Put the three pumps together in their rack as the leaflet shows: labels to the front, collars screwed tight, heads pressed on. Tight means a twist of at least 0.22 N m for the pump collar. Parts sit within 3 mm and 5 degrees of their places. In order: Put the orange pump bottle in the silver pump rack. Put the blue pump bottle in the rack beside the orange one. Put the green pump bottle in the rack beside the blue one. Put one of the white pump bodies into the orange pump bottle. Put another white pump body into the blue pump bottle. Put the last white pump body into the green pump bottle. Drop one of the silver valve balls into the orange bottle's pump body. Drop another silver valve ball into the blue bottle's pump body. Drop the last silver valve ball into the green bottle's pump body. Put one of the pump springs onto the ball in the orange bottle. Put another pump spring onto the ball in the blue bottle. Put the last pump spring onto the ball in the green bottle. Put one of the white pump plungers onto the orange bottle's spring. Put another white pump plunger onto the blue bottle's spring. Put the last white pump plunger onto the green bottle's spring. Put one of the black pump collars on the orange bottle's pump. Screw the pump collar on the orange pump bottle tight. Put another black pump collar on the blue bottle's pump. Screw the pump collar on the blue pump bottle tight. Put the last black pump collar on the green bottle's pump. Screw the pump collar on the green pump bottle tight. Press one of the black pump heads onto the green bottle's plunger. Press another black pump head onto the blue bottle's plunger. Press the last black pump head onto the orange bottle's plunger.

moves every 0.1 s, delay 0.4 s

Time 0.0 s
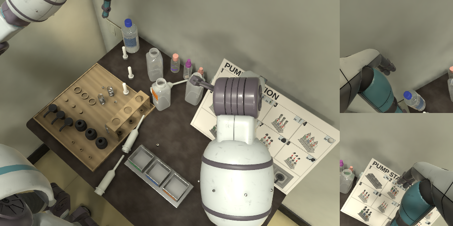C563 R548680348500600500564500577119t521487652i530630654m506630655e527681227 L458686453500600500436500423119t521514652i530370654m506370654e347694414

hold
B498498500
B491493500
B482485500
B473478500
B466472500
B460468500
B457465500
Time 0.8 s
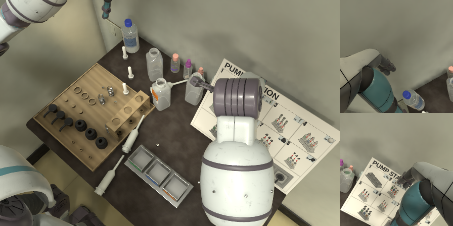C563 R549680347500600500564500577119t521487652i530630654m506630655e527681226 L458687452500600499436500423119t521514652i530370654m506370654e347694412

B456465500
B458466500
B461468500
B467472500
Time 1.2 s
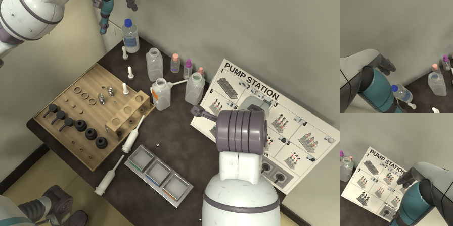C563 R548680326500600500564500577119t521487652i530630654m506630655e527681209 L458686432500600500436500423119t521514652i530370654m506370654e347694396

B473478500
B482485499
B491493500
hold
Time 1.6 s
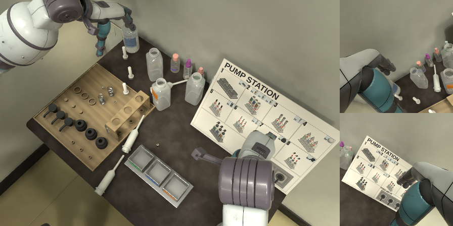C563 R548680306500600500564500577119t521487652i530630654m506630655e527681186 L458686412500600500436500423119t521514652i530370654m506370654e347694373

hold
hold
hold
hold
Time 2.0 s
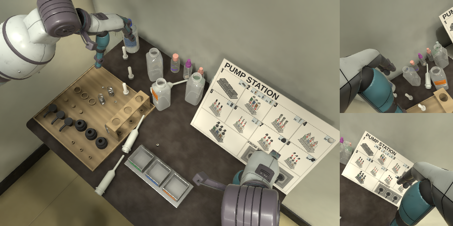C563 R548680295500600501564500577119t521487652i530630654m506630655e527681175 L458686400500600500436500423119t521514652i530370654m506370654e347694362

hold
hold
hold
R501502500500498500500 L503502500500502500500t500498501i500502501m500502500
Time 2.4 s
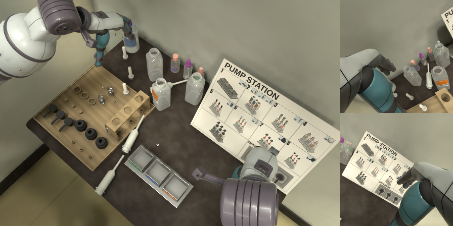C563 R548680296500600500564500577119t521487652i530630654m506630655e527681176 L458686402500600500437500423119t521514652i530370654m506370654e347694363

R502504497500494500500 L506503498500505500500t500495501i500506501m500506500
R504507494500490500500 L511506497500509500500t500491501i500509501m500509500
R505510493500486500500 L516508496500513500500t500490501i500510500m500511500
R506512493500483500500 L519510496500516500500t500489500i500510500m500511500
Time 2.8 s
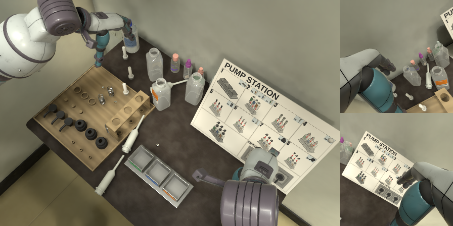C563 R548680296500600500563500577119t521487652i530630654m506630655e527681176 L458686402500600500436500423119t521514652i530370654m506370654e347694363

R506513492500482500500 L520511495500517499500t500489500i500510500m500511500
R507512491501482501500 L520513495500517499500t500489500i500510500m500511500
R506513491501481501500 L521513494500517499500t500489500i500511500m500511500
R507513491501481500500 L521512494500518500500t500489500i500511500m500511500
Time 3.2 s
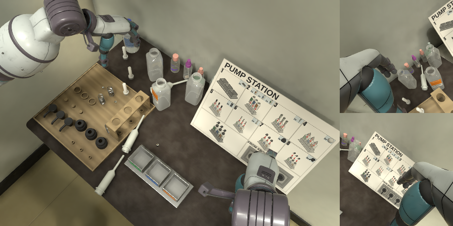C563 R549682294500600500553500585119t521487652i530630654m506630655e526680171 L462688401500600500428500431105t522505653i530380655m506379654e348694363

R507513491500481500500 L521512494499518500500t500496500i500502500m500501500
R507514491500482501500 L521513495499517499500t500486499i500508499m500504499
R507513491500482501500 L521513495500517499500t500501500i500502500m500502500
R506514491500482500500 L520512495500517499500t500498500i500503500m500505500
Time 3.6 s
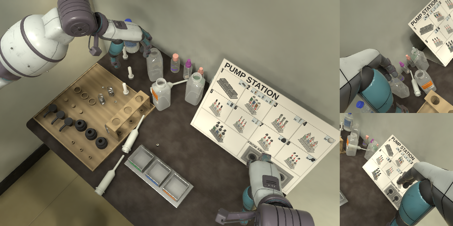C563 R552688291500600500525500597119t521487652i530630654m506630655e525677163 L472694398500600500412500453075t522490653i530395655m506394654e351694363

R505513491500481500500 L520511495500518499500t500493499i500506500m500504500
R506514491500481500500 L520512495499518500500t499500500i501500500m500501500
R507513491500482501500 L521512495500517500500t500501500i500499500
R507513491499482501500 L520511496500516500500
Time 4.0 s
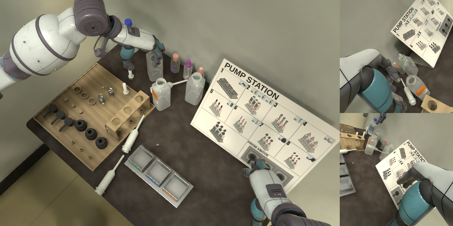C563 R555694287500600500499500600119t521487652i530630654m506630655e525675160 L480699396499600500403500477061t522482653i530401654m506399654e355693364

R506513491499481500500 L517511496500514499500
R506512492500481500500 L513507497500511499500
R505513492500482500500 L509505498500507500500
R506512492500483500500 L504502499
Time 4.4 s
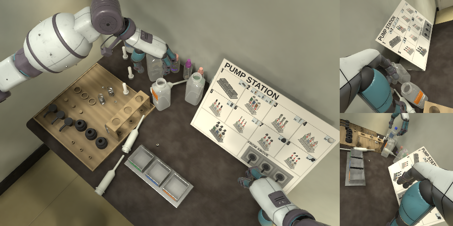C563 R558699283500600500472500596119t521487652i530630654m506630655e525674160 L489704394500600500400500502060t521482653i530402655m506401654e363690365

R506511493499484500500 L501501500500501500500
R504509494499488500500
R502505496499492500500
R501503498
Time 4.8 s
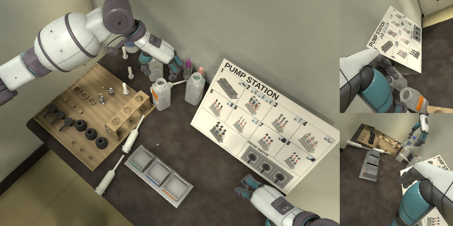C563 R560704280500600501451500587119t521487652i530630654m506630655e527674163 L493707393500600500401500515061t521483653i530401655m506401654e368689366

hold
R500500500500500500500
hold
Lt500498500i500502500m500501500
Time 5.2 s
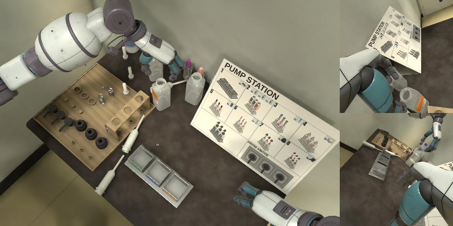C563 R562708277500600500435500576119t521487652i530630654m506630655e528674166 L494707393500600500401500516061t521483653i530401655m506401654e369689366

L500502500t500495500i500505500m500505500
L500505499
L500510499t500496500i500504500m500505500
L500514499t500497500m500501500
L500518498t500489499i500507499m500503500
L500519498t500501500i500501500m500500501
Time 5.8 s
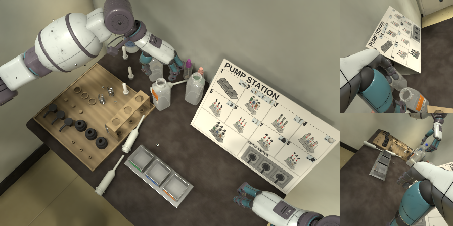C563 R562708277500600500435500576119t521487652i530630654m506630655e528674166 L494707393500600500401500516056t522480653i530404655m506403654e369689365

L501519498t500502500i500499500m500501500
L501516499
L500512499
L500507499
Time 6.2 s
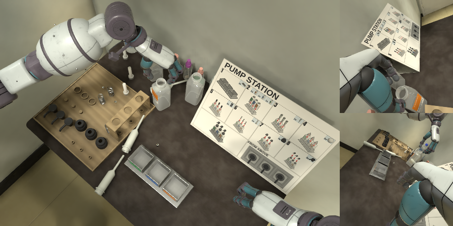C563 R562708277500600500435500576119t521487652i530630654m506630655e528674166 L494713392500600500401500516044t522473653i530409654m506407654e368691364

L500503499
hold
hold
hold
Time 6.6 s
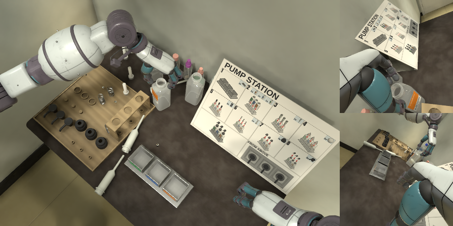C563 R562708277500600500435500576119t521487652i530630654m506630655e528674166 L494719392500600500401500516050t521477653i530407654m506407654e367693362

Lt500497500i500503500m500503500
Lt500495500i500505500m500504500
Lm500504500
Lt500496500i500505500m500504500
Lt500497500i500505500m500504500
Lt500497500m500504500
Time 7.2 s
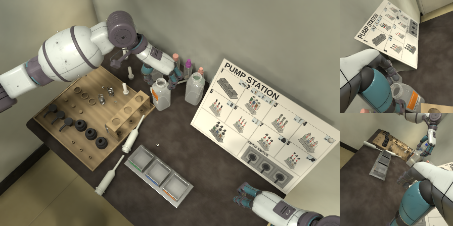C563 R562708277500600500435500576119t521487652i530630654m506630655e528674166 L494720392500600500401500516049t521477653i530407654m506408654e367694362

Lt500496500i500505500m500504500
Lt500496500i500505500m500504500
Lt500496500i500505500m500504500
Lt500496500i500502500m500504500
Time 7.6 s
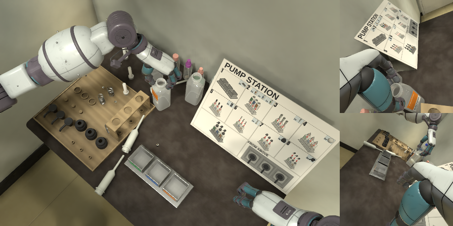C563 R562708277500600500435500576119t521487652i530630654m506630655e528674166 L494720392500600500401500516037t522471653i530415654m506414654e367694362

Lt500501500i500499500m500504500
Lt500499500i500502500m499500500
Lt500492498i500506498m500501499
Lt501486497i500510498m500502499
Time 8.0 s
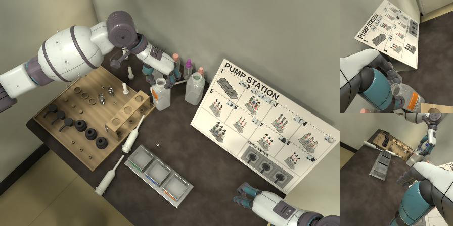C563 R562708277500600500435500576119t521487652i530630654m506630655e528674166 L494720392500600500401500516029t522468653i530419655m506418654e367694362

Lt500488497i500507498
L500499500t501488497i500508498m500503499
L500496500m500504499
L500491500
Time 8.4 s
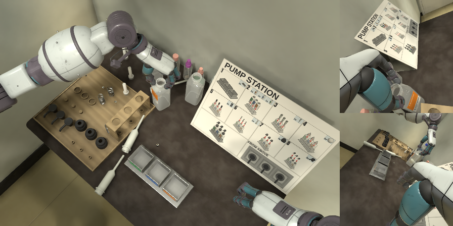C563 R562708277500600500435500576119t521487652i530630654m506630655e528674166 L494720392500600500401500516028t522468653i530419655m506419654e367694362

L500484500t501488497
L501480498
L504478494499499500500i499509497
L508478486499497500500t501487497m501504498
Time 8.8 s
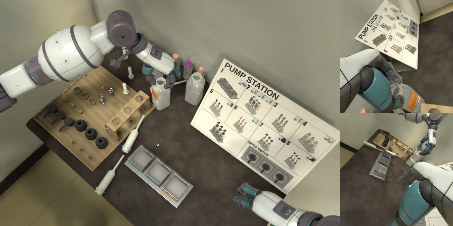C563 R562708277500600500435500576119t521487652i530630654m506630655e528674166 L494719392500600500401500516026t522466653i530420655m506419654e367693362

L513478478500496500500
L516480470500495500500
L517481465500495500500t501485496i500510497m500505498
L514485461500494500500t501484496i500511497
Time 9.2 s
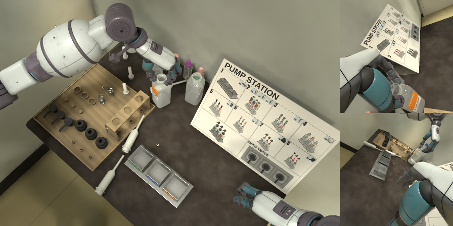C563 R562708277500600500435500576119t521487652i530630654m506630655e528674166 L495711390500600500401500515026t522466653i530420654m506419654e368691364

L511490458500495500500
L507495456500495500500
L504498454500495500500
L503499453500495500500
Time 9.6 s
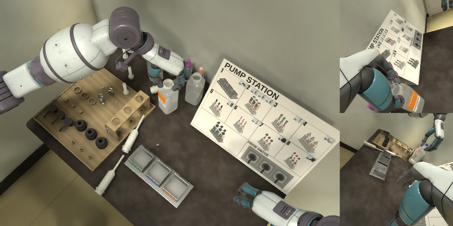C563 R562708277500600500435500576119t521487652i530630654m506630655e528674166 L501703378500600500400500508026t522466653i530420654m506419654e373692362

L502501453500496500500
L503500453500496500500
L504500453500496501500
L503500453500495501500
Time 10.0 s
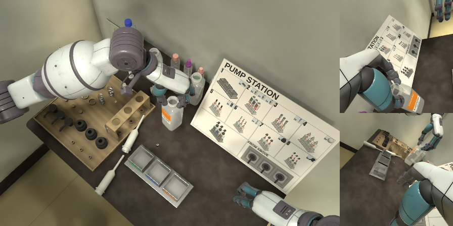C563 R562708277500600500435500576119t521487652i530630654m506630655e528674166 L504701359500600500400500500026t521466653i530421654m506419654e377696358

L503500453500495500500
L502501453500495500500
L503501454500496500500e511501494
L503502456500497500500e509492506
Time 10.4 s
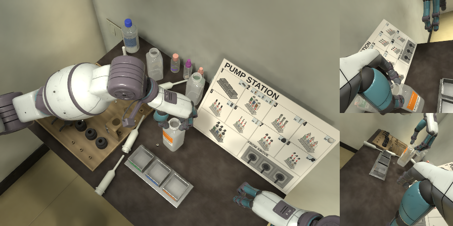C563 R562708277500600500435500576119t521487652i530630654m506630655e528674166 L506701340500600500400500494026t521466653i530421654m506419654e380701351

L503503463500497500500e508487511
L502506469
L502507475499499500500
L501507481
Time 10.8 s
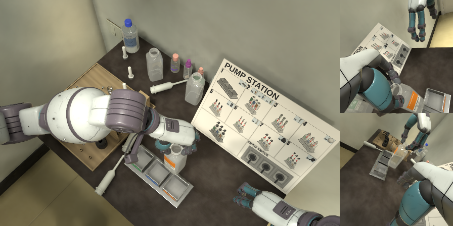C563 R562708277500600500435500576119t521487652i530630654m506630655e528674166 L507701323500600500401500488025t521466653i530421654m506419654e385704345

L501506488
L501504494
hold
hold
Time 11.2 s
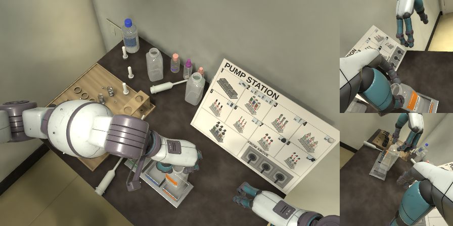C563 R562708278500600500435500576119t521487652i530630654m506630655e528674166 L508703310500600500401500485025t521466653i530421654m506419654e389702345

hold
L499500500t502484496i499511497
L499501500
L499503500
L499505500
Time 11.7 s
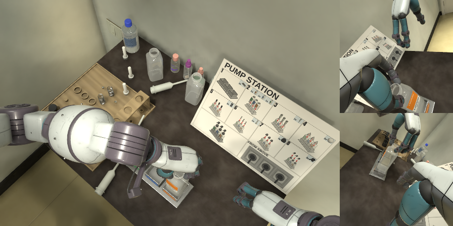C563 R562708277500600500435500576119t521487652i530630654m506630655e528674166 L508705306500600500401500485025t521466653i530421654m506419654e389704343

L498506500
L499507500e496501502
L500509500
L500510500
L500511500
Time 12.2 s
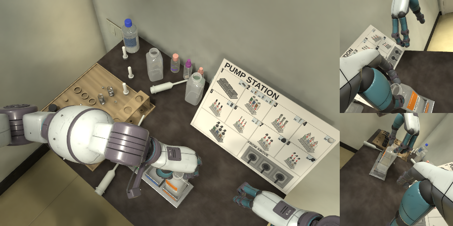C563 R562708277500600500435500576119t521487652i530630654m506630655e528674166 L508706306500600500401500485025t522466653i530421654m506420654e388704343

L500512500
L499513500
L499511500
L500508501
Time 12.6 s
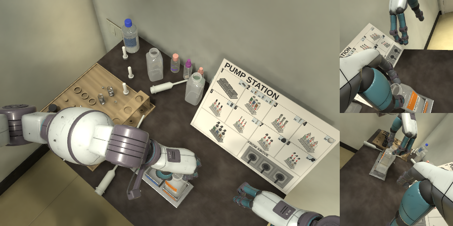C563 R562708277500600500435500576119t521487652i530630654m506630655e528674166 L508710306500600500401500485025t522466653i530421654m506420654e387705343

L500505500
L500503500
hold
hold
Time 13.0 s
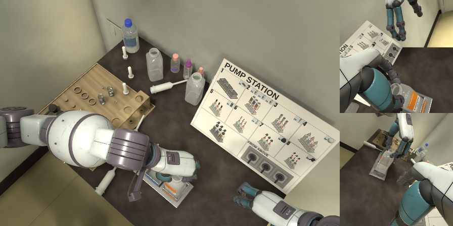C563 R562708277500600500435500576119t521487652i530630654m506630655e528674166 L507714306500600500401500485025t522466653i530421654m506420654e384706342

hold
L500501500
hold
L500502500
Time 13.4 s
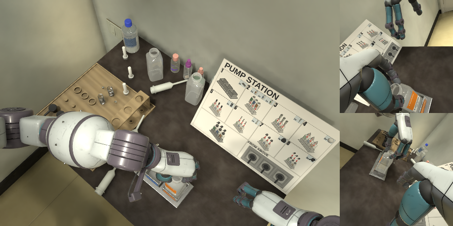C563 R562708277500600500435500576119t521487652i530630654m506630655e528674166 L507716306500600500401500485025t522466653i530421654m506420654e384707342

L501502499
hold
L500500500
hold
hold
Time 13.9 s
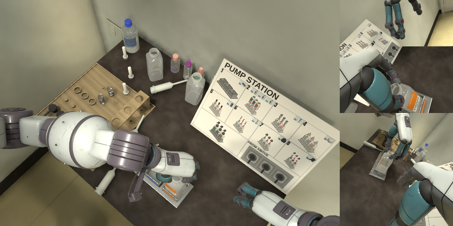C563 R562708277500600500435500576119t521487652i530630654m506630655e528674166 L507716307500600500401500485025t522466653i530421654m506420654e383707342

Lt502488498i499508498m501504499
Lt500496499i500503499m500501499
Lt500501500i500499500m500499500
hold
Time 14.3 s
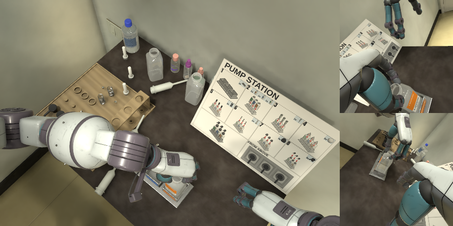C563 R562708277500600500435500576119t521487652i530630654m506630655e528674166 L508717306500600500401500485025t522466653i530421654m506420654e383707342

Li500499500m500499500
Lt500501500i500499500m500499500
Lt500503500i500497500m500497500
Lt500507500i500491500m500492500
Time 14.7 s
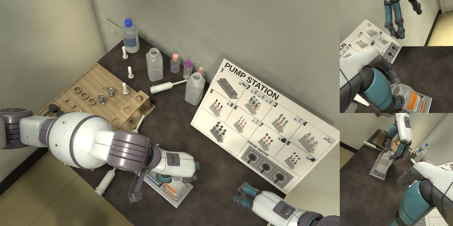C563 R562708277500600500435500576119t521487652i530630654m506630655e528674166 L508717306500600500401500485028t522468653i530419655m506419654e383707342

Lt500509500i500490500m500491500
Lt500506500
hold
hold
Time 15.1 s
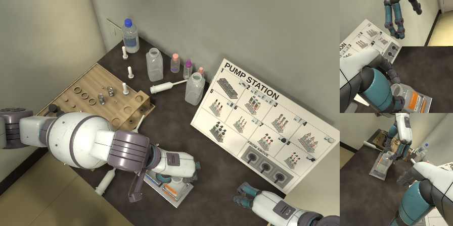C563 R562708277500600500435500576119t521487652i530630654m506630655e528674166 L508717306500600500401500485031t522469653i530418655m506417654e383707342

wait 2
L500497500t500501500i500498500m500498500
L500492500
L500484500
L500479501t500501500
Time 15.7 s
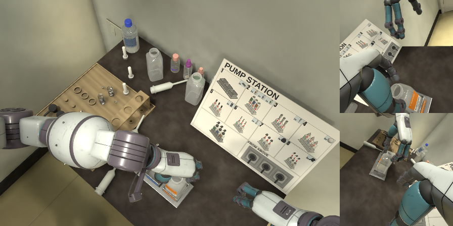C563 R562708277500600500435500576119t521487652i530630654m506630655e528674166 L508717306500600500401500485048t522477653i530408655m506408654e383707342

L500477505500499500500
L498479511500498500500
L495484522500496500500
L493489533500495501500
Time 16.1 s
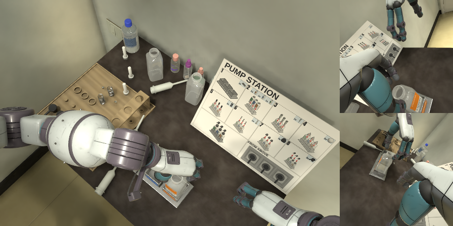C563 R562708277500600500435500576119t521487652i530630654m506630655e528674166 L508712306500600500401500485051t521477653i530406655m506406654e385706342

L492494541500494501500e486491517
L492496545500493500500
L492498546500493500500
R500500500 L491499545500493500500
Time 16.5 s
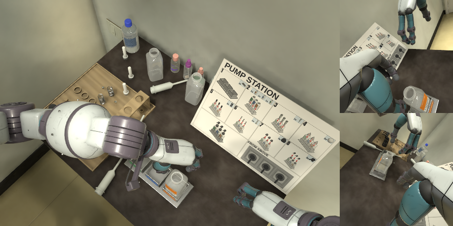C563 R562708277500600500435500576119t521487652i530630654m506630655e528674166 L506705313500600500402500481051t521478653i530406655m506406654e386704345

L491497546501493500500
L491497546501492500500
L491497546500492500500
L491498545500493500500
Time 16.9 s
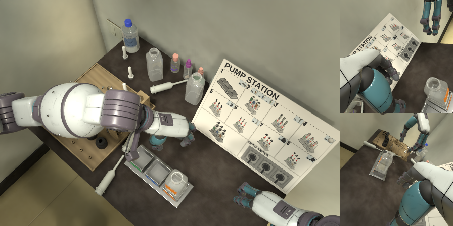C563 R562708277500600500435500576119t521487652i530630654m506630655e528674166 L503703329500600499404500473051t521478653i530406655m506406654e380700351

L491497545500493500500
L491497545501493500500
L491498545501493500500
L491499546501492500500e488490512
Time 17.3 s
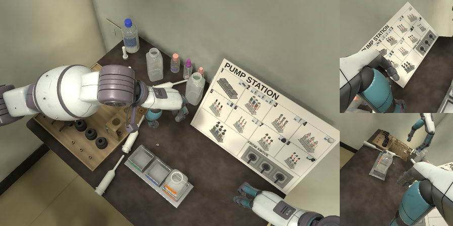C563 R562708277500600500435500576119t521487652i530630654m506630655e528674166 L499702350500600499408500461051t521478653i530406655m506406654e373698356

L491500546500492500500
L493501546500492500500
L494505546500491500500
L495506546501491500500
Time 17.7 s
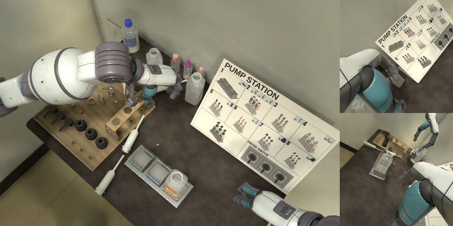C563 R562708277500600500435500576119t521487652i530630654m506630655e528674166 L495701368500600500412500453051t521478653i530406655m506406654e368695360

L495506546501491500500
L495505546501491500500
L495506546501490499500
L495507546501491499500
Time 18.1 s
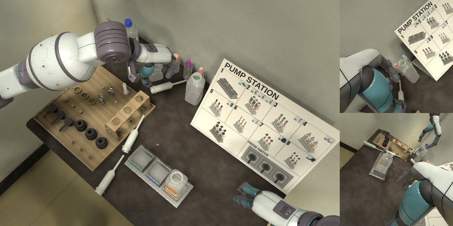C563 R562708277500600500435500576119t521487652i530630654m506630655e528674166 L492702387500600499419499442051t521478653i530406655m506406654e365692364

L495508545501491500500
L495507544501491500500
L496510536501492500500
L498513527501494500500
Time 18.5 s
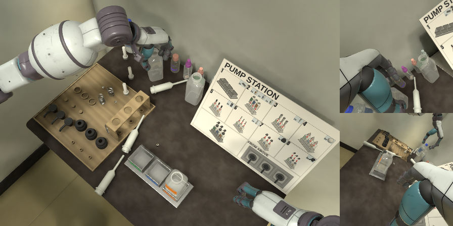C563 R562708277500600500435500576119t521487652i530630654m506630655e528674166 L490705406500600499427499432051t521478653i530406655m506406654e365689366

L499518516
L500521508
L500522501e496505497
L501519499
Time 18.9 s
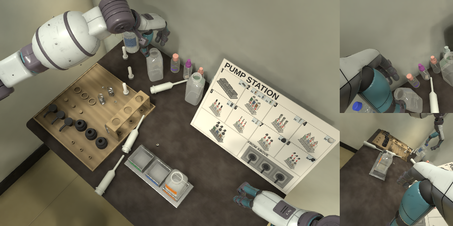C563 R562708277500600500435500576119t521487652i530630654m506630655e528674166 L488708423500600499435499424051t521478653i530406655m506406654e366687367

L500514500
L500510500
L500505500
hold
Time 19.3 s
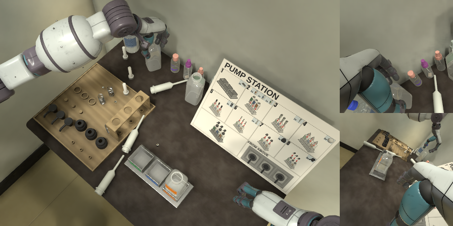C563 R562708277500600500435500576119t521487652i530630654m506630655e528674166 L488717426499600500436499423051t521478653i530406655m506406654e366688366

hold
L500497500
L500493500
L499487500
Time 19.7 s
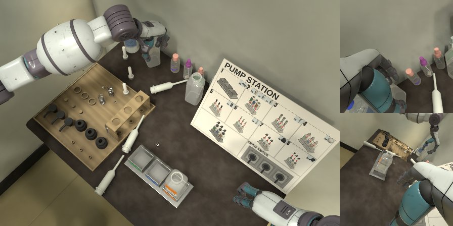C563 R562708277500600500435500576119t521487652i530630654m506630655e528674166 L488720426500600500436500423051t521478653i530406655m506406654e366690366

L499484500500499500500
L500482501500498500500
L500483503500496500500
L499487507500492500500
L499493510500488500500
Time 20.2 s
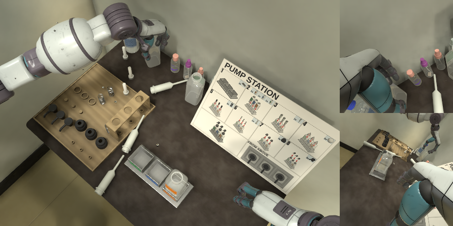C563 R562708277500600500435500576119t521487652i530630654m506630655e528674166 L488717426500600500436500423051t521478653i530406655m506406654e366689366

L498498512500485500500
L498500513500483500500
L498499514500482500500
L498499514500482501500
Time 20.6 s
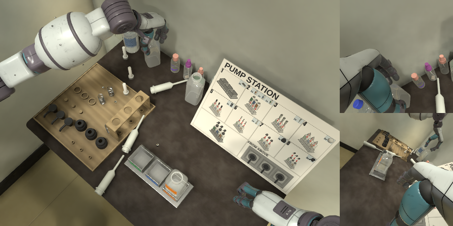C563 R562708277500600500435500576119t521487652i530630654m506630655e528674166 L487711427500600500441500419051t521478653i530406655m506406654e367687367

L498499514501483501500
L498500515501482501500e515494500
L498501514501482500500
L498500514501482500500
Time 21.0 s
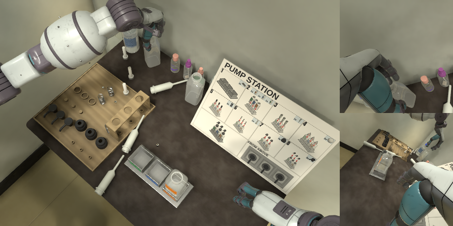C563 R562708277500600500435500576119t521487652i530630654m506630655e528674166 L486710433501600499462500408051t521478653i530406655m506406654e373687366

L497500514500484501500
L499499512500486501500
L498500509501489501500
L499500505501492500500
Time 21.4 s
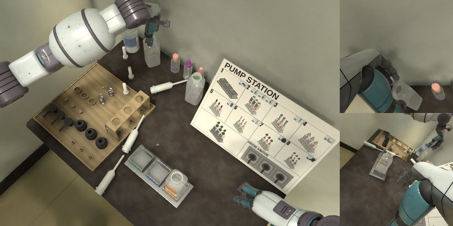C563 R562708277500600500435500576119t521487652i530630654m506630655e528674166 L485710438500600499483499401051t521478653i530406655m506406654e379685366

hold
L500499501
hold
hold
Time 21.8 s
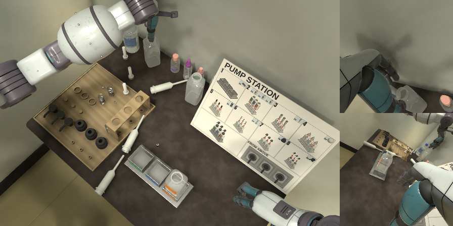C563 R562708277500600500435500576119t521487652i530630654m506630655e528674166 L484710443500600499506499400051t521478653i530406655m506406654e386683366

L500503500
L500507500
L500512500
L500515500
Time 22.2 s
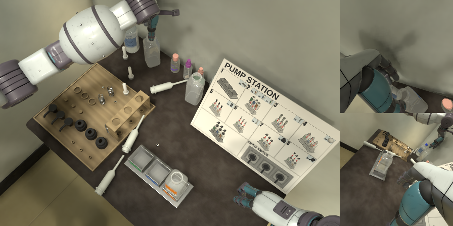C563 R562708277500600500435500576119t521487652i530630654m506630655e528674166 L484710444500600500510500400051t521478653i530406655m506406654e386683365

L500518500
L501518500
L501514500
L500509499
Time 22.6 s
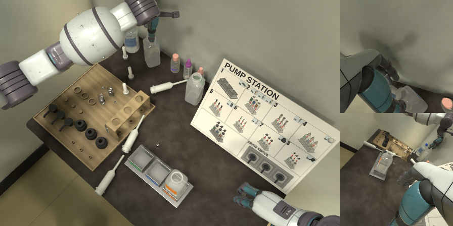C563 R562708277500600500435500576119t521487652i530630654m506630655e528674166 L484712444500600500510500400051t521478653i530406655m506406654e386683365

hold
hold
hold
hold
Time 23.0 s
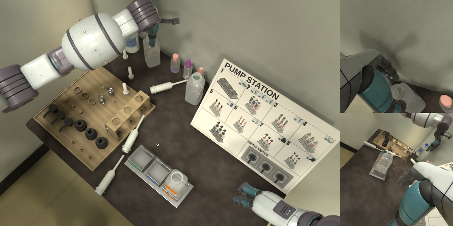C563 R562708277500600500435500576119t521487652i530630654m506630655e528674166 L484719444500600500510500400051t521478653i530406655m506406654e386686363

Lt500498500i500502500m500501500
Lt500495500i500505500m500504500
hold
Lt500496500i500505500m500504500
Lt500497500i500505500m500504500
Lt500497500i500505500m500504500
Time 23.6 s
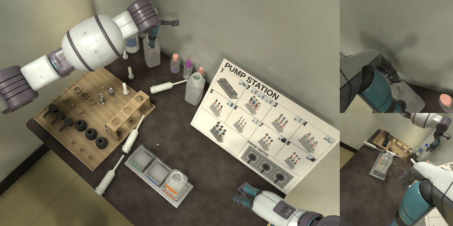C563 R562708277500600500435500576119t521487652i530630654m506630655e528674166 L484720444500600500510500400051t521478653i530406655m506406654e386686363

Lt500497500i500505500m500504500
Lt500496500i500505500m500504500
Li500505500m500504500
Lt500496500i500505500m500504500
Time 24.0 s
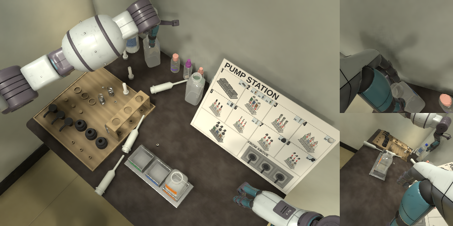C563 R562708277500600500435500576119t521487652i530630654m506630655e528674166 L484720444500600500510500400041t522473653i530412655m506411654e386686363

Lt500496500i500505500m500504501
Lt500501500i500500499m500504501
Li500500499m500504500
Lm500506500
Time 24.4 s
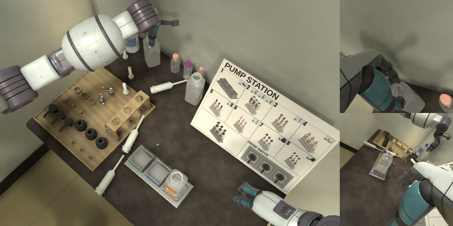C563 R562708277500600500435500576119t521487652i530630654m506630655e528674166 L484720444500600500510500400032t522469653i530418655m506416654e386686363

Lt500495499i500503500m500501499
Lt500487498i499507499m500502499
Lt501481496i499510498m500503498
Lt501486497i500508498
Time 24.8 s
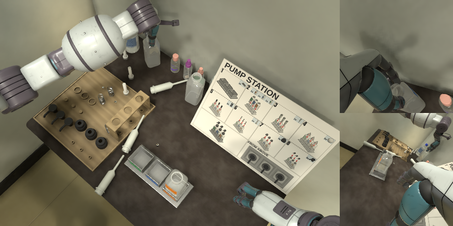C563 R562708277500600500435500576119t521487652i530630654m506630655e528674166 L484720444500600500510500400029t522470653i530419654m506421655e386686363

L500497500t501488497
L500494501
L500487501e500494505
L500483499
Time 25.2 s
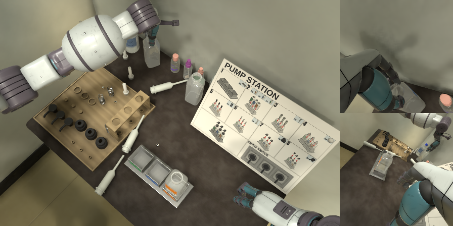C563 R562708277500600500435500576119t521487652i530630654m506630655e528674166 L484720444500600500510500400026t521467653i530421655m505421655e386686363

L501481494500503500500
L502482488500507500500
L504485481500511500500
L505488474500515500500
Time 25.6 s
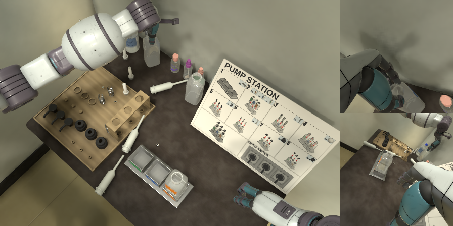C563 R562708277500600500435500576119t521487652i530630654m506630655e528674166 L484719444500600500510500400025t522467653i530421655m505421655e386685364

L506491470499517501500t501487497i499509497m501505498
L505491470499518500500t501485497i499511497e484505502
L506491471499518500500t501483496m501506498
L506492470499518500500i499511497
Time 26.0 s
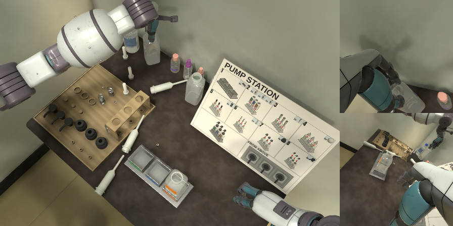C563 R562708277500600500435500576119t521487652i530630654m506630655e528674166 L485710440500600500501500400025t522467653i530421655m505421655e384685365

L506491469499519500500
L506491469499519500500
L506491469499518500500
L506492469499518499500
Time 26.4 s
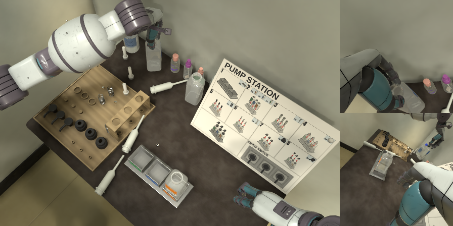C563 R562708277500600500435500576119t521487652i530630654m506630655e528674166 L488707427500600500476500403025t521467653i530421655m506421655e377687365

L506493470499518499500
L506495472499519500500e491498503
L507495473499519500500
L508497475499518500500
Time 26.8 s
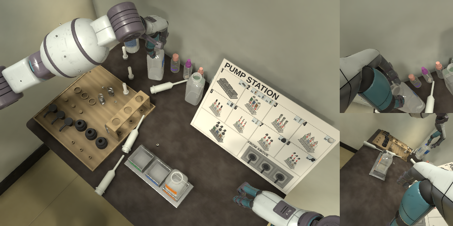C563 R562708277500600500435500576119t521487652i530630654m506630655e528674166 L490703415499600500452500412025t521467653i530421655m506421655e373689365

L508500475499518500500
L508500475499518500500
L508499476499518499500
L508499476499518499500
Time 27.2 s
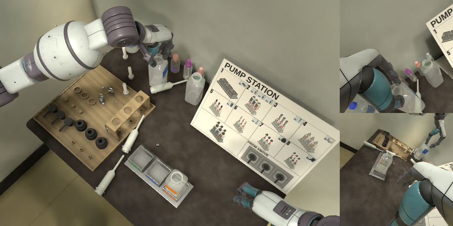C563 R562708277500600500435500576119t521487652i530630654m506630655e528674166 L493701404500600501433500426025t521467653i530421655m506421655e369689365

L509499476499519500500
L509499476499519500500
L509500476499518500500
L507501476499518500500
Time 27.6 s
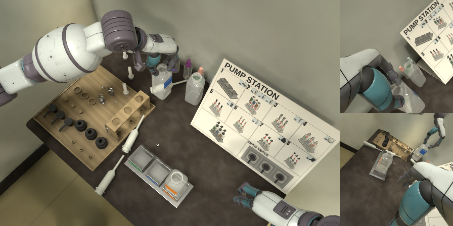C563 R562708277500600500435500576119t521487652i530630654m506630655e528674166 L496701392500600500415500448025t521467653i530421655m506421655e369689365

L506500475499518500500
L504500474499518499500
L501500472499518499500
L498501470499518500500
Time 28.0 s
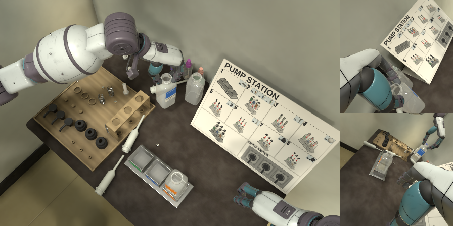C563 R562708277500600500435500576119t521487652i530630654m506630655e528674166 L499700383500600500405500469025t521467653i530421655m506421655e370688366

L496500469500518500500
L495501469500519500500
L495501469499519500500
L495501470499518501500
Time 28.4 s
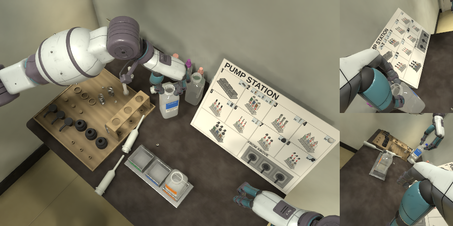C563 R562708277500600500435500576119t521487652i530630654m506630655e528674166 L502701371500600500400500498025t521467653i530421655m506421655e371688366

L496500470499518501500
L496500469499518501500
L496501468499518500500
L496500468499518500500
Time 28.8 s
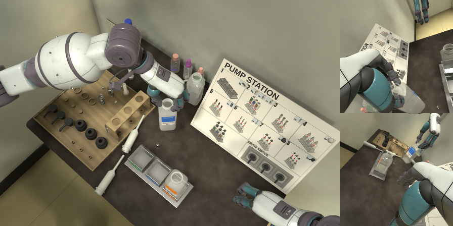C563 R562708277500600500435500576119t521487652i530630654m506630655e528674166 L500701358500600501403500524025t521467653i530421655m506421655e371688366

L496500469499518500500
L495500469499518501500
L495501471500517501500
L495501472500516501500
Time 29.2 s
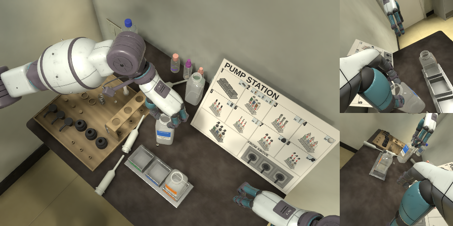C563 R562708277500600500435500576119t521487652i530630654m506630655e528674166 L498701346500600501412500548025t521467653i530421655m506421655e373688365

L494504474499514500500
L492506477499511500500t502485496m500505498
L491507480499509501500t501487497i500510497m500504498
L492506483500507501500t501489497i500509497
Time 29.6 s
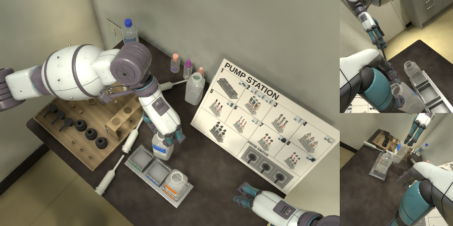C563 R562708277500600500435500576119t521487652i530630654m506630655e528674166 L496701333500600501427500569025t521467653i530421655m506421655e377688364

L494505488500505500500
L496503492500503500500
L498501496i500508498
hold
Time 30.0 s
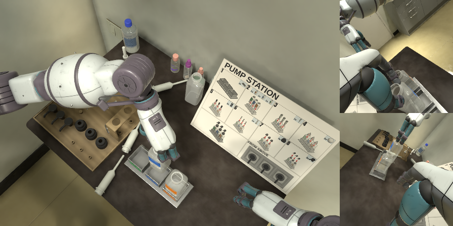C563 R562708277500600500435500576119t521487652i530630654m506630655e528674166 L493703323500600500440500580025t522467653i530421655m506421655e378690362

hold
L501501500499501500500
L501502499
L501503499498500501500
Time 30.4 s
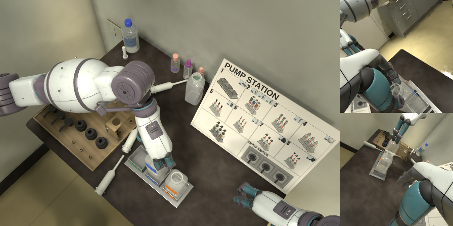C563 R562708277500600500435500576119t521487652i530630654m506630655e528674166 L492705319500600501444500583025t521468653i530422654m506422654e378691362

L501505500
L501507501
L500509500
L500510500
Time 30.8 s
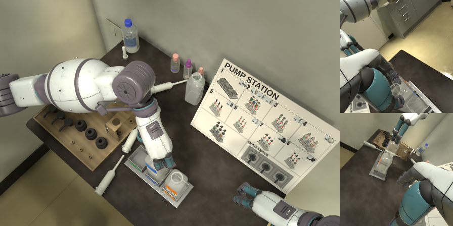C563 R562708277500600500435500576119t521487652i530630654m506630655e528674166 L492705319500600500445500584025t521467653i531421654m506422654e378691361

L500510500m500503500
L500510500
L500511500
L500512500
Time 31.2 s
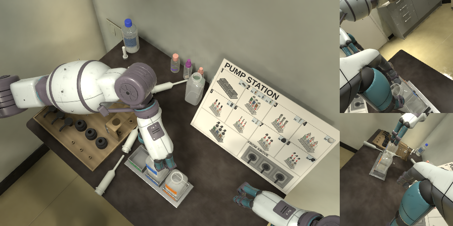C563 R562708277500600500435500576119t521487652i530630654m506630655e528674166 L492708319499600498445501583025t521467653i531421654m506422654e378692360

L500511500
L500509500
L500507500
L500505500
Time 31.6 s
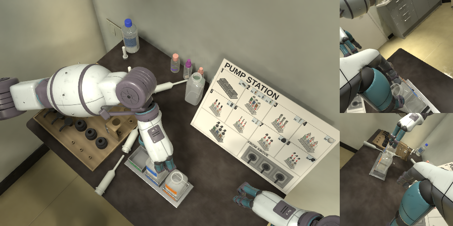C563 R562708277500600500435500576119t521487652i530630654m506630655e528674166 L492712319499600498445501583025t521467653i531421654m505421655e377693359

L500503500
hold
hold
hold
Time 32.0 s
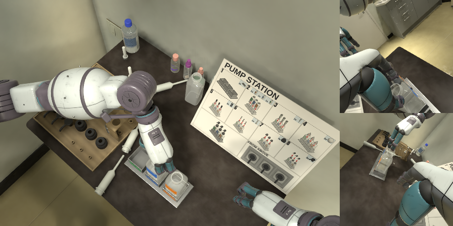C563 R562708277500600500435500576119t521487652i530630654m506630655e528674166 L492716319499600498445501583025t521467653i531421654m505421655e376695358

Lt501494499i499504499m500502499
Lt500499500i500501500m500501500
Lt500501500i500499500m500499500
hold
Lt500501500i500499500m500498500
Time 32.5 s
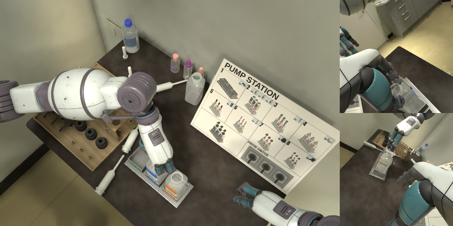C563 R562708277500600500435500576119t521487652i530630654m506630655e528674166 L492717319499600498445501583025t521467653i531421654m505421655e376695358

Li500499500m500498500
Lt500505500i500494500m500494500
Lt500507500i500491500m500490500
Lt500506500m500492499
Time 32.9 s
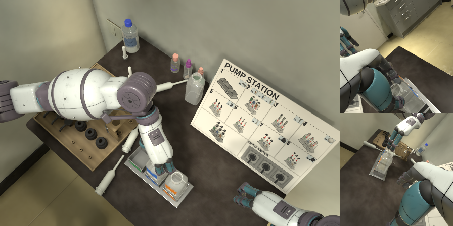C563 R562708277500600500435500576119t521487652i530630654m506630655e528674166 L492717319499600498445501583029t521469653i531420655m505420655e376695358

Lt500503500i499496500
Lt500499500
hold
Lm501500500
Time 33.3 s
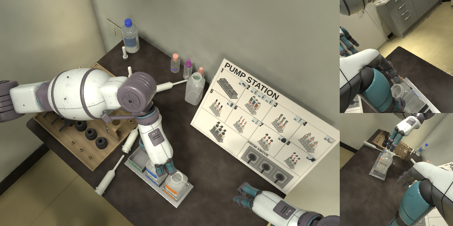C563 R562708277500600500435500576119t521487652i530630654m506630655e528674166 L492717319499600498445501583041t521474653i531413655m505413655e376695358

Lt500499500
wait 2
L500496500
L500491500
L500483500
L500479500
L501479503500497500500
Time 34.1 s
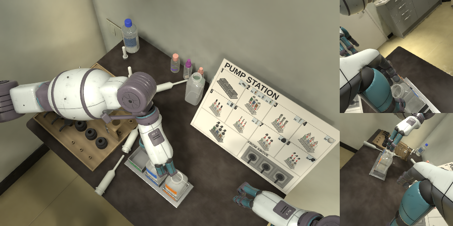C563 R562708277500600500435500576119t521487652i530630654m506630655e528674166 L492717319499600498445501583043t521474653i530411655m506410654e376695358

L502482506500493501500
L504489510499489501500
L506494514500485500500
L506499517500483500500
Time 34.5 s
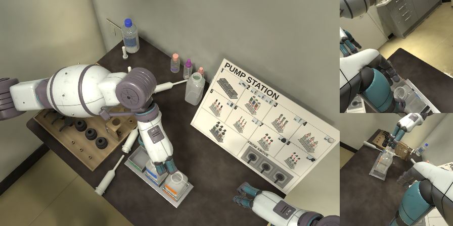C563 R562708277500600500435500576119t521487652i530630654m506630655e528674166 L492711319499600498445501583043t521474653i530411655m506410654e377693360

L507499518500482500500
L507501517500481500500
L507500517501481499500
L507500517501482499500
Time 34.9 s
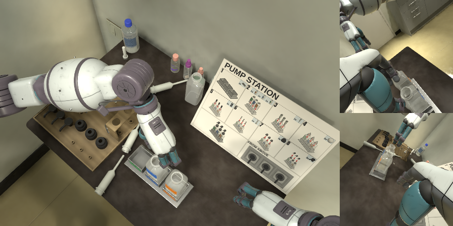C563 R562708277500600500435500576119t521487652i530630654m506630655e528674166 L494706323499600498433501574043t521474653i530411655m506410654e377692361

L507500517501482500500
L507501517500481500500
L507500517501481500500
L507500518501482500500
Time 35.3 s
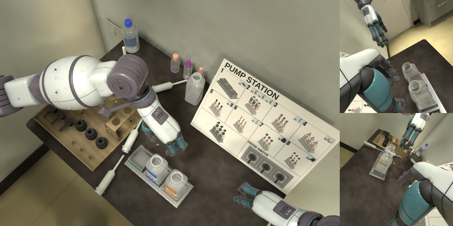C563 R562708277500600500435500576119t521487652i530630654m506630655e528674166 L496706330499600497416500554043t521474653i530411655m506410654e373693361

L508500518501482500500
L507501517501482500500
L507501516501482500500
L507500516501481500500
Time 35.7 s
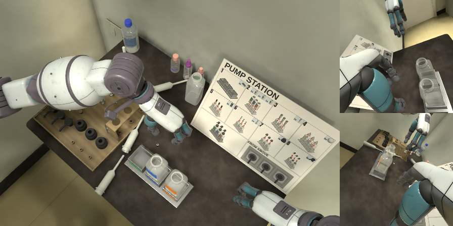C563 R562708277500600500435500576119t521487652i530630654m506630655e528674166 L499706337499600497405500530043t521474653i530411655m506410654e372694360

L507501517501481500500
L507501517501482500500
L507500517501482500500
L507500517501481500500
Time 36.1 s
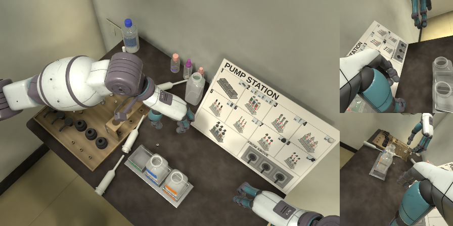C563 R562708277500600500435500576119t521487652i530630654m506630655e528674166 L502706344499600498400499508043t521474653i530411655m506410654e373695359

L507500516501481500500
L507500516501482500500
L508499517501482500500
L508500517501482500500
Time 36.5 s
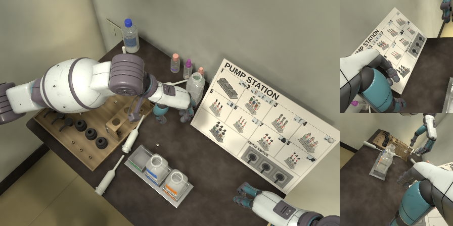C563 R562708277500600500435500576119t521487652i530630654m506630655e528674166 L505706351500600498402499481043t521474653i530411655m506410654e375697357

L507500517501482500500
L507500517501482501500
L507500518501481501500
L508501517501481500500
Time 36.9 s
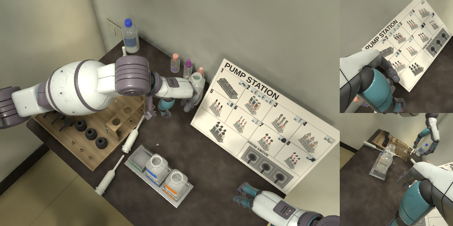C563 R562708277500600500435500576119t521487652i530630654m506630655e528674166 L508706359500600497412499453043t521474653i530411655m506410654e380698354

L508501517501482500500e516496498
L507501517501482501500e515489505
L507500517501482501500e515484509
L507499517501481501500
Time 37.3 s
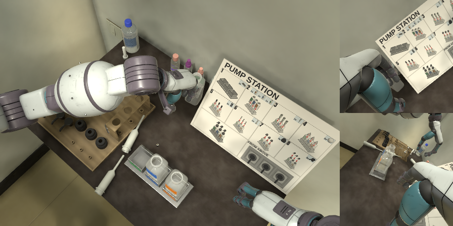C563 R562708277500600500435500576119t521487652i530630654m506630655e528674166 L510706365500600498425499434043t521474653i530411655m506410654e386698352

L507500517501481500500
L508500517501482500500e520493496
L508500517501482501500
L507499517501482501500
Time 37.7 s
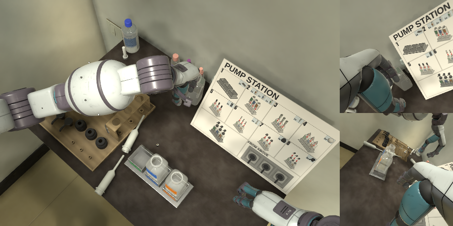C563 R562708277500600500435500576119t521487652i530630654m506630655e528674166 L514706373501600498447499415043t521474653i530411655m506410654e392695352

L507501516501482500500
L507500517501481500500
L508500517501481501500
L509501517501482501500
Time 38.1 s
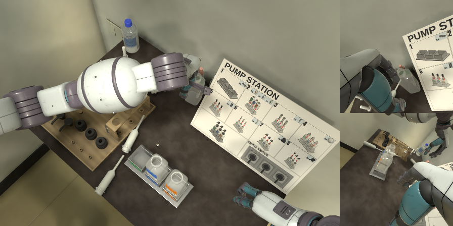C563 R562708277500600500435500576119t521487652i530630654m506630655e528674166 L517706381500600499472499404043t521474653i530411655m506410654e400691351

L509503518501484500500
L511506519501488500500
L513509519501491500500
L513508517e515485500
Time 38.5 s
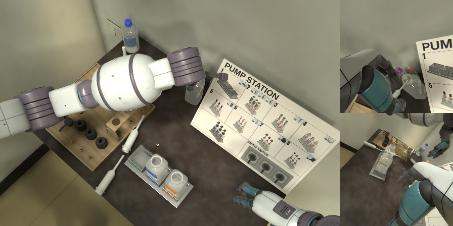C563 R562708277500600500435500576119t521487652i530630654m506630655e528674166 L519706387501600499495499400043t521474653i530411655m506410654e410688348

L510506512501498500500
L505504507
hold
hold
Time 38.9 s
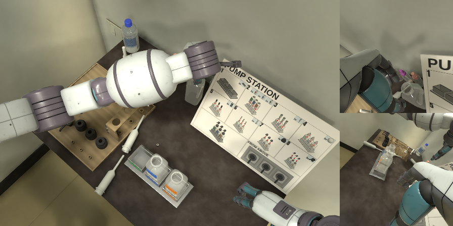C563 R562708277500600500435500576119t521487652i530630654m506630655e528674166 L524708396500600499517499401043t521474653i530411655m506410654e419682346

hold
L500502500t500503500i500496500m500497500
L500504501
L500508500
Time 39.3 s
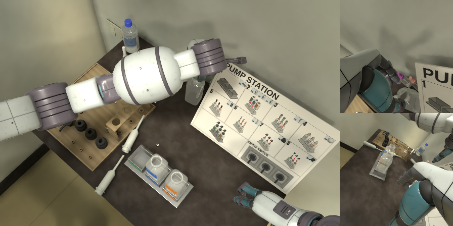C563 R562708277500600500435500576119t521487652i530630654m506630655e528674166 L526710399500600500519500402043t521474653i530411655m506410654e421679346

L500511500
L500514500
L500514500
L500513500
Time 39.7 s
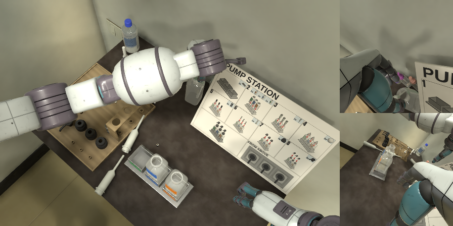C563 R562708277500600500435500576119t521487652i530630654m506630655e528674166 L526711399500600500519500402047t521476653i530408655m506408654e421679346

L500512500
L500509500
L500506499
hold
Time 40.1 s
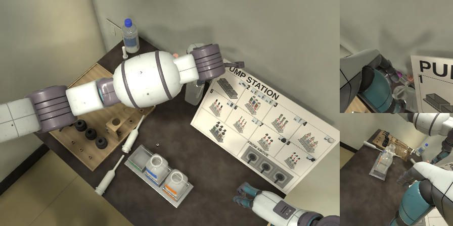C563 R562708277500600500435500576119t521487652i530630654m506630655e528674166 L526716399500600500519500402049t521477653i530407655m506407654e421681344

L500501500
hold
hold
Lt500498500i500502500m500501500
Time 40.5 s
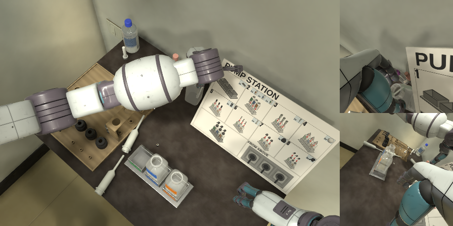C563 R562708277500600500435500576119t521487652i530630654m506630655e528674166 L526720399500600500519500402049t521477653i530407655m506407654e420682344

Lt500494500i500506500m500505500
hold
Li500506500m500505500
Lt500496500i500506500m500505500
Li500506500m500505500
Lt500497500i500506500m500505500
Lt500496500i500506500m500505500
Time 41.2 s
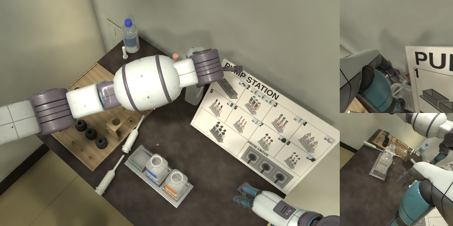C563 R562708277500600500435500576119t521487652i530630654m506630655e528674166 L526720399500600500519500402041t521472653i530411655m506411654e420682344

Lt500501500i500503500m500505500
Li500501499m500505500
Li500500499m500505500
Lm500505500
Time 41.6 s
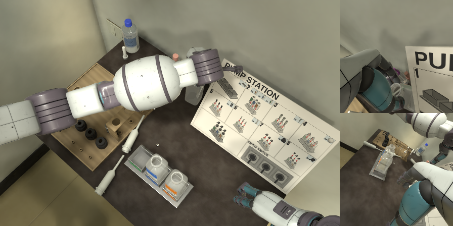C563 R562708277500600500435500576119t521487652i530630654m506630655e528674166 L526720399500600500519500402031t521469653i530418655m506417654e420682344

Lt500495500i500503500m500500499
Lt501488498i500507499m500501499
Lt501483496i500510497m500503498
Lt501487497i500508498
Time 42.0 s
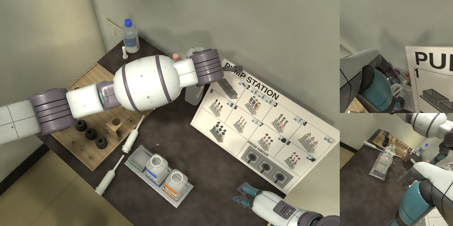C563 R562708277500600500435500576119t521487652i530630654m506630655e528674166 L526720399500600500519500402029t521471653i530420654m506422655e420682344

L499497500t501487497i500509497m500506498
L499493500
L498487500500501500500
L496483499499502500500i499509498
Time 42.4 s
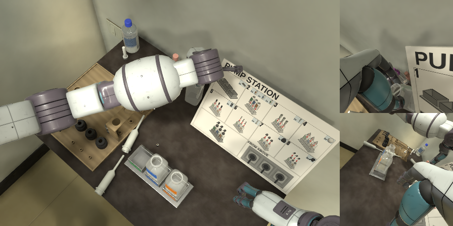C563 R562708277500600500435500576119t521487652i530630654m506630655e528674166 L526720399500600500519500402027t521469653i530421655m506422654e420682344

L493482496499505500500
L491484493500509500500
L489487489500514500500e477510512
L487489487500517500500t501485497i500510497
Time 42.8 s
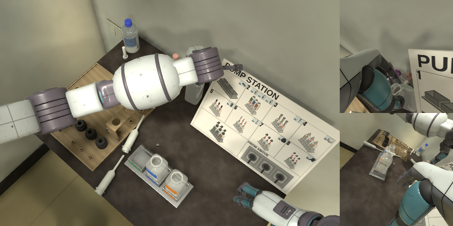C563 R562708277500600500435500576119t521487652i530630654m506630655e528674166 L526718399500600500518500402025t521468653i530421654m506423654e420682344

L485490486500518500500t501483496i500511497
L485490486499518500500t501482496i500512496m500506498
L485490486499518500500
L485490486499519500500
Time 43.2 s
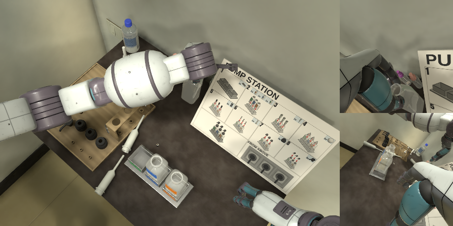C563 R562708277500600500435500576119t521487652i530630654m506630655e528674166 L523711396500600500506500400025t521468653i530421655m506423654e414685348

L485492486499519500500e473505512
L486491487499518500500
L487493487499518500500
L489495488499519500500
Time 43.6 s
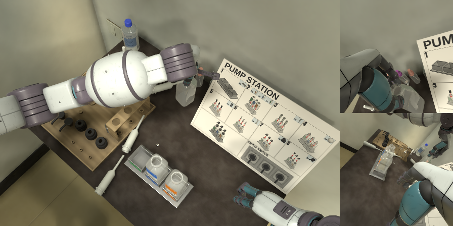C563 R562708277500600500435500576119t521487652i530630654m506630655e528674166 L517707391500600501484501401025t521468653i530422655m506423654e402689352

L492497489499519500500
L493497490499519500500
L493499490499518500500
L493499491499518500500
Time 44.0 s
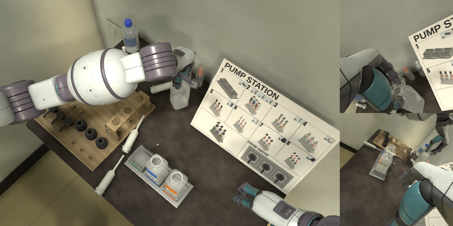C563 R562708277500600500435500576119t521487652i530630654m506630655e528674166 L512704385500600501459501409025t521468653i530422654m505423654e391691356

L493499491499518500500e482496510
L493498491499519500500
L493498491499519500500
L493499490499519500500
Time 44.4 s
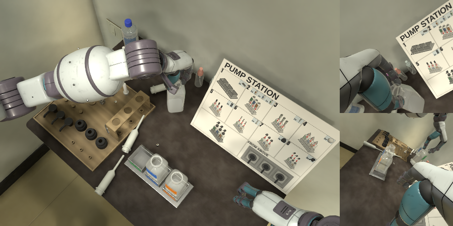C563 R562708277500600500435500576119t521487652i530630654m506630655e528674166 L508702380500600500436500424025t521468653i530422654m505423654e383692359

L493499490499518500500
L494499490499518500500
L494499490499519500500
L494498491499519499500
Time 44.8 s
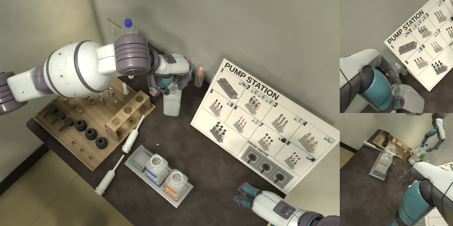C563 R562708277500600500435500576119t521487652i530630654m506630655e528674166 L505702376500600500416500446025t521468653i530422654m505423654e376690363

L493498491499518499500
L493499491499518500500
L493499490499519500500
L494499490499519500500
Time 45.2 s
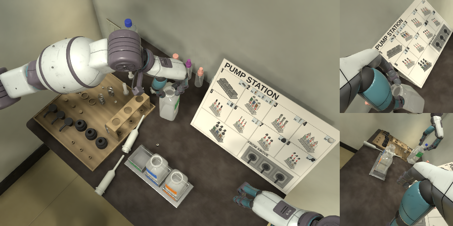C563 R562708277500600500435500576119t521487652i530630654m506630655e528674166 L502701371499600501405500470025t521468653i530422654m505423654e371689365

L493499491499518500500
L493499491499518500500
L493499490499519501500
L493499489500519501500
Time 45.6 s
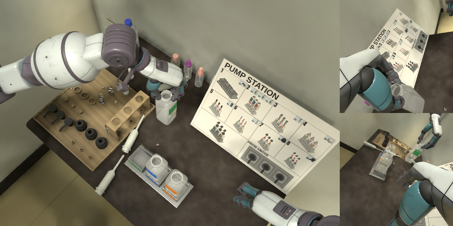C563 R562708277500600500435500576119t521487652i530630654m506630655e528674166 L499701367500600501400500496025t521468653i530422654m505423654e367687367

L492500489500518500500
L491501488499518500500
L491500488499519501500
L492500488499519501500
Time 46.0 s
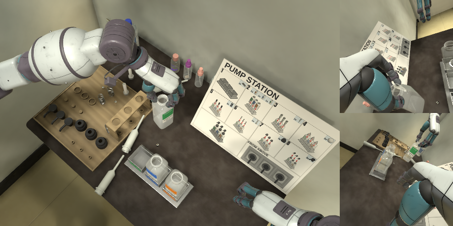C563 R562708277500600500435500576119t521487652i530630654m506630655e528674166 L496701363500600500402500522025t521468653i530422654m505423654e366685369

L492500489499518500500
L492500489499518500500
L492499488500518501500
L491500488500519501500
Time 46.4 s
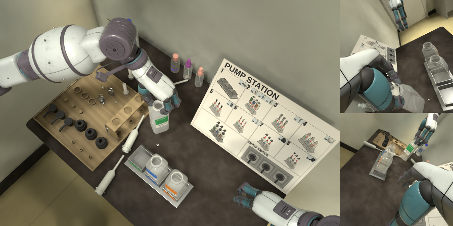C563 R562708277500600500435500576119t521487652i530630654m506630655e528674166 L493701358500600500410500544025t521468653i530422654m505423654e366684370

L491501488500519501500
L492501488499518501500
L492500488500518501500
L491500488500519500500
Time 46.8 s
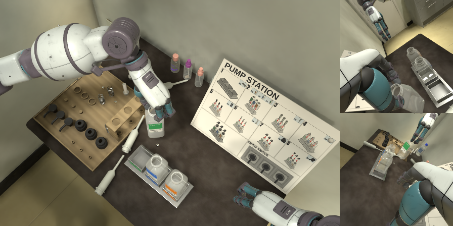C563 R562708277500600500435500576119t521487652i530630654m506630655e528674166 L489700353501600500427500568025t521468653i530422654m505423654e367683371

L491501488500519500500
L491501487499518501500
L492501487500517501500
L492502486500516501500
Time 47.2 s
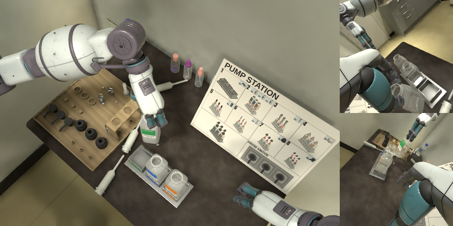C563 R562708277500600500435500576119t521487652i530630654m506630655e528674166 L486701348500600500447500585025t521468653i530422654m505423654e370681371

L491505484500515501500t502484496i499510497m501505498
L490506483500513501500t502486497i499509498
L491507483500511501500t502487497i499508498
L492507483500509501500t501487497m501504498
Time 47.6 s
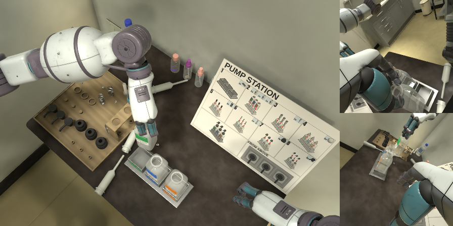C563 R562708277500600500435500576119t521487652i530630654m506630655e528674166 L482701343501600500471500596025t521468653i530422654m505423654e373681371

L494505487500506500500
L496503491500504500500
L498502496
hold
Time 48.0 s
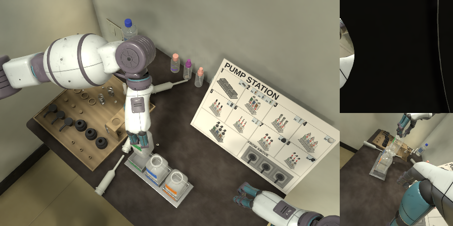C563 R562708277500600500435500576119t521487652i530630654m506630655e528674166 L479703337500600501488500599025t521468653i530422655m506423654e375682370

hold
hold
L500500500499500501500
L501501499499499502500
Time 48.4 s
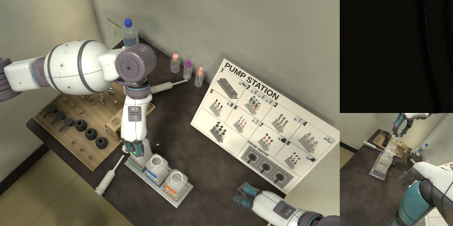C563 R562708277500600500435500576119t521487652i530630654m506630655e528674166 L476705332500600501497499600026t521468653i530422655m506423654e375683369

L501503499499499502500
L501505500499499502500
L501507500499499502500
L501508500
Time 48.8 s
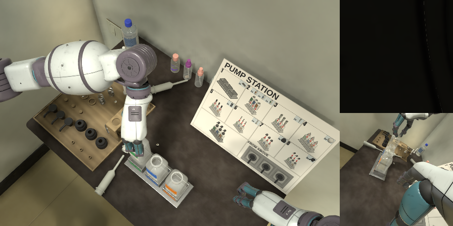C563 R562708277500600500435500576119t521487652i530630654m506630655e528674166 L476705332500600500497500600025t521468653i530422655m506423654e376683369

L500509500
L500509500
L500510500
L500511500
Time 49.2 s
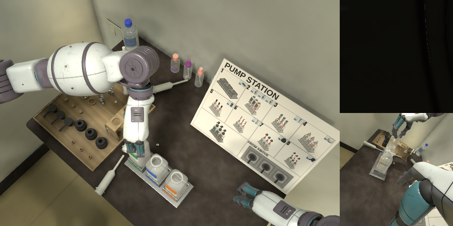C563 R562708277500600500435500576119t521487652i530630654m506630655e528674166 L477708332496600498495501600026t521468653i530422655m506423654e376683368

L500512501
L500511501
L500509500e498500500
L500507499
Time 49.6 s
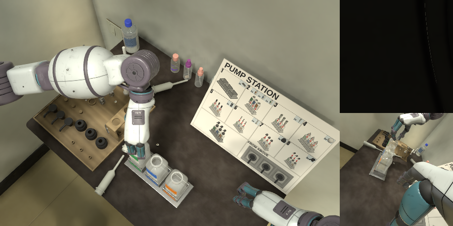C563 R562708277500600500435500576119t521487652i530630654m506630655e528674166 L477712332496600498495501600025t521468653i530422655m506423654e376685367

L500504500
hold
L500501500
hold
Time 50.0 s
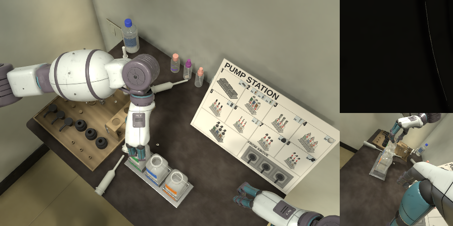C563 R562708277500600500435500576119t521487652i530630654m506630655e528674166 L477716332496600498495501600026t521468653i530422655m506423654e375686367

hold
hold
Lt500490498i499507498m500503499
Lt500497500i500502500m500501500
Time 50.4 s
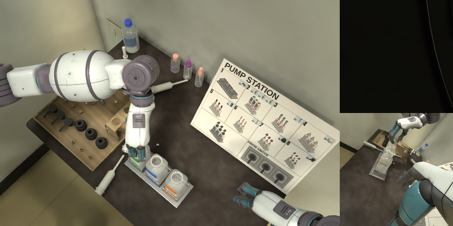C563 R562708277500600500435500576119t521487652i530630654m506630655e528674166 L477717332496600499495501600026t521468653i530422655m506423654e375686367

Lt500501500i500499500m500499500
hold
Li500499500m500499500
Lt500501500i500499500m500499500
Lt500503500i500497500m500497500
Lt500506500i500491500m500490500
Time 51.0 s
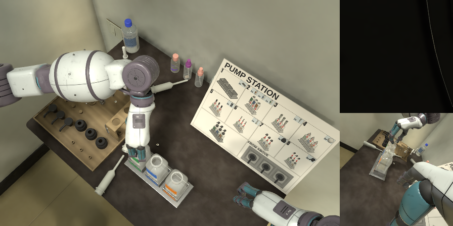C563 R562708277500600500435500576119t521487652i530630654m506630655e528674166 L477717332496600499495501600028t521470654i530420655m506422654e375686366

Lt500508500i500489500m500488500
Lt500505500m500491500
Lt500501500i500496500
Lt500498500
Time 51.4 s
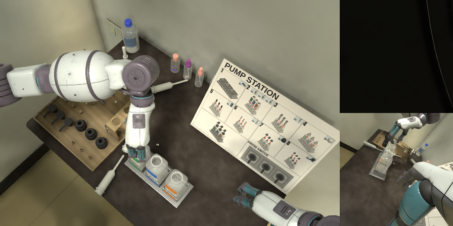C563 R562708277500600500435500576119t521487652i530630654m506630655e528674166 L477717332496600499495501600031t521471654i530419655m506420654e375686366

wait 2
L500496500
L500491500
L500483500
L499479499
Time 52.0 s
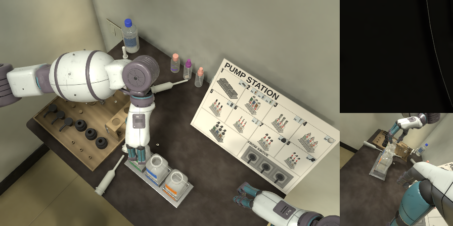C563 R562708277500600500435500576119t521487652i530630654m506630655e528674166 L477717332496600499495501600047t521476654i530408655m506409654e375686367

L497479498500497499500
L493483497501493499500
L488489494501489497500
L484494492502486496500
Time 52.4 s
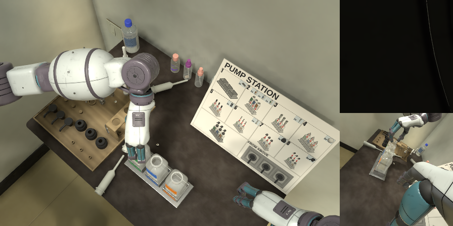C563 R562708277500600500435500576119t521487652i530630654m506630655e528674166 L477713332496600499495501600046t521475654i530408655m506409654e375685367

L482500490502484496500
L482500490502483495500
L482502489502482495500
L482501489502482495500
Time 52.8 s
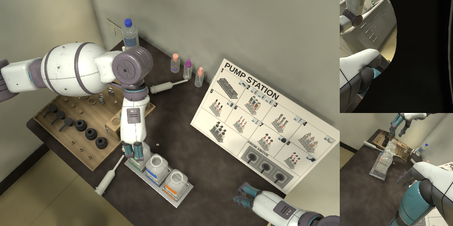C563 R562708277500600500435500576119t521487652i530630654m506630655e528674166 L474706330499600500487500599046t521475654i530408655m506409654e371684369

L481501489502483495500
L481501489503483495500
L481501489503483495500
L482501489502483495500
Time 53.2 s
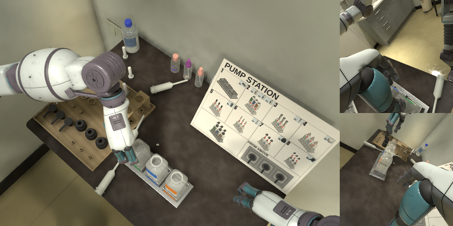C563 R562708277500600500435500576119t521487652i530630654m506630655e528674166 L467706326504600504463498593046t521475654i530408655m506409654e356688368

L482504489502483495500
L482507489503484496500
L484515488503486496500
L486524487502488496500
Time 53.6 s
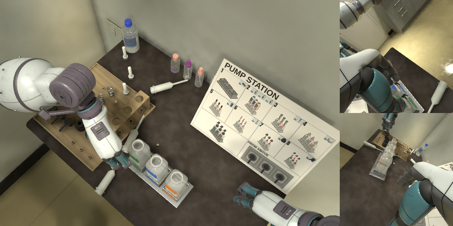C563 R562708277500600500435500576119t521487652i530630654m506630655e528674166 L461706322509599509443497582046t521475654i530408655m506409654e341691365

L487535486502491497500
L488541485503493498500
L489544484503494498500
L489544485503494498500
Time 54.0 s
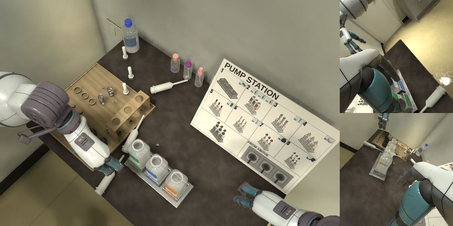C563 R562708277500600500435500576119t521487652i530630654m506630655e528674166 L453709318512598516424499565046t521475654i530408655m506409654e329694360

L489542486503494498500
L490538487502495499500
L493529490502496499500
L496520494502497499500
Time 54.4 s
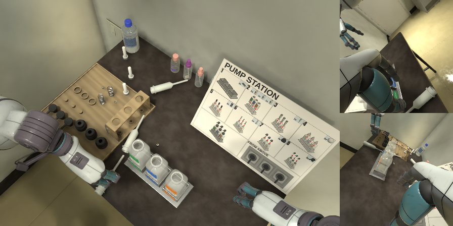C563 R562708277500600500435500576119t521487652i530630654m506630655e528674166 L448725312513597521417500555046t521475654i530408655m506409654e317701349

L498510497
L499504499
hold
hold
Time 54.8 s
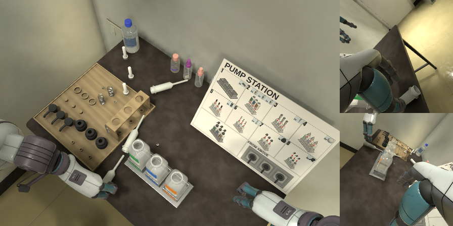C563 R562708277500600500435500576119t521487652i530630654m506630655e528674166 L445739307513596524413500549046t521475654i530408655m506409654e309705339

L500502501
L501505501
L501509502
L501512503
L502514504
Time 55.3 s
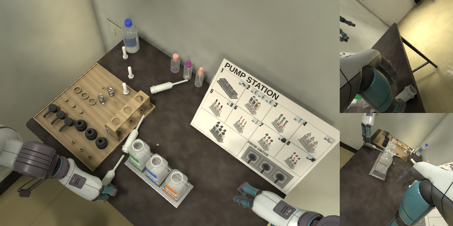C563 R562708277500600500435500576119t521487652i530630654m506630655e528674166 L444743306513596526412500548046t521475654i530408655m506409654e307706337

L502515504
L502515504
L501514504
L501510502
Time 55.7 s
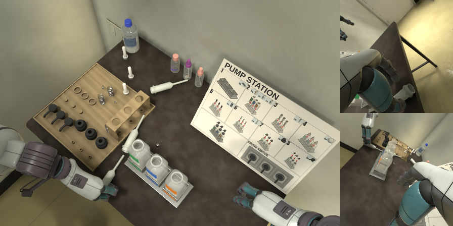C563 R562708277500600500435500576119t521487652i530630654m506630655e528674166 L444746307513596526412500548046t521475654i530408655m506409654e307706336

L501506501
L500503501
hold
L500500500
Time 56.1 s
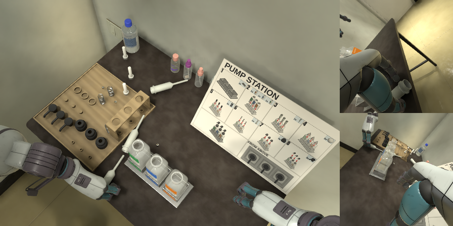C563 R562708277500600500435500576119t521487652i530630654m506630655e528674166 L445751309513596526412499548046t521475654i530408655m506409654e307706336

hold
Lt500497500i500504500m500502500
Lt500494500i500507500m500505500
hold
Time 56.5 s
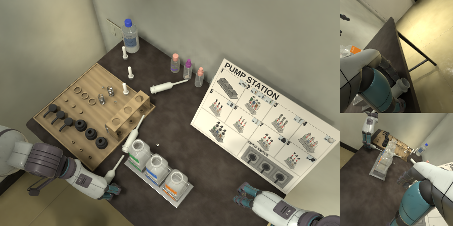C563 R562708277500600500435500576119t521487652i530630654m506630655e528674166 L445754309513596526412500548046t521475654i530408655m506409654e306706336

Lt500495500i500507500m500505500
Lt500495500i500507500m500505500
Lt500495500i500507500m500505500
Lt500495500i500507500m500505500
Lt500495500i500507500m500505500
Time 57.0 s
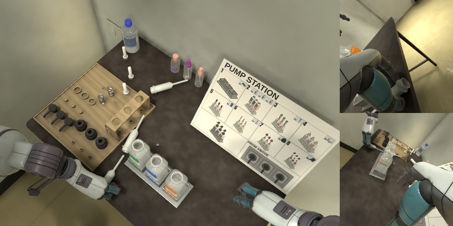C563 R562708277500600500435500576119t521487652i530630654m506630655e528674166 L445753309513596526412500548036t521470654i530415655m506413654e307706335

Lt500500499i500502499m499505500
Lm499505500
Lt500500499m500505500
Lt501490498i500508498m500500499
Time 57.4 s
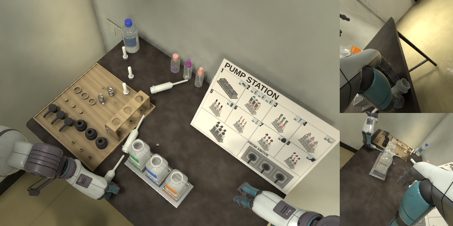C563 R562708277500600500435500576119t521487652i530630654m506630655e528674166 L445753309513596526412500548025t521466654i530422656m506419655e307706335

Lt501484497i500511498m500501499
Lt502479495i499514497m500503498
L500497500
L500493500m501505498
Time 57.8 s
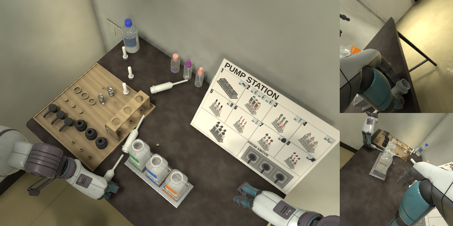C563 R562708277500600500435500576119t521487652i530630654m506630655e528674166 L445753309514596526412500548024t521468653i530423655m506424655e307706335

L500488500i500514495
L500484500
L501478501499499500500
L501474502497497501500
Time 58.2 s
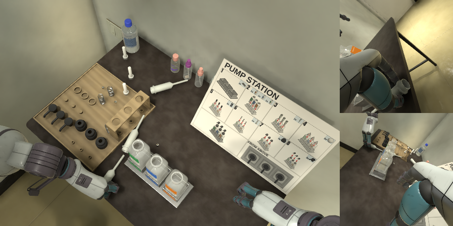C563 R562708277500600500435500576119t521487652i530630654m506630655e528674166 L445753309513596526412500548021t520465653i530424656m505423654e307706336

L502472503494494502500
L503471503491492502500
L504469503488490503500
L504468504487489503500
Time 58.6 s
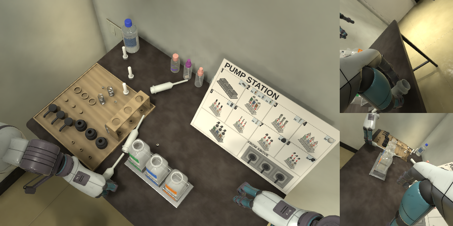C563 R562708277500600500435500576119t521487652i530630654m506630655e528674166 L445745309513596525412500547021t520465653i530425655m506423654e307706337

L504468504487488504500
L504469503487488504500
L504468503487488504500
L503469503487488504500
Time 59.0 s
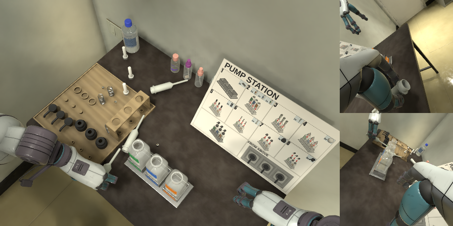C563 R562708277500600500435500576119t521487652i530630654m506630655e528674166 L446735310509599515407503538021t520465653i530425655m506423654e311705340

L503469504487488504500
L504469504488488503500
L507471504488488502500
L510475503487489501500
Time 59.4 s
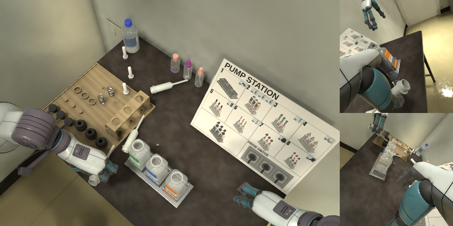C563 R562708277500600500435500576119t521487652i530630654m506630655e528674166 L447720311502600495402503519021t520465653i530425655m506423654e316706342

L515478502487489499500
L519481502488488497500
L521484501488488495500t504481495
L522486500488488495500e513516480
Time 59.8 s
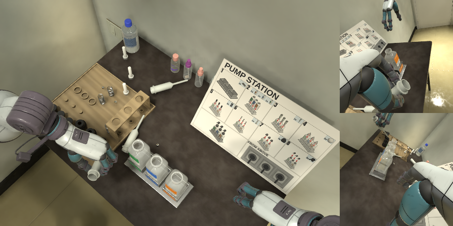C563 R562708277500600500435500576119t521487652i530630654m506630655e528674166 L450708311501597477400502501021t520465653i530425655m506423654e322707343

L523487499488488495500
L523487499488487494500
L523487499488487494500
L522486499489487494500
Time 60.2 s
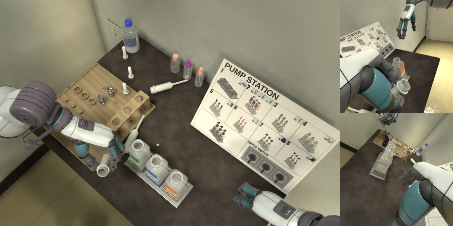C563 R562708277500600500435500576119t521487652i530630654m506630655e528674166 L458700311511591461401505484021t521465653i530425655m506423654e328711340

L523486499489488495500
L523486499488488494500
L523486499488488494500
L523487498488487494500
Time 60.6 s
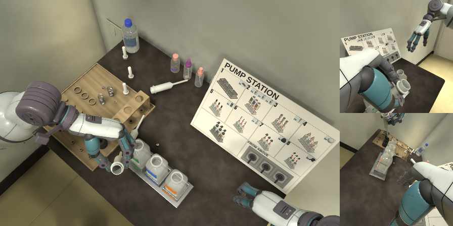C563 R562708277500600500435500576119t521487652i530630654m506630655e528674166 L468693311526582448406508466021t521466653i530425655m506423654e335717331

L523486498488487495500
L523486498488487495500
L523486498489487494500e518509477
L524488498489488494500e512505487
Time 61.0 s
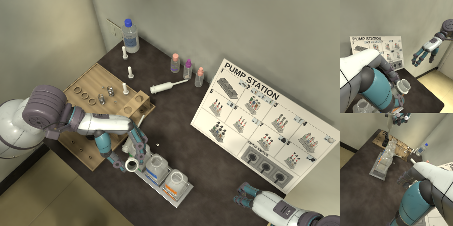C563 R562708277500600500435500576119t521487652i530630654m506630655e528674166 L478687310541570441414507449021t521466653i530425655m506423654e342723321

L525492498489488494500e507502495
L527497498490487493500e504501495
L528506498491487492500e499502494
L528510497493489492500e499503493
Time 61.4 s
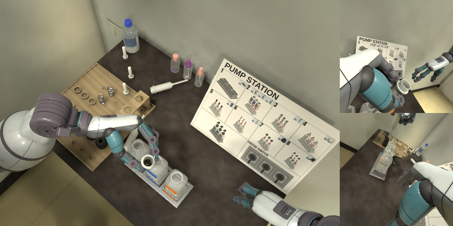C563 R562708277500600500435500576119t521487652i530630654m506630655e528674166 L488681309557556439425504434021t521466653i530425655m506423654e351728310

L523510497495492493500e500503492
L516508498497494495500e501502492
L508505499
hold
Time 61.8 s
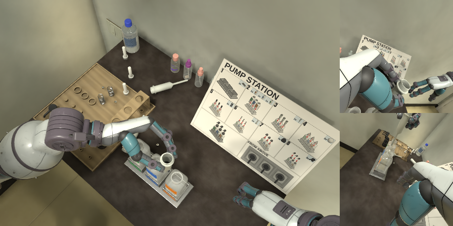C563 R562708278500600500435500576119t521487652i530630654m506630655e528674166 L499679309570543443436500423021t521466653i530425655m506423654e353728309

hold
hold
Le499499505
L500501500499500501500e498497510
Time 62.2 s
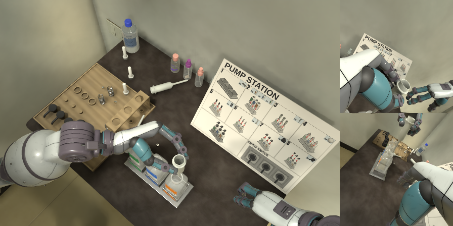C563 R562708277500600500435500576119t521487652i530630654m506630655e528674166 L506682309577535447443500418021t521466653i530425655m506423654e354729306

L500503500
L499505500499500502500
L499510500499500502500
L499513500499500502500
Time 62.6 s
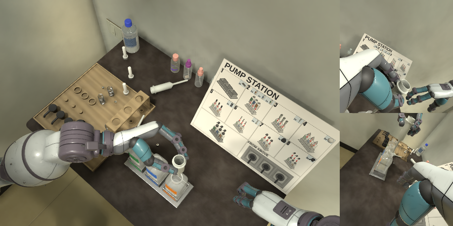C563 R562708277500600500435500576119t521487652i530630654m506630655e528674166 L506682308577535447443500418021t521466653i530425655m506423654e354729307

L500520500e490501497
L500524500
L500526501
L499524501499500500500
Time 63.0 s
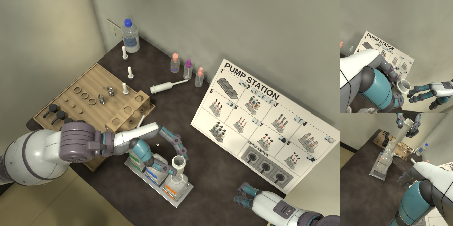C563 R562708277500600500435500576119t521487652i530630654m506630655e528674166 L506684308576536446443498418021t521466653i530425655m506423654e353729308

L500521500
L500518500
L500515499e494500498
L500514500
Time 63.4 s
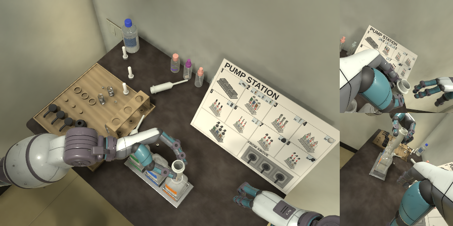C563 R562708277500600500435500576119t521487652i530630654m506630655e528674166 L506693309576536446443497418021t521466653i530425655m506423654e348729307

L500513500
L500513500
L500512500
L500511500
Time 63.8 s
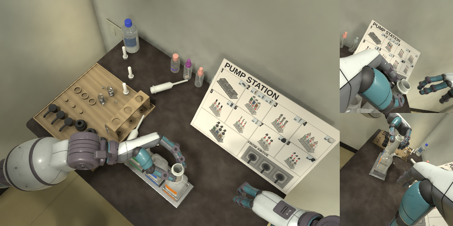C563 R562708277500600500435500576119t521487652i530630654m506630655e528674166 L506701309576536446443496418021t521466653i530425655m506423654e345729305

L500508500
L500505500
L500503500
hold
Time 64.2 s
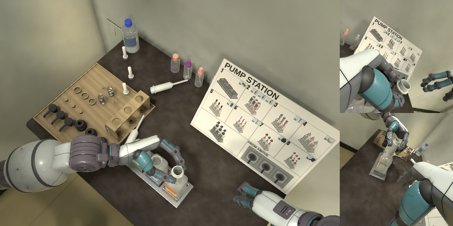C563 R562708277500600500435500576119t521487652i530630654m506630655e528674166 L506707309576536446443496418021t521466653i530425655m506423654e343729304

hold
hold
L500501500
L500502500
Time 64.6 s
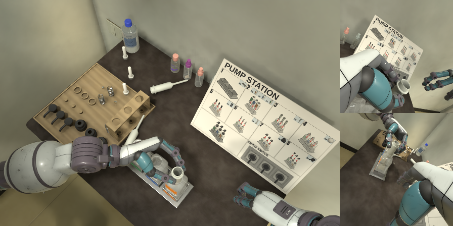C563 R562708277500600500435500576119t521487652i530630654m506630655e528674166 L506709309576536446443496418021t521466653i530425655m506423654e342729303

L500503500
L500503500
hold
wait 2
Lt502490498i499506498m500502499
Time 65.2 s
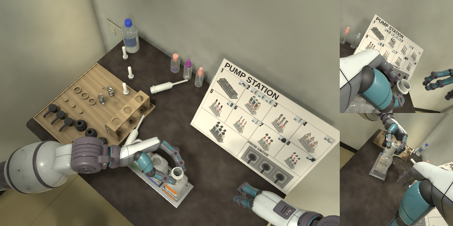C563 R562708277500600500435500576119t521487652i530630654m506630655e528674166 L506710309576536446443496418021t521466653i530425655m506423654e342730303

Lt501500500i500501500m500501500
Lt500501500i500499500m500499500
hold
Lt500500499i500499500m500498500
Lt500501500i500499500m500498500
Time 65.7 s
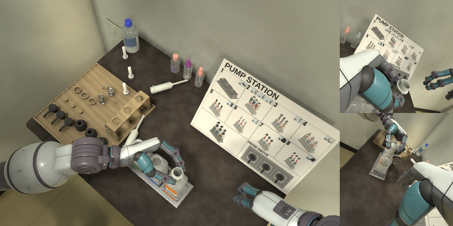C563 R562708277500600500435500576119t521487652i530630654m506630655e528674166 L506710309576536446443496418022t521466653i530424655m506423654e342730303

Lt500504500i500495500m500495500
Lt500508500i500488499m500492500
Lt500509500i500487499m500489500
Lt500506500
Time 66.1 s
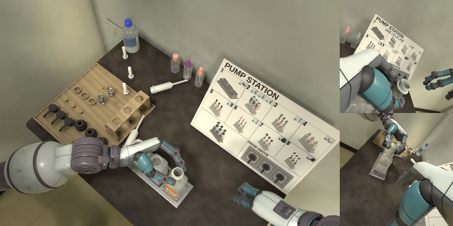C563 R562708277500600500435500576119t521487652i530630654m506630655e528674166 L506710309576536446443496418025t521468653i530422655m506422654e342730303

Lt500501500i500497500
hold
Lt500498500
hold
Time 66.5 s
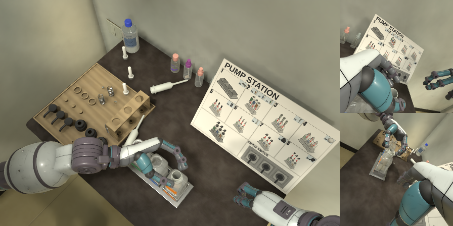C563 R562708277500600500435500576119t521487652i530630654m506630655e528674166 L506710309576536446443496418044t521476653i530411655m506412654e342730303

hold
L499497500
L499493501
L499488502
L499484503e504498509
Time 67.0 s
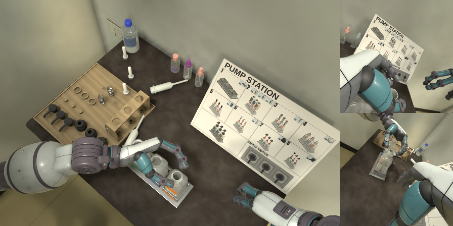C563 R562708277500600500435500576119t521487652i530630654m506630655e528674166 L506710309576536446443496418045t521475653i530410655m506409654e342730303

L498483506502502501500
L497484511504505502500
L497489518506509503500
L497493523508512503500
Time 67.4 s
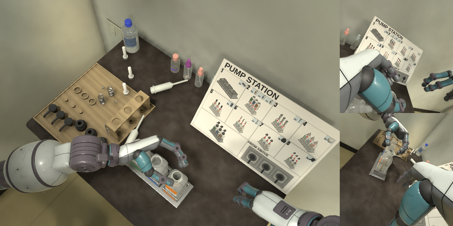C563 R562708277500600500435500576119t521487652i530630654m506630655e528674166 L506707309576536446443496418045t521475653i530410655m506409654e342729304

L497496527509514504500
L496496528510515505500
L496495528510515505500
L496496528510515505500
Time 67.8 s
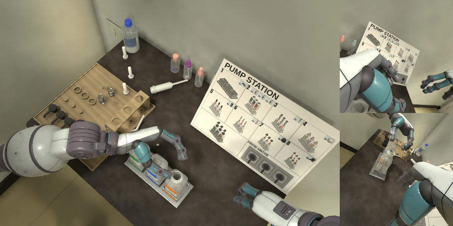C563 R562708277500600500435500576119t521487652i530630654m506630655e528674166 L504701314570542442437500423045t521475653i530410655m506409654e343725317

L497497528510515505500
L497497528510515505500
L496497527509515505500
L496496527509515505500
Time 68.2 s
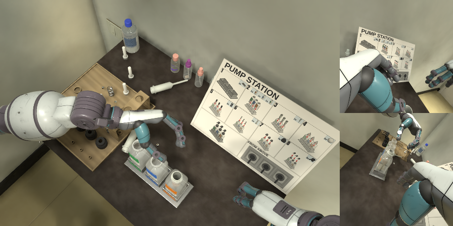C563 R562708278500600500435500576119t521487652i530630654m506630655e528674166 L502700324555555436422505437045t521475653i530410655m506409654e342710344

L497496527510515505500
L497496527510515504500
L497497527510515505500
L497497527510515505500
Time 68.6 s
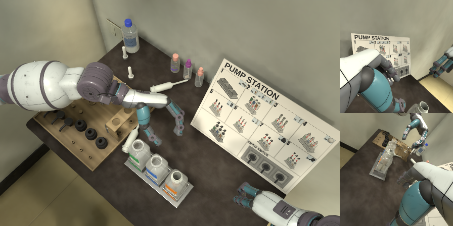C563 R562708277500600500435500576119t521487652i530630654m506630655e528674166 L500700335537566435411506455045t521475653i530410655m506409654e344694362

L497496526510515505500
L497498525510514504500
L497499525510514503500
L496502524510514501500
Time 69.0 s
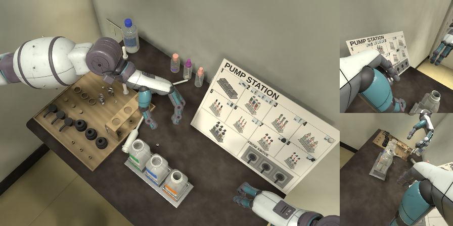C563 R562708277500600500435500576119t521487652i530630654m506630655e528674166 L498699346519577440403505476045t521475653i530410655m506409654e349683371

L495506523510515499500e510487507
L495511522510515497500
L495512522510514496500
L494513521510514495500
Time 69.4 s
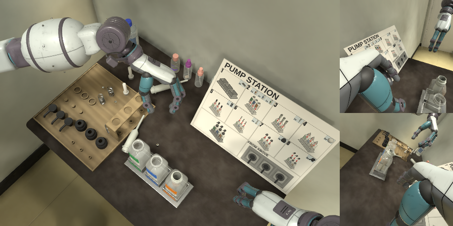C563 R562708277500600500435500576119t521487652i530630654m506630655e528674166 L495699357504586449400502497045t521475653i530410655m506409654e355676376

L494512522510514494500
L494513522510514495500
L494514522510514495500
L494513522510514495500
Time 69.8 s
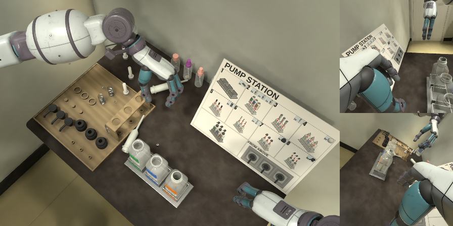C563 R562708277500600500435500576119t521487652i530630654m506630655e528674166 L493703367498592461402506518045t521475653i530410655m506409654e359672378

L493513522510514495500
L494513522510514495500
L493514522510515495500
L493514522509515495500
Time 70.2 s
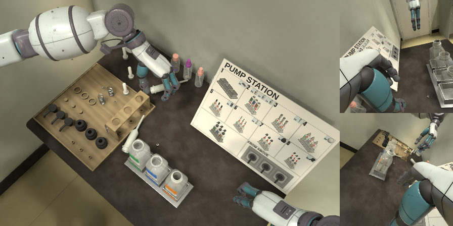C563 R562708277500600500435500576119t521487652i530630654m506630655e528674166 L490709376500597475408510539045t521475653i530410655m506409654e360672378

L493513522509514495500
L493513522510514495500
L493513522510514495500
L494514521510514495500
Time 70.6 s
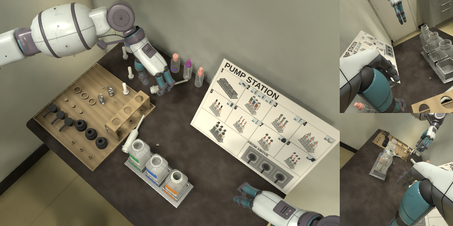C563 R562708277500600500435500576119t521487652i530630654m506630655e528674166 L488715386503599488419510558045t521475653i530410655m506409654e361672378

L495515521510514495500
L495517520509514495500e503497501
L498523517508514495500
L501529514507513494500
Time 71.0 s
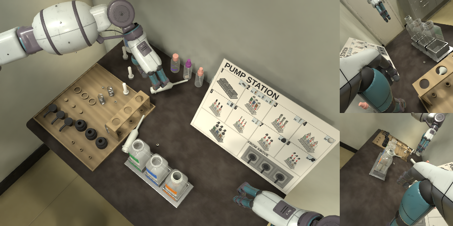C563 R562708277500600500435500576119t521487652i530630654m506630655e528674166 L485720396510600500433506574045t521475653i530410655m506409654e362671378

L505534509505512495500
L507534507503511495500
L508527503502508496500
L505519502502505498500
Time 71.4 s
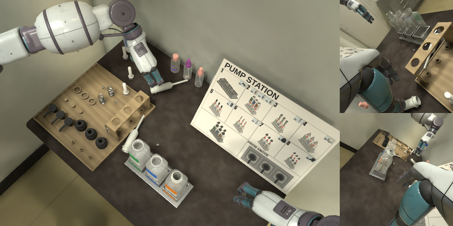C563 R562708277500600500435500576119t521487652i530630654m506630655e528674166 L484727403518598509448502585045t521475653i530410655m506409654e363671378

L503508501
hold
hold
hold
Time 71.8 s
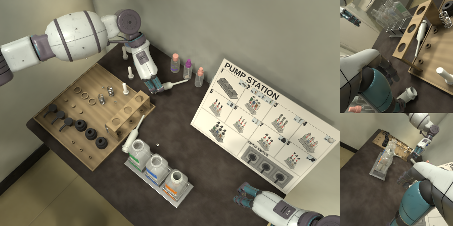C563 R562708277500600500435500576119t521487652i530630654m506630655e528674166 L486740406526596510462501593045t521475653i530410655m506409654e370675375

L501502500
L501505500
L502510500
L504513500
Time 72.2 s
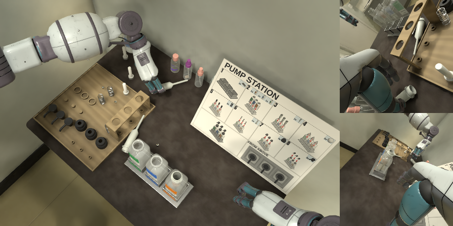C563 R562708277500600500435500576119t521487652i530630654m506630655e528674166 L487742406527596511464500593045t521475653i530410655m506409654e371676374

L505515500
L505516501
L505516501
L505515501e509501497
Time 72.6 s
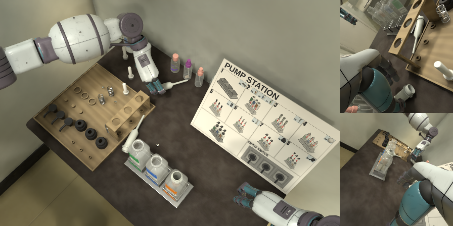C563 R562708277500600500435500576119t521487652i530630654m506630655e528674166 L488744407527596511464500593045t521475653i530410655m506409654e372676374

L503511501
L502507501
L501503500
hold
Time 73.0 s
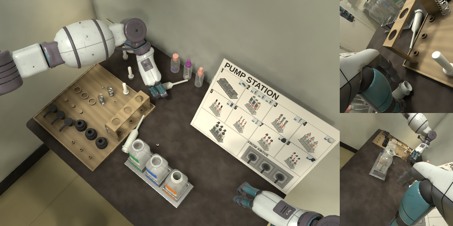C563 R562708277500600500435500576119t521487652i530630654m506630655e528674166 L490751407527596510464500593045t521475653i530410655m506409654e377678372

hold
hold
Lt500496500i499503500m500503500
Lt500495500i499505500m500504500
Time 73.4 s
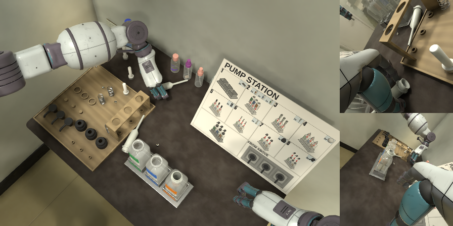C563 R562708277500600500435500576119t521487652i530630654m506630655e528674166 L491754407527596511464500593045t521475653i530410655m506409654e379678371

Lt500495500m500504500
Lt500495500i500505500m500504500
Lt500496500i500505500m500504500
Lt500496500i500505500m500504500
Lt500496500i500505500m500504500
Lt500495500i500505500m500504500
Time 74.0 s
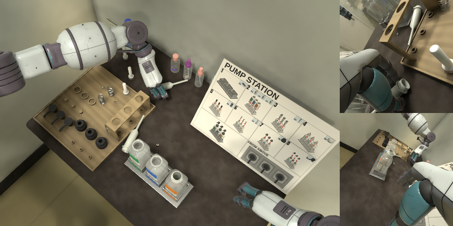C563 R562708277500600500435500576119t521487652i530630654m506630655e528674166 L491754407527596511464500593038t521471653i530413655m506412654e379678371

Lt500495500i500505500m500504500
Lt500500499i500501500m500504501
Lt500501499m500504500
L500501500t500494499i500504499m499500500
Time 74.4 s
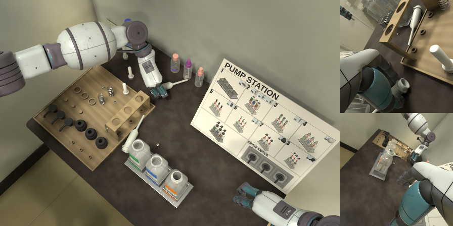C563 R562708277500600500435500576119t521487652i530630654m506630655e528674166 L491754407527596511464500593027t521466653i529419655m506417654e379678371

Lt501487498i500508498m500501499
Lt502481496i500512497m500502498
Lt502481495i500513496m500505498
L500500499
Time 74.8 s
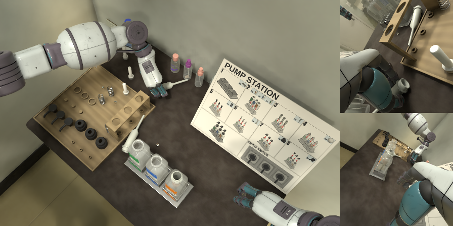C563 R562708277500600500435500576119t521487652i530630654m506630655e528674166 L491754407527596511464500593024t521466653i529421655m506421655e379678371

L499499499
L498497498
L497494497
L497490496
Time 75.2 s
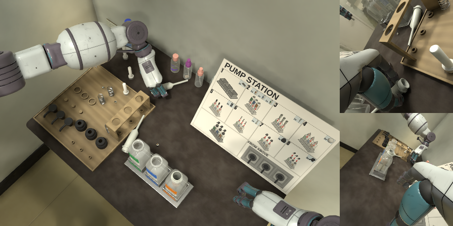C563 R562708277500600500435500576119t521487652i530630654m506630655e528674166 L491754407527596511464500593021t521463653i530422655m506421654e379678371

L498484496
L499478498
L500473499
L500471498499499500500
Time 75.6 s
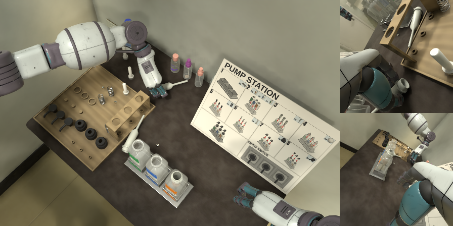C563 R562708277500600500435500576119t521487652i530630654m506630655e528674166 L490753406527596511464500593021t521463653i530422655m506421654e377678372

L500471497498497501500e492489508
L499471495497494503500
L500471492496491505500
L499473489495488507500
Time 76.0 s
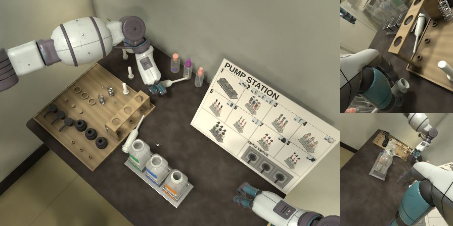C563 R562708277500600500435500576119t521487652i530630654m506630655e528674166 L490746405527596511464500593021t521463653i530422655m506421654e373677374

L499472488494486507500
L499471488493485507500
L498473488493485508500
L498473488493485508500
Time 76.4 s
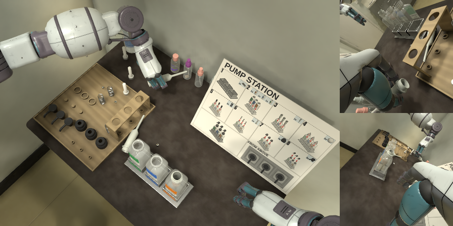C563 R562708277500600500435500576119t521487652i530630654m506630655e528674166 L489732403522597510456501590021t521463653i530422655m506421654e370673377

L499473489494485508500
L499473489494485507500e494489507
L499473488493485507500
L498476486492485506500
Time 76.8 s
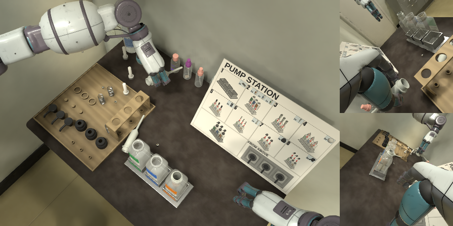C563 R562708277500600500435500576119t521487652i530630654m506630655e528674166 L488721398510599505438503579021t521463653i530422655m506421654e367670379

L500480484490485504500
L501484483489486502500
L501487482488486501500
L501489480488486500500
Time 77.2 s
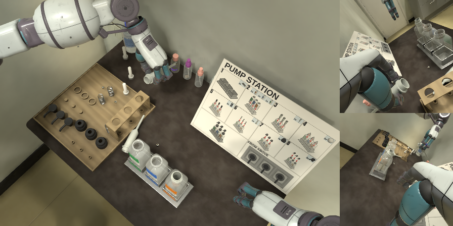C563 R562708277500600500435500576119t521487652i530630654m506630655e528674166 L487710393499600497422501563021t521463653i530422655m506421654e364666381

L502490479488486499500
L502490479488487499500
L502490480487487499500
L502490480487486499500
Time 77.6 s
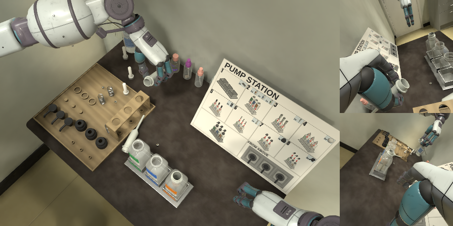C563 R562708277500600500435500576119t521487652i530630654m506630655e528674166 L487702385497598482411506545021t521463653i530422655m506421654e361666381

L501490479488486500500t504483495m501506497
L501490479488486500500e483506496
L501490478488486499500
L501490478487486499500
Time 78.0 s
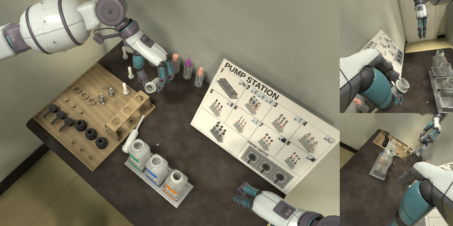C563 R562708277500600500435500576119t521487652i530630654m506630655e528674166 L489698375503594465404512526021t521463653i530422655m506421654e355671379

L501491478487487499500
L502490479488487499500
L502490479488486499500
L501491478488486499500
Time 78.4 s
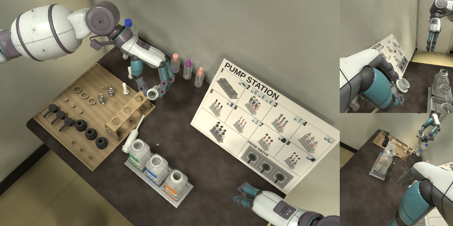C563 R562708277500600500435500576119t521487652i530630654m506630655e528674166 L490693366512586451401515503021t522463653i530422655m506422654e348673378

L501491477488486499500
L501491477488486500500
L501491477488486500500
L501491477488486499500
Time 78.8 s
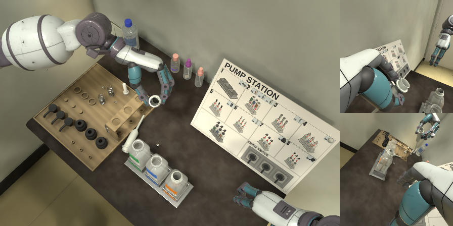C563 R562708277500600500435500576119t521487652i530630654m506630655e528674166 L491689357523577440403515481021t522463653i530422655m506422654e342677375

L501491477487486499500t501482495i499513496m500504499e490512491
L500491477488487499500
L499493475488487498500
L498496473489486496500
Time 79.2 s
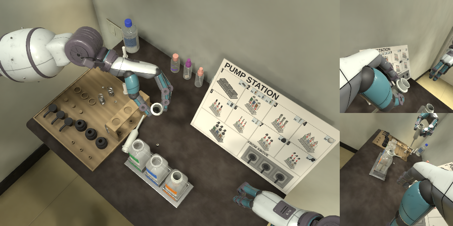C563 R562708277500600500435500576119t521487652i530630654m506630655e528674166 L492684347536566434409510460021t522463653i530422655m506422653e337681372

L496502470490486495500
L495506469491487493500
L494508469492488492500
L495509474494490492500
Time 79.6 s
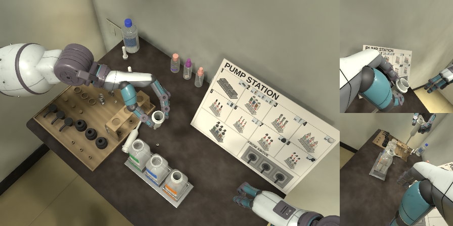C563 R562708277500600500435500576119t521487652i530630654m506630655e528674166 L493680338550553432418504442021t521463653i529422655m506421654e334687367

L497507481496492494500
L499504489498495497500
L500502495499498499500
hold
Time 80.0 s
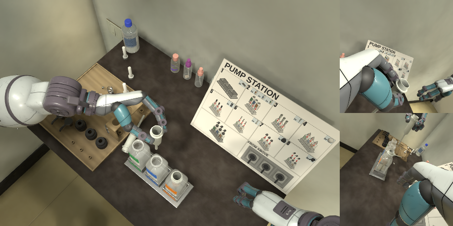C563 R562708277500600500435500576119t521487652i530630654m506630655e528674166 L492681326567540437431502428021t521463653i529422655m506421654e330704350

hold
hold
L499501500
L499502500500500501500
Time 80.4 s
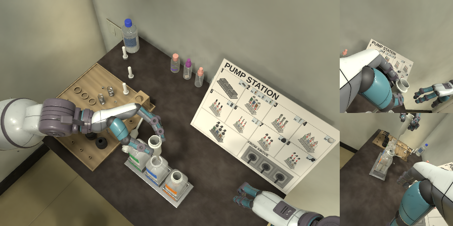C563 R562708277500600500435500576119t521487652i530630654m506630655e528674166 L491682321574533441437503423021t521463653i529422655m506421654e329713337

L499506500500500502500
L499509500500500502500
L500516500500500502500
L500521500
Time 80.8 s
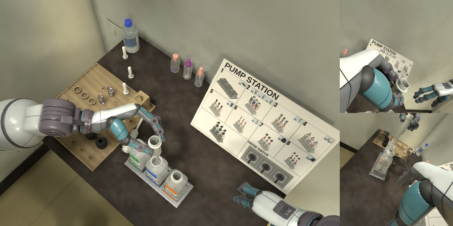C563 R562708277500600500435500576119t521487652i530630654m506630655e528674166 L491683321573533441437503423021t521463653i529422655m506421654e329713337

L500524500
L500525500e491500496
L500523500
L500521501
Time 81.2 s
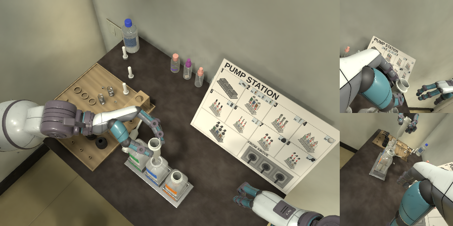C563 R562708277500600500435500576119t521487652i530630654m506630655e528674166 L491686321573535441437501423021t521463653i529422655m506421654e328713336

L500517500
L500514500
L500513500
L500512500
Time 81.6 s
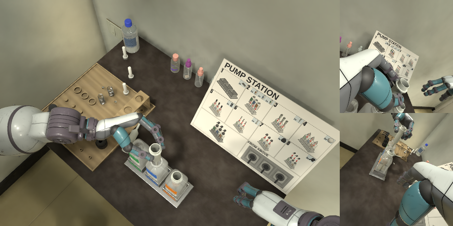C563 R562708277500600500435500576119t521487652i530630654m506630655e528674166 L491697321572535441437501423021t521463653i529422655m506421654e325714334

L500512500
L500513500
L500512500
L500510500
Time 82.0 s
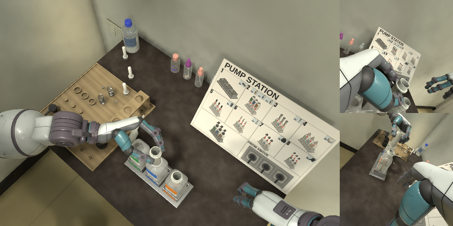C563 R562708277500600500435500576119t521487652i530630654m506630655e528674166 L491703321572535441437501423021t521463653i529422655m506421654e323714332

L500507500
L500505500
Lt503483496m500505498
hold
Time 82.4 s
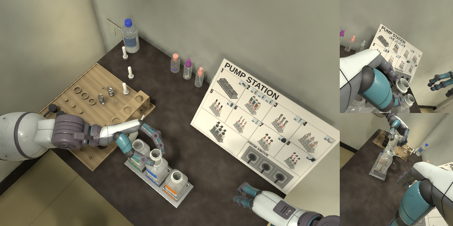C563 R562708277500600500435500576119t521487652i530630654m506630655e528674166 L491708321572535441437501423021t521463653i529422655m506421654e322715331

hold
Lt501491498i500507498m500503499
Lt499500500i500501500m500500501
Li500499500m500499500
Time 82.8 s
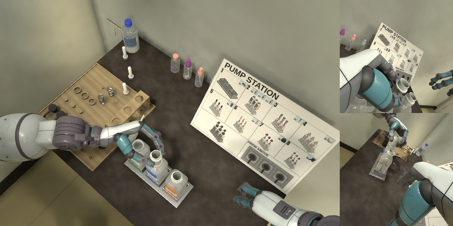C563 R562708277500600500435500576119t521487652i530630654m506630655e528674166 L491710321572535441437501423021t521463653i529422655m506421654e322715331

Lt500500499i500499500m500499500
Lt500500499i500499499m500499499
Lt500501500i500499500m500498500
Lt501505500i500495500m500495500
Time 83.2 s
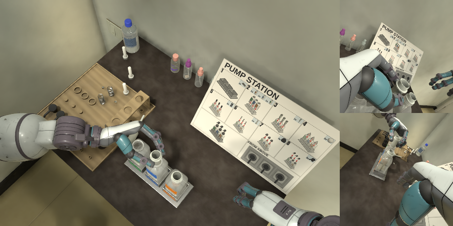C563 R562708277500600500435500576119t521487652i530630654m506630655e528674166 L491710321573535441437501423022t521464654i529422655m506421654e322715331

Lt501509500i500490500m500491500
Lt501509500i500490500m500490500
Lt500506500m500494500
Lt500502500
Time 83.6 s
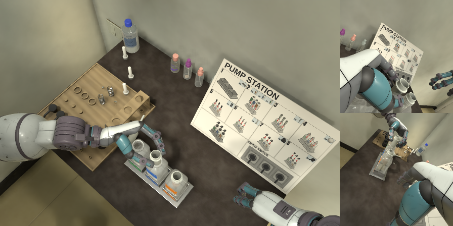C563 R562708277500600500435500576119t521487652i530630654m506630655e528674166 L491710321573535441437501423026t521466653i529420655m506419654e322715331

hold
hold
hold
L500497501
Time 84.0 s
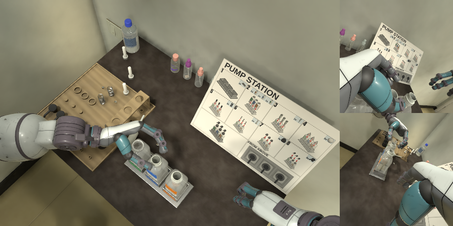C563 R562708277500600500435500576119t521487652i530630654m506630655e528674166 L491710321573535441437501423045t521475653i529409655m506409654e322715331

L499493501
L498488501
L497484501500500501500
L496483503502500503500
L493484505505500505500
L489489507508500507500
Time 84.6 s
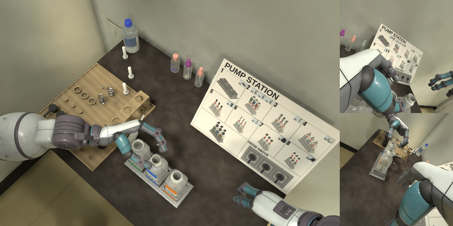C563 R562708277500600500435500576119t521487652i530630654m506630655e528674166 L490708321573535441437501423045t521475653i529409655m506409654e322715331

L487493508510500510500
L486497509511500512500e500485523
L486498509512500513500
L485499509512500514500
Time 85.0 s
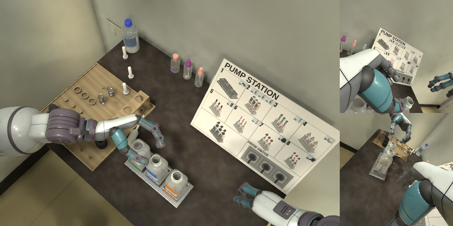C563 R562708277500600500435500576119t521487652i530630654m506630655e528674166 L488702323571541443437501422045t521475653i529409655m506409654e322713334

L485498508512500514500
L485498509513500514500
L485498509513500514500
L486498509513500514500
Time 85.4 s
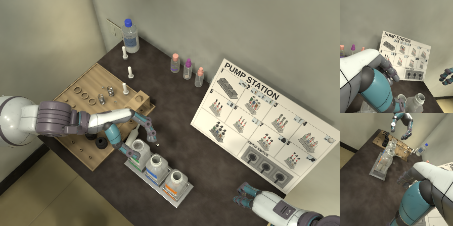C563 R562708277500600500435500576119t521487652i530630654m506630655e528674166 L482701327562561451437502422045t521475653i529409655m506409654e321708342

L486499509512500514500e514485520
L486500509512499514500
L486501508513499514500
L487506507513500514500
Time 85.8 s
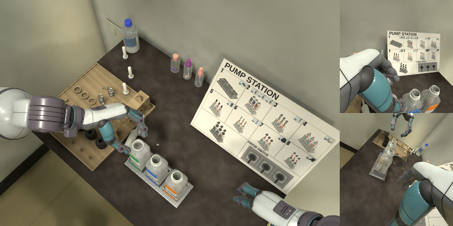C563 R562708277500600500435500576119t521487652i530630654m506630655e528674166 L476702330551577462437504422045t521475653i529409655m506409654e324703350

L488511507513500514500
L489515507513499514500
L490518506513499513500e515497507
L492521505512499512500
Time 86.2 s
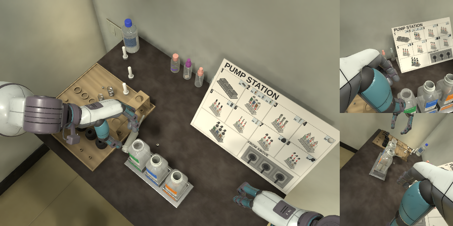C563 R562708277500600500435500576119t521487652i530630654m506630655e528674166 L468702335533592480437505422045t521475653i529409655m506409654e329698356

L493525505510499511500
L496528505507499508500
L498531504505500505500
L500533503e494504495
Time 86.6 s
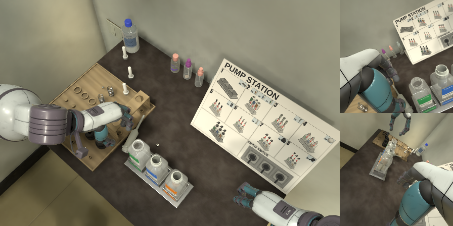C563 R562708277500600500435500576119t521487652i530630654m506630655e528674166 L463709338516599497437508423045t521475653i529409655m506409654e335696359

L501533502
L502532503
L502530502
L502522502
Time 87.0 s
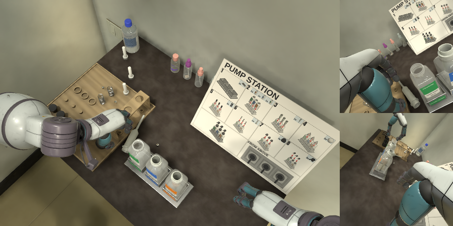C563 R562708277500600500435500576119t521487652i530630654m506630655e528674166 L461719341506600506437508423045t521475653i529409655m506409654e336698358

L501514501e497500498
L500507500
hold
hold
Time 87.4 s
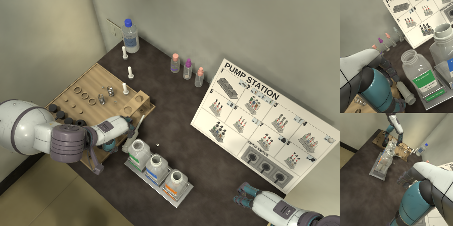C563 R562708277500600500435500576119t521487652i530630654m506630655e528674166 L461732342505600507437509423045t521475653i529409655m506409654e333700356

hold
L500502500t500497500i500503500m500501500
L500506500t500494500i500506500m500504500
L500512500i500506500
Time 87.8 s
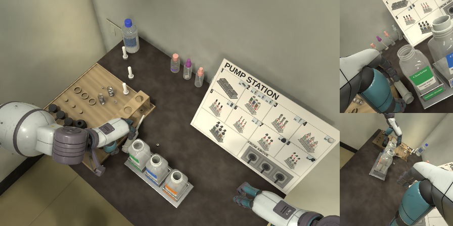C563 R562708277500600500435500576119t521487652i530630654m506630655e528674166 L462737342506600507437509423045t521475653i529409655m506409654e332700355

L500516501t500495500i500506500m500504500
L500518501t500496500m500504500
L499518500m500504500
L500516499i500503499m500501500
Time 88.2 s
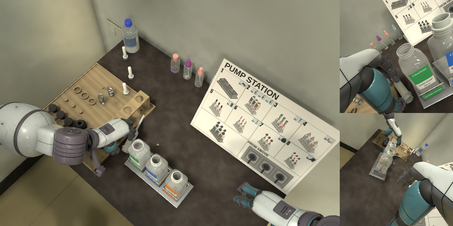C563 R562708277500600500435500576119t521487652i530630654m506630655e528674166 L462738342506600507437509423039t521471653i529413655m506411654e332700355

L500512500t500493498i500505498m500502499e499501499
L500508501t500500499i501500500m500499500
L500505500t500501500m500502500
L500504499m500501501
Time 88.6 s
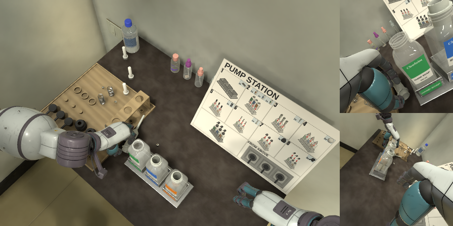C563 R562708277500600500435500576119t521487652i530630654m506630655e528674166 L462744342506600507437509423030t522467653i529417655m506415654e331702353

L500503500t500501501i500499500
Lm500501501
hold
Li499499500
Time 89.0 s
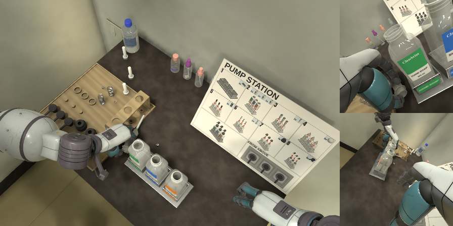C563 R562708277500600500435500576119t521487652i530630654m506630655e528674166 L462748342506600507437509423028t521466653i530418655m506417654e330702352

Lm500499501
hold
L499503499
L498503499m500498501
L498503497
L497503496
L496503495
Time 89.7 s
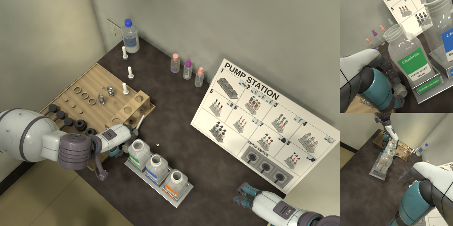C563 R562708277500600500435500576119t521487652i530630654m506630655e528674166 L462748342506600507437509423027t521466653i530418654m506419654e330702352

L496503495i500502500
L495503494i500504500
L494503492
L493503491i500506499
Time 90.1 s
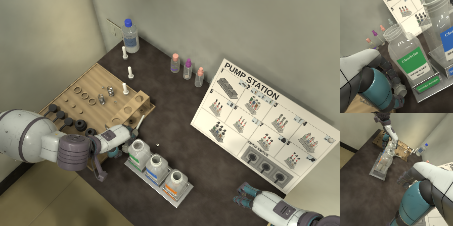C563 R562708277500600500435500576119t521487652i530630654m506630655e528674166 L461748342506600507437510423029t521466653i530416655m506417654e330703351

L492503490i500506499
L491503489i500506499m500501500e496500498
L491504489i500505499
L492503491
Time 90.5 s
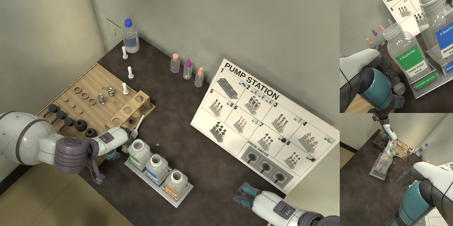C563 R562708277500600500435500576119t521487652i530630654m506630655e528674166 L460748339506600507437510423030t521466653i530415655m506417655e328703351

L492503491m501500500
L494503492m501501500
L496504494i499500500
hold
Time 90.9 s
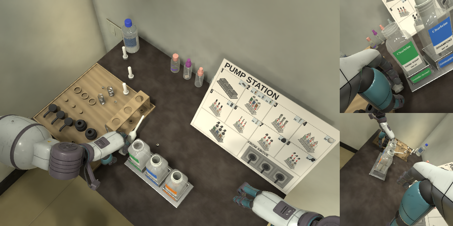C563 R562708277500600500435500576119t521487652i530630654m506630655e528674166 L457748335507600507437510423028t521466653i530419655m506417655e326703350

L499504498i499499500m500503499
Li500499500
Li500498501m500504499
Lm500505499
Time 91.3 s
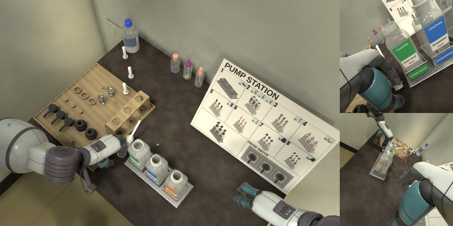C563 R562708277500600500435500576119t521487652i530630654m506630655e528674166 L454748332507599508437510423028t521466653i530421654m506416655e325704348

Li500499500m500505498
L500504500m500506498
L501503502
L501503503m500506498
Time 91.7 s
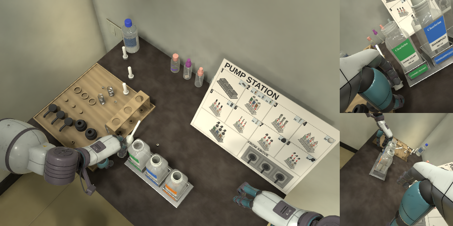C563 R562708277500600500435500576119t521487652i530630654m506630655e528674166 L454748332507599508437510423029t521466653i529418655m506415655e325704348

L502502504
L503502504i501498501m500505499
L504501505i501497501
L504501505i501495501
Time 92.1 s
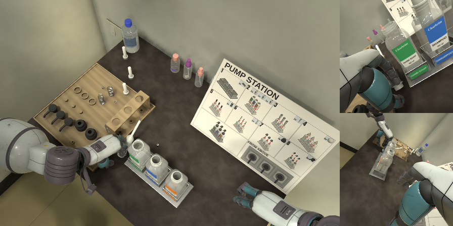C563 R562708277500600500435500576119t521487652i530630654m506630655e528674166 L455748333506599508437510423028t521466653i529419654m506417654e325704348

L504501505
L504501504m500500501
L504500504m500498501
L504500505i499501500m500496501e505497504
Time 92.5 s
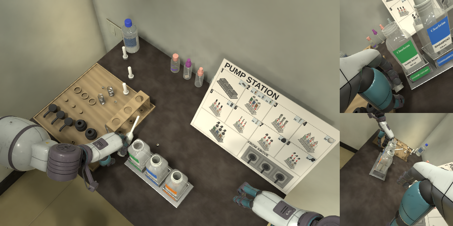C563 R562708277500600500435500576119t521487652i530630654m506630655e528674166 L456748334506600507437509423025t521466653i530420654m506420654e326704349

L504500505
L504501505m500496501
L504501504i500501500
L504501504m500498500
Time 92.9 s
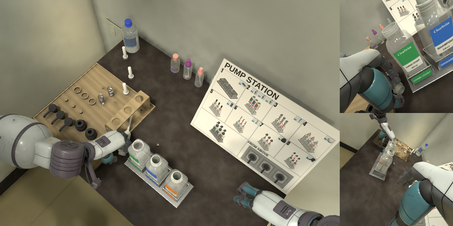C563 R562708277500600500435500576119t521487652i530630654m506630655e528674166 L458748336506600507437509423027t521466653i530416655m506421654e327704349

L503501504
L503502504
hold
L501501502m500498501
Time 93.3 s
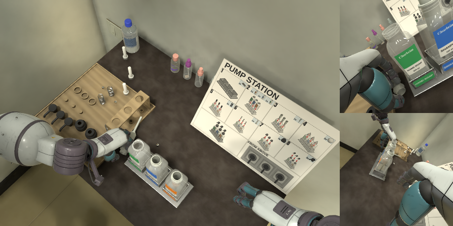C563 R562708277500600500435500576119t521487652i530630654m506630655e528674166 L459748338506600507437509423028t521466653i530417655m506418654e329703351

hold
hold
hold
hold
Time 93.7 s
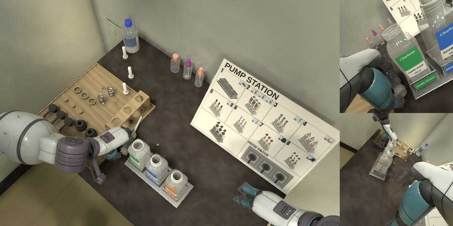C563 R562708277500600500435500576119t521487652i530630654m506630655e528674166 L460748340506600507437509423028t521466653i530418655m506418654e329703351

Lm500498502
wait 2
Lt500502500i500499500m500496501
L501500500t500505500i500495500m500492501
L501498500499500501500t500509500i500492500m500487501
L500497501499501501500t500511500i500489500m500483500
L500496503498502502500t500510500i500490500m500486499
L499496505497503503500m500496499
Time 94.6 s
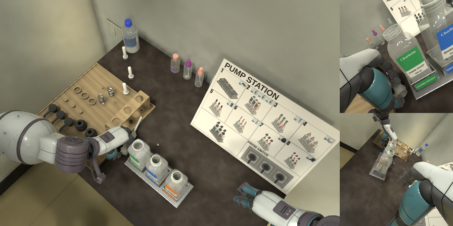C563 R562708277500600500435500576119t521487652i530630654m506630655e528674166 L460748340506600507437509423028t521466653i530418655m506418655e329703351

L500497506496504503500m500502500
L500499506496505504500m500504500
L500499506495505504500
L500498506495505504500
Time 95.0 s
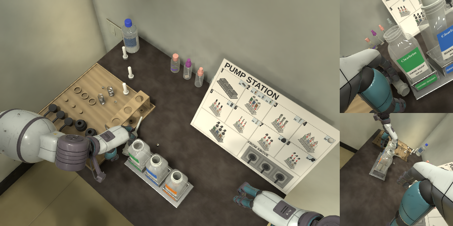C563 R562708277500600500435500576119t521487652i530630654m506630655e528674166 L460747340504600506436507424053t521477653i530407655m506401655e330702352

L499498506496504504500m500501500
L499499505496504504500
L500500504
L500502502498502501500
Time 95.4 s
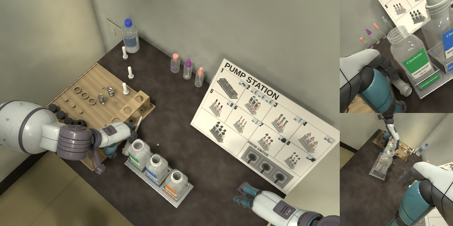C563 R562708277500600500435500576119t521487652i530630654m506630655e528674166 L460746342500600501431500427057t521480653i530404655m506403655e330699356

L500504500
L500504500
L500503500
hold
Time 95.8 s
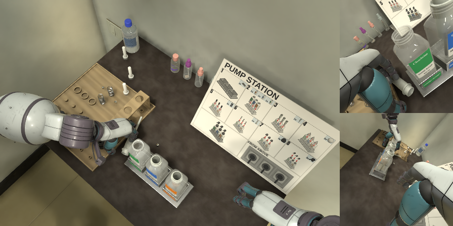C563 R562708277500600500435500576119t521487652i530630654m506630655e528674166 L459746344494600495427492432056t521480653i530404655m506404655e331696359

hold
L499503499
L499503498e502499502
L498503496
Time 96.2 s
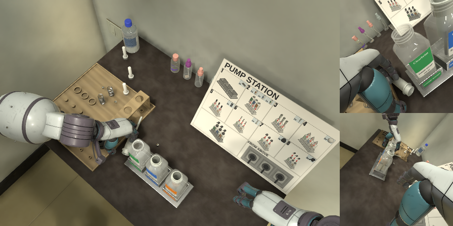C563 R562708277500600500435500576119t521487652i530630654m506630655e528674166 L460747344494600494426492433056t521480653i530404655m506404655e331696358

L498503495
L497503494
L496503493
L495503492i501502500
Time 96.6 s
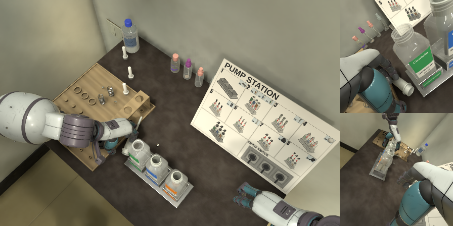C563 R562708277500600500435500576119t521487652i530630654m506630655e528674166 L460747344495600494426492433056t521480653i530404655m506404655e330696359

L495503491i501503500
L494503490
L494503490i500504500
L494503490
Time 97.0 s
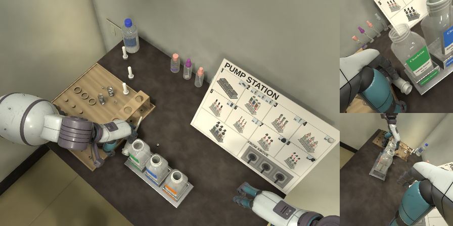C563 R562708277500600500435500576119t521487652i530630654m506630655e528674166 L459747343495600494427492433057t521480653i530402655m506404655e330696358

L494503490
L494503491
L494503492
L495504494
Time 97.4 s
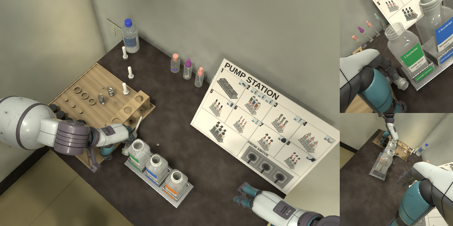C563 R562708277500600500435500576119t521487652i530630654m506630655e528674166 L457747339495600495426493433057t521480653i530403655m506404655e329697357

L497504495
Li500501500
Li500501500
hold
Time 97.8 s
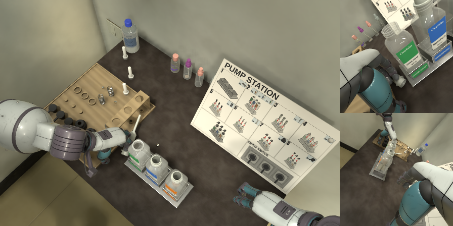C563 R562708277500600500435500576119t521487652i530630654m506630655e528674166 L455746336495600495426493433056t521480653i530404655m506404655e327698356

hold
hold
L500503500i501501500
L501503501
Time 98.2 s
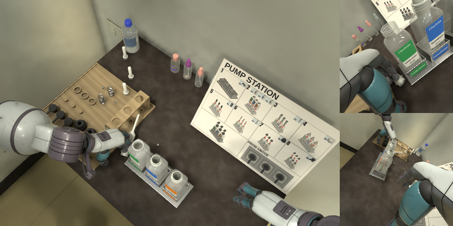C563 R562708277500600500435500576119t521487652i530630654m506630655e528674166 L454746335495600495427493432056t521480653i530405655m506404655e327698356

L502502502
L502502502
L502501503i500499500
L503500504
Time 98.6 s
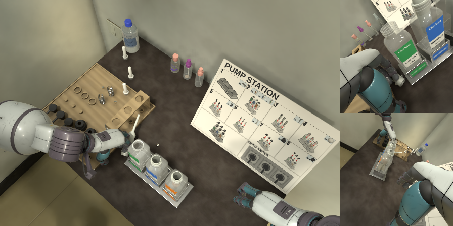C563 R562708277500600500435500576119t521487652i530630654m506630655e528674166 L454746335495600495427493432056t521480653i530405654m506404655e327698356

L503499504i500498500e505496504
L503497503i500498500
L503495503
L503496502501499499500
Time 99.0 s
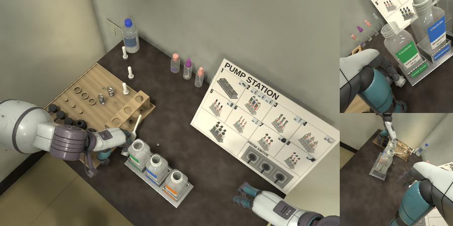C563 R562708277500600500435500576119t521487652i530630654m506630655e528674166 L455746336494600494426492433055t521480653i530406654m506404655e328698356

L503496502503497498500
L502497500505495495500
L502498499506493493500
L501501498508491492500
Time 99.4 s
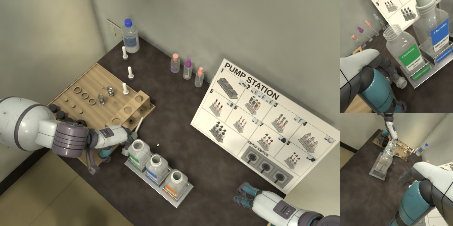C563 R562708278500600500435500576119t521487652i530630654m506630655e528674166 L456745337494600494427491433056t521480653i530404654m506404655e329697357

L502501498509491491500
L502501498509491490500
L503501498509491490500
L503502498509490490500e499513483
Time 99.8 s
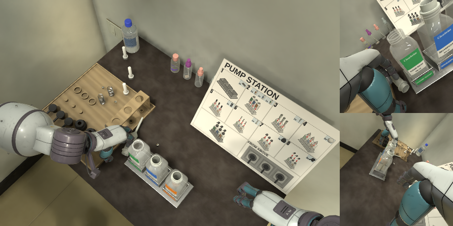C563 R562708277500600500435500576119t521487652i530630654m506630655e528674166 L458744338502600501432502427056t521480653i530403654m506404655e329699355

L502502498509490491500
L502501498509491491500
L502502497508492492500
L502501498506494494500
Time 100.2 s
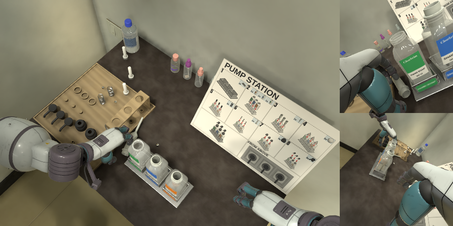C563 R562708277500600500435500576119t521487652i530630654m506630655e528674166 L459744338513598512442518420056t521480653i530403654m506404655e327705348

L501501499504496496500
hold
hold
hold
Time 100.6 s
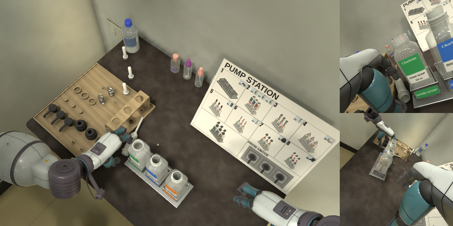C563 R562708277500600500435500576119t521487652i530630654m506630655e528674166 L460744338523593527457535417056t521480653i530403654m506404655e327710341

L501502500t500496500i500503500m500504500
L501504500t500493500i500506500m500507500
L501506501500501501500t500490500i500510500m500510500
L501508502t500495500i500509500m500505500
L501509502501501501500t500496500i500504500m500505500
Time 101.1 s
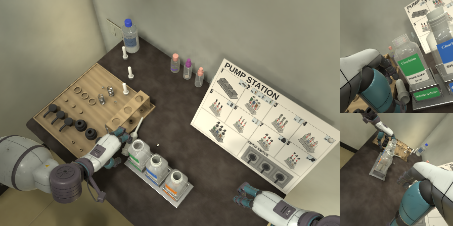C563 R562708277500600500435500576119t521487652i530630654m506630655e528674166 L461744338525592530460538417056t521480653i530403654m506404655e328711339

L501509501t500501500i500499500m500501500e501499503
L501507501t500496499i500501500m500503499
L501506501t500499500i500501500m500501500
L501504500t500498500i500501500m500501500
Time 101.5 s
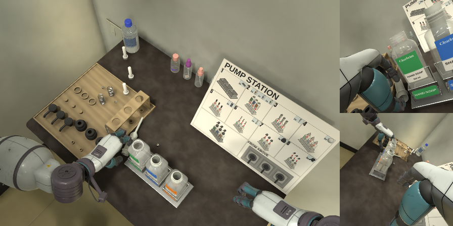C563 R562708277500600500435500576119t521487652i530630654m506630655e528674166 L461746338524592530459538417041t521473653i530411654m506412655e328712339

L500503500t501492499i500504500m500503500
Lt500499500i500499500m500501500
Lt500494499i500503500m500502500
Lt499503500i500499500m500498500
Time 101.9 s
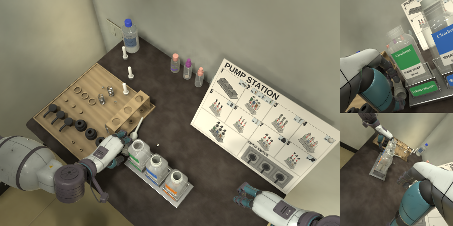C563 R562708277500600500435500576119t521487652i530630654m506630655e528674166 L462749338524592531459538417035t521470653i530414654m506415654e328711339

hold
Lt500501501i500501500m500502500
Lt500497500i500504500m500505500
Lt500496500
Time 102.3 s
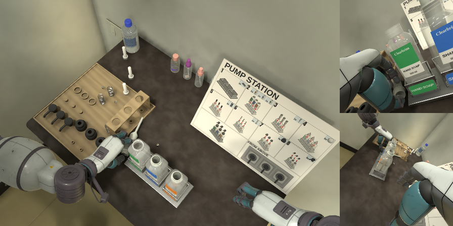C563 R562708277500600500435500576119t521487652i530630654m506630655e528674166 L462750338524592531459538417029t522466653i530415654m506417654e328712339

Lt500495500i500504500m500505500
Li500504500m500505500
Lt500497500i500504500m500505500
Lt500496500i500504500m500505500
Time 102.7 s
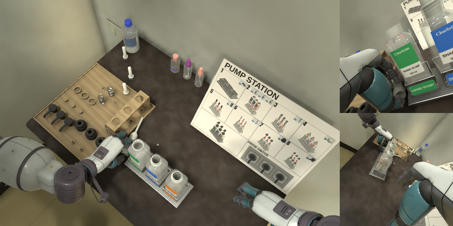C563 R562708277500600500435500576119t521487652i530630654m506630655e528674166 L462750338524592531459538417027t521466653i530418654m506419654e328712339

Lt500496500i500505500m500505500
Lt500496500i500505500m500506500
Lt500496500i500505500m500507499
Lt500501500i500506499m500506499
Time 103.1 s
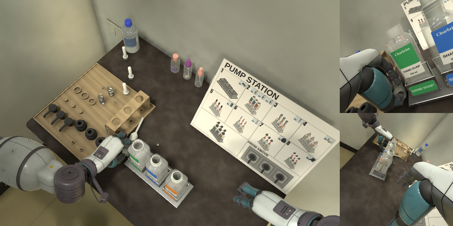C563 R562708277500600500435500576119t521487652i530630654m506630655e528674166 L462750338524592531459539417020t522462653i530421655m506423655e328712339

L500503500499501501500i499508499m500506499
Lm500505500
L500503500i499508499m500504500
Li500509499m500499500
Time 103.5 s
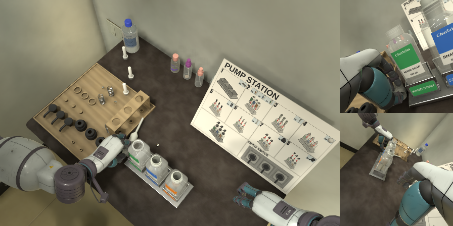C563 R562708277500600500435500576119t521487652i530630654m506630655e528674166 L462749338524592531459539418012t522459653i530424656m506429655e328712339

Lt500498500i500506499m500501500
L499504499t500495499i500506498m500502499
L499504498t500492498i500508497m500504499
L497503498
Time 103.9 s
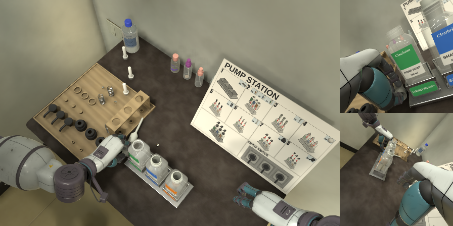C563 R562708277500600500435500576119t521487652i530630654m506630655e528674166 L462749339524592531458539418010t522461653i530427656m505433655e328711340

L496502497500501501500t500493498i499510497m501504499
L495502496500502501500t500495499i499509497m501502499
L494502494499502500500m501503499
L492502492499503500500
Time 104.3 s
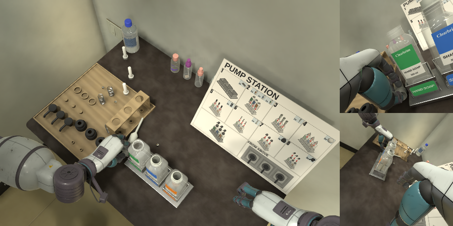C563 R562708277500600500435500576119t521487652i530630654m506630655e528674166 L462749338524592531458539418007t522458653i530427656m505434654e328711340

L490503490499503501500
L489503489500504501500t500498500
L489503487499505500500t500497499i500503499e488495502
L489503487499505500500t500499500
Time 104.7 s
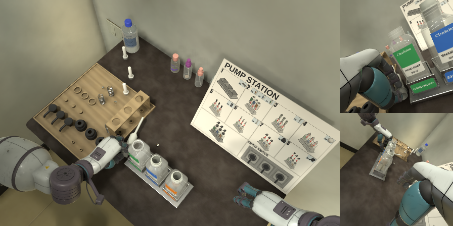C563 R562708277500600500435500576119t521487652i530630654m506630655e528674166 L460749337525592530456539419004t522456653i530429656m506435655e326711340

L490503490499504501500
L493500493t500499500i500503500
L496499495500502500500t500497499i500503499
L498500497t500496499i500504499
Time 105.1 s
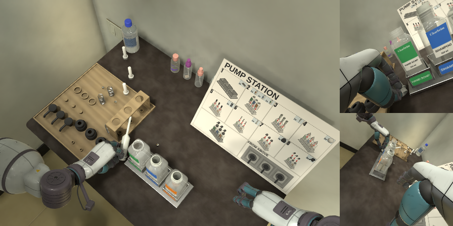C563 R562708277500600500435500576119t521487652i530630654m506630655e528674166 L456749332527592528451538422000t522452652i530434654m506438654e321709340

Lt500495498i500504498m500501499
Lt501495499m500503499
Lm500501500
hold
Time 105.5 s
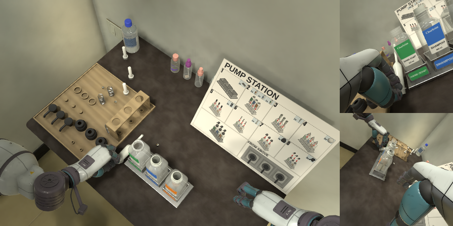C563 R562708277500600500435500576119t521487652i530630654m506630655e528674166 L453749329527592527449538423000t522452652i530436654m506438654e318708340

Lt500502500i500497500m499493501
Lt500512501i500486501m499487501
Lt500520502i500484501m499475502
L500500500t500518501i500481501m500478502
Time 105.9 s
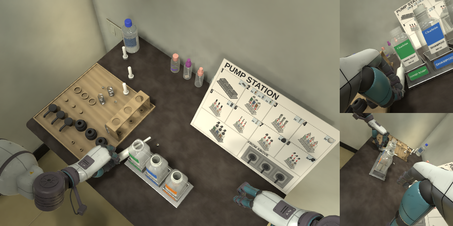C563 R562708277500600500435500576119t521487652i530630654m506630655e528674166 L453749329528592527448538423000t522451652i530436653m506439653e317708340

Li500487500m501484500
Lm501494499
Li500497500m500499499
Lm500501500
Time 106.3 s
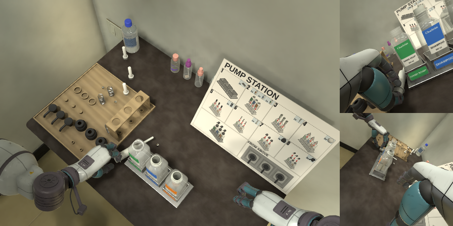C563 R562708277500600500435500576119t521487652i530630654m506630655e528674166 L453749329528592527448538423021t522464653i530423654m505422655e317708340

hold
Lm500501500
L500499500
hold
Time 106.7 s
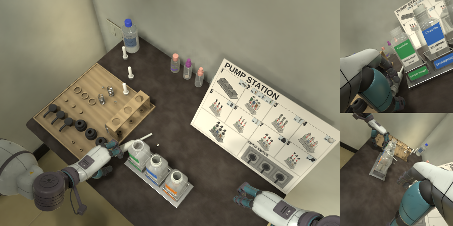C563 R562708277500600500435500576119t521487652i530630654m506630655e528674166 L453749329528592527448538423038t522471653i530413654m506411654e317708340

L501498501
hold
L501498501
L500497501
L500494501
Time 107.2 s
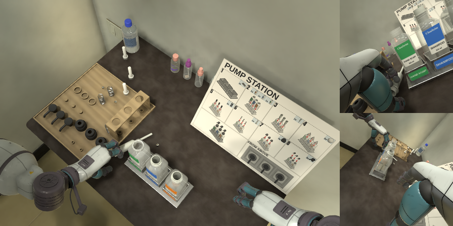C563 R562708277500600500435500576119t521487652i530630654m506630655e528674166 L453748329528592527448538423038t522471653i530413654m506413654e317708340

L500492500e502497504
L500490500
L500488500501501500500
L500490500502504501500
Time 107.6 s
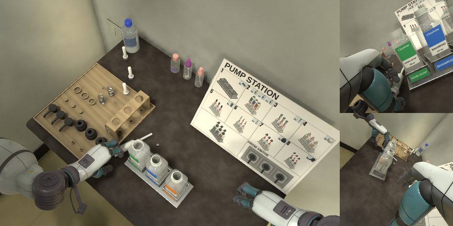C563 R562708277500600500435500576119t521487652i530630654m506630655e528674166 L453747329528592527448538423038t522471653i530413654m506413654e318708340

L500492500503507502500
L500496501505511503500
L500498501506514504500
L499500501506516504500e492479520
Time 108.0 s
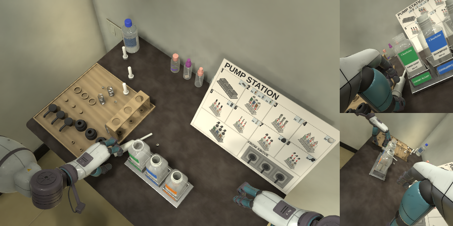C563 R562708277500600500435500576119t521487652i530630654m506630655e528674166 L453744329528592527448538424038t522471653i530413654m506413654e318707342

L499500500506516504500
L499500501506516504500
L499501500506517504500
L499500500506517504500
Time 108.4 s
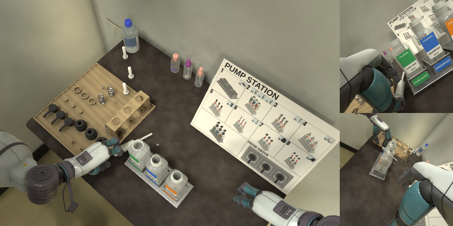C563 R562708277500600500435500576119t521487652i530630654m506630655e528674166 L453741330528591530436541435038t522471653i530413654m506413654e316702346

L499501500507516504500e494478518
L500500501507516504500
L499500501506516504500
L499500500506517504500
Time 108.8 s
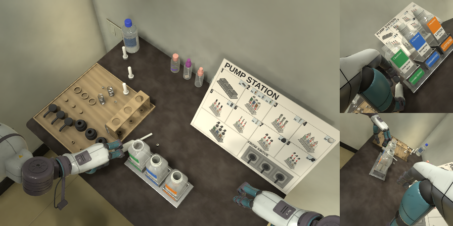C563 R562708277500600500435500576119t521487652i530630654m506630655e528674166 L453742330529590532419541458038t522471653i530413654m506413654e313694354

L499500501506517504500
L499500501506516504500
L499500501506516504500
L499500501506516504500e502478517
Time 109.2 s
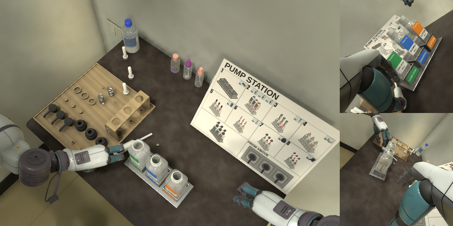C563 R562708277500600500435500576119t521487652i530630654m506630655e528674166 L453741330532588534410539482038t522471653i530413654m506413654e311686360

L499500502506516504500
L499500501506516505500
L500500501506517505500
L499500501506517504500
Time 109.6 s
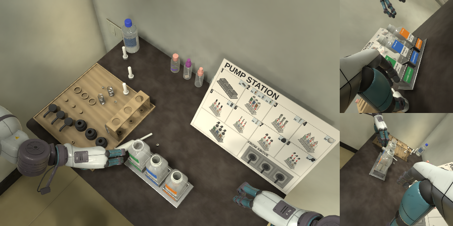C563 R562708277500600500435500576119t521487652i530630654m506630655e528674166 L453741330534587535407535504038t522471653i530413654m506413654e310678366

L499500501506516504500
L499500501506516505500
L500500501506516505500
L500500501506516505500e519470519
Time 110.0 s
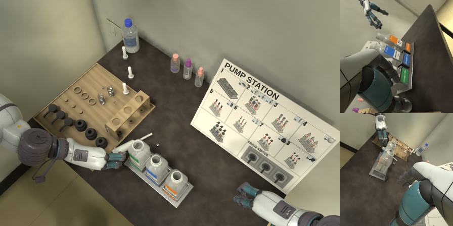C563 R562708277500600500435500576119t521487652i530630654m506630655e528674166 L452741330538586535409527532038t522471653i530413654m506413654e311669372

L500500500507516505500
L500500501507516505500
L499500501506516505500
L499500501506515505500
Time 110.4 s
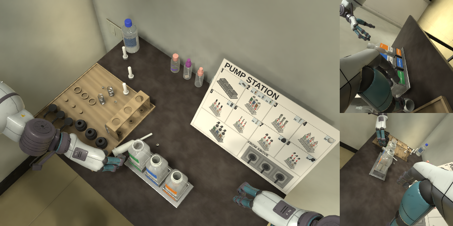C563 R562708277500600500435500576119t521487652i530630654m506630655e528674166 L452741330541584535418518554038t522471653i530413654m506413654e315660378

L500500501505514504500
L500500501504510504500
L500500501502506503500
L500500500501503502500
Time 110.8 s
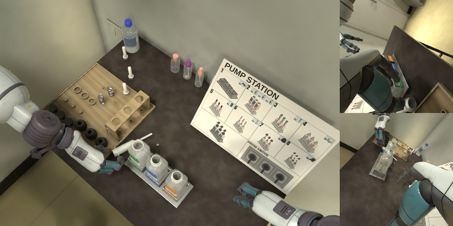C563 R562708277500600500435500576119t521487652i530630654m506630655e528674166 L452741331544583534431507572038t522471653i530413654m506413654e323648385

hold
hold
hold
L501500500500501502500
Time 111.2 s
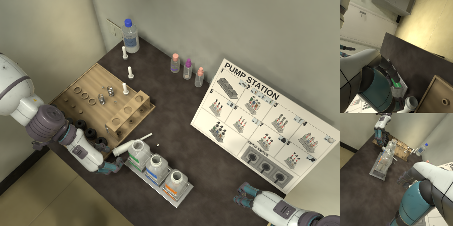C563 R562708277500600500435500576119t521487652i530630654m506630655e528674166 L452741331545583532441500581038t522471653i530413654m506413654e331638390

L501501501499501504500
L502501503499502507500
L502503505498503509500
L503502507498504511500
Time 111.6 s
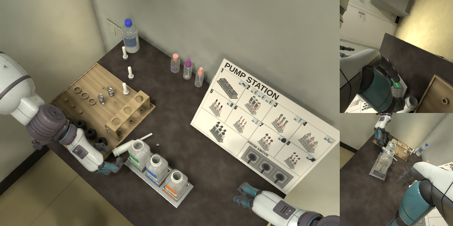C563 R562708277500600500435500576119t521487652i530630654m506630655e528674166 L452741331544584532441500581038t522471653i530413654m506413654e332637390

L503503508498504513500
L504502507499504514500
L503503508499503514500
L502503507499502511500e557456490
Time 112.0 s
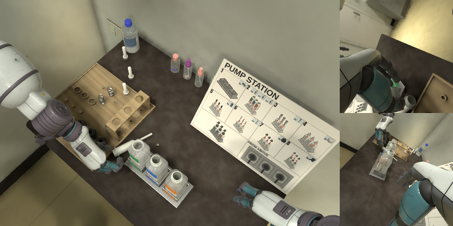C563 R562708277500600500435500576119t521487652i530630654m506630655e528674166 L452742332539587530444497583038t522471653i530413654m506413654e341628393

L502502506499502509500e538472491
L501502505499502508500e524485493
L501502504499502507500e518491495
L502504504499502507500e517495496
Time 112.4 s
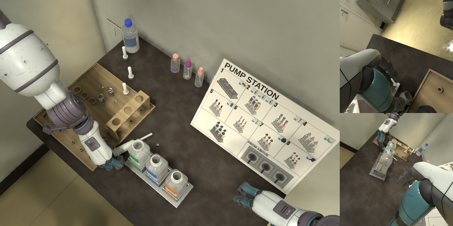C563 R562708277500600500435500576119t521487652i530630654m506630655e528674166 L452744335523594526451488586038t522471653i530413654m506413654e366608393

L502507504499502507500e515500497
L503508504499501505500
L502511503e497516502
L500513503e492520504
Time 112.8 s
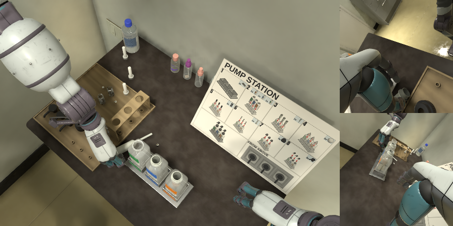C563 R562708278500600500435500576119t521487652i530630654m506630655e528674166 L452745337514596524454485588038t522471653i530413654m506413654e377600390

L500511503500500500500e492519503
L501509503e492516503
L502507502e492514502
L500506500e491513502
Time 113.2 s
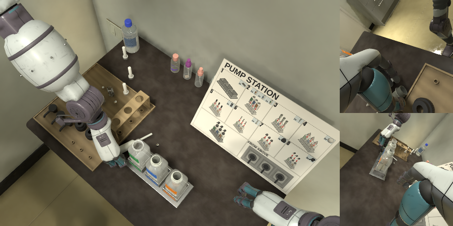C563 R562708277500600500435500576119t521487652i530630654m506630655e528674166 L453749338509597523457483589038t522471653i530413654m506413654e380603390

L500503501e490511502
L500503501e491511502
Le492510502
hold
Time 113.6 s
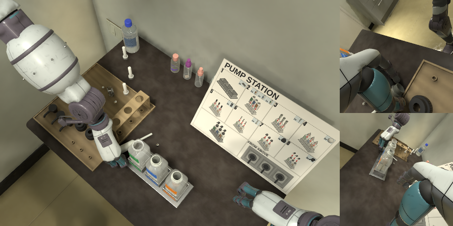C563 R562708277500600500435500576119t521487652i530630654m506630655e528674166 L453752339508597523457483589038t522471653i530413654m506413654e376610391

hold
hold
Lt500499500i500501500m500502500
Lt500496500i500504500m500505500
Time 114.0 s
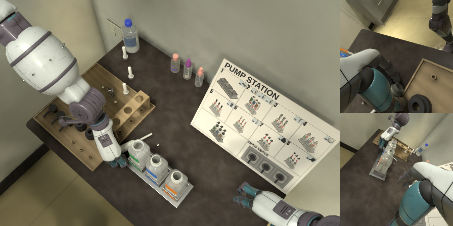C563 R562708277500600500435500576119t521487652i530630654m506630655e528674166 L453753340509597523457483589038t522471653i530413654m506413654e373614392

hold
Lt500496500i500504500m500505500
Lt500497500i500504500m500505500
Lt500497500i500501500m500505500
Lt500501500m500500499
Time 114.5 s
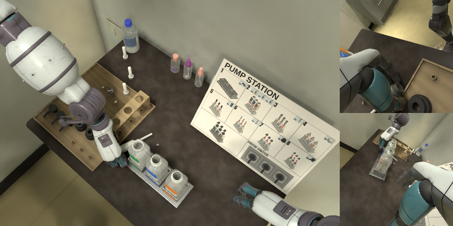C563 R562708277500600500435500576119t521487652i530630654m506630655e528674166 L453753340509597523457483589034t522469653i530415654m506416654e372615392

Lt500496499i500503499m500501499
Lt500491498i500506499m500502499
Lt501489497i500507498m500503499
hold
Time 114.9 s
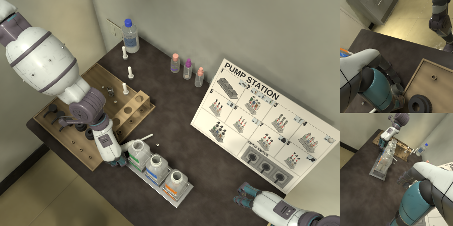C563 R562708277500600500435500576119t521487652i530630654m506630655e528674166 L454753340509597523457483589028t522467653i530417655m506420655e372615392

Lt501487497i500508498m500506498
L500500499t500491499i500505499m500505499e495505501
L499499498t500495500e491508501
L498498497500499500500t500493499i499504499e490508502
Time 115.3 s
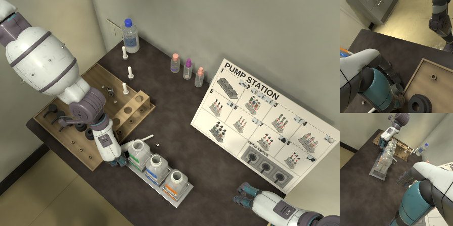C563 R562708277500600500435500576119t521487652i530630654m506630655e528674166 L453753340509597523457483589026t522466653i530418654m506419654e372615392

L499497497t500492498e491507501
L497499494500497500500t500490497i500505499m500506498e490509501
L497497492500496500500e488509501
L494498488500493500500e482517501
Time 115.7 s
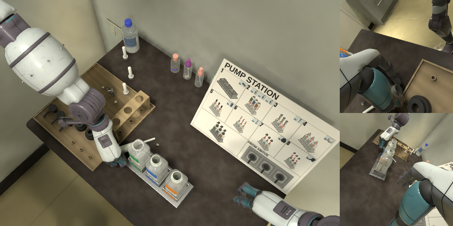C563 R562708277500600500435500576119t521487652i530630654m506630655e528674166 L453753339508597523457483589023t522464653i530421654m506420654e371617392

L493499486500491500500e474527501
L492499483500490500500e470533500
L492499481500489500500
L493498480500489499500t499489497i499506498m501506498
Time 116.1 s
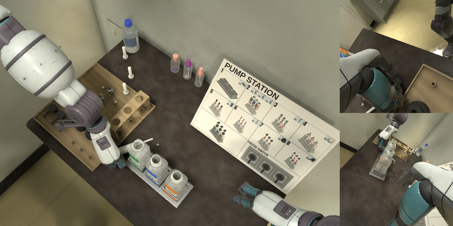C563 R562708277500600500435500576119t521487652i530630654m506630655e528674166 L452752337508597523453483587022t522464653i530421654m505420654e366620393

L494498479500489499500t499491498i499505499
L493500478500489500500t499490498i500506499
L494501477500489500500
L495500479500490499500
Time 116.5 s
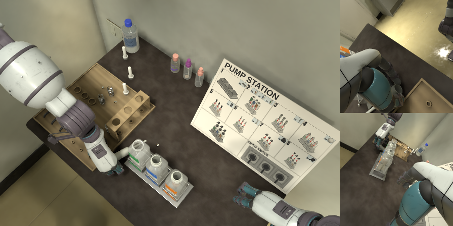C563 R562708277500600500435500576119t521487652i530630654m506630655e528675166 L449752330504597524442483579022t522464652i530422654m505420654e356631392

L496499481500491499500t499490498i500504499
L497499485500493499500
L498500490500496500500
L499500495
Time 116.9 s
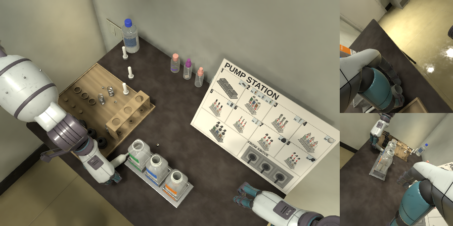C563 R562708277500600500435500576119t521487652i530630654m506630655e528674166 L446751320499597524429483568022t522464653i530422654m506420654e350642390

hold
hold
hold
L500501500500499500500
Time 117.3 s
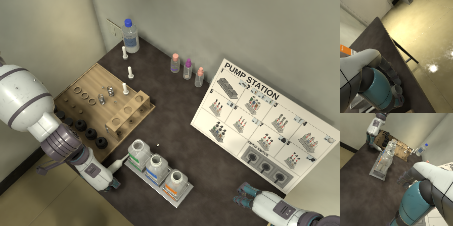C563 R562708277500600500435500576119t521487652i530630654m506630655e528674166 L445751315498597524423483561022t522464653i530422654m506420654e347650388

L500501499500498500500
L500501498500496500500
L500501498500495499500
L500502497501494500500
L499502497501493500500
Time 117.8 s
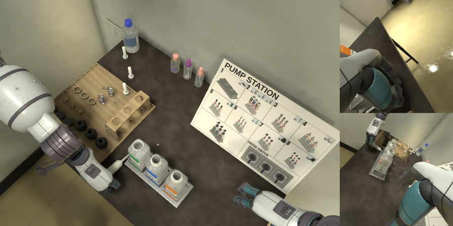C563 R562708277500600500435500576119t521487652i530630654m506630655e528674166 L445751315498597524423483561022t522464653i530422654m506420654e348650388

L500501497500493500500
L499502497500494500500
L500501498500496499500
L500501498500497499500
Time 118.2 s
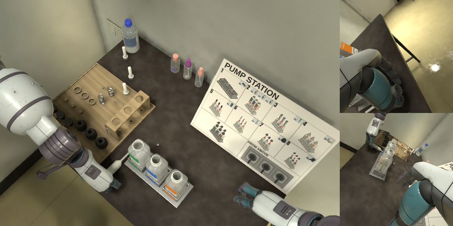C563 R562708277500600500435500576119t521487652i530630654m506630655e528674166 L445752314496597524419483556022t522464653i530422654m506420654e346653387

hold
hold
hold
Lt500492498i499503499m500504499
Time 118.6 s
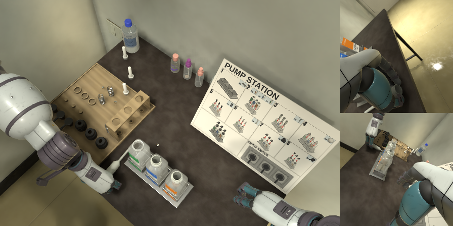C563 R562708277500600500435500576119t521487652i530630654m506630655e528674166 L445752313494597524415483549022t521464653i530422654m506420654e345657386

L500500500500500501500t500497500i500501500m500501500
Lt500501500i500499500m500499500
hold
Lt500501500i500499500m500499500
Lt500501500i500499500m500499500
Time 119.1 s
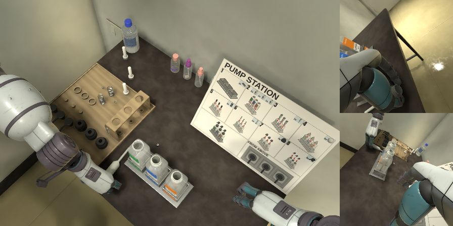C563 R562708277500600500435500576119t521487652i530630654m506630655e528674166 L445752313494597523414484547022t522464653i530422654m506420655e345658385

Lt500503500i500497500m500497500
Lt500507500i500493500m500493500
Lt500508500i500491500m500492500
Li500492500
hold
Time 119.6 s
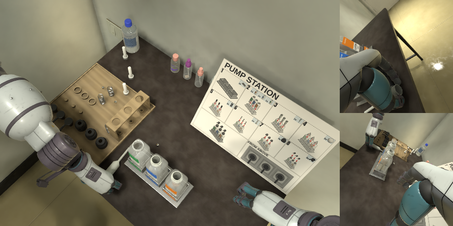C563 R562708277500600500435500576119t521487652i530630654m506630655e528674166 L445752313494597523414483547026t522466653i530420654m506419655e345658385

hold
hold
hold
L501499500i500499500m500499500
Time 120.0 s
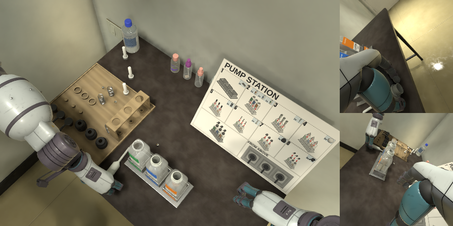C563 R562708277500600500435500576119t521487652i530630654m506630655e528674166 L445752313494597523414483547042t521474653i530412654m506411655e345658385

L501498499t500501500i500498500m500498500
L502496499500500499500
L503495499
L503496500500501497500e498497501
L503497502501502494500
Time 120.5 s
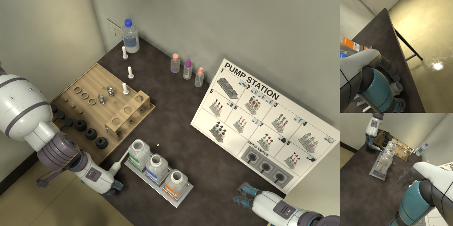C563 R562708277500600500435500576119t521487652i530630654m506630655e528674166 L445752313494597523414483547044t521475653i530410654m506410655e345658385

L502500504501502492500
L502502505500502491500
L503503507500502490500
L503503506501502491500
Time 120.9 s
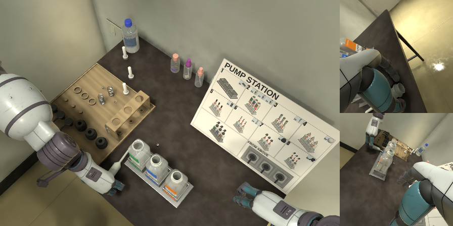C563 R562708277500600500435500576119t521487652i530630654m506630655e528674166 L446751312495597523413484547047t521475653i530408654m506408655e346657386

L502504505501502494500
L502505503500502496500
L501506503500501498500
L501506502
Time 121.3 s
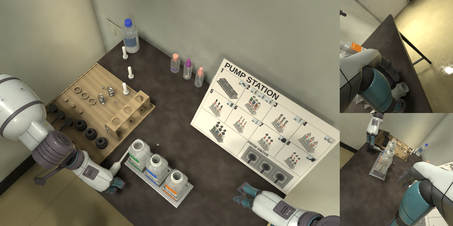C563 R562708277500600500435500576119t521487652i530630654m506630655e528674166 L448751314506597524414493550047t521475653i530408654m506408655e338659384

L501504502
L501503500
L500501500
hold
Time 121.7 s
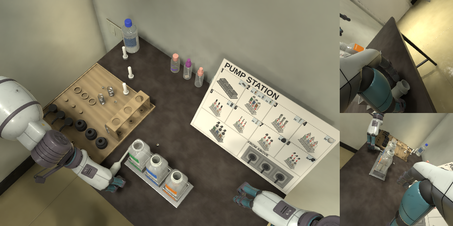C563 R562708277500600500435500576119t521487652i530630654m506630655e528674166 L449753316515596525415500552047t521475653i530408654m506408655e334660383

hold
hold
Lt500496500i500503500m500504500
Lt500494500i500504500m500506500
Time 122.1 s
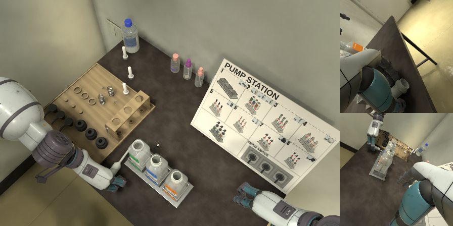C563 R562708277500600500435500576119t521487652i530630654m506630655e528674166 L449754316515596525415500552047t521475653i530408654m506408655e335661383

Li500504500
Lt500495500i500504500m500506500
Lt500496500i500504500m500506500
Lt500496500i500504500m500506500
Lt500496500i500504500m500506500
Lt500496500i500504500m500506500
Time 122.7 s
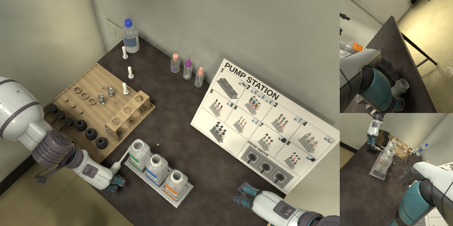C563 R562708277500600500435500576119t521487652i530630654m506630655e528674166 L449754316515596525415500552039t521471653i530411654m506412655e335661383

Lt500496499i500504500m500506499
Lt499500500i500504500m500501499
Lt500501500i500504500
Li500505500
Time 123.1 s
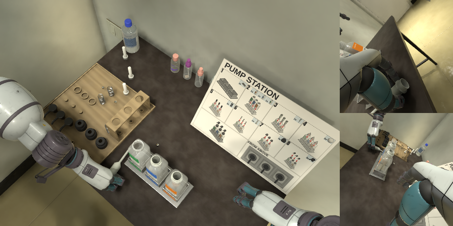C563 R562708277500600500435500576119t521487652i530630654m506630655e528674166 L449754316515596525415500552029t522467653i530415654m506419655e335661383

Li500505500
Lt500494499i500501500m500501500
Lt501487497i500504498m500503499
L500499500t501481495i500507497m500505498
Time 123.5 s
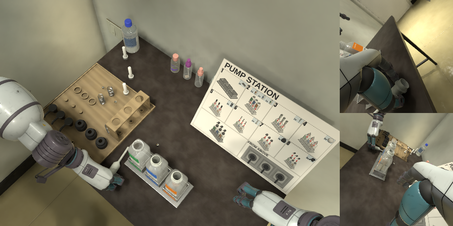C563 R562708277500600500435500576119t521487652i530630654m506630655e528674166 L449754316515596525415500552025t522466654i530420655m506422655e335661383

L499496499i500510497m500506498
L498491497t501486496i499509497
L497485495t501489497i499507498m501505498
L496480494499499500500e498491503
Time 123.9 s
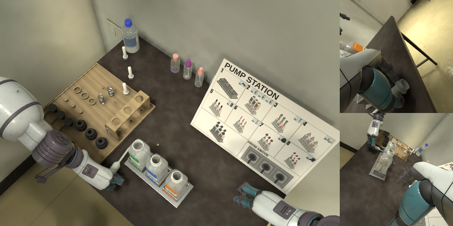C563 R562708277500600500435500576119t521487652i530630654m506630655e528674166 L449754316515596525415500552023t521465653i530422655m506422655e334661383

L496475494498498500500
L496470495496495502500
L497465495493492503500
L499460496490490504500t501487497i500507498e498481507
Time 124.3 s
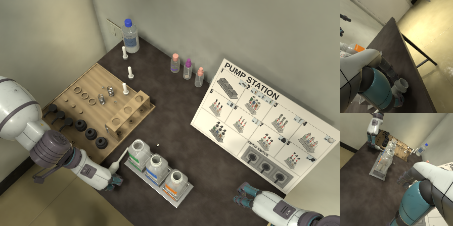C563 R562708277500600500435500576119t521487652i530630654m506630655e528674166 L448751315515596525415500552021t522464653i530422654m505422654e334660383

L500458497488488505500t501486497i500508498
L501456498488487505500t501484496i500510497m500506498
L500456497488487505500t501483496
L500458497487487504500e496480505
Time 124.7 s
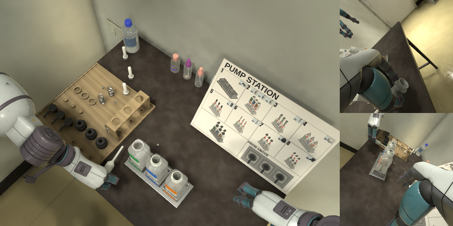C563 R562708277500600500435500576119t521487652i530630654m506630655e528674166 L447738313512597520411501546022t522464653i529422654m506422654e332655385

L501461499487487504500
L503467503487487502500
L505473506486488500500t501486496i500509497
L507479509486488498500t501487497i500508498m500505498
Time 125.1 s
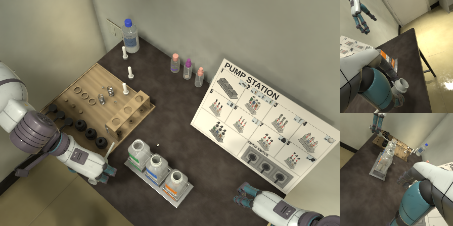C563 R562708277500600500435500576119t521487652i530630654m506630655e528674166 L446721311503600505405502530021t522464653i530422654m506422654e331647387

L509482511486488497500t501488497i500507498
L509485511486488497500
L509485511485488496500
L509485511485488496500t500489497
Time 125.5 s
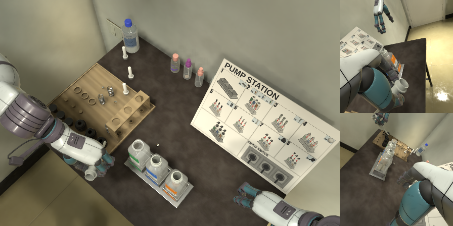C563 R562708277500600500435500576119t521487652i530630654m506630655e528674166 L447707311501599486401503511021t522464653i530422654m506422654e326641388

L508484511486488496500t500488497
L508485511486488496500t500489497e484498495
L508485512486488496500
L508486511486488496500t501488497
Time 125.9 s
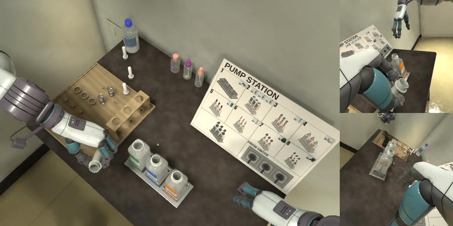C563 R562708277500600500435500576119t521487652i530630654m506630655e528674166 L451700314508595470400507496021t522464653i530422654m506422654e319640386

L507486510486488496500
L508485510486488496500t501487497i500508498
L508485510486488496500i500507498
L509486510486488496500t501486496i499508498
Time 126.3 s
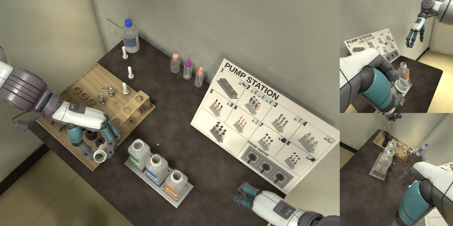C563 R562708277500600500435500576119t521487652i530630654m506630655e528674166 L455692318521585452404510475022t522464653i530422654m506422654e313640384

L509486510486488496500t501484496i499509498m500506498
L509487510486488496500t501483495i499510497
L510490510486488495500
L513495510487487494500t501484496
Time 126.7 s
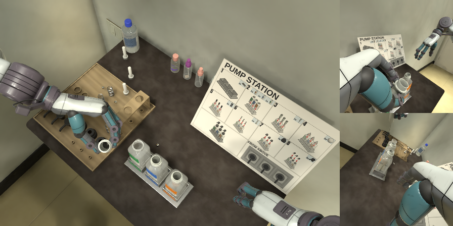C563 R562708277500600500435500576119t521487652i530630654m506630655e528674166 L458687322533574442409508459021t522464653i530422654m506422654e308642382

L517501511489487493500
L520507512490487492500
L521511512491488491500
L518511510493489492500e505547478
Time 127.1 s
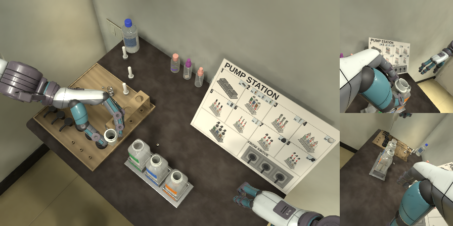C563 R562708277500600500435500576119t521487652i530630654m506630655e528674166 L463680326549558434419502442021t522464653i529422654m505422654e305648379

L513508507496491494500
L508504504498494496500
hold
L501501500t500486496i500508497m501505498
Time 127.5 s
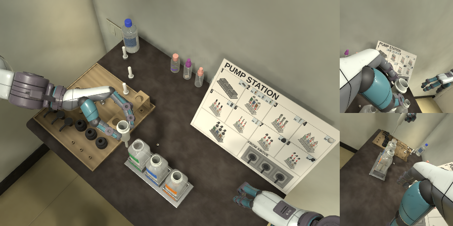C563 R562708277500600500435500576119t521487652i530630654m506630655e528674166 L472681331565542437430500428021t522464653i529422654m505423654e306664373

Lt500489497i500506498m501504498
hold
hold
hold
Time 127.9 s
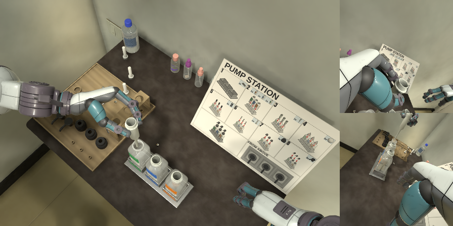C563 R562708277500600500435500576119t521487652i530630654m506630655e528674166 L476683333573535441436501423021t522464653i529422654m505423654e307674367

L501501499501500501500
L501501500502500501500
L501501500502500502500
L501501500503500502500
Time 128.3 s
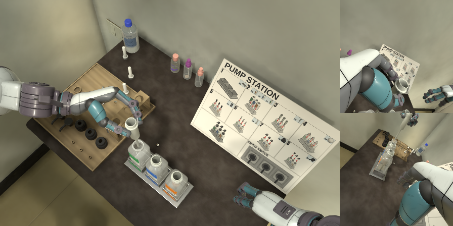C563 R562708277500600500435500576119t521487652i530630654m506630655e528674166 L476683334573535441437501423022t521464653i530422654m506422654e307675367

L501502500503500502500
L501507500503500502500
L501512500502500502500
L501520500
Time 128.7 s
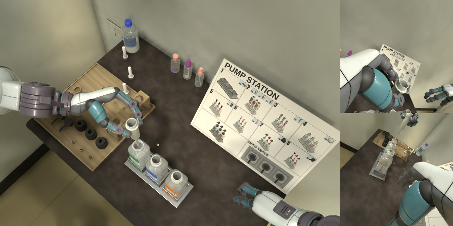C563 R562708277500600500435500576119t521487652i530630654m506630655e528674166 L476683333572537442437502423022t521464653i530422654m506422654e308674368

L500525500
L499527500
L499524500501500500500e498508494
L500520500
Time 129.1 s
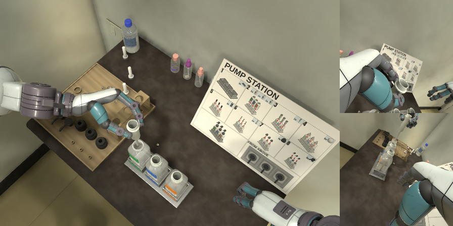C563 R562708277500600500435500576119t521487652i530630654m506630655e528674166 L476685333571541443437503423022t521464653i530422654m506422654e309675368

L500517500
L500515500
L500514500
L500514500
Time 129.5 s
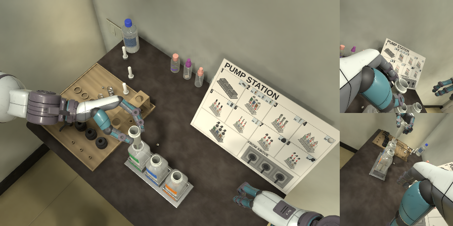C563 R562708277500600500435500576119t521487652i530630654m506630655e528674166 L476696333571542443436503423022t521464653i530422654m506422654e308679365

L500513500
L501512500
L500513500t499487497i500508498m500505499
L500510500t499489497i500507498m500504499
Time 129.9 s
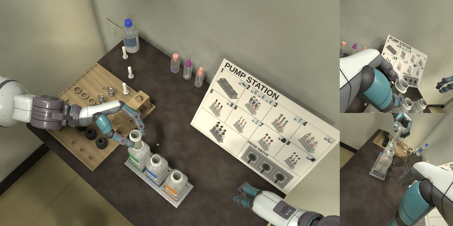C563 R562708277500600500435500576119t521487652i530630654m506630655e528674166 L476703333571543444436504423022t521464653i530422654m506422654e308682363

L500505500
L500503500t501489497m500505498
L500501500
hold
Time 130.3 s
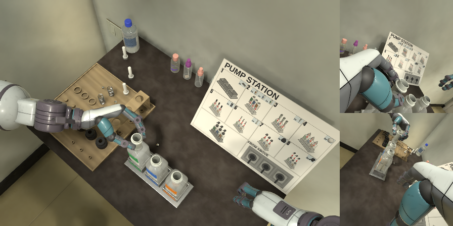C563 R562708277500600500435500576119t521487652i530630654m506630655e528674166 L476707333571543444436504423022t522464653i530422654m506422654e308684361

hold
L500501500
L500502500
L500503500
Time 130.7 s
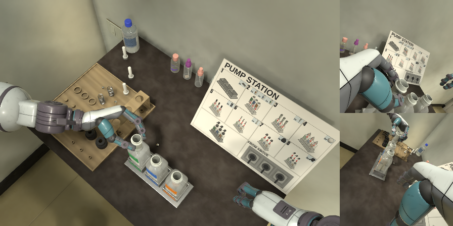C563 R562708277500600500435500576119t521487652i530630654m506630655e528674166 L476710333571542444437504423022t521464653i530422654m506422654e308685360

L500503500
hold
L500501500
hold
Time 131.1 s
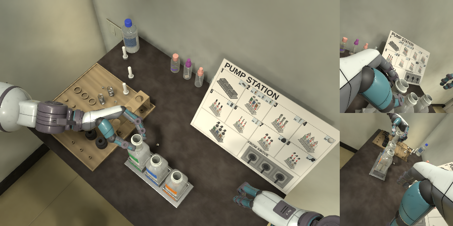C563 R562708277500600500435500576119t521487652i530630654m506630655e528674166 L476710333571543444437504423022t522464653i530422654m506422654e308685360

hold
Lt500494499i500503499m500502499
Lt501500500i500501500m500501500
Lt500501500i500499500m500499500
hold
Lt500501500i500499500m500498500
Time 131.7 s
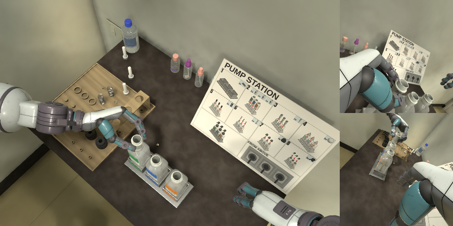C563 R562708277500600500435500576119t521487652i530630654m506630655e528674166 L476711333571543444437504423022t522464653i530422654m506422654e308686359

Li500499500
Lt500505500i500495500m500495500
Lt500508500i500491500m500491500
Lt500508500i500490500m500490500
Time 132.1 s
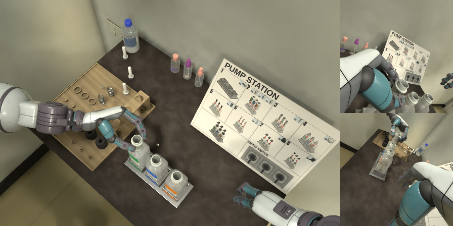C563 R562708277500600500435500576119t521487652i530630654m506630655e528674166 L476711333571543444437504423025t522466653i530421654m506421654e308686359

Lt500504500
hold
hold
hold
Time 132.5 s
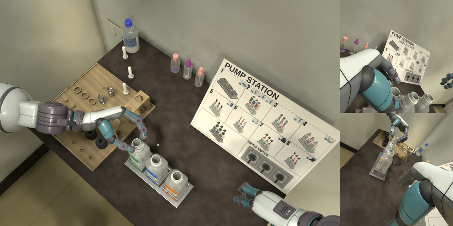C563 R562708277500600500435500576119t521487652i530630654m506630655e528674166 L476711333571543444437504423034t522470653i530416654m506416654e308686359

hold
L500497500
L499494501
L498488502
L497484503500500501500
L494483508502501503500e497476516
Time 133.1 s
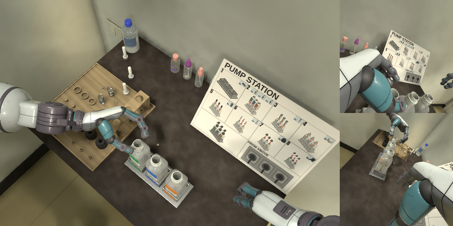C563 R562708277500600500435500576119t521487652i530630654m506630655e528674166 L476711333571543444437504423045t522474653i530409654m506409654e308686359

L490486515504501505500
L486491526507501508500
L482498532509502511500e492449527
L480499538510503513500
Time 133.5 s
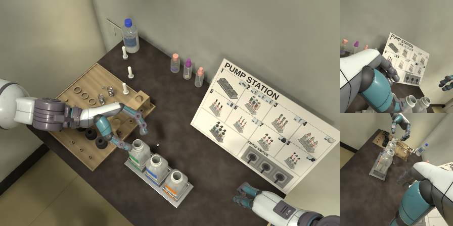C563 R562708277500600500435500576119t521487652i530630654m506630655e528674166 L475706334571543444437503423045t522474653i530409654m506409654e307683361

L479500540511502514500
L478501539511502514500
L478501538512503514500
L479500539512503515500
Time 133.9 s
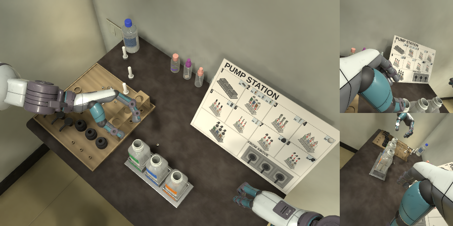C563 R562708277500600500435500576119t521487652i530630654m506630655e528674166 L470703343565555447435503424045t522474653i530409654m506409654e304668370

R499500501 L499502501500500500500
L499501502
hold
hold
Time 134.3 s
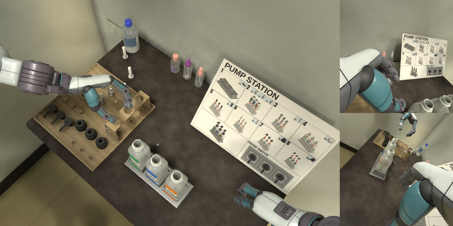C563 R562708277500600500435500576119t521487652i530630654m506630655e528674166 L463704356554570453433502426045t522474653i530409654m506409654e302652376

L500500500
Lt500501500i500499501
Lt500507501i499491502m500508496
Lt500520502i496481502m501526478
Lt500530500i493469499m502532458
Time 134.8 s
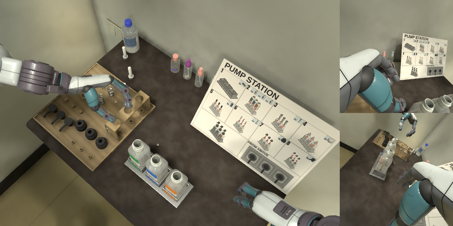C563 R562708277500600500435500576119t521487652i530630654m506630655e528674166 L462704356554570453433502426045t522474653i530409654m506409654e302652376

Lt500531498i493471497m502526449
Lt500522496i495480496m502512466
Lm501501482
Lt500504499m500501491
hold
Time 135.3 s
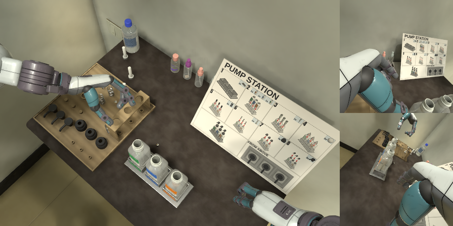C563 R562708277500600500435500576119t521487652i530630654m506630655e528674166 L462705356554570453433502426054t521486655i528396657m506427642e302652376

Lt500494501i500503501
L500501500t500489502i500506502
L500502500t500487501i500509502
L500504500t500488500i500510501
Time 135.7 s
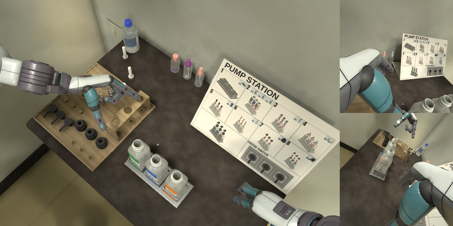C563 R562708277500600500435500576119t521487652i530630654m506630655e528674166 L462705356554570453433502426085t521513652i521370653m508444596e302652376

L500505500t500489500i500511500
L500506500t500490500i500510500
L500506500t500491499i500510500
L500505500t501490494i500511498
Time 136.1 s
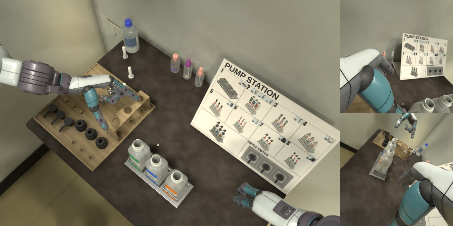C563 R562708277500600500435500576119t521487652i530630654m506630655e528674166 L462705356554570453433502426073t522504653i521376654m508446593e302652376

L500505499t501488485i500511492
L500505500t502489482i501510487
L500506500i503509484
L500506500t501494493i503509488
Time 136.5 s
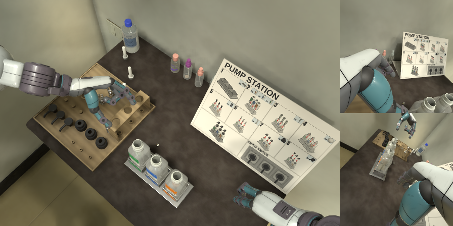C563 R562708277500600500435500576119t521487652i530630654m506630655e528674166 L462707356554570453433502426055t522493653i522388655m508446593e302654375

L500507500t500492497i502509493
L500506500t500490499i501510498
L500506500i501506499
L499505500i501505500
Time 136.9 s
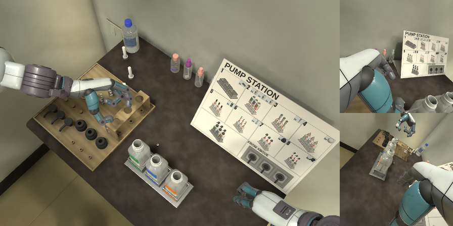C563 R562708277500600500435500576119t521487652i530630654m506630655e528674166 L462709356554570453433502426031t524477636i523405642m508446593e302655375

L499505501t501500500i500504500
L500505501i500504500
L500505500t500499500
L500504499t499497500
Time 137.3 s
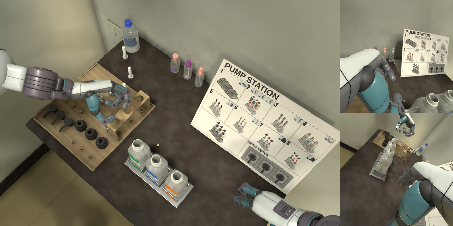C563 R562708277500600500435500576119t521487652i530630654m506630655e528674166 L462712356554570453433502426016t524468633i525416635m508446593e302656375

Lt500499499i501502499
Lt500500499i500501500
Lt500500499
Lt500497499i500503499m500500499
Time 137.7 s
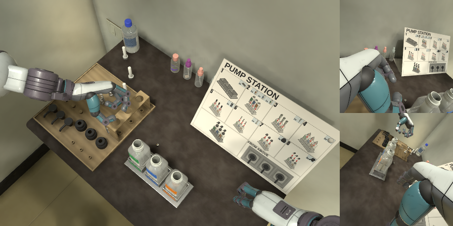C563 R562708277500600500435500576119t521487652i530630654m506630655e528674166 L462714356554570453433502426014t525467633i526420635m508446593e302657374

Lt501493498i501506497m501500496
Lt500499501i500499500m500500501
Lt500500501m500500502e498508495
Le496516491
Le496521488
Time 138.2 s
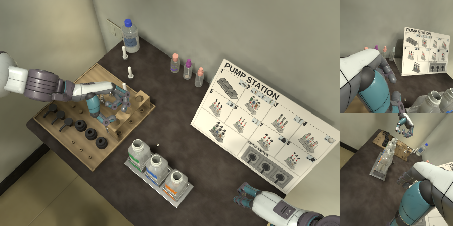C563 R562708277500600500435500576119t521487652i530630654m506630655e528674166 L462714356554570453433502426011t524465632i526421635m508446593e302657374

Le496522487
Le496522486
Le497523485
Le498524484
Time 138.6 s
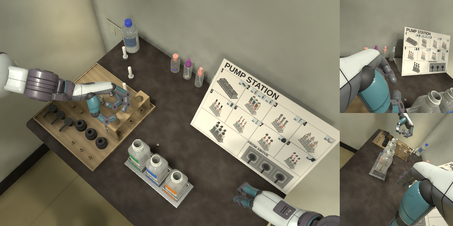C563 R562708277500600500435500576119t521487652i530630654m506630655e528674166 L462714356554570453433502426009t524463633i526421635m508446593e302660372

Le498525483
Le499525482
Le500527480
Le501527479
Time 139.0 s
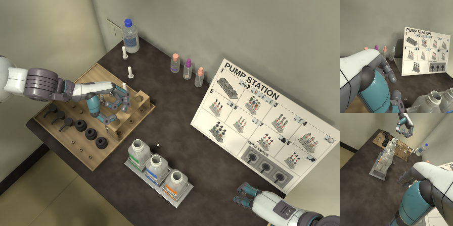C563 R562708277500600500435500576119t521487652i530630654m506630655e528674166 L462714356554570453433502426009t524463633i526420635m508446593e300669367

Le502528478
Le504529476
Le505530474
L501500500e507531473
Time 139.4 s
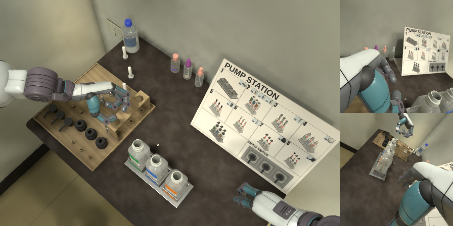C563 R562708277500600500435500576119t521487652i530630654m506630655e528674166 L462714356554570453433502426009t524463633i526420635m508446593e299679360

Le509531471
Le511532470
Le513531468
Le511524475
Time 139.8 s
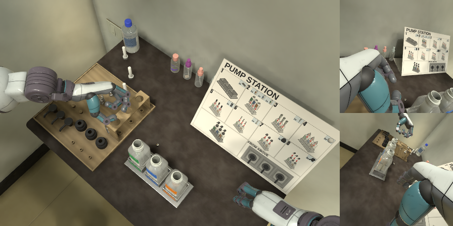C563 R562708277500600500435500576119t521487652i530630654m506630655e528674166 L462714356554570453433502426009t524463633i526420635m508446593e301691350

hold
hold
hold
L500500500
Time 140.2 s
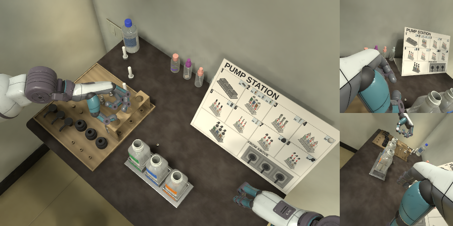C563 R562708277500600500435500576119t521487652i530630654m506630655e528674166 L462715356554570453433502426009t524463633i526420635m508446593e305704338

hold
L498500502501500501500
L496501508502500503500
L493502516505499506500
L490503525508499509500
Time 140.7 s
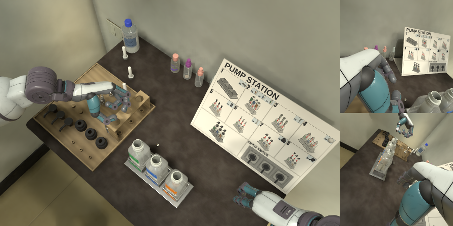C563 R562708278500600500435500576119t521487652i530630654m506630655e528674166 L462714356554570453433502426009t524463633i526420635m508446593e306706335

L486504533510499512500
L484504537511499514500
L483505538512499515500
L483505538512499514500
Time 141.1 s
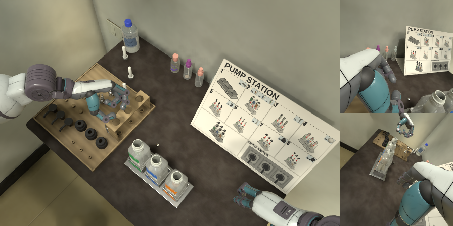C563 R562708277500600500435500576119t521487652i530630654m506630655e528674166 L461715358552572455433502426009t524463633i526420635m508446593e306705337

L482505538512499514500
L482506538512499515500
L483506538512498515500
L484506538512498515500
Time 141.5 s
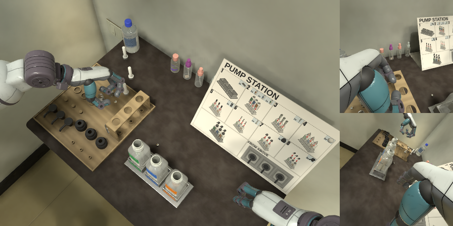C563 R562708277500600500435500576119t521487652i530630654m506630655e528674166 L455717372539585466434501425009t524463633i526420635m508446593e306698346

L484509536511499514500
L484513533510499512500
L485521527508499509500
L487530520506500506500
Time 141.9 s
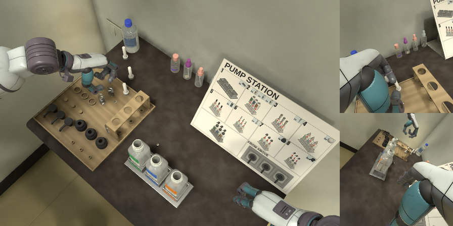C563 R562708277500600500435500576119t521487652i530630654m506630655e528674166 L446720388521596482435500424009t524463633i526420635m508446593e307692354

L489535513503500503500
L492537508
L495535505
L498534502
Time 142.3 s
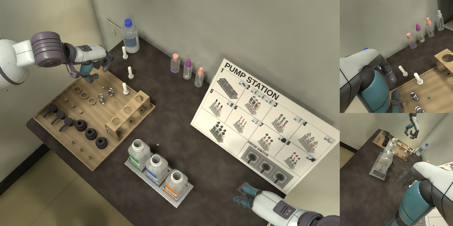C563 R562708277500600500435500576119t521487652i530630654m506630655e528674166 L438726405502600497437499423009t524463633i526420635m508446593e309688357

L499531500
L500528499e501506494
L499522499
L500515500
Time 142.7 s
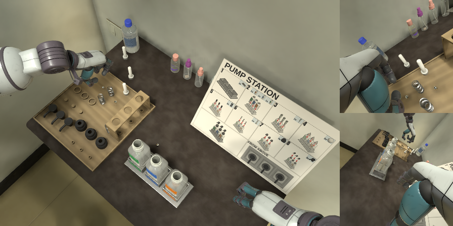C563 R562708277500600500435500576119t521487652i530630654m506630655e528674166 L435741409500600499437499423009t524463633i526420635m508446593e308691354

L500509500
hold
hold
L500500500
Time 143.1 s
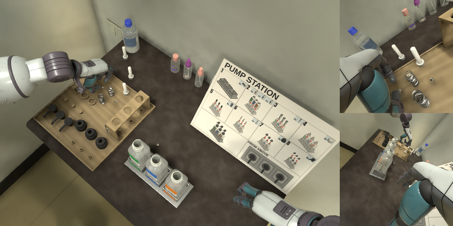C563 R562708277500600500435500576119t521487652i530630654m506630655e528674166 L434752409500600500437499423009t524463633i526420635m508446593e308694352

hold
L500501500
L500502500
L500504500
L500506500
L500506500
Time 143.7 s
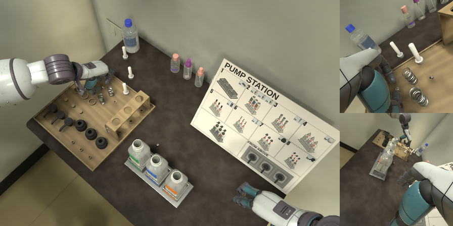C563 R562708277500600500435500576119t521487652i530630654m506630655e528674166 L434755409500600500437500423009t524463633i526420635m508446593e308695351

L500506500
L500505500
L500504500
L500502500
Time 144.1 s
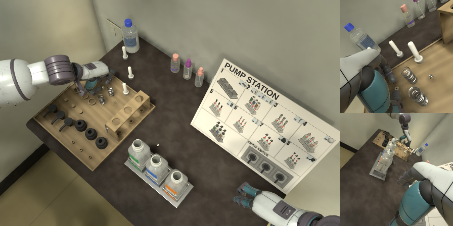C563 R562708277500600500435500576119t521487652i530630654m506630655e528674166 L434756409500600500437500423009t524463633i526420635m508446593e309695350

hold
hold
Lt500496500i500503500
Lt500495500i501504500
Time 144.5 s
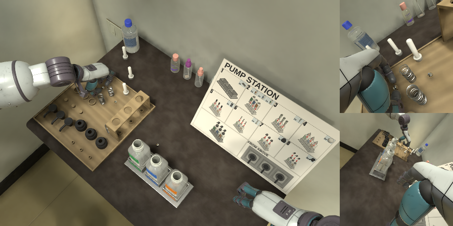C563 R562708277500600500435500576119t521487652i530630654m506630655e528674166 L434758409500600500437500423009t524463633i526420635m508446593e309696350

hold
Li501504501
Lt500498501i500504501
Lt500498500i500504500
Lt500497500i500505500
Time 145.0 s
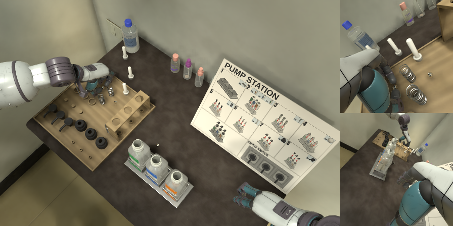C563 R562708277500600500435500576119t521487652i530630654m506630655e528674166 L434758409500600500437500423005t524460633i526422635m508446593e309696350

Lt500496499i500505500
Lt500500499i500501500m500500499
Lt500498498i500501499m500500497
Lm500501496
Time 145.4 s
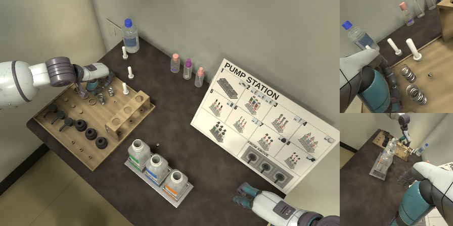C563 R562708277500600500435500576119t521487652i530630654m506630655e528674166 L434758409500600500437500423000t524457633i527428635m508446593e309696350

Lt500496499i500503499m500500496
Lm500500496
L500499500m500500496
L500498499t501497499m500500496
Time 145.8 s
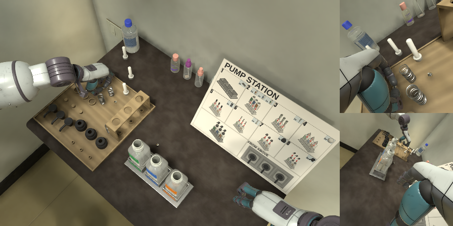C563 R562708277500600500435500576119t521487652i530630654m506630655e528674166 L434758409500600500437500423000t524457633i527429635m508446591e309696350

L500495500m500500496
L500492500m500500496
L500490500
L500490500m500499498
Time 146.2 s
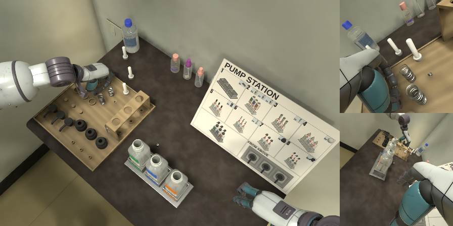C563 R562708277500600500435500576119t521487652i530630654m506630655e528674166 L434758409500600500437500423000t524456633i527429635m508446586e309696350

L500491500
L500493501
L500496501
hold
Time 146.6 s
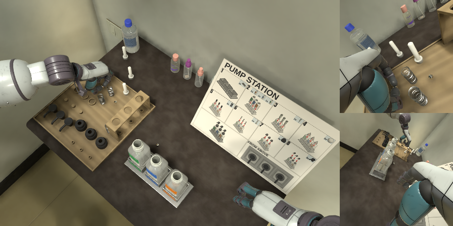C563 R562708277500600500435500576119t521487652i530630654m506630655e528674166 L434755409500600500437500423000t524456633i527429635m508446582e308695350

L500499500
hold
hold
hold
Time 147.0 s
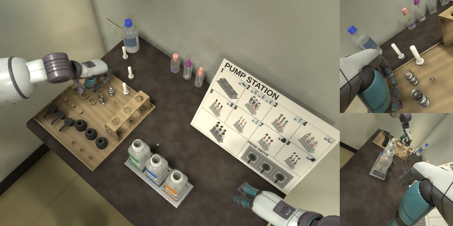C563 R562708277500600500435500576119t521487652i530630654m506630655e528674166 L434752409500600500437500423000t524456633i527429635m508445581e308694351

hold
hold
hold
hold
Li500503498m500500499
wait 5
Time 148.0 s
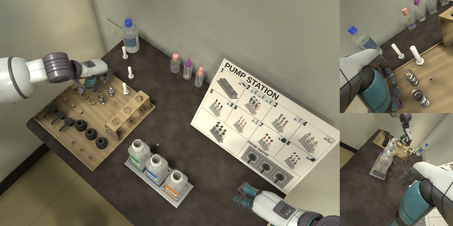C563 R562708277500600500435500576119t521487652i530630654m506630655e528674166 L434752409500600500437500423000t524456633i527429635m508445581e308694351

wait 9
L500498500
L500495500
L500490500
L500486500
L500481499
L501477497
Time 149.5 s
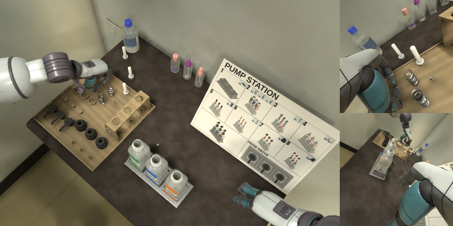C563 R562708277500600500435500576119t521487652i530630654m506630655e528674166 L434752409500600500437500423000t524456633i527430635m508445580e308694351

L502471494
L503467492
L503463490e500489510
L504462488
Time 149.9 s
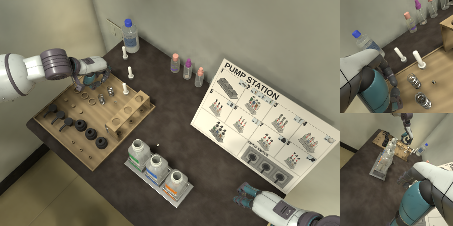C563 R562708277500600500435500576119t521487652i530630654m506630655e528674166 L434746409500600500437500423000t524456633i527430635m508445580e307693352

L508465484500501501500
L512471478
L518476471499502500500
L521480466499503500500
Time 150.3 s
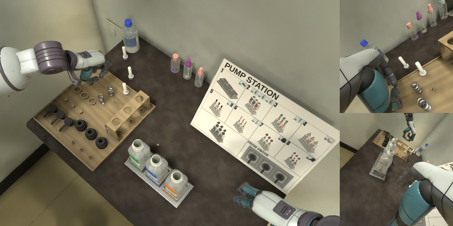C563 R562708277500600500435500576119t521487652i530630654m506630655e528674166 L435733406500600500437500423000t524456633i527430635m508445580e307690355

L524482464500503500500
L524483463500503501500
L525484463500503501500
L525483464500503500500e530508503
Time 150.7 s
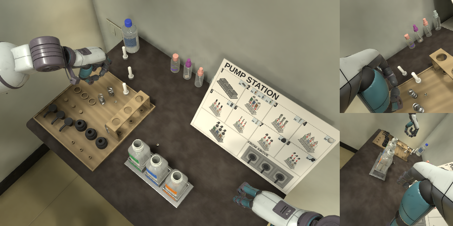C563 R562708277500600500435500576119t521487652i530630654m506630655e528674166 L439722399500600500436500423000t524456633i527430635m508445580e311689358

L525484463500503500500
L525483462499503500500
L525483462499503500500
L524483463500503500500
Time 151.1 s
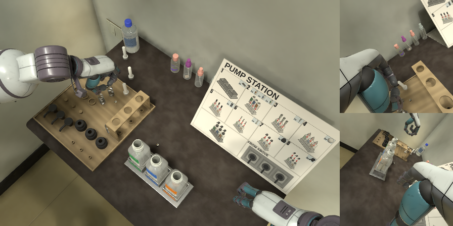C563 R562708277500600500435500576119t521487652i530630654m506630655e528674166 L450714382500600500432500426000t524456633i527430635m508445580e321693358

R500500500 L525486463500504501500
L526488463e539505498
L527492463499503500500
L528496463499504500500
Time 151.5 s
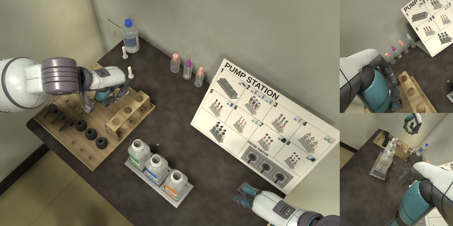C563 R562708277500600500435500576119t521487652i530630654m506630655e528674166 L460707367500600500429500429000t524456633i527430635m508445580e335697358

L529501464500504500500
L530503464500503500500
L530505464500503500500
L530505464500503500500e535505488
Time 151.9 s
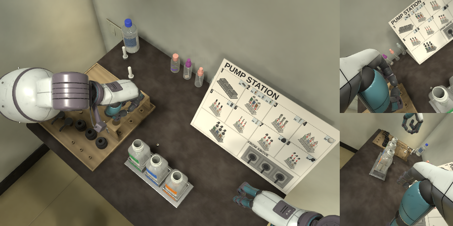C563 R562708278500600500435500576119t521487652i530630654m506630655e528674166 L471701352500600500426500432000t524456633i527430635m508445580e351699357

L530504464500503500500
L530504464500504499500
L530504464500504499500
L528505465e531500486
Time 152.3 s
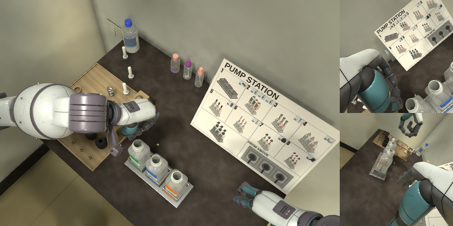C563 R562708277500600500435500576119t521487652i530630654m506630655e528674166 L481702339500600500424499436000t524456633i527430635m508445580e367703352

L525506469500502500500e527491499
L521508475e521489503
L516509482
L512510486
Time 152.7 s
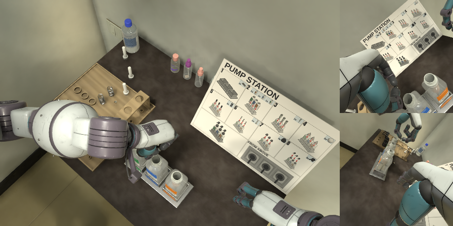C563 R562708278500600500435500576119t521487652i530630654m506630655e528674166 L494704324500600500420500439000t524456633i527430635m508445580e381705346

L508508490
L505506494
hold
L501501499
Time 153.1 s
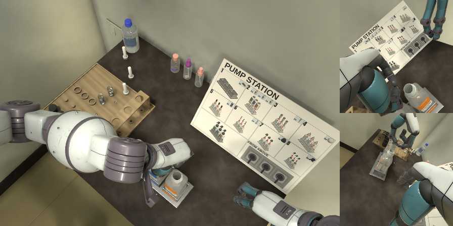C563 R562708277500600500435500576119t521487652i530630654m506630655e528674166 L505708312499600500419500441000t524456633i527430635m508445580e391702345

hold
hold
hold
L500501500
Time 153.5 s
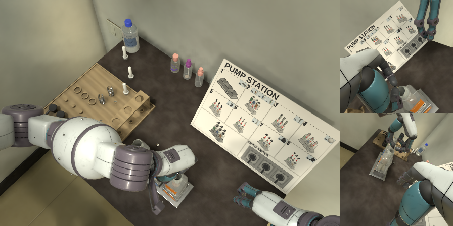C563 R562708277500600500435500576119t521487652i530630654m506630655e528674166 L507710309499600500419500441000t524456633i527430635m508445580e393703342

L500504499
L500506499
L499506499
L499505500
L499504500
L500502500
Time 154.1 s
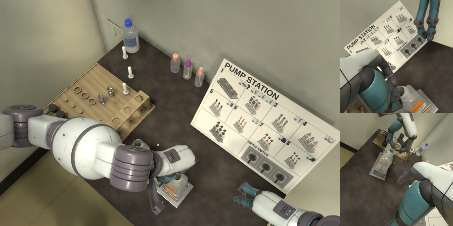C563 R562708277500600500435500576119t521487652i530630654m506630655e528674166 L507711308500600500419500441000t524456633i527430635m508445580e392703342

L500501500
hold
hold
hold
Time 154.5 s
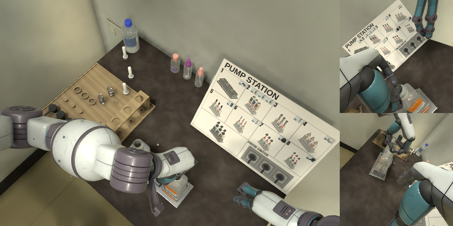C563 R562708277500600500435500576119t521487652i530630654m506630655e528674166 L507713308500600500419500441000t524456633i527430635m508445580e391704341

Lt500499500i500502499
Lt500500501i500501500
Lt500501500i500499500
hold
Lt500502499i500497500m500500501
Lt500505500i499494500m500501506
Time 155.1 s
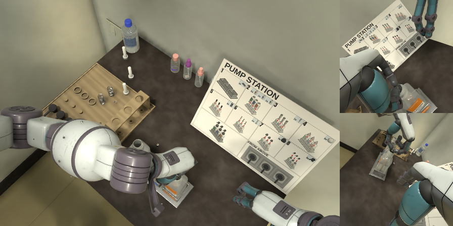C563 R562708277500600500435500576119t521487652i530630654m506630655e528674166 L507713308500600500419500441000t524456633i527430635m508445580e391704341

Lt500507500i499492500m500501509
Lm500501509
Lt500503500m500499506
Lm500499504
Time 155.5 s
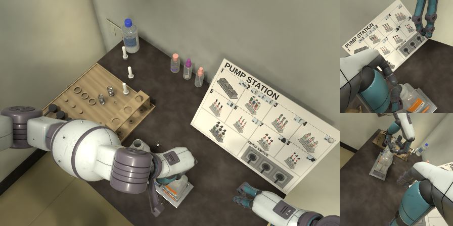C563 R562708277500600500435500576119t521487652i530630654m506630655e528674166 L507713308500600500419500441000t524457633i527428635m508445581e391704341

hold
hold
L500497500
L500493500500501500500
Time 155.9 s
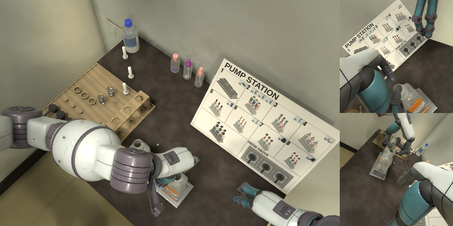C563 R562708277500600500435500576119t521487652i530630654m506630655e528674166 L507713308500600500419500441009t524463633i526421635m508446590e391704341

L500488501500502500500e503494507
L499486504500503500500
L497486510500507500500
L496488517500511500500
L494491523500515500500
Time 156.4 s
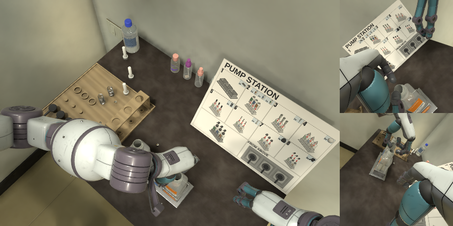C563 R562708277500600500435500576119t521487652i530630654m506630655e528674166 L507712308500600500419500442010t524463633i526421635m508446592e392704342

L494493526499517500500
L493494527499518500500
L494493528499518500500
L494495527499518500500
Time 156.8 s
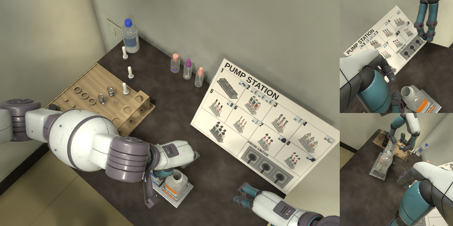C563 R562708277500600500435500576119t521487652i530630654m506630655e528674166 L506706312500600501414500450010t524463633i526421635m508446592e390700347

L494497526499518500500
L494502524500519500500e479485520
L495506523499519499500
L495510522499518500500
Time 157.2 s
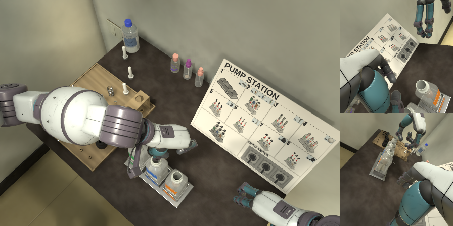C563 R562708278500600500435500576119t521487652i530630654m506630655e528674166 L504704321499600501405500469010t524463633i526421635m508446592e381695357

L495511521499518500500
L496512521499518500500
L496513520499518500500
L496513520499518500500
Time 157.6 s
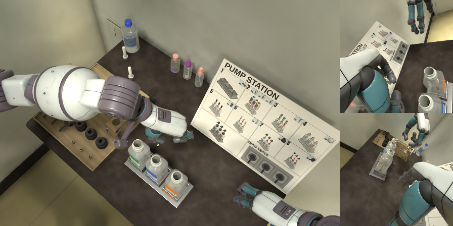C563 R562708277500600500435500576119t521487652i530630654m506630655e528674166 L501704332500600501400500499010t524463633i526421635m508446592e373689365

L496513520500518500500
L496513520500518499500
L495515518499517500500
L495522514499514500500
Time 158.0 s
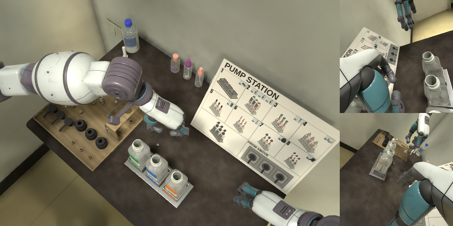C563 R562708277500600500435500576119t521487652i530630654m506630655e528674166 L499708340500600501402499521010t524463633i526421635m508446592e368685369

L494529509500511500500
L493537504500507501500
L493541500500504501500
L493543498500503500500
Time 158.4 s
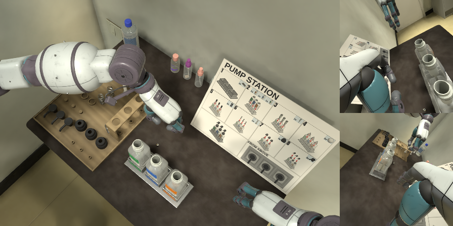C563 R562708277500600500435500576119t521487652i530630654m506630655e528674166 L498713348500600501411500546010t524463633i526421635m508446592e366682371

L493543497e492512492
L495537498501502500500
L496532498
L498526497
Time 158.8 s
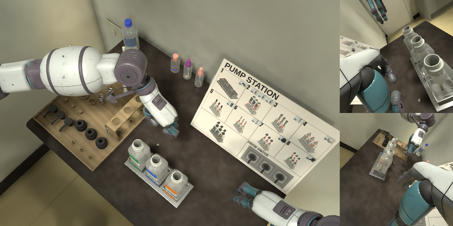C563 R562708277500600500435500576119t521487652i530630654m506630655e528674166 L495726351500600500418500558010t524463633i526421635m508446592e365686369

L498525497
L498522498
L498520499
L499515499
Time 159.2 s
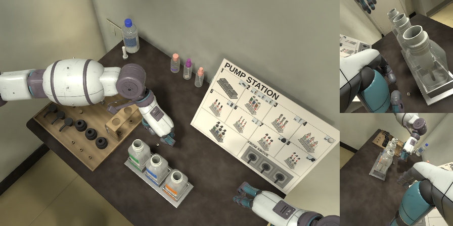C563 R562708278500600500435500576119t521487652i530630654m506630655e528674166 L493744350500600500421499561010t524463633i526421635m508446592e362690365

L499510498
L500504498
hold
hold
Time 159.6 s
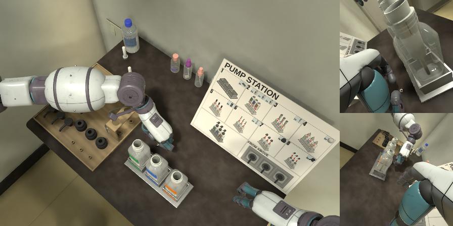C563 R562708277500600500435500576119t521487652i530630654m506630655e528674166 L492753349499600501421499561010t524463633i526421635m508446592e362693363

hold
L500501500
L501502500
L501505500
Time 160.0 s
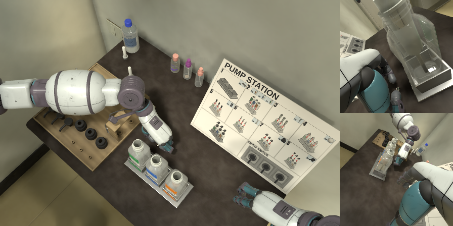C563 R562708277500600500435500576119t521487652i530630654m506630655e528674166 L492756348500600501420499561010t524463633i526421635m508446592e362694362

L500506500
L500507500
L500507500
L500506500
L500504500
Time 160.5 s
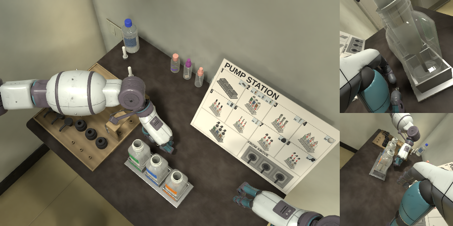C563 R562708277500600500435500576119t521487652i530630654m506630655e528674166 L492757348500600501420499561010t524463633i526421635m508446592e362695361

hold
hold
hold
Lt500496500i500503500
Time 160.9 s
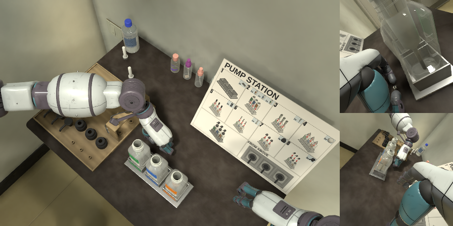C563 R562708277500600500435500576119t521487652i530630654m506630655e528674166 L492760348499600501420499561010t524463633i526421635m508446592e362696360

Lt500495500i500504500
Lt500495500
Li501504500
Lt500498500i501504500
Lt500498500i501504501
Lt500497500i500504501
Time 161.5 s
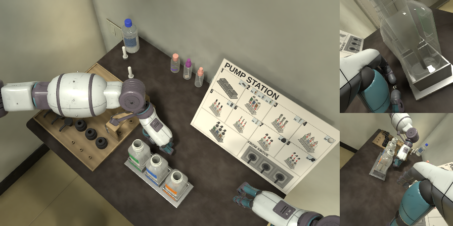C563 R562708277500600500435500576119t521487652i530630654m506630655e528674166 L492760348500600501420499561007t524462633i526422635m508446592e362696360

Lt500497500i500504500
Lt500500499i500500499
Lt500498498i500502498m500500498
Lm500501496
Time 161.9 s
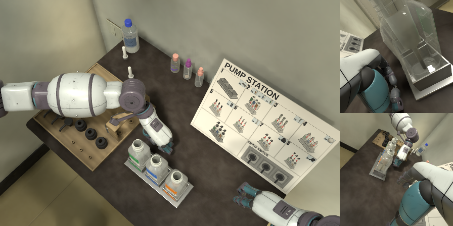C563 R562708277500600500435500576119t521487652i530630654m506630655e528674166 L492760348500600501420499561001t524457633i527427635m508446592e362696360

Lt500497499i500503499
L500500500m500500496
Lm500500496
L500498500m500500496
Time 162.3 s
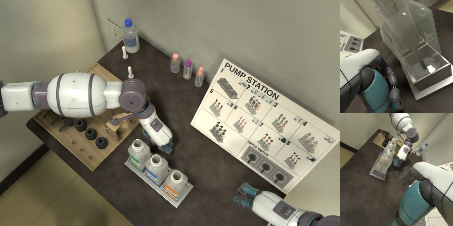C563 R562708277500600500435500576119t521487652i530630654m506630655e528674166 L492760348500600501420499561000t524457633i527429635m508445592e362696360

L500496500m500500496
L500494500t501497499i501503499m500500496
L500493500
L500492500m500499498
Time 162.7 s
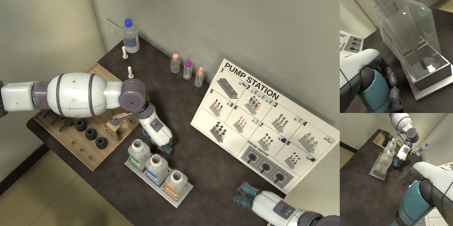C563 R562708277500600500435500576119t521487652i530630654m506630655e528674166 L492760348500600501420499561000t524456633i527429635m509446587e362696360

L500492501
L500492500
L500493500
L501495499
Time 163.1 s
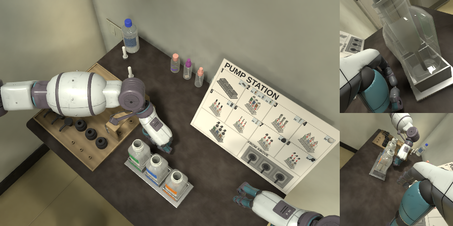C563 R562708277500600500435500576119t521487652i530630654m506630655e528674166 L492758348500600501420499561000t524456633i527429635m509446583e362695361

hold
L500499500
hold
hold
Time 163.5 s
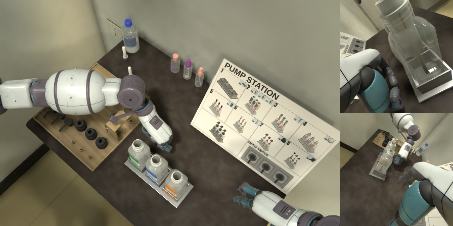C563 R562708277500600500435500576119t521487652i530630654m506630655e528674166 L492755348500600501420499561000t524456633i528430635m509445581e362694362

hold
L501498500
L501495500
L501491500
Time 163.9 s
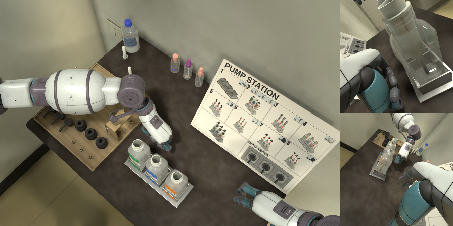C563 R562708277500600500435500576119t521487652i530630654m506630655e528674166 L492754349500600501420499561000t524456633i528430635m509445581e362694362

L500487500
L501481501
L502475501
L502468500
L503462500
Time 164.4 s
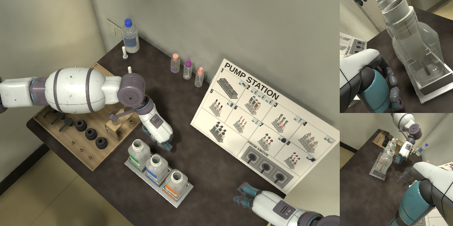C563 R562708277500600500435500576119t521487652i530630654m506630655e528674166 L492752349500600501420499561000t524456633i528430635m509445581e362694363

L503457500e504483513
L503454500499500500500
L502454499499499500500
L503456494499498500500
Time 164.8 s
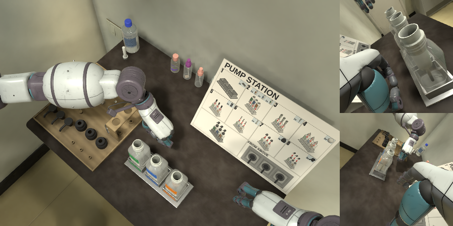C563 R562708277500600500435500576119t521487652i530630654m506630655e528674166 L493744349500600501420499561000t524456633i528430635m509445581e362691365

L504461488500495501500
L505464482500493500500
L504470476500490500500
L503475473500489500500
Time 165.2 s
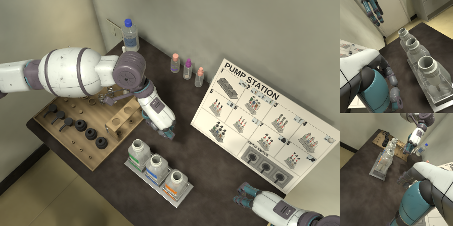C563 R562708277500600500435500576119t521487652i530630654m506630655e528674166 L494726349500600501420500560000t524456633i528430635m509445581e364684370

L500483470500489500500
L497492469500490500500
L494501469500491500500
L493506470500492500500
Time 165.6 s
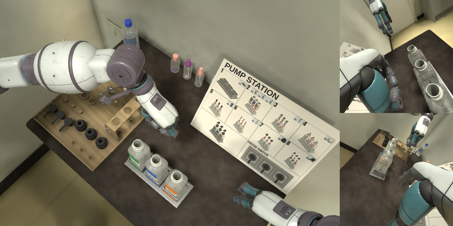C563 R562708277500600500435500576119t521487652i530630654m506630655e528674166 L495711343500600500416500554000t524456633i528430635m509445581e367681372

L494510475499494500500
L496511481
L498510489500499500500
L499508494
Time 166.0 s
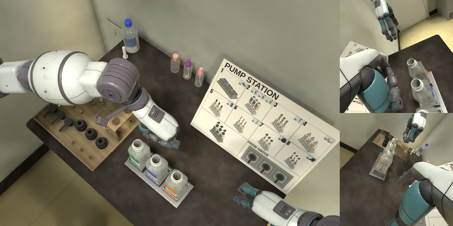C563 R562708277500600500435500576119t521487652i530630654m506630655e528674166 L495705329500600501408500539000t524456633i528430635m509445581e368684370

L499504498
L499502499
hold
hold
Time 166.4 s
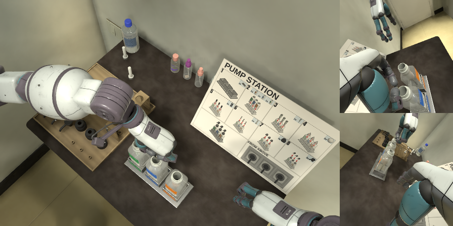C563 R562708277500600500435500576119t521487652i530630654m506630655e528674166 L493709321500600500406500534000t524456633i528430635m509445581e367688366

L500501500
L500502500
L500504500
L500505500
L500506500
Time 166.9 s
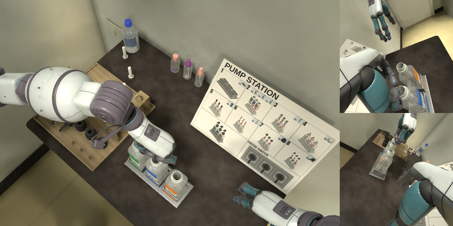C563 R562708277500600500435500576119t521487652i530630654m506630655e528674166 L493710321500600500406500533000t524456633i528430635m509445581e366689366

L500505500
L500504500
L500503500
hold
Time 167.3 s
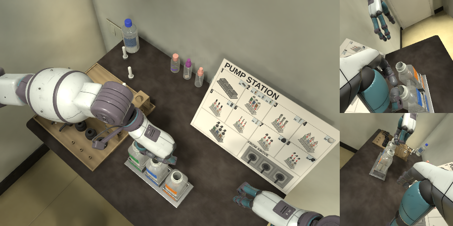C563 R562708277500600500435500576119t521487652i530630654m506630655e528674166 L493711321500600500406500534000t524456633i528430635m509445581e366689366

hold
hold
Lt500499500i500502500
Lt500501500i500501500
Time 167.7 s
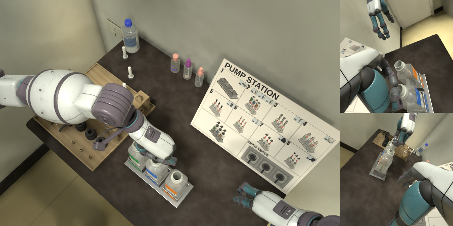C563 R562708277500600500435500576119t521487652i530630654m506630655e528674166 L493713320500600500406500534000t524456633i528430635m509445581e366690365

Li500499500
hold
Lt500502500i500496500m500500501
Lt500505500i499493500m500501506
Lt500507500i499492500m500500507
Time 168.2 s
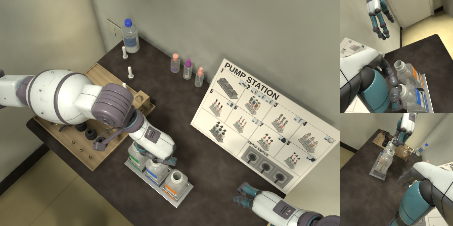C563 R562708277500600500435500576119t521487652i530630654m506630655e528674166 L493713320500600500406500534000t524456633i528430635m509445581e366690365

Lt500505500i499494500m500500508
Li499497500m500500506
hold
Lm500500502
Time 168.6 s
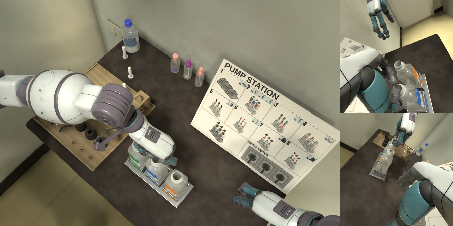C563 R562708277500600500435500576119t521487652i530630654m506630655e528674166 L493713320500600500406500534004t524459633i527425635m509446585e366690365

Lm500500501
Lm500500501
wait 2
L500497500
L499493501
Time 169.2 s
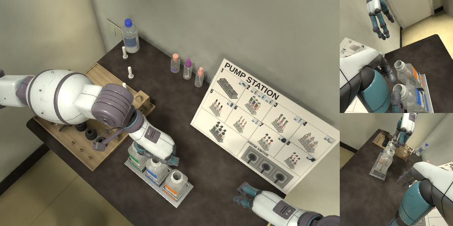C563 R562708277500600500435500576119t521487652i530630654m506630655e528674166 L493713320500600500406500534010t524463633i526421635m509446592e366690365

L498488503500501500500
L496486507500503500500
L492487514500507500500
L487489523500512500500
L482492531500516500500
L480494535499518500500
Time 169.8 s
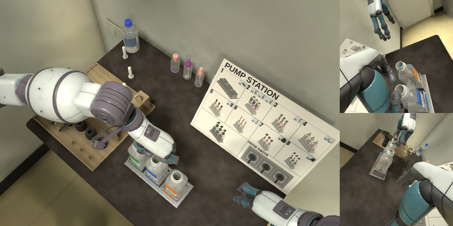C563 R562708277500600500435500576119t521487652i530630654m506630655e528674166 L492711321500600500406500534010t524463633i526421635m509446593e366689366

L479497536499518501500
L479497537499518501500
L480497536500519501500
L480497536500519501500
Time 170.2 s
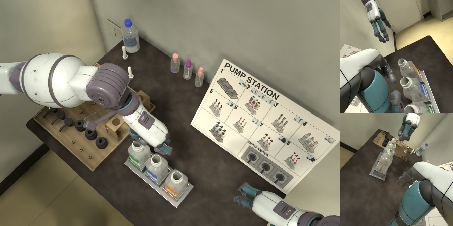C563 R562708277500600500435500576119t521487652i530630654m506630655e528674166 L487706329500600501412500548010t524463633i526421635m509446593e361683371

L481499535500519500500
L481503534500519500500
L481510531500519501500
L482514530500519501500
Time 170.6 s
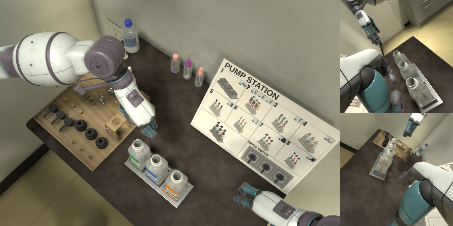C563 R562708277500600500435500576119t521487652i530630654m506630655e528674166 L480705342501600500425500566010t524463633i526421635m509446593e354677376

L482516529500519501500
L483517529501518500500e501493504
L483517529501518500500
L483517529501519500500
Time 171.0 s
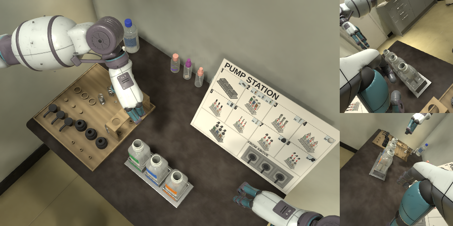C563 R562708277500600500435500576119t521487652i530630654m506630655e528674166 L472705356502600500446501584010t524463633i526421635m509446593e351673378

L483517529500519500500
L483518529501519500500
L482517529501519500500
L483517528501518500500
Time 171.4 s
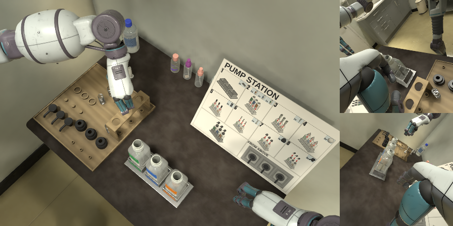C563 R562708277500600500435500576119t521487652i530630654m506630655e528674166 L464711367502600500470500595010t524463633i526421635m509446593e351671379

L485519525501516501500
L488522521501513501500
L492525514501508501500
L495527509501504501500
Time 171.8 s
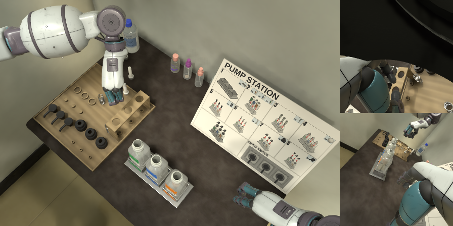C563 R562708277500600500435500576119t521487652i530630654m506630655e528674166 L456719381504600499500501600010t524463633i526421635m509446593e353669380

L497529505e503505497
L498529503501501500500
L498528503
L498527503
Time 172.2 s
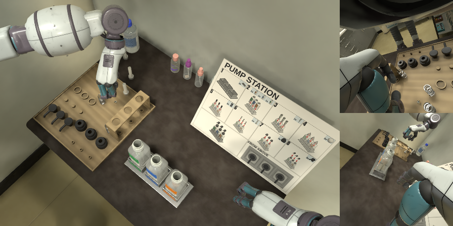C563 R562708277500600500435500576119t521487652i530630654m506630655e528674166 L451727389504600499518501598010t524463633i526421635m509446593e355669380

L499519503
L500512501
L500506500
hold
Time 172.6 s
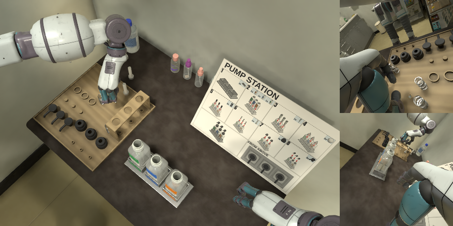C563 R562708277500600500435500576119t521487652i530630654m506630655e528674166 L450738391504600499520500598010t524463633i526421635m509446593e357672378

hold
L500502500
L500506500
L500511500
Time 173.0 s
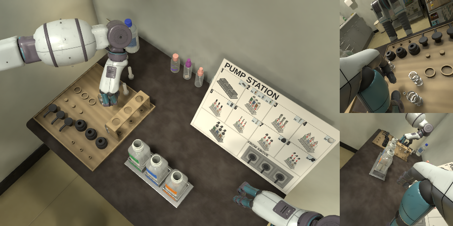C563 R562708278500600500435500576119t521487652i530630654m506630655e528674166 L450745392504600499520500598010t524463633i526421635m509446593e358674377

L500514500
L500516500
L500517500
L500516500500501500500
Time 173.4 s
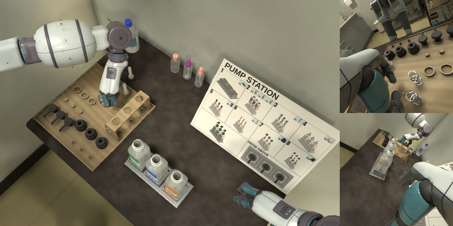C563 R562708277500600500435500576119t521487652i530630654m506630655e528674166 L450747392504600500520500598010t524463633i526421635m509446593e358675377

L500514500
L500510499
L499508499
L500505500
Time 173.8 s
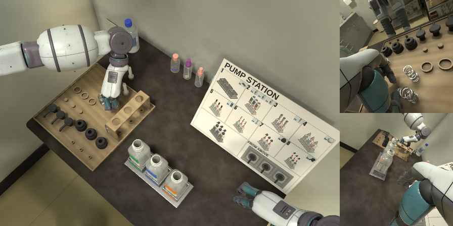C563 R562708277500600500435500576119t521487652i530630654m506630655e528674166 L450754392503600499520500598010t524463633i526421635m509446593e359677375

L500503500
hold
hold
hold
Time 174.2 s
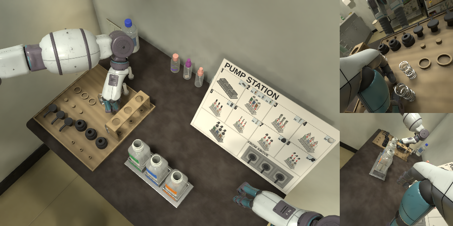C563 R562708277500600500435500576119t521487652i530630654m506630655e528674166 L450757392503600499521500598010t524463633i526421635m509446593e361678374

Lt500499501i500501501
Lt500495501i500504501
Lt500495500
Li501505500
Lt500497500i501505500
Li501505500
Lt500497500i500504500
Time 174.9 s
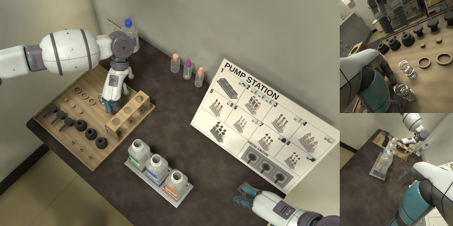C563 R562708277500600500435500576119t521487652i530630654m506630655e528674166 L450758391503600499521500598008t524462634i526422635m509446593e361679374

Lt500496500i500501501
Lt500499499i500501500
Lt500498498i500502499m500500496
hold
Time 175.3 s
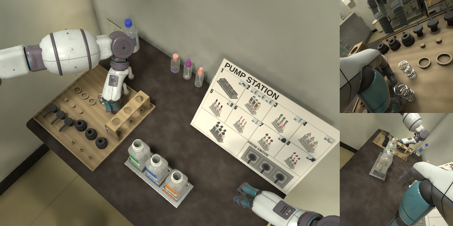C563 R562708277500600500435500576119t521487652i530630654m506630655e528674166 L450758392503600499521500598000t524458634i527428635m509446593e361679374

Lt501496498i501504498
Li501504499m500500496
Lm500500496
Lm500500496
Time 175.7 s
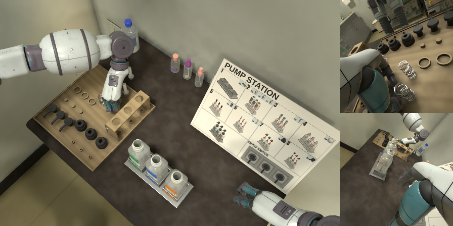C563 R562708277500600500435500576119t521487652i530630654m506630655e528674166 L450758392503600499521500598000t524457633i527429635m509446592e361679374

Lm500500496
L500500500m500500496
L500498500
L500496500
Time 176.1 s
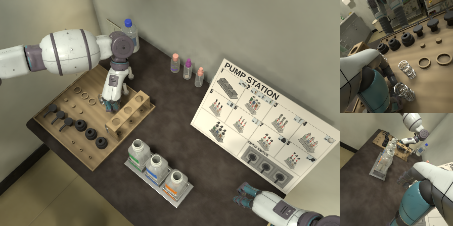C563 R562708277500600500435500576119t521487652i530630654m506630655e528674166 L450758392503600499521500598000t524456633i528430635m509446586e361679374

L500493500
L500492500e497494504
L500491500
L500492500
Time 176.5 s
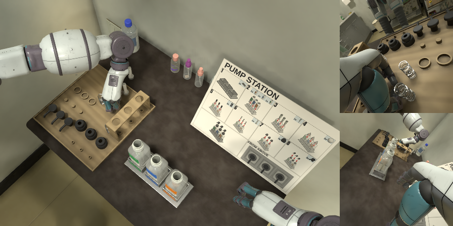C563 R562708277500600500435500576119t521487652i530630654m506630655e528674166 L450758392503600499521500598000t524456633i528430635m509446582e361679374

L501493500
L501494500
L500496500
hold
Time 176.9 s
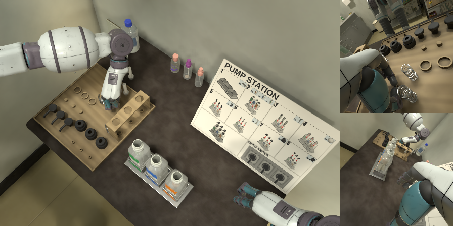C563 R562708277500600500435500576119t521487652i530630654m506630655e528674166 L450755392504600499521500598000t524456633i528430635m509446581e360677375

hold
hold
hold
hold
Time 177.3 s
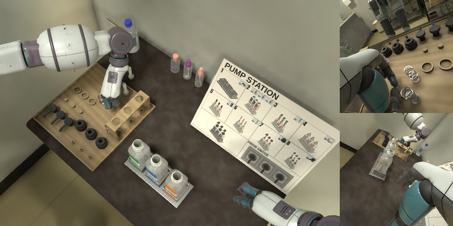C563 R562708277500600500435500576119t521487652i530630654m506630655e528674166 L450752391504600499521500598000t524456633i528431635m509446581e359676376

hold
hold
hold
hold
Lt500498500i500504498m500499499
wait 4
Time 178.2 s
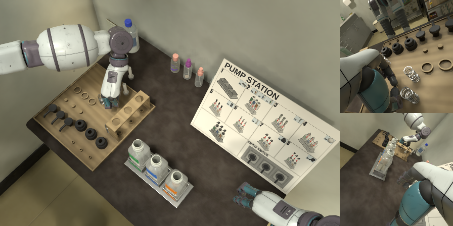C563 R562708277500600500435500576119t521487652i530630654m506630655e528674166 L450752391504600499521500598000t524455632i528431635m509446581e359676376

hold
hold
hold
hold
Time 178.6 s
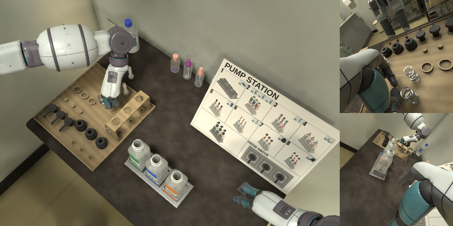C563 R562708277500600500435500576119t521487652i530630654m506630655e528674166 L450752391504600499521500598000t524456633i527431635m509445581e359676376

L500498500
L500495500
L500490500
L500487500
L501484500
L501483500
L501482499
L501480498500499500500
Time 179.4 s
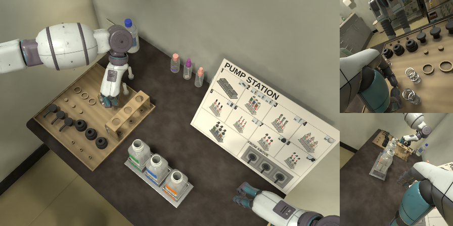C563 R562708277500600500435500576119t521487652i530630654m506630655e528674166 L450749391504600499521500598000t524456633i527431635m509445581e359676376

L502476497500497501500
L502471496500496501500
L503467494500494502500
L504464492500493502500e494488506
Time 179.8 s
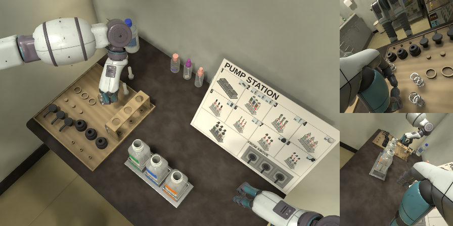C563 R562708277500600500435500576119t521487652i530630654m506630655e528674166 L450742391504600500520500598000t524456633i527431635m509445581e357674378

L506466487500491502500
L507470483499488501500
L510476478499486501500
L512479475499484500500
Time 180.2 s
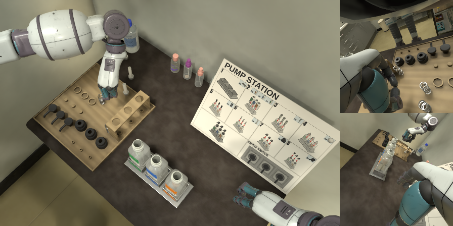C563 R562708277500600500435500576119t521487652i530630654m506630655e528674166 L451730389502600500514499599000t524456633i527431635m509445581e355671379

L514481472499483500500
L514483471499482500500
L516483470499482499500
L516484470500482499500e492502499
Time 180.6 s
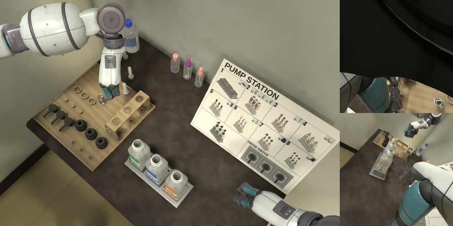C563 R562708277500600500435500576119t521487652i530630654m506630655e528674166 L455718382500600501496499600000t524456633i527431635m509445581e353668380

L516485470500482499500
L515485470499482499500
L514489470499481499500
L514493469499481499500
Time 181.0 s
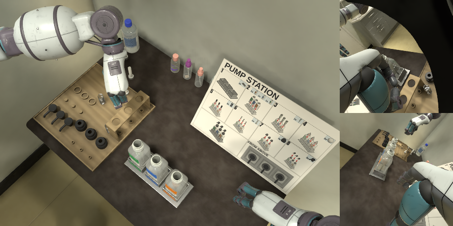C563 R562708277500600500435500576119t521487652i530630654m506630655e528674166 L461711370500600501471499596000t524456633i527431635m509445581e350670380

L513497469499482499500
L511500469500482499500
L510501469500482499500
L510502469500483499500
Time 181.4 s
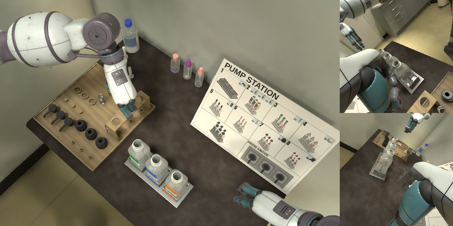C563 R562708277500600500435500576119t521487652i530630654m506630655e528674166 L466705359499600501450499587000t524456633i527431635m509445581e348671379

L511503471500485499500
L511506474500488499500
L510509479500492499500
L509510485500496499500
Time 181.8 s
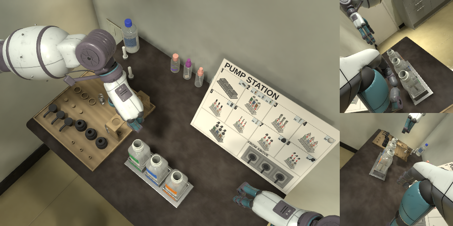C563 R562708277500600500435500576119t521487652i530630654m506630655e528674166 L472705345499600500427499569000t524456633i527431635m509445581e347675377

L506509490
L504506494
L502503497500500500500
hold
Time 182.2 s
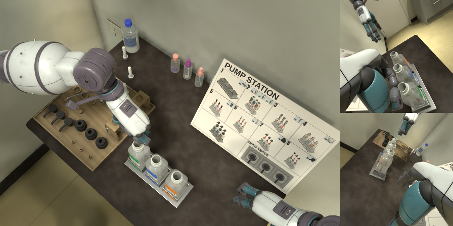C563 R562708277500600500435500576119t521487652i530630654m506630655e528674166 L476707335499600501418499557000t524456633i527431635m509445581e350679374

hold
hold
L500502501
L500503501
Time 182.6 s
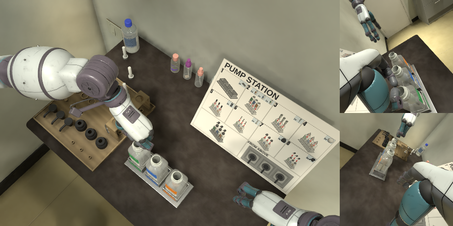C563 R562708278500600500435500576119t521487652i530630654m506630655e528674166 L478709333500600500418500557000t524456633i527431635m509445581e351681373

L499504500
L499505500
L499507500
L499507500
L500505500
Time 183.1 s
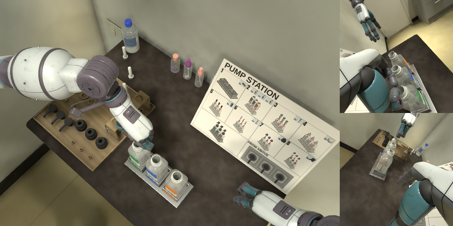C563 R562708277500600500435500576119t521487652i530630654m506630655e528674166 L478710333500600500418500557000t524456633i527431635m509445581e351681373

L500503500
hold
hold
hold
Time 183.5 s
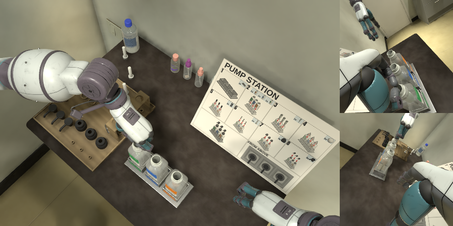C563 R562708277500600500435500576119t521487652i530630654m506630655e528674166 L477713333500600501418500557000t524456633i527431635m509445581e350682372

Lt500499500i500502499
Lt500501500i500501500
Li500499500
Lt500501500
Lt500501500i500498500
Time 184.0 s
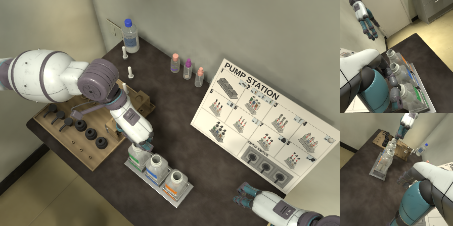C563 R562708277500600500435500576119t521487652i530630654m506630655e528674166 L477713333500600501418500557000t524456633i527431635m509445581e350682372

Lt500502500i499496500m500500502
Lt500506500i499493500m500501506
Lt500507500i499492500m500500507
Lt500505500i499494500m500500507
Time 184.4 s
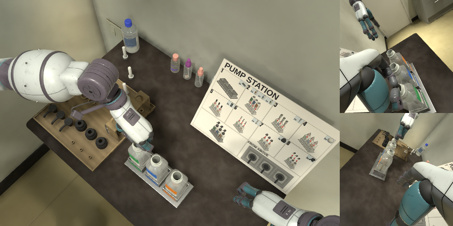C563 R562708277500600500435500576119t521487652i530630654m506630655e528674166 L477713333500600501418500557000t524457633i527430635m509445581e350682372

Lt500502500m500500506
Lm500501505
Lm500500503
Lm500500502
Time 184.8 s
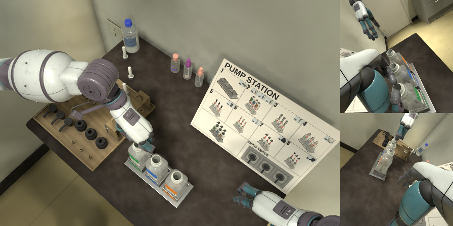C563 R562708277500600500435500576119t521487652i530630654m506630655e528674166 L477713333500600501418500557008t524463633i526423635m509445587e350682372

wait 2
L500497500
L499494501
L497491505
L495490511
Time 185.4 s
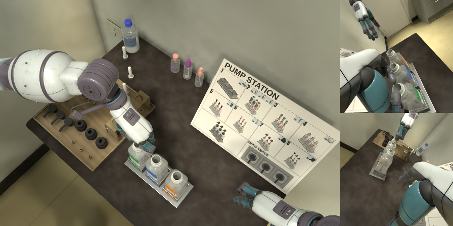C563 R562708277500600500435500576119t521487652i530630654m506630655e528674166 L477713333500600501418500557010t524464633i526421635m509446593e350682372

L490491522
L486493532
L482496541e476485508
L481499545
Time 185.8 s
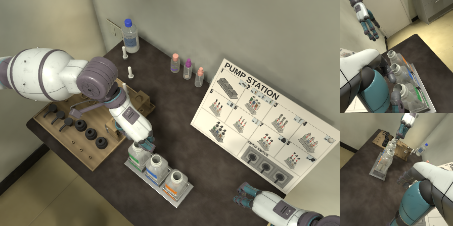C563 R562708277500600500435500576119t521487652i530630654m506630655e528674166 L477711333500600500418500557010t524463633i526421635m509446593e350682373

L480500547
L480503545
L479506543500501500500
L480509541
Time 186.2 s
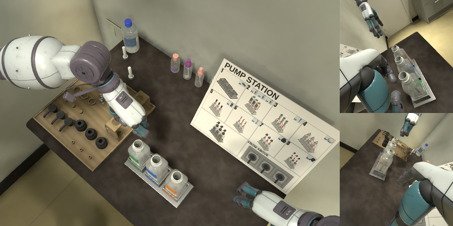C563 R562708277500600500435500576119t521487652i530630654m506630655e528674166 L472708345500600501418500557010t524463633i526421635m509446593e343677375

L480514539500502501500
L482517537500503501500
L482519536500504500500
L482520535501504500500
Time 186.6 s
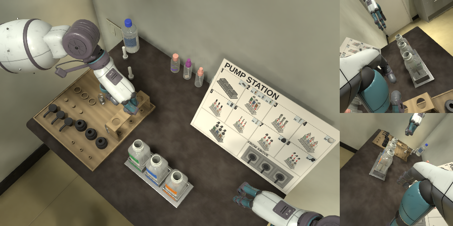C563 R562708277500600500435500576119t521487652i530630654m506630655e528674166 L463709364500600500418500557010t524463633i526421635m509446593e333673377

L481519535501503500500
L481519535500503501500e495496501
L482518534500503501500
L485516530501503500500
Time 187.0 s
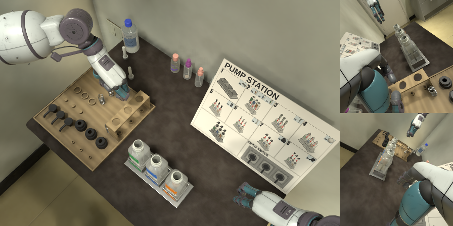C563 R562708277500600500435500576119t521487652i530630654m506630655e528674166 L455716379500600500420500560010t524463633i526421635m509446593e328671376

L489512522501502500500
L492507515
L496503507
hold
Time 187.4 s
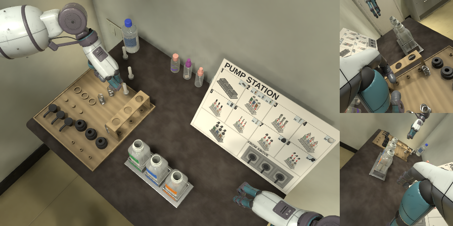C563 R562708277500600500435500576119t521487652i530630654m506630655e528674166 L448723392500600499423500564010t524463633i526421635m509446593e325670376

L500501500500501500500
hold
L500500500
hold
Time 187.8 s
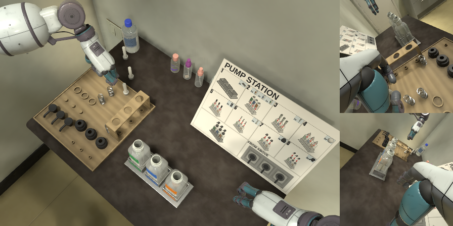C563 R562708278500600500435500576119t521487652i530630654m506630655e528674166 L443727401500600500424500566010t524463633i526421635m509446593e325671376

Lt500503505i499494507m500500505
Lt500516516i497479517m499498523
Lt502536520i500461518m497473550
Lt499539515i503461511m497433555
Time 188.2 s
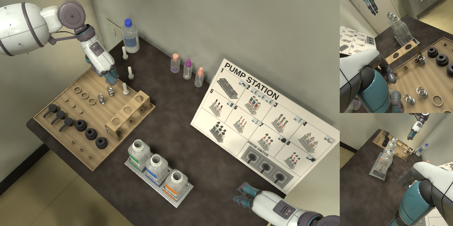C563 R562708278500600500435500576119t521487652i530630654m506630655e528674166 L443727401500600500425500566010t524463633i526421635m509446593e325671376

Lt498530505i506471501m498435537
Lt497517498i505487498m500454512
Lt498509497i503496499m501478500
hold
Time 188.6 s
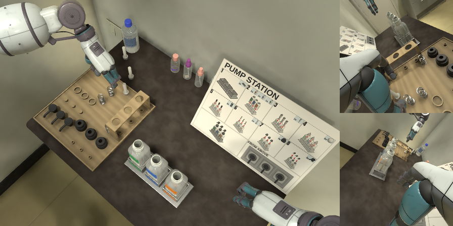C563 R562708277500600500435500576119t521487652i530630654m506630655e528674166 L443727400500600500425500566054t525487652i524390654m507436631e325671376

Lt499497501i501500500m500501500
Lt500491502i500505501m500509500
L501502500t500488502i500509501m500512500
L501504500t500488500i500510500m500511500
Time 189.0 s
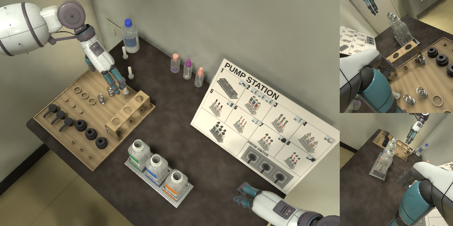C563 R562708277500600500435500576119t521487652i530630654m506630655e528674166 L443727400500600500425500566115t522510653i529373654m506376655e325671376

L500506500t500490500i500510500m500510500
L500506500t500491500i500510500m500511500
L500507500t500491500i500510500m500511500
L500508500t500490500i500510500m500511500
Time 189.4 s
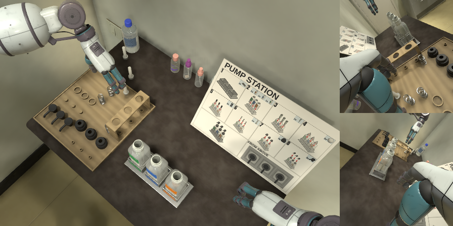C563 R562708277500600500435500576119t521487652i530630654m506630655e528674166 L444728400500600500425500566102t522502654i530379655m506382655e325671376

L499508500t500491500i500510500m500511500
L500508500t500491500i500510500m500511500
L500508500t500492500i500511500m500511500
L500508499t500491500i500511500m500505500
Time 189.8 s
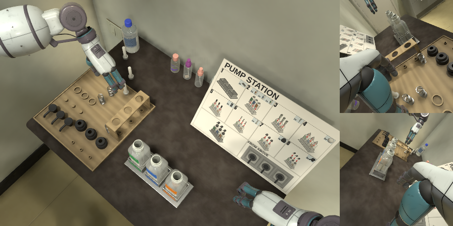C563 R562708277500600500435500576119t521487652i530630654m506630655e528674166 L444730400500600500425500566080t522493654i530390655m506393655e326672375

L500507499t500492500i500505500m500504500
L500507500t500497500i500505500
L500507501t500497500
L500507500t500498499i500504499m500502499
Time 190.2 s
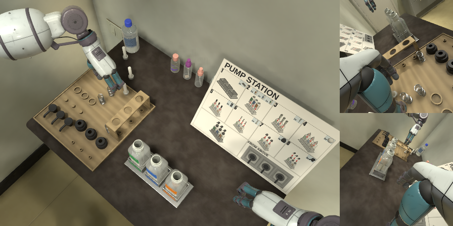C563 R562708277500600500435500576119t521487652i530630654m506630655e528674166 L444733400500600500425500566057t522482654i530402655m506407655e326673375

L500506500i500501500m499500500
L500505500
L500503500i500499500m500499500
hold
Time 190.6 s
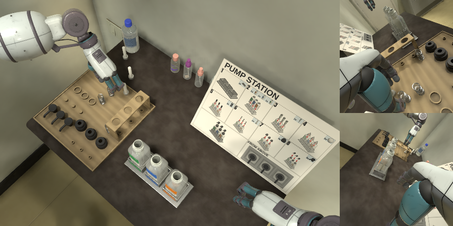C563 R562708277500600500435500576119t521487652i530630654m506630655e528674166 L443737400500600500425500566044t522475654i530410655m506411655e326674374

hold
hold
L500502500
L500503500
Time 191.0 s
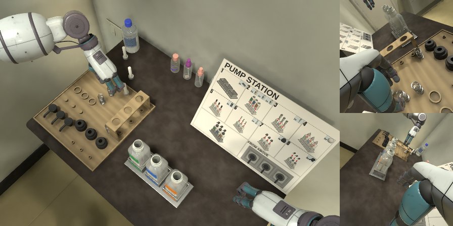C563 R562708277500600500435500576119t521487652i530630654m506630655e528674166 L444738400500600500425500566042t522473653i530411654m506411654e327675374

L500506500
L500507500
L500510500
L500511500
L500511500e501500500
L500509500
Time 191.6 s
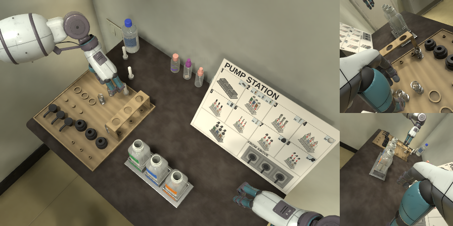C563 R562708277500600500435500576119t521487652i530630654m506630655e528674166 L444739400500600500425500566042t522473653i530411654m506410654e327675374

L500506501
L500505500
hold
L500500500
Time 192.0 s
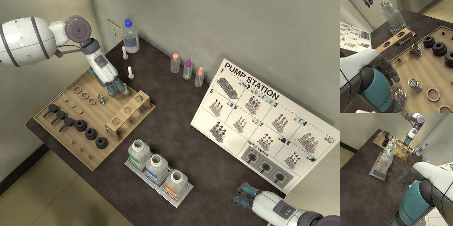C563 R562708277500600500435500576119t521487652i530630654m506630655e528674166 L444743400500600500425500566042t522473653i530411654m506410654e327677373

hold
hold
Lt500498500i500503500m500503500
Lt500496500i500504500m500504500
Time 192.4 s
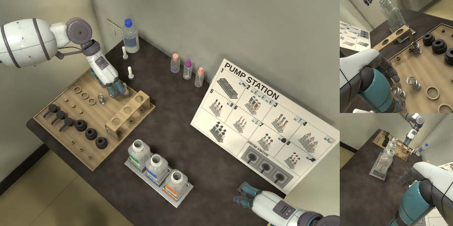C563 R562708277500600500435500576119t521487652i530630654m506630655e528674166 L444746400500600500425500566042t522473653i530411654m506410654e328677373

Li500504500m500504500
Li500504500m500504500
Lt499497500i500504500m500504500
Li500504500m500504500
Lt500497500i500504500m500504500
Lt500497500i500504500m500504500
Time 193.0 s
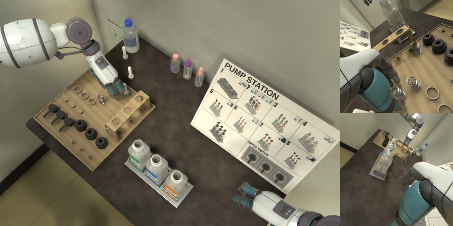C563 R562708277500600500435500576119t521487652i530630654m506630655e528674166 L444746400500600500425500566035t522470653i530415654m506414654e328677373

Lt500497500i500504500m500504500
Lt500497500i500505500m500504500
Lt500497500i500505500m500504500
Lt500497500i500505500m500504500
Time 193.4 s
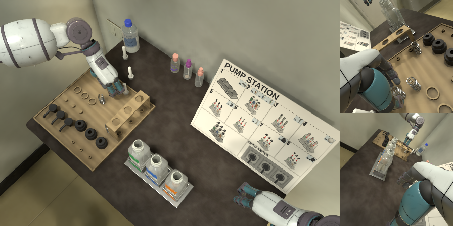C563 R562708277500600500435500576119t521487652i530630654m506630655e528674166 L444746400500600500425500566028t521467653i530419654m506419654e328677373

Lt500496500i500505500m500504500
Lt500496500i500505500m500504500
Lt500501500i500501500m500504500
Lt500499500i500501500m499500500
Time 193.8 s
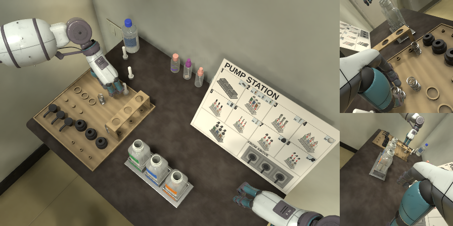C563 R562708277500600500435500576119t521487652i530630654m506630655e528674166 L444746400500600500425500566020t521464653i530425655m506423654e328677373

Lt500496499i500503499
Lt501491498i500505498m500500499
Lt501492498m501502499
hold
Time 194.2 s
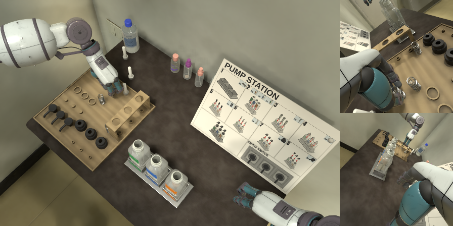C563 R562708277500600500435500576119t521487652i530630654m506630655e528674166 L444746400500600500425500566014t521463653i530428655m506428655e328677373

Li500505499
hold
hold
L500499500
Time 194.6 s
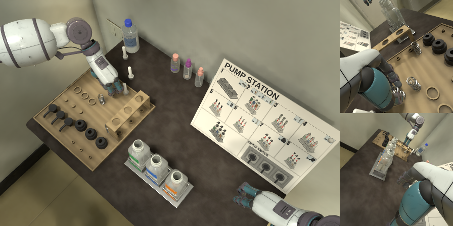C563 R562708277500600500435500576119t521487652i530630654m506630655e528674166 L444746400500600500425500566012t521461653i530429654m506427654e328677373

L500497500
L500494500t501493499m500503499
L500492500i499506498
L500491500
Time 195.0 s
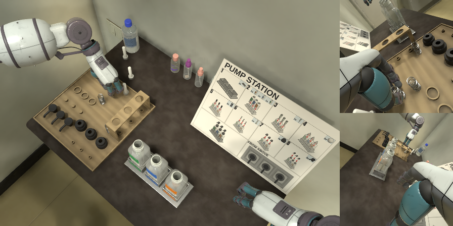C563 R562708277500600500435500576119t521487652i530630654m506630655e528674166 L444746400500600500425500566012t522461653i530429655m506427654e328677373

L500492500t501492498
L500494500
L500496500
hold
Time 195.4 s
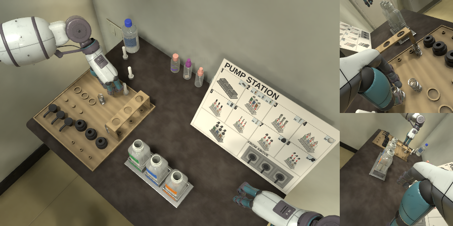C563 R562708277500600500435500576119t521487652i530630654m506630655e528674166 L444743400500600500425500566012t522461653i530429655m506428654e327676373

hold
Lt501491498
hold
Li500507498
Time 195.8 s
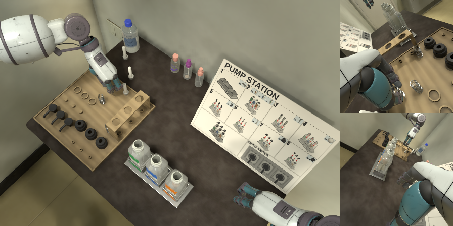C563 R562708277500600500435500576119t521487652i530630654m506630655e528674166 L443741401500600500425500566012t522461653i530429655m506428654e327675374

L500496499
L500491499
L500484500
L501478499
L504472495500499500500
L507468489500498500500
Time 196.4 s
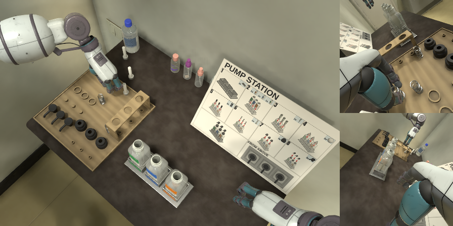C563 R562708277500600500435500576119t521487652i530630654m506630655e528674166 L444740400500600500425500566012t522461653i530430655m506428654e327675374

L510466483500497500500
L513464479500497500500
L515464475500496500500e502490506
L516466472499495500500
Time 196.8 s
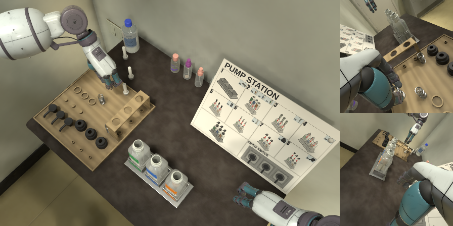C563 R562708278500600500435500576119t521487652i530630654m506630655e528674166 L445730399500600500424500566012t522461653i530430655m506428654e326672375

L518470468499494500500
L521473465499493500500
L524476463500492500500
L525480460500492500500
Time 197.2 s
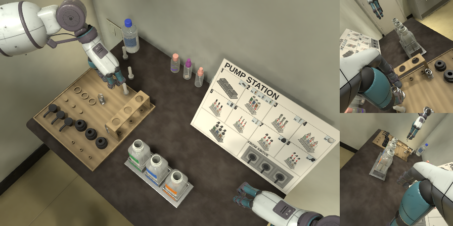C563 R562708277500600500435500576119t521487652i530630654m506630655e528674166 L450716390500600501421499561012t522461653i530430655m506428654e325669377

L526482459500491500500
L526481458500491499500
L526480458500491499500
L526481457499491499500
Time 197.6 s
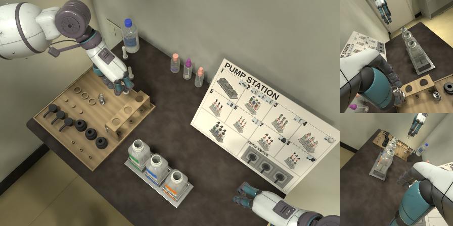C563 R562708277500600500435500576119t521487652i530630654m506630655e528674166 L459705375499600501415499553012t522461653i530430655m506428654e329668378

L527483458499490500500t502491497
L527487460500490500500e532504499
L527492461500490500500
L527496461500490499500
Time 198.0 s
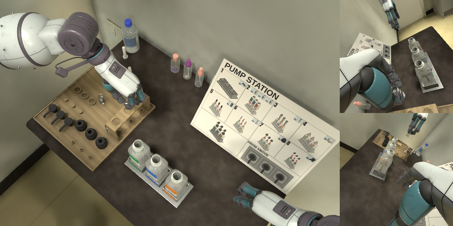C563 R562708277500600500435500576119t521487652i530630654m506630655e528674166 L470697358500600501409499541012t522461653i530430655m506428654e338670379

L527500461500490499500
L528500462500490499500
L528501462500489500500
L527501461501489500500
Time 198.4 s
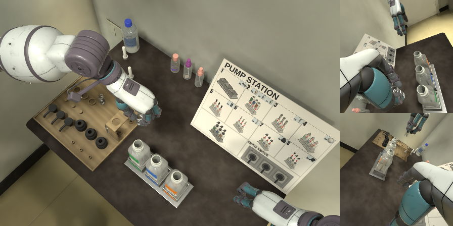C563 R562708277500600500435500576119t521487652i530630654m506630655e528674166 L481693342499600500404499528011t522460653i530430655m506428654e351672378

L527502462501490499500
L526503465500491499500
L522506470500493500500
L519507475501495500500
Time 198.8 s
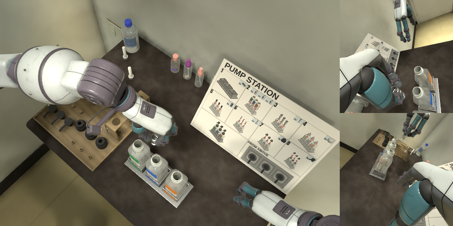C563 R562708278500600500435500576119t521487652i530630654m506630655e528674166 L493693326499600499401499512011t522460653i530430655m506428654e367678374

L515509481501497499500
L512510486
L508509490
L505506493
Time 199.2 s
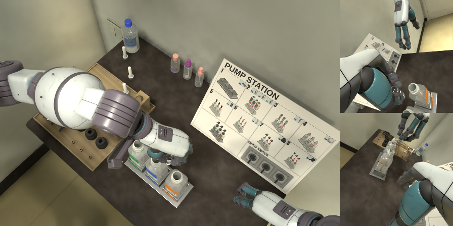C563 R562708277500600500435500576119t521487652i530630654m506630655e528674166 L502694314499600499400499501011t522460653i530430655m506428654e383682366

hold
hold
L500500500
hold
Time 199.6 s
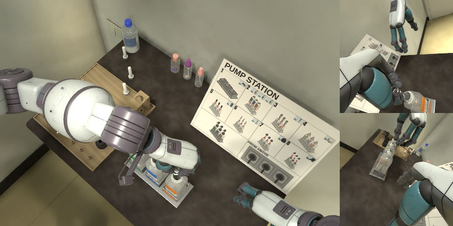C563 R562708277500600500435500576119t521487652i530630654m506630655e528674166 L508698307500600500400500499011t522460653i530430655m506428654e389685362

hold
L500502500499500499500
L499504500497500498500
L498506501496500498500
L498506501496500497500
L499507501496500497500
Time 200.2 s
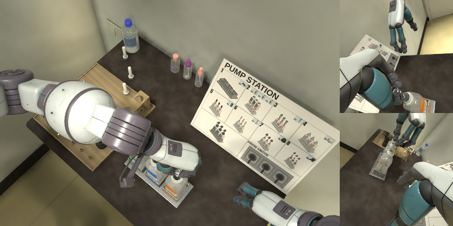C563 R562708277500600500435500576119t521487652i530630654m506630655e528674166 L508698307500600500400500499011t522460653i530430655m506428654e390686361

L499507501497500498500e490505501
L500506501
L500506500
L500507500
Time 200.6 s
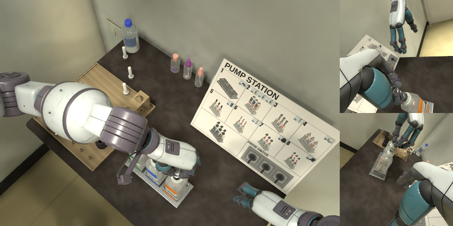C563 R562708277500600500435500576119t521487652i530630654m506630655e528674166 L508700307503600496400503499011t522460653i530430655m506428654e386688361

L500508500
L500509500
L500508500
L500507500
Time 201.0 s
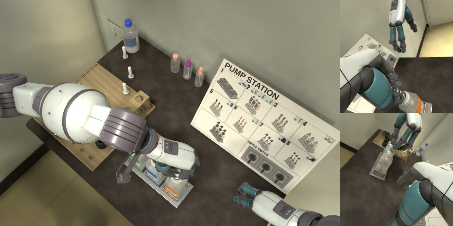C563 R562708277500600500435500576119t521487652i530630654m506630655e528674166 L507703307505600493400505499011t522460653i530430655m506428654e383690361

L500505500
L500503500
hold
hold
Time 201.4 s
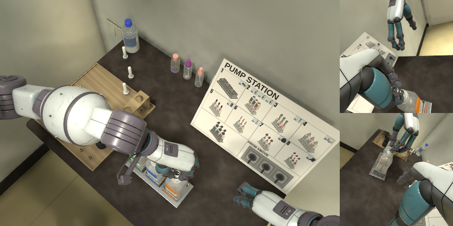C563 R562708277500600500435500576119t521487652i530630654m506630655e528674166 L507707307505600493400505499011t522460653i530430655m506428654e382691360

hold
Lt501495499i500504498m500501499
Lt500499500i500501500m500501500
Lt500501500i500499500m500499500
hold
Lt500501500i500499500m500499500
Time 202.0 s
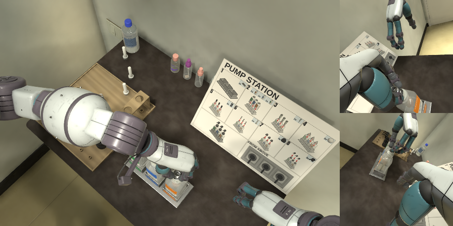C563 R562708277500600500435500576119t521487652i530630654m506630655e528674166 L507708307505600493400505499011t522460653i530430655m506428654e381692359

Lt500501500i500499500m500498500
Lt500504500i500496500m500495500
Lt500508500i500490499m500491500
Lt500510500i500486499m500489500
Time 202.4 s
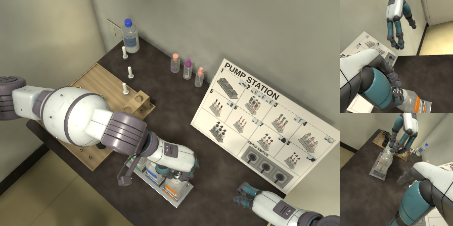C563 R562708277500600500435500576119t521487652i530630654m506630655e528674166 L507708307505600493400505499014t522462653i530428655m506427654e381692359

Lt500510500i500486500m500489500
hold
Lt500502500
Lt500499500
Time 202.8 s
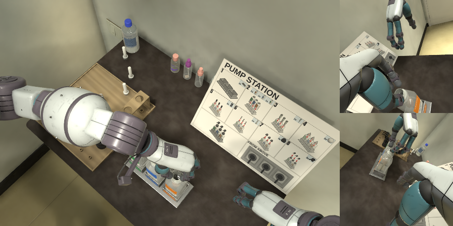C563 R562708277500600500435500576119t521487652i530630654m506630655e528674166 L507708307505600493400505499019t522464653i530426655m506423654e381692360

hold
hold
hold
L500496500
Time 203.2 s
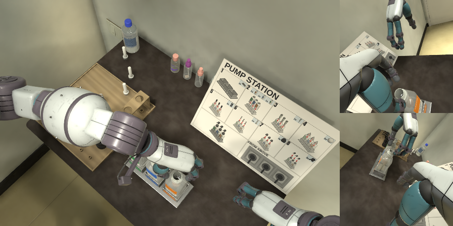C563 R562708277500600500435500576119t521487652i530630654m506630655e528674166 L507708307505600493400505499043t522474653i530411655m506411654e381692360

L500492501
L498487503500499500500
L495485507500497500500
L489486516500493501500
L483491526501489501500
L476496534501486502500
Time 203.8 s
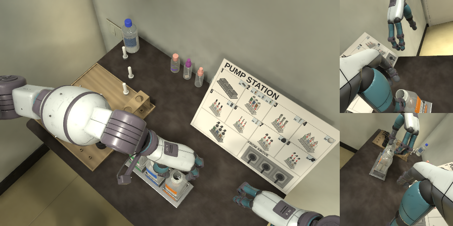C563 R562708277500600500435500576119t521487652i530630654m506630655e528674166 L508706307505600493400505499042t522473653i530411655m506411654e382691360

L473500540502484502500e472496511
L472501542502483503500
L472501543502482503500
L472502542502482503500
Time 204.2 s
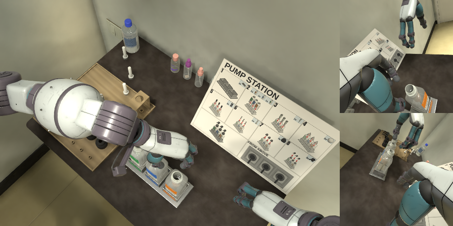C563 R562708277500600500435500576119t521487652i530630654m506630655e528674166 L502701315505600494401504487042t522473653i530411655m506411654e379690362

L471502542502482502500
L471503541502483502500e472495507
L470505540502483502500
L470509539501484502500
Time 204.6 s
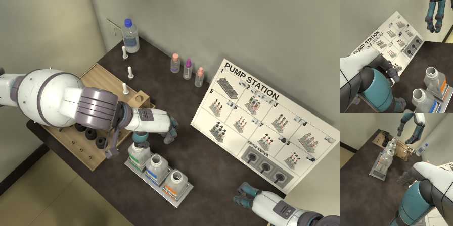C563 R562708278500600500435500576119t521487652i530630654m506630655e528674166 L490701332503600497407501463042t522473653i530411655m506411654e366689366

L469513537501485502500
L468516537501486501500e465497501
L468518536501486501500
L467517536500486500500
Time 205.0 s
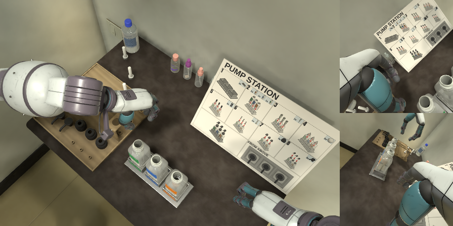C563 R562708277500600500435500576119t521487652i530630654m506630655e528674166 L478703349501600499419500442042t522473653i530411655m506411654e354687368

L467517535500486500500
L467518537501486500500e466494497
L468519537501486501500
L468519536500487501500
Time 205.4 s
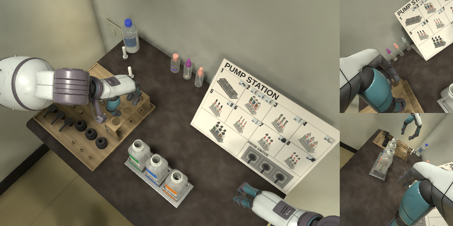C563 R562708277500600500435500576119t521487652i530630654m506630655e528674166 L465709364500600500432500426042t522473653i530411655m506411654e339687368

L469520533500488500500
L472523528501491500500
L477526523501494500500e477495495
L482529517
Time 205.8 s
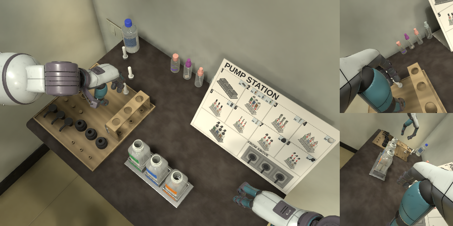C563 R562708277500600500435500576119t521487652i530630654m506630655e528674166 L451716379500600500448500415042t522473653i530411655m506411654e325685367

L488528512
L492527506
L496522502
L498515500
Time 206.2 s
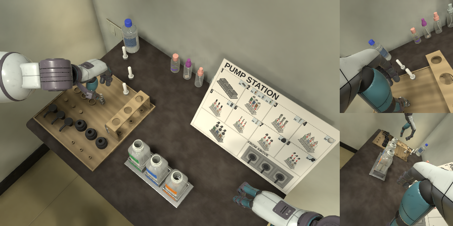C563 R562708277500600500435500576119t521487652i530630654m506630655e528674166 L441725389500600500458500409042t522473653i530411655m506411654e314683364

L499510500
hold
hold
L500500500500499500500
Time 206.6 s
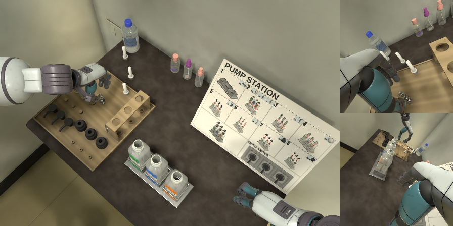C563 R562708277500600500435500576119t521487652i530630654m506630655e528674166 L437737392500600500458500409042t522473653i530411655m506411654e310684362

hold
hold
L500501500
L500503500
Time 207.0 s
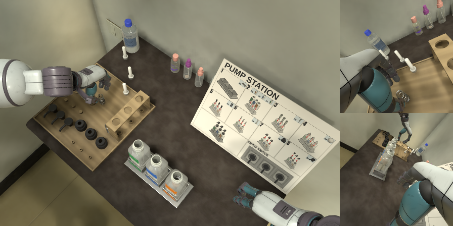C563 R562708277500600500435500576119t521487652i530630654m506630655e528674166 L437738392500600500458500409042t522473653i530411655m506411654e310685361

L500506500
L500508500
L500510500
L499511500
L499511500
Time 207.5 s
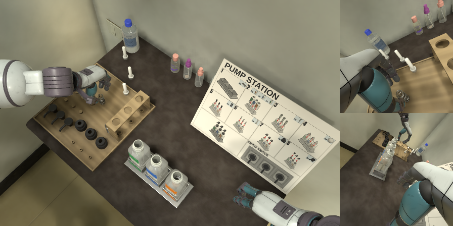C563 R562708277500600500435500576119t521487652i530630654m506630655e528674166 L437739392500600500459500409042t522473653i530411655m506411654e310685361

L500510500
L500507500e500499500
L500504500
hold
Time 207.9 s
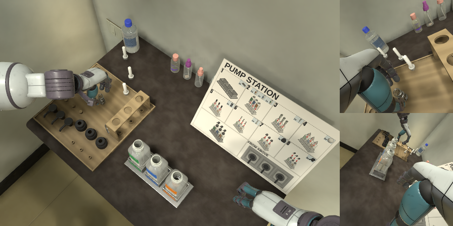C563 R562708277500600500435500576119t521487652i530630654m506630655e528674166 L437743392500600500459500409042t522473653i530411655m506411654e310687359

hold
hold
L500500500
Lt500499500i500503500m500502500
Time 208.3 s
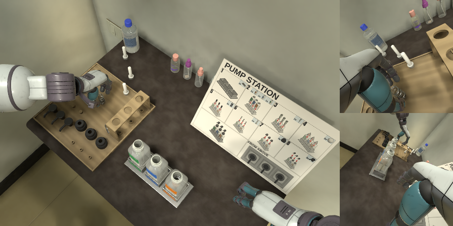C563 R562708277500600500435500576119t521487652i530630654m506630655e528674166 L437746392500600500459500409042t522473653i530411655m506411654e310687359

Lt500496500i500506500m500505500
Li500506500
Lt499496500i500506500m500505500
Lt499497500i500506500m500505500
Lt499497500i500506500m500505500
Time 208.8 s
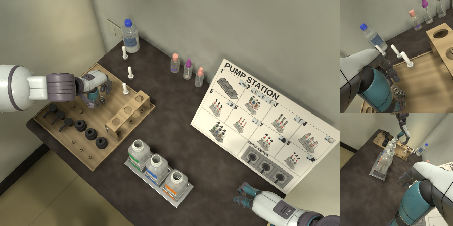C563 R562708277500600500435500576119t521487652i530630654m506630655e528674166 L437746392500600500459500409041t522473653i530412655m506412654e310687359

Lt500496500i500507499m500505500
Lt500496500i500507499m500505500
Lt500496500i500506500m500505500
Lt500496500m500505500
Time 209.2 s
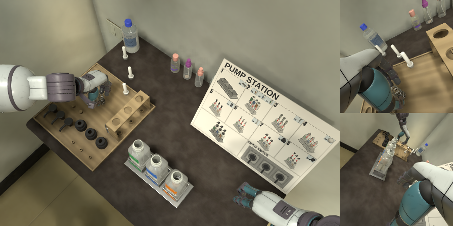C563 R562708277500600500435500576119t521487652i530630654m506630655e528674166 L437746392500600500459500409029t521468653i530420655m506418654e310687359

Lt500496500i500504500m500505500
Lt500496500i500506500m500505500
Lt500501500m500502500
Lt500497499i499501499
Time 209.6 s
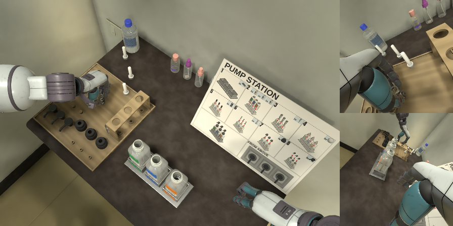C563 R562708277500600500435500576119t521487652i530630654m506630655e528674166 L437746392500600500459500409018t521464653i530427655m506424654e310687359

Lt501493498i499502498m500501499
Lt501489497i499502498
Lt500493498i500502499
Lt500494499i500503499m500504498
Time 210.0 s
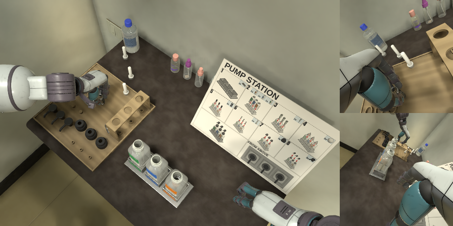C563 R562708277500600500435500576119t521487652i530630654m506630655e528674166 L437746392500600500459500409013t521463654i530431655m506428655e310687359

L500498500
L500495500t500495499
L500490501
L500485501
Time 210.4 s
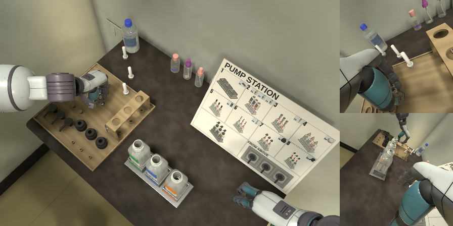C563 R562708277500600500435500576119t521487652i530630654m506630655e528674166 L437746392500600500459500409011t522460652i530431654m506426655e310687359

L501477499500501500500
L502470497
L504465494500503500500
L508463490499505500500e505488512
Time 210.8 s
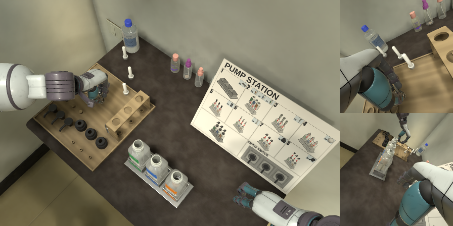C563 R562708277500600500435500576119t521487652i530630654m506630655e528674166 L437743392500600500459500409011t522460653i530432654m505427655e310686359

L512461487500507501500
L515460484500509501500t499494498
L517461480499510500500t499495499
L518464478499511500500t499494498
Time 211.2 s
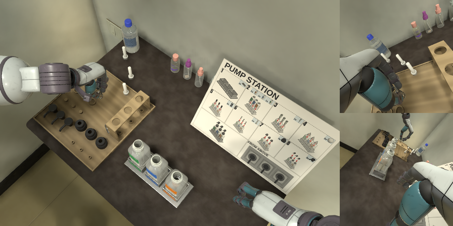C563 R562708277500600500435500576119t521487652i530630654m506630655e528674166 L438731391500600500456500410011t522460653i530432654m505427655e310684362

L521469474500513500500
L524474469500515500500t500493498i500503499m501505498e523497509
L528478464499516500500t500493498
L530479462499516500500t500492498
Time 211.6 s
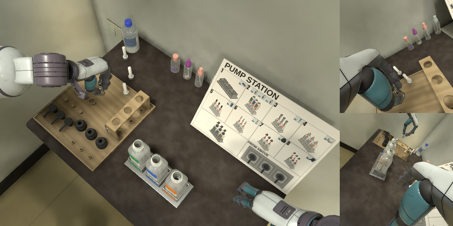C563 R562708277500600500435500576119t521487652i530630654m506630655e528674166 L444715383500600500445500416011t521460653i530432654m505427655e314680367

L530481461499516500500
L530481461500517500500
L530481461500517500500e536499506
L529482461499517500500
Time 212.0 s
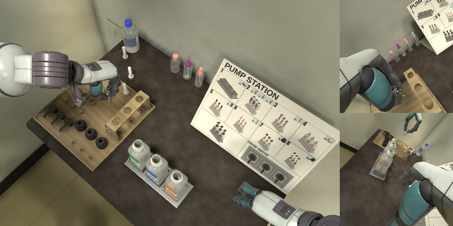C563 R562708277500600500435500576119t521487652i530630654m506630655e528674166 L455704370500600500429500430010t521460652i530432654m506427655e323679370

L528486462499516500500
L527492462499516500500
L526496462499517500500
L525499462499517499500
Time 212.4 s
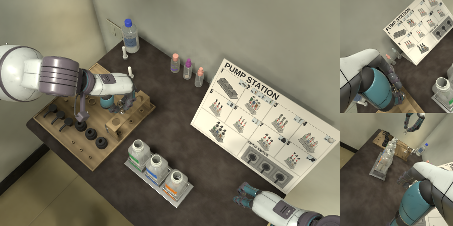C563 R562708277500600500435500576119t521487652i530630654m506630655e528674166 L467696354499600501414500448010t521460652i530432654m506427655e338680372

L524502463500516499500
L523504465500514500500e529503496
L521505469499511500500
L519507474499507499500
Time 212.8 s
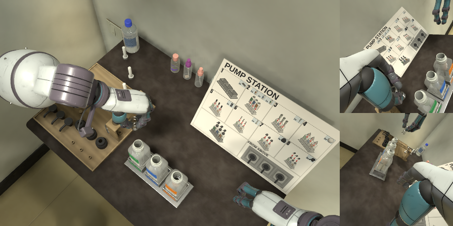C563 R562708277500600500435500576119t521487652i530630654m506630655e528674166 L478693339499600500405499470010t521460652i530432654m506427655e353681373

L515510480499504499500
L511510485
L508508491
L505505494
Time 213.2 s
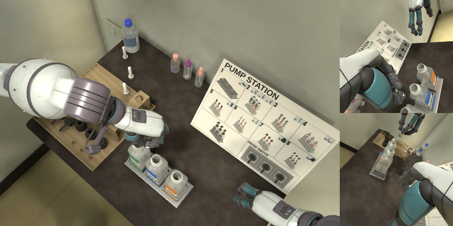C563 R562708277500600500435500576119t521487652i530630654m506630655e528674166 L488695325499600500401499488010t521460652i530432654m506427655e366682371

L502503497
hold
hold
hold
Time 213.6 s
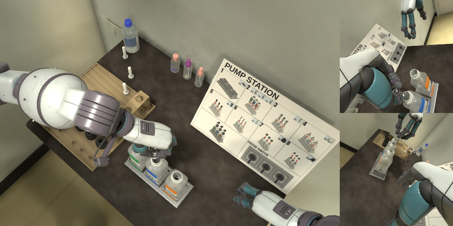C563 R562708277500600500435500576119t521487652i530630654m506630655e528674166 L492698319500600500400500490010t521460652i530432654m506427655e371686368

L500501500501500499500
L500503499
L499506498501500498500
L499507498501500497500
L499507499501500497500
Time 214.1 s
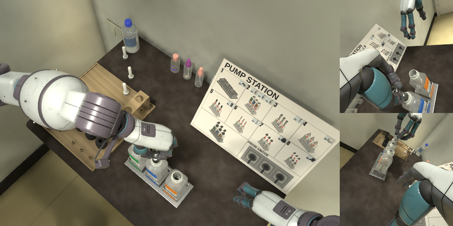C563 R562708277500600500435500576119t521487652i530630654m506630655e528674166 L492699319500600500400500490010t521460652i530432654m506427655e371686367

L499506499501500498500
L500506500
L500506500t499493498m500506497
L500507500
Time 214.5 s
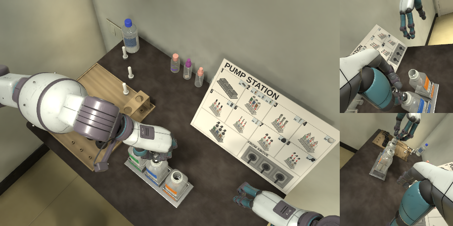C563 R562708277500600500435500576119t521487652i530630654m506630655e528674166 L492701318503600501401503490010t521460652i530432654m506427655e369688366

L500508500
L500508500
L500508500
L500507500
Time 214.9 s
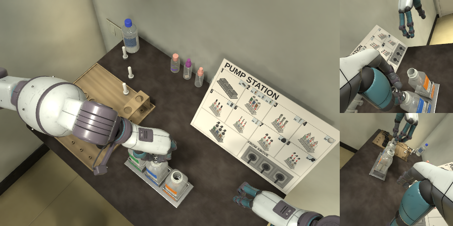C563 R562708277500600500435500576119t521487652i530630654m506630655e528674166 L492703318504600502401505490010t521460652i530432654m506427654e368689365

L500505501
L500503501
hold
hold
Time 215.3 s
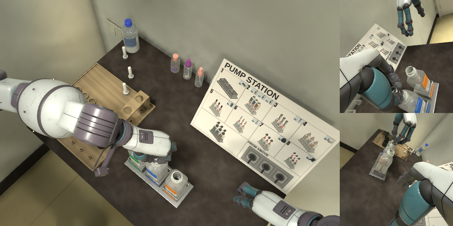C563 R562708277500600500435500576119t521487652i530630654m506630655e528674166 L492706318504600502401505490010t521460652i530432654m506427654e367690365

hold
Lt500496499i500501500m500503499
Lt501500500i500501500m500501500
Lt500501500i500499500m500499500
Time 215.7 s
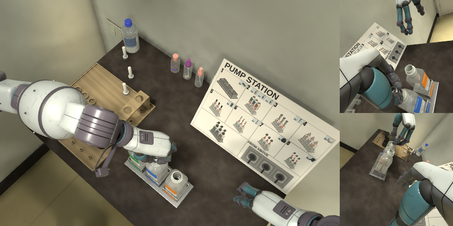C563 R562708277500600500435500576119t521487652i530630654m506630655e528674166 L492708318504600502401505490010t521460652i530432654m506427654e366691364

hold
Lt499501500i500498500m500499500
Li500498500m500498500
Lt500505500i500494500m500494500
Lt500509500i500487500m500489499
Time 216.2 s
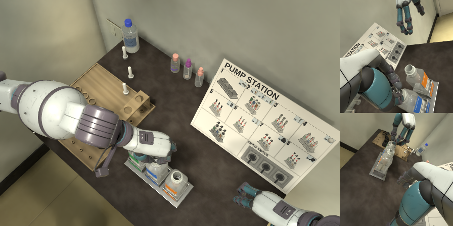C563 R562708277500600500435500576119t521487652i530630654m506630655e528674166 L492708318504600502401505490011t522461653i530432654m506427654e366691364

Lt500509500i500485501m500490500
hold
Lt500501500
hold
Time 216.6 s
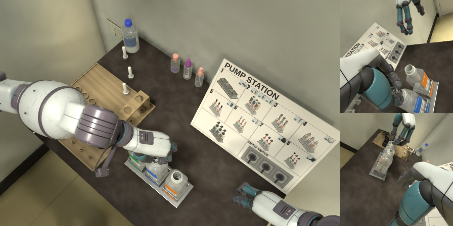C563 R562708277500600500435500576119t521487652i530630654m506630655e528674166 L492708318504600502401505490016t521463653i530429654m506424654e366691364

hold
hold
Le500504497
Le500514487
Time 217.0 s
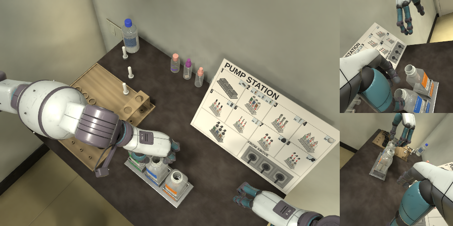C563 R562708277500600500435500576119t521487652i530630654m506630655e528674166 L492708318504600502401505490036t521471653i530414655m505414654e366691364

L500500499e500523478
Le501526474
Le502526473
Le502525472
L500500500e502518479
hold
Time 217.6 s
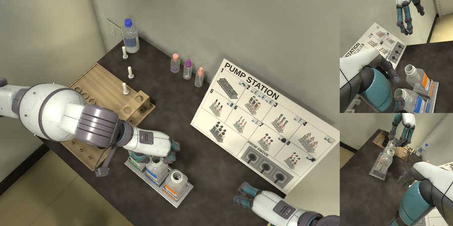C563 R562708278500600500435500576119t521487652i530630654m506630655e528674166 L492708318504600502401505490036t521471653i530414655m505414654e366696360

hold
hold
L500497500
L499492500
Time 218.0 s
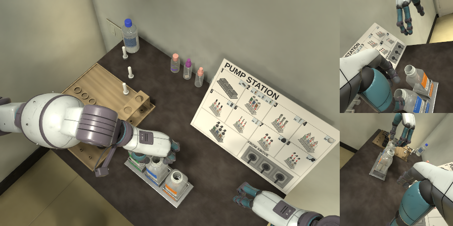C563 R562708277500600500435500576119t521487652i530630654m506630655e528674166 L492708318505600502401505490036t521471653i530414655m506414654e367705349

L497486503499499500500
L493484508498497500500
L484486517497493500500
L475491525496490500500
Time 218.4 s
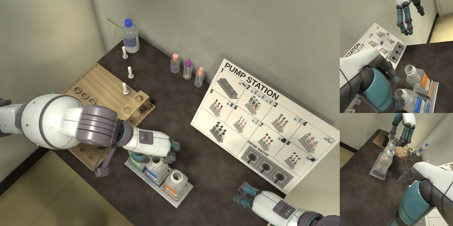C563 R562708278500600500435500576119t521487652i530630654m506630655e528674166 L492708318505600502401505490036t521471653i530414655m506414654e367706349

L467497532494488501500
L463501536493486501500
L462503538493485500500
L462505537493485500500
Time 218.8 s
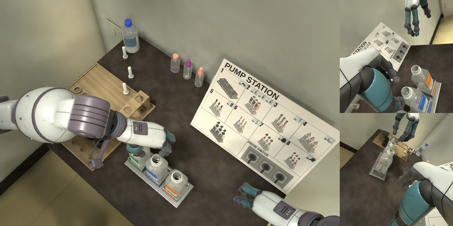C563 R562708277500600500435500576119t521487652i530630654m506630655e528674166 L488701323505600500401505484036t521471653i530414655m506414654e366704351

L464508536493485499500
L465512533493485497500
L465516531492485496500
L465519531492484495500
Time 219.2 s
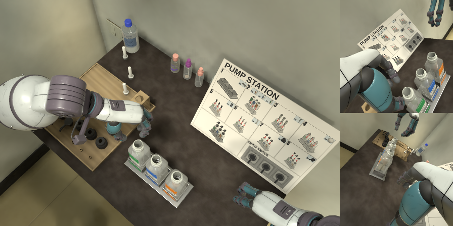C563 R562708278500600500435500576119t521487652i530630654m506630655e528674166 L472702337506599490407502464036t521471653i530414655m505414654e349705352

L466521531493484495500
L467522530493485494500
L470523528493486494500
L473524524494487495500
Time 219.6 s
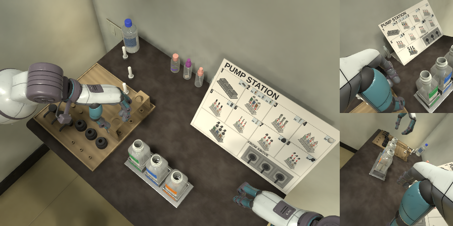C563 R562708277500600500435500576119t521487652i530630654m506630655e528674166 L458707350514597481417501445036t521471653i530414655m506414654e328705348

L481526517495490497500
L488529510497493498500
L497531503499496499500
L502530498
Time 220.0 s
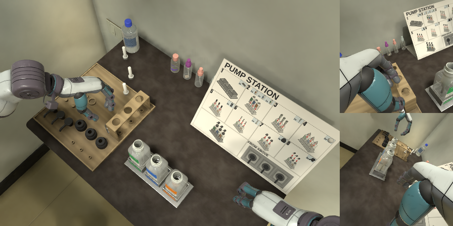C563 R562708277500600500435500576119t521487652i530630654m506630655e528674166 L447714360525594476428501430036t521471653i530414655m505414654e308705338

L504526496
L504523496
L504519497
L503516496
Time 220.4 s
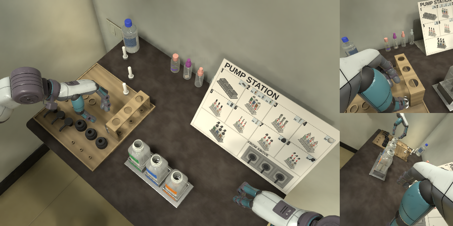C563 R562708277500600500435500576119t521487652i530630654m506630655e528674166 L442727365531591474436499423036t521471653i530414655m506414654e300706330

L502511498
L501507499
L501503499
hold
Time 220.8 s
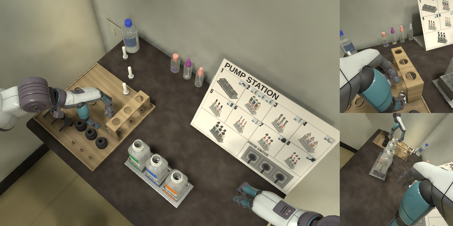C563 R562708277500600500435500576119t521487652i530630654m506630655e528674166 L443736364531591474436500423036t521471653i530414655m506414654e301709325

hold
hold
L500501500
L501502500
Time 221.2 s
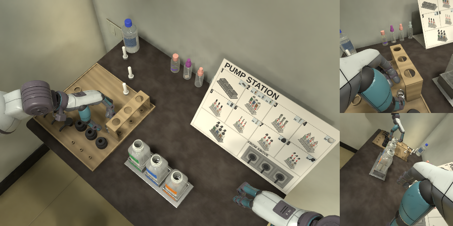C563 R562708277500600500435500576119t521487652i530630654m506630655e528674166 L444739363531592474437500423036t521471653i530414655m505414654e301710324

L501505499
L501506499
L502508499
L502509499
L502510498
L502509498
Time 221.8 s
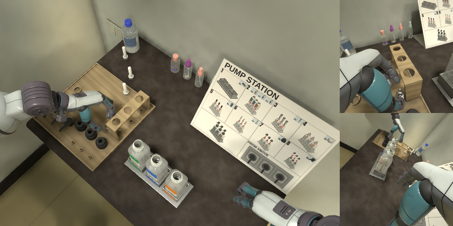C563 R562708277500600500435500576119t521487652i530630654m506630655e528674166 L444739363531591474437500423036t521471653i530414655m506414654e301711323

L502508499
L501506499
L500504500
L500503500
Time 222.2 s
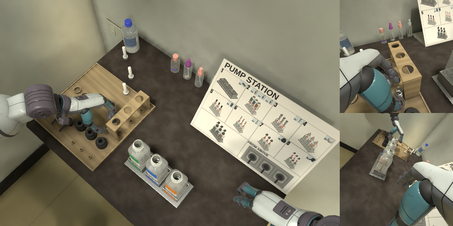C563 R562708277500600500435500576119t521487652i530630654m506630655e528674166 L445743362531592474436500423036t521471653i530414655m505414654e302712322

hold
hold
hold
Lt500498500i500503500m500502500
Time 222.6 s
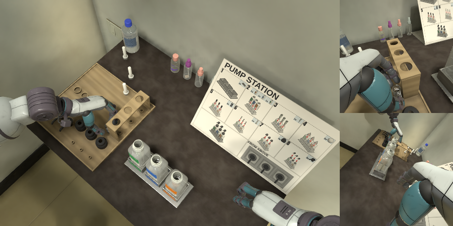C563 R562708277500600500435500576119t521487652i530630654m506630655e528674166 L445746362531592474436500423036t521471653i530414655m505414654e302712321

Lt500495500i500506500m500505500
hold
Li500506499m500505500
Lt500497500i500506499m500505500
Lt500497500i500505500m500505500
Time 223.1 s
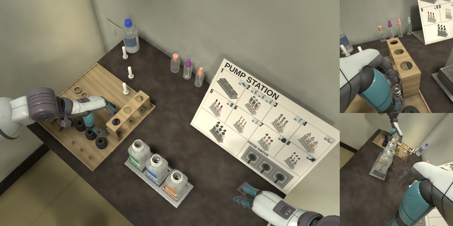C563 R562708277500600500435500576119t521487652i530630654m506630655e528674166 L445746362531592474437500423034t521470653i530416655m506415654e302712321

Lm500505500
Lt500497500i500504500m500505500
Lt500497500i500505500m500505500
Lt500496500i500505500m500505500
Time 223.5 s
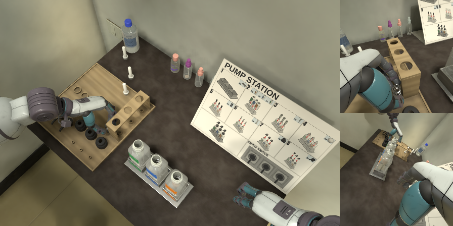C563 R562708277500600500435500576119t521487652i530630654m506630655e528674166 L445746362531592474437500423022t521465653i530423654m506422654e302712321

Lt500501500i500499500m500505500
Lm500505500
Lt500497500i500504499m500500499
Lt500492499i500507499m500500499
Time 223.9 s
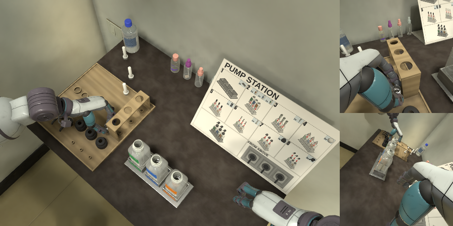C563 R562708277500600500435500576119t521487652i530630654m506630655e528674166 L445746362531592474437500423016t521463653i530427655m506427654e302712321

hold
Lt500492498
L500499500m500501499
L499497501t501492498i499506498
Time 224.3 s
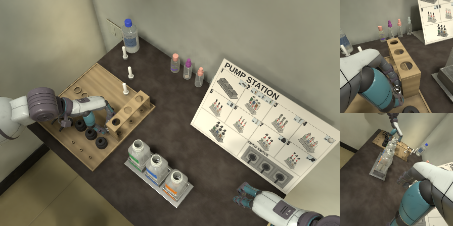C563 R562708277500600500435500576119t521487652i530630654m506630655e528674166 L445746362531592474437500423015t522464653i530427655m505431655e302712321

L498495502
L497493502
L497492502
L497492503t502492498
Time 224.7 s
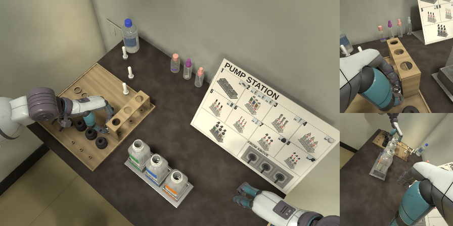C563 R562708277500600500435500576119t521487652i530630654m506630655e528674166 L445746362531592474437500423012t521462653i530428655m505429654e302712321

L498494502
L498496502i500507498
hold
hold
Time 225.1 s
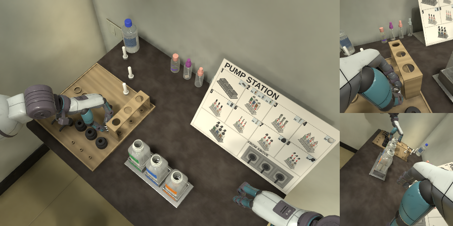C563 R562708277500600500435500576119t521487652i530630654m506630655e528674166 L444744363531592474437500423012t521462653i530428655m505430654e301711322

Li499508497
Lt502491498
Lm501502500
L500496500
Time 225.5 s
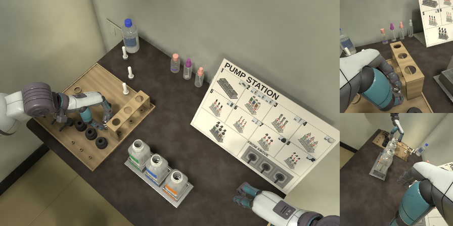C563 R562708277500600500435500576119t521487652i530630654m506630655e528674166 L443742364531592474437500423012t521462653i530428655m505430654e301711323

L499492501
L498484502e497494509
L497477503
L497468503
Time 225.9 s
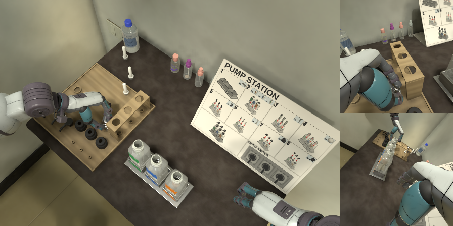C563 R562708277500600500435500576119t521487652i530630654m506630655e528674166 L443742363531592474437500423012t521462653i529428655m506430654e301711323

L497464502
L498458500
L500456499500501500500
L506458495500504500500
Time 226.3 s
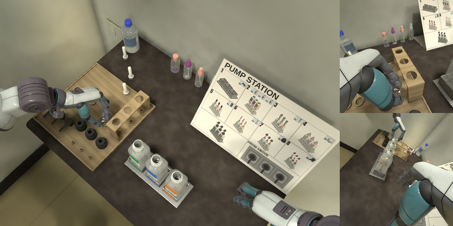C563 R562708277500600500435500576119t521487652i530630654m506630655e528674166 L443734364531592474437500423012t521462653i529429655m506430654e300709326

L513461489499506500500
L520465482499509500500
L525469478500511500500
L528471476500512500500
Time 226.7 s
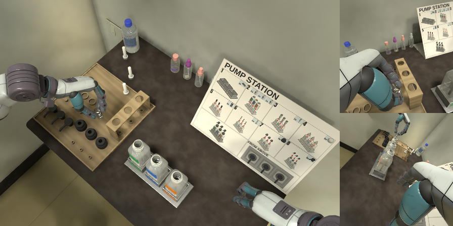C563 R562708277500600500435500576119t521487652i530630654m506630655e528674166 L442717364531592474436500423012t521462653i529429655m506430654e301705332

L529472475500512500500
L529476475499512500500
L530482474499511500500
L530490474499511500500
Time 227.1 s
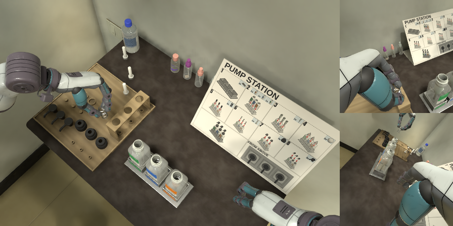C563 R562708277500600500435500576119t521487652i530630654m506630655e528674166 L450703357527592471427500432012t521462653i529429655m506430654e310704341

L530496473500511500500
L528502475500509500500
L526505477500507499500
L521509483499505499500
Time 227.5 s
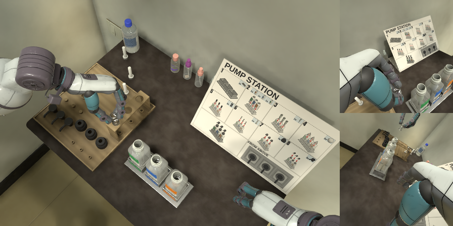C563 R562708278500600500435500576119t521487652i530630654m506630655e528674166 L462694346522592466417500445012t521462653i529429655m506430654e327704349

L515510487
L509509492
L506506495500500500500
L503504498
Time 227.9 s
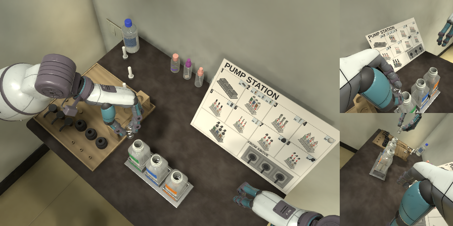C563 R562708277500600500435500576119t521487652i530630654m506630655e528674166 L474696336518592464410500456012t521462653i529429655m506430654e341706350

hold
hold
hold
L500501500502500500500
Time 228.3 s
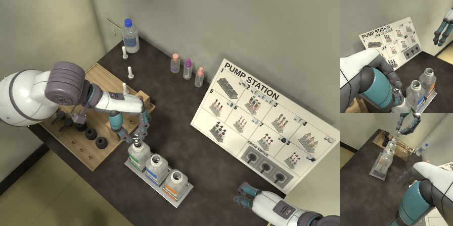C563 R562708277500600500435500576119t521487652i530630654m506630655e528674166 L477699333517591463410499457012t521462653i529429655m506430654e345708348

L500503499503500500500
L501505499504500500500
L501506499504500501500
L501506499503500501500t502490497i500508497m500501500
L500506499502500501500
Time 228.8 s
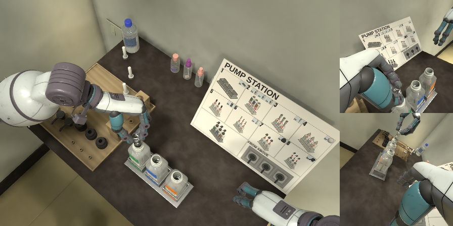C563 R562708277500600500435500576119t521487652i530630654m506630655e528674166 L477699333517592464410500457012t521462653i529429655m506430654e345708348

L500507500501500500500
L500507500
L499507500
L499507500
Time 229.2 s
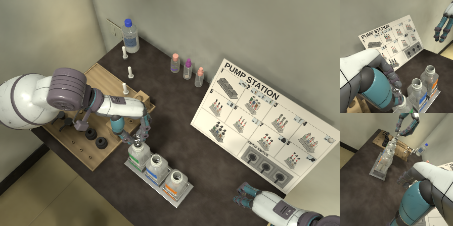C563 R562708277500600500435500576119t521487652i530630654m506630655e528674166 L478701333516593468410501457012t521462653i529429655m506430654e345708347

L500507500
L500505500
L500503500
L500501500
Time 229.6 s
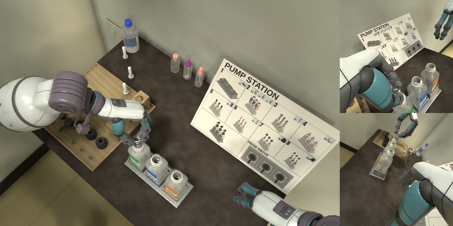C563 R562708277500600500435500576119t521487652i530630654m506630655e528674166 L478704333516594469410501457012t521462653i530429655m506430655e344709346

hold
hold
Lt501495499i500504499m500501500
Lt499500500i500501500m500501500
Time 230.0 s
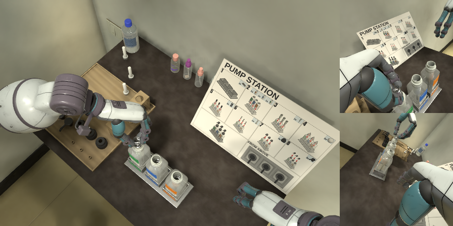C563 R562708277500600500435500576119t521487652i530630654m506630655e528674166 L478707333516594469410501457012t521462653i530429655m506430655e343709345

Lt500501500i500499500m500499500
hold
Lt500501500i500499500m500498500
Li500499500m500498500
Lt501505500i500494500m500494500
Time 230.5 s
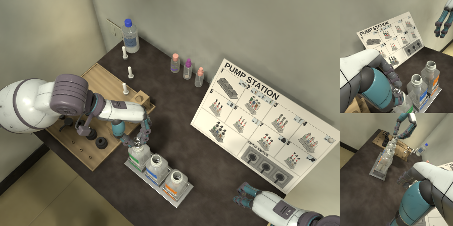C563 R562708277500600500435500576119t521487652i530630654m506630655e528674166 L478707333516594469410501457013t521463653i530428655m506430655e343709345

Lt501508500i500489500m500488500
Lt500509500i500488500m500487500
Lt500505500
Lt500501500
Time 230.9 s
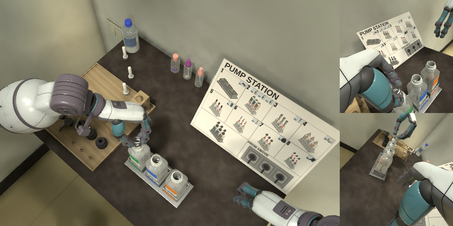C563 R562708277500600500435500576119t521487652i530630654m506630655e528674166 L478707333516594469410502457016t521464653i530426655m506428655e343709345

Lt500499500
Lt500498500
hold
hold
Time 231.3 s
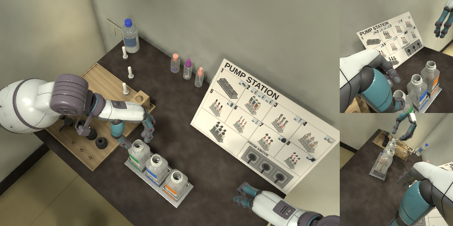C563 R562708277500600500435500576119t521487652i530630654m506630655e528674166 L478707333516594469410502457037t521472653i530415655m506415655e343709345

L500496500
L500492501
L499489506501500501500
L497489513502500501500
L493492524503500502500
L490498534505500503500
L487504543506500504500
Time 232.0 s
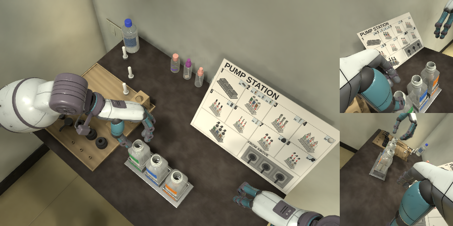C563 R562708277500600500435500576119t521487652i530630654m506630655e528674166 L478705333516594469410502457036t522470653i530414655m506414655e343709346

L486508547507500504500
L486509547507500504500
L487510546507500504500
L488513544506500503500
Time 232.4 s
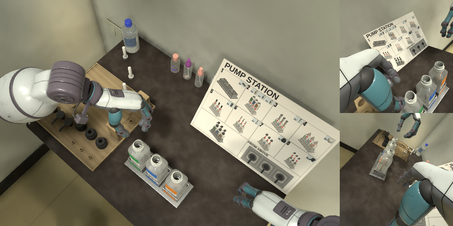C563 R562708277500600500435500576119t521487652i530630654m506630655e528674166 L475702342514596474410501457036t522470653i530414655m506414655e342705351

L489516543506499503500
L490518541505499503500
L491518541505500502500
L491519540506500502500
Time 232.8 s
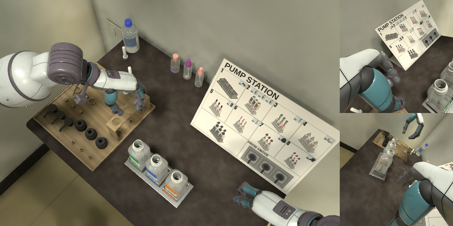C563 R562708278500600500435500576119t521487652i530630654m506630655e528674166 L469706361508598483410500457036t522470653i530414655m506414655e336698357

L491519540506500502500
L491519539505500502500
L492519537505500502500
L494521529504500502500
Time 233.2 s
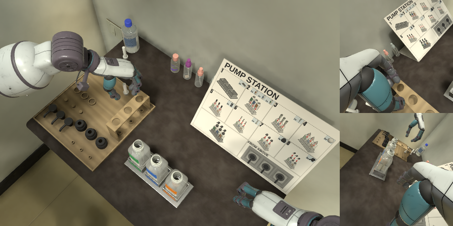C563 R562708277500600500435500576119t521487652i530630654m506630655e528674166 L464713379504599490410499457036t522470653i530414655m506414655e331695359

L495523522503500501500
L497524513
L497523507
L499518503501500500500
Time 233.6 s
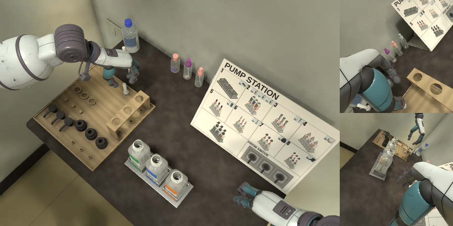C563 R562708277500600500435500576119t521487652i530630654m506630655e528674166 L460721395501600497410499457036t522470653i530414655m506414655e328692361

L500512502
L501505501
L500502500
hold
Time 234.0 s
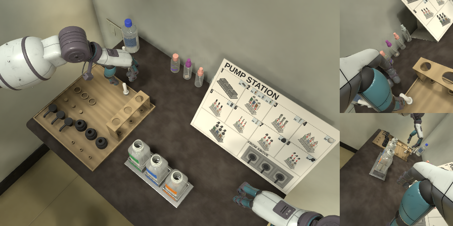C563 R562708277500600500435500576119t521487652i530630654m506630655e528674166 L459730402500600499410499457036t522470653i530414655m506414655e327694360

hold
L500501500
L500503500
L500506499
L500509499
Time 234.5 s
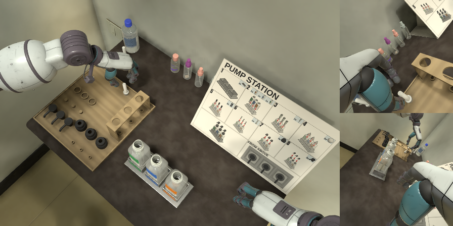C563 R562708277500600500435500576119t521487652i530630654m506630655e528674166 L459733402500600500410500457036t522470653i530414655m506414655e327694359

L500511500
L500512500
L501511499
L501510499
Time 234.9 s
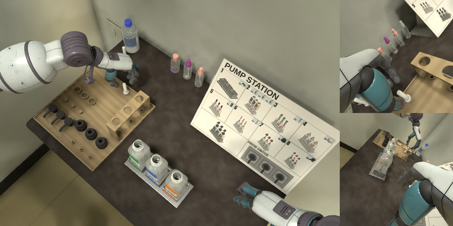C563 R562708277500600500435500576119t521487652i530630654m506630655e528674166 L459735402500600500410500457036t522470653i530414655m506414655e327695359

L500507500
L499505501
hold
hold
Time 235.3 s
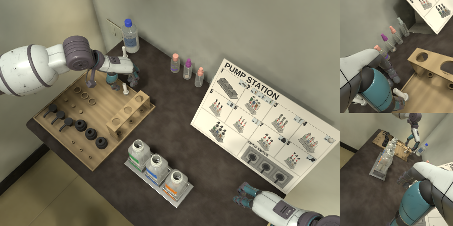C563 R562708277500600500435500576119t521487652i530630654m506630655e528674166 L459740402500600500410499457036t522470653i530414655m506414655e327696357

hold
Lt500497500i500505499m500504499
Lt500495500i500507499m500506499
Li500506500m500506500
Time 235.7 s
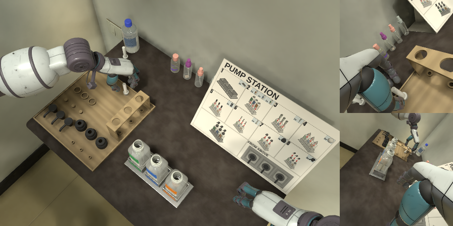C563 R562708277500600500435500576119t521487652i530630654m506630655e528674166 L459741402500600500410500457036t522470653i530414655m506414655e327697357

Lt500496500i500504500m500505500
Lt500496500i500504500m500504500
Li500505500m500505500
Lt500496500i500505500m500505500
Lt500496500i500505500m500505500
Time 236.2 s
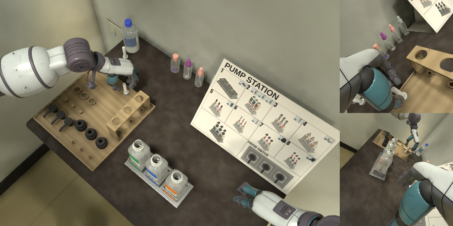C563 R562708277500600500435500576119t521487652i530630654m506630655e528674166 L459741402500600500410500457026t522466653i530420655m506419654e327697357

Lt500496500i500505500m500505500
Lt499496500i500505500m500505500
Lt499496500i500505500m500505500
Lt500495500i500505500m500505500
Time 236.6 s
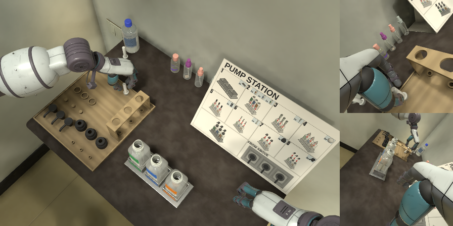C563 R562708277500600500435500576119t521487652i530630654m506630655e528674166 L459741402500600500410500457018t522463653i530425655m506424655e327697357

Lt500495500i500505500m500505500
Lt500498499i500501499m500500499
Lt500495498i499503498m500501498
Lt501492497i499504498m500502498
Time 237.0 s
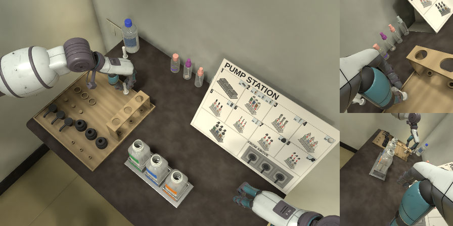C563 R562708277500600500435500576119t521487652i530630654m506630655e528674166 L459741402500600500410500457007t521458653i530430655m506430655e327697357

Lt501491497i499505498
Lt501495499i500503499m500502500
Lt500496499
Lm500502499
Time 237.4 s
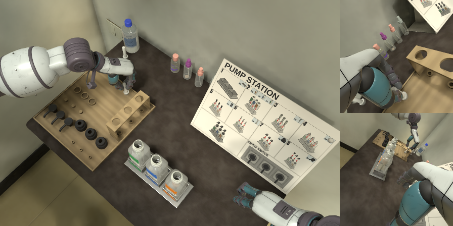C563 R562708277500600500435500576119t521487652i530630654m506630655e528674166 L459741402500600500410500457003t521456653i530433654m506432654e327697357

hold
L500499500
L500498500
L500496500
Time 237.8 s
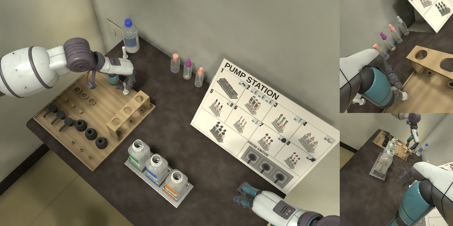C563 R562708277500600500435500576119t521487652i530630654m506630655e528674166 L459741402500600500410500457002t521455653i530433654m506432655e327697357

L500493500
L501491500
L501491500
L500493499
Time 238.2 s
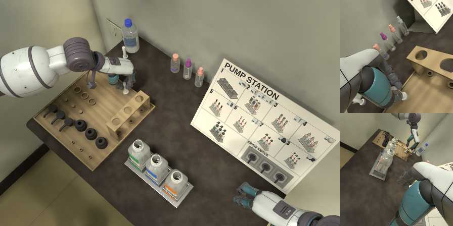C563 R562708277500600500435500576119t521487652i530630654m506630655e528674166 L459741402500600500410500457002t521455653i530433654m505432654e327697357

L499495500
L500497500
hold
hold
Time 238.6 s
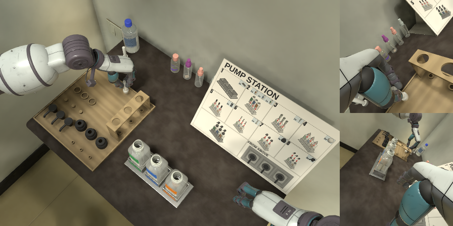C563 R562708277500600500435500576119t521487652i530630654m506630655e528674166 L459737402500600500410500457002t521455653i530433654m505432654e327696358

hold
L500496500
L500491500
L500482499
L501475497
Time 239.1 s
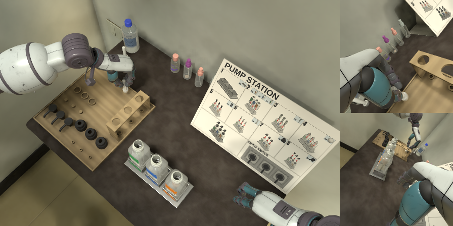C563 R562708277500600500435500576119t521487652i530630654m506630655e528674166 L459736402500600500410500457002t521455653i530433654m505432654e327695358

L503468493
L505464488
L506462483
L507461480
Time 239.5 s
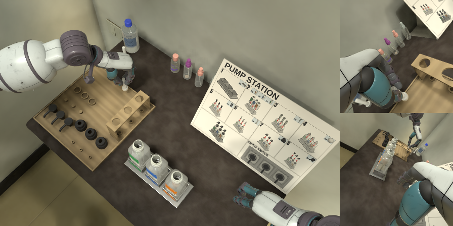C563 R562708278500600500435500576119t521487652i530630654m506630655e528674166 L459733402500600500410500457002t521455653i530433654m505432654e327695359

L511463474500501500500t499495499i500504499
L515468468500502500500t499494498
L518473461500504500500t499493498i500505498m501503499
L520477457499505501500
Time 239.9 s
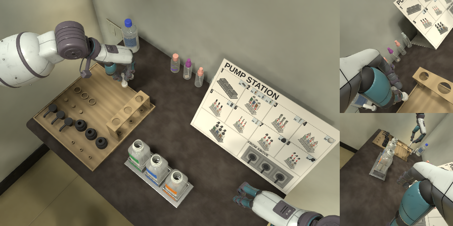C563 R562708277500600500435500576119t521487652i530630654m506630655e528674166 L461719397500600500410500457002t521455653i530433654m505432654e329692362

L521478455499505501500t500492498i500505498m501505498
L521479455500505500500m500505498
L521480455500505500500
L521480455499505500500
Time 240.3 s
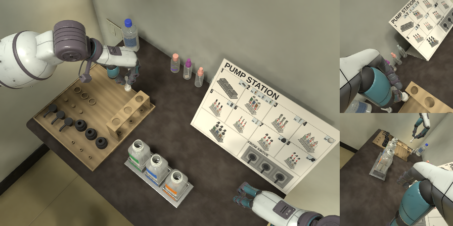C563 R562708277500600500435500576119t521487652i530630654m506630655e528674166 L466705385500600501409500459001t521455653i530434654m506432654e336691364

L521480455499505500500
L521482455500505500500e536498499
L522487455500506501500
L523492456500506500500
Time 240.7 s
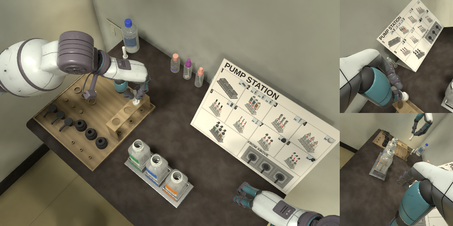C563 R562708277500600500435500576119t521487652i530630654m506630655e528674166 L476696364500600500406500467000t521454653i530435654m506432654e348692364

L523498457499506500500
L522500457499506500500
L523501458499506500500
L523501459500506500500
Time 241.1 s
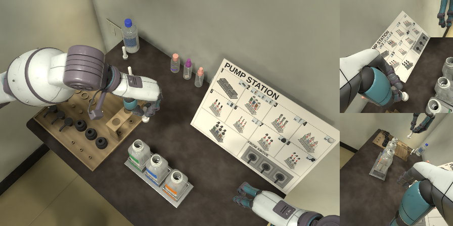C563 R562708277500600500435500576119t521487652i530630654m506630655e528674166 L485689346499600501403500474000t521454653i530435654m506432654e362692363

L523502460500506500500
L522503461500506499500
L519506465500504499500
L516508471500503500500
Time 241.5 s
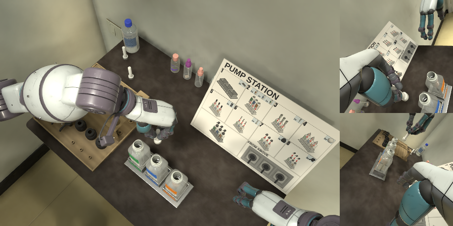C563 R562708277500600500435500576119t521487652i530630654m506630655e528674166 L495689328499600500402499482000t521454653i530435654m506432654e376694359

L513510478e513503491
L510510484e507497500
L507508489e503493506
L504505493t501493498i499503500m501505498e501491508
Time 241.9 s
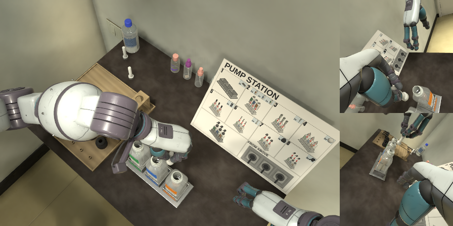C563 R562708277500600500435500576119t521487652i530630654m506630655e528674166 L503691313500600500401500489000t521454653i530435654m506432654e388696353

hold
hold
L500500500499500499500
hold
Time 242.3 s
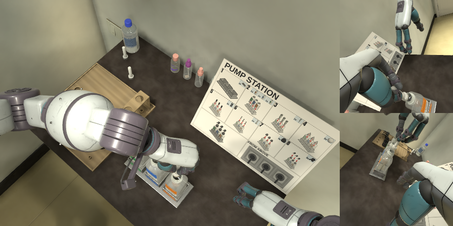C563 R562708277500600500435500576119t521487652i530630654m506630655e528674166 L507694307499600501400499490000t521454653i530435654m506432654e393695352

hold
L500501501499500499500
L499503501498500498500
L499506501497500497500
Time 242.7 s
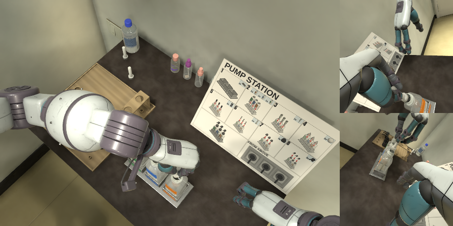C563 R562708277500600500435500576119t521487652i530630654m506630655e528674166 L508695306500600500400500490000t521454653i530435655m506432655e392694353

L499507501496500497500
L499507502
L499507501499500499500
L500507500
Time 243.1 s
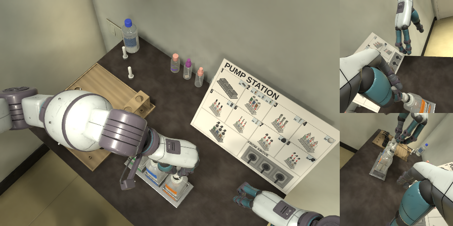C563 R562708277500600500435500576119t521487652i530630654m506630655e528674166 L507696306502600498401502490000t521454653i530435655m506432655e391695353

L500508499
L500508500
L500509500
L500509500
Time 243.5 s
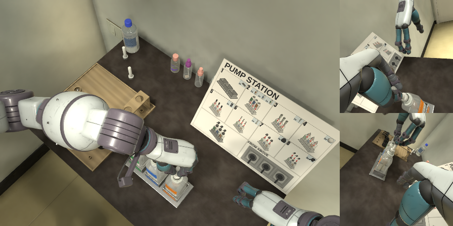C563 R562708278500600500435500576119t521487652i530630654m506630655e528674166 L507699307504600495401504490000t521454653i530435655m506432655e387697352

L500508500
L500507500
L500505500
L500503500
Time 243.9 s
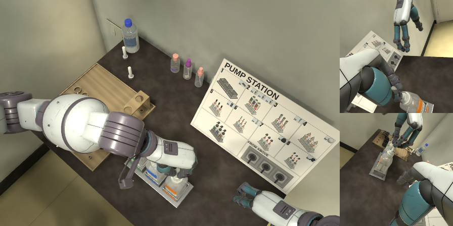C563 R562708277500600500435500576119t521487652i530630654m506630655e528674166 L507702307504600495401504490000t521454653i530435655m506432655e385698351

hold
hold
Lt500496499i500502499m500503499
Lt500501500i500501500m500501500
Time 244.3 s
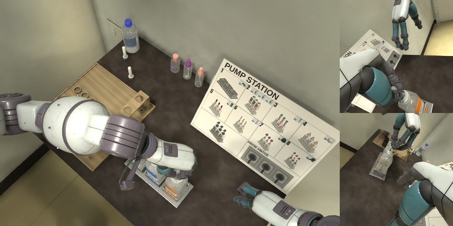C563 R562708277500600500435500576119t521487652i530630654m506630655e528674166 L507705307504600495401504490000t521454653i530435655m506432655e384700350

Li500499500m500499500
hold
Lt500501500i500498500m500498500
Li500498500
Lt500505500i500493500m500495500
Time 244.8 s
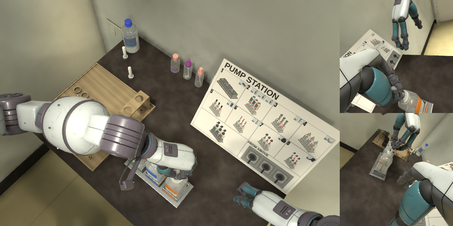C563 R562708277500600500435500576119t521487652i530630654m506630655e528674166 L507705307504600495401504490001t521455653i530435655m506432655e384700350

Lt501508500i500484500m500490499
Lt501511500i500484500m500487499
Lt500512500i500487500m500488500
Li500493500
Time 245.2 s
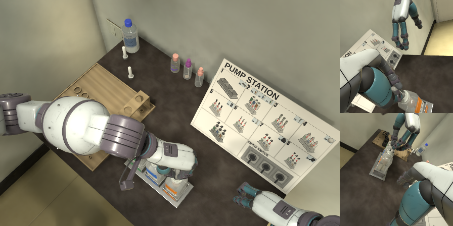C563 R562708277500600500435500576119t521487652i530630654m506630655e528674166 L507705307504600495401504490005t521457653i530433655m506430655e384700350

Lt500504500
Lt501500500
Lt500499500
Lt500499500
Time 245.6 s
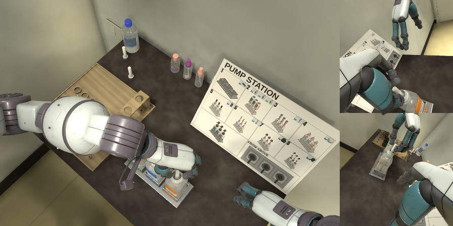C563 R562708277500600500435500576119t521487652i530630654m506630655e528674166 L507705307504600495401504490026t521465653i530418655m506419654e384700350

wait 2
L500497500
L500492500
L500485501
L500481502
L497482509500499500500
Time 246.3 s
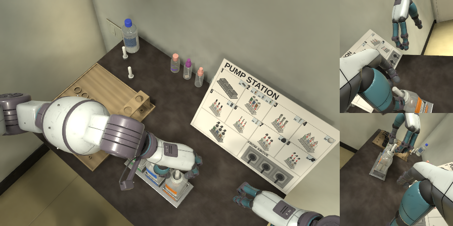C563 R562708277500600500435500576119t521487652i530630654m506630655e528674166 L507705307504600495401504490036t521470653i530414655m506414655e384700350

L493486519500498501500
L487492534501497501500e484490518
L483497545501496501500
L479502552501495502500
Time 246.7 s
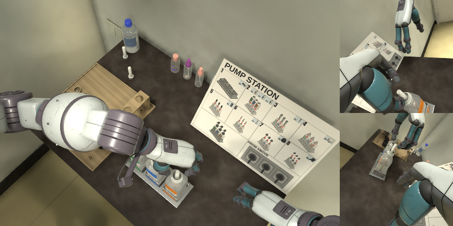C563 R562708277500600500435500576119t521487652i530630654m506630655e528674166 L507698307505600495401504490036t521470653i530414655m506414655e386698351

L479503553501495502500
L479504553502495502500
L479504553502495502500
L479504554502494502500
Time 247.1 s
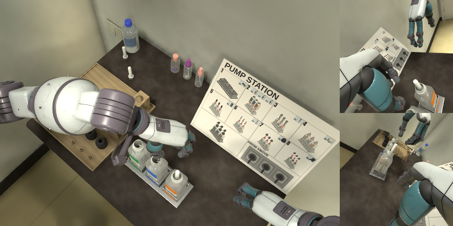C563 R562708277500600500435500576119t521487652i530630654m506630655e528674166 L502696319504600496401503486036t521470653i530414655m506414655e380694358

L480505553501494501500
L480509552501495501500
L480512553501495501500
L481516552501495501500e469491507
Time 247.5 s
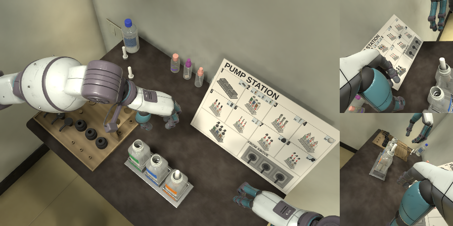C563 R562708277500600500435500576119t521487652i530630654m506630655e528674166 L493697341501600498402501479036t521470653i530414655m506414655e367691364

L482518551500496500500
L482520551500496500500
L481522551500495500500
L481520551501495500500
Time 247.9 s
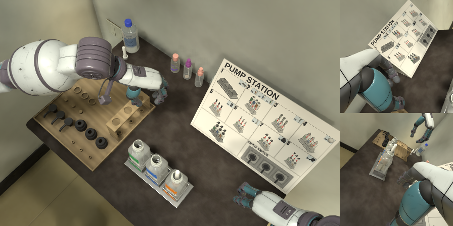C563 R562708277500600500435500576119t521487652i530630654m506630655e528674166 L484701366500600500404500471036t521470653i530414655m506414655e354688368

L482520550501496500500
L482521550501496499500
L482521549501496499500
L482521547501496500500
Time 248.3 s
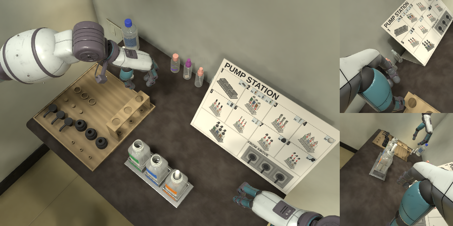C563 R562708277500600500435500576119t521487652i530630654m506630655e528674166 L477708384499600499406499466036t521470653i530414655m506414655e343686369

L485521542500496500500
L488524532500497500500
L491526523
L494526515
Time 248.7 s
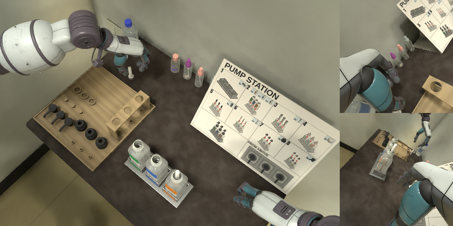C563 R562708277500600500435500576119t521487652i530630654m506630655e528674166 L468718407500600500408500460036t521470653i530414655m506414655e336684369

L495524511
L497518507
L498511504
L500505502
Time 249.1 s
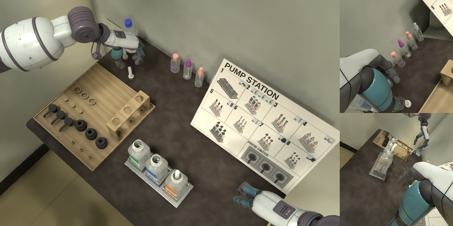C563 R562708278500600500435500576119t521487652i530630654m506630655e528674166 L464726419500600499410499457036t521470653i530414655m506414655e334684369

hold
L500501500
hold
hold
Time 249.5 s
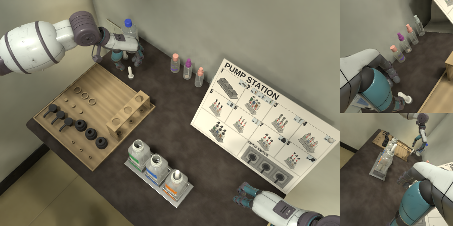C563 R562708278500600500435500576119t521487652i530630654m506630655e528674166 L462734422500600500410500457036t521470653i530414655m506414655e334686368

hold
L500501500
L500503500
L500507500
L500510500
L500512500
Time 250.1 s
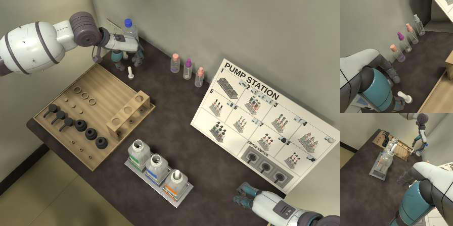C563 R562708277500600500435500576119t521487652i530630654m506630655e528674166 L462735422500600500410500457036t521470653i530414655m506414655e334686367

L500513500
L500512500
L500510501
L500507501
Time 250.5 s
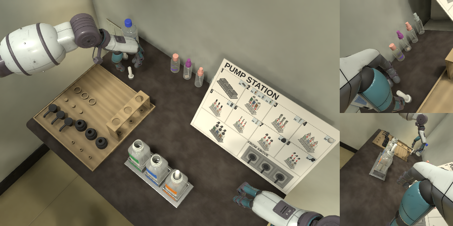C563 R562708277500600500435500576119t521487652i530630654m506630655e528674166 L462737422500600500410500457036t521470653i530414655m506414655e334687367

L500505501
hold
hold
hold
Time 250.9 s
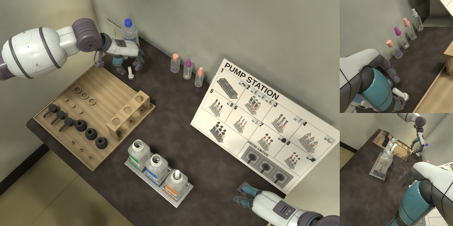C563 R562708277500600500435500576119t521487652i530630654m506630655e528674166 L462742422500600500410499457036t521470653i530414655m506414655e335688366

Lt500497500i500504500m500504500
Lt500495500i500505500m500506500
Li500505500
Lt500496500i500505500m500506500
Lt500497500i500505500m500506500
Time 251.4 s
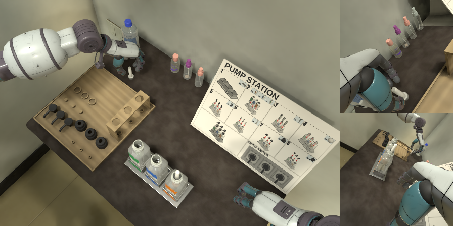C563 R562708277500600500435500576119t521487652i530630654m506630655e528674166 L462743423500600500410500457036t521470653i530414655m506414655e335689365

Lt500497500i500505500m500506500
Lt500496500i500505500m500506500
Lt500496500i500505500m500506500
Lt500496500i500505500m500506500
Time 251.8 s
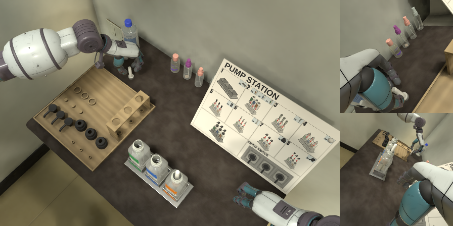C563 R562708277500600500435500576119t521487652i530630654m506630655e528674166 L462743423500600500410500457024t521465653i530420655m506421655e335689365

Lt500496500i500506500m500506500
Lt500496500i500506500m500506500
Lt500496500i500506500
Lt500495500i500506499
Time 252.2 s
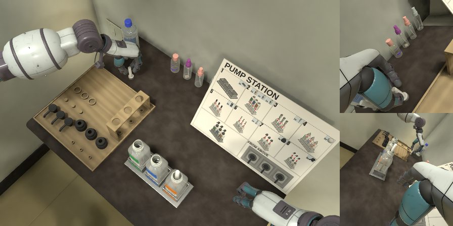C563 R562708277500600500435500576119t521487652i530630654m506630655e528674166 L462743423500600500410500457014t522461653i530425655m506428655e335689365

Lt500497499i500502499m500501499
Lt500494498i499503498m500502498
Lt500496498i499501499
hold
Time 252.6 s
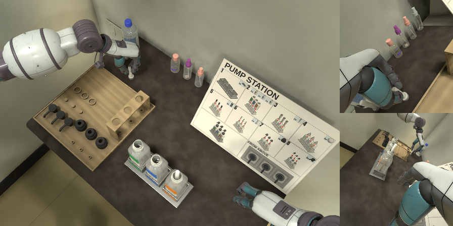C563 R562708277500600500435500576119t521487652i530630654m506630655e528674166 L462743423500600500410500457004t522458654i530432655m506434655e335689365

Li500502499
hold
hold
L500498500
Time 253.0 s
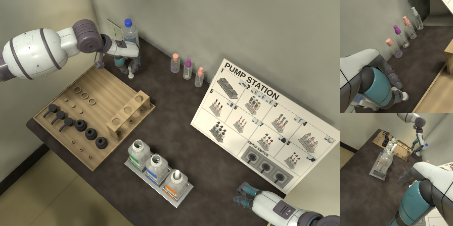C563 R562708277500600500435500576119t521487652i530630654m506630655e528674166 L462743423500600500410500457002t522456653i530432654m506435654e335689365

L500496500
L500490500e497495505
L500484499
L500476498
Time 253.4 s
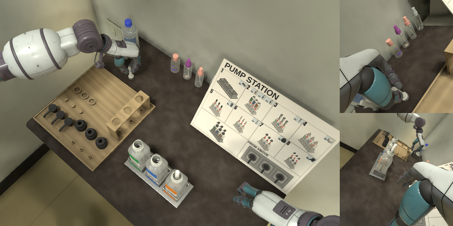C563 R562708277500600500435500576119t521487652i530630654m506630655e528674166 L462743423500600500410500457002t522456653i530432654m505435654e335689365

L501470495
L502466490
L503465484
L504464477
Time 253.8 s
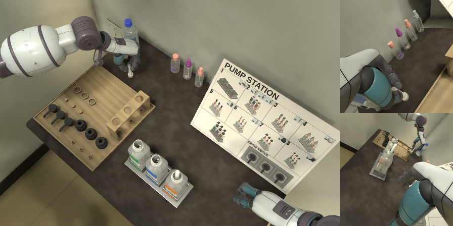C563 R562708278500600500435500576119t521487652i530630654m506630655e528674166 L462738422500600500410500457002t522456653i530432654m505435654e334687367

L505465473t500496499i500503499
L506465470t500495499
L507466469i500504499
L509470465500502500500
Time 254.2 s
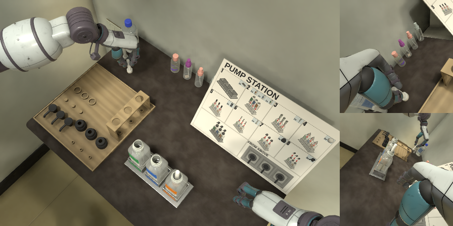C563 R562708277500600500435500576119t521487652i530630654m506630655e528674166 L463724418500600500410500457002t522456653i530432654m505435654e333684369

L511475460500503500500t500494498m500503499
L513479455499504501500
L514481453499504501500
L514483452499504500500e516501501
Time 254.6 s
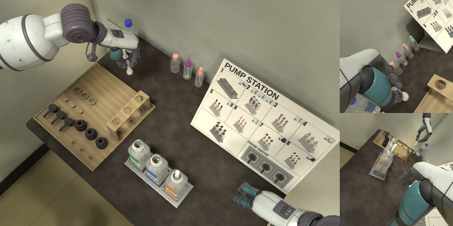C563 R562708277500600500435500576119t521487652i530630654m506630655e528674166 L465712407500600500410500457002t522456653i530433654m505435654e333682370

L514483452499505500500
L514482452500505500500
L514482452500505500500
L514484452499505501500
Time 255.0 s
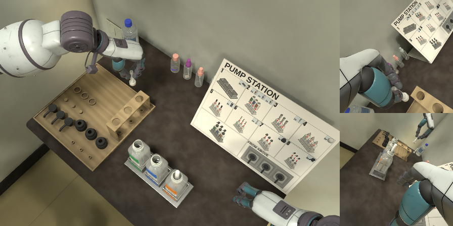C563 R562708277500600500435500576119t521487652i530630654m506630655e528674166 L471702387500600500408500462001t522456652i530433654m505435654e338683371

L514485452499505501500
L515487453499504500500
L514491454500504500500
L513495455500504500500
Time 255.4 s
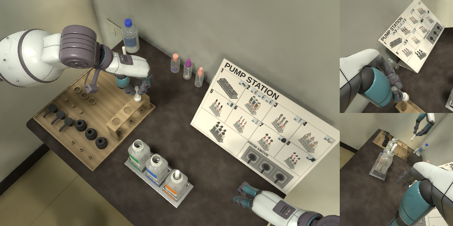C563 R562708277500600500435500576119t521487652i530630654m506630655e528674166 L477694367500600501405500468001t522455652i530433654m505435654e346684371

L513498455500505500500
L513500456499505500500t499496499
L513501457499504500500t499497499i500502499m501502499
L512504461499503500500
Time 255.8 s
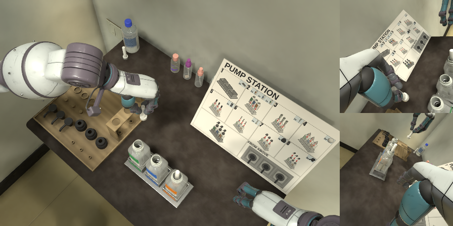C563 R562708277500600500435500576119t521487652i530630654m506630655e528674166 L483690348500600501404500474001t522455652i530433654m505435654e357686369

L510507466500502500500
L508509475500502500500
L506510481
L504509488t500495499
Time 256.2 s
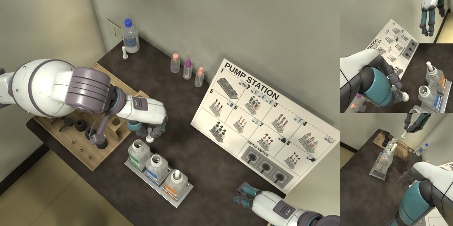C563 R562708277500600500435500576119t521487652i530630654m506630655e528674166 L488690330500600500402500480001t522456653i530433654m505435655e368690365

L503506492
L501503497i499503499
Lm500503499
hold
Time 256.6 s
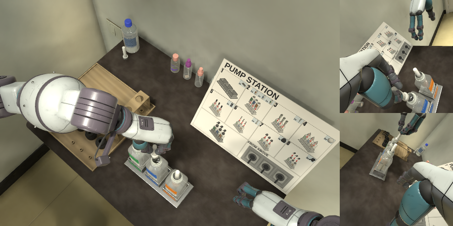C563 R562708277500600500435500576119t521487652i530630654m506630655e528674166 L492694320500600500402500482002t522456653i530433654m506435655e375693361

hold
L500502501
L499503501501500499500t500495498
L499505501502500498500e494500501
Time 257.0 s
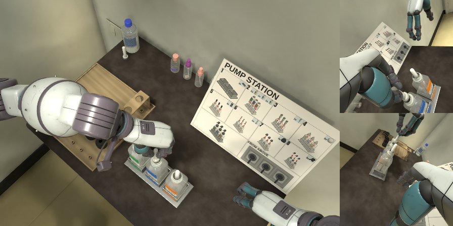C563 R562708277500600500435500576119t521487652i530630654m506630655e528674166 L492695319500600500402500482002t522456653i530433654m506435655e375694360

L499506500502500498500
L499507500
L499507500
L500507500
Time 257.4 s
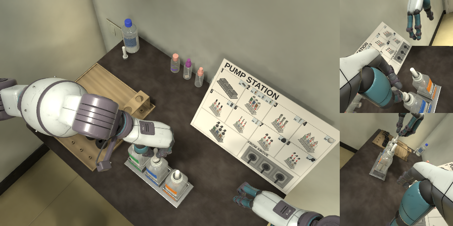C563 R562708277500600500435500576119t521487652i530630654m506630655e528674166 L492696319501600501402501482001t522456653i530433654m506435655e375694360

L500508500
L500510500
L500511501
L500511501
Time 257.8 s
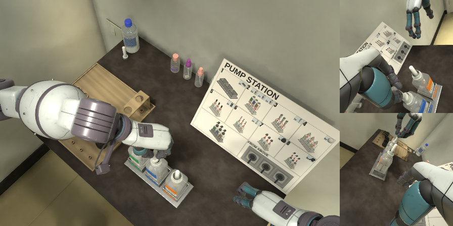C563 R562708277500600500435500576119t521487652i530630654m506630655e528674166 L492698319502600502402502482001t522456652i530433654m506435655e372695359

L499511500
L499508500
L500506500
L500504500
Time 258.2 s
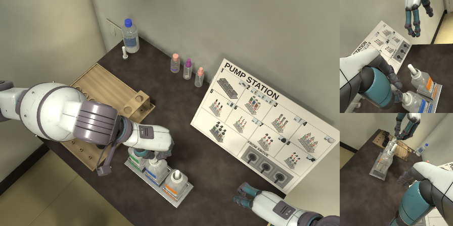C563 R562708277500600500435500576119t521487652i530630654m506630655e528674166 L492701319502600502402502482001t522455652i530433654m506435655e371696359

hold
hold
L500500500500500499500
L500500500501500498500
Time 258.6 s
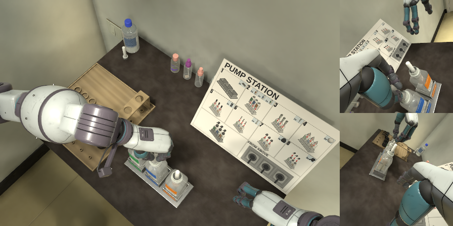C563 R562708277500600500435500576119t521487652i530630654m506630655e528674166 L492704319502600502402502482001t522455652i530433654m506435655e369697358

L499500500501500498500t499495499m501504498
L499499499501500497500
L499499499501500497500
L499499499501500496500
L500500499501500496500
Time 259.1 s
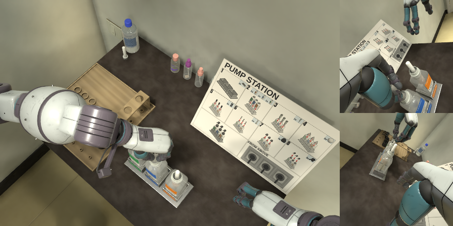C563 R562708277500600500435500576119t521487652i530630654m506630655e528674166 L492705319504600503402504482001t522455652i530433654m506435655e369698358

L500500500501500497500
L499500500501500498500
L499500500500500498500
hold
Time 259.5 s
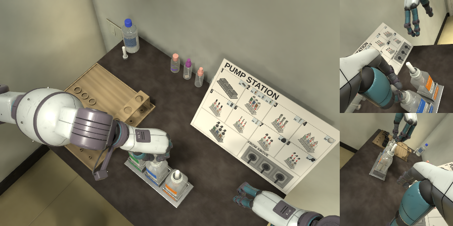C563 R562708277500600500435500576119t521487652i530630654m506630655e528674166 L492704319509600504402509482001t522456653i530433654m506435655e366698357

L500500500
hold
hold
L500501500
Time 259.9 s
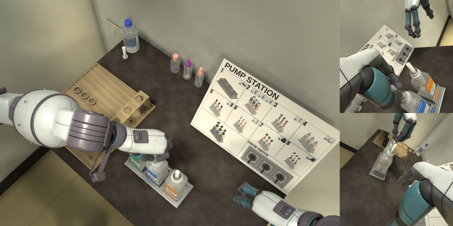C563 R562708277500600500435500576119t521487652i530630654m506630655e528674166 L492704319512599505402512482001t522456653i530433654m506435655e364699357

L500502500
L500503500
L500503500
L500503501
L500503501
L500503500
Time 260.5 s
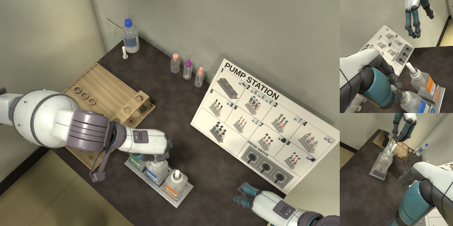C563 R562708277500600500435500576119t521487652i530630654m506630655e528674166 L492704319512599505402513482001t522456653i530433654m506435655e364700356

L500502500
L500501500
hold
hold
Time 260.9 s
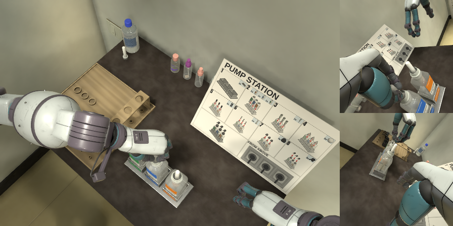C563 R562708277500600500435500576119t521487652i530630654m506630655e528674166 L492706319512599505402512482001t522456653i530433654m506435655e363700356

Lt499498500i500501500m500502499
Lt501500500i500501500m500501500
Lt500501500i500499500m500499500
hold
Lt499501500i500498500m500498500
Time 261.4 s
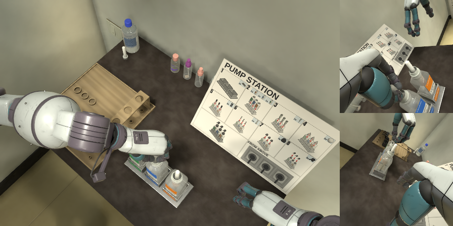C563 R562708277500600500435500576119t521487652i530630654m506630655e528674166 L492706319512599505402512482001t522456653i530433654m506435655e363700356

Lt500501500i500498500
Lt500505500i500494500m500494500
Lt500510500i500488500m500488500
Lt499512500i500486500m500484499
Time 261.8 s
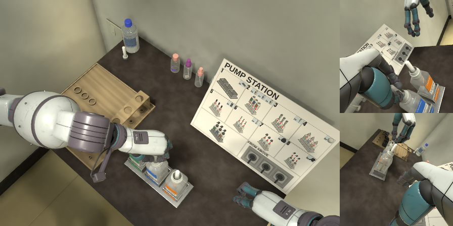C563 R562708277500600500435500576119t521487652i530630654m506630655e528674166 L492706319512599505402512482004t522457653i530432654m506434655e363700356

Lt499510500i500488500m500486499
Li500494500
Lt500501500m500497500
Lt500499500
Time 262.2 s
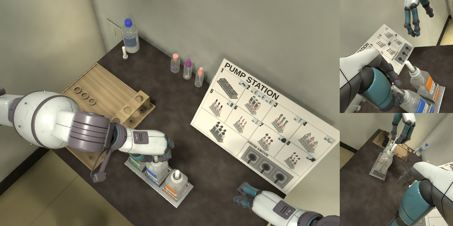C563 R562708277500600500435500576119t521487652i530630654m506630655e528674166 L492706319512599505402513482014t522462653i530426654m506428655e363700356

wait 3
L500497500
L500492500
L500485500
L500481501e508491507
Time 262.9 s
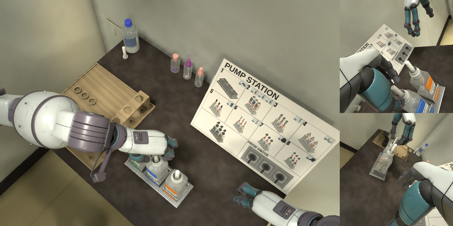C563 R562708277500600500435500576119t521487652i530630654m506630655e528674166 L492706319512599505402513482034t521470653i530415654m506414654e363700356

L498480506500501500500
L496482515500502501500
L492489529500504502500
L489495542499506503500
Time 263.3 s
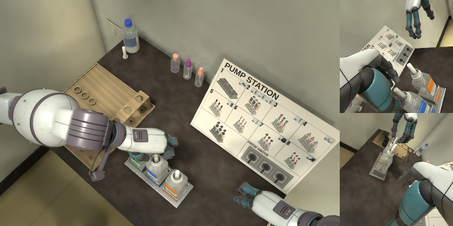C563 R562708277500600500435500576119t521487652i530630654m506630655e528674166 L492703319512599505402513482034t521470653i530415654m506414654e364699357

L486499551499507504500
L484501555498508504500
L484502557498508504500
L484503557499508504500
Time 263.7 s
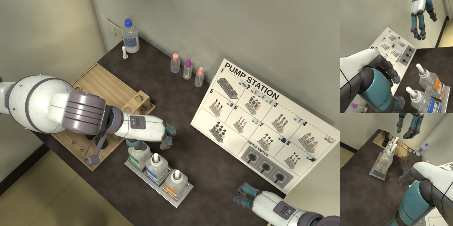C563 R562708277500600500435500576119t521487652i530630654m506630655e528674166 L489696327510599505402511486034t521470653i530415654m506414654e363694362

L485504556499508504500
L485505556499508504500
L484508555500509503500
L482512553501510501500
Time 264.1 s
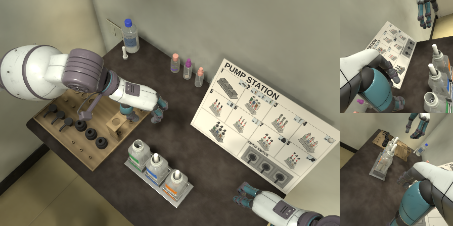C563 R562708278500600500435500576119t521487652i530630654m506630655e528674166 L483696346506600502400506496034t521470653i530415654m506414654e351685370

L481516552503510500500
L480518551504510499500
L481518551504511499500
L481519551504511499500
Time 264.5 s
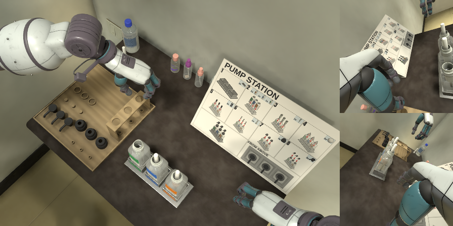C563 R562708277500600500435500576119t521487652i530630654m506630655e528674166 L476699372501600501401500510034t521470653i530415654m506414654e342677375

L482518551504511499500
L481519551504511499500
L480519551504512499500
L480519550504512499500
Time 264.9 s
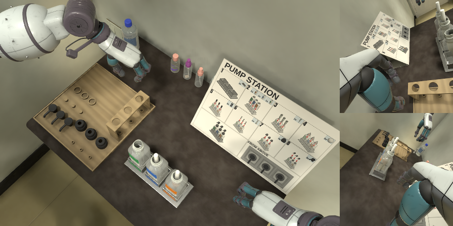C563 R562708277500600500435500576119t521487652i530630654m506630655e528674166 L468706393502600506403501525034t521470653i530415654m506414654e335674376

L481519550504511499500
L483519550504511499500
L486520546504509499500e515495505
L489521539503507500500
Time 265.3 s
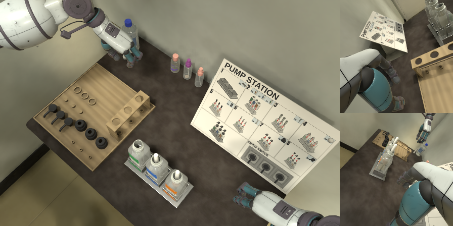C563 R562708277500600500435500576119t521487652i530630654m506630655e528674166 L460714414506599510409501541034t521470653i530415654m506414654e333672377

L494522531502504500500
L498523523
L502523518
L502520515
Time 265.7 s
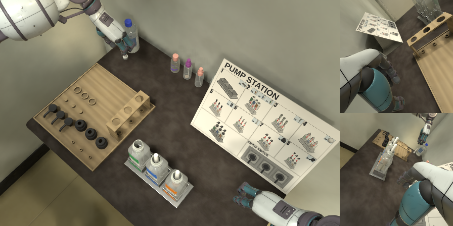C563 R562708278500600500435500576119t521487652i530630654m506630655e528674166 L453722434510599513416501554034t521470653i530415654m506414654e338671378

L502516511501500501500
L501511507
L501505503
L500501501501500500500
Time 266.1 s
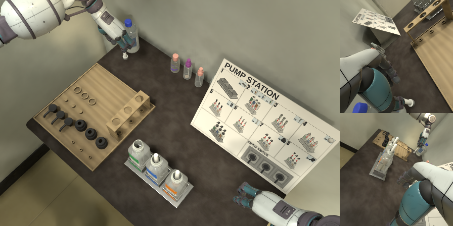C563 R562708277500600500435500576119t521487652i530630654m506630655e528674166 L452731443510599513417501556034t521470653i530415654m506414654e346671379

hold
hold
L500502500
L501504501
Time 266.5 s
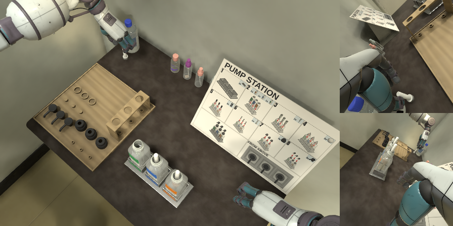C563 R562708278500600500435500576119t521487652i530630654m506630655e528674166 L452735446510599514417500556034t521470653i530415654m506414654e350672379

L502506501
L502507502
L502509502
L502510502
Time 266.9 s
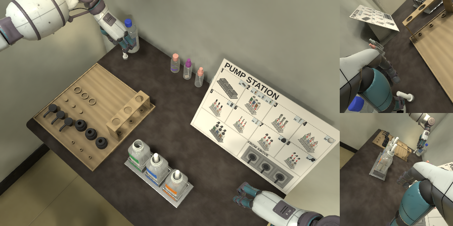C563 R562708277500600500435500576119t521487652i530630654m506630655e528674166 L452736446510598515417500556034t521470653i530415654m506414654e350672379

L502510501
L502509501
L500508501
L500506501
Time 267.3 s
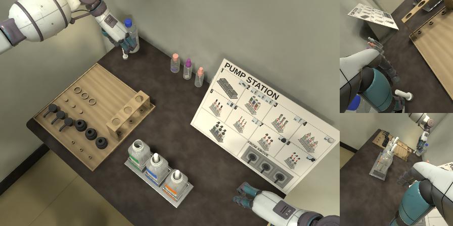C563 R562708277500600500435500576119t521487652i530630654m506630655e528674166 L453739447510598514417500556034t521470653i530415654m506414654e352672378

L500504501
L501503500
hold
hold
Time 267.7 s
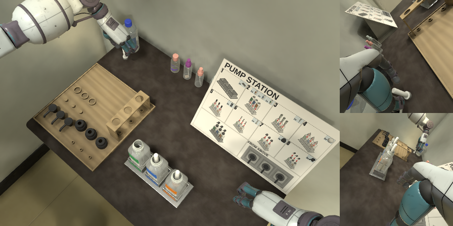C563 R562708277500600500435500576119t521487652i530630654m506630655e528674166 L454743447510598514417500556034t521470653i530415654m506414654e355673378

hold
Lt500499500m500501500
Lt500496500i500504500m500504500
hold
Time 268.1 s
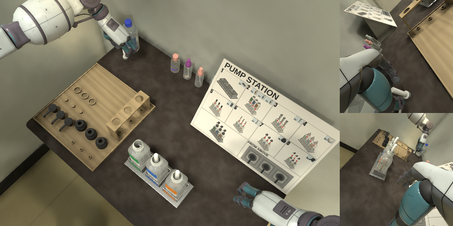C563 R562708277500600500435500576119t521487652i530630654m506630655e528674166 L454744448510598515417500556034t521470653i530415654m506414654e355674377

Lt500496500m500504500
Lt500497500i500504500m500504500
Lt500497500i500504500m500504500
Lt500497500m500504500
Lt500497500i500504500m500505500
Lt500497500i500504500
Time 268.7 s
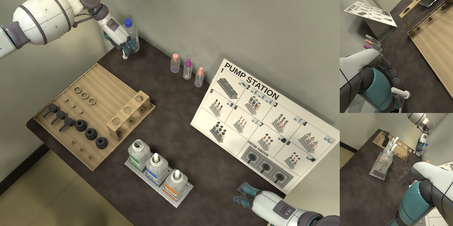C563 R562708277500600500435500576119t521487652i530630654m506630655e528674166 L454744448510598515417500556027t521466653i530419654m506418654e355674377

Lt500497500i500504500m500505500
Lt500497500i500504500m500505500
Lt500497500i500504500m500505500
Lt500496500i500504500m500505500
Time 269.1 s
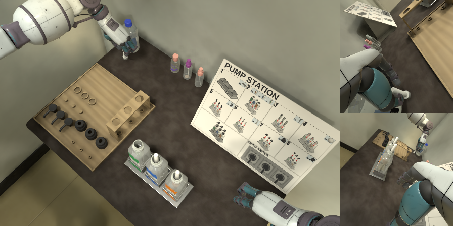C563 R562708277500600500435500576119t521487652i530630654m506630655e528674166 L454744448510598515417500556020t522463653i530422654m506423654e355674377

Li500504500m500505500
Lt500496500i500504500m500505500
Lt499501500i500505500m499500500
Lt499500500i500502500m500501500
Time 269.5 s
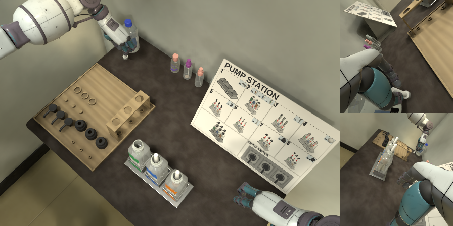C563 R562708277500600500435500576119t521487652i530630654m506630655e528674166 L454744448510598515417500556010t522459653i530428654m506429654e355674377

Lt500496499i500502499m500502499
Lt501491497i500502498m501503498
Lt501492498
Li500503499m500503499
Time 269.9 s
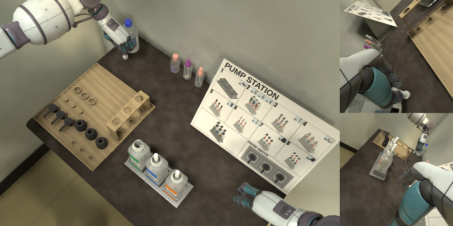C563 R562708277500600500435500576119t521487652i530630654m506630655e528674166 L454743448510598515417500556004t522457653i530432655m506433655e355674377

Lm500504499
L500498500
L499497499
L499494498
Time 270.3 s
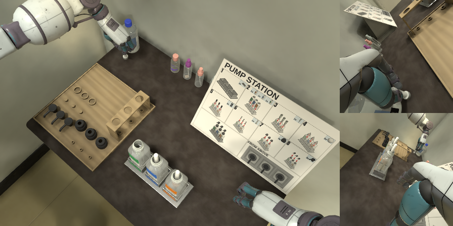C563 R562708277500600500435500576119t521487652i530630654m506630655e528674166 L454744448510598515417500556002t522455653i530433654m506433654e355674377

L498493497
L499491497
L498492497
L499493497
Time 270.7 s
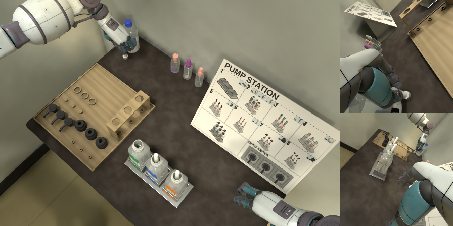C563 R562708277500600500435500576119t521487652i530630654m506630655e528674166 L454743447510598515417500556002t522456653i530433654m506434655e355673378

L499496498
L500498499
hold
hold
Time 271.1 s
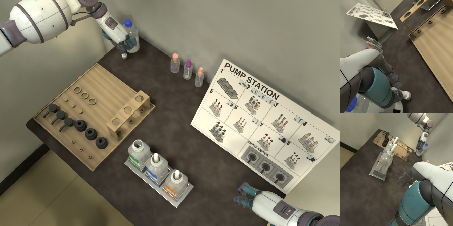C563 R562708277500600500435500576119t521487652i530630654m506630655e528674166 L453740446510598515417500556002t522456653i530433654m506434655e352673378

L500497498
L499493496e492496502
L497487492
L496482489
L497478484
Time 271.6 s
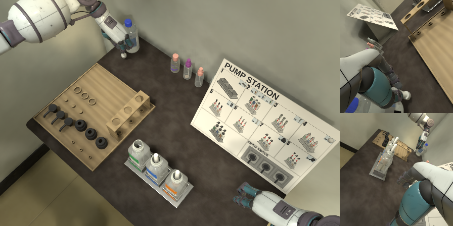C563 R562708277500600500435500576119t521487652i530630654m506630655e528674166 L453739446510598515417500556002t522456653i530433654m506434655e351673378

L498475481500498500500t500493498
L500472477499497500500
L501472473499496500500m500504498
L503470469499495499500t500492498i500504499
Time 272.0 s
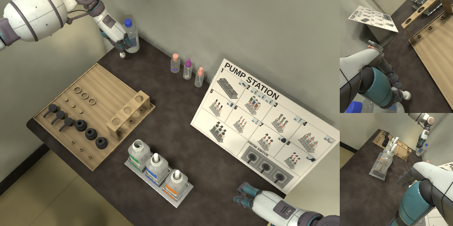C563 R562708278500600500435500576119t521487652i530630654m506630655e528674166 L452734443509598515417499556002t522456653i530433654m506434655e346672378

L504470467499494500500t500491498
L505471465499494500500m501505498
L506472463499494500500i499505498m501504498
L507475461500495500500e485494500
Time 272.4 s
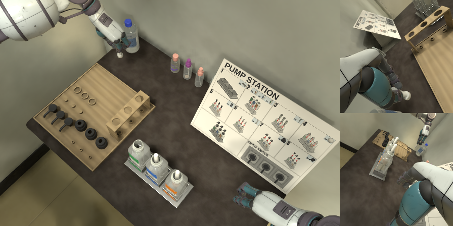C563 R562708277500600500435500576119t521487652i530630654m506630655e528674166 L452723433509598515415499553002t522455653i530433654m506434655e337671378

L509478458500495499500
L511482455499495499500
L511485453499495500500
L513485452499495500500
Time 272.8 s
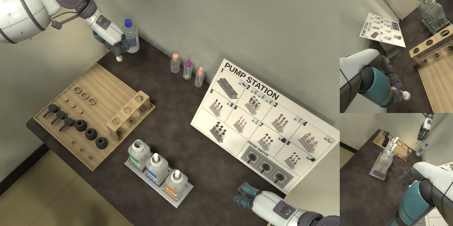C563 R562708277500600500435500576119t521487652i530630654m506630655e528674166 L454711419507598516411499545000t522454653i530434654m506433655e329669378

L513484452499495500500
L513484452499495500500
L512485452500495500500
L512486452500495500500
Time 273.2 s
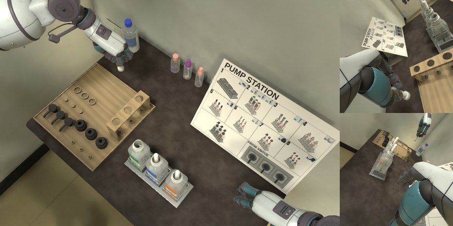C563 R562708277500600500435500576119t521487652i530630654m506630655e528674166 L458703401506598517408499538000t522454653i530434654m506433655e326668377

L513486453499495500500
L513487453499495499500
L512490453500496500500
L512494453500496500500
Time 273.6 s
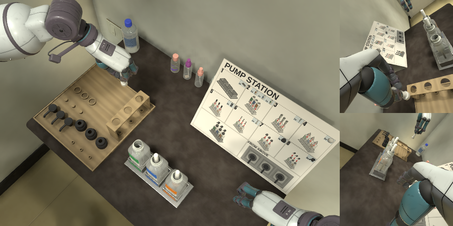C563 R562708277500600500435500576119t521487652i530630654m506630655e528674166 L463696381505598517405499531000t522454653i530434654m506433655e328670377

L512496455500496500500
L512499456500496500500
L512500457500496500500
L511502461
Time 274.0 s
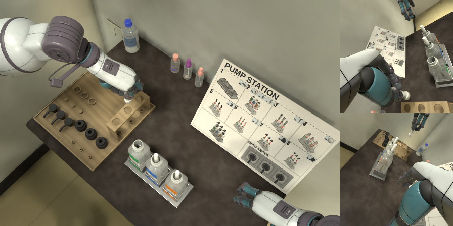C563 R562708277500600500435500576119t521487652i530630654m506630655e528674166 L469691362504598517403500524000t522454653i530434654m506433655e336674376

L509505467500498500500
L507509475
L505511482t500495498i500503499m500503499
L504509488
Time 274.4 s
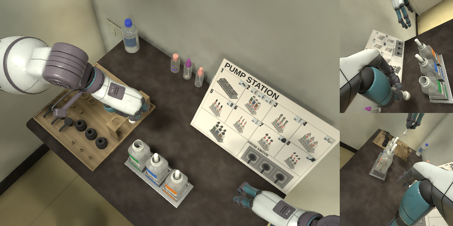C563 R562708277500600500435500576119t521487652i530630654m506630655e528674166 L474690344503598517402500518000t522454653i530434654m506433655e347679374

L502506493
L501503497
hold
hold
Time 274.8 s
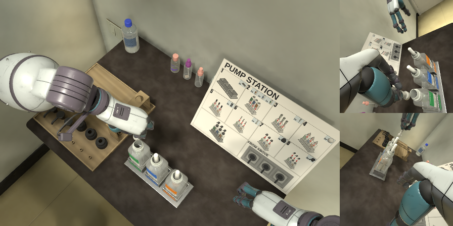C563 R562708277500600500435500576119t521487652i530630654m506630655e528674166 L477693333503598518401500516000t522454653i530434654m506433655e354684371

hold
L500501500499500499500
L499502501497499499500
L498504501496499498500
L498504502496500498500
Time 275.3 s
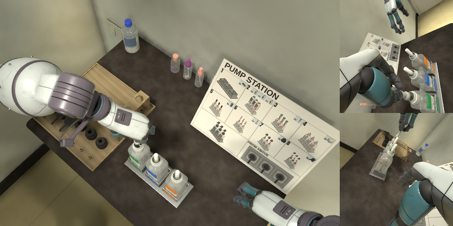C563 R562708277500600500435500576119t521487652i530630654m506630655e528674166 L478695331503598518401500517001t522455653i530434654m505433655e355685370

L499505501496501498500
L499504501497500498500e491500500
hold
hold
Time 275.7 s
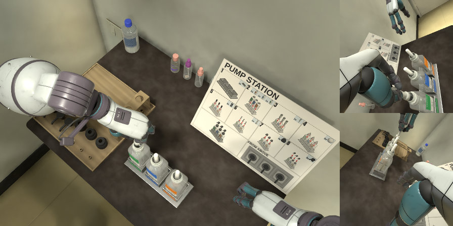C563 R562708277500600500435500576119t521487652i530630654m506630655e528674166 L477696331504599514401502516001t522455653i530434654m505433655e353686369

hold
L500501500
L500502500
L500503500
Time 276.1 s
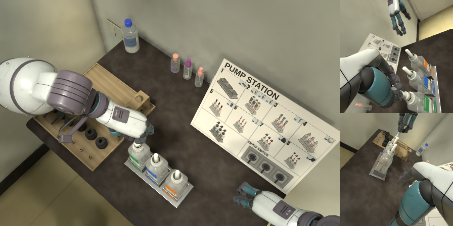C563 R562708278500600500435500576119t521487652i530630654m506630655e528674166 L477698331506599510401505516001t522455653i530434654m505433655e349686369

L500504500
L500505500
L500506500
L499506500
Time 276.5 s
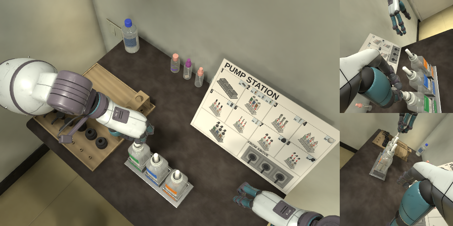C563 R562708277500600500435500576119t521487652i530630654m506630655e528674166 L477698331507599510401505516001t522455653i530434654m505433655e349686369

L499507500
L500507500
L500507500
L500506500
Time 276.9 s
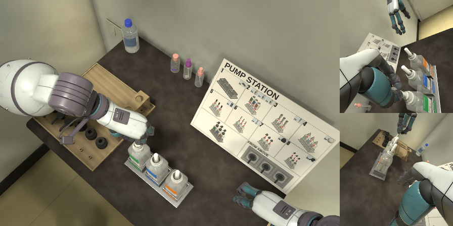C563 R562708277500600500435500576119t521487652i530630654m506630655e528674166 L477700331507599510401505516001t522455653i530434654m505433655e348687368

L500506500
L500505500
L500504500
hold
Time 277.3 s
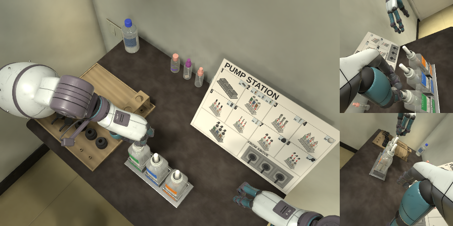C563 R562708277500600500435500576119t521487652i530630654m506630655e528674166 L477703331507599510401505516001t522455653i530434654m505433655e347688368

hold
hold
Lt500496499i500501500m501501499
Lt499503500i500493501m500493500
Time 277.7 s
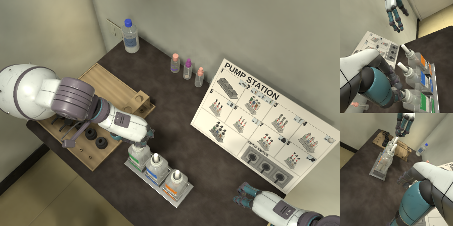C563 R562708277500600500435500576119t521487652i530630654m506630655e528674166 L477704331507599510401505516001t522455653i530434654m505433655e347689367

Lt499512500i500482501m500487500
Lt499514501i500485501m500483500
Lt500512501i500487500m500487500
Lt500506500
hold
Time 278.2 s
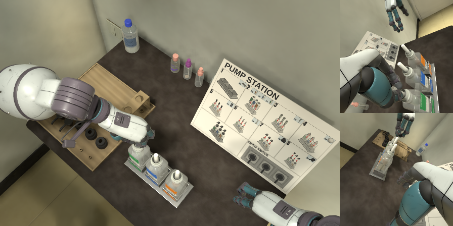C563 R562708277500600500435500576119t521487652i530630654m506630655e528674166 L477705331507599510401505516005t522456653i530431655m506430655e347689367

hold
hold
hold
hold
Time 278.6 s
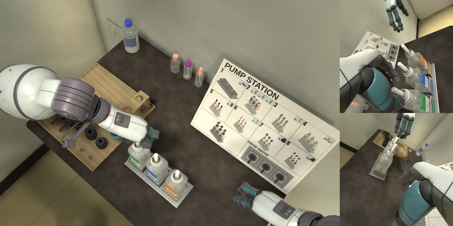C563 R562708277500600500435500576119t521487652i530630654m506630655e528674166 L477705331507599510401505516033t521469653i530416655m506415655e347689367

hold
L500496500t500503501i500497500m500497500
L500492500t500507501i500493500m500493500
L500486500t500510500i500490500m500490500
L499482501i500492500m500492500
L495482503499497500500
L490488505498493501500t500502500
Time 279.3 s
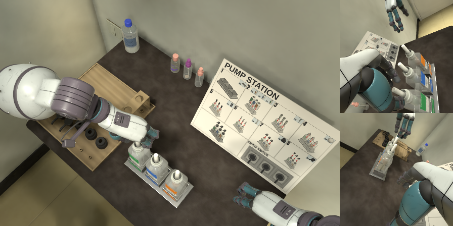C563 R562708277500600500435500576119t521487652i530630654m506630655e528674166 L477704331507599510401505516035t521470653i530414655m505414655e347689367

L482496508497489501500
L476503512497485502500t500501500
L473508514496483502500
L472510515496482502500
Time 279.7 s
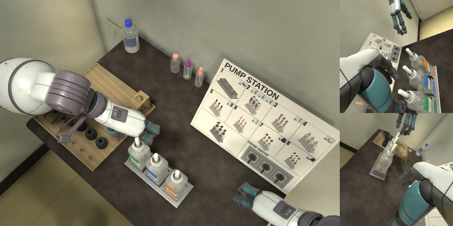C563 R562708277500600500435500576119t521487652i530630654m506630655e528674166 L476698331507599510401505514054t521479653i530404655m505404655e348686369

L472511514497482501500
L472511514497482501500
L472513514497482502500
L472516515498481502500
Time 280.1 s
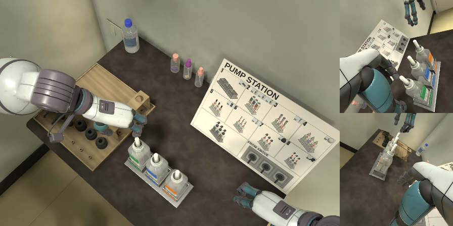C563 R562708277500600500435500576119t521487652i530630654m506630655e528674166 L466698336503600505400503492056t521480653i530404655m505404655e340687368

L471520516499481501500
L471522517500482500500
L471523518500482500500e467499488
L471523518501482501500
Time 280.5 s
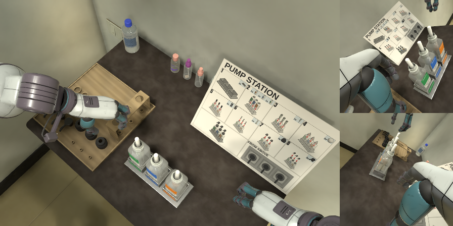C563 R562708277500600500435500576119t521487652i530630654m506630655e528674166 L454703342500600501406501466056t521480653i530404655m505404655e327689364

L471524517501481501500
L473525516501482501500
L477528513500486500500
L483530511500489500500
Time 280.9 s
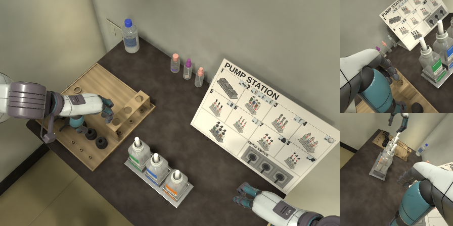C563 R562708277500600500435500576119t521487652i530630654m506630655e528674166 L443711348500600499416500445056t521480653i530404655m505404655e313689359

L491532507e488503489
L497534504501497501500
L500534502
L501531501
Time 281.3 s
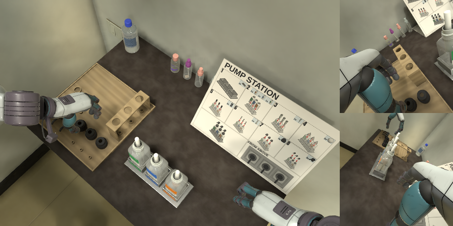C563 R562708277500600500435500576119t521487652i530630654m506630655e528674166 L431723355500600499433500425056t521480653i530404655m505404655e301689353

L501523500
L500516500
L500507500
L500503500
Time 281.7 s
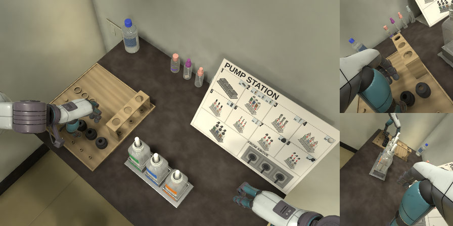C563 R562708277500600500435500576119t521487652i530630654m506630655e528674166 L430737357499600500437499422056t521480653i530404655m505404655e298692348

hold
hold
L499502500
L499505500
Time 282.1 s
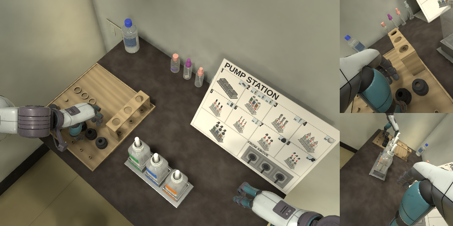C563 R562708277500600500435500576119t521487652i530630654m506630655e528674166 L430742357499600500437500422056t521480653i530404655m505404655e298694345

L500510500e499499499
L501513500
L500514500
L499516499
L500513500
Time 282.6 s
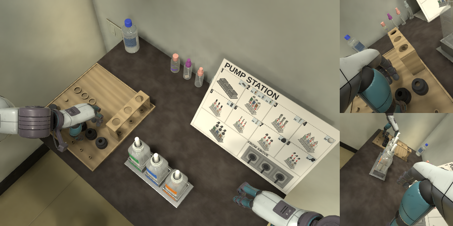C563 R562708277500600500435500576119t521487652i530630654m506630655e528674166 L430743357499600500437500422056t521480653i530404655m505404655e297694345

L500510500
L500507500
L500504500
L500502500
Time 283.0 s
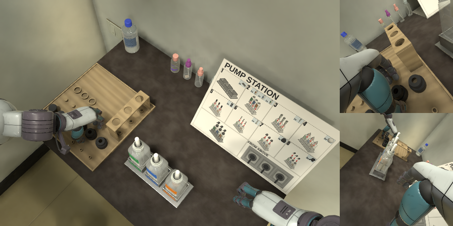C563 R562708277500600500435500576119t521487652i530630654m506630655e528674166 L430749357499600500437499422056t521480653i530404655m505404655e297695344

hold
hold
hold
Lt500496500i500504500m500504500
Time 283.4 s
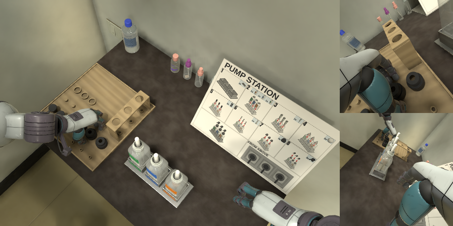C563 R562708277500600500435500576119t521487652i530630654m506630655e528674166 L430752357499600500437500423056t521480653i530404655m505404655e297695343

Lt500495500i500506500m500506500
Lt500495500
Lt500496500i500506500m500506500
Lt500496500i500506500m500506500
Lt500496500i500506500m500506500
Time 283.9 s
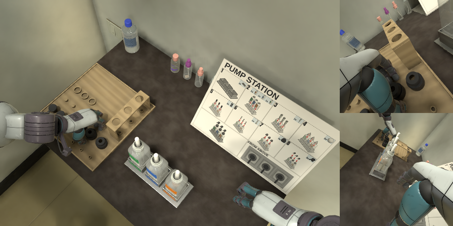C563 R562708277500600500435500576119t521487652i530630654m506630655e528674166 L430752357499600500437500423055t521480653i530405655m505405655e297695342

Lt500496500i500506500m500506500
Lt500496500i500506500m500506500
Lt500499500i500502500m500501500
Lt500493499i500505499m500502499
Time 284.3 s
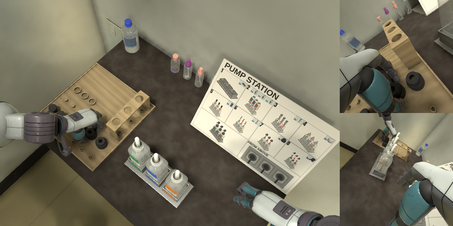C563 R562708277500600500435500576119t521487652i530630654m506630655e528674166 L430752357499600500437500422041t521474653i530413655m506412655e297695342

Lt501486497i499508497m500503498
Lt501481495i499511496m501506497
Lt502482496
Lt502481496i500512497m501507498
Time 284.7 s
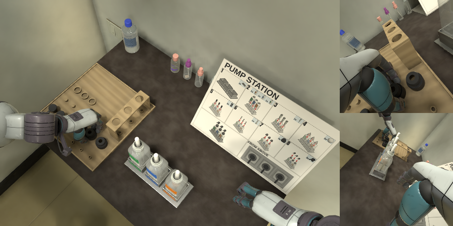C563 R562708277500600500435500576119t521487652i530630654m506630655e528674166 L430752357500600500437500422036t521473654i530417655m505417655e297695343

hold
Lm500507498
hold
L500499500
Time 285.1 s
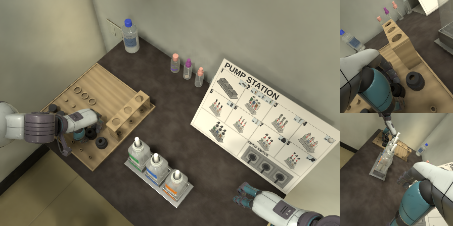C563 R562708277500600500435500576119t521487652i530630654m506630655e528674166 L430752357499600500437500422033t521471653i530418654m506417654e297695342

L500498500
L500496500
L500493500
L500491500
L500489500
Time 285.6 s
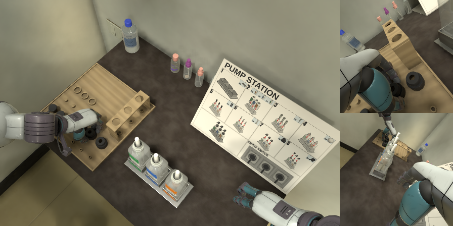C563 R562708277500600500435500576119t521487652i530630654m506630655e528674166 L430752357499600500437500422033t521471653i530418655m506417655e297695342

L500489500
L500490500
L500492500
L500494501
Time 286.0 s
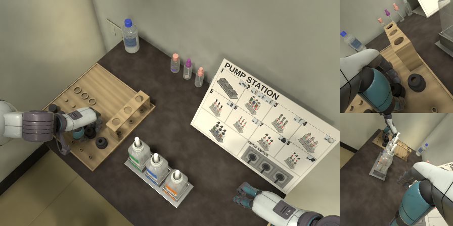C563 R562708277500600500435500576119t521487652i530630654m506630655e528674166 L430750357500600500437500422033t521471653i530418655m506417655e297695343

hold
hold
hold
L501495500
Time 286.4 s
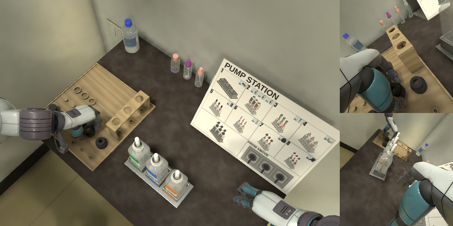C563 R562708277500600500435500576119t521487652i530630654m506630655e528674166 L430745357500600500437500423033t521471653i530418655m506417655e297694344

L501489499e501496506
L501479499
L501472499
L503464497
L507459493
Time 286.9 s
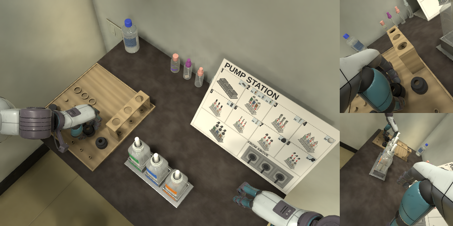C563 R562708277500600500435500576119t521487652i530630654m506630655e528674166 L430745357499600500437500423033t521471653i530418655m506417655e297694345

L512455489
L516453487e532505514
L519454485
L522456483
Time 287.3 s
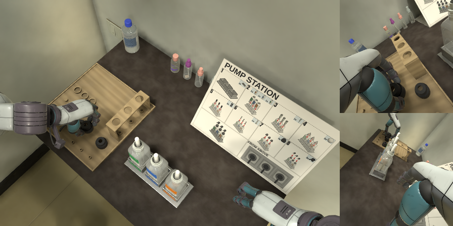C563 R562708278500600500435500576119t521487652i530630654m506630655e528674166 L431733356500600500437500422033t521471653i530418655m506417655e299692348

L527462481499498501500
L533467478500496500500
L539473475500495500500e576515503
L541478475500495501500
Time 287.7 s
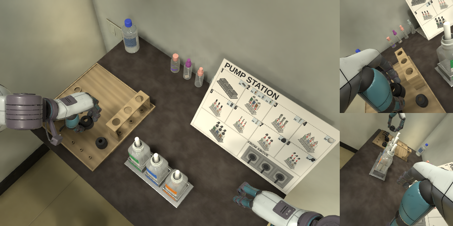C563 R562708277500600500435500576119t521487652i530630654m506630655e528674166 L436715351500600500437500422033t521471653i530418655m506417655e311694353

L535483479500496501500e563502503
L526487484500497500500e543480521
L519490488500498500500e529457540
L517491490500498500500e527448543
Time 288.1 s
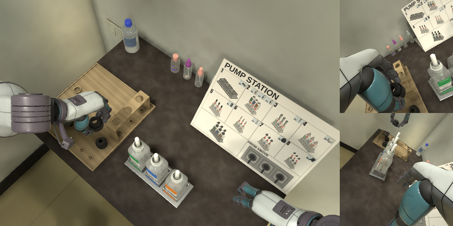C563 R562708278500600500435500576119t521487652i530630654m506630655e528674166 L449701343501600500441500420033t521471653i530418655m506417655e336700355

L522490488499497500500e534447537
L529491483499496500500e543447530
L534492480499496500500e551449522
L538495478498496500500e553457512
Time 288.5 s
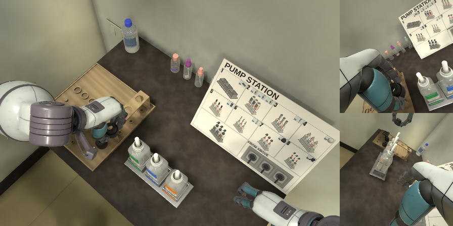C563 R562708277500600500435500576119t521487652i530630654m506630655e528674166 L461695335500600500444500417033t521471653i530418655m506417655e357693363

L540499476498496500500e554463504
L541500475498496500500e555461499
L541501475498496500500e554457497
L541502476498496500500e552454494
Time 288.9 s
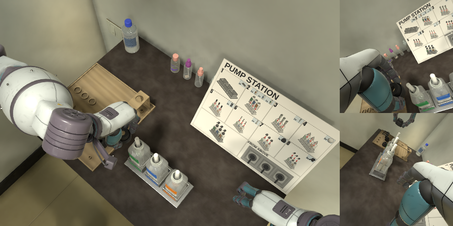C563 R562708278500600500435500576119t521487652i530630654m506630655e528674166 L472691329500600501449501414033t521471653i530418655m506417655e374672376

L539502477499496500500e549454491
L534503480499497500500e542457490
L528507482499498499500e534463489
L521509486499499499500e525473490
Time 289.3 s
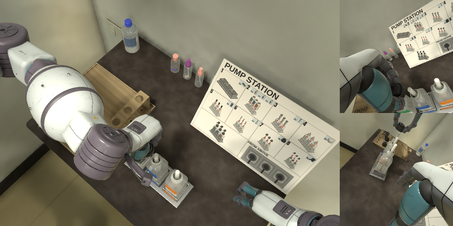C563 R562708278500600500435500576119t521487652i530630654m506630655e528674166 L489692319499600499454498411033t521471653i530418655m506417655e397655376

L516508490
L510508494
L506506496
L503502498
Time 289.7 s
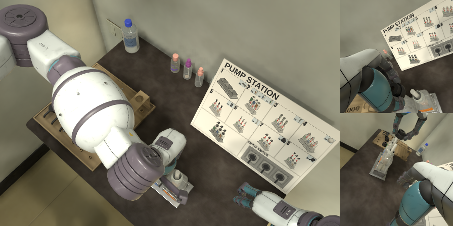C563 R562708277500600500435500576119t521487652i530630654m506630655e528674166 L503694311499600498459497409033t521471653i530418655m506417655e415638372

L501500499
hold
hold
L500503500
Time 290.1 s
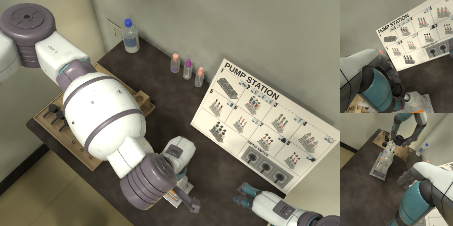C563 R562708277500600500435500576119t521487652i530630654m506630655e528674166 L508697308499600497459497409033t521471653i530418655m506417655e420636369

L500506500501500500500e502499499
L500510500502500500500
L500511499502500500500
L499512499
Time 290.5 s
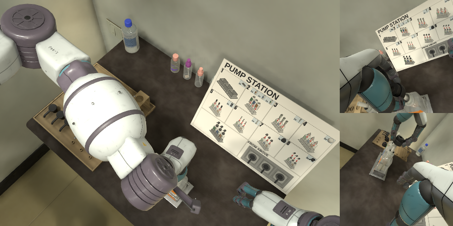C563 R562708277500600500435500576119t521487652i530630654m506630655e528674166 L508697307500600497459497409033t521471653i530418655m506417655e420636369

L499510499501500501500
L500509500
L500509500
L500507500
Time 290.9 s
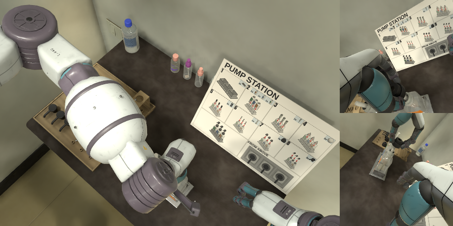C563 R562708277500600500435500576119t521487652i530630654m506630655e528674166 L508700307499600499459499409033t521471653i530418655m506417655e421637368

L500505500
hold
hold
L500500500
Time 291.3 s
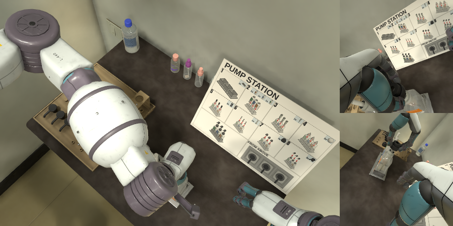C563 R562708277500600500435500576119t521487652i530630654m506630655e528674166 L508704307498600500459499409033t521471653i530418655m506417655e421639368

Lt503482496
hold
L500501500
L500502500
L500504500
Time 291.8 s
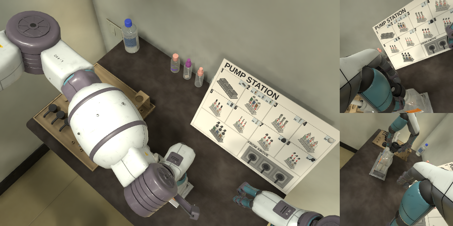C563 R562708277500600500435500576119t521487652i530630654m506630655e528674166 L508706307499600500459499409033t521471653i530418655m506417655e421640367

L500504500
L500505500e500500500
L500506500
L500508500
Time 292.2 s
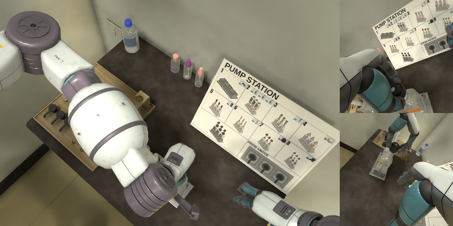C563 R562708277500600500435500576119t521487652i530630654m506630655e528674166 L508706307499600500459499409033t522471653i530418655m506418654e421640367

L500509499
L500508500
L500507500
L499507500
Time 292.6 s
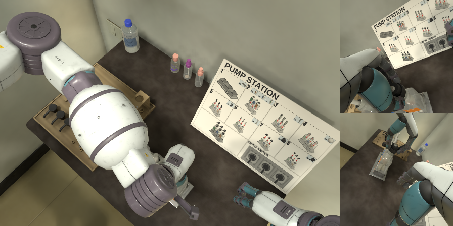C563 R562708277500600500435500576119t521487652i530630654m506630655e528674166 L508708307499600500459499409033t522471653i530418655m506418654e421641367

L499506500
L500504500
L500502500
L500501500
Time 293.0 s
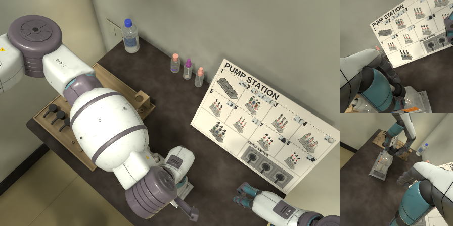C563 R562708277500600500435500576119t521487652i530630654m506630655e528674166 L508711307499600500459499409033t522471653i530418655m506418654e421643367

hold
hold
L500501500
hold
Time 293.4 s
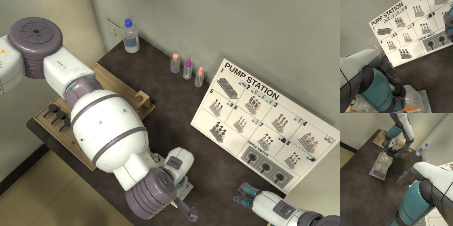C563 R562708277500600500435500576119t521487652i530630654m506630655e528674166 L508713307499600500459499409033t522471653i530418655m506418654e421644367

L501502500
hold
L500502500
hold
Lt501481496
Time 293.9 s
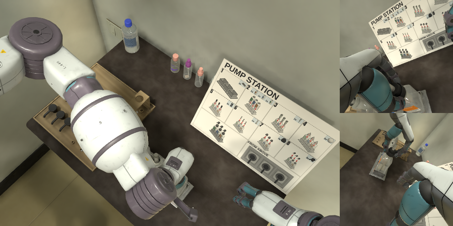C563 R562708277500600500435500576119t521487652i530630654m506630655e528674166 L508714307499600500459499409033t522471653i530418655m506418654e421644367

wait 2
L500501499500503500500e499495502
L500501499500508500500
L500501500500513500500
L500502500500516500500
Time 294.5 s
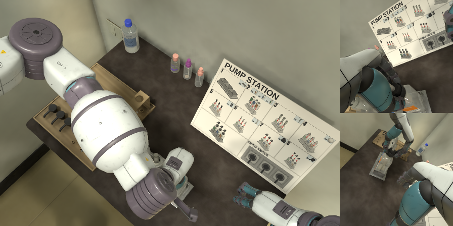C563 R562708277500600500435500576119t521487652i530630654m506630655e528674166 L508714307499600500459499409033t522471653i530418655m506418654e421644366

L499501499500517500500e489490511
L499501499499518500500
L500501500499518500500
L500501500499518499500e487490512
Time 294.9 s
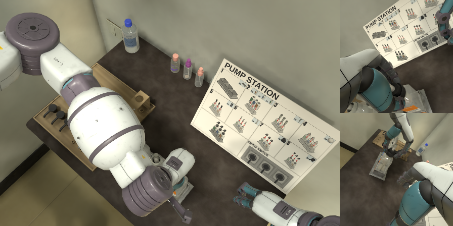C563 R562708277500600500435500576119t521487652i530630654m506630655e528674166 L508714307499600501447500415033t522471653i530418655m506418654e419642368

L499501500500518499500
L499501499500518500500
L499501500499518500500
L500501500499518500500e486490509
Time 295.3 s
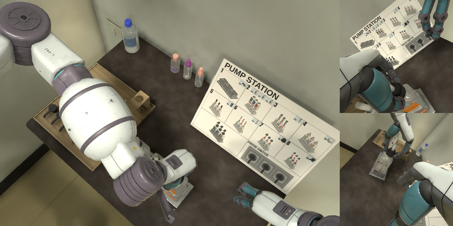C563 R562708277500600500435500576119t521487652i530630654m506630655e528674166 L508714307498600501428499431033t522471653i530418655m506418654e415638372

L499501500499518500500
L500501499499518500500
L499502500499518500500e488491508
L499501500499518500500
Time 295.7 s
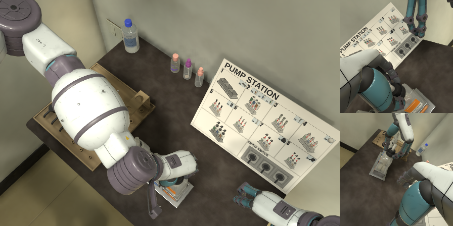C563 R562708277500600500435500576119t521487652i530630654m506630655e528674166 L508714306499600501414500448033t522471653i530418655m506418654e410634377

L499501500499518500500
L500501500499517500500e491489506
L499501500500517500500
L499501500500518500500
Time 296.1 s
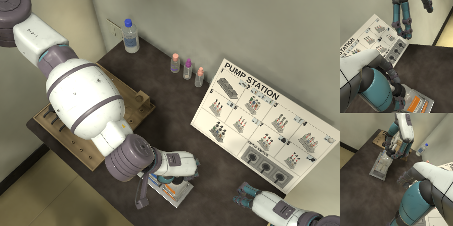C563 R562708277500600500435500576119t521487652i530630654m506630655e528674166 L508714307499600501403499475033t522471653i530418655m506418654e405630380

L499502500499518500500e496485503
L499502500499517500500
L499502500499514500500t500482496
L500502500499510500500
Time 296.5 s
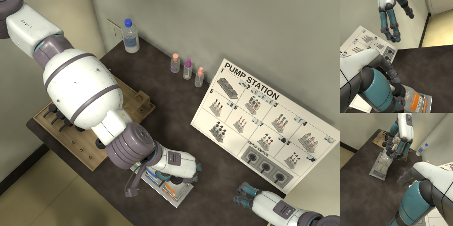C563 R562708277500600500435500576119t521487652i530630654m506630655e528674166 L508714306499600502400499499033t522471653i530418655m506418654e402625382

L500501500499506500500
hold
L500502500500500501500
hold
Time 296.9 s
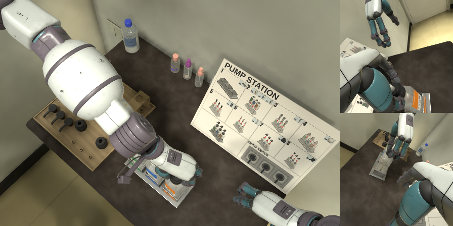C563 R562708277500600500435500576119t521487652i530630654m506630655e528674166 L507714306500600501402500522033t522471653i530418655m506417654e401619383

hold
L499501500500503500500
L499501500500507500500
L499502500500512500500e506480497
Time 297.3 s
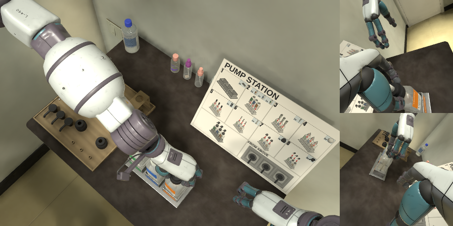C563 R562708278500600500435500576119t521487652i530630654m506630655e528674166 L507714306500600501403500525033t521471653i530418655m506417654e401617383

L500502500500516500500
L500502500500518501500
L499502500499518501500
L499501501500517501500
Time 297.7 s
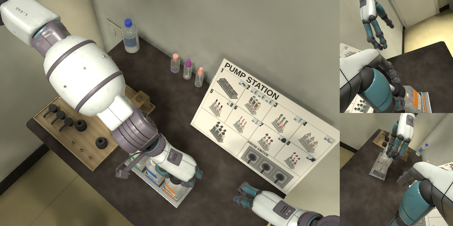C563 R562708277500600500435500576119t521487652i530630654m506630655e528674166 L507714306500600501405500531033t521471653i530418655m506417654e402615383

L499501501500517501500
L500502501500518500500
L500502501499518500500
L499502501499518501500e491536508
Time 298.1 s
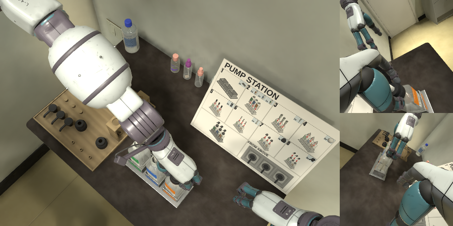C563 R562708277500600500435500576119t521487652i530630654m506630655e528674166 L507714306501600501416500554032t521471653i530418655m506417654e406603380

L499502501500518501500
L500501500500518501500
L500501500500518501500
L500501501500518501500
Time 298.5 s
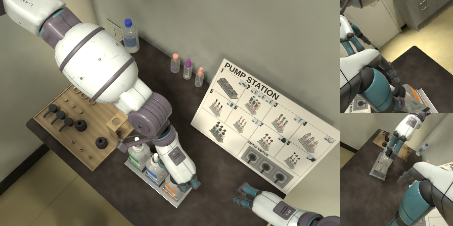C563 R562708277500600500435500576119t521487652i530630654m506630655e528674166 L507714306501600501430500571033t521471653i530418655m506417654e407605380

L499501501500518500500t502481496
L499501500500518500500e507515495
L500501500500517501500
L500501500500517501500
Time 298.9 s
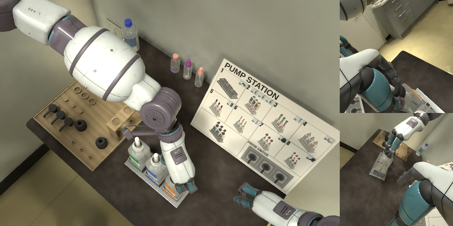C563 R562708277500600500435500576119t521487652i530630654m506630655e528674166 L507714307501600501450500586033t521471653i530418655m506417654e405618381

L500501501500518501500
L500501501500518501500e514506491
L500501501501518500500
L500501501501518500500
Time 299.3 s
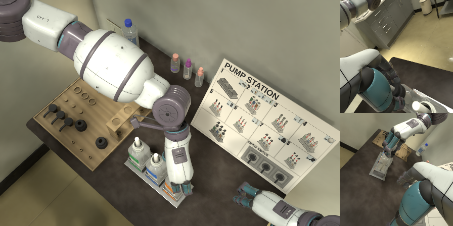C563 R562708278500600500435500576119t521487652i530630654m506630655e528674166 L507714307501600500476500597033t521471653i530418655m506417654e407624379

L500501500501518501500
L500501500500517501500
L500501501500517501500e516500489
L500501501501518501500
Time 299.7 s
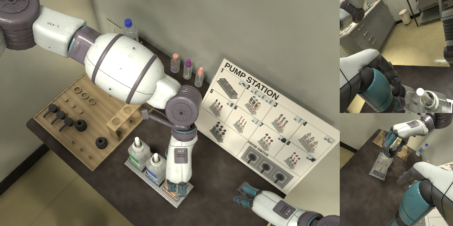C563 R562708277500600500435500576119t521487652i530630654m506630655e528674166 L507714307502600500501500600032t522471653i530418655m506417654e412628376

L501501501501518500500
L501501500501518500500
L500501501501518500500
L500501501501518501500e516497488
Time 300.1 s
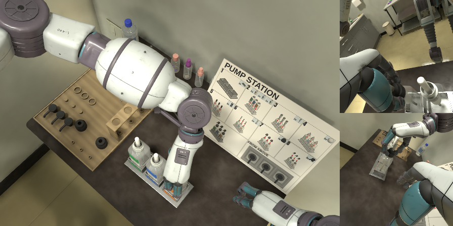C563 R562708278500600500435500576119t521487652i530630654m506630655e528674166 L506715307501600499526500597032t522471653i530418655m506417654e418630372

L500501501500517501500
L501501500501517500500
L501501501501518500500e515496487
L501501501501518500500
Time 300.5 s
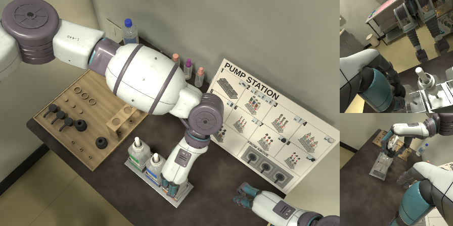C563 R562708277500600500435500576119t521487652i530630654m506630655e528674166 L506715307502600499550500587032t522471653i530418655m506417654e424630368

L501501501501518500500
L500501500501517501500
L500501500501517501500
L501501500501518500500
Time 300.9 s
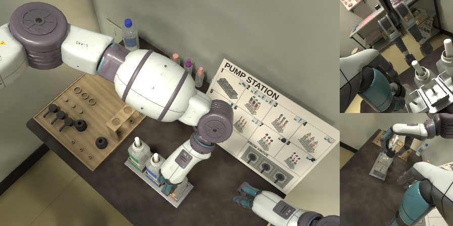C563 R562708277500600500435500576119t521487652i530630654m506630655e528674166 L507715308501600499570500571032t522471653i530418655m506417654e429630363

L501501501500518500500e507509491
L501501501500518500500e505516491
L500501500501518500500e504518492
L501501500501518500500e504516491
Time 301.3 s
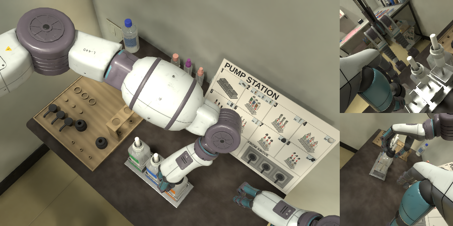C563 R562708277500600500435500576119t521487652i530630654m506630655e528674166 L507715308501600499584500555032t522471653i530418655m506417654e434629359

L501501500501517500500e504515492
L501501500501514500500
L500501499501510500500
L500501500501505500500
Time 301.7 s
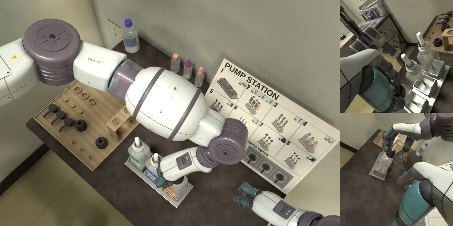C563 R562708277500600500435500576119t521487652i530630654m506630655e528674166 L507715308501600498595500531033t522471653i530418655m506417654e437634355

L500501500
hold
hold
Lt500491498i500506499m500503499
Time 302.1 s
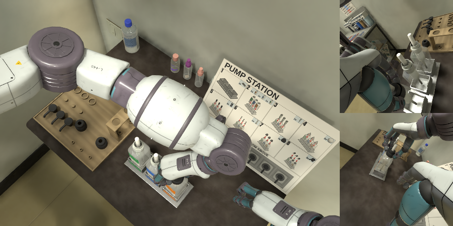C563 R562708277500600500435500576119t521487652i530630654m506630655e528674166 L507715308500600499599500511033t522471653i530418655m506417654e438637353

Lt501500500i500501500m500501500
Lt500501500i500499500m500499500
hold
Lt499500500i500499500m500499500
Lt500501500i500499500m500498500
Lt500505500i500495500m500494500
Lt500507500i499490500m500490500
Lt500505500i499492500m500493500
Lt500501500i500496500
Lt500498500
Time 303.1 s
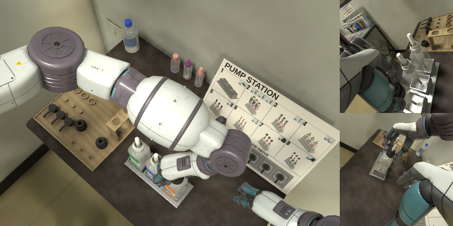C563 R562708277500600500435500576119t521487652i530630654m506630655e528674166 L507715308500600499599500510037t522473653i530416655m505416655e438637353

Lm500501500
hold
hold
L500500500500495500500
L500500500500488500500
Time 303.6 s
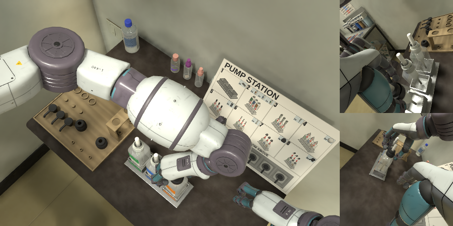C563 R562708277500600500435500576119t521487652i530630654m506630655e528674166 L507715308500600499599500510049t522477653i530407655m505407655e438637353

L499501500500480500500
L499501499499474500500
L499500500499471500500e484509513
L499500500500471499500
L499500499500471499500
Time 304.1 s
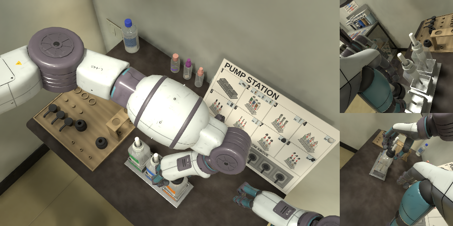C563 R562708277500600500435500576119t521487652i530630654m506630655e528674166 L507715308500600500598500518049t522477653i530407655m505408655e437638353

L499501499499470500500e479509517
L500499500499470500500
L500499500499471500500
L500500499499471499500
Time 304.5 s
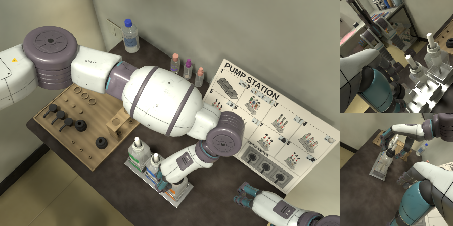C563 R562708278500600500435500576119t521487652i530630654m506630655e528674166 L507715308500600500587500549049t522477653i530407655m505408655e432642358

L499500499499471499500e473506518
L499500499499471499500
L500499499499470499500
L500500499499470499500e472504517
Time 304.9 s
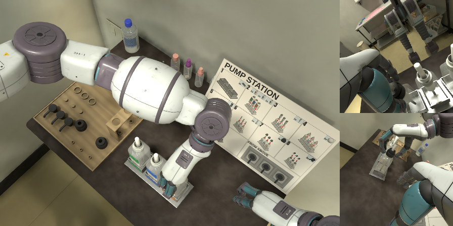C563 R562708277500600500435500576119t521487652i530630654m506630655e528674166 L507715308500600501555499584049t522477653i530407655m505408655e423645364

L500500500499471499500
L500500500499471499500
L500500499499471499500e474498514
L500500498500471499500
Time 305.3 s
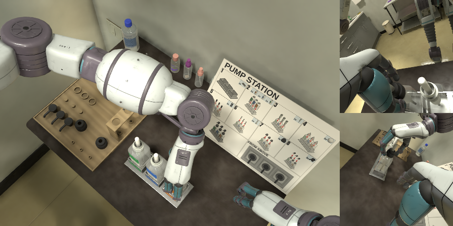C563 R562708277500600500435500576119t521487652i530630654m506630655e528674166 L507715307500600501516499599049t522477653i530407655m505408655e413647371

L500499498500471499500
L500501499499470499500
L500500500500470499500e483490511
L500500500500471499500
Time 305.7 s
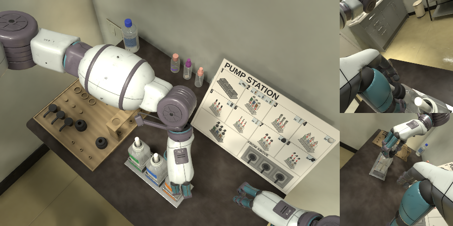C563 R562708277500600500435500576119t521487652i530630654m506630655e528674166 L507715307500600501480499598049t522477653i530407655m505408655e403647377

L501499499500471499500
L500501499500471499500
L501500499500471499500
L501500499501471499500
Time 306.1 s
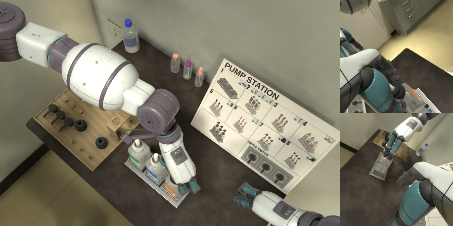C563 R562708277500600500435500576119t521487652i530630654m506630655e528674166 L507715307499600501437499578048t522477653i530407655m505408655e395644381

L501500500501471499500
L501500500501471499500e500520493
L501499500501470499500
L501499500501470499500
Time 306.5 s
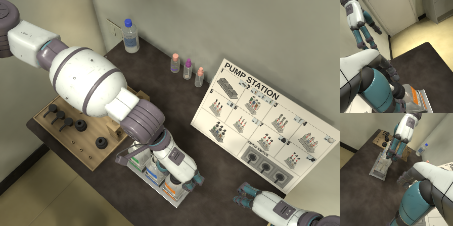C563 R562708277500600500435500576119t521487652i530630654m506630655e528674166 L507715306499600500411499546048t522477653i530407655m505408655e392644382

L501500499501471499500e511520487
L501500499501471500500
L501499500502471500500
L501501500502470500500e521517483
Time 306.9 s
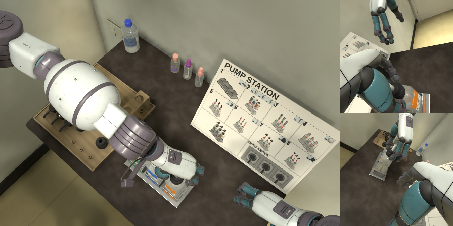C563 R562708278500600500435500576119t521487652i530630654m506630655e528674166 L508715306499600500401499511048t522477653i530407655m505408655e391653380

L501501500502470500500
L501500500501471501500
L501500500501471501500e524515478
L500500500502471501500
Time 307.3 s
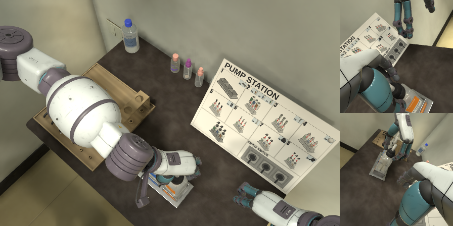C563 R562708277500600500435500576119t521487652i530630654m506630655e528674166 L508715307499600499406499465048t522477653i530407655m505408655e396661374

L500499500502471501500
L500500500502476501500
L501500500501483500500e515507485
L500500500501491500500
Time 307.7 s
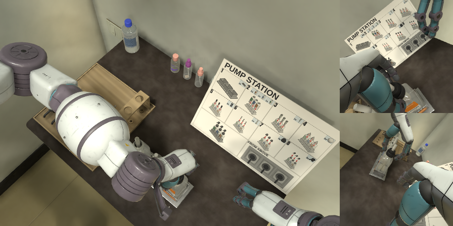C563 R562708277500600500435500576119t521487652i530630654m506630655e528674166 L508715307499600499429499430048t522477653i530407655m505408655e404668367

hold
hold
hold
Lt499498500i500503500m500502500
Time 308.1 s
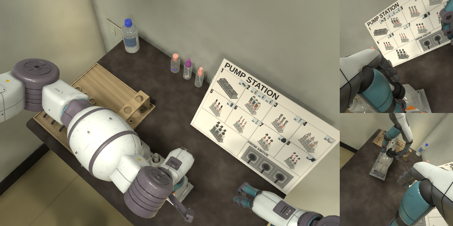C563 R562708277500600500435500576119t521487652i530630654m506630655e528674166 L508715307499600499456499410048t522477653i530407655m505408655e411673359

Lt499495500i500506500m500505500
Li500506500m500505500
Lt500495500i500506500m500505500
L500500501t500496500i500506500m500505500
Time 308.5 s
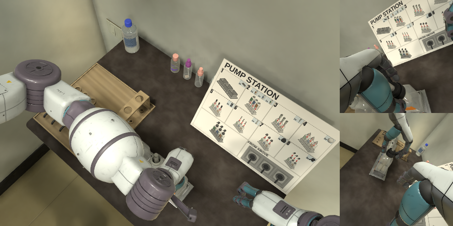C563 R562708277500600500435500576119t521487652i530630654m506630655e528674166 L508715307499600500459500409048t522477653i530407655m505408655e412673358

Lt500501500i500506500m500505500
Lt500501500i500501500m500506500
Lt500495499i499504499m500501499
Lt501486498i499507498m501501499
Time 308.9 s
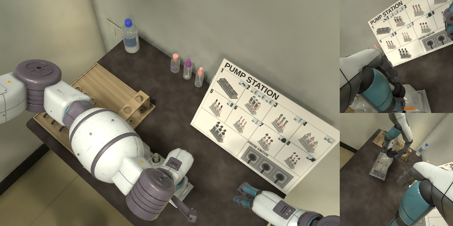C563 R562708277500600500435500576119t521487652i530630654m506630655e528674166 L508715307499600500459500409037t521472653i530414655m505414655e412673358

Lt501481496i499510497m501502498
Lt501485497i500509498
Lt501485497i500510498m500505499
hold
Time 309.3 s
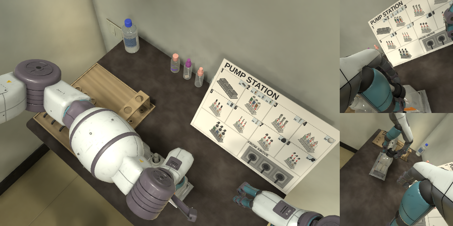C563 R562708277500600500435500576119t521487652i530630654m506630655e528674166 L508715307499600500459500409035t521473653i530417655m505417655e412673359

Li500511497
Lt501485497m500505498
Lt501484497
hold
Lt501483496i499511497
hold
L500500500500504500500t501482496
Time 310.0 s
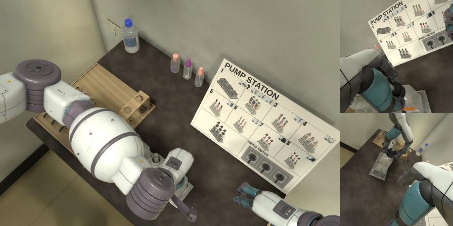C563 R562708277500600500435500576119t521487652i530630654m506630655e528674166 L508715307499600500459500409033t521471653i530417655m506417655e412673359

L500500500500508500500i500512497m500505498
L500500500500513500500
L500500500500517500500t501481496
L499500499500520500500m501506498
L499500499500520500500e485487517
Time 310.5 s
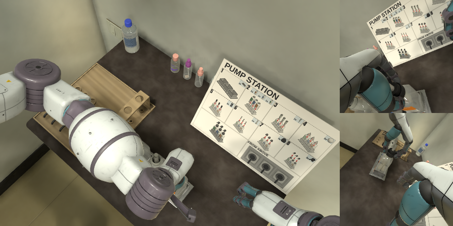C563 R562708277500600500435500576119t521487652i530630654m506630655e528674166 L508715307499600500455500410033t521471653i530417655m505417654e411673359

L499500500499520500500
L500500500499520500500
L499500500499520500500
L499500500500519499500e485488515
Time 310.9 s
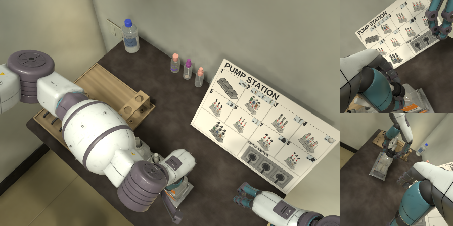C563 R562708277500600500435500576119t521487652i530630654m506630655e528674166 L508715307499600501435500424033t521470653i531418655m506417654e407670364

L499500500499519499500
L500500500499520500500
L500500500499520500500
L499500500499520500500
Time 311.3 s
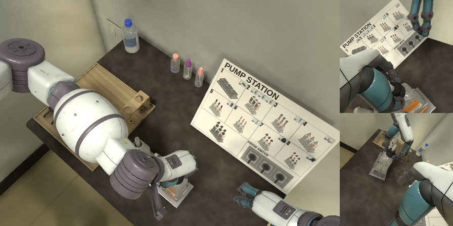C563 R562708277500600500435500576119t521487652i530630654m506630655e528674166 L508715307498600501417499444033t521470653i531418655m506417654e402665369

L499500500499520500500e488486511
L499500500499520500500
L500500500499520499500
L499501500499519500500
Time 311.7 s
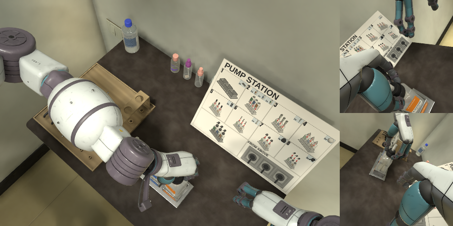C563 R562708277500600500435500576119t521487652i530630654m506630655e528674166 L508715307499600501405500469033t521470653i531418655m506417654e396660374

L499500501499519500500e494484509
L499500500499520500500t502481495
L499500500499520500500
L499500500500520500500
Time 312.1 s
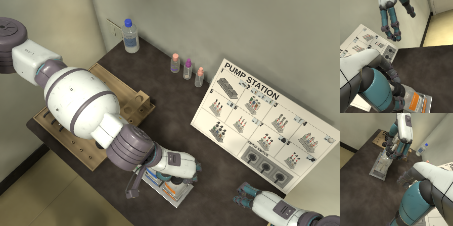C563 R562708277500600500435500576119t521487652i530630654m506630655e528674166 L508715306499600501400500494033t521470653i531418655m506417654e392655378

L499500500500520500500
L500500501499520500500
L500500501499519501500e505482503
L499500501499519501500
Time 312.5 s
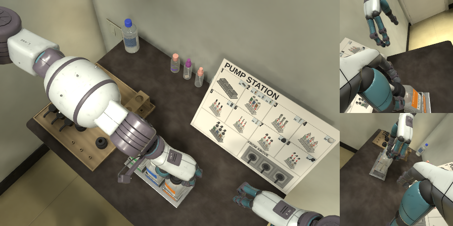C563 R562708277500600500435500576119t521487652i530630654m506630655e528674166 L507715306500600501403500524033t521470653i531417655m506417654e391649381

L499500500500520501500
L499501500500520500500
L499500500500520500500
L500500501499519501500e508499497
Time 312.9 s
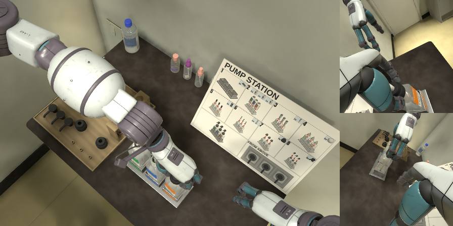C563 R562708277500600500435500576119t521487652i530630654m506630655e528674166 L507715307500600501412500547033t522470653i531417655m506417654e392643383

L500500501499515501500
L500500500500511501500
L499501500500506500500
L500500500
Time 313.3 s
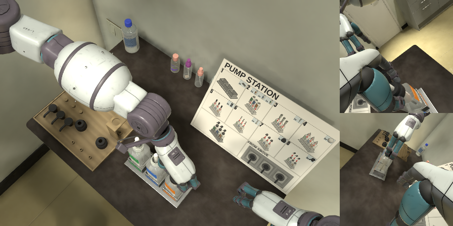C563 R562708277500600500435500576119t521487652i530630654m506630655e528674166 L507715307501600502431500572033t522470653i531417655m506417654e394640383

hold
hold
L500500500500504501500
L500500500500508500500
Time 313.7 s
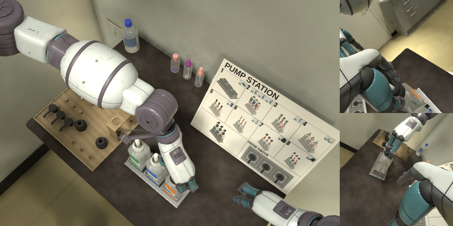C563 R562708277500600500435500576119t521487652i530630654m506630655e528674166 L507716307501600501441500581033t522470653i531417655m506417654e396641382

L500500500500513500500
L499500501501516500500
L500500501501518500500e513502493
L500500500500518500500
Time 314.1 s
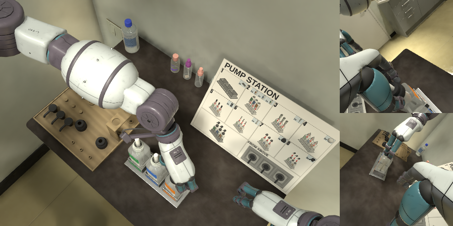C563 R562708277500600500435500576119t521487652i530630654m506630655e528674166 L507715307501600500444500583033t522470653i531417655m506417654e396641381

L500500500500518501500
L500501500500518501500
L500500501501519501500e517500492
L500500501501519500500
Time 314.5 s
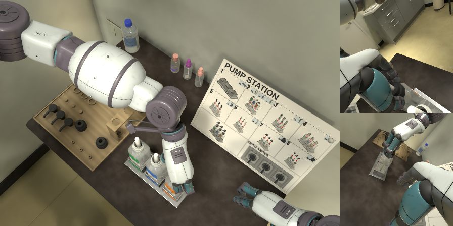C563 R562708278500600500435500576119t521487652i530630654m506630655e528674166 L507715307501600501462500592033t522470653i531417655m506417654e399643379

L500500501501518500500
L500500501500518501500
L500500500500518501500e518497489
L500500501501518501500
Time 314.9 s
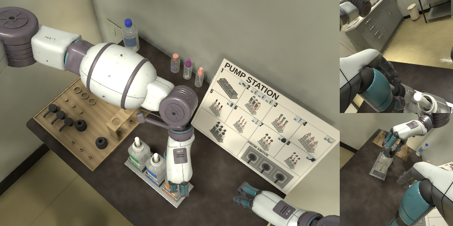C563 R562708277500600500435500576119t521487652i530630654m506630655e528674166 L506716307501600500490500600033t522470653i531417655m506417654e405645376

L501500501501518500500
L500501500501518500500
L500500500501515500500
L500500500501510501500
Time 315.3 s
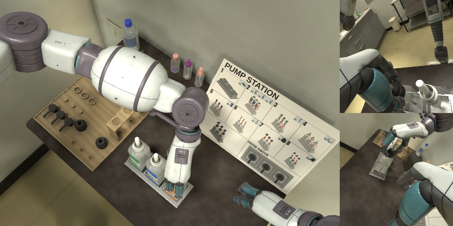C563 R562708278500600500435500576119t521487652i530630654m506630655e528674166 L506715307501600499516500599033t522470653i531417655m506417654e411645373

L500500500500505501500
hold
hold
hold
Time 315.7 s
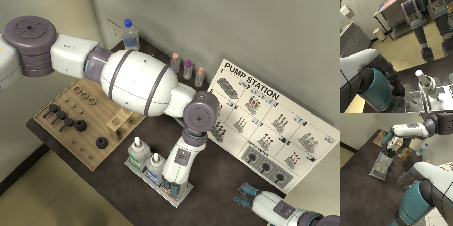C563 R562708277500600500435500576119t521487652i530630654m506630655e528674166 L506716308502600500538500592033t522470653i531417655m506417654e417644369

L500500500501504500500e505495499
L500500501501508500500
L500500501500513500500
L500500501500517500500
L500500500500518500500
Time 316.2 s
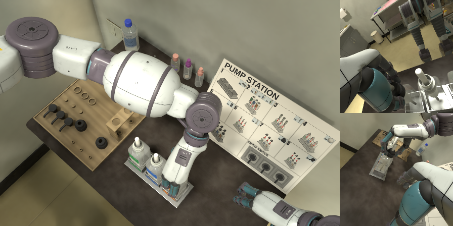C563 R562708277500600500435500576119t521487652i530630654m506630655e528674166 L506716308501600499541500591033t522470653i531417655m506417654e419644368

L501500500501518500500e516493488
L501500500501518500500
L501500501501519500500
L500501500501518500500
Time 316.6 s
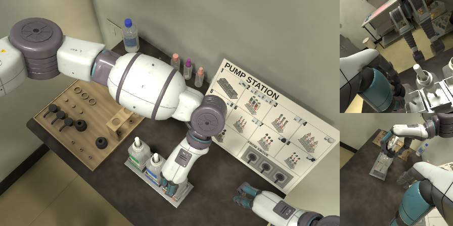C563 R562708277500600500435500576119t521487652i530630654m506630655e528674166 L506716308501600499553500585033t522470653i531417655m506417654e423643365

L500500500501518500500e513493490
L500500500501518500500
L501500501500519500500
L501501500500519500500
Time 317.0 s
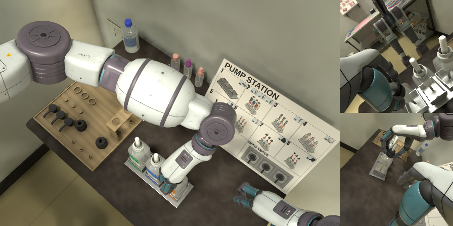C563 R562708277500600500435500576119t521487652i530630654m506630655e528674166 L507716308501600499575500566033t522470653i531417655m506417654e429641361

L501500501501518500500e511492491
L501500500501518500500
L501500500501517500500
L500501500501515500500
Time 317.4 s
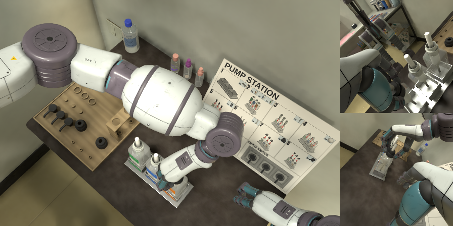C563 R562708277500600500435500576119t521487652i530630654m506630655e528674166 L507716308501600499590500544032t522470653i531417655m506417654e433639357

L500500500501511500500e503502497
hold
L500501500500502500500
hold
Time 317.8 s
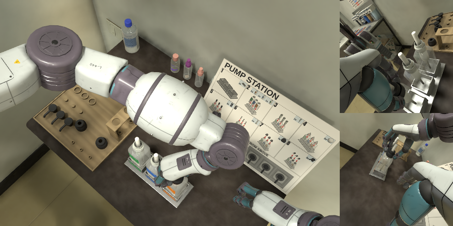C563 R562708277500600500435500576119t521487652i530630654m506630655e528674166 L507716308501600498597500523032t522470653i531417655m506417654e437637354

Lt503482496i499513497m500505499
Lt502486497i499510497m500504499
Lt501495499i500503499m500501499
Lt500501500i500499500m501500500
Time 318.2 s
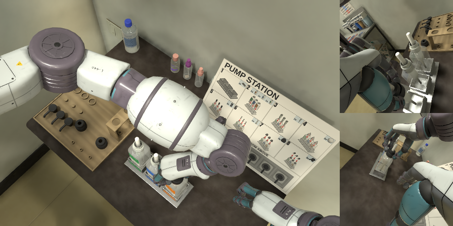C563 R562708277500600500435500576119t521487652i530630654m506630655e528674166 L507716308500600499599500510033t522470653i531417655m506417654e438638353

Lm500499500
Lt500501500i500499500m500499500
Li500499500m500499500
Lt500502500i500497500m500497500
Lt500506500i500492500m500492500
Lt500506500m500493500
Lt500504500i499495500m500496500
Lt500499500
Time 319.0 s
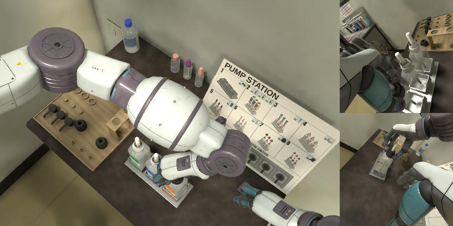C563 R562708277500600500435500576119t521487652i530630654m506630655e528674166 L507716308500600499600500510037t522472653i531415655m506415654e438638353

Lt500499500
hold
hold
L500500500500494500500
L500500500500486500500
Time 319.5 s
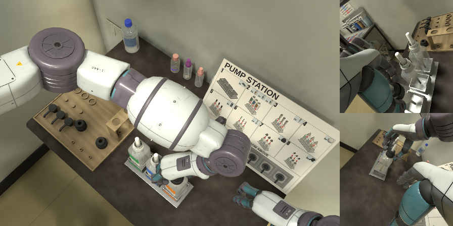C563 R562708277500600500435500576119t521487652i530630654m506630655e528674166 L507716308500600499600500510048t521477653i530408655m506408654e438638353

L499500500500478500500
L499500500500473500500
L499499500500470500500e483508514
L499500500499469500500
L499500499499469500500
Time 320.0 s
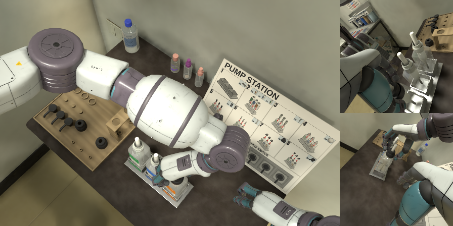C563 R562708277500600500435500576119t521487652i530630654m506630655e528674166 L507716308500600499598500519049t521477653i530408655m506408654e437639353

L499501499499469499500e477508518
L500499500499469499500
L500499500499469499500
L499501499499469500500e473508518
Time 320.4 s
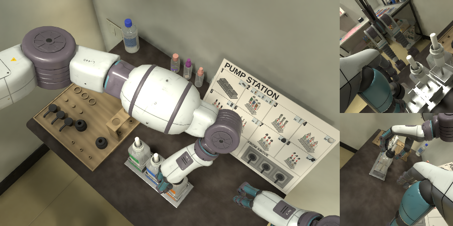C563 R562708278500600500435500576119t521487652i530630654m506630655e528674166 L507716308501600500583499556049t521477653i530408655m506408654e431642358

L499500499499469500500
L500499500499469499500
L500500500499469499500e470504518
L499500499499469499500
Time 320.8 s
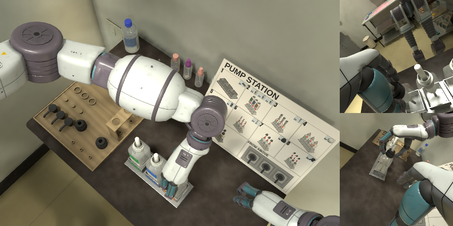C563 R562708277500600500435500576119t521487652i530630654m506630655e528674166 L507716308501600501546499589049t521477653i530408655m506408654e422646365

L499499499499469499500
L500500499499469499500
L501500499500469499500e475495515
L500500499500469499500
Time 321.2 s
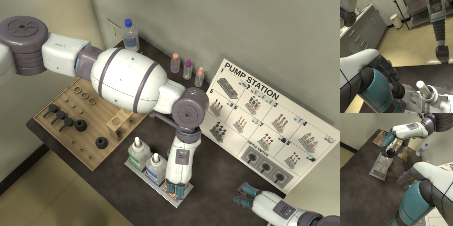C563 R562708277500600500435500576119t521487652i530630654m506630655e528674166 L507716308500600501509499600049t521477653i530408655m506408654e411648372

L500499499500469499500
L500499499499470499500
L501499500500470498500e485491509
L500500500500469499500
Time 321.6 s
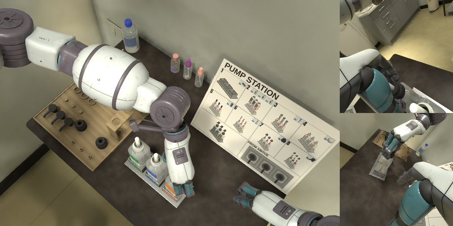C563 R562708278500600500435500576119t521487652i530630654m506630655e528674166 L507716307500600501461498592049t521477653i530408655m506408654e401647378

L500499499500469499500
L501500499500469499500
L501500500500469499500
L501500500501469499500
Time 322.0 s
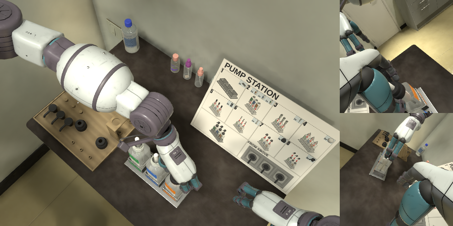C563 R562708277500600500435500576119t521487652i530630654m506630655e528674166 L507716307500600501425499567049t521477653i530408655m506408654e394644382

L501500499501469499500
L501500499501469499500
L501500500501469499500e509521487
L501500500502469500500
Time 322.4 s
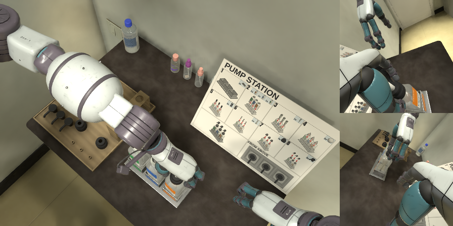C563 R562708277500600500435500576119t521487652i530630654m506630655e528674166 L507716307499600500404499528049t521477653i530408655m506408654e390647382

L501499499502469500500
L501500500501469500500e520518482
L501500500501469500500
L501499501502469500500
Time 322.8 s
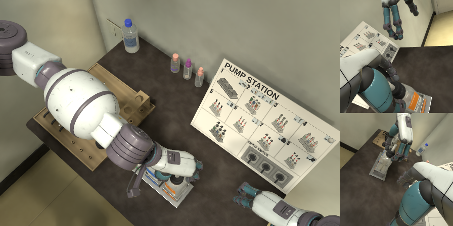C563 R562708278500600500435500576119t521487652i530630654m506630655e528674166 L508716307499600499401499485049t521477653i530408655m506408654e391658378

L500501500502469501500e526517477
L501500500502469501500
L501499500502470501500
L501499500501475501500e520512478
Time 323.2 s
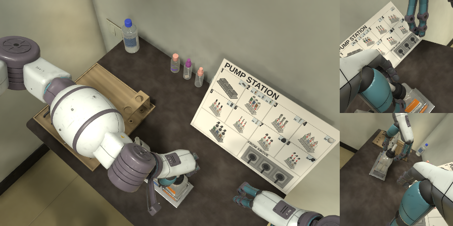C563 R562708278500600500435500576119t521487652i530630654m506630655e528674166 L508716307500600499417499444049t521477653i530408655m506408654e398665371

L500500499501482501500
L500499500502490500500
hold
hold
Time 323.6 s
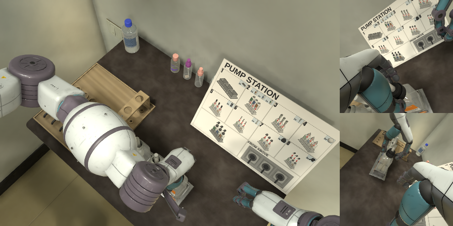C563 R562708277500600500435500576119t521487652i530630654m506630655e528674166 L508716308499600499444499417049t521477653i530408655m506408654e407673362

hold
Lt500498500i500503500m500502500
Lt500495500i500507500m500505500
Lm500505500
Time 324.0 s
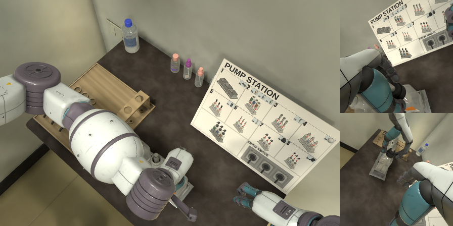C563 R562708277500600500435500576119t521487652i530630654m506630655e528674166 L508716307499600500459500409049t521477653i530408655m506408654e411675358

Lt500496500i500507499m500505500
Lt500496500i500507499m500505500
Lt500501500i500506500m500505500
Li500501500m500505500
Li500499500m500505500
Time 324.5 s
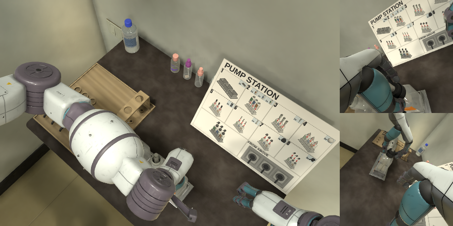C563 R562708277500600500435500576119t521487652i530630654m506630655e528674166 L508716307499600500459500409040t522473653i530413655m506412654e411675358

Lt500494499i500504499m500500499
Lt501487498i500508498m500501499
hold
Lt501486498i500509498m500504499
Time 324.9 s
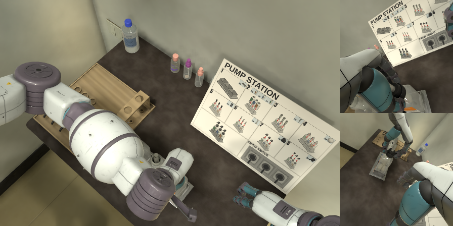C563 R562708277500600500435500576119t521487652i530630654m506630655e528674166 L508715307499600500459500409036t521474653i530417655m506417655e411675358

L500500500500504500500
L500500500500508500500i500510498m500505499
L500500500500514500500t501486497
L500501500499517500500i499511497m500505498e489489516
L500500500499519500500t501485497i499511497
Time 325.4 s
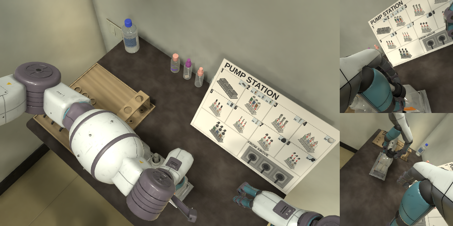C563 R562708277500600500435500576119t521487652i530630654m506630655e528674166 L508716307499600500459500409034t522472653i530418655m506417654e411675358

L499500500500520500500t501483496i499512496m500505498
L499500499500520500500t501481496i500513496
L499500500499520500500m501505498
L500500500499519500500t501482496e484488515
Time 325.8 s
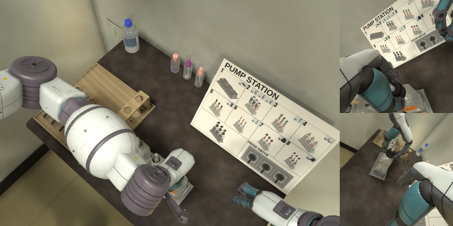C563 R562708277500600500435500576119t521487652i530630654m506630655e528674166 L508716307499600501446500416033t522472653i530418655m506418655e408672362

L499500500499519500500
L499500499499520500500
L499500500499520499500
L499500500499520499500e486488513
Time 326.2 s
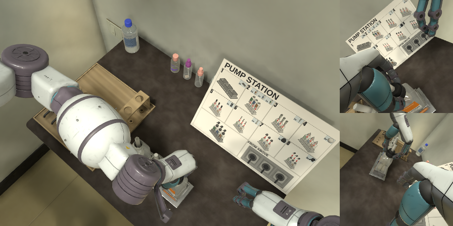C563 R562708277500600500435500576119t521487652i530630654m506630655e528674166 L508716307499600501423500436033t522472653i530418655m505418654e403668368

L499500501499519500500
L500500500499519500500
L500500500499520500500
L500500500499520500500
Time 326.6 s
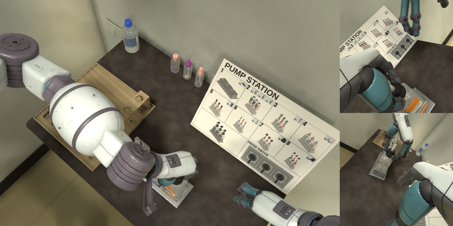C563 R562708277500600500435500576119t521487652i530630654m506630655e528674166 L508716307499600501408500460033t521472653i530418655m506418654e397663373

L499500501499519500500e493484509
L499500501499519500500
L499500500500520500500
L499501500499520500500
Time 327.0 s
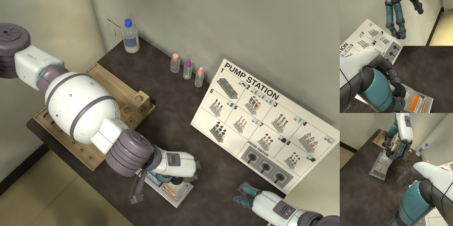C563 R562708277500600500435500576119t521487652i530630654m506630655e528674166 L508716307499600502401500487033t521472653i530419655m506418654e393658377

L499500501499520500500
L499501501499520501500
L500501501500519501500e504481504
L500500501499519501500
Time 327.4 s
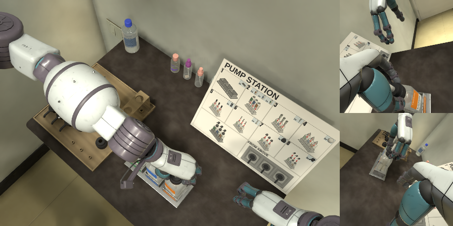C563 R562708277500600500435500576119t521487652i530630654m506630655e528674166 L507716307500600502401500514033t521472653i530419655m506418654e391652380

L500500501499520500500
L499501501499520500500
L499500501500519501500
L499500501500519501500
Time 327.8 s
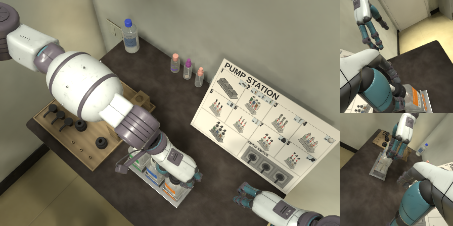C563 R562708277500600500435500576119t521487652i530630654m506630655e528674166 L507716307500600502408500538033t521472653i530419654m506418654e391645382

L500501500500519501500e509498497
L500501500500516500500
L500500500500512500500
hold
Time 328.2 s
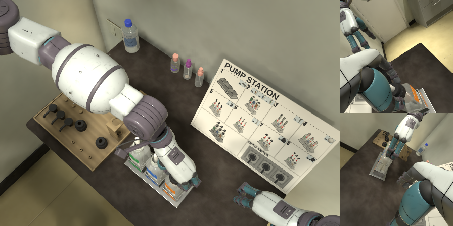C563 R562708277500600500435500576119t521487652i530630654m506630655e528674166 L507716307501600501424500564033t521472653i530419654m506418654e393641383

L500500501500502501500
L500500501
hold
hold
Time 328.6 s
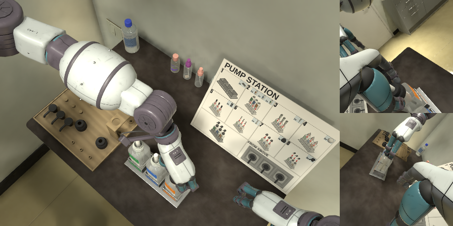C563 R562708277500600500435500576119t521487652i530630654m506630655e528674166 L507716307501600501440500580033t521472653i530419654m506418654e396641382

L500500500500504500500
L500500500500508500500
L500500500500513500500
L500500500500516500500e510503495
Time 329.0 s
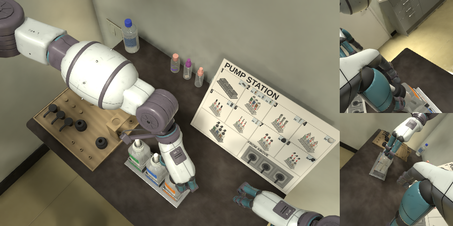C563 R562708277500600500435500576119t521487652i530630654m506630655e528674166 L507716307501600501442499581033t521472653i530419654m506418654e396642381

L500500500500518500500
L500500501500518501500
L499500501500518501500
L499500500500518501500
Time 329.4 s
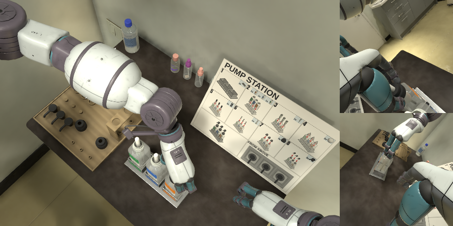C563 R562708277500600500435500576119t521487652i530630654m506630655e528674166 L507716307501600501453500588033t521472653i530419654m506418654e397643380

L500501500501518500500e516500492
L500501500501518500500
L500500501500518501500
L500500501500519501500
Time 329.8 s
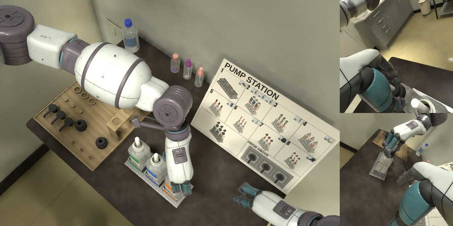C563 R562708277500600500435500576119t521487652i530630654m506630655e528674166 L507716307501600500477500597033t521472653i530419654m506418654e402645378

L501500501501519500500e518497489
L501500501501518500500
L500500501501518501500
L500501500500517501500t502481496m500505499
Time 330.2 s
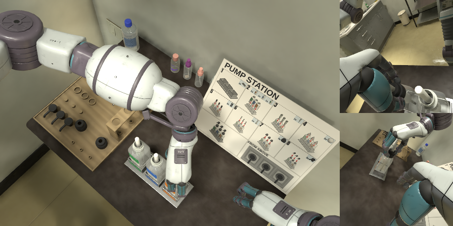C563 R562708277500600500435500576119t521487652i530630654m506630655e528674166 L506716307501600500503500600033t521472653i530419654m506418654e408646374

L500500501501515500500e515495492
L500500501501511500500
L500500500
hold
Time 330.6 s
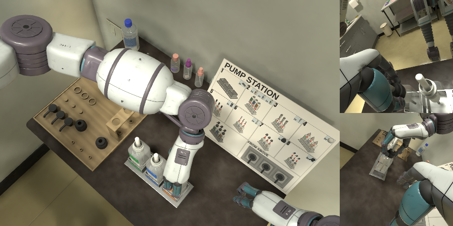C563 R562708277500600500435500576119t521487652i530630654m506630655e528674166 L506716308501600500529500596033t521472653i530419654m506418654e415645370

hold
L500500501500503500500
L500500501500506500500
L500501500500508500500
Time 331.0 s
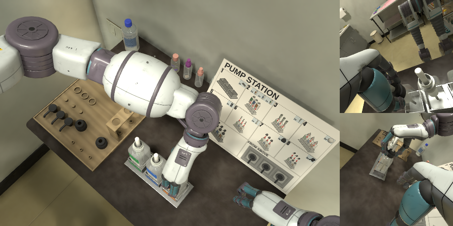C563 R562708277500600500435500576119t521487652i530630654m506630655e528674166 L507716308501600500541500591033t522472653i530419654m506418654e419644368

L500501500501511500500
L500501500501512500500
L501501500501512500500e512494492
L501501500500512500500
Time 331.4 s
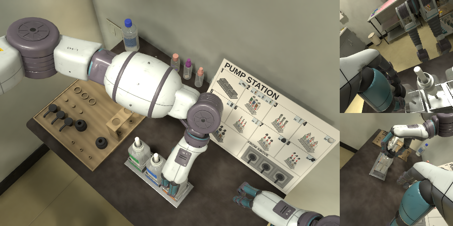C563 R562708277500600500435500576119t521487652i530630654m506630655e528674166 L506716308501600499544500590033t522472653i530419654m506418654e420644367

L501501501500513500500
L500501501501512501500
L500500501501512500500
L500500500501510500500
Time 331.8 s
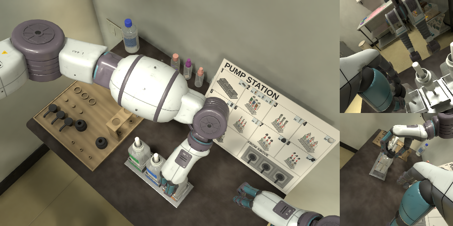C563 R562708277500600500435500576119t521487652i530630654m506630655e528674166 L507716308501600500560499580033t522472653i530419654m506418654e424643365

L500500501501507500500
hold
L500500500500501500500
hold
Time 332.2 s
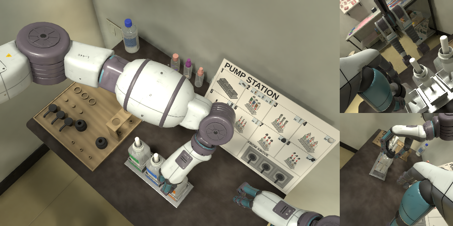C563 R562708277500600500435500576119t521487652i530630654m506630655e528674166 L507716308501600499573500569033t522472653i530419654m506418654e427642361

hold
L501500500500503500500
L501500500500507500500
L501500500500510500500e508494495
L500500501501512500500
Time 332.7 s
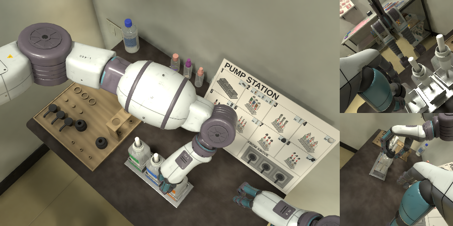C563 R562708277500600500435500576119t521487652i530630654m506630655e528674166 L507716308501600499576500566033t522472653i530419654m506418654e429642361

L500500501501514500500
L500500500500514500500
L501500500500514500500
L501500501501514500500
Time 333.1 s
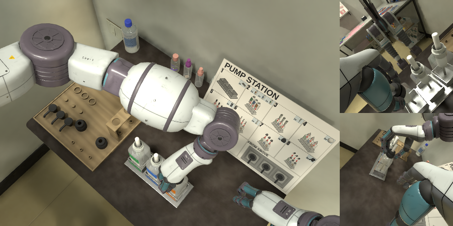C563 R562708277500600500435500576119t521487652i530630654m506630655e528674166 L507716308501600499582500557033t522471653i530419654m506418654e430641359

L500500500501514500500
L500500500501514500500e508492494
L500500500500514500500
L501500501500514500500
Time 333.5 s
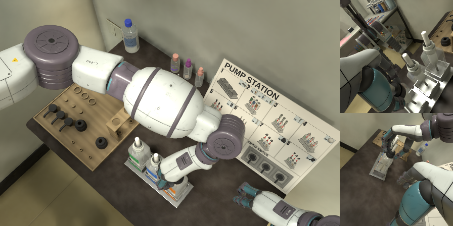C563 R562708277500600500435500576119t521487652i530630654m506630655e528674166 L507716308501600498591500542033t522472653i530419654m506418654e434640357

L500501500501514500500
L501500500501513500500e505502494
L501500500501511500500e502507495
L501501500500508500500
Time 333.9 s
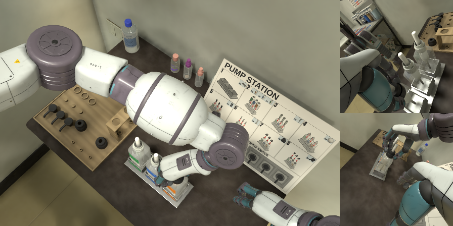C563 R562708277500600500435500576119t521487652i530630654m506630655e528674166 L507716308501600499598500521033t522472653i530419654m506418654e437637354

L500501500500505500500
Le500503500
hold
hold
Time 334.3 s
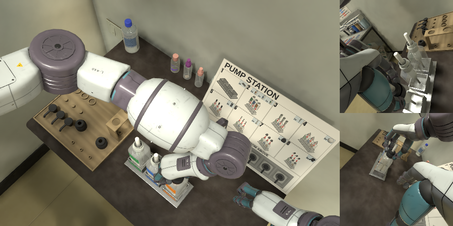C563 R562708277500600500435500576119t521487652i530630654m506630655e528674166 L507716308500600499600500504033t522472653i530418654m506418654e438638352

Lt501483496i499511497
Lt500492499i499505499m500502500
Lt500501500i501500500m500499500
Li501500500
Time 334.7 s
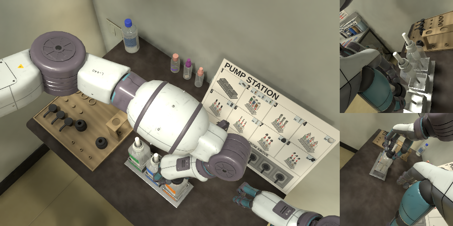C563 R562708277500600500435500576119t521487652i530630654m506630655e528674166 L507716308500600499600500501033t523472653i530419654m506418654e438640352

Lt500501500i500499500
Lm500499500
Lt500502500i500498500m500498500
Lt500505500i500493500m500493500
Lt500506500i500490500m500491500
Lt499503500i500493500m500493500
Lt499499500
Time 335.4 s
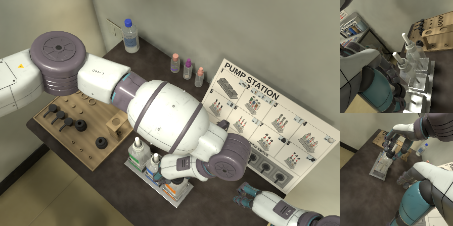C563 R562708277500600500435500576119t521487652i530630654m506630655e528674166 L507716308500600499600500501037t522474654i530416655m506416655e438639352

hold
hold
Li499500500
hold
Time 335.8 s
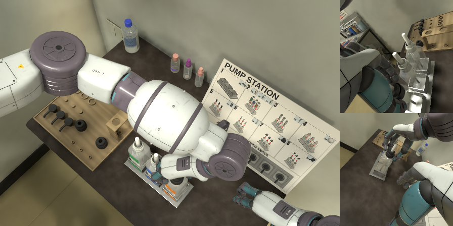C563 R562708277500600500435500576119t521487652i530630654m506630655e528674166 L507716308500600499600500501050t522478654i530408655m506408655e438639352

hold
L500500500500495500500
L500500500500489500500
L499500500500482500500
L499500500500477500500
L499500500500474500500e489503510
L499500500500474500500e490492513
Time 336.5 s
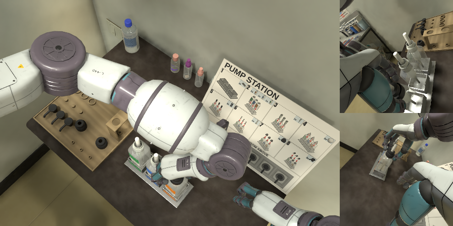C563 R562708277500600500435500576119t521487652i530630654m506630655e528674166 L507716308500600499600500506049t521477654i529407655m506407655e438640352

L500499500500474500500
L500501499499474500500e485501514
L499501499499474500500
L499499500499475499500
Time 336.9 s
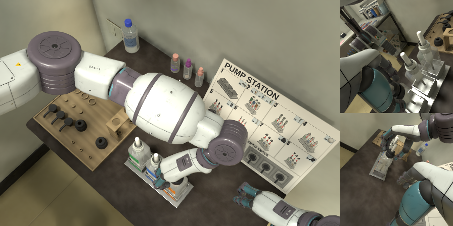C563 R562708278500600500435500576119t521487652i530630654m506630655e528674166 L507716308500600500593500538049t521477654i529407655m506407655e435643355

L499500500499474499500e477515515
L499500500499474499500
L499500499499474500500
L500500499499474500500
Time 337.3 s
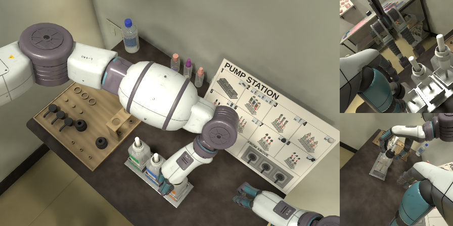C563 R562708277500600500435500576119t521487652i530630654m506630655e528674166 L507716308500600501576499565049t521477654i529407655m506407655e430642360

L500500499499474499500e476505515
L500500500499475499500
L500500500499480499500
L499501500499485499500
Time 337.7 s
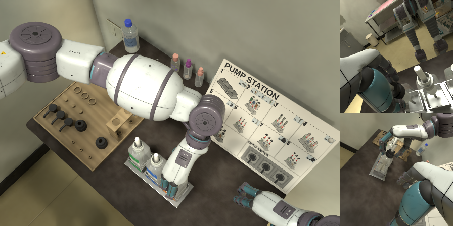C563 R562708278500600500435500576119t521487652i530630654m506630655e528674166 L506716308500600501547499588049t521477654i529407655m506407655e421647366

L500501500500492499500
L500500500
hold
hold
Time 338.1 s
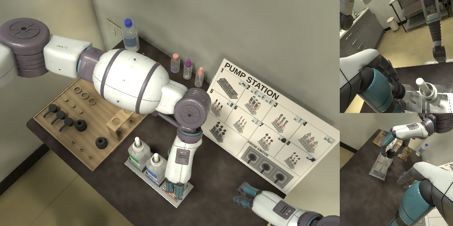C563 R562708278500600500435500576119t521487652i530630654m506630655e528674166 L507716307501600500512500599049t521477654i529407655m506407655e412648371

Lt500497500i500503500m500502500
Lt500494500i500506500m500505500
Lm500505500
Lt500495500i500506500m500505500
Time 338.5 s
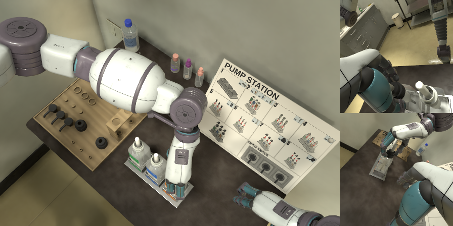C563 R562708277500600500435500576119t521487652i530630654m506630655e528674166 L507716307501600501508499600049t521477654i529407655m506407655e410649372

Lt500495500i500506500m500505500
Lt500500499i500501500m500505500
Lm500505500
Lt500493499i500505499m500501500
Lt501483497i500511497m500503498
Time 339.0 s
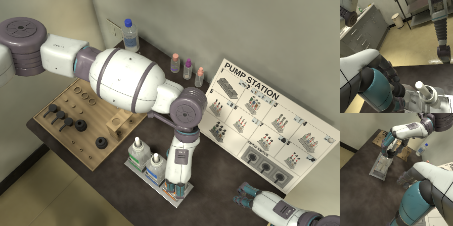C563 R562708277500600500435500576119t521487652i530630654m506630655e528674166 L507716308501600500508499600039t522472654i529413655m506412655e410649372

Lt501479496i500513497m500504498
Lt501482496
Lt501482496
L500500500500502500500m501505498
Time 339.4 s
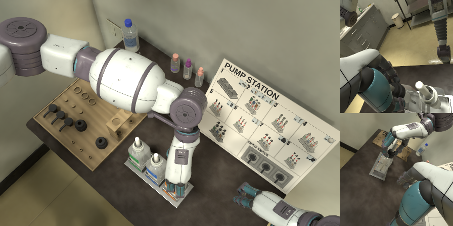C563 R562708277500600500435500576119t521487652i530630654m506630655e528674166 L507716307501600500508499600037t522473653i529414655m506416655e410649372

L500500500500505500500
L500500500500508500500t501481496i500513497m501506498
L500500501500511500500t501479495i500515496e511496495
L500500501500513500500t501477494i500517496m500507498
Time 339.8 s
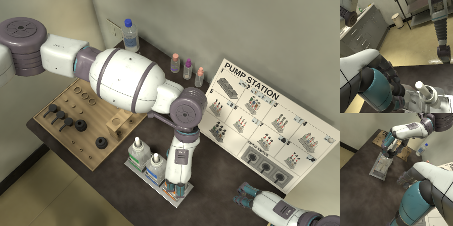C563 R562708277500600500435500576119t521487652i530630654m506630655e528674166 L507716308501600501508499600033t521470653i530416655m505416654e410649372

L500500500500513501500t501476493i499517495
L500500500500512501500
L500500501500512500500t499477493
L500500500500513500500
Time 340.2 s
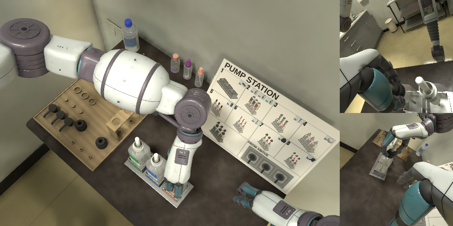C563 R562708277500600500435500576119t521487652i530630654m506630655e528674166 L507716308501600500518500598033t523469653i530415655m506416654e412649371

L500500500501513500500
L500500500501513500500t496478494i500518495m501507497e513494493
L500500500500513500500
L499500500500513501500t494478494
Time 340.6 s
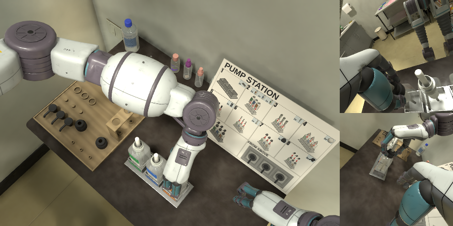C563 R562708277500600500435500576119t521487652i530630654m506630655e528674166 L507716308501600500534500594032t525468653i530415655m505416654e416648368

L500500500500513501500
L500500500501511500500t492478494
L500500500501508500500
hold
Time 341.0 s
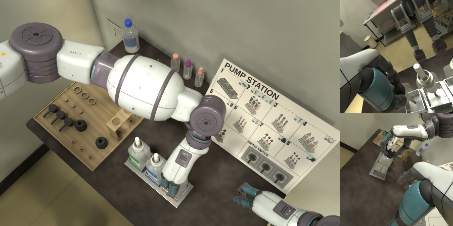C563 R562708277500600500435500576119t521487652i530630654m506630655e528674166 L507716308502600499552500586031t527468653i530416655m505417654e421647365

L500500500500503500500t491478493m502507498
hold
hold
L500500500500505500500
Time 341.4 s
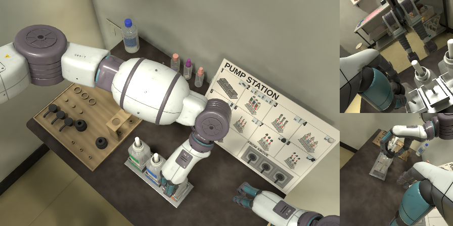C563 R562708278500600500435500576119t521487652i530630654m506630655e528674166 L507716308501600500561500579031t527468653i530416655m505417654e424646363

L500500500500509500500t490478493
L500500500500511500500e509494494
L500500500500510500500
L500500500501507500500t489478493
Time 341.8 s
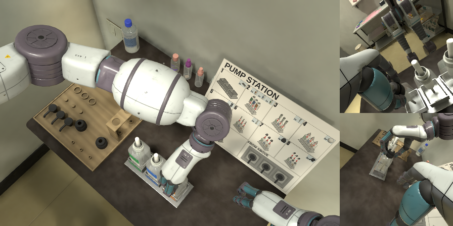C563 R562708278500600500435500576119t521487652i530630654m506630655e528674166 L507716308501600499563500578031t526468653i530416655m505416654e425646363

hold
hold
L499500501500506500500
L499500501500510500500t488478493
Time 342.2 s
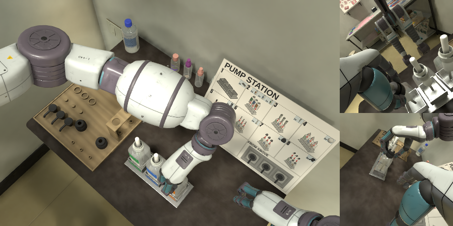C563 R562708277500600500435500576119t521487652i530630654m506630655e528674166 L507716308501600499572500570031t526468653i530416655m505417654e427645361

L500500501500512500500
L501500499500512500500
L502500498500511500500i500512497m501510497
L502500498500511500500
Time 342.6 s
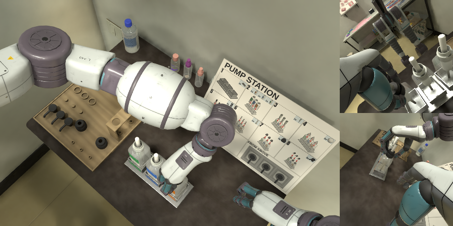C563 R562708277500600500435500576119t521487652i530630654m506630655e528674166 L507716308501600500573499568031t525468653i530416655m505416654e428644361

hold
hold
hold
Lt494486496i499509497m501508497
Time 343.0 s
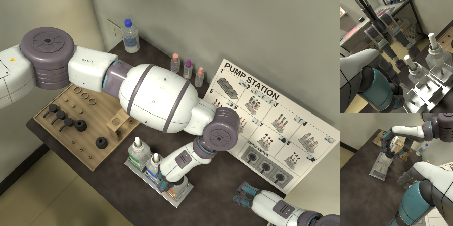C563 R562708278500600500435500576119t521487652i530630654m506630655e528674166 L506716309501600499583500555029t523467653i530420654m505414655e430644359

Lt497495499i500503499m501503499
L501500497500502500500t500501500i500499500m500499500
hold
Lt498501500i500499500m500499500
Li500499500m500499500
L501500499t498502500i500497500m500497500
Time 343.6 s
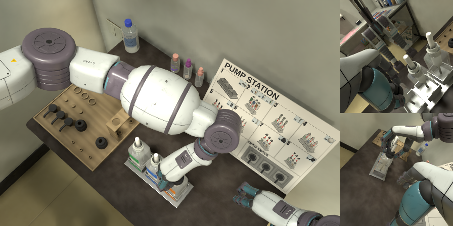C563 R562708278500600500435500576119t521487652i530630654m506630655e528674166 L506716309501600499585500553029t524467653i531420654m505414655e431643358

Lt498507500i500491500m500493500
Lt497509500i499489500
Lt498507500i499492500m500497500
Lt499502500i499497500
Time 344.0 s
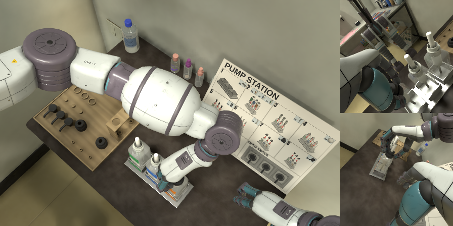C563 R562708277500600500435500576119t521487652i530630654m506630655e528674166 L507716308501600499586500551033t525469653i531418654m505413655e431643358

Lm501502499
hold
hold
L500496500
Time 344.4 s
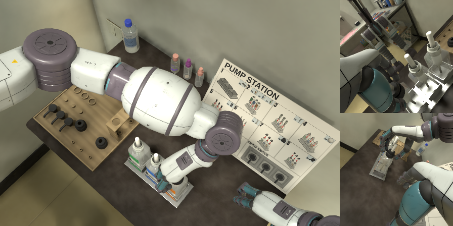C563 R562708277500600500435500576119t521487652i530630654m506630655e528674166 L507716308501600499586500551049t522477653i530408654m505406655e432643357

L500491500e501492502
L500483500
L500477501
L500473500
L500473500
L500482500
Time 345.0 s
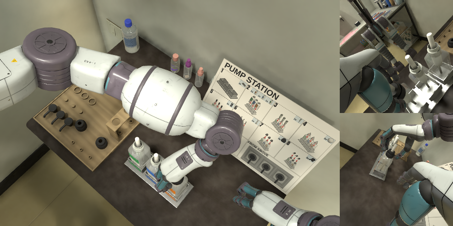C563 R562708277500600500435500576119t521487652i530630654m506630655e528674166 L507715308501600499586500551048t522476653i530407654m506408654e432642358

hold
hold
hold
L500490500500499500500e500490503
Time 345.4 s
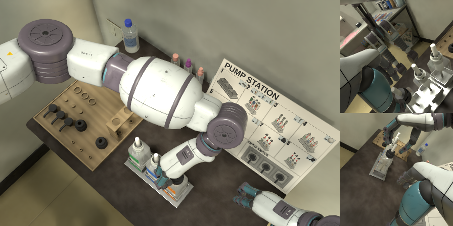C563 R562708277500600500435500576119t521487652i530630654m506630655e528674166 L507704308501600499586500551048t522476653i530407654m506408654e431637359

L499480500500497500500e500478505
L499479501500493500500e498473508
L498486501500489500500
L497494501500484500500
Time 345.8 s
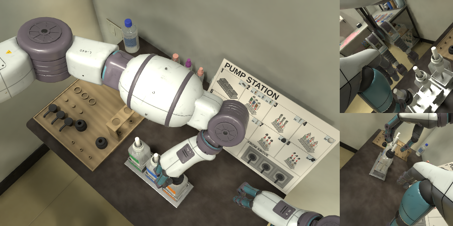C563 R562708277500600500435500576119t521487652i530630654m506630655e528674166 L507703308501600499586500551048t522476653i530407654m506408654e432637360

L498496502500481500500e485500513
L497497503499480500500
L496498502499480500500
L496498502499480500500e480511514
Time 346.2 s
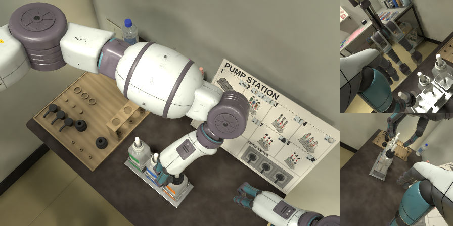C563 R562708277500600500435500576119t521487652i530630654m506630655e528674166 L506696308501600500581499559048t522476653i530407654m506408654e430628363

L497498502499480500500
L497498502499480500500
L497497502500480500500
L497498502500480500500
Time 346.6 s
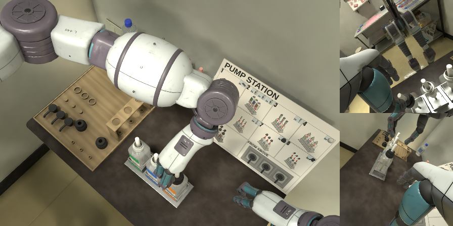C563 R562708278500600500435500576119t521487652i530630654m506630655e528674166 L505694309501600500562499579048t522476653i530407654m506408654e424629368

L497499502499480500500e479500513
L497498502499481500500
L497497502499481499500
L496498502499480499500
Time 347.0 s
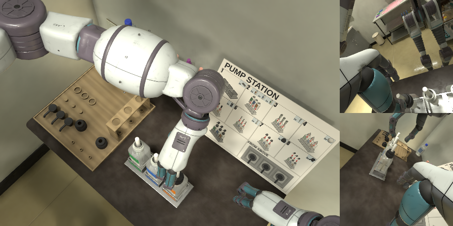C563 R562708278500600500435500576119t521487652i530630654m506630655e528674166 L504693310500600501537499593048t522476653i530407654m506408654e416632373

L496498501500480500500
L496498502500480500500e479494511
L497498502500480500500
L497498502499480499500
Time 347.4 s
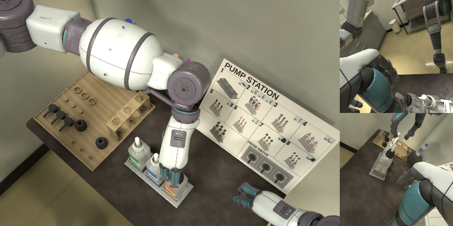C563 R562708277500600500435500576119t521487652i530630654m506630655e528674166 L503692311500600501509499600048t522476653i530407654m506408654e407632378

L497498502499481499500
L496498502500481499500e481490510
L496497502500480500500
L495498503500480500500
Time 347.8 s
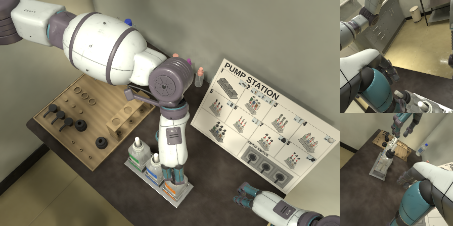C563 R562708278500600500435500576119t521487652i530630654m506630655e528674166 L501692311499600501481499598048t522476653i530407654m506408654e399630382

L494498503499480499500
L492500504499480499500e480488507
L492500505500481500500
L493499505500481500500
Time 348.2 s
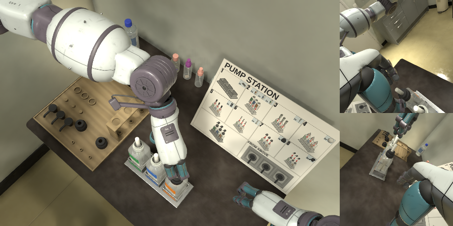C563 R562708278500600500435500576119t521487652i530630654m506630655e528674166 L500691312500600501457499590048t522476653i530407654m506408654e391626386

L493501504500480500500
L493501505500480499500
L492499505500480499500
L492500505500480500500
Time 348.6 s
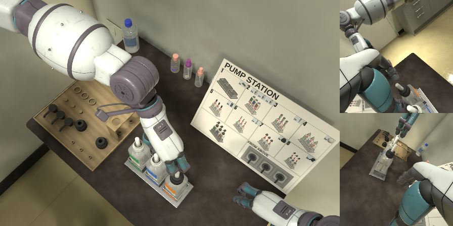C563 R562708277500600500435500576119t521487652i530630654m506630655e528674166 L498691313500600500433500574048t522476653i530407654m506408654e384621389

L492500505500480500500
L492500505500480500500e491501502
L492500505500480500500
L493500504501481500500
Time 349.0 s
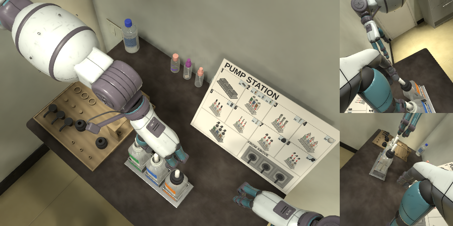C563 R562708277500600500435500576119t521487652i530630654m506630655e528674166 L494691316500600500413500550048t522476653i530407654m506408654e378619391

L493501504501482500500
L496500503501488500500
hold
hold
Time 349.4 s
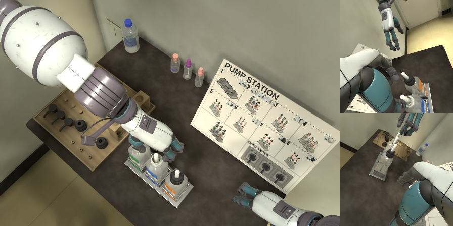C563 R562708277500600500435500576119t521487652i530630654m506630655e528674166 L491690318500600499403500523048t522476653i530407654m506408654e374619392

hold
L500500500500500500500
L499500500500499500500t499501500i500499500m500499500
L496500502500492500500
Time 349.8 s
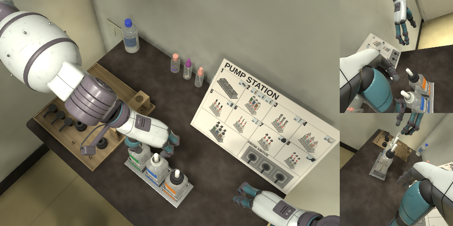C563 R562708277500600500435500576119t521487652i530630654m506630655e528674166 L489690319500600500400500505048t522476653i530407654m506408654e373622392

L494500504500485500500
L493500504500481500500e501506499
L493500504500480500500
L493500504500480500500
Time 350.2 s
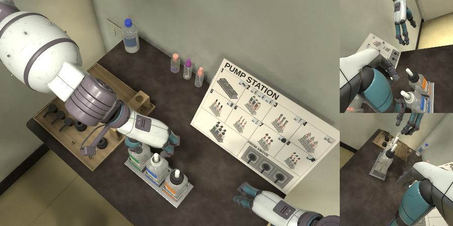C563 R562708277500600500435500576119t521487652i530630654m506630655e528674166 L489691319500600500400500505048t522476653i530407654m506408654e373622392

L492501505501480500500
L492500505501480500500e508504498
L490500506501480501500
L487502508501480501500
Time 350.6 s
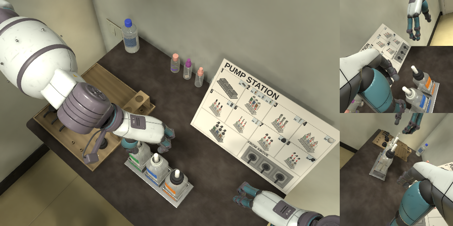C563 R562708278500600500435500576119t521487652i530630654m506630655e528674166 L487690320500600500401500484050t521477653i530407654m506407654e373625391

L483504510501480501500
L480504512500480500500e496506500
L477504514500480500500
L476504515501480501500
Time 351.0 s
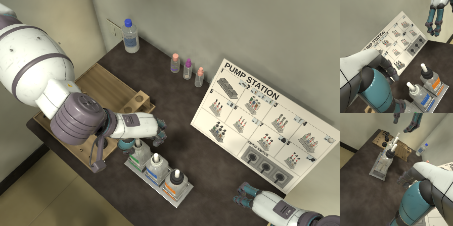C563 R562708278500600500435500576119t521487652i530630654m506630655e528674166 L484691322500600499410500457050t521477653i530407654m506407654e375627390

L476505515501480501500
L476505514501480501500e494506500
L476505514501480501500
L476505514501480501500
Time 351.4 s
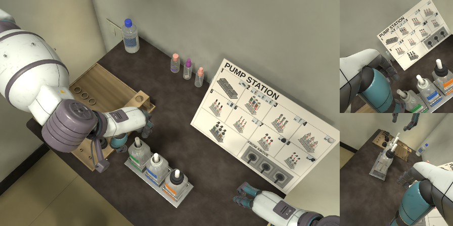C563 R562708277500600500435500576119t521487652i530630654m506630655e528674166 L476692327501600499426500433050t521477653i530407654m506407654e372631390

L476506514500480501500e495498502
L476505515500480501500e498481504
L477504515500480501500e500471504
L477504515500480502500e501470503
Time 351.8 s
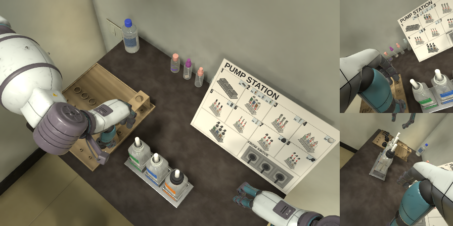C563 R562708277500600500435500576119t521487652i530630654m506630655e528674166 L465694333501600500451500413050t521477653i530407654m506407654e369634391

L477505515500480502500e501471503
L478507514500481501500e500476502
L479511513501483501500e500482501
L483521511500486501500e502491500
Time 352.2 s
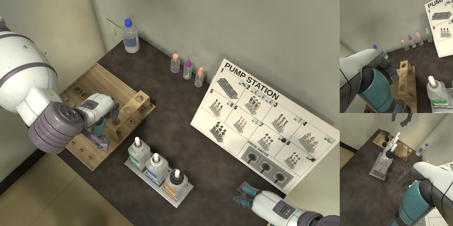C563 R562708278500600500435500576119t521487652i530630654m506630655e528674166 L455696339501600499477500403050t521477653i530407654m506407654e366629392

L486532509500488502500
L490540508500491501500e501520499
L492543506500493501500
L494543504500495500500e501523497
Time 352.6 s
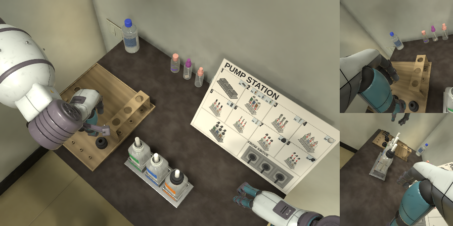C563 R562708277500600500435500576119t521487652i530630654m506630655e528674166 L447698344501600499501499400050t521477653i530407654m506407654e365620393

L496542502500497500500
L498538501
L499537500e504520496
L500534500e502521495
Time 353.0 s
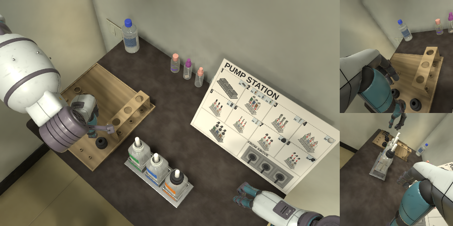C563 R562708278500600500435500576119t521487652i530630654m506630655e528674166 L442714348500600500518500402050t521477653i530407654m506407654e365626392

L500530500
L500523499
L500515500
L500507500
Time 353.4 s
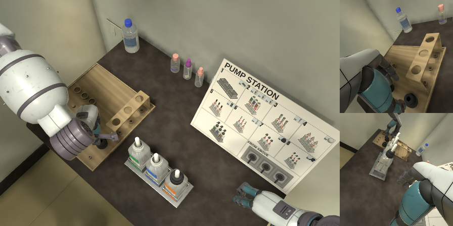C563 R562708277500600500435500576119t521487652i530630654m506630655e528674166 L440731349500600499520499402050t521477653i530407654m506407654e366635391

hold
hold
L500502500
L500505500
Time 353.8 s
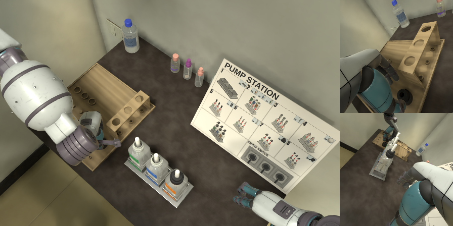C563 R562708278500600500435500576119t521487652i530630654m506630655e528674166 L440740349500600499520500402050t521477653i530407654m506407654e367642389

L500509500
L500512500
L500515500
L500516499
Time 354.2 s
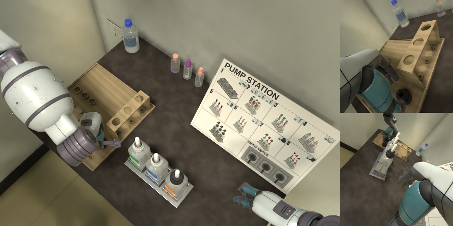C563 R562708277500600500435500576119t521487652i530630654m506630655e528674166 L441741349500600500520500402050t521477653i530407654m506407654e367642389

L500515500
L499514500
L499510500
L500506500
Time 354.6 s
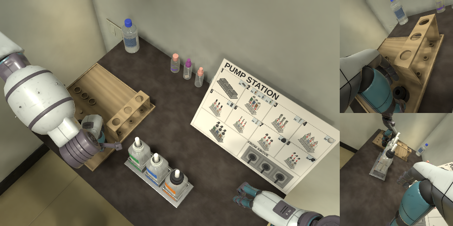C563 R562708277500600500435500576119t521487652i530630654m506630655e528674166 L441747349500600499520499402050t521477653i530407654m506407654e367645388

hold
L500501500
hold
hold
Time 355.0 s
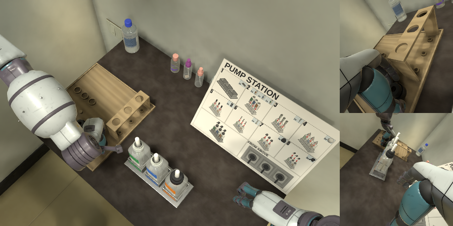C563 R562708277500600500435500576119t521487652i530630654m506630655e528674166 L440752349500600500520500402050t521477653i530407654m506407654e367649387

Lt500496500i500503500m500503500
Lt500495500i500504500m500504500
Li500504500
Lt500496500i500504500m500504500
Lt500496500i500504500m500504500
Li500504500m500504500
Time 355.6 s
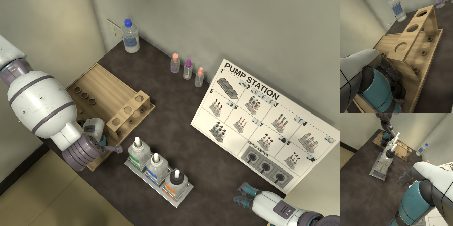C563 R562708277500600500435500576119t521487652i530630654m506630655e528674166 L440752349500600500520500402047t521475653i530408654m506408654e367649387

Lt500496500i500504500m500504500
Lt500501500i500499500m500504500
Lt500496499i500501500m499500500
Lt501489498i500506499m500501499
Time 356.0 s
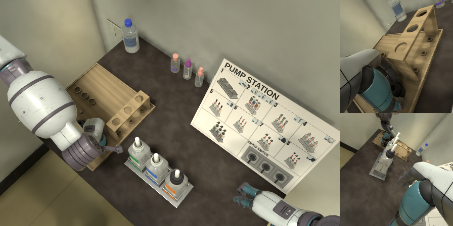C563 R562708277500600500435500576119t521487652i530630654m506630655e528674166 L440752349500600500520500402037t521471653i530412654m506413654e367649387

Lt501483496i500510498m500503499
Lt501488498i500507499m500503499
Li500508498m500505499
hold
L500498500e503496501
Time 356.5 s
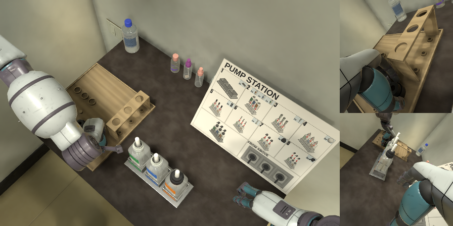C563 R562708277500600500435500576119t521487652i530630654m506630655e528674166 L440752349500600500520500402035t522470653i530413655m506414654e367649387

L500495500t500488498
L501490500
L500488500
L500486500t501487497i499508499
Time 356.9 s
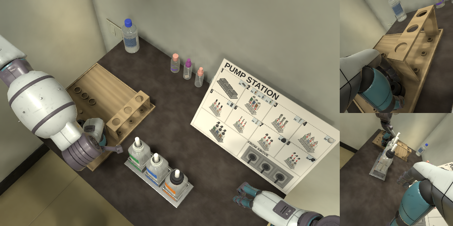C563 R562708277500600500435500576119t521487652i530630654m506630655e528674166 L440752349500600500520500402033t522469653i530414654m506415654e367649387

L500482500i499508498
L500477500t501486496i499509498e499487504
L500471500
L499465499m501505498
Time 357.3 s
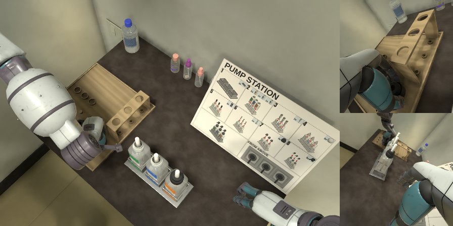C563 R562708277500600500435500576119t521487652i530630654m506630655e528674166 L441749349500600500520500402033t521469653i530414654m506415654e367647388

L499461499t500484496i500511497m501506498e496479505
L500460499
L503459498e501477504
L505458497
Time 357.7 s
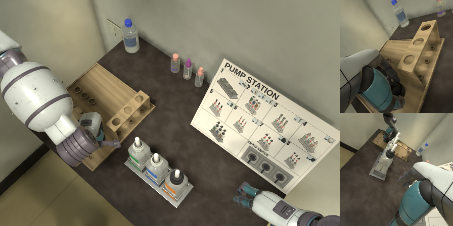C563 R562708277500600500435500576119t521487652i530630654m506630655e528674166 L440740349500600500520500402033t522468653i530414654m505415654e366642389

L507456496e505477502
L507456496e511466502
L508455495e518449501
L509456494e522439499
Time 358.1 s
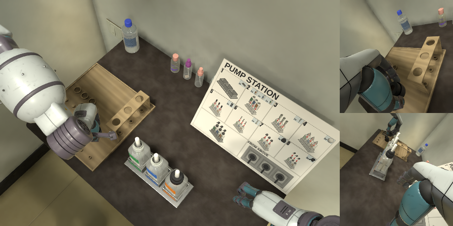C563 R562708277500600500435500576119t521487652i530630654m506630655e528674166 L440725348501600500520500402033t521468653i530415654m506415654e364634391

L513460492e525439495
L519468489500501501500e527455492
L527478486499502501500e533467489
L534488482499503501500e542472486
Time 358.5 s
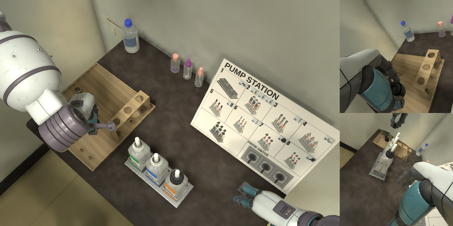C563 R562708278500600500435500576119t521487652i530630654m506630655e528674166 L443705346501600500520500402033t521468653i530415654m506415654e368620392

L539495480499503500500e545482484
L541496478499503499500
L540498477499503499500e539500484
L539500477499504500500
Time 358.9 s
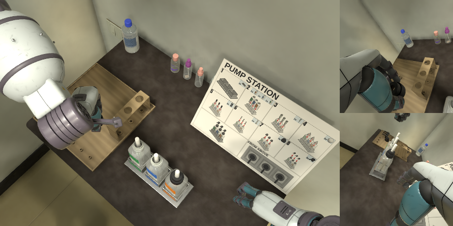C563 R562708277500600500435500576119t521487652i530630654m506630655e528674166 L449692343501600500519500402033t521468653i530415654m506415654e379600389

L539500479499504499500
L537502480499503499500e533505484
L533506483
L528510486500501499500
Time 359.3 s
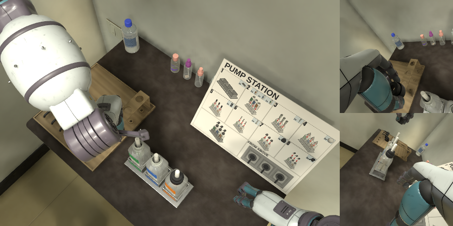C563 R562708277500600500435500576119t521487652i530630654m506630655e528674166 L465690335500600499515498401033t521468653i530415654m506415654e397596383

L524511489
L520512490e519508488
L517511492
L512508495
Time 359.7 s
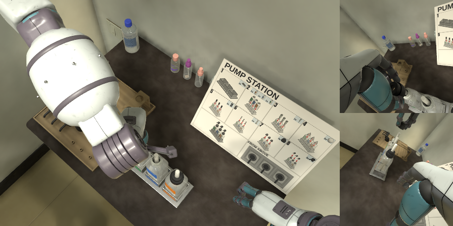C563 R562708277500600500435500576119t521487652i530630654m506630655e528674166 L480691326500600497511497401033t521468653i530415654m506415654e412598376

L507505497
hold
hold
hold
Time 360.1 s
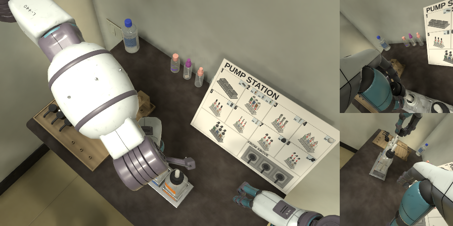C563 R562708278500600500435500576119t521487652i530630654m506630655e528674166 L490695321500600497510497401033t521468653i530415654m506415654e420602371

Lt502484496i499510498
L500501499
hold
L500503499501500501500
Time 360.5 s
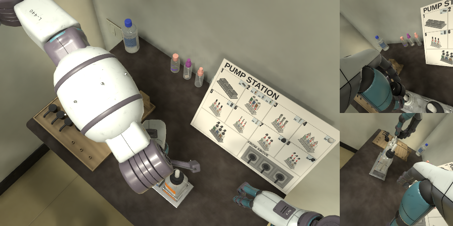C563 R562708278500600500435500576119t521487652i530630654m506630655e528674166 L493697320501600498510497401033t521468653i530415654m506415654e421603371

L500505499
L500507497501500502500
L500508497502500502500
L500509498
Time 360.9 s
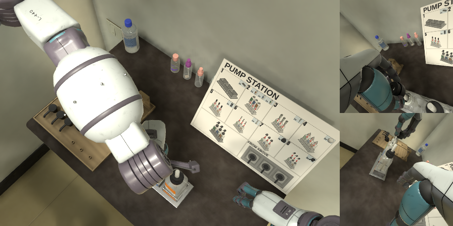C563 R562708277500600500435500576119t521487652i530630654m506630655e528674166 L493697320501600497510497401033t522468653i530414654m506415654e421603371

L500510499
L500510500
L500509500
L500508500e502501498
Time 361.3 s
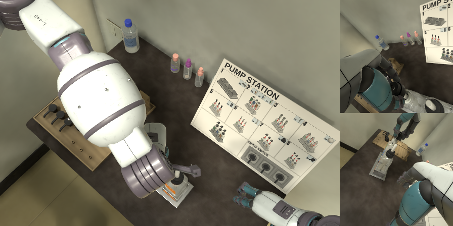C563 R562708277500600500435500576119t521487652i530630654m506630655e528674166 L493699319499600499510499401033t522468653i530414654m506415654e424604369

L500505500
L500502500
hold
hold
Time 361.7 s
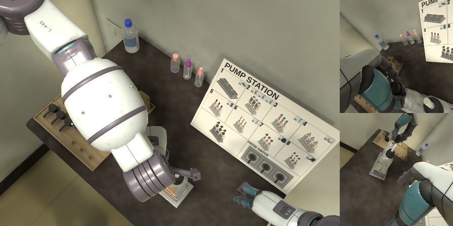C563 R562708278500600500435500576119t521487652i530630654m506630655e528674166 L493704319498600500510500401033t522468653i530414654m506415654e425607368

hold
L500501500t500484497m500506498
L500502500
L500504500501500500500
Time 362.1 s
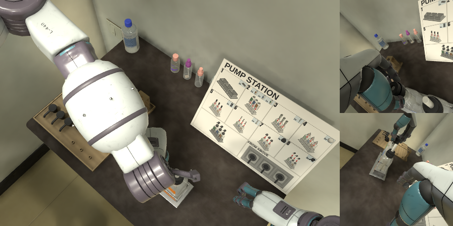C563 R562708277500600500435500576119t521487652i530630654m506630655e528674166 L493705319498600500510500401033t522468653i530414654m506415654e425607368

L500505500
L500506500501500500500
L500506500501500500500
L499507500
L499508500
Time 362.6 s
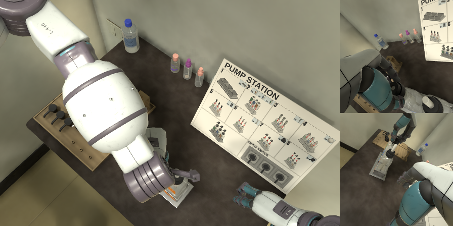C563 R562708277500600500435500576119t521487652i530630654m506630655e528674166 L493706319499600500510501401033t522468653i530415654m506415654e425608368

L500508500
L500508500
L500508500
L500507499
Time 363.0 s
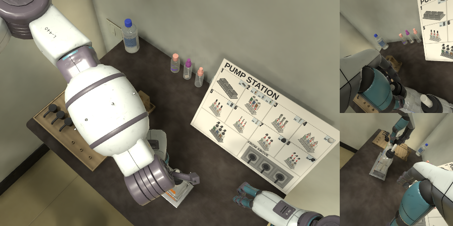C563 R562708277500600500435500576119t521487652i530630654m506630655e528674166 L493708319498600502510502401033t522468653i530415654m506415654e426609367

L501505499
L500504500
hold
hold
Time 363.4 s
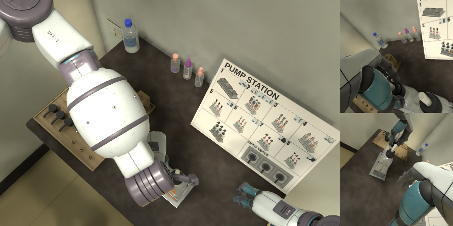C563 R562708277500600500435500576119t521487652i530630654m506630655e528674166 L492712319498600502510502401033t522468653i530415654m506415654e427612367

Lt502484496i500511498m500506499
hold
hold
L500501500
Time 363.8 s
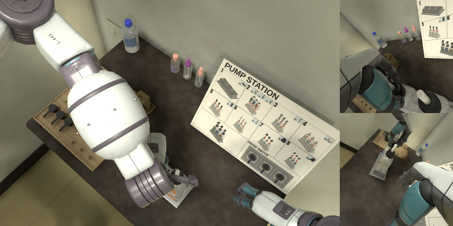C563 R562708277500600500435500576119t521487652i530630654m506630655e528674166 L492713319498600502510502401029t521466653i530416654m506416654e427613367

L501502500
L500503500
L500502499500501499500
L499502499500504500500
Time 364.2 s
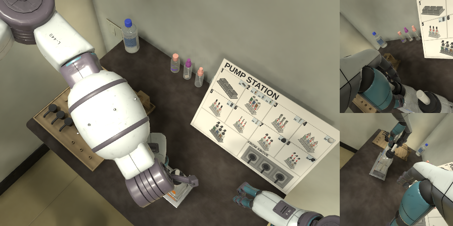C563 R562708277500600500435500576119t521487652i530630654m506630655e528674166 L493713319498600502510502401029t522466653i530417655m505417654e427613367

L499502500500508500500e499493501
L499502500500513500500
L499502500500517500500
L499502500500519500500
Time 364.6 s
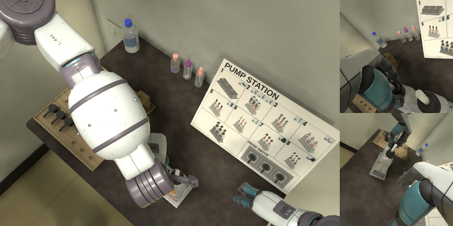C563 R562708277500600500435500576119t521487652i530630654m506630655e528674166 L493714319499600502510502400029t522466653i530417655m505417654e427613367

L498502500500519500500t500484496e487499510
L499502500500519500500e482507514
L499502500499520500500
L498502500499520500500e480507515
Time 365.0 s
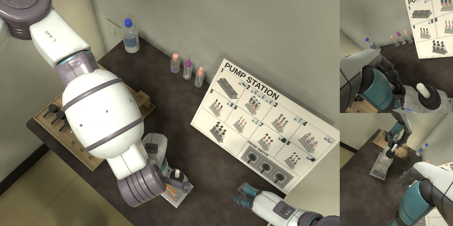C563 R562708277500600500435500576119t521487652i530630654m506630655e528674166 L493714319499600502493502400029t522466653i530417655m505417654e426610368

L498502500500520500500e477511516
L498502500500519499500
L499502501500519499500
L498502500499519500500
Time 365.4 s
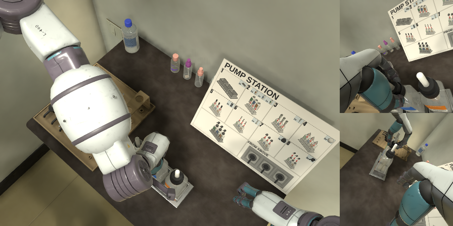C563 R562708277500600500435500576119t521487652i530630654m506630655e528674166 L492714319499600503467502406029t522466653i530417655m505417654e420610372

L498502500499520500500e483490510
L498502501499520500500t499484496i499511497m501506498
L499502501499520500500
L499502501499519500500e483491508
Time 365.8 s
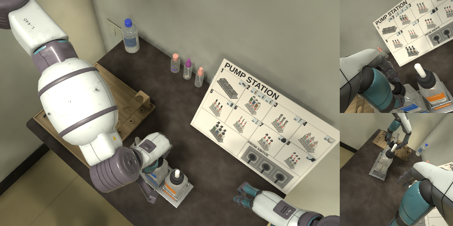C563 R562708277500600500435500576119t521487652i530630654m506630655e528674166 L492714319501600503443503418029t522466653i530417655m505417654e412611377

L498502501500519500500
L498502501500519500500
L498502501499520500500e484490507
L499502501499520500500
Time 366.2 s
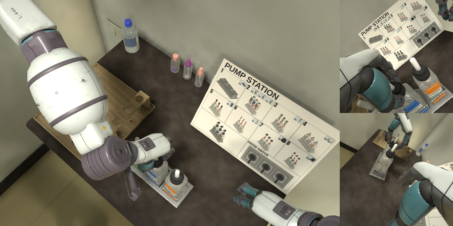C563 R562708277500600500435500576119t521487652i530630654m506630655e528674166 L492714319501600502422502437029t522466653i530417655m505417654e406607381

L499502501499519500500
L498502502499519500500e487489503
L498502502499520500500
L499502502499520500500
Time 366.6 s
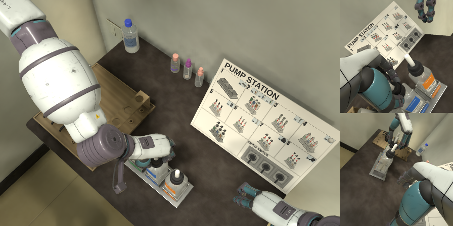C563 R562708277500600500435500576119t521487652i530630654m506630655e528674166 L492714319501600503410502457029t522466653i530417654m506417654e400603383

L499502501499519500500e496486499
L499502501500519500500
L499502501500519500500
L500502501499519501500
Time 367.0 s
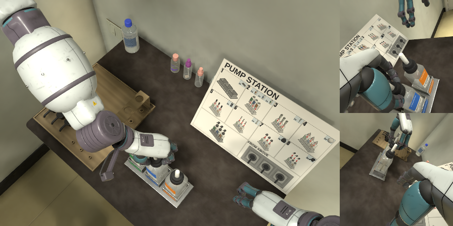C563 R562708277500600500435500576119t521487652i530630654m506630655e528674166 L491714319502600502401502486029t522466653i530417654m506417654e395597384

L500502502499519501500
L500502502499520500500
L499502502500519500500
L499502501500516501500
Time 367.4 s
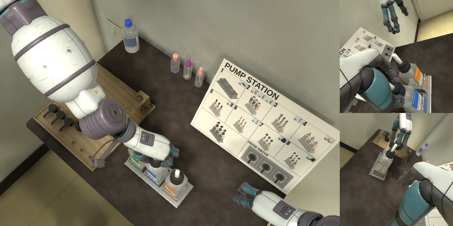C563 R562708277500600500435500576119t521487652i530630654m506630655e528674166 L491714319503600501401503513029t522466653i530417654m506417654e395591383

L499502501500511501500
L500502501500506501500
hold
hold
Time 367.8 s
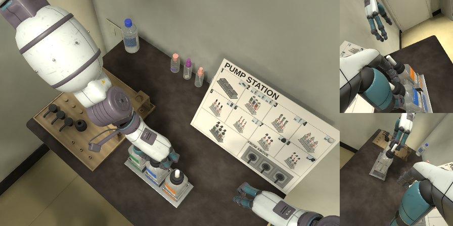C563 R562708277500600500435500576119t521487652i530630654m506630655e528674166 L491714319503600500407503536029t522466653i530417654m506417654e399582379

hold
Lt499488497i500508498m501505498
Lt500496499i500503499m500502499
Lt500501500i500499500m500499500
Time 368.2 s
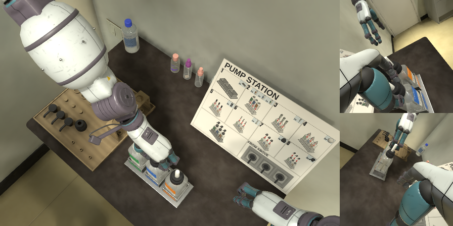C563 R562708277500600500435500576119t521487652i530630654m506630655e528674166 L491714320502600500413502549029t522466653i530417654m506417654e403577375

hold
Lt500501500i500499500m500499500
Li500499500m500499500
Lt500503500i500497500m500497500
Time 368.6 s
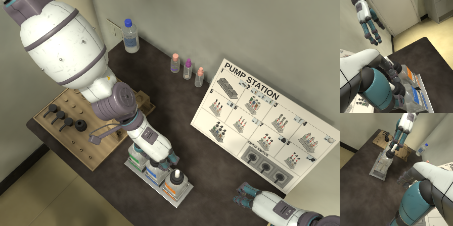C563 R562708277500600500435500576119t521487652i530630654m506630655e528674166 L491714320502600500413502549030t522467653i530416654m506416654e403577375

Lt500508500i500493500m500493500
Li499492500m500493500
Lt500505500i500496500m500496500
hold
Li500502500
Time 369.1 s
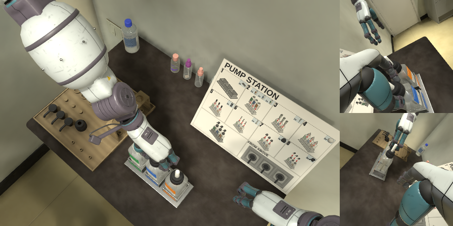C563 R562708278500600500435500576119t521487652i530630654m506630655e528674166 L491715320502600500413502549034t522469653i530414655m505414654e404577375

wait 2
L500500500499494500500
L500500500499487499500
L499501500500478499500e477533521
L500500500500472500500
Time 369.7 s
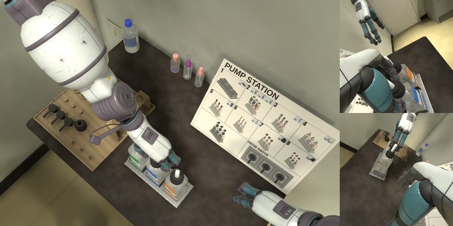C563 R562708277500600500435500576119t521487652i530630654m506630655e528674166 L491715320502600500413502549047t521476653i530409655m505408654e404577375

L500499499500469500500
L501499499500468500500
L501500499500468499500e497536507
L501500499500468499500
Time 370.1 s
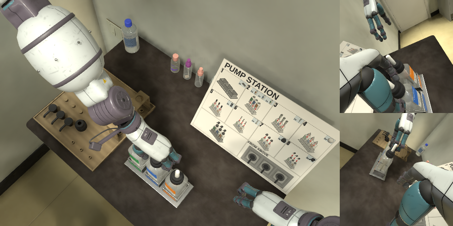C563 R562708277500600500435500576119t521487652i530630654m506630655e528674166 L491715320502600500406502533047t522476653i530409655m505408654e398584380

L501500499501468500500e515524496
L502500499501468500500
L502500499501468500500e525518490
L501502499500468500500
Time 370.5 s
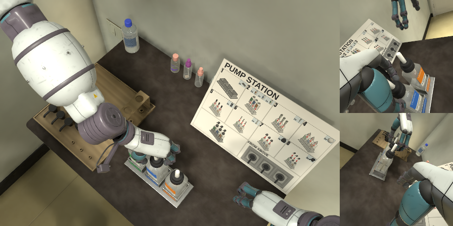C563 R562708277500600500435500576119t521487652i530630654m506630655e528674166 L491715320502600500401502489047t522476653i530409655m505408654e393599385

L502500499501469500500e529516487
L502500500501468501500
L502500500501468501500e528516484
L502500500500468501500
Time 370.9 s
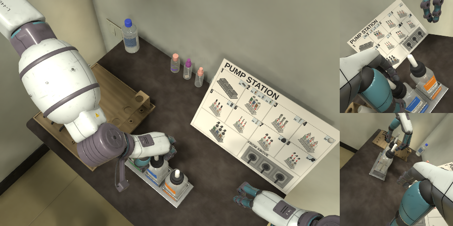C563 R562708277500600500435500576119t521487652i530630654m506630655e528674166 L492714320502600500416502446047t522476653i530409655m505408654e399608383

L502500500501468501500e525517484
L501502500500468502500
L502500500500469501500e521519485
L502499501500469501500
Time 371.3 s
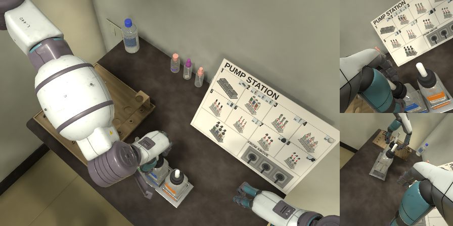C563 R562708277500600500435500576119t521487652i530630654m506630655e528674166 L492714320502600500448501415047t522476653i530409655m505408654e409616379

L502500501501474501500
L501501500501481501500
L501500500500490501500
hold
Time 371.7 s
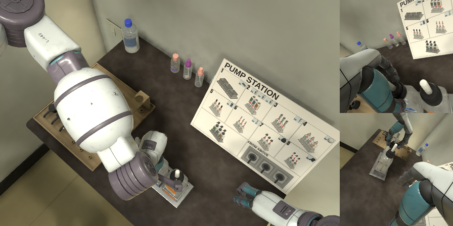C563 R562708277500600500435500576119t521487652i530630654m506630655e528674166 L492714320501600499490499400047t522476653i530409655m505408654e417624373

hold
hold
Lt500496500i500504500m500503500
Lt500495500i500505500m500505500
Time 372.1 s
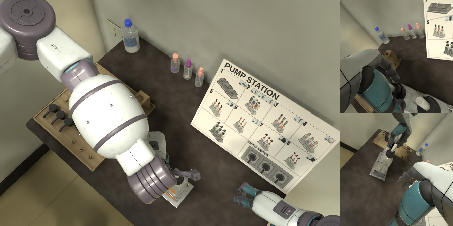C563 R562708277500600500435500576119t521487652i530630654m506630655e528674166 L493714320500600499518499402047t522476653i530409655m505408654e421630370

Li500505500
Lt500496500i500505500m500505500
Lt500501500i500502500m500505500
Li501500500m500505500
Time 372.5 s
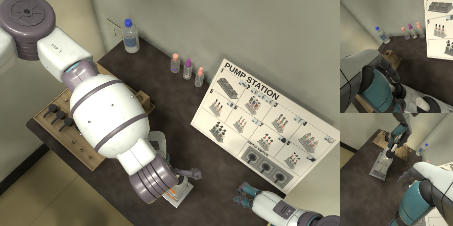C563 R562708277500600500435500576119t521487652i530630654m506630655e528674166 L493714320500600499519499402044t522474653i530411655m505409654e421630370

Li500499500m500505500
Lt500499500i500501500m501500500
Lt500492499i500505499m500501499
Lt501487498i500508498m500502499
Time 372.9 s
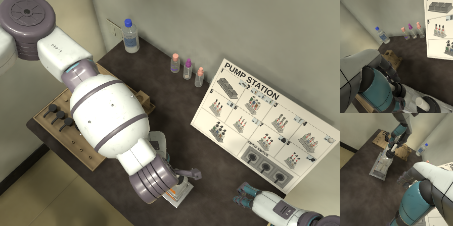C563 R562708277500600500435500576119t521487652i530630654m506630655e528674166 L493714320500600499519499402037t522473653i530414655m505416654e421630370

Lt501486497i500509498m500504498
L500500500500502500500m500505498
L500501500500505500500
L500501500500510500500m500505499e498490503
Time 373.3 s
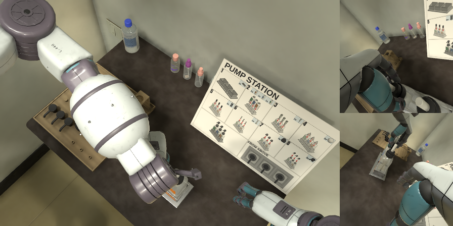C563 R562708277500600500435500576119t521487652i530630654m506630655e528674166 L493714320500600499519499402036t522472653i530415655m506417654e421630370

L500501499500515500500
L500500500500518500500m501504499
L500501500500519500500t500487498i499509498
L500501500500519499500t500485497i499510498m501505499e490487508
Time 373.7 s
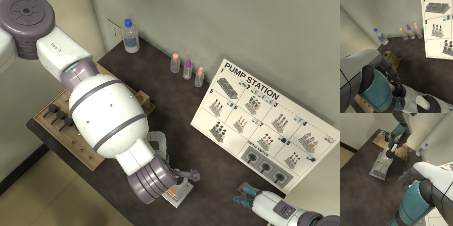C563 R562708277500600500435500576119t521487652i530630654m506630655e528674166 L493714320500600499515500401034t522471653i530416654m505417654e421630370

L500501499500519499500t500483496i499511497
L500500500500519500500t500482496i500512497m500505498
L500501500499519500500t500484497i500510498
L500501500499519500500t500483496i500511497m500505498e487488509
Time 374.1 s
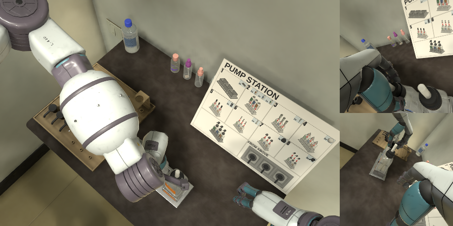C563 R562708277500600500435500576119t521487652i530630654m506630655e528674166 L493714320499600500492500400034t522471653i530416654m506418654e418625373

L500500500499519499500t500482496
L500500500500519500500
L500501500500519500500e486489508
L500501500499519500500
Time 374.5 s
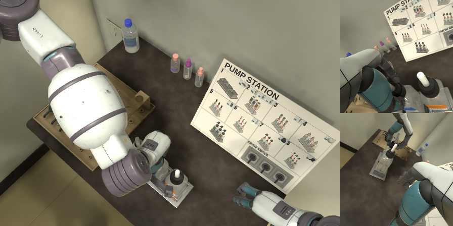C563 R562708277500600500435500576119t521487652i530630654m506630655e528674166 L493715320499600500465500406033t522471653i530416654m506418654e414620376

L499500500499519499500
L499501500499519499500e484490509
L499500500499519500500
L500500500499519500500
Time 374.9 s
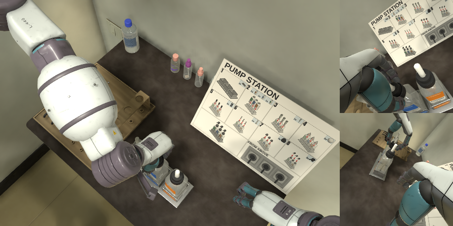C563 R562708277500600500435500576119t521487652i530630654m506630655e528674166 L493715320499600501439500421033t522471653i530417654m506418654e409615379

L500500500500519500500
L500500500499519500500e486490506
L499500500499519500500
L499501501499519499500e487489505
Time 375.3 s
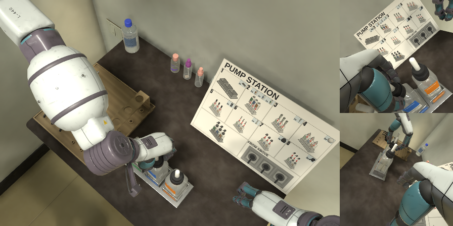C563 R562708277500600500435500576119t521487652i530630654m506630655e528674166 L493715319499600500420500441033t522471653i530416654m505418654e403610382

L499500500499519499500
L500500500499518500500
L500500501499518500500
L500500500499519500500e495483499
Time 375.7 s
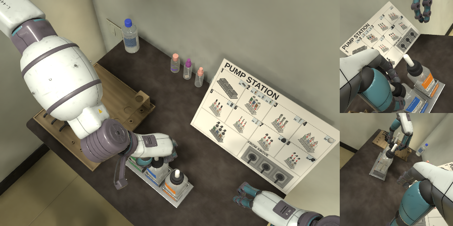C563 R562708277500600500435500576119t521487652i530630654m506630655e528674166 L493715319499600501408500461033t522471653i530416654m505418654e398607384

L499500500499519500500
L499500500500519500500
L499502500499519501500
L500501500499519501500
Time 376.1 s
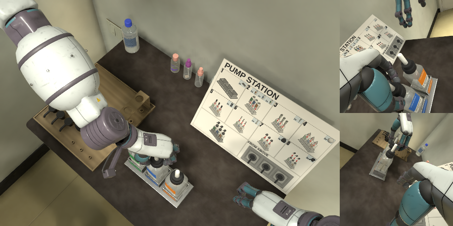C563 R562708277500600500435500576119t521487652i530630654m506630655e528674166 L493715319500600501401500487033t522471653i530416654m505418654e394602385

L500501500499519500500
L499501500500517500500
L500500501500513501500
L500500501500509501500t500484497
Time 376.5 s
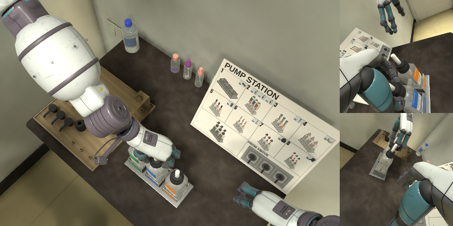C563 R562708277500600500435500576119t521487652i530630654m506630655e528674166 L492715319500600500402500518033t522471653i530416654m505418654e394594384

Lt500486497i500510498
Lt500488498i500508498m501504499
hold
hold
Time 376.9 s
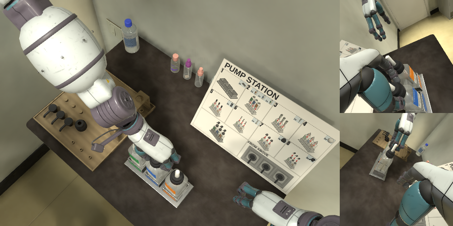C563 R562708277500600500435500576119t521487652i530630654m506630655e528674166 L492715319500600501408500539033t522471653i530416654m505418654e400583379

Lt500493499i500505499m500502499
Lt500499500i500501500m500501500
Lt500501500i500499500m499500500
Lm500499500
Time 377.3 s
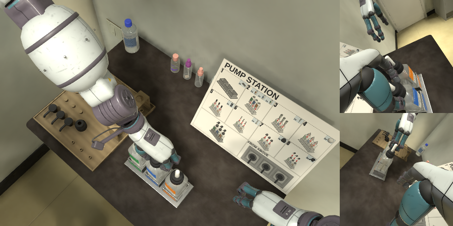C563 R562708278500600500435500576119t521487652i530630654m506630655e528674166 L492715319500600500409500541034t522471653i530416654m506418654e402581377

Lt500501500i500499500m500499500
Li500499500m500498500
Lt500504500i500495500m500495500
Li499494500m500492500
Lt500503500m500494500
Lt500500499i499498500
Lt500499500
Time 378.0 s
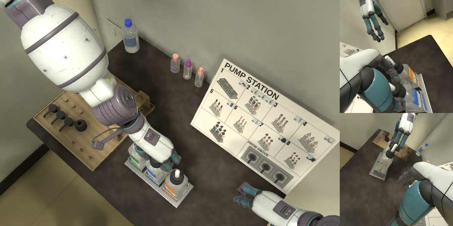C563 R562708277500600500435500576119t521487652i530630654m506630655e528674166 L492715319500600500409500541038t522473653i531414655m506416654e402580377

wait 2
L500500500500494500500
L500501499500486500500e483526516
L500501500500476500500
L501500501500470500500e478548520
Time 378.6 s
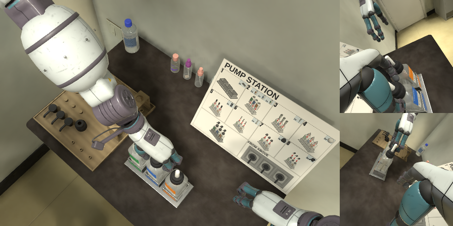C563 R562708277500600500435500576119t521487652i530630654m506630655e528674166 L492715319500600500409500541047t522476653i530408655m506409655e402580377

L501499501500467499500e485545513
L501500500501466499500
L501499499501466499500e507532500
L501501499501466500500
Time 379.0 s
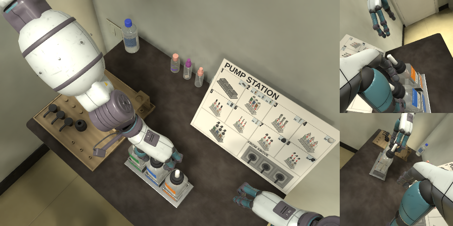C563 R562708277500600500435500576119t521487652i530630654m506630655e528674166 L492715319499600500403499524046t522475653i529408655m506408655e397590382

L501501499501466500500e521522492
L501500500501466500500
L501500501501466500500e528516487
L500501500501466500500
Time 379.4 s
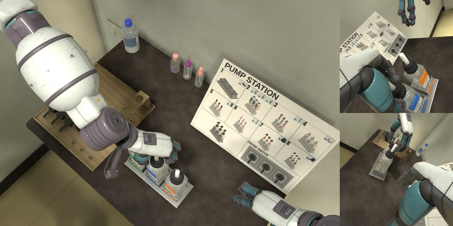C563 R562708278500600500435500576119t521487652i530630654m506630655e528674166 L492715319499600499403499476046t522475653i529408655m506408655e394606386

L501500500502466500500e530518484
L502499500502466501500
L502500500501466501500e527519482
L500501499501466501500
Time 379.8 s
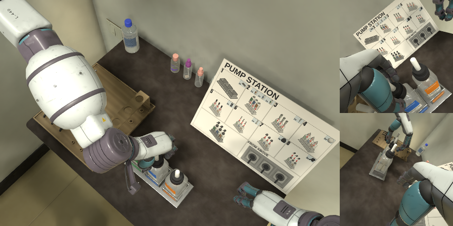C563 R562708278500600500435500576119t521487652i530630654m506630655e528674166 L493715320500600499425499434046t522475653i529408655m506408655e402614382

L500500500501466501500e522521484
L501501500501467501500
L501500500501473501500
L500500500501480501500e511512490
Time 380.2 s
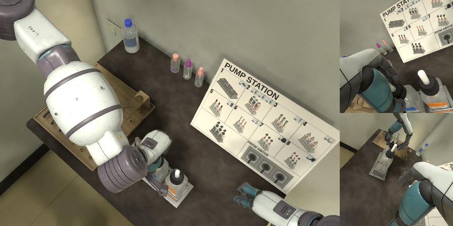C563 R562708277500600500435500576119t521487652i530630654m506630655e528674166 L493715320500600499465499406046t522475653i529408655m506408655e412622377

L500500500501489501500
hold
hold
L500500500500500500500
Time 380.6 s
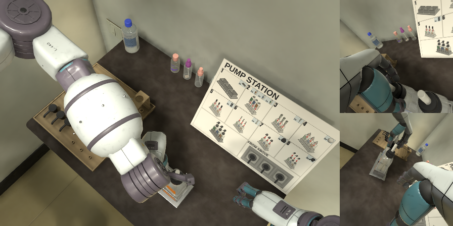C563 R562708277500600500435500576119t521487652i530630654m506630655e528674166 L493715320500600499505499400046t522475653i529408655m506408655e418632371

Lt500498500i500502500m500502500
Lt500495500i500505500m500505500
hold
Lt500495500i500505500m500505500
Lt500501500i500505500m500505500
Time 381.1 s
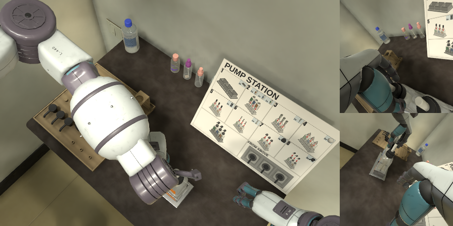C563 R562708277500600500435500576119t521487652i530630654m506630655e528674166 L493715320500600500519500402046t522475653i529408655m506408655e420633370

Li500501500m500505500
Lm500505500
Lt500498500i500501500m500501500
Lt500490498i500506499m500501499
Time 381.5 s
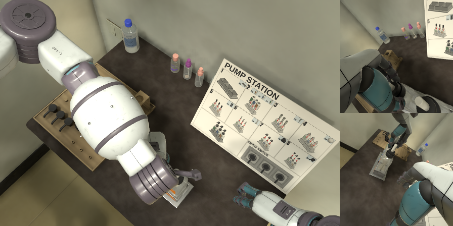C563 R562708277500600500435500576119t521487652i530630654m506630655e528674166 L493715320500600500519500402037t522471653i529413655m506414655e420633370

Lt501483497i500510498m500503498
Lt501480496i500512497m501505498
Lt501487498i500508498m501504499
L500500500500503500500
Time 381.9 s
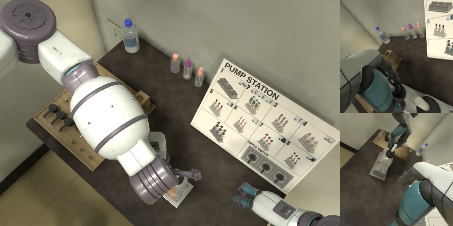C563 R562708277500600500435500576119t521487652i530630654m506630655e528674166 L493715320500600500519500402037t522474654i529415655m505417655e420633370

L500500500500507500500
L500500500500512500500
L500500499500517500500
L500500499500519500500
L500500500500519499500t501487497i500509498m500505498e491485508
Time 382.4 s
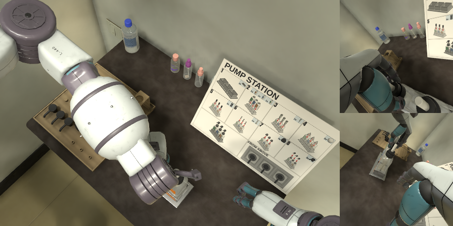C563 R562708277500600500435500576119t521487652i530630654m506630655e528674166 L493715320500600500517500402034t522471653i530416655m506417655e420633370

L500500500499519499500t501485497i500510498
L500500500499519500500t501483496i500511497m500506498
L500500500500519500500t501482496e489487509
L500500499500519500500
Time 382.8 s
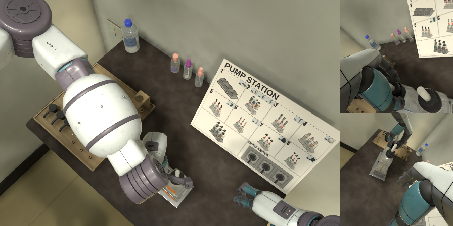C563 R562708277500600500435500576119t521487652i530630654m506630655e528674166 L493715320499600500496500400034t522471653i530416655m506417655e418629372

L500500499499519499500
L500500500499519499500e486488509
L499500500499519500500
L500500500500519500500t501487497i499508498m500504499
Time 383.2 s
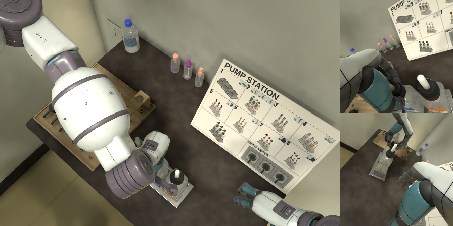C563 R562708277500600500435500576119t521487652i530630654m506630655e528674166 L493715320499600500469500405033t522471653i530417654m506417654e414623375

L500500500500519500500t501486497
L500500500499519499500t501484496i499510497m500505498e484489508
L499500500499519499500t501482496i500511497m500506498
L499500500499519500500
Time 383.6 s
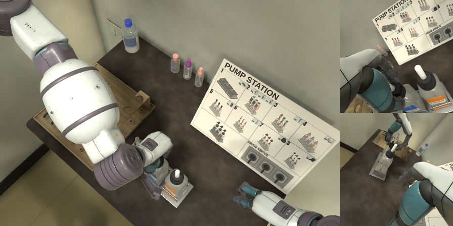C563 R562708278500600500435500576119t521487652i530630654m506630655e528674166 L493715320499600500445500417033t522471653i530417654m506417654e409618379

L499500500499519500500
L499500500499519500500e485489507
L499500500499519500500
L500500500499519500500
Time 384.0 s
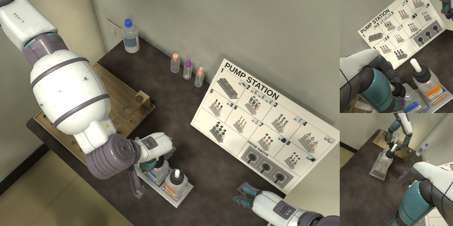C563 R562708277500600500435500576119t521487652i530630654m506630655e528674166 L493715319500600501424500435034t522471653i529416654m506417654e403614382

L500500500499518500500e488489504
L499500500499518500500
L499500500499519500500
L499500500499519500500e493485502
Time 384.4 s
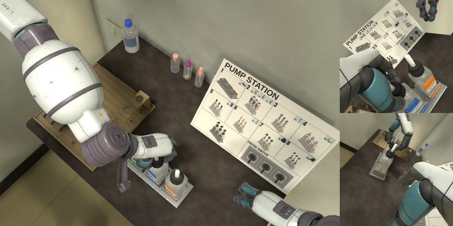C563 R562708278500600500435500576119t521487652i530630654m506630655e528674166 L493715319499600501411500455033t522471653i530416654m505417654e397610384

L499500500499519500500
L500500500499519500500
L500500500500519500500t501485497i500510498m501505499e504477495
L500500500500519500500t501483496i500511497m501506498
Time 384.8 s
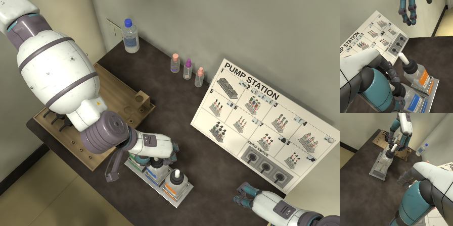C563 R562708277500600500435500576119t521487652i530630654m506630655e528674166 L492715319500600501401500483033t522471653i530416654m505417654e393606386

L499500500499519501500t501484496m501505498
L499501500499518501500
L500500500499515501500t501483496m500506498
L500500500500512500500t501484497i499510498m500505499
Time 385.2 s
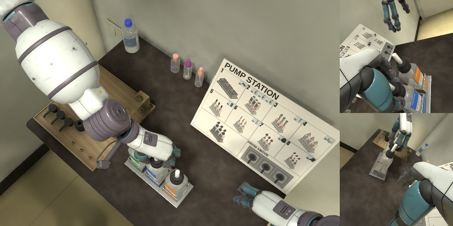C563 R562708278500600500435500576119t521487652i530630654m506630655e528674166 L492715319500600501401500511033t522471653i530416654m505417654e393598385

L500500500500507500500t501486497i499508498
Lt501488498i499507499m500504499
hold
Li500508498
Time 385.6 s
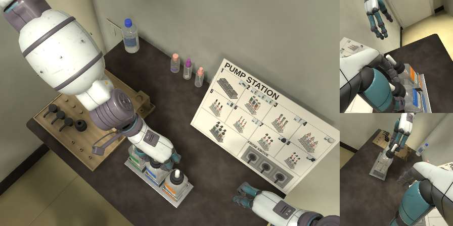C563 R562708277500600500435500576119t521487652i530630654m506630655e528674166 L492715319500600500406500535033t522471653i530417654m506417654e398586381

hold
Lt500493499i500504499m500502499
Lt500499500i499500500m500501500
Lt500501500i500499500m500499500
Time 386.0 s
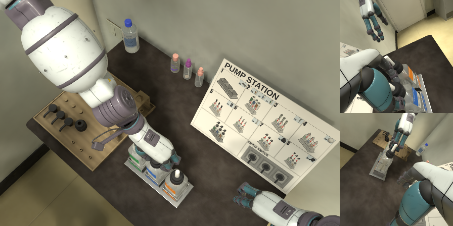C563 R562708277500600500435500576119t521487652i530630654m506630655e528674166 L492715319500600500409500541034t522471653i530416655m506417654e401583379

Li500499500m500499500
Lt500501500i500499500m500499500
Li500499500m500498500
Lt500504500i500495500m500495500
Lt500504500i500494500m500493500
Lt500503500
Lt500500499i500498500
Lt500499500
hold
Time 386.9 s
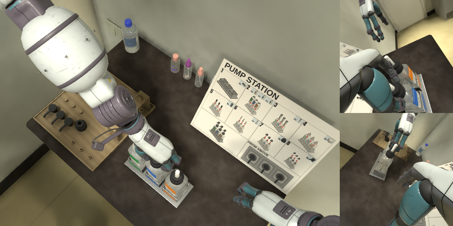C563 R562708277500600500435500576119t521487652i530630654m506630655e528674166 L492715319500600500409500541040t522474653i530413655m505414654e401583378

hold
L500500500500494500500
L500500500500486500500
L500501500500477500500e477543520
L500500501500470500500
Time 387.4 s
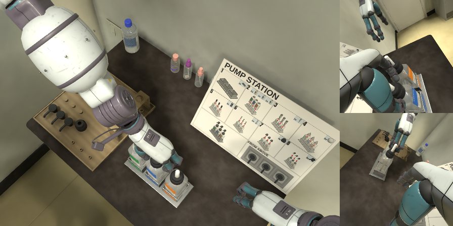C563 R562708277500600500435500576119t521487652i530630654m506630655e528674166 L492715319500600500409500541047t522476653i530409655m505408655e401583378

L501499501500466500500e487546512
L501499500501466499500
L502500500501466499500e507531499
L502501500501466499500
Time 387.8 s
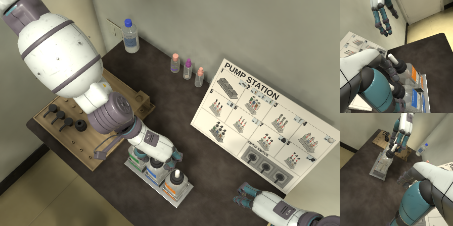C563 R562708277500600500435500576119t521487652i530630654m506630655e528674166 L492715319499600500402499519047t522476653i530409655m505408655e395592383

L502499500501466500500e522520491
L500501499501466500500
L501500500501466500500e529517487
L501501500501466500500
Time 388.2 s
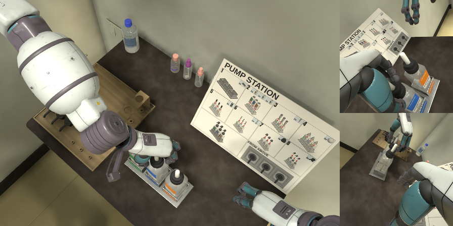C563 R562708277500600500435500576119t521487652i530630654m506630655e528674166 L493715319500600499405499470047t522476653i530409655m505408655e393609386

L501500500502466501500e530517484
L501500499501466501500
L501499500501466501500e527519482
L500501500501466501500
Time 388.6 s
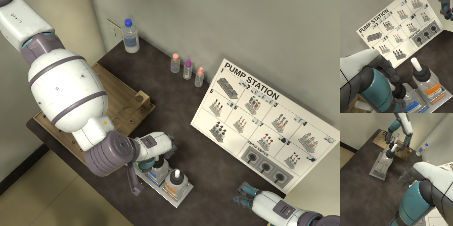C563 R562708278500600500435500576119t521487652i530630654m506630655e528674166 L493715320500600499425499434047t522476653i530409655m505408655e401617383

L501501500501466501500e523522482
L501501500501467501500
L501500500501473501500e516516486
L500500499501480501500e514505489
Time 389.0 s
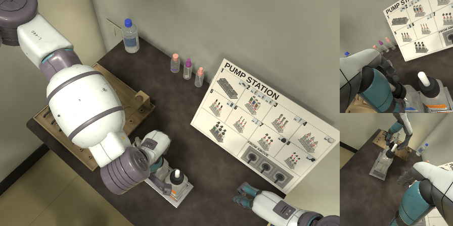C563 R562708277500600500435500576119t521487652i530630654m506630655e528674166 L493715320500600499471499404047t522476653i530409655m505408655e411626377

L500500500501489501500
L500500500
hold
hold
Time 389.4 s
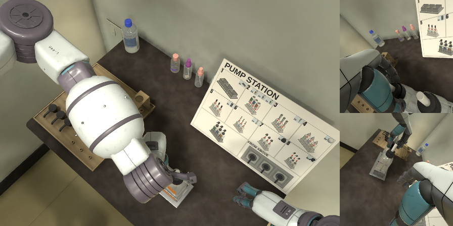C563 R562708277500600500435500576119t521487652i530630654m506630655e528674166 L493715320500600499512499401047t522476653i530409655m505408655e418634371

Lt500498500i500502500m500502500
Lt500495500i500505500m500505500
Lt500495500i500505500
Lt500495500i500505500m500505500
Lt500495500i500505500m500505500
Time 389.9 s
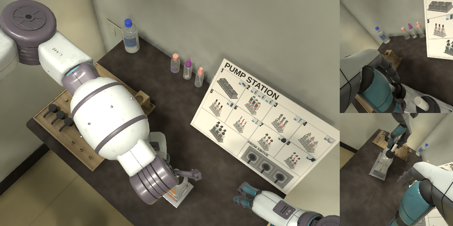C563 R562708278500600500435500576119t521487652i530630654m506630655e528674166 L493715320500600500519500402047t522476653i530409655m505408655e420634370

Lt500501500i500506500m500505500
Lt500499500i500501500m500501500
Lt500491498i500504499m500501499
Lt501482496i500507498m500502499
Lt501480495i500511497m501505498
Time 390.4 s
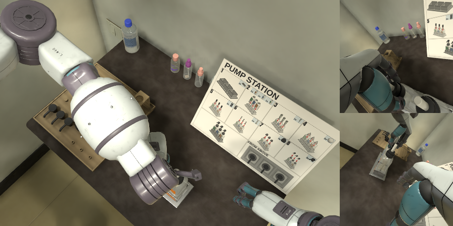C563 R562708277500600500435500576119t521487652i530630654m506630655e528674166 L493715320500600500519500402037t522471654i530414655m505414655e420634370

hold
Lt501482496i500512497m501507498
L500500500500504500500m500507498
L500500500500508500500i499512497
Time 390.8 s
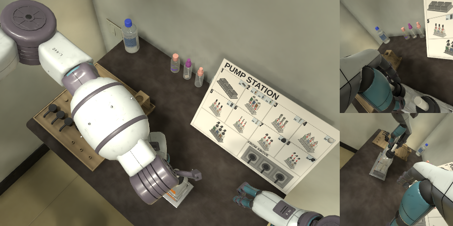C563 R562708277500600500435500576119t521487652i530630654m506630655e528674166 L493715320500600500519500402034t522470653i530416655m505415655e420634370

L500500500500513500500e496488505
L500500500500517499500
L500500500500519499500
L499500499499519500500
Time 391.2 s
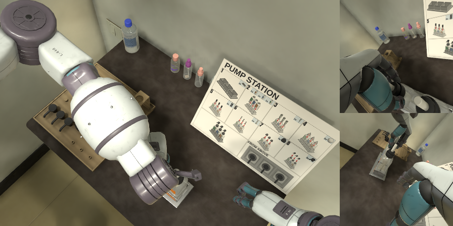C563 R562708277500600500435500576119t521487652i530630654m506630655e528674166 L493715320499600500517500401033t522469653i530416655m506415654e420634370

L500500499499519500500e491486509
L500500500500519500500
L500500500500519500500
L500500499500519500500e487487509
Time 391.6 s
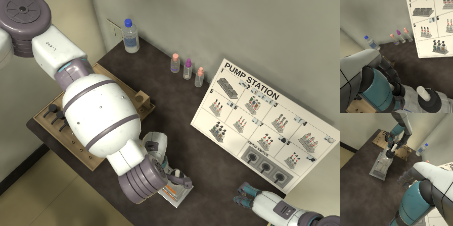C563 R562708277500600500435500576119t521487652i530630654m506630655e528674166 L493715320500600500495500400033t522469653i530416655m506416654e417629372

L499500499499520499500
L499500500499520499500
L499501500499519500500e486489509
L500500500500519500500
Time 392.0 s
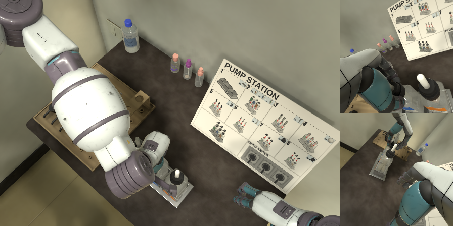C563 R562708277500600500435500576119t521487652i530630654m506630655e528674166 L493715320499600501468500405033t522469653i530416655m505416654e414624376

L500500499499519500500
L500500499499519500500e484490508
L500500501499519499500
L499500501499519499500
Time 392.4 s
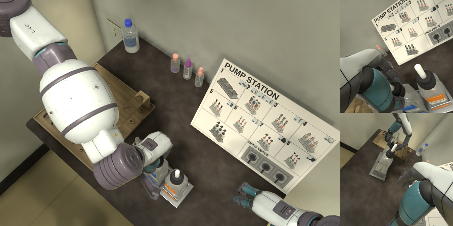C563 R562708277500600500435500576119t521487652i530630654m506630655e528674166 L493715320499600500444500417033t522469653i530416655m505416654e408619379

L499501500499519500500e484490508
L499500500499519500500
L500500500499519500500
L500500500499519500500e487488505
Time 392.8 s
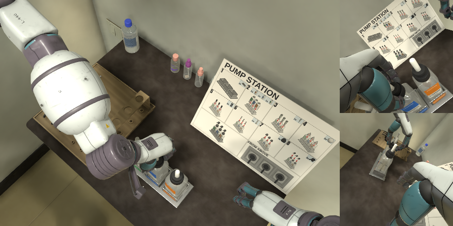C563 R562708277500600500435500576119t521487652i530630654m506630655e528674166 L493715319499600501426500433033t522469653i530416655m505416654e403615382

L500500500499519500500
L500500500499519500500
L499500500499519500500e491486503
L499500500499519500500
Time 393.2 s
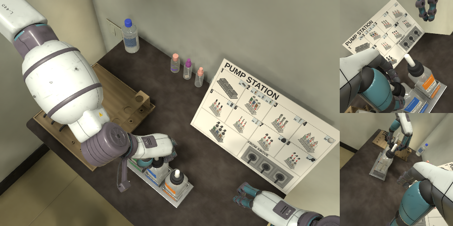C563 R562708277500600500435500576119t521487652i530630654m506630655e528674166 L493715319500600501411500455033t522469653i530416655m505416654e397611385

L500500501499519500500
L500500500499519500500e500480498
L500500500500519500500
L499500500500519500500
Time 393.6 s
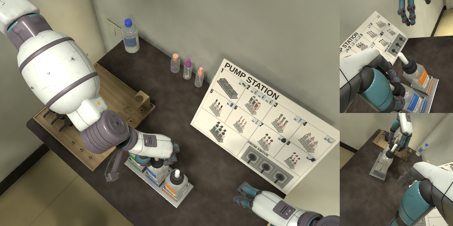C563 R562708277500600500435500576119t521487652i530630654m506630655e528674166 L492715319500600501401500484033t522469653i530416655m505416654e393605386

L500500500499519501500
L500500500499519501500
L500500500499515501500
L500500501500511500500
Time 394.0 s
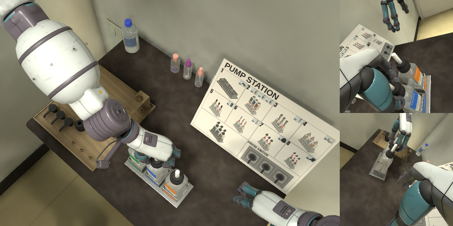C563 R562708277500600500435500576119t521487652i530630654m506630655e528674166 L492716319500600501401500512033t522469653i530416655m505416654e393598385

L500500501500506500500
hold
hold
hold
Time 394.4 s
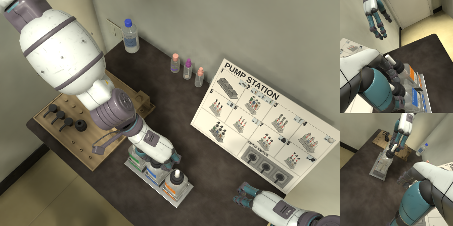C563 R562708278500600500435500576119t521487652i530630654m506630655e528674166 L492716319500600501406500535033t522469653i530416655m505416654e399586381

Lt501486497i500509498m500504499
Lt500495499i500503499m500502499
Lt500501500i500499500m500499500
L500500500
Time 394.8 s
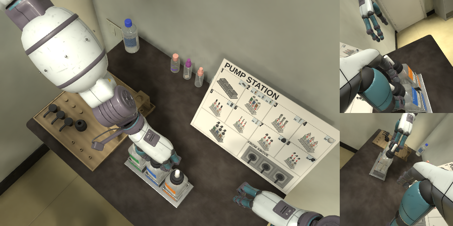C563 R562708277500600500435500576119t521487652i530630654m506630655e528674166 L492716319500600500409500541033t522469653i530416655m505416654e401583379

Lt500501500i500499500m500499500
Li500499500m500499500
Lt500503500i500497500m500497500
Lt500506500i500493500m500494500
Lt499505500i500495500
Lt500502500m500497500
hold
Lt500499500
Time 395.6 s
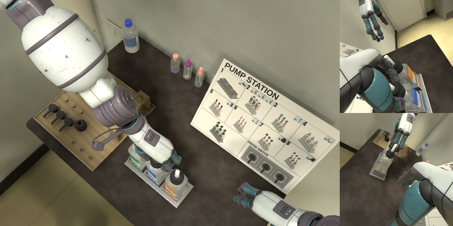C563 R562708277500600500435500576119t521487652i530630654m506630655e528674166 L492716319500600500409500541039t522473653i530413655m505413654e401583379

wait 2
L500500500500493500500
L501500500500486500500e483527515
L500501500500477500500
L501499500500470500500e478549517
L500500500500466500500e485547512
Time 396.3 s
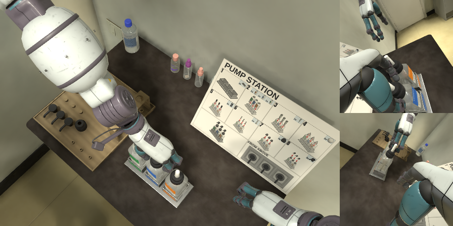C563 R562708277500600500435500576119t521487652i530630654m506630655e528674166 L492716319500600500409500541047t522476653i530408655m505409655e401583379

L501499500500466499500
L501502499501466499500e507533500
L501501500501466500500
L501500500501466500500e522521491
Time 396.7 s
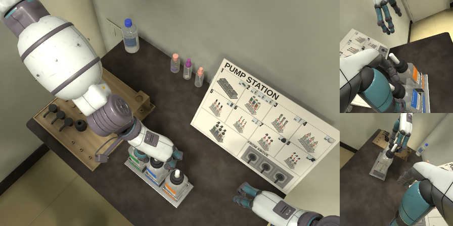C563 R562708277500600500435500576119t521487652i530630654m506630655e528674166 L492716319499600500402499519047t522476653i530408655m505409655e393598385

L501500500501466500500
L501500499502466500500e529519487
L501500500501466500500
L501500499501466501500e529518484
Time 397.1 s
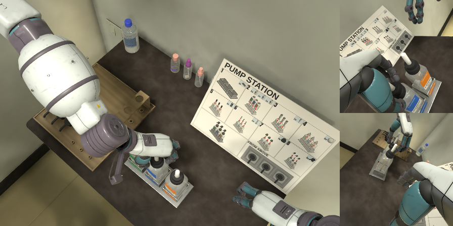C563 R562708277500600500435500576119t521487652i530630654m506630655e528674166 L493715319500600499406499465047t522476653i530408655m505409655e394611386

L501500500501466501500
L501500500502466501500e528519482
L500502500501466501500
L500501500501466501500e523522483
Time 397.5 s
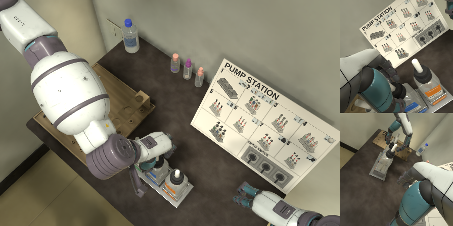C563 R562708277500600500435500576119t521487652i530630654m506630655e528674166 L493715320500600499434499425047t522476653i530408655m505409655e403620382

L500501500501467501500
L500500500501472501500e516516486
L500500500501480501500e513505489
L500500500501489501500
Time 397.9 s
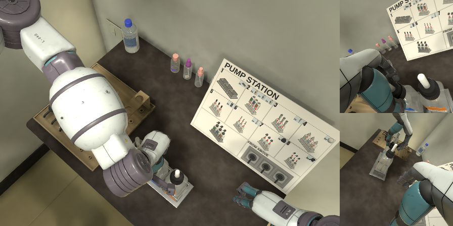C563 R562708277500600500435500576119t521487652i530630654m506630655e528674166 L493715320501600499476499403047t522476653i530408655m505409655e413629376

hold
hold
hold
Lt500498500i500503500m501502500
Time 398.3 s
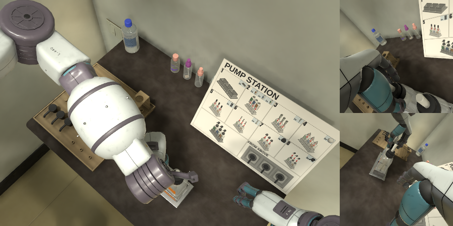C563 R562708278500600500435500576119t521487652i530630654m506630655e528674166 L493715320500600499515499401047t522476653i530408655m505409655e419635371

Lt500495500i500506500m501505500
Lt500495500
Lt500495500i500506500m500505500
Lt500496500i500506500m500505500
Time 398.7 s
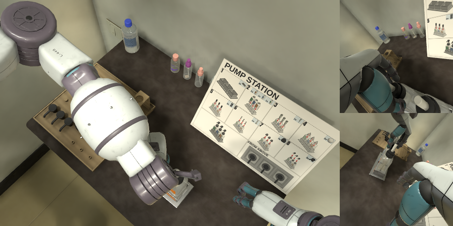C563 R562708278500600500435500576119t521487652i530630654m506630655e528674166 L493716320500600500519500402046t522476653i530409655m505409655e420635370

Lt500501500i500501500m500505500
Lm500502500
Lt500492498i500505498m500501499
Lt501484497i500510498m500502499
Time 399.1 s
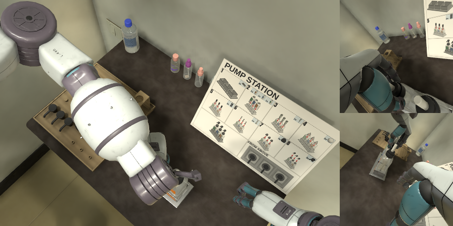C563 R562708277500600500435500576119t521487652i530630654m506630655e528674166 L493716320500600500519500402037t522471653i530414655m506413654e420635370

hold
Lm500503499
Li499509498m500504499
L500500500500504500500
L500500500500508500500t501486497i499510497e498491504
L500500500500513500500
L500500500499517500500t501485497
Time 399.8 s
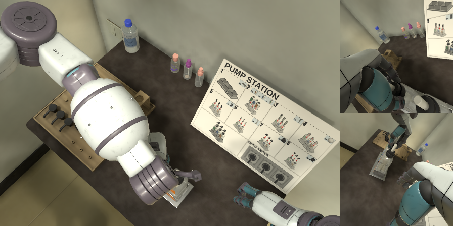C563 R562708277500600500435500576119t521487652i530630654m506630655e528674166 L493716320500600500519500402033t522470653i530417655m506416655e420635370

L500500500499519500500
L500500499500519499500t501483496i500511497m500504498e491485508
L500500499500519499500t501482496i500512497m500505498
L500500500500519500500
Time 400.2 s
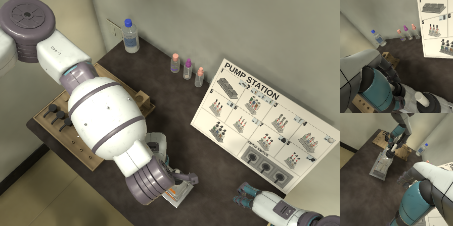C563 R562708277500600500435500576119t521487652i530630654m506630655e528674166 L493716320499600500508500400033t522470653i530417655m506416654e419632371

L500500500499519500500
L500500500499520500500e488486509
L499500500499519499500
L499500500500519499500
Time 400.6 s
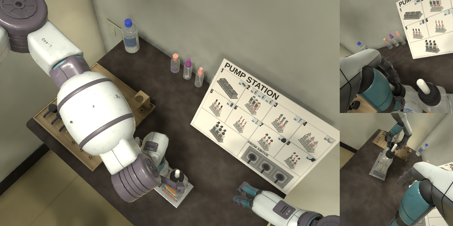C563 R562708278500600500435500576119t521487652i530630654m506630655e528674166 L493716320500600500482500402033t522470653i530417655m506417654e416627374

L500500499500519500500
L500500500500519500500e486487508
L500500500499519500500
L500500500499519500500
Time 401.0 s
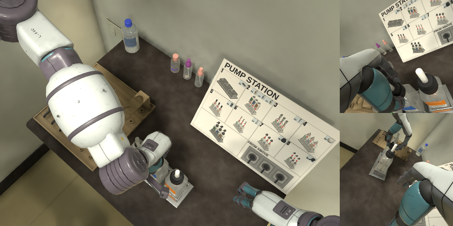C563 R562708277500600500435500576119t521487652i530630654m506630655e528674166 L493716320499600500456500410033t522470653i530417655m506417654e411622377

L499500500499519500500e484490509
L499499500499519499500
L500500500499520499500
L500500500499520500500e485489507
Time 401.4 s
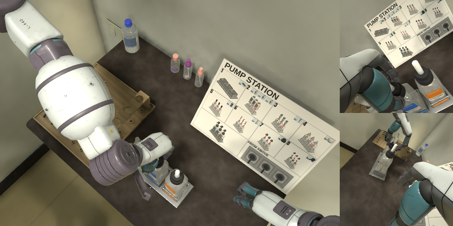C563 R562708277500600500435500576119t521487652i530630654m506630655e528674166 L493716319499600501436500423033t522470653i530417655m506417654e406617380

L500500500499519500500
L500500500499519500500
L499500500499519500500e488487504
L499499500499519500500
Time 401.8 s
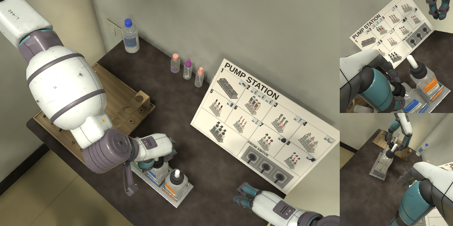C563 R562708277500600500435500576119t521487652i530630654m506630655e528674166 L493716319500600501418500443033t522470653i530417655m506417654e400614384

L500499500499519500500
L500500500499519500500e494485501
L500500501499519500500
L500500500499519500500
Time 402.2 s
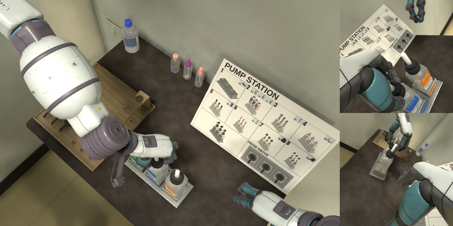C563 R562708277500600500435500576119t521487652i530630654m506630655e528674166 L493716319499600501405500468033t522470653i530417655m505417654e395609385

L499500500499519500500e504477495
L500500500500519500500
L500500500500519500500
L500500500499518500500
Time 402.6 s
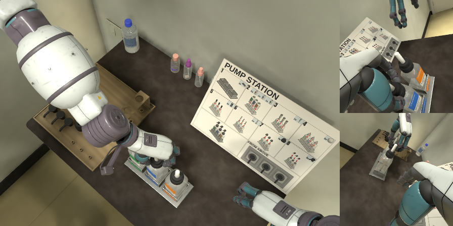C563 R562708278500600500435500576119t521487652i530630654m506630655e528674166 L492716319500600501400500495033t522470653i530417655m505417654e393602386

L500500501499515501500
L500500500500511501500
L500500500500506500500
hold
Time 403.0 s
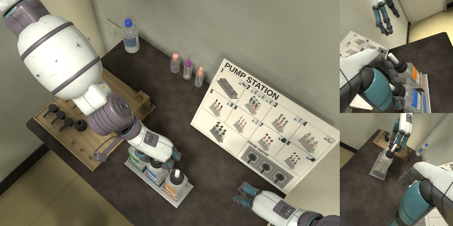C563 R562708278500600500435500576119t521487652i530630654m506630655e528674166 L492716319500600501403500525033t522470653i530417655m505417654e395593383

hold
hold
hold
Lt500486497i499509498m501503499
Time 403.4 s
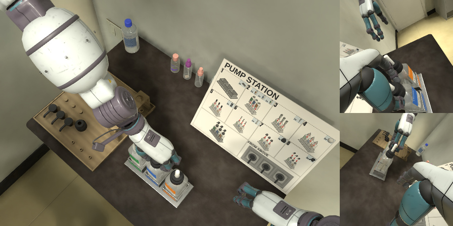C563 R562708277500600500435500576119t521487652i530630654m506630655e528674166 L492716319500600501409500541033t522470653i530417655m505417654e401584379

Lt500495499i500503499m500501499
Lt500501500i500499500m500499500
hold
Lt500501500i500499500m500499500
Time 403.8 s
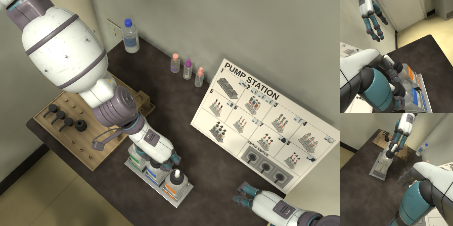C563 R562708278500600500435500576119t521487652i530630654m506630655e528674166 L492716319500600500409500541033t522470653i530417655m505417654e401584379

Lt500501500m500499500
Lt500503500i500497500m500497500
Lt500506500i500493500m500494500
Lt500504500
Lt500501500i500496500
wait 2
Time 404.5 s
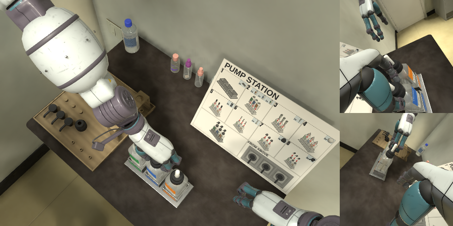C563 R562708277500600500435500576119t521487652i530630654m506630655e528674166 L492716319500600500409500541038t521473653i530414655m505414654e401584379

L500500500500494501500
L500500499500486501500
L500500499500476500500e475545521
L501500501500470499500
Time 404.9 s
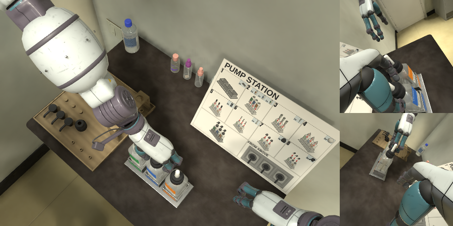C563 R562708277500600500435500576119t521487652i530630654m506630655e528674166 L492716319500600500409500541047t521476653i530408655m505409654e401584379

L501499502500467499500
L501499501501466499500e497539504
L502500500501465500500
L502500498501466500500e517525494
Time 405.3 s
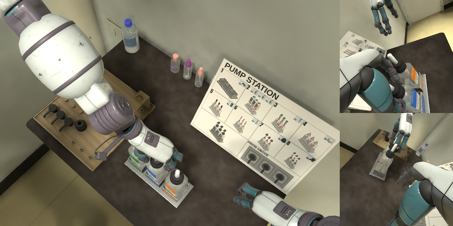C563 R562708277500600500435500576119t521487652i530630654m506630655e528674166 L492716319499600500403499524046t521475653i530408655m505409654e396593383

L501501499501466500500
L501500500502466500500e525520489
L501500500502466500500e528518487
L501499500502466500500
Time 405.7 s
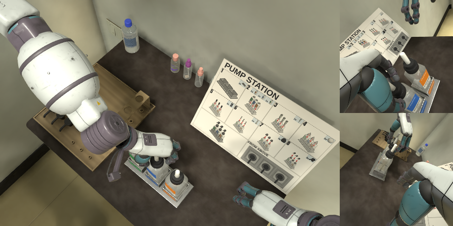C563 R562708277500600500435500576119t521487652i530630654m506630655e528674166 L493716319499600499405499470046t521475653i530408655m505409654e392609386

L500501500501466500500e528519485
L501500500501466500500
L501500500501466501500e527519483
L501501500501466501500
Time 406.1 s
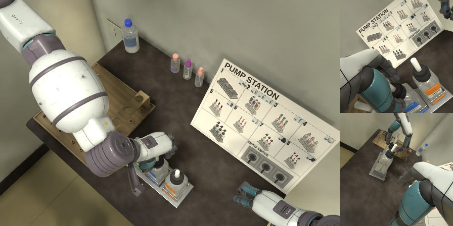C563 R562708278500600500435500576119t521487652i530630654m506630655e528674166 L493716320500600499429499429046t521475653i530408655m505409654e401618383

L501500501501466501500e522521482
L500500500501467501500
L500499500501473501500e516516486
L500501500501480501500e514506490
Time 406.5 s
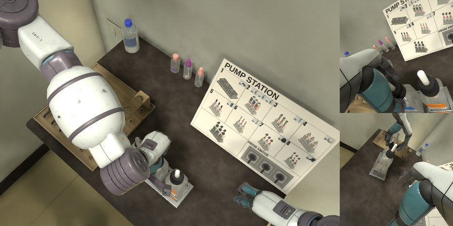C563 R562708277500600500435500576119t521487652i530630654m506630655e528674166 L493716320500600499470499404046t521475653i530408655m505409654e410627377

L501500500501489501500
hold
hold
hold
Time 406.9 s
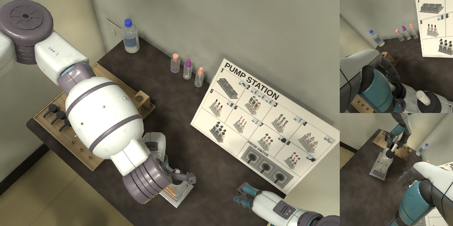C563 R562708277500600500435500576119t521487652i530630654m506630655e528674166 L493716320500600499512499401046t521475653i530408655m505409654e417635371

Lt500497500i499502500m500501500
Lt500494500i499506500m500504500
Lt500494500
Lt500495500i500506500m500504500
Lt500501500i500506500m500504500
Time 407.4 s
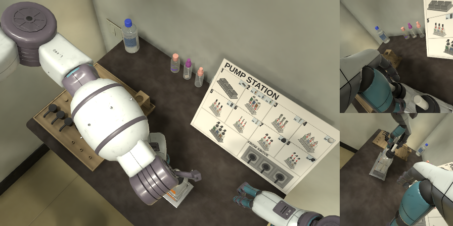C563 R562708277500600500435500576119t521487652i530630654m506630655e528674166 L493716320500600500518500402046t521475653i530408655m505409654e420635370

Li500501500m500504501
Lm500504500
Lm500505500
Lm500506500
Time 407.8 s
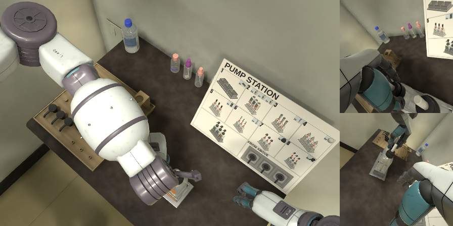C563 R562708277500600500435500576119t521487652i530630654m506630655e528674166 L493716320500600500518500402036t522470654i529414655m505413654e420635370

Lt500493499i500505499m500501499
Lt501485497i500510498m501502498
Lt501477494i500514496m501505497
L500500500500503500500t501481496i500511497
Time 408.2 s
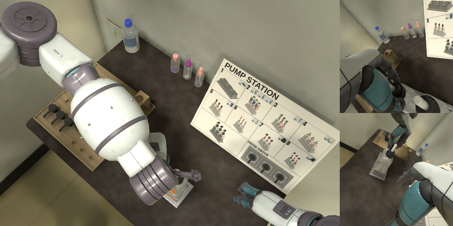C563 R562708277500600500435500576119t521487652i530630654m506630655e528674166 L493716320500600500518500402036t521473654i529415655m505417655e420635370

L500500500500508500500t501483496
L500500500500513500500e495488505
L500500500500517500500
L500500500500518499500t501482496i500512497
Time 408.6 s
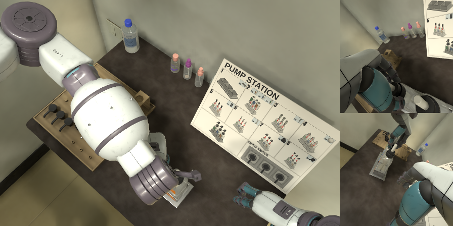C563 R562708277500600500435500576119t521487652i530630654m506630655e528674166 L493716320500600500518500402032t521470653i530417654m506417654e420635370

L500501499499519500500
L500500500499519500500t501480495i499513497m500507498e491486509
L500500500500519500500t502478494i499514496m500508497
L500500500500518499500t502480495i499513497m500507498
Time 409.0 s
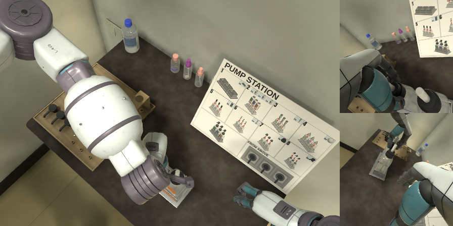C563 R562708277500600500435500576119t521487652i530630654m506630655e528674166 L493716320499600500499500400032t522470653i530417654m506417654e418631371

L500500500500519499500t502478495i500514496m500508498e488487509
L500500500499519500500t502477494i500515496
L499500500499519500500
L500500500499518500500
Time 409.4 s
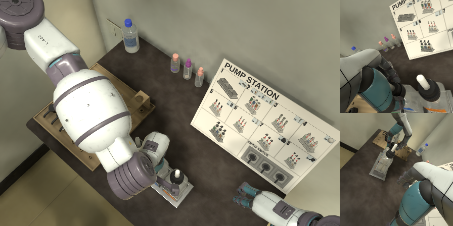C563 R562708277500600500435500576119t521487652i530630654m506630655e528674166 L493716320499600500472500404032t522470653i530417654m506418654e415626375

L500500500499518499500e486488508
L500500499500519500500
L499500499500519500500
L499500500499519500500t501479495i499513496m501506497
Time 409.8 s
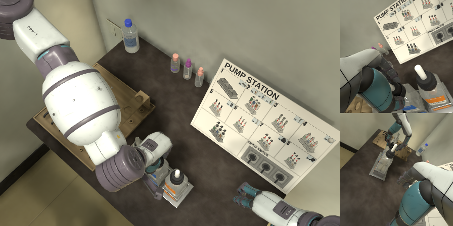C563 R562708277500600500435500576119t521487652i530630654m506630655e528674166 L493716320499600500448500415032t522470653i530417655m505418654e410621378

L500500500499518499500t501478494i499514496m501507497e483490508
L500500500499518499500t501477494i499515496
L500500500499519500500
L499501500499519500500e486490507
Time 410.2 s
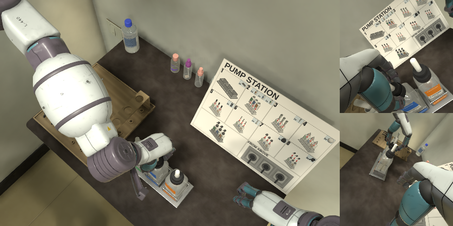C563 R562708277500600500435500576119t521487652i530630654m506630655e528674166 L493716319499600501427500432032t522470653i530417655m505418654e405617381

L499500500499519500500
L499500500499518500500
L500500500499518500500
L500501500499519500500e492486502
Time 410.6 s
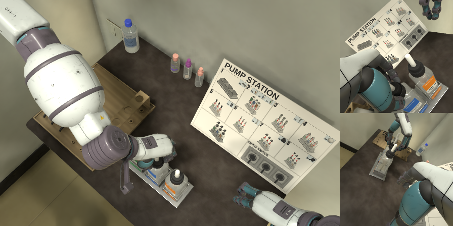C563 R562708277500600500435500576119t521487652i530630654m506630655e528674166 L493716319500600501412500453032t522470653i530417654m505418654e399613384

L499501500499519500500
L499500500499518500500
L499500500499518500500
L500500500500519500500t501482495m501507498e503477496
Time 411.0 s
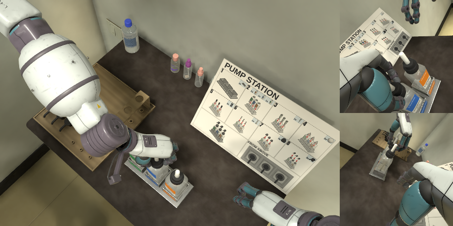C563 R562708278500600500435500576119t521487652i530630654m506630655e528674166 L493716319500600501402500478032t522470653i530417655m505418654e394609386

L501500500500518500500t501480495i499514496m501507498
L501499500499515500500i499515496m501507498
L500500500499511500500t499479494m501507498
L500499500500506500500t499478494i499517496m501507498
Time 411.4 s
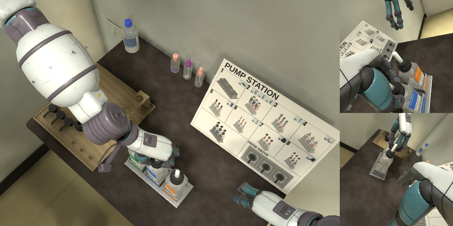C563 R562708277500600500435500576119t521487652i530630654m506630655e528674166 L492716319500600500400500505026t523466652i530419654m505420654e392603386

Lm501507498
Lt498477493i499516495m501508497
Lt498479494i499514496m501507498
Lt497482495i499512496
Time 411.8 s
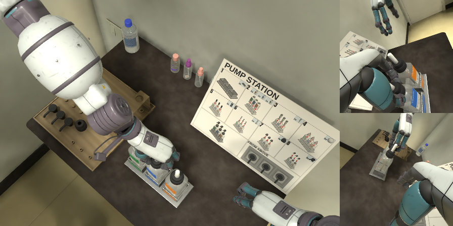C563 R562708277500600500435500576119t521487652i530630654m506630655e528674166 L492716319500600500403500523025t525465653i530419654m505421654e395594384

Lt498482495i499510497
Lt498482495i499509497m502512496
Lt497484495i500506498m502513496
Lt497487496i500504499
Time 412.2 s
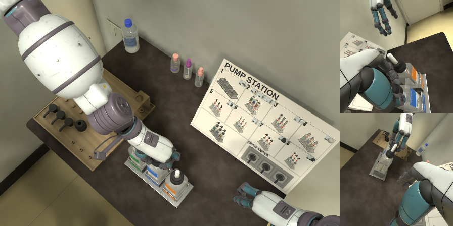C563 R562708277500600500435500576119t521487652i530630654m506630655e528674166 L492716319500600501403500525022t525463653i530425654m504418655e395593383

Li500504499m501509497
hold
Lt495495498i500499500m500505498
Lt494509501i500487502m500496499
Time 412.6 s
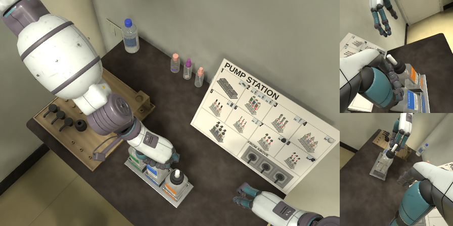C563 R562708277500600500435500576119t521487652i530630654m506630655e528674166 L492716318500600500403500525003t528452650i529434651m506422654e395593383

Lt493522503i500481503m500490500
Lt493526503i500477503m500489500
Lt493526503m500488501
Lt494518501
Lt499504500
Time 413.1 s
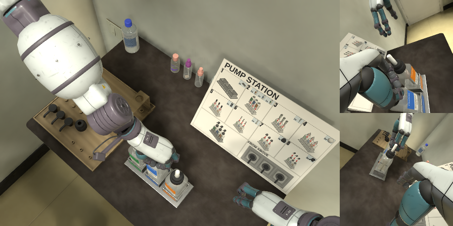C563 R562708277500600500435500576119t521487652i530630654m506630655e528674166 L492716318500600500403500525007t528452650i529428652m506421654e395593383

Lt500497500m500499500
hold
Lt501497500
hold
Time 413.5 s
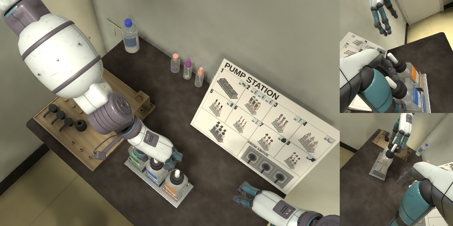C563 R562708278500600500435500576119t521487652i530630654m506630655e528674166 L492716319500600500403500524053t520481653i529409654m506408655e395593383

hold
hold
hold
L501500500500487500500
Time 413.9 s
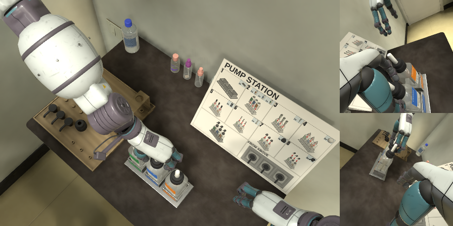C563 R562708277500600500435500576119t521487652i530630654m506630655e528674166 L492716319500600501403500525049t521477653i529409654m506407655e395593383

L501500501500474500500e488535510
L499501502499468500500
L501499502500467500500
L501500501501467500500e510528498
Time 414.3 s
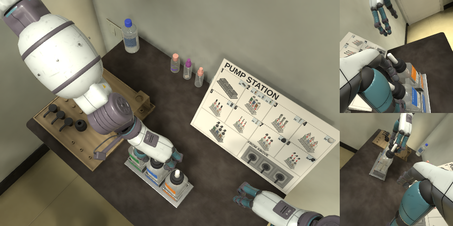C563 R562708277500600500435500576119t521487652i530630654m506630655e528674166 L492716319500600501403500525048t521477653i529409654m506407655e395593383

L501500499501469500500
L501500499501480500500
L500501499501492500500
hold
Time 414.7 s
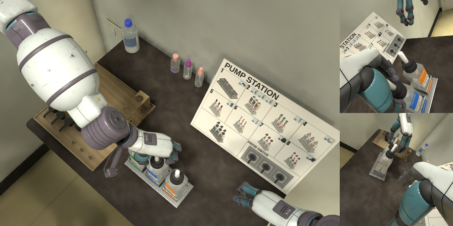C563 R562708278500600500435500576119t521487652i530630654m506630655e528674166 L492716320499600499402499479048t521477653i529408654m506408655e392607386

hold
Lt500499500i500501500m500502500
L500500500t500495500i500504500m500505500
Lm500505500
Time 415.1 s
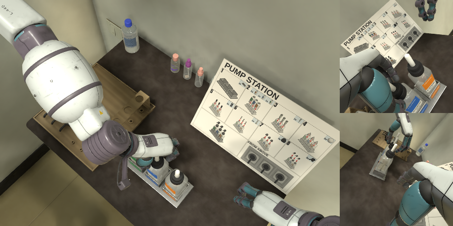C563 R562708277500600500435500576119t521487652i530630654m506630655e528674166 L493716320500600500410500457048t521477653i529408654m506408655e396613385

Li500504500m500505500
Lt500496500i500504500m500505500
Lt500496500i500504500m500505500
Lt500501500i500504500m500505500
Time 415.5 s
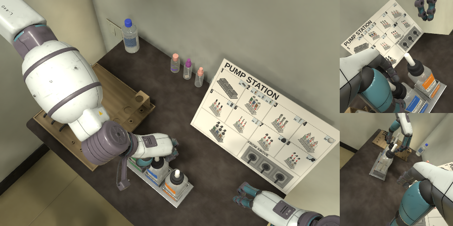C563 R562708277500600500435500576119t521487652i530630654m506630655e528674166 L493716320500600500410500457044t521475653i529411654m506411655e396613385

Li500499500m500505500
Lt500498500i501500500m500501500
Lt501488498i500505499m500501499
Lt502480496i500510498m500503498
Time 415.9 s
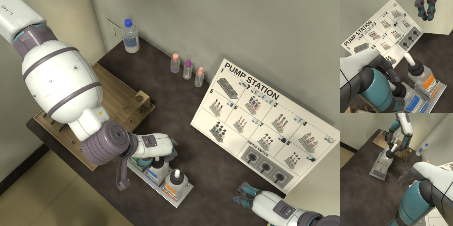C563 R562708277500600500435500576119t521487652i530630654m506630655e528674166 L493716320500600500410500457036t521472653i529414655m506416655e396613385

Lt501484497
Lt501484496i500511497m500506498
hold
L500500500500504500500t501484496e499495501
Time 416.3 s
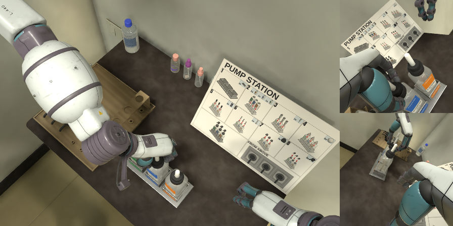C563 R562708277500600500435500576119t521487652i530630654m506630655e528674166 L493716320500600500410500457035t521472653i530415655m506418655e396613385

L500500500500508500500t501483496
L500500500500509500500i499511497
L500500500500509500500t501482496
L500500500500510500500i499512497
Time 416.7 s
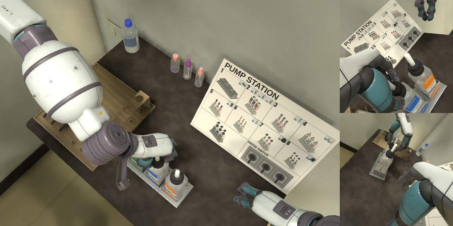C563 R562708277500600500435500576119t521487652i530630654m506630655e528674166 L493716320500600500410500457033t521470653i530415654m506418654e396613385

L500500500500510500500t501480495i500513497m501506498
Lt500478494i500514496m501507497
Lt499477494i500515496
L500500500499501500500m500506498
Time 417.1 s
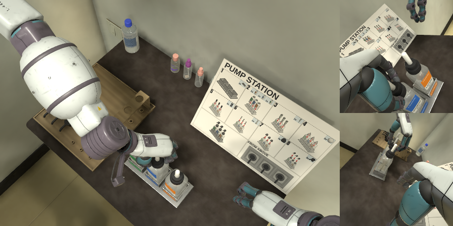C563 R562708277500600500435500576119t521487652i530630654m506630655e528674166 L493716320500600501405500469032t522470653i529415654m506418654e394611386

Le499496500
hold
hold
L500500499500504500500t497478494
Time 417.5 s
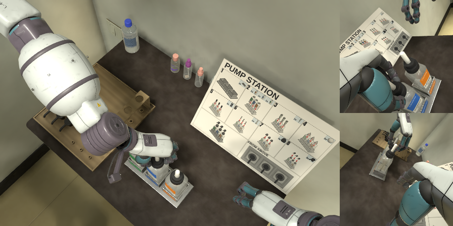C563 R562708278500600500435500576119t521487652i530630654m506630655e528674166 L493716320500600501403500475032t524470653i529415654m506419654e393610386

L500500499500508500500
L500500500500511500500
L501500500500510500500
L501500500500507500500
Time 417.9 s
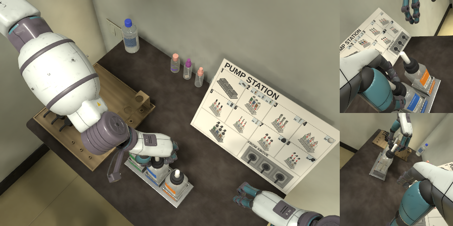C563 R562708277500600500435500576119t521487652i530630654m506630655e528674166 L493716320500600500403500476032t524469653i529415654m505419654e393609386

Lt495478494m501506498
hold
hold
L500500500500504500500
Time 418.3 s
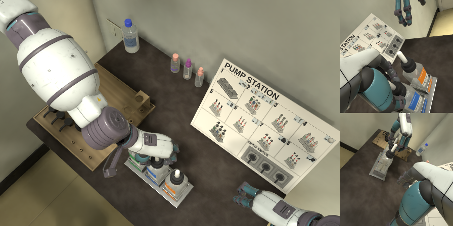C563 R562708278500600500435500576119t521487652i530630654m506630655e528674166 L493716320500600500401500488032t524470653i529415654m505419654e392607386

L500500500500507500500e500492499
L501500500500509500500
L501500499500509500500t494478494
L500500499499510500500
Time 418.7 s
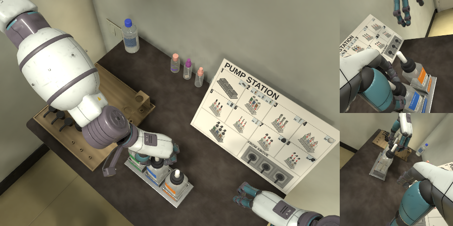C563 R562708277500600500435500576119t521487652i530630654m506630655e528674166 L493716320499600500401500490032t524470653i529415654m505419654e392606386

L500499500499509500500
L500499500500506500500t492478494
hold
L501500499500502500500
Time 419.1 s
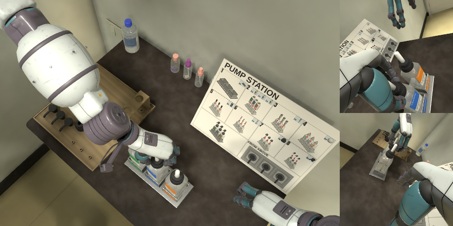C563 R562708277500600500435500576119t521487652i530630654m506630655e528674166 L493716320500600501400500500032t524470653i529415654m505419654e392604386

hold
hold
L500500500500506500500t491477493
L500500499500510500500e504485497
L501500499500511500500
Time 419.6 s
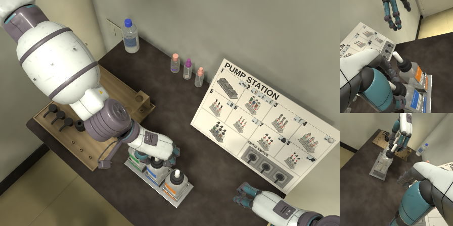C563 R562708277500600500435500576119t521487652i530630654m506630655e528674166 L492716320500600501400500506032t524470653i529415654m505419654e392602386

L501500499499511500500t489478493i501515496
L500500499499508500500
hold
L501500499
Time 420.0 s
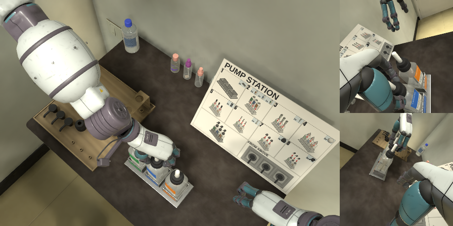C563 R562708278500600500435500576119t521487652i530630654m506630655e528674166 L492716320500600501400500510032t524470653i529415654m505419654e392600386

hold
Lt494484496i500511498m501504499
Lt497494499i500504500m500501500
Lt500501500i500499500m500499500
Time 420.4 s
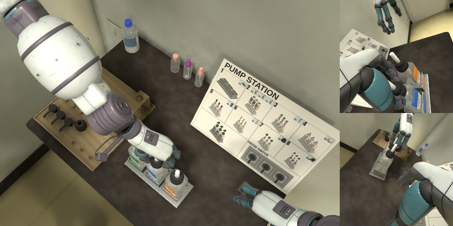C563 R562708278500600500435500576119t521487652i530630654m506630655e528674166 L492716320500600500402500519032t524470653i530415654m505419654e393596385

hold
Lt499500500m500499500
Lt499500500i500499500m500499500
Lt499502500i500497500m500497500
Lt498505499i500494500m501492499
Lt496505499m501491499
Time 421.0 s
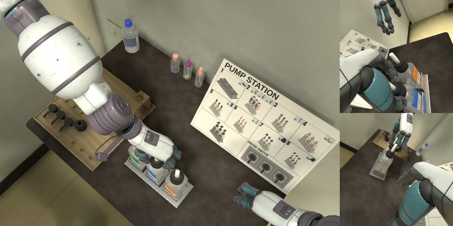C563 R562708277500600500435500576119t521487652i530630654m506630655e528674166 L493716319500600500402500520036t526472653i531414654m505418654e394596384

Lt497503500i499497500m501494500
Lt498499500
hold
hold
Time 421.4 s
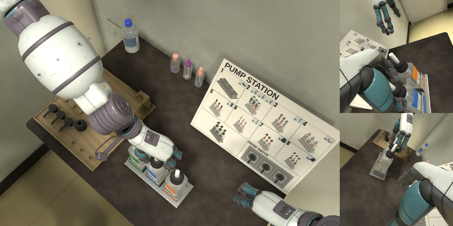C563 R562708277500600500435500576119t521487652i530630654m506630655e528674166 L493716319500600500402500521043t524475653i531410654m505413654e394595384

L499496500
L499492500
L500484500
L500478500
L500473500e499469494
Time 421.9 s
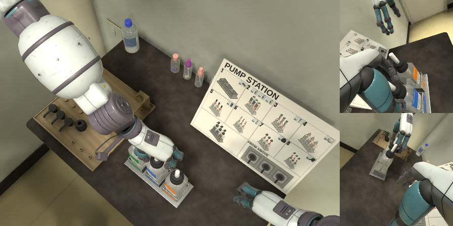C563 R562708277500600500435500576119t521487652i530630654m506630655e528674166 L493716319500600500402500521047t522476653i530409654m506408654e394595384

L499474500
L500483500
hold
hold
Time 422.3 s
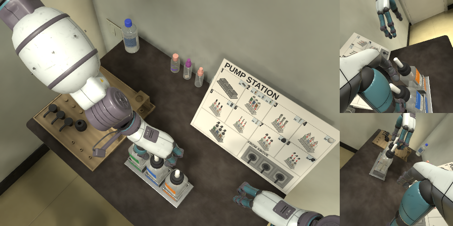C563 R562708278500600500435500576119t521487652i530630654m506630655e528674166 L492709320500600500402500521046t522475653i530409654m506408654e393590384

hold
hold
hold
L499488500t500502500i500498500m500498500
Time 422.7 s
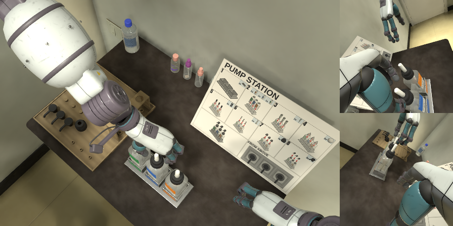C563 R562708277500600500435500576119t521487652i530630654m506630655e528674166 L492703319500600500402500521046t522475653i530409654m506408654e392581382

L498478501500499500500
L496475503500495500500
L493483504500491500500
L489490507500487500500e483504507
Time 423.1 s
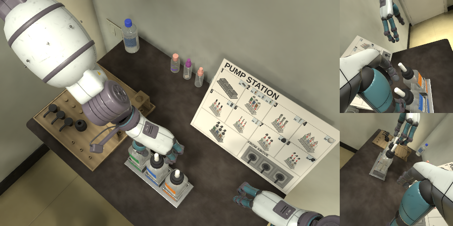C563 R562708277500600500435500576119t521487652i530630654m506630655e528675166 L492703320500600500402500521046t522476653i530409654m506408654e393581382

L486493509500484500500
L484495510500483500500
L484497509501482500500
L483497509501482500500
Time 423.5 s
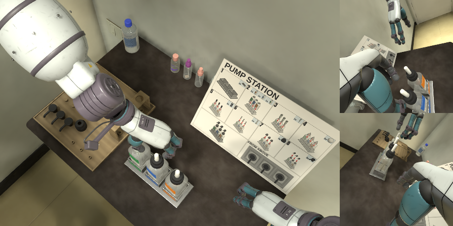C563 R562708277500600500435500576119t521487652i530630654m506630655e528675166 L490694321500600500401500513050t522477653i530407654m506407654e388576382

L483497508500482500500e488506504
L484497510500482501500
L484497509501482501500
L482501510501482501500
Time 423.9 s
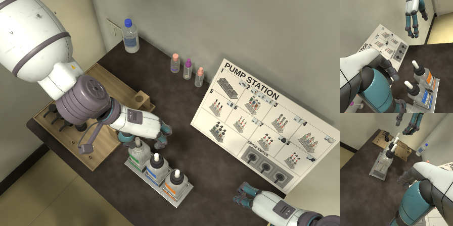C563 R562708278500600500435500576119t521487652i530630654m506630655e528674166 L484692325500600500401500488050t522477653i530407654m506407654e380581386

L482502511501482500500
L480506512500482500500e494507503
L478509513500482501500
L477510514500482501500
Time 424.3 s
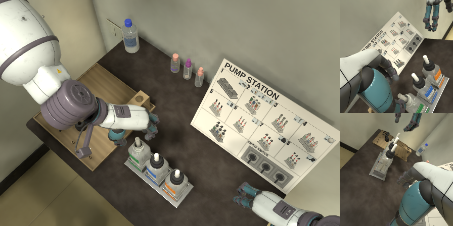C563 R562708277500600500435500576119t521487652i530630654m506630655e528674166 L477691328500600500407500462050t522477653i530407654m506407654e375583387

L477509514501482501500
L477510513501482501500e495510503
L477511513501482501500
L478511514501482500500e496510502
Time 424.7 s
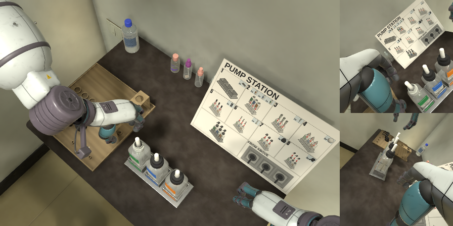C563 R562708277500600500435500576119t521487652i530630654m506630655e528674166 L468694334500600499420500440050t522477653i530407654m506407654e371587389

L478511514501482500500
L478511514500482501500
L477511514500482501500e495511503
L477510514500481501500
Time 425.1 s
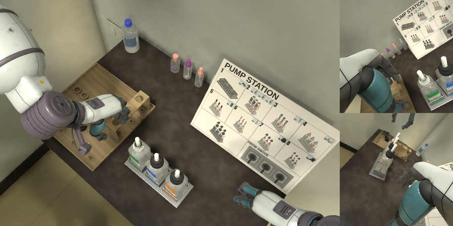C563 R562708277500600500435500576119t521487652i530630654m506630655e528674166 L459697339500600500438500421050t522477653i530407654m506407654e367592390

L477511513500482501500
L478512515501484501500e490510501
L476517516501486501500
L474521517500489501500
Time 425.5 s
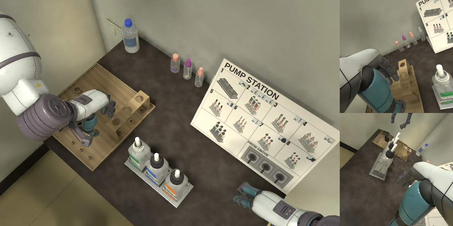C563 R562708277500600500435500576119t521487652i530630654m506630655e528674166 L449702345501600499461500408050t522477653i530407654m506407654e364597392

L471528518500492501500e466532504
L472529521500494500500e460535503
L472530523500495500500e455538500
L472531522500496500500
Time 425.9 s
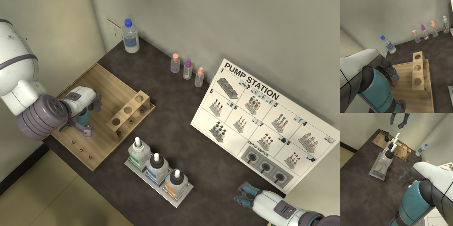C563 R562708277500600500435500576119t521487652i530630654m506630655e528674166 L440707351500600500482500402050t522477653i530407654m506407654e359601393

L474531519501496500500e461529495
L480532514e470530494
L485533510500498500500
L491533507
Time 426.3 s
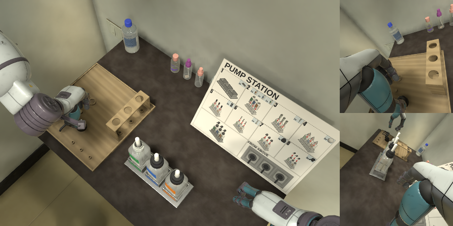C563 R562708278500600500435500576119t521487652i530630654m506630655e528674166 L428719360499600499490499400050t522477653i530407654m506407654e344615394

L497528504
L499522501501500499500e505510499
L499515500
hold
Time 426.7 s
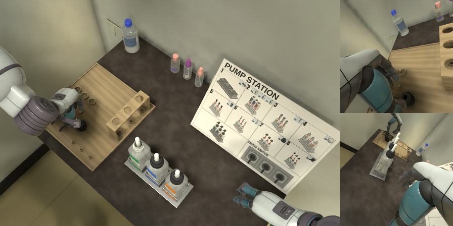C563 R561708277500600500435500576119t521487652i530630654m506630655e528674166 L420733365499600499494499400050t522477653i530407654m506407654e331626391

hold
L500500500
hold
L500501500
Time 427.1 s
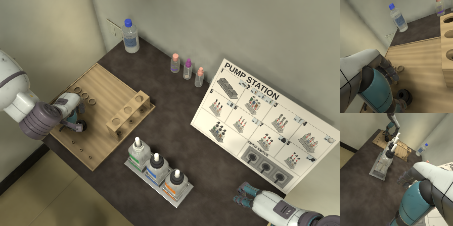C563 R562708278500600500435500576119t521487652i530630654m506630655e528674166 L420741366500600500494500400050t522477653i530407654m506407654e332631391

L500502500
L500504500
L500508500
L499512500e497512498
L500515501e494519496
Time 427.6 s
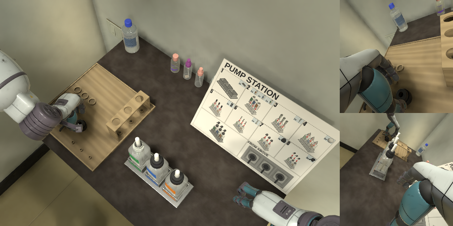C563 R562708277500600500435500576119t521487652i530630654m506630655e528674166 L419741366500600500494500400050t522477653i530407654m506407654e332631391

L500516501
L500515501
L500514500
L500511500
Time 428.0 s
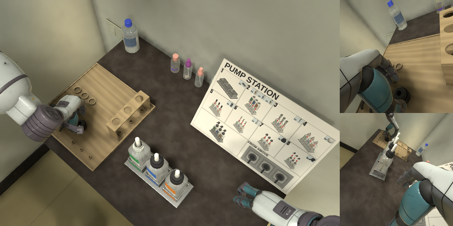C563 R562708277500600500435500576119t521487652i530630654m506630655e528674166 L419745366500600500494500400050t522477653i530407654m506407654e332634390

L500507500
hold
hold
hold
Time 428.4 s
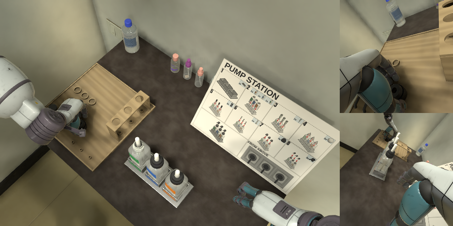C563 R562708278500600500435500576119t521487652i530630654m506630655e528674166 L419751366500600500494500400050t522477653i530407654m506407654e332639389

Lt500497500i500503500m500503500
Lt500495500i500504500m500505500
Li500504500
Lt499496500i500504500m500505500
Lt499497500i500504500m500505500
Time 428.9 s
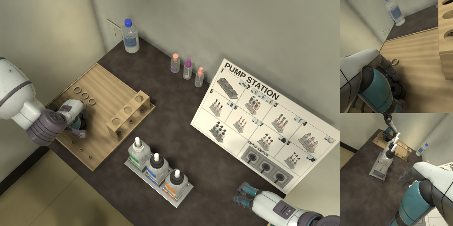C563 R562708277500600500435500576119t521487652i530630654m506630655e528674166 L419752366500600500494500400050t522477653i530407654m506407654e332641389

Lt500497500i500504500
Lt500497500i500504500m500505500
Lt500502500i500504500m500499500
Li500501500m500499500
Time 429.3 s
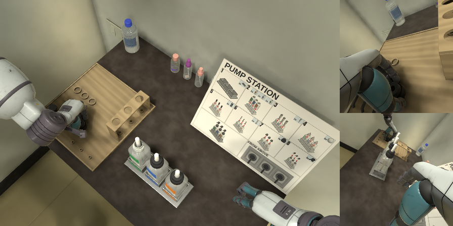C563 R562708277500600500435500576119t521487652i530630654m506630655e528674166 L419752366500600500494500400041t522473653i530411654m506412654e332641389

Lt501494499i500502499m500502499
Lt501486498i500505499m500505499
Lt501489499m500504499
Lt500493499
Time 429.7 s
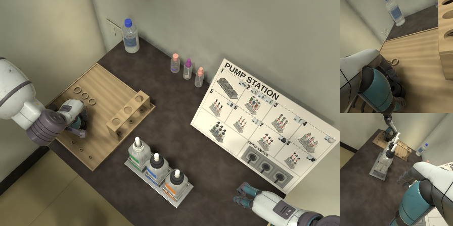C563 R562708277500600500435500576119t521487652i530630654m506630655e528674166 L419752366500600500494500400037t521472653i530416655m506415655e332641389

L500499500t500491498i500507498m500504498
L500498500t500490498i500507498m500505499
L500494500t501488498i500508498m500506499
L500490500
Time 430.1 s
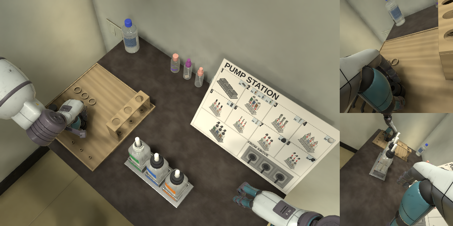C563 R562708277500600500435500576119t521487652i530630654m506630655e528674166 L419752366500600500494500400034t522470653i530416655m506415654e332641389

L500487500
L501484499e499490502
L504480497
L508474495
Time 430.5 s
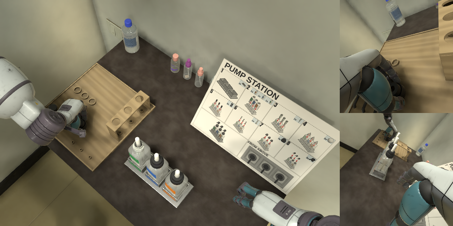C563 R562708277500600500435500576119t521487652i530630654m506630655e528674166 L419751366500600500494500400033t521470653i530417654m505416655e332640389

L511469491e507488503
L514465488t501487497m501505498
L516463486500499501500t501485497i500509498
L518463485499497501500t501483496i499510498m501506498e523489505
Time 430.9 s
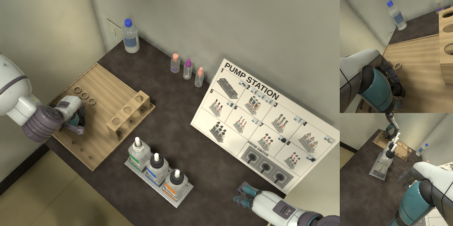C563 R562708277500600500435500576119t521487652i530630654m506630655e528674166 L420743366500600500494500400033t521470653i530417654m505416655e331637390

L521463483500496500500t501482496i499511498
L522462483500495500500m500507498e533489504
L523462482500495501500
L524461482500495501500
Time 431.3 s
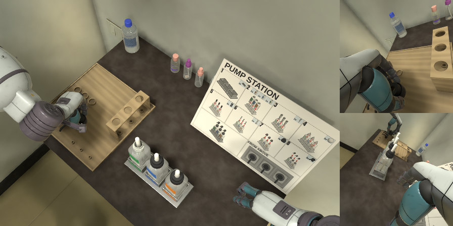C563 R562708277500600500435500576119t521487652i530630654m506630655e528674166 L425731361500600500495500400033t521470653i530417654m506416654e334632391

L524463481500495501500e540486501
L525464482500494500500e547468500
L528467482500494500500e554454497
L533472481500495501500e558451493
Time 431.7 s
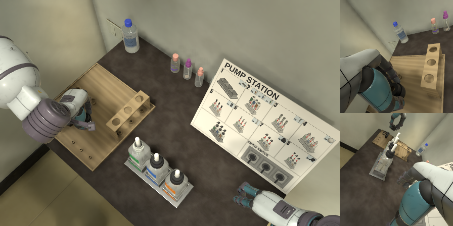C563 R562708278500600500435500576119t521487652i530630654m506630655e528674166 L435713354500600500502500400032t521470653i530417655m505416655e346628393

L537477481499495501500e559456488
L540480481499495501500e558458484
L539485482500496501500e552470483
L538489484500497500500e548472480
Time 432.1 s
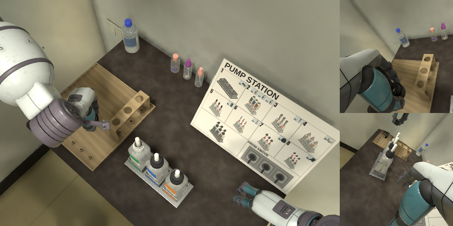C563 R562708278500600500435500576119t521487652i530630654m506630655e528674166 L445699346501600500510500401032t521470653i530417655m505416655e365617393

L533497486500497500500e541479481
L530503489
L527508490
L523512491e523509490
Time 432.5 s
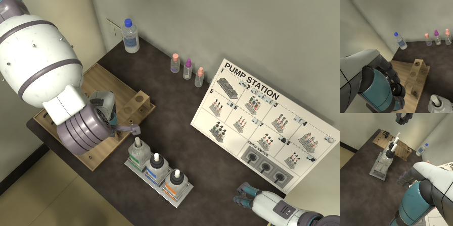C563 R562708277500600500435500576119t521487652i530630654m506630655e528674166 L461692339500600500516500401032t521470653i530417655m505416655e388601387

L519510493
L514507495
L507505497
hold
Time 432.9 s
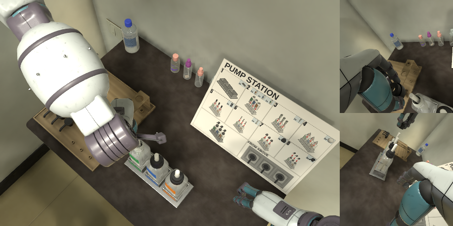C563 R562708277500600500435500576119t521487652i530630654m506630655e528674166 L473694334499600500519500402032t521470653i530417655m505416655e403597381

hold
hold
hold
L501501500
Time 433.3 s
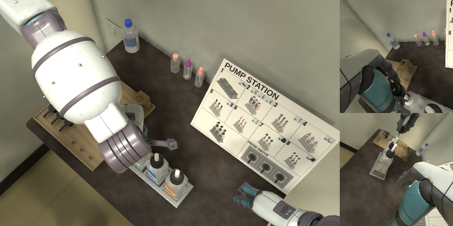C563 R562708277500600500435500576119t521487652i530630654m506630655e528674166 L479696332499600500519500402032t521470653i530417655m505416655e409599378

L501502501
L500504501
L500506501501500500500
L500508501
L500509500501500500500
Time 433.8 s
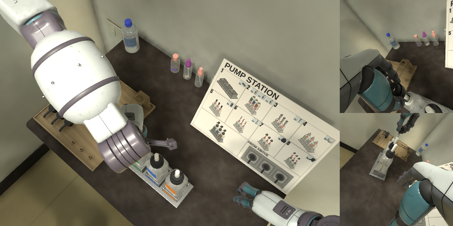C563 R562708278500600500435500576119t521487652i530630654m506630655e528674166 L478696332500600500518500402032t521470653i530417655m505416655e409600378

L500510500
L500510500
L500510501e503503499
L500509500
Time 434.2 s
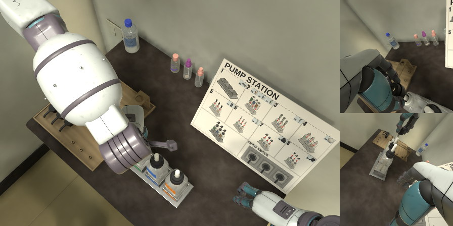C563 R562708277500600500435500576119t521487652i530630654m506630655e528674166 L479699333500600501518501402032t521470653i530417655m505416655e409601378

L500506500
L500504500
hold
hold
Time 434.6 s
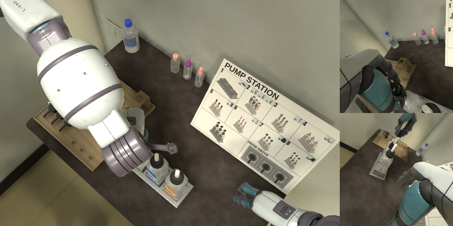C563 R562708277500600500435500576119t521487652i530630654m506630655e528674166 L479703333500600501518501402032t521470653i530417655m505416655e411603377

hold
L500500499
hold
L500501499
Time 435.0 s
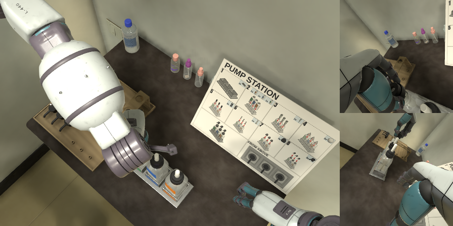C563 R562708277500600500435500576119t521487652i530630654m506630655e528674166 L479705333500600501518501402032t521470653i530417655m505416655e411604377

L500501499501500501500
L500503499
L501504499
L501506499
L500506500
L499507500
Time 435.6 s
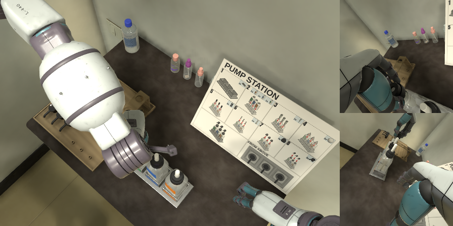C563 R562708277500600500435500576119t521487652i530630654m506630655e528674166 L479705332499600502518502402032t521470653i530417655m505416655e412605377

L499507500
L500508499
L500508499
L500508500
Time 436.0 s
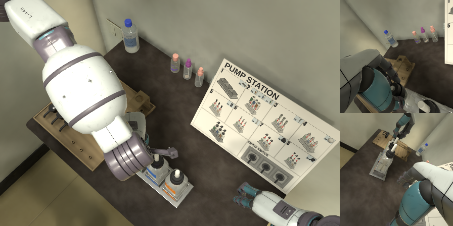C563 R562708277500600500435500576119t521487652i530630654m506630655e528674166 L479707332499600502518502402032t521470653i530417655m505416655e413606377

L499507500
L499505500
L499503500
L500502500
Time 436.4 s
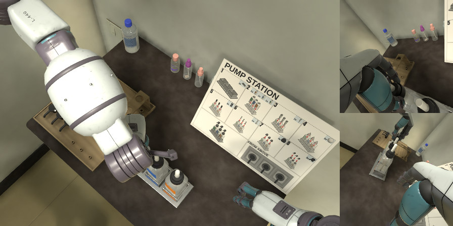C563 R562708277500600500435500576119t521487652i530630654m506630655e528674166 L479710332499600502518502402032t521470653i530417655m505416655e413608376

L500501500
hold
hold
L500501500
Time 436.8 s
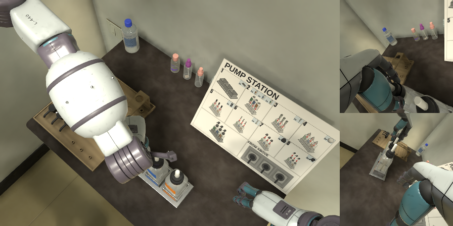C563 R562708278500600500435500576119t521487652i530630654m506630655e528674166 L478713332499600502518502402032t521470653i530417655m505416655e413610376

L500502500e501498499
L500502500
L500501500
L500502500500504500500
L500501500500508500500
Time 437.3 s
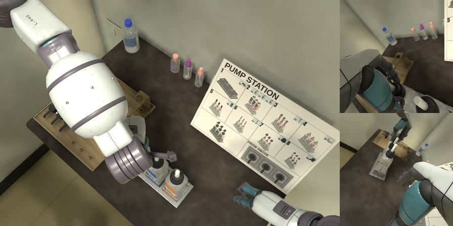C563 R562708277500600500435500576119t521487652i530630654m506630655e528674166 L478713332499600502518502402032t521470653i530417655m505416655e413610376

L499500500500513500500
L499500499500517500500
L499500500500519500500e491487504
L500500499500519500500
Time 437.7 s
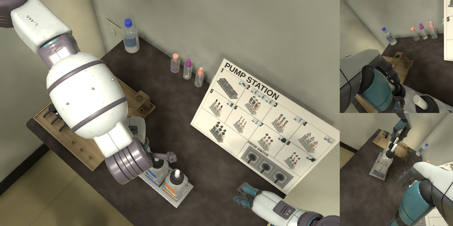C563 R562708277500600500435500576119t521487652i530630654m506630655e528674166 L478714332499600502518502402032t521470653i530417655m505416655e413610376

L500500499500519499500
L499500500500519499500e488489506
L499500500499519500500
L499500500499519500500
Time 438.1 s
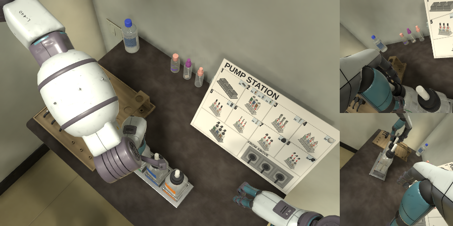C563 R562708277500600500435500576119t521487652i530630654m506630655e528674166 L478714332499600502498502400032t521470653i530417655m505416655e411606378

L499500500500519500500e486489506
L499501500500519499500
L500500499500519499500
L499500500500519500500
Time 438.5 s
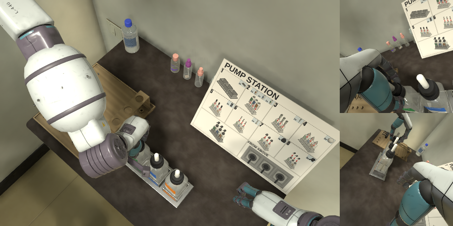C563 R562708277500600500435500576119t521487652i530630654m506630655e528674166 L478714332500600502468502405032t521470653i530417655m505416655e406601380

L499500500499519500500e479499509
L499500500499519500500e473506512
L499500501499519499500
L499500501500519499500e472508511
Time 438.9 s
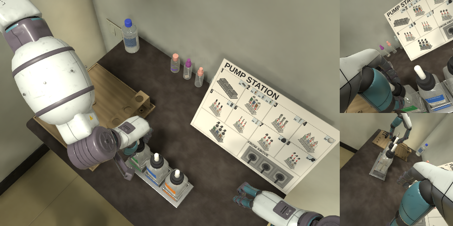C563 R562708277500600500435500576119t521487652i530630654m506630655e528674166 L478714331501600502446502416032t521469653i530417655m505416655e400598382

L499501500500519499500e471511511
L499501500499518500500
L499500501499518500500e473506508
L499500501499519500500e472510508
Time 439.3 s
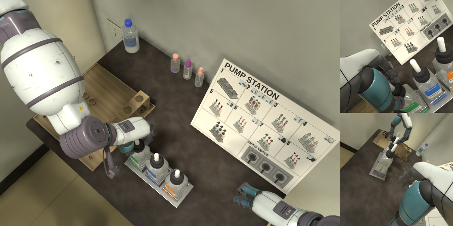C563 R562708278500600500435500576119t521487652i530630654m506630655e528674166 L478714331501600502423502436032t521469653i530417655m505416655e391598386

L499500501499519499500
L500500501499519499500
L500500501499519500500e486495503
L500500500499519500500e486498503
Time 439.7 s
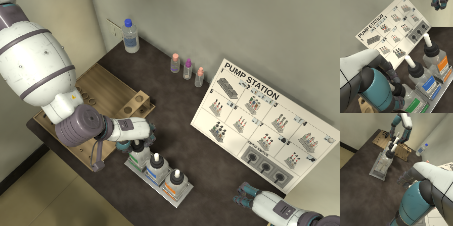C563 R562708277500600500435500576119t521487652i530630654m506630655e528674166 L477714331501600502409502458032t521469653i530417655m505416655e381600389

L499501501499519500500
L499500501500519500500e495490499
L500501501500519500500e498489499
L500501500499519500500
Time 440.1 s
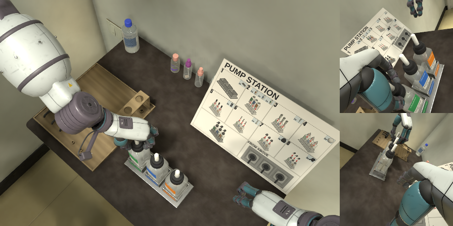C563 R562708278500600500435500576119t521487652i530630654m506630655e528674166 L477714331502600501401502485032t521469653i530417655m505416655e374600391

L500501501499519500500
L500500501499518500500
L500501501499515501500
L500500501500511501500
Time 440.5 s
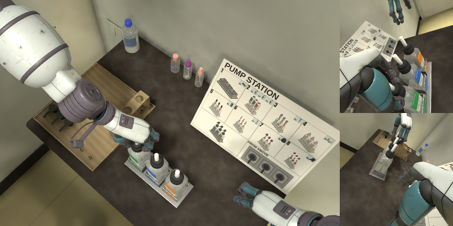C563 R562708278500600500435500576119t521487652i530630654m506630655e528674166 L477714331502600501400502509032t521469653i530417655m505416655e372597391

hold
hold
hold
Lt500487497i500509497m501505498
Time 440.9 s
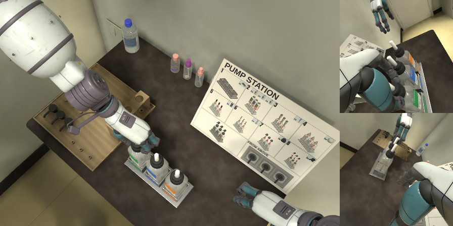C563 R562708277500600500435500576119t521487652i530630654m506630655e528674166 L477714331503600500407503537032t521469653i530417655m505416655e379585387

Lt500496499i500503499m500502499
Lt500501500i500499500m500499500
hold
Li500499500m500499500
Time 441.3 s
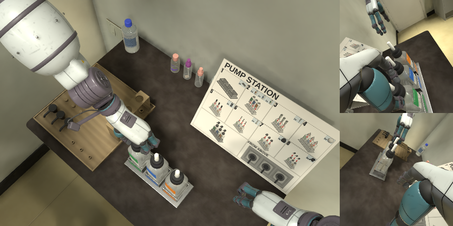C563 R562708277500600500435500576119t521487652i530630654m506630655e528674166 L477714332502600500409502541032t521469653i530417655m505416655e382581385

Lt500501500i500499500m500499500
Lt500503500i500497500m500497500
Lt500506500i500493500m500493500
Lm501493500
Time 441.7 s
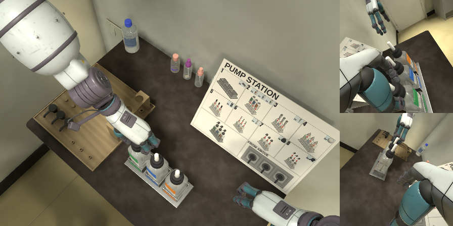C563 R562708277500600500435500576119t521487652i530630654m506630655e528674166 L477714332502600500409502541036t521471653i530415655m505415655e382581385

Lt500502500i500496500m501496500
Lm501500500
Li500501500
hold
hold
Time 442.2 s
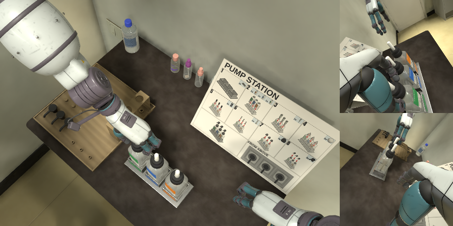C563 R562708277500600500435500576119t521487652i530630654m506630655e528674166 L477714332502600500409502541048t521476653i530408655m505408655e382581385

L500500499500494500500
L500501499500487500500
L499501500499478500500
L500500501500472499500
L500500501500469499500e475555511
L501500500500468499500
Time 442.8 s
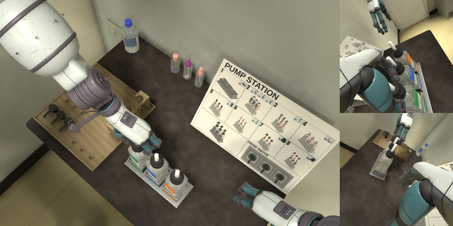C563 R562708277500600500435500576119t521487652i530630654m506630655e528674166 L477714331502600500407502536046t521476653i530409655m506409655e381582386

L503499499500468499500e501535501
L502501499500468500500
L502500500501468500500e519524497
L501501500501468500500
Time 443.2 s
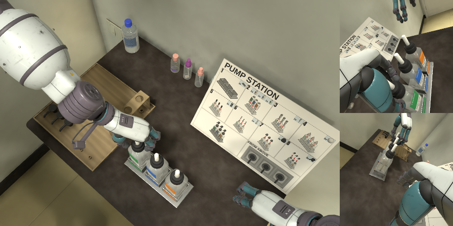C563 R561708278500600500435500576119t521487652i530630654m506630655e528674166 L477714332501600500400501503046t521476653i530409655m506409655e369603392

L501500499501468500500e528520494
L501500500501468500500
L501500500501468501500e533516490
L501501500501468501500
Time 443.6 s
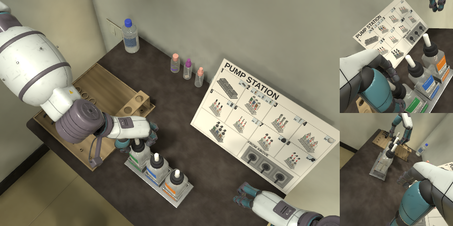C563 R562708277500600500435500576119t521487652i530630654m506630655e528674166 L477714332502600499411501454046t521476653i530409655m506409655e371616392

L502500500501468501500e533517488
L501502499500469501500
L502501500500469501500e529520487
L501501500501468501500e531509486
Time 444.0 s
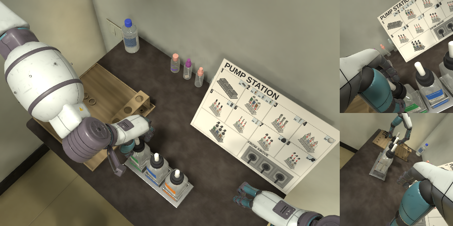C563 R562708277500600500435500576119t521487652i530630654m506630655e528674166 L478714332502600500441501419046t521476653i530409655m506409655e381624389

L501500500501468502500e536490486
L502499500500469502500e537475486
L502500500500474501500e531475489
L501500501500481501500e522480491
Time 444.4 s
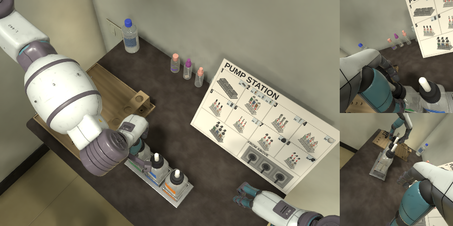C563 R562708277500600500435500576119t521487652i530630654m506630655e528674166 L478714332502600499482500402046t521476653i530409655m506409655e392632385

L500500501500490501500
hold
hold
hold
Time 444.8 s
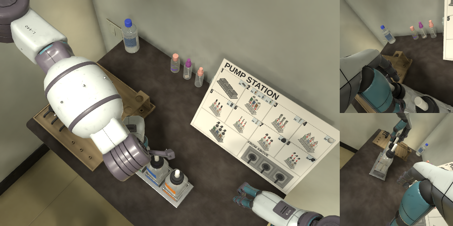C563 R562708277500600500435500576119t521487652i530630654m506630655e528674166 L478715332501600500522500402046t521476653i530409655m506409655e405626380

Lt500498500i500502500m500502500
Lt500495500i500506500m500505500
Lm500505500
Lt500495500i500506500m500505500
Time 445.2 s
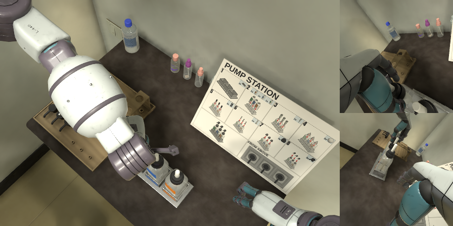C563 R562708278500600500435500576119t521487652i530630654m506630655e528674166 L478714333500600500527499404046t521476653i530409655m506409655e408624379

Lt500496500i500506500m500506500
Lt500501500i500506500
Lt501496499i500503499m500501499
L500500500t501488497i500505498m500501498
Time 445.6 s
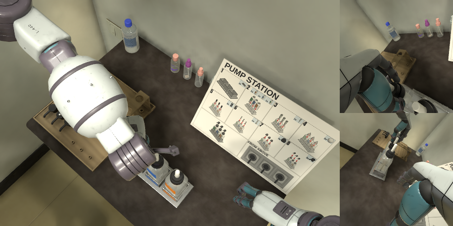C563 R562708277500600500435500576119t521487652i530630654m506630655e528674166 L478714333500600500527500404039t521472653i530414655m506413655e408624379

Lt502480496i500508497m500503498
Lt501481496i500510497m500505498
Li499512497
Lm500506498
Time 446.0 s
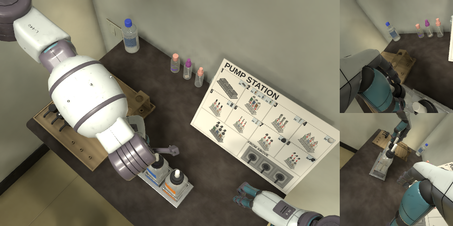C563 R562708277500600500435500576119t521487652i530630654m506630655e528674166 L478714333500600500527500404035t521473654i530418655m506417655e408624379

hold
hold
L500500500500503500500
L500501500500508500500
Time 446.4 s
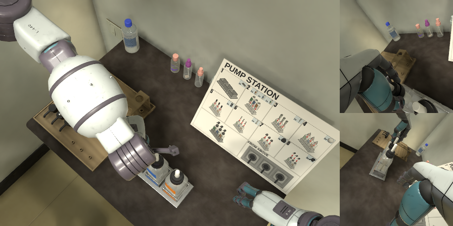C563 R562708277500600500435500576119t521487652i530630654m506630655e528674166 L478714333500600500527500404033t521469653i530417654m506415654e408624379

L500500500500513500500e497489503
L500500500500517500500
L500500500500519500500
L500500500500519500500
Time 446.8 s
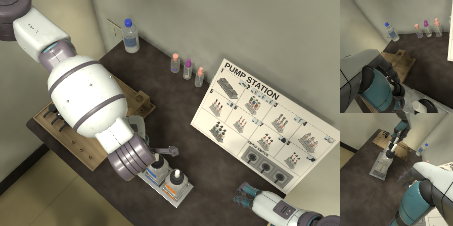C563 R562708277500600500435500576119t521487652i530630654m506630655e528674166 L478715333500600499524499403033t521469653i530417655m506416654e408624379

L500500500500519500500e490487505
L499500500500519500500
L499500500500519499500
L500500499500519499500e487488506
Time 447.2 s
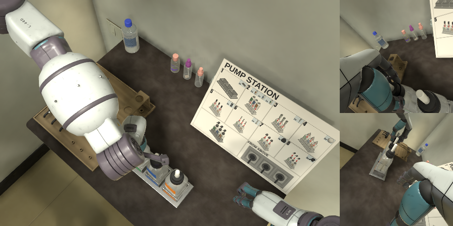C563 R562708277500600500435500576119t521487652i530630654m506630655e528674166 L478715332500600500504500400033t521469653i530417655m506416654e405619381

L500500499500519500500
L500500500500520500500
L500500500499519500500e484489507
L499500500499519499500
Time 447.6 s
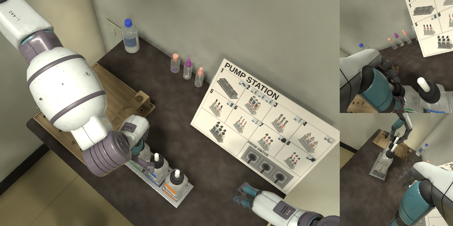C563 R562708277500600500435500576119t521487652i530630654m506630655e528674166 L478715332499600500477500403033t521469653i530417655m506416654e401615383

L500500500500519499500
L500500500500519500500e483489506
L500500501499519500500
L500500501499519499500e482489506
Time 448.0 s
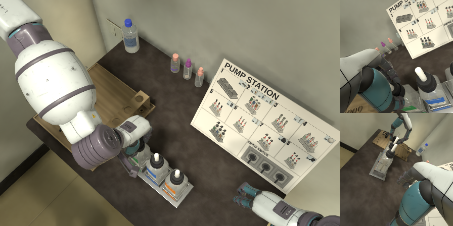C563 R562708277500600500435500576119t521487652i530630654m506630655e528674166 L478715332499600500448500414033t521469653i530417655m506416654e396610385

L499500500500519499500t499483496
L500500500500519500500
L500500500500520500500
L500500501499519500500
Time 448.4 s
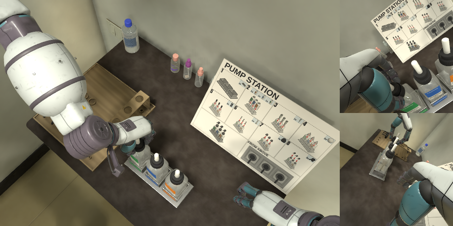C563 R562708277500600500435500576119t521487652i530630654m506630655e528674166 L478715332499600500427499431033t522469653i530417654m506416654e390606387

L499500500499519500500e481497505
L500500501499519499500e479502505
L500500501499519499500
L500500501499519500500
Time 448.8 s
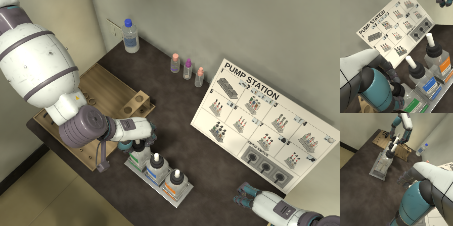C563 R562708277500600500435500576119t521487652i530630654m506630655e528674166 L478715331499600501411500454033t521469653i530417654m506416654e384602389

L500500500499519500500e489495502
L500500500499519500500e488499502
L500501500499519500500
L500500502500519500500e500487498
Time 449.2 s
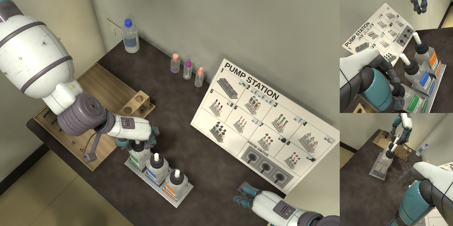C563 R562708277500600500435500576119t521487652i530630654m506630655e528674166 L478715331500600501403500476033t521469653i530417654m506416654e377601390

L500501501500519500500e503486498
L500501500499519500500e506484496
L501500501499519500500e514475492
L501500501499519500500
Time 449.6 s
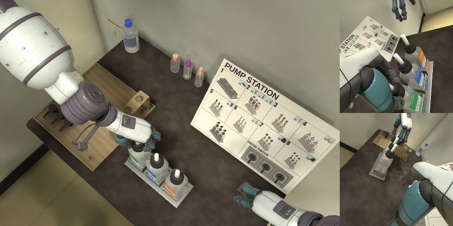C563 R562708278500600500435500576119t521487652i530630654m506630655e528674166 L477715331500600501400500506033t521469653i530417654m506416654e374598390

L500501500500516500500
L501500501500511501500
L501500501500506501500
L501500501
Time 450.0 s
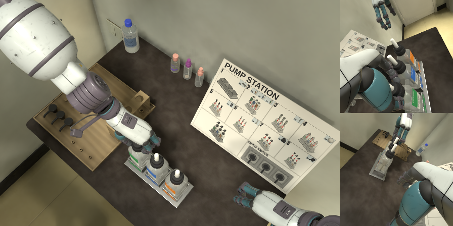C563 R562708278500600500435500576119t521487652i530630654m506630655e528674166 L477715331500600501405500530033t520469653i530417654m506416654e376591389

hold
hold
Lt501486497i500510497m501505499
Lt500494499i500504499m500502500
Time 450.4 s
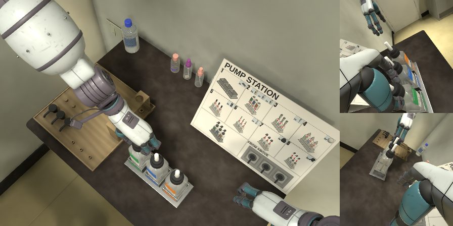C563 R562708277500600500435500576119t521487652i530630654m506630655e528674166 L477715331500600500411500546032t520469653i530417654m506416654e387578383

Lt500501500i500499500m500499500
hold
Li500499500
Lt500501500i500499500m500499500
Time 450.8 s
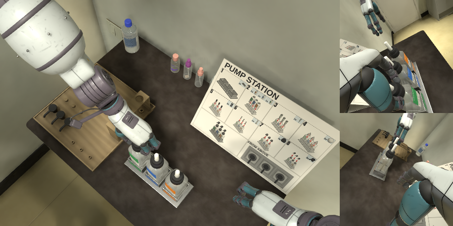C563 R562708278500600500435500576119t521487652i530630654m506630655e528674166 L477715331500600500411500546033t520470653i530417654m506416654e387577382

Lt500502500i500498500m500497500
Lt500505500i500493500m500494500
hold
Lt501503500i500496500m500497500
Lt501500500
hold
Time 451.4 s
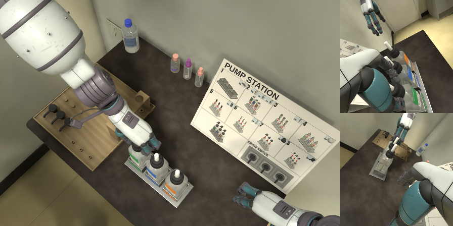C563 R562708277500600500435500576119t521487652i530630654m506630655e528674166 L477715331500600500411500546037t520472653i530415655m505414654e387577382

hold
L500500499500494500500
L500500499500486500500
L499501500500477500500
L499500502500471499500
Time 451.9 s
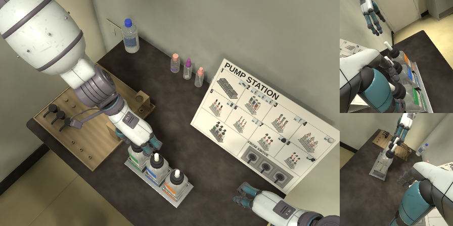C563 R562708277500600500435500576119t521487652i530630654m506630655e528674166 L477715331500600500411500546046t521476653i530409655m505409654e387577382

L500499502500468499500e467563513
L502499501500467499500
L503499499501467499500e498538501
L501501499501467499500
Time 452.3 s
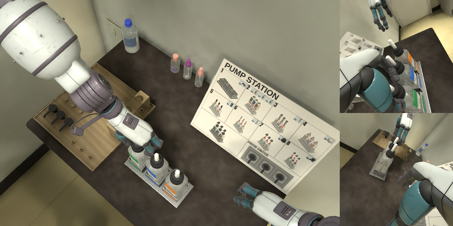C563 R562708277500600500435500576119t521487652i530630654m506630655e528674166 L478715331499600500406499534046t521475653i530409655m505409654e376592389

L501500500501468499500e516526497
L501501500501468500500
L501501499501467500500e528520493
L501499499501467500500
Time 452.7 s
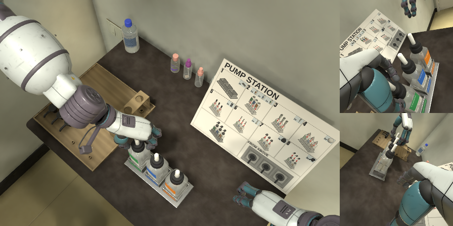C563 R562708278500600500435500576119t521487652i530630654m506630655e528674166 L477715332499600499401499490046t521475653i530409655m505409654e367613392

L501500499501468500500e532517490
L500502499501468501500
L501501500501467501500
L501500500501467501500e532519486
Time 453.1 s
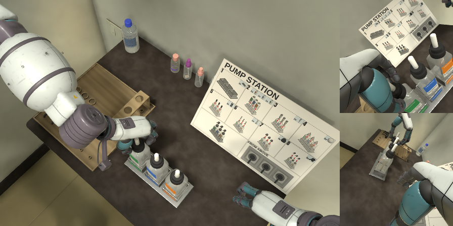C563 R561708278500600500435500576119t521487652i530630654m506630655e528674166 L478715332500600499415499447046t521475653i530409655m505409654e374623391

L501501499501467501500e532515485
L501500499501468501500e536499486
L501500499501468501500e539483487
L501499501501469501500e539472487
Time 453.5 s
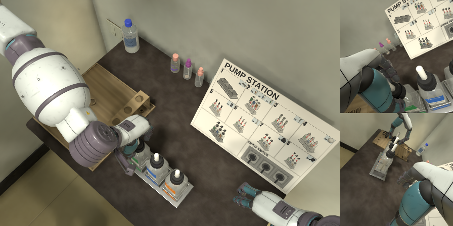C563 R562708277500600500435500576119t521487652i530630654m506630655e528674166 L478715332501600499454499411046t521475653i530409655m505409654e385632387

L501499501501474502500e532474488
L500500500501480502500e524480490
L500500499500489501500
L500499500
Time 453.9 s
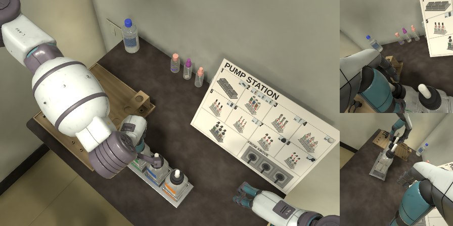C563 R562708277500600500435500576119t521487652i530630654m506630655e528674166 L478715332501600499498499400046t521475653i530409655m505409654e398632383

hold
hold
Lt500498500i500502500m500501500
Lt500495500i500505500m500505500
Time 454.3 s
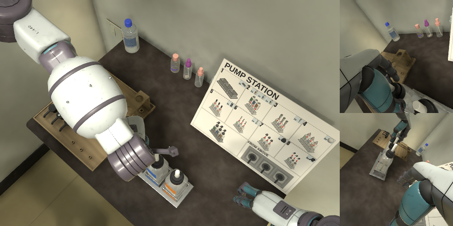C563 R562708277500600500435500576119t521487652i530630654m506630655e528674166 L478715332500600500527500404046t521475653i530409655m505409654e407624379

hold
Lt500496500i500505500m500505500
Lt500497500i500505500m500505500
Lt500501500i500505500m500505500
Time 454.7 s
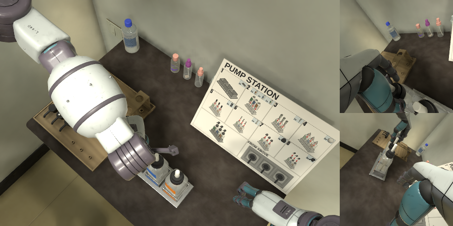C563 R562708278500600500435500576119t521487652i530630654m506630655e528674166 L478715333500600500527499404046t521475653i530409655m505409654e407625379

Lt500499500i500501500m501500500
Lt501492499i500503499m500500499
Lt501484497i500507498m500501499
Lt501481496i500510497m500505498
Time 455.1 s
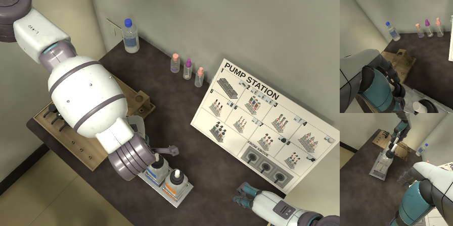C563 R562708277500600500435500576119t521487652i530630654m506630655e528674166 L478715333500600500527500404036t521471653i530415655m505414654e407625379

Lt501483496i500511497
Lt501483496i499512497m500507498
L500500500500503500500
L500501500500507500500
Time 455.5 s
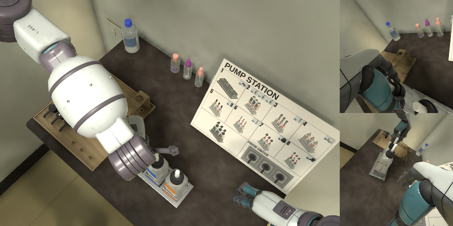C563 R562708277500600500435500576119t521487652i530630654m506630655e528674166 L478715333500600500527500404034t522470653i530416655m506415654e407625379

L500501500500512500500e498490502
L500501500500516500500
L500501500500519500500
L500501500500519500500
L500501500500519500500e491487505
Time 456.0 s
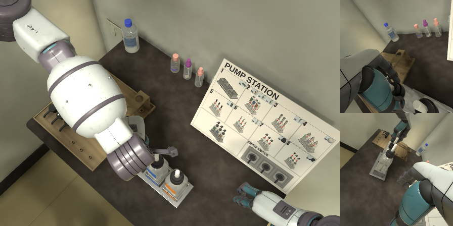C563 R562708277500600500435500576119t521487652i530630654m506630655e528674166 L478715332500600499523500403033t521469653i530416654m505416654e407624379

L500501500500519500500
L500500500500520499500
L500501500500519499500
L499501500500519500500e487488506
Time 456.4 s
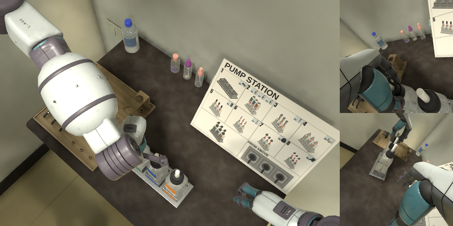C563 R562708277500600500435500576119t521487652i530630654m506630655e528674166 L478715332499600500498500400033t521469653i530416654m505416654e404619381

L500501500500519500500
L500501500499520500500
L500501500499520500500e483489507
L499500501499519499500
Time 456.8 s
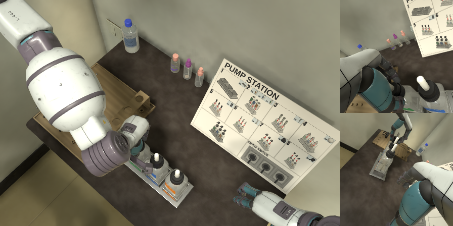C563 R562708277500600500435500576119t521487652i530630654m506630655e528674166 L478715332500600500471500404033t521469653i530416654m505416654e400615383

L500501500500519499500
L500501500500519499500e483490506
L500501500499519500500
L500501501499519500500
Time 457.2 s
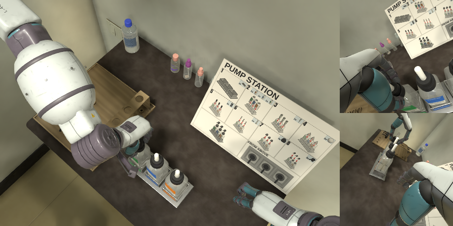C563 R562708277500600500435500576119t521487652i530630654m506630655e528674166 L478715332499600500446500416033t522470653i530416654m505416654e394610385

L500501501499519500500e483491505
L499501500500520499500
L499501500500520499500
L500501501499519500500e487489503
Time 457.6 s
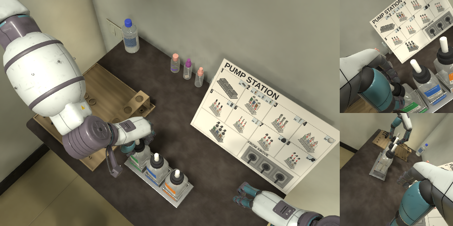C563 R562708277500600500435500576119t521487652i530630654m506630655e528674166 L478715331499600500426500433033t522470653i530416654m505416654e388605387

L500501501499519500500e485493503
L500501501499519500500e481502505
L500501501499519500500
L500501501499519500500e486499503
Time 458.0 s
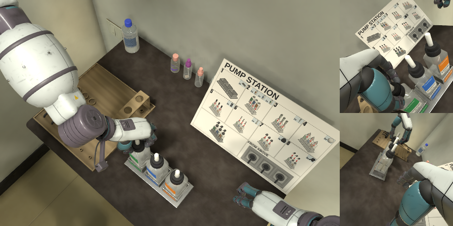C563 R562708277500600500435500576119t521487652i530630654m506630655e528674166 L478715331500600501412500453033t522469653i530416654m505416654e382602389

L500500501500519499500e487499502
L500501500500519500500e493494501
L500501500499519500500e499489499
L500501501499519500500e502486498
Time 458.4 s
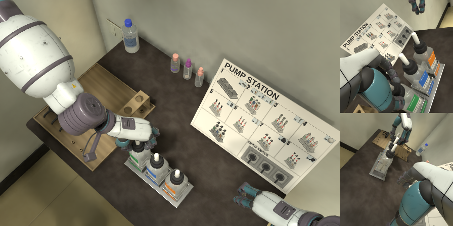C563 R562708277500600500435500576119t521487652i530630654m506630655e528674166 L478715331499600501402500478033t522470653i530416654m505416654e376600390

L500501501499520500500e505484496
L500501501499520500500e512478493
L500501500500519500500t500483496m501505499
L500501500500516500500
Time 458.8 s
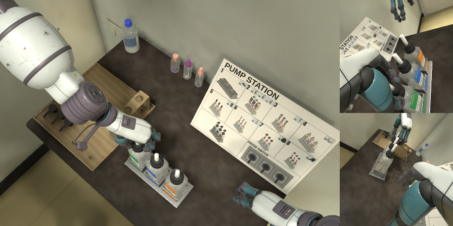C563 R562708277500600500435500576119t521487652i530630654m506630655e528674166 L477715331500600501400500508033t522470653i530416654m505416654e374597390

L501501500500512501500
L501501501499507501500
hold
hold
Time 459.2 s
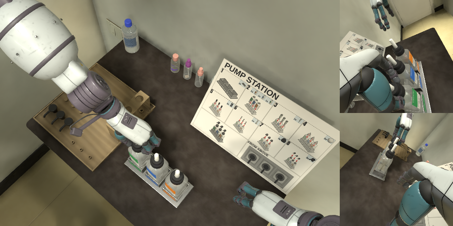C563 R562708278500600500435500576119t521487652i530630654m506630655e528674166 L477715331500600500406500535033t522469653i530416654m505416654e378589388

hold
hold
hold
Lt500491498i500506499m500503499
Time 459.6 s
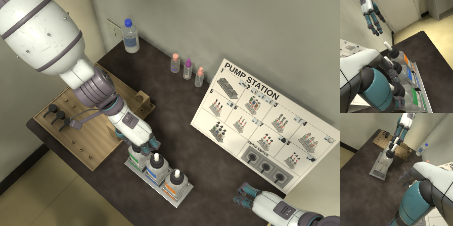C563 R562708277500600500435500576119t521487652i530630654m506630655e528674166 L477715331500600500411500546033t521469653i530417654m506416654e387578383

Lt500499500i500500501m500501500
Lt500501500i500499500m500499500
hold
Lt500501500i500499499m500498500
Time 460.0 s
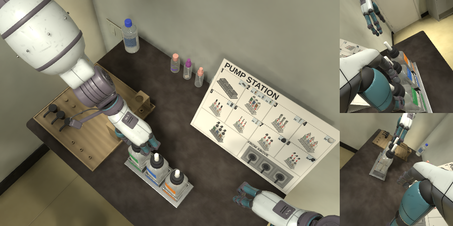C563 R562708277500600500435500576119t521487652i530630654m506630655e528674166 L477715331500600500411500546033t521469653i530417654m506416654e387578383

Li500499500
Lt500504500i500494500m500495500
Lt500505500i500494500m500495500
Lt500504500
Lt500501500
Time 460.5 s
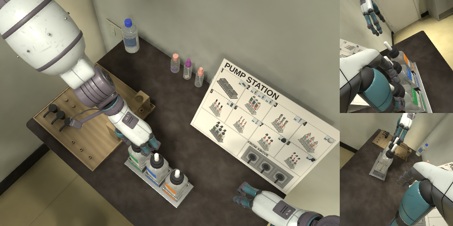C563 R562708277500600500435500576119t521487652i530630654m506630655e528674166 L477715331500600500411500546036t521472653i530415655m506414654e387578382

hold
hold
L501500499500494500500
L501500499500486500500
L499501500500477500500
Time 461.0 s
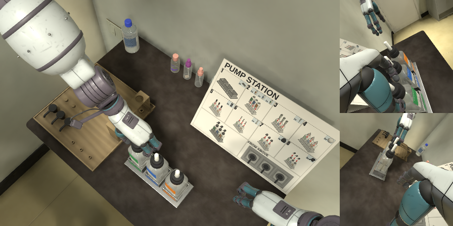C563 R562708277500600500435500576119t521487652i530630654m506630655e528674166 L477715331500600500411500546047t521476653i530409654m506409654e387578382

L499500502501471500500
L499500502501468499500e468563513
L502499501501467499500
L503499499501467499500
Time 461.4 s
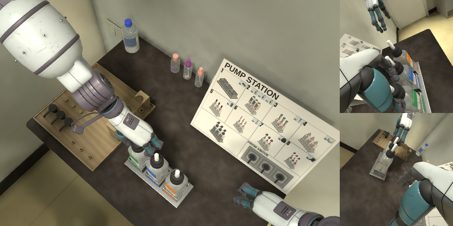C563 R562708277500600500435500576119t521487652i530630654m506630655e528674166 L478715331499600500406499534047t521476653i530409654m506409654e381586387

L502500499501467499500e507532498
L501501499501467499500
L501500500501468499500e522521495
L500501499501468500500
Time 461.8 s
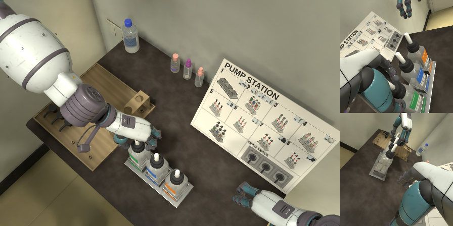C563 R561708278500600500435500576119t521487652i530630654m506630655e528674166 L477715332499600500401499490047t521476653i530408654m506409654e368610393

L501500500501468500500e530519492
L502500499501467501500
L501501500501467501500e533518488
L501501499501467501500
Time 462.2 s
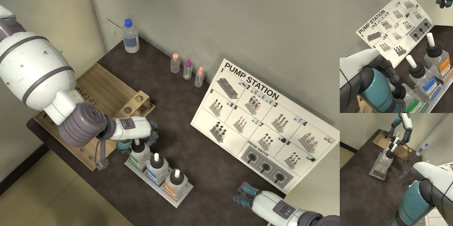C563 R561708278500600500435500576119t521487652i530630654m506630655e528674166 L478715332500600499416500447047t521476653i530408654m506409654e372622392

L501500500501468500500e531519486
L500502499501468501500e531517486
L501500500501468501500e535500487
L501499500501467501500e539482487
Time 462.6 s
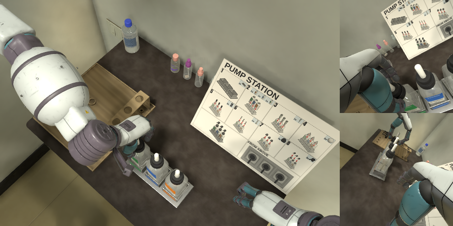C563 R562708277500600500435500576119t521487652i530630654m506630655e528674166 L478715332500600499449499414047t521476653i530408654m506409654e383630388

L501500500501468501500e539472487
L501500500501474502500e532474488
L501499500501481502500e523480491
L500500500500489501500
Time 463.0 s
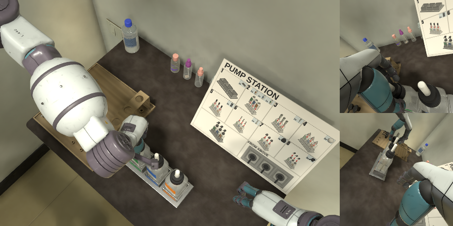C563 R562708278500600500435500576119t521487652i530630654m506630655e528674166 L478715332501600499492499400047t521476653i530408654m506409654e394635384

L500500500
hold
hold
Lt500497500i500501500m500502500
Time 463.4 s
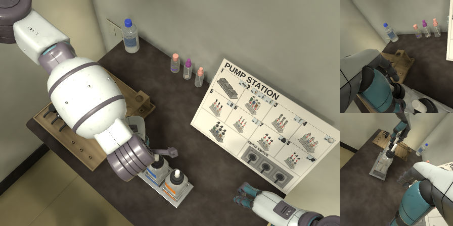C563 R562708277500600500435500576119t521487652i530630654m506630655e528674166 L478715333500600500526500403047t521476653i530408654m506409654e406626379

Lt500494500i500504500m500505500
hold
Lt500495500i500504500m500505500
Lt500496500i500504500m500505500
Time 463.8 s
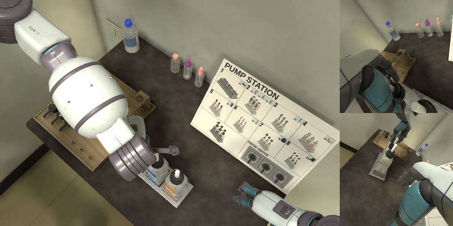C563 R562708278500600500435500576119t521487652i530630654m506630655e528674166 L478715333500600500527500404047t521476653i530408654m506409654e407626379

Lt500501500i500504500m500501500
Li500504500m500499500
Li500504500
Lt500496499i500501500m500502499
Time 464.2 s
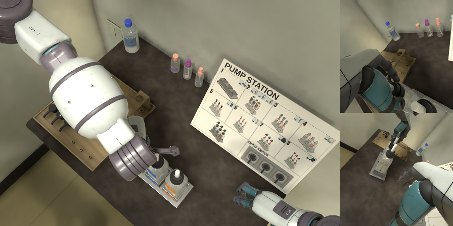C563 R562708277500600500435500576119t521487652i530630654m506630655e528674166 L478715333500600500527500404037t521470653i530413654m506414655e407626379

Lt501489498i500504499m500505499
Lt501487498
Lt501490498
L500500500500503500500t501490498i500506499
L500500500500507500500t501488497i500507498m501505498e499492501
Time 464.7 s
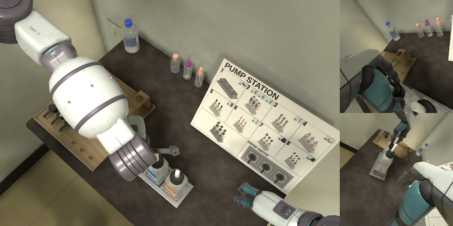C563 R562708277500600500435500576119t521487652i530630654m506630655e528674166 L478715333500600500527500404037t521472653i530417655m506413655e407626379

L500500500500512500500
L500500500500516500500t500489498
L500500500500518500500
L500500500500519500500t500488498e492487506
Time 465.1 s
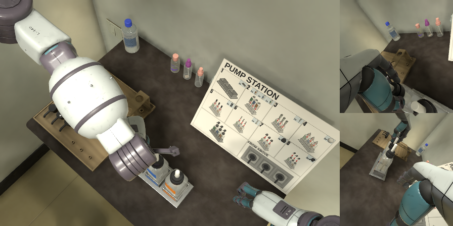C563 R562708277500600500435500576119t521487652i530630654m506630655e528674166 L478715333500600500526500403033t522469653i530416655m505415655e407625379

L500500499500519500500
L500500499500519499500t500485497i499508498m500505499
L500500500500518499500t500484496i499509497m500506498e487488506
L499500500499518500500t500483496i500510497
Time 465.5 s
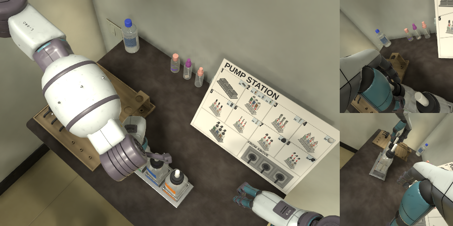C563 R562708277500600500435500576119t521487652i530630654m506630655e528674166 L478715332499600500505500400033t522469653i530417654m506415654e405621380

L499500500499519500500
L499501500500519500500i500510498e486489507
L500500500500518499500
L500500500500518499500
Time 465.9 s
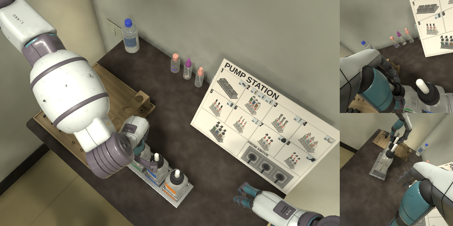C563 R562708277500600500435500576119t521487652i530630654m506630655e528674166 L478715332500600500479500402033t522469653i530417654m506415654e402616383

L500500500500519500500e484489506
L500500500499519500500
L500500501499518499500e483489506
L499500501499518499500
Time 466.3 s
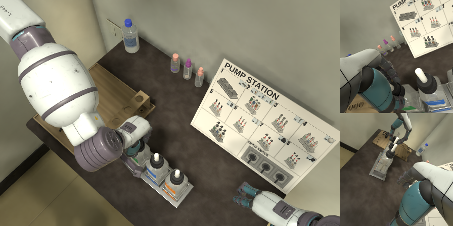C563 R562708277500600500435500576119t521487652i530630654m506630655e528674166 L478715332499600500454500411032t522469653i530417654m506415654e396612385

L500500500500519500500
L500500500500519500500e484490504
L500500500499519499500
L499500500499518499500
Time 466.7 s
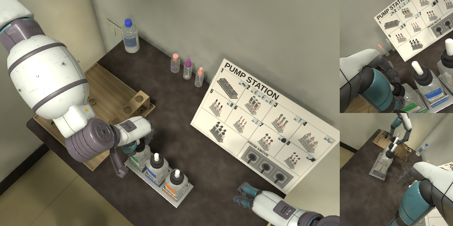C563 R562708277500600500435500576119t521487652i530630654m506630655e528674166 L478715332499600500432500427032t522469653i530417654m506415654e390608387

L500500500499518500500e487490503
L500500500499518500500e486494504
L500500500499519500500e481502505
L500500500499519500500
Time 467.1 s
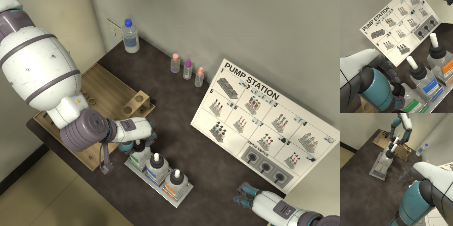C563 R562708277500600500435500576119t521487652i530630654m506630655e528674166 L478715332499600501415500447032t522469653i530417654m506415654e384604389

L500500501500518499500
L500500501500518499500e490493501
L500500501499519500500e489496502
L500500501499519500500
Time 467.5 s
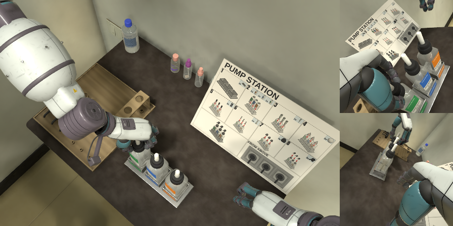C563 R562708277500600500435500576119t521487652i530630654m506630655e528675166 L478715331499600500404499472032t522469653i530417654m506415654e378602390

L500501501499518500500e500487498
L500500500499518500500e504484497
L500500500499519501500e508482495
L500501500499519501500
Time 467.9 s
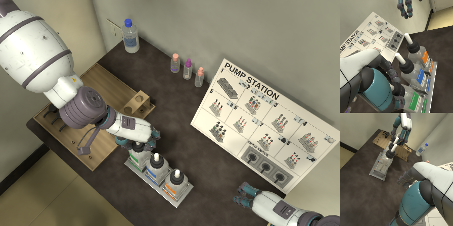C563 R562708277500600500435500576119t521487652i530630654m506630655e528674166 L478715331500600501400500498032t522469653i530417654m506415654e374599391

L502499501500515500500t499483496e520472489
L501501500500511500500
L500500500500507500500t499485497i499509498
Lt499484496
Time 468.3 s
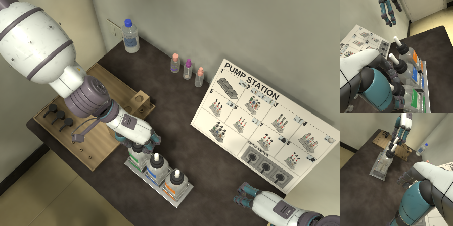C563 R561708277500600500435500576119t521487652i530630654m506630655e528674166 L477716331500600500403499524032t522469653i530417654m506416654e375594390

Lt499489498i500507499m501505499
hold
Lt499491498i500506498m501504499
Lt500496499i499502499m500502499
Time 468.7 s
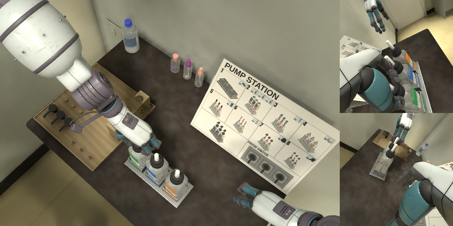C563 R562708277500600500435500576119t521487652i530630654m506630655e528674166 L477715331500600501408500540032t521469653i530417654m505415654e382584386

Lt500499500i499499500m499500500
Lt500500499m499499500
Lt500501500i500499500m500499500
Li500499500m500499500
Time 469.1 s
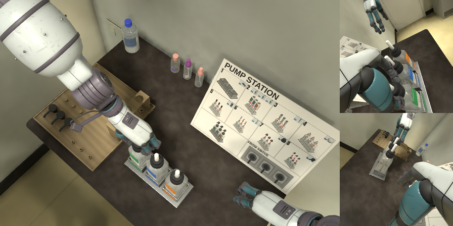C563 R562708277500600500435500576119t521487652i530630654m506630655e528674166 L477715331500600501409500541033t521469653i530417655m506415655e383583385

Lt500502500i500497500m500497500
Lt500505500i500494500m500494500
Lt500504500m500495500
Lm501498500
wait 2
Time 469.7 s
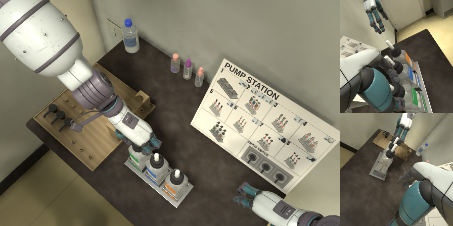C563 R562708277500600500435500576119t521487652i530630654m506630655e528674166 L477715331500600501409500541038t521472653i530414655m505413655e383583385

L501501500500494500500t501500500
L501501499500486500500
L499502500499477500500
L500500502500472500500e466559515
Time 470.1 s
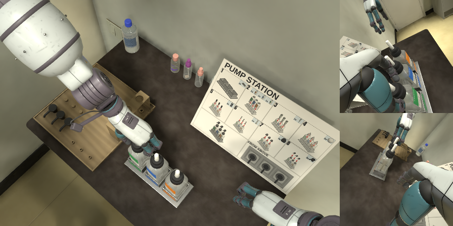C563 R562708277500600500435500576119t521487652i530630654m506630655e528674166 L477715331500600501409500541046t521476653i530409655m506409655e383583385

L500499502500469499500
L502498500501468499500e490542504
L502500500501467499500
L502500500501468499500e511528498
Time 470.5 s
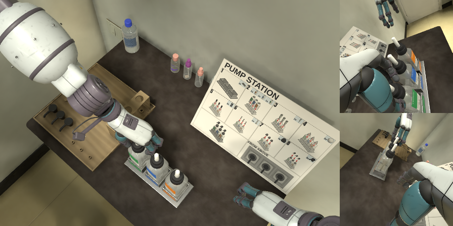C563 R562708277500600500435500576119t521487652i530630654m506630655e528674166 L478716331499600500402499520046t522476653i530409655m506409655e373597390

L500501500501468500500
L501500501501468500500e523520494
L501500500501468500500
L501500500501468500500e529517491
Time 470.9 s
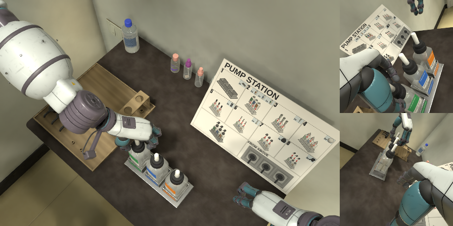C563 R562708277500600500435500576119t521487652i530630654m506630655e528674166 L478715331499600499403499475046t522476653i530409655m506409655e368615392

L500501499501468501500
L501500500501468501500e533518489
L501501500501468501500
L500501500501468501500e530520487
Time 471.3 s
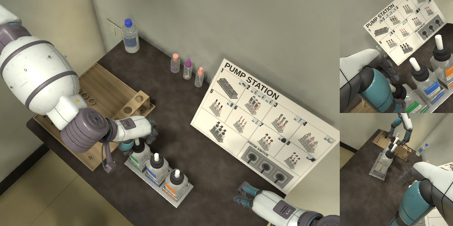C563 R562708278500600500435500576119t521487652i530630654m506630655e528674166 L478715332500600499420499439046t522476653i530409655m506409655e375624391

L500500500501468501500e529516486
L501500500501468501500e534499486
L501501500501468501500e539482487
L501499501502469501500e539471487
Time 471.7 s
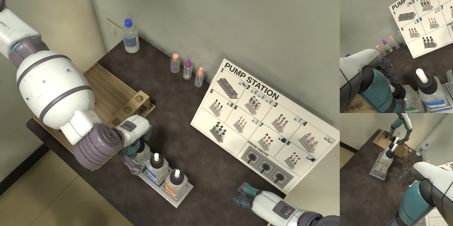C563 R562708277500600500435500576119t521487652i530630654m506630655e528674166 L478716332500600498460499408046t522476653i530409655m506409655e386632387

L500500500501474501500e531474489
L500499500500481501500e522480491
L499500500500490501500
hold
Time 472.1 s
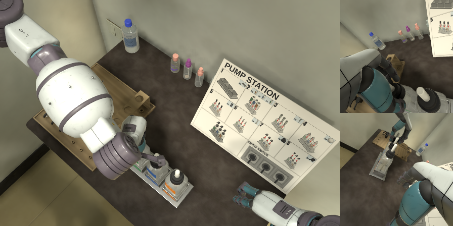C563 R562708278500600500435500576119t521487652i530630654m506630655e528674166 L478716332501600499504499400046t522476653i530409655m506409655e398633382

hold
L500500500500500501500
hold
hold
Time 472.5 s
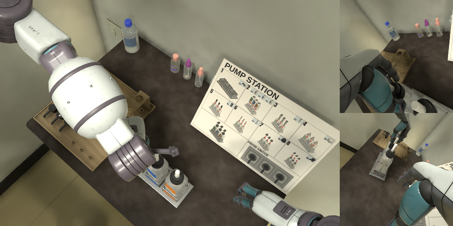C563 R562708277500600500435500576119t521487652i530630654m506630655e528674166 L478715332501600500527500404046t522476653i530409655m506409655e407625379

Lt500498500i500502500m500502500
Lt500495500i500505500m500505500
Lm500505500
Lt500496500i500505500m500505500
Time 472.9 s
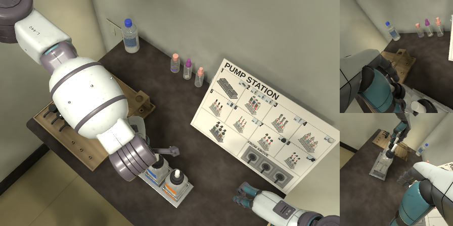C563 R562708277500600500435500576119t521487652i530630654m506630655e528674166 L478715332500600500527500404046t522476653i530409655m506409655e408625379

Lt500496500i500505500m500505500
Lt500501500i500505500m500506500
Lt500497499i500502499m500501499
Lt500489498i500505499m500502499
Lt501481496i500507498m500503498
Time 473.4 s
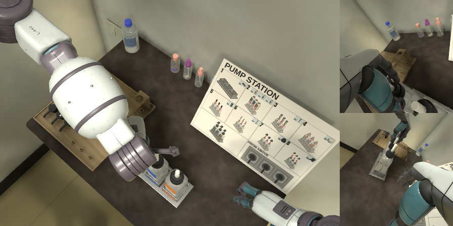C563 R562708277500600500435500576119t521487652i530630654m506630655e528674166 L478715332500600500527500404037t522472653i530414655m506414655e408625379

Lt501481496i500509498m500505498
Lt501482496i500511497m500507498
hold
hold
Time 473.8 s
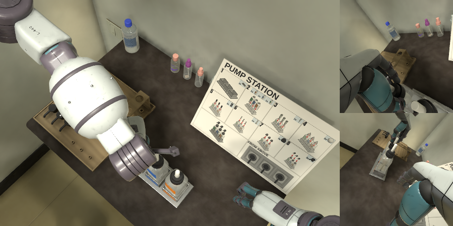C563 R562708277500600500435500576119t521487652i530630654m506630655e528674166 L478715332500600500527500404035t522472653i530416654m506416655e408625379

L500500500500504500500
L500501500500508500500
L500501500500513500500e496489503
L500501500500516500500
L500500500500518499500
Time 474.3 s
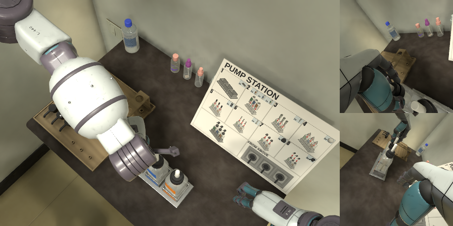C563 R562708277500600500435500576119t521487652i530630654m506630655e528674166 L478715332500600500527500404033t522469653i530417654m506416655e408625379

L500501500500519500500
L500501500500519500500e490487506
L500500500500519500500
L500500500500519499500
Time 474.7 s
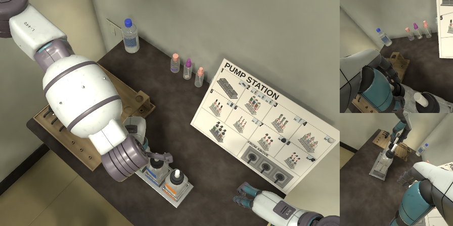C563 R562708277500600500435500576119t521487652i530630654m506630655e528674166 L478715332499600500508500400033t522470653i530417654m506416655e406622380

L500501500500519499500
L500500500499518499500e487488507
L500500501499518500500
L500501500500519500500
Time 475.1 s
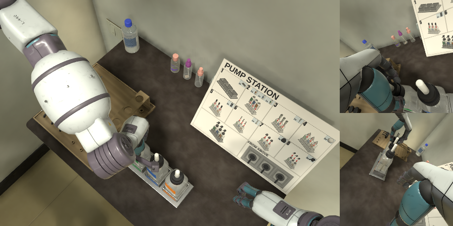C563 R562708277500600500435500576119t521487652i530630654m506630655e528674166 L478716332499600500481500402033t522470653i530417654m506416655e403617382

L500501501500519500500e484489506
L499500501499519499500
L499500501499519499500
L499501500500518499500e484490505
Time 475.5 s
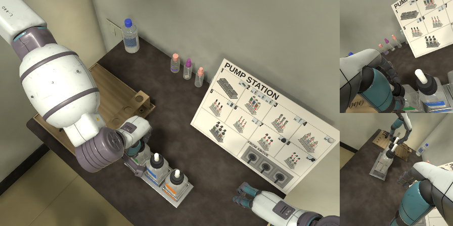C563 R562708277500600500435500576119t521487652i530630654m506630655e528675166 L478716332499600500456500410033t522470653i530417654m506416655e398612384

L500500500500518500500
L500500500499519500500
L500501500499519500500
L500500501499519499500e485490505
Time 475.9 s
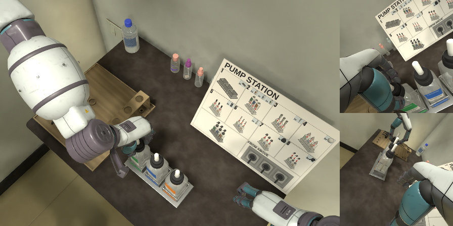C563 R562708277500600500435500576119t521487652i530630654m506630655e528674166 L478716332500600500433500425033t522470653i530417654m506416655e391608387

L500500501499519499500
L500500500499519500500
L500500500500518500500e482498504
L500501501500518500500e480504505
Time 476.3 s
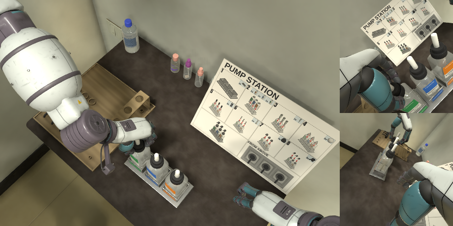C563 R562708277500600500435500576119t521487652i530630654m506630655e528674166 L478716331499600501416500445033t522470653i530417654m506416655e385604388

L499500501499519499500
L500500501499519499500
L500500501499519500500e491492501
L501501500499518500500e491496501
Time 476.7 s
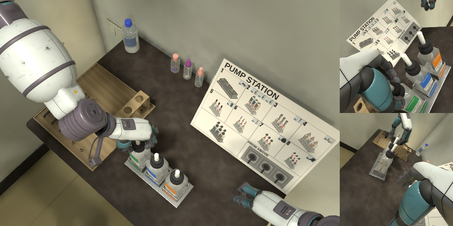C563 R562708277500600500435500576119t521487652i530630654m506630655e528674166 L478716331499600501405500469033t522470653i530417654m506416655e380601390

L500501500499518500500e493498501
L500501501500519500500e496494500
L500501500499519500500e501490499
L500500501499519500500e507483496
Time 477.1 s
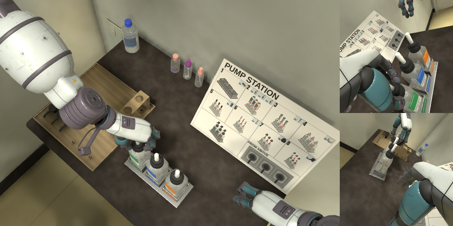C563 R562708277500600500435500576119t521487652i530630654m506630655e528674166 L477716331500600501400500496033t522470653i530417654m506416655e375599390

L500501500499518500500e514477493
L501501501500515500500e518474491
L501501501500511500500e519477490
L501501501
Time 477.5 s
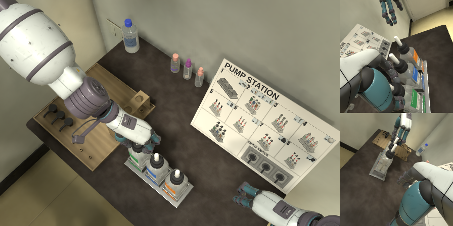C563 R562708278500600500435500576119t521487652i530630654m506630655e528674166 L477716331500600501402500522033t522470653i530417654m506416655e373597390

hold
hold
hold
Lt500487497i499507498m501506498
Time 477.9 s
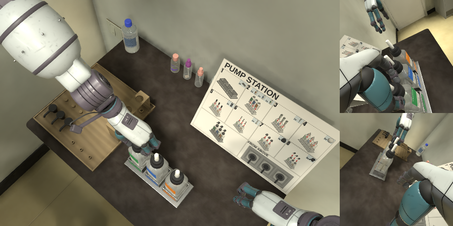C563 R562708277500600500435500576119t521487652i530630654m506630655e528674166 L477716331500600501409500541033t522470653i530417654m506416655e379588388

Lt500496499i500503499m500502499
Lt500501500i500499500m500499500
hold
Li500499500m500499500
Lt500501500i500499500m500499500
Lt500503500i500497500m500496500
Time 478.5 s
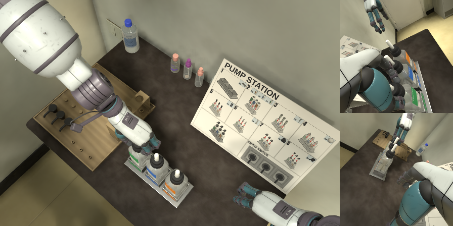C563 R562708277500600500435500576119t521487652i530630654m506630655e528674166 L477716331500600500409500541034t522471653i530417654m506416654e380587387

Lt500505500i500494500m500493500
Lt499504500m500495500
hold
Lt499500500i499498500
Lt500499500
hold
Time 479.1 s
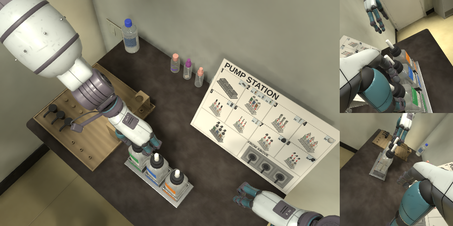C563 R562708277500600500435500576119t521487652i530630654m506630655e528674166 L477716331500600500409500541040t522473653i531414654m505413655e380587387

hold
L500500499500494500500
L500500499500486501500
L499501500500477501500
L500499502500470499500
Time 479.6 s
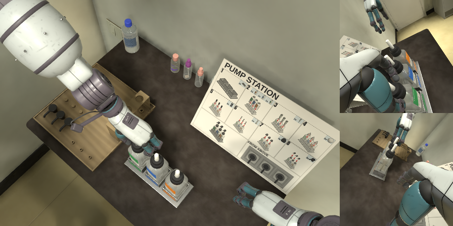C563 R562708277500600500435500576119t521487652i530630654m506630655e528674166 L477716331500600500409500541046t521475653i530409654m505409655e380587387

L500500501500466499500
L501499501501465499500e492545502
L502499500501466499500
L502500499501466499500e514528497
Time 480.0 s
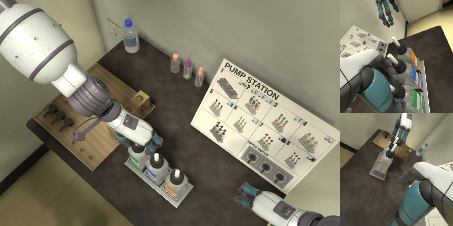C563 R562708277500600500435500576119t521487652i530630654m506630655e528674166 L477716331498600500402498519046t522475653i530409654m505409655e372600391

L501501499501466500500
L501501500501466500500e527521493
L501500500501466500500
L501500500502466500500e533519490
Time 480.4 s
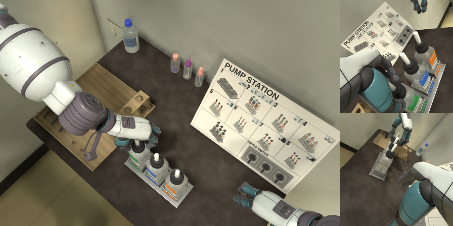C563 R562708277500600500435500576119t521487652i530630654m506630655e528674166 L478716332499600499404499470046t522475653i530409654m505409655e367619393

L500501499502466501500
L501501499501466501500e534520487
L501501500501466501500
L500501500501466501500e531518485
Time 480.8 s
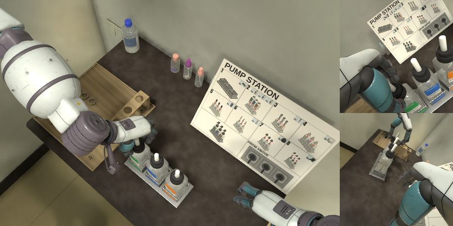C563 R562708278500600500435500576119t521487652i530630654m506630655e528674166 L478715332500600499429499429046t522475653i530409654m506409655e375629390

L500501500501466501500e535503486
L501500501501467501500e538484488
L501499500501473501500e533479490
L500500500501480501500e525482492
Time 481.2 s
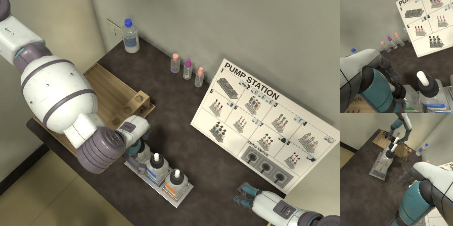C563 R562708277500600500435500576119t521487652i530630654m506630655e528674166 L478716332501600499470499404046t522475653i530409654m506409655e387637386

L500500500501489501500
hold
hold
hold
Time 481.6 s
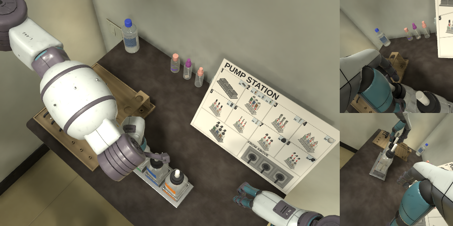C563 R562708277500600500435500576119t521487652i530630654m506630655e528674166 L478716332501600499512499401046t522475653i530409654m505409655e400635381

Lt500499500m500502500
Lt500495500i500504501m500505500
Lm500505500
Li500504500m500505500
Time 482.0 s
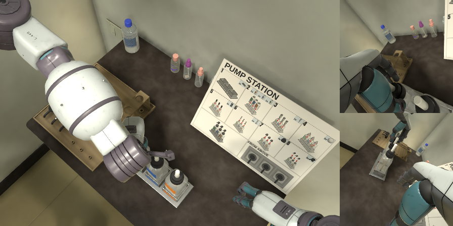C563 R562708278500600500435500576119t521487652i530630654m506630655e528674166 L478716332500600500518500402046t522475653i530409654m505409655e403633380

Lt500496500i500505500m500505500
Lt500501500i500506500m500505500
Li500502500m500500499
Lt500491499i500504499m500502499
Lt501480496i500508497m500504498
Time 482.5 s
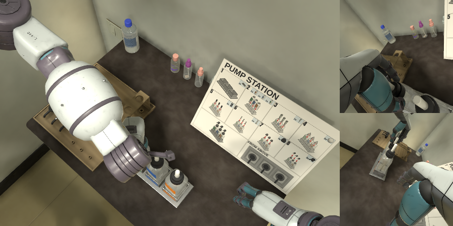C563 R562708277500600500435500576119t521487652i530630654m506630655e528674166 L478716332500600500518500402037t522471653i530413655m506414655e403633380

Lt502478495i500511497m501506498
Lt501484496i500509497
Lt501484496i500511497m501508498
L500500500500502500500e501492501
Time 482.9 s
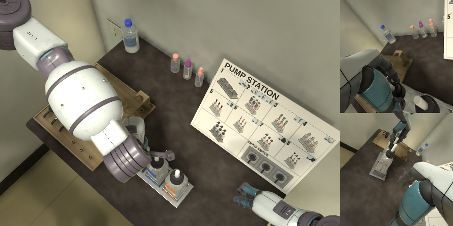C563 R562708277500600500435500576119t521487652i530630654m506630655e528674166 L478716332500600500518500402035t522471653i530415655m505416654e403633380

L500500500500506500500e501484502
L500499500500511500500e501475503
L500500500500514500500
L500500500500516500500e495482505
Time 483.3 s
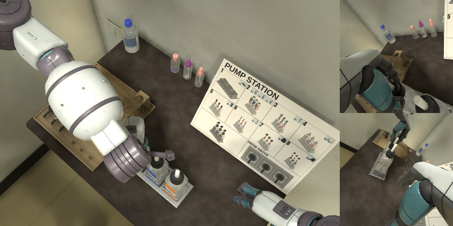C563 R562708277500600500435500576119t521487652i530630654m506630655e528674166 L478716332500600500518500402033t522470653i530415654m506416654e403633380

L500500500499517500500
L500500501499517500500i499510498
L500500500500517500500t501481496i499512498
L500500500500517500500
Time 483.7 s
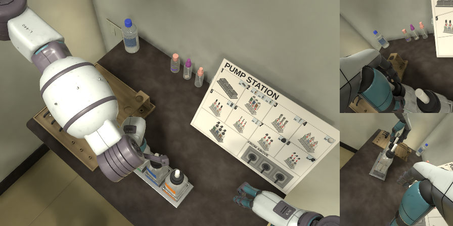C563 R562708277500600500435500576119t521487652i530630654m506630655e528674166 L478716332500600500502500400033t522470653i530415654m506416654e404625381

L500500500500517499500
L500500500500517499500t501478494i500513496m500508497e482497507
L499500500500516500500t501476493i500514496m500509497
L499500501499516500500
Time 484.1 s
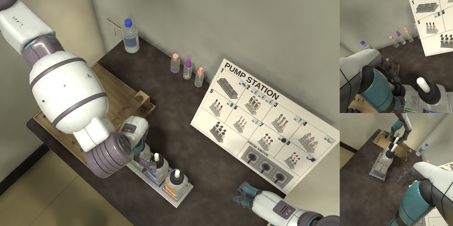C563 R562708277500600500435500576119t521487652i530630654m506630655e528674166 L478716332499600500478500402033t522470653i530416655m506417654e400620383

L500500500499517499500
L500500500499517499500e485490507
L500500500500517500500
L500500501500514500500
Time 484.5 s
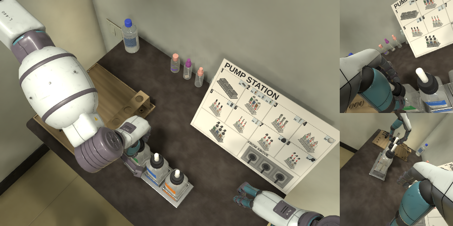C563 R562708278500600500435500576119t521487652i530630654m506630655e528674166 L478716332499600501456500410033t522469653i530416655m506417654e394618385

L500499501499510500500
L500500500499506499500
Lt501478494
L500500500t500484496i499510497m501507498
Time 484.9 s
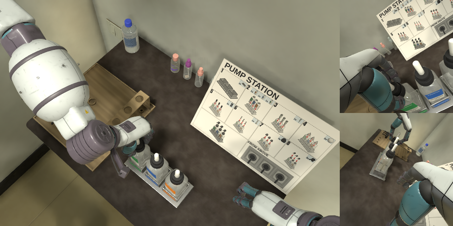C563 R562708277500600500435500576119t521487652i530630654m506630655e528675166 L478716332499600501435500424033t522469653i530416655m505417654e389614388

hold
hold
L500500500500504500500i500510498
L500500500500509500500e494492501
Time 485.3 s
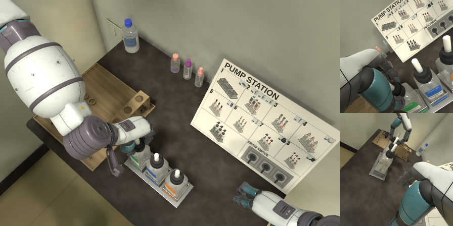C563 R562708277500600500435500576119t521487652i530630654m506630655e528674166 L478716332500600500430500428033t522470653i530416655m506417654e386613389

L500500500500512500500
L500500500500512500500t500481495i499511497
L500501500500512500500t500482496
L500500501500512500500
L500500501499508500500t501480495i500512497m500508497
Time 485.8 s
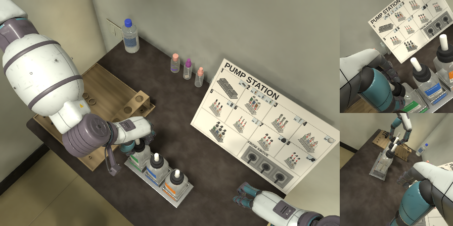C563 R562708278500600500435500576119t521487652i530630654m506630655e528674166 L478716332500600500425500434033t522470653i530416655m506417654e385612389

L500500501499504500500t501477494i500513496
Lt501476494i500514496m500509497
L500500500500500500500
hold
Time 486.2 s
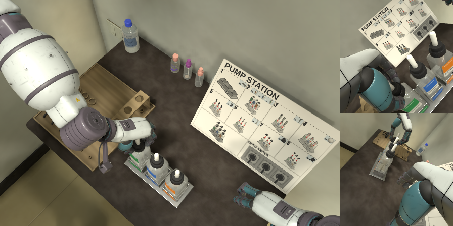C563 R562708277500600500435500576119t521487652i530630654m506630655e528674166 L478716332500600501416500446033t522470653i530416654m506417654e381610390

hold
L500500500500504500500t500477494i499513497m501508497
L500500500500509500500t500483496i499509498m501506498e495492501
L500499500500512500500t500481496i499510498m501507498
L500499500500512500500t500478495i500513497
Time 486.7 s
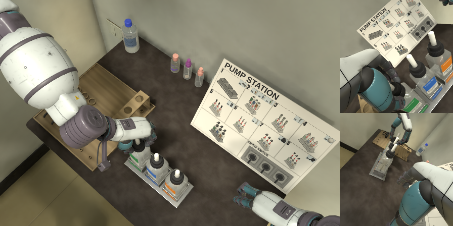C563 R562708277500600500435500576119t521487652i530630654m506630655e528674166 L478716332499600500414500449033t522470653i530416654m505417654e380609390

L500500501500512500500t500476494i500514496m501508497
L500500501500512500500i500515496m501509497e493491501
L500500500499509500500t499477494
Lt498477493
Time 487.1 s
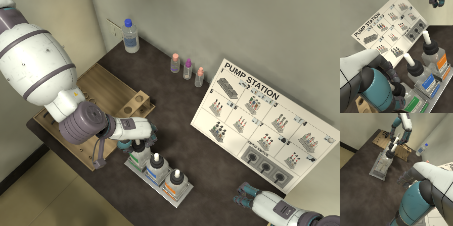C563 R562708277500600500435500576119t521487652i530630654m506630655e528674166 L478716332499600500408500460033t523470653i530415655m506417654e378607390

hold
hold
L501500500500505499500
L501500500500510500500
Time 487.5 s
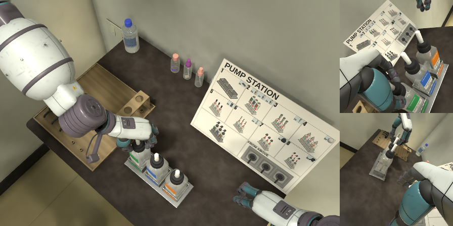C563 R562708277500600500435500576119t521487652i530630654m506630655e528674166 L478716332499600500404499473032t525469653i530416655m506418654e376604391

L500500501500513500500t496477494e499487499
L500500500500513500500
L500500500500513500500e495495501
L500500501500512500500e491502502
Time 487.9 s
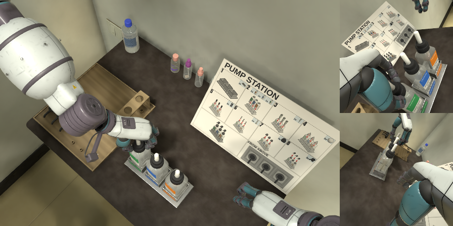C563 R562708277500600500435500576119t521487652i530630654m506630655e528674166 L478716332500600500403500477032t525469653i530416655m506418654e375604391

L500500501499508500500
Lt494477494
hold
Lt492477493
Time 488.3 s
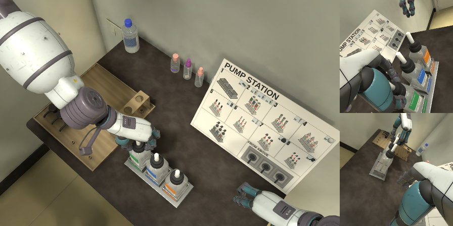C563 R562708277500600500435500576119t521487652i530630654m506630655e528674166 L478716332500600501400500492032t525469653i530416655m506418654e375600391

L501500500500502500500
L500500500500505500500
L500500500500508500500
L501500500500510500500e502491499
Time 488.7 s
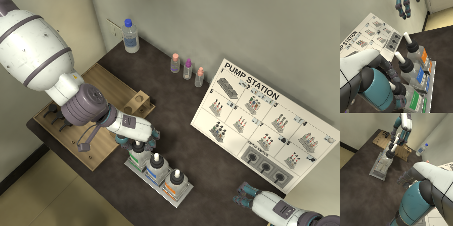C563 R562708277500600500435500576119t521487652i530630654m506630655e528674166 L478716332500600500400500498031t526469653i530416655m506418654e373601391

L501500500500511500500
Lt491478493e501495499
L501499500500504500500
hold
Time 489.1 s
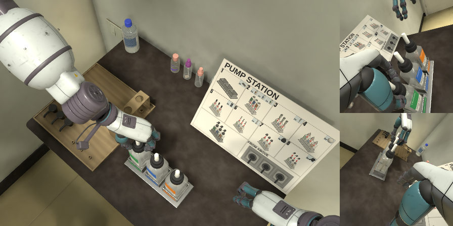C563 R562708277500600500435500576119t521487652i530630654m506630655e528674166 L478716332500600500400500504031t526469653i530416655m506419654e373599391

hold
L500500500500505500500t490478493e501496499
L500500500500509500500e503493499
L501500500500511500500
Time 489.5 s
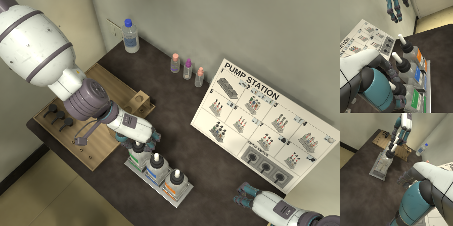C563 R562708278500600500435500576119t521487652i530630654m506630655e528674166 L478716332500600500401500512031t526469653i530416655m506419654e373598391

L501500499500511500500e507488497
L501499500500508500500
hold
Lt489477493m501506498
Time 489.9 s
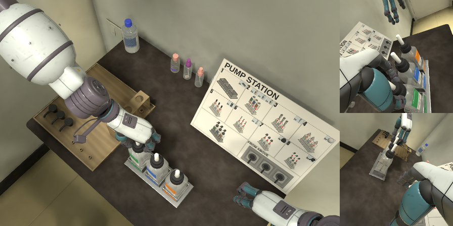C563 R562708277500600500435500576119t521487652i530630654m506630655e528674166 L478716332500600500402500518031t525469653i530416655m506419654e373597390

hold
hold
L501500499500504500500
L501500499500507500500e506492497
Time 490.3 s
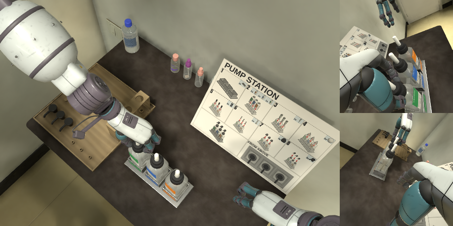C563 R562708277500600500435500576119t521487652i530630654m506630655e528674166 L478716332500600500403500525031t525469653i530416655m506419654e375595390

L501500499500508500500
L500500499500507500500t502477494i499515496m501508498e508489496
L500501499500505500500
Lt509503502i499500500m500499500
L501506498t506497501i499504499m500500499
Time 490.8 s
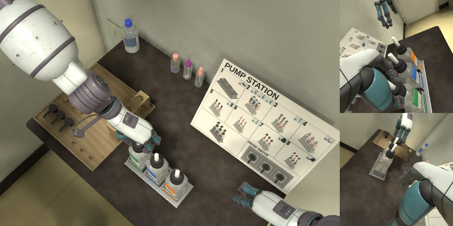C563 R562708278500600500435500576119t521487652i530630654m506630655e528674166 L478716332500600500404500529027t518466652i531417654m505419654e375593390

Li499503500m501500500
Lm500501500
Lt502496500i500501500m500500501
Lt501500500i500498500m500497500
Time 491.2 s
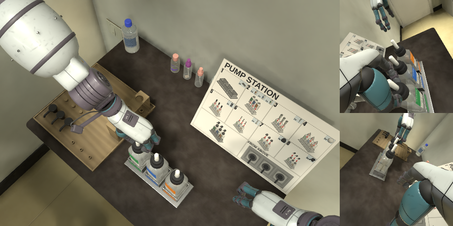C563 R561708277500600500435500576119t521487652i530630654m506630655e528674166 L478713332500600501406500534020t518462651i530420654m506423654e377588388

Lt501503500i500496500m500494500
Lt501505500i500495500m500493500
Lt501505501i500495501m500494501
Li500496501m500495501
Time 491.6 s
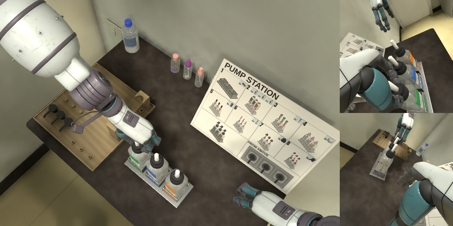C563 R561708277500600500435500576119t521487652i530630654m506630655e528674166 L478714332500600500406500534025t519466653i530420654m506422654e378588388

Lt501505500i500494500m500494500
Lt501503500i500496500
Lm500497500
hold
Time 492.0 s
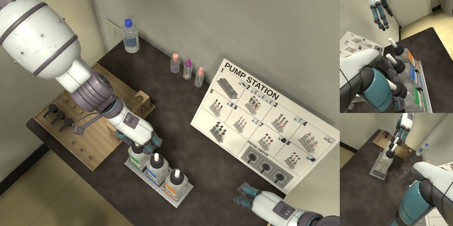C563 R562708277500600500435500576119t521487652i530630654m506630655e528674166 L478716332500600500406499535036t520471653i530414654m506415654e378590388

hold
hold
L500496500
L499491500e498493499
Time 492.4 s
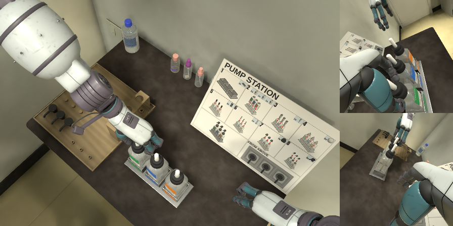C563 R562708277500600500435500576119t521487652i530630654m506630655e528674166 L478716332500600501406500535045t521475653i530410654m506409654e378590388

L500484500e494490499
L500479500e491489499
L501473500e489485499
L500475500e490487499
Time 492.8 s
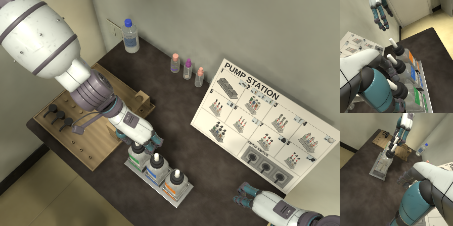C563 R562708278500600500435500576119t521487652i530630654m506630655e528674166 L478715332500600501406500535045t521475653i530410655m506409654e378590388

L499485500
L500493500
L500500499
hold
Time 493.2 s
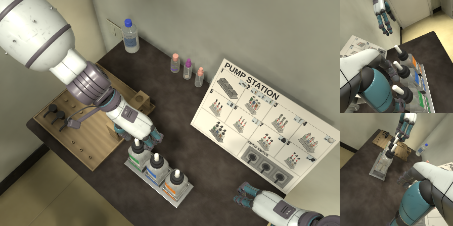C563 R562708278500600500435500576119t521487652i530630654m506630655e528674166 L478707332500600501406500535045t521475653i530410655m506409654e374585388

hold
hold
R494497500500501500500t500503501i500497501m500497500 L500489501e494495500
R488492500500503500500t500506501i500493501m500493500 L501478504500501500500e489491499
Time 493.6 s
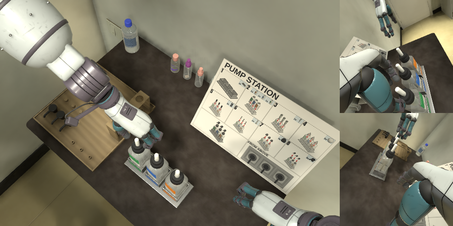C563 R562708277500600500435500576119t521487652i530630654m506630655e528674166 L478703332500600501406500534045t521475653i530410655m506409654e372583388

R478485500500506500500t500510501i500490501m500490500 L502474512500504500500e488487498
R469481500500508500500t500511501i500490500m500489500 L503481520500507500500e487495501
R465481500500508500500t500511500i500490500m500489500 L506489527499509500500e482519508
R467479501500508500500t500511500i500490500m500489500 L508490532499511500500e477537512
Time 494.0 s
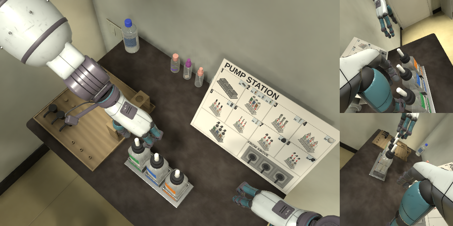C563 R560707278500600500436500577119t521488652i530628654m506629654e528674166 L478700332500600501406500535045t521475653i530410655m506409654e372582388

R466477501500509501500t500510500i500489500m500489500 L506493538500512500500
R462478500500509501500t500510500i500490500m500489500 L503498542500513501500
R461476500501509501500t500511500i500489500m500489500 L501501544500513500500
R460478503501509501500t500510500i500489500m500488500 L500502545500512500500
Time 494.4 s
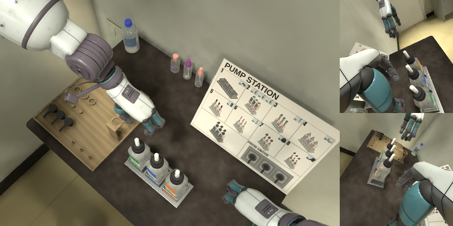C563 R548699277501600500444501583093t522501654i530614655m506615654e526672159 L480693341500600500410500544045t521475653i530410655m506409654e365582389

R459483508500508501500t500509500i500489500m500488500 L497505545500511500500e494524503
R460489513500506501500t500509500i500489500m500488500 L496506546500510500500
R459495518500505501500t500509500i500494500m500495500 L495508547500510500500
R458499521501504501500t500503500i500499500m500499500e501518521 L496508546500510501500e504516501
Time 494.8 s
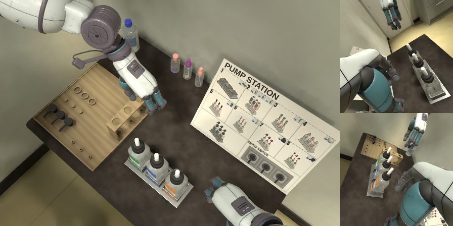C563 R533690278501600500456500590067t522514653i530601655m506602655e525668152 L481691358500600500420500560045t521475653i530410655m506409654e357598393

R457501523501503500500t500506499i500493499m500497499 L496507546501510501500
R457503523500502500500t500499500i500498500m500498500 L496507545501510500500
R458501523500502500500t500503500 L495506544501510500500e512510499
R458501524501503501500t500509499i500496499m500497500 L495506543501509501500
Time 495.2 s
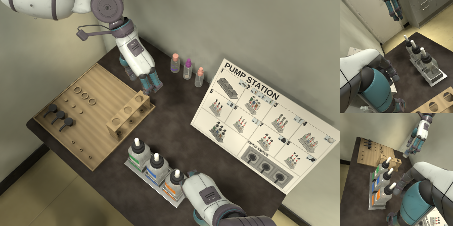C563 R516686283500600499464501593045t522524654i530590655m506590655e525669154 L479694377501600499430501571045t521475653i530410655m506409654e355609393

R458501523501503501500t500502500i500501500m499500500e494527539 L497505535501507501500
R458502522501502501500m500501500 L498505524501505501500
R458502523500502500500 L499503514501503500500
R458501523500503500500m500501500
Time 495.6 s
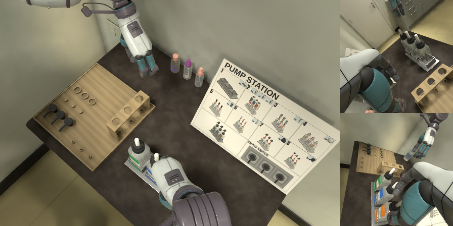C563 R498687292501600499468501595041t522526653i530587655m506588654e526678167 L476696395501600500441501580045t521475653i530410655m506409654e359614394

R458501523501503500500
R458501522501503500500
R459503522e483522548
R459505524500502500500 L500500500
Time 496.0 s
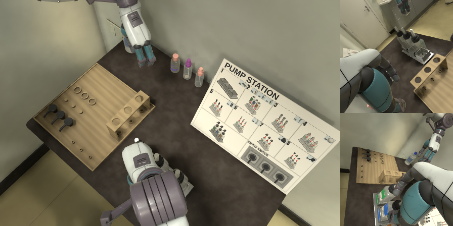C563 R481687302500600499471501596039t521528653i530588655m506589654e524688184 L476698405501600500446501584045t521475653i530410655m506409654e364617393

R461509527
R465513529
R468516530
R468518530501501500500
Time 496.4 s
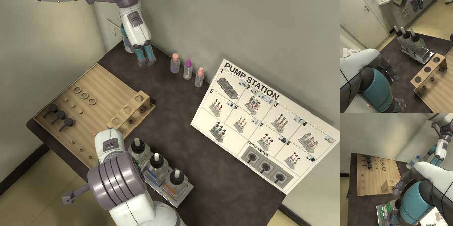C563 R464688311500600500475500597040t521528653i530588655m505589654e519697203 L476698405500600500446500584045t521475653i530410655m506409654e364617393

R468519530
R468519530
R469519531
R470520532
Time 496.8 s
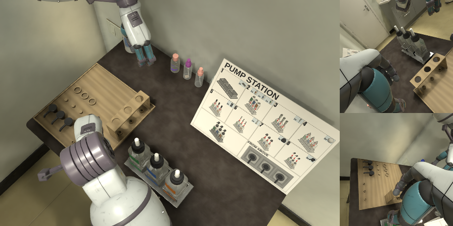C563 R449694323500600499476501597040t521528653i530588655m505589654e510704220 L475698405500600500446500584045t521475653i530410655m506409654e364617393

R471520532
R470520531
R470519531
R470520531501501501500
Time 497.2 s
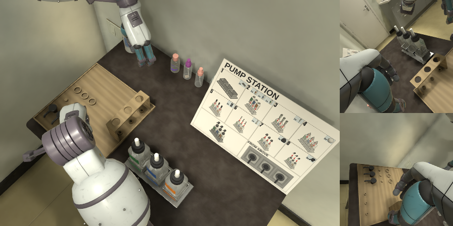C563 R436702335501600499477501597040t521528653i530588655m505589654e500709233 L476698405500600500446500584045t521475653i530410655m506409654e364617393

R470520531
R469520531
R469520532501500500500
R469520532
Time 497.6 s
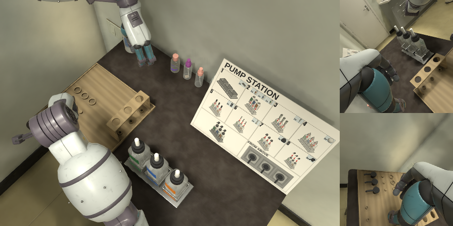C563 R423710348501600499477501597040t521528653i530588655m505589654e490712243 L476698405500600500446500584045t521475653i530410655m506409654e364617393

R470519532
R470519532
R471519532
R471520531e486491524
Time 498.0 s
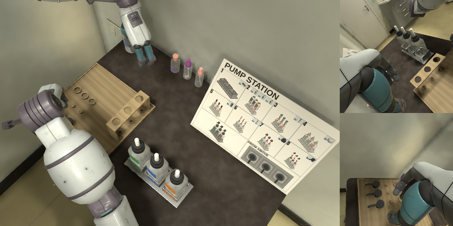C563 R410718361500600499478501598040t521528653i530588655m505589654e479714253 L476698405500600500446500584045t521475653i530410655m506409654e364617393

R474521528e504481528
R480523523e515476527
R487525515e517480520
R495526507e513489508
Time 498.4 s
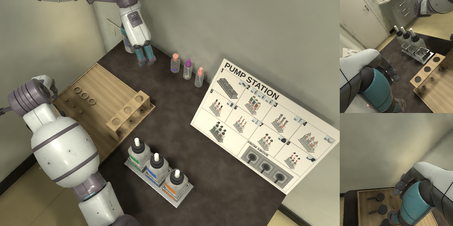C563 R399725372500600499478501598040t521528653i530588655m505589654e468714262 L476698405500600500446500584045t521475653i530410655m506409654e364617393

R500523502
R501517500
R500510500
R501504500
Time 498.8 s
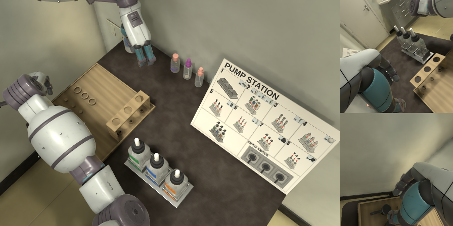C563 R390734382501600499478501598040t521528653i530588655m505589654e470706273 L475698405500600500446500584045t521475653i530410655m506409654e364617393

hold
hold
hold
R500501500t500501500i500499500
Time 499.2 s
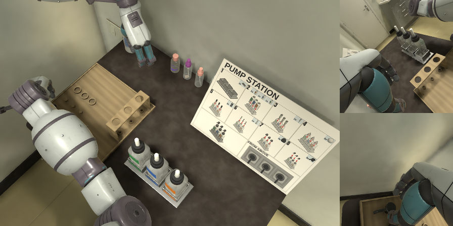C563 R389741382500600500478500598040t521528653i530588655m505589654e471706273 L476698404500600500446500584045t521475653i530410655m506409654e364617393

R500503500t500505499i500497499m500499499
R500506500500501500500t500501500i500499500m500499500
R501509500t500502500i500498500
R500510500500501500500t500505499i500497500m500498500
R500511500500501500500t500499500i500501500m500499500
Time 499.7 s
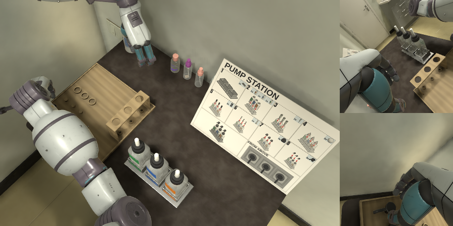C563 R390741382500600500478500598039t521528653i530588655m505589654e472706272 L476698405500600500446500584045t521475653i530410655m506409654e364617393

R499510499i500501500
R500509499i500502500
R500507500
R501507501e502500501
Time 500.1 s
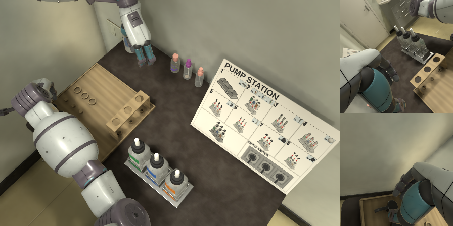C563 R390745383500600500479500598033t522533653i530584654m505587654e471707271 L476698405500600500446500584045t521475653i530410655m506409654e364617393

R500506500
R501504500
hold
hold
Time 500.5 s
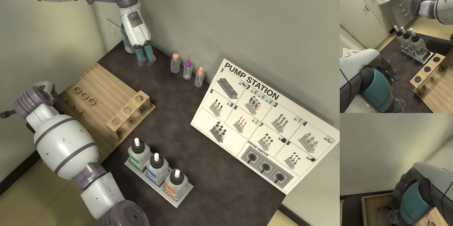C563 R390748382500600500480500598036t521529653i530586654m505587654e470708270 L476698405500600500446500584045t521475653i530410655m506409654e364617393

hold
Rt500501500i500499500m500499500
Rt500505500i500496500m500496500
hold
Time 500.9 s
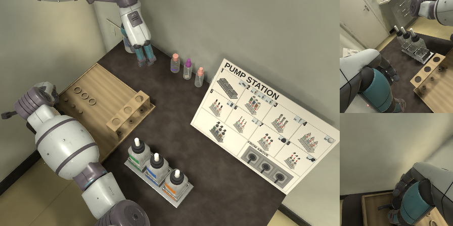C563 R390750382500600500480500598037t521529653i530586654m505587654e471708270 L476698405500600500446500584045t521475653i530410655m506409654e364617393

Ri500496500m500496500
Rt500503500i500496500m500496500
Rt500503500i500496500m500496500
Rt500498500i500501500m500496500
Rt500498500m500495500
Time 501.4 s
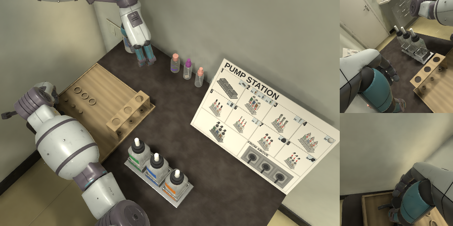C563 R390750382500600500480500598029t521533653i530583654m506583654e471708270 L476698405500600500446500584045t521475653i530410655m506409654e364617393

Rt500502500i500498500m501500500
Rt501507499i500495500m500501500
hold
Rt500507499i500496499m500499500
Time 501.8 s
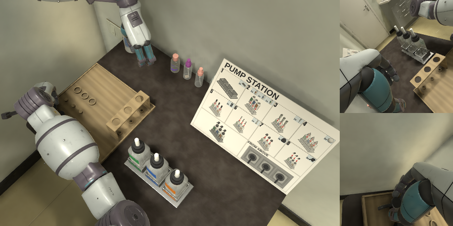C563 R390750382500600500480500598026t521534653i530581655m506580654e471708270 L476698405500600500446500584045t521475653i530410655m506409654e364617393

R500499500t500509498i500494498m500497499
R500497500t501511498i500493498
R500494500t501511497i500492497
R500491500t501513497i500491498m500496499
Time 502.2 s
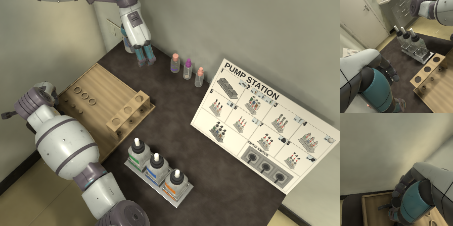C563 R390750382500600500480500598025t522534653i530581655m506580655e471708270 L476698405500600500446500584045t521475653i530410655m506409654e364617393

R500487500
R500483500
R501478499i499490497
R503474497t502513497
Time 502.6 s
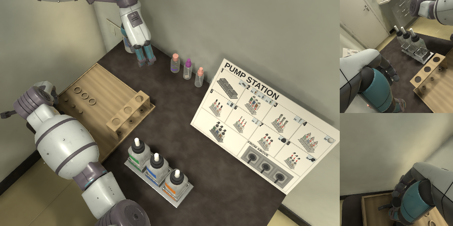C563 R390748382500600500480500598024t521536653i530580655m506579654e471708270 L476698405500600500446500584045t521475653i530410655m506409654e364617393

R507470494m501496498
R512470491t502514496e515491502
R519472486t502516496i500489497m501495498
R525474481t502517496
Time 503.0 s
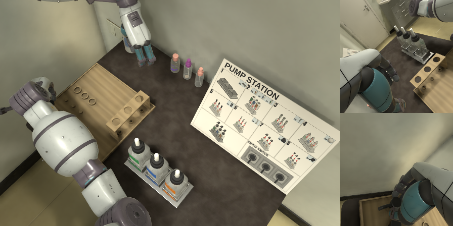C563 R390740382500600500480500598023t521536653i530580655m505579655e471707272 L476698405500600500446500584045t521475653i530410655m506409654e364617393

R529475477
R530474476
R531475476
R531476476e529491485
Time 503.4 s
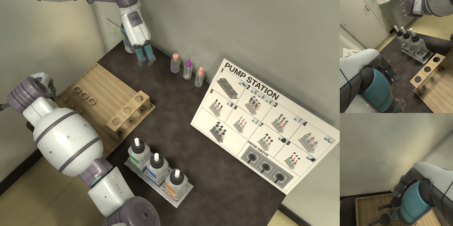C563 R396728378500600501480499598023t521536653i530580655m506579654e477704272 L475698405500600500446500584045t521475653i530410655m506409654e364617393

R531476476
R532476476
R532476476
R532476476
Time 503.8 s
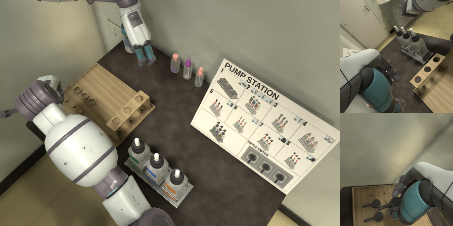C563 R409718368500600501480499598023t521536653i531580655m506579654e488703265 L476698405500600500446500584045t521475653i530410655m506409654e364617393

R531476476
R532478476
R534481477
R536484476
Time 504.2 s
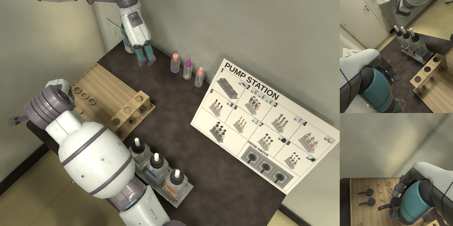C563 R421708358500600501480499598023t521536653i531580655m506579654e500699257 L476698405500600500446500584045t521475653i530410655m506409654e364617393

R537485476e528485472
R538486476
R538486477
R537487478
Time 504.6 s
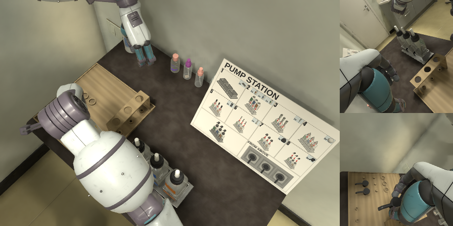C563 R435699348500600501480499598023t521536653i531580655m506579654e510695248 L475698405500600500446500584045t521475653i530410655m506409654e364617393

R537489480
R536492483
R536496488
R535499493
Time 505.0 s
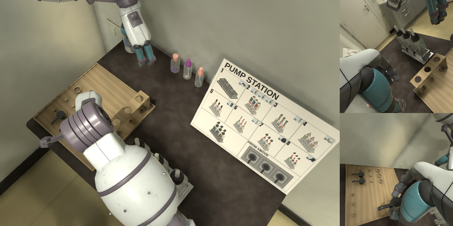C563 R448694340500600501480499598023t521536653i531580655m506579654e521690235 L476698405500600500446500584045t521475653i530410655m506409654e364617393

R532503496
R528506498
R521508499
R514508500
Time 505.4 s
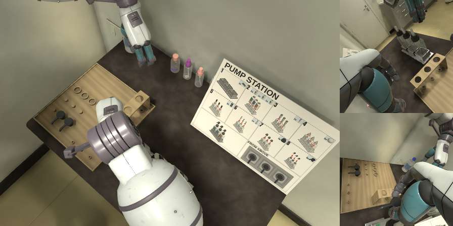C563 R463690333500600501479499598023t521536653i531580655m506579654e529684222 L476698405500600500446500584045t521475653i530410655m506409654e364617393

R506506500
R502505500
hold
Rt503517495i499488496
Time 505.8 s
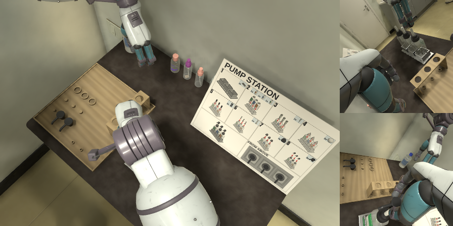C563 R476693332500600500479500598023t521536653i531580655m506579654e532681214 L476698405500600500446500584045t521475653i530410655m506409654e364617393

hold
hold
R500500500500501500500
R501500499500502500500
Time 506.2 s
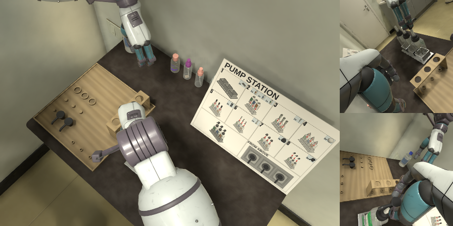C563 R477695332500600500480500598023t521536653i531580655m506579654e532682212 L475698405500600500446500584045t521475653i530410655m506409654e364617393

R501501499500503500500
R501501499500503500500
R501501499500502500500
R501501499500502500500
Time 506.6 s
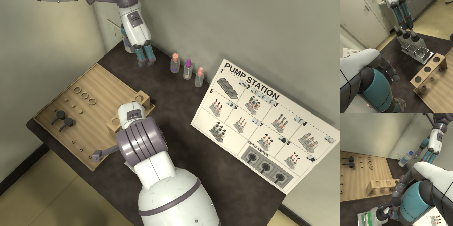C563 R477695332500600500480500598022t522536653i530580655m506579654e531682212 L476698405500600500446500584045t521475653i530410655m506409654e364617393

R500502499
hold
hold
hold
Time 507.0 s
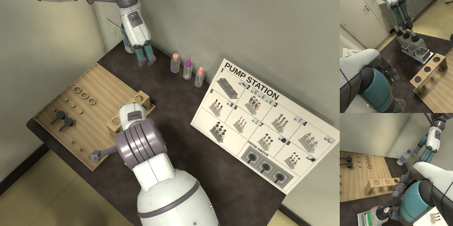C563 R477695331500600500484500599022t522536653i530580655m506579654e531682211 L476698405500600500446500584045t521475653i530410655m506409654e364617393

R500501500
hold
R500502500
R500503500
R500504500
R500504500
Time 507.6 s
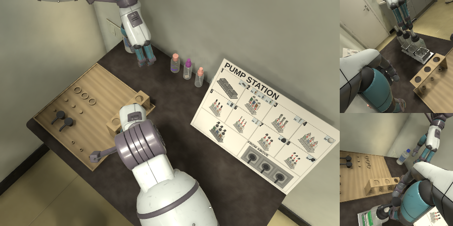C563 R477696331500600500485500599022t522536653i530580655m506579654e531683211 L476698405500600500446500584045t521475653i530410655m506409654e364617393

R500505500
R500506500
R500506500
R501505500
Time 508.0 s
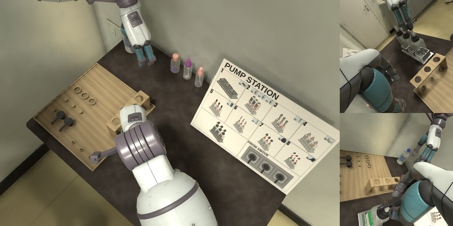C563 R477696331500600500485500599022t522536653i530580655m506579654e531683210 L476698405500600500446500584045t521475653i530410655m506409654e364617393

R501505500
hold
hold
hold
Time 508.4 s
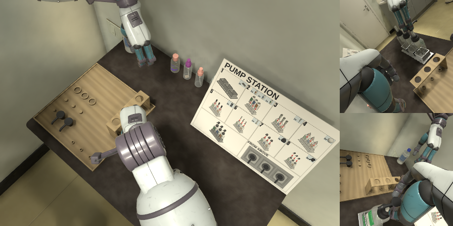C563 R477698331500600500485500599022t522536653i530580654m506578654e530683210 L475698405500600500446500584045t521475653i530410655m506409654e364617393

R500504500
R500505500t502520494i499486496
Rt502521494i499485496
R500506500
hold
R501507500m500494498
R501507500
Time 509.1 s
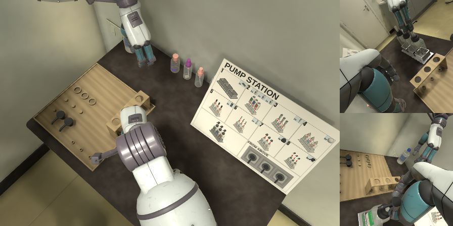C563 R477698331500600500485500599022t522536653i530580654m506578654e530684210 L475698405500600500446500584045t521475653i530410655m506409654e364617393

hold
hold
hold
hold
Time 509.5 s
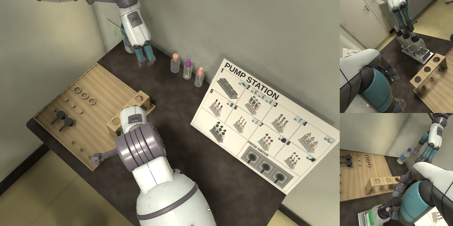C563 R477699331500600500485500599022t522536653i530580655m506579654e530684210 L475698404500600500446500584045t521475653i530410655m506409654e364617393

R501505500
hold
R500507499
R500508500
R500509500
hold
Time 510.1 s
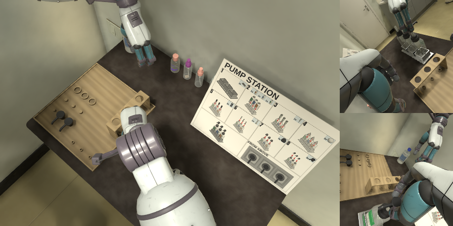C563 R477699331500600500485500599022t522536653i530580655m506578654e530684209 L475698405500600500446500584045t521475653i530410655m506409654e364617393

R501510500
R501510500
hold
hold
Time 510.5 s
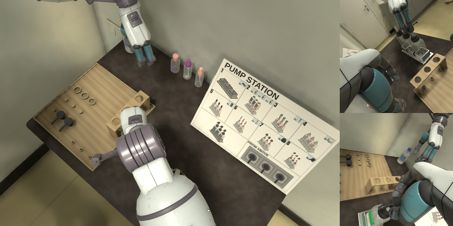C563 R477700331500600501485499599022t522536653i530580655m506578654e530684209 L475698404500600500446500584045t521475653i530410655m506409654e364617393

hold
hold
hold
hold
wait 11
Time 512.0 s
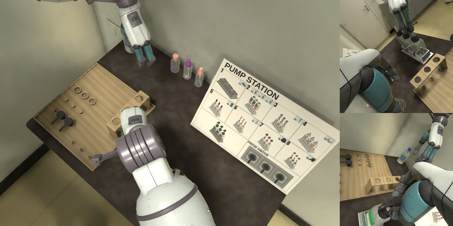C563 R477700331500600501485499599022t522536653i530579655m506578654e530684209 L475698404500600500446500584045t521475653i530410655m506409654e364617393

hold
hold
hold
hold
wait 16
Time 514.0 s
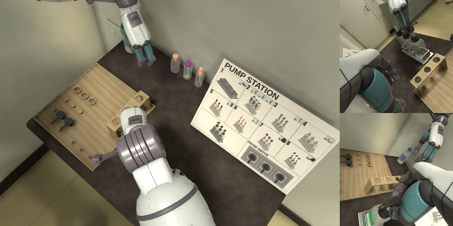C563 R477700331500600501485499599022t522537653i530579655m506578654e530684209 L475698404500600500446500584045t521475653i530410655m506409654e364617393

hold
hold
hold
hold
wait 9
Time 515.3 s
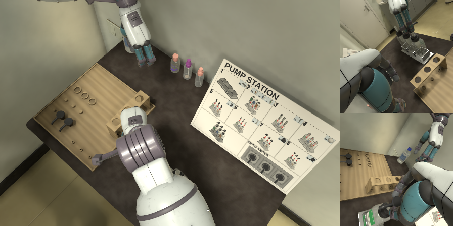C563 R477700331500600501485499599022t522537653i530579655m506578654e530684209 L475698404500600500446500584045t521475653i530410655m506409654e364617393

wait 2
Rt501518494m500492497
Rt500509497i500494498m500494498
Rm500494498
Rt499506499i500496499m501495499
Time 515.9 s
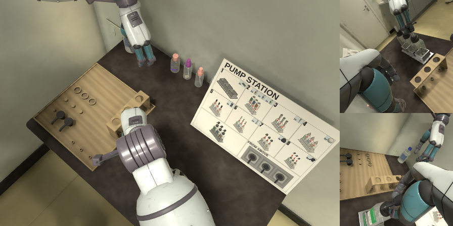C563 R477702331500600500485500599007t523546651i530571653m506576653e530684209 L475698405500600500446500584045t521475653i530410655m506409654e364617393

Rt500503499i500499500m500498500
Rt500500499i500501500m500501500
Rt500500499i500501500
Rt500499499i500501499m500501499
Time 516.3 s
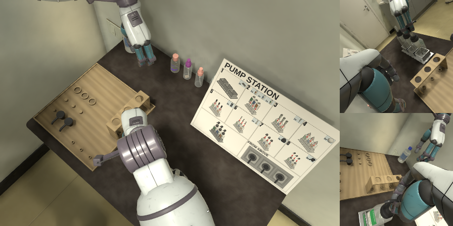C563 R477702331500600500485500599001t524550650i530568652m505575653e529685208 L476698405500600500446500584045t521475653i530410655m506409654e363617393

Rt500499500i500502500m500501500
Rt500497500i500504500m500503500
Rt499490502i500511502m500508501
R500501500t498482503i500515502m500512501
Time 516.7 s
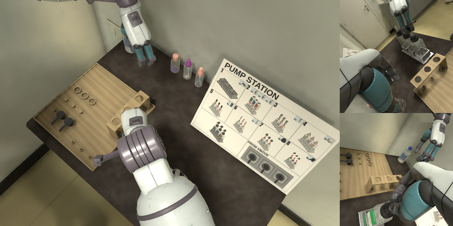C563 R477702331500600500485500599004t524548650i530570652m505576653e529685208 L476698405500600500446500584045t521475653i530410655m506409654e364617393

Ri500514502
Rt499489502
Rt500494501i500504501
hold
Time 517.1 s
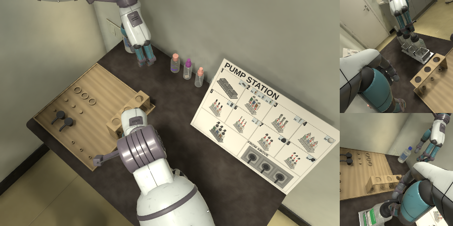C563 R477702331500600500485500599016t523543650i530577653m505581654e529685208 L476698405500600500446500584045t521475653i530410655m506409654e364617393

Rt500498500
hold
hold
hold
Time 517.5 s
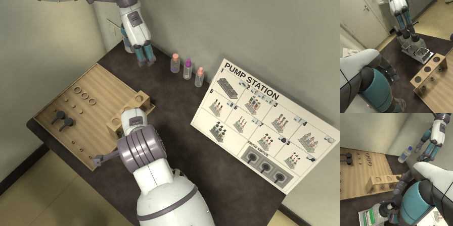C563 R477702331500600500485500599039t522529653i530588654m505589654e529685208 L476698405500600500446500584045t521475653i530410655m506409654e364617393

R500500500
R500499500
R500497500i500501500
R500495500
R500495500
R500496500
R500497500
R500498500
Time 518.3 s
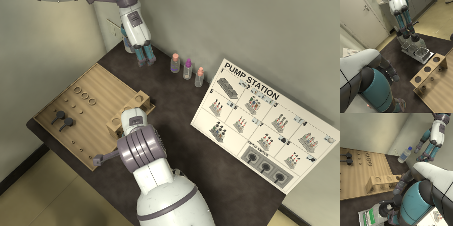C563 R477701331500600500485500599041t522527653i530589655m505589654e530685209 L476698405500600500446500584045t521475653i530410655m506409654e364617393

hold
hold
R500500500t500501500i500497500m501498500
Rt500504500i500494500m501495500
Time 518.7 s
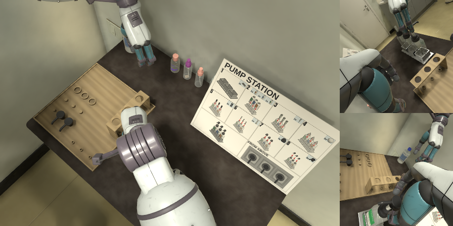C563 R477700331500600500485500599042t522527653i530590655m505589654e530684209 L476698405500600500446500584045t521475653i530410655m506409654e364617393

hold
Rt500504500i500494500m500495500
Rt500503500i500494500m500495500
Rt499503500i500494500m500495500
Rt499503500i500494500m500495500
Rt500499500i500499499m500495500
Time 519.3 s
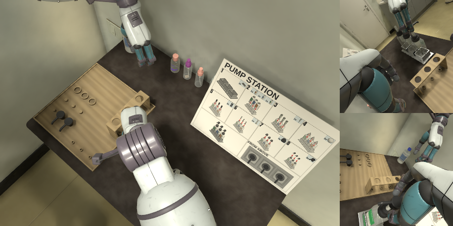C563 R477699331500600500485500599036t522529653i530586655m506586654e530684209 L476698405500600500446500584045t521475653i530410655m506409654e364617393

Rm500495500
Rm500495500
Rt500504500i499497500m500501500
Rt500509498i499495499m500501499
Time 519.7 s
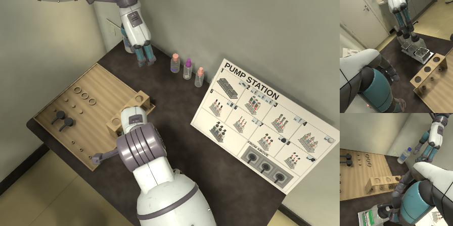C563 R477699331500600500485500599027t521532653i530579655m506579654e530684209 L476698405500600500446500584045t521475653i530410655m506409654e364617393

Rt500508499
Rt500507499i500495499m500498499
R500500500500497500500
R500500500500494500500
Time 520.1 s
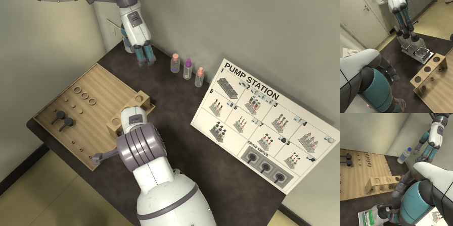C563 R477699331500600500485500599026t522530653i530579654m506576655e530684209 L476698405500600500446500584045t521475653i530410655m506409654e364617393

R500500500500493500500
R500500500500492500500
R500500500500492500500
R500500500500492500500
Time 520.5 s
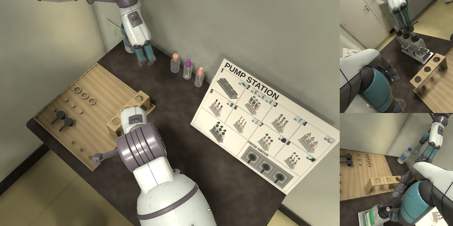C563 R477699331500600500485500599025t521533653i530579655m506577654e530684209 L476698405500600500446500584045t521475653i530410655m506409654e364617393

R500500500500494500500
hold
hold
hold
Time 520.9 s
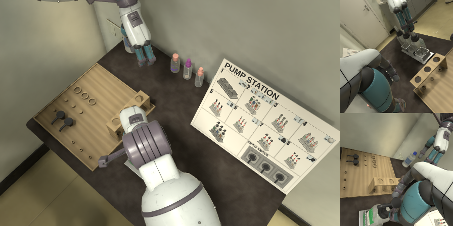C563 R477699331500600500473500596024t521533653i530578655m506577654e531682209 L476698405500600500446500584045t521475653i530410655m506409654e364617393

R500500500500502500500
R500499501500504500500
R499498501500504500500
R499498501500504500500
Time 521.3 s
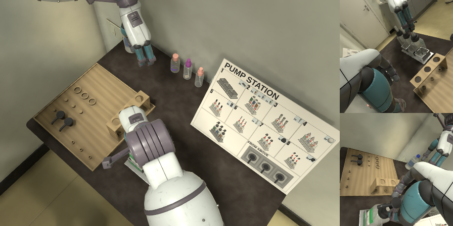C563 R477699331500600500468500595024t521533653i530578655m506577654e532681209 L476698405500600500446500584045t521475653i530410655m506409654e364617393

R499498501500504500500
R500498501500504500500
hold
hold
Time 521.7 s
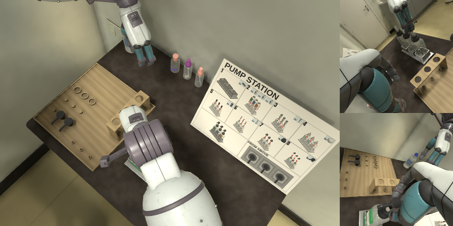C563 R477699331500600500472500596024t521533653i530578655m506577654e531682210 L476698405500600500446500584045t521475653i530410655m506409654e364617393

hold
hold
R500501500
hold
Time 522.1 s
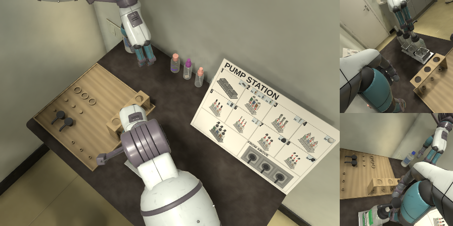C563 R477698332500600500476500597024t521533653i530578655m506577654e531682210 L476698405500600500446500584045t521475653i530410655m506409654e364617393

R500502500
R500502500
R500502500
hold
R500501500
hold
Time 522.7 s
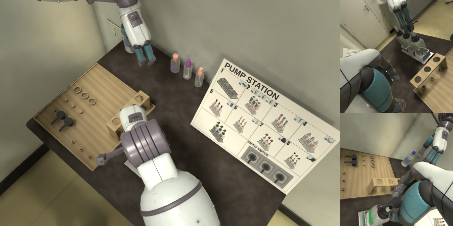C563 R477699332500600500476500597024t521533653i530578655m506577654e531683210 L476698405500600500446500584045t521475653i530410655m506409654e364617393

hold
hold
hold
hold
R500501500
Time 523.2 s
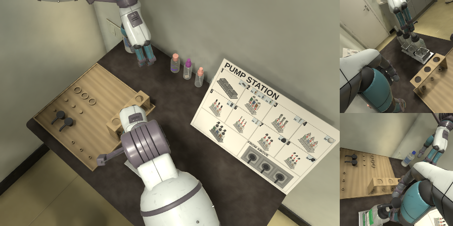C563 R477699332500600500476500597024t521533653i530578655m506577654e531683210 L476698405500600500446500584045t521475653i530410655m506409654e364617393

hold
R500501500
hold
Ri500494499m500499500
R500501500
Rt501507498i500494498
Rt501508498i500493497
Rt501507498i500495498
Rt500502500i500498500m500499500
Rt500499500i500500501m500501500
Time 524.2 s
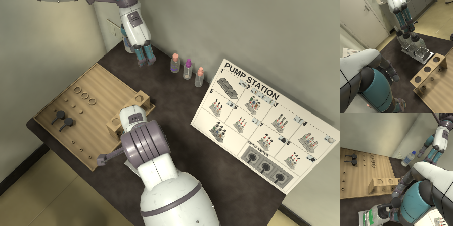C563 R477699332500600500476500597024t521533653i530578655m506577655e531683210 L475698405500600500446500584045t521475653i530410655m506409654e364617393

Ri500501501
Rt500499500i500501500m500502500
Rt500499500i500501500
Rt500496500i500503499m500503500
Rt500494500i500508500m500508500
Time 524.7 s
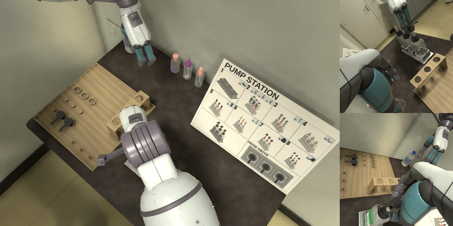C563 R477700332500600500476500597025t521532653i530578655m506577655e531683210 L476698405500600500446500584045t521475653i530410655m506409654e364617393

Rt501493500i499510499m500510499
Rt501497500m500508500
Rt501500500i500503500
Rt500502500
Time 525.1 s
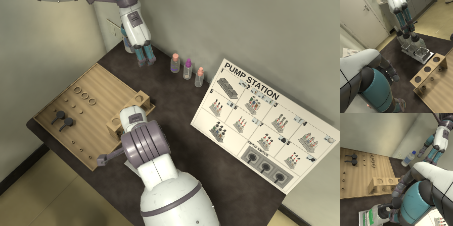C563 R477700332500600500476500597029t520530653i530580655m506579655e531683210 L476698405500600500446500584045t521475653i530410655m506409654e364617393

hold
hold
R500498500
R500495500
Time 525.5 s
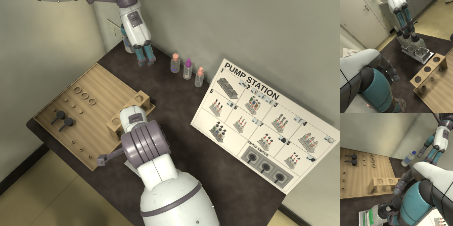C563 R477700332500600500476500597043t521526653i530590655m506589655e531683210 L476698405500600500446500584045t521475653i530410655m506409654e364617393

R500490500
R500487500
R499484501
R498484501
R498490500
R500496500
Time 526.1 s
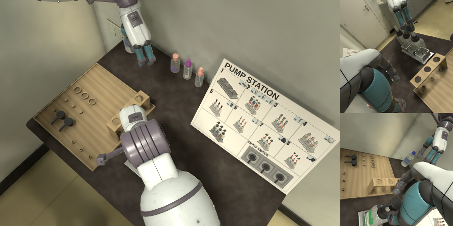C563 R477698332500600500476500597042t521527653i530589655m506589655e531682210 L476698405500600500446500584045t521475653i530410655m506409654e364617393

R500500500
hold
R498500501t500501500i500497500m500498500
R490497503t500502500m500499500
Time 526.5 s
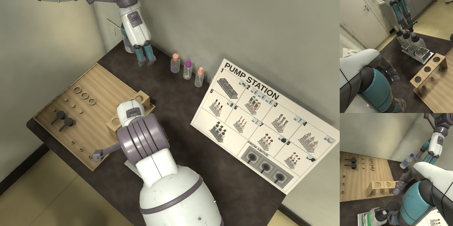C563 R477692332500600500476500597042t521527653i530589655m506589655e532680213 L476698405500600500446500584045t521475653i530410655m506409654e364617393

R480494505500501500500t501506499i499495499m500498499
R468495508t500502500i500499500m500499500
R458499511500502500500t500502500i500498500m500498500
R454502513t500499500i500502500m500499500
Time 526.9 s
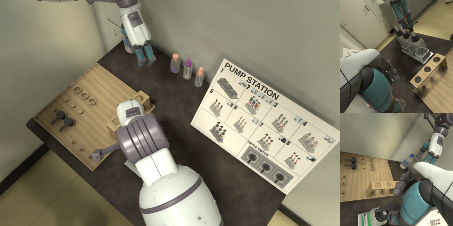C563 R476692332500600500476500597042t521527653i530589655m506589655e532680213 L476698405500600500446500584045t521475653i530410655m506409654e364617393

R454503514t500499500i500501500
R457508516500501500500e481512535
R460515517
R463521520
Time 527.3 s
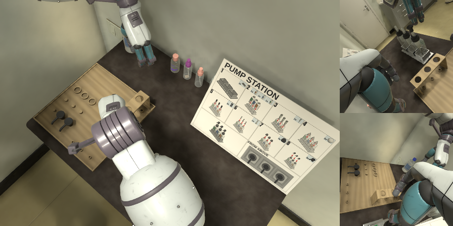C563 R462691335500600500479500598035t522530653i530585655m506587654e529684223 L476698405500600500446500584045t521475653i530410655m506409654e364617393

R465525521
R466527522
R467527522
R467527522
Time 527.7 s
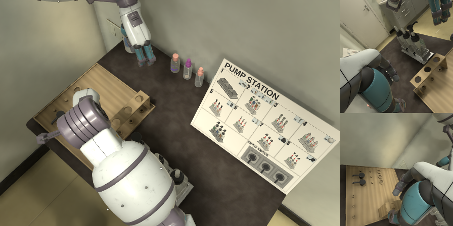C563 R445695342500600500480500598036t522529653i530586655m506586654e520689238 L476698405500600500446500584045t521475653i530410655m506409654e364617393

R467527522
R467528522
R467528522e475511517
R468528523
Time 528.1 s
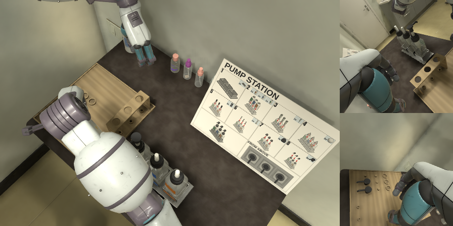C563 R431706351500600499480501598036t522529653i530586655m506586654e510696248 L476698405500600500446500584045t521475653i530410655m506409654e364617393

R469528523
R469528524
R470528525
R473529524
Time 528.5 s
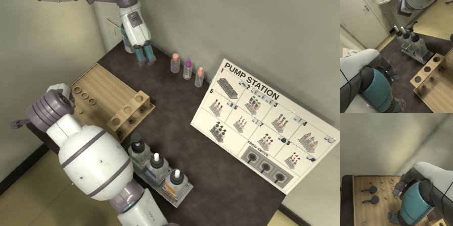C563 R417717360500600499480501598036t522529653i530586655m506586654e498701256 L476698405500600500446500584045t521475653i530410655m506409654e364617393

R477530520e478505510
R485529514
R492526509
R498521504
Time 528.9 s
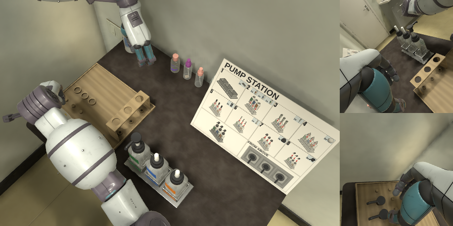C563 R404728370500600499480501598036t522529653i530587655m506586654e487705263 L476698405500600500446500584045t521475653i530410655m506409654e364617393

R500514500
R500507499
hold
hold
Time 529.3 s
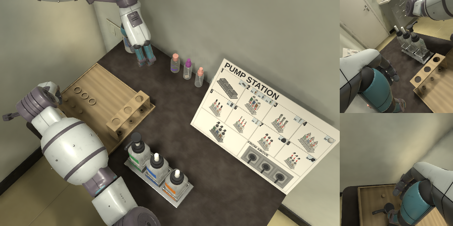C563 R398740375500600499480501598036t522529653i530587655m506586654e479707266 L475698405500600500446500584045t521475653i530410655m506409654e364617393

hold
R501501500
R501503500
R500507500
R500510500
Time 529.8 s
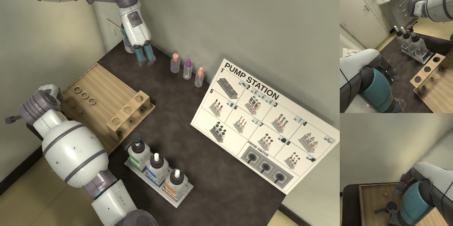C563 R398742375500600500479500598036t522529653i530587655m506586654e478708264 L476698405500600500446500584045t521475653i530410655m506409654e364617393

R500511500
R500510500
R500509500
R500508500
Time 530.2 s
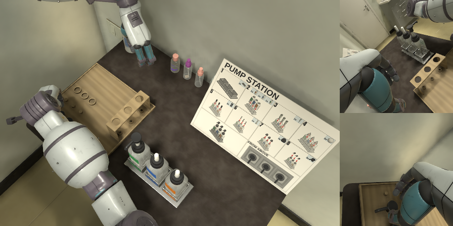C563 R398744375500600500480500598036t522529653i530587655m506586654e478708264 L476698405500600500446500584045t521475653i530410655m506409654e364617393

R500506500
R499504500
hold
hold
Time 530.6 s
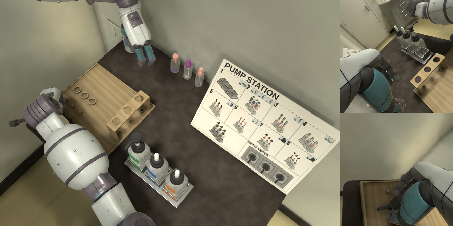C563 R398748375500600500479500598036t522529653i530587655m506586654e478710262 L476698405500600500446500584045t521475653i530410655m506409654e364617393

hold
Rt500502501i500496500m500497501
Rt500504501i500495500m500496501
Rt500504500i500494500m500495500
Rt500506500i500494500m500494500
Rt500505500i500494500m500494500
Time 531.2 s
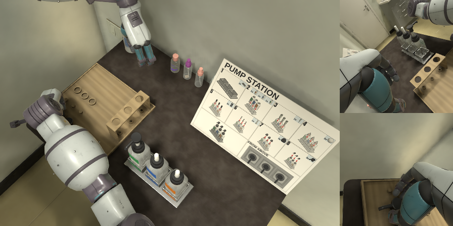C563 R398750375500600500479500598036t522529653i530587655m506586654e477710262 L476698405500600500446500584045t521475653i530410655m506409654e364617393

Rt499500500i500494500m500495500
Rt500503499i500498499m500499499
Rt500507498i500497499
Rt501511497i500497498m500499498
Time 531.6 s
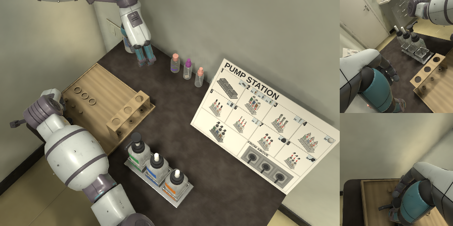C563 R398750375500600500480500598027t522533653i530580655m506581655e477710262 L476698405500600500446500584045t521475653i530410655m506409654e364617393

Rt501509498
Ri500495499m500496499
R500499500t501510498i499493498m500495499
R500498500t501513497i499490498m500494499
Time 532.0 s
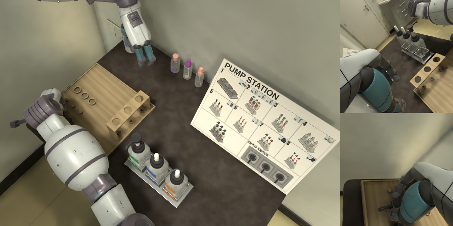C563 R398750375500600500480500598025t521534653i530578655m506580655e477710262 L476698405500600500446500584045t521475653i530410655m506409654e364617393

R500495500t501514497i499490497
R500492500e504497504
R500488500m501495498
R501485500
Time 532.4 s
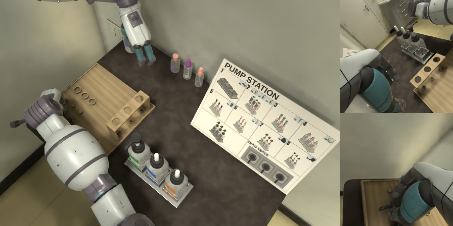C563 R398750375500600500479500598024t522535653i530578655m506580655e477710262 L476698405500600500446500584045t521475653i530410655m506409654e364617393

R501480499
R502474499
R505471496
R509468492
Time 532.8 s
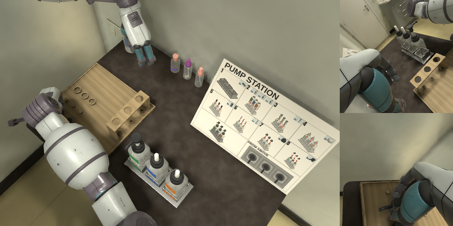C563 R398746375500600500480500598023t521535653i530577655m506579655e478709263 L476698405500600500446500584045t521475653i530410655m506409654e364617393

R515469486t502516496e518491498
R521469483t502518495i500490497m500494498
R525471479t502520494i500488496m500493497
R527472476t502521494
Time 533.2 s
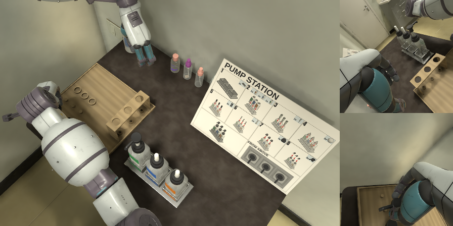C563 R400735374500600500480500598023t521535653i530577654m506579655e480707265 L475698405500600500446500584045t521475653i530410655m506409654e364617393

R528471476t502520494
R529471476
R529471476e527488487
R529471476
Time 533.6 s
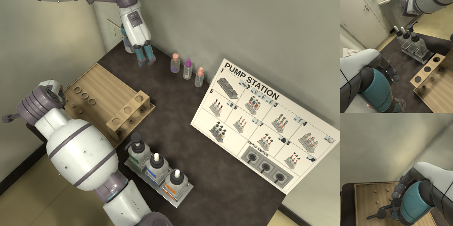C563 R408722366500600501480499598022t521535653i530577654m505579655e488704262 L476698405500600500446500584045t521475653i530410655m506409654e364617393

R529471477
R529472477
R531474477
R534477477
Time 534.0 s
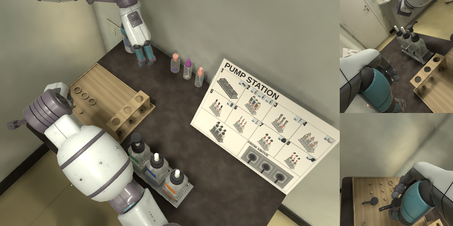C563 R420710357500600501480499598022t521536653i530577654m505579654e499701256 L475698405500600500446500584045t521475653i530410655m506409654e364617393

R536479477
R537481478
R537482478
R536482478e526481472
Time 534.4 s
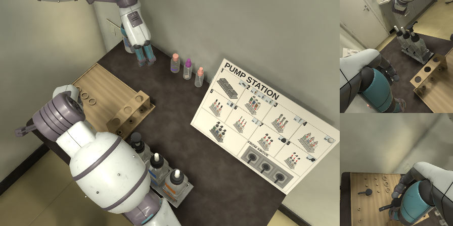C563 R432699347500600501479499598022t521536653i530577654m505579654e509696249 L475698405500600500446500584045t521475653i530410655m506409654e364617393

R537483478
R539486480
R541491481
R543495483
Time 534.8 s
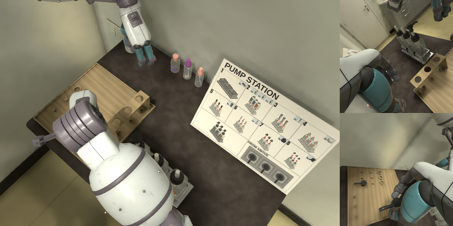C563 R447691338500600501479499598022t521536653i530577654m505579654e519691238 L476698405500600500446500584045t521475653i530410655m506409654e364617393

R543498484
R543500484
R541503485
R539506486
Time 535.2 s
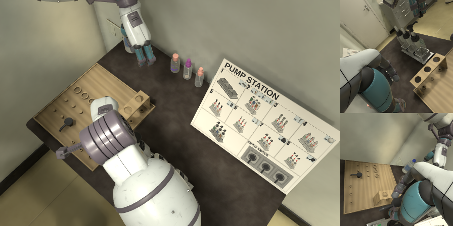C563 R461686331500600500479500598022t521536653i530577654m505579654e529684224 L475698405500600500446500584045t521475653i530410655m506409654e364617393

R533510487
R527513489
R519514492
R512514495
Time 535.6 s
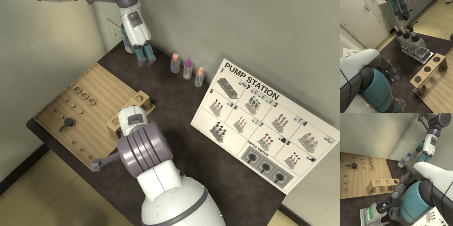C563 R481686324500600500479500598022t521536653i530577654m505579654e534678207 L476698405500600500446500584045t521475653i530410655m506409654e364617393

R506512497
R502508499
R501504500
hold
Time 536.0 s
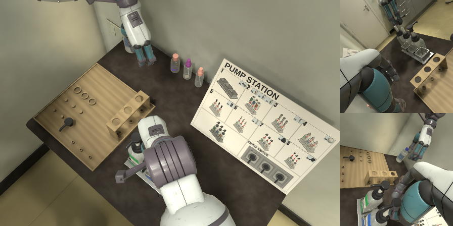C563 R491692320500600500479500598022t521536653i530577654m505579654e536675195 L476698405500600500446500584045t521475653i530410655m506409654e364617393

hold
R499500500
hold
hold
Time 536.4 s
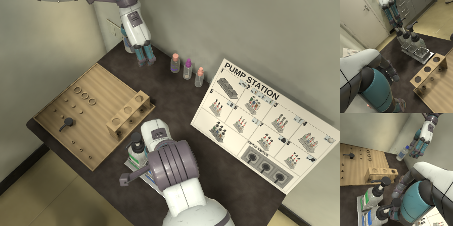C563 R492694319500600500479500598022t521536653i530577654m505579654e535675192 L476698405500600500446500584045t521475653i530410655m506409654e364617393

R500500500500501500500
R500500500500502500500
R499501500500503500500
R499501500500503500500
R499502500500503500500
R499502500
R499502499500501500500
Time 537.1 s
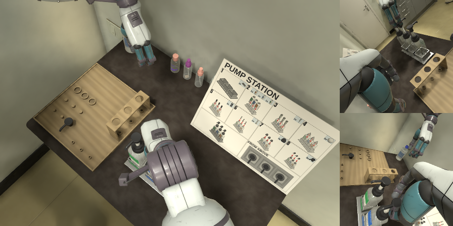C563 R492694319500600500480500598022t521536653i530577654m505579654e535675192 L476698405500600500446500584045t521475653i530410655m506409654e364617393

hold
hold
hold
hold
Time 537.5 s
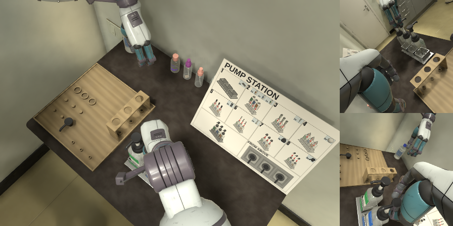C563 R491695319500600500484500599022t521536653i530577654m505579654e534676192 L476698405500600500446500584045t521475653i530410655m506409654e364617393

R501501501
R501502501
R500503500
R500504500
R500504500
R500504500
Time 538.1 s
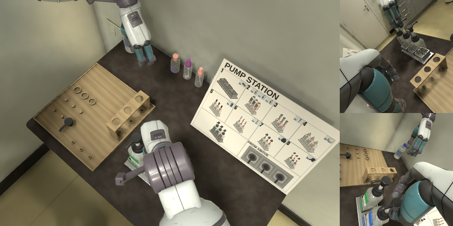C563 R491696319500600500485500599022t521536653i530577654m505579654e534676192 L476698405500600500446500584045t521475653i530410655m506409654e364617393

R500505500
R501506500
R500506500
R500506500
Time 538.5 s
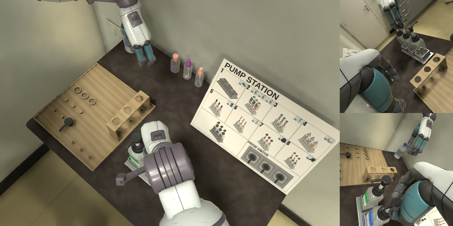C563 R491697319500600500485500599022t521536653i530577654m505579654e534677192 L476698405500600500446500584045t521475653i530410655m506409654e364617393

R500507500
R501508500
R501509500
R501508500
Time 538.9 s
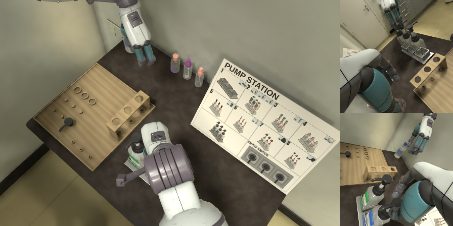C563 R491698319500600500485500599022t521536653i530577654m505579654e534677191 L475698405500600500446500584045t521475653i530410655m506409654e364617393

R500508499
R500508499
R501508500
R501508500
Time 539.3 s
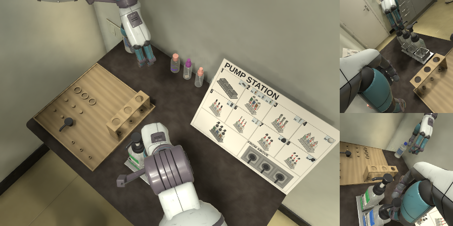C563 R491700319500600500485500599021t521536653i530577654m505579654e533678191 L475698404500600500446500584045t521475653i530410655m506409654e364617393

hold
hold
R501506500
R501504500
R501502500
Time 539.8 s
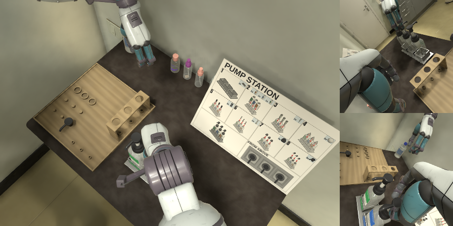C563 R491700319500600501485499599021t521536653i530577654m505579654e533678191 L475698404500600500446500584045t521475653i530410655m506409654e364617393

R500501500
R500500500
hold
hold
R500501500500502500500
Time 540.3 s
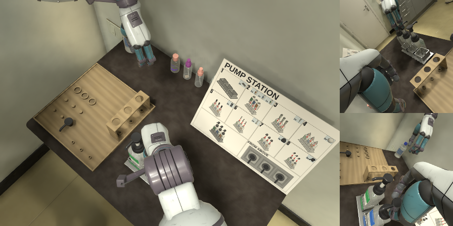C563 R491700319500600500485500599021t521536653i530577654m505579654e533678191 L475698405500600500446500584045t521475653i530410655m506409654e364617393

R500501500500503500500
hold
hold
Rt502518496i499489497m501494498
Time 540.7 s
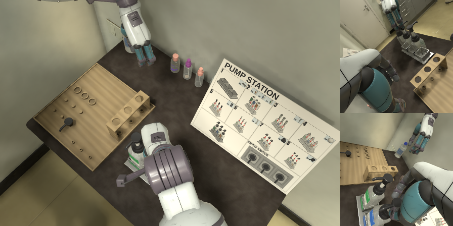C563 R491699319500600500485500599022t521536653i530577654m505579654e533678191 L476698405500600500446500584045t521475653i530410655m506409654e364617393

Rt501508498i500495498m500497499
Rt500499500i500500499m499500500
Ri500501500m500501500
hold
Rt500500499i500501501m501501500
Rt500499500i500502500m500502500
Rt500494500i500507500m500507500
Rt500491501i500511500m500510500
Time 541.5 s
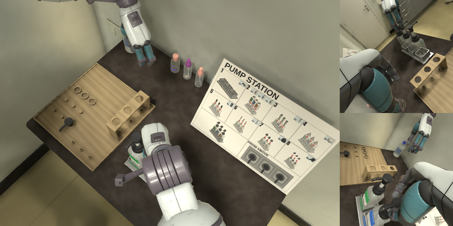C563 R491699319500600500488500599024t521534653i531578654m505579654e533678191 L476698405500600500446500584045t521475653i530410655m506409654e364617393

Rt500493500i499508500m500507500
Rt500498500
hold
hold
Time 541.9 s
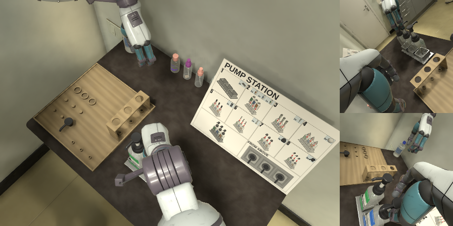C563 R491700319500600500488500599032t521531653i530583655m505585654e533678191 L476698405500600500446500584045t521475653i530410655m506409654e364617393

hold
R500498499
R500495499
R500490500
R500487501
R500484501
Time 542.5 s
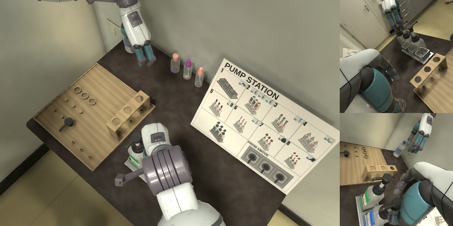C563 R491700319500600500488500599042t521527653i530589655m505590654e533678191 L476698405500600500446500584045t521475653i530410655m506409654e364617393

R500485500
R500490500
R500496500
hold
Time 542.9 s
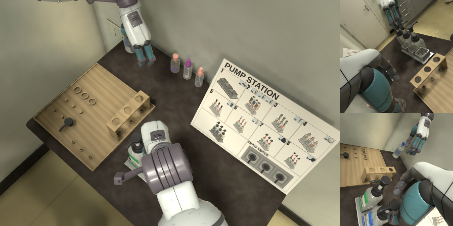C563 R491696319500600500488500599042t521527653i530589655m505590654e534677192 L476698405500600500446500584045t521475653i530410655m506409654e364617393

hold
R496494501t500501500
R491488502500499500500t501506500i500497500m501498500
R481486504500498500500t500502500i500499500m500499500
R471489506500498500500t500503500i500498500m500499500
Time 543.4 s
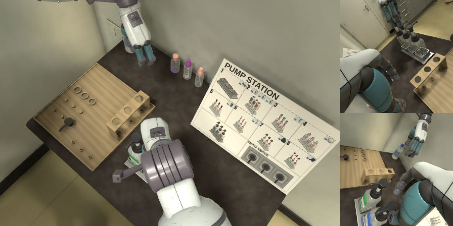C563 R491692319500600500488500599042t521527653i530589655m505590654e535675194 L476698405500600500446500584045t521475653i530410655m506409654e364617393

R462492508500497500500t500498500i501500500m500499500
R457495510500497500500
R455499513499497500500
R455503516
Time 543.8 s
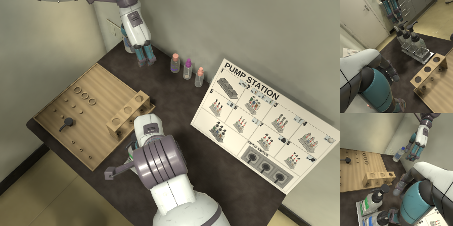C563 R486687320500600500486500599037t522530653i529587655m506589654e535676197 L476698405500600500446500584045t521475653i530410655m506409654e364617393

R457507518500499500500i499500500
R458510519
R459513519
R458514520
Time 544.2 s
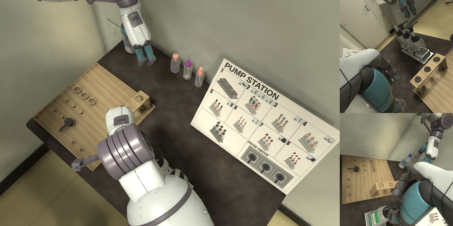C563 R469686325500600500482500598038t521529653i530587655m506588654e532681212 L476698405500600500446500584045t521475653i530410655m506409654e364617393

R460517520
R463520521
R467524522
R469527523
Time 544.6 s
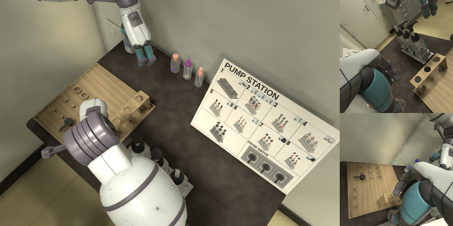C563 R451690332500600500482500598038t521529653i529587655m506588654e525688229 L476698405500600500446500584045t521475653i530410655m506409654e364617393

R471529524
R472529524e478512516
R472530524
R472530525
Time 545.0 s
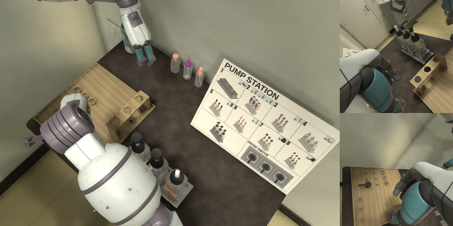C563 R436699341500600499482501598038t521529653i529587655m506588654e514695241 L475698405500600500446500584045t521475653i530410655m506409654e364617393

R472530524
R473529524
R474531523
R477533523
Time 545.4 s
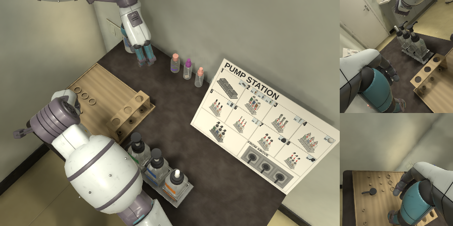C563 R426709350500600499482501598038t521529653i529587655m506588654e504700249 L476698405500600500446500584045t521475653i530410655m506409654e364617393

R481534521e482507508
R486534519
R492533513
R495529507
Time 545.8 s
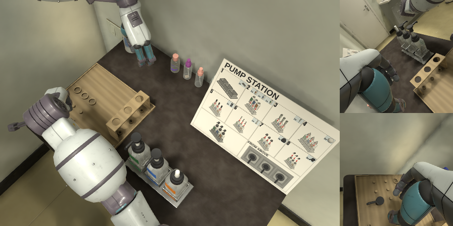C563 R413724361500600499482501598038t521529653i529587655m506588654e494705255 L476698405500600500446500584045t521475653i530410655m506409654e364617393

R499521503
R500513501
R501506500
hold
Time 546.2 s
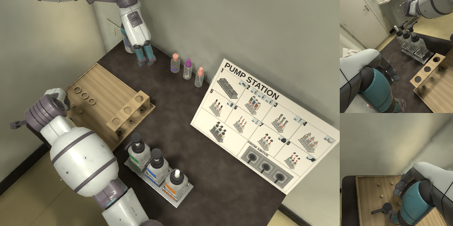C563 R407737368500600499482501598038t521529653i529587655m506588654e486708258 L475698405500600500446500584045t521475653i530410655m506409654e364617393

R501501500
hold
hold
hold
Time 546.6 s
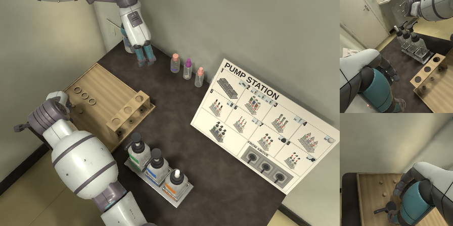C563 R407742368500600500482500598038t521528653i529587655m506588654e485710256 L476698405500600500446500584045t521475653i530410655m506409654e364617393

R500501500
R500504500
R500507500
R500509500
R500510500
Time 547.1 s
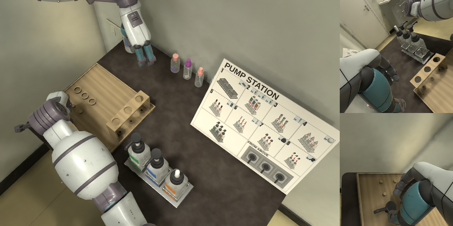C563 R407742368500600500482500598038t521528653i529587655m506588654e485710256 L476698405500600500446500584045t521475653i530410655m506409654e364617393

R499510500
R499509500
R500508500
R500506500
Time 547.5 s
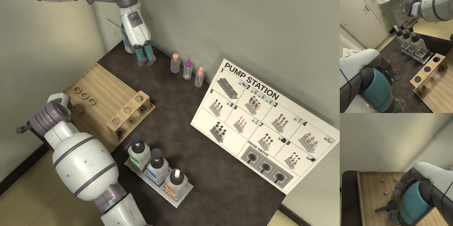C563 R407745368500600500482500598038t521528653i529587655m506588654e485710255 L476698405500600500446500584045t521475653i530410655m506409654e364617393

R500504500
R499502500
hold
hold
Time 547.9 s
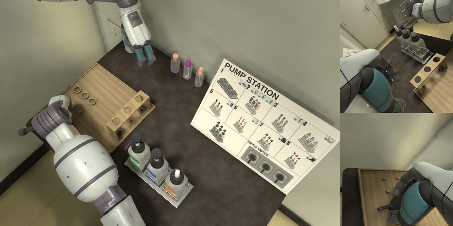C563 R407749368500600500482500598038t521529653i529587655m506588654e484711254 L476698405500600500446500584045t521475653i530410655m506409654e364617393

hold
Rt500503500i500497500m500497500
Rt500504500i500495500m500495500
hold
Rt500504500i500495500m500495500
Rt500503500i500495500m500495500
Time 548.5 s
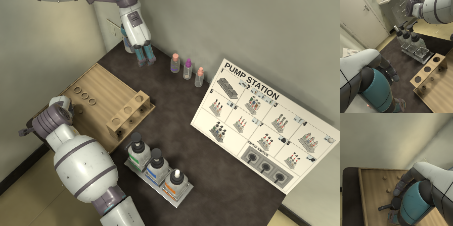C563 R407750368500600500482500598038t521529653i529587655m506588654e483712253 L476698405500600500446500584045t521475653i530410655m506409654e364617393

Rt500503500i500495500m500495500
Rt500499500i501500500m500495500
Rt500502500i500499500m500500499
Rt500506499i500497499m500500499
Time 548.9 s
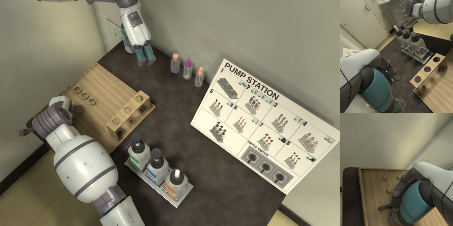C563 R407749368500600500482500598029t522533653i529582655m506582654e483712253 L476698405500600500446500584045t521475653i530410655m506409654e364617393

hold
Rt500505499
hold
hold
R501498500t501508498i500495498m500497499
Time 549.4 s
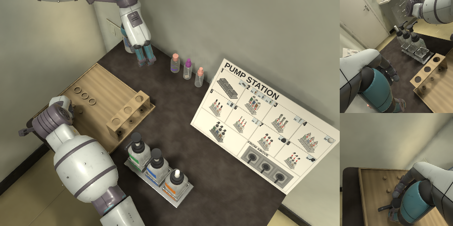C563 R407749368500600500482500598026t522533653i530580655m506579654e483712253 L476698405500600500446500584045t521475653i530410655m506409654e364617393

R501496500t501512497i500492498m500496499
R500493500t501513497
R500491499t501513497i500491498m500495499e504496504
R500486499
R500482500t501514497i499490497m500494498
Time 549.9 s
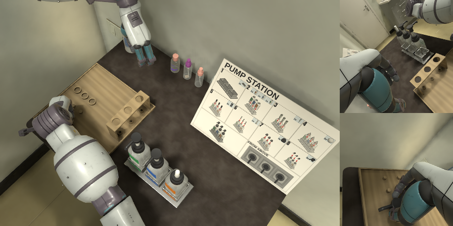C563 R407749368500600500482500598024t522535653i530579654m506580654e484712253 L476698405500600500446500584045t521475653i530410655m506409654e364617393

R499475499
R500469498t502515496
R503465495i500490497m501495498
R507465492t502516496i500489497
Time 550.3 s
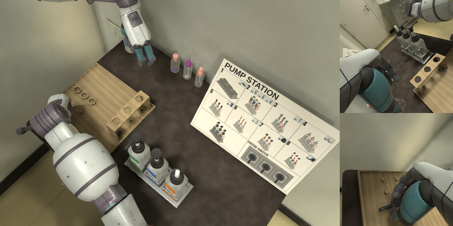C563 R407745368500600500482500598023t521535653i530578655m505579654e485710254 L476698405500600500446500584045t521475653i530410655m506409654e364617393

R514464488t502517495i500488496m501494498e517489503
R518463485t502519495i499487496m500493498
R521463481
R522463480
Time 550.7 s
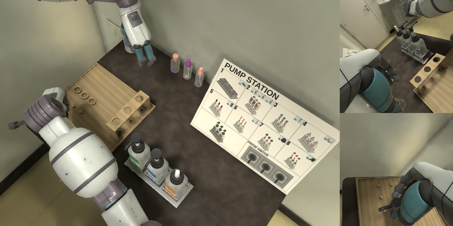C563 R408732366500600500482500598022t522535653i530578654m505579654e486708257 L475698405500600500446500584045t521475653i530410655m506409654e364617393

R523463479
R523463479
R525464479e524484494
R527466479
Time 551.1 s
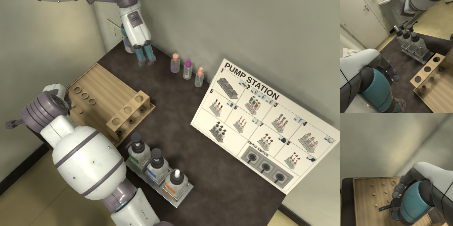C563 R415717360500600501482499598022t522536653i529578654m505579654e494704257 L476698405500600500446500584045t521475653i530410655m506409654e364617393

R531472478
R533477477
R537481477
R539482477
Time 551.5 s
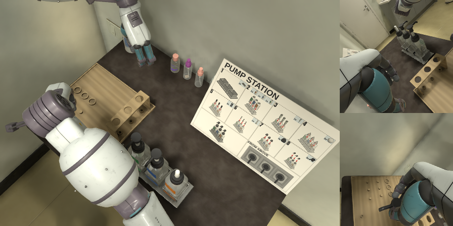C563 R425702351500600501482499598022t522536653i529578654m505578655e502699254 L475698405500600500446500584045t521475653i530410655m506409654e364617393

R539483476
R539483476
R539486476
R540489477
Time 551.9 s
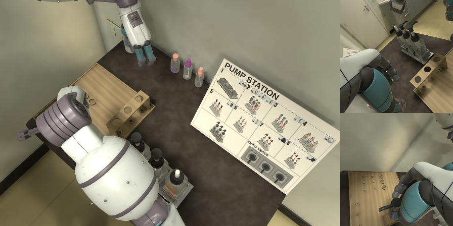C563 R439692342500600501482499598022t522536653i529578654m505578655e513694246 L476698405500600500446500584045t521475653i530410655m506409654e364617393

R542494477
R543496478
R543499478
R543500478
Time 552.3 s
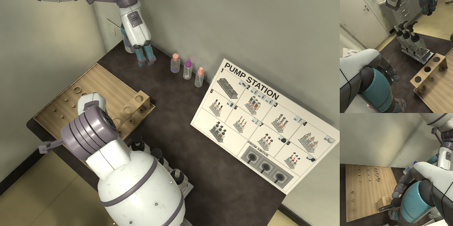C563 R455686332500600501482499598022t522536653i529578654m505578655e523688232 L476698405500600500446500584045t521475653i530410655m506409654e364617393

R544501477
R544500477
R543501478
R542502479
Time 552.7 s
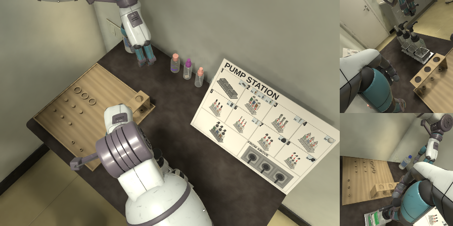C563 R473684323500600500482500598022t522536653i529578654m505578655e531683214 L476698405500600500446500584045t521475653i530410655m506409654e364617393

R539506481
R535510484
R528514488
R523516491
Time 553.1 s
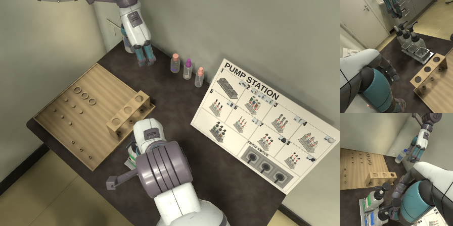C563 R488684315500600500482500598022t522536653i529578654m505578655e535675194 L476698405500600500446500584045t521475653i530410655m506409654e364617393

R515515494
R508514497
R503510499
R500507500
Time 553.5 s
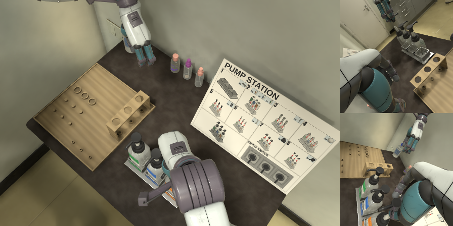C563 R503688308500600500482500598022t522536653i529578654m505578655e536669179 L476698405500600500446500584045t521475653i530410655m506409654e364617393

Rt501519494m501493497
hold
R500500500
hold
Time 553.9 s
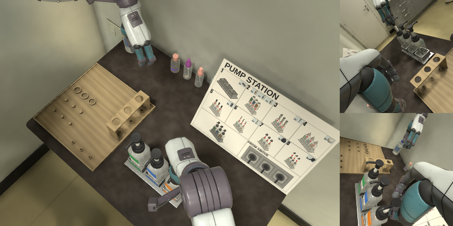C563 R507694307500600500482500598022t522536653i529578654m505578655e535668174 L476698405500600500446500584045t521475653i530410655m506409654e364617393

hold
R500500500500501500500
R500501500500503500500
R499501500500504500500
R499501500500505500500
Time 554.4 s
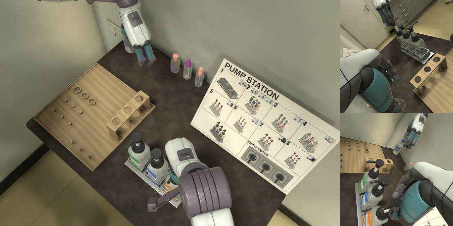C563 R507694307500600500482500598022t521536653i529578654m505579654e535668174 L476698405500600500446500584045t521475653i530410655m506409654e364617393

R499501500
hold
R500501501
hold
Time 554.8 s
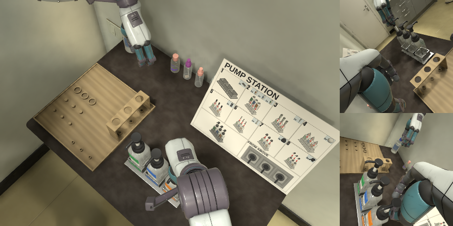C563 R507695307500600500486500599022t521536653i529578654m505579654e534669174 L476698405500600500446500584045t521475653i530410655m506409654e364617393

hold
hold
hold
R500501499
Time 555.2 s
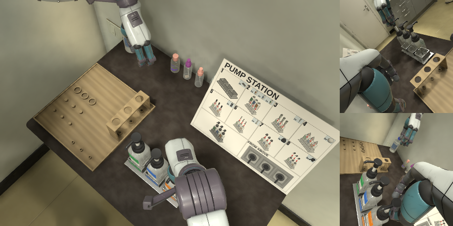C563 R507695307500600500488500599022t521536653i529578654m505579654e534669174 L476698405500600500446500584045t521475653i530410655m506409654e364617393

R500502499
R500503500
R500504500
R500504500
R500504500
R500505500
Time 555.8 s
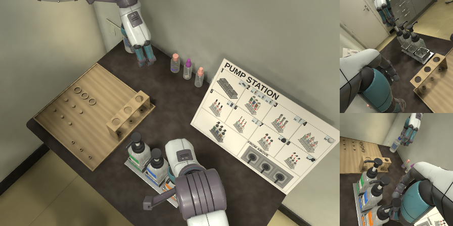C563 R507696307500600500488500599022t521536653i529578654m505579654e534669174 L476698405500600500446500584045t521475653i530410655m506409654e364617393

R500506499
R500506499
R500506500
R500507500
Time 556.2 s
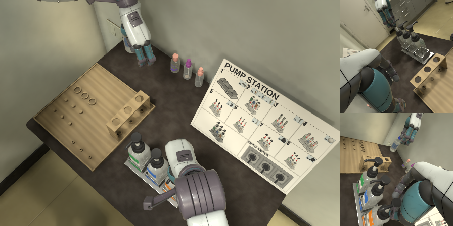C563 R507697307500600500488500599022t521536653i529578654m505578654e534670173 L475698405500600500446500584045t521475653i530410655m506409654e364617393

R500508500
R501509500
R501509500
R501508500
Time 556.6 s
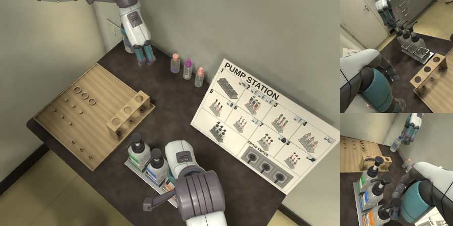C563 R507698307500600500488500599022t521536653i529578654m505578654e533670173 L475698405500600500446500584045t521475653i530410655m506409654e364617393

R500508499
R500509500
hold
hold
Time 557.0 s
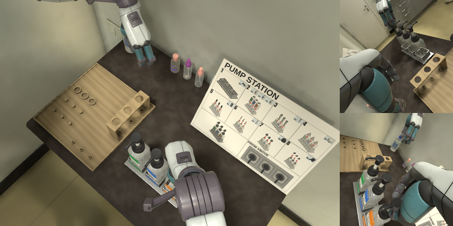C563 R507699307500600500488500599022t521536653i529577654m505578654e533670173 L475698405500600500446500584045t521475653i530410655m506409654e364617393

R501508499
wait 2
R501506500
R501504500
R501503500
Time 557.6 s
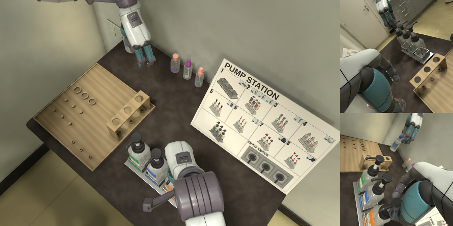C563 R506700307500600501488500599022t521536652i529577654m505578654e533671173 L475698404500600500446500584045t521475653i530410655m506409654e364617393

R500501500
R500501499
R500501500500501500500
hold
hold
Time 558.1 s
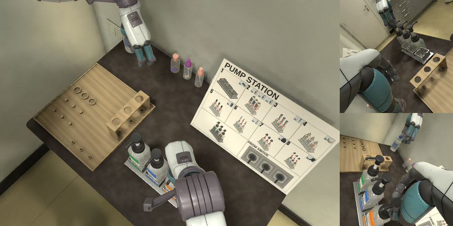C563 R507699307500600500488500599022t521536652i529577654m505578654e533671173 L475698405500600500446500584045t521475653i530410655m506409654e364617393

Rt502515496i500490497m501495498
Rt501506499i500496499m500498499
Rt500499500i500501500m500501500
hold
Rt500499500i500501500m500501500
Ri500501500m500501500
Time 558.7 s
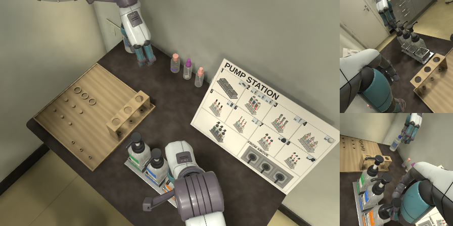C563 R507699307500600500489500599022t521535652i530578654m506579654e533671173 L475698405500600500446500584045t521475653i530410655m506409654e364617393

Rt500498500i500503500m500503500
Rt500493500i500509500m500508500
Rt500491500i500510500m500510500
Rt500494500i500507500m501506500
Rt501499500
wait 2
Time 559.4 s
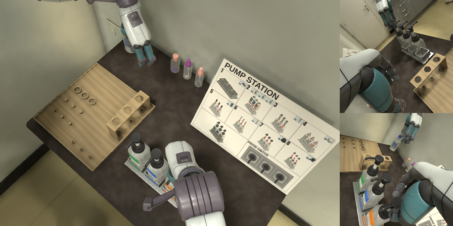C563 R507699307500600500489500599031t521531653i530582654m505583654e533671173 L476698405500600500446500584045t521475653i530410655m506409654e364617393

hold
R500498500
R500495500
R500491500
R500488500
R500486500
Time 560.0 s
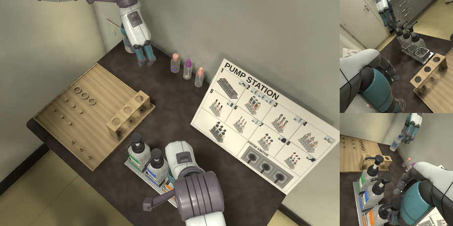C563 R507699307500600500489500599042t522527653i530589655m506589654e533671173 L476698405500600500446500584045t521475653i530410655m506409654e364617393

R500485500
R501484499
R502485498
R502491499
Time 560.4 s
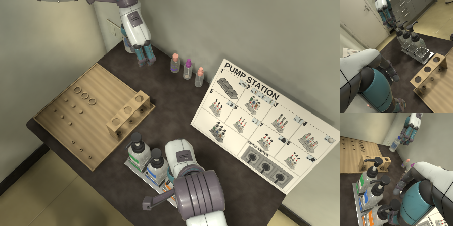C563 R507696307500600500489500599042t522527653i530589655m506589654e534670173 L476698405500600500446500584045t521475653i530410655m506409654e364617393

hold
R500500500
hold
R501499499t500497500i500502500m500502500
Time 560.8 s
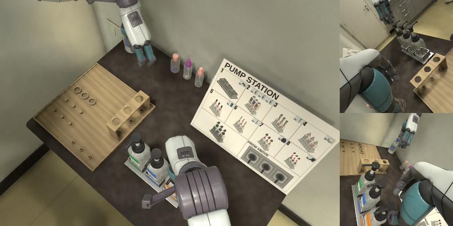C563 R507690307500600500489500599042t522527653i530589655m506589654e535667175 L476698405500600500446500584045t521475653i530410655m506409654e364617393

R508495495t500494500i500506500m500506500
R517492489t500491500i500509500m500509500
R526491483t500489500i500511500m500511500
R532494478t500488500i500511500m500511500
R536494475t500488500i500511500m500511500
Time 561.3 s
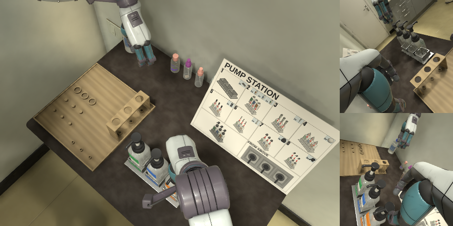C563 R507689306500600500489500599042t522527653i530590655m506590654e535667175 L476698405500600500446500584045t521475653i530410655m506409654e364617393

R538495474t500488500i500511500m500511500
R538495474t500489500i500511500m500511500e498465469
R537496475500499500500t500490500i500510500m500510500
R537496475500498500500
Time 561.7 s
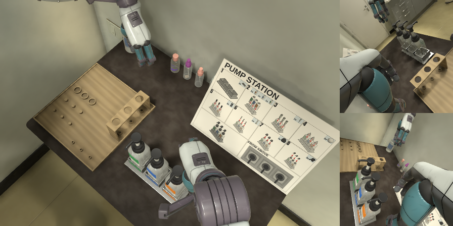C563 R517686300500600500489500599066t521515653i530602655m506602654e536659166 L476698405500600500446500584045t521475653i530410655m506409654e364617393

R537498475500496500500
R538499474499495500500
R537501474499495500500
R537500474500495500500
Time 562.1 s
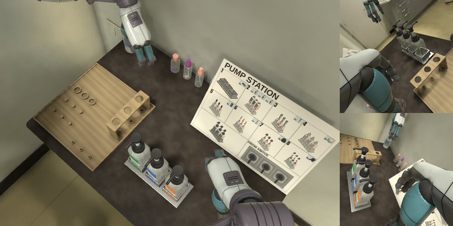C563 R532683290500600500488500599093t521501653i530615655m506615654e535645152 L475698405500600500446500584045t521475653i530410655m506409654e363617393

R536500475500495500500
R535500476500495500500
R532501478499496500500
R524501484499497500500
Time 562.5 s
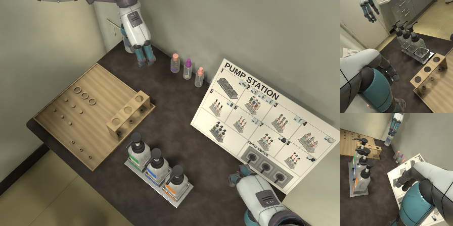C563 R548683280500600500482500598100t521498653i530618655m506618654e534634144 L475698405500600500446500584045t521475653i530410655m506409654e363617393

R515500490
R507500495
hold
R500500500
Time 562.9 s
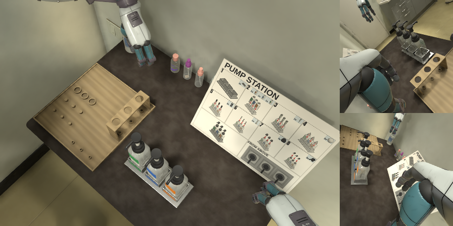C563 R562683270500600501475499597100t521498653i530618655m506618654e532626140 L475698405500600500446500584045t521475653i530410655m506409654e363617393

hold
hold
R500500500500499500500
hold
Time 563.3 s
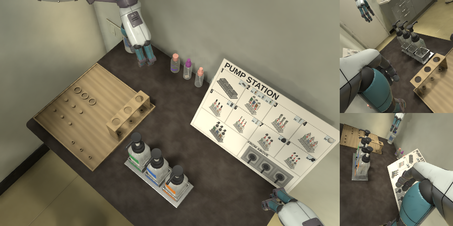C563 R566683267500600500473500596100t521498653i530618655m506618654e532625140 L476698405500600500446500584045t521475653i530410655m506409654e363617393

hold
hold
hold
hold
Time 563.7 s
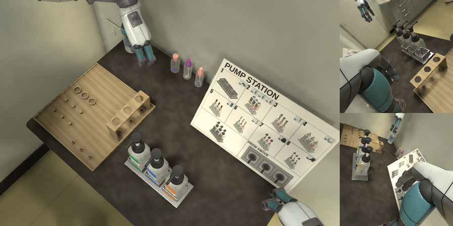C563 R566683267500600500473500596100t521498653i530618655m506618654e532625140 L476698405500600500446500584045t521475653i530410655m506409654e363617393

hold
hold
hold
hold
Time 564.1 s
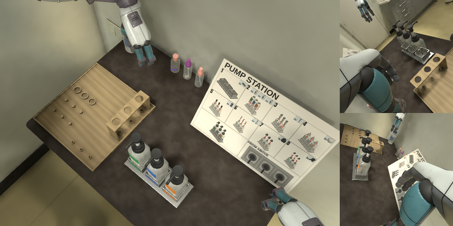C563 R566683267500600500473500596100t521498653i530618655m506618654e532625140 L476698405500600500446500584045t521475653i530410655m506409654e363617393

hold
hold
hold
hold
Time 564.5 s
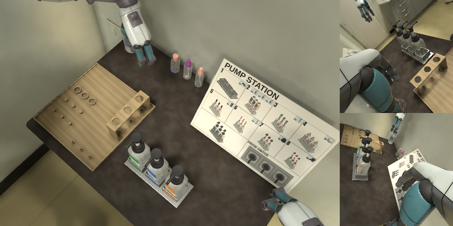C563 R566683267500600500473500596100t521498653i530618655m506618654e532625140 L476698405500600500446500584045t521475653i530410655m506409654e363617393

done
